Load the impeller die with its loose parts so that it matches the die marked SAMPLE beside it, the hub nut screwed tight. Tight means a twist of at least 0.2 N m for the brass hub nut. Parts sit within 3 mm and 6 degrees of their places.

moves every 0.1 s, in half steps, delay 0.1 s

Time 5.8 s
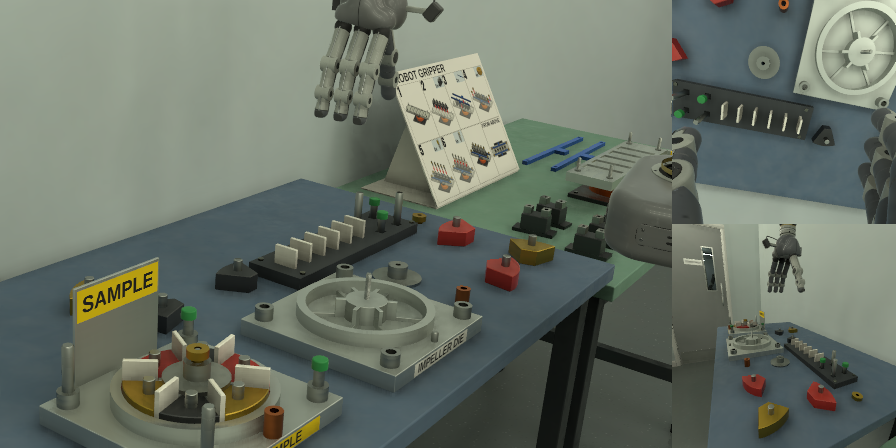C519 R516582636500600499457499410153t500408676i530590678m500590678r470590678e602475606

hold
Ri500503499r500503499
Ri500513494r500513494
Ri500520490r500520490
Ri500527483r500527483
Ri500521485r500521485
Ri500513489r500513489
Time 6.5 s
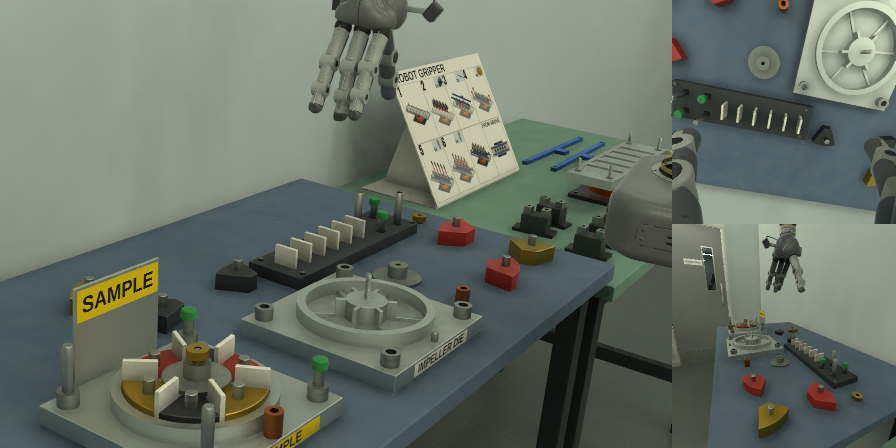C519 R516582636500600499456499410153t500407676i530615665m500590678r470615665e602475606

Ri500507494r500507494
hold
Rt500501500m500499500
R511506505500504500500t500509500m500491500
R527516513500508500500t500512500m500488500
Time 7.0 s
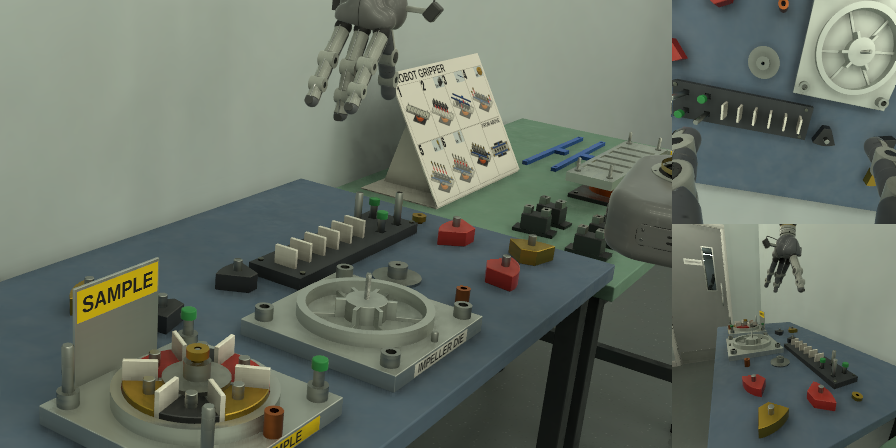C519 R516582636500600499456499410153t500408676i530625656m500589678r470625656e602475606

R550530525500516500500t500511499m500489499
R572546540500522500500t500509499m500490499
R588556545499528502500t500507500m500489500
R594558546499530502500t500507500m500488500
R598560547500530500500t500507500m500488500
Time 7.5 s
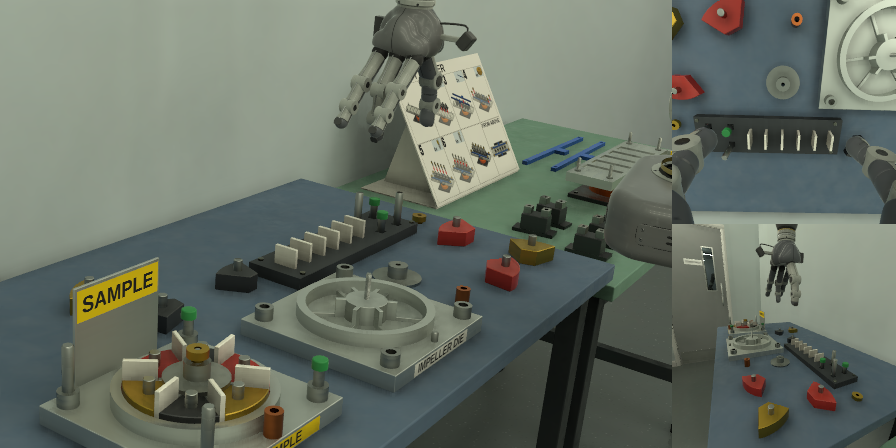C519 R534594645499600498439498421122t500424676i530625657m500570678r470625657e608473606

R598560547500530500500t500507500m500488500
R601560546500530500500t500508500m500488500
R602560545500528500500t500508499m500488500
R599560545500528500500t500509499m500488500
R595560545500530500500t500509500m500488500
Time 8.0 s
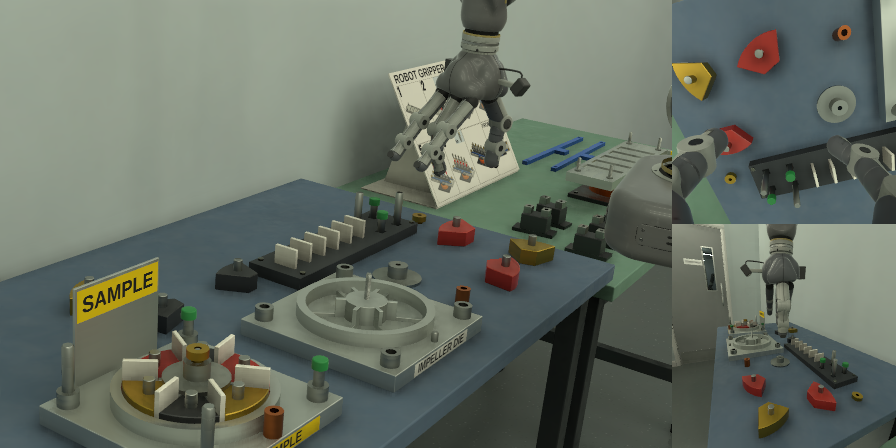C519 R562611658498600498419497441093t500435676i530625657m500551678r470625657e612473609

R592564545500530500500t500510500m500488500
R592564545500528500500t500510500m500488500
R592566545500528500500t500510500m500488500
R592566545502528501500t500511500m500495500
R575558539503522499500t500512500m500495500
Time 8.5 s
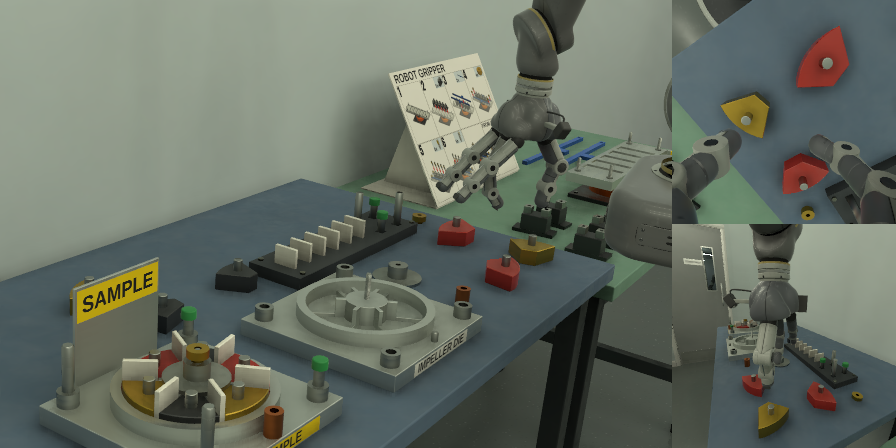C519 R587629671497600497406496466062t500448676i530625657m500533678r470625657e610476622

R550544525501514498500t500512500m500496500
R525528514t500512500
R507510504502502501500t500512500
Rt500503499i500499501m500493498r500499501
Rt500511497i500494505m500480494r500494505
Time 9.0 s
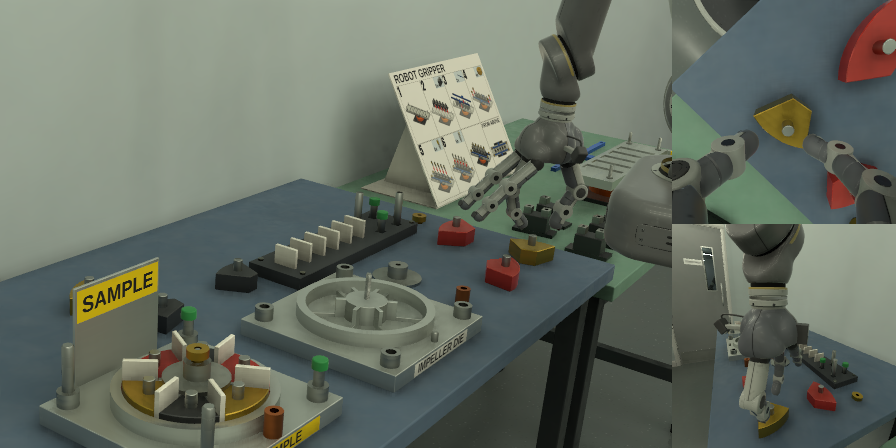C519 R597637676496600498403496476040t500465676i530625657m500528678r470625657e610481634

Rt500503499i500500501m500497499r500500501
R497506498t500510498i500497503m500492498r500497503
R493514493501500498500t500502501i500503497m500502503r500503497
R491520492t500502502i500502498m500501503r500502498
R493520496t500501502m500501503
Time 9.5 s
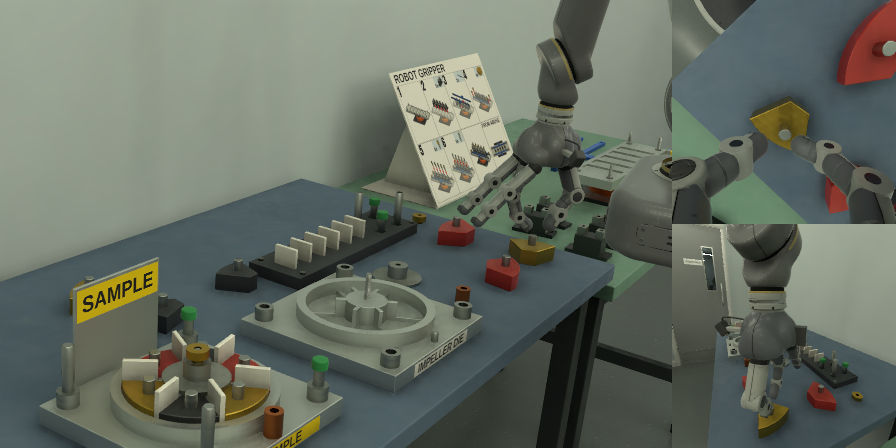C519 R596639675497600499403497475022t500472675i530623659m500517676r470623659e609481634

R498520499t500503501m500497501
R500520500t500505500m500495500
R500516500t500505500m500494500
R500512500t500505500m500495500
Rt500505500m500499500
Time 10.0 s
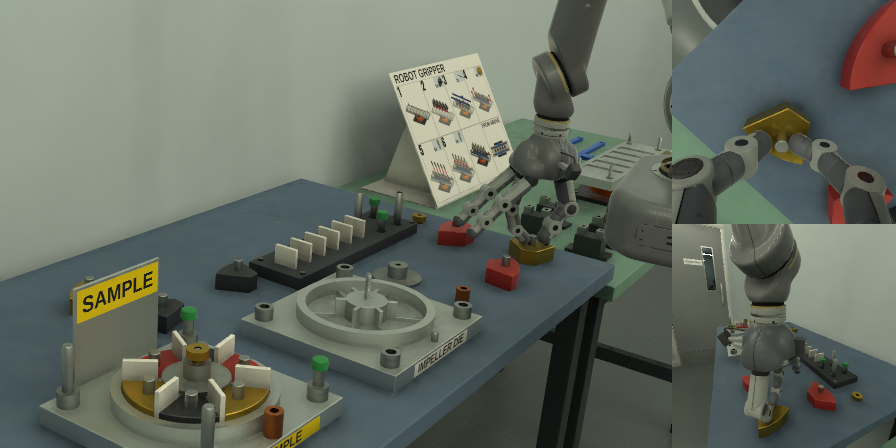C519 R596644675497600499403497475015t500477676i530624657m500515679r470624657e607484639

hold
Rt500505500
hold
Rt500505500
Rt500505498i500499501m500490496r500499501
Rt500515494i500495505m500474488r500495505
Rt500524488i500493506m500461477r500493506
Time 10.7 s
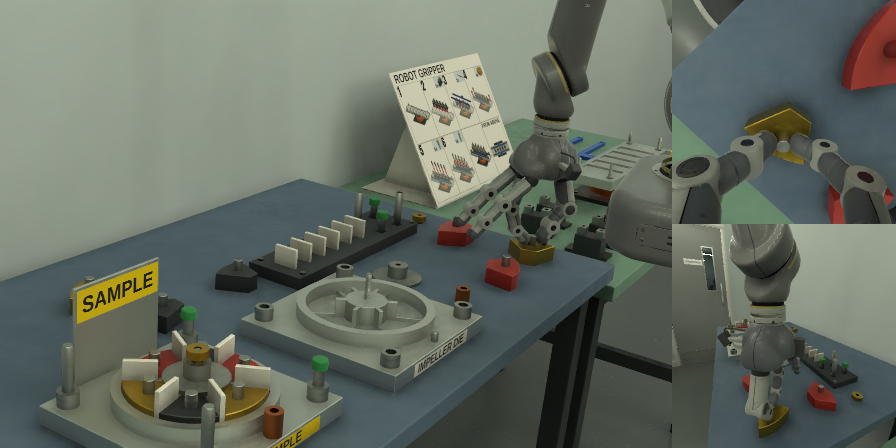C519 R596644675498600499403498475010t500482675i530624657m500514678r470624657e606485639

R498504499t500526487i500493506m500459475r500493506
R498500499i500492506r500492506
R498488499i500492506r500492506
R498474499i500492506r500492506
R488464492499506502500i500492505r500492505
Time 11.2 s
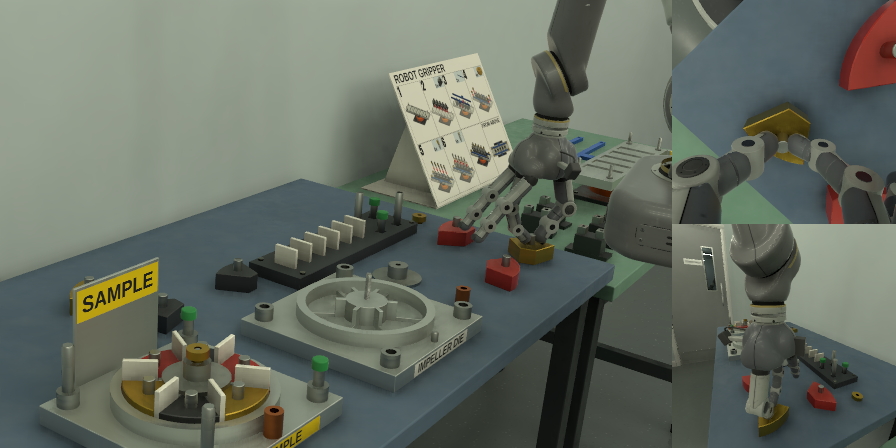C519 R595643675497600499403497475007t500483675i530612667m500513678r470612667e607484638

R473462480500514500500i500493504r500493504
R450460463500526500500
R431462448500536500500i500494503r500494503
R423468438500540500500i500494503r500494503
R424476434500542500500i500494503r500494503
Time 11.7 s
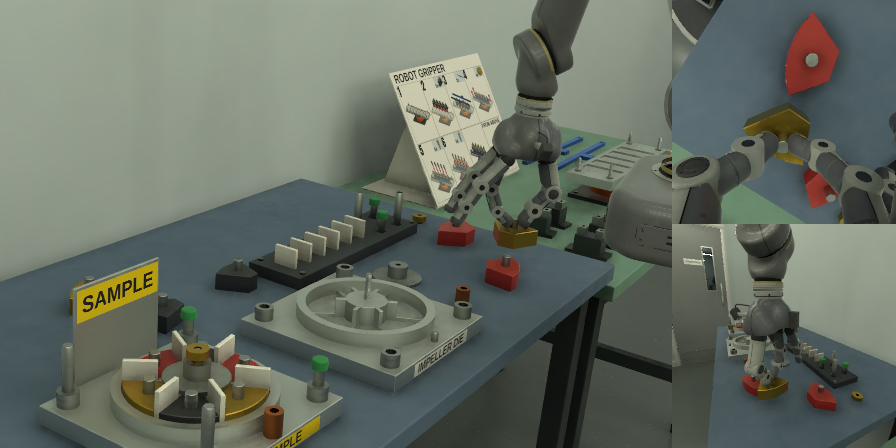C519 R583634665497600500400497498007t500483675i530602673m500513678r470602673e605479625

R426480433500542500500i500495502r500495502
R429480430500544500500i500496502r500496502
R428482427499546502500
R431484422499548502500e480500442
R435484420500548500500
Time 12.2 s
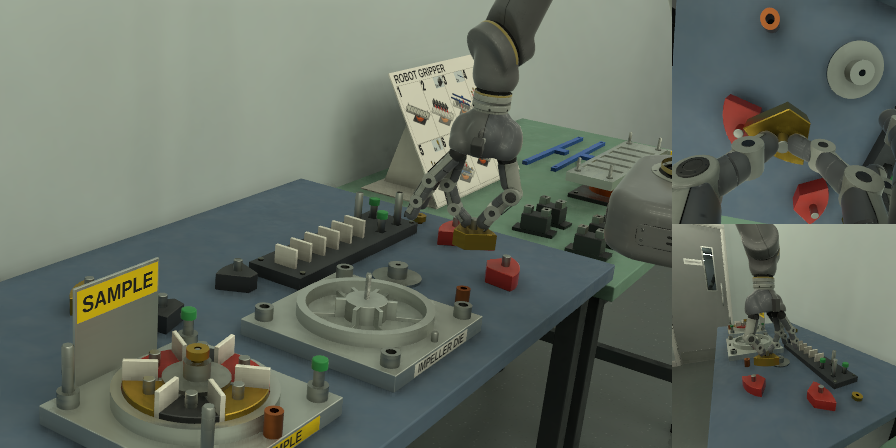C519 R563629645497600501408497540007t500483675i530596676m500513678r470596676e599476608

R436484411500550500500
R440486409499550502500
R445488408499550502500
R446488403500550500500
R450490396500552500500
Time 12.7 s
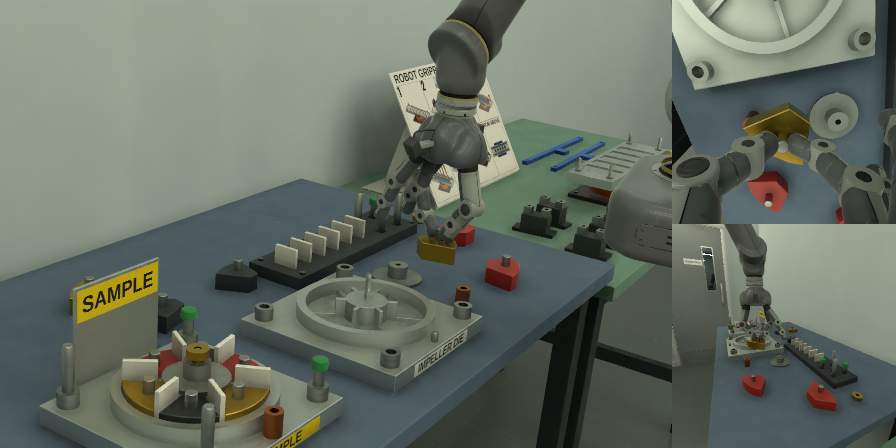C519 R546626621498600503437497578007t500483675i530595676m500513678r470595676e595477592

R457492394499552502500
R464494393499552502500
R467498393499552502500
R472504396499548502500
R480508409500542500500e494520436
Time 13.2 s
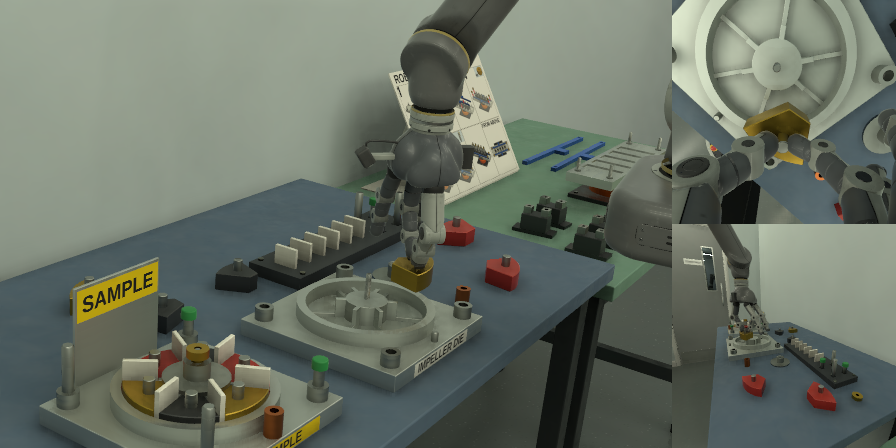C519 R535626591499600504482496598007t500483675i530595676m500513678r470595676e594479575

R489510436500532500500
R494512465499518502500
R497508486497508501500
hold
hold
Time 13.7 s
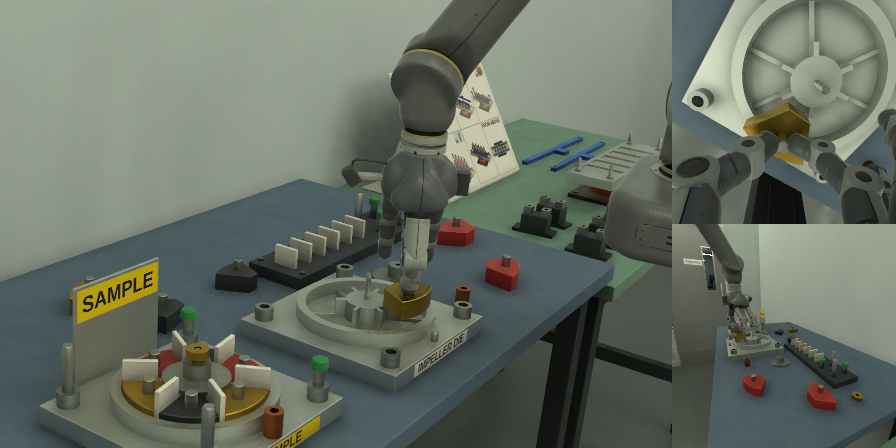C519 R532630578500600504503496600007t500483675i530595676m500513678r470595676e591483564

R502496501
hold
hold
R501496503
hold
hold
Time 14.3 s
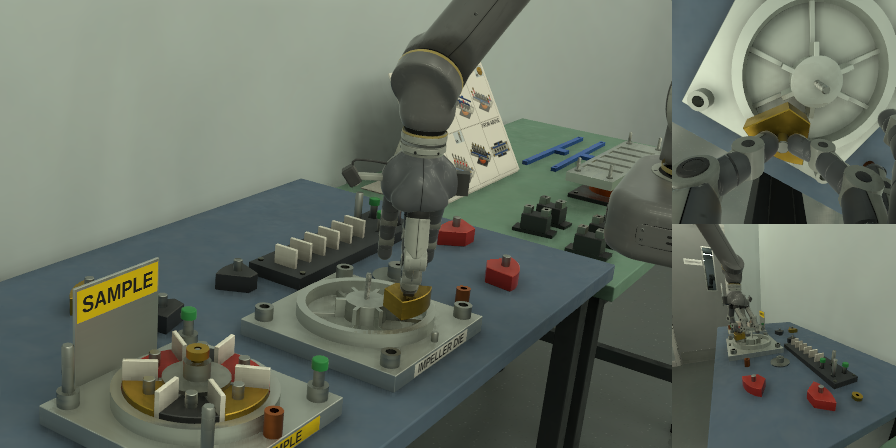C519 R532630578500600503503497600007t500483675i530595676m500513678r470595676e591483564

hold
R502500501500498500500
R501504503
R501506503
R499506502
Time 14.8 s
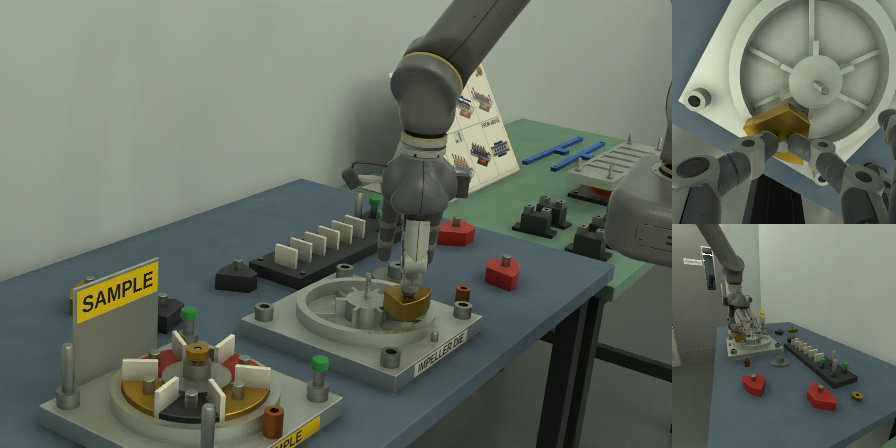C519 R532631579500600503502497600007t500483675i530595676m500513678r470595676e590483564

R499502502
R498500503
R499502502
R500508500
R500512500
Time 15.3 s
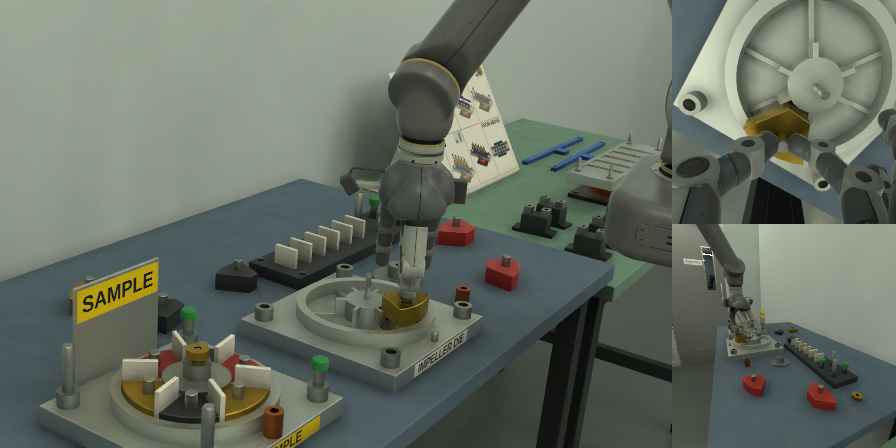C519 R532633579500600503502497600007t500483675i530595676m500513678r470595676e588485564

R503516499
R501514498
R503512499
R502508501
R500504500
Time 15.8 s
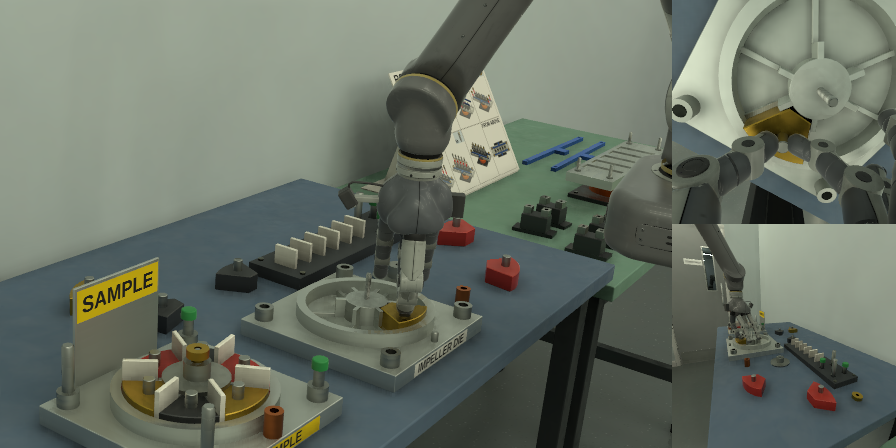C519 R532638579500600504502496600007t500483675i530595676m500513678r470595676e585487563

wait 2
R502504501t500513495m500478490
Rt500499500m500499500
Rt500498500m500501500
Rt500497500m500502500
R502502501t500497500m500503500
R502498501t500491501i500508496m500510500r500508496
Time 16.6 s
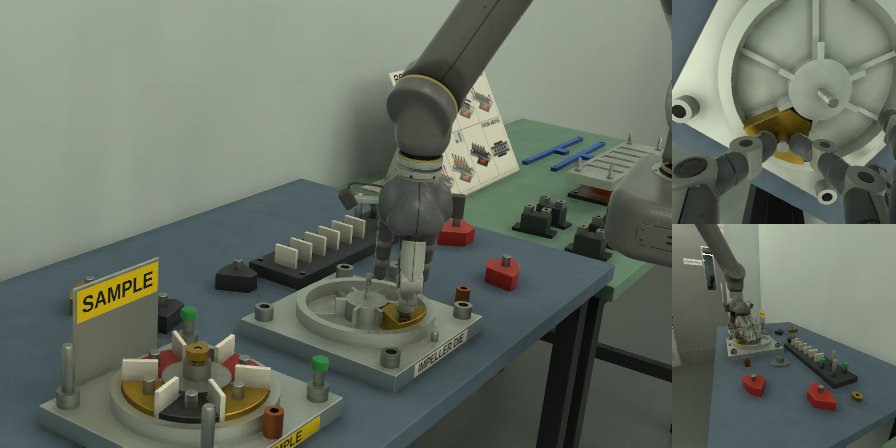C519 R532638579500600503502497600011t500481675i530595676m500515678r470595676e584487563

R502482501t500485501i500517491m500516500r500517491
R499464502i500520487m500512500r500520487
R490454501502498501500t500495501i500518487m500505500r500518487
R476456501502496501500
R441466502500490500500t500502500i500508493r500508493
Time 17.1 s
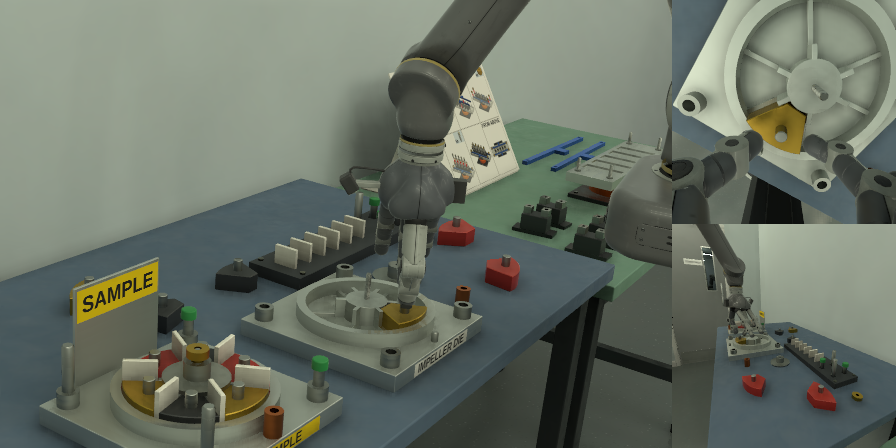C519 R531631580499600504502496600039t500467676i530615664m500529678r470615664e589484564

R406478506498486499500i500505496r500505496
R387492505499484497500
R382502505501482498500
R380506506499480502500
R376510511499482502500
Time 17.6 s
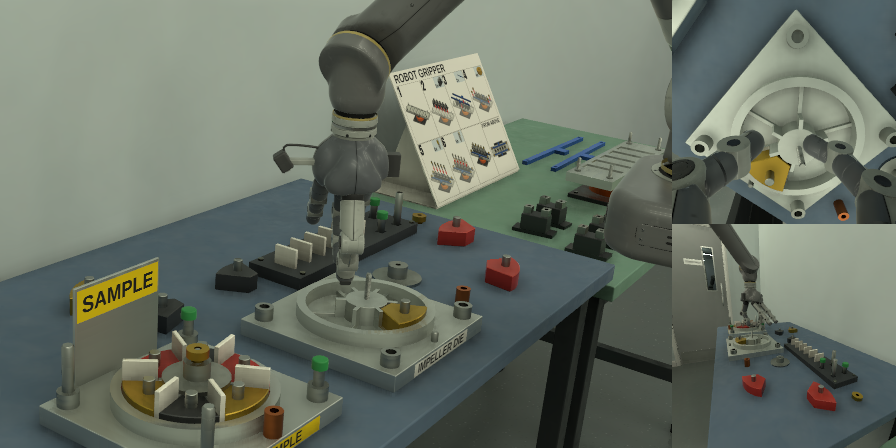C519 R506626580500600504488496599037t500469676i530625657m500529678r470625657e578491564

R375512512499482502500
R378514512499482502500
R381516511499482502500
R384520510498482503500
R394524510500484504500
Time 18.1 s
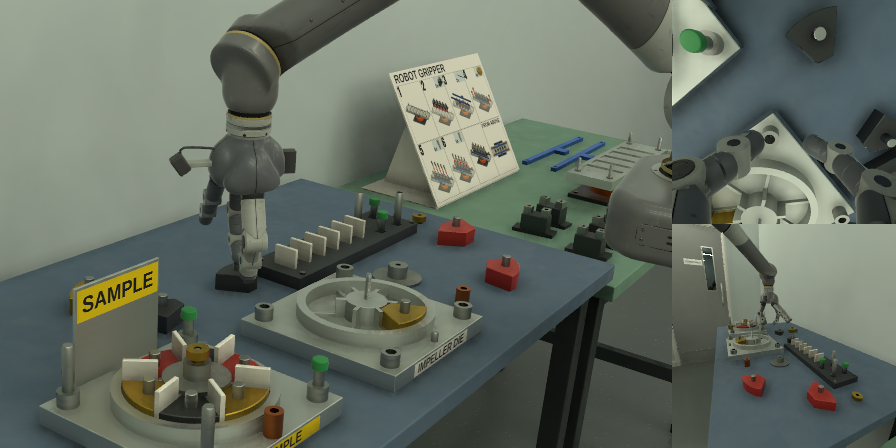C519 R473630583500600503471497596037t500469676i530625657m500529678r470625657e556512568

R406524506500486504500
R425526502501490503500
R448528502499492502500
R471524500
hold
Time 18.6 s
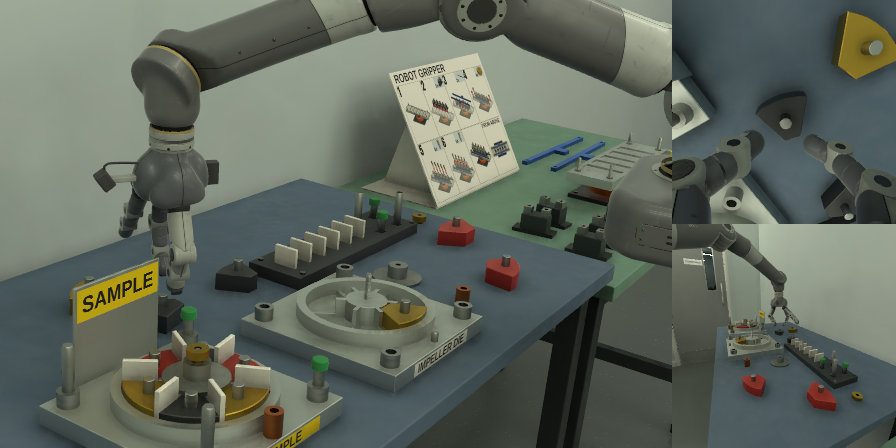C519 R450637584500600503459497591037t500469676i530625657m500529678r470625657e542535575

hold
hold
hold
hold
hold
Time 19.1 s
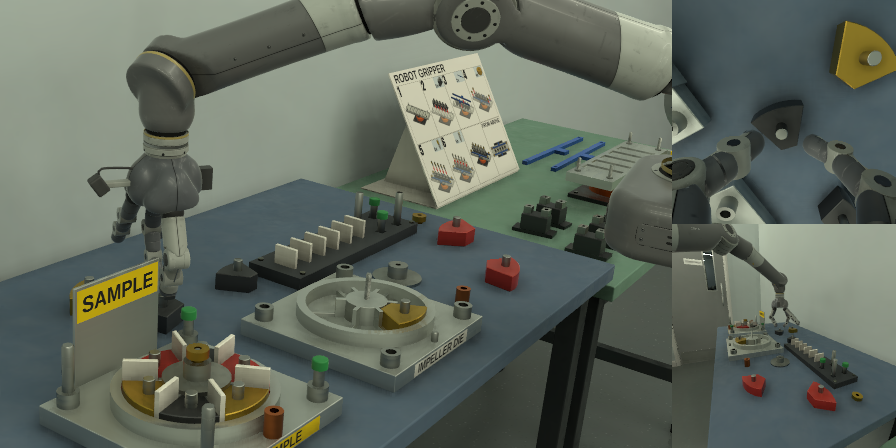C519 R448638584499600503459497591037t500469676i530625657m500529678r470625657e541537575

R498498499
hold
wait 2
R502506501t500505500m500495500
R504514500
R503520502t500505500m500495500
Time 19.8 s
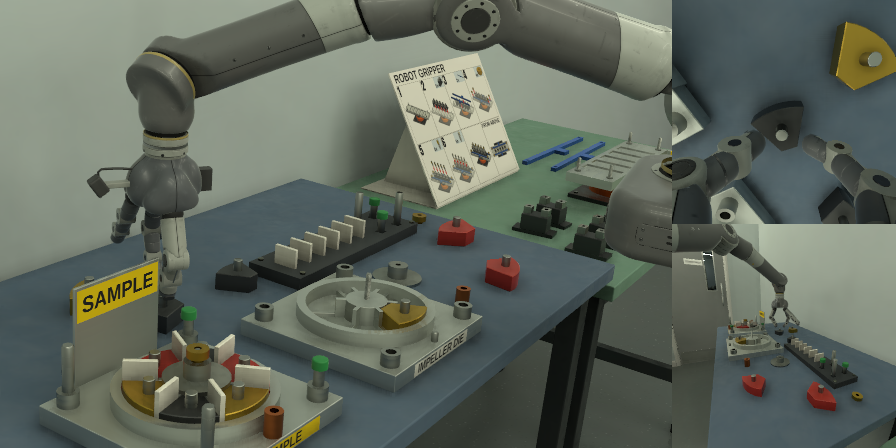C519 R448639584499600503459497591032t500471676i530625657m500526678r470625657e541537575

R500520500t500505500m500495500
R500520500t500505500m500495500
R499516502t500505500m500495500
R499510502t500505500m500495500
R500506500t500505500m500495500
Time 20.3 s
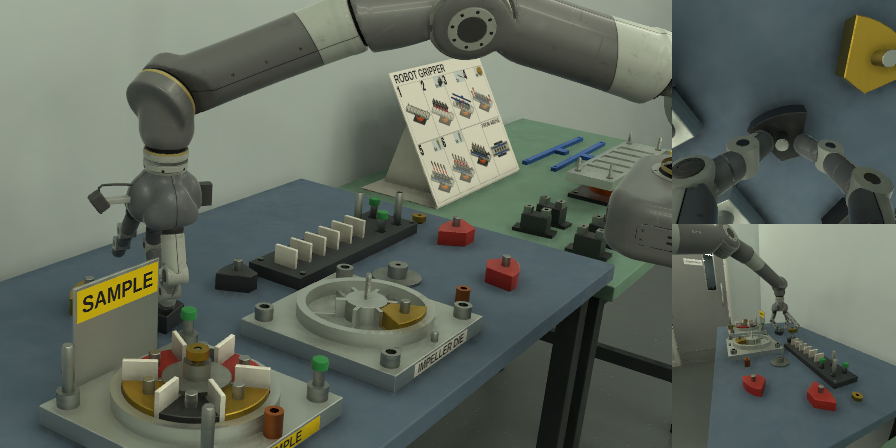C519 R448644584499600503459497591018t500478676i530625657m500519678r470625657e541540576

R500506500t500505500m500495500
Rt500499500m500495500
Rt500504499m500492497
R499506502502500501500t500514494i500497503m500477489r500497503
Rt500525488i500493506m500465479r500493506
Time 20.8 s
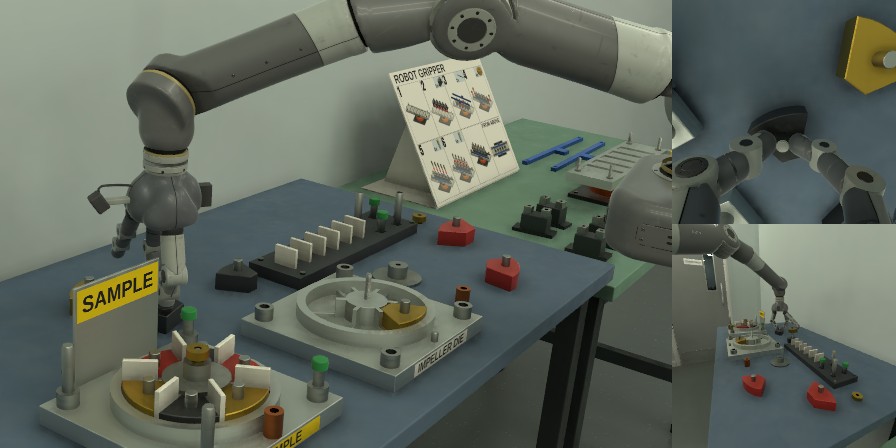C519 R448644584498600502459497591010t500481676i530625657m500514678r470624657e540540576

Rt500527486i500492507m500462476r500492507
Rt500526487i500492506m500462477r500492506
R501502503i500492506r500492506
R501498503t500525488i500492506r500492506
R502494501i500492505r500492505
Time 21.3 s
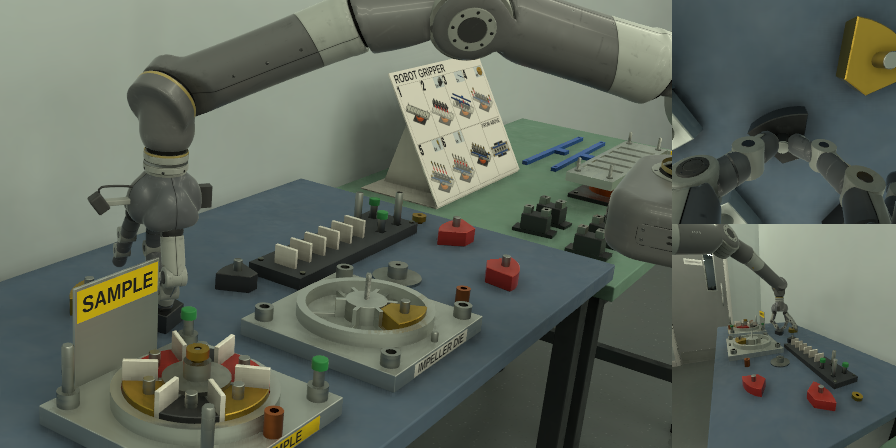C519 R448644584498600503459497591007t500483674i530613667m500513677r470613667e540540575

R506482499500498500500
R514470497500494500500
R540462493500488500500i500495503r500495503
R567460489500480500500i500494503r500494503e542410475
R586460484500472500500
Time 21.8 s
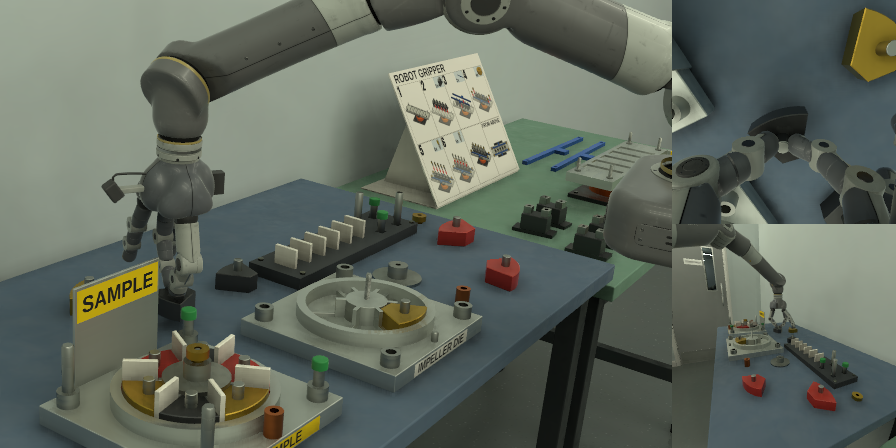C519 R454638583498600503453497588007t500483674i530604672m500513677r470604672e544532574

R598464485501468498500
R607470486501466498500i500496502r500496502
R610474485501466498500
R613476483499466497500
R613480480499466497500
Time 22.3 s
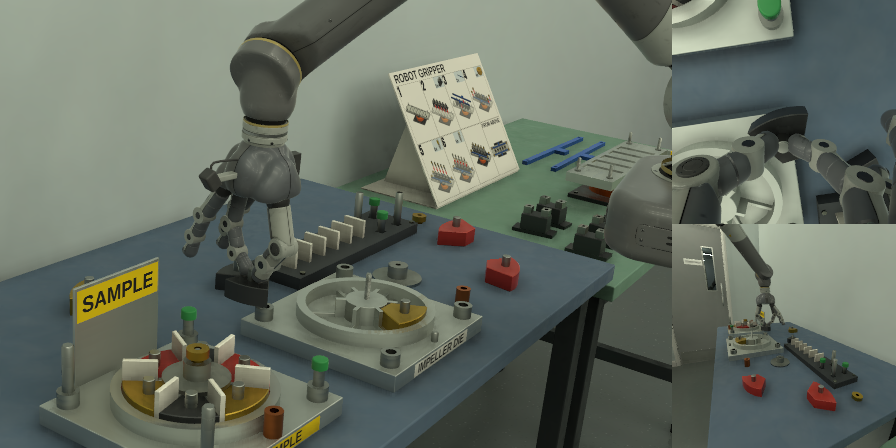C519 R483630579496600502428496569007t500483674i530597676m500513677r470597676e561504571

R612482482501466498500
R613486480501466498500
R606492480500468496500
R593500482500472496500
R564510486499480497500
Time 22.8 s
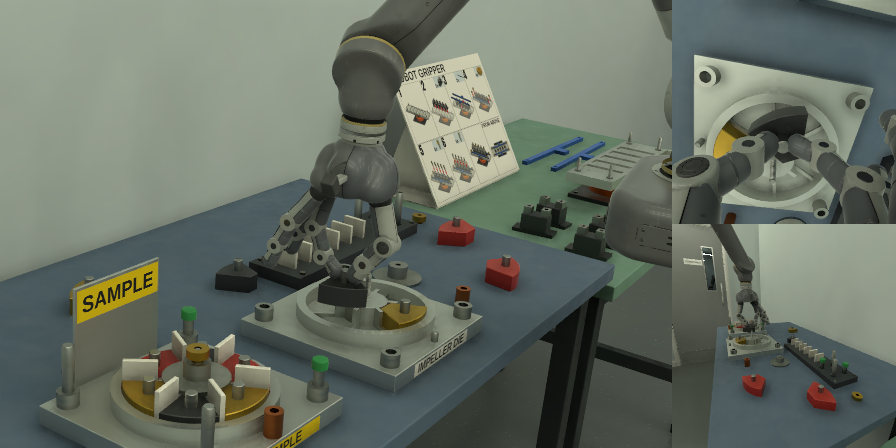C519 R513627574496600501410496543007t500483674i530597676m500513677r470597676e580487574

R535516494499488497500
R513510499
hold
hold
R500502496
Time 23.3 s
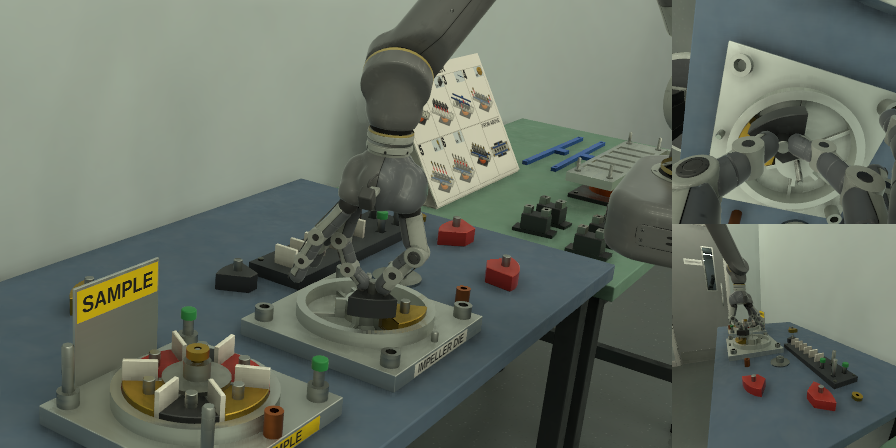C519 R520629573497600500407497536007t500483674i530596676m500513677r470596676e584484575

R498506492500498500500
R498508492
R499508497
R500508500
R500508500
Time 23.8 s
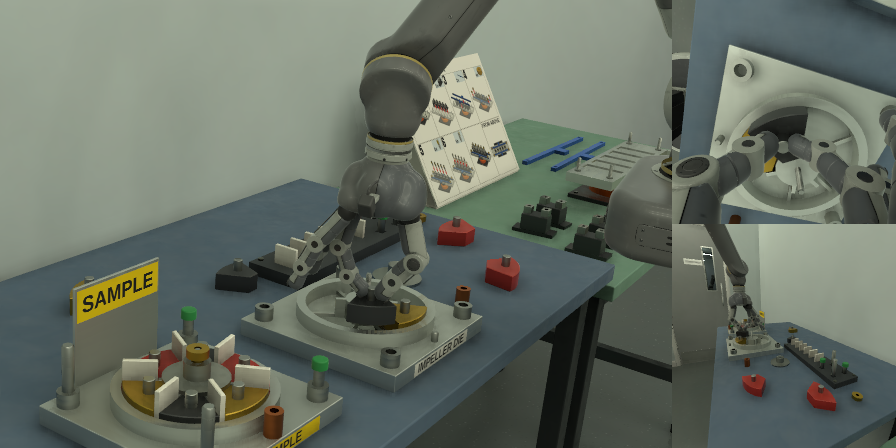C519 R520631571497600501406497535007t500483674i530596676m500513677r470596676e583485574

R502506501
R501504503
R501506503
R500510500
R498514499
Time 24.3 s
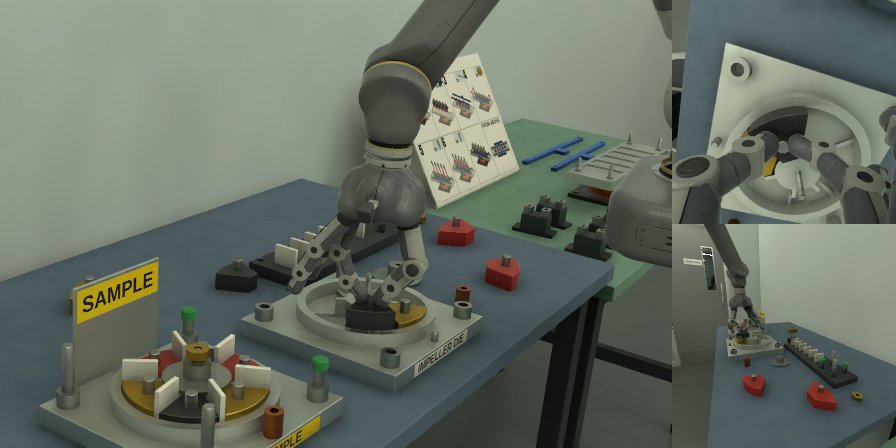C519 R520633572497600500406497535007t500483674i530596676m500513677r470596676e581486574

R498524499
R498530499
R498538499
R497540498
R498542496
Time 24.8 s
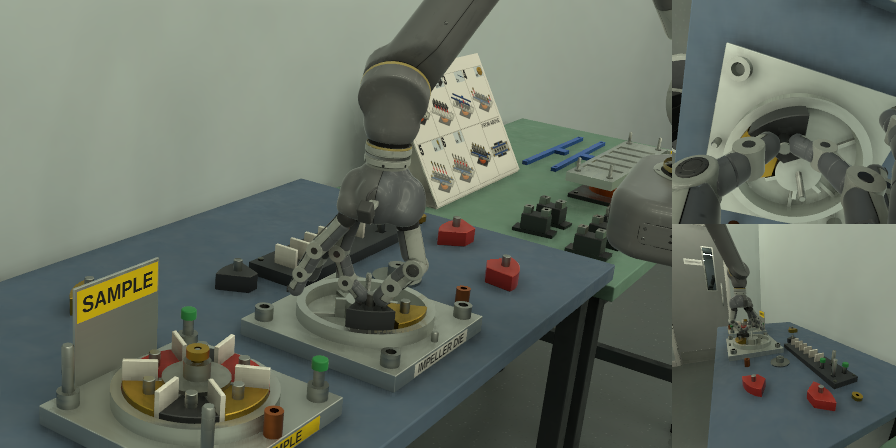C519 R520634572497600499406498535006t500485673i530596676m500514677r470596676e580487574

R496542495
R497540493
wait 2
R497530493
R497518493
R499504494
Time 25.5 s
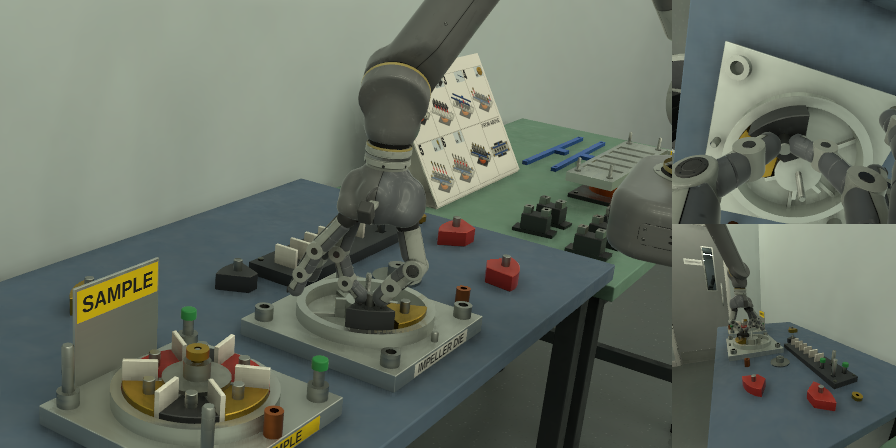C519 R520634572497600499406497535006t500485673i530596676m500514677r470596676e580487575

R499494494
R499494497
hold
hold
hold
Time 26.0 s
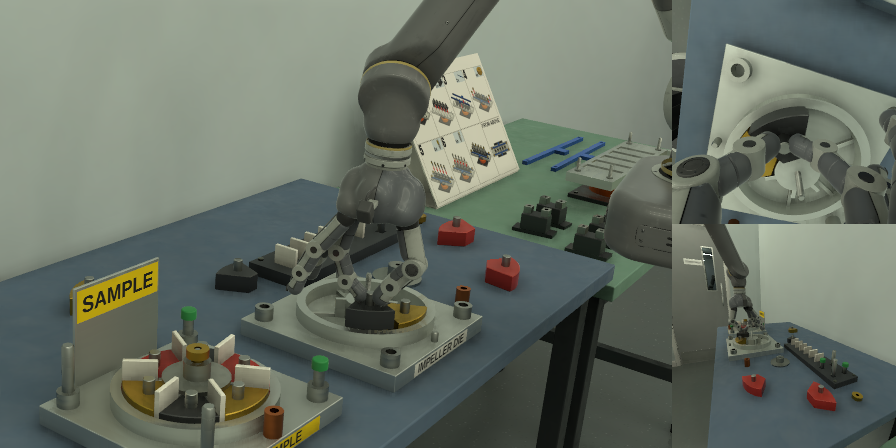C519 R520633571497600500406497535007t500484674i530596676m500514677r470596676e581486574

R502496501503500502500
R503496502505500503500
R503498502505500503500
hold
R499506502
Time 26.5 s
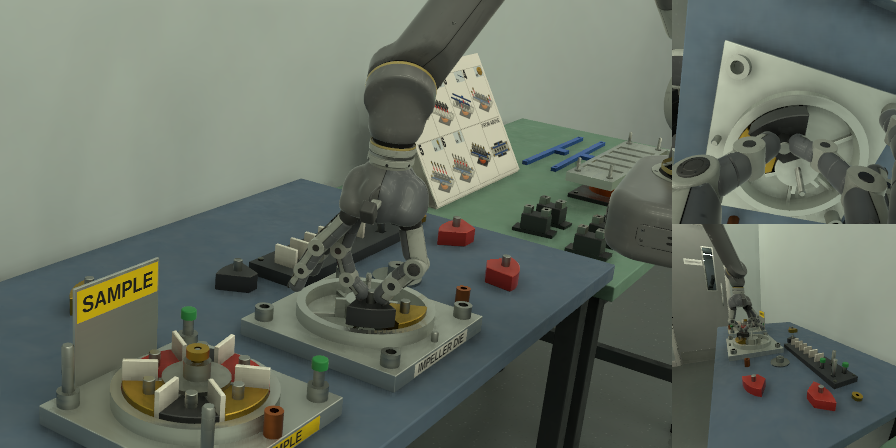C519 R520633572495600503406494535007t500484674i530596676m500514677r470596676e582486572

R501510503
R502516501
R500518500
R500518500
R501514498
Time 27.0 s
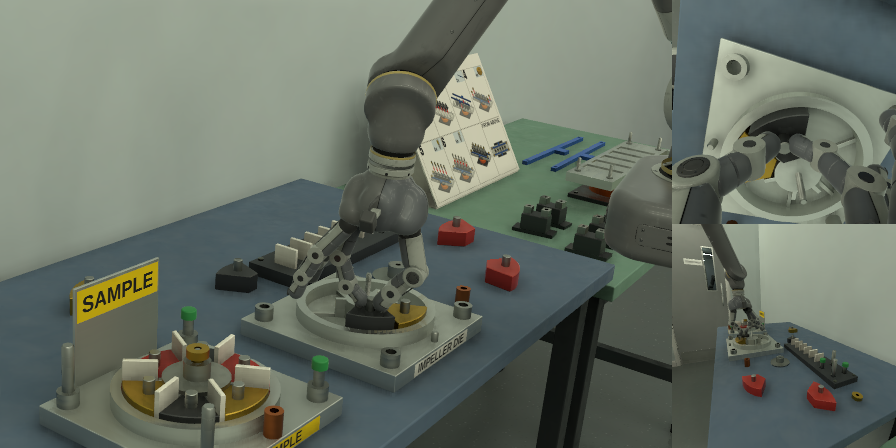C519 R520636572495600504406494535007t500484674i530596676m500514677r470596676e580487571

R501512498
R501508498
R500506500
hold
hold
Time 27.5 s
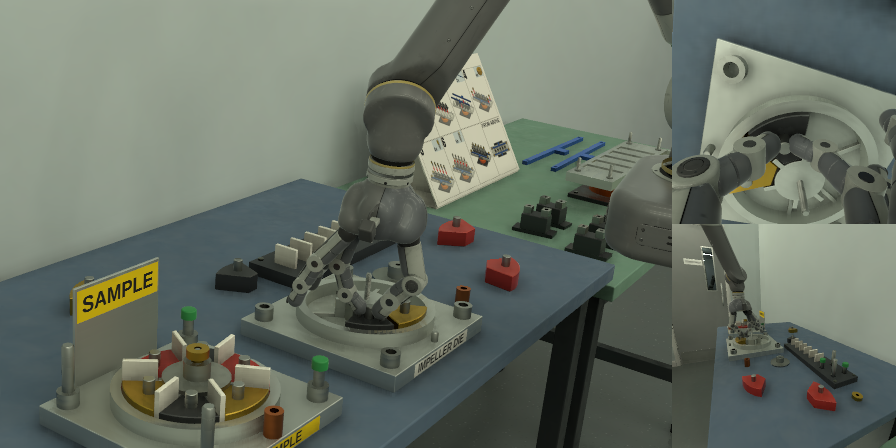C519 R520638572495600503406494535007t500485674i530596676m500514677r470596676e578489571

Rt500512495i500499500m500478490r500499500
Rt500499500i500499500m500499500r500499500
Rt500498500i500501500m500501500r500501500
R500506500500500500500t500497500i500501500m500502500r500501500
Rt500496500m500503499
R500502500t500490501i500508496m500509500r500508496
R500484500t500484502i500516491m500514500r500516491
R498466503500498500500t500482503i500520487m500510501r500520487
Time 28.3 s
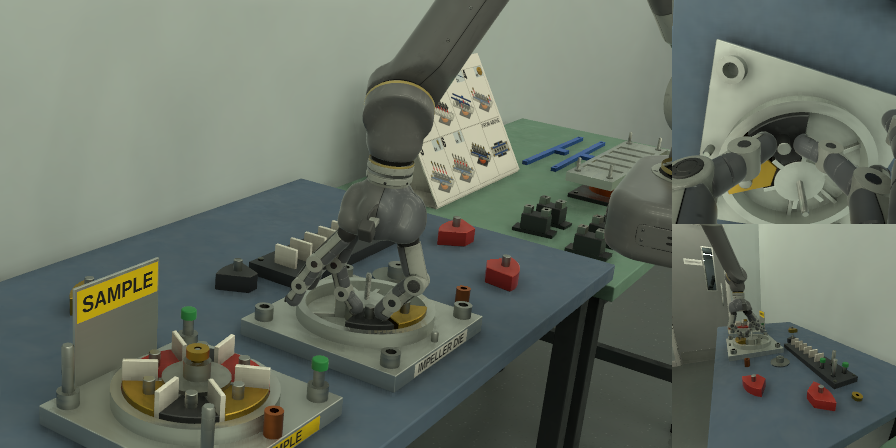C519 R520638572495600503406494535020t500478673i530601674m500522677r470601674e578489571

R489458514500488500500t500492502i500517488m500504501r500517488
R476460530500476500500t500499501r500511491e509488523
R452470552498454499500i500507494r500507494e489498538
R433480571499434497500t500502500i500504496r500504497e467510558
R425490580499426497500i500503497e457520567
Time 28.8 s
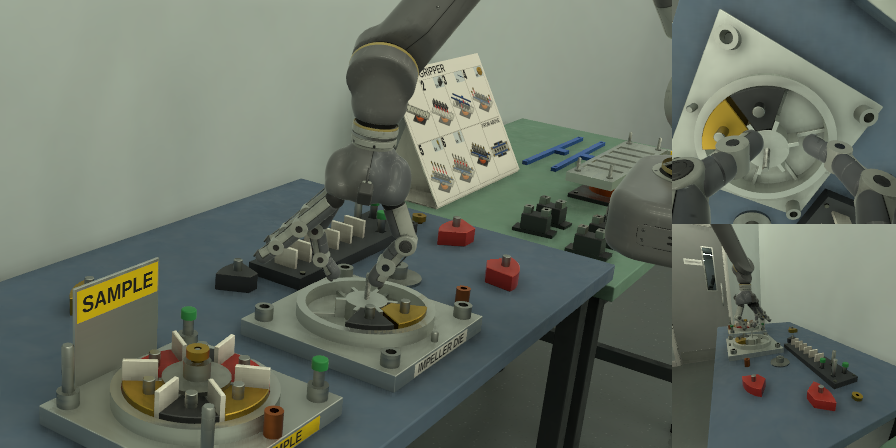C519 R512628580494600501400494508037t500468676i530622660m500528678r470620661e581485577

R422498583498424499500i500505496
R425504583498422499500i500503497
R422508583500420500500i500503497
R420516584500420500500
R418522583500422500500
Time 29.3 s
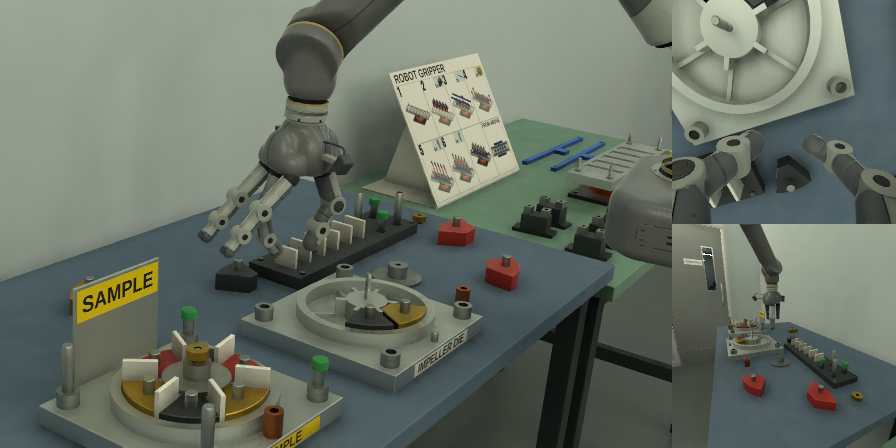C519 R491629603497600498422496437036t500469676i530624657m500528678r470624657e568494597

R423526581500426500500
R432530575500432500500
R453530551499452502500
R474526526501474503500
R490516508502490501500
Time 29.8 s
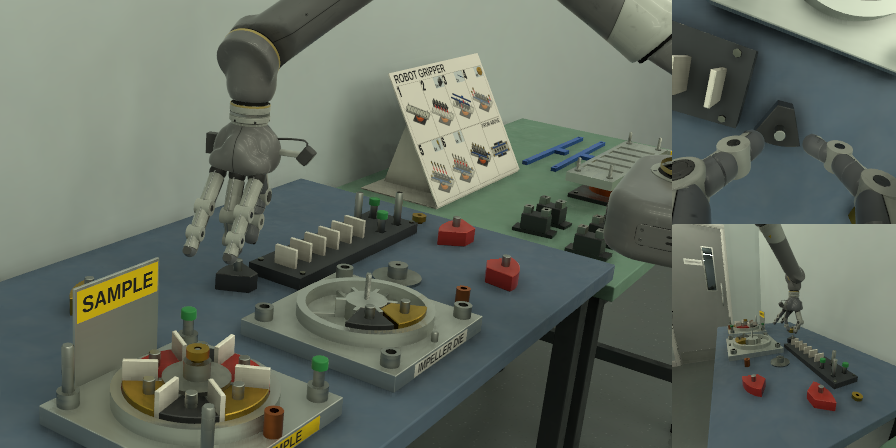C519 R473636622500600496470496405036t500469676i530624657m500528678r470624657e555512614

R499506502502498501500
R500500500
hold
hold
hold
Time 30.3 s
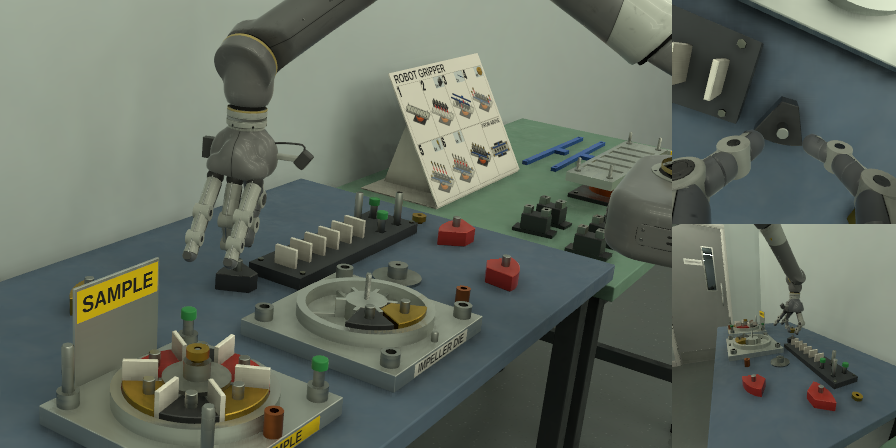C519 R472638622500600497473497404036t500469676i530624657m500528678r470624657e554514615

hold
hold
R500502500
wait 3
R500506500t500505500m500494500
R500514500
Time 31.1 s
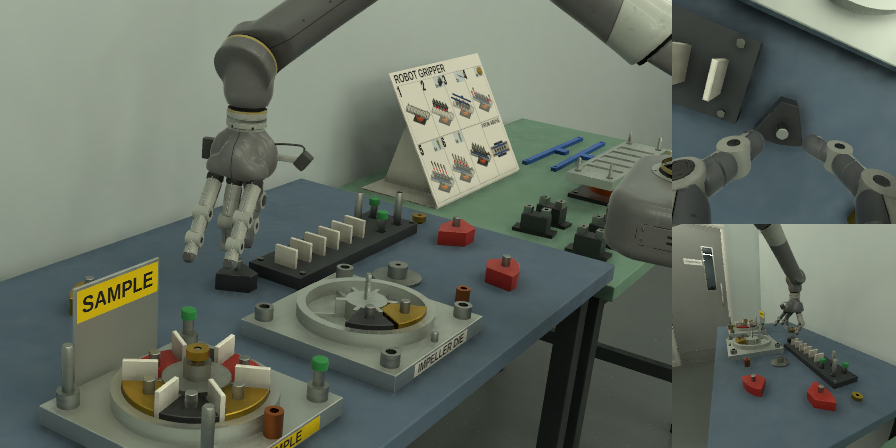C519 R472638622500600497473497404036t500469676i530624657m500528678r470624657e553514615

R500518500t500505500m500494499
R500518500t500505500m500494499
R500518500t500505500m500494500
R500516500t500505500
R498512499t500505500m500496500
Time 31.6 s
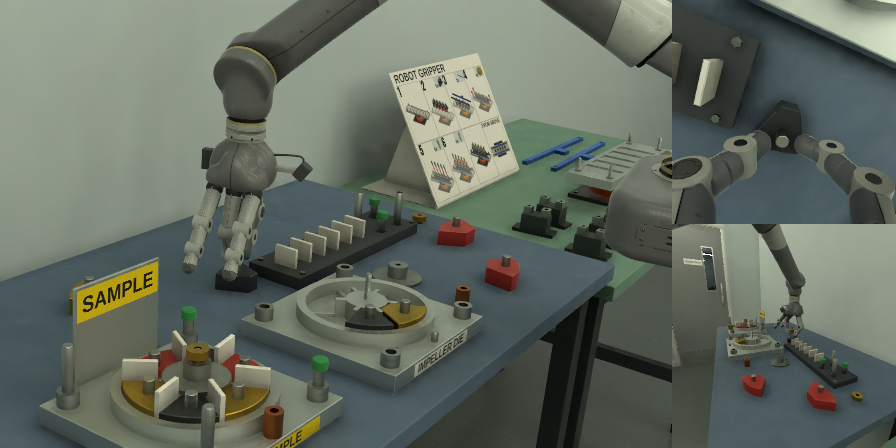C519 R472643622500600497473497404020t500476676i530625657m500519678r470624657e552516615

R498508499t500505500m500495500
R500504500t500505500m500495500
Rt500499500m500495500
Rt500505498i500499501m500491496r500499501
Rt500515494i500494505m500476488r500494505
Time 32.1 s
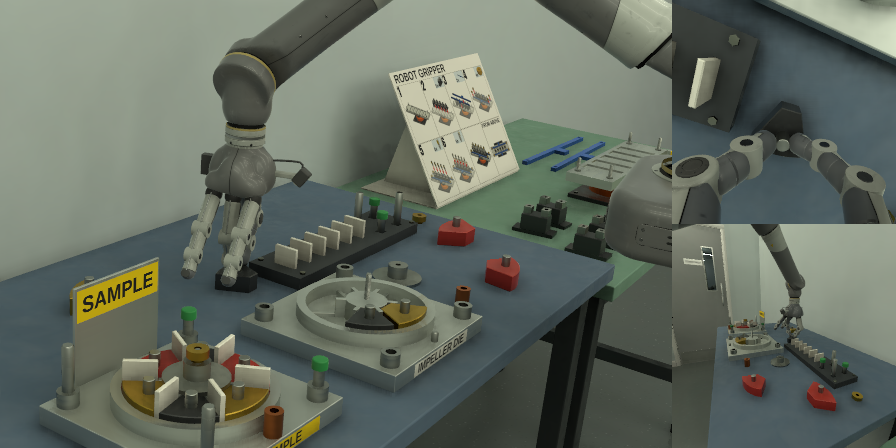C519 R472644622500600497473497404011t500480676i530624657m500514679r470624657e551517615

Rt500525488i500493506m500464478r500493506
Rt500527487i500492506m500462476r500492506
Ri500492506m500461476r500492506
Ri500492506r500492506
R501498498i500492505r500492505
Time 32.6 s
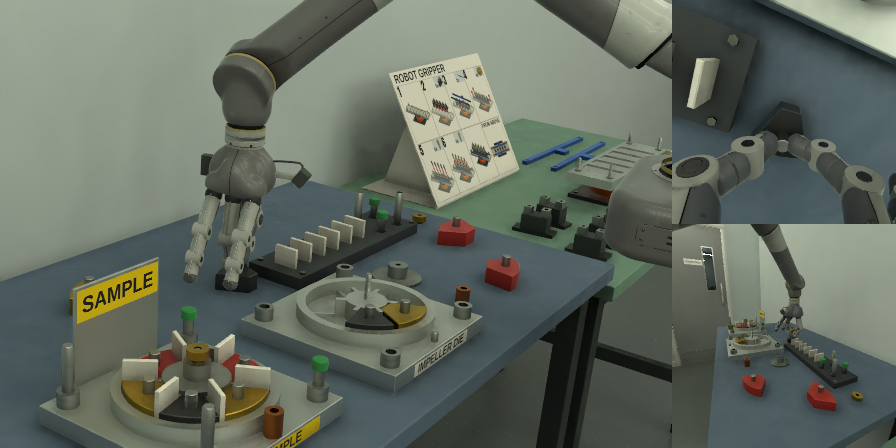C519 R472644622500600497473497404007t500482675i530614665m500513677r470614665e551518615

R501492498i500492505r500492505
R506480499500504500500i500492505r500492505
R514468497500510500500i500492505r500492505
R542460487500524500500i500492504r500492504
R568456475500542500500
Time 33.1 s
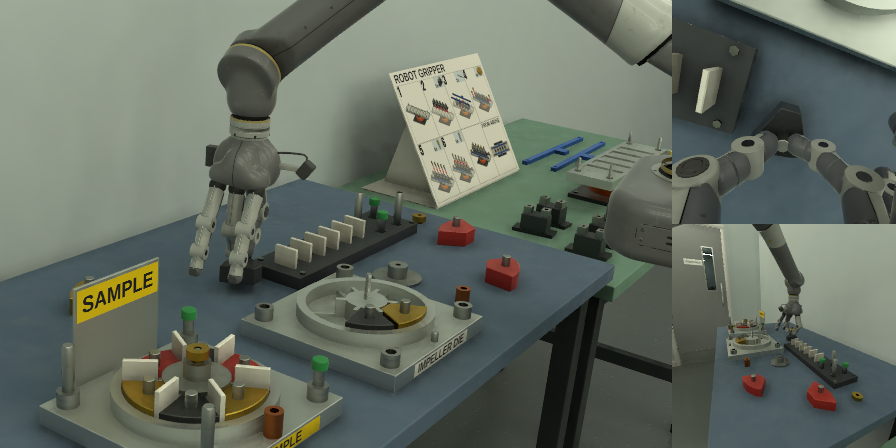C519 R475640621500600497467497406007t500483675i530602673m500513677r470602673e553514614

R588456467500554500500i500495502r500496502e556418458
R598460463500560500500i500496502r500496501e562422452
R603468459498564499500e566430453
R604474460499564497500e565438454
R599480461499562497500
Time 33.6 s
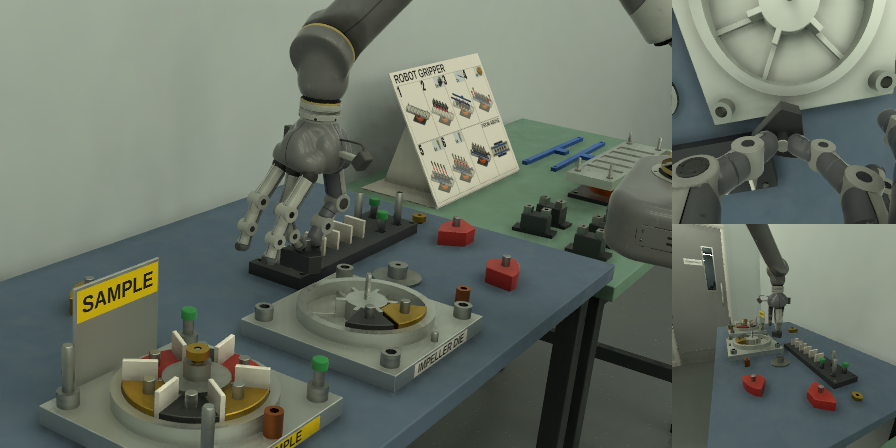C519 R501630611497600497422496438007t500483675i530595676m500513677r470594676e569493603

R590488463499556497500
R568502472499540497500
R541512484501524498500
R518510495501512498500
hold
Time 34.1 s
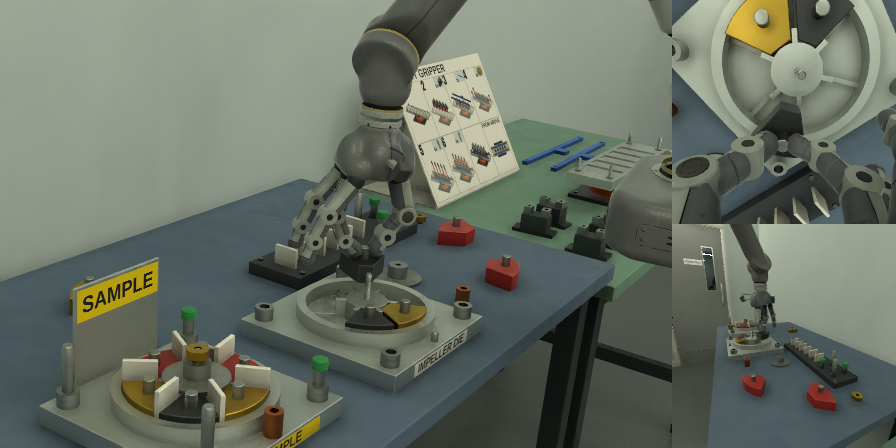C519 R519629604496600499404496472007t500483675i530594677m500513677r470594676e581484595

hold
R500500500
R500500500498500499500
R503502499497504498500
R503504499497506498500
R503502499498504499500
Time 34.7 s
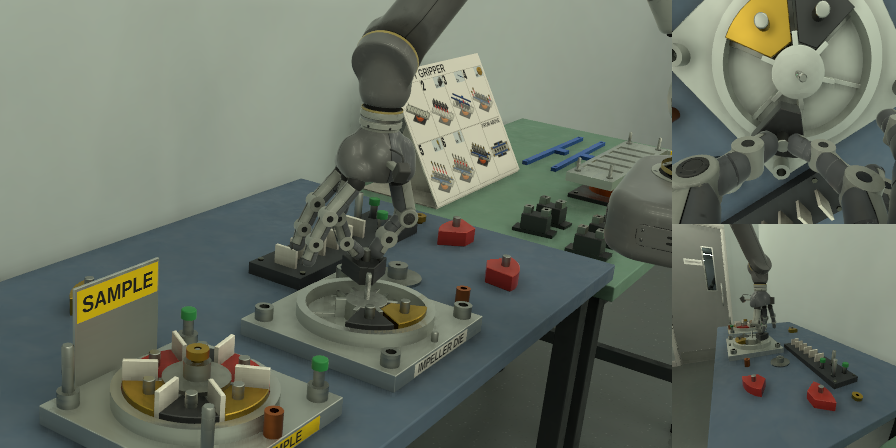C519 R519630604498600498403497474007t500483675i530594677m500513677r470594676e581484595

R501500498500502500500
hold
hold
R499502502
R501504503499500502500
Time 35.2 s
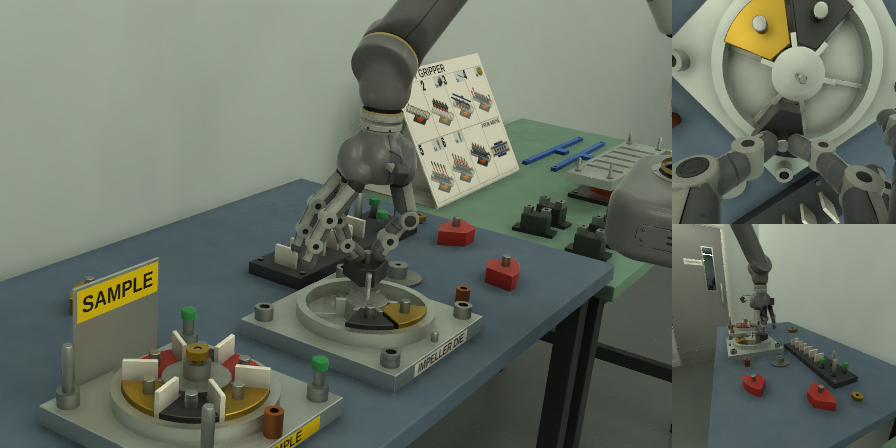C519 R520630604498600497403497476007t500483675i530594677m500513677r470594676e581484595

R501506503
R502508501
R500506496
R500502493
R500506496
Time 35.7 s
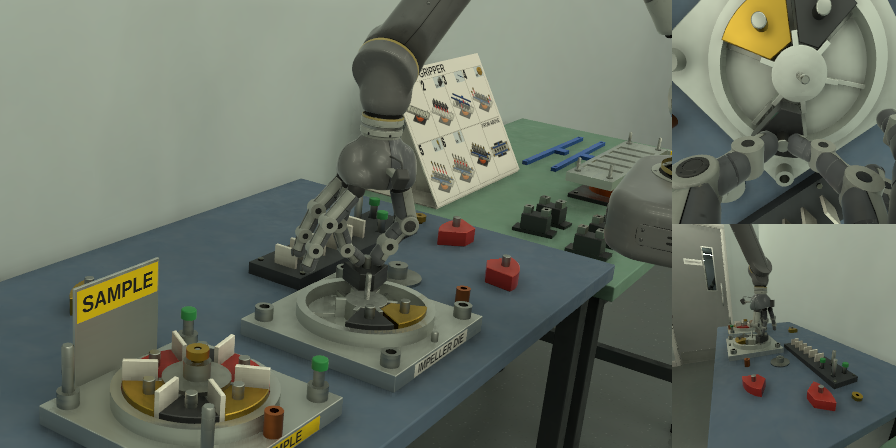C519 R520632604497600497403497476007t500483675i530594677m500513677r470594676e579485596

R501512498
R502516501
R502516501
R502516501
R500514500
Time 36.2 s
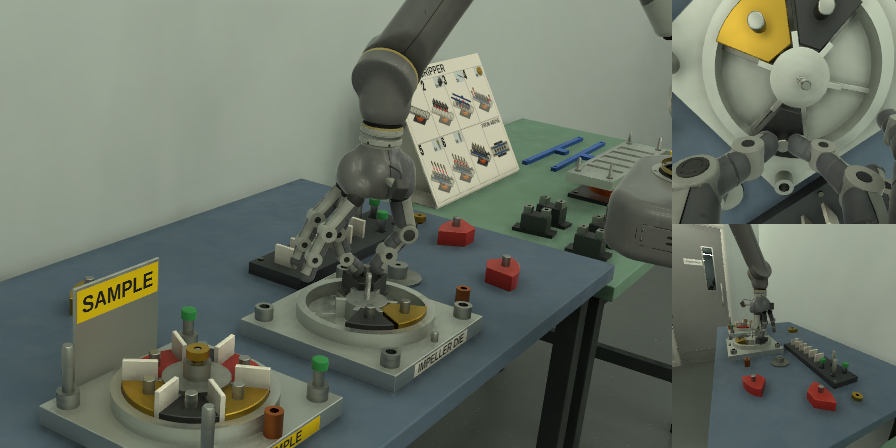C519 R520636603497600497403497476007t500483675i530594677m500513677r470594676e577487596

R501512498
R501508498
R500506500
hold
hold
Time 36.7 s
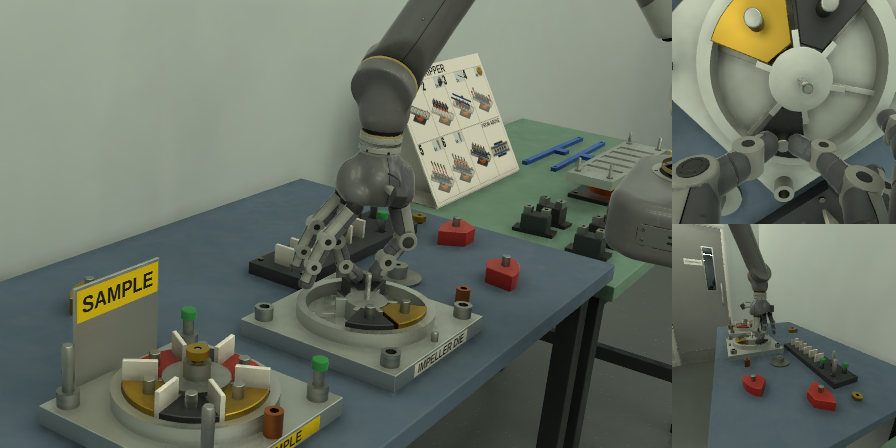C519 R520638603497600497403497477007t500483675i530594677m500513677r470594676e575488596

Rt500513495m500479490
Rt500500499m500499500
Rt500498500m500501500
R502504501t500497500m500502500
Rt500496501m500503500
R502500501t500491501i500509496m500510500r500509496
R501488503500502500500t500484501i500517491m500515500r500519490
R503476509500506500500t500483501i500520487m500511500
R518472535500526500500t500493501i500519487m500505500r500518488
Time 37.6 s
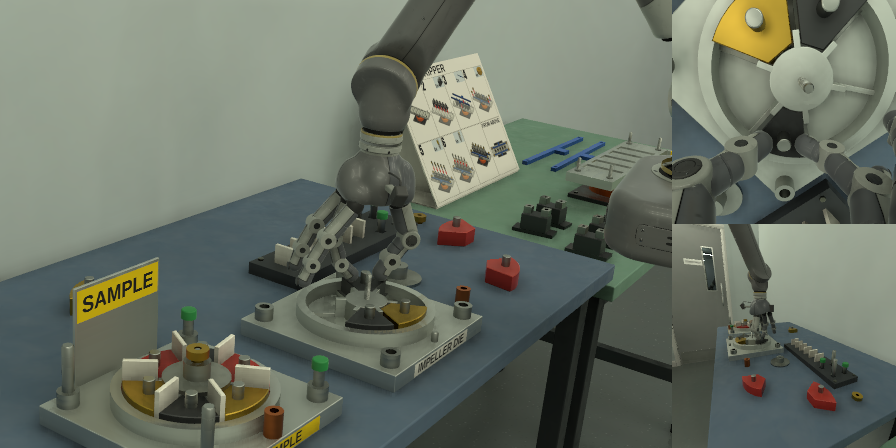C519 R520637603497600497403497477026t500474675i530603673m500524678r470603672e576487596

R531478566500546500500t500500501i500514490r500512491
R546484591500564500500t500503500i500508493r500510492
R555488607500578500500t500503500i500503497r500506495
R560492610500582500500i500504497
R561496611501582498500i500503497
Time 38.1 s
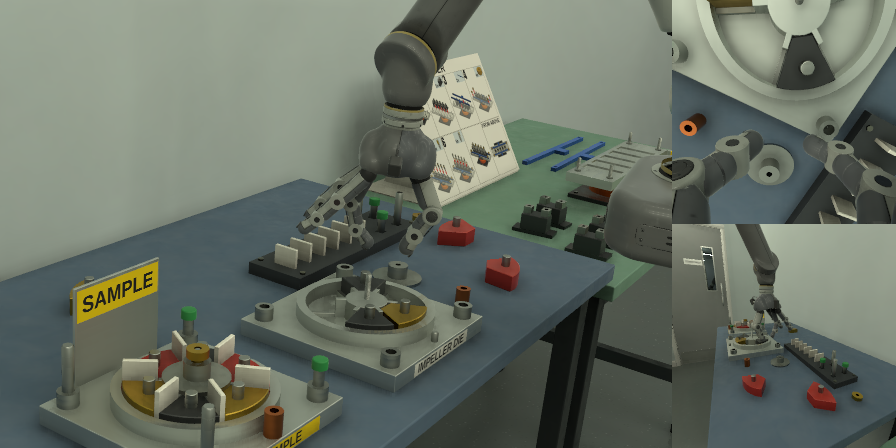C519 R529632623496600499403496526038t500468676i530620661m500529678r470623658e583483600

R560500613501584498500i500503497
R558502613501584498500e490508522
R558506616501582498500
R558508616501580498500i500501499
R559512615501582498500
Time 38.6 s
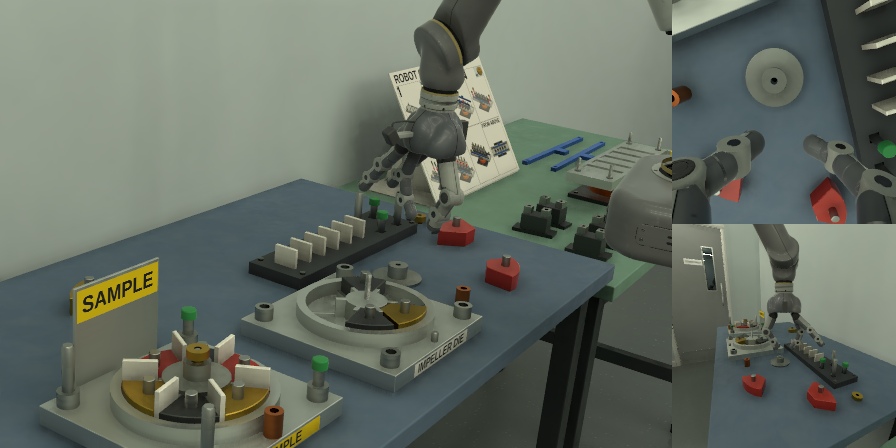C519 R545632654497600502452497588036t500469676i530624658m500529678r470624657e583484608

R559514612503582499500
R556516608503580499500
R552520603501574498500
R540522581501556498500
R526520552503536499500
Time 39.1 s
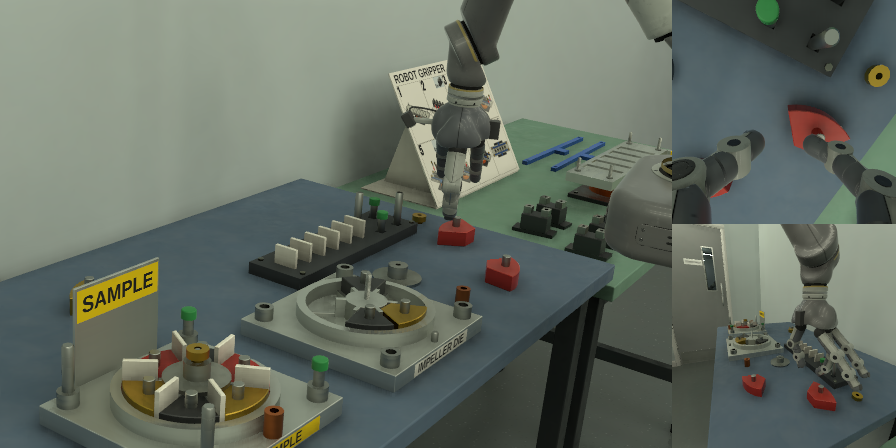C519 R561636685500600503527497596036t500469676i530625657m500529678r470624657e576493622

R512510522503518499500
hold
hold
hold
R498506503t500504500m500496500
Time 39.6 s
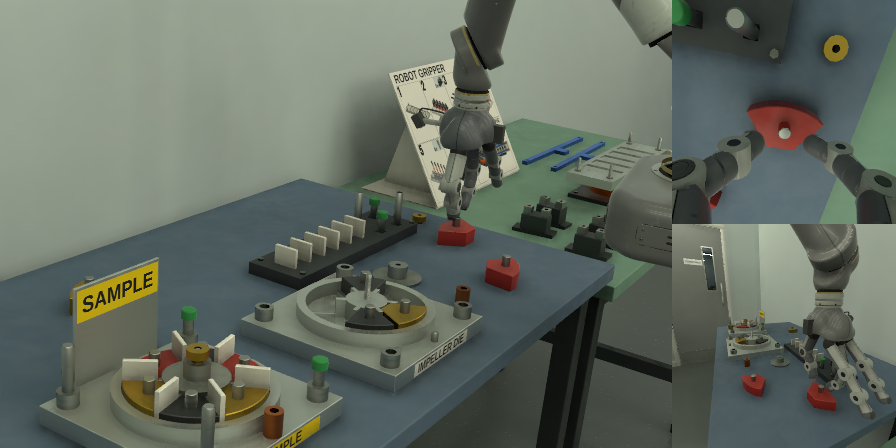C519 R564639692501600503544497590036t500469676i530625657m500529678r470624657e573497626

R497512508t500505500
R498516506t500505500m500496500
R502516501t500505500m500496500
R503516499t500505500m500496500
R500514500t500505500m500496500
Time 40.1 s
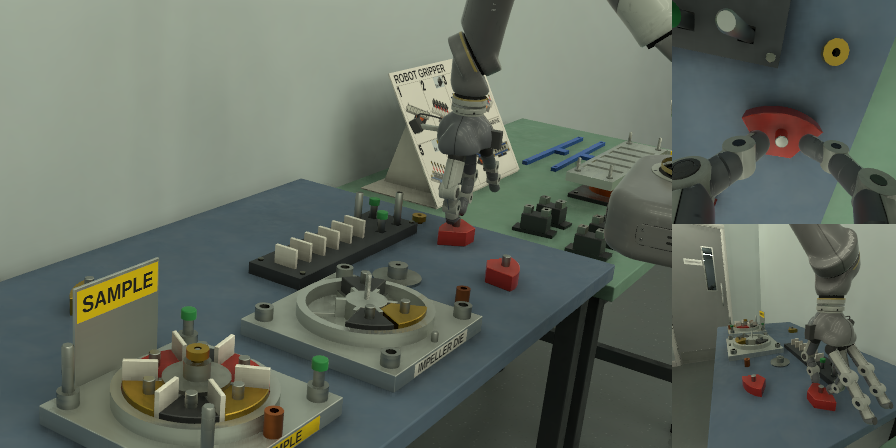C519 R564642693501600503544496590026t500475676i530625657m500524678r470624657e572499628

R499510502t500505500m500496500
R500506500t500505500m500496500
Rt500499500m500496500
Rt500499500m500496500
Rm500496500
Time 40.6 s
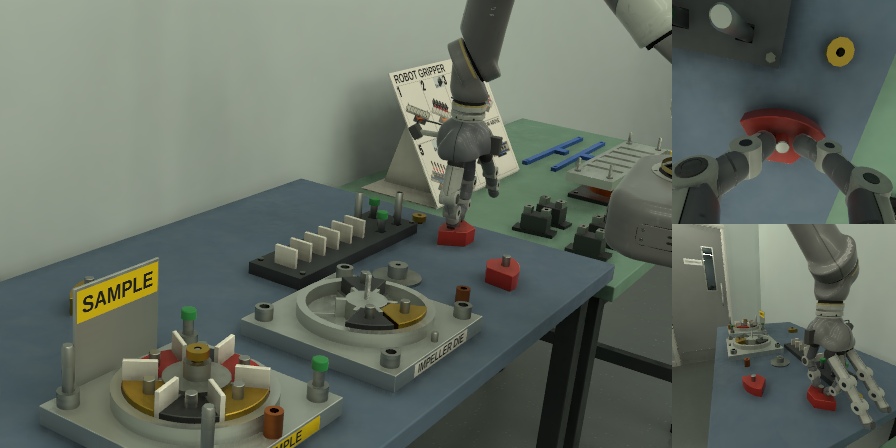C519 R564644693501600503543496590015t500480676i530625657m500518678r470624657e571500629

Rm500496500
Rm500496500
Rm500495500
Rt500505498i500499501m500493497
Rt500515494i500494505m500478489r500495504
R500496500t500525488i500493506m500466479r500493506
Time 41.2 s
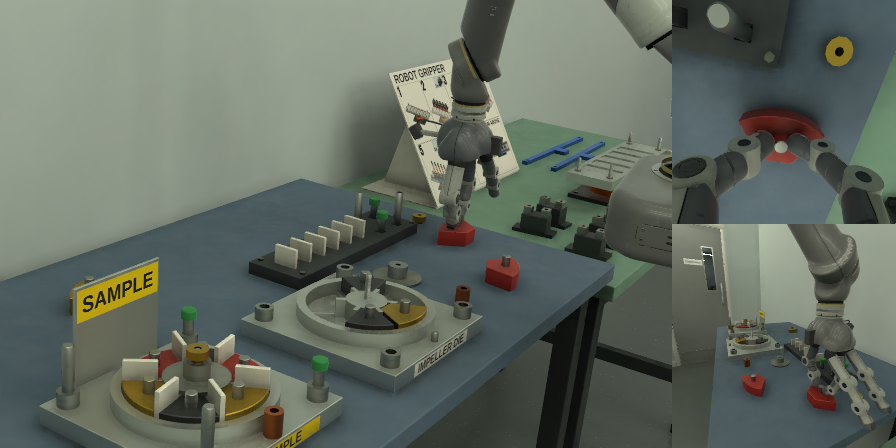C519 R564644693501600503544496590011t500479676i530625657m500513678r470624657e571500629

R498490499t500527487i500492506m500462476r500492506
R494484491i500492506r500492506
R486478477i500492506r500492506
R474474452500498500500i500492505r500492505
R462474430i500492505r500492505
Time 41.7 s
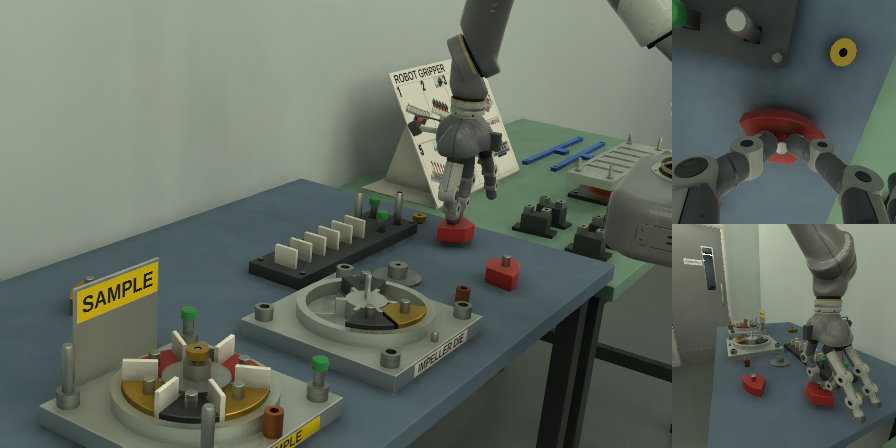C519 R562641691501600503544496590007t500482675i530613666m500512677r470613666e572498626

R453474415500498500500i500492505r500492505
R445474408500498500500i500492505r500492505
R444474406500498500500i500492504r500492504
R445474408498498499500i500493504r500492504e504484424
R445476408498496499500t500525488i500494503r500494503e505488427
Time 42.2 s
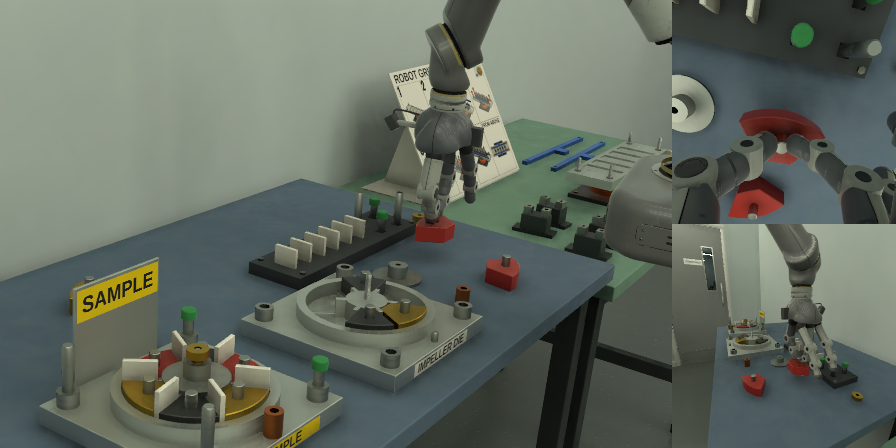C519 R549634668501600504542496591007t500482675i530601673m500512677r470601673e573490607

R443478408
R443482408
R443486408499496502500
R443486408
R443486408498498499500
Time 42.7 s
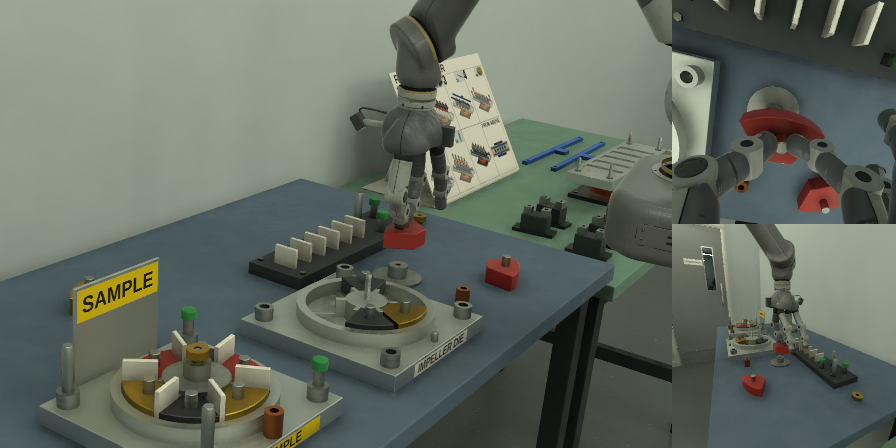C519 R534629642500600504539496592007t500482675i530595676m500512677r470595676e575488588

R444486406498498499500
R445486408
R446488410500496500500
R446492410
R448496411
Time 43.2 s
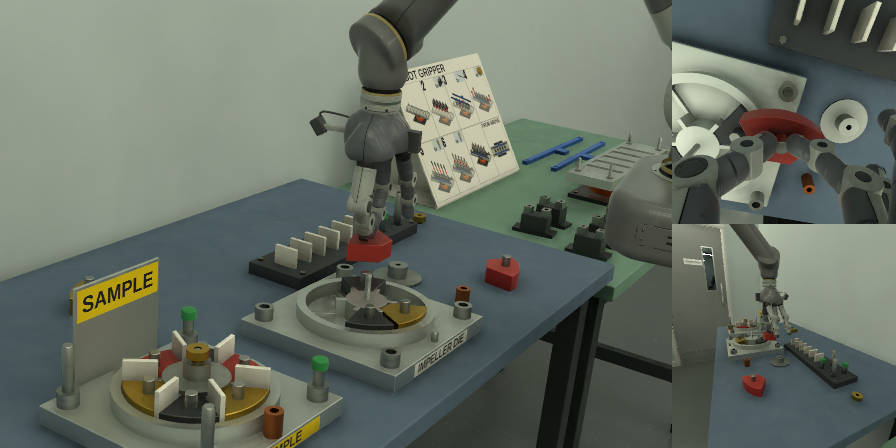C519 R518626616501600504537496593007t500482675i530595676m500512677r470595676e577489573

R451498418497498501500
R460502436
R472510455499498502500
R485518476
R494522494
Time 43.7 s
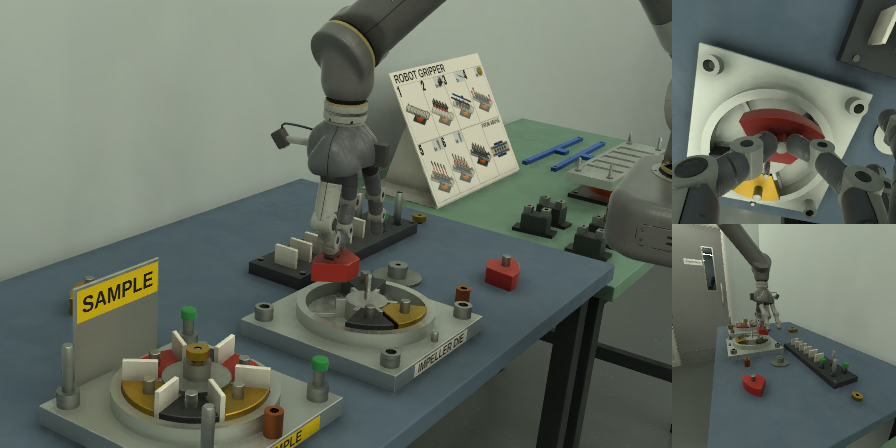C519 R506627596501600504536496593007t500482675i530595676m500512677r470595676e575494564

R499514502
hold
hold
hold
hold
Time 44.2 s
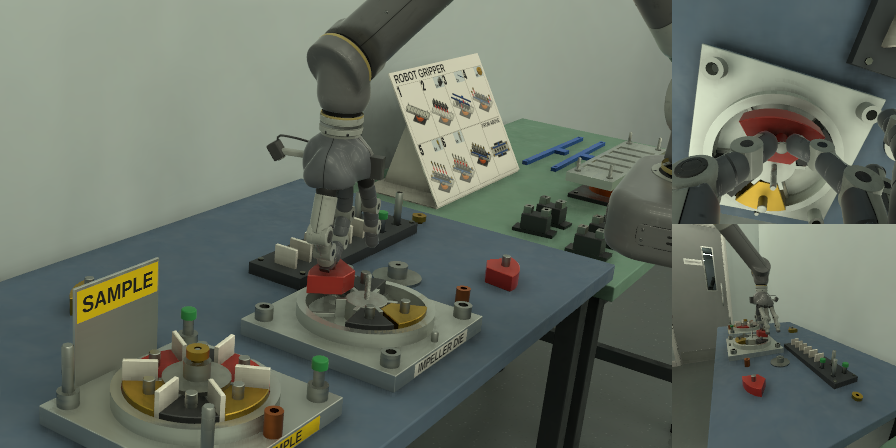C519 R506630595500600503536497593007t500482675i530595676m500512677r470595676e573496563

hold
R500496504502498501500
R497496508
hold
R499498502500498500500
hold
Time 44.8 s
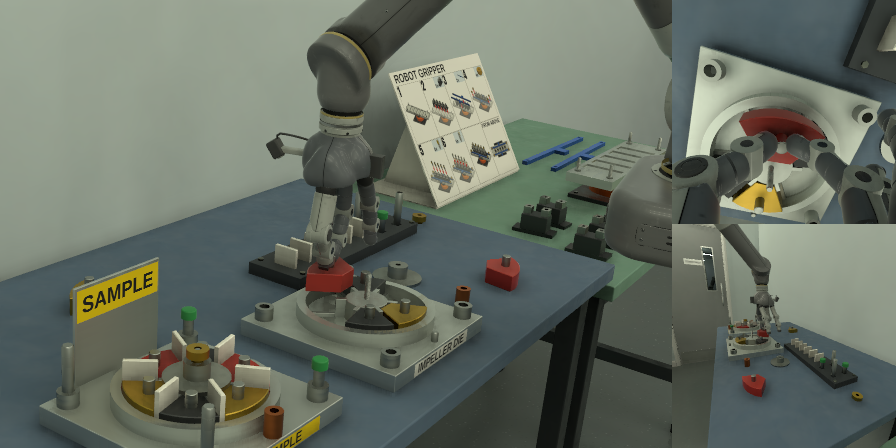C519 R505630596500600504535496594007t500482675i530595676m500512677r470595676e573496563

hold
R500502500502500501500
R501506498
R503508499502500501500
R503508499
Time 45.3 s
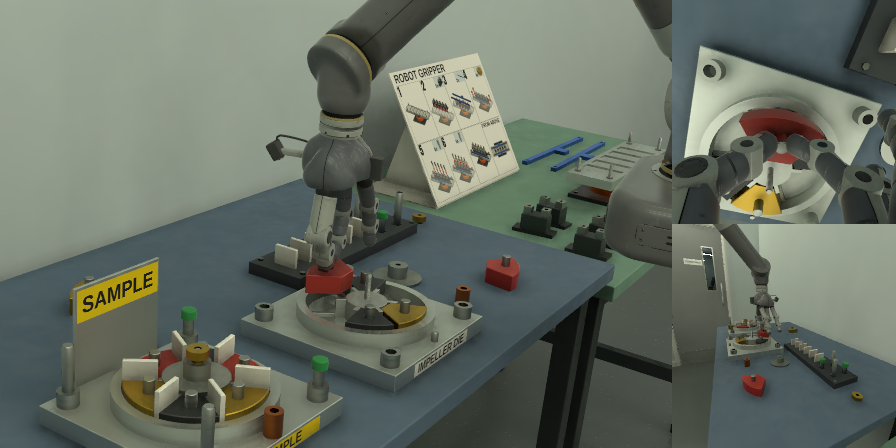C519 R505631596499600505534496594007t500482675i530595676m500512677r470595676e573496563

R504506498
R507504497
R507504497
R503508499
R502514501
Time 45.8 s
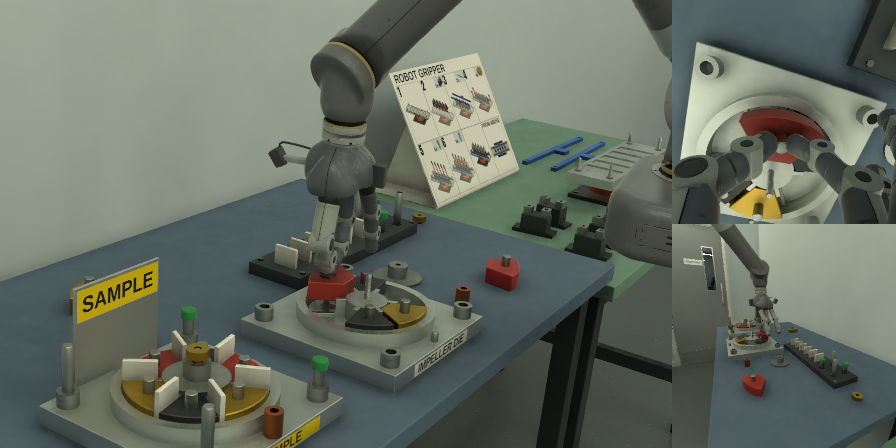C519 R506633595499600505534495594007t500482675i530595676m500512677r470595676e572496562

R500518500
R500518500
R500516500
R502512501
R502508501
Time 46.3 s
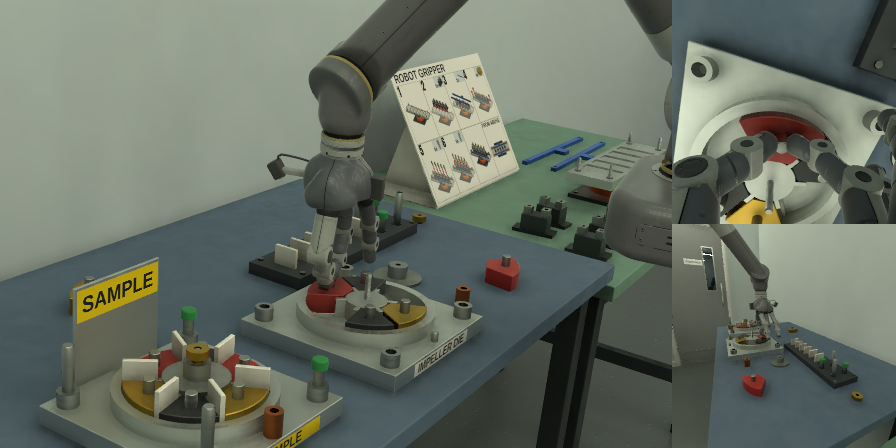C519 R506637596499600505534495594007t500482675i530595676m500512677r470595676e569499562

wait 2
Rt500513495m500479490
Rt500499500m500499500
Rt500498500m500501500
Rt500497500m500502500
Rt500497500m500503500
R501500498t500491501i500508496m500511500r500509496
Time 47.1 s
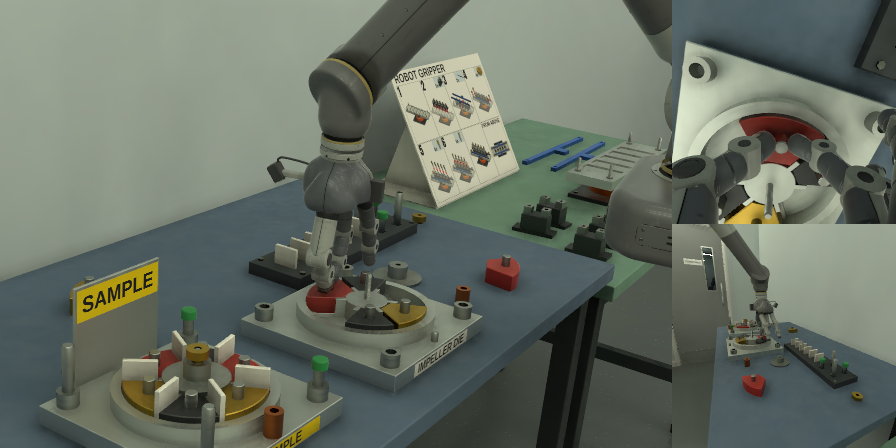C519 R506638596499600505534496594011t500480675i530595676m500514678r470595676e569499563

R501486498t500486501i500517491m500514500r500517491
R501468506t500484501i500517490r500517490e518486495
R501456524t500494501i500516489r500515490
R502452544t500501500i500513490r500514490
R499450571500502500500t500504500i500511492r500511492
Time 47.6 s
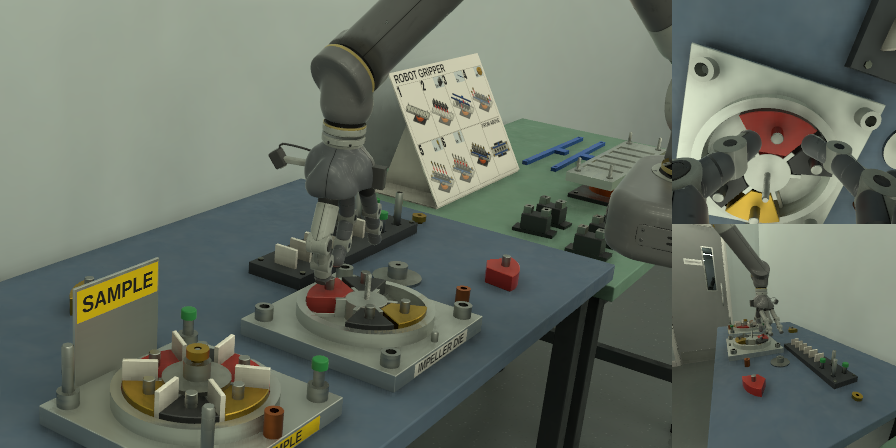C519 R506632598499600505534495594039t500465676i530613666m500528678r470613666e572497563

R498450592r500506495
R499452602i500503497r500503497
R501456605
R501458601498502499500i500503497
R501464591i500503497r500503497
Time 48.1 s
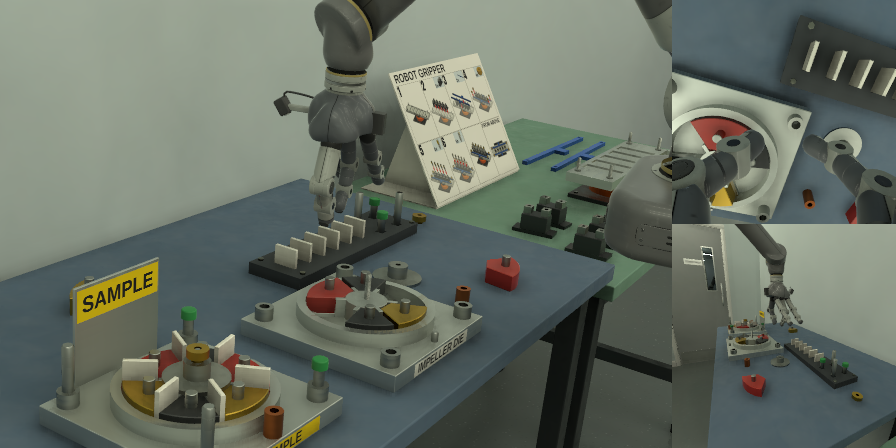C519 R506619622499600505535496594036t500469676i530621660m500529678r470623659e573492575

R500474569
R501484543
R501492520
Ri500503497
hold
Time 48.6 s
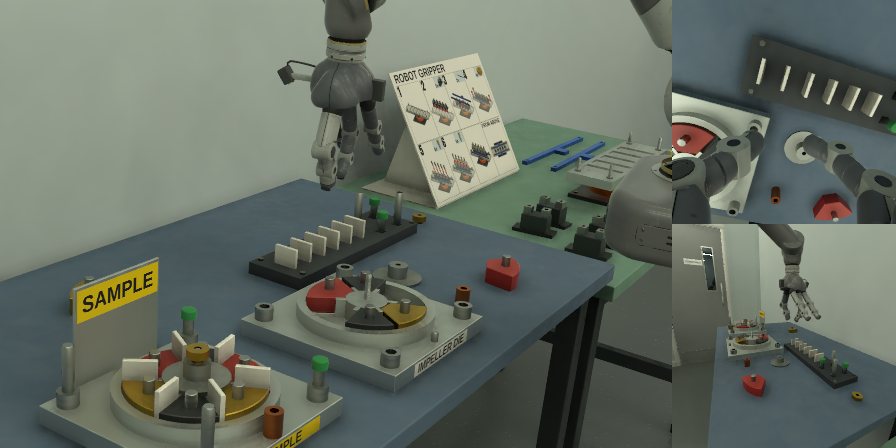C519 R506612638499600504536496593036t500469676i530621661m500529678r470622659e572491583

R500500500
Ri500503497 B500500501
B500500509
Ri500503497 B500500523
R498500496i500506494 B500500539
B500500552
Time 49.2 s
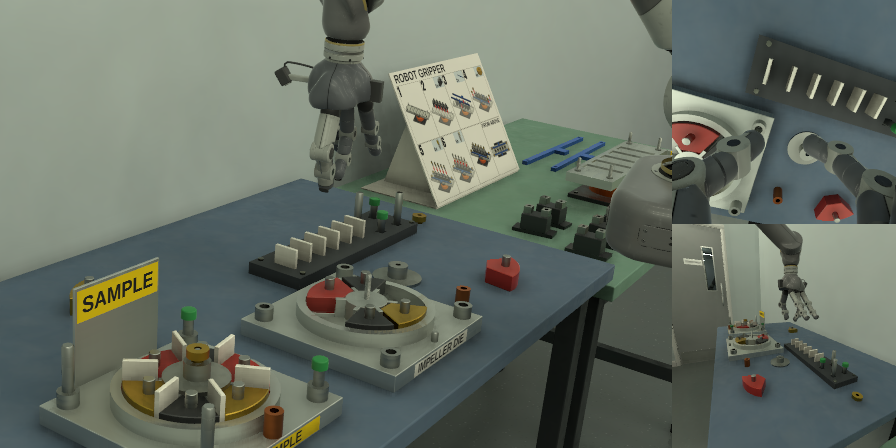C519 R505612634499600504533496594036t500469676i530618663m500529678r470622659e572491581

R499500497 B500500562
R501500498 B500500567
B500500567
B500500563
B500500556
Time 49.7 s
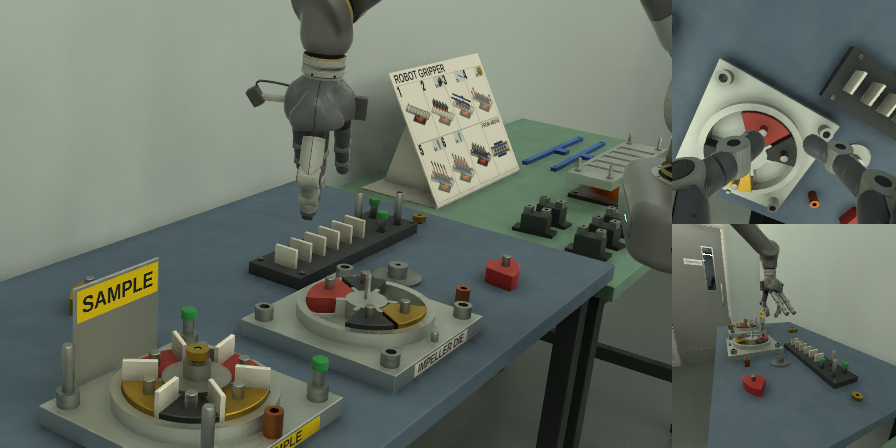C519 R497612600498600504510496599036t500469676i530619662m500529678r470622659e575491564

B500500543
B500500529
R500500504 B500500513
hold
B500500500
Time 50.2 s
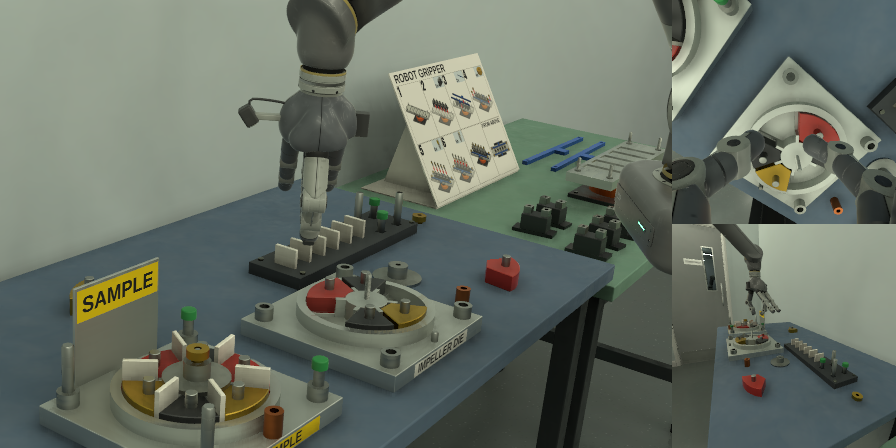C519 R497612578497600504495496600036t500469676i530619662m500529678r470622659e579491554

B500500502
B500500505
B500500507
B500500508
B500500509
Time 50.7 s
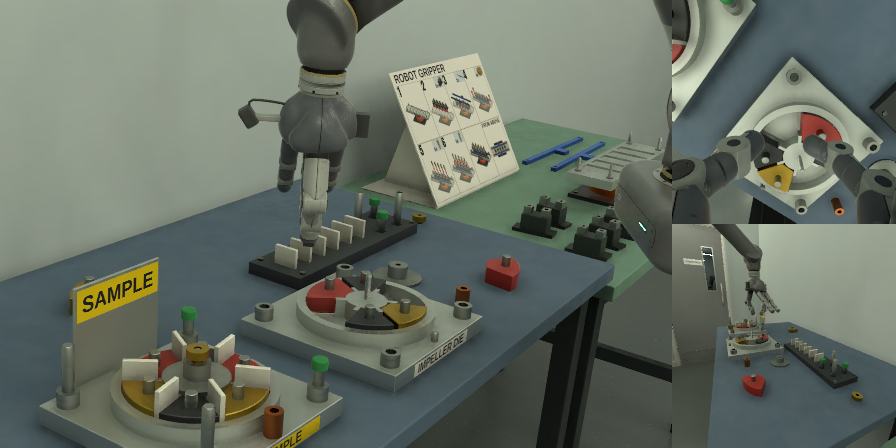C519 R497612577497600504494496600036t500469676i530619662m500529678r470622659e579491553

B500500511
B500500512
B500500513
B500500513
B500500514
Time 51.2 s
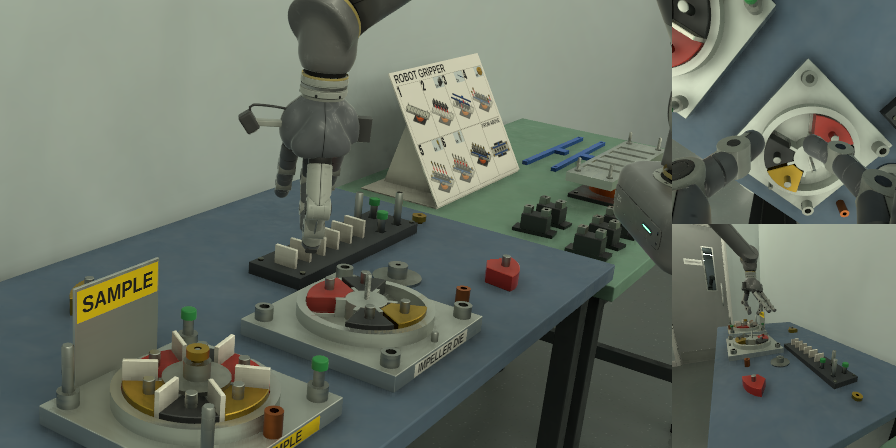C519 R497612570497600504490496599036t500469676i530619662m500529678r470622659e581491550

B500500515
B500500516
B500500517
B500500517
B500500517
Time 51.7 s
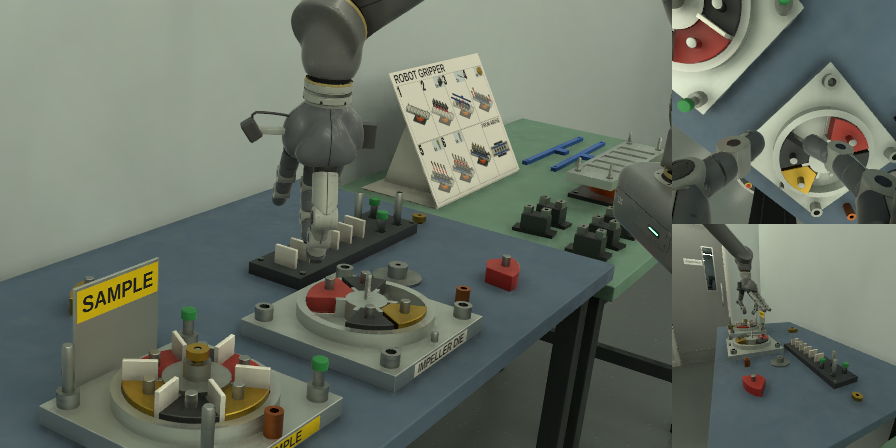C519 R499612561497600504484496599036t500469676i530619662m500529678r470622659e583491546

B500500517
B500500518
B500500518
B500500517
B500500516
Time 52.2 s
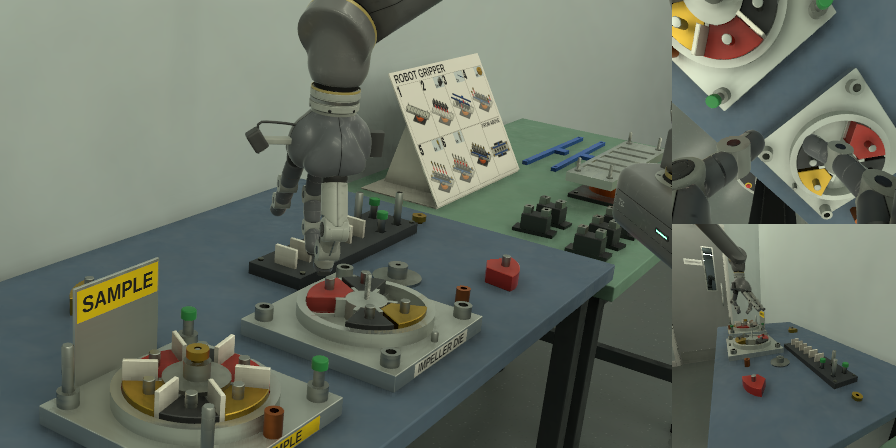C519 R501612552497600503478496597036t500469676i530619662m500529678r470622659e586491542

B500500516
B500500515
B500500515
B500500514
B500500513
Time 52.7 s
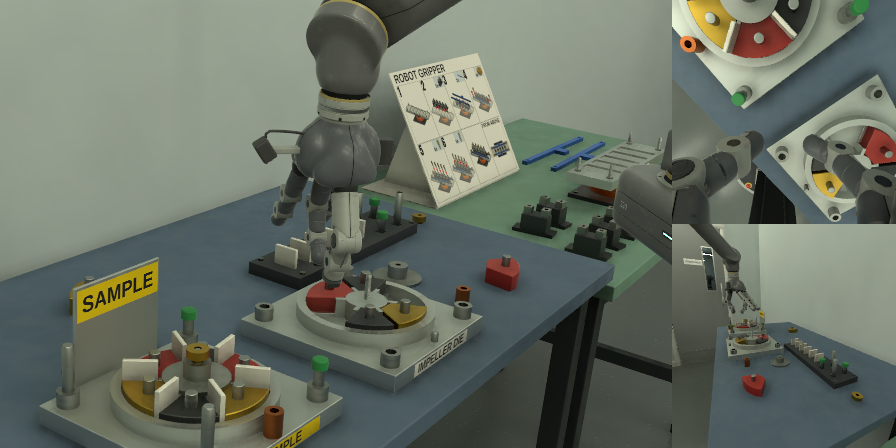C519 R503612543496600503472496596036t500469676i530619662m500529678r470622659e589491539

B500500511
B500500510
B500500509
B500500508
B500500506
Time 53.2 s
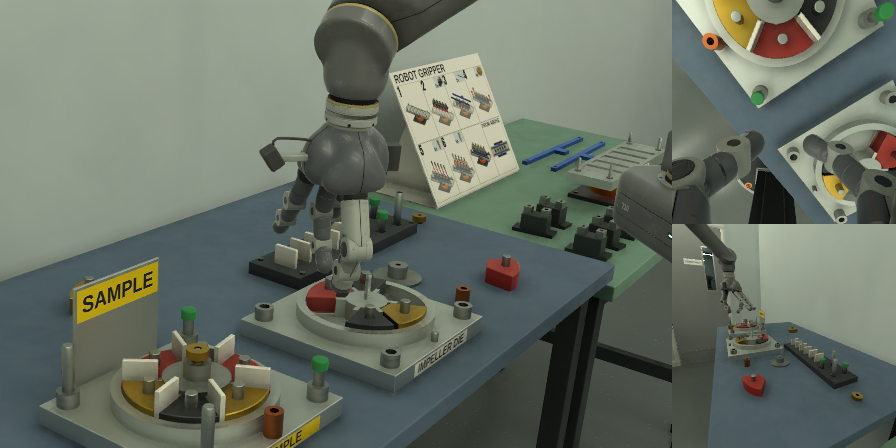C519 R505612537496600503468496595036t500469676i530619662m500529678r470622659e591491536

B500500505
B500500504
hold
hold
hold
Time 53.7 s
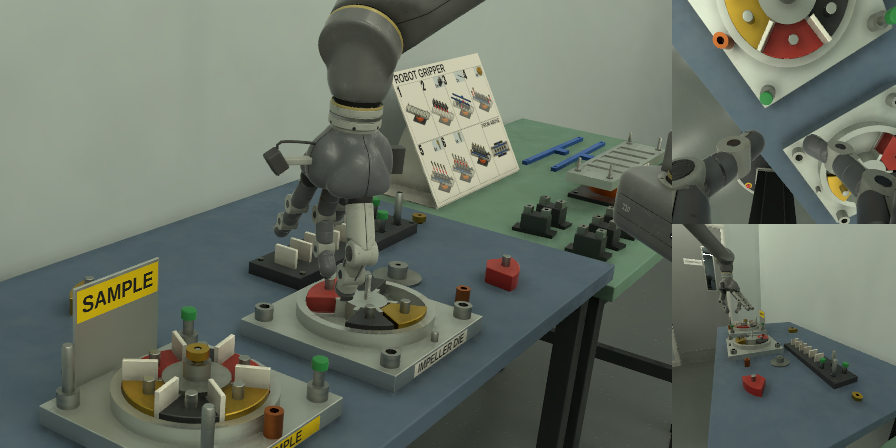C519 R506612534496600503466496594036t500469676i530619662m500529678r470622659e592491535

hold
hold
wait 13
B499500498
B493500488
B483500474
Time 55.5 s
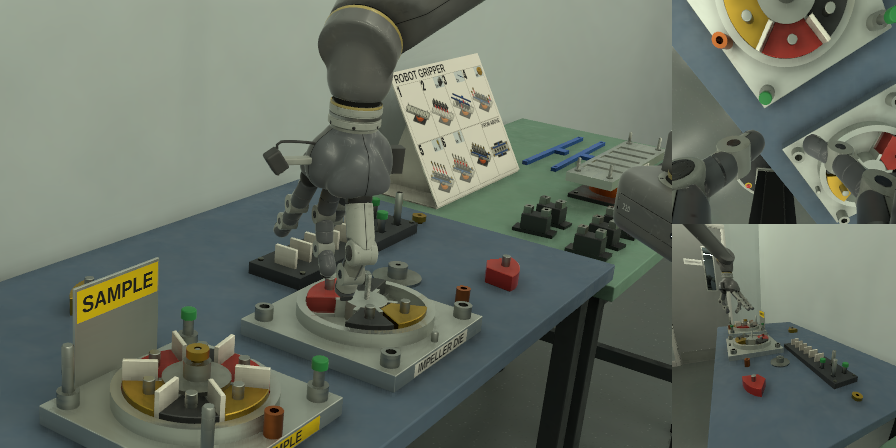C519 R506612535496600503466496594036t500469676i530619662m500529678r470622659e592491535

R502498504 B474501459
B467502447
R500500504 B461502438
B458503434
B457503430
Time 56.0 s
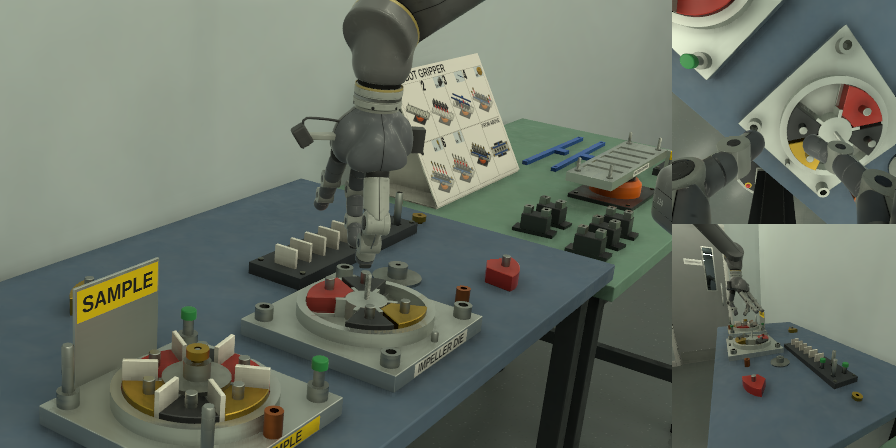C519 R516613566497600504485496599036t500469676i530619662m500529678r470622659e599491548

B457503433
R500500500 B460502439
B466502447
B473501457
R497502498 B481501471
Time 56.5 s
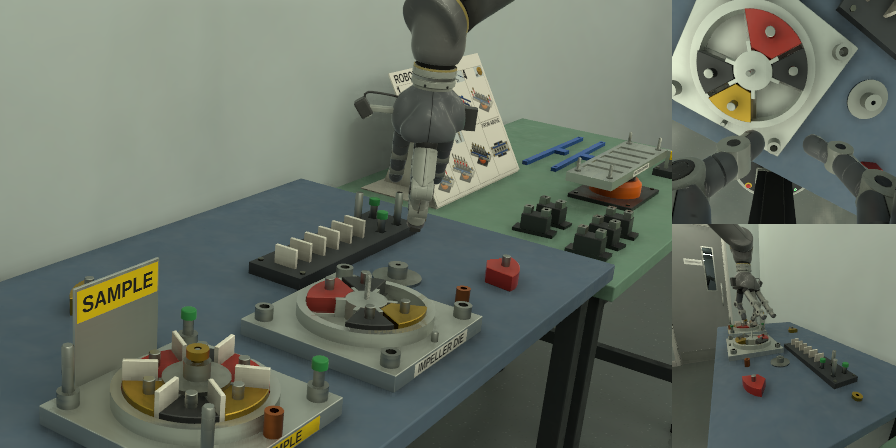C519 R536612601498600504509496600036t500469676i530619662m500529678r470622659e613491564

Ri500503497 B491500486
R498500496
Ri500503497
Ri500503497
hold
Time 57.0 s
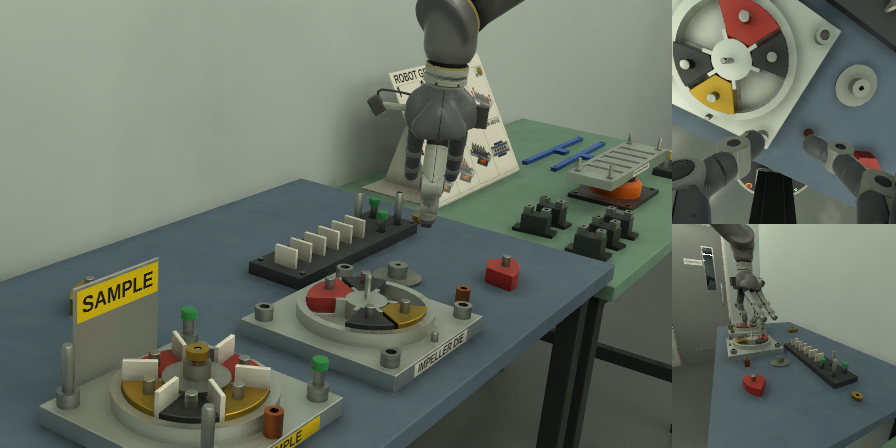C519 R539613605498600504512496599036t500469676i530617664m500529678r470622659e616491567

Ri500505496
hold
Ri500506495
Ri500505496
Ri500505496
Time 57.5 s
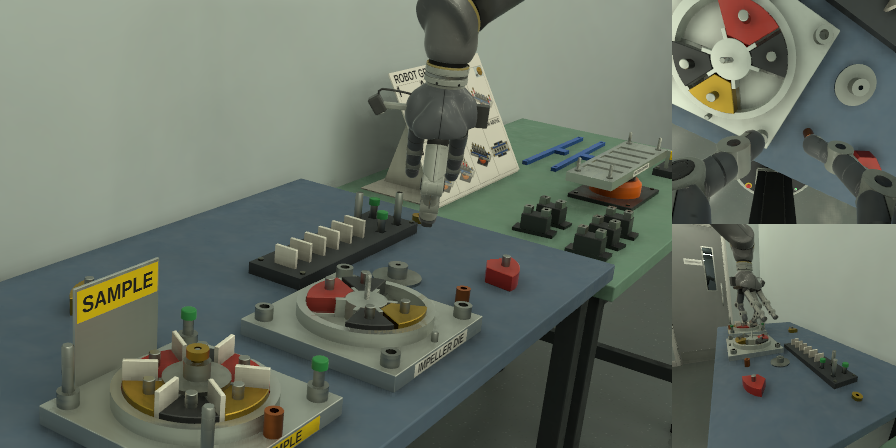C519 R540612605498600504512496599036t500469676i530620661m500529678r470622659e616491567

hold
R510504511500502500500
R523510527500506500500i500502498
R543520544500510500500
R562532562500514500500
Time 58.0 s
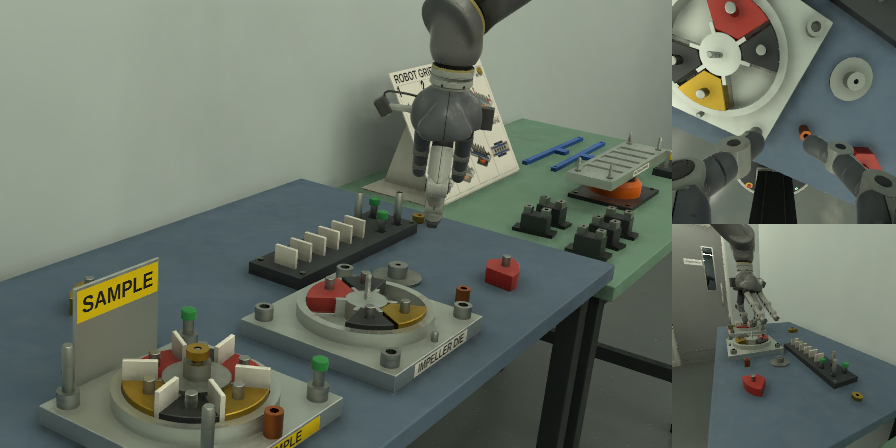C519 R543614609498600504515496599036t500469676i530623659m500529678r470622659e617491568

R574540574498518499500
R580542583498520499500
R582542587500518500500
R582544587501518498500
R577546583501518498500
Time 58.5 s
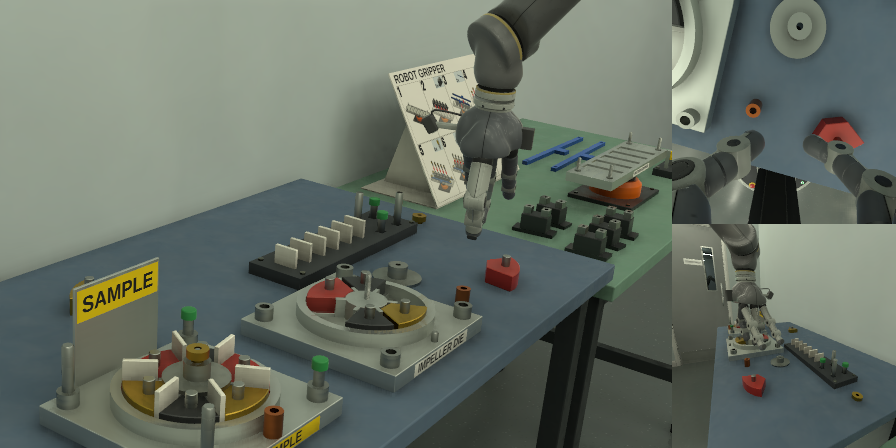C519 R564626631499600503532497595036t500469676i530623659m500529678r470622659e616489578

R572548580501516498500
R558544561500514500500
R537536538500510500500
R518522516
R506508506
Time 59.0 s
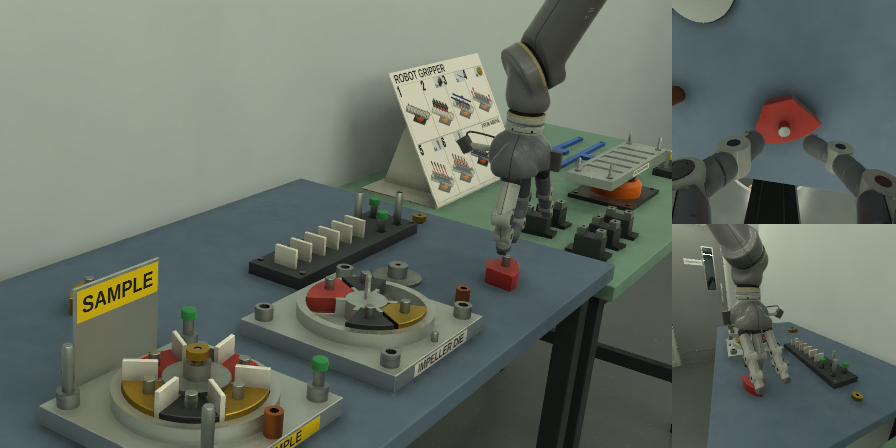C519 R579637647501600503543497590036t500469676i530623659m500529678r470622659e610492591

hold
hold
R497508498t500501500i500502498m500499500r500503498
R494516494t500504500m500496500
R498520496
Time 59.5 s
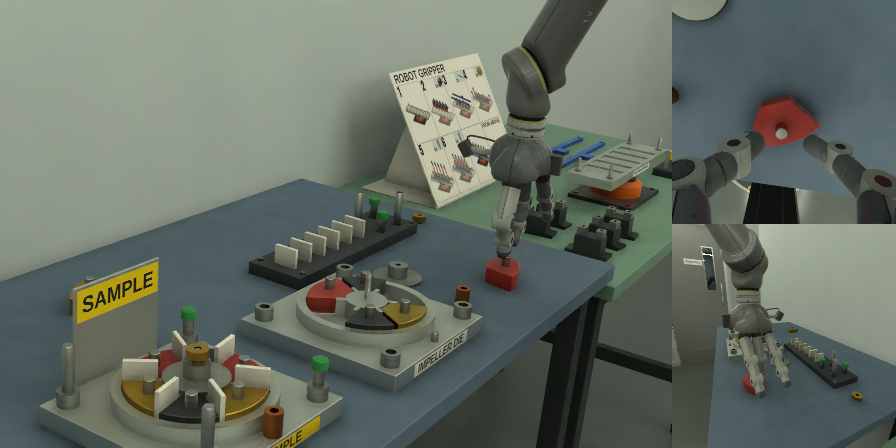C519 R579639647501600503543497590035t500470676i530622659m500528678r470623658e609493592

R500520500t500504500m500496500
R500518500t500504500m500496500
R498516499t500504500m500496500
R498512499t500504500m500496500
R499508502t500504500m500496500
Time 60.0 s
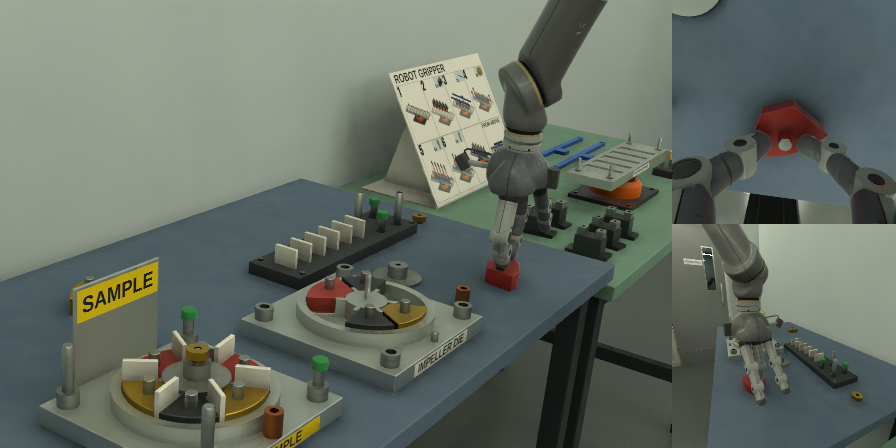C519 R579644647501600503543497590023t500476675i530622660m500522678r470625657e606496593

Rt500504500m500496500
Rm500496500
Rt500504500m500496500
Rm500501500
Rt500504500
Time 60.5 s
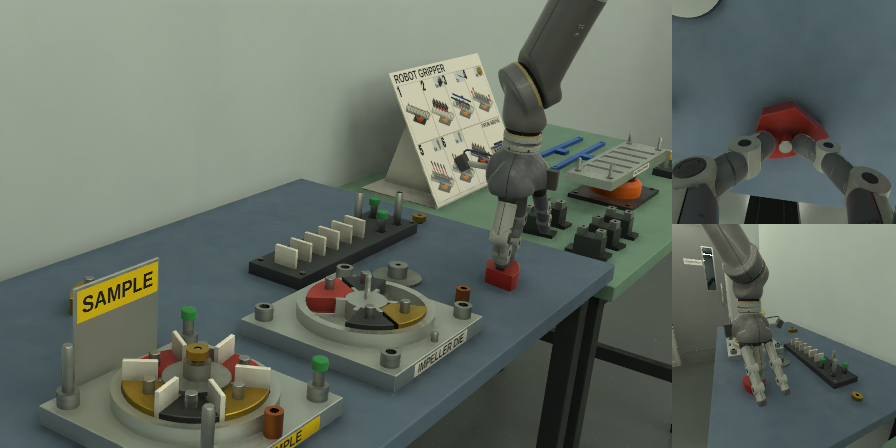C519 R579644647500600503543497590015t500480675i530622660m500518678r470625657e606497594

hold
Rt500504500
hold
R502500501t500503501
R500494500t500499500
R497484498t500508496i500501499m500484494r500497503
R491476492500496500500t500519491i500497502m500469486r500493506
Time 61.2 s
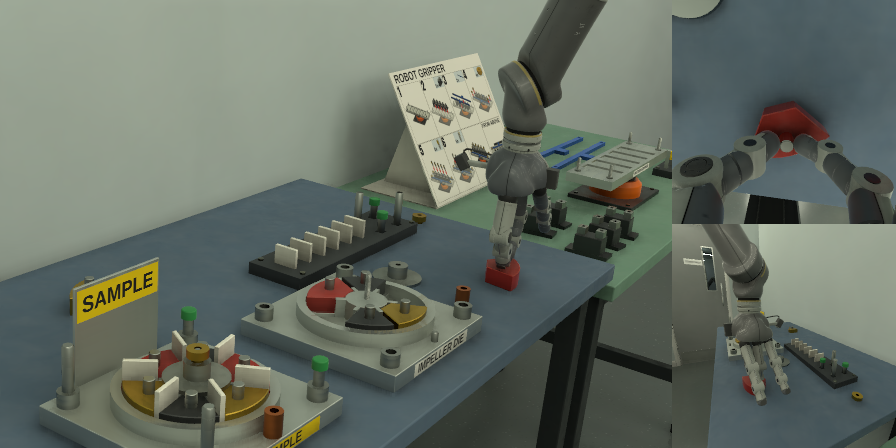C519 R578643647501600503543497590012t500484676i530622660m500519678r470624657e606496593

R475470472500490500500t500521490i500494505m500467483r500493506
R457468453501482498500i500493505m500477488r500492506
R440468438501476498500t500517492i500496503m500476487r500492506
R431470427500472500500t500497503i500511490m500505504r500508494
R429472426500470500500t500498503m500503504
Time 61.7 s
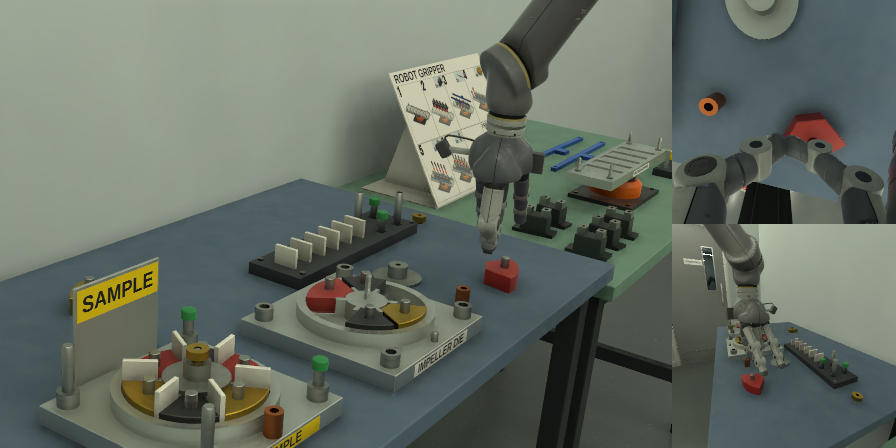C519 R568635635500600504529496596000t500491673i530610669m500508674r470614665e610493585

R430474424498470499500t500500502
R430476424498470499500t500502501m500498501
R430478424500470500500m500496500
R430482421499470502500t500502499m500497499e494512465
R430486421499472502500t500513494i500503497m500481491r500499501
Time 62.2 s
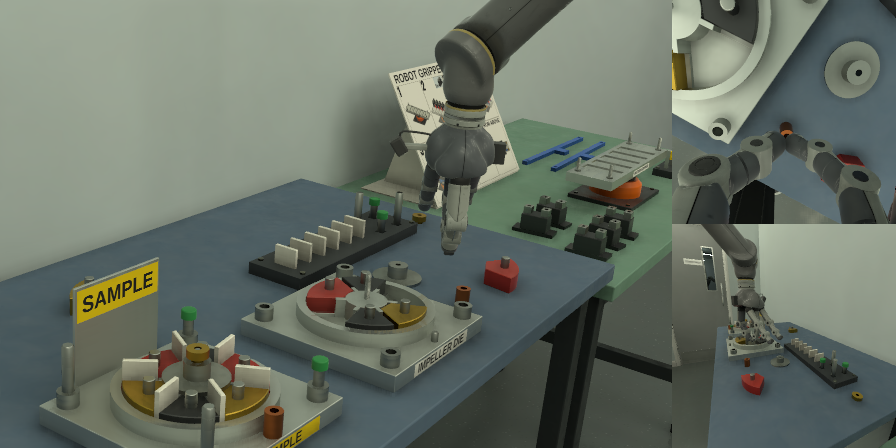C519 R548628614500600504500496600000t500489676i530619662m500510678r470623659e611493574

R435492427500474500500t500523488i500499500m500467480r500496504
R444498435500476500500t500527485i500496503m500461475r500492507
R459508452499480502500i500495503r500491507
R475512472499488502500i500497502r500492506
R488508490i500499501r500492505
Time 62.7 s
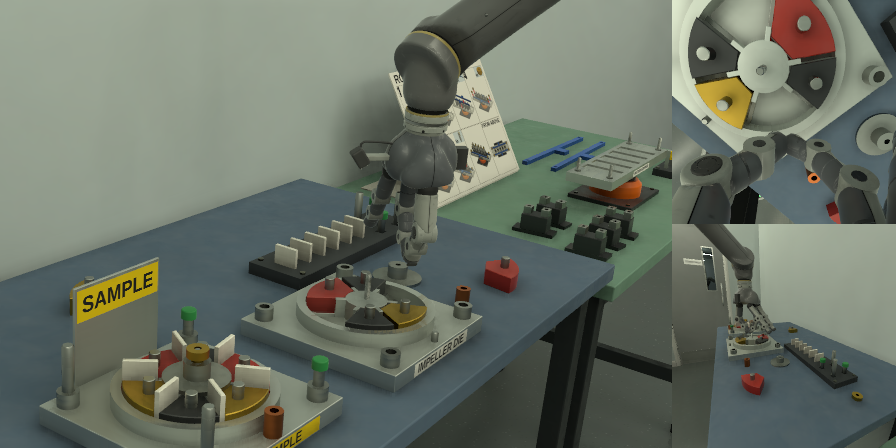C519 R534628596499600504478496597000t500492675i530609670m500509677r470614666e608499567

R497502498i500501499r500493505
Rr500493504
Ri500501499r500494503
R501498503t500524486i500505497m500462476r500498501
R510492511498504499500t500514491i500510493m500474484r500506496
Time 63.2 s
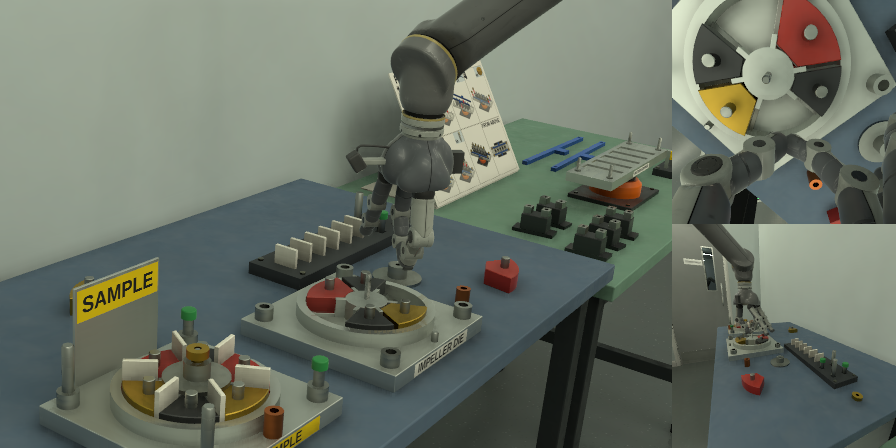C519 R533628596498600503477496597000t500492675i530604673m500509677r470603673e607500567

R524486525498510499500t500493498i500516488m500499496r500515490
R548488548500518500500t500481501i500512491m500518501r500515489
R566494567500526500500t500479502i500510493m500520502r500514489
R576500578500530500500r500509493
R578506582500532500500i500505495
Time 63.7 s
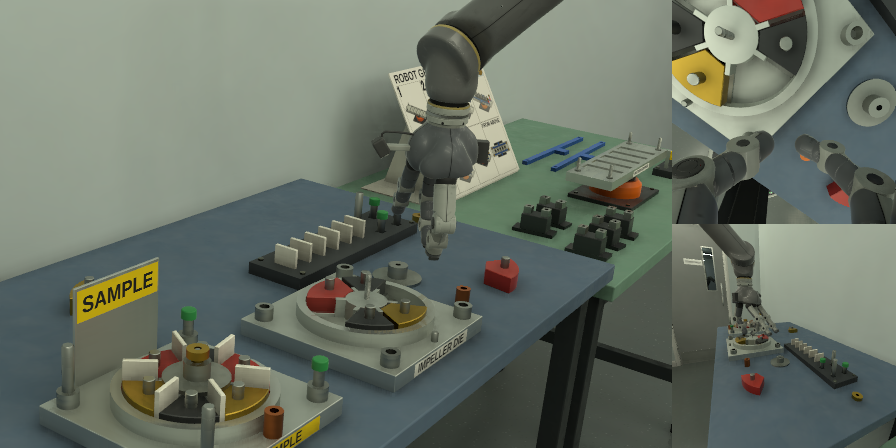C519 R544626608499600503493497600025t500475676i530617663m500524678r470621660e611495570

R578512582501532498500t500496500i500507494
R575514582501532498500
R574518584500532500500
R574522584500532500500
R572524580501532498500
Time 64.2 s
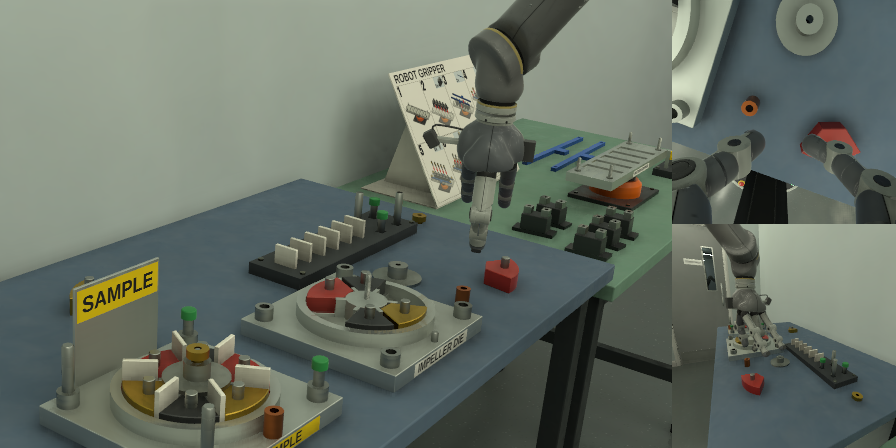C519 R565630631500600503524497597035t500470676i530625657m500528678r470625657e614490580

R566526574501528498500
R551528554500520500500
R534526532500512500500
R517516514503506499500
R503504502503502499500
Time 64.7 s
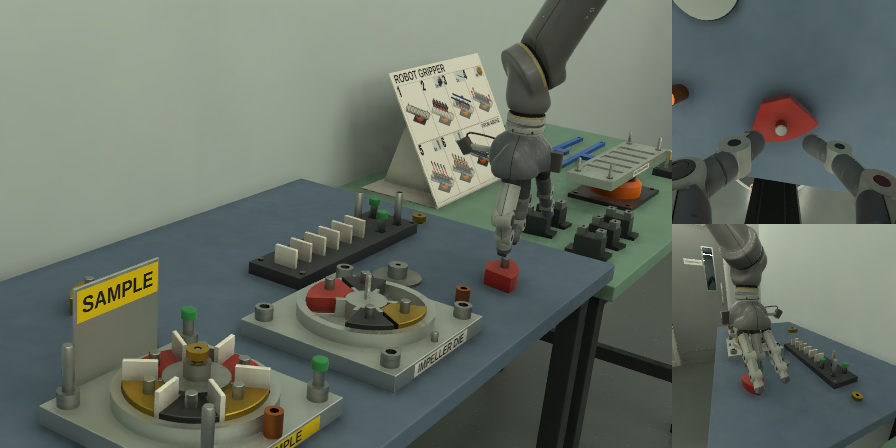C519 R579637646501600503543497590035t500470676i530625657m500528678r470625657e611492591

hold
hold
R497508498t500504500m500496500
R494516494t500505500m500495500
R496522495t500505500m500495500
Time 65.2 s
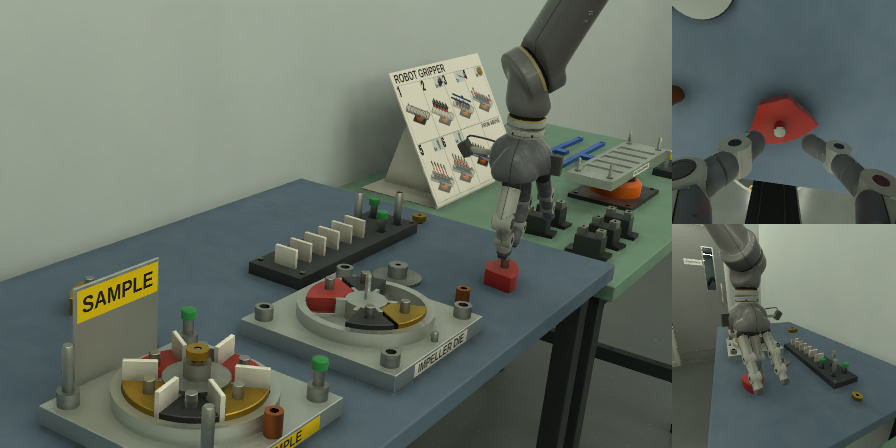C519 R579638646501600503544496590032t500471676i530625657m500526678r470625657e610493591

R498522499t500505500m500495500
R499520502t500505500m500495500
R500518500t500505500m500495500
R500514500t500505500m500495500
R500510500t500505500m500495500
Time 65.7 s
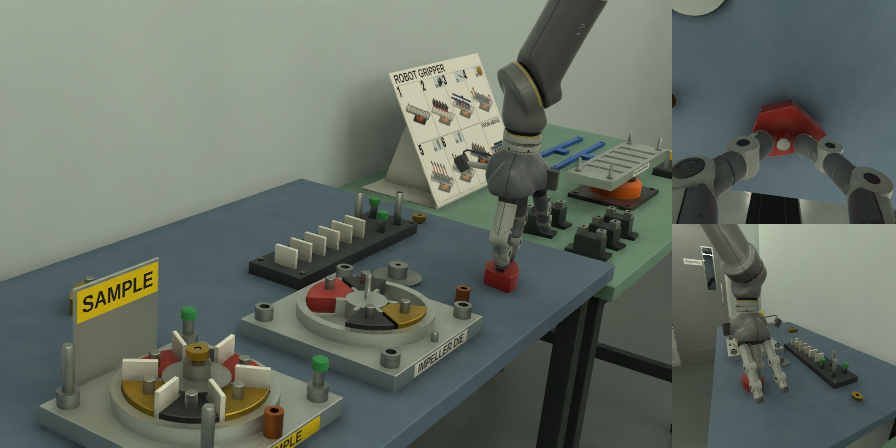C519 R578644645501600503544496590017t500478676i530625657m500519678r470625657e606496592

Rt500504500m500495500
Rt500504501m500499500
Rt500504500
Rt500504500m500500499
Rt500508496i500498502m500482493r500498502
Rt500517492i500495505m500467484r500495504
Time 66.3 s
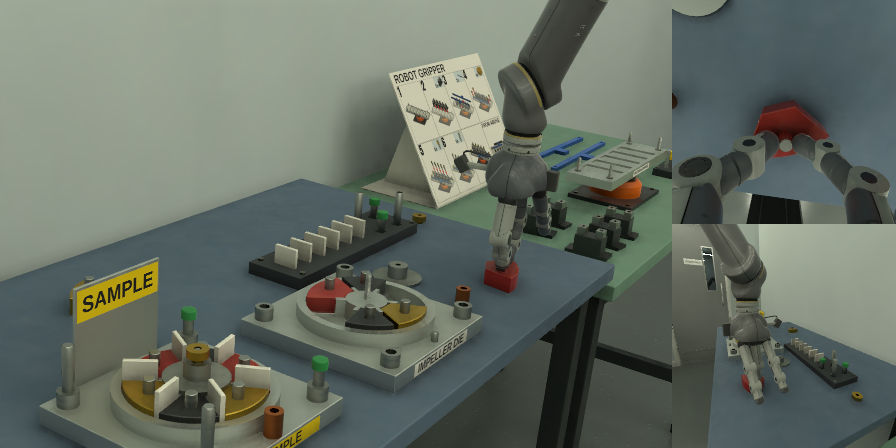C519 R578644645500600503544497590011t500483676i530625657m500518678r470625657e606496593

Rt500525487i500492507m500457475r500492507
Ri500492507r500492506
Ri500492506r500492506
Ri500492506r500492506
Ri500493505r500492505
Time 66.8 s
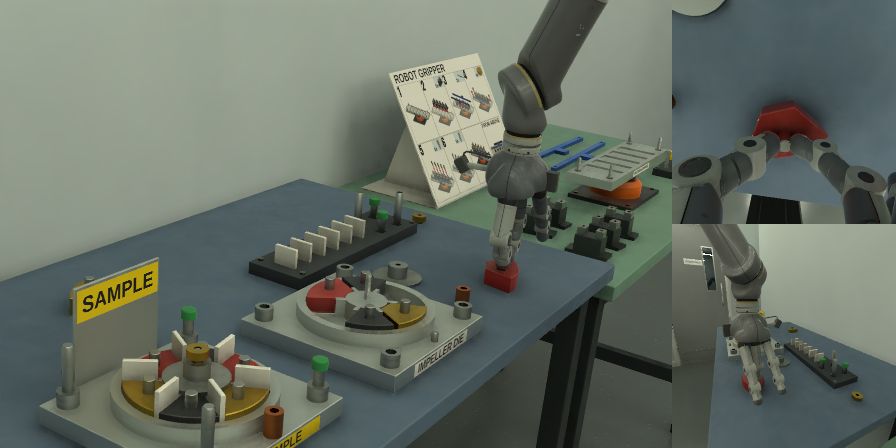C519 R578644645501600503544497590007t500484675i530614666m500515678r470614666e606496593

Ri500493505r500492505
Ri500496503r500493504
R500500500i500498501r500493504
R499494497
R498484496i500501499r500495503
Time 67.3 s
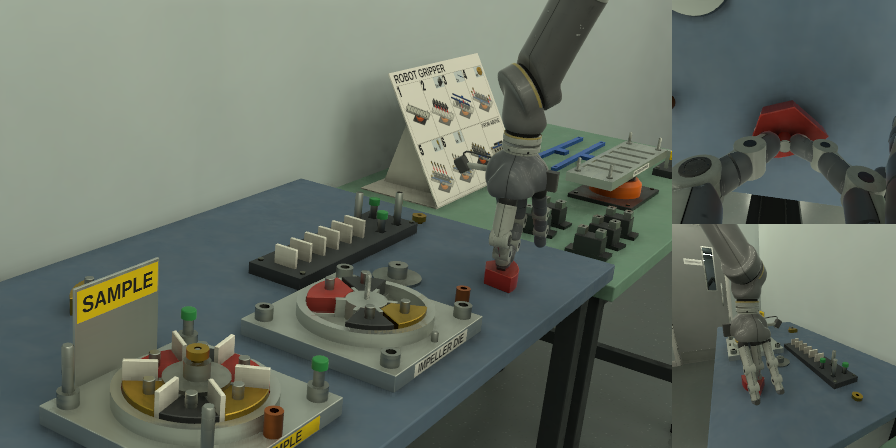C519 R578644645501600503544497590007t500484675i530605672m500515678r470602673e606496593

R493474493500496500500
R479470477500490500500e512490470
R461466458500484500500
R444466440500476500500
R434468429501472498500
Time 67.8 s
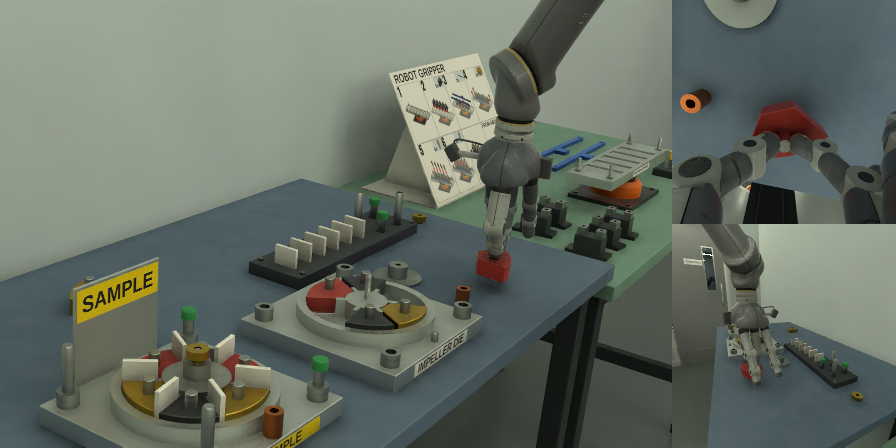C519 R572637638500600503535497594007t500484675i530603674m500515678r470599675e609494586

R430472424500470500500
R430474421500468500500
R430476421500468500500
R429480423500470500500
R430486424500470500500
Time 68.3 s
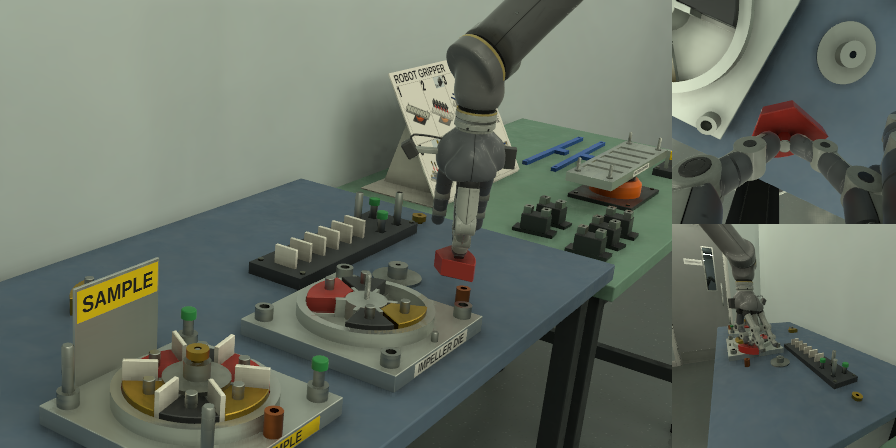C519 R553630617500600504506496600007t500484675i530603674m500515678r470599675e612493575

R432490428499468502500
R436492433499470502500
R445496438499474502500
R458504454499482502500
R474508471500488500500
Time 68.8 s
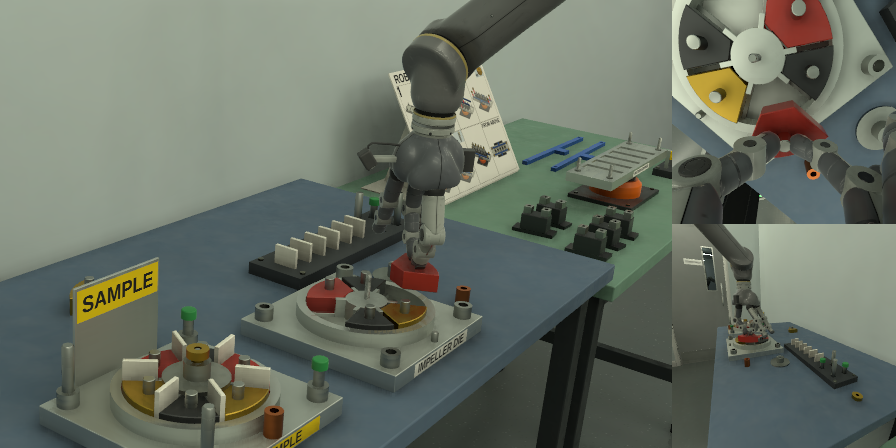C519 R536628597498600504479496598007t500484675i530603674m500514678r470598675e609498568

R489506488
hold
hold
R502498501499500502500
hold
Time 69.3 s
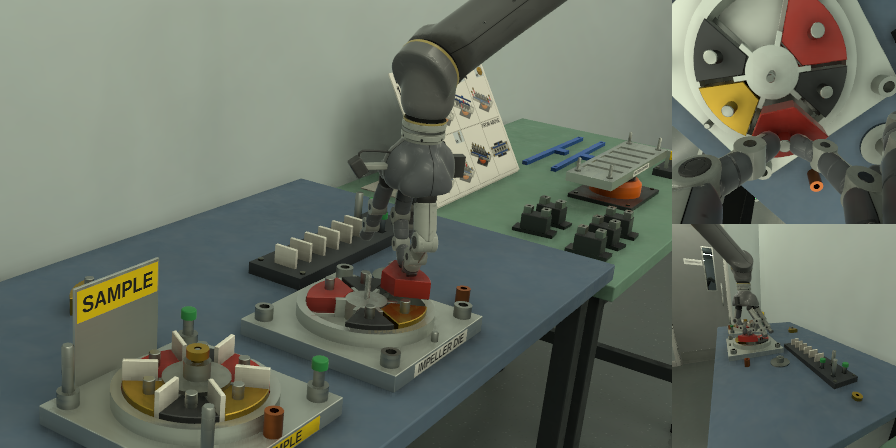C519 R533630595498600504475496597007t500484675i530603674m500515678r470598675e607500567

hold
R502502501502500501500
R501506503
R501508503
R499508502
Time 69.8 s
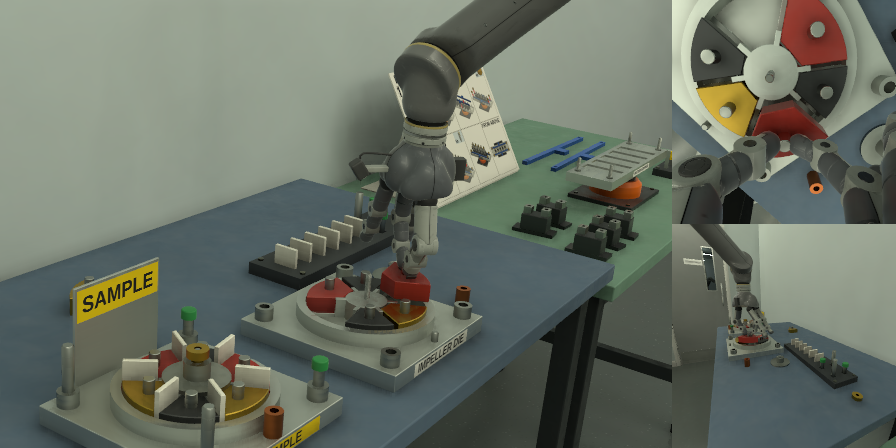C519 R533631595498600504475495597007t500484675i530603674m500515678r470598675e607500567

R498504499
R495502497
R497504498
R499508502
R503512502
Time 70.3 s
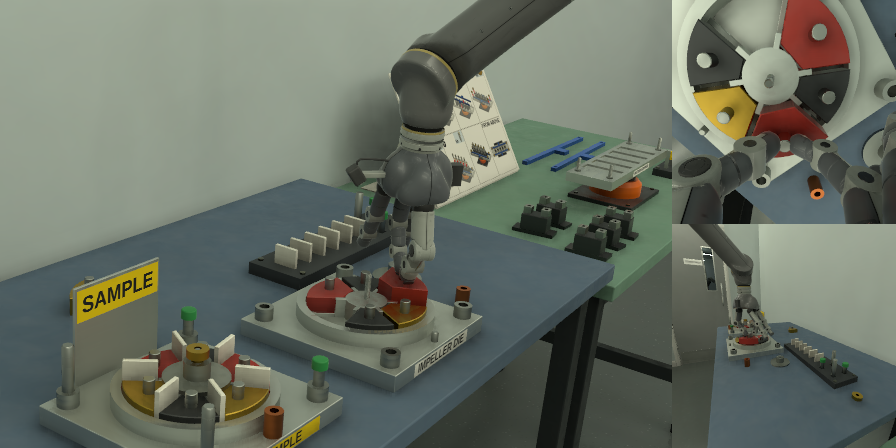C519 R533633595498600504475495597007t500484675i530603674m500515678r470598675e605501566

R503516502
R502516501
R500514500
R500512500
R500508500
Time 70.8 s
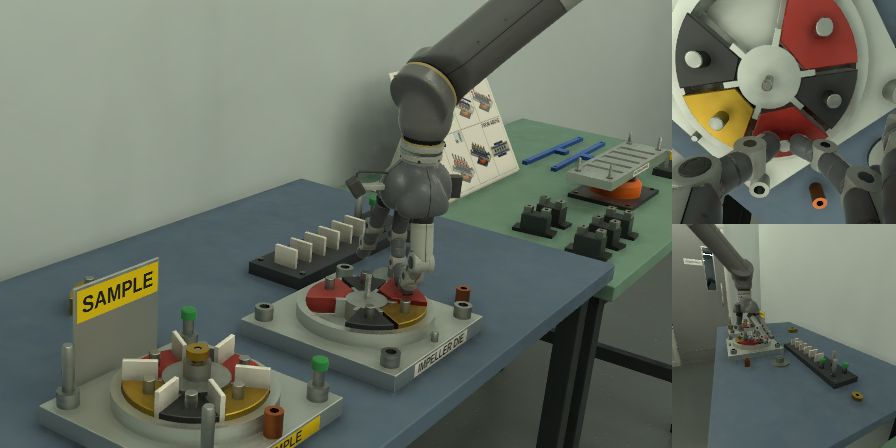C519 R533637595498600504475495597007t500484675i530603674m500514678r470598675e603503567

hold
hold
R500500500t500519491i500504498m500468483
Rt500506498i500502499m500488496
Rt500499500i500499500m500501500
Rt500498500i500498501m500502500
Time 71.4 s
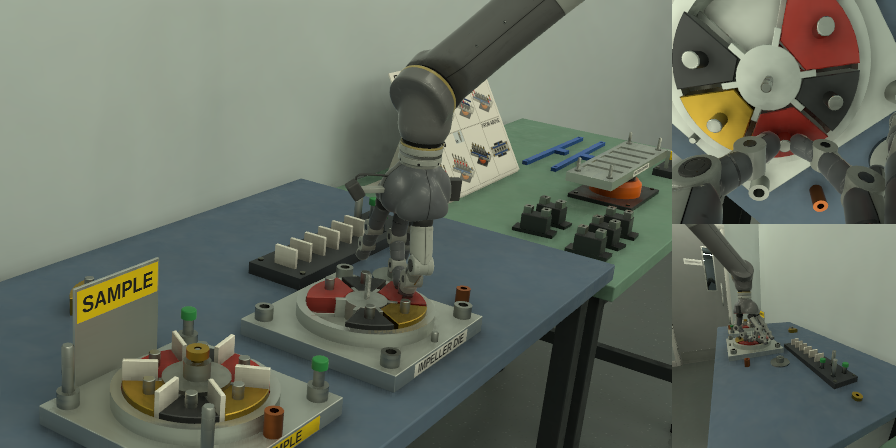C519 R533638595498600504475495597008t500484675i530605672m500515678r470598675e603504567

R500500500t500497500m500503500
R500496500t500496500i500497502m500503500
R500484500t500486500i500511493m500512499r500513492
R501470503t500488501i500516488m500510500r500519488
R501454520500502500500t500492501i500513491m500507500r500519487
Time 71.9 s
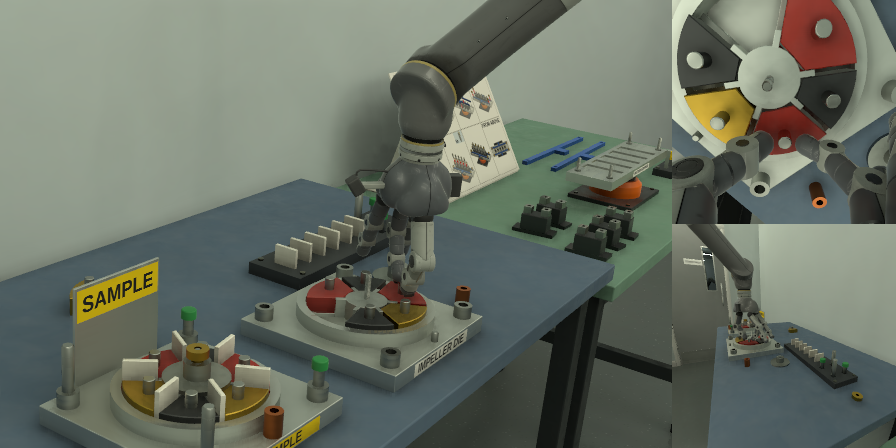C519 R533636595497600504475495597026t500475675i530608671m500524678r470605672e604503567

R502444542500504500500r500512491
R500440567500508500500i500511491r500508493
R499440583500510500500t500499500r500505495
R498442592498510499500i500505495r500504497
R496444590498512499500i500503497e499494535
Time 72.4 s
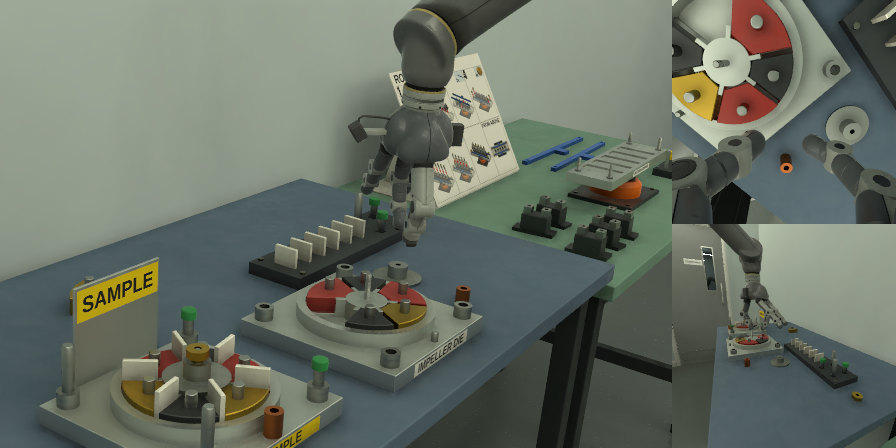C519 R533620611497600505481495598035t500470676i530622659m500528678r470623659e608497573

R496448588501512498500
R495454578501510498500
R497466560500506500500
R500480540500504500500
R500492519
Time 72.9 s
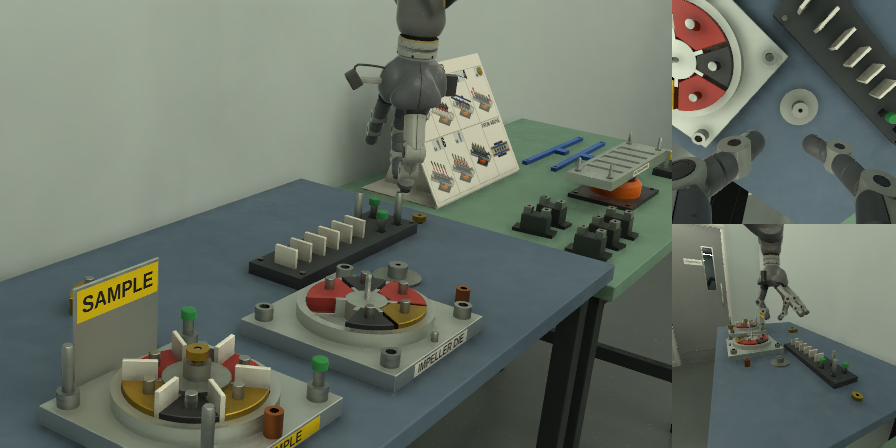C519 R532608632498600504490496599036t500469676i530624657m500528678r470625657e608495582

R500498504
hold
hold
B500500503
B500500512
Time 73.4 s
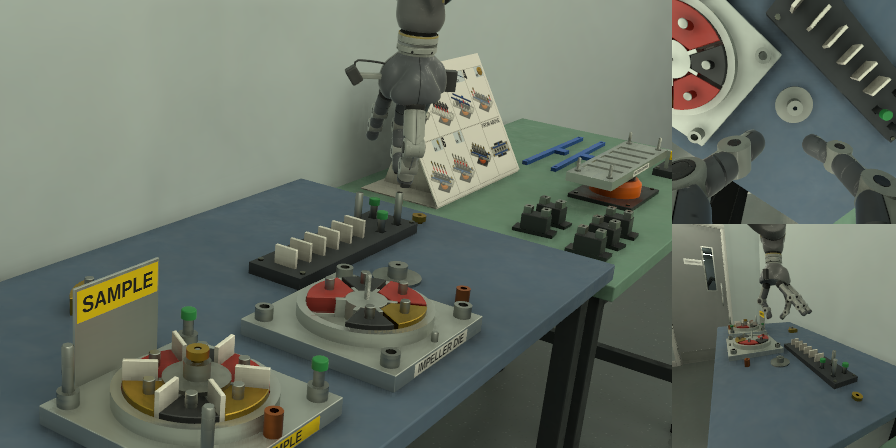C519 R532607633498600505490495599036t500469676i530624657m500528678r470625657e607496583

B500500525
R499500497 B500500537
B500500548
R499500497 B500500558
B500500565
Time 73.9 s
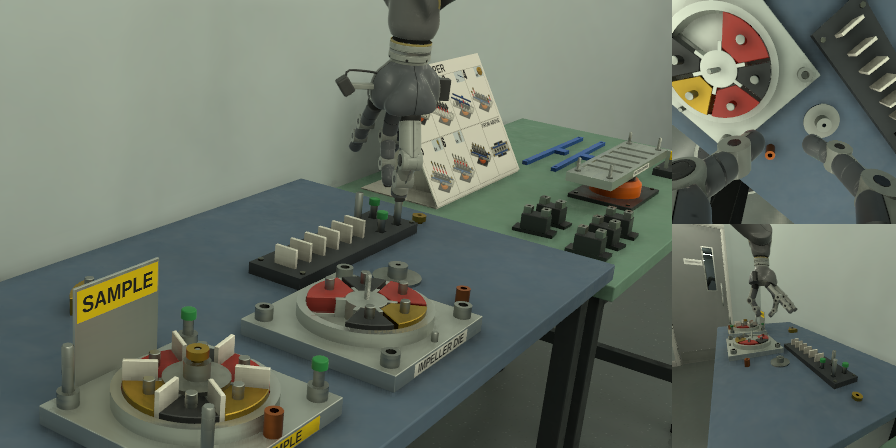C519 R527607612498600504478496597036t500469676i530624657m500528678r470625657e608496574

R499500497 B500500571
R501500498 B500500574
B500500574
B500500573
B500500569
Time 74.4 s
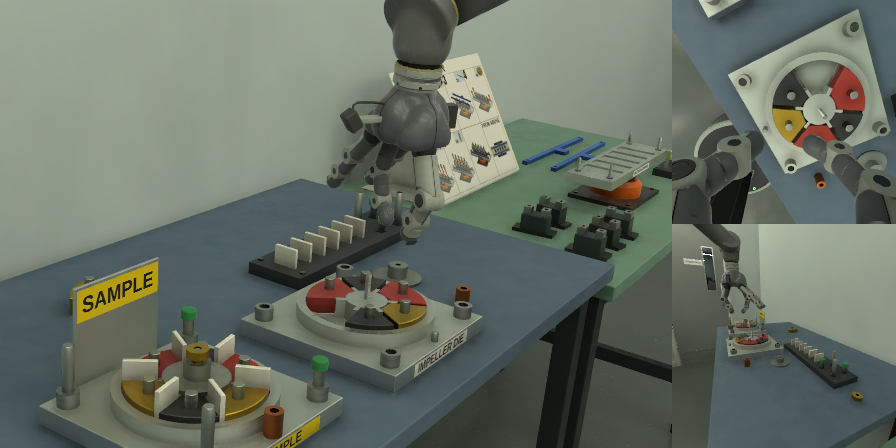C519 R527607567497600504452495587036t500469676i530624657m500528678r470625657e615496553

B500500563
B501500554
B501500544
R498500503 B500500533
B500500521
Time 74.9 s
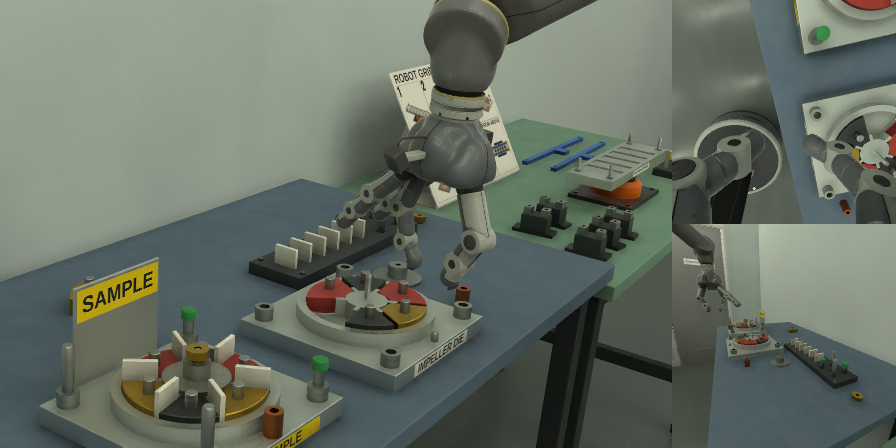C519 R534607533496600503434495575036t500469676i530624657m500528678r470625657e625496537

hold
R498500503 B506500499
B516500494
B528500491
B538499487
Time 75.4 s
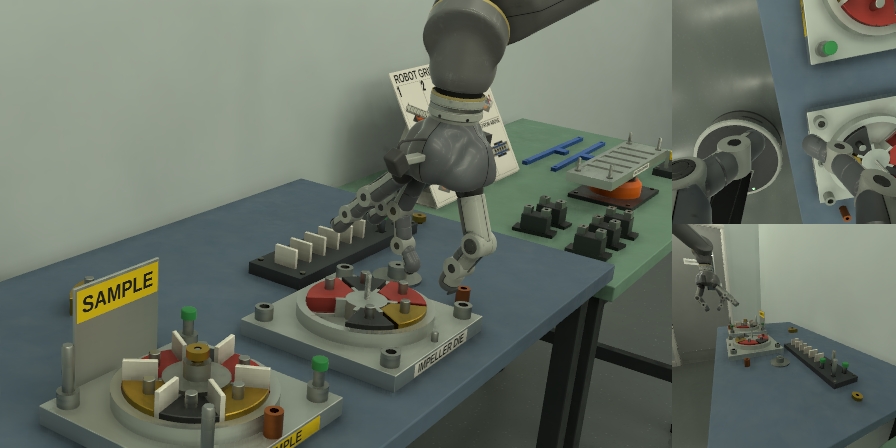C519 R531607530495600503433495575036t500469676i530624657m500528678r470624657e623496534

B547499484
B554499483
B559499481
B563499478
R499500502 B565499478
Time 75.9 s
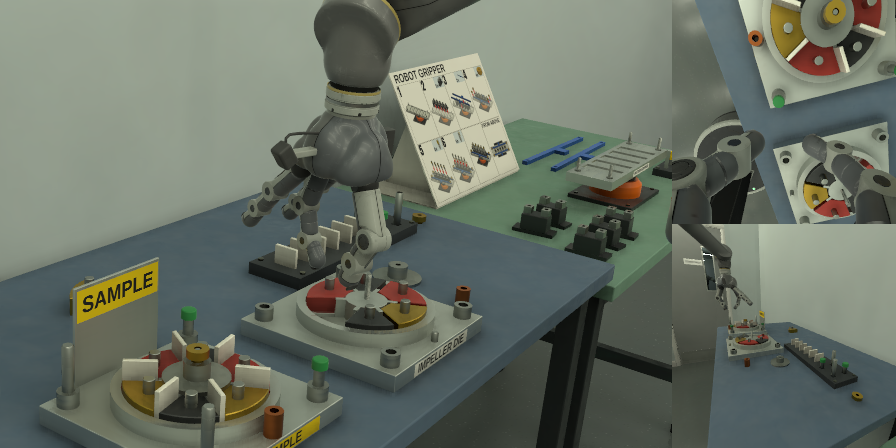C519 R501607529496600503439495579036t500469676i530624657m500528678r470624657e595496528

B564499478
B561499478
B556499480
B549499483
R503498499 B540499486
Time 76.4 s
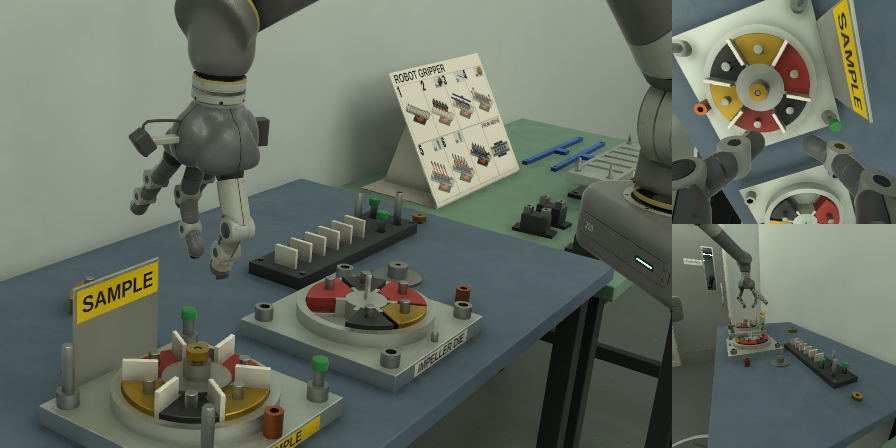C519 R466607532496600503445495584036t500469676i530624657m500528678r470624657e559496523

B530499490
B520500494
hold
hold
hold
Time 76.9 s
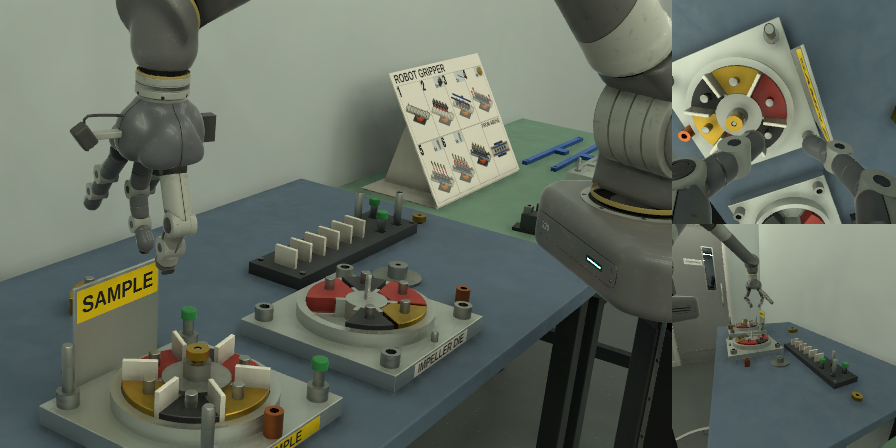C519 R453607532497600503447495585036t500469676i530624657m500528678r470624657e544496521

hold
hold
hold
hold
R499488502
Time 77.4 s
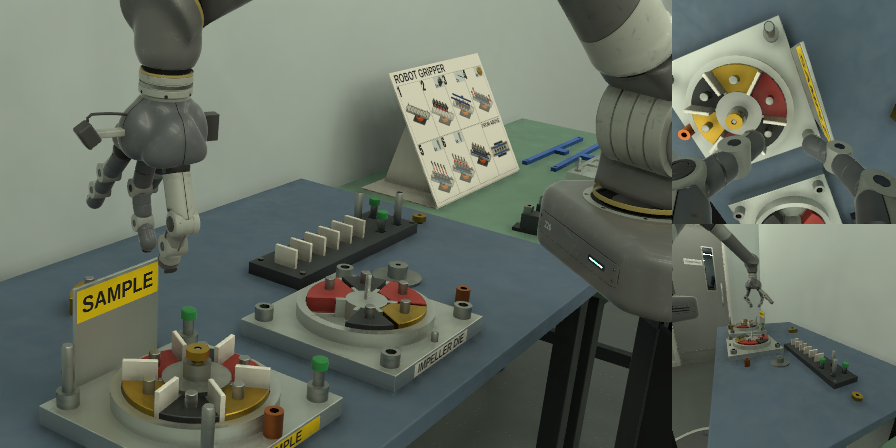C519 R454607533496600503448495585036t500469676i530624657m500528678r470624657e544496521

R495480508500502500500
R484486532500504500500
R469502559500508500500
R454520582498512499500
R449532598498514499500
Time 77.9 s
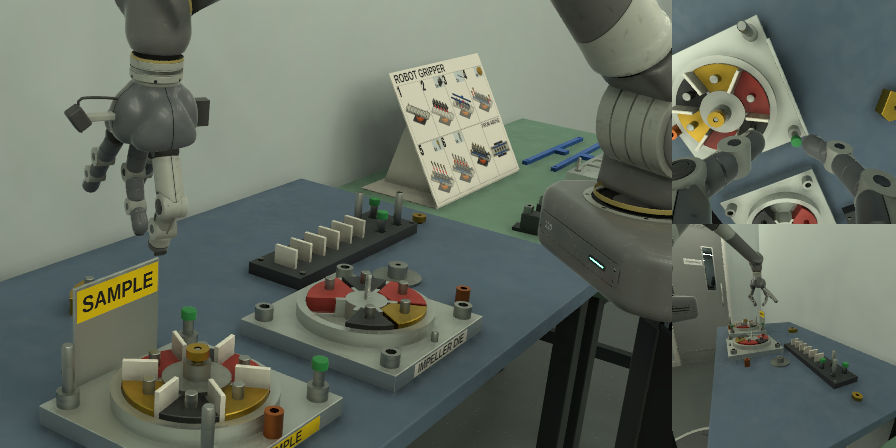C519 R449605542497600504452495587036t500469676i530624657m500528678r470624657e541497524

R448536602500514500500
R449538601500514500500
R450544596499514502500
R450550596499514502500
R449554593499514502500
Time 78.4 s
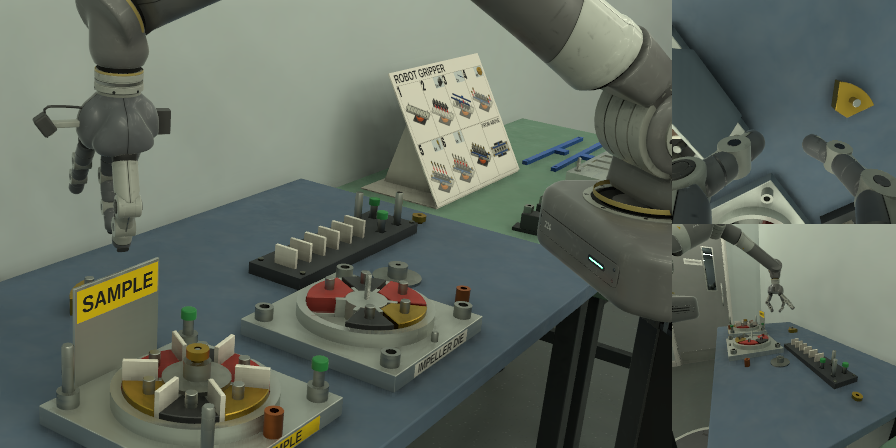C519 R434617569499600503464497593036t500469676i530624657m500528678r470624657e523511536

R449558591501512503500
R453562584501512503500
R458564575499510502500
R474556552501506503500
R488542526501504503500
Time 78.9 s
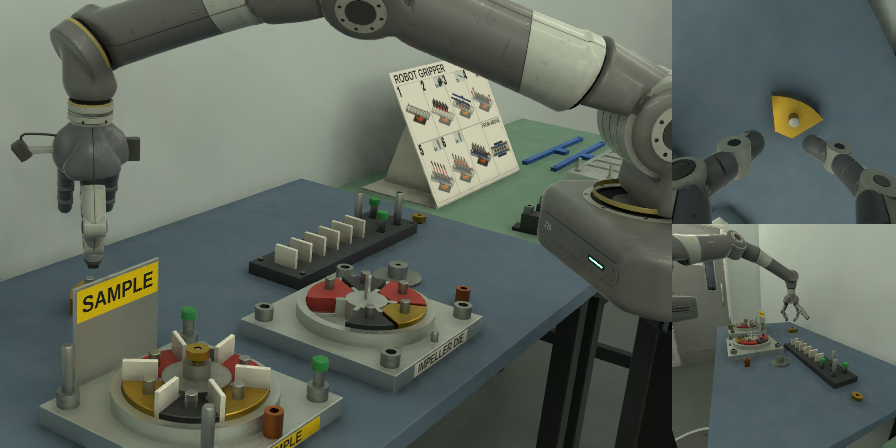C519 R422633593500600503474497597036t500469676i530624657m500528678r470624657e509532553

R495520504
R497506501
hold
hold
R501498498
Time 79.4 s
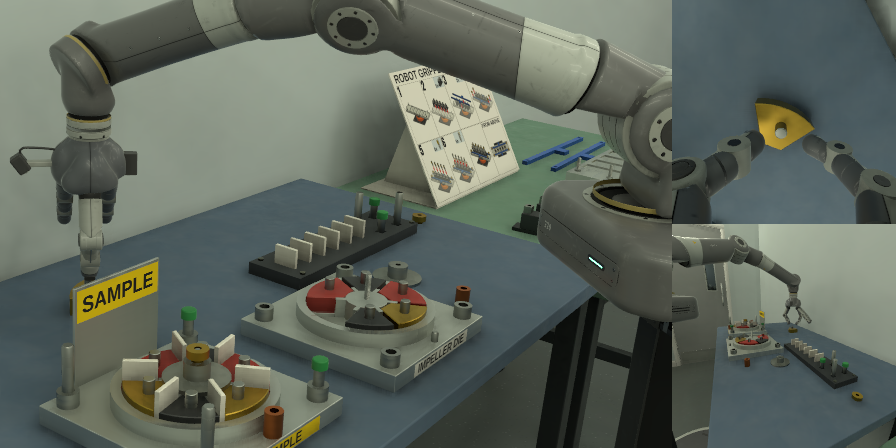C519 R421637595499600503476497597036t500469676i530624657m500528678r470624657e507537556

hold
R501504498t500505500m500495500
R502512497
R504520498t500505500m500495500
R502522501t500505500m500495500
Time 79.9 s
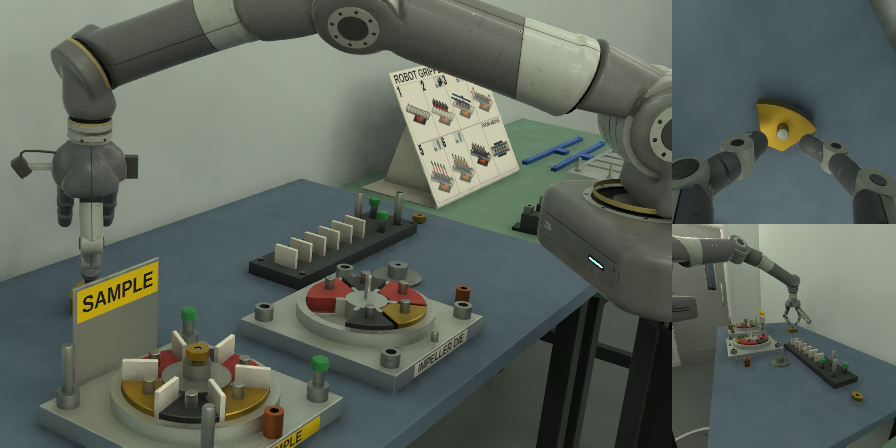C519 R421639594498600503475497597028t500473676i530624657m500524678r470624657e507537556

R499522502t500505500m500495500
R499518502t500505500m500495500
R500516500t500505500m500495500
R500510500t500505500m500495500
R500506500t500505500m500495500
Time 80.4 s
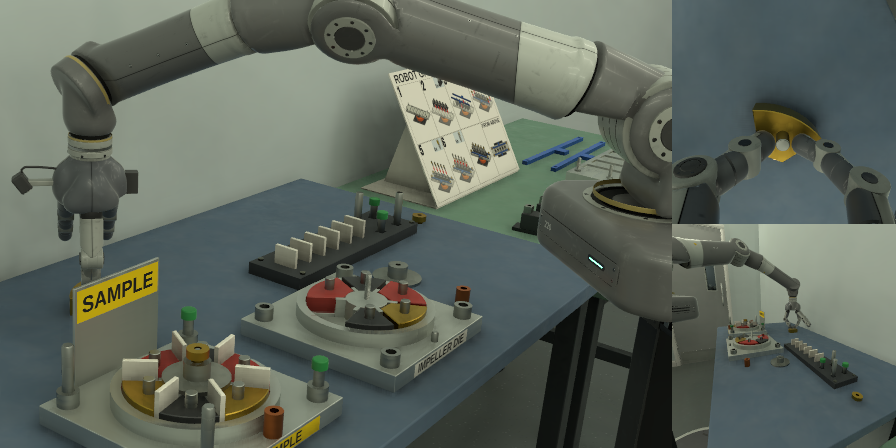C519 R421644594499600503475497597014t500480676i530624657m500517678r470624657e506540556

Rt500502500m500494500
Rt500505498i500499501m500491496r500499501
Rt500515493i500494505m500476487r500495504
Rt500525488i500493506m500463478r500493506
Rt500526487i500492506m500461476r500492506
Rt500526487i500492506m500461476r500492506
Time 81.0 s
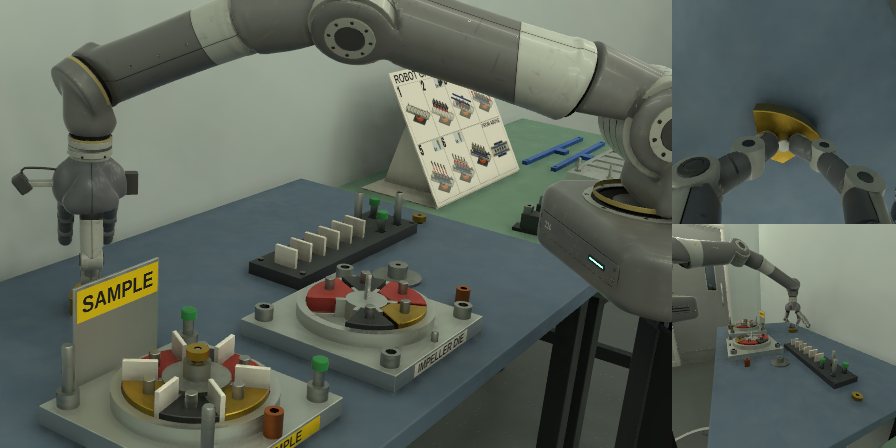C519 R421644594498600502475497597007t500483675i530619662m500514678r470619662e506541557

Ri500492506r500492506
R500502500i500492505r500492505
R500498500i500492505r500492505
R503490499i500492505r500492505
R507478500502498501500i500492505r500492505
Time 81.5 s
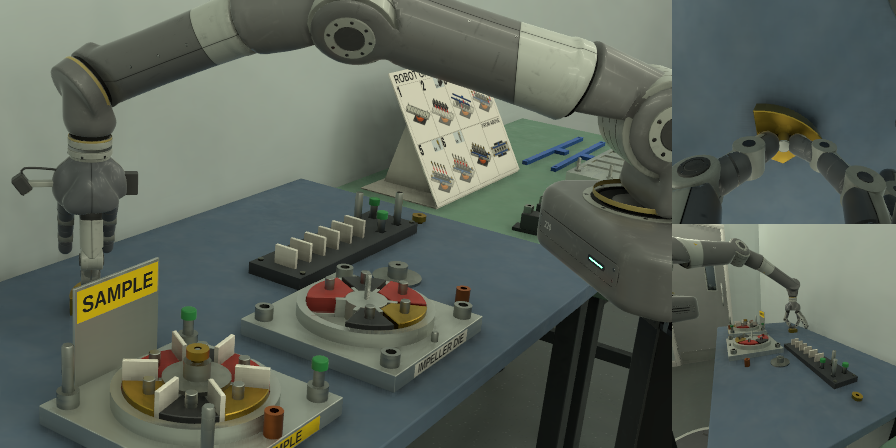C519 R421644594499600503475497597007t500484675i530606670m500514678r470607670e506540556

R524466496502494501500i500492504r500492504
R553460489500488500500e526430467
R577456483500482500500
R595458483501476498500i500497501m500460476r500496501
R603462481499474497500
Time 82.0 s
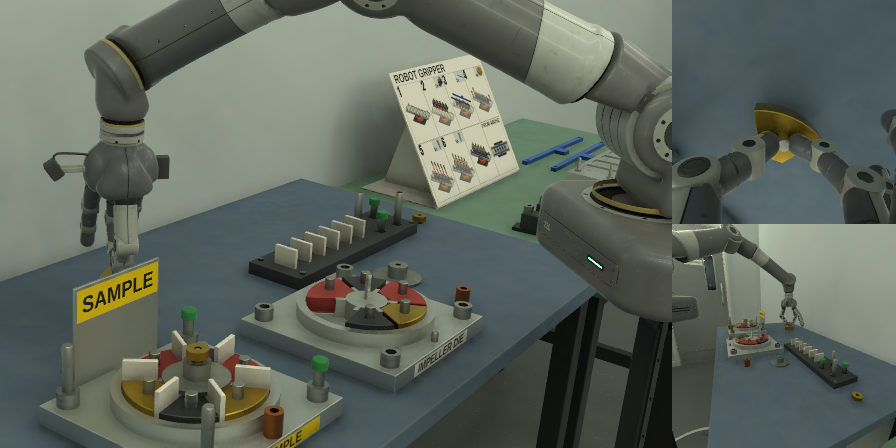C519 R434636592497600503465496593007t500484675i530597675m500514678r470597675e512526550

R608468480499472497500
R610470478501472498500
R613472476501472498500
R614474474499472497500
R614478478499472497500
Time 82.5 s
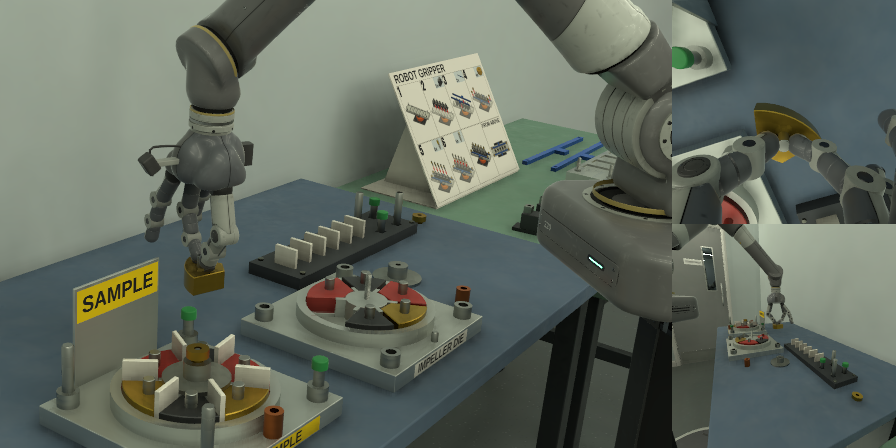C519 R465629586496600503441495581007t500484675i530595676m500514678r470594676e530500546

R611480479499472497500
R610484481499472497500
R607488481499474497500
R603494481499476497500
R587500483499478497500
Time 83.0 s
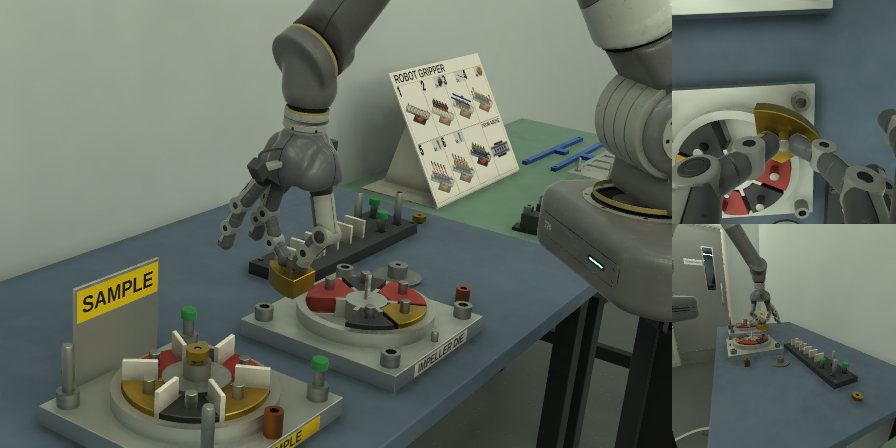C519 R495626580496600502422496563007t500484675i530595676m500514678r470594676e551483548

R561508487499484497500
R532510495499492497500
R511504498
hold
hold
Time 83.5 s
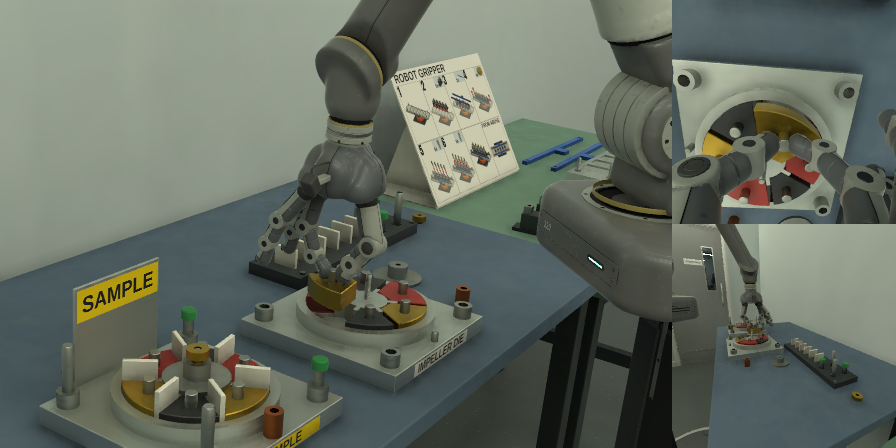C519 R507628578497600501416497554007t500484675i530595676m500514678r470594676e558479551

hold
R500504500506494499500
R498512499511490498500
R499510497508494498500
R498506499
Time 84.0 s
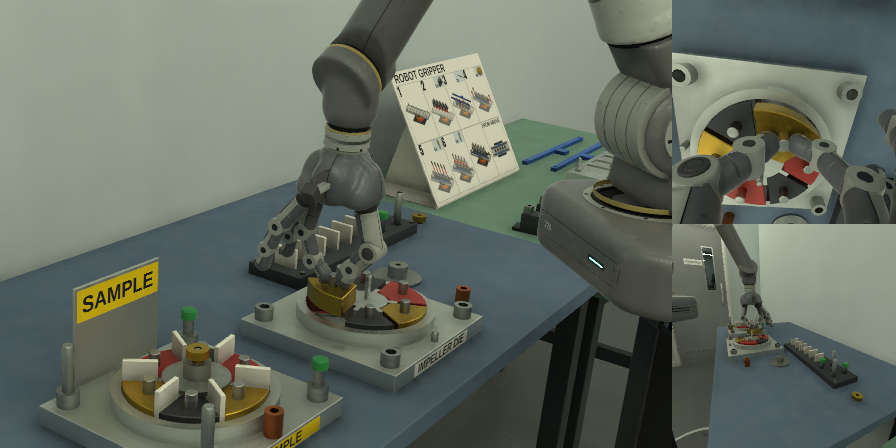C519 R507630578498600506414495550007t500484675i530595676m500514678r470594676e556480548

R502506501
R502506501
R504502500
R505500503
R504502505
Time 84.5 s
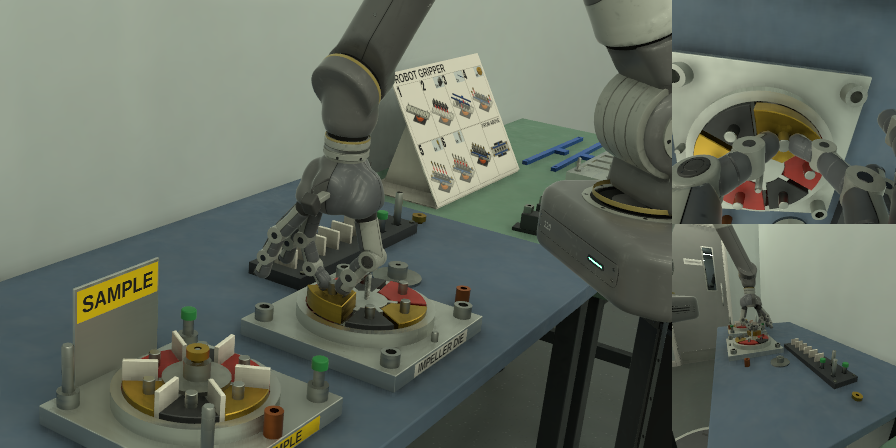C519 R507633578498600506414495550007t500484675i530595676m500514678r470594676e554481548

R502508501
R500514500
R499516502
R499514502
R500510500
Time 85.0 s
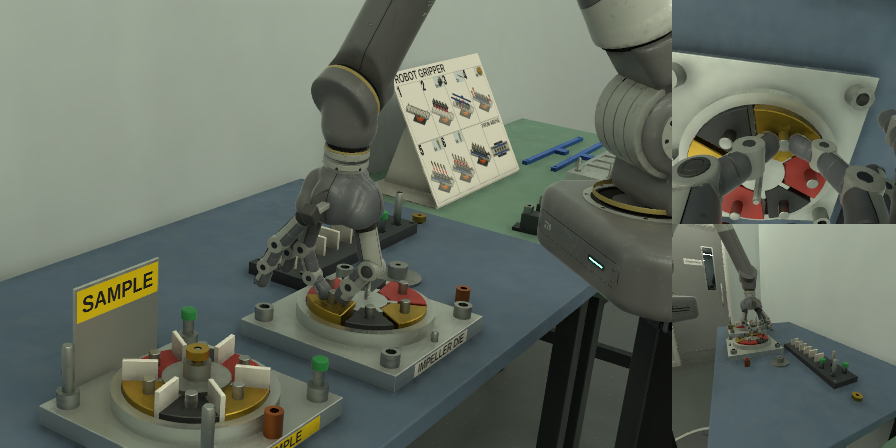C519 R507637579498600506414495550007t500484675i530595676m500514678r470594676e551483548

R500508500
R502506501
hold
hold
R500508500t500518492m500468483
R501506498t500506498m500488496
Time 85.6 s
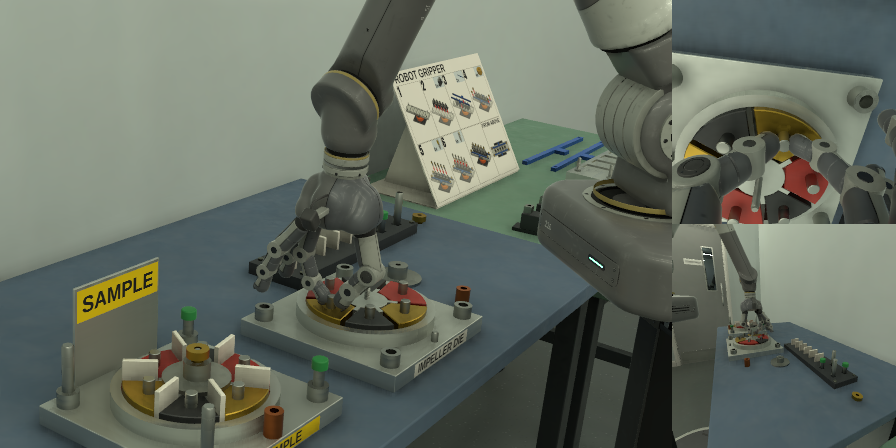C519 R507638579498600506414495550007t500484674i530595676m500514678r470594676e549484549

Rt500499500m500501500
Rt500498500m500502500
Rt500496500m500503499
R500502500t500495501m500503500
R500484500t500484502i500514493m500514500r500513493
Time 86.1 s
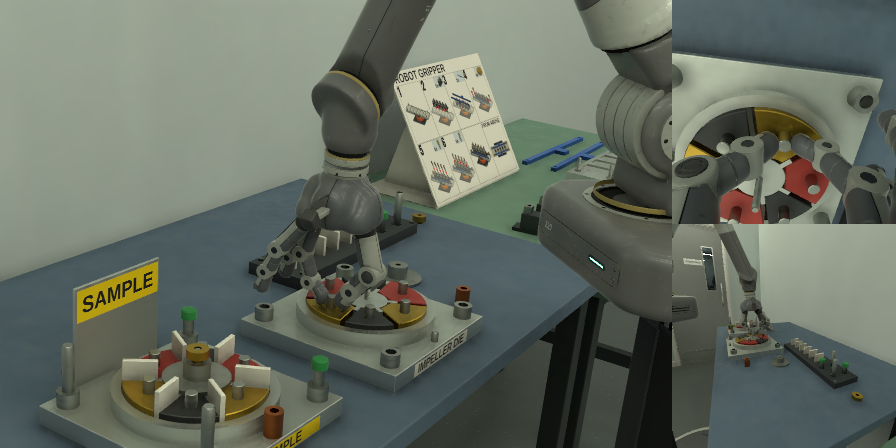C519 R507638578498600506414495550011t500483674i530595676m500517678r470594676e549484549

R498464499t500472501i500517491m500520500r500517491
R491448499500506500500t500481501i500516490r500521488
R476442501500514500500t500490500i500516489m500509500r500514491
R452440505500528500500t500499500i500513490r500511492
R435446508498540499500i500509493r500508493e496506476
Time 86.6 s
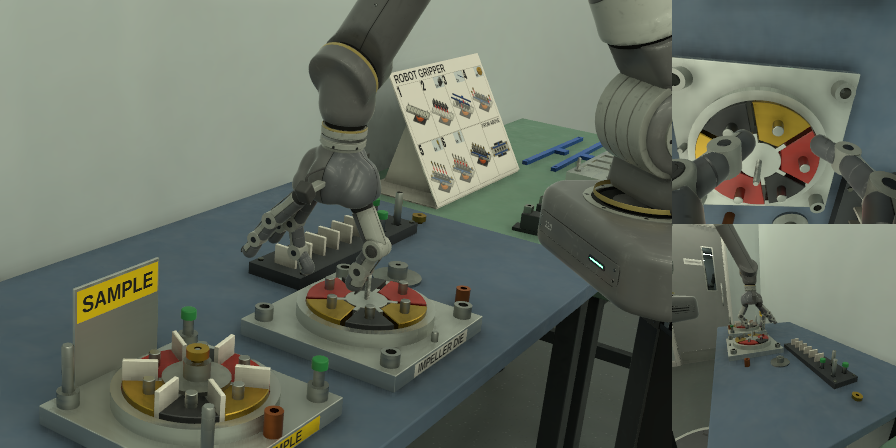C519 R505628579497600506417495555054t500460676i530615665m500537678r470616664e557480547

R444466506497536501500i500503497r500506495e480512480
R462490504498524499500i500504496r500504497e477512488
R482500502500512500500i500503497e484510495
Ri500504496
hold
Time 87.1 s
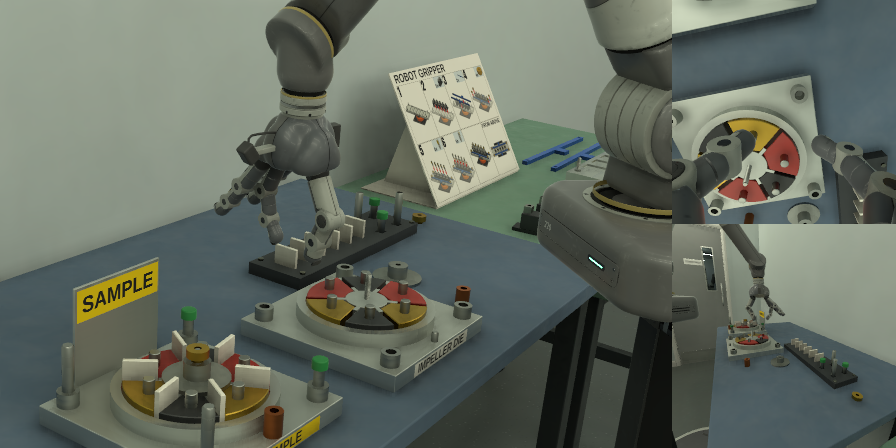C519 R493620580499600505434496575054t500460676i530622660m500537678r470625657e554482543

hold
Ri500503497
B493500492
B480500478
B466501463
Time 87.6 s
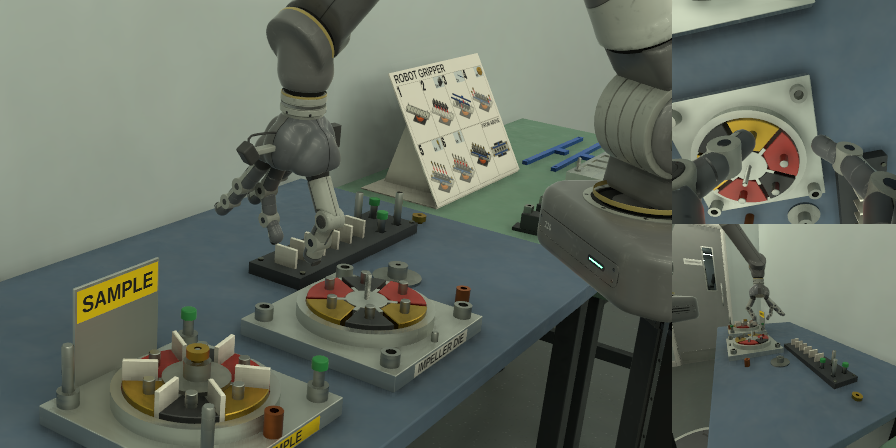C519 R493620581499600506435495575054t500460676i530621660m500537678r470625657e555482544

R507496504499502502500i500503497 B454502451
B446503443
R502498501 B443503438
Ri500503497 B442503437
B445503440
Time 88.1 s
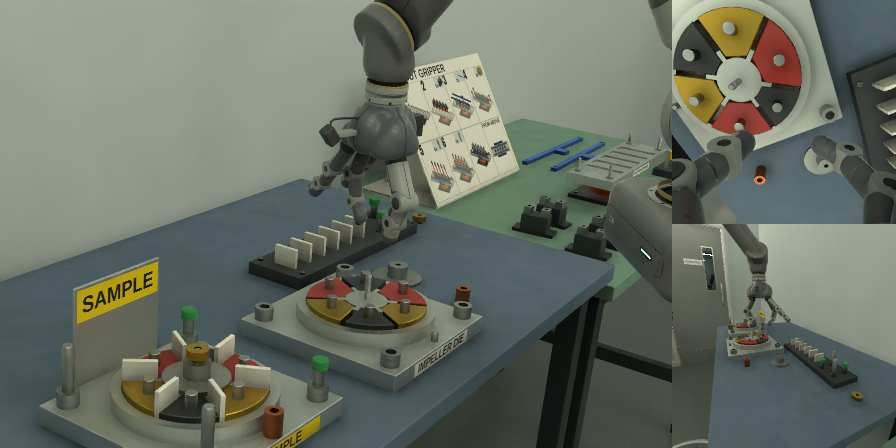C519 R525620609500600506451495587054t500460676i530620661m500537678r470625657e578482560

Ri500503497 B452502447
Ri500503497 B462502459
Ri500503497 B475501473
R496502500i500503497 B490500489
R493502496
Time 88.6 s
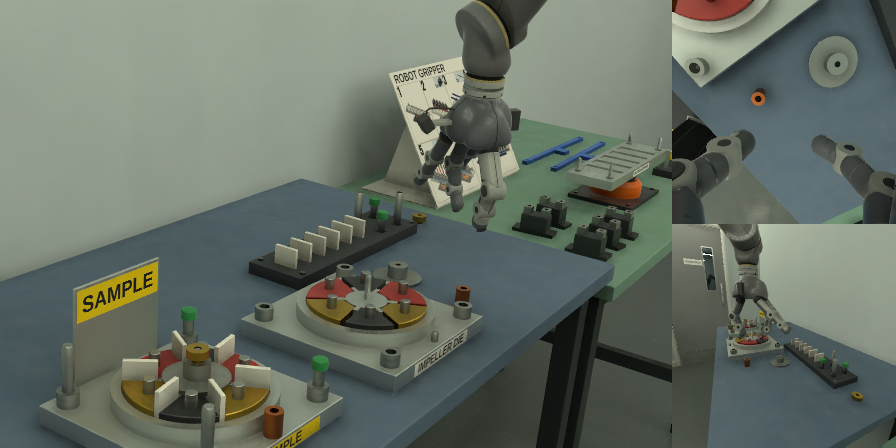C519 R559620628500600505468495595054t500460676i530617663m500537678r470625657e602482571

hold
hold
Ri500506495
hold
hold
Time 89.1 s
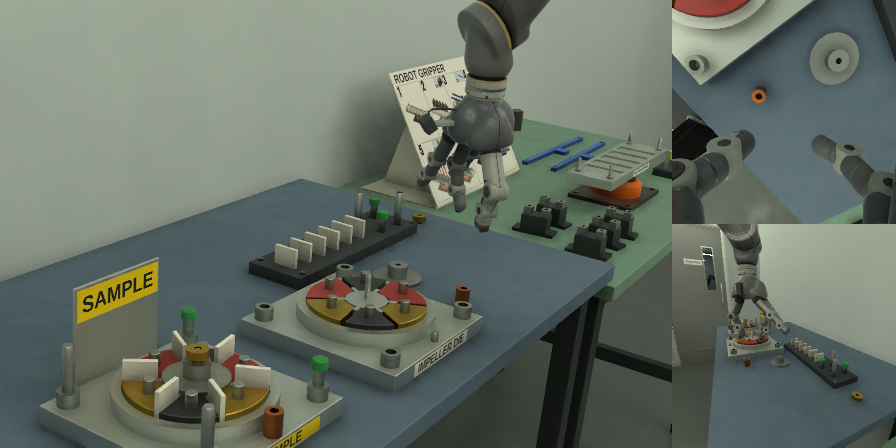C519 R559620628501600505468495595054t500460676i530616664m500537678r470625657e602482570

R486510510500510500500i500505496 B500500500
R467522522499524502500i500505496
R445540533499540502500i500505496
R427554546499552502500i500504496
R421566549498556503500
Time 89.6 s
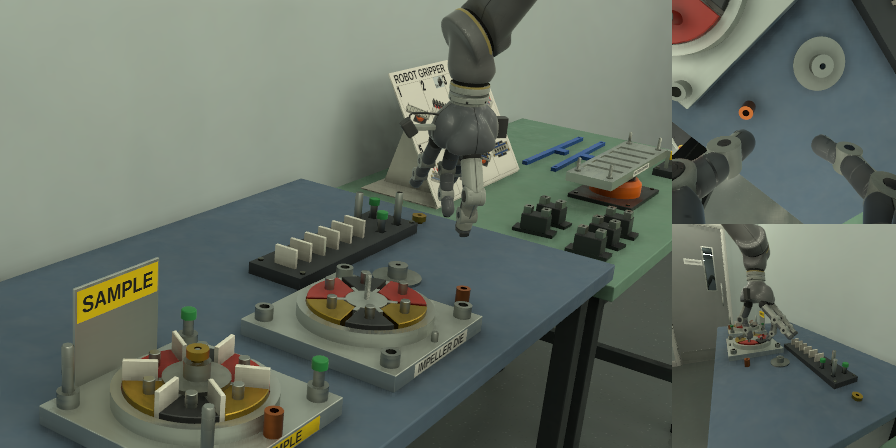C519 R552625632501600505486495599054t500460676i530622660m500537678r470625657e592488572

R424570548500554504500
R445560533501538506500
R469546515501522506500
R490524505502510504500
hold
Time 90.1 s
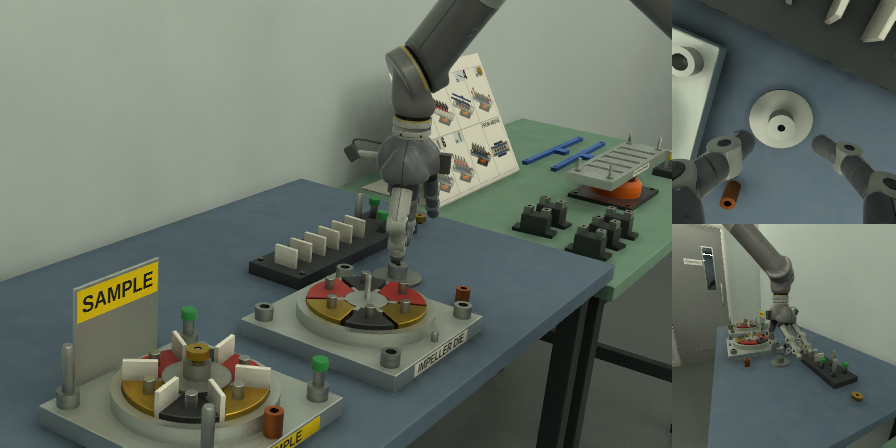C519 R535642642501600503526497596054t500460676i530624657m500537678r470625657e573508578

hold
hold
hold
hold
R498508499t500505500m500495500
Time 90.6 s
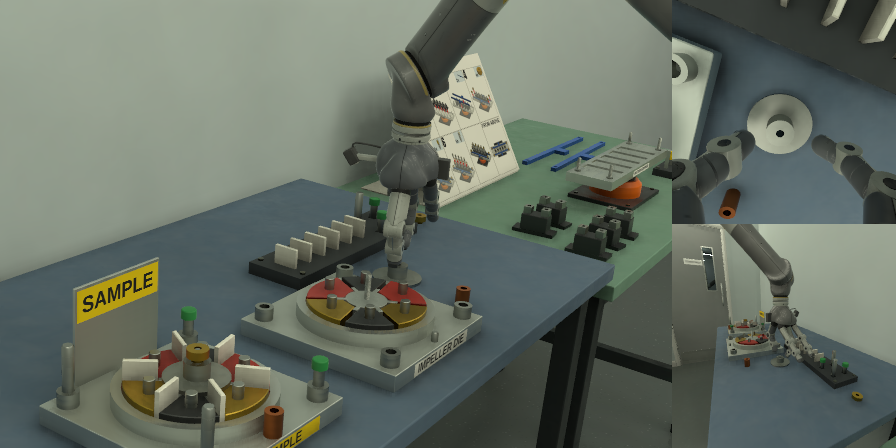C519 R535642642500600504527496596054t500460676i530624657m500537678r470625657e573508578

R497518498
R498522499m500495500
R500522500t500505500m500495500
R503520499t500505500m500496500
R501518498t500505500m500496500
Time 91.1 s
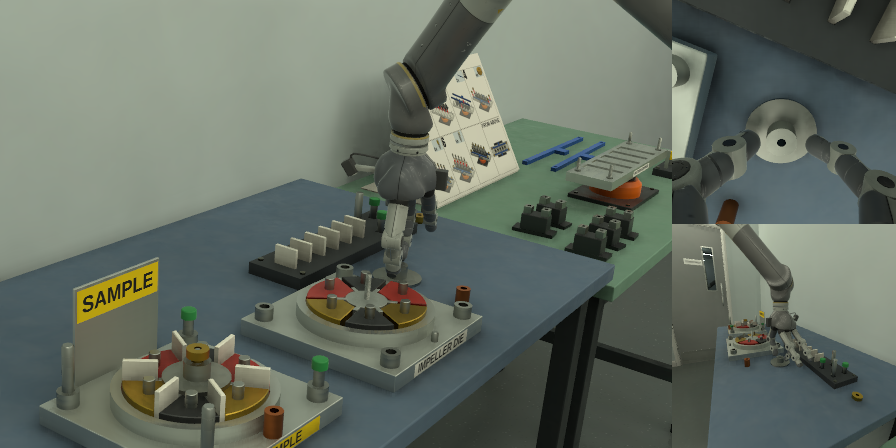C519 R534647642501600504527496596041t500466676i530625657m500530678r470625657e571511579

R500512500t500505500m500496500
R502508501t500504500m500496500
Rt500504500m500496500
Rt500499500m500496500
R500502500t500499500m500496500
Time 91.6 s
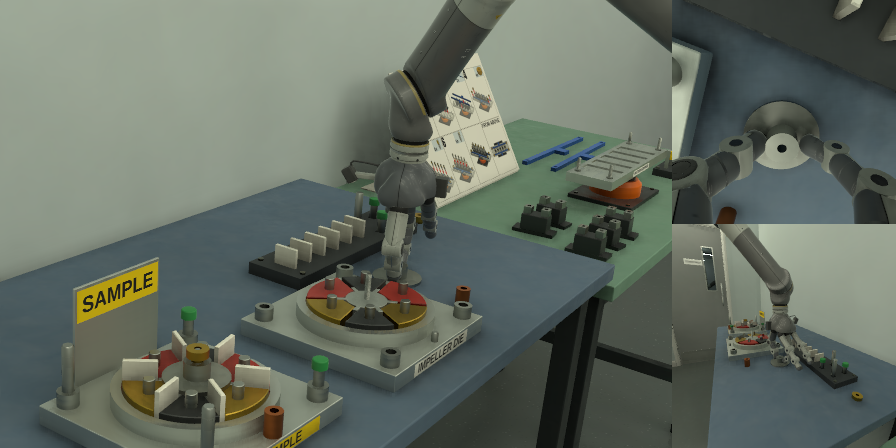C519 R534650642500600504527496596030t500471676i530625657m500525678r470625657e570512579

Rm500496500
Rt500501500m500499500
Rt500511497i500497503m500485494r500497502
Rt500521492i500493506m500470486r500494505
Rt500528489i500493506m500460479r500493506
R500496500i500492506m500461480r500492506
R500490500500500500500i500492506r500492506
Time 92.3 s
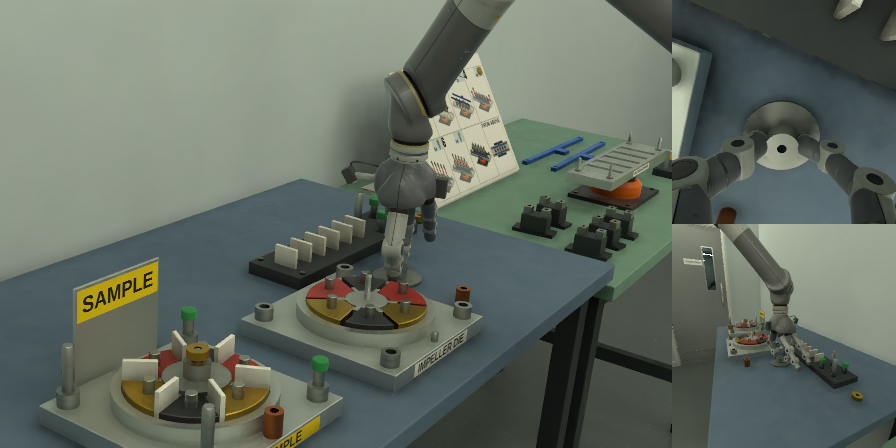C519 R534650642500600504527496596024t500474675i530619662m500521677r470620661e570512580

R497478493i500492506r500492506
R496466481500496500500i500492505m500461479r500492505
R488454456500490500500i500492505r500492505
R481446430500486500500i500492505r500492505
R476444408500484500500i500492505r500492505
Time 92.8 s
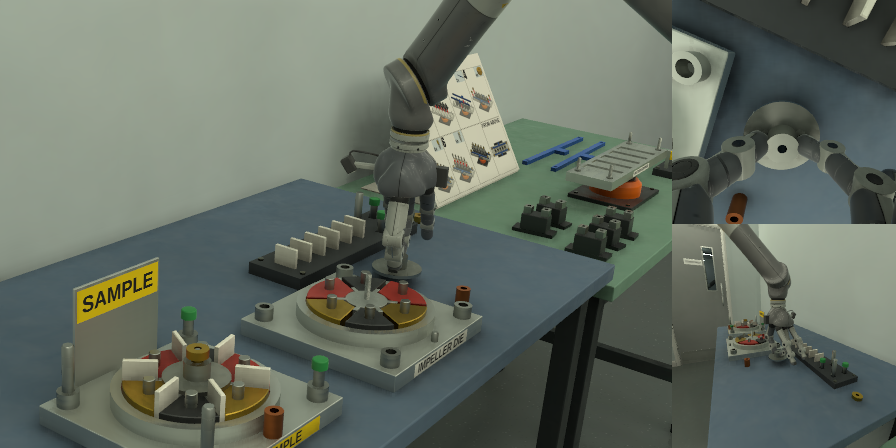C519 R533643637500600503524497597024t500474675i530607670m500521677r470607670e573507575

R475446395500482500500
R471448391500480500500
R467452388499480497500
R466456390499480497500
R468460396498480499500
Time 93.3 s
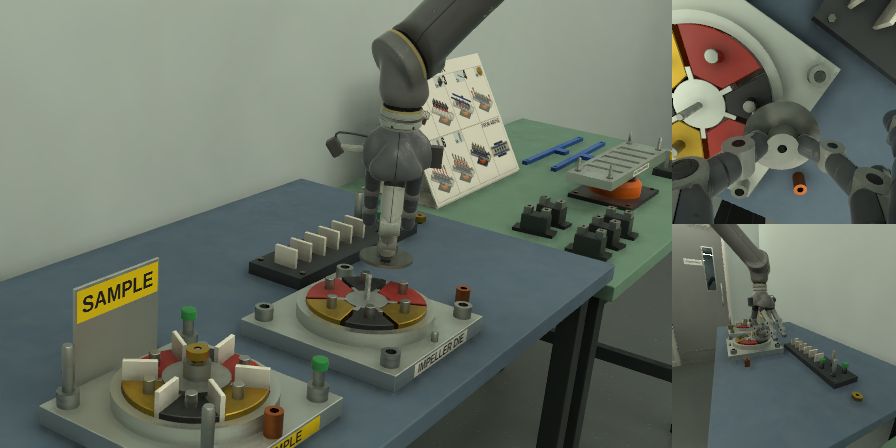C519 R526629608499600504507496600023t500474675i530599675m500521677r470599675e583496557

R476472415498484499500
R484484437498488499500
R490500465
R494510484499498502500
hold
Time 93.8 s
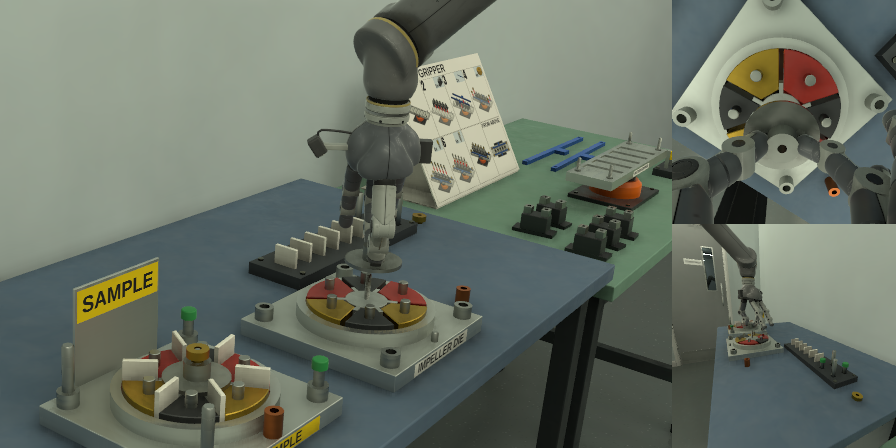C519 R520623588500600504493496600023t500474675i530599675m500521677r470599675e588494548

hold
R502498501
hold
R499500502
R498506503499500497500e490510493
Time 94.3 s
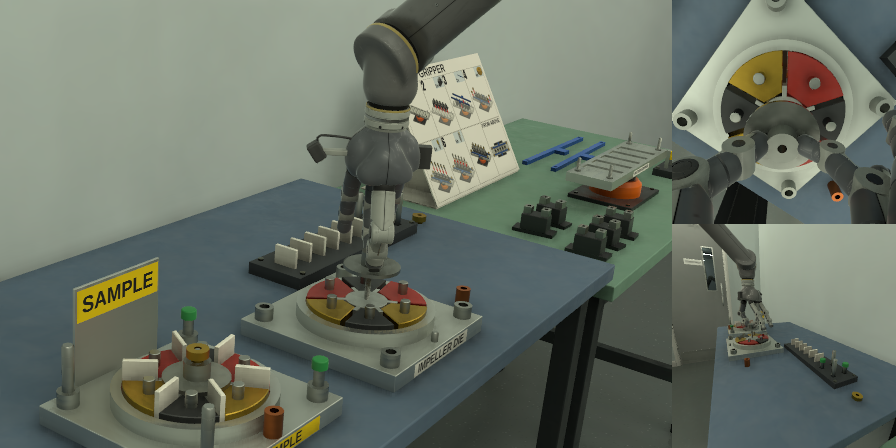C519 R520625587499600503493497600023t500474675i530599675m500521677r470599675e587494548

R498512506
R498508503
hold
hold
hold
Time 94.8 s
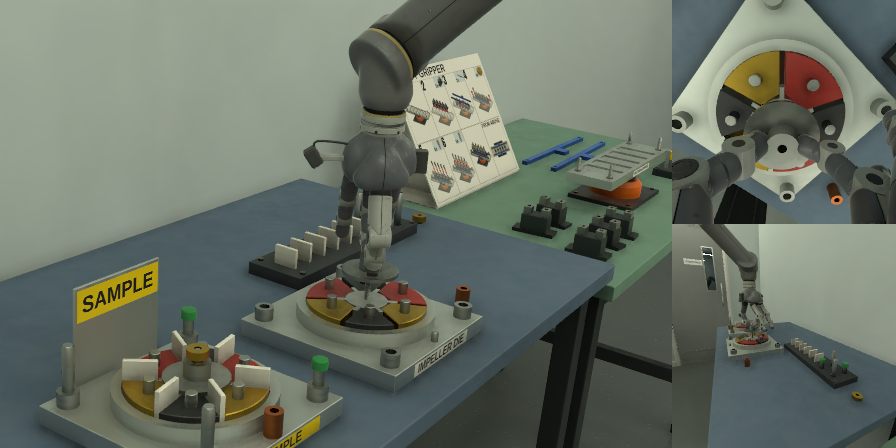C519 R519626588500600503493497600023t500474675i530599675m500521677r470599675e585496548

hold
R499500502502500501500
hold
R500502500
R500506500
R500506500
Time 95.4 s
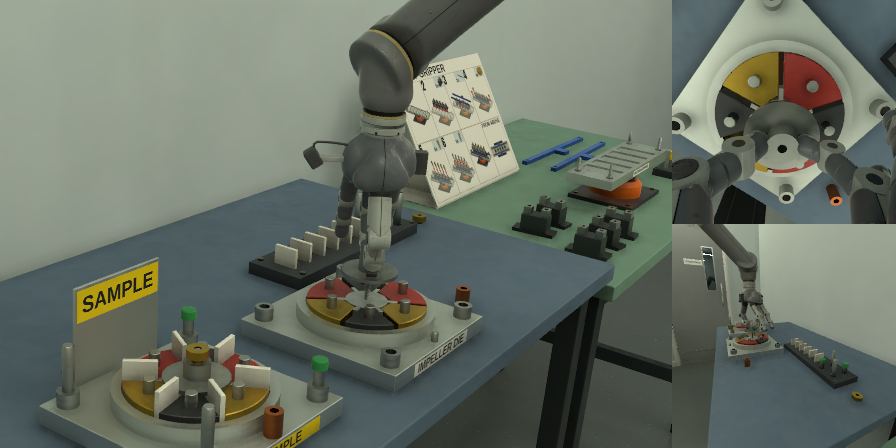C519 R519627588499600504493496600023t500474675i530599675m500521677r470599675e585496547

R500504500
R499504502
hold
hold
R502498501
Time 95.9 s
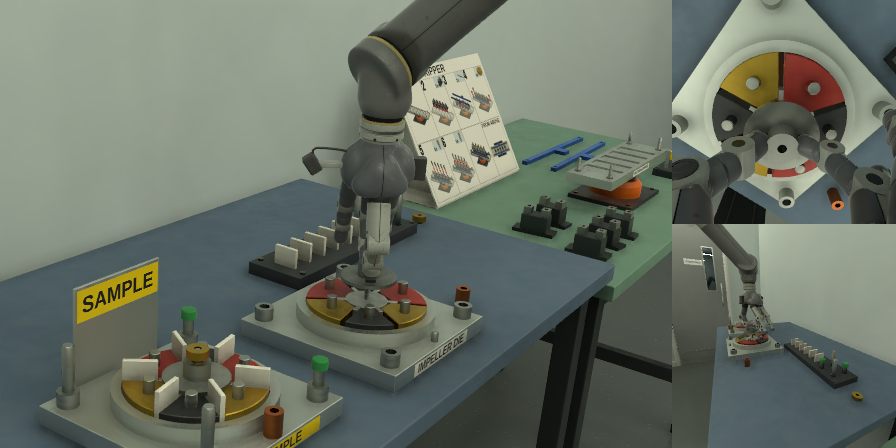C519 R519629588500600504493496600023t500474675i530599675m500521677r470599675e584497548

hold
R502500501
R500506500
R500514500
R500522500
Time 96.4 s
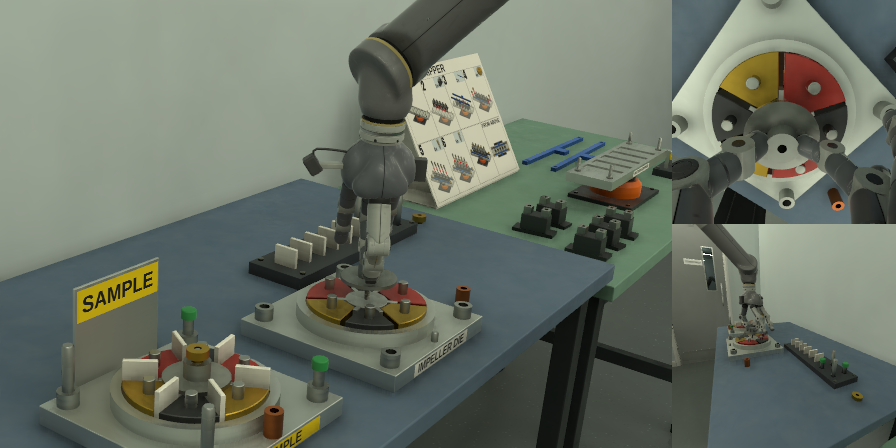C519 R519630588499600504493496600023t500474675i530599675m500521677r470599675e584497548

R501526498
R501524498
R500518500
R501512503
R502508501
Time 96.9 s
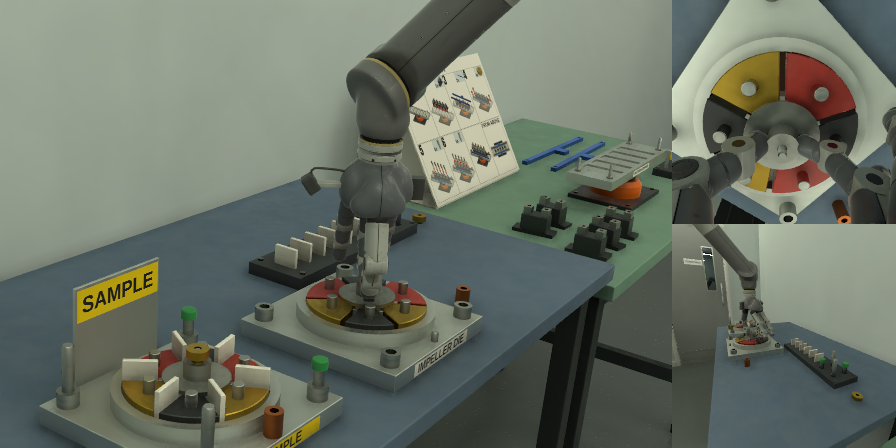C519 R519636588500600504493496600023t500474675i530599675m500521677r470599675e580501548

hold
hold
R502506501501500498500t500513496m500479492
R502504501t500501500m500499500
Rt500499500m500501500
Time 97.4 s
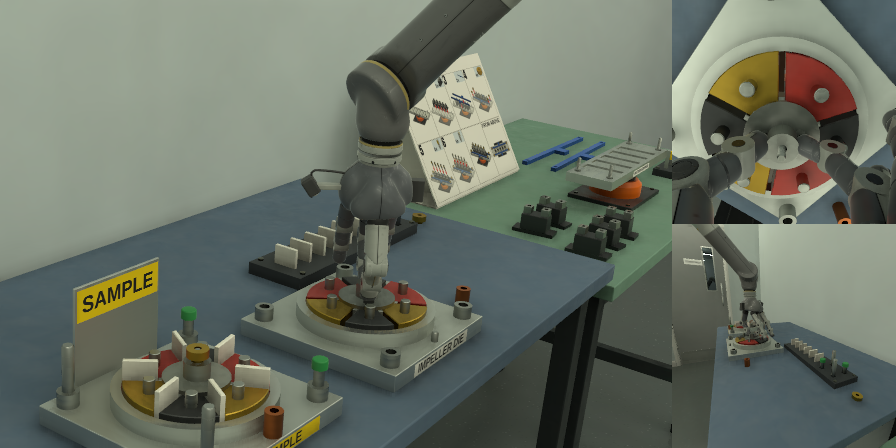C519 R519637588500600504493496600024t500474675i530599675m500521677r470599675e580501548

Rt500498500m500502500
Rt500496500m500503500
R500500500t500491500i500507496m500510500r500507496
R500482500t500489501i500514491m500510500r500515491
R500460500t500489501i500519487r500519487
R502448504t500497501r500516488
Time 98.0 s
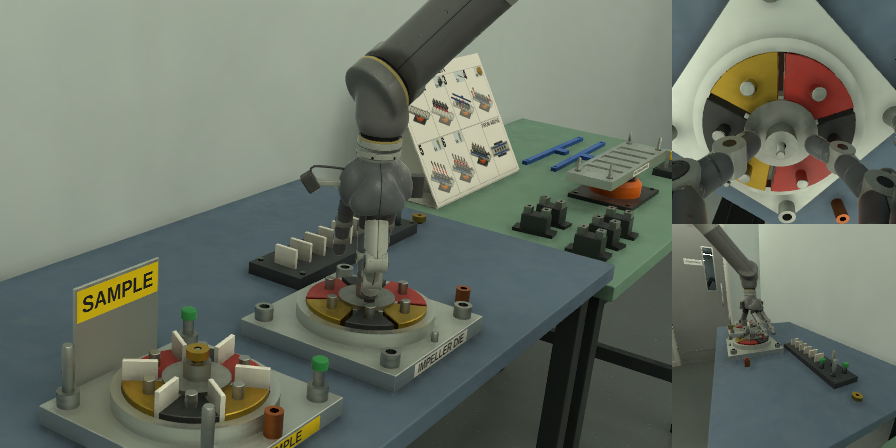C519 R519634588500600504493496600044t500464675i530608669m500532678r470610669e581500548

R504448512500498500500t500501500i500512491
R509460541500492500500i500507494r500506494
R519474577500488500500t500502500i500504496r500504497
R527486606498484499500i500501499
R530494619498482499500i500505496r500502499
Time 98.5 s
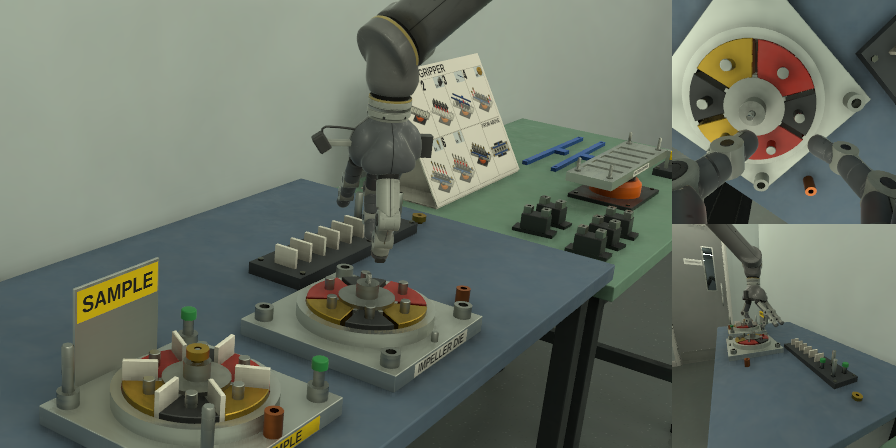C519 R522623600499600504486496599047t500463676i530620661m500533678r470624657e586494553

R532498623500480500500i500505496
R534500624500480500500
R533500626500482500500
R531502625500482500500
R529504624502480501500
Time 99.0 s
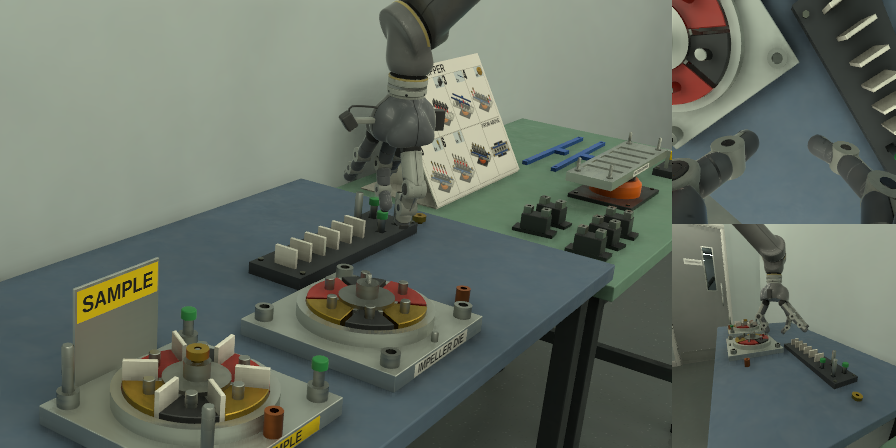C519 R531623635499600503468497595047t500464676i530623658m500533678r470623658e585495574

R529508621502480501500
R530512619500482500500i500502498e493530574
R530514619500482500500e496534576
R530514619501482503500e503536580
R532516621501480503500
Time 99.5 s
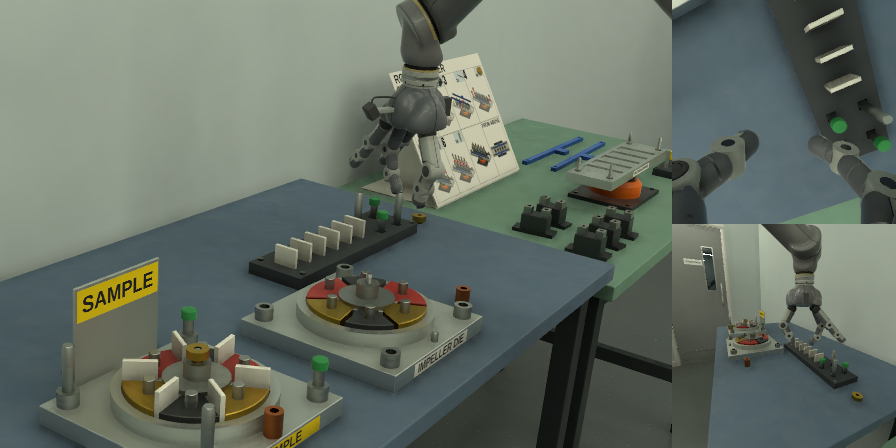C519 R539626669499600502450497587047t500464676i530623659m500533678r470623658e583502596

R532518621502480501500
R530522619502482501500
R531526618502482501500
R531530613502482501500
R524540592501486503500
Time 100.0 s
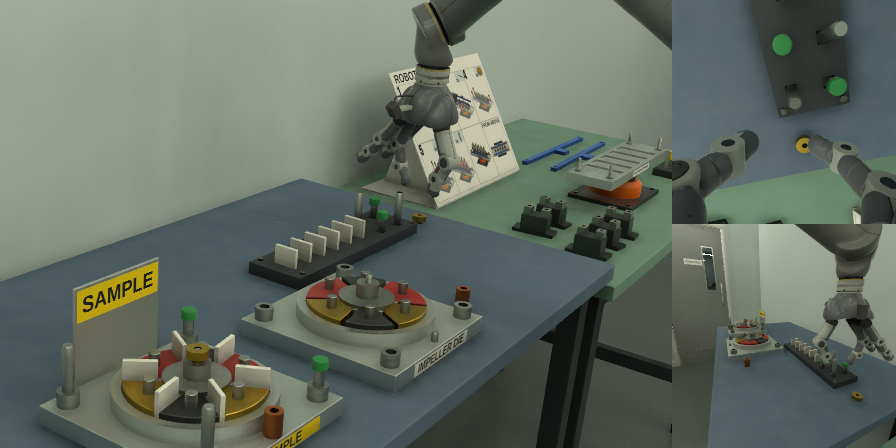C519 R547632702498600502435498576047t500464676i530623659m500533678r470623658e586517620

R515548562501492503500
R507550530502496501500
R502546508
R497530498
hold
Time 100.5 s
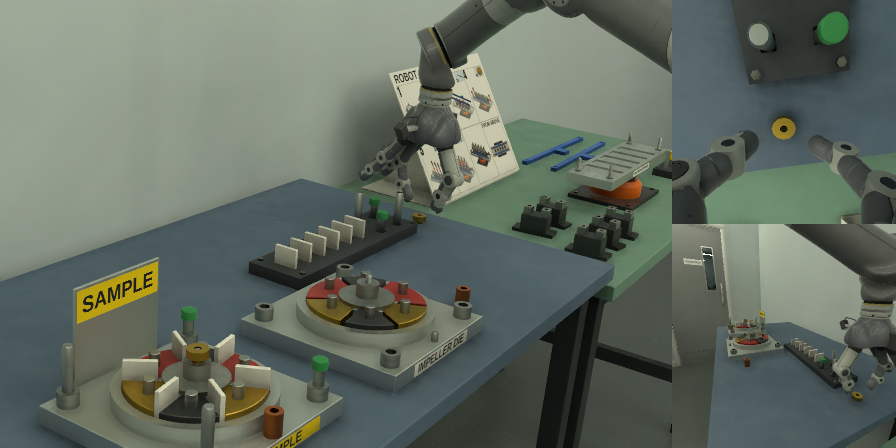C519 R551644714497600501430498572047t500464676i530623659m500534678r470623658e588532633

hold
hold
hold
R498510499t500504500i500502498m500497500
R499520497m500496500
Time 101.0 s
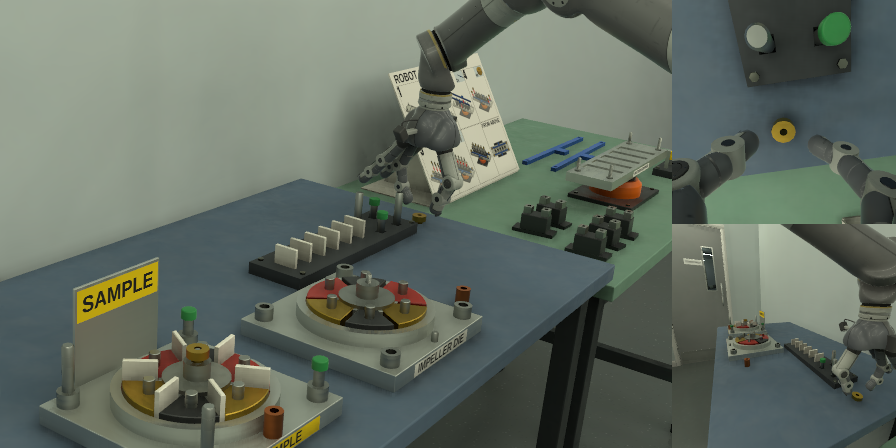C519 R550645714497600502430497572046t500464676i530623659m500533678r470623658e588532633

R498524499t500504500
R497522501t500504500m500496500
R497518501502500501500t500504500m500496500
R500514500t500504500
Rt500504500m500496500
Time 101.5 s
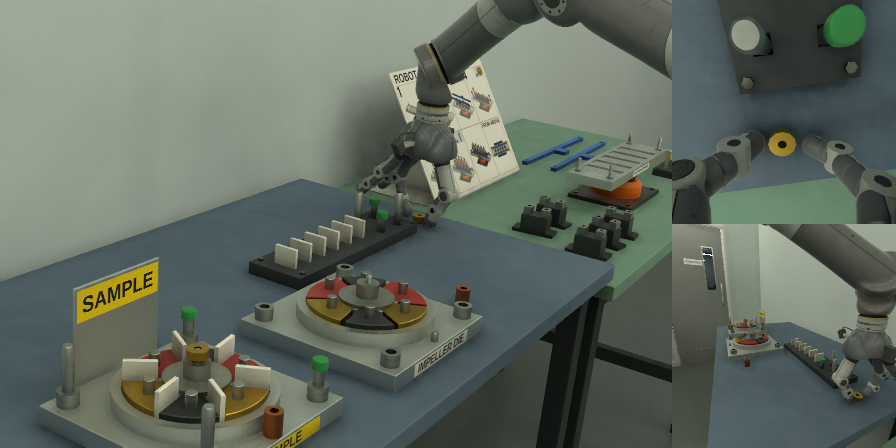C519 R550651714497600502430496572034t500470676i530622660m500527677r470623658e587535634

Rt500504501m500496501
Rt500504500
Rt500505500m500496500
Rt500505500m500495500
Rt500505500m500495500
Rt500502499m500495498r500501499
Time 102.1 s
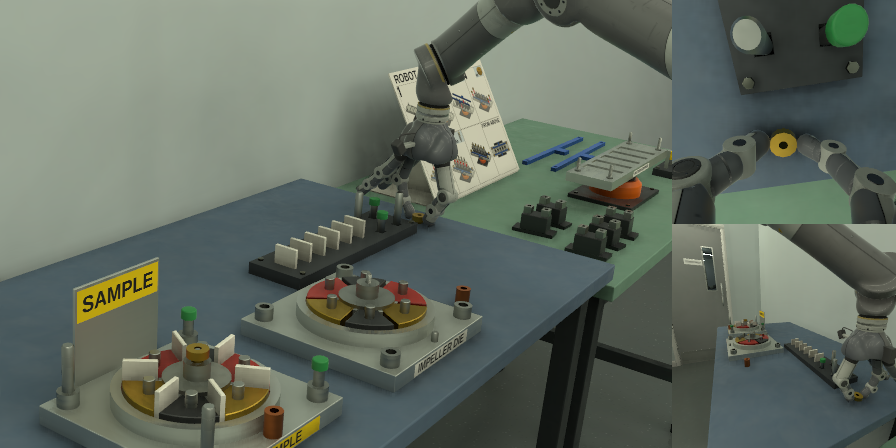C519 R550651713497600502430497572024t500475676i530622660m500522679r470623658e587536634

Rt500507497i500499500m500488495r500498502
R500502500t500512495i500495504m500481492r500494505
R500494500t500514495i500493506m500481492r500491507
R500476500i500494504m500481493r500491507
R498456499t500511497i500495503m500484494r500494504
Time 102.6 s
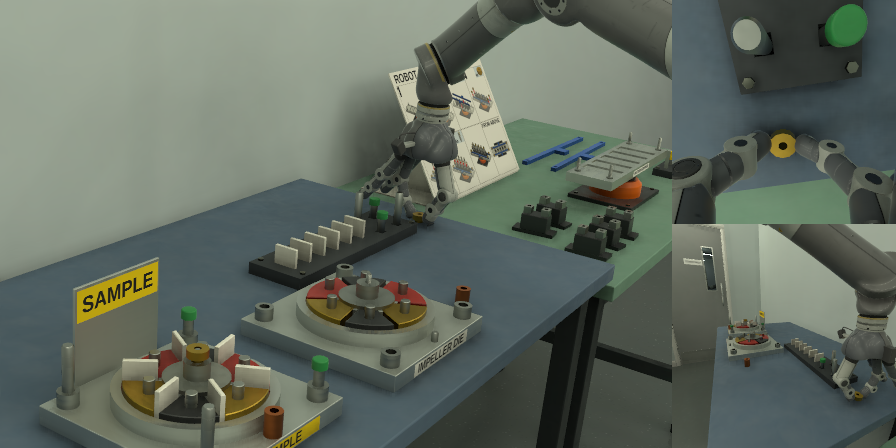C519 R550650713497600502430497572021t500476675i530614666m500520677r470613667e587535634

R498436499t500507498i500495503m500490497r500497502
R499428494500494500500t500505499i500492505m500492498
R492436464498474499500i500492505
R484450430498454499500t500506498i500493504m500490496
R474460404501436498500
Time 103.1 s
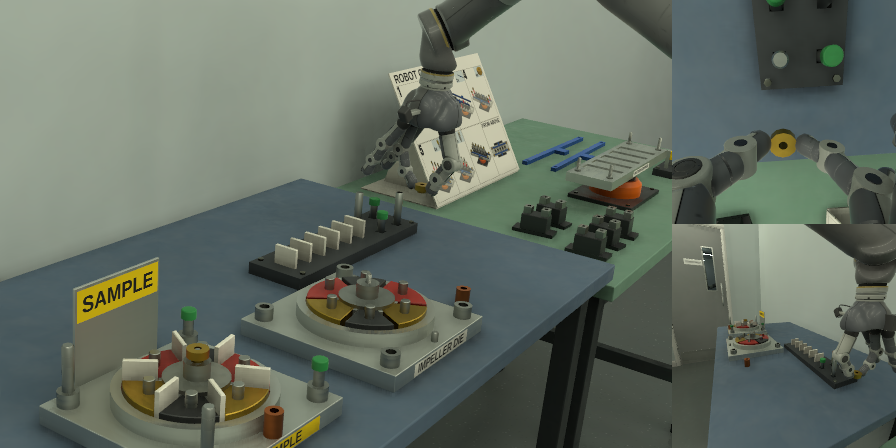C519 R549634708496600501421496562023t500475676i530603673m500521678r470606672e589524629

R469470389501422498500t500508498i500497501m500488496
R470478385498416499500t500509497i500497501m500486495e509438446
R471484383498414499500t500511496i500497501m500484494
R471484383498414499500t500512496i500496502m500482494
R470484381499416497500t500513495i500496502m500480492
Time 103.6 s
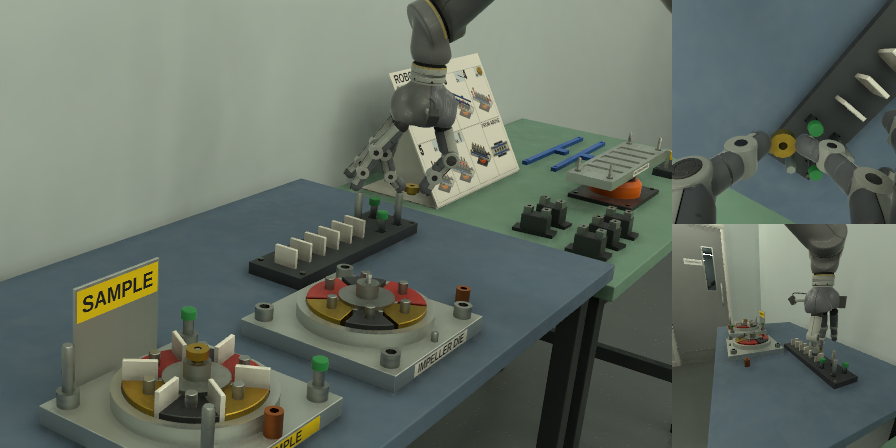C519 R541627678496600500401496489022t500476675i530598675m500521678r470606672e592504614

R472486382499416497500i500497501
R468492379498416499500r500502498
R470494381498416499500
R469494378498416499500
R468492379498416499500
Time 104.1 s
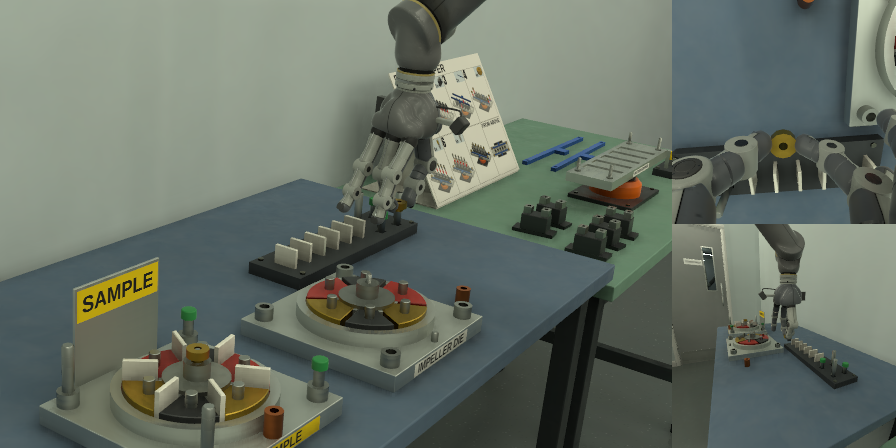C519 R533624645498600497440497420021t500476675i530594676m500520678r470603674e597494603

R470494381498416499500
R473496380498416499500
R476498379498416499500
R475498381500416500500
R477502385500416500500
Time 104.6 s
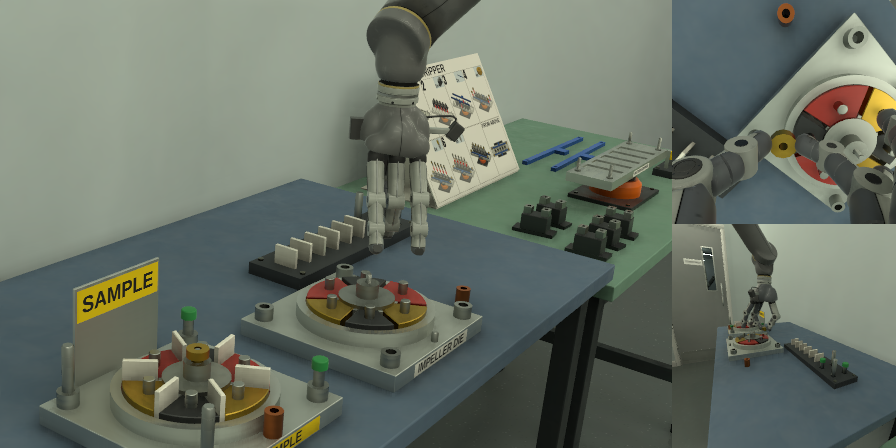C519 R525623611502600497519497402021t500476675i530594676m500520678r470602674e597490595

R477506395497426501500
R478512412497438501500
R484516444498460499500
R493518474498482499500
R498512492
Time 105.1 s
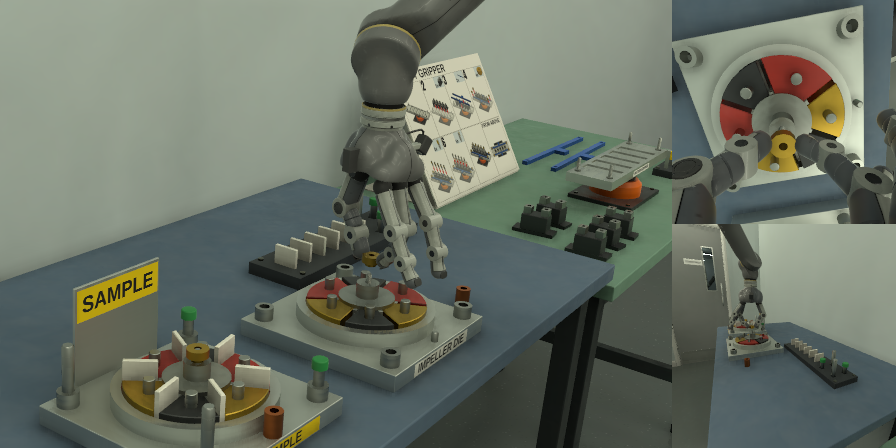C519 R520626589504600498569496427021t500476675i530594676m500520678r470602674e593491590

R501504498499500502500t500508497m500486495
Rt500505499i500499500m500492497
R500498500
hold
Ri500501500
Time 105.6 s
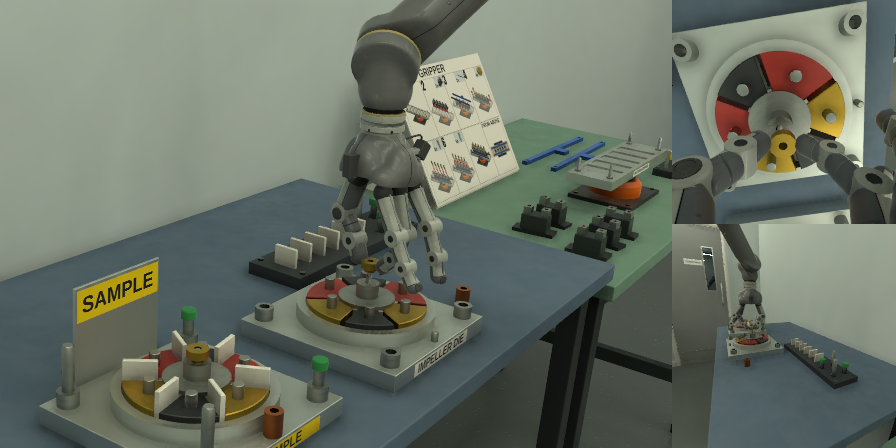C519 R520627588503600498569496428022t500475676i530593676m500521678r470602674e592492591

R499502502
R498504503
R498506506
R500506504502500501500
R500506500
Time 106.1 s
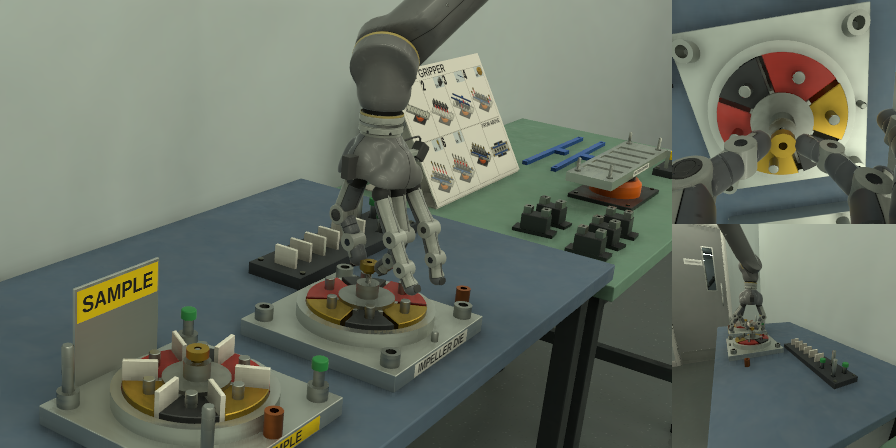C519 R520628589503600498569496428022t500475676i530595676m500521678r470602674e592493591

R500508500
R500510500
R499510502
R499508502
R499506502
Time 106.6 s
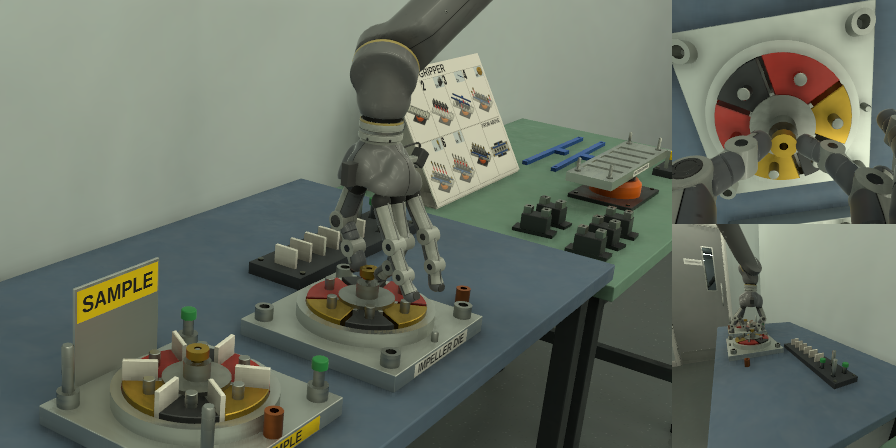C519 R520630589503600498569497428022t500476676i530595676m500522678r470602674e590494591

R499504502m500489497
Rt500506498m500487496
R499504502t500508497m500485495
Rt500509497m500483494
Rt500510496m500481493
R499504502500518500500t500517493i500503499m500469487r500508495
R497504501500550500500t500525489i500502499m500459479r500507495e494498480
R497502501500578500500r500506496
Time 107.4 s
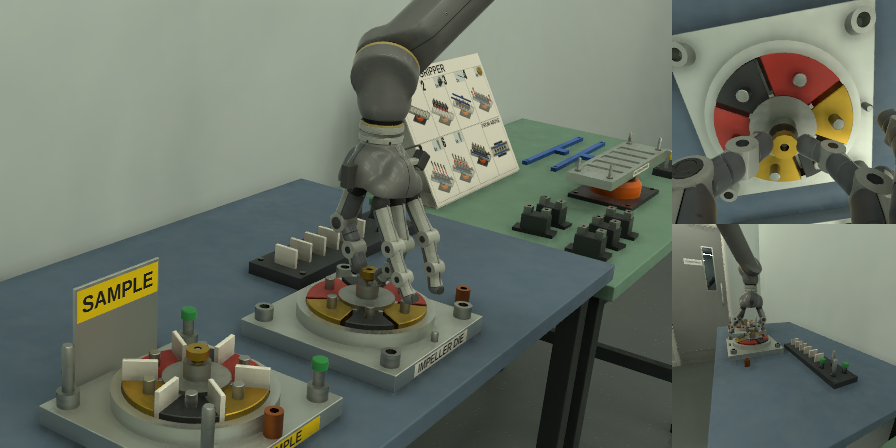C519 R520631589502600498565497424020t500478675i530595676m500521677r470603674e590494591

R496502500500598500500t500524489i500499500m500459479
R496502500500608500500
R496502502502612501500i500499501r500504498
R496502502502612501500
R495502504500612500500
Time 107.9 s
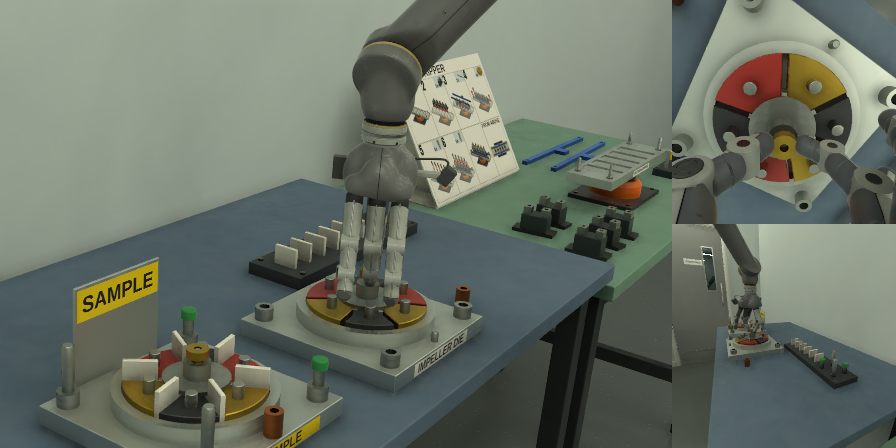C519 R521631588500600496480497402019t500479675i530596676m500521677r470605672e589492582

R498502503500612500500
R498502503500612500500i500499500r500498501e491500451
R498502503500612500500
R499502502501612498500
R498502503501612498500r500497502
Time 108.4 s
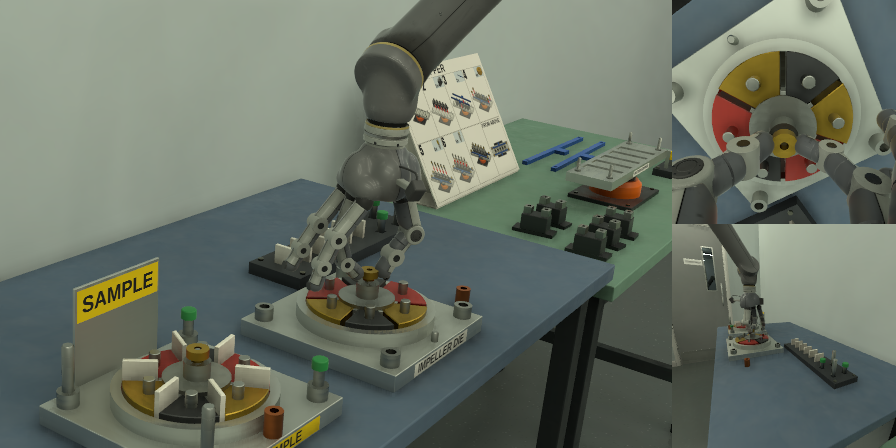C519 R520631588497600498404496472018t500478675i530594676m500520677r470606671e587492571

R498502503502612501500
R500502504502612501500
R500502504500610500500t500525489m500461479r500500499
R500502504500610500500
R501502506500612500500r500499500
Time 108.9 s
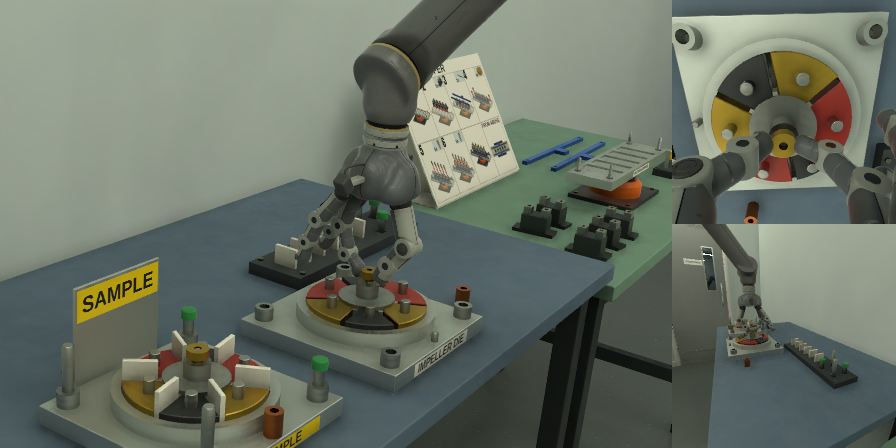C519 R520631588497600501429497571018t500478675i530594676m500519677r470603673e585494558

R501502506500612500500r500495503
R501502506501612498500
R501502506501612498500e485532443
R500502504500612500500
R500502504502612501500
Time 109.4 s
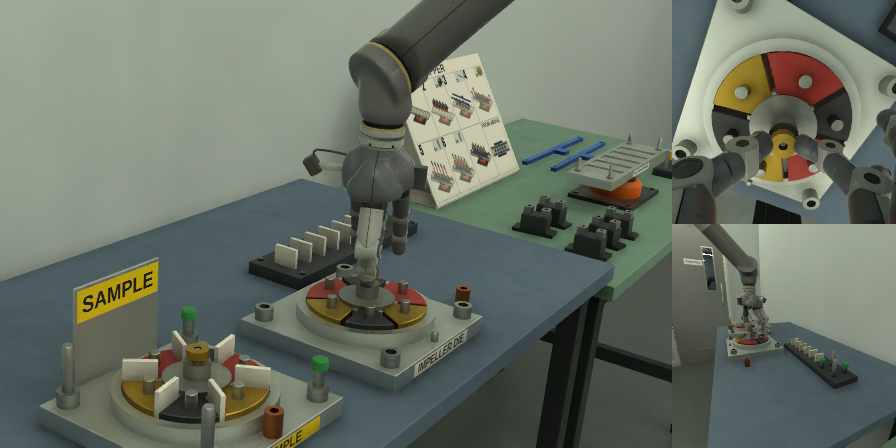C519 R519631588500600503529497596018t500478675i530594676m500519677r470598675e582500544

R500502504501612498500
R500502504501604498500
R501502503500590500500
R501502503502562501500
R501502503500528500500
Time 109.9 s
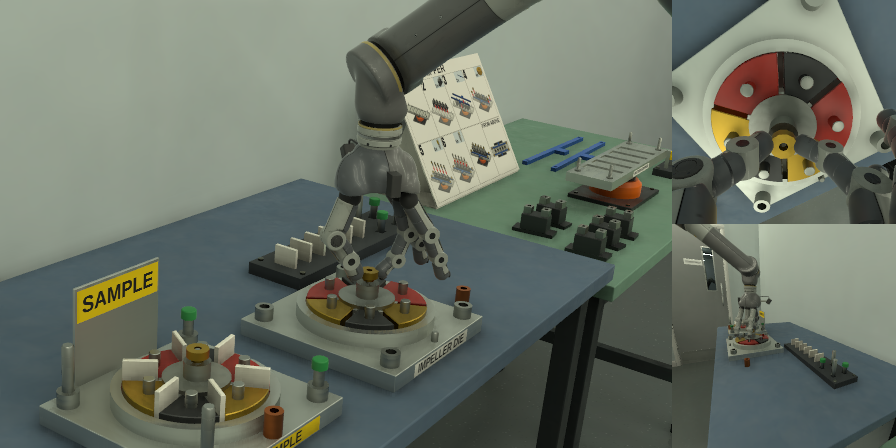C519 R519631588503600501596497528018t500478675i530594676m500519677r470598676e579509532

hold
R501502503500500500500
hold
Rt500513495m500479491
R501500503t500501500m500499500
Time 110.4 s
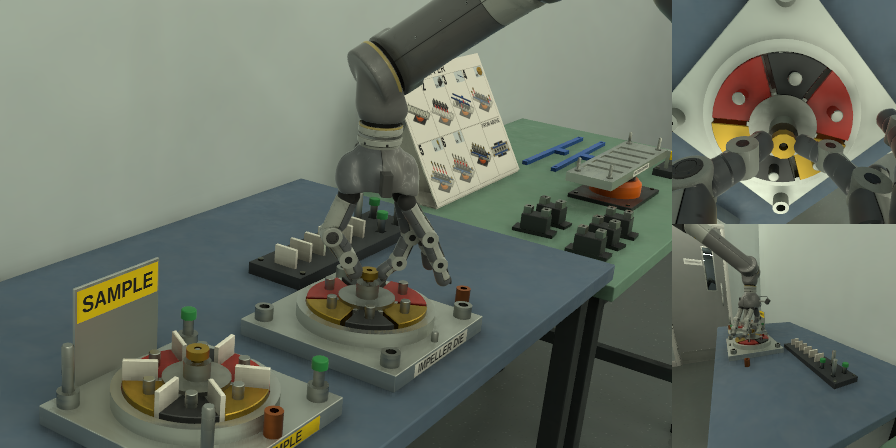C519 R519631588503600501599497515018t500478675i530594676m500519677r470598676e579511530

Rt500498500m500501500
Rt500497500m500502500
R501502503500482500500t500497500m500503500
R502500501500450500500t500497500
R502500501500420500500
R500500500500400500500i500506497m500502500r500505497
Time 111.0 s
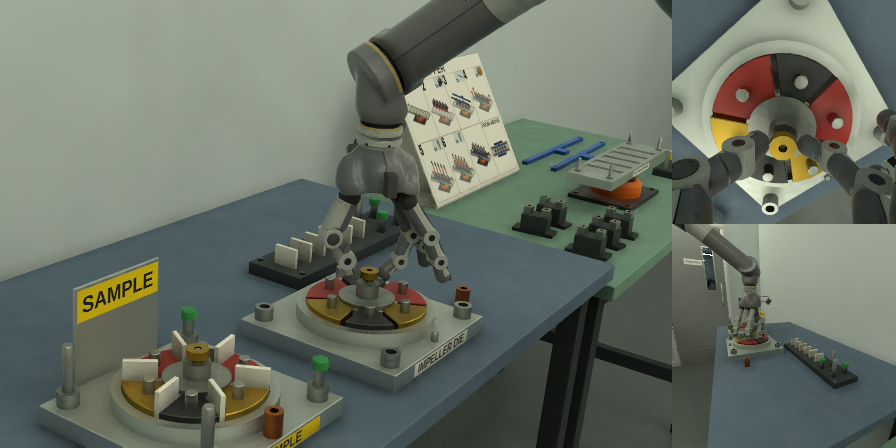C519 R519631589502600502594497533027t500474675i530594676m500523678r470598676e579509532

R500500500500392500500
R499498502500390500500r500504498
R499498502498390499500t500499500i500512493m500502500r500511493
R500500500498390499500i500512493r500511493
R500500500500390500500
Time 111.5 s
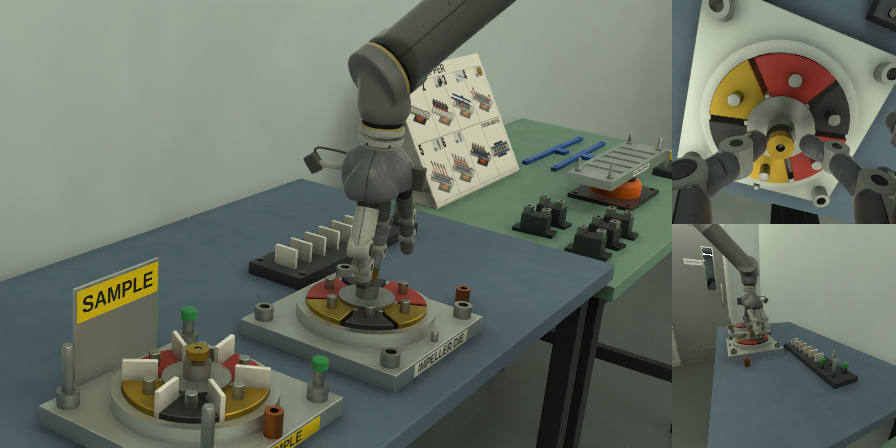C519 R519631588500600503521497598031t500472675i530602672m500526678r470605672e582500546

R500498500499390502500
R500498500498390499500i500504498r500503498
R500500500498390499500e506488542
R500500500500390500500i500504497r500504497
R501500498500390500500i500506495r500507495
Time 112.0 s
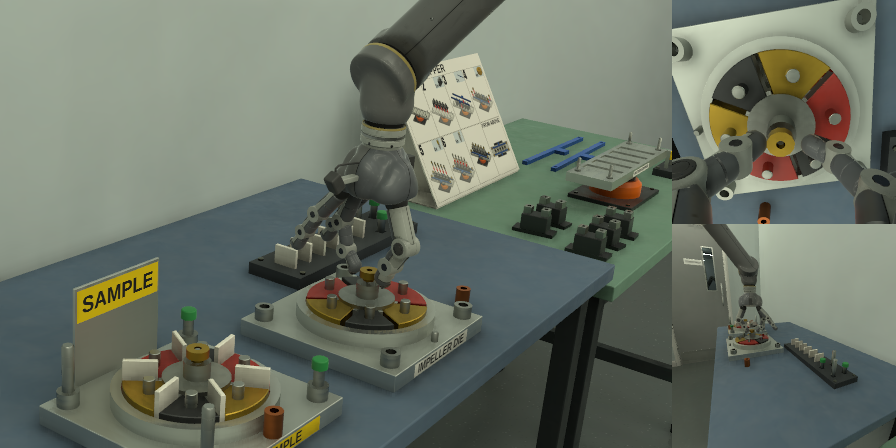C519 R519631588498600501423498564032t500471675i530614666m500527678r470614665e585494559

R500500500498390499500t500499500i500508494r500508494
R500500500498390499500i500507494m500501500r500506495
R500500500500390500500i500504496r500503497
R501500498500390500500r500503497
R501500498501390498500i500505496r500504496
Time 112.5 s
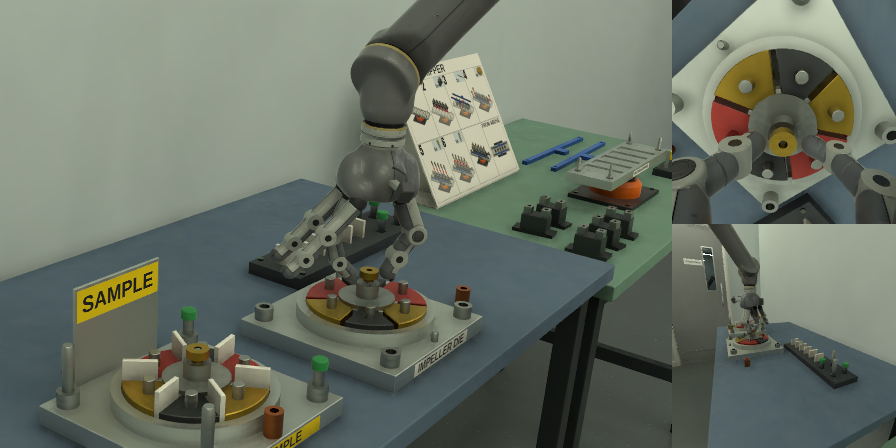C519 R520631588498600499407498463034t500471675i530621661m500527678r470622660e587492571

R500500500501390498500i500505496
R500500500500390500500
R502500501500390500500i500503497r500503497
R502502501500390500500e505504529
R501502498500390500500
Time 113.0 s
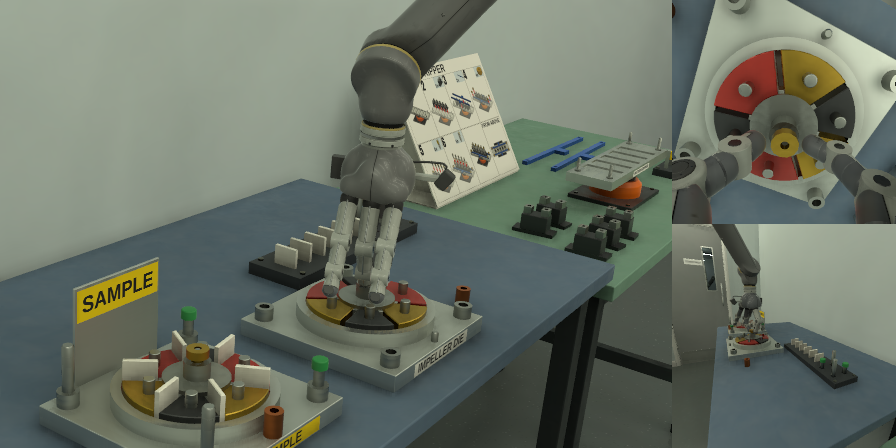C519 R520631589500600499489499401034t500470675i530624658m500528678r470621660e589492582

R501500498500390500500r500503497
R502498501500390500500
R501500503500398500500
R500502500500412500500r500503497
R498500499500438500500
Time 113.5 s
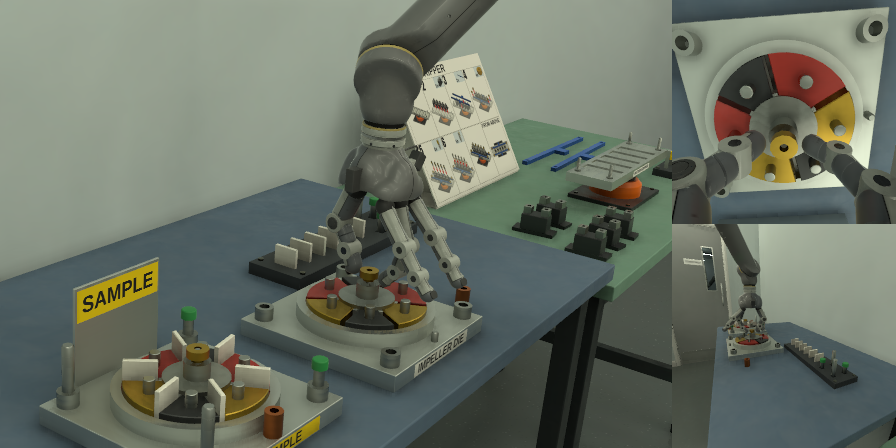C519 R520631589501600500581499441034t500470675i530625657m500528678r470619662e590494591

R500500500500472500500r500503497
Rr500506494
Rr500507494
hold
Rt500507500m500492500
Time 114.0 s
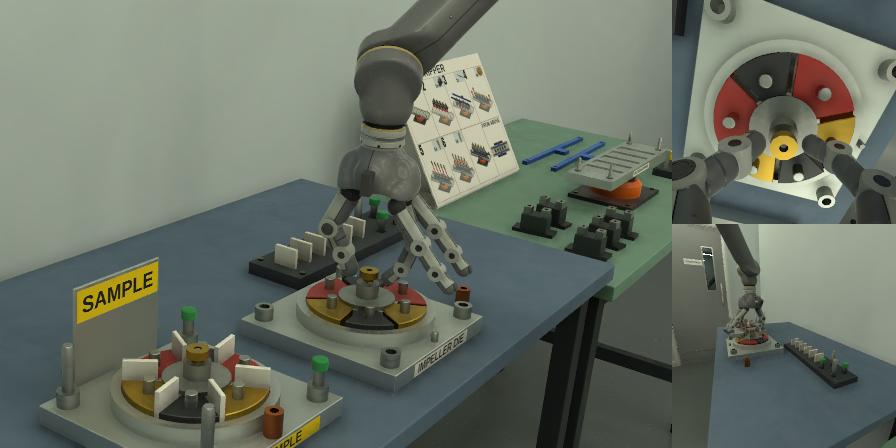C519 R519632589501600501594499466034t500470675i530625657m500528678r470619662e591495594

R500498500t500511500m500489500
Rt500511500m500488500
Rt500503499i500499501m500494498
Rt500512494i500494505m500478489r500497503
Rt500522489i500493506m500463480r500493506
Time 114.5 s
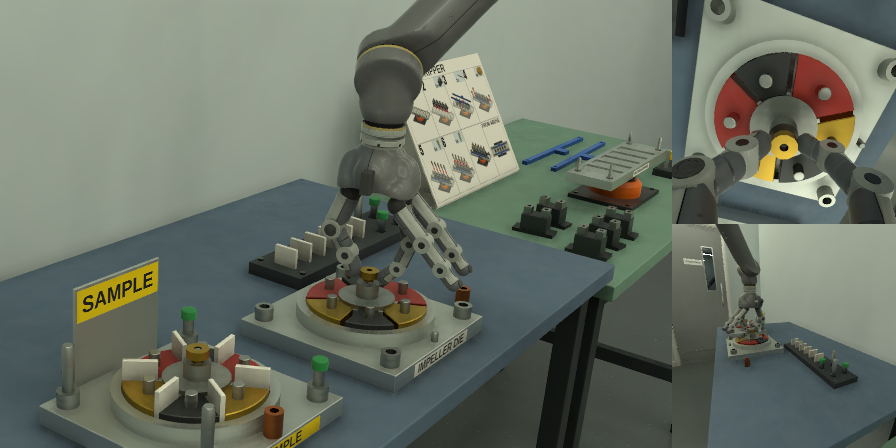C519 R519631589501600500594499466023t500476676i530624657m500522679r470624657e591494594

R498498499500518500500t500525488i500492506m500461478r500491508
R499498497500550500500t500527488i500492506m500460478r500492506
R498498496500580500500i500492506m500460479r500491506
R498496496500600500500t500525489i500492505r500494504
R498498496502608501500i500492505
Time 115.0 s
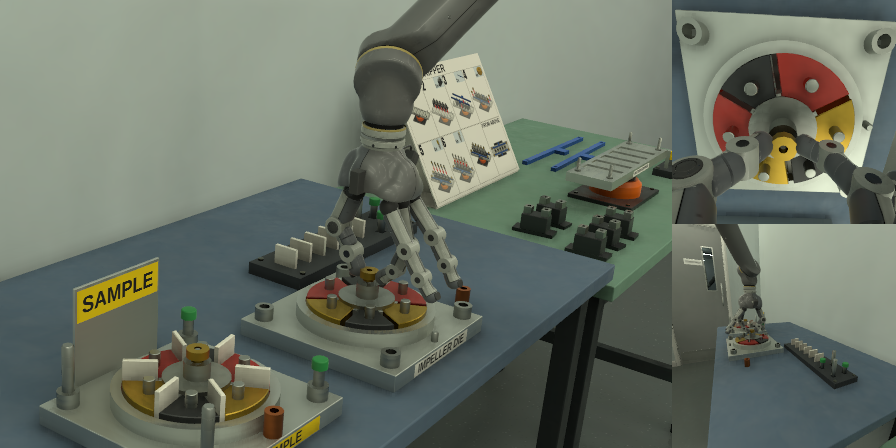C519 R520632589502600500576499436019t500478674i530613666m500520677r470610669e590494591

R498498499502612501500i500492505r500502499
R498498499500612500500i500492505e495494456
R498498499500610500500i500492504
R498498499502610501500
R497498501502610501500i500495502
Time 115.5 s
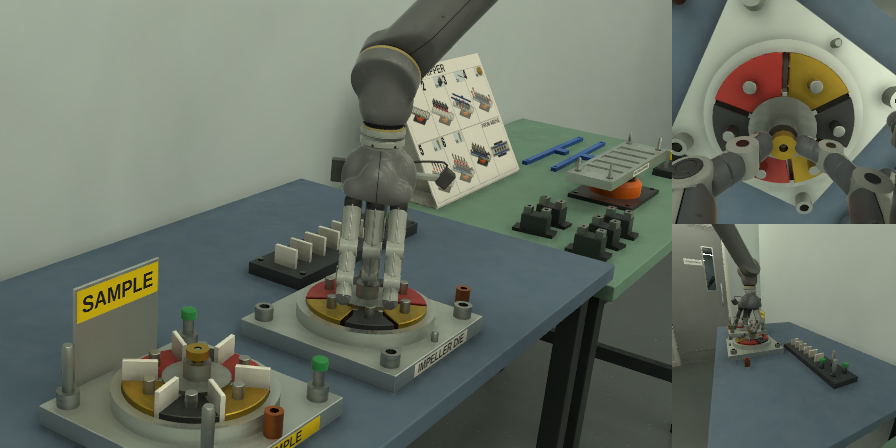C519 R520632588501600499480499402018t500478675i530601674m500519677r470607671e588493580

R499498502500612500500
R499498502500612500500
R499498502500610500500
R499498502500610500500
R501498503501610498500
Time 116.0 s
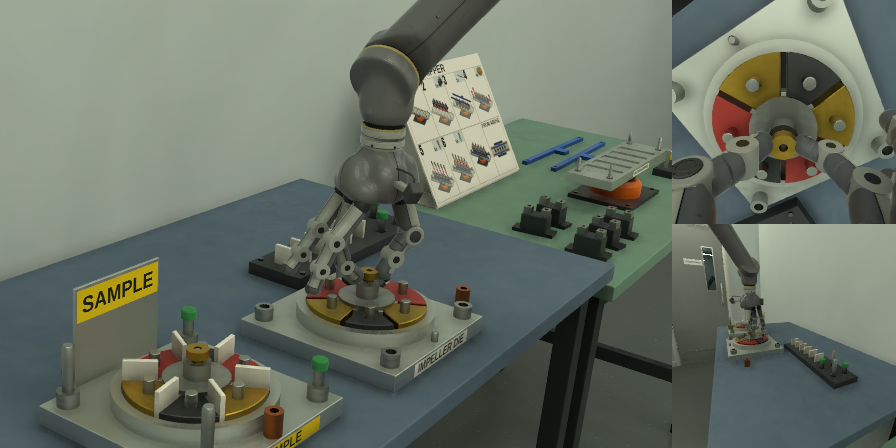C519 R520632588499600499404499471018t500478675i530596676m500519677r470607671e587493570

R501498503501610498500
R501498503500610500500e491508451
R501496503500610500500
R502498501500612500500
R503498502500612500500
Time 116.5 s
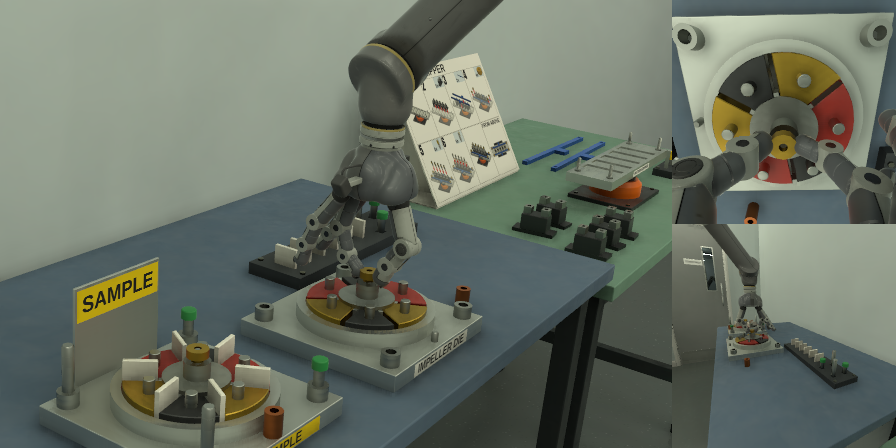C519 R519632588499600500429499570018t500478675i530596676m500519677r470607671e584495558

R503498502501610498500
R504498500501610498500
R504498500500610500500
R503498499500610500500
R503498499500610500500
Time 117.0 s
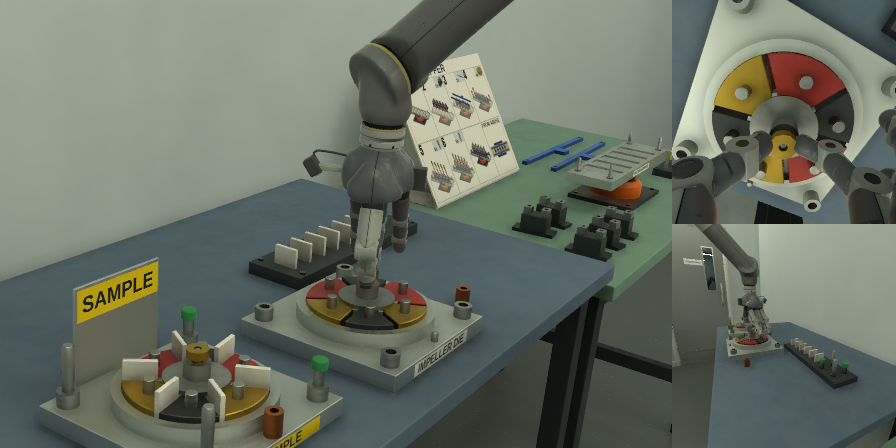C519 R519632588499600501529499596018t500478675i530596676m500519677r470607671e582500546

R503498499500610500500
R503498499500604500500
R503500499500590500500
R501500498500562500500
R500498500500526500500
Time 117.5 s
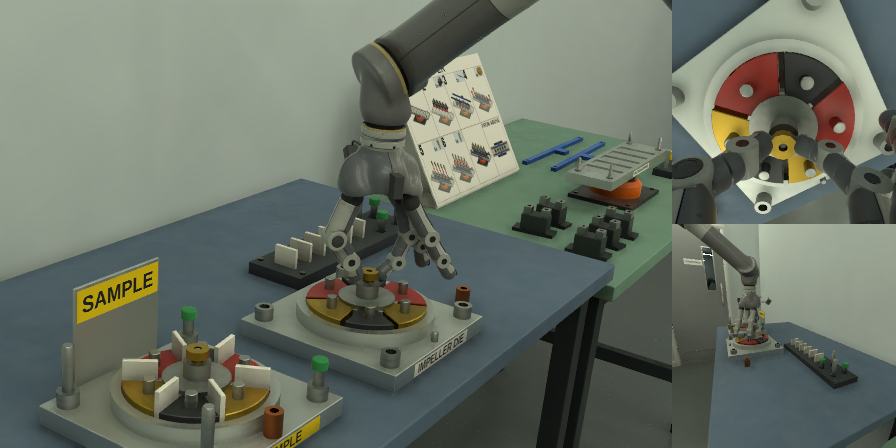C519 R519632588500600501596499527018t500478675i530596676m500519677r470607671e580508533

hold
Rt500524490i500498501m500465482
Rt500519493i500495502m500472488r500499501
R500498500500500500500t500513495i500494503m500480492r500497501
Rt500508497i500497501m500487495r500499501
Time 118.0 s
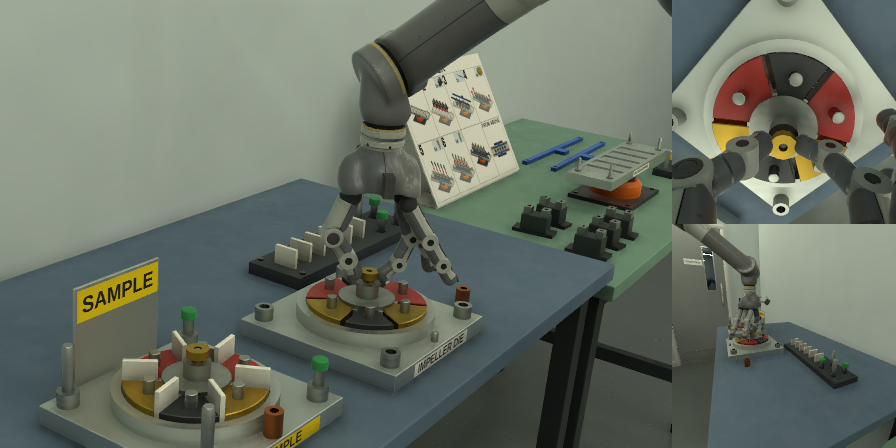C519 R519632588501600501599499516019t500477675i530593677m500519677r470606671e579509531

Rt500503499i500502499m500495498r500501499
R500498500t500499500i500504498m500500499r500503499
Rt500498500m500501500
R500498500500494500500t500497500m500502500r500500501
R502498501500466500500t500496500m500503500
R502500501500436500500r500500501
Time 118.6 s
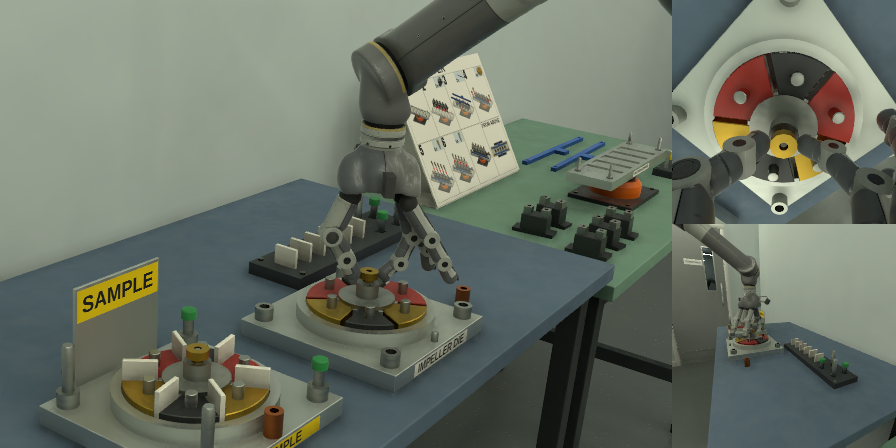C519 R519631588501600501598499521025t500474675i530594676m500523678r470608671e580509531

R502500501500410500500t500499500i500502499m500503500r500501499
R500500500500394500500t500499500i500514493r500511492
R500500500500390500500t500499500i500517491m500502500r500512492
R499500502500390500500i500520488m500502500r500517487
R498500499500390500500t500499500i500517488e507480545
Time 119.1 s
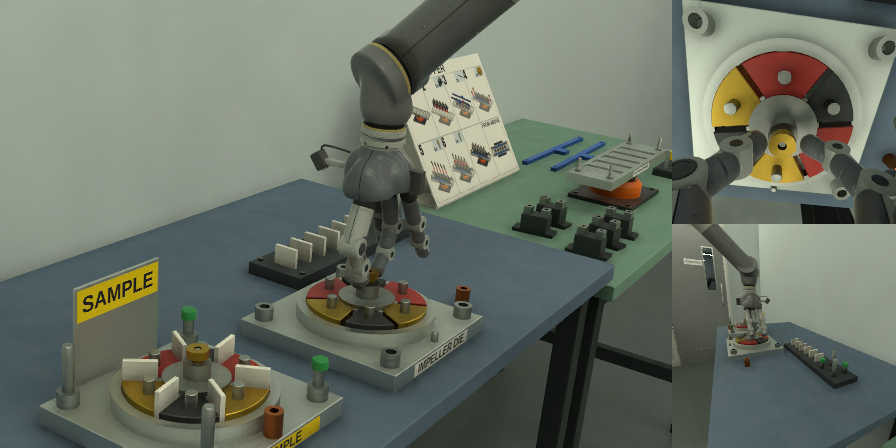C519 R519632588500600501541499591031t500472675i530609669m500526678r470612668e582501543

R498500499500390500500i500512491r500506495
R498500499498390499500i500507494r500505496
R500500500498390499500r500505496
R499498502500390500500
R500498500500390500500i500503497r500505495
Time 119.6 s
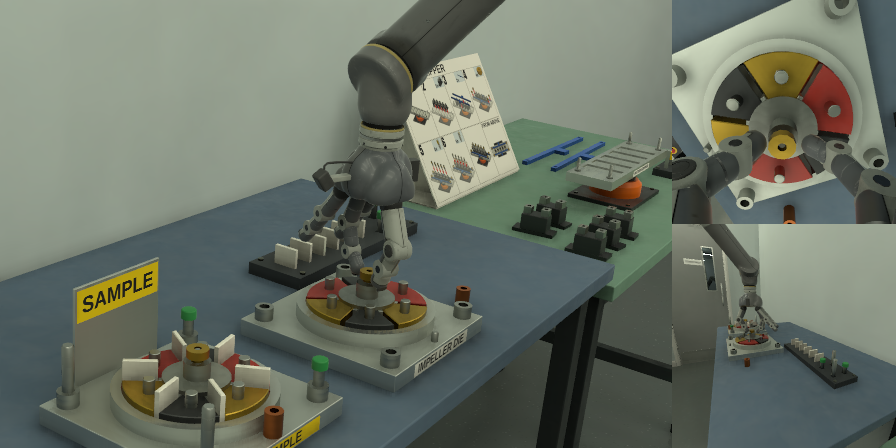C519 R519632588499600500439499579033t500471675i530622659m500527678r470621661e584496556

R500500500500390500500
R500500500500390500500
R501500498498390499500r500505496
R501500498500390500500
R500500500500390500500r500504496e505498532
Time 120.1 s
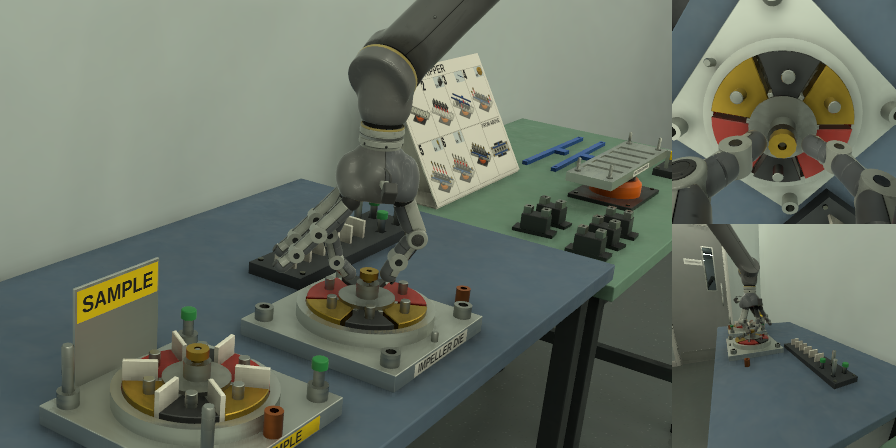C519 R520632588499600499401499484033t500471675i530622659m500527678r470623659e586493568

R500500500500390500500r500501499
R500500500500390500500
R502500501500390500500
R502500501500390500500
R501500498500390500500
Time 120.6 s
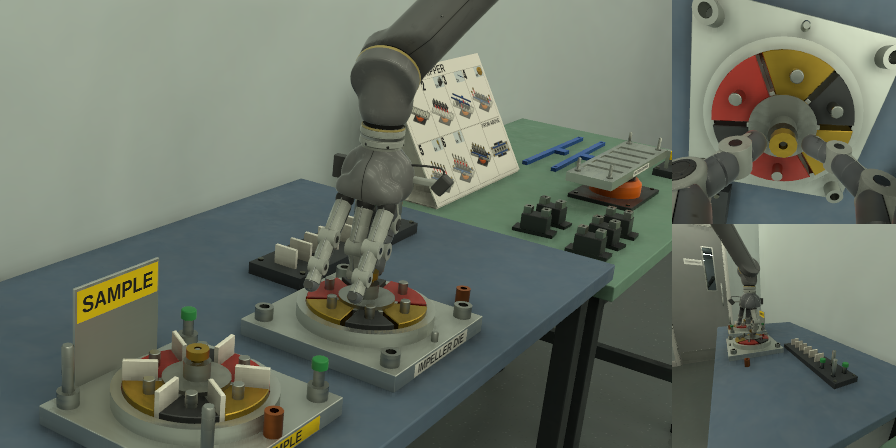C519 R520632588500600499468499405033t500471675i530622659m500527678r470625657e588492578

R501500498500390500500
R502500501500390500500
R502502501500390500500
R502502501500392500500e502506530
R501500503500404500500
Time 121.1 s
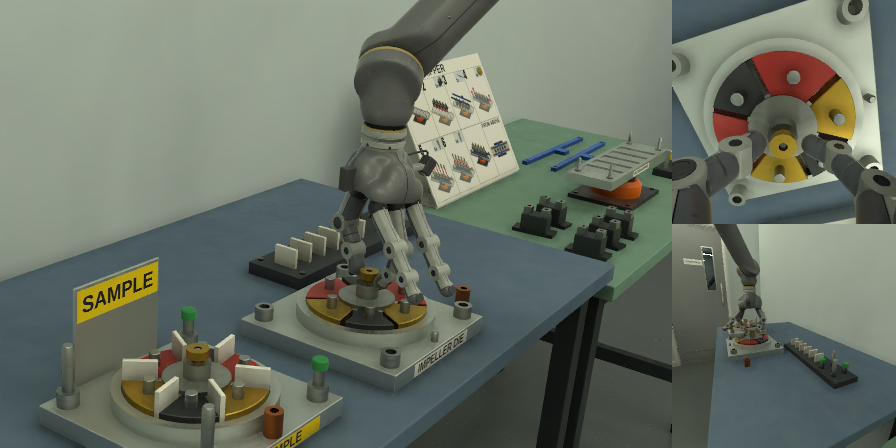C519 R520632588501600500568499427033t500471675i530622659m500527678r470625657e590494589

R500500500500422500500
R500500500500456500500
hold
hold
R501498498t500503500i500502498m500497500
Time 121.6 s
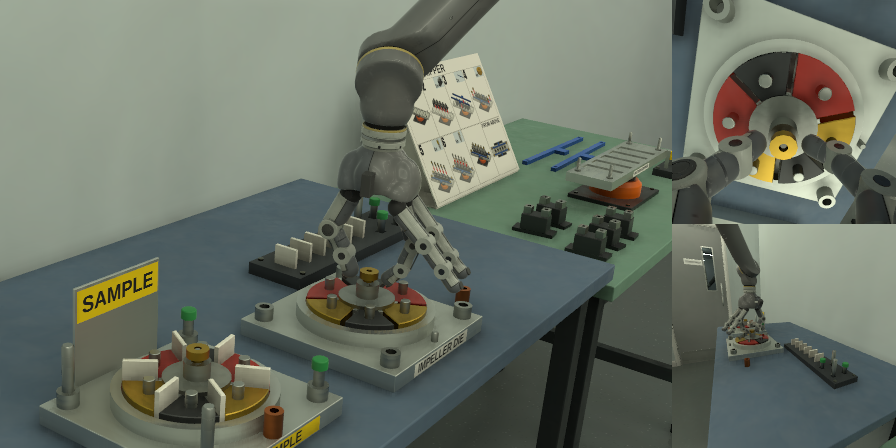C519 R520632588501600500594499466033t500471675i530622659m500527678r470625657e591494594

Rt500511500m500489500
Rm500489500
Rt500501500m500498499
Rt500509496i500501499m500484493r500496504
R501500498500504500500t500520490i500497502m500469484r500493506
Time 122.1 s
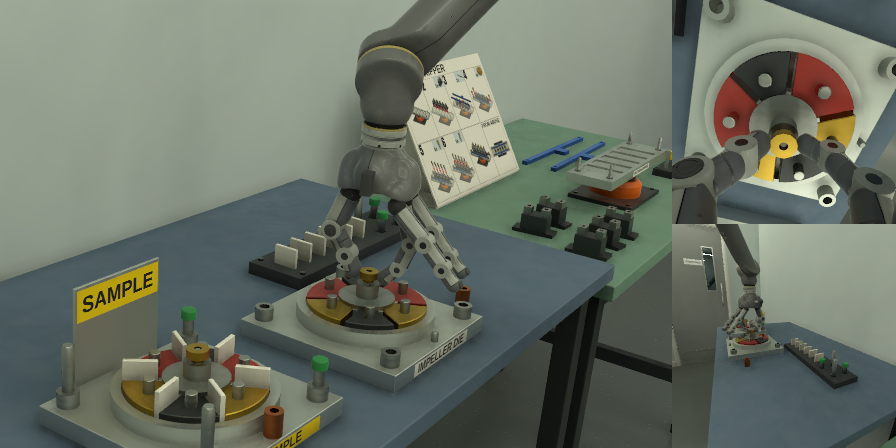C519 R520631588501600500594499466024t500475676i530621660m500522678r470625657e591494594

R500500500500532500500t500526488i500494505m500463480r500493506
R500498500500566500500i500493505r500492506
R501496498500590500500t500526488i500495504m500462480r500492506
R500498500500604500500i500496503m500463481r500492506
R500498500500610500500i500494504r500492505
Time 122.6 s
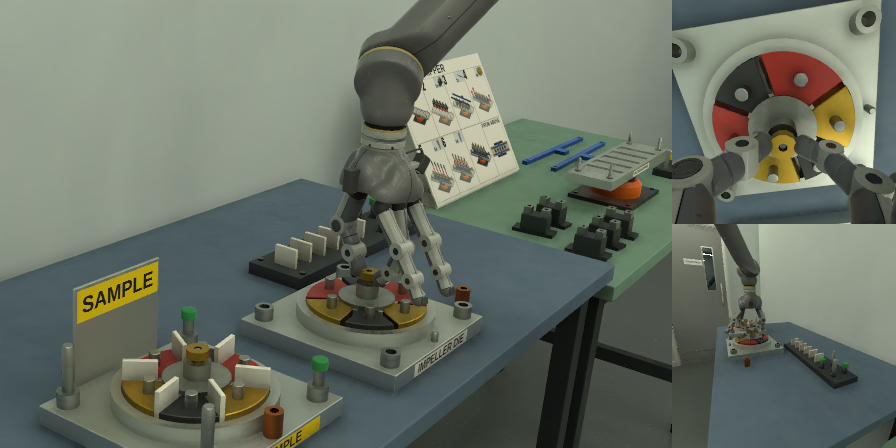C519 R520632588501600500562499421018t500477675i530612668m500519676r470613666e590493590

R500496500500612500500i500497502r500492505
R498498499500612500500r500493504
R498498499500610500500i500498501r500493504
R497498501500610500500
R499498502501610498500i500498501r500495502e493500455
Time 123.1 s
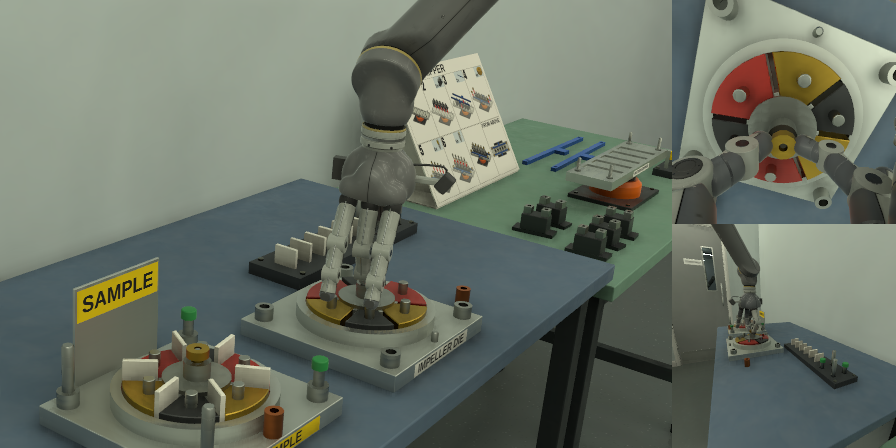C519 R520632588500600498460499408018t500477675i530606671m500519676r470602673e588492580

R499498502501610498500i500497502
R499498502502610501500i500497502r500496501
R499498502502612501500r500496502
R501498503500612500500i500499500
R501498503500610500500
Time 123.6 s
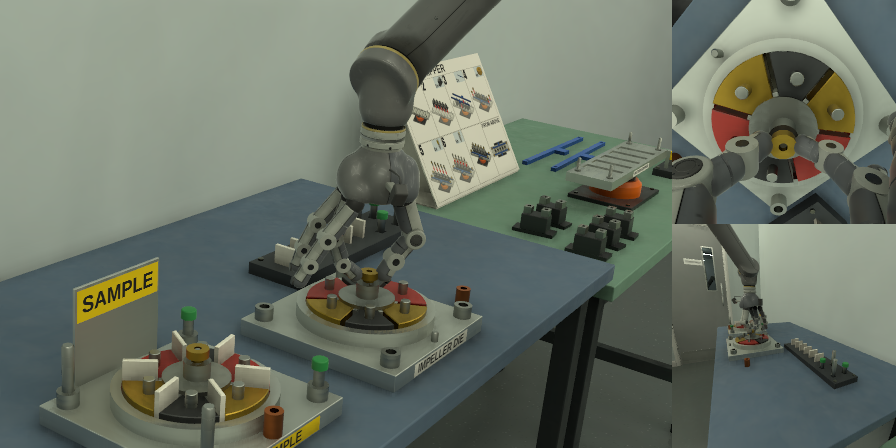C519 R520632588499600499400499492018t500477675i530603673m500519676r470596676e586493569

R502498501500610500500
R502498501500610500500i500497501
R502498501500610500500
R502498501500610500500i500496502e490514449
R502498501500610500500i500495502
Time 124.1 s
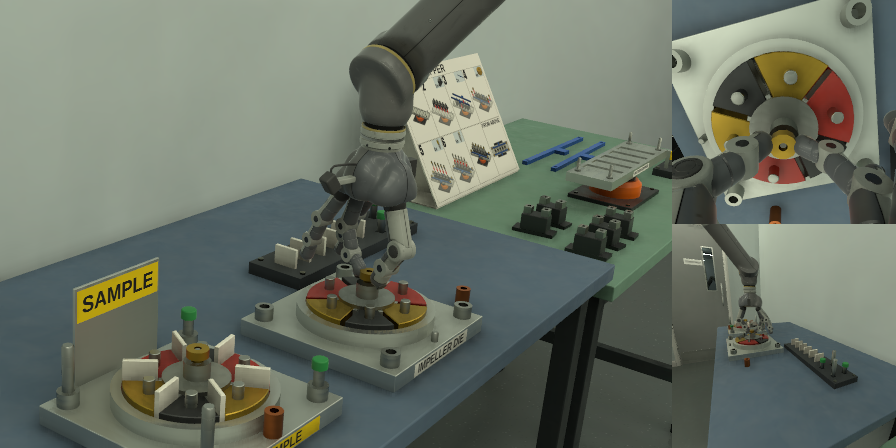C519 R519632588499600500446499584018t500478675i530599674m500519676r470594677e584495558

R502498501500610500500
R502498501500612500500
R502498501500612500500
R502498501500610500500
R503498499500610500500
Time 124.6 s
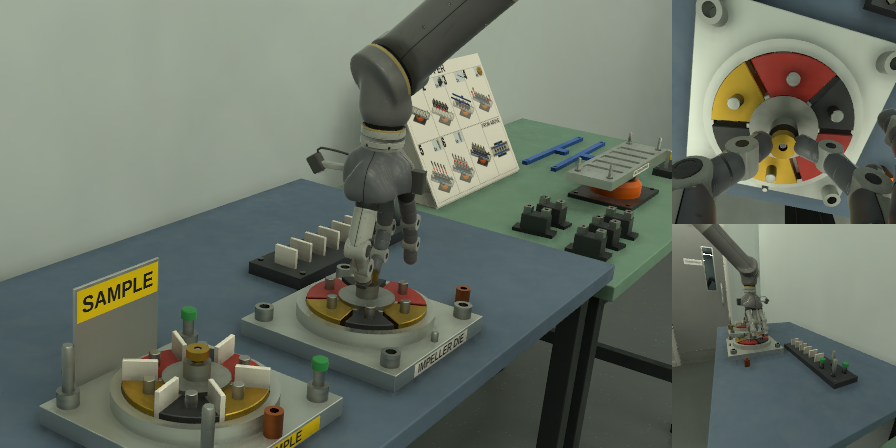C519 R519632588499600501549499587018t500477675i530595676m500519676r470594677e582500544

R503498499500608500500
R503498499500596500500
R503498499500578500500
R501498498500544500500
hold
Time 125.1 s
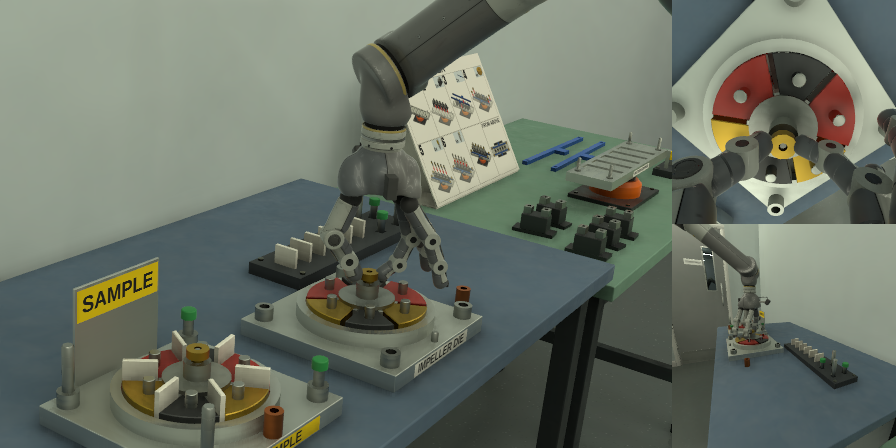C519 R519632588501600501598499517018t500477675i530595676m500519676r470594677e580508532

hold
R500496500t500520492m500472487
Rt500507498m500490497
Rt500499500m500501500
R500496500500494500500t500498500m500502500
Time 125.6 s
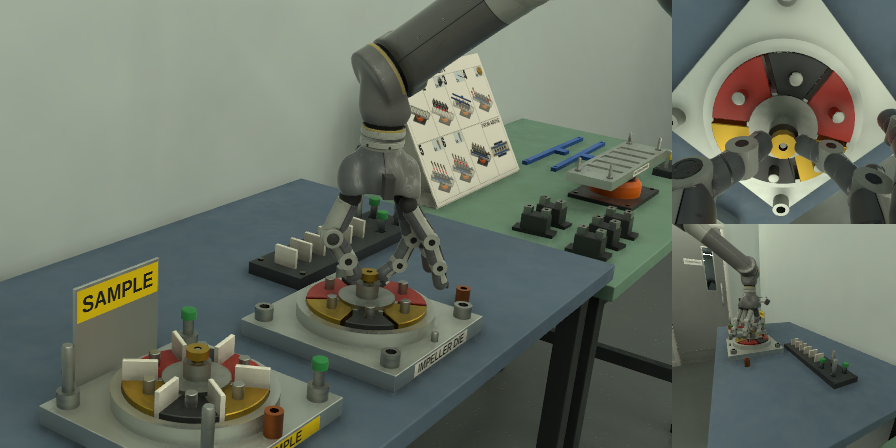C519 R519632588501600501599499516020t500477675i530595676m500520677r470594677e579509531

R500498500500468500500t500497499m500502499
R502500501500436500500m500502499
R502500501500410500500t500498500
R500500500500394500500
R500500500498390499500t500499500
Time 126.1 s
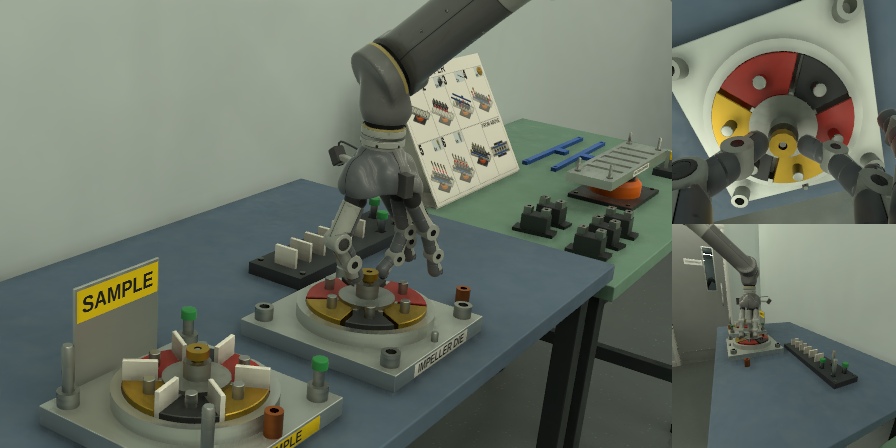C519 R519632588500600502576499566027t500473675i530595676m500523676r470594677e581504537

R500498500498390499500i500514492m500502501r500515492
R499498502500388500500t500498501i500520489m500503502r500520488
R500500500500388500500i500520488r500520487e508482543
R500500500500390500500i500516489m500502501r500515489
R498500499500390500500i500510492r500510493
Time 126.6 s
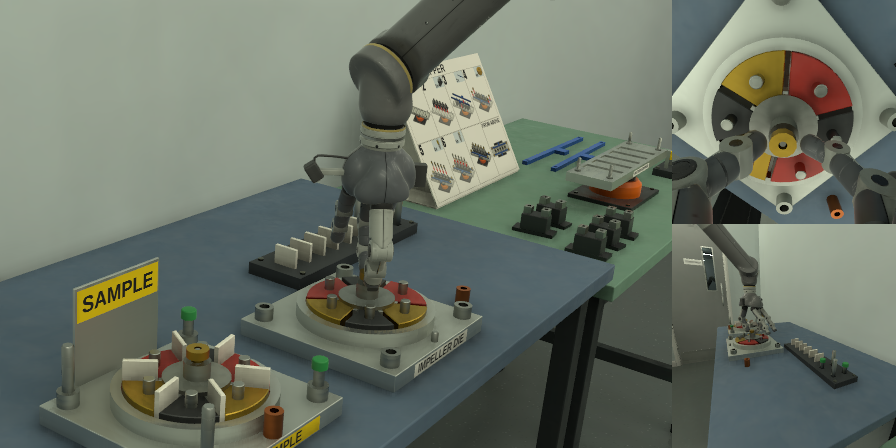C519 R519632588499600501477499597032t500471676i530615665m500526678r470614665e583497551

R500500500498390499500t500499500i500506494m500501500r500507495
R500500500498390499500i500502498r500504497
R497500501500390500500i500505496r500502498
R500500500500390500500i500505496
R501500498498390499500
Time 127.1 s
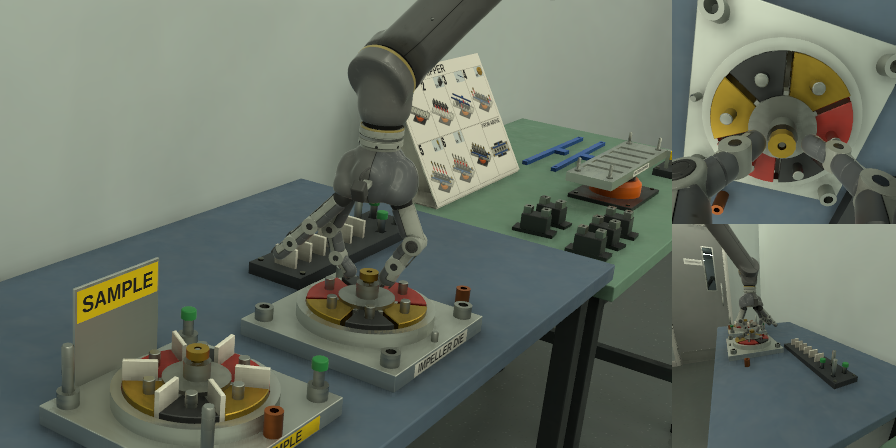C519 R519632588499600500403499526034t500470676i530623659m500527678r470624658e585494563

R500500500500390500500r500503497
R500500500500390500500i500501499
R503500499500392500500e505498532
R503500499500390500500
R501500498500390500500r500504496
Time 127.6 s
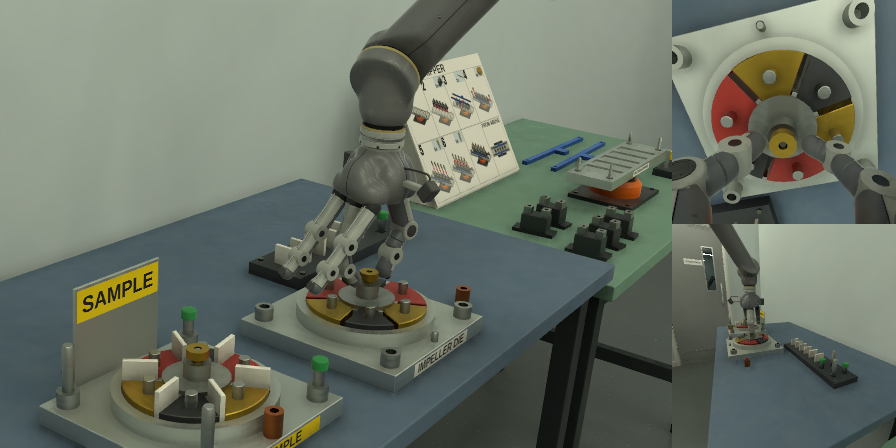C519 R520632588500600499431499428034t500470676i530623658m500527678r470622660e587492574

R500500500500390500500
R501500503500390500500
R502500501500390500500r500504496
R502500501500390500500
R502500501501390498500
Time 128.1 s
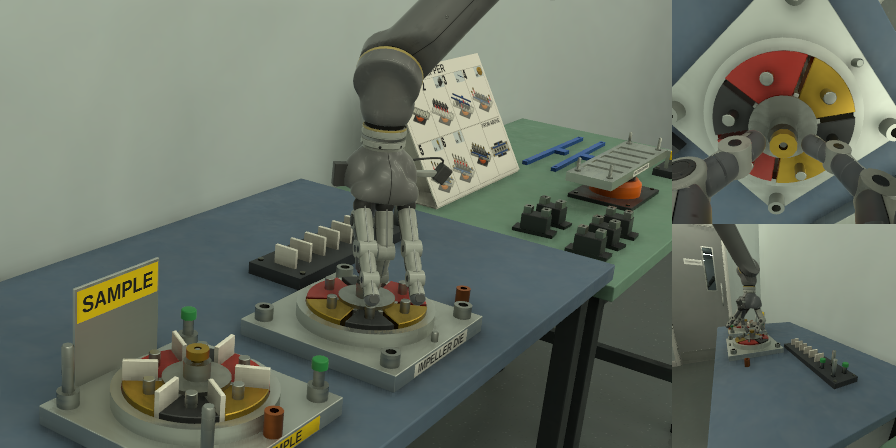C519 R520632588500600500531499405034t500470676i530623658m500527678r470622659e589493585

R500500500501392498500
R499500502500404500500
R499502502498424499500e503506521
R500502500498456499500
hold
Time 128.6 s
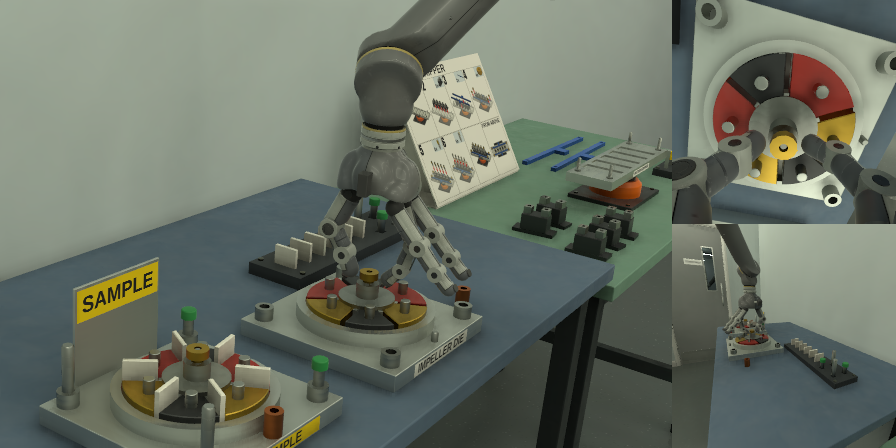C519 R520632589501600500593499464034t500470676i530623658m500527678r470622659e590495594

hold
hold
R502498501t500508500m500491500r500503497
Rt500512500m500488500
R501498498t500512500m500489500
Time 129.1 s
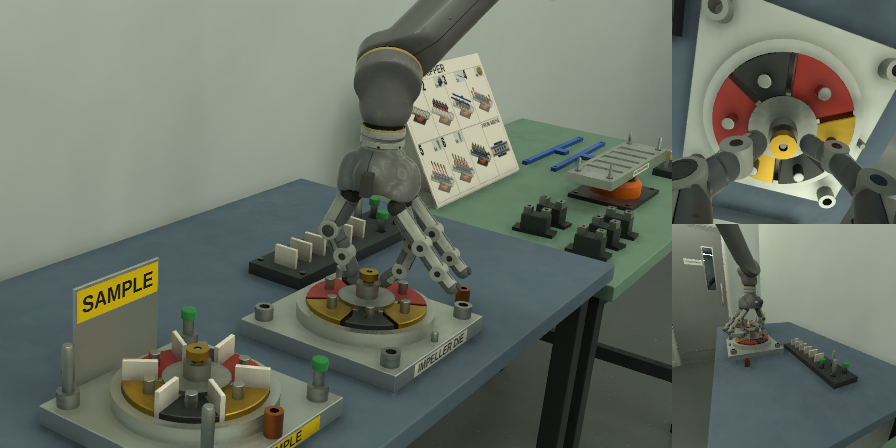C519 R520632589501600500594499466027t500473676i530623658m500523678r470622660e590495594

Rt500506498i500500499m500490496r500502498
Rt500516493i500497502m500474487r500499501
R501502498500504500500t500525487i500494505m500460477r500496504
R501500498500532500500t500527487i500494505r500493505
R499498497500566500500t500528487i500495504m500459478r500492506
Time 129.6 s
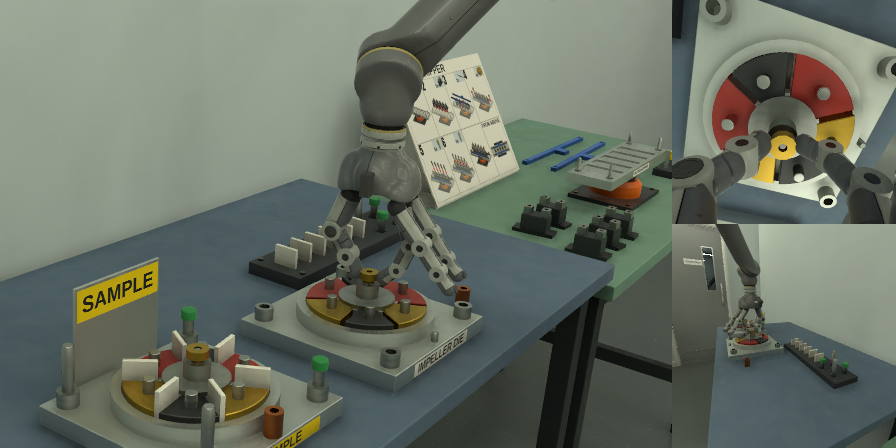C519 R520632589501600500592499461020t500477676i530615665m500519678r470617663e590495594

R498498496500590500500i500495503r500492506
R498498496502606501500i500496503r500492505
R498498499502612501500i500497502
R498498499500612500500i500496503r500497502
R498498499500612500500i500498501r500495503
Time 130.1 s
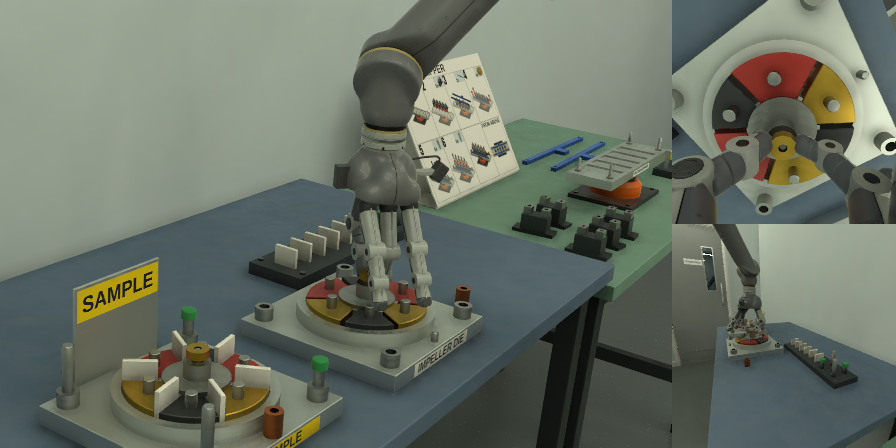C519 R520632588501600499523499403018t500477675i530609670m500519677r470606671e589493586

R498498499502610501500
R497498501502610501500r500497501
R499498502500612500500i500497502r500498501
R499498502500612500500i500496502r500498501e492500457
R499498502500610500500r500496502
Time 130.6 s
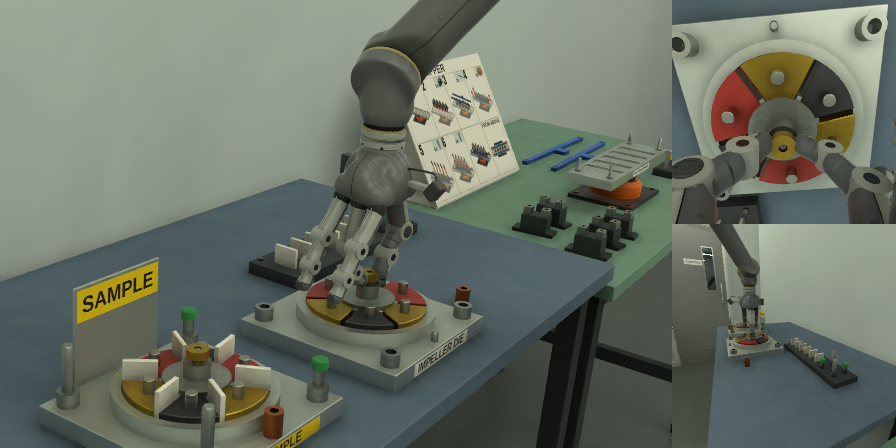C519 R520632588500600499425499434018t500478675i530606671m500519677r470601674e587493576

R499498502500610500500
R501498503501610498500i500496502
R501498503501610498500
R501498503500610500500
R503498502500610500500i500497501r500498500
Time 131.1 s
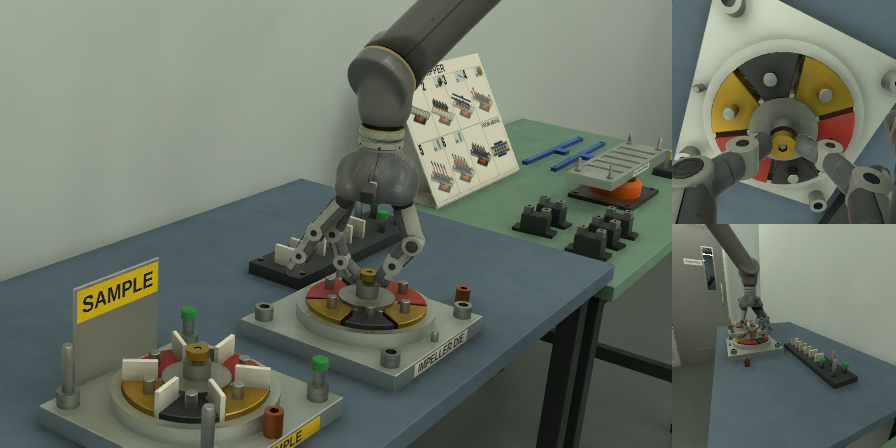C519 R520632587499600499406499534018t500477675i530600674m500519677r470598675e585494565

R503498502500612500500
R503498502501612498500i500497501r500498501e492514447
R503498502501610498500i500497501
R503498502500610500500
R504498500500610500500
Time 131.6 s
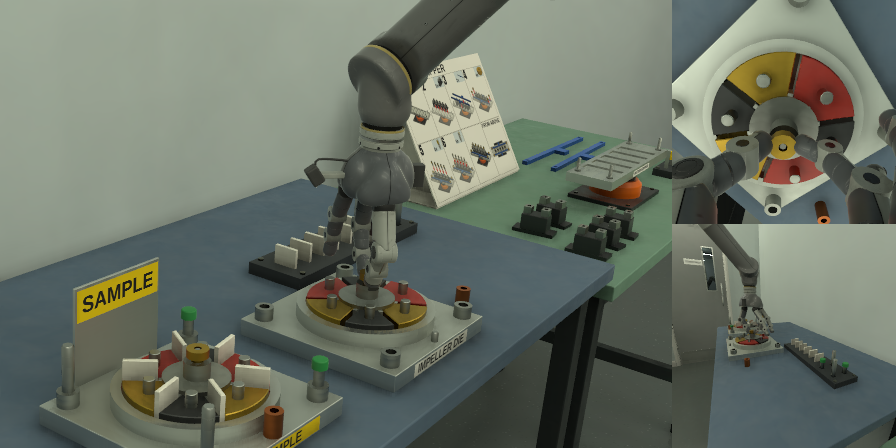C519 R519632588499600501486499599018t500477675i530596676m500519677r470595676e583497552

R504498500500610500500
R504498500500610500500
R504498500500612500500
R503500499498608499500
R503500499500596500500
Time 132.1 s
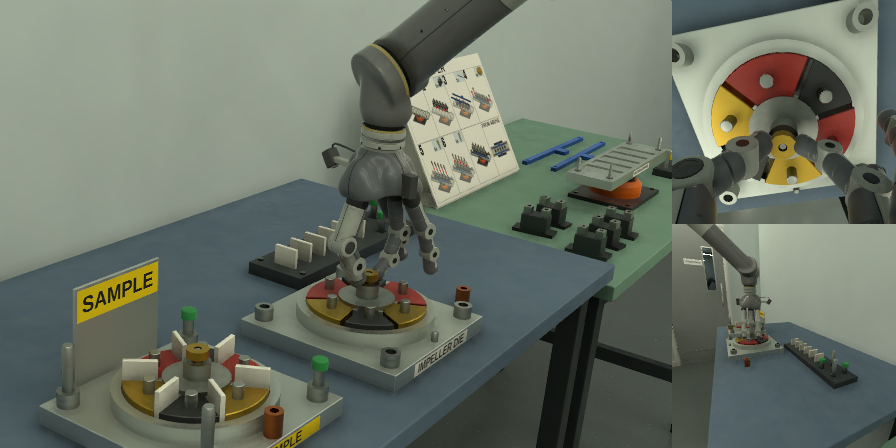C519 R519632588500600501581499559018t500477675i530595676m500519677r470595677e581503539

R503498499500578500500
R501498498500544500500
R501500498500514500500
Rt500525489i500499501m500463481r500499500
Rt500521492i500498501m500469486r500498500
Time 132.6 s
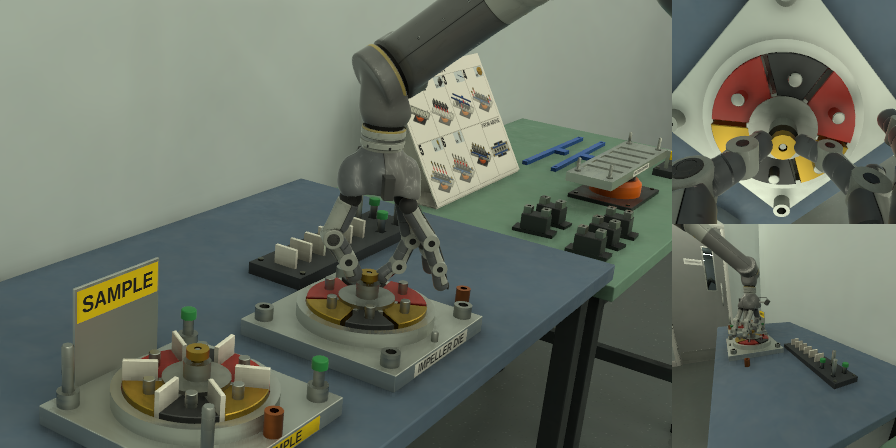C519 R519632589501600501599499515018t500477675i530595676m500519677r470595677e579509531

Rt500517493i500499500m500475489r500499500
R501498498t500506498m500491497r500501500
R501496498t500499500i500502499m500501500r500502500
Rt500498500m500502500
R500498500500494500500t500497500i500501500m500502500
R502500501500466500500t500497500m500503500
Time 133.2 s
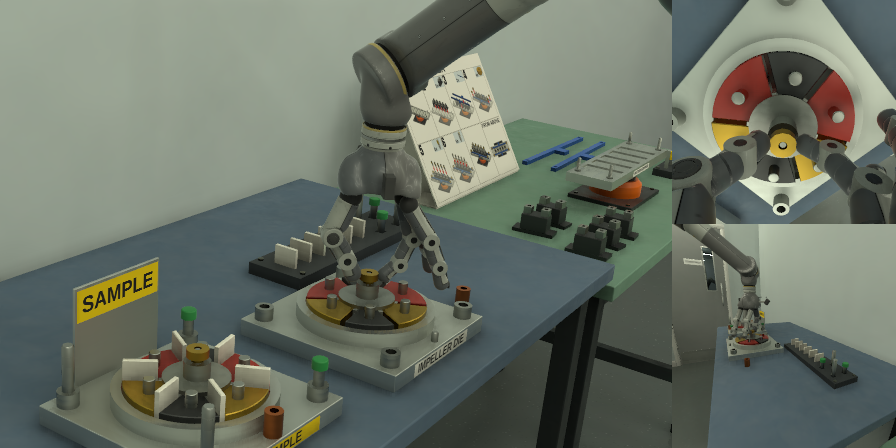C519 R519632588501600501599499516024t500475676i530595676m500521678r470595677e580509531

R502500501500434500500t500495500i500514493m500506500r500514492
R501500503500410500500t500497500i500517491m500505500r500517490
R499498502500396500500i500520487r500516490
R497498501500390500500i500515489r500516489e508474546
R499500502500388500500i500512491r500513490
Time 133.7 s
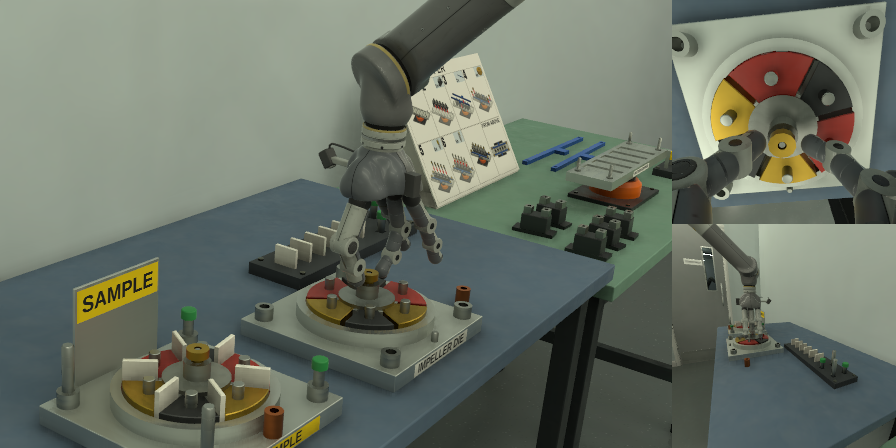C519 R519632588500600501560499580033t500471676i530614665m500527678r470612667e581502540

R500500500500388500500i500508494r500509493
R500500500500390500500r500503497
R500500500498390499500i500501499r500504496
R498500499498390499500r500503497
R497500501500390500500r500504496
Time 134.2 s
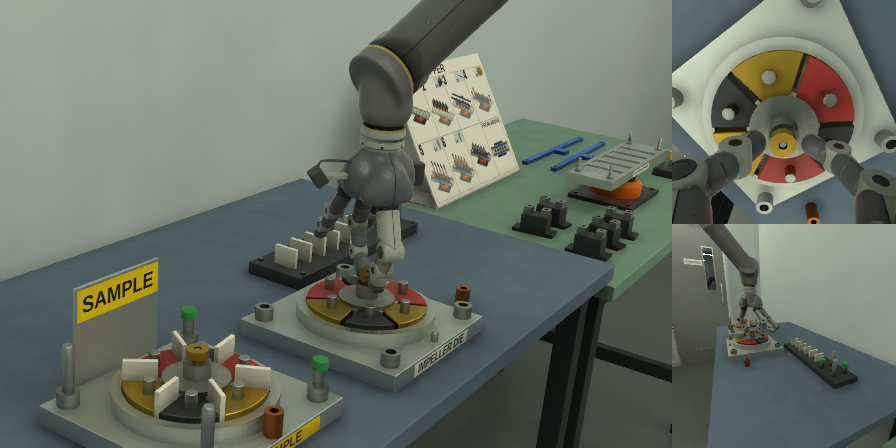C519 R519632588499600500457499590034t500470676i530624658m500527678r470621660e583497554

R500500500500390500500i500502498r500505496
R500500500500390500500
R500500500500390500500r500503497
R500500500500390500500
R501498498500390500500
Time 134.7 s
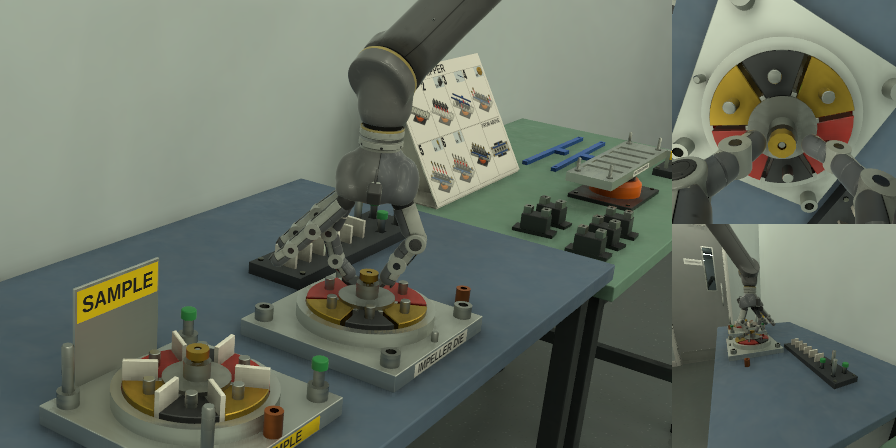C519 R519632588499600500400499505034t500470676i530623659m500527678r470625656e585494566

R501500498498392499500e505496532
R501500498500390500500
R501500498500390500500
R502500501500390500500
R502500501500390500500r500499501
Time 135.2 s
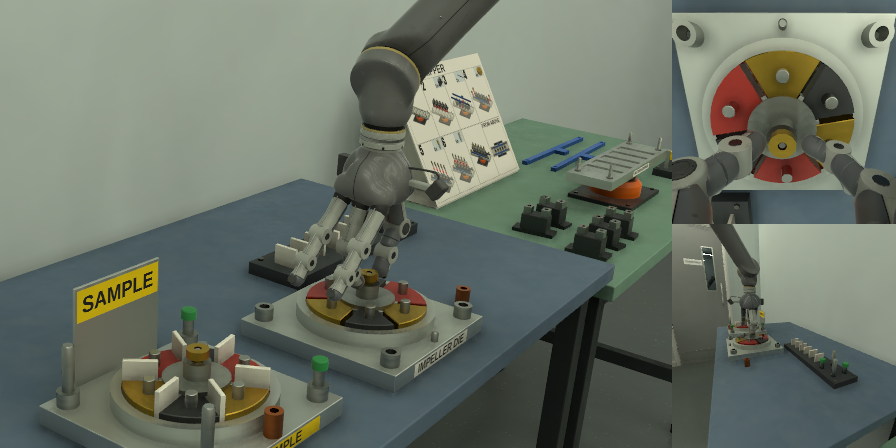C519 R520632588500600499448499415034t500470676i530623659m500527678r470625656e587493576

R500500500500390500500
R500500500500390500500
R502500501500390500500
R502502501500390500500
R500502500500392500500
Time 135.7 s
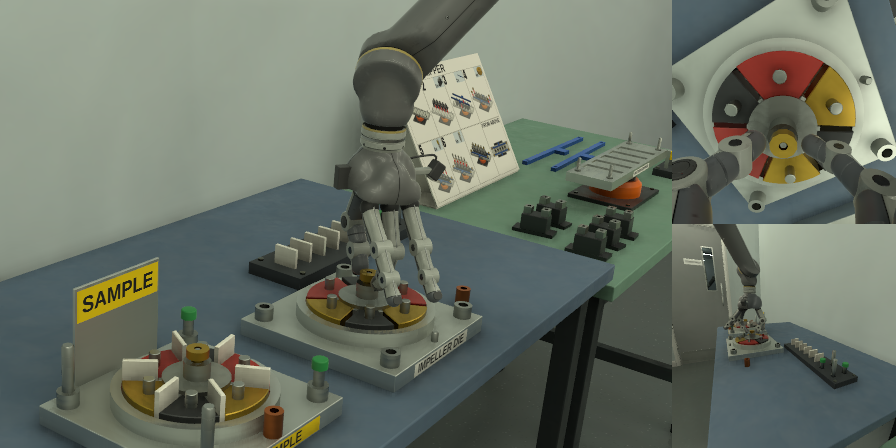C519 R520632588501600500551499414034t500470676i530623659m500527678r470624657e589493587

R500500500500404500500
R500500500500422500500
R500500500500456500500
hold
R500500500500500500500
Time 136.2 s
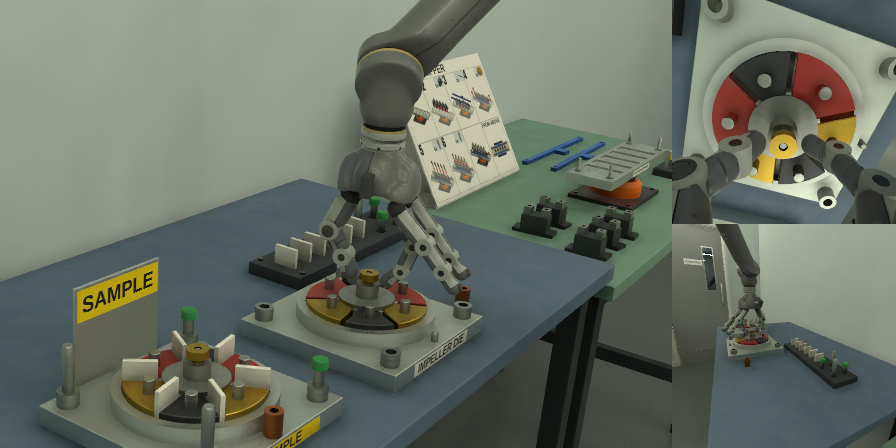C519 R519632588501600500594499466034t500470676i530623659m500527678r470624657e590495595

hold
Rt500504500i500502498m500496500
Rt500512500m500488500
R500498500t500512500m500488500
Rt500503499i500502498m500495498
Rt500511495i500499500m500480491r500495504
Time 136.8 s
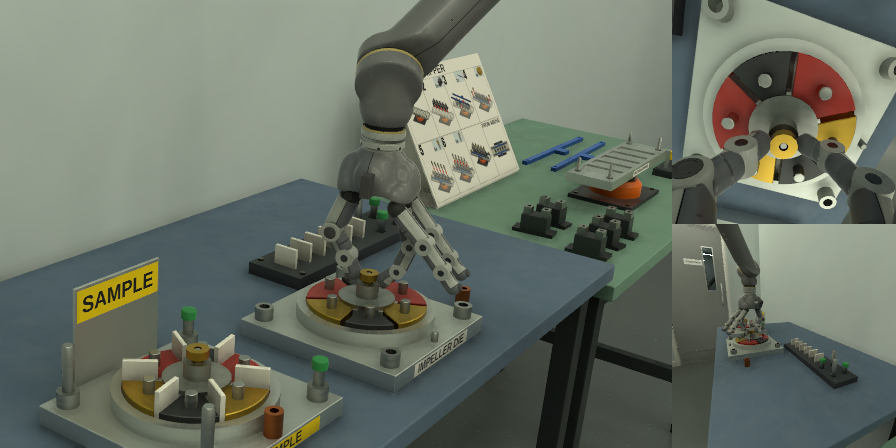C519 R519632588501600501594499466023t500476677i530622660m500522679r470624657e591495595

Rt500522489i500496503m500466481r500493506
R500498500500506500500t500527487i500494505m500461478r500492506
R500498500500532500500t500526488i500495504m500462479r500492506
R501496498500564500500t500527488i500496503m500460479r500492506e497492472
R501496498500588500500i500496503r500492505
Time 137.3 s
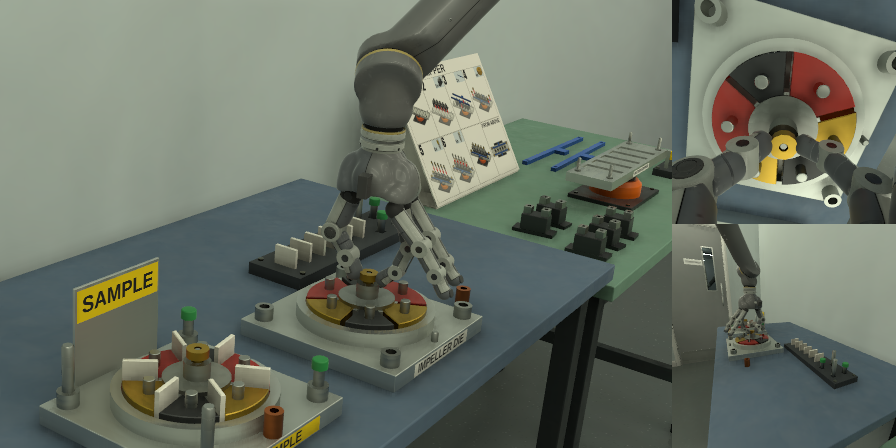C519 R520632588501600500590499456019t500478675i530613667m500519677r470616664e590495594

R500498500500602500500r500492505
R500498500500608500500t500527488i500497502r500492505
R500498500500610500500r500492505
R500498500500610500500r500492505
R500498500502608501500
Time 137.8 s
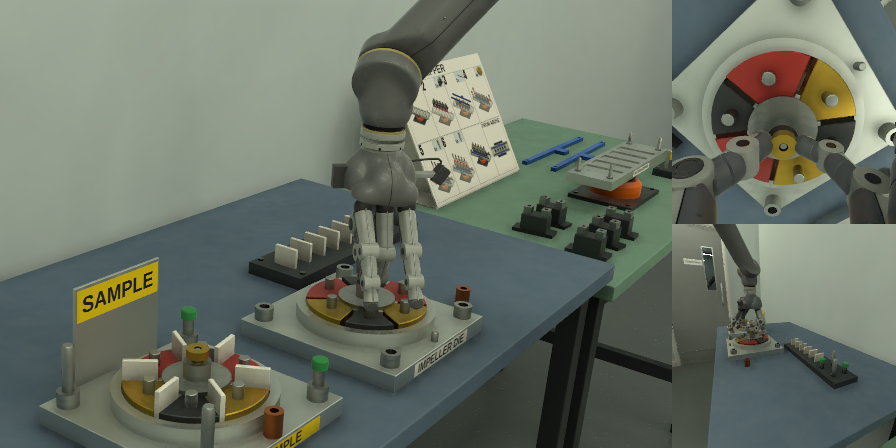C519 R520632588501600499514499401018t500478675i530608670m500519677r470603672e589493585

R500498500503608499500
R500498500500608500500
R502498501500608500500e494500458
R502498501500608500500
R502498501500608500500
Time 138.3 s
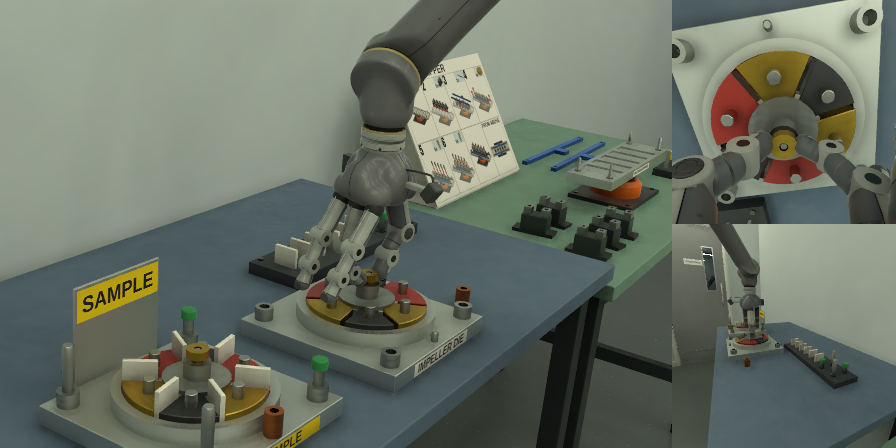C519 R520632588500600499421499439018t500478675i530608670m500520677r470598675e587493574

R501498503500608500500
R502498501501610498500
R502498501501610498500
R502498501500608500500
R502498501500608500500
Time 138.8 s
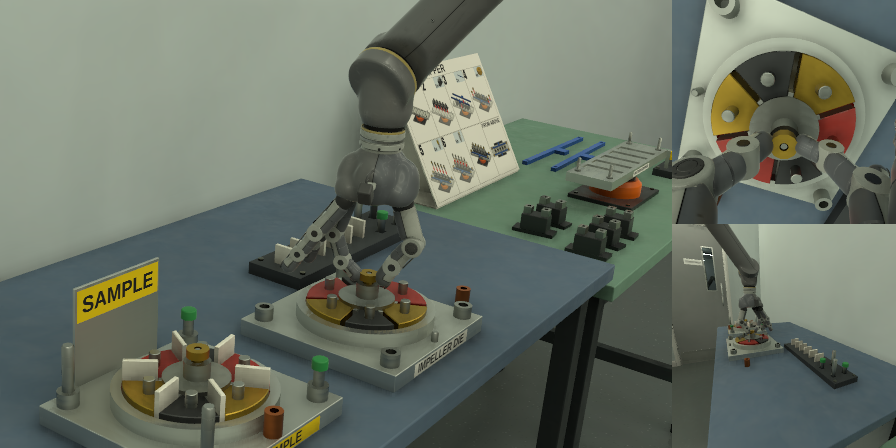C519 R520633588499600500408499539018t500478675i530608670m500519677r470598675e585494563

R501498503500608500500
R502498504500608500500e490514449
R503498502500608500500
R502498501501606498500
R502498501500596500500
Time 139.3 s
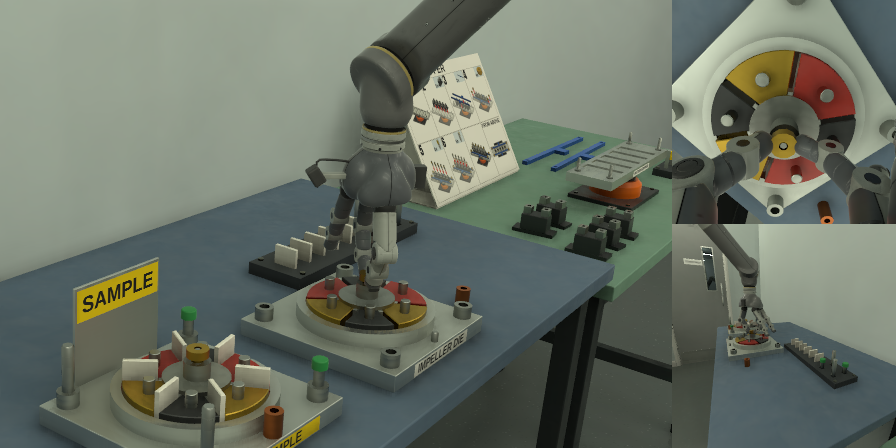C519 R520632588499600501488499599018t500478675i530608670m500519677r470598675e583498551

R502500501500578500500
R502498501500544500500
hold
hold
R501498503500520500500
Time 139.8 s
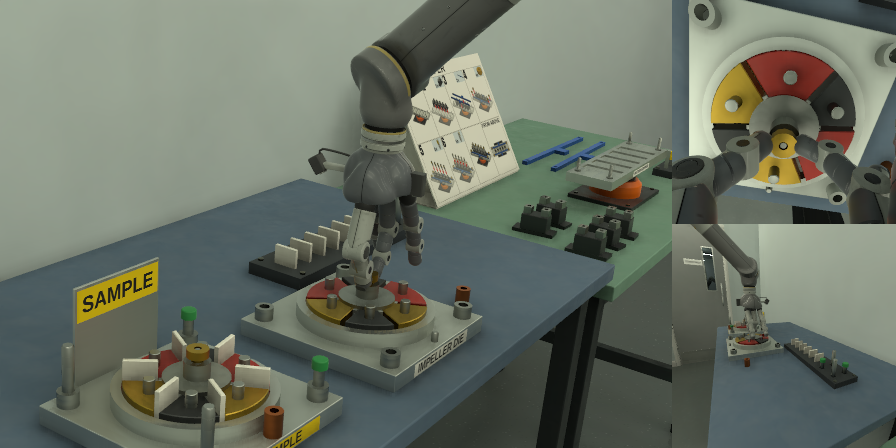C519 R519633588500600501544499590018t500478675i530608670m500519677r470598675e581501543

R501498503500540500500
R501498503500546500500
R501498503500542500500
R501498503500526500500
hold
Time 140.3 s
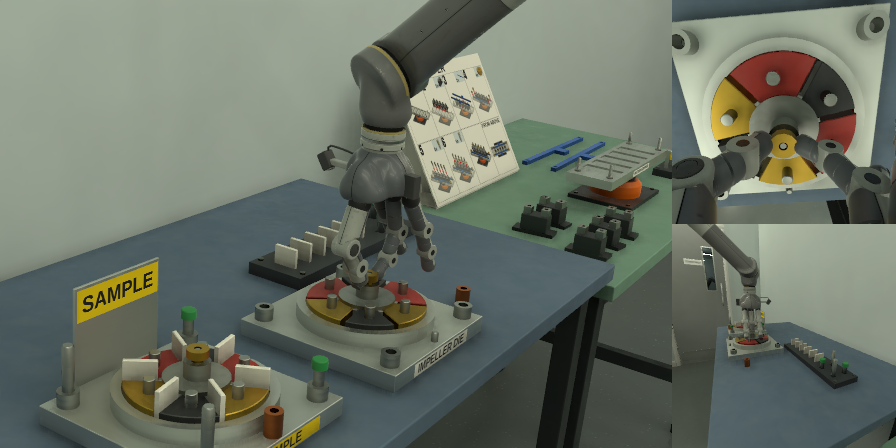C519 R519632588500600501569499572018t500478675i530608670m500519677r470598675e581503539

hold
R502498501500518500500
R502498501500534500500
R502498501500540500500
R502498501500538500500
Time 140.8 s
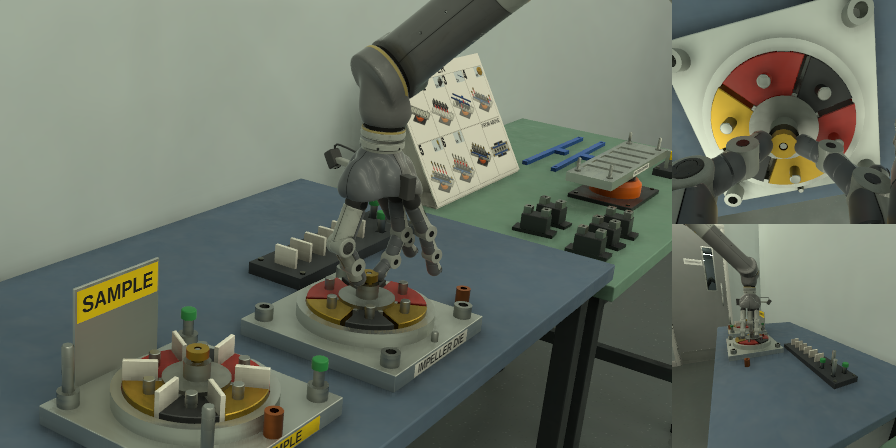C519 R519632588500600501580499560019t500478675i530608670m500519677r470598675e580505537

R502498501500524500500
R501498503500510500500
hold
hold
R501498503500516500500
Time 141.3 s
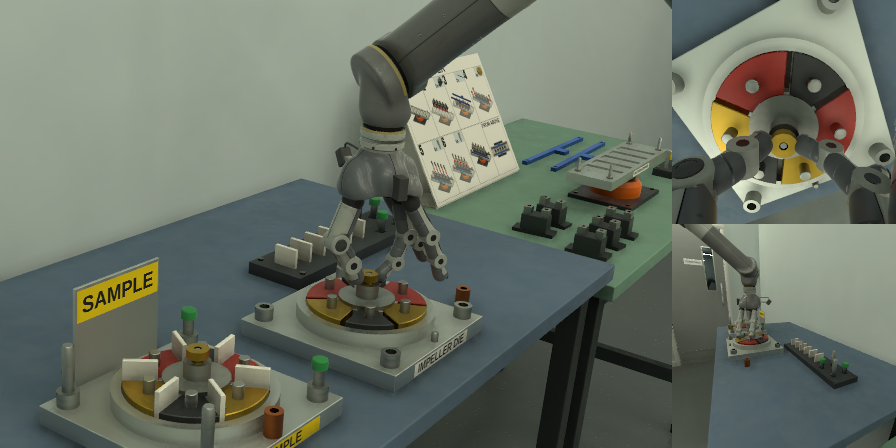C519 R519632588501600501589499546019t500477675i530608670m500520677r470598675e580506535

R501498503500530500500
R502498501500534500500
R503498499499532502500
R504500493497520501500
R503500488t500526487i500499500m500463480
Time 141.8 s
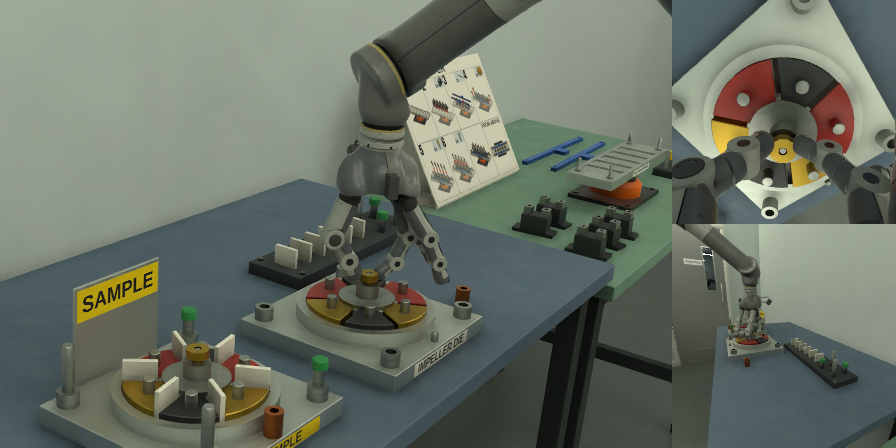C519 R519632590500600501597499524016t500478675i530608670m500518677r470598675e579508533

hold
Ri500498501
Rt500520491i500497502m500472486
Rt500507498i500499501m500490497
R503498488t500499500i500501499m500501500
Rt500498500m500502500
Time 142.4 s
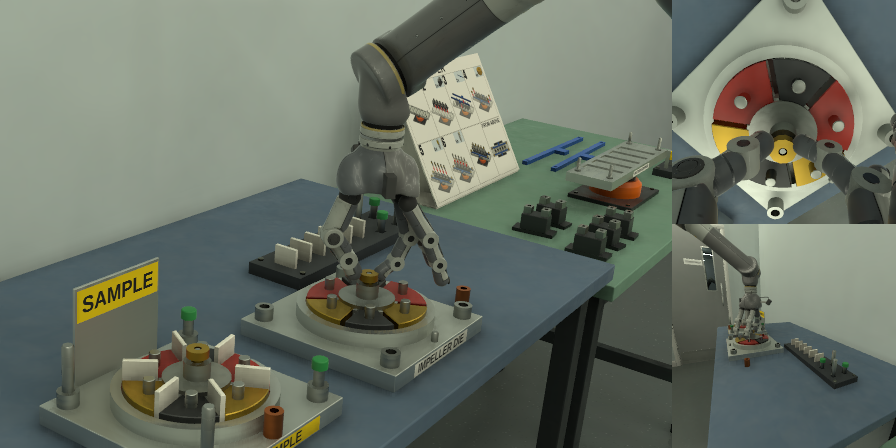C519 R519632590501600501598499521018t500478675i530605672m500519678r470598675e579509532

R504500491t500497500m500502500
R502500494t500497499m500502499
R499498497t500495500i500509494m500506500r500513492
R501482498t500495500i500513491m500507500r500516490
R500466500500498500500t500497500i500514490m500504500r500516490
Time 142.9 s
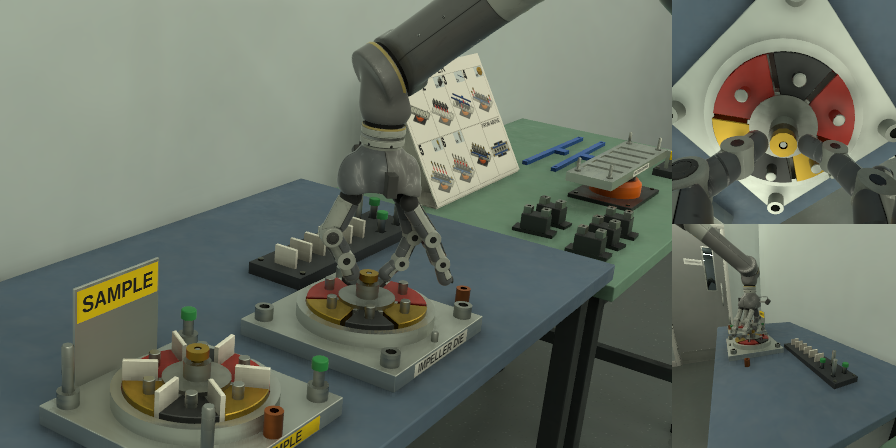C519 R519631588501600500598499522030t500472675i530611668m500525678r470604672e580508532

R498464506501490498500t500499500i500510492m500501500r500515489
R494472513501476498500r500511491
R488484526501452498500i500502498
R483490537501432498500i500504496
R480496542501420498500r500502498
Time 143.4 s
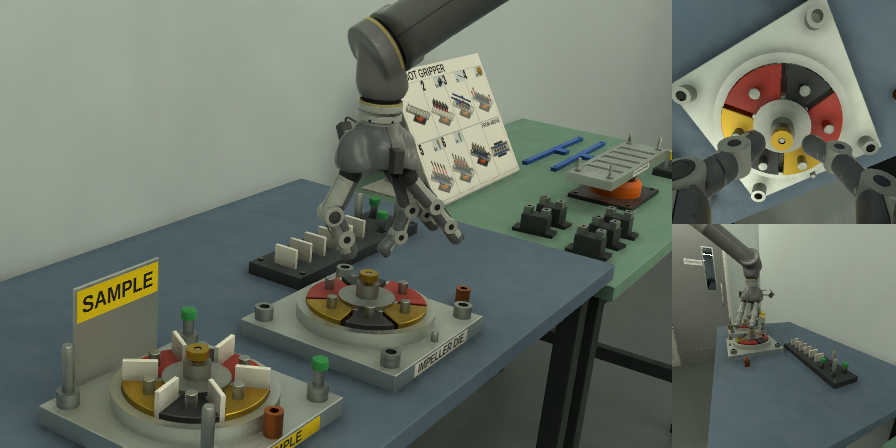C519 R517624592501600502588498548035t500470675i530621660m500528678r470623658e582504536

R479500544501416498500
R479502544501414498500
R480502546503414499500
R480504546503414499500i500505496
R479506544503414499500
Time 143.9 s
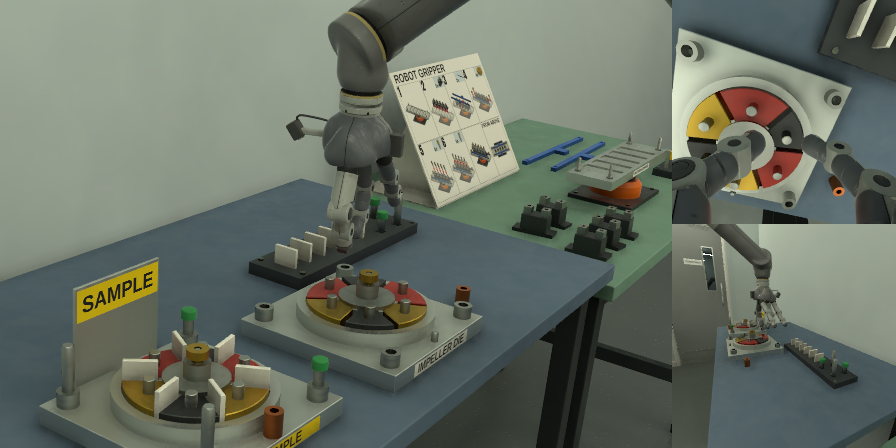C519 R512624604501600505524495597034t500470675i530622660m500528678r470625657e578502552

R479506544502414501500i500502498
R479506544502414501500
R478506545503414502500
R478508545502414504500
R481506545501414503500
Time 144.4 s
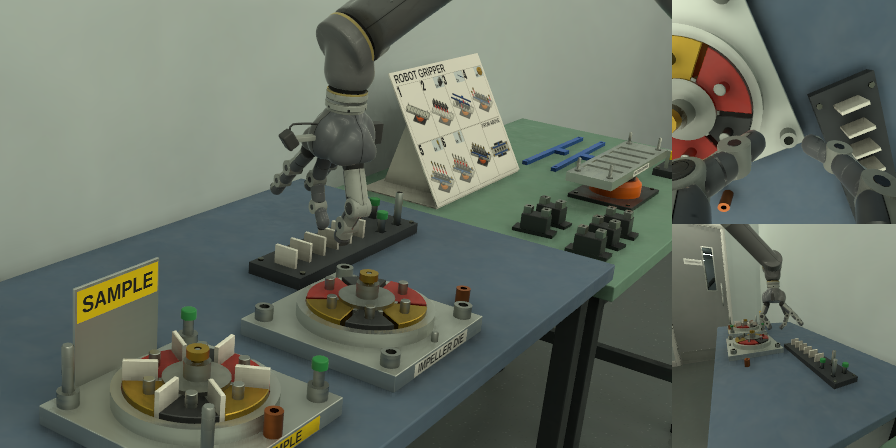C519 R506626616496600506444493582034t500470675i530625657m500528678r470625657e577502568

R484506547501414503500
R482508546502414504500e502512559
R481510545502414504500
R480512542501414503500
R481512545500414504500
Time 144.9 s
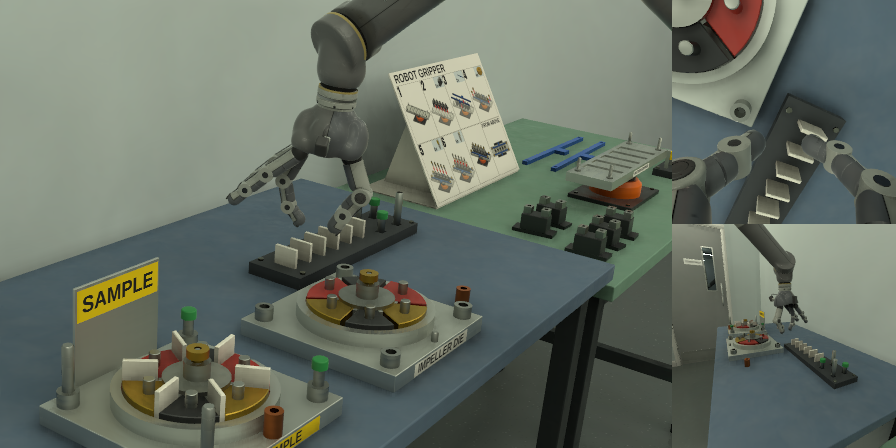C519 R501629629491600501401491513034t500470675i530625657m500528678r470625657e577505585

R480512546498414503500
R480514546498414503500
R479518544498416503500
R481520540498422503500
R485520533499440502500
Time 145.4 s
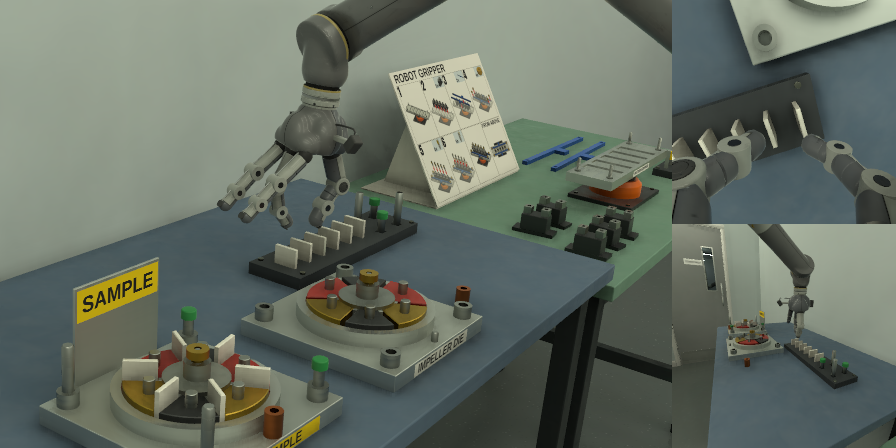C519 R495633641492599491424488436034t500470675i530625657m500528678r470625657e577515605

R490520522501460503500
R495512511501480503500
hold
R500500500500500500500
hold
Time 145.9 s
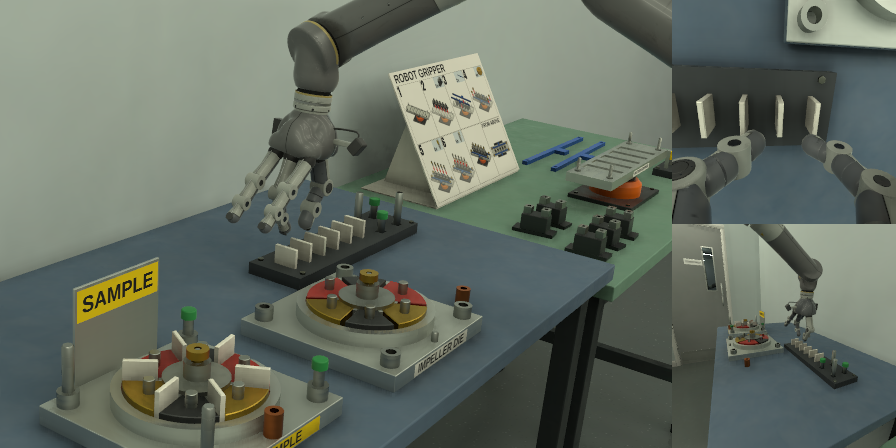C519 R493636646493599489444487418034t500470675i530625657m500528678r470625657e576523612

hold
R504508500t500503500m500496500
R507516500t500504500
R503522499m500496500
R499522497t500504500m500496500
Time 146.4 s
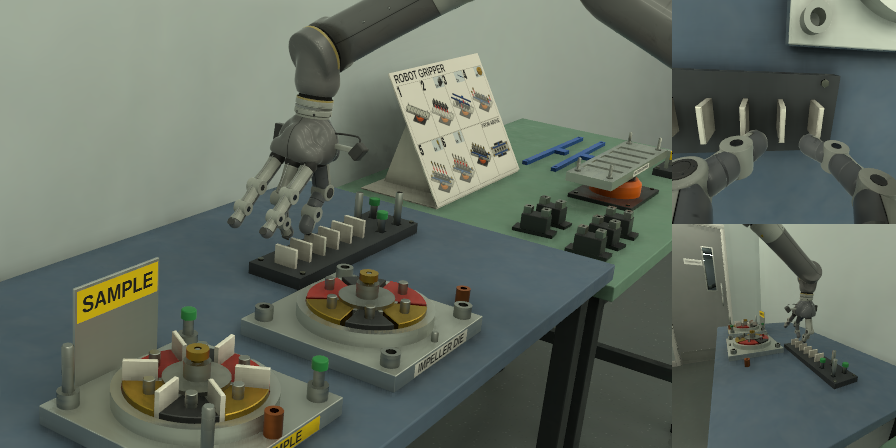C519 R494638646493599489444487418029t500473675i530625657m500524678r470625657e576524612

R498522496t500504500m500496500
R498518496t500504500m500496500
R498512499t500504500m500496500
R500508500t500504500m500496500
Rt500504500m500496500
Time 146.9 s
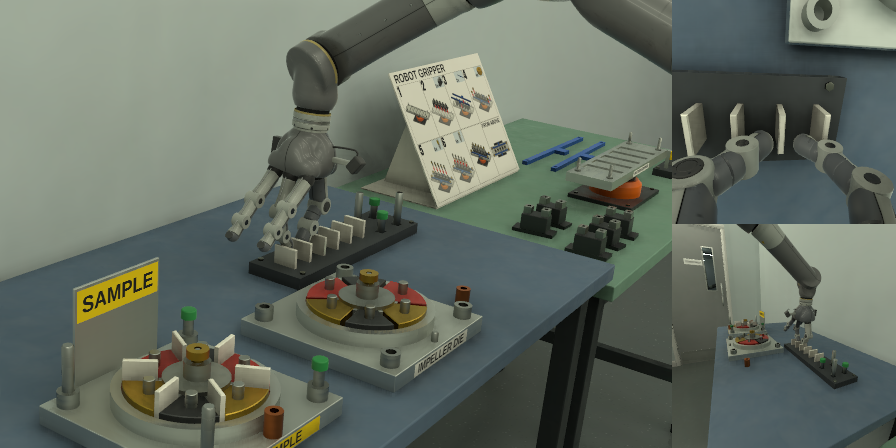C519 R493643645493599489444487418018t500478675i530625657m500519678r470625657e574527613

Rt500504500m500496500
Rt500504500m500496500
Rt500504500m500496500
Rt500504500m500496500
Rt500504500m500496500
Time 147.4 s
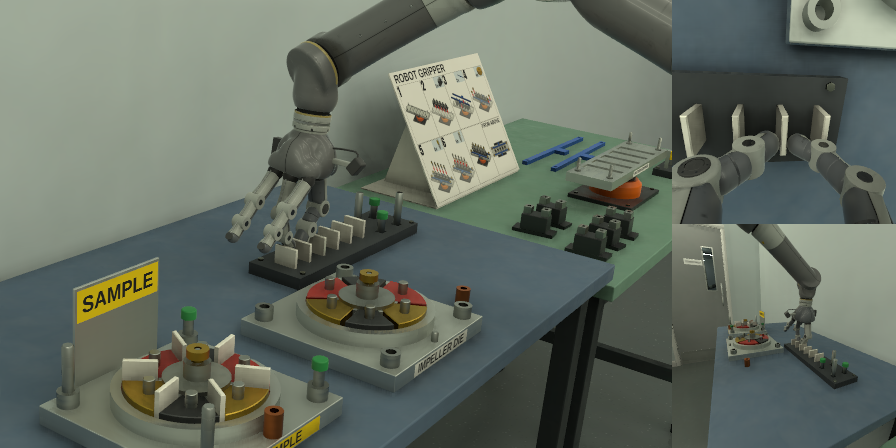C519 R493644645493599489444487418006t500484675i530625657m500513678r470625657e574527613

Rt500504500m500495500
Rt500503499i500499501m500493497r500499501
Rt500513493i500494505m500478488r500494505
Rt500523488i500493506m500465478r500493506
Rt500525486i500492506m500463476r500492506
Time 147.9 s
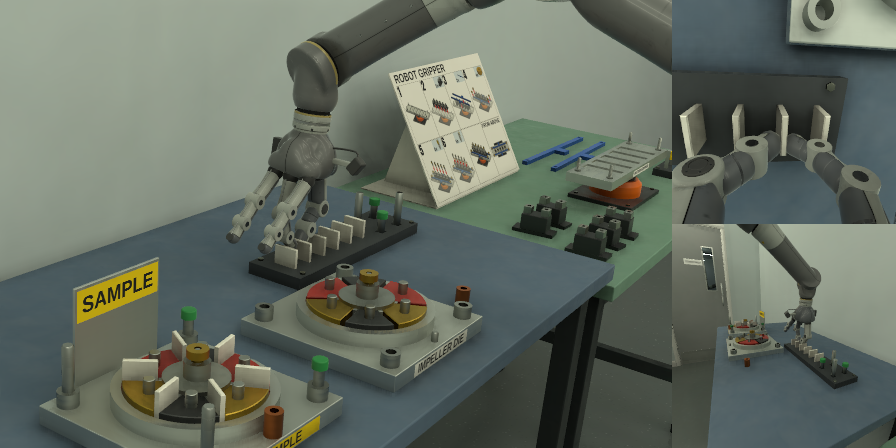C519 R493644645493599489444487418000t500486675i530621660m500509677r470621660e574527613

Rt500525487i500492506m500463477r500492506
R500496500i500492506r500492506
R500492500i500492505r500492505
R497478501i500492505r500492505
R499464497500502500500i500492505r500492505
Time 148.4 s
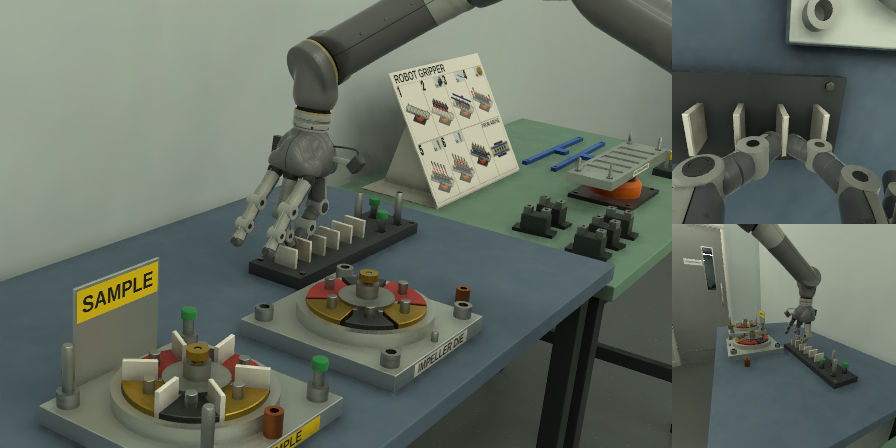C519 R493642645493599489444487418000t500487674i530609669m500509677r470609669e574527613

R508456481500508500500i500492505r500492505
R518456457500516500500i500492505r500492504
R531458427500526500500i500494503r500493504
R542462406499534502500i500497501r500494503
R549470396497540501500
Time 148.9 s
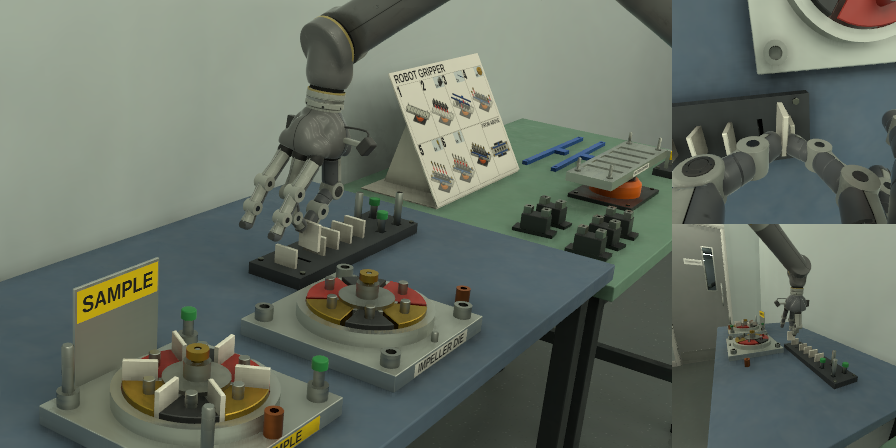C519 R498631633491599490431486428000t500487674i530598675m500509677r470598675e579513606

R550476394498540499500i500498501e532428425
R544490402498536499500e525444428
R538502415497530501500
R525516447498520499500
R512522477498510499500
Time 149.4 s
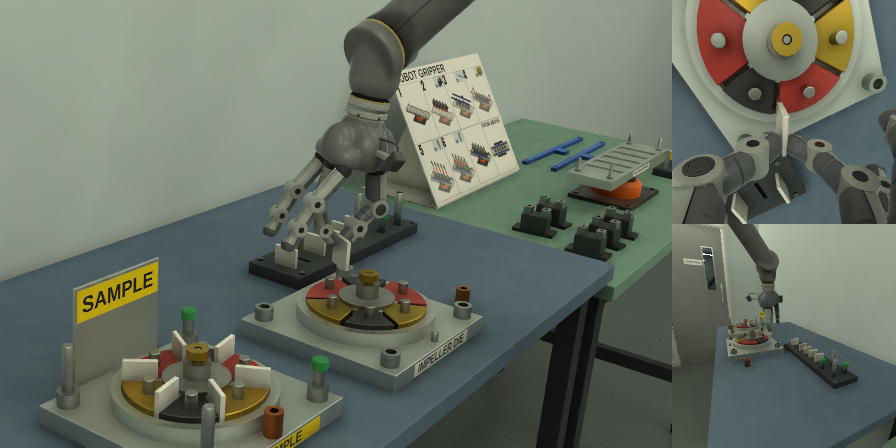C519 R510628607486599493412484455000t500487674i530596676m500509677r470595676e588495588

R503516492
hold
hold
hold
R504502500
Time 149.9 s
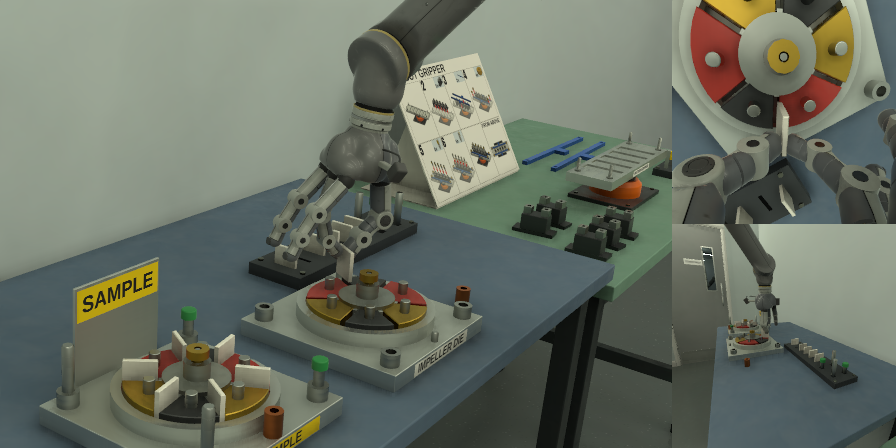C519 R511631606486599492411485458000t500487674i530595676m500509677r470595676e587495587

R506502502498500499500
R504500500
hold
hold
R500502500499498502500
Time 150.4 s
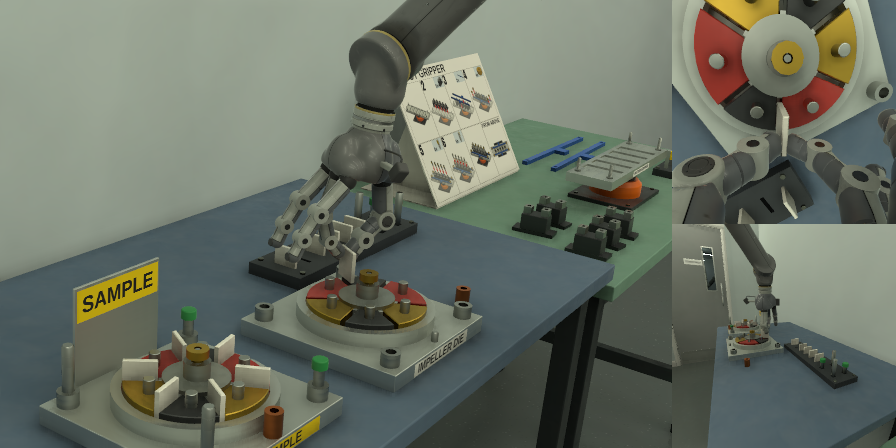C519 R512631606487599492411485458000t500487674i530595676m500509677r470595676e588495587

R499504502
R499508502
R500510500
R502508497
R502506497
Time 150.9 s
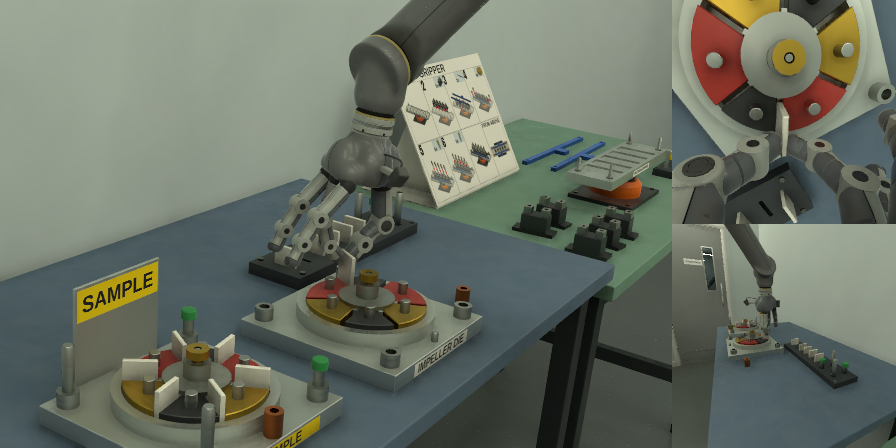C519 R512633606486599491411484457000t500487674i530595676m500509677r470595676e587496588

R502508497
R501512498
R500514500
R498514503
R499514502
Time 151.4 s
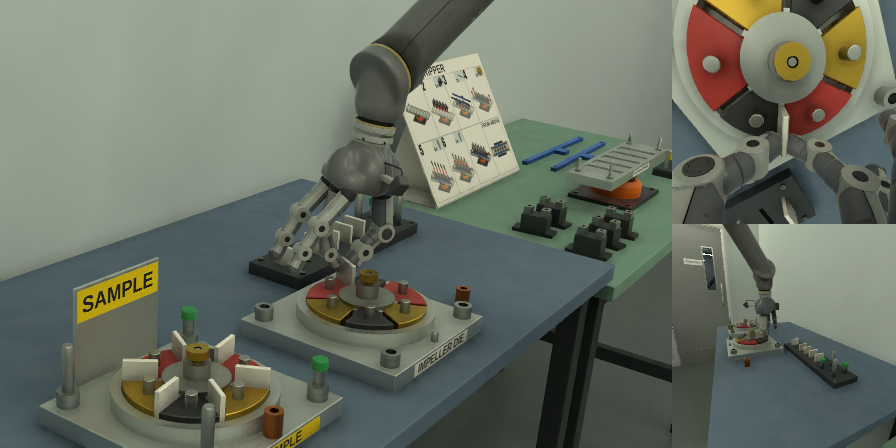C519 R512636605486599491411484457000t500487674i530595676m500509677r470595676e586497589

R500512500
hold
R502502501
hold
hold
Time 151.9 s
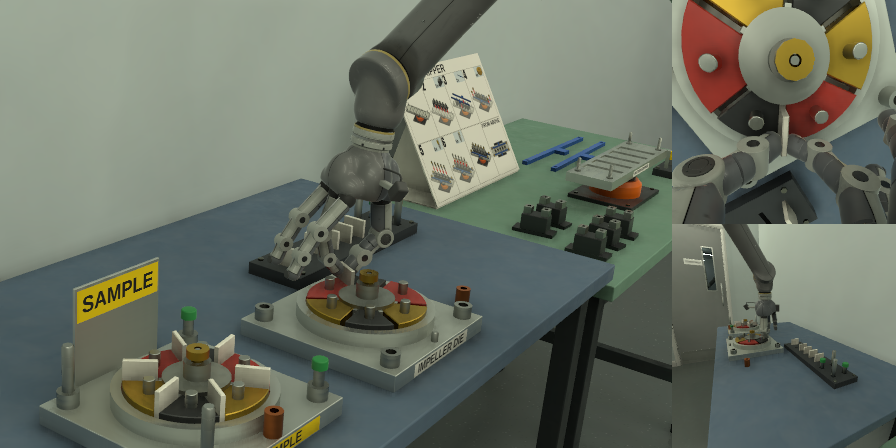C519 R512638606486599491411484457000t500487674i530595676m500509677r470595676e585498589

Rt500513494m500480490
R500500500t500501500m500499500
Rt500498500m500501500
Rt500497500m500502500
Rt500496499m500502499
R500498500t500491500i500508496m500509500r500508496
R503482499t500489501i500517490m500511501r500517491
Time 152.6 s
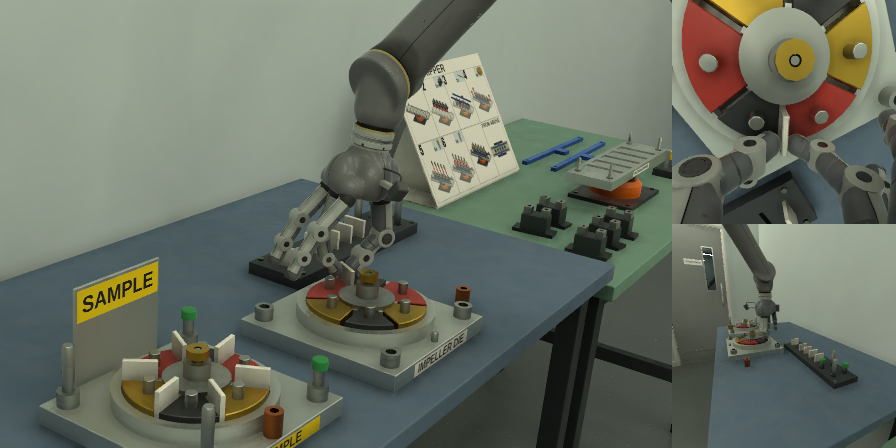C519 R512638606486599491411484457005t500484675i530595676m500512677r470595676e585498589

R503468499t500493501i500521487m500509501r500520488
R496462507500496500500t500496501i500516489r500519487
R484466518500492500500i500513490
R465478544501480498500r500508493
R448490566501468498500i500505495r500504496
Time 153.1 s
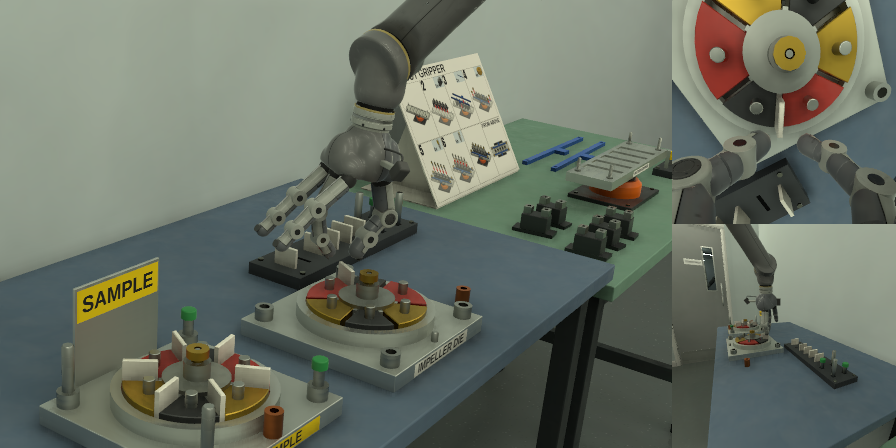C519 R511630607486599491412484455025t500475676i530619662m500523678r470620661e588495589

R437502583501462498500i500503498r500503497
R434510588501460498500r500505496
R436518587503462499500
R441526581504466500500
R458530558503476502500r500501499
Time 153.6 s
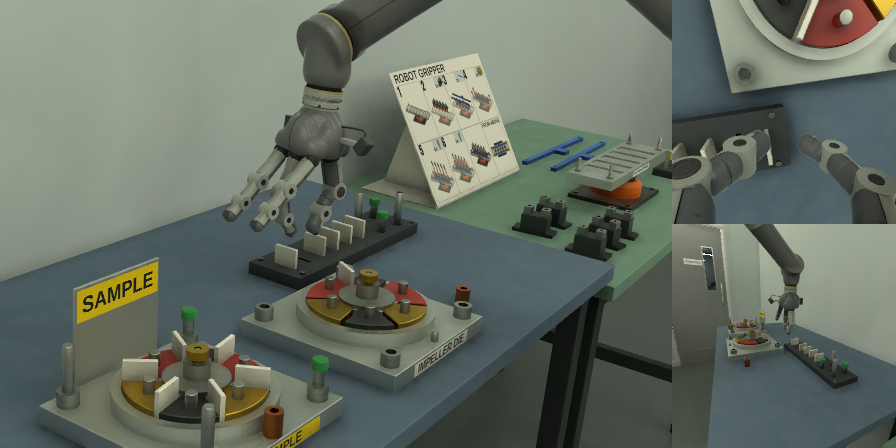C519 R494631629492599488433486427025t500475676i530625657m500523678r470624658e578513603

R477528532502486501500
R491516513502494501500
hold
hold
hold
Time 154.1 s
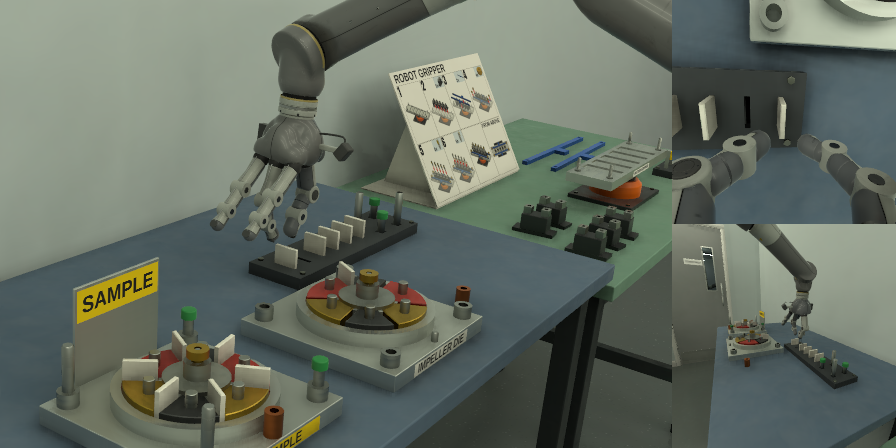C519 R488636638494599489444487418025t500475676i530625657m500523678r470625657e573525608

R500510500t500504500m500496500
R500522500m500495500
R498528499t500505500m500495500
R497524498t500505500m500495500
R498518496t500504500m500495500
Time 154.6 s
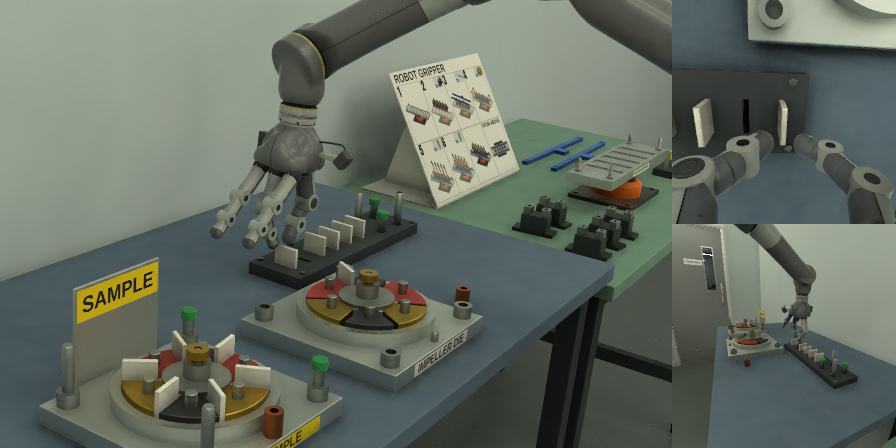C519 R488640638494599489443487419018t500478676i530625657m500519678r470625657e572527609

R499514497t500505500m500495500
Rt500504500m500495500
Rt500504500m500495500
Rt500504500m500495500
Rt500505500m500495500
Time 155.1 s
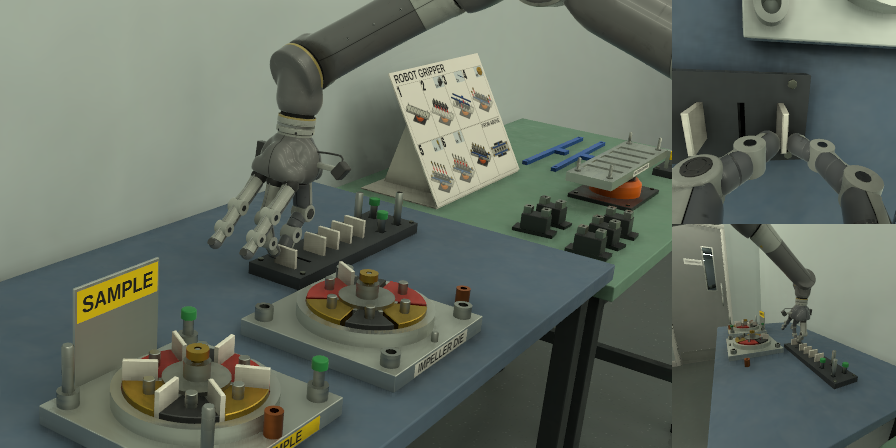C519 R487643637493599489443487419005t500484676i530625657m500512678r470625657e571528609

Rt500509496i500497502m500485493r500497502
Rt500518491i500494505m500471483r500494505
Rt500526485i500493506m500460473r500493506
Ri500492506r500492506
Rt500526486i500492506m500460474r500492506
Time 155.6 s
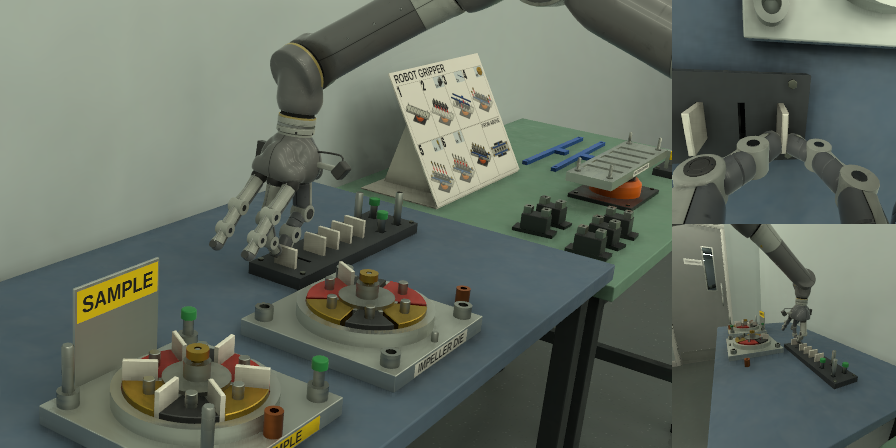C519 R487643637493599489443487419000t500487675i530620661m500509678r470619661e571528609

Ri500492506r500492506
R501496498i500492505r500492505
R501490498i500492505r500492505
R503478499i500492505r500492505
R502466497500498500500i500492505r500492505
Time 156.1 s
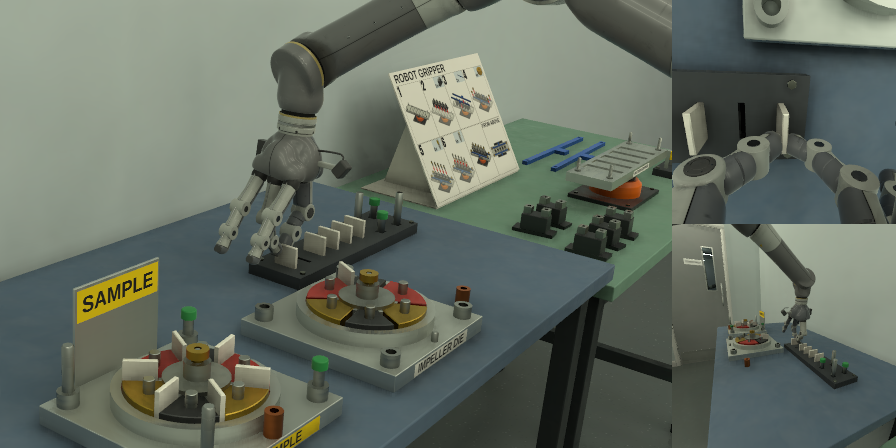C519 R488642637493599489443487419000t500487675i530607670m500509678r470607670e571528609

R507458478500490500500
R513454454500482500500
R520458425500470500500
R526462405498462499500
R528468394498458499500
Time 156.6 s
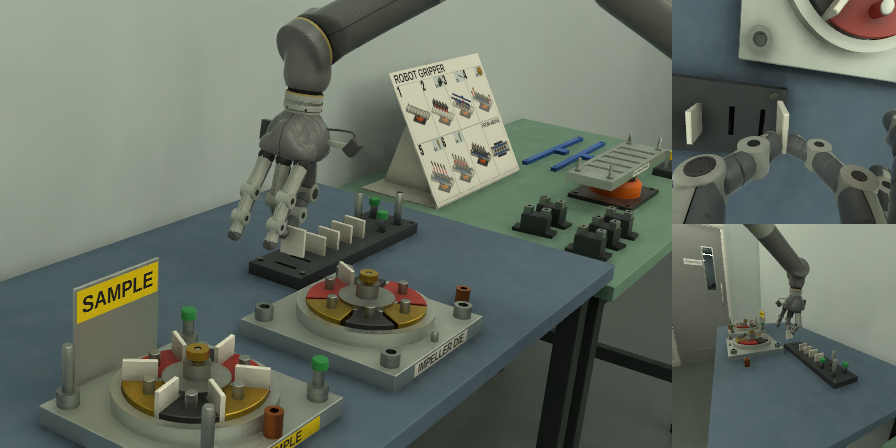C519 R491632627494599488456487411000t500487675i530599675m500509678r470599675e576516604

R527474391498456499500
R527480389498456499500
R526486390497456498500
R523498403497462498500
R517512425498472499500e497490475
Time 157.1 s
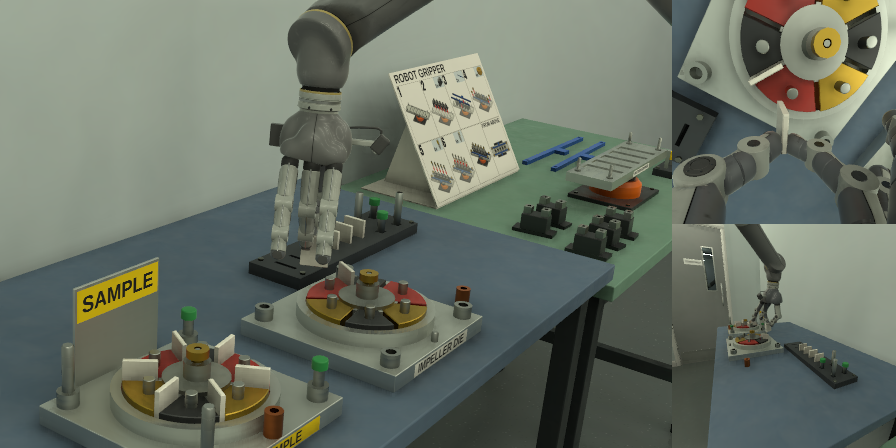C519 R498625597500599486496486401000t500487675i530599675m500509678r470599675e581504595

R508526458498484499500e489504484
R501530484
R499522497
hold
hold
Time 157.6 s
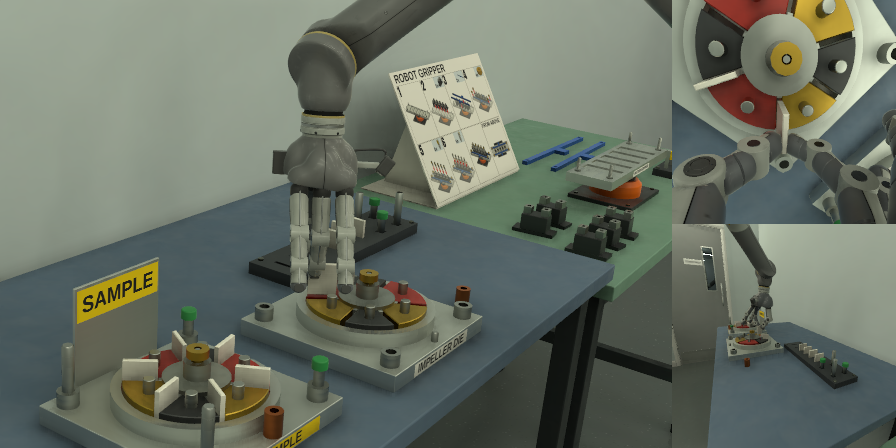C519 R500631587502599485509485402000t500487675i530599675m500509678r470599675e579505592

hold
R497504501498498499500
R496506500499496497500
R497510501
R500512500
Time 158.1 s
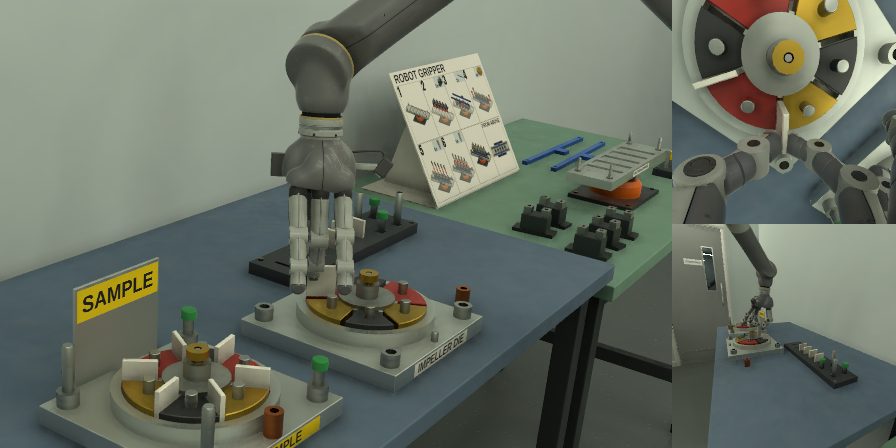C519 R500631587503599485510484402000t500487675i530599675m500509678r470599675e578506592

R504510500
R506504502
R503504502
R500510500
R498516499
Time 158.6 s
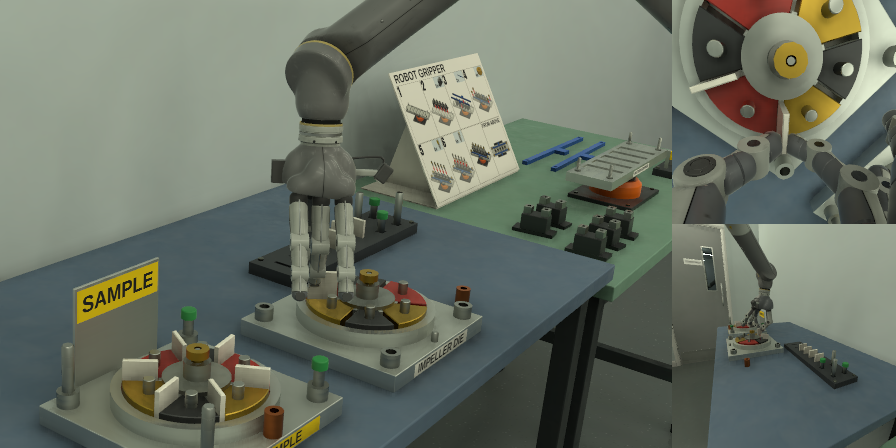C519 R501634587504599485511484402000t500488675i530599675m500509678r470599675e578507592

R498516499
R500514500
R500510500
R499506502
hold
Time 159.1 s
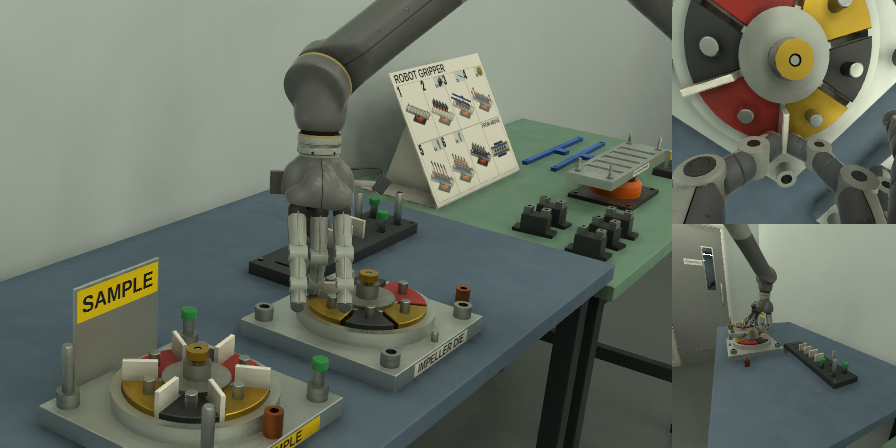C519 R500637587504599485511484402000t500488675i530599675m500509678r470599675e576509593

hold
R500502500t500513494m500478489
Rt500499500m500499500
Rt500499500m500501500
Rt500498500m500502500
Rt500497500m500503500
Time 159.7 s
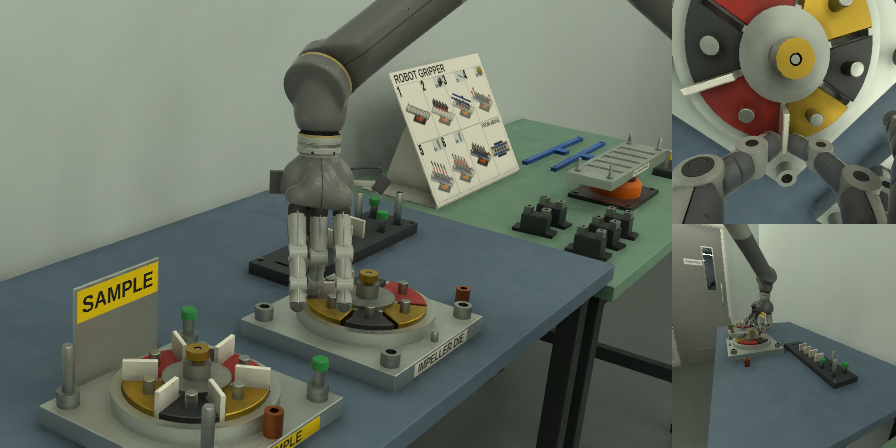C519 R500637587504599485511485402003t500486675i530599675m500512678r470599675e576509593

R500496500t500491500i500507496m500508499r500507496
R501476498t500486500i500514491m500513499r500514491
R503458499t500491501i500519487m500509500r500515491
R502454504500502500500i500515490r500515490
R501460517500506500500i500512491r500512490
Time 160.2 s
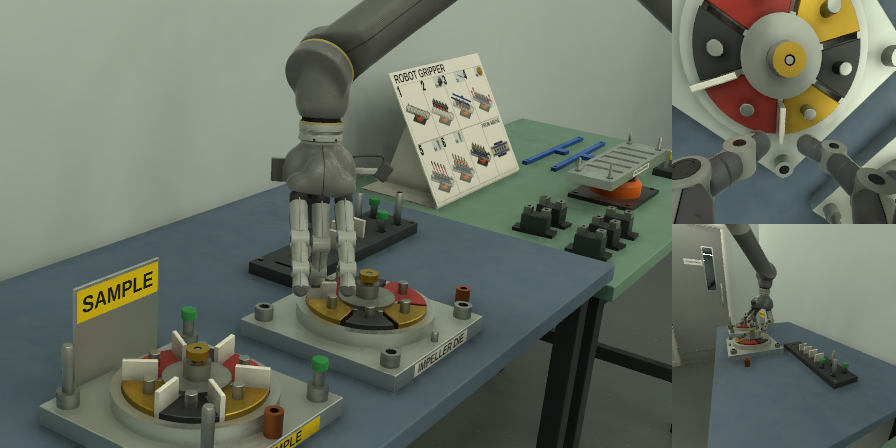C519 R501631587503599485510485402026t500474676i530615665m500523678r470613666e578506592

R505474548500514500500i500507494
R511486583500524500500r500505496
R516498611500530500500i500502498r500506494
R518504623500534500500i500504496
R517510628502536501500
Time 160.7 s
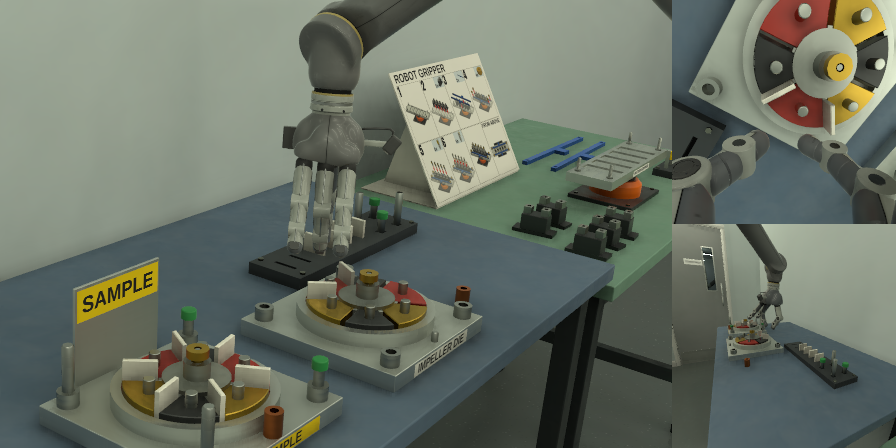C519 R503627607500599485490485402027t500474676i530621660m500523678r470620661e583503598

R517512628503536499500r500503497
R517514628503534499500i500505496r500503497
R518520623502534501500r500503497
R518524619502534501500i500503497r500503497
R516526611502532501500r500503497
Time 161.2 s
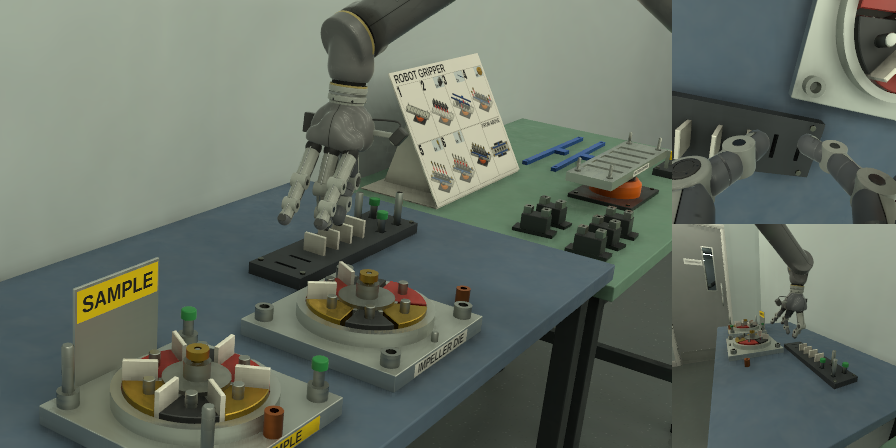C519 R508631642495599487458486410027t500474676i530625657m500523678r470617663e585509611

R511526583502524501500
R506526554503516499500r500505496
R502514523r500506495
R501504506502502501500r500505496
R500498500r500505496
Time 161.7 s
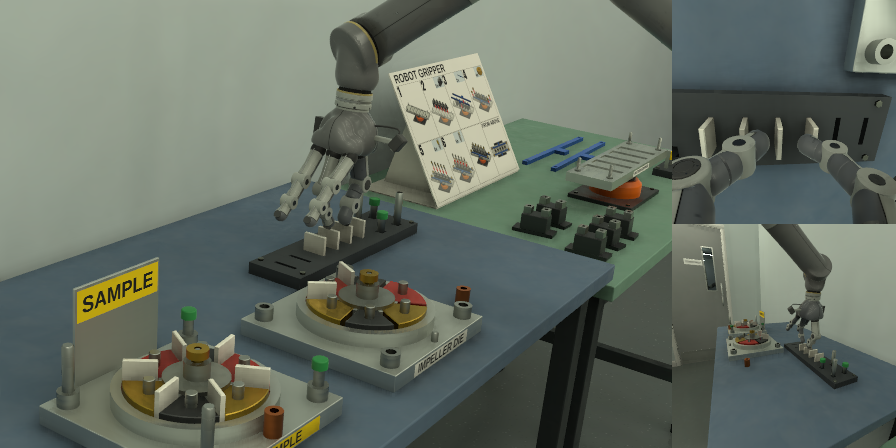C519 R510637659494599488444487418027t500474676i530625656m500523678r470618663e584518619

Rr500505496
Rr500505496
hold
R500504500t500506500m500495500
R501514503
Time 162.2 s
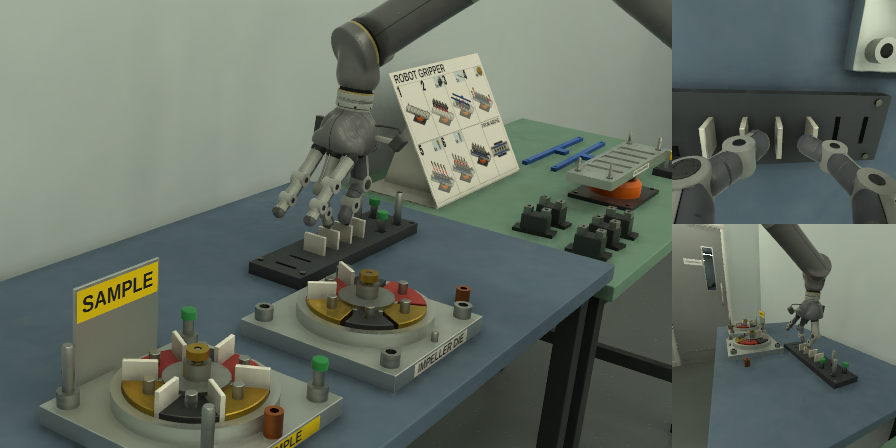C519 R510637659493599489443487419026t500474676i530625656m500523678r470623658e585517619

R499522502t500506500m500495500
R498524499t500506500m500495500
R499522497t500505500m500495500
R498516499t500505500m500495500
R500508500t500505500m500495500
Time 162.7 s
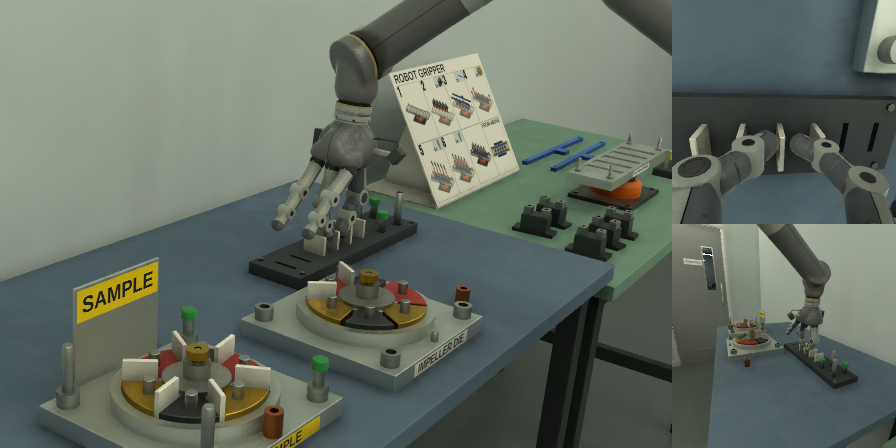C519 R510642659493599489443487419010t500483676i530625656m500515678r470623659e583520620

Rt500505500m500495500
R500500500t500505500m500495500
Rt500505498i500499501m500492497
Rt500515493i500493506m500477488r500498501
Rt500524486m500464477r500495504
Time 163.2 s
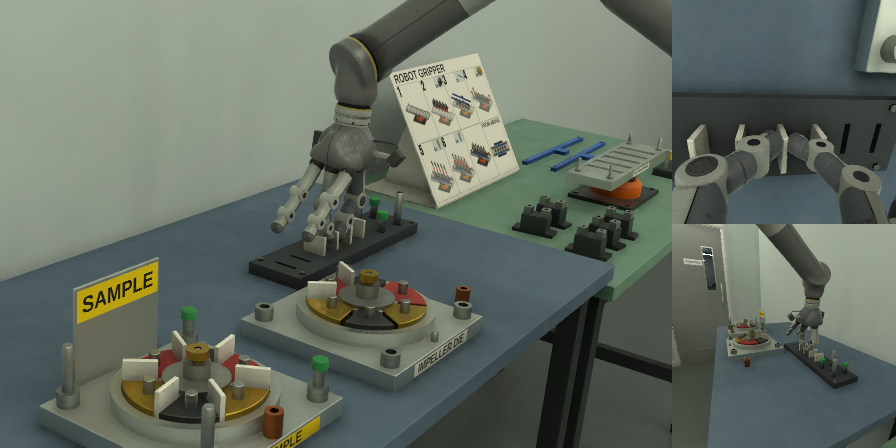C519 R509643659493599489443487419001t500487676i530625657m500511678r470623659e583521620

Rt500526485i500492506m500461475r500492506
Rt500526485i500492506m500461475r500494505
Ri500492506r500496503
Ri500492505r500498501
R501498498i500492505
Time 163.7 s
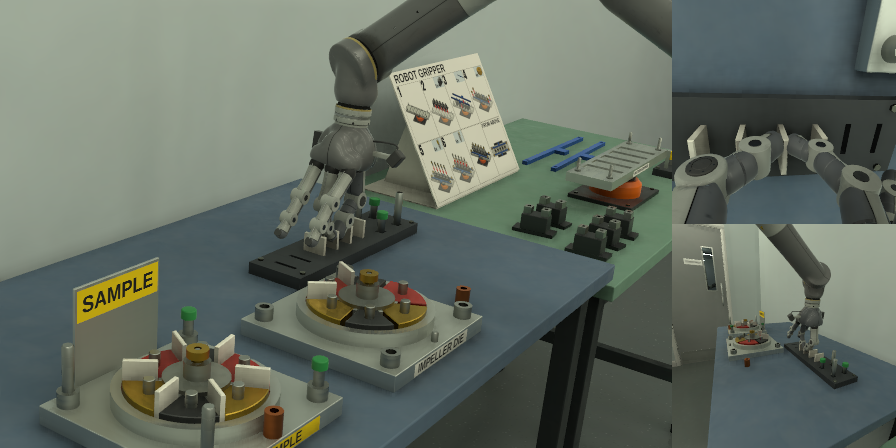C519 R510643659493599489443487419000t500489675i530612667m500510677r470610669e583521620

R501494498i500492505r500498501
R498484499i500492505r500495503
R498470499i500492505r500495503
R502462489500496500500i500493503r500495503
R511460472500494500500
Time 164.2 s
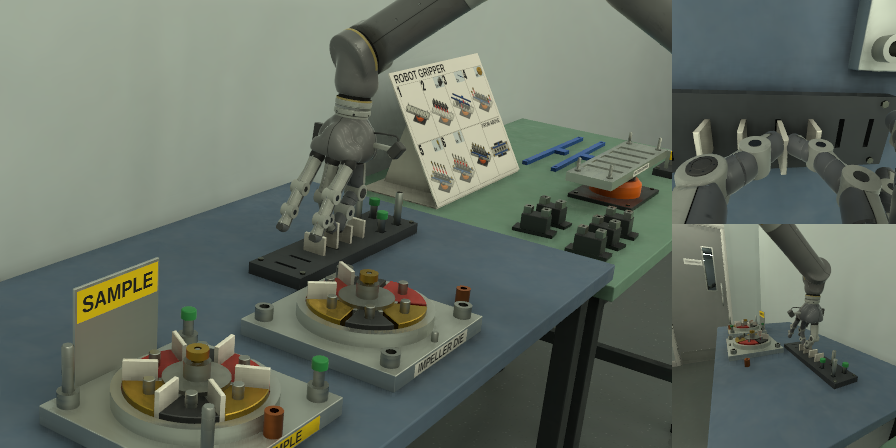C519 R509638658493599489444487418000t500489675i530600674m500510677r470604672e584519619

R525462447500490500500
R537464421500482500500t500525486i500498501r500498501
R542468401498478499500e529432452
R542476391498478499500
R543482390498478499500
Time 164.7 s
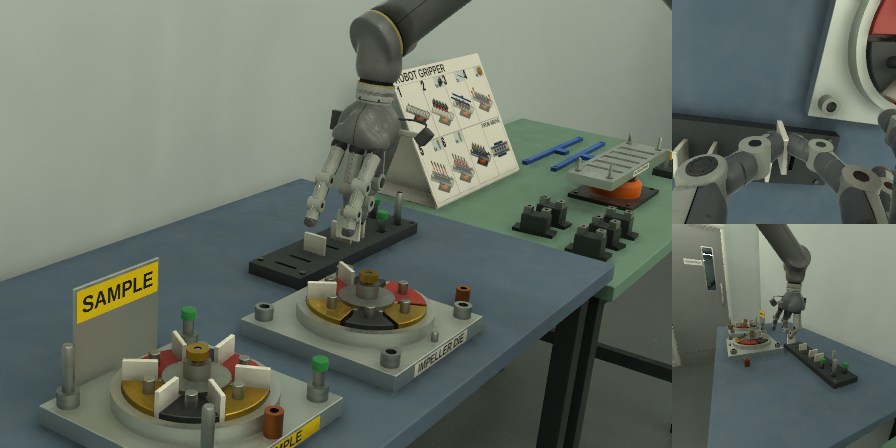C519 R518629639494599488457487411000t500489675i530595676m500510677r470601674e591503611

R547482390498478499500r500498501
R547482390498476499500
R546484389497476498500
R545490391497478498500
R544496395498478499500
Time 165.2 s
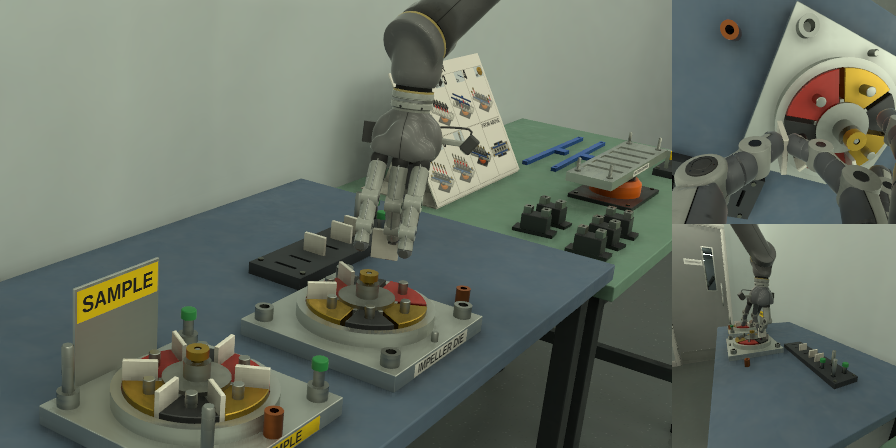C519 R531624608497599486477486404000t500489675i530595676m500510677r470600675e600489598

R539504406498480499500
R531512422498482499500
R520522451498488499500
R510530478
R503526495
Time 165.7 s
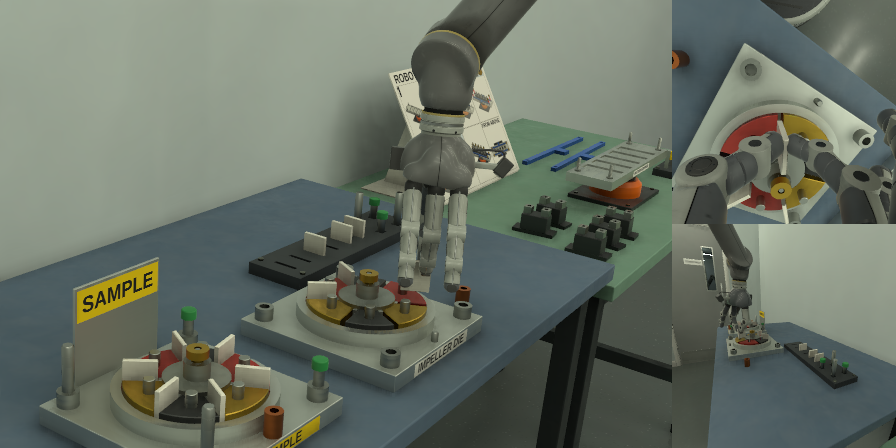C519 R540628588499599486492486401000t500489675i530595676m500510677r470600675e604484590

R500512500
hold
hold
R499498502498500499500
R496498502496500500500
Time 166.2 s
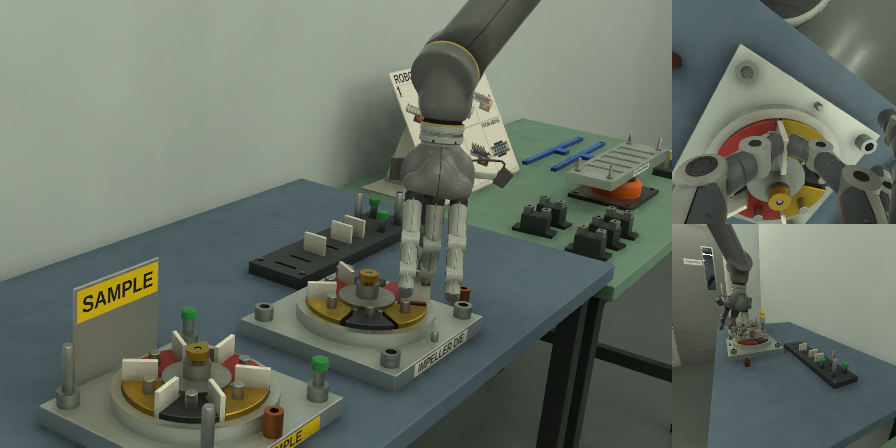C519 R540630587500599485492485401000t500489675i530595676m500510677r470600675e602486591

hold
hold
hold
R498504499499502497500
R498508499500502496500
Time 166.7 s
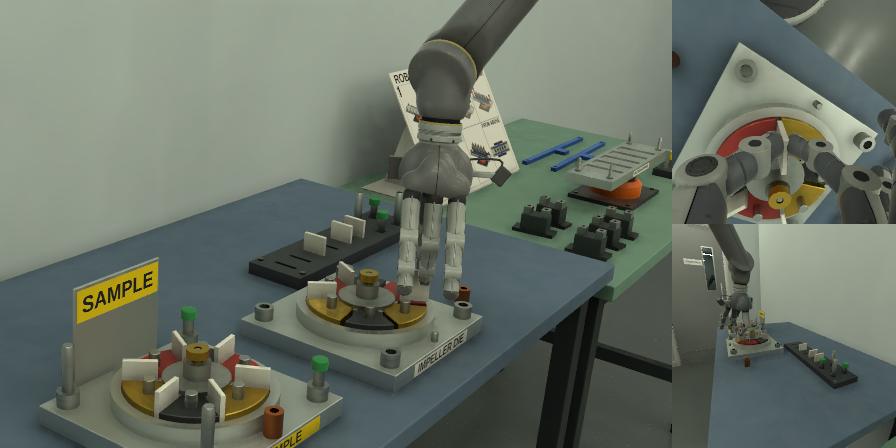C519 R539630588500599483492483402000t500489675i530595676m500510677r470600675e602486592

R500512500
R503512499501500498500
R500508500
R494506501
R496508500
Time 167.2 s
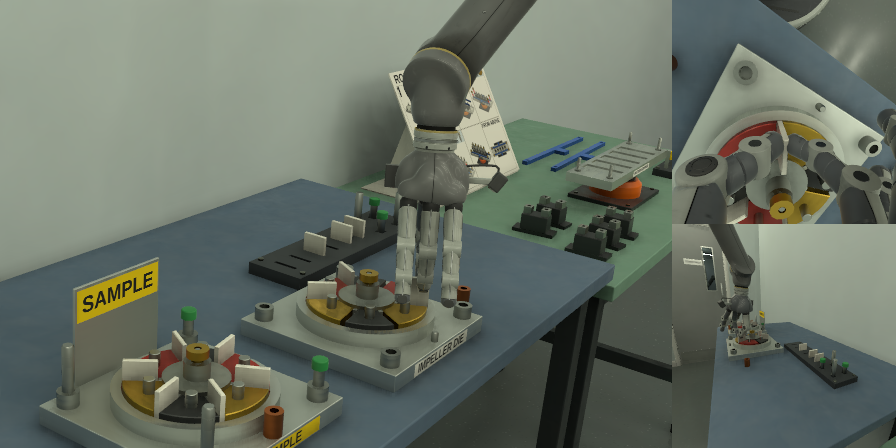C519 R539633588502599484491484402000t500489675i530595676m500510677r470600675e599488592

R498510499
R500514500
R500518500
R500516500
R500510500
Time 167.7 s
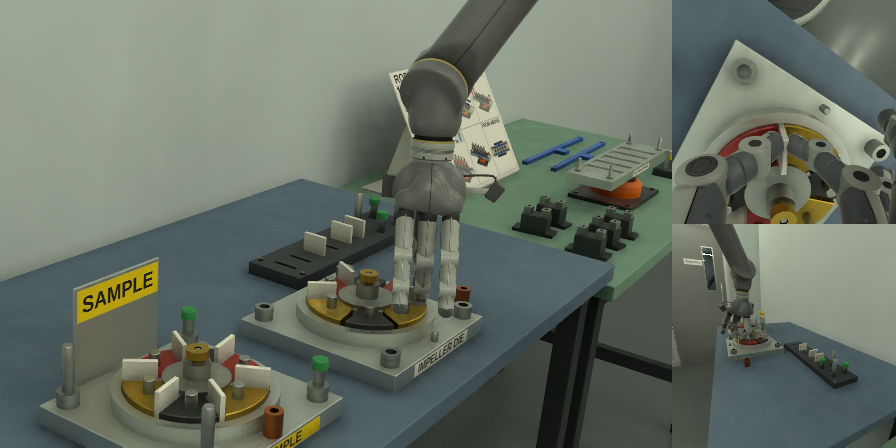C519 R539637587502599484491484402000t500489675i530595676m500510677r470600675e596490593

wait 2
Rt500513494m500478489
R500502500t500499500m500499500
Rt500498500m500501500
Rt500498500m500502500
Rt500497500m500503500
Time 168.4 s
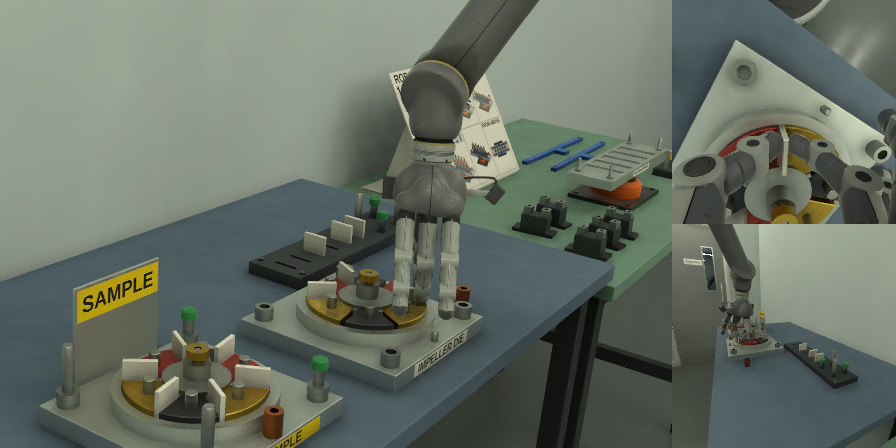C519 R539637587502599484491484402003t500487675i530595676m500513678r470600675e596490594

R500498500t500492500i500509496m500507500r500507496
R500482500t500488500i500519490m500510500r500514491
R500466500t500491500i500519489r500515490
R501460503500502500500i500514490r500514490
R500464512i500510492r500512491
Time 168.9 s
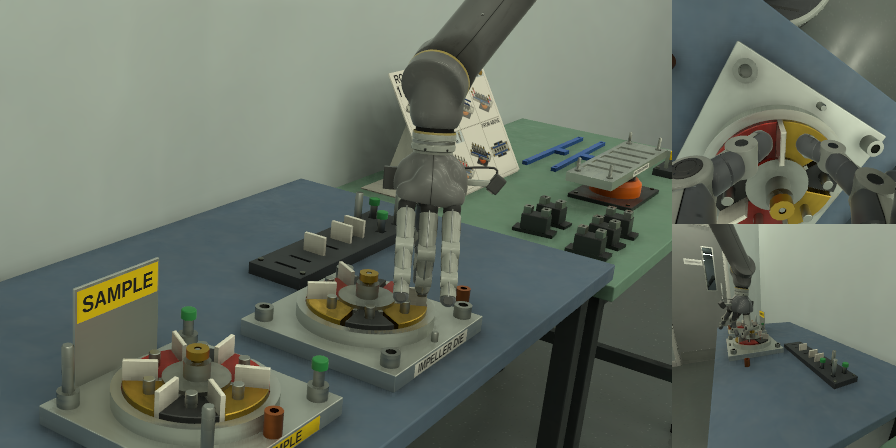C519 R539632588502599484491484402024t500476675i530613667m500523678r470613666e598488593

R491474540500506500500i500510492r500509493
R484484568500512500500
R481492592500516500500r500502498
R479498606502518501500i500501499
R479502613502518501500r500501499
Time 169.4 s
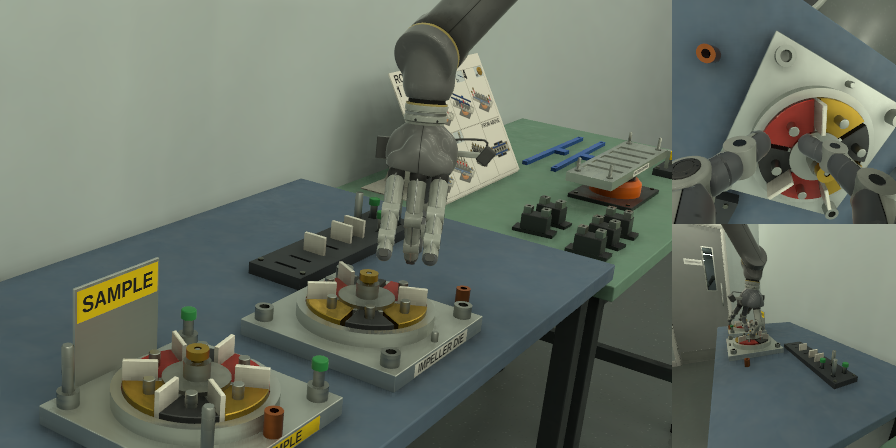C519 R535627604500599484481484403026t500475675i530624657m500524678r470623658e602487596

R479502613502518501500r500503497
R478504615503520499500i500502498e483530537
R478508612502520501500e482534536
R476510611502518501500
R477510613503518502500
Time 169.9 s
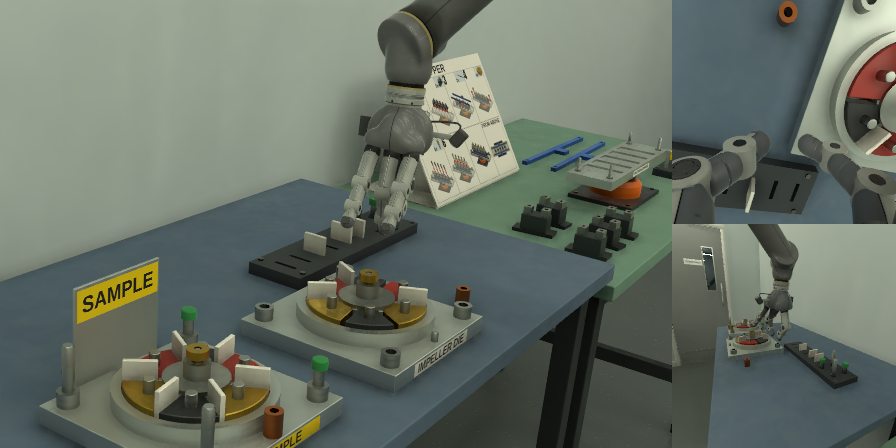C519 R529628636497599485463485408026t500475675i530623659m500524678r470622659e598496608

R477512613503518502500
R479514613504520500500
R479516606504518500500
R481518600503516502500
R485522574502512501500
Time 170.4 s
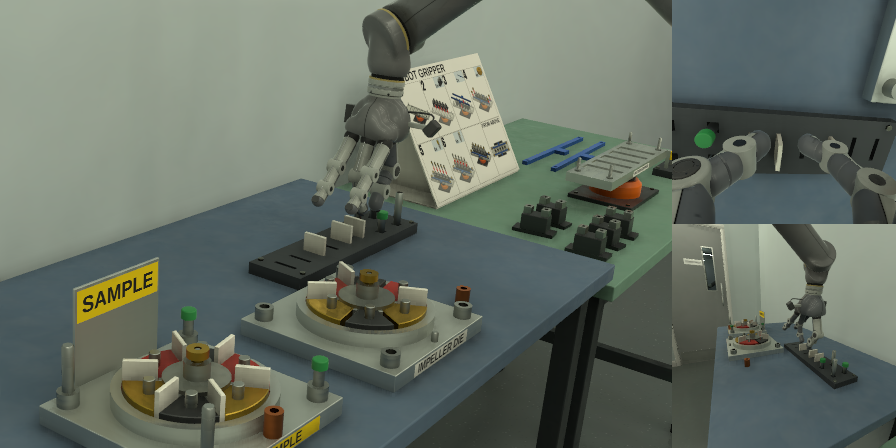C519 R522632666494599488448487415026t500475675i530623659m500524678r470622659e592510620

R492522545502508501500
R495514518
hold
R500498500
hold
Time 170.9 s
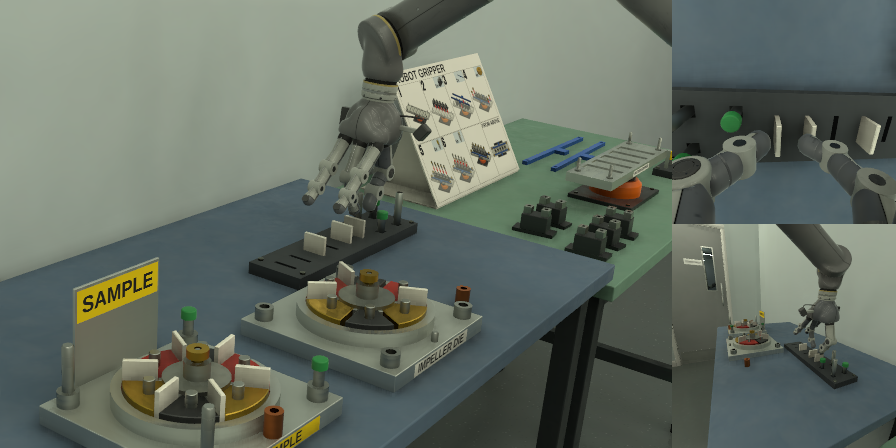C519 R521636675493599489444487418026t500475675i530623659m500524678r470622659e590519626

hold
hold
R502512501500502500500t500504500i500502498m500495500r500502498
R502526504
R501532503m500495500
R498528499t500504501i500502498m500495500r500503497
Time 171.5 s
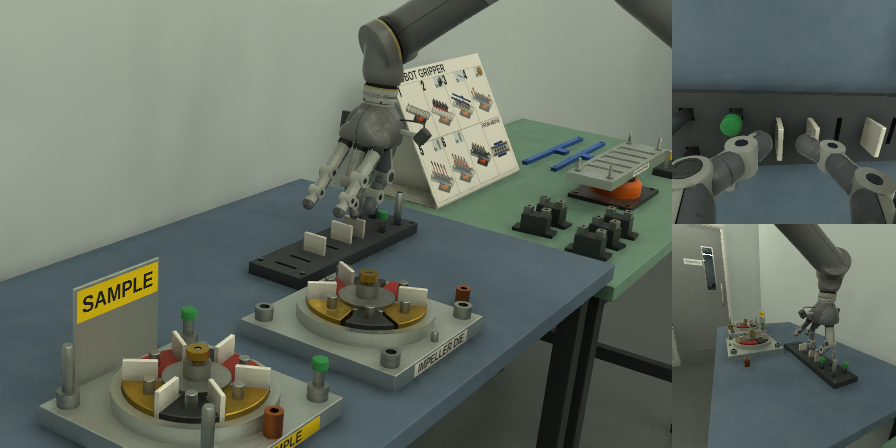C519 R521639675493599489443487419020t500477675i530623659m500521678r470621660e589520627

R499522497m500495500
R499516497t500504500m500495500
R501508498t500505500m500495500
Rt500505500m500495500
R500498500t500505500m500495500
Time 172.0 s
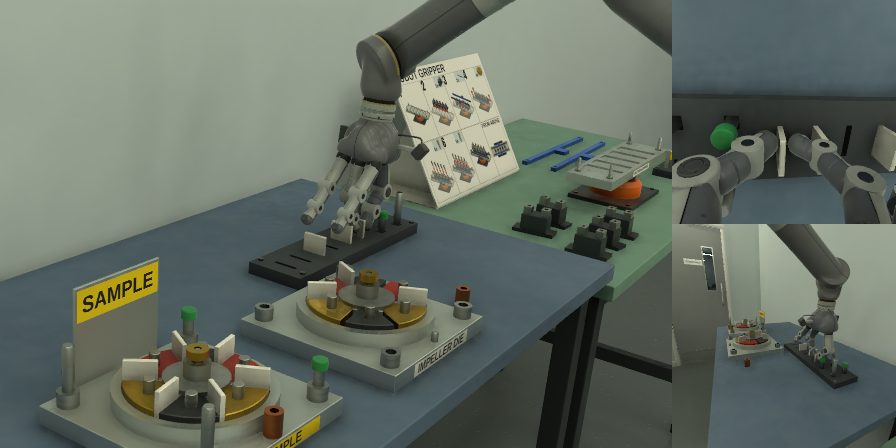C519 R521644675493599489443487419008t500482676i530622660m500514678r470621661e588523628

Rt500505500m500495500
Rt500505498m500492497
Rt500515492i500499500m500477487r500501499
Rt500524487i500496504m500463477r500497503
Rt500526485i500493506m500461474r500493505
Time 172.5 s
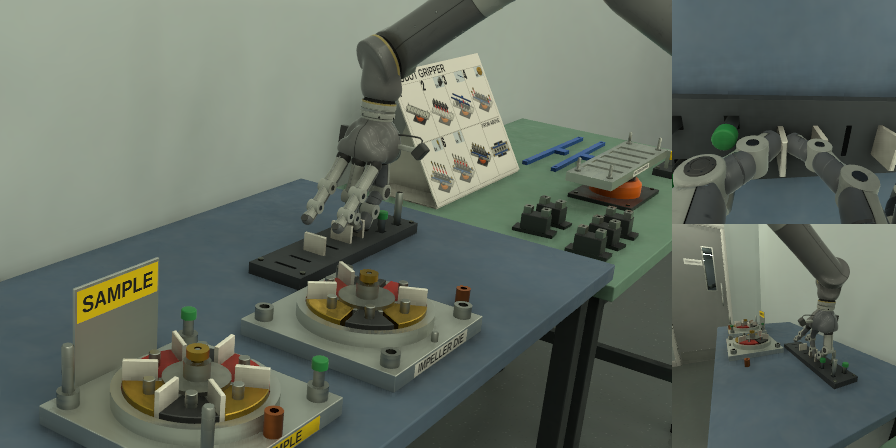C519 R521644675493599489443487419000t500486676i530621661m500510678r470620661e588523628

Rt500526486i500493505m500461475r500493506
Ri500493505r500492506
R500496500i500493504r500492505
R500490500i500493504
R500476500i500493504
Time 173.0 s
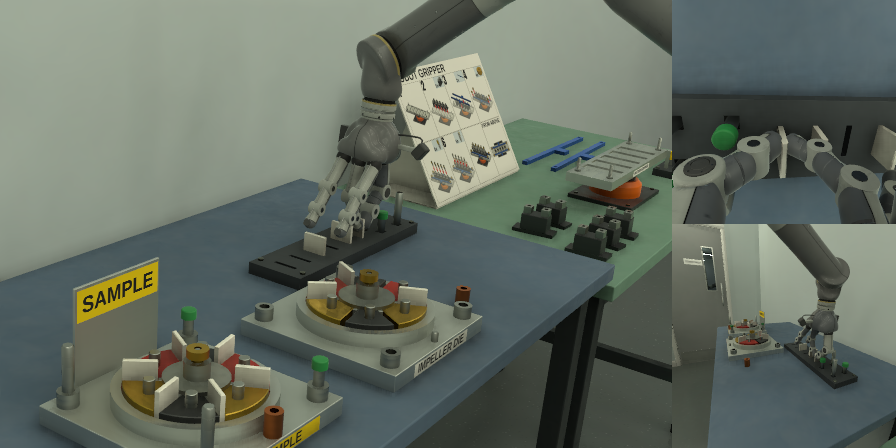C519 R521644675493599489443487419000t500487675i530610669m500509677r470609669e588523628

R501462498i500492504r500495503
R501454491500502500500i500493504r500493504
R501452479500504500500i500494503r500494503
R503458447500508500500i500495502
R505462415500512500500r500498501
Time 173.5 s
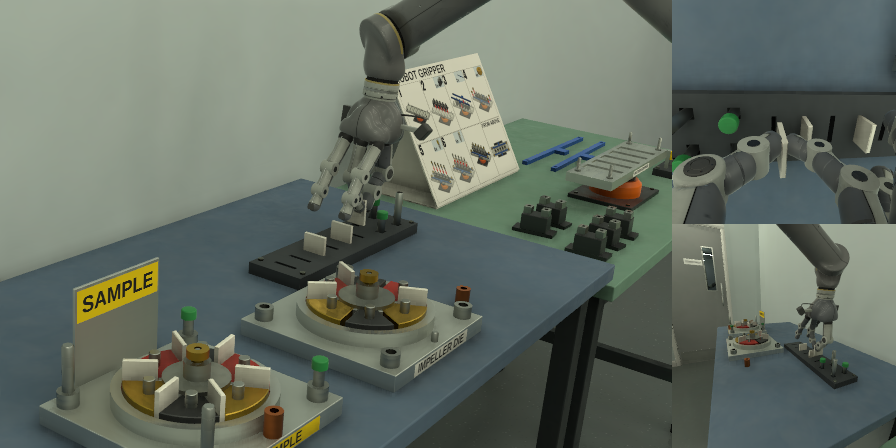C519 R521634673493599489442487419000t500487675i530599675m500509677r470600674e591516624

R506468392498514499500i500497501r500497501
R506472385498514499500
R507476386498516499500
R509480387497516501500
R510482385497516501500
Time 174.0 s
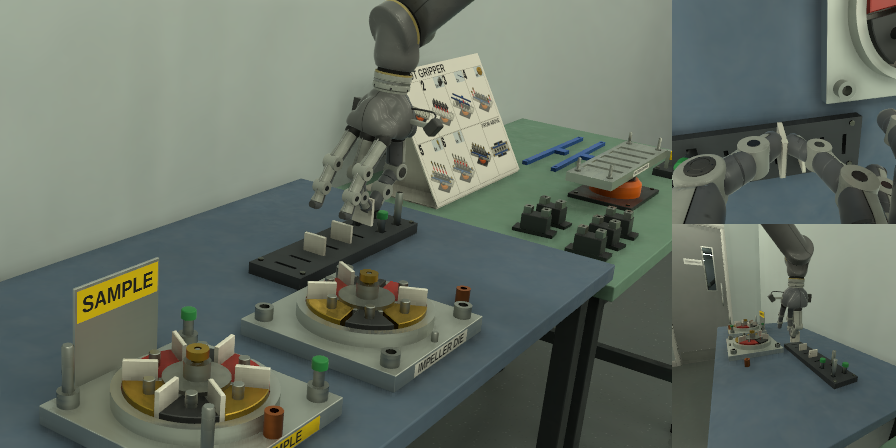C519 R523625645491599490432487428000t500487675i530594676m500509677r470596676e595498608

R513484384498516499500r500499500
R511486383498516499500
R510488382498516499500
R510490382500516500500e515470433
R508490381497516501500e515474433
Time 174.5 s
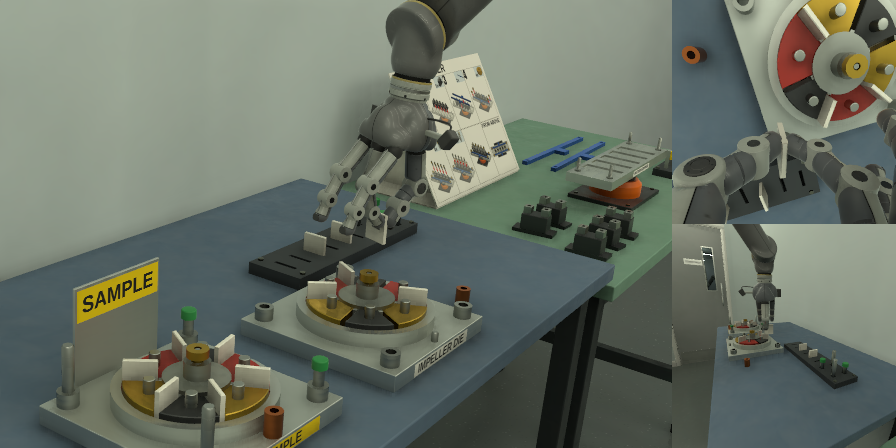C519 R526621612489599491421486440000t500487675i530594676m500509677r470594676e600486591

R508492381497516501500e516478439
R510496382498516499500e516482446
R509502391498516499500
R505510403500514500500
R503524433500508500500
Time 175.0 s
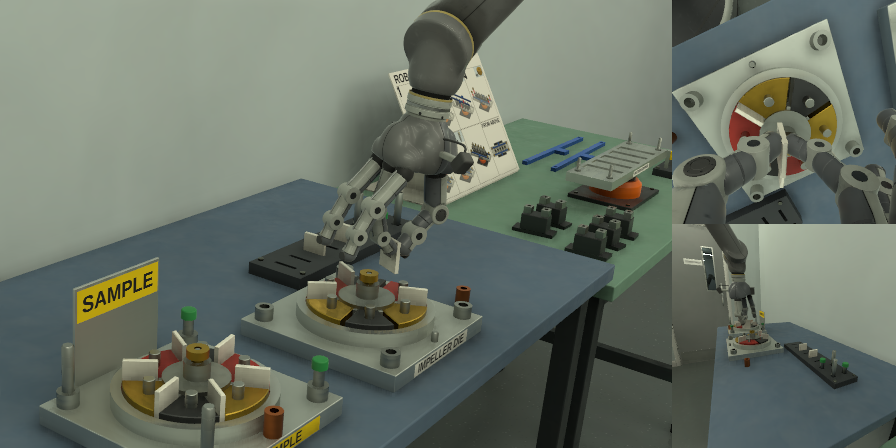C519 R528620580487599492413485454000t500487675i530594676m500509677r470594676e604481574

R501536465497504501500
R500544488
R500542500
R500526500
R500508500
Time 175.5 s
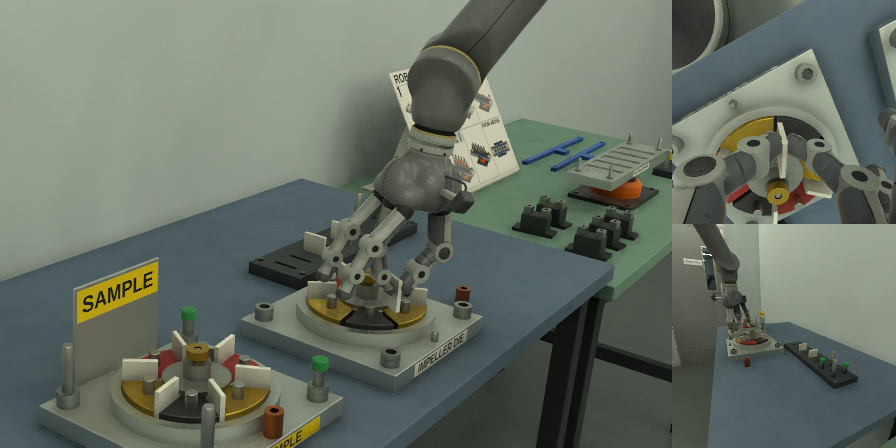C519 R529629570487599492411485458000t500487675i530594676m500509677r470594676e598484571

R501500503
hold
hold
R500500500502500501500
R501502498503500499500
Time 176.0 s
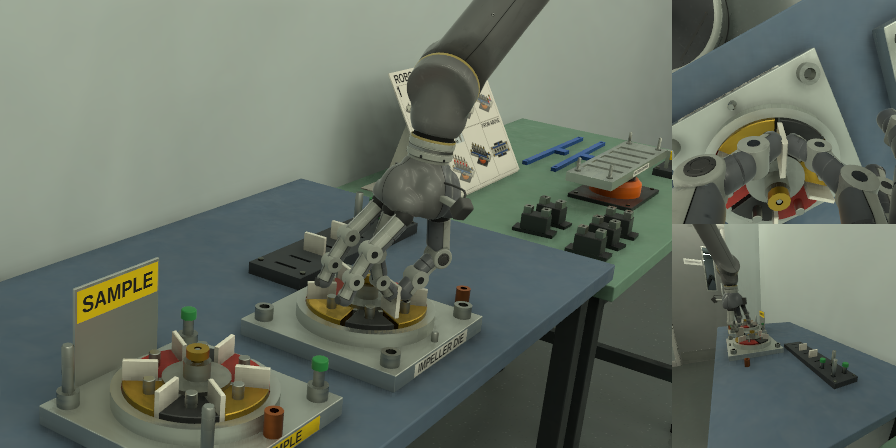C519 R529631571486599492411484458000t500487675i530594676m500509677r470594676e598485571

R502506497504500498500
R499510497
R499514497501500498500
R499512502
R498506506
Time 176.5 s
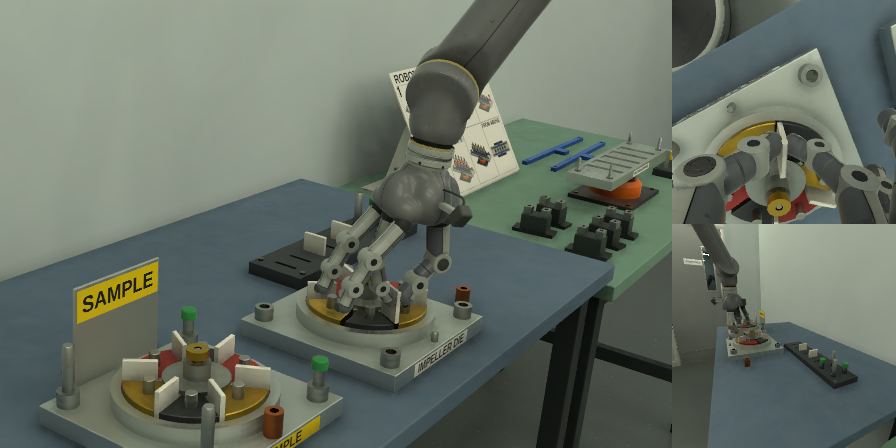C519 R529633570488599494410486458000t500487675i530594676m500509677r470594676e596486570

R498504506
R499508502
R500514500
R501518498
R501516498
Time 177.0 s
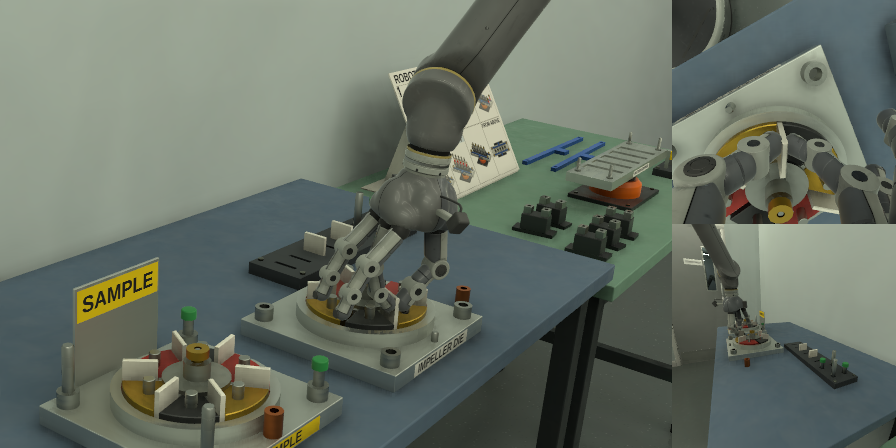C519 R528635571488599494410487458000t500487675i530594676m500509677r470594676e594487570

R501512498
R500508500
hold
hold
R500502500t500513494m500478489
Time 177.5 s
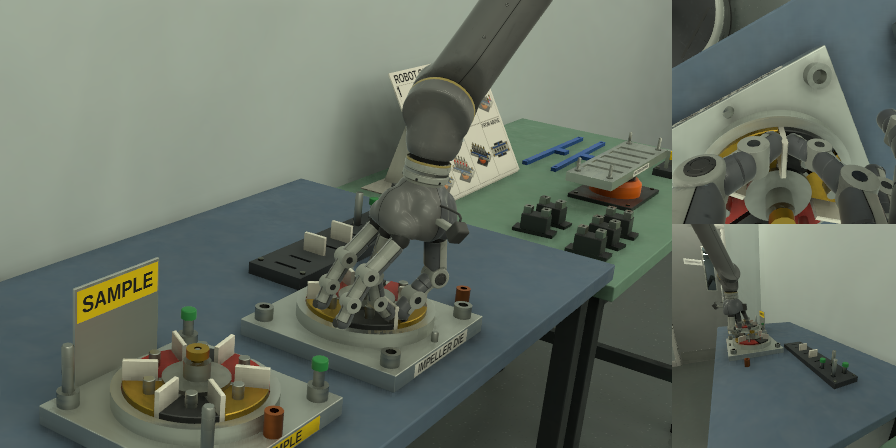C519 R529638571488599494410487458000t500488675i530594676m500509677r470594676e592488570

R500500500t500500501m500499500
Rt500499500m500501500
Rt500497500m500502500
Rt500496499m500502499
R502498501t500491500i500509496m500508499r500509496
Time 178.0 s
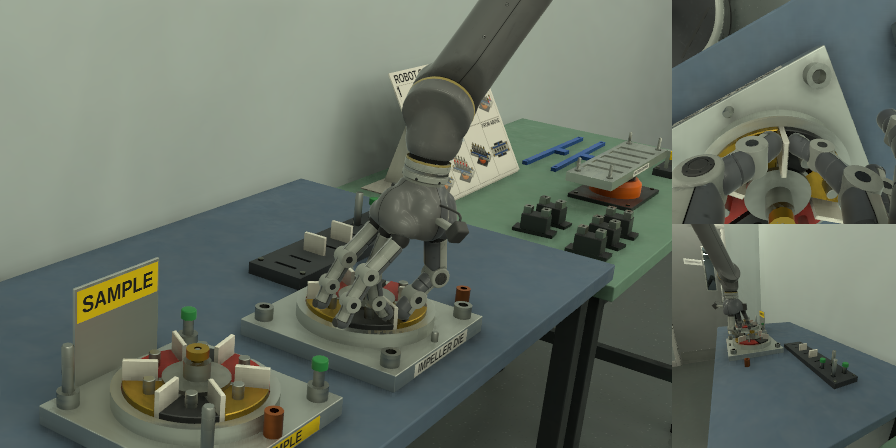C519 R529638571488599494410487458004t500486675i530594676m500513678r470594676e592488570

R502480501t500486501i500517491m500513500r500516491
R501462503t500489501i500517490m500509500r500517490
R497458515500498500500t500495501i500516489r500516490
R489464536500494500500i500514490m500501500r500512492
R477472569500486500500i500511492r500510493
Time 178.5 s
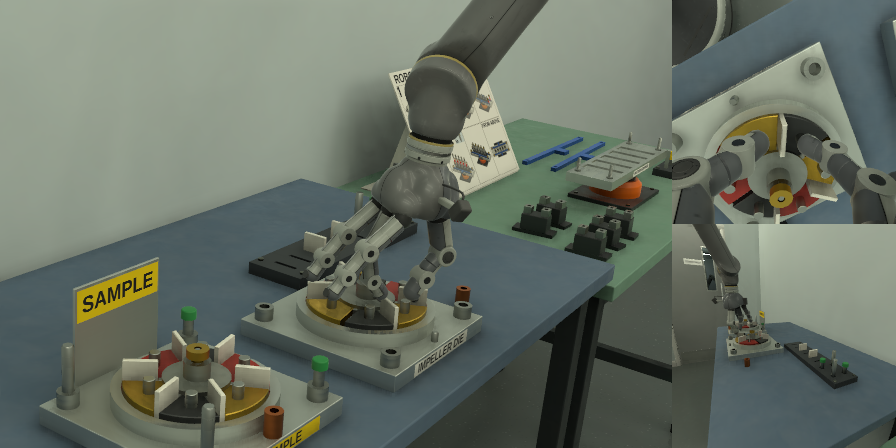C519 R528630573487599494411486456027t500473676i530615664m500523678r470616664e597485571

R469480596500482500500i500506495r500507494
R465488609498480499500
R462494611498478499500i500501499r500502498
R462500614501480498500i500504497
R465506613500480500500
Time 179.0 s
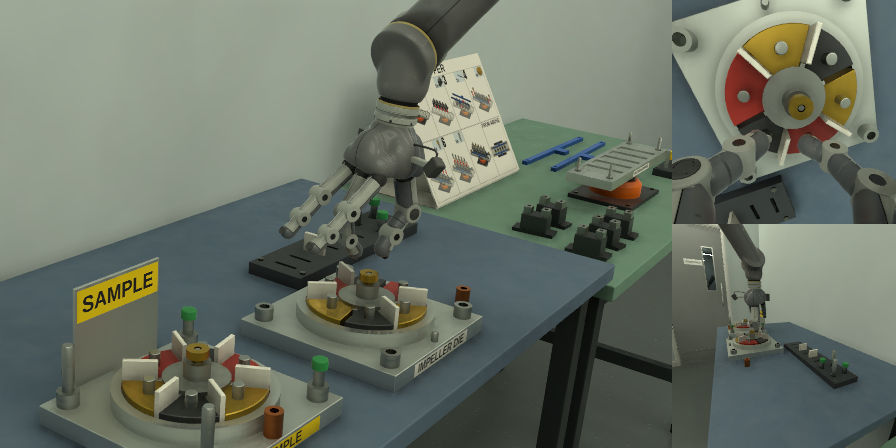C519 R519626600489599492421487441027t500474676i530622660m500524678r470624657e595489585

R465510613500480500500i500502498
R464514618500480500500
R464516615502478501500
R466520611502480501500
R468524605502482501500
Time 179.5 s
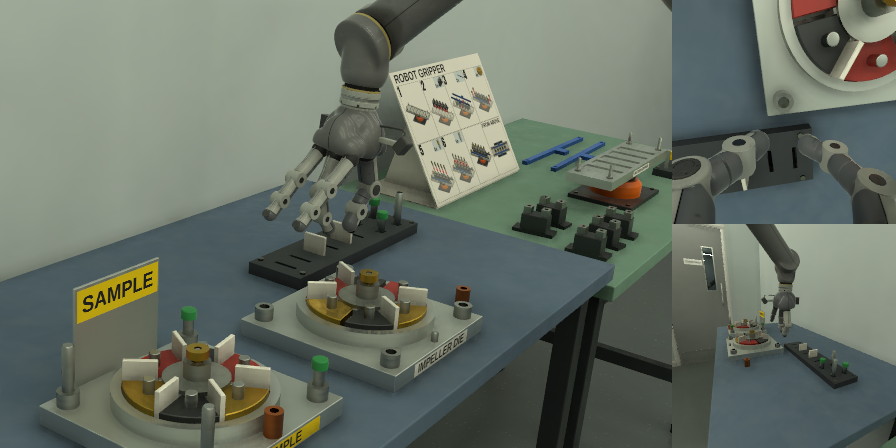C519 R509630632492599490435487426027t500474676i530625657m500524678r470624657e588502604

R472526594502482501500
R481526566502488501500
R490522534502494501500
R495512511
hold
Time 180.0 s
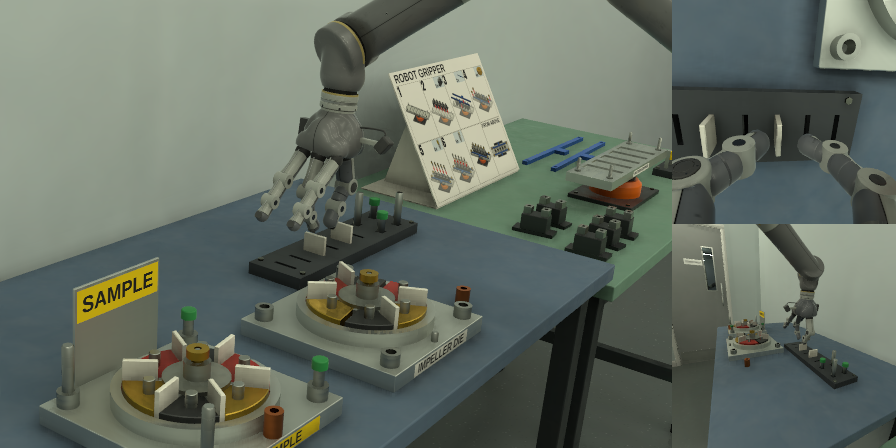C519 R504636651494599489444487418027t500474676i530625657m500524678r470624657e582518616

R501500498
hold
hold
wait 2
R498498499
hold
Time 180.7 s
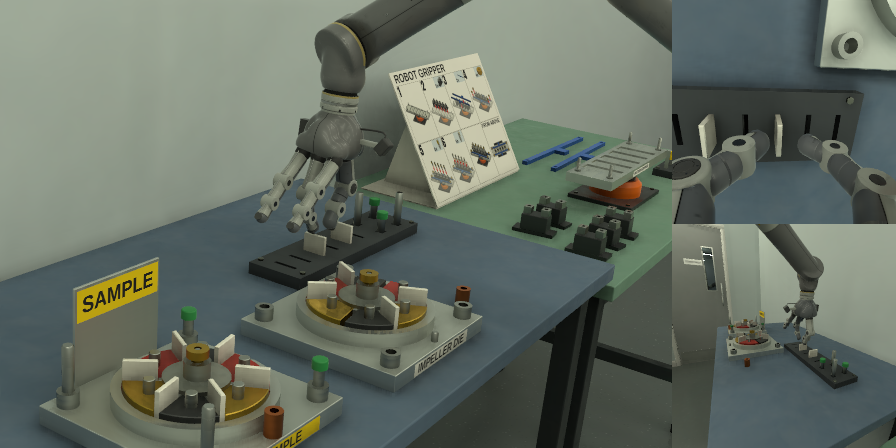C519 R504636651493599490444488418027t500474676i530625657m500524678r470624657e582518616

hold
hold
R503510502t500505500m500496501
R506522502
R506528499t500505500m500495500
R500526496t500505500m500494500
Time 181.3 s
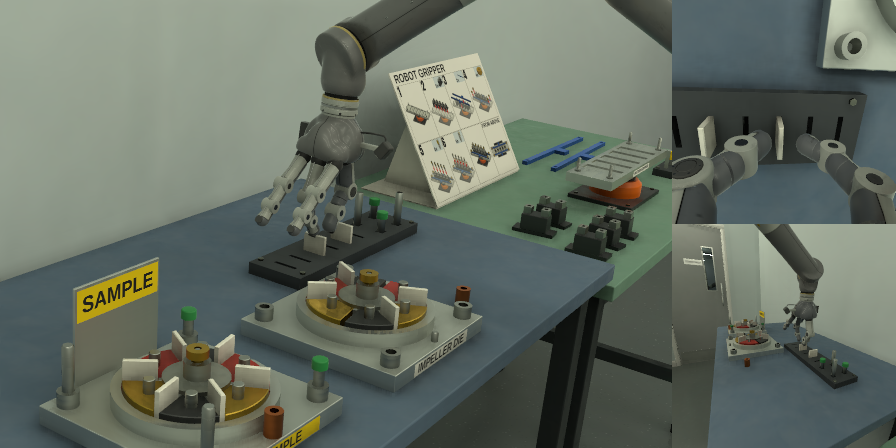C519 R504639651493599490444488418021t500477676i530625657m500521679r470624657e582518616

R499520497t500505500m500494500e491510499
R498512499t500505500m500494500e492508497
R500506500t500505500m500494500e497504501
Rt500505500m500494500e500500500
Rt500505500m500494500
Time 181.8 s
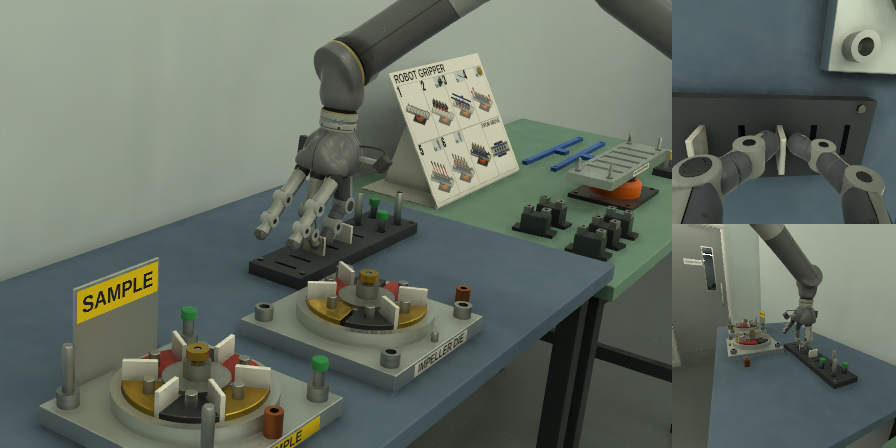C519 R504643650493599489444488418006t500484676i530625657m500513679r470624657e580521616

Rt500505498i500499501m500492497
Rt500514493i500494505m500477488r500495505
Rt500524487i500493506m500464477r500493506
Rt500526485i500493506m500460473r500493506
Rt500526486i500492506m500460474r500492506
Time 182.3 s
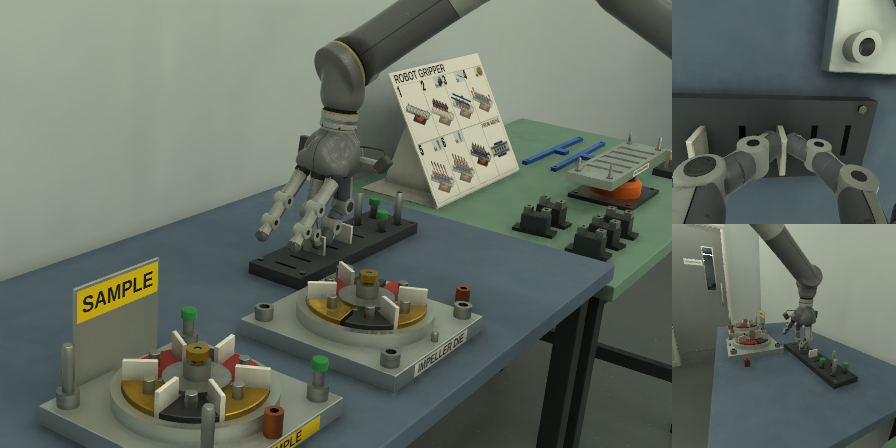C519 R504643650493599490444488418000t500487675i530620661m500509678r470621661e580521616

Ri500492506r500492506
R500498500i500492506r500492506
R500494500i500492505r500492505
R500488500i500492505r500493505
R502476501
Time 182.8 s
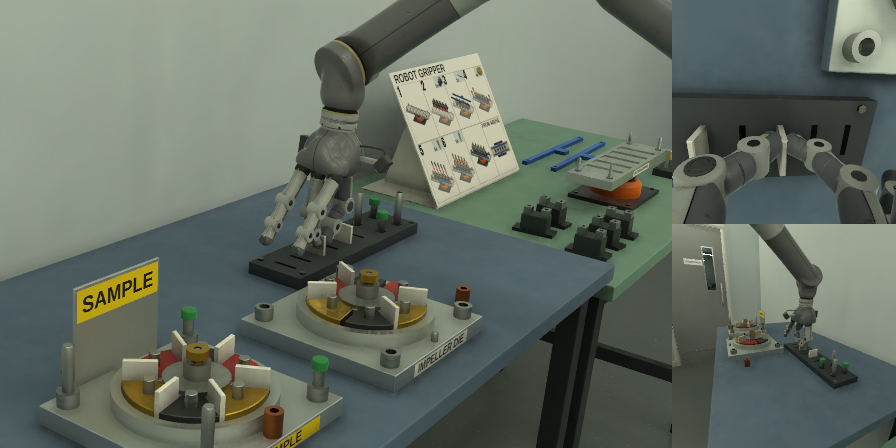C519 R504643650493599490444488418000t500487675i530609669m500509678r470609669e580520616

R502462497498502499500i500494503r500496502
R503454481497510501500r500502499
R506452458500522500500i500496502r500502498
R507454426500536500500i500496502r500499500
R508460400500548500500
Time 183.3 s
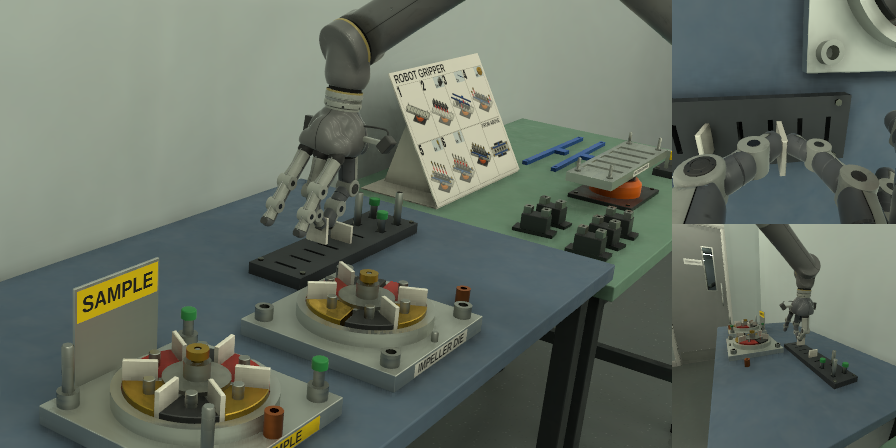C519 R505633646492599490437487424000t500487675i530600674m500509678r470606671e583512612

R510468389500554500500i500497501r500495502
R510474385498556499500i500497501r500495503
R510482385498558499500r500495503
R510486385500558500500
R510490385500556500500
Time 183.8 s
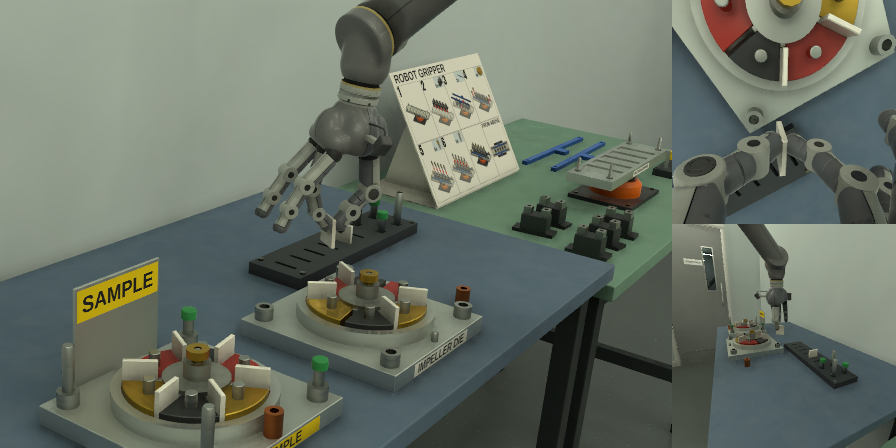C519 R507625616487599495407486465000t500487675i530595676m500509678r470599675e587496590

R512496386498556499500
R511502388498556499500
R511506388500554500500e507490404
R510512392502550501500
R509518406502544501500
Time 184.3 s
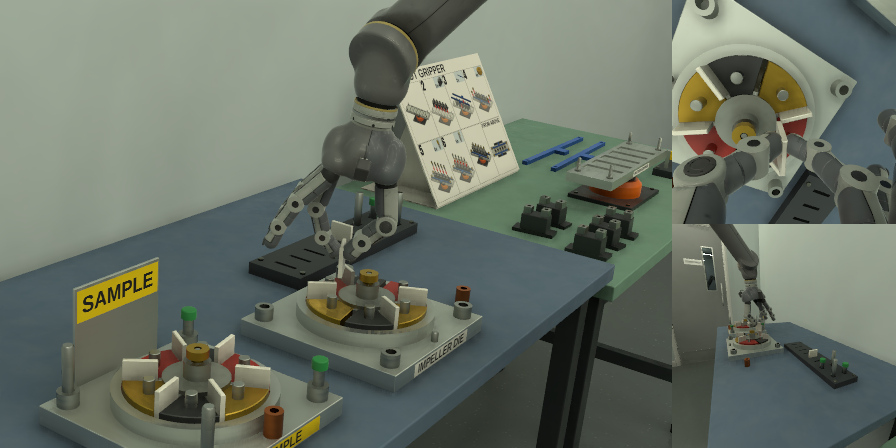C519 R510624584486599502403485518000t500487675i530595676m500509678r470597676e590490565

R505526441500530500500
R502530475500514500500
R499522494
hold
hold
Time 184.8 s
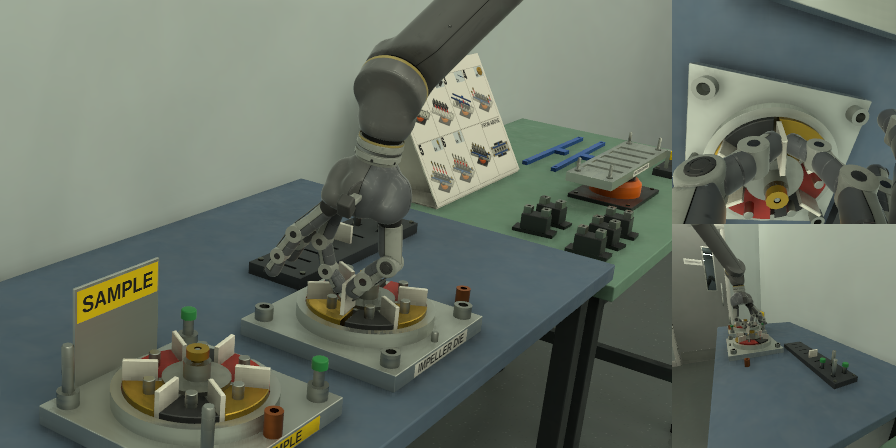C519 R511630570486599506410485541000t500487675i530595676m500509678r470597676e588492553

hold
hold
hold
R503500499500502500500
R506502499500504500500
hold
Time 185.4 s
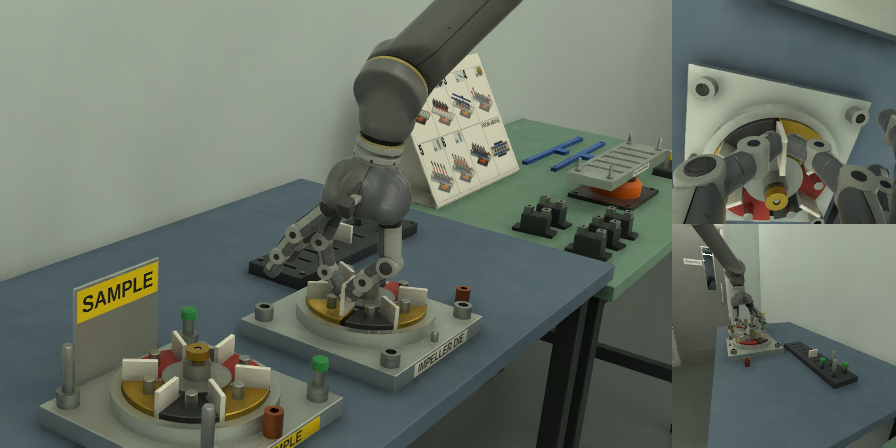C519 R512630570486599506410485541000t500487675i530595676m500509678r470597676e588492553

hold
hold
R500502500499498502500
R500504500
R499508502
R499512502
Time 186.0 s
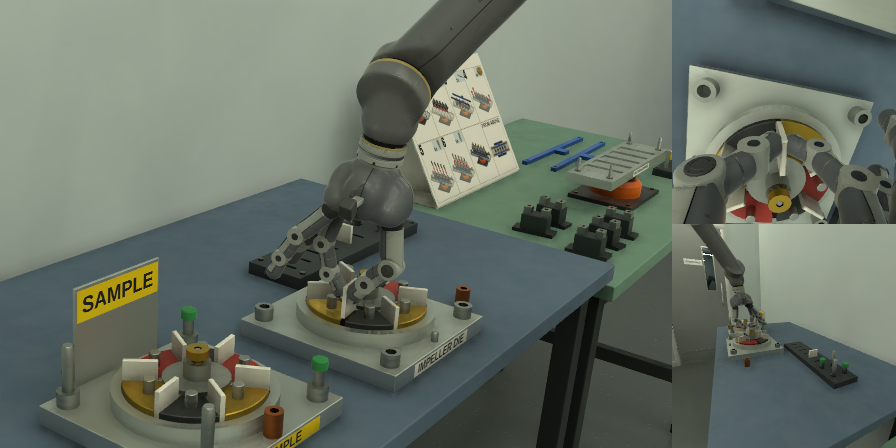C519 R512631570485599506410484541000t500487675i530595676m500509678r470597676e588492553

R501510503
R504506505
R503506502
R503510499
R501516498
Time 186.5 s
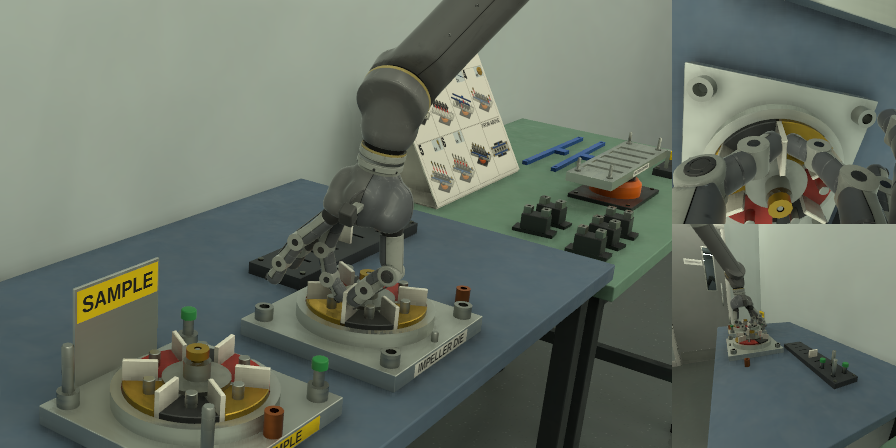C519 R512634570485599506410484541000t500487675i530595676m500509678r470597676e587493554

R500516500
R500514500
R502510501
hold
R500502500
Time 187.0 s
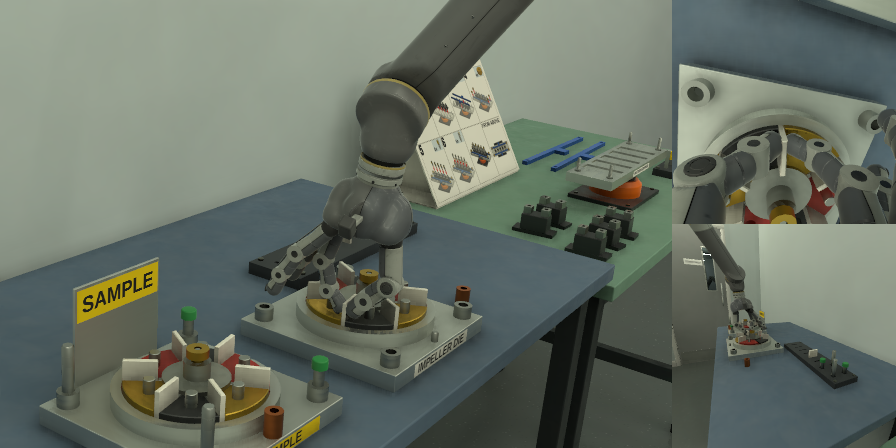C519 R512637570485599506410484541000t500488675i530595676m500509678r470597676e585495554

hold
hold
Rt500520491m500468482r500500499
R500500500t500507497m500488495r500500499
Rt500499500m500501500r500501500
Rt500498500m500502500r500501500
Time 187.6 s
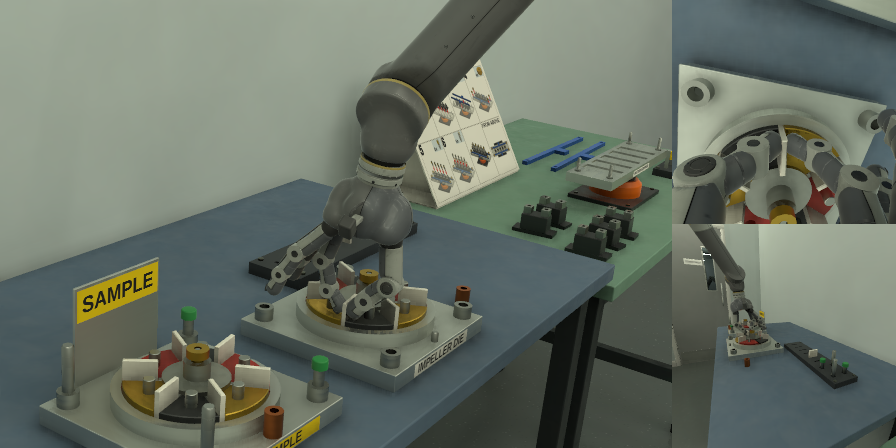C519 R512637570485599506410484541000t500487675i530595676m500510678r470597675e585495554

Rt500497500m500502500
R500496500t500496500m500503500
R500478500t500487500i500514492m500513499r500513492
R501458503t500489500i500520489m500511499r500520488
R499450509498496499500t500493500i500520488m500508500r500520487
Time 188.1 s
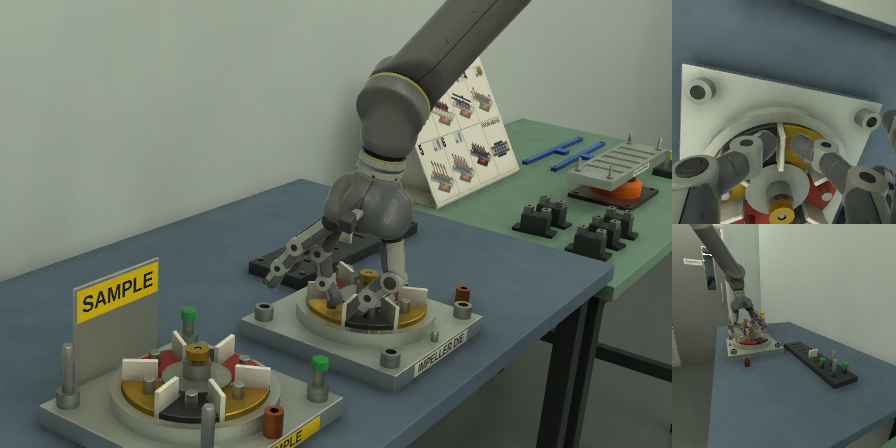C519 R512634570485599506410484541017t500478676i530602672m500519678r470604672e586494554

R496454524498490499500i500516489r500513490
R497464560500476500500i500510492
R499476594500464500500i500507494r500505496
R499486616498456499500
R497496622499452497500
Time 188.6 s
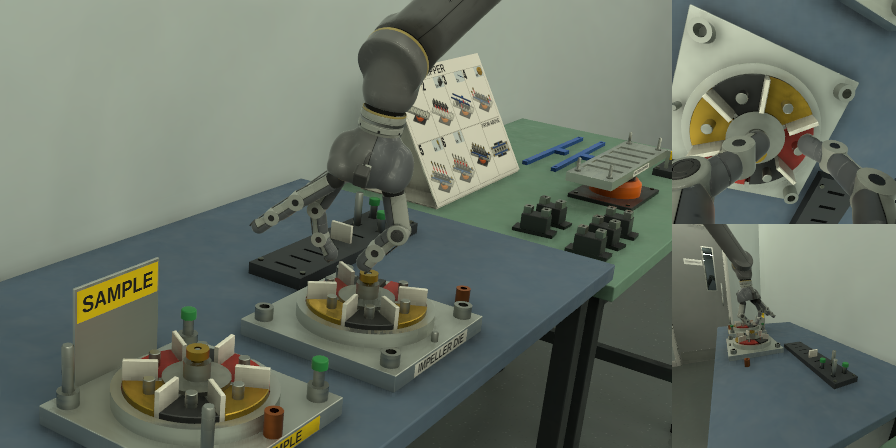C519 R512624586484599502403484521026t500474676i530623658m500524678r470620662e591489564

R498504625501452498500r500505496
R499506626500450500500
R499506626500450500500r500502498
R496508624500450500500
R496510621500450500500
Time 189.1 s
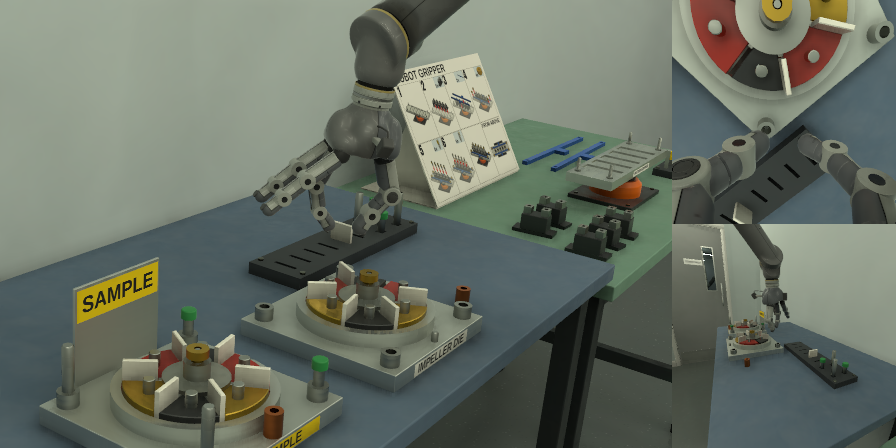C519 R511625621487599495405486473026t500474676i530624657m500524678r470624657e589494589

R494514623500450500500
R497518627502450501500
R498524628502452501500
R499526619503454499500
R503528606503456499500
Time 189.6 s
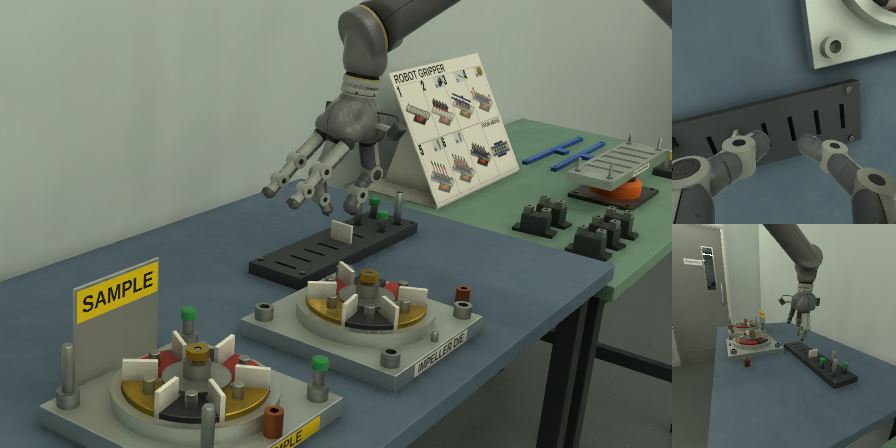C519 R510630655491599490428487432026t500474676i530624657m500524678r470624657e587509614

R502528575502468501500
R499526542502484501500
R496514517502494501500
R498504503
hold
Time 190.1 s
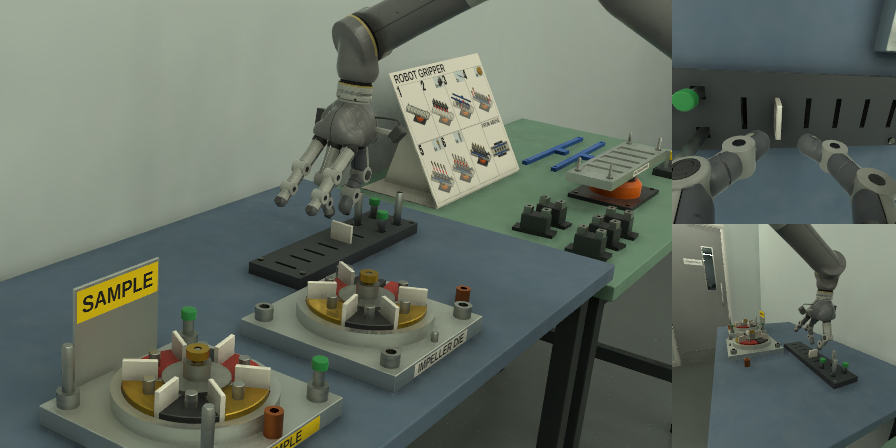C519 R510636670493599489444487418026t500474676i530624657m500524678r470624657e586523625

R501500498500500500500
hold
hold
R501510503t500503500m500497500
R502522504t500504500m500495500
R501528503t500504500m500495500
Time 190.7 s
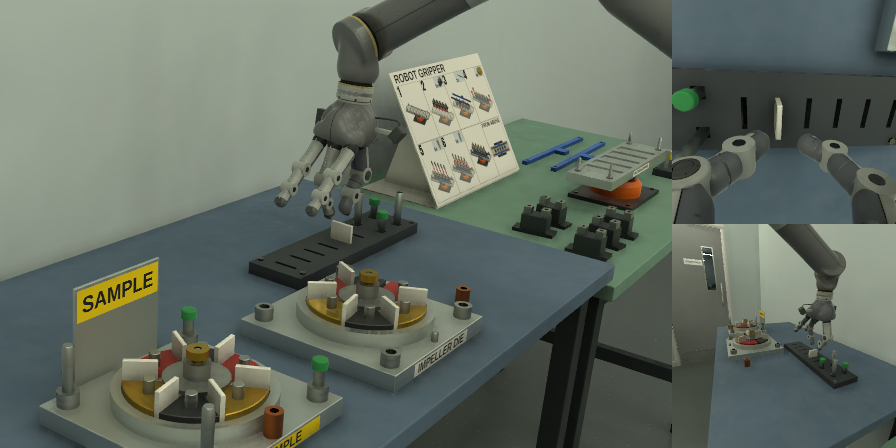C519 R510637670493599489444487418026t500475676i530624657m500523678r470624657e586524625

R498526499t500504500m500495500
R497520498t500504500m500495500
R497514498t500504500m500495500
R498508499t500504500m500495500
Rt500504500m500495500
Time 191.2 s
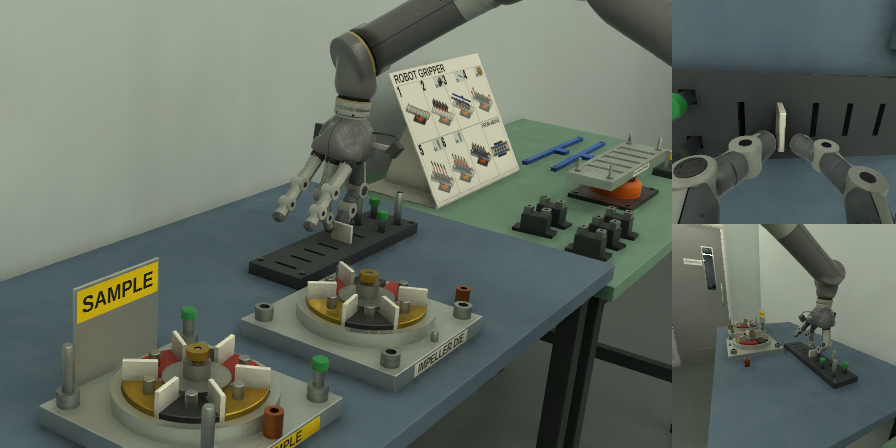C519 R510643670493599489443487419012t500480675i530624657m500515678r470624657e584527626

Rt500504500m500495500
Rt500504500m500495500
Rt500501501m500499500
Rt500509496i500497502m500485492r500497502
Rt500519491i500494505m500470483r500493506
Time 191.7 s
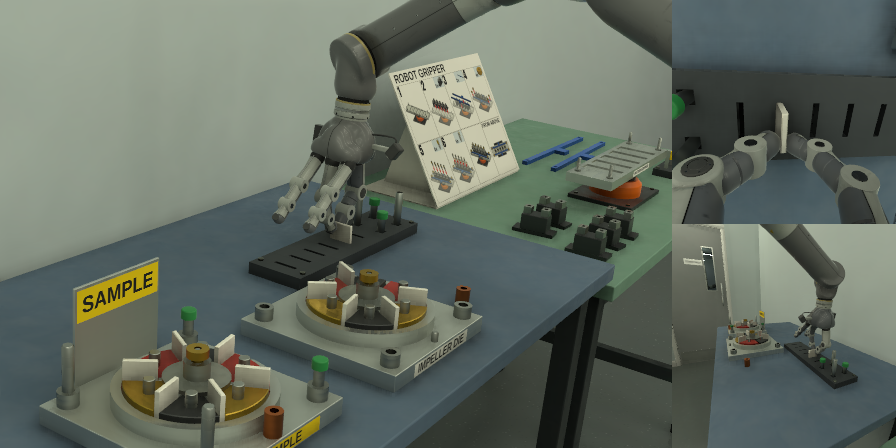C519 R510643670493599489443487419003t500484676i530624657m500511679r470624657e584527626

Rt500526485i500492506m500461474r500492506
Rt500525486i500492506m500462475r500492506
Ri500492506m500462476r500492506
R500496500t500525487i500492505r500492505
R500490500i500492505r500492505
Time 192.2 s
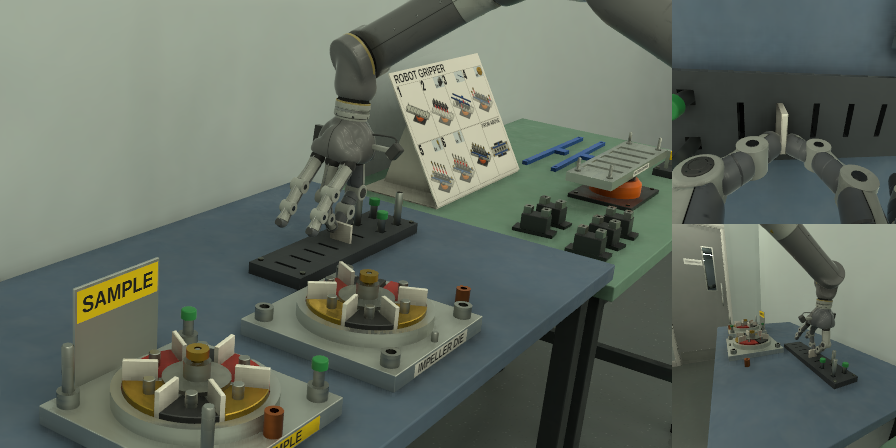C519 R510643670493599489443487419000t500487675i530614665m500508677r470614665e584527626

R501478498i500492505r500492505
R503468495500502500500i500492505r500492505
R509464479500512500500i500492505r500492505e505460477
R512464460500524500500i500491504r500492504
R518466431500542500500
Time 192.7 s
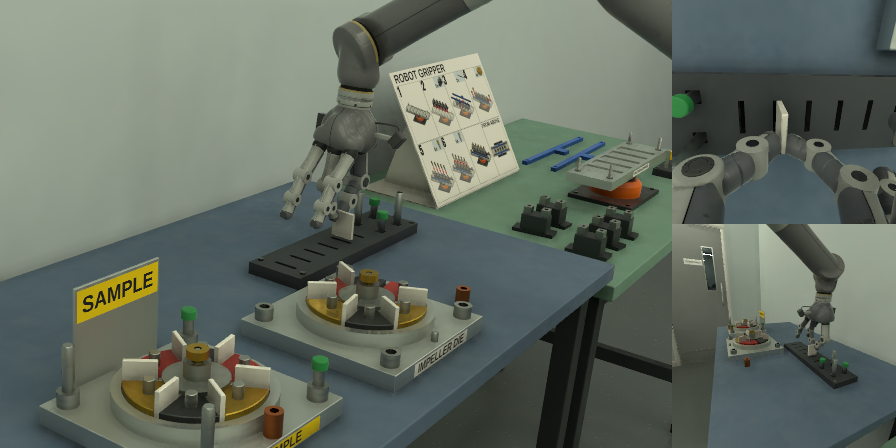C519 R511637668493599489440487421000t500487675i530602673m500508677r470601673e585522624

R525468406499558502500
R530472395499566502500i500499501r500498501
R530478391498566499500
R531484389498568499500
R531486389498568499500
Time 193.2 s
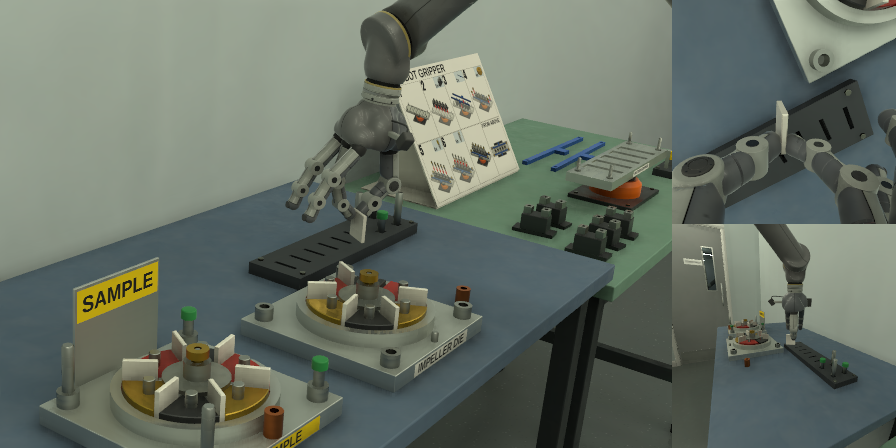C519 R517629643487599495408486463000t500487675i530595676m500508677r470595676e591500605

R531486389498566499500
R527488391500564500500
R525498399500560500500
R524506411500554500500
R516516442500536500500
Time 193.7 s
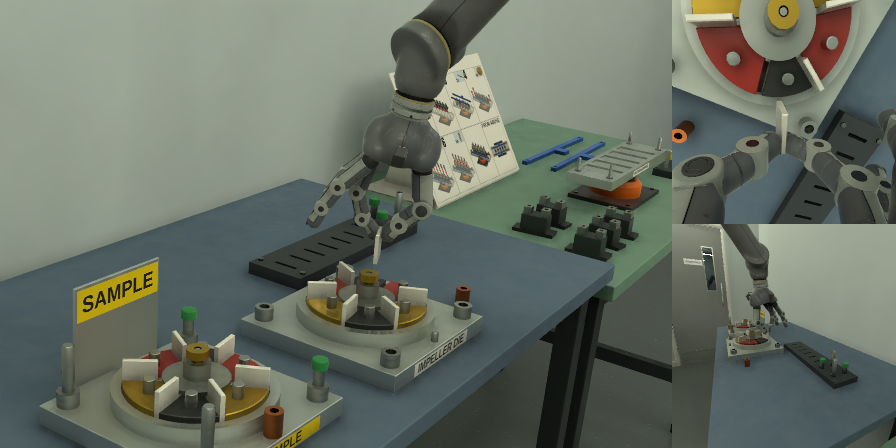C519 R526627613485599503404484524000t500487675i530595676m500508677r470595676e595487580

R506520473498518499500
R502516494
hold
R501500498
hold
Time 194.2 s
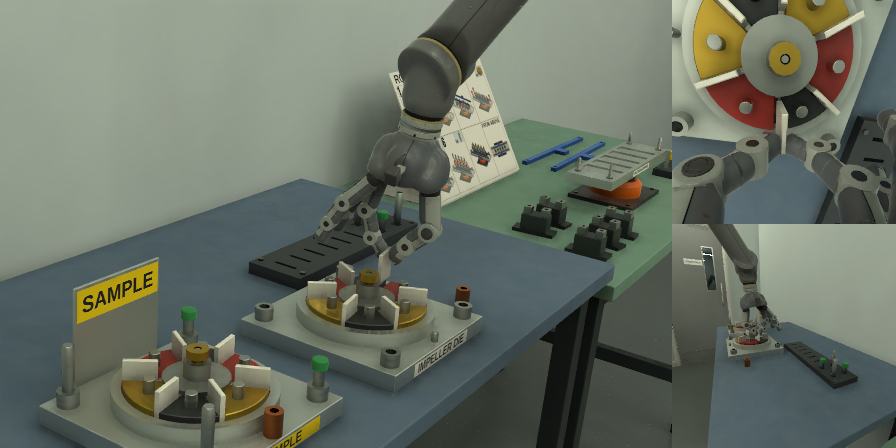C519 R528630605486599506410485541000t500487675i530595676m500508677r470595676e594487573

hold
R502504504499500502500
R504508505496502502500
R503512502
R502514501
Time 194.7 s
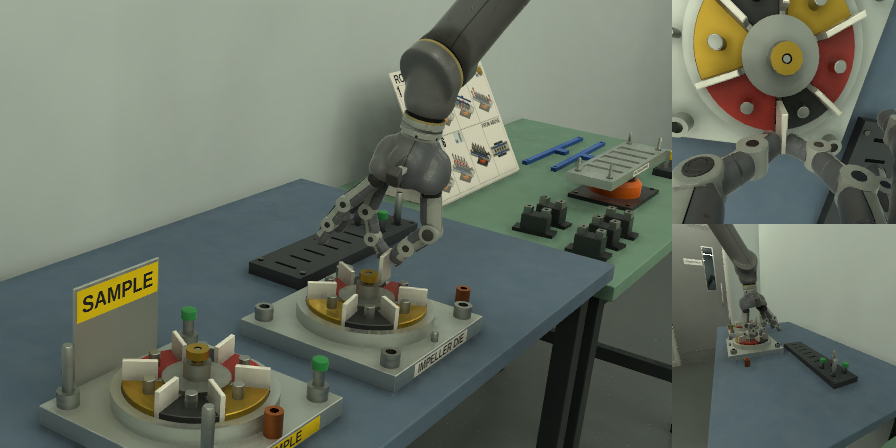C519 R528631606485599504410485542000t500487675i530595676m500508677r470595676e594487574

R498512499
R497506498
R498506499
R500510500
R500514500
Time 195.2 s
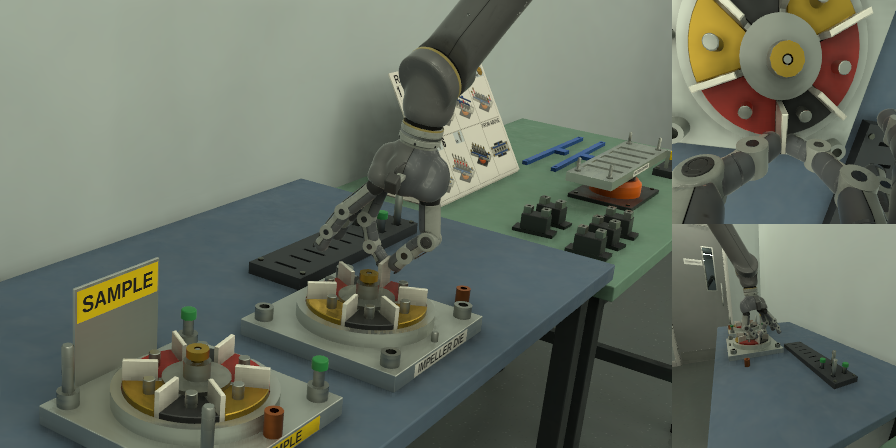C519 R528634605485599504410485542000t500487675i530595676m500508677r470595676e592489575

R502516501
R502514501
R500510500
hold
R500504500
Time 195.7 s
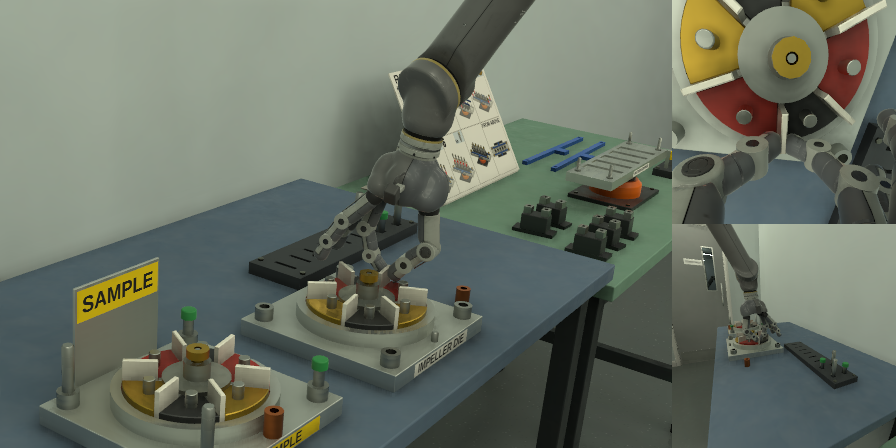C519 R528637606485599504410485542000t500487675i530595676m500508677r470595676e590490576

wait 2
Rt500514494m500478489
R500502500t500501499m500497499
Rt500499500m500501500
Rt500498500m500502500
Rt500497500m500503500
R500498500t500492500i500507497m500508500r500507497
R502486501t500482500i500517491m500518500r500517491
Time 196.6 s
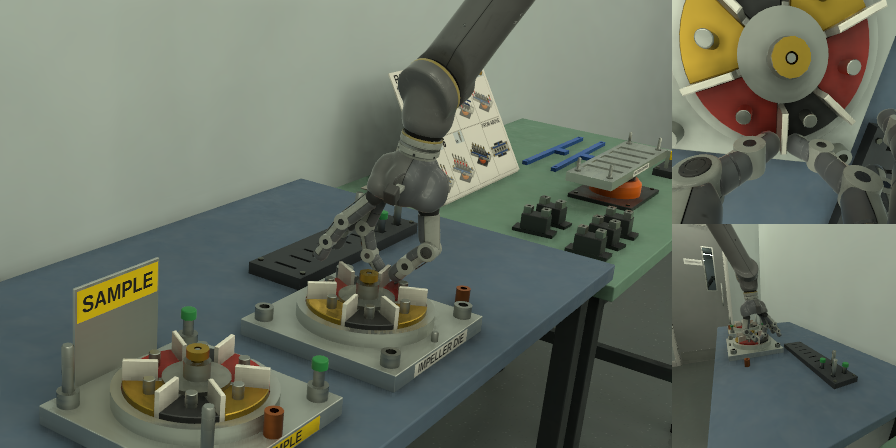C519 R528638606485599504410485542005t500484675i530595676m500512678r470595676e590491576

R502474508500502500500i500518489m500517500r500517490
R500470536500508500500t500490501i500515490r500515490
R500476569501516498500i500513490r500513490
R499484597499522497500i500511492r500511491
R498490613499524497500i500507494
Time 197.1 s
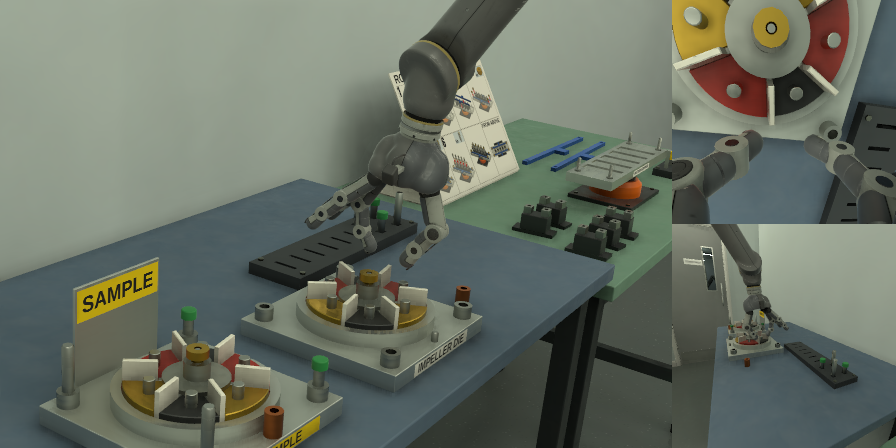C519 R528632614485599505413485547039t500467676i530617663m500530678r470617663e592489578

R498494620499524497500e477526540
R499494623498526499500i500502498r500502498
R499496623500526500500i500504496
R502498625501526498500
R501500624501526498500
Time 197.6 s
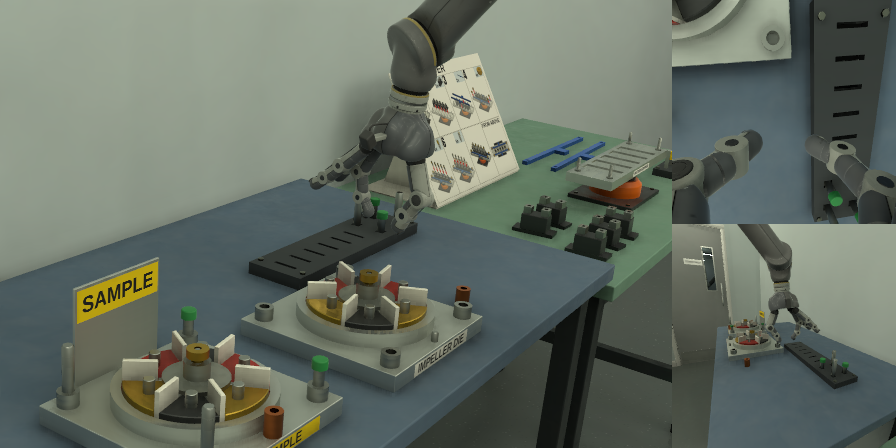C519 R528630647489599507427487567040t500467676i530622660m500531678r470624657e587496590

R499500623500526500500i500503497
R499502623500526500500
R501506624500526500500
R501510620500526500500
R502514611500524500500i500503497
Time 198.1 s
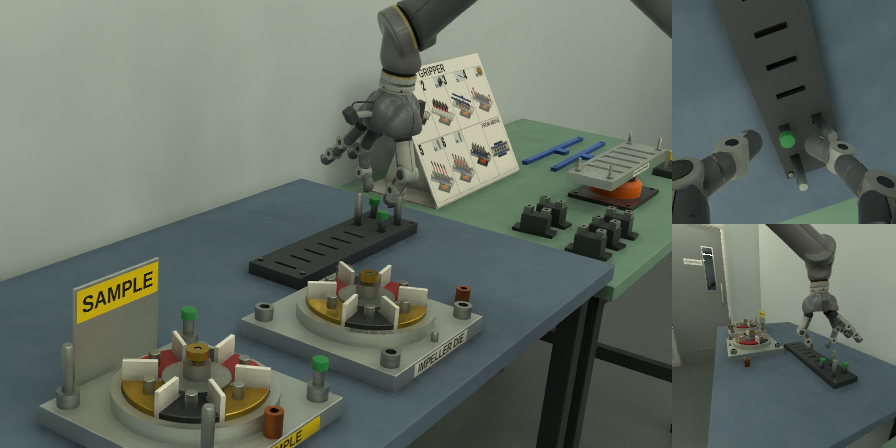C519 R527630681493599508446490584040t500467676i530621660m500531678r470625657e581512607

R503516583500518500500
R502518552500512500500
R499512523i500503497
R498504506
Ri500503497
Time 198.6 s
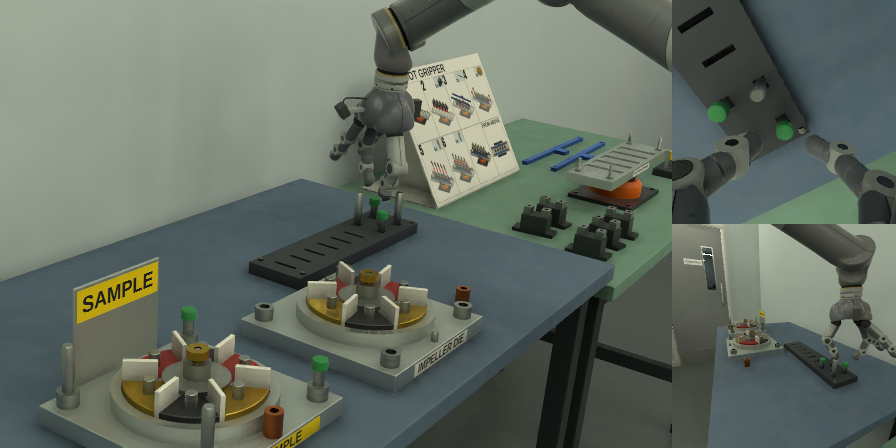C519 R528635701496600507459491591040t500467676i530620661m500531678r470625657e579527620

Ri500503497
R500500500t500504500i500506495m500497500
R499510502t500505500m500496500
R498522503t500505500
R498528503t500505500m500496500
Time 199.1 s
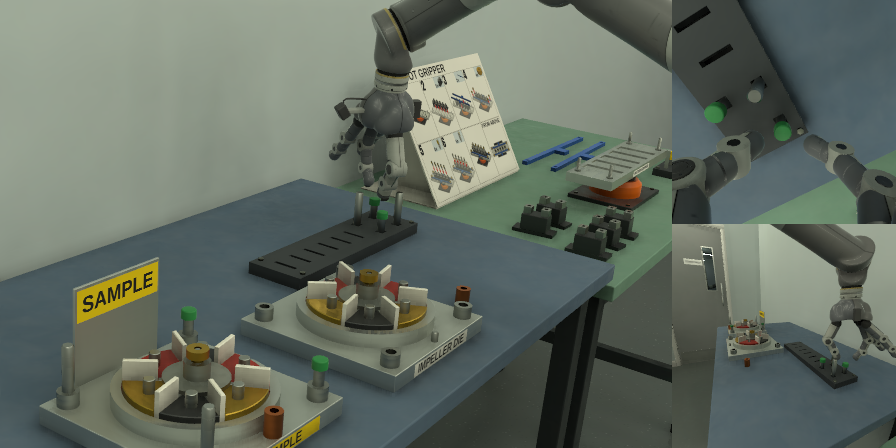C519 R528635701495600508459491591036t500470676i530622660m500528678r470625657e579527620

R496528502t500505500m500496500
R497522501t500505500m500496500
R499514502t500505500m500496500
Rt500505500m500496500
R500502500t500505500m500496500
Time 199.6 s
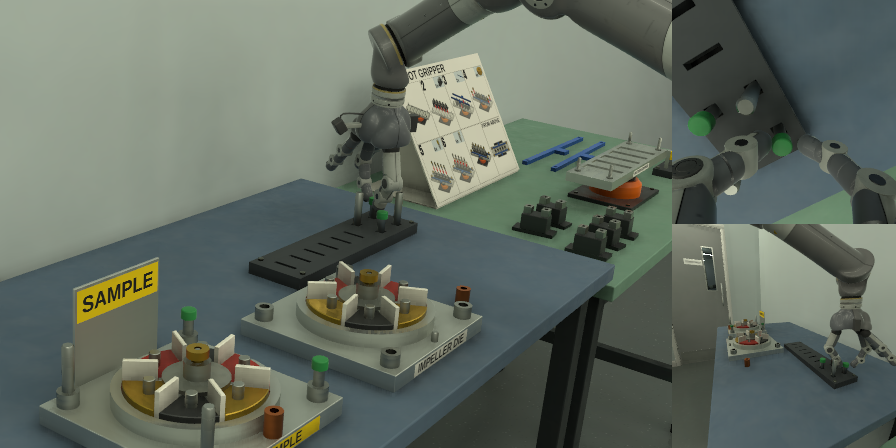C519 R527642702495600508459491591023t500477676i530624657m500523678r470625657e578532622

Rt500505500m500496500
Rt500499500m500496501
Rt500510496i500499501m500486495r500497503
Rt500520491i500495504m500471486r500495505
Rt500529485i500491507m500461477r500493506
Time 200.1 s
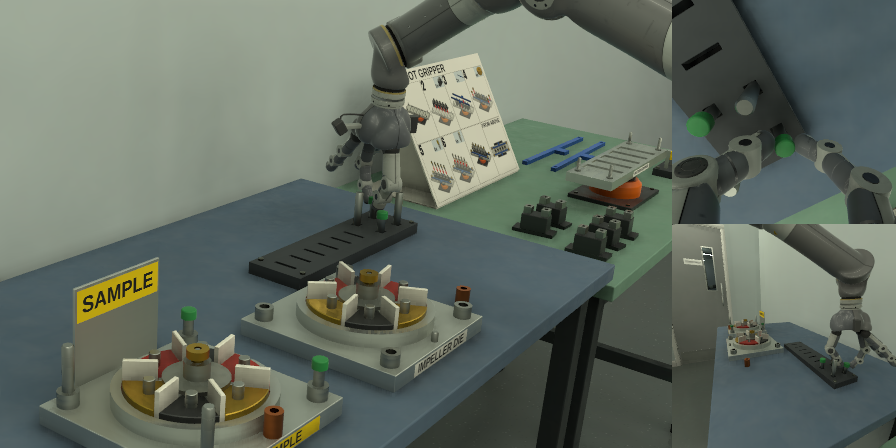C519 R527642702495600508459491591016t500480676i530624657m500518678r470624657e578532622

Rt500528486i500492506m500463478r500492506
R500494500i500492506m500462479r500492506
R502488501i500492505r500492506
R502472501i500492505r500492505
R500456500i500492505r500492505
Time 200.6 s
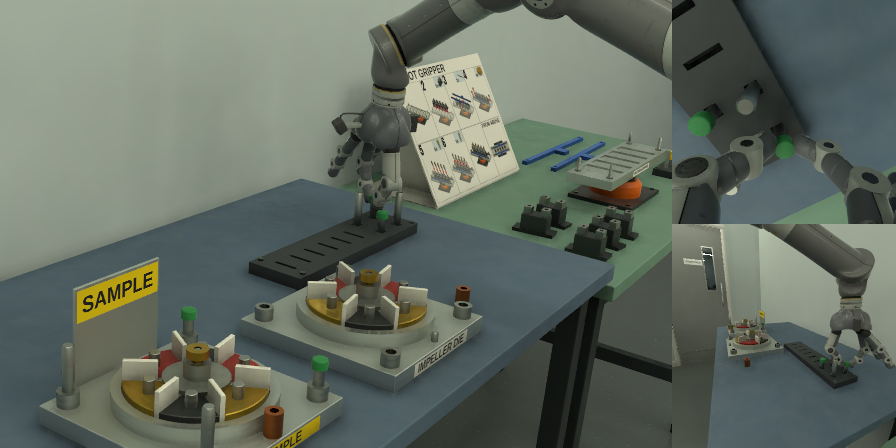C519 R527641702495600508459491591013t500481675i530612667m500517677r470613666e578531622

R499440497i500492505r500492505
R499434490501504498500i500492505r500492505
R493438460501516498500i500492504r500493504
R487450425500530500500
R480466394500540500500
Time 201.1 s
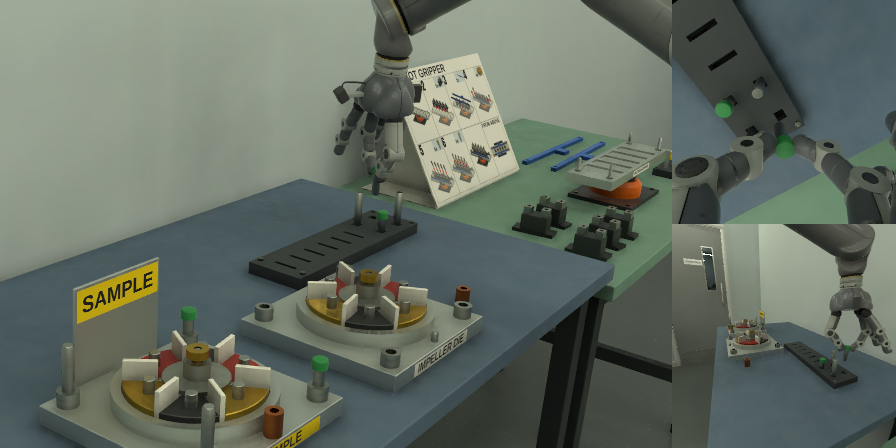C519 R527626698496599509464490593013t500481675i530600674m500517677r470601674e579521616

R477480380501544498500i500497501r500498501e475456398
R475494377501546498500e475468395
R473502376501546498500e479478400
R478504376500546500500e484484404
R481506375500546500500e487488406
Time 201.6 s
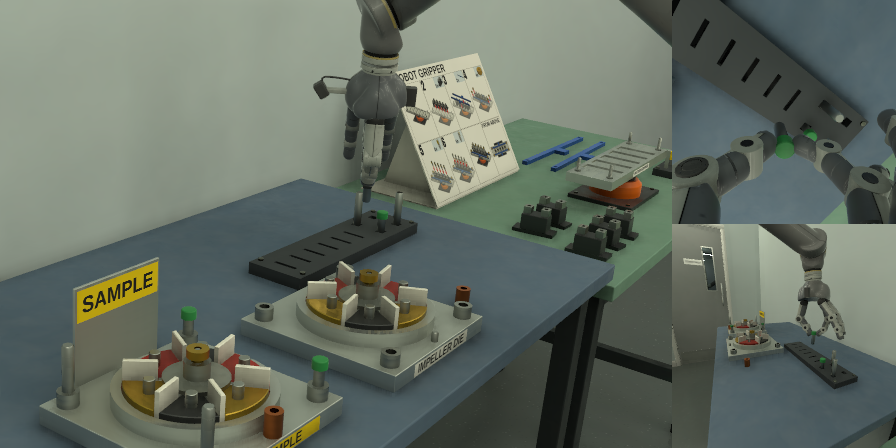C519 R520621667499599511505489599013t500481675i530595676m500517677r470598675e574509589

R481510375499546497500
R480516380499544497500
R479526389501542498500
R481530400500538500500
R487532432498526499500
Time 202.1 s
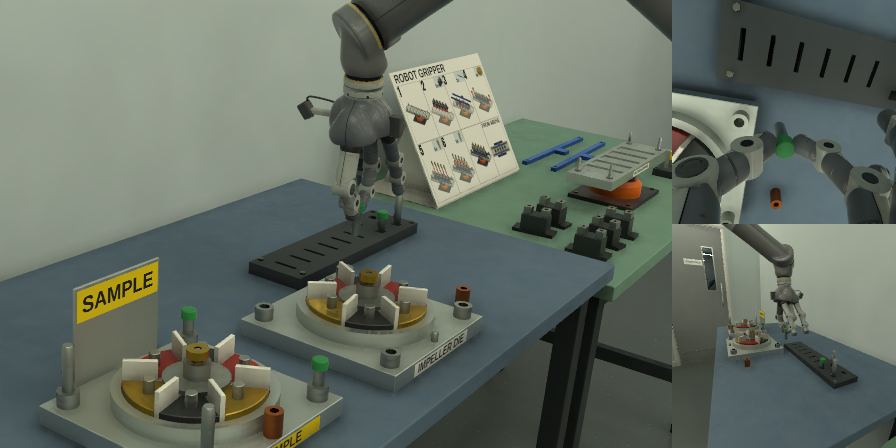C519 R515625634504599511547488588013t500481675i530595676m500517677r470598676e572509564

R492530464498514499500
R496518488500506500500
hold
hold
R502500501
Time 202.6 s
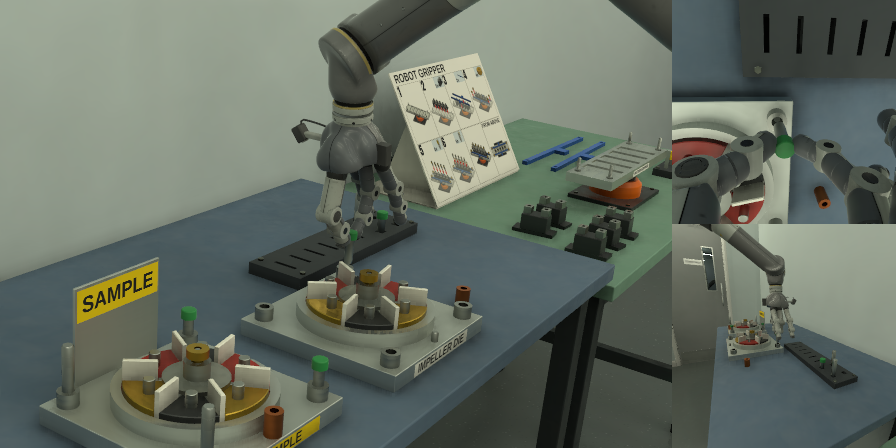C519 R513631623506599511558488580013t500481675i530595676m500517677r470598676e569512557

R500500500
R496500500501500498500
R492502497503500495500
hold
hold
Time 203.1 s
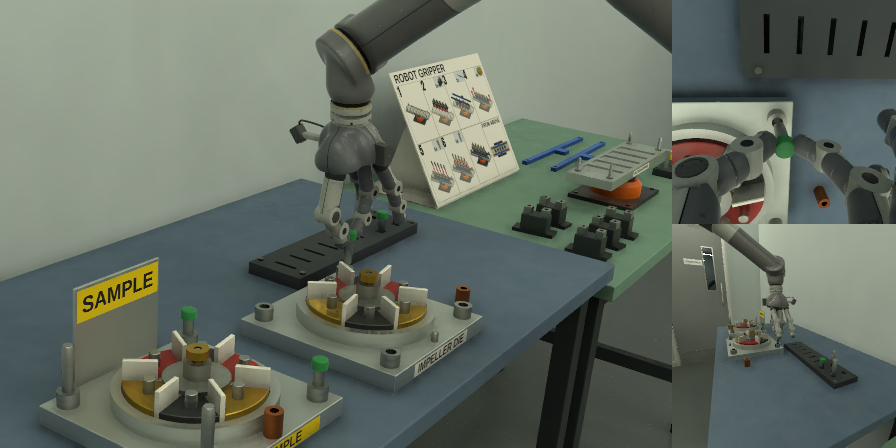C519 R512631623508599512558486580013t500481675i530595676m500517677r470598676e569514557

hold
hold
hold
R500504500
R499506502
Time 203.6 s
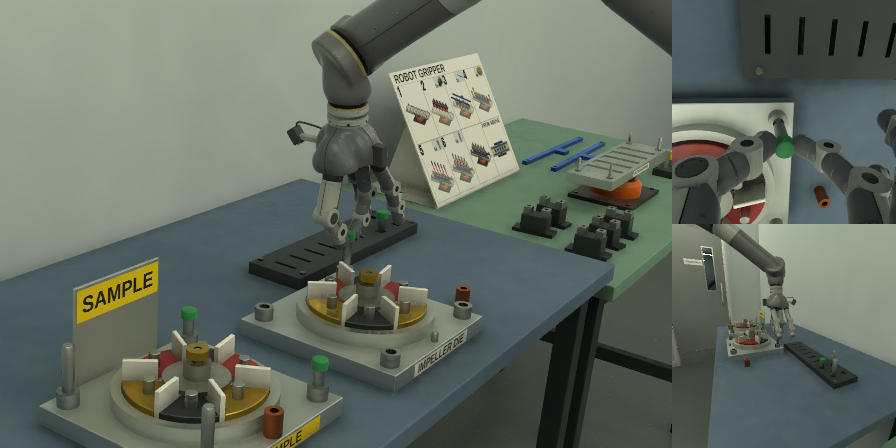C519 R512631623508599512558485580013t500481675i530595676m500517677r470598676e568514556

R499506502
R498506499
R500506500
R500506500
R500506500
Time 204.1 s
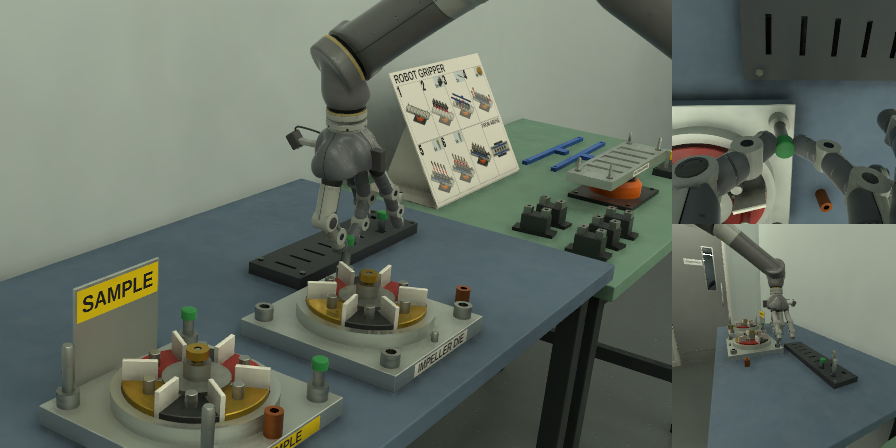C519 R512633623508599512558485580013t500481675i530595676m500517677r470598676e568515557

R500506500
hold
hold
hold
hold
hold
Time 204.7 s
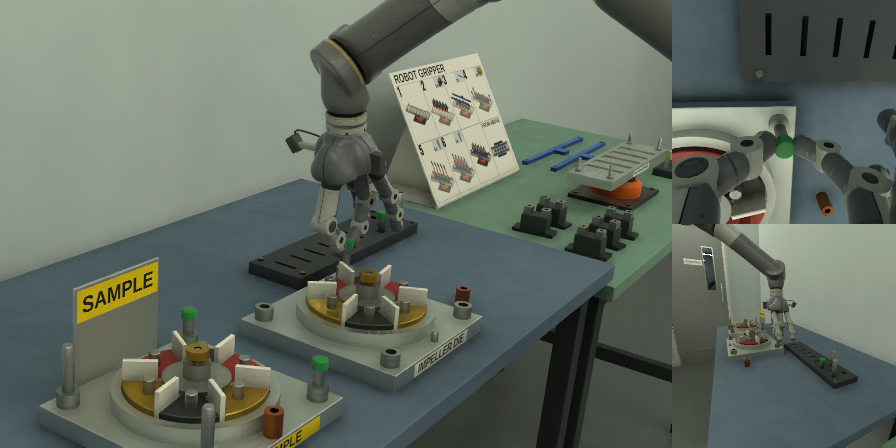C519 R512635623508599512558485580013t500481675i530595676m500517677r470598676e567516557

R502500501
hold
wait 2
R500508500
R500516500
R500516500
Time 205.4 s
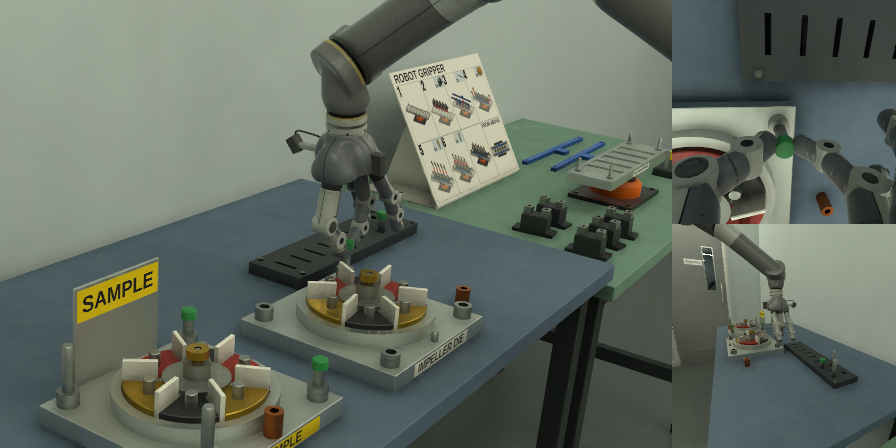C519 R512635623508599512558486580013t500481675i530595676m500517677r470598676e567516557

R500512500t500527487m500461478r500499500
hold
hold
Rt500514495m500479491
R501504498t500499500m500499500
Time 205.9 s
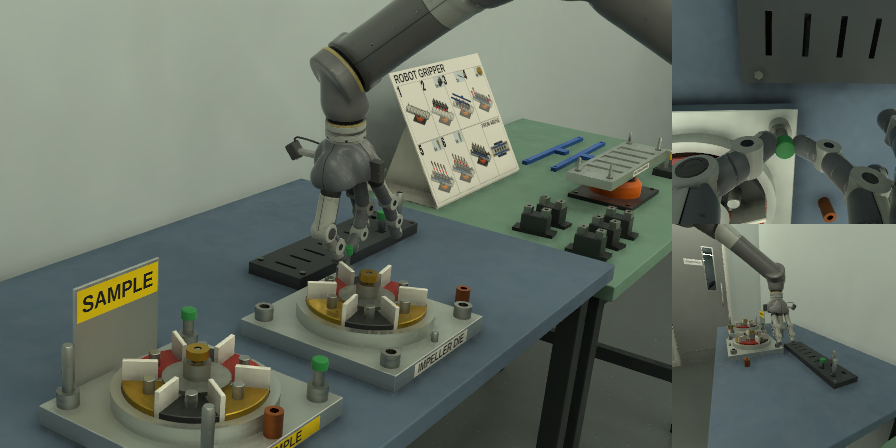C519 R512637623508599512558485580013t500481675i530595676m500517677r470596676e566517557

Rt500498500m500501500
R500504500t500497500m500502500
Rt500497500m500503500
R500496500t500492500i500509496m500507500r500508496
R500480500t500490500i500519490m500509500r500516491
R499464502i500520488r500516490
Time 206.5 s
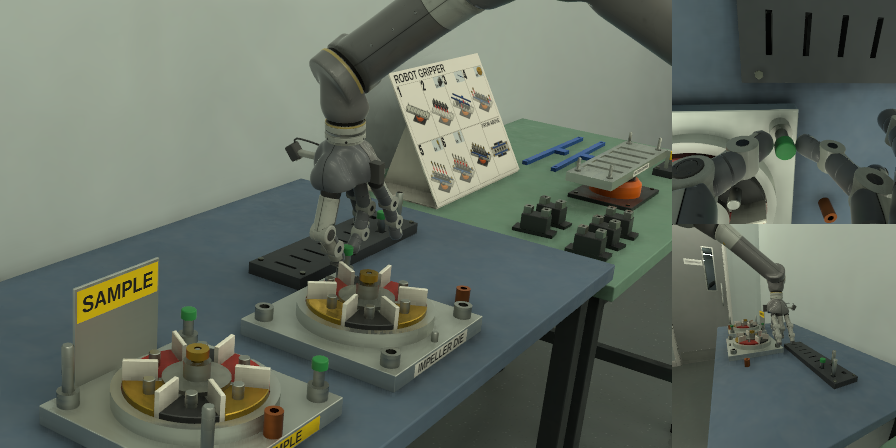C519 R512638623508599512558485580023t500476675i530597675m500522678r470598675e566517557

R500456507i500516489r500516489
R501458517500498500500i500512491r500513490
R504468545500492500500i500509493r500510492
R509480575498488499500
R511486600497486501500i500502498
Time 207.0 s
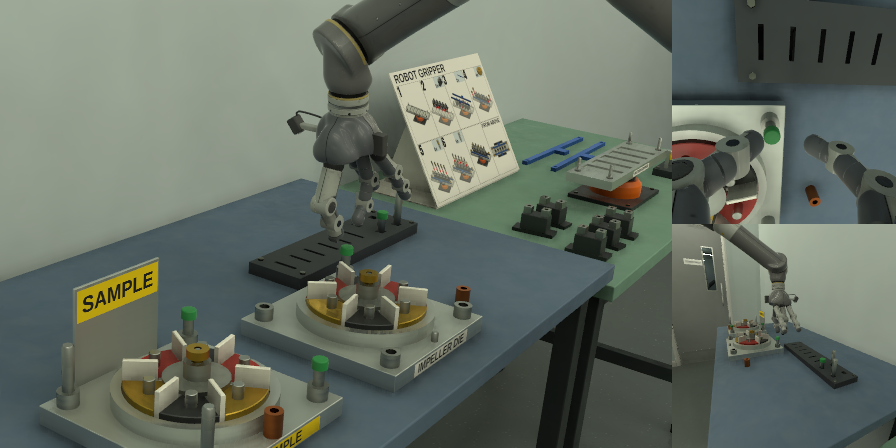C519 R512627628508599513556485582038t500468675i530623659m500529678r470621660e569513560

R514488611498484503500r500502499
R514490614498482503500
R513494616499482502500i500503497
R517500618499482502500
R517502618499484502500
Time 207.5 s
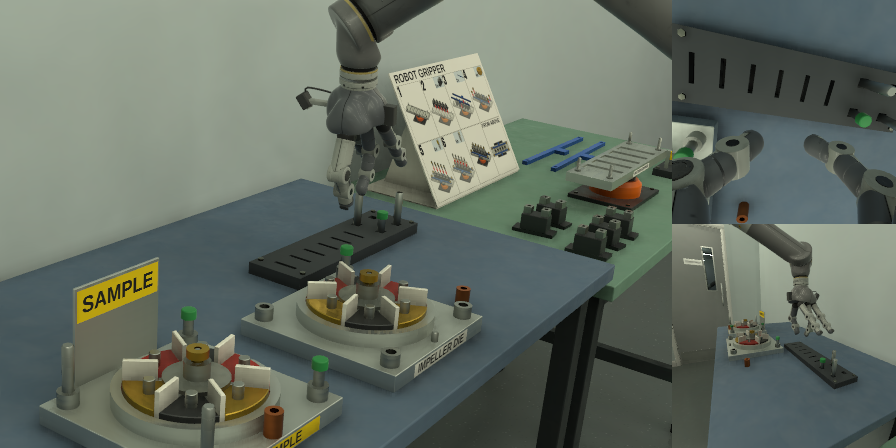C519 R515624658505599511542488590038t500468675i530622659m500530678r470625657e569515582

R514504614498484503500
R511512605498484503500
R508520579499488502500
R505522551499494502500
R503514521
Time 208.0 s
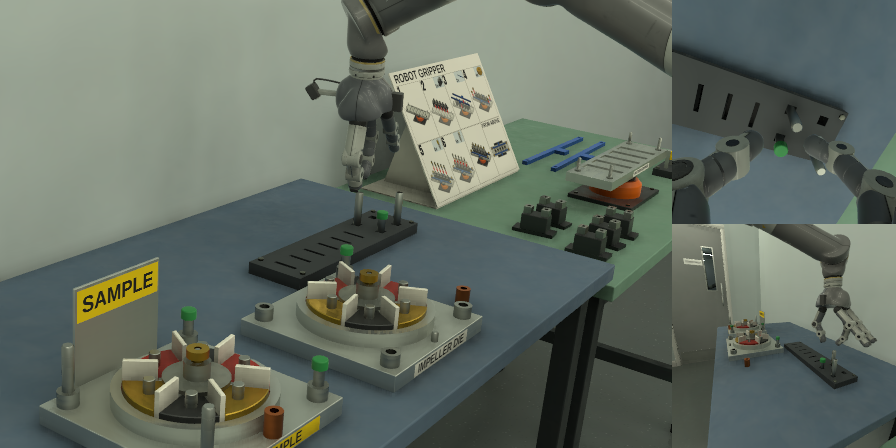C519 R519627687503600509528490595038t500468675i530622659m500530678r470625657e570526605

R501502506502500501500
hold
hold
R502518501t500503500i500502498m500497500
R502536501t500504500m500496500
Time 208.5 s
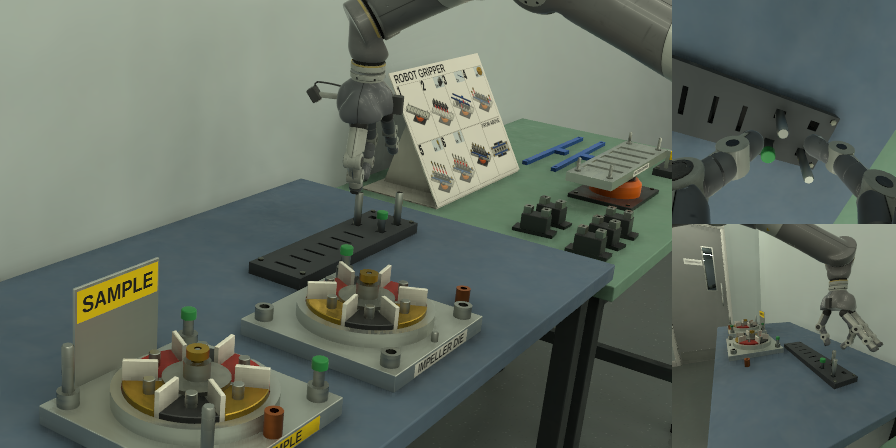C519 R519629690502600509527490596038t500468675i530622659m500530678r470625657e571528608

R502544501
R501542503t500504500i500503497m500496500
R502534504t500504500m500496500
R501524503t500504500m500496500
R500510500t500504500m500496500
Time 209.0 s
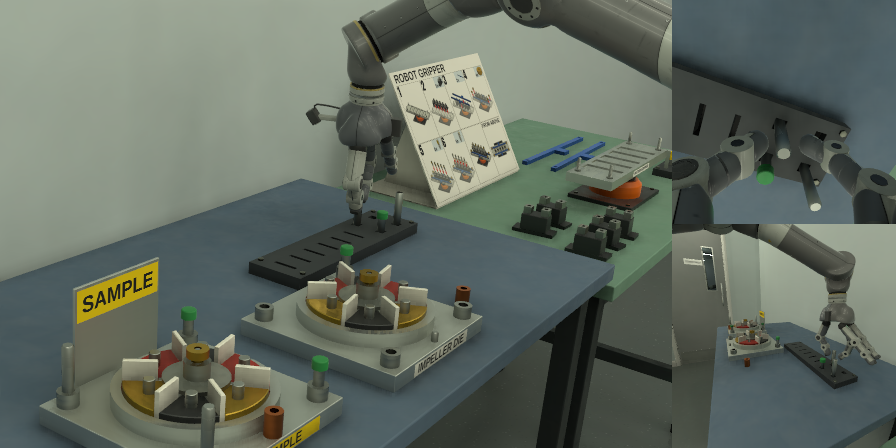C519 R520639691502600509527490596028t500473675i530621660m500524678r470625657e569533610

Rt500504501m500496501
Rt500504501m500496501
R502500501t500504500m500495500
Rt500505500m500494500
R500500500t500505500m500494500
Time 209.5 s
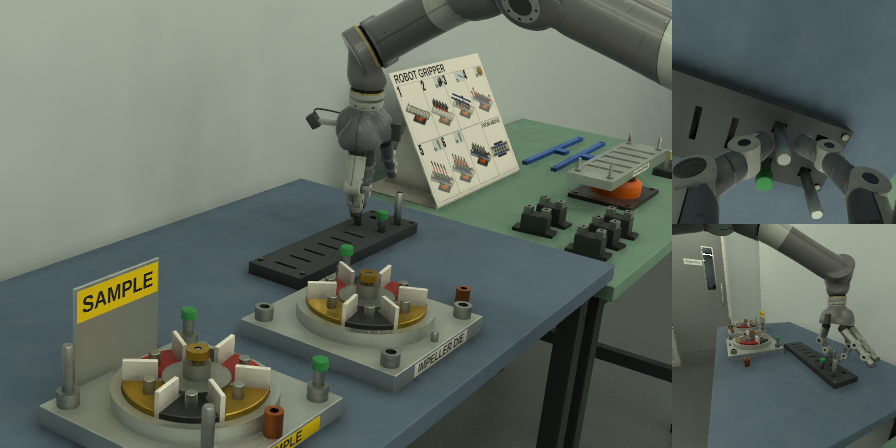C519 R520641691502600509527490596016t500479676i530621660m500518678r470625657e569534610

Rt500502500m500494500
Rt500505498i500503497m500491496r500499501
Rt500516493i500500499m500476488r500495504
Rt500525487i500496503m500463478r500493506
R500494500t500527486i500494505m500461476r500493506
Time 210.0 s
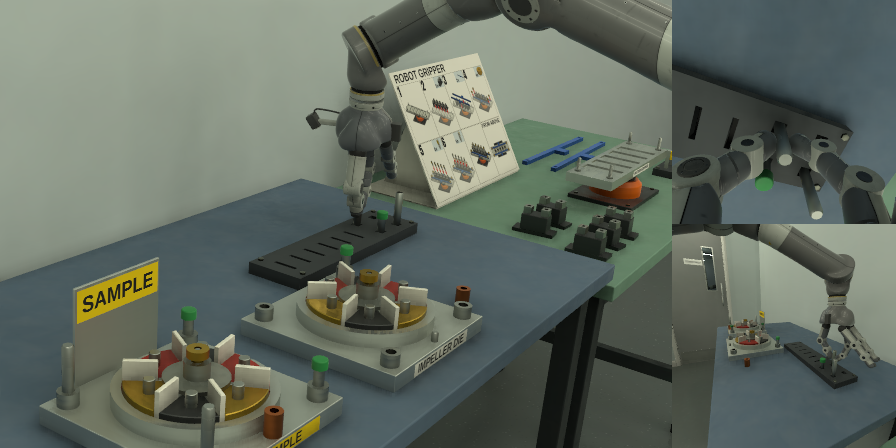C519 R520641691502600509527490596009t500482676i530619662m500513678r470623658e569534610

R500488500t500528486i500495504m500460476r500492506
R502478501i500496503r500492506
R500470496t500527487r500492506
R492468476i500497502r500492505
R481472452e493472455
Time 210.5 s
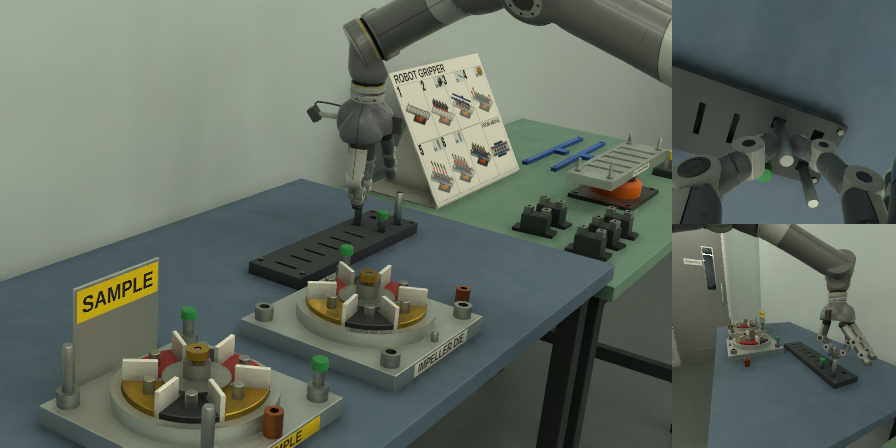C519 R520637691502600509528490596007t500483675i530611669m500513678r470612668e570531609

R473476420e486466436
R468480398501500498500i500499501r500494503
R466484387i500498501r500493504
R464488386i500499500r500493503
R465488389
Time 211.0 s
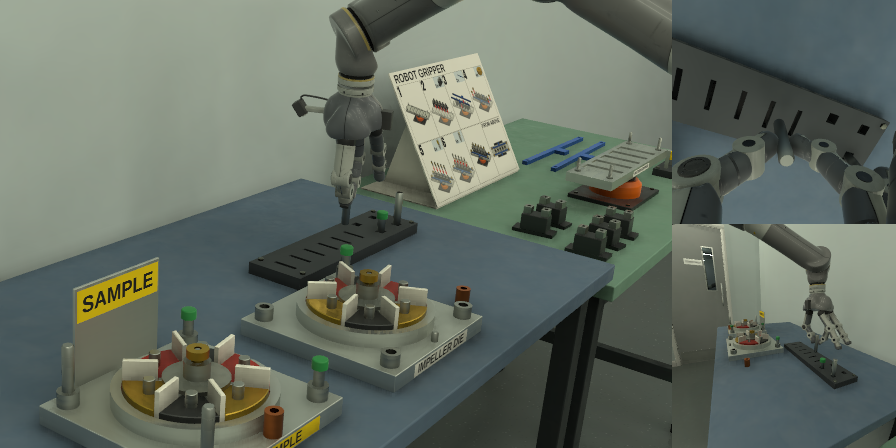C519 R512631668502599510528490596007t500483675i530607671m500513678r470601673e567521592

R466488390r500496501
R465488389
R463490388501498498500
R460494388
R460496388500500500500
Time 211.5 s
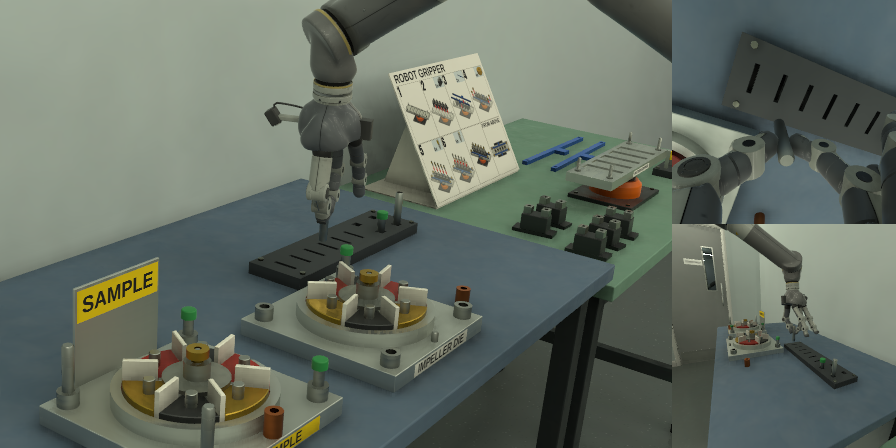C519 R503628637502599511527489596007t500483675i530602674m500513678r470595676e567515571

R462496390
R463498388
R463500388
R462500390
R465504392
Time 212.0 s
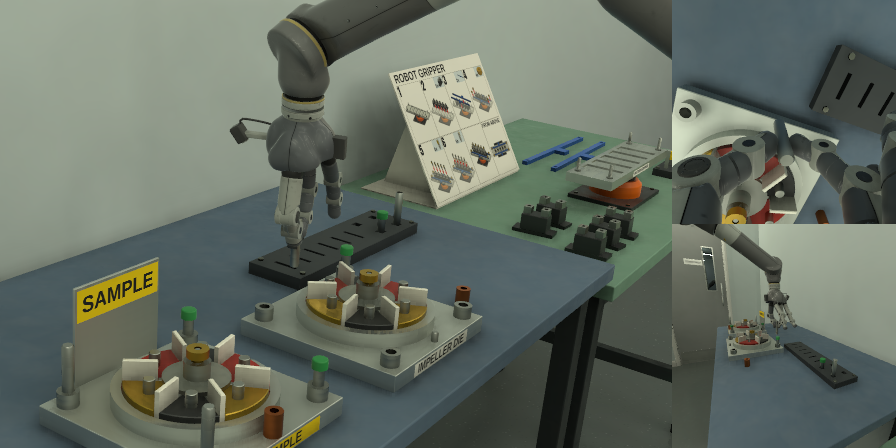C519 R492627606502599511527488596007t500483675i530602674m500513678r470595676e568516554

R468512398e497526446
R475516422501500498500e494530458
R483516449
R492508478
R499502494
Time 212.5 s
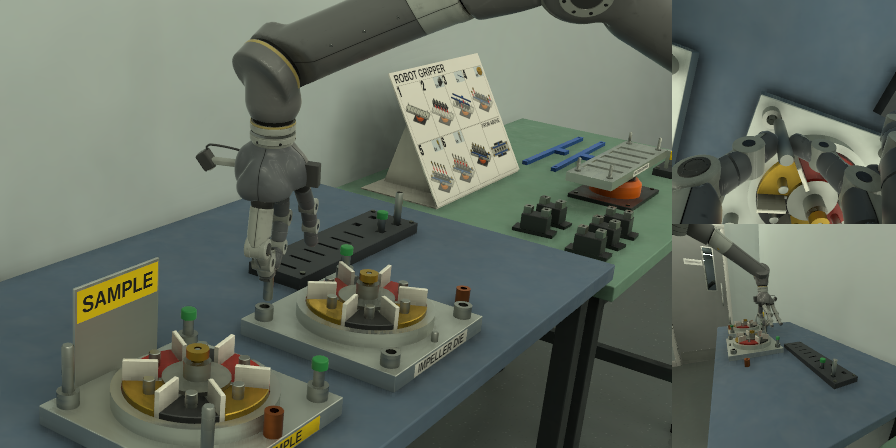C519 R484630582503599512527487595007t500483675i530602674m500513678r470595676e567522542

hold
R500500500
R500498500499500502500
R500496500
hold
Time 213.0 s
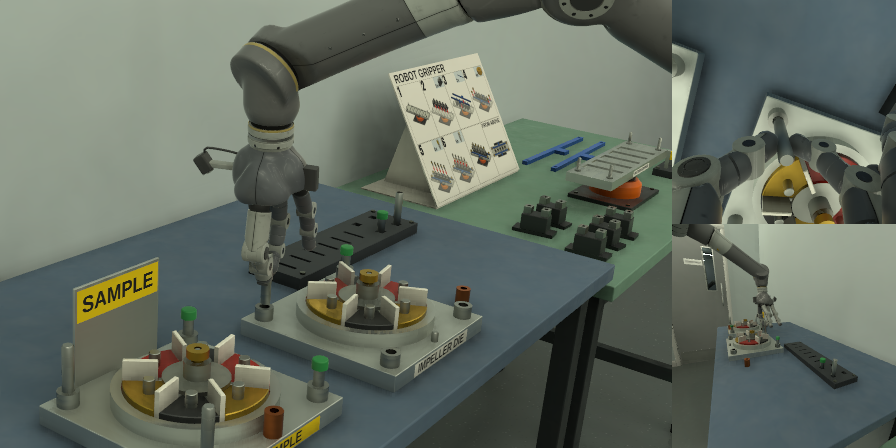C519 R484631581503599512527488596007t500483675i530602674m500513678r470595676e567522542

R498498499
hold
hold
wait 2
R502502501503500499500
R502504501
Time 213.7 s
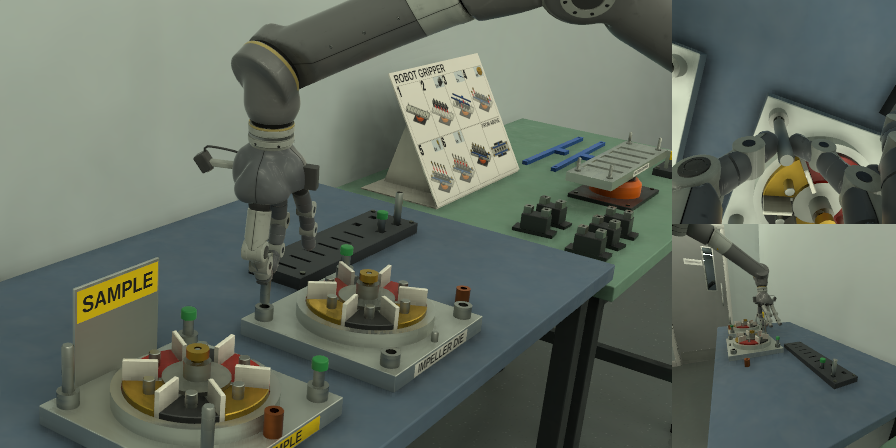C519 R484630581502599512527488596007t500483675i530602674m500513678r470595676e567522542

R501506498
R500508500
R500508500
R500506500
R500506500
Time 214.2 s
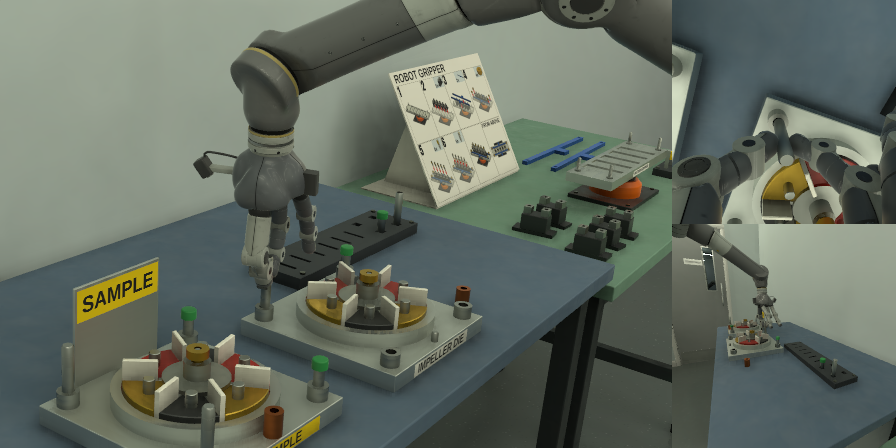C519 R484632581503599513527487595007t500483675i530602674m500513678r470595676e566523541

hold
hold
hold
R500506500
R499514502
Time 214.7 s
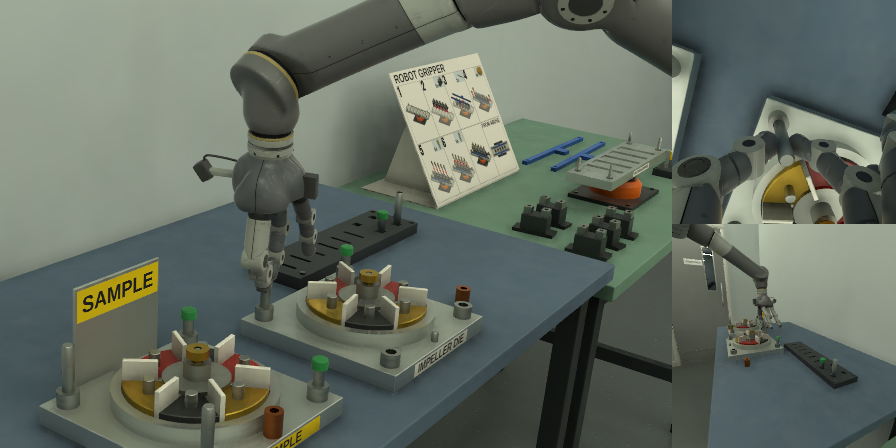C519 R484633581503599513527487595007t500483675i530602674m500513678r470595676e566523541

R500514500
R500510500
R500506500
hold
hold
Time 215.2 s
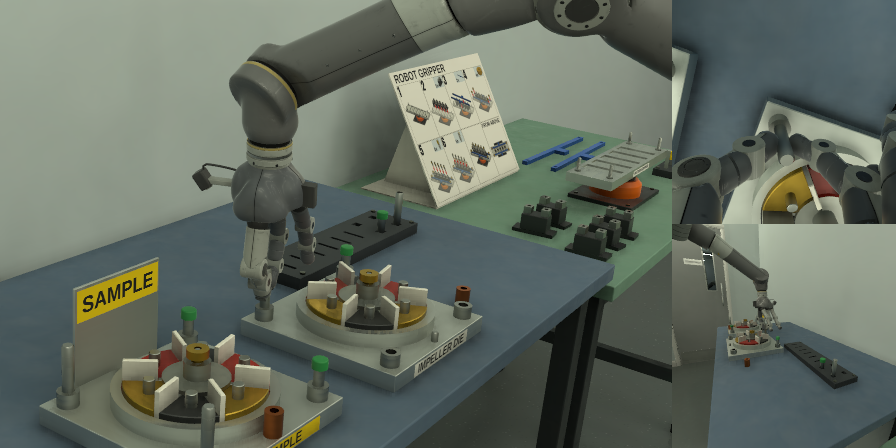C519 R484636581503599513527487595007t500483675i530602674m500513678r470595676e565525541

hold
Rt500514495i500503498m500478490
Rt500499500i500501500m500499500
Rt500499500m500501500
R501500498t500498500i500501499m500502500
Rt500497499m500503499
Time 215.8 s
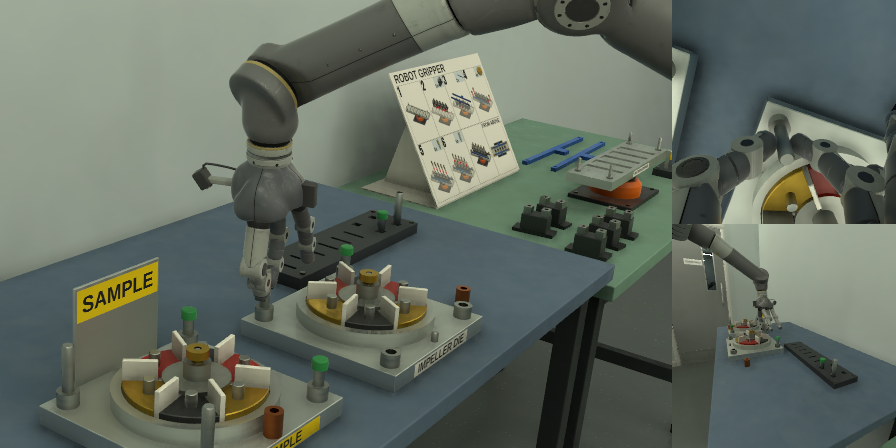C519 R484636581503599513527487595011t500481676i530602674m500516679r470595676e565525541

R500496500t500492500i500507496m500509500r500508496
R500480500t500484500i500515490m500516500r500516492
R503460502t500488500i500517488m500513500r500522487
R515452507i500514489r500519488
R532456516498502499500t500497500r500513490
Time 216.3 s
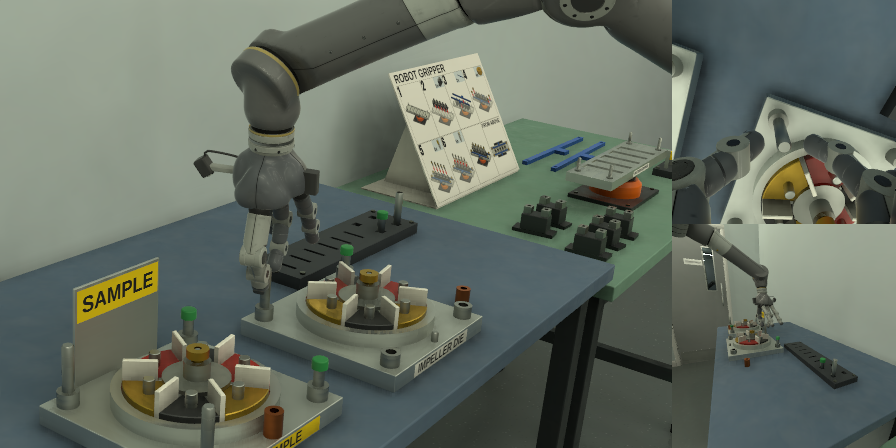C519 R485630581502599513527487595039t500468676i530617664m500530678r470614666e567522541

R561468530498504499500i500505495r500507494
R590480544497506501500
R607490552497508501500r500502498
R613498554498508499500i500503497
R612506556498508499500i500506495r500501499
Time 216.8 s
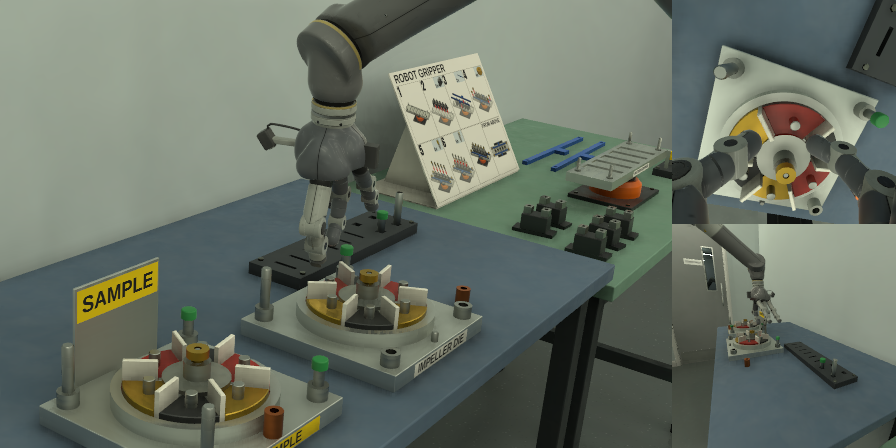C519 R506624592502599511532489594042t500466675i530618662m500532678r470624658e577506543

R609510556498508499500
R610514559498508499500i500507493
R607518555498506499500i500503497
R606522554500506500500i500502498
R603528555500508500500
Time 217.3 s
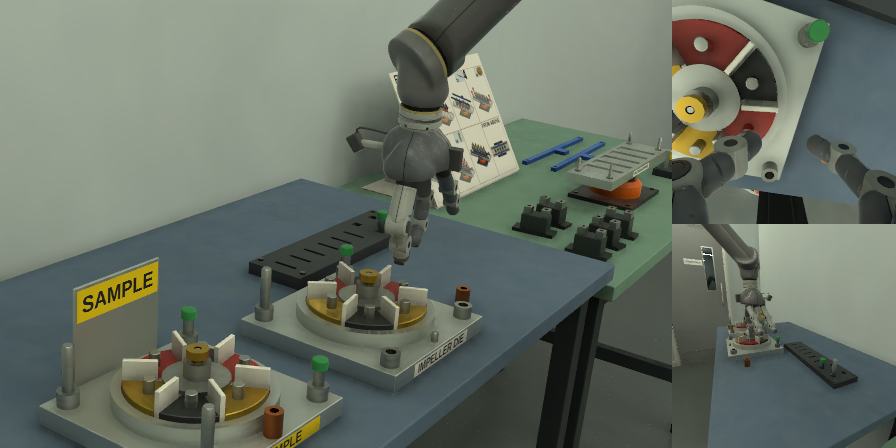C519 R537628607502600509538491592042t500466675i530622660m500532678r470624657e587494551

R598538551498508499500i500504496
R586544544498506499500
R555544529
R526540512501502498500i500503497
R511526502i500503497
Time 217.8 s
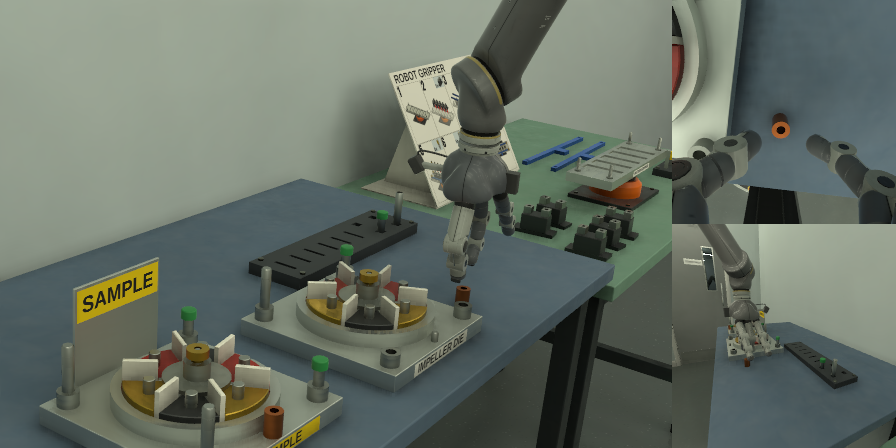C519 R558639619502600507543493590042t500466675i530622660m500532678r470624657e588491564

hold
hold
Ri500503497
hold
hold
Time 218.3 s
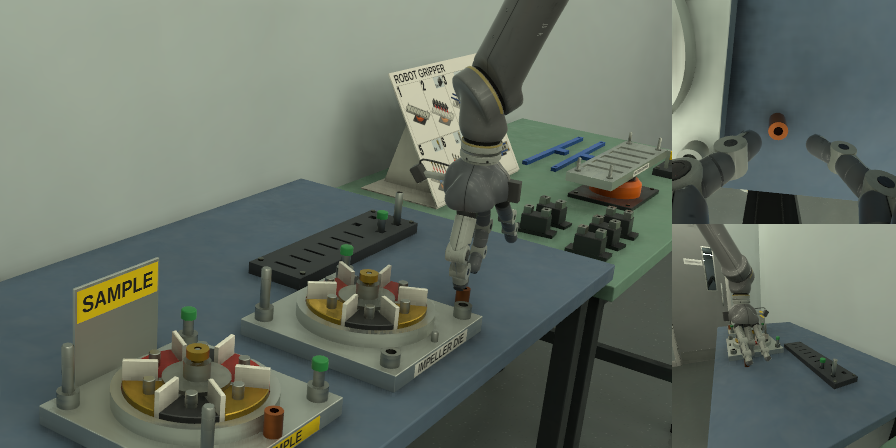C519 R559641619503600508543492590042t500466676i530620661m500532678r470624657e586493565

R499500502i500503497
hold
Ri500503497
Ri500503497
Ri500503497
Ri500503497
R497506498t500504500i500508493m500495500
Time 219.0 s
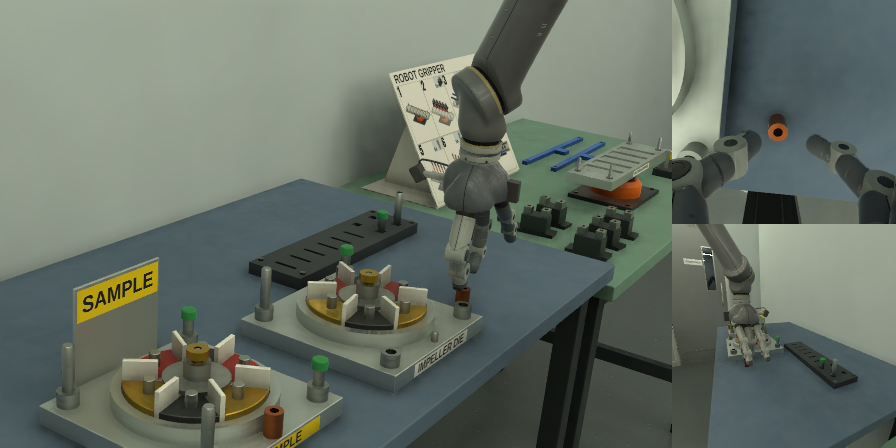C519 R559641619503600508543492590042t500466675i530617664m500532678r470624657e586493565

R496518495
R496526495t500504500m500495500
R498526499t500504500m500495500
R501522498499500502500t500504500i500503497m500495500
R502518501t500504500m500495500
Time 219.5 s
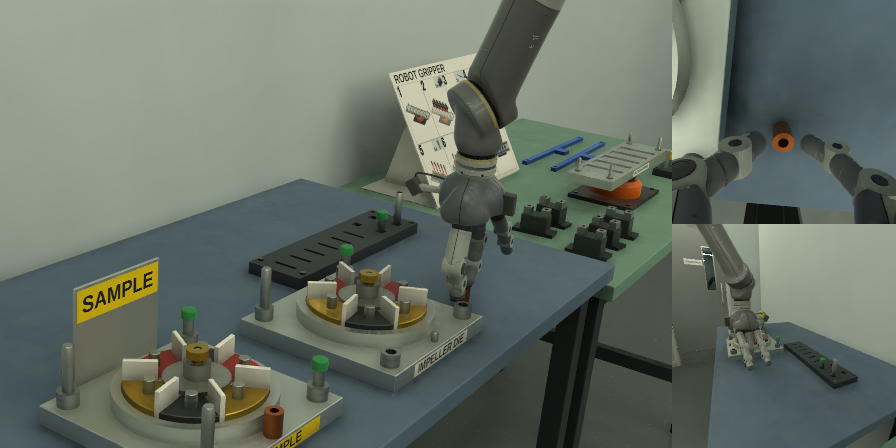C519 R558647618503600508543492590031t500471675i530622659m500525678r470624657e583496566

R500512500t500504500m500495500
Rt500504500m500495500
Rt500504500m500495500
Rt500504501m500495500
Rt500504501m500498500
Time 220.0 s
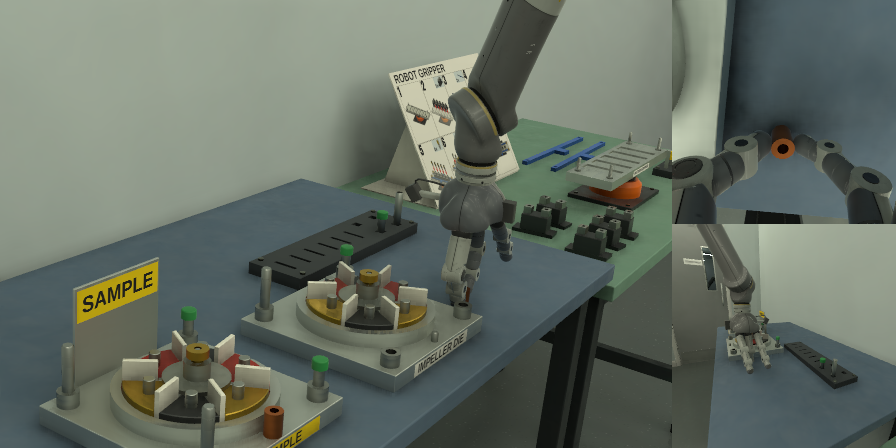C519 R558649618502600507543492590019t500477675i530621660m500518678r470624657e582497568

Rt500504499i500503497m500491497r500499501
Rt500514494i500499500m500476489r500495504
R502500501t500524488i500496503m500462479r500493506
R502498501t500526487i500494505m500461477r500492506
R500494500t500527487i500495504m500459476r500492506
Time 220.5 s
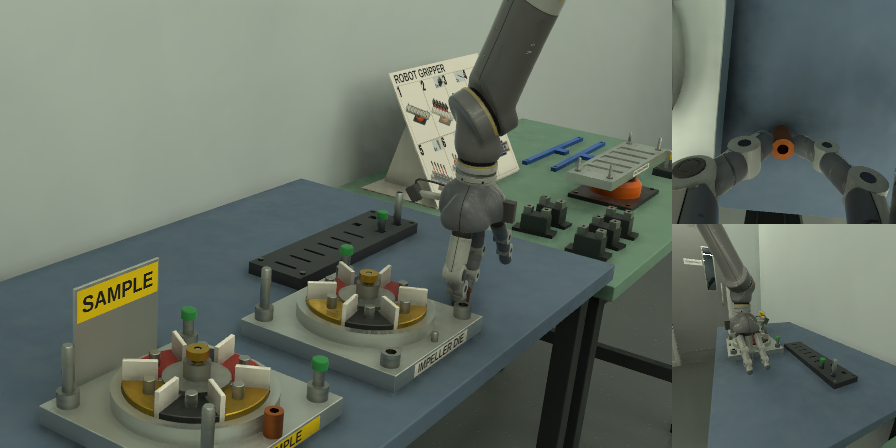C519 R558649618502600507543492590014t500479675i530615666m500516678r470619661e582497568

R498482499i500496502r500492506
R499468497i500497502r500492505
R494458477i500497502r500492505
R480448446i500494504r500492505
R471450417i500496503r500492505
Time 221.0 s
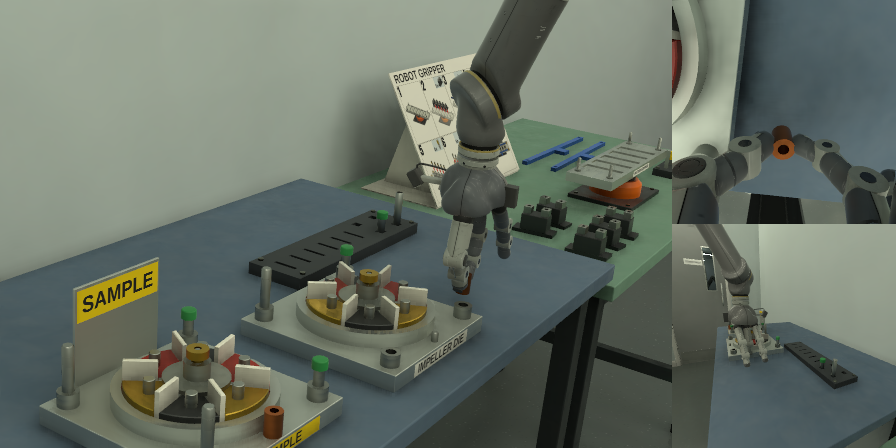C519 R557641615502600507543493590013t500480675i530609670m500516678r470607670e586493564

R466460397r500492504
R464472391r500492504
R460480388i500502499r500494503
R460490393e514510430
R462504404e504518438
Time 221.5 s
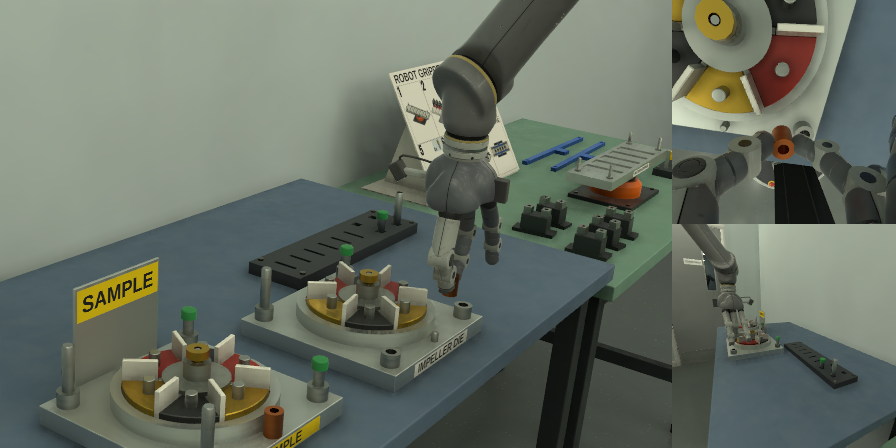C519 R547632586502600508543492590013t500480675i530606671m500516678r470596676e596489544

R473518428e493520460
R486528460e486518481
R495526485
hold
hold
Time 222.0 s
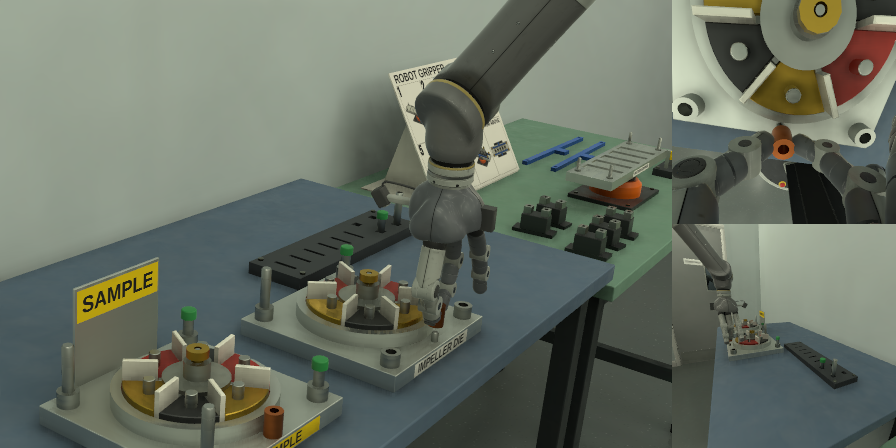C519 R542637572503600508543492590013t500480675i530606671m500516678r470595676e594494533

hold
hold
hold
R500502500
R500504500499500497500
hold
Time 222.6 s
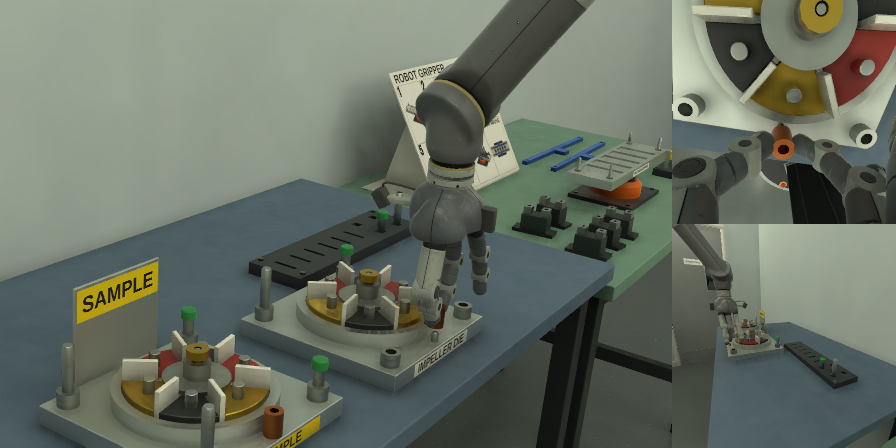C519 R542637572503600507543492590013t500480675i530606671m500516678r470595676e594494534

hold
hold
hold
hold
R500502500
R501504498
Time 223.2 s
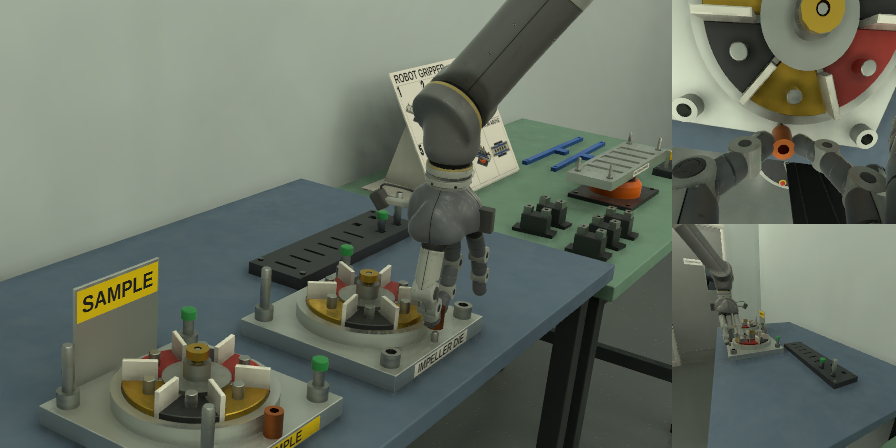C519 R542638572504600507543492590013t500480675i530606671m500516678r470595676e593494533

R501506498
R500506500
R500506500
R501506498
R501506498
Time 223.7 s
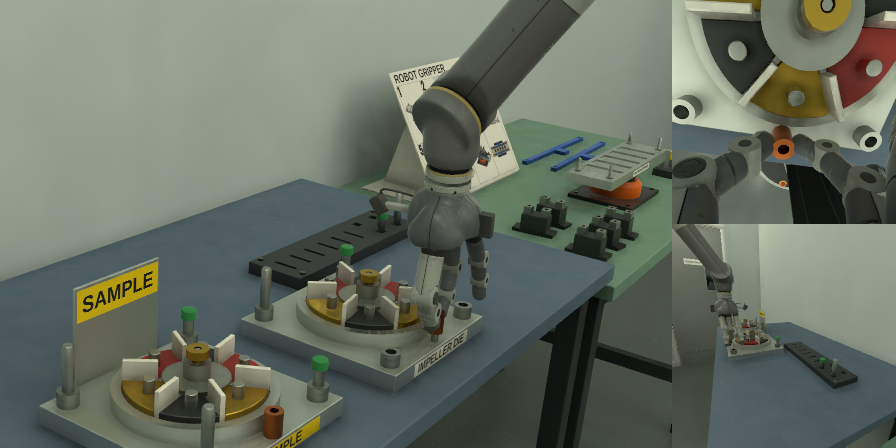C519 R542639572504600507543492590013t500480675i530606671m500516678r470595676e592495533

R500506500
hold
hold
hold
R499504497
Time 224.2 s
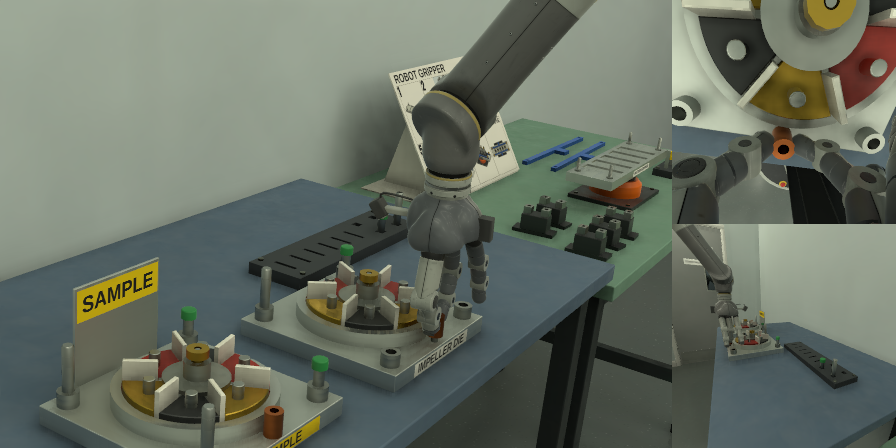C519 R542640572504600507543492590013t500480675i530606671m500516678r470595676e592496533

R499510497
R501512498
R501510498
R501506498
hold
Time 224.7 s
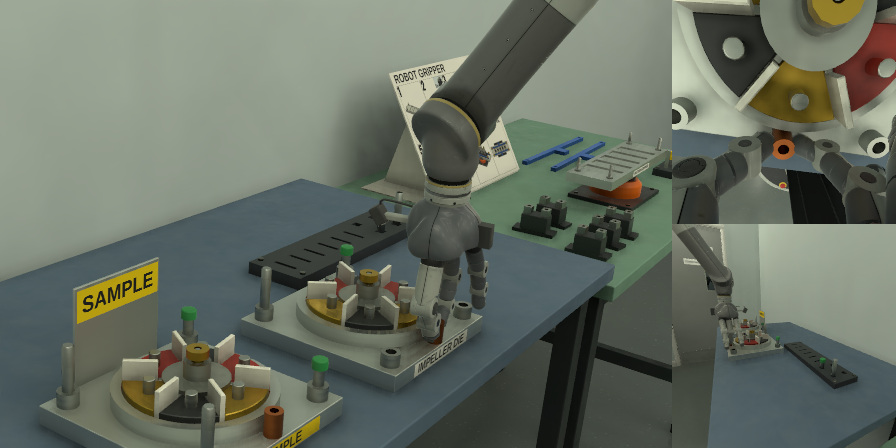C519 R542643572504600507543492590013t500480675i530606671m500516678r470595676e590497533

hold
R498500499t500513495i500501499m500478491
Rt500499500i500501500m500499500
Rt500498500i500501500m500501500
R500500500t500497500m500502500
Rt500497500m500502500
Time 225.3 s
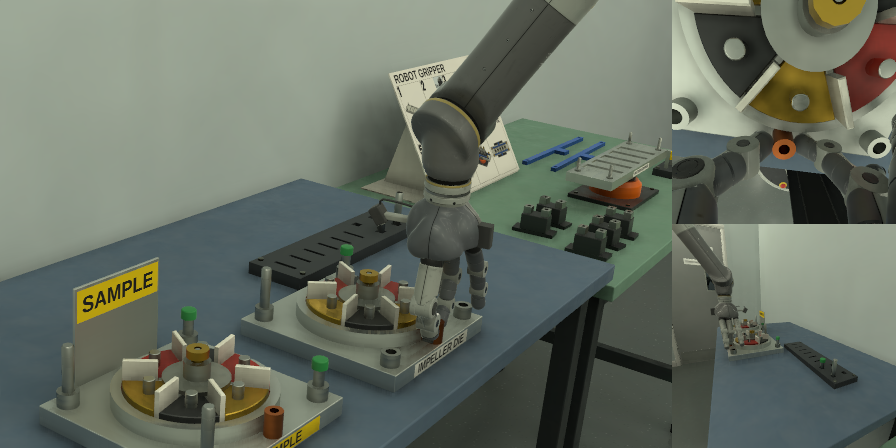C519 R542643572504600507543492590018t500478675i530607671m500519678r470595676e590497533

R500496500t500492500i500505497m500508499r500509496
R500478500t500491500i500512492m500512499r500517491
R499460502i500509493m500509500r500517490
R500452512498496499500i500507494r500515490
R499456528498488499500i500505496r500514490
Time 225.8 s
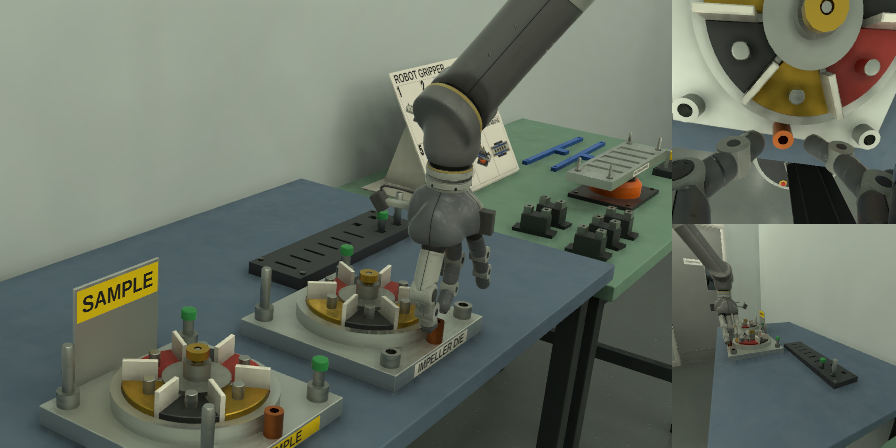C519 R542637572504600507543492590038t500469675i530613666m500530678r470611668e593494533

R494464565500476500500r500511492
R489474598500462500500t500499501i500507494r500506495
R485482614500454500500r500503497
R484486621503452499500i500505496
R486490622503452499500i500505496
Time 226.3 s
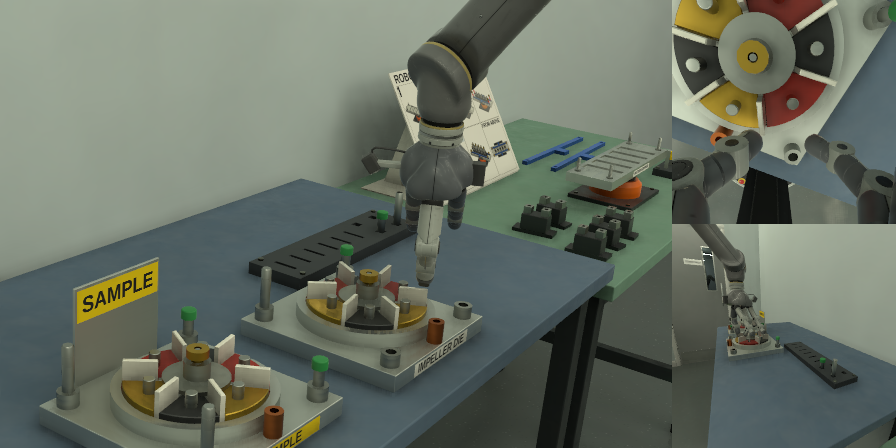C519 R539629595501600508512492599040t500467676i530616665m500530678r470624658e594489547

R487494623502452501500i500505496r500503497
R489496624501452503500i500505495
R490496622502452501500i500505496
R491498621502452501500i500505496
R489500619501450503500
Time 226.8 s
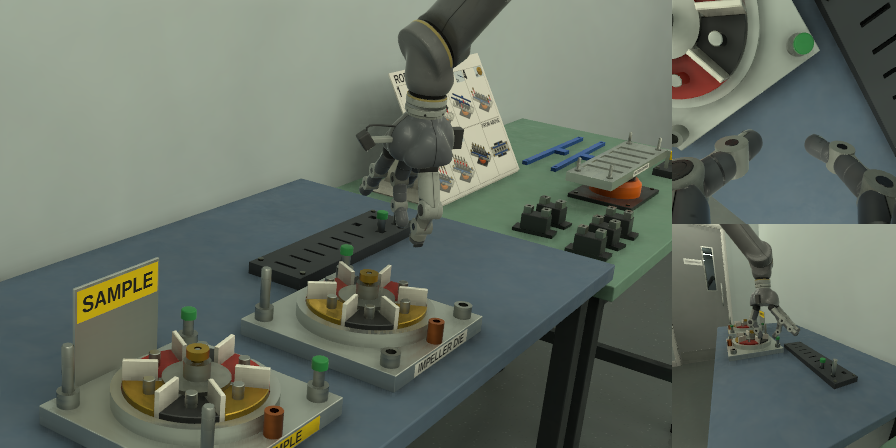C519 R536627629497600508466491593040t500467676i530621660m500530678r470622659e588491570

R491502621501450503500i500503497
R491502621502452501500i500501499
R488506618502452501500
R485510619501452503500
R486518617501454503500
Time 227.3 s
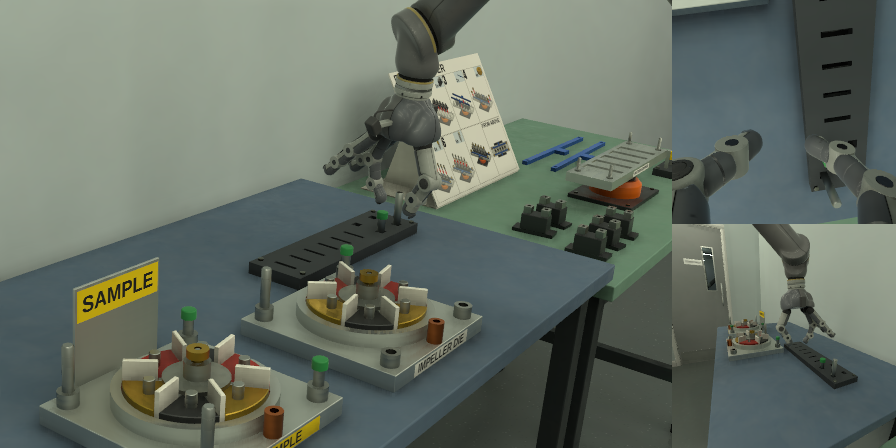C519 R532628662493600506426491567040t500467676i530625657m500530678r470622659e586499596

R489524605501460503500
R492524571501472503500
R494522539501484503500
R497512515502492501500
R499504502
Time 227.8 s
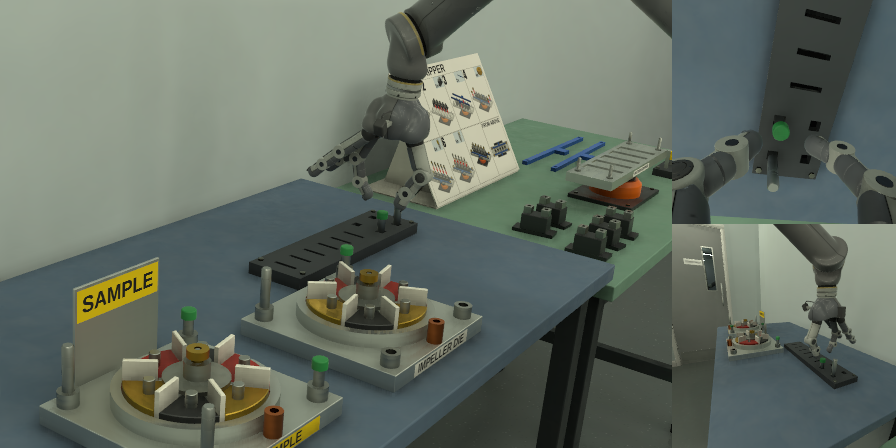C519 R530634683491600503410491543040t500467676i530625657m500530678r470622659e586512615

hold
hold
R500512500t500505500m500496500r500503497
R503522499t500506500m500495500
R502528501t500506500m500495500
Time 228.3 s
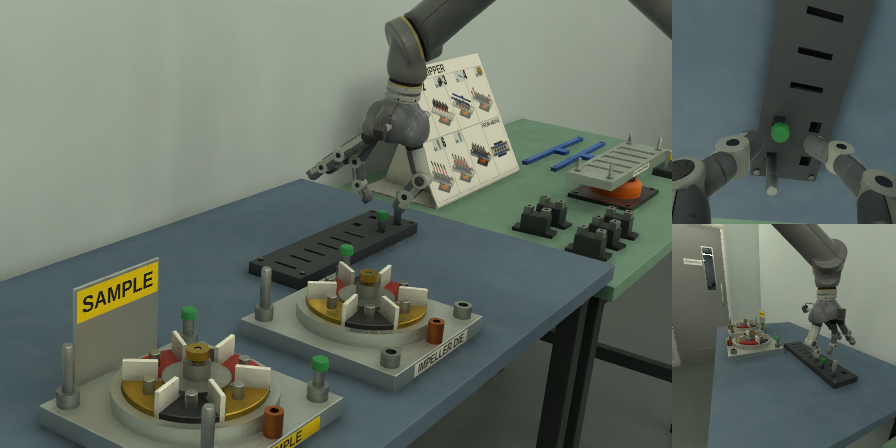C519 R530636683491600504410490543036t500469676i530625657m500529678r470622660e586513616

R500526500t500506500m500495500r500503497
R499522502t500506500m500495500
R499514502t500506500m500495500
Rt500506500m500495500
R500502500t500506500m500495500
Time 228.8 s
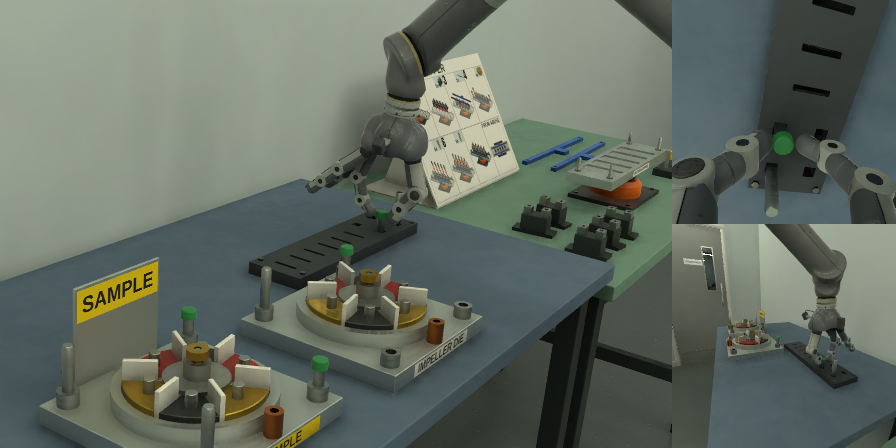C519 R530642684491600503410490543020t500478676i530625657m500521678r470621660e584516618

Rt500500499m500495500
Rt500505498i500499501m500492497r500503497
Rt500516493i500494505m500476489r500500499
Rt500526488i500493506m500464480r500497503
Rt500528486i500493506m500461478r500494505
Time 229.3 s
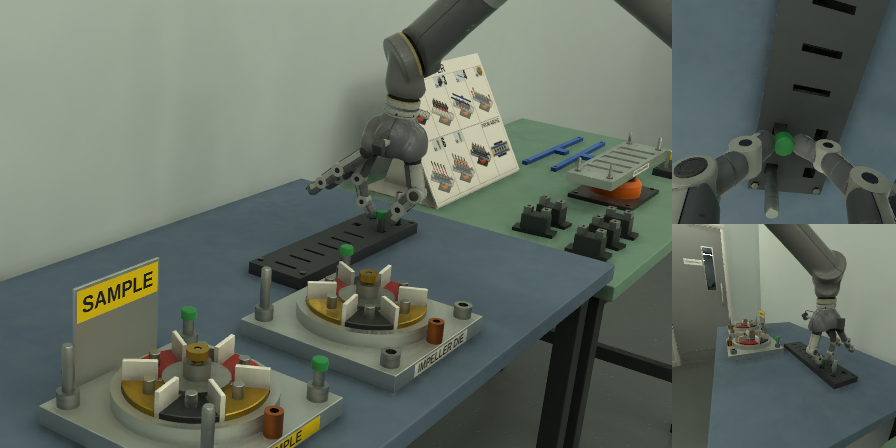C519 R530642684491600504410490543014t500480676i530622660m500517677r470618663e584516618

Ri500492506r500494505
R500496500t500527487i500492506r500493505
R500490500i500492506
R500476500i500492505r500496503
R502466494500498500500i500492505r500495503e504480483
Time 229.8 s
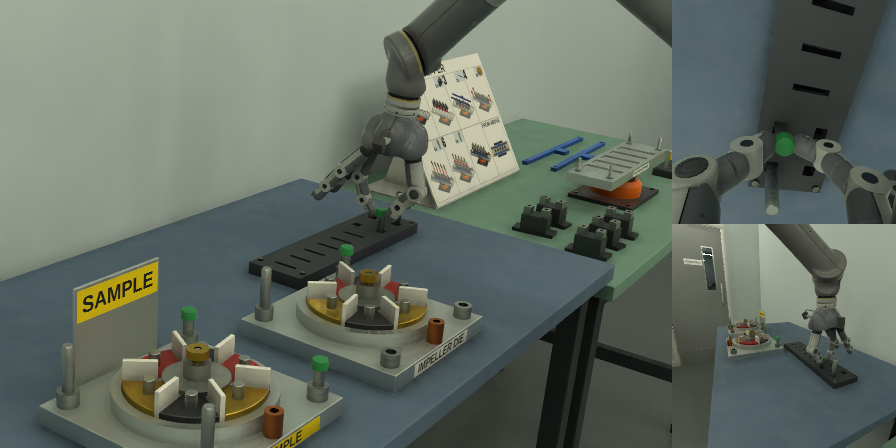C519 R530641684491600504410490543013t500481675i530610668m500517677r470610669e585516617

R507464474500482500500
R515468448500464500500i500494503m500461478r500499501
R525474416500444500500r500497501
R532480392500430500500
R533482383500424500500i500496502r500498501
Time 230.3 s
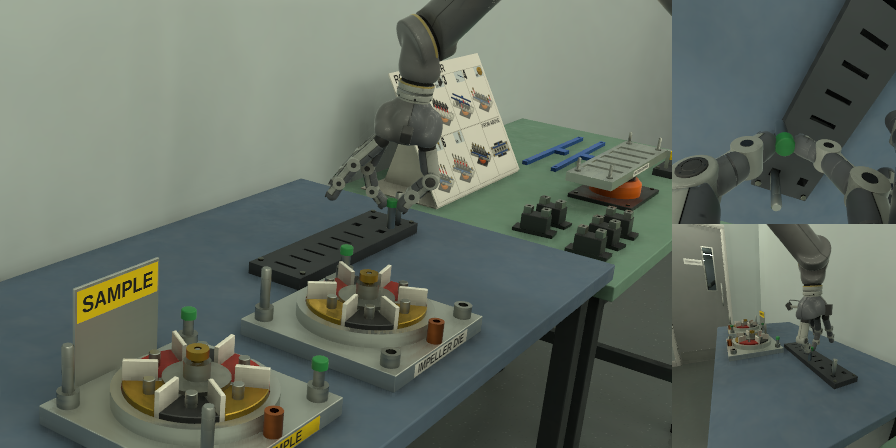C519 R535633669490599501401490511013t500481675i530600674m500517677r470604672e590504612

R533484383500422500500i500496502r500495502
R530488384498420499500
R528490383498420499500
R528490383498420499500i500498501r500495502
R531492382498420499500
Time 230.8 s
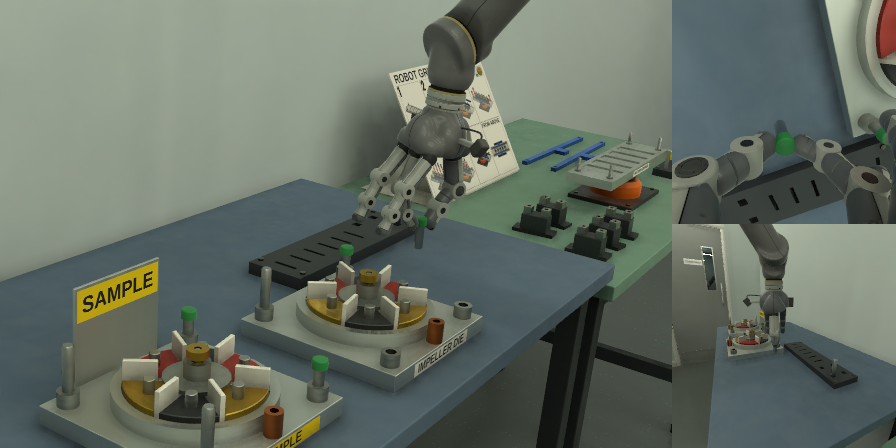C519 R543629637491599494421489439013t500481675i530596676m500517677r470598675e604489603

R533496383498422499500
R534498381497422498500
R533502383497422498500
R529508393498428499500
R522514419498446499500
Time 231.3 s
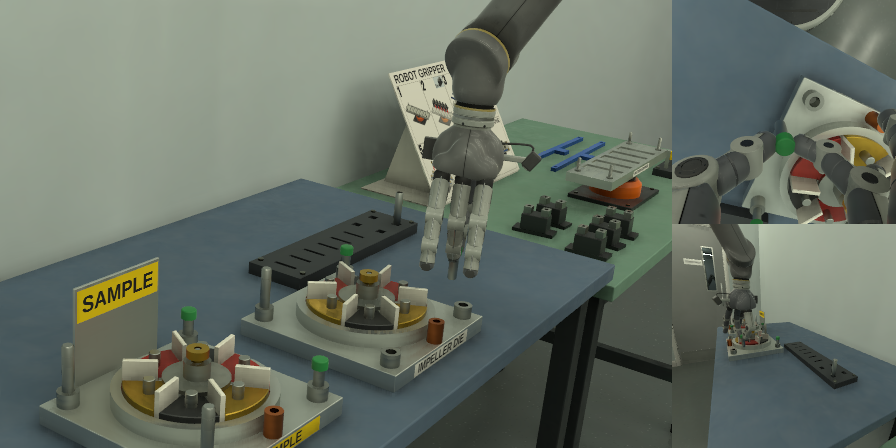C519 R553628605498599489484489402013t500481675i530595676m500517677r470595676e611482595

R512516448498466499500
R506510476498484499500
hold
hold
hold
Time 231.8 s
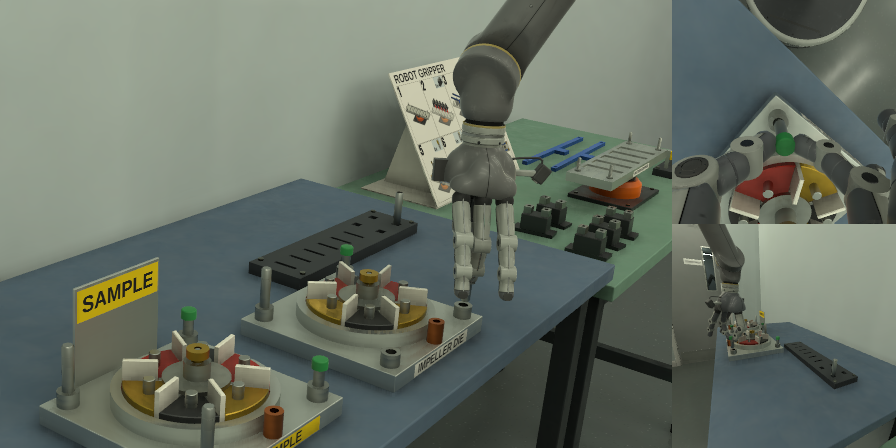C519 R555631595501599489507489401013t500482675i530595676m500517677r470595676e611482593

R496504502497500498500
R495508504496500500500
R497508505
R499506502
R501506498
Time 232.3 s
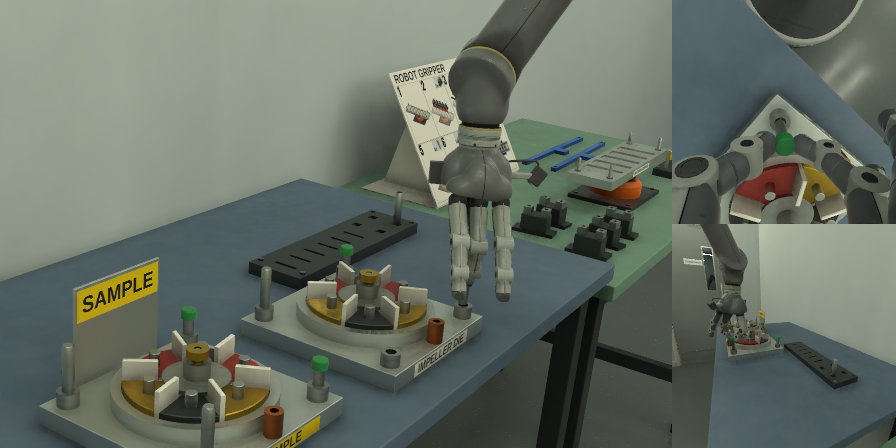C519 R555633596502599487507487401013t500482675i530595676m500517677r470595676e609483595

R501508498
R502508501
R502506501
R500504500
hold
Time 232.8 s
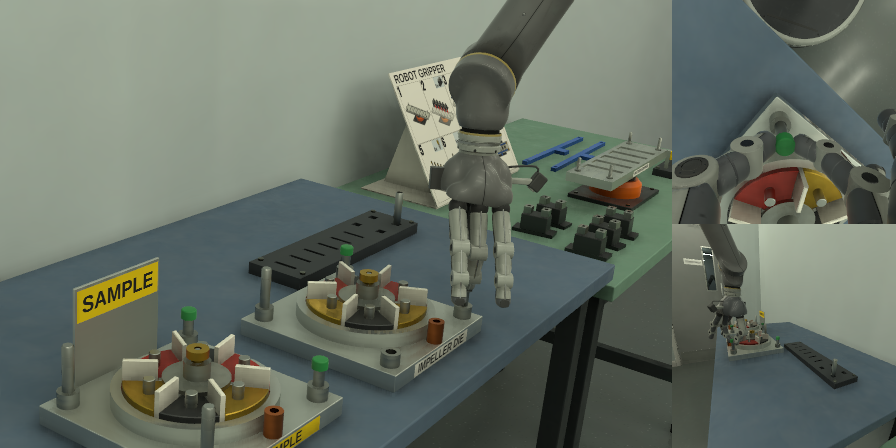C519 R555635596502599487507487401013t500482675i530595676m500517677r470595676e608484596

hold
hold
R500506500
R502514501
R502516501
R500512500
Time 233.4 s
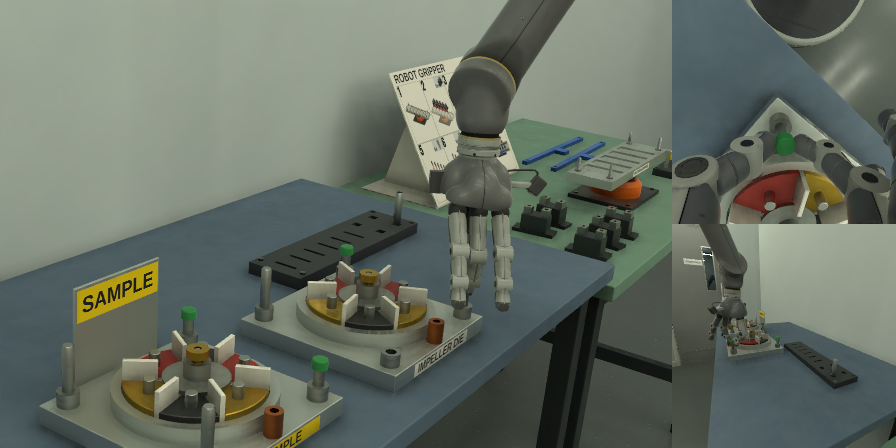C519 R555636596502599487507487401013t500482675i530595676m500517677r470595676e607485597

R500506500
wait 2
R500502500t500514495m500478491
Rt500499500m500499500
Rt500498500m500501500
Rt500497500m500502500
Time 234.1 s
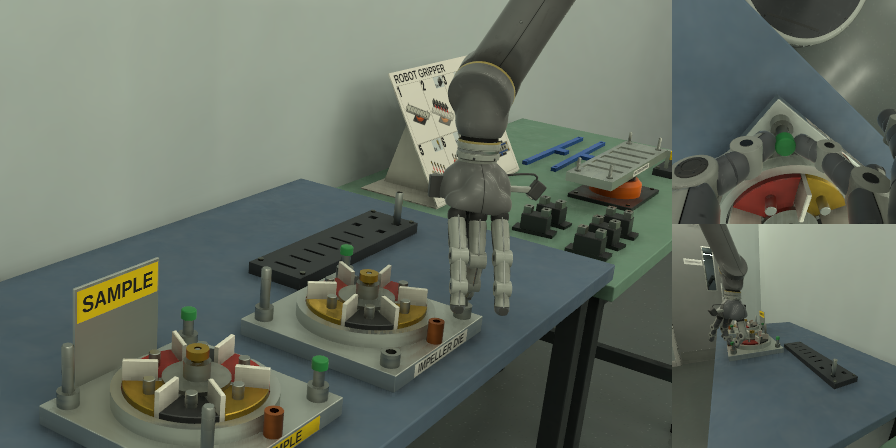C519 R555637596501599487507487401016t500480675i530595676m500519678r470595676e606486597

Rt500497500m500503500
R501496498t500492500i500508496m500507500r500509496
R501478498t500490500i500517491m500510500r500517491
R502462501i500521487m500507500r500517490
R499460509i500518487m500504500r500516489
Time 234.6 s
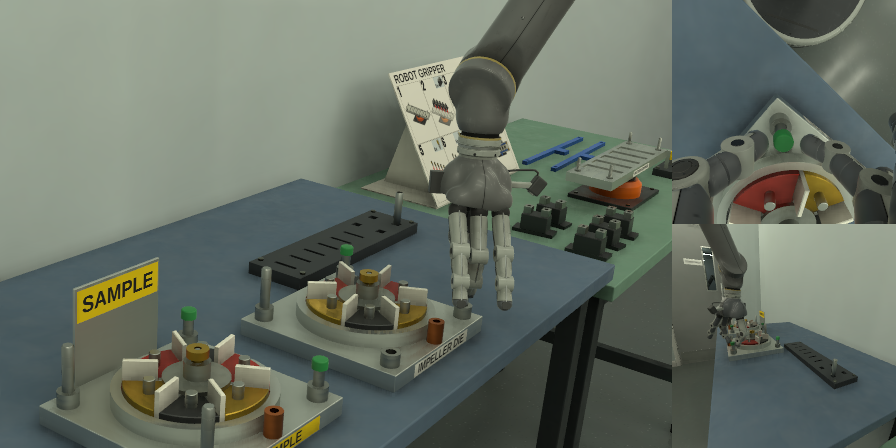C519 R555635596501599487507487401033t500471675i530608670m500528678r470606670e607485597

R496466521r500514490
R490474556501502498500i500508493r500510492
R486482588501504498500i500509492r500506495
R482488610500506500500i500509492
R482490620500506500500e493520541
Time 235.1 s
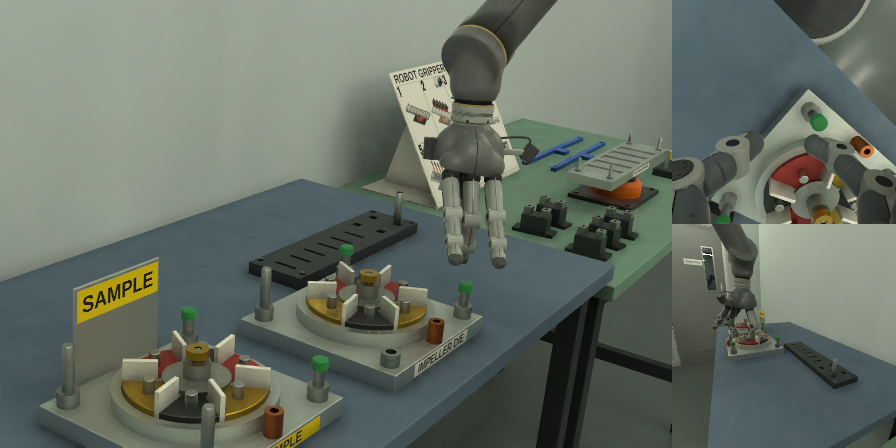C519 R552627610501599488505488401038t500468675i530620661m500530678r470621661e612483598

R482492624502506501500r500505496
R480492623503508499500i500503497
R481494621503508499500i500502498r500503497
R481494621503506499500
R479496620502506501500
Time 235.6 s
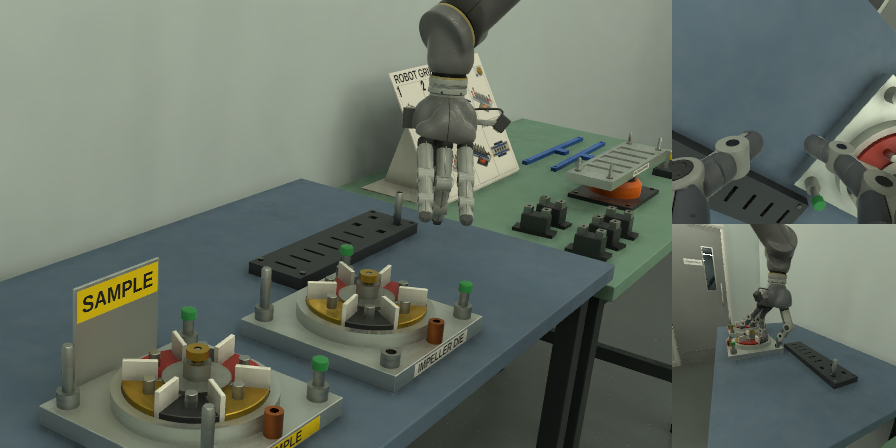C519 R547625645501599488498488401038t500468675i530623658m500530678r470625657e610490611

R477500623503506502500
R479506625504506500500
R479508620504506500500
R481510618503506502500
R480510611502506501500
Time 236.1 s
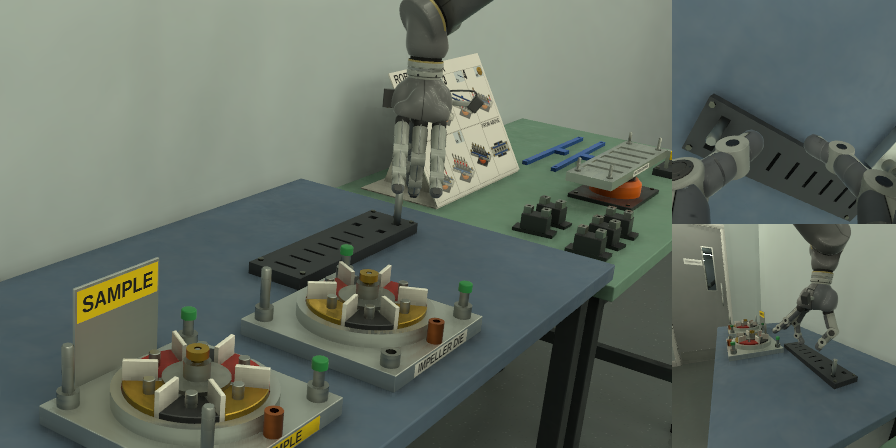C519 R541625678500599490493490401038t500468675i530623658m500530678r470625657e605505626

R485516586502504501500
R489520555503504502500
R494514524504502500500
R498504506
hold
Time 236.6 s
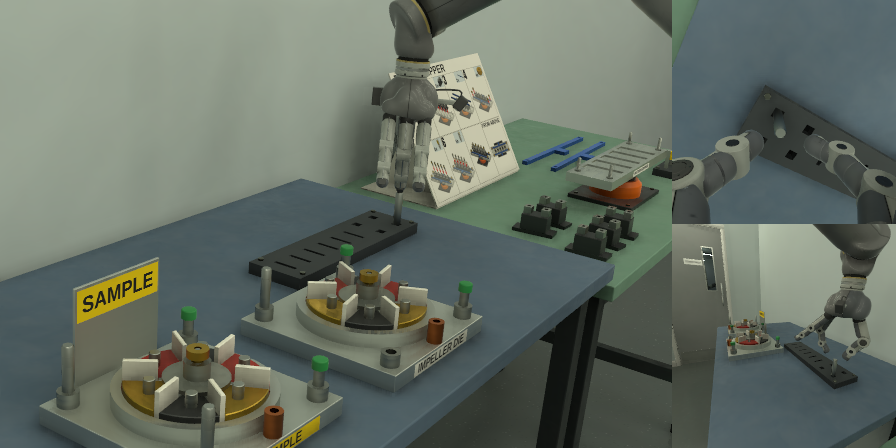C519 R538629695500600490490490401038t500468675i530623658m500530678r470625657e600520636

hold
hold
R499516502t500503500i500501498m500496500
R501534503t500504500m500495500
R502546501
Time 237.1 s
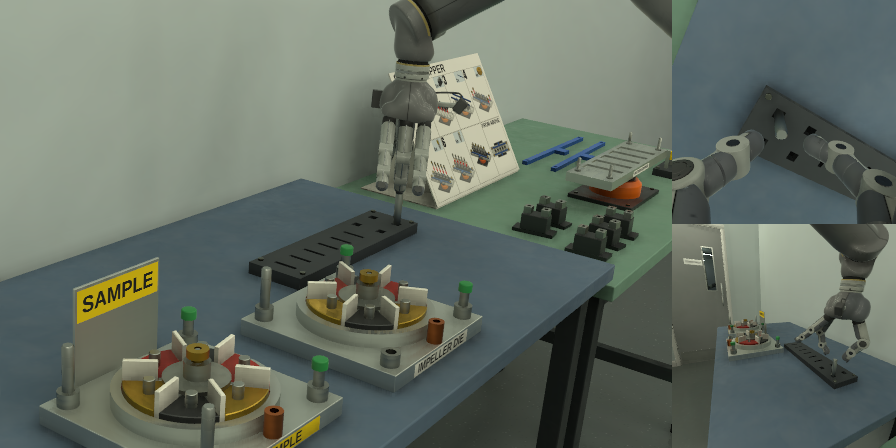C519 R538631695500600491490491401036t500469675i530622660m500528678r470625657e600520636

R501544498t500504500m500495500
R500532496t500504500m500495500
R500522496t500504500m500495500
Rt500504500m500495500
R500502500t500504500m500495500
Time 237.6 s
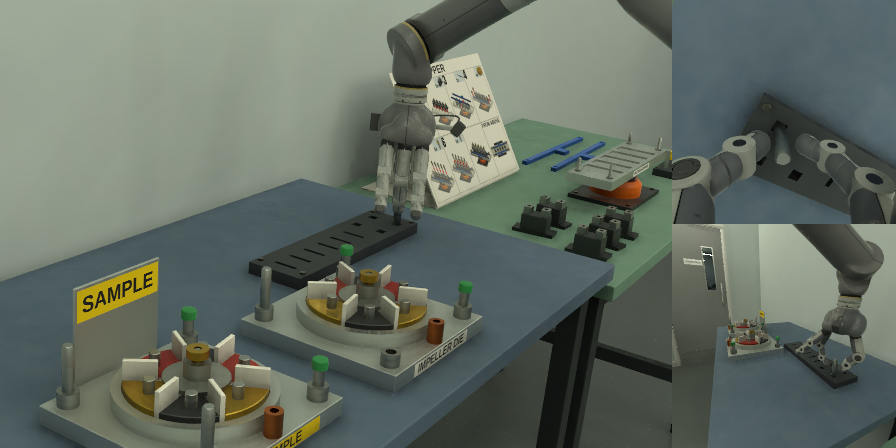C519 R538641695500600491490491401022t500475675i530619662m500521678r470625657e599525638

Rt500504500m500495500
Rt500504500m500495500
Rt500504500m500495500
Rt500504501m500495500
Rt500503499m500493497r500499501
Rt500513494i500502498m500478489r500494505
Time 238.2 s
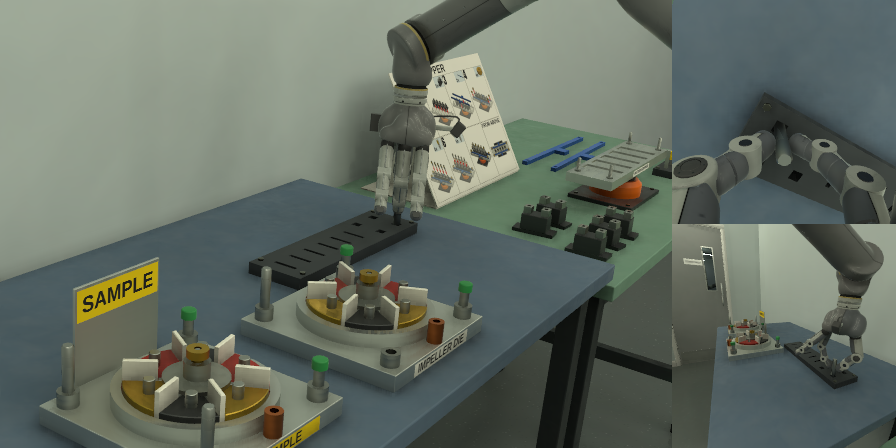C519 R538641695500600491490491401011t500480676i530619662m500514679r470625657e599525638

Rt500523488i500498501m500464479r500493506
Rt500526487i500495504m500462477r500492506
R500494500t500526487i500495504m500461476r500492506
R500488500i500497502r500492506
R500478500i500497502r500492505
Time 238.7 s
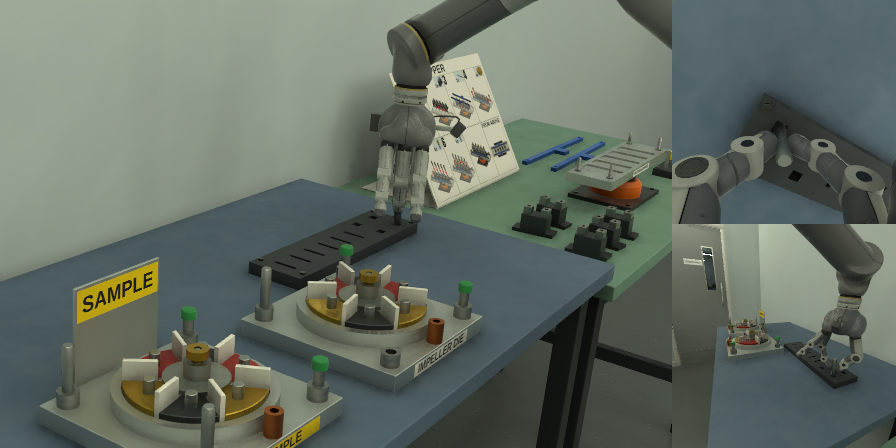C519 R538640695500600491490491401007t500482675i530612668m500512677r470616664e599525638

R498468496r500492505
R497464475500504500500i500497502r500492505
R496466447500508500500i500497502r500492505
R494470417498512499500r500492505
R493474397498514499500r500493504
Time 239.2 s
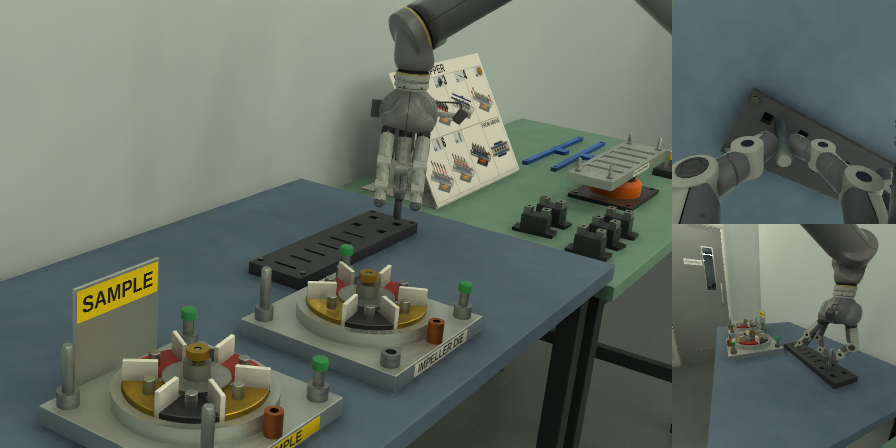C519 R538633689499600491487491401007t500482675i530608671m500512677r470603672e600517634

R491480389497516501500
R493482386497516501500
R492484383498516499500
R490484384498516499500
R490486384498516499500
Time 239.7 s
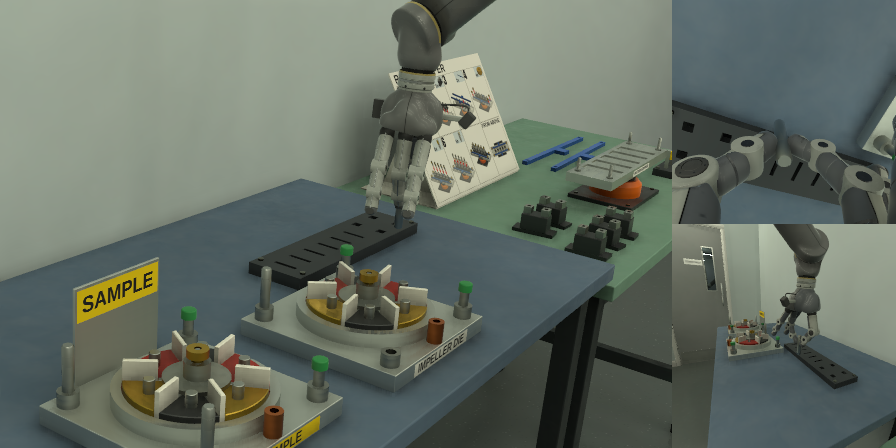C519 R536627659497600491472490405007t500482675i530606671m500512677r470597676e602500619

R491488382498516499500
R491486382498516499500
R488486383497516501500
R488488383499516502500
R488490383500514500500
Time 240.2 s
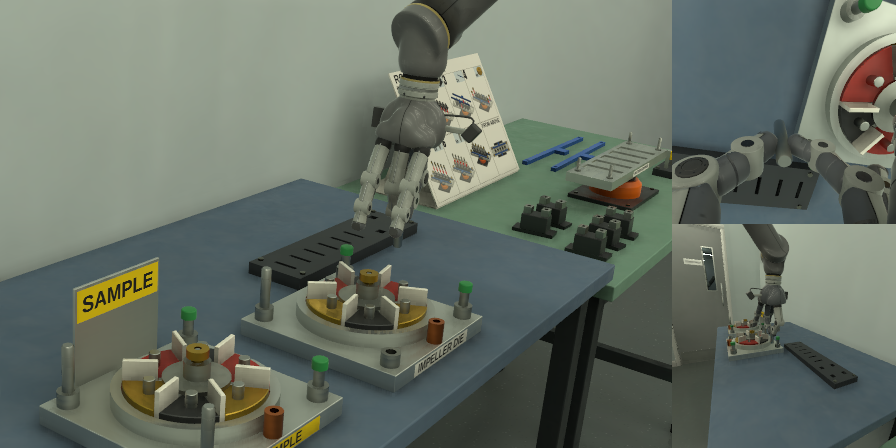C519 R533624626496599490457490410007t500482675i530606671m500512677r470597676e603489602

R488492378498514499500e495480437
R490496379497516501500
R492496380497516501500
R492496380498516499500
R488498383498516499500
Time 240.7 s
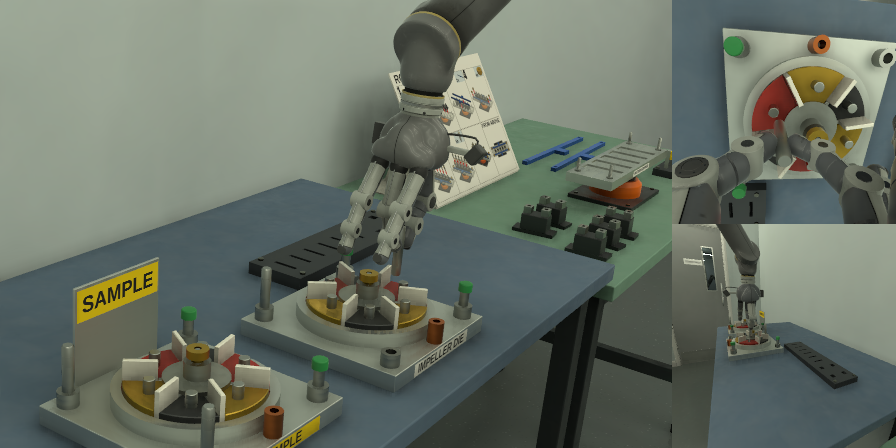C519 R530622593494599491444489418007t500482675i530606671m500512677r470597676e602484585

R487502384497516501500
R488504385499516502500
R491506389499514502500
R493512412498510499500
R496520440498508499500
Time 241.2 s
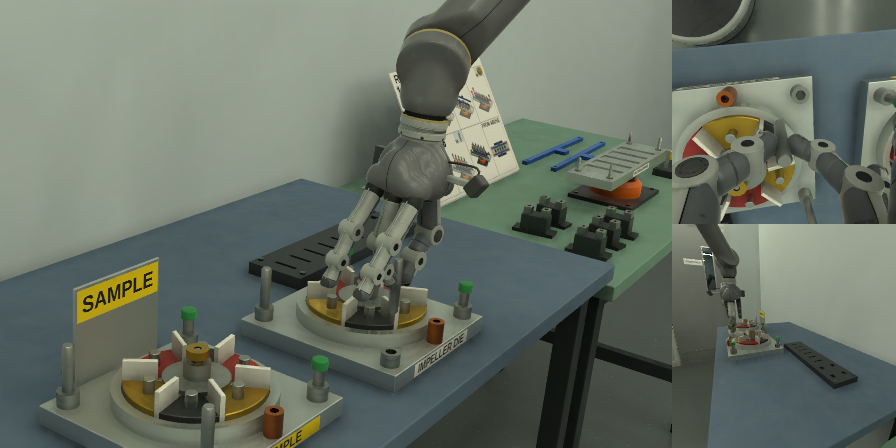C519 R527623560492599491432488428007t500482675i530606671m500512677r470597676e600483571

R499530473
R502534494
R501522503499500502500
R501508503
hold
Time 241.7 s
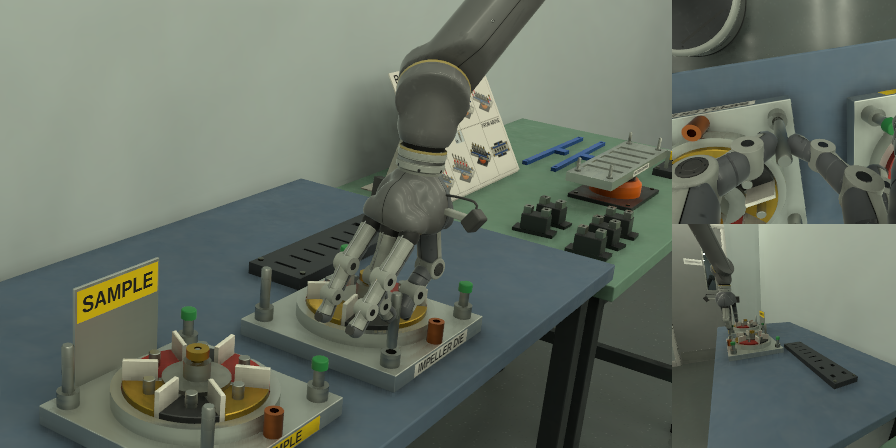C519 R527630553492599491429488431007t500482675i530606671m500512677r470597676e594486568

hold
R500502500503500499500
R500506500
R500506500501500498500
R499506502
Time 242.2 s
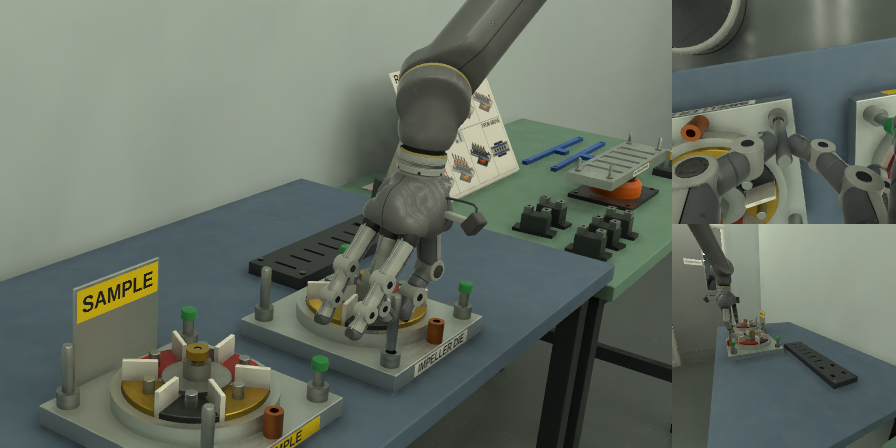C519 R527631553492599492429489431007t500482675i530606671m500512677r470597676e594487567

R500506500
R500506500
R500508500
R500508500
hold
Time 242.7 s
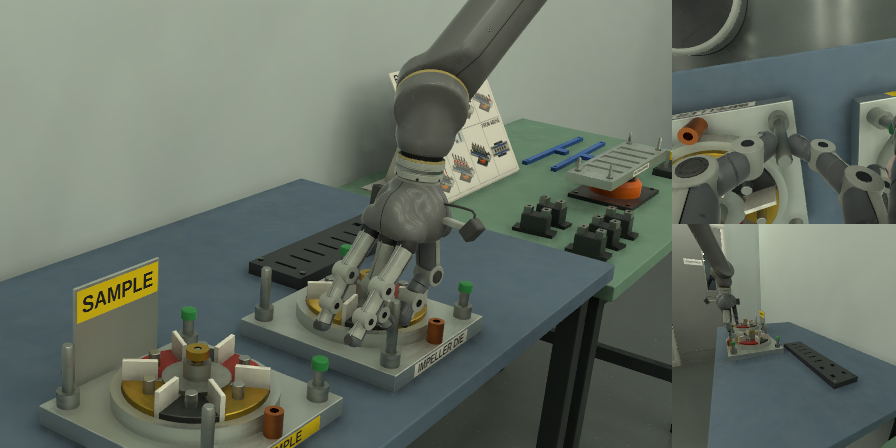C519 R527633553493599492429490431007t500482675i530606671m500512677r470597676e592488567

hold
hold
R500506500
R500514500
R500516500
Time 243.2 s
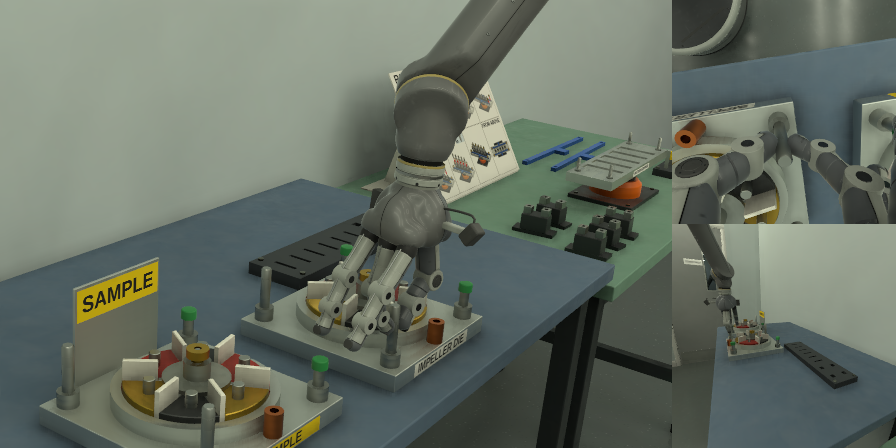C519 R527634553493599492429490431007t500482675i530606671m500512677r470597676e592488567

R500512500
R502506501
hold
hold
R499504502t500519491m500470484
Rt500507498m500489496
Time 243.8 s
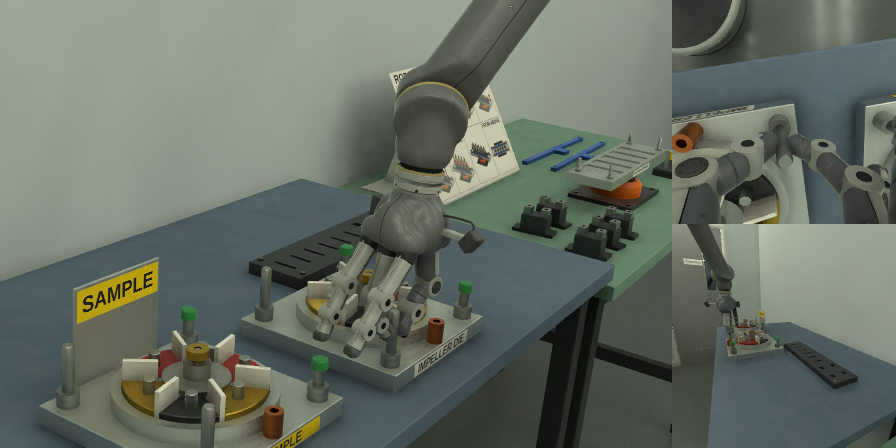C519 R527636553493599492429489431007t500482674i530606671m500512677r470597676e590489567

Rt500499500m500501500
R500502500t500498500m500502500
Rt500497500m500502500
R500498500t500496500m500503500
R501482506t500486501i500509494m500515500r500514492
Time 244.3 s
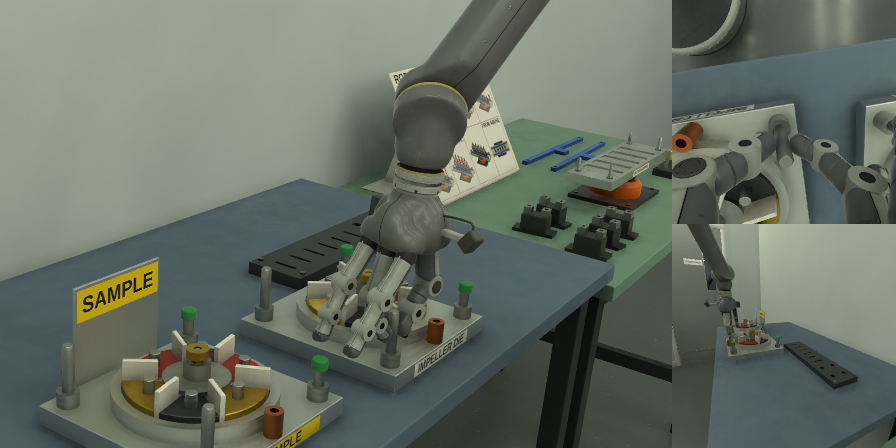C519 R527636553493599492429490431013t500480675i530606671m500515678r470597676e590490567

R502460511503500499500t500478501i500510493m500522500r500517490
R511432524504500498500t500473500m500527500r500516490
R517410537503500495500t500472500i500505496m500527500r500513490
R521398549504500493500t500471500i500505496m500527500r500511491
R519394555504500493500t500474500i500505496m500527500r500509493
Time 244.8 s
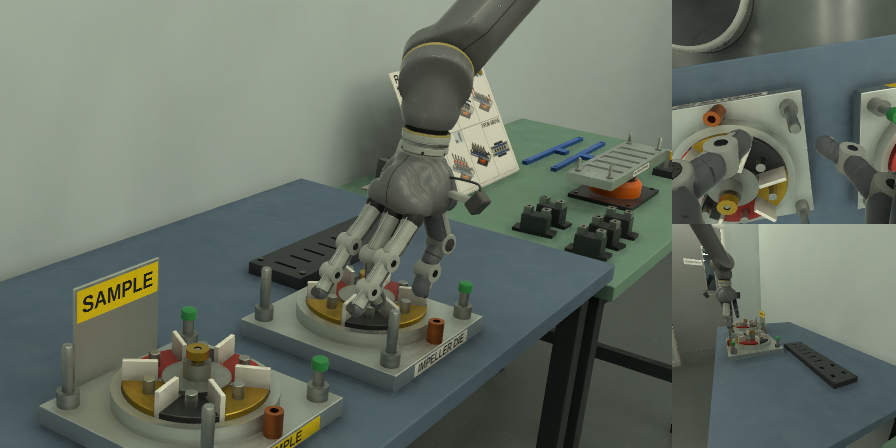C519 R529622558494600494429492430069t500453676i530616665m500545678r470615665e600483568

R519398555506500494500t500471500i500505496m500527500
R518410552506502494500t500477501i500505495m500524500
R513434539504502493500t500484499i500505496m500515499
R507460526t500493499i500505496
R503482514t500497499
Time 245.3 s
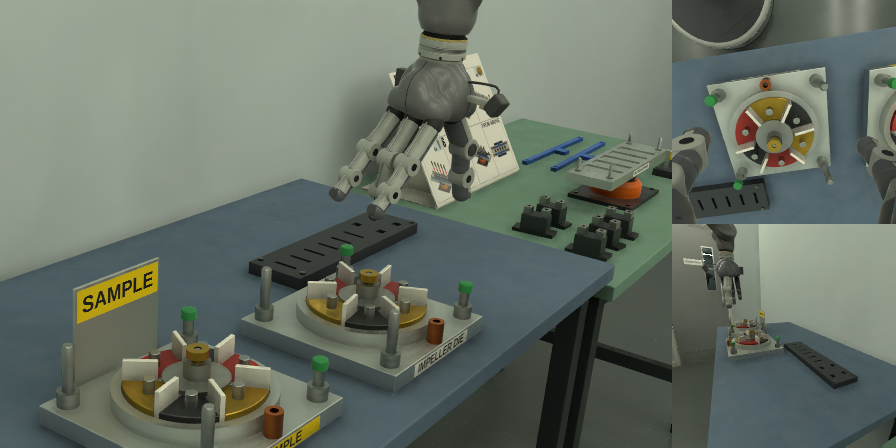C519 R534597571498600498428497431146t500415677i530620661m500584678r470624657e617475570

Ri500503497r500500499
R500500500501500498500i500501499
Rr500501499
hold
hold
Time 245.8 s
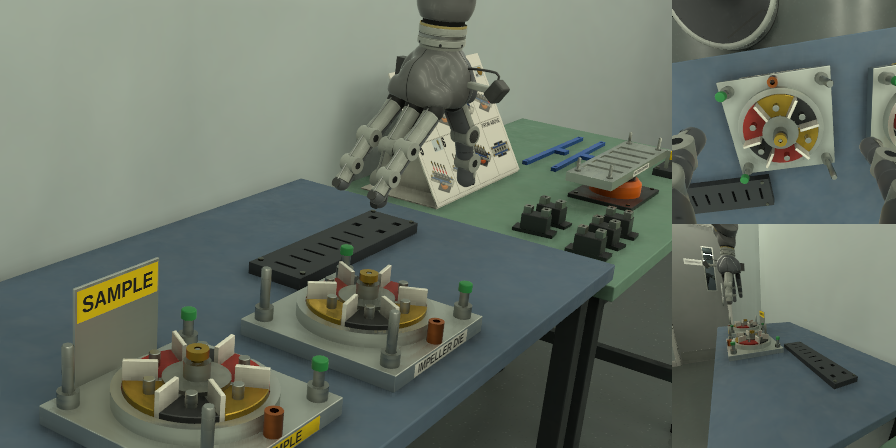C519 R534595573499600499428499431150t500412676i530625657m500586678r470624657e618475570

hold
hold
hold
hold
hold
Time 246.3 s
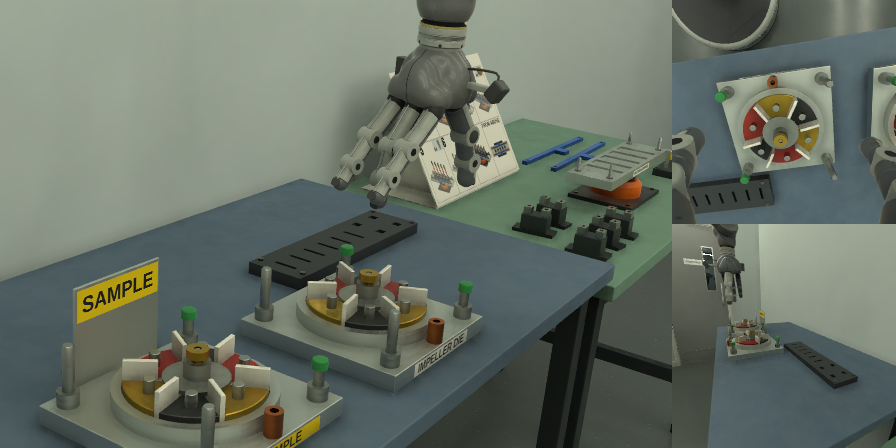C519 R534595573499600499428499431150t500412676i530625657m500586678r470625657e618475570

hold
hold
hold
hold
hold
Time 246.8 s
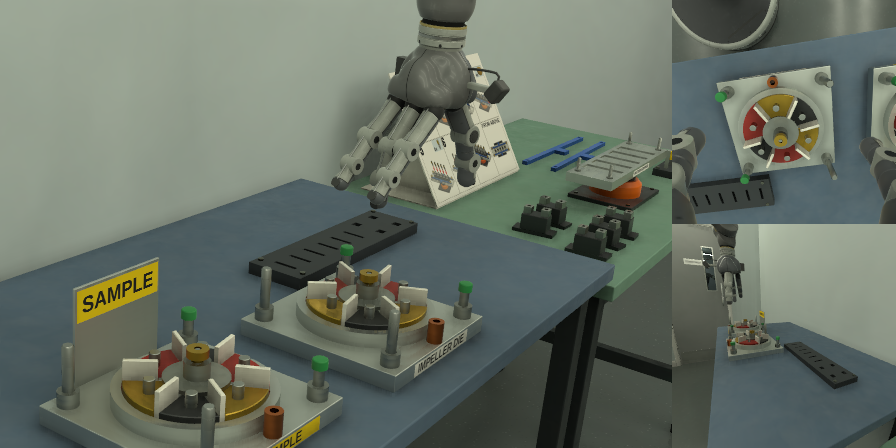C519 R534595573499600499428499431150t500412676i530625657m500586678r470625657e618475570

done
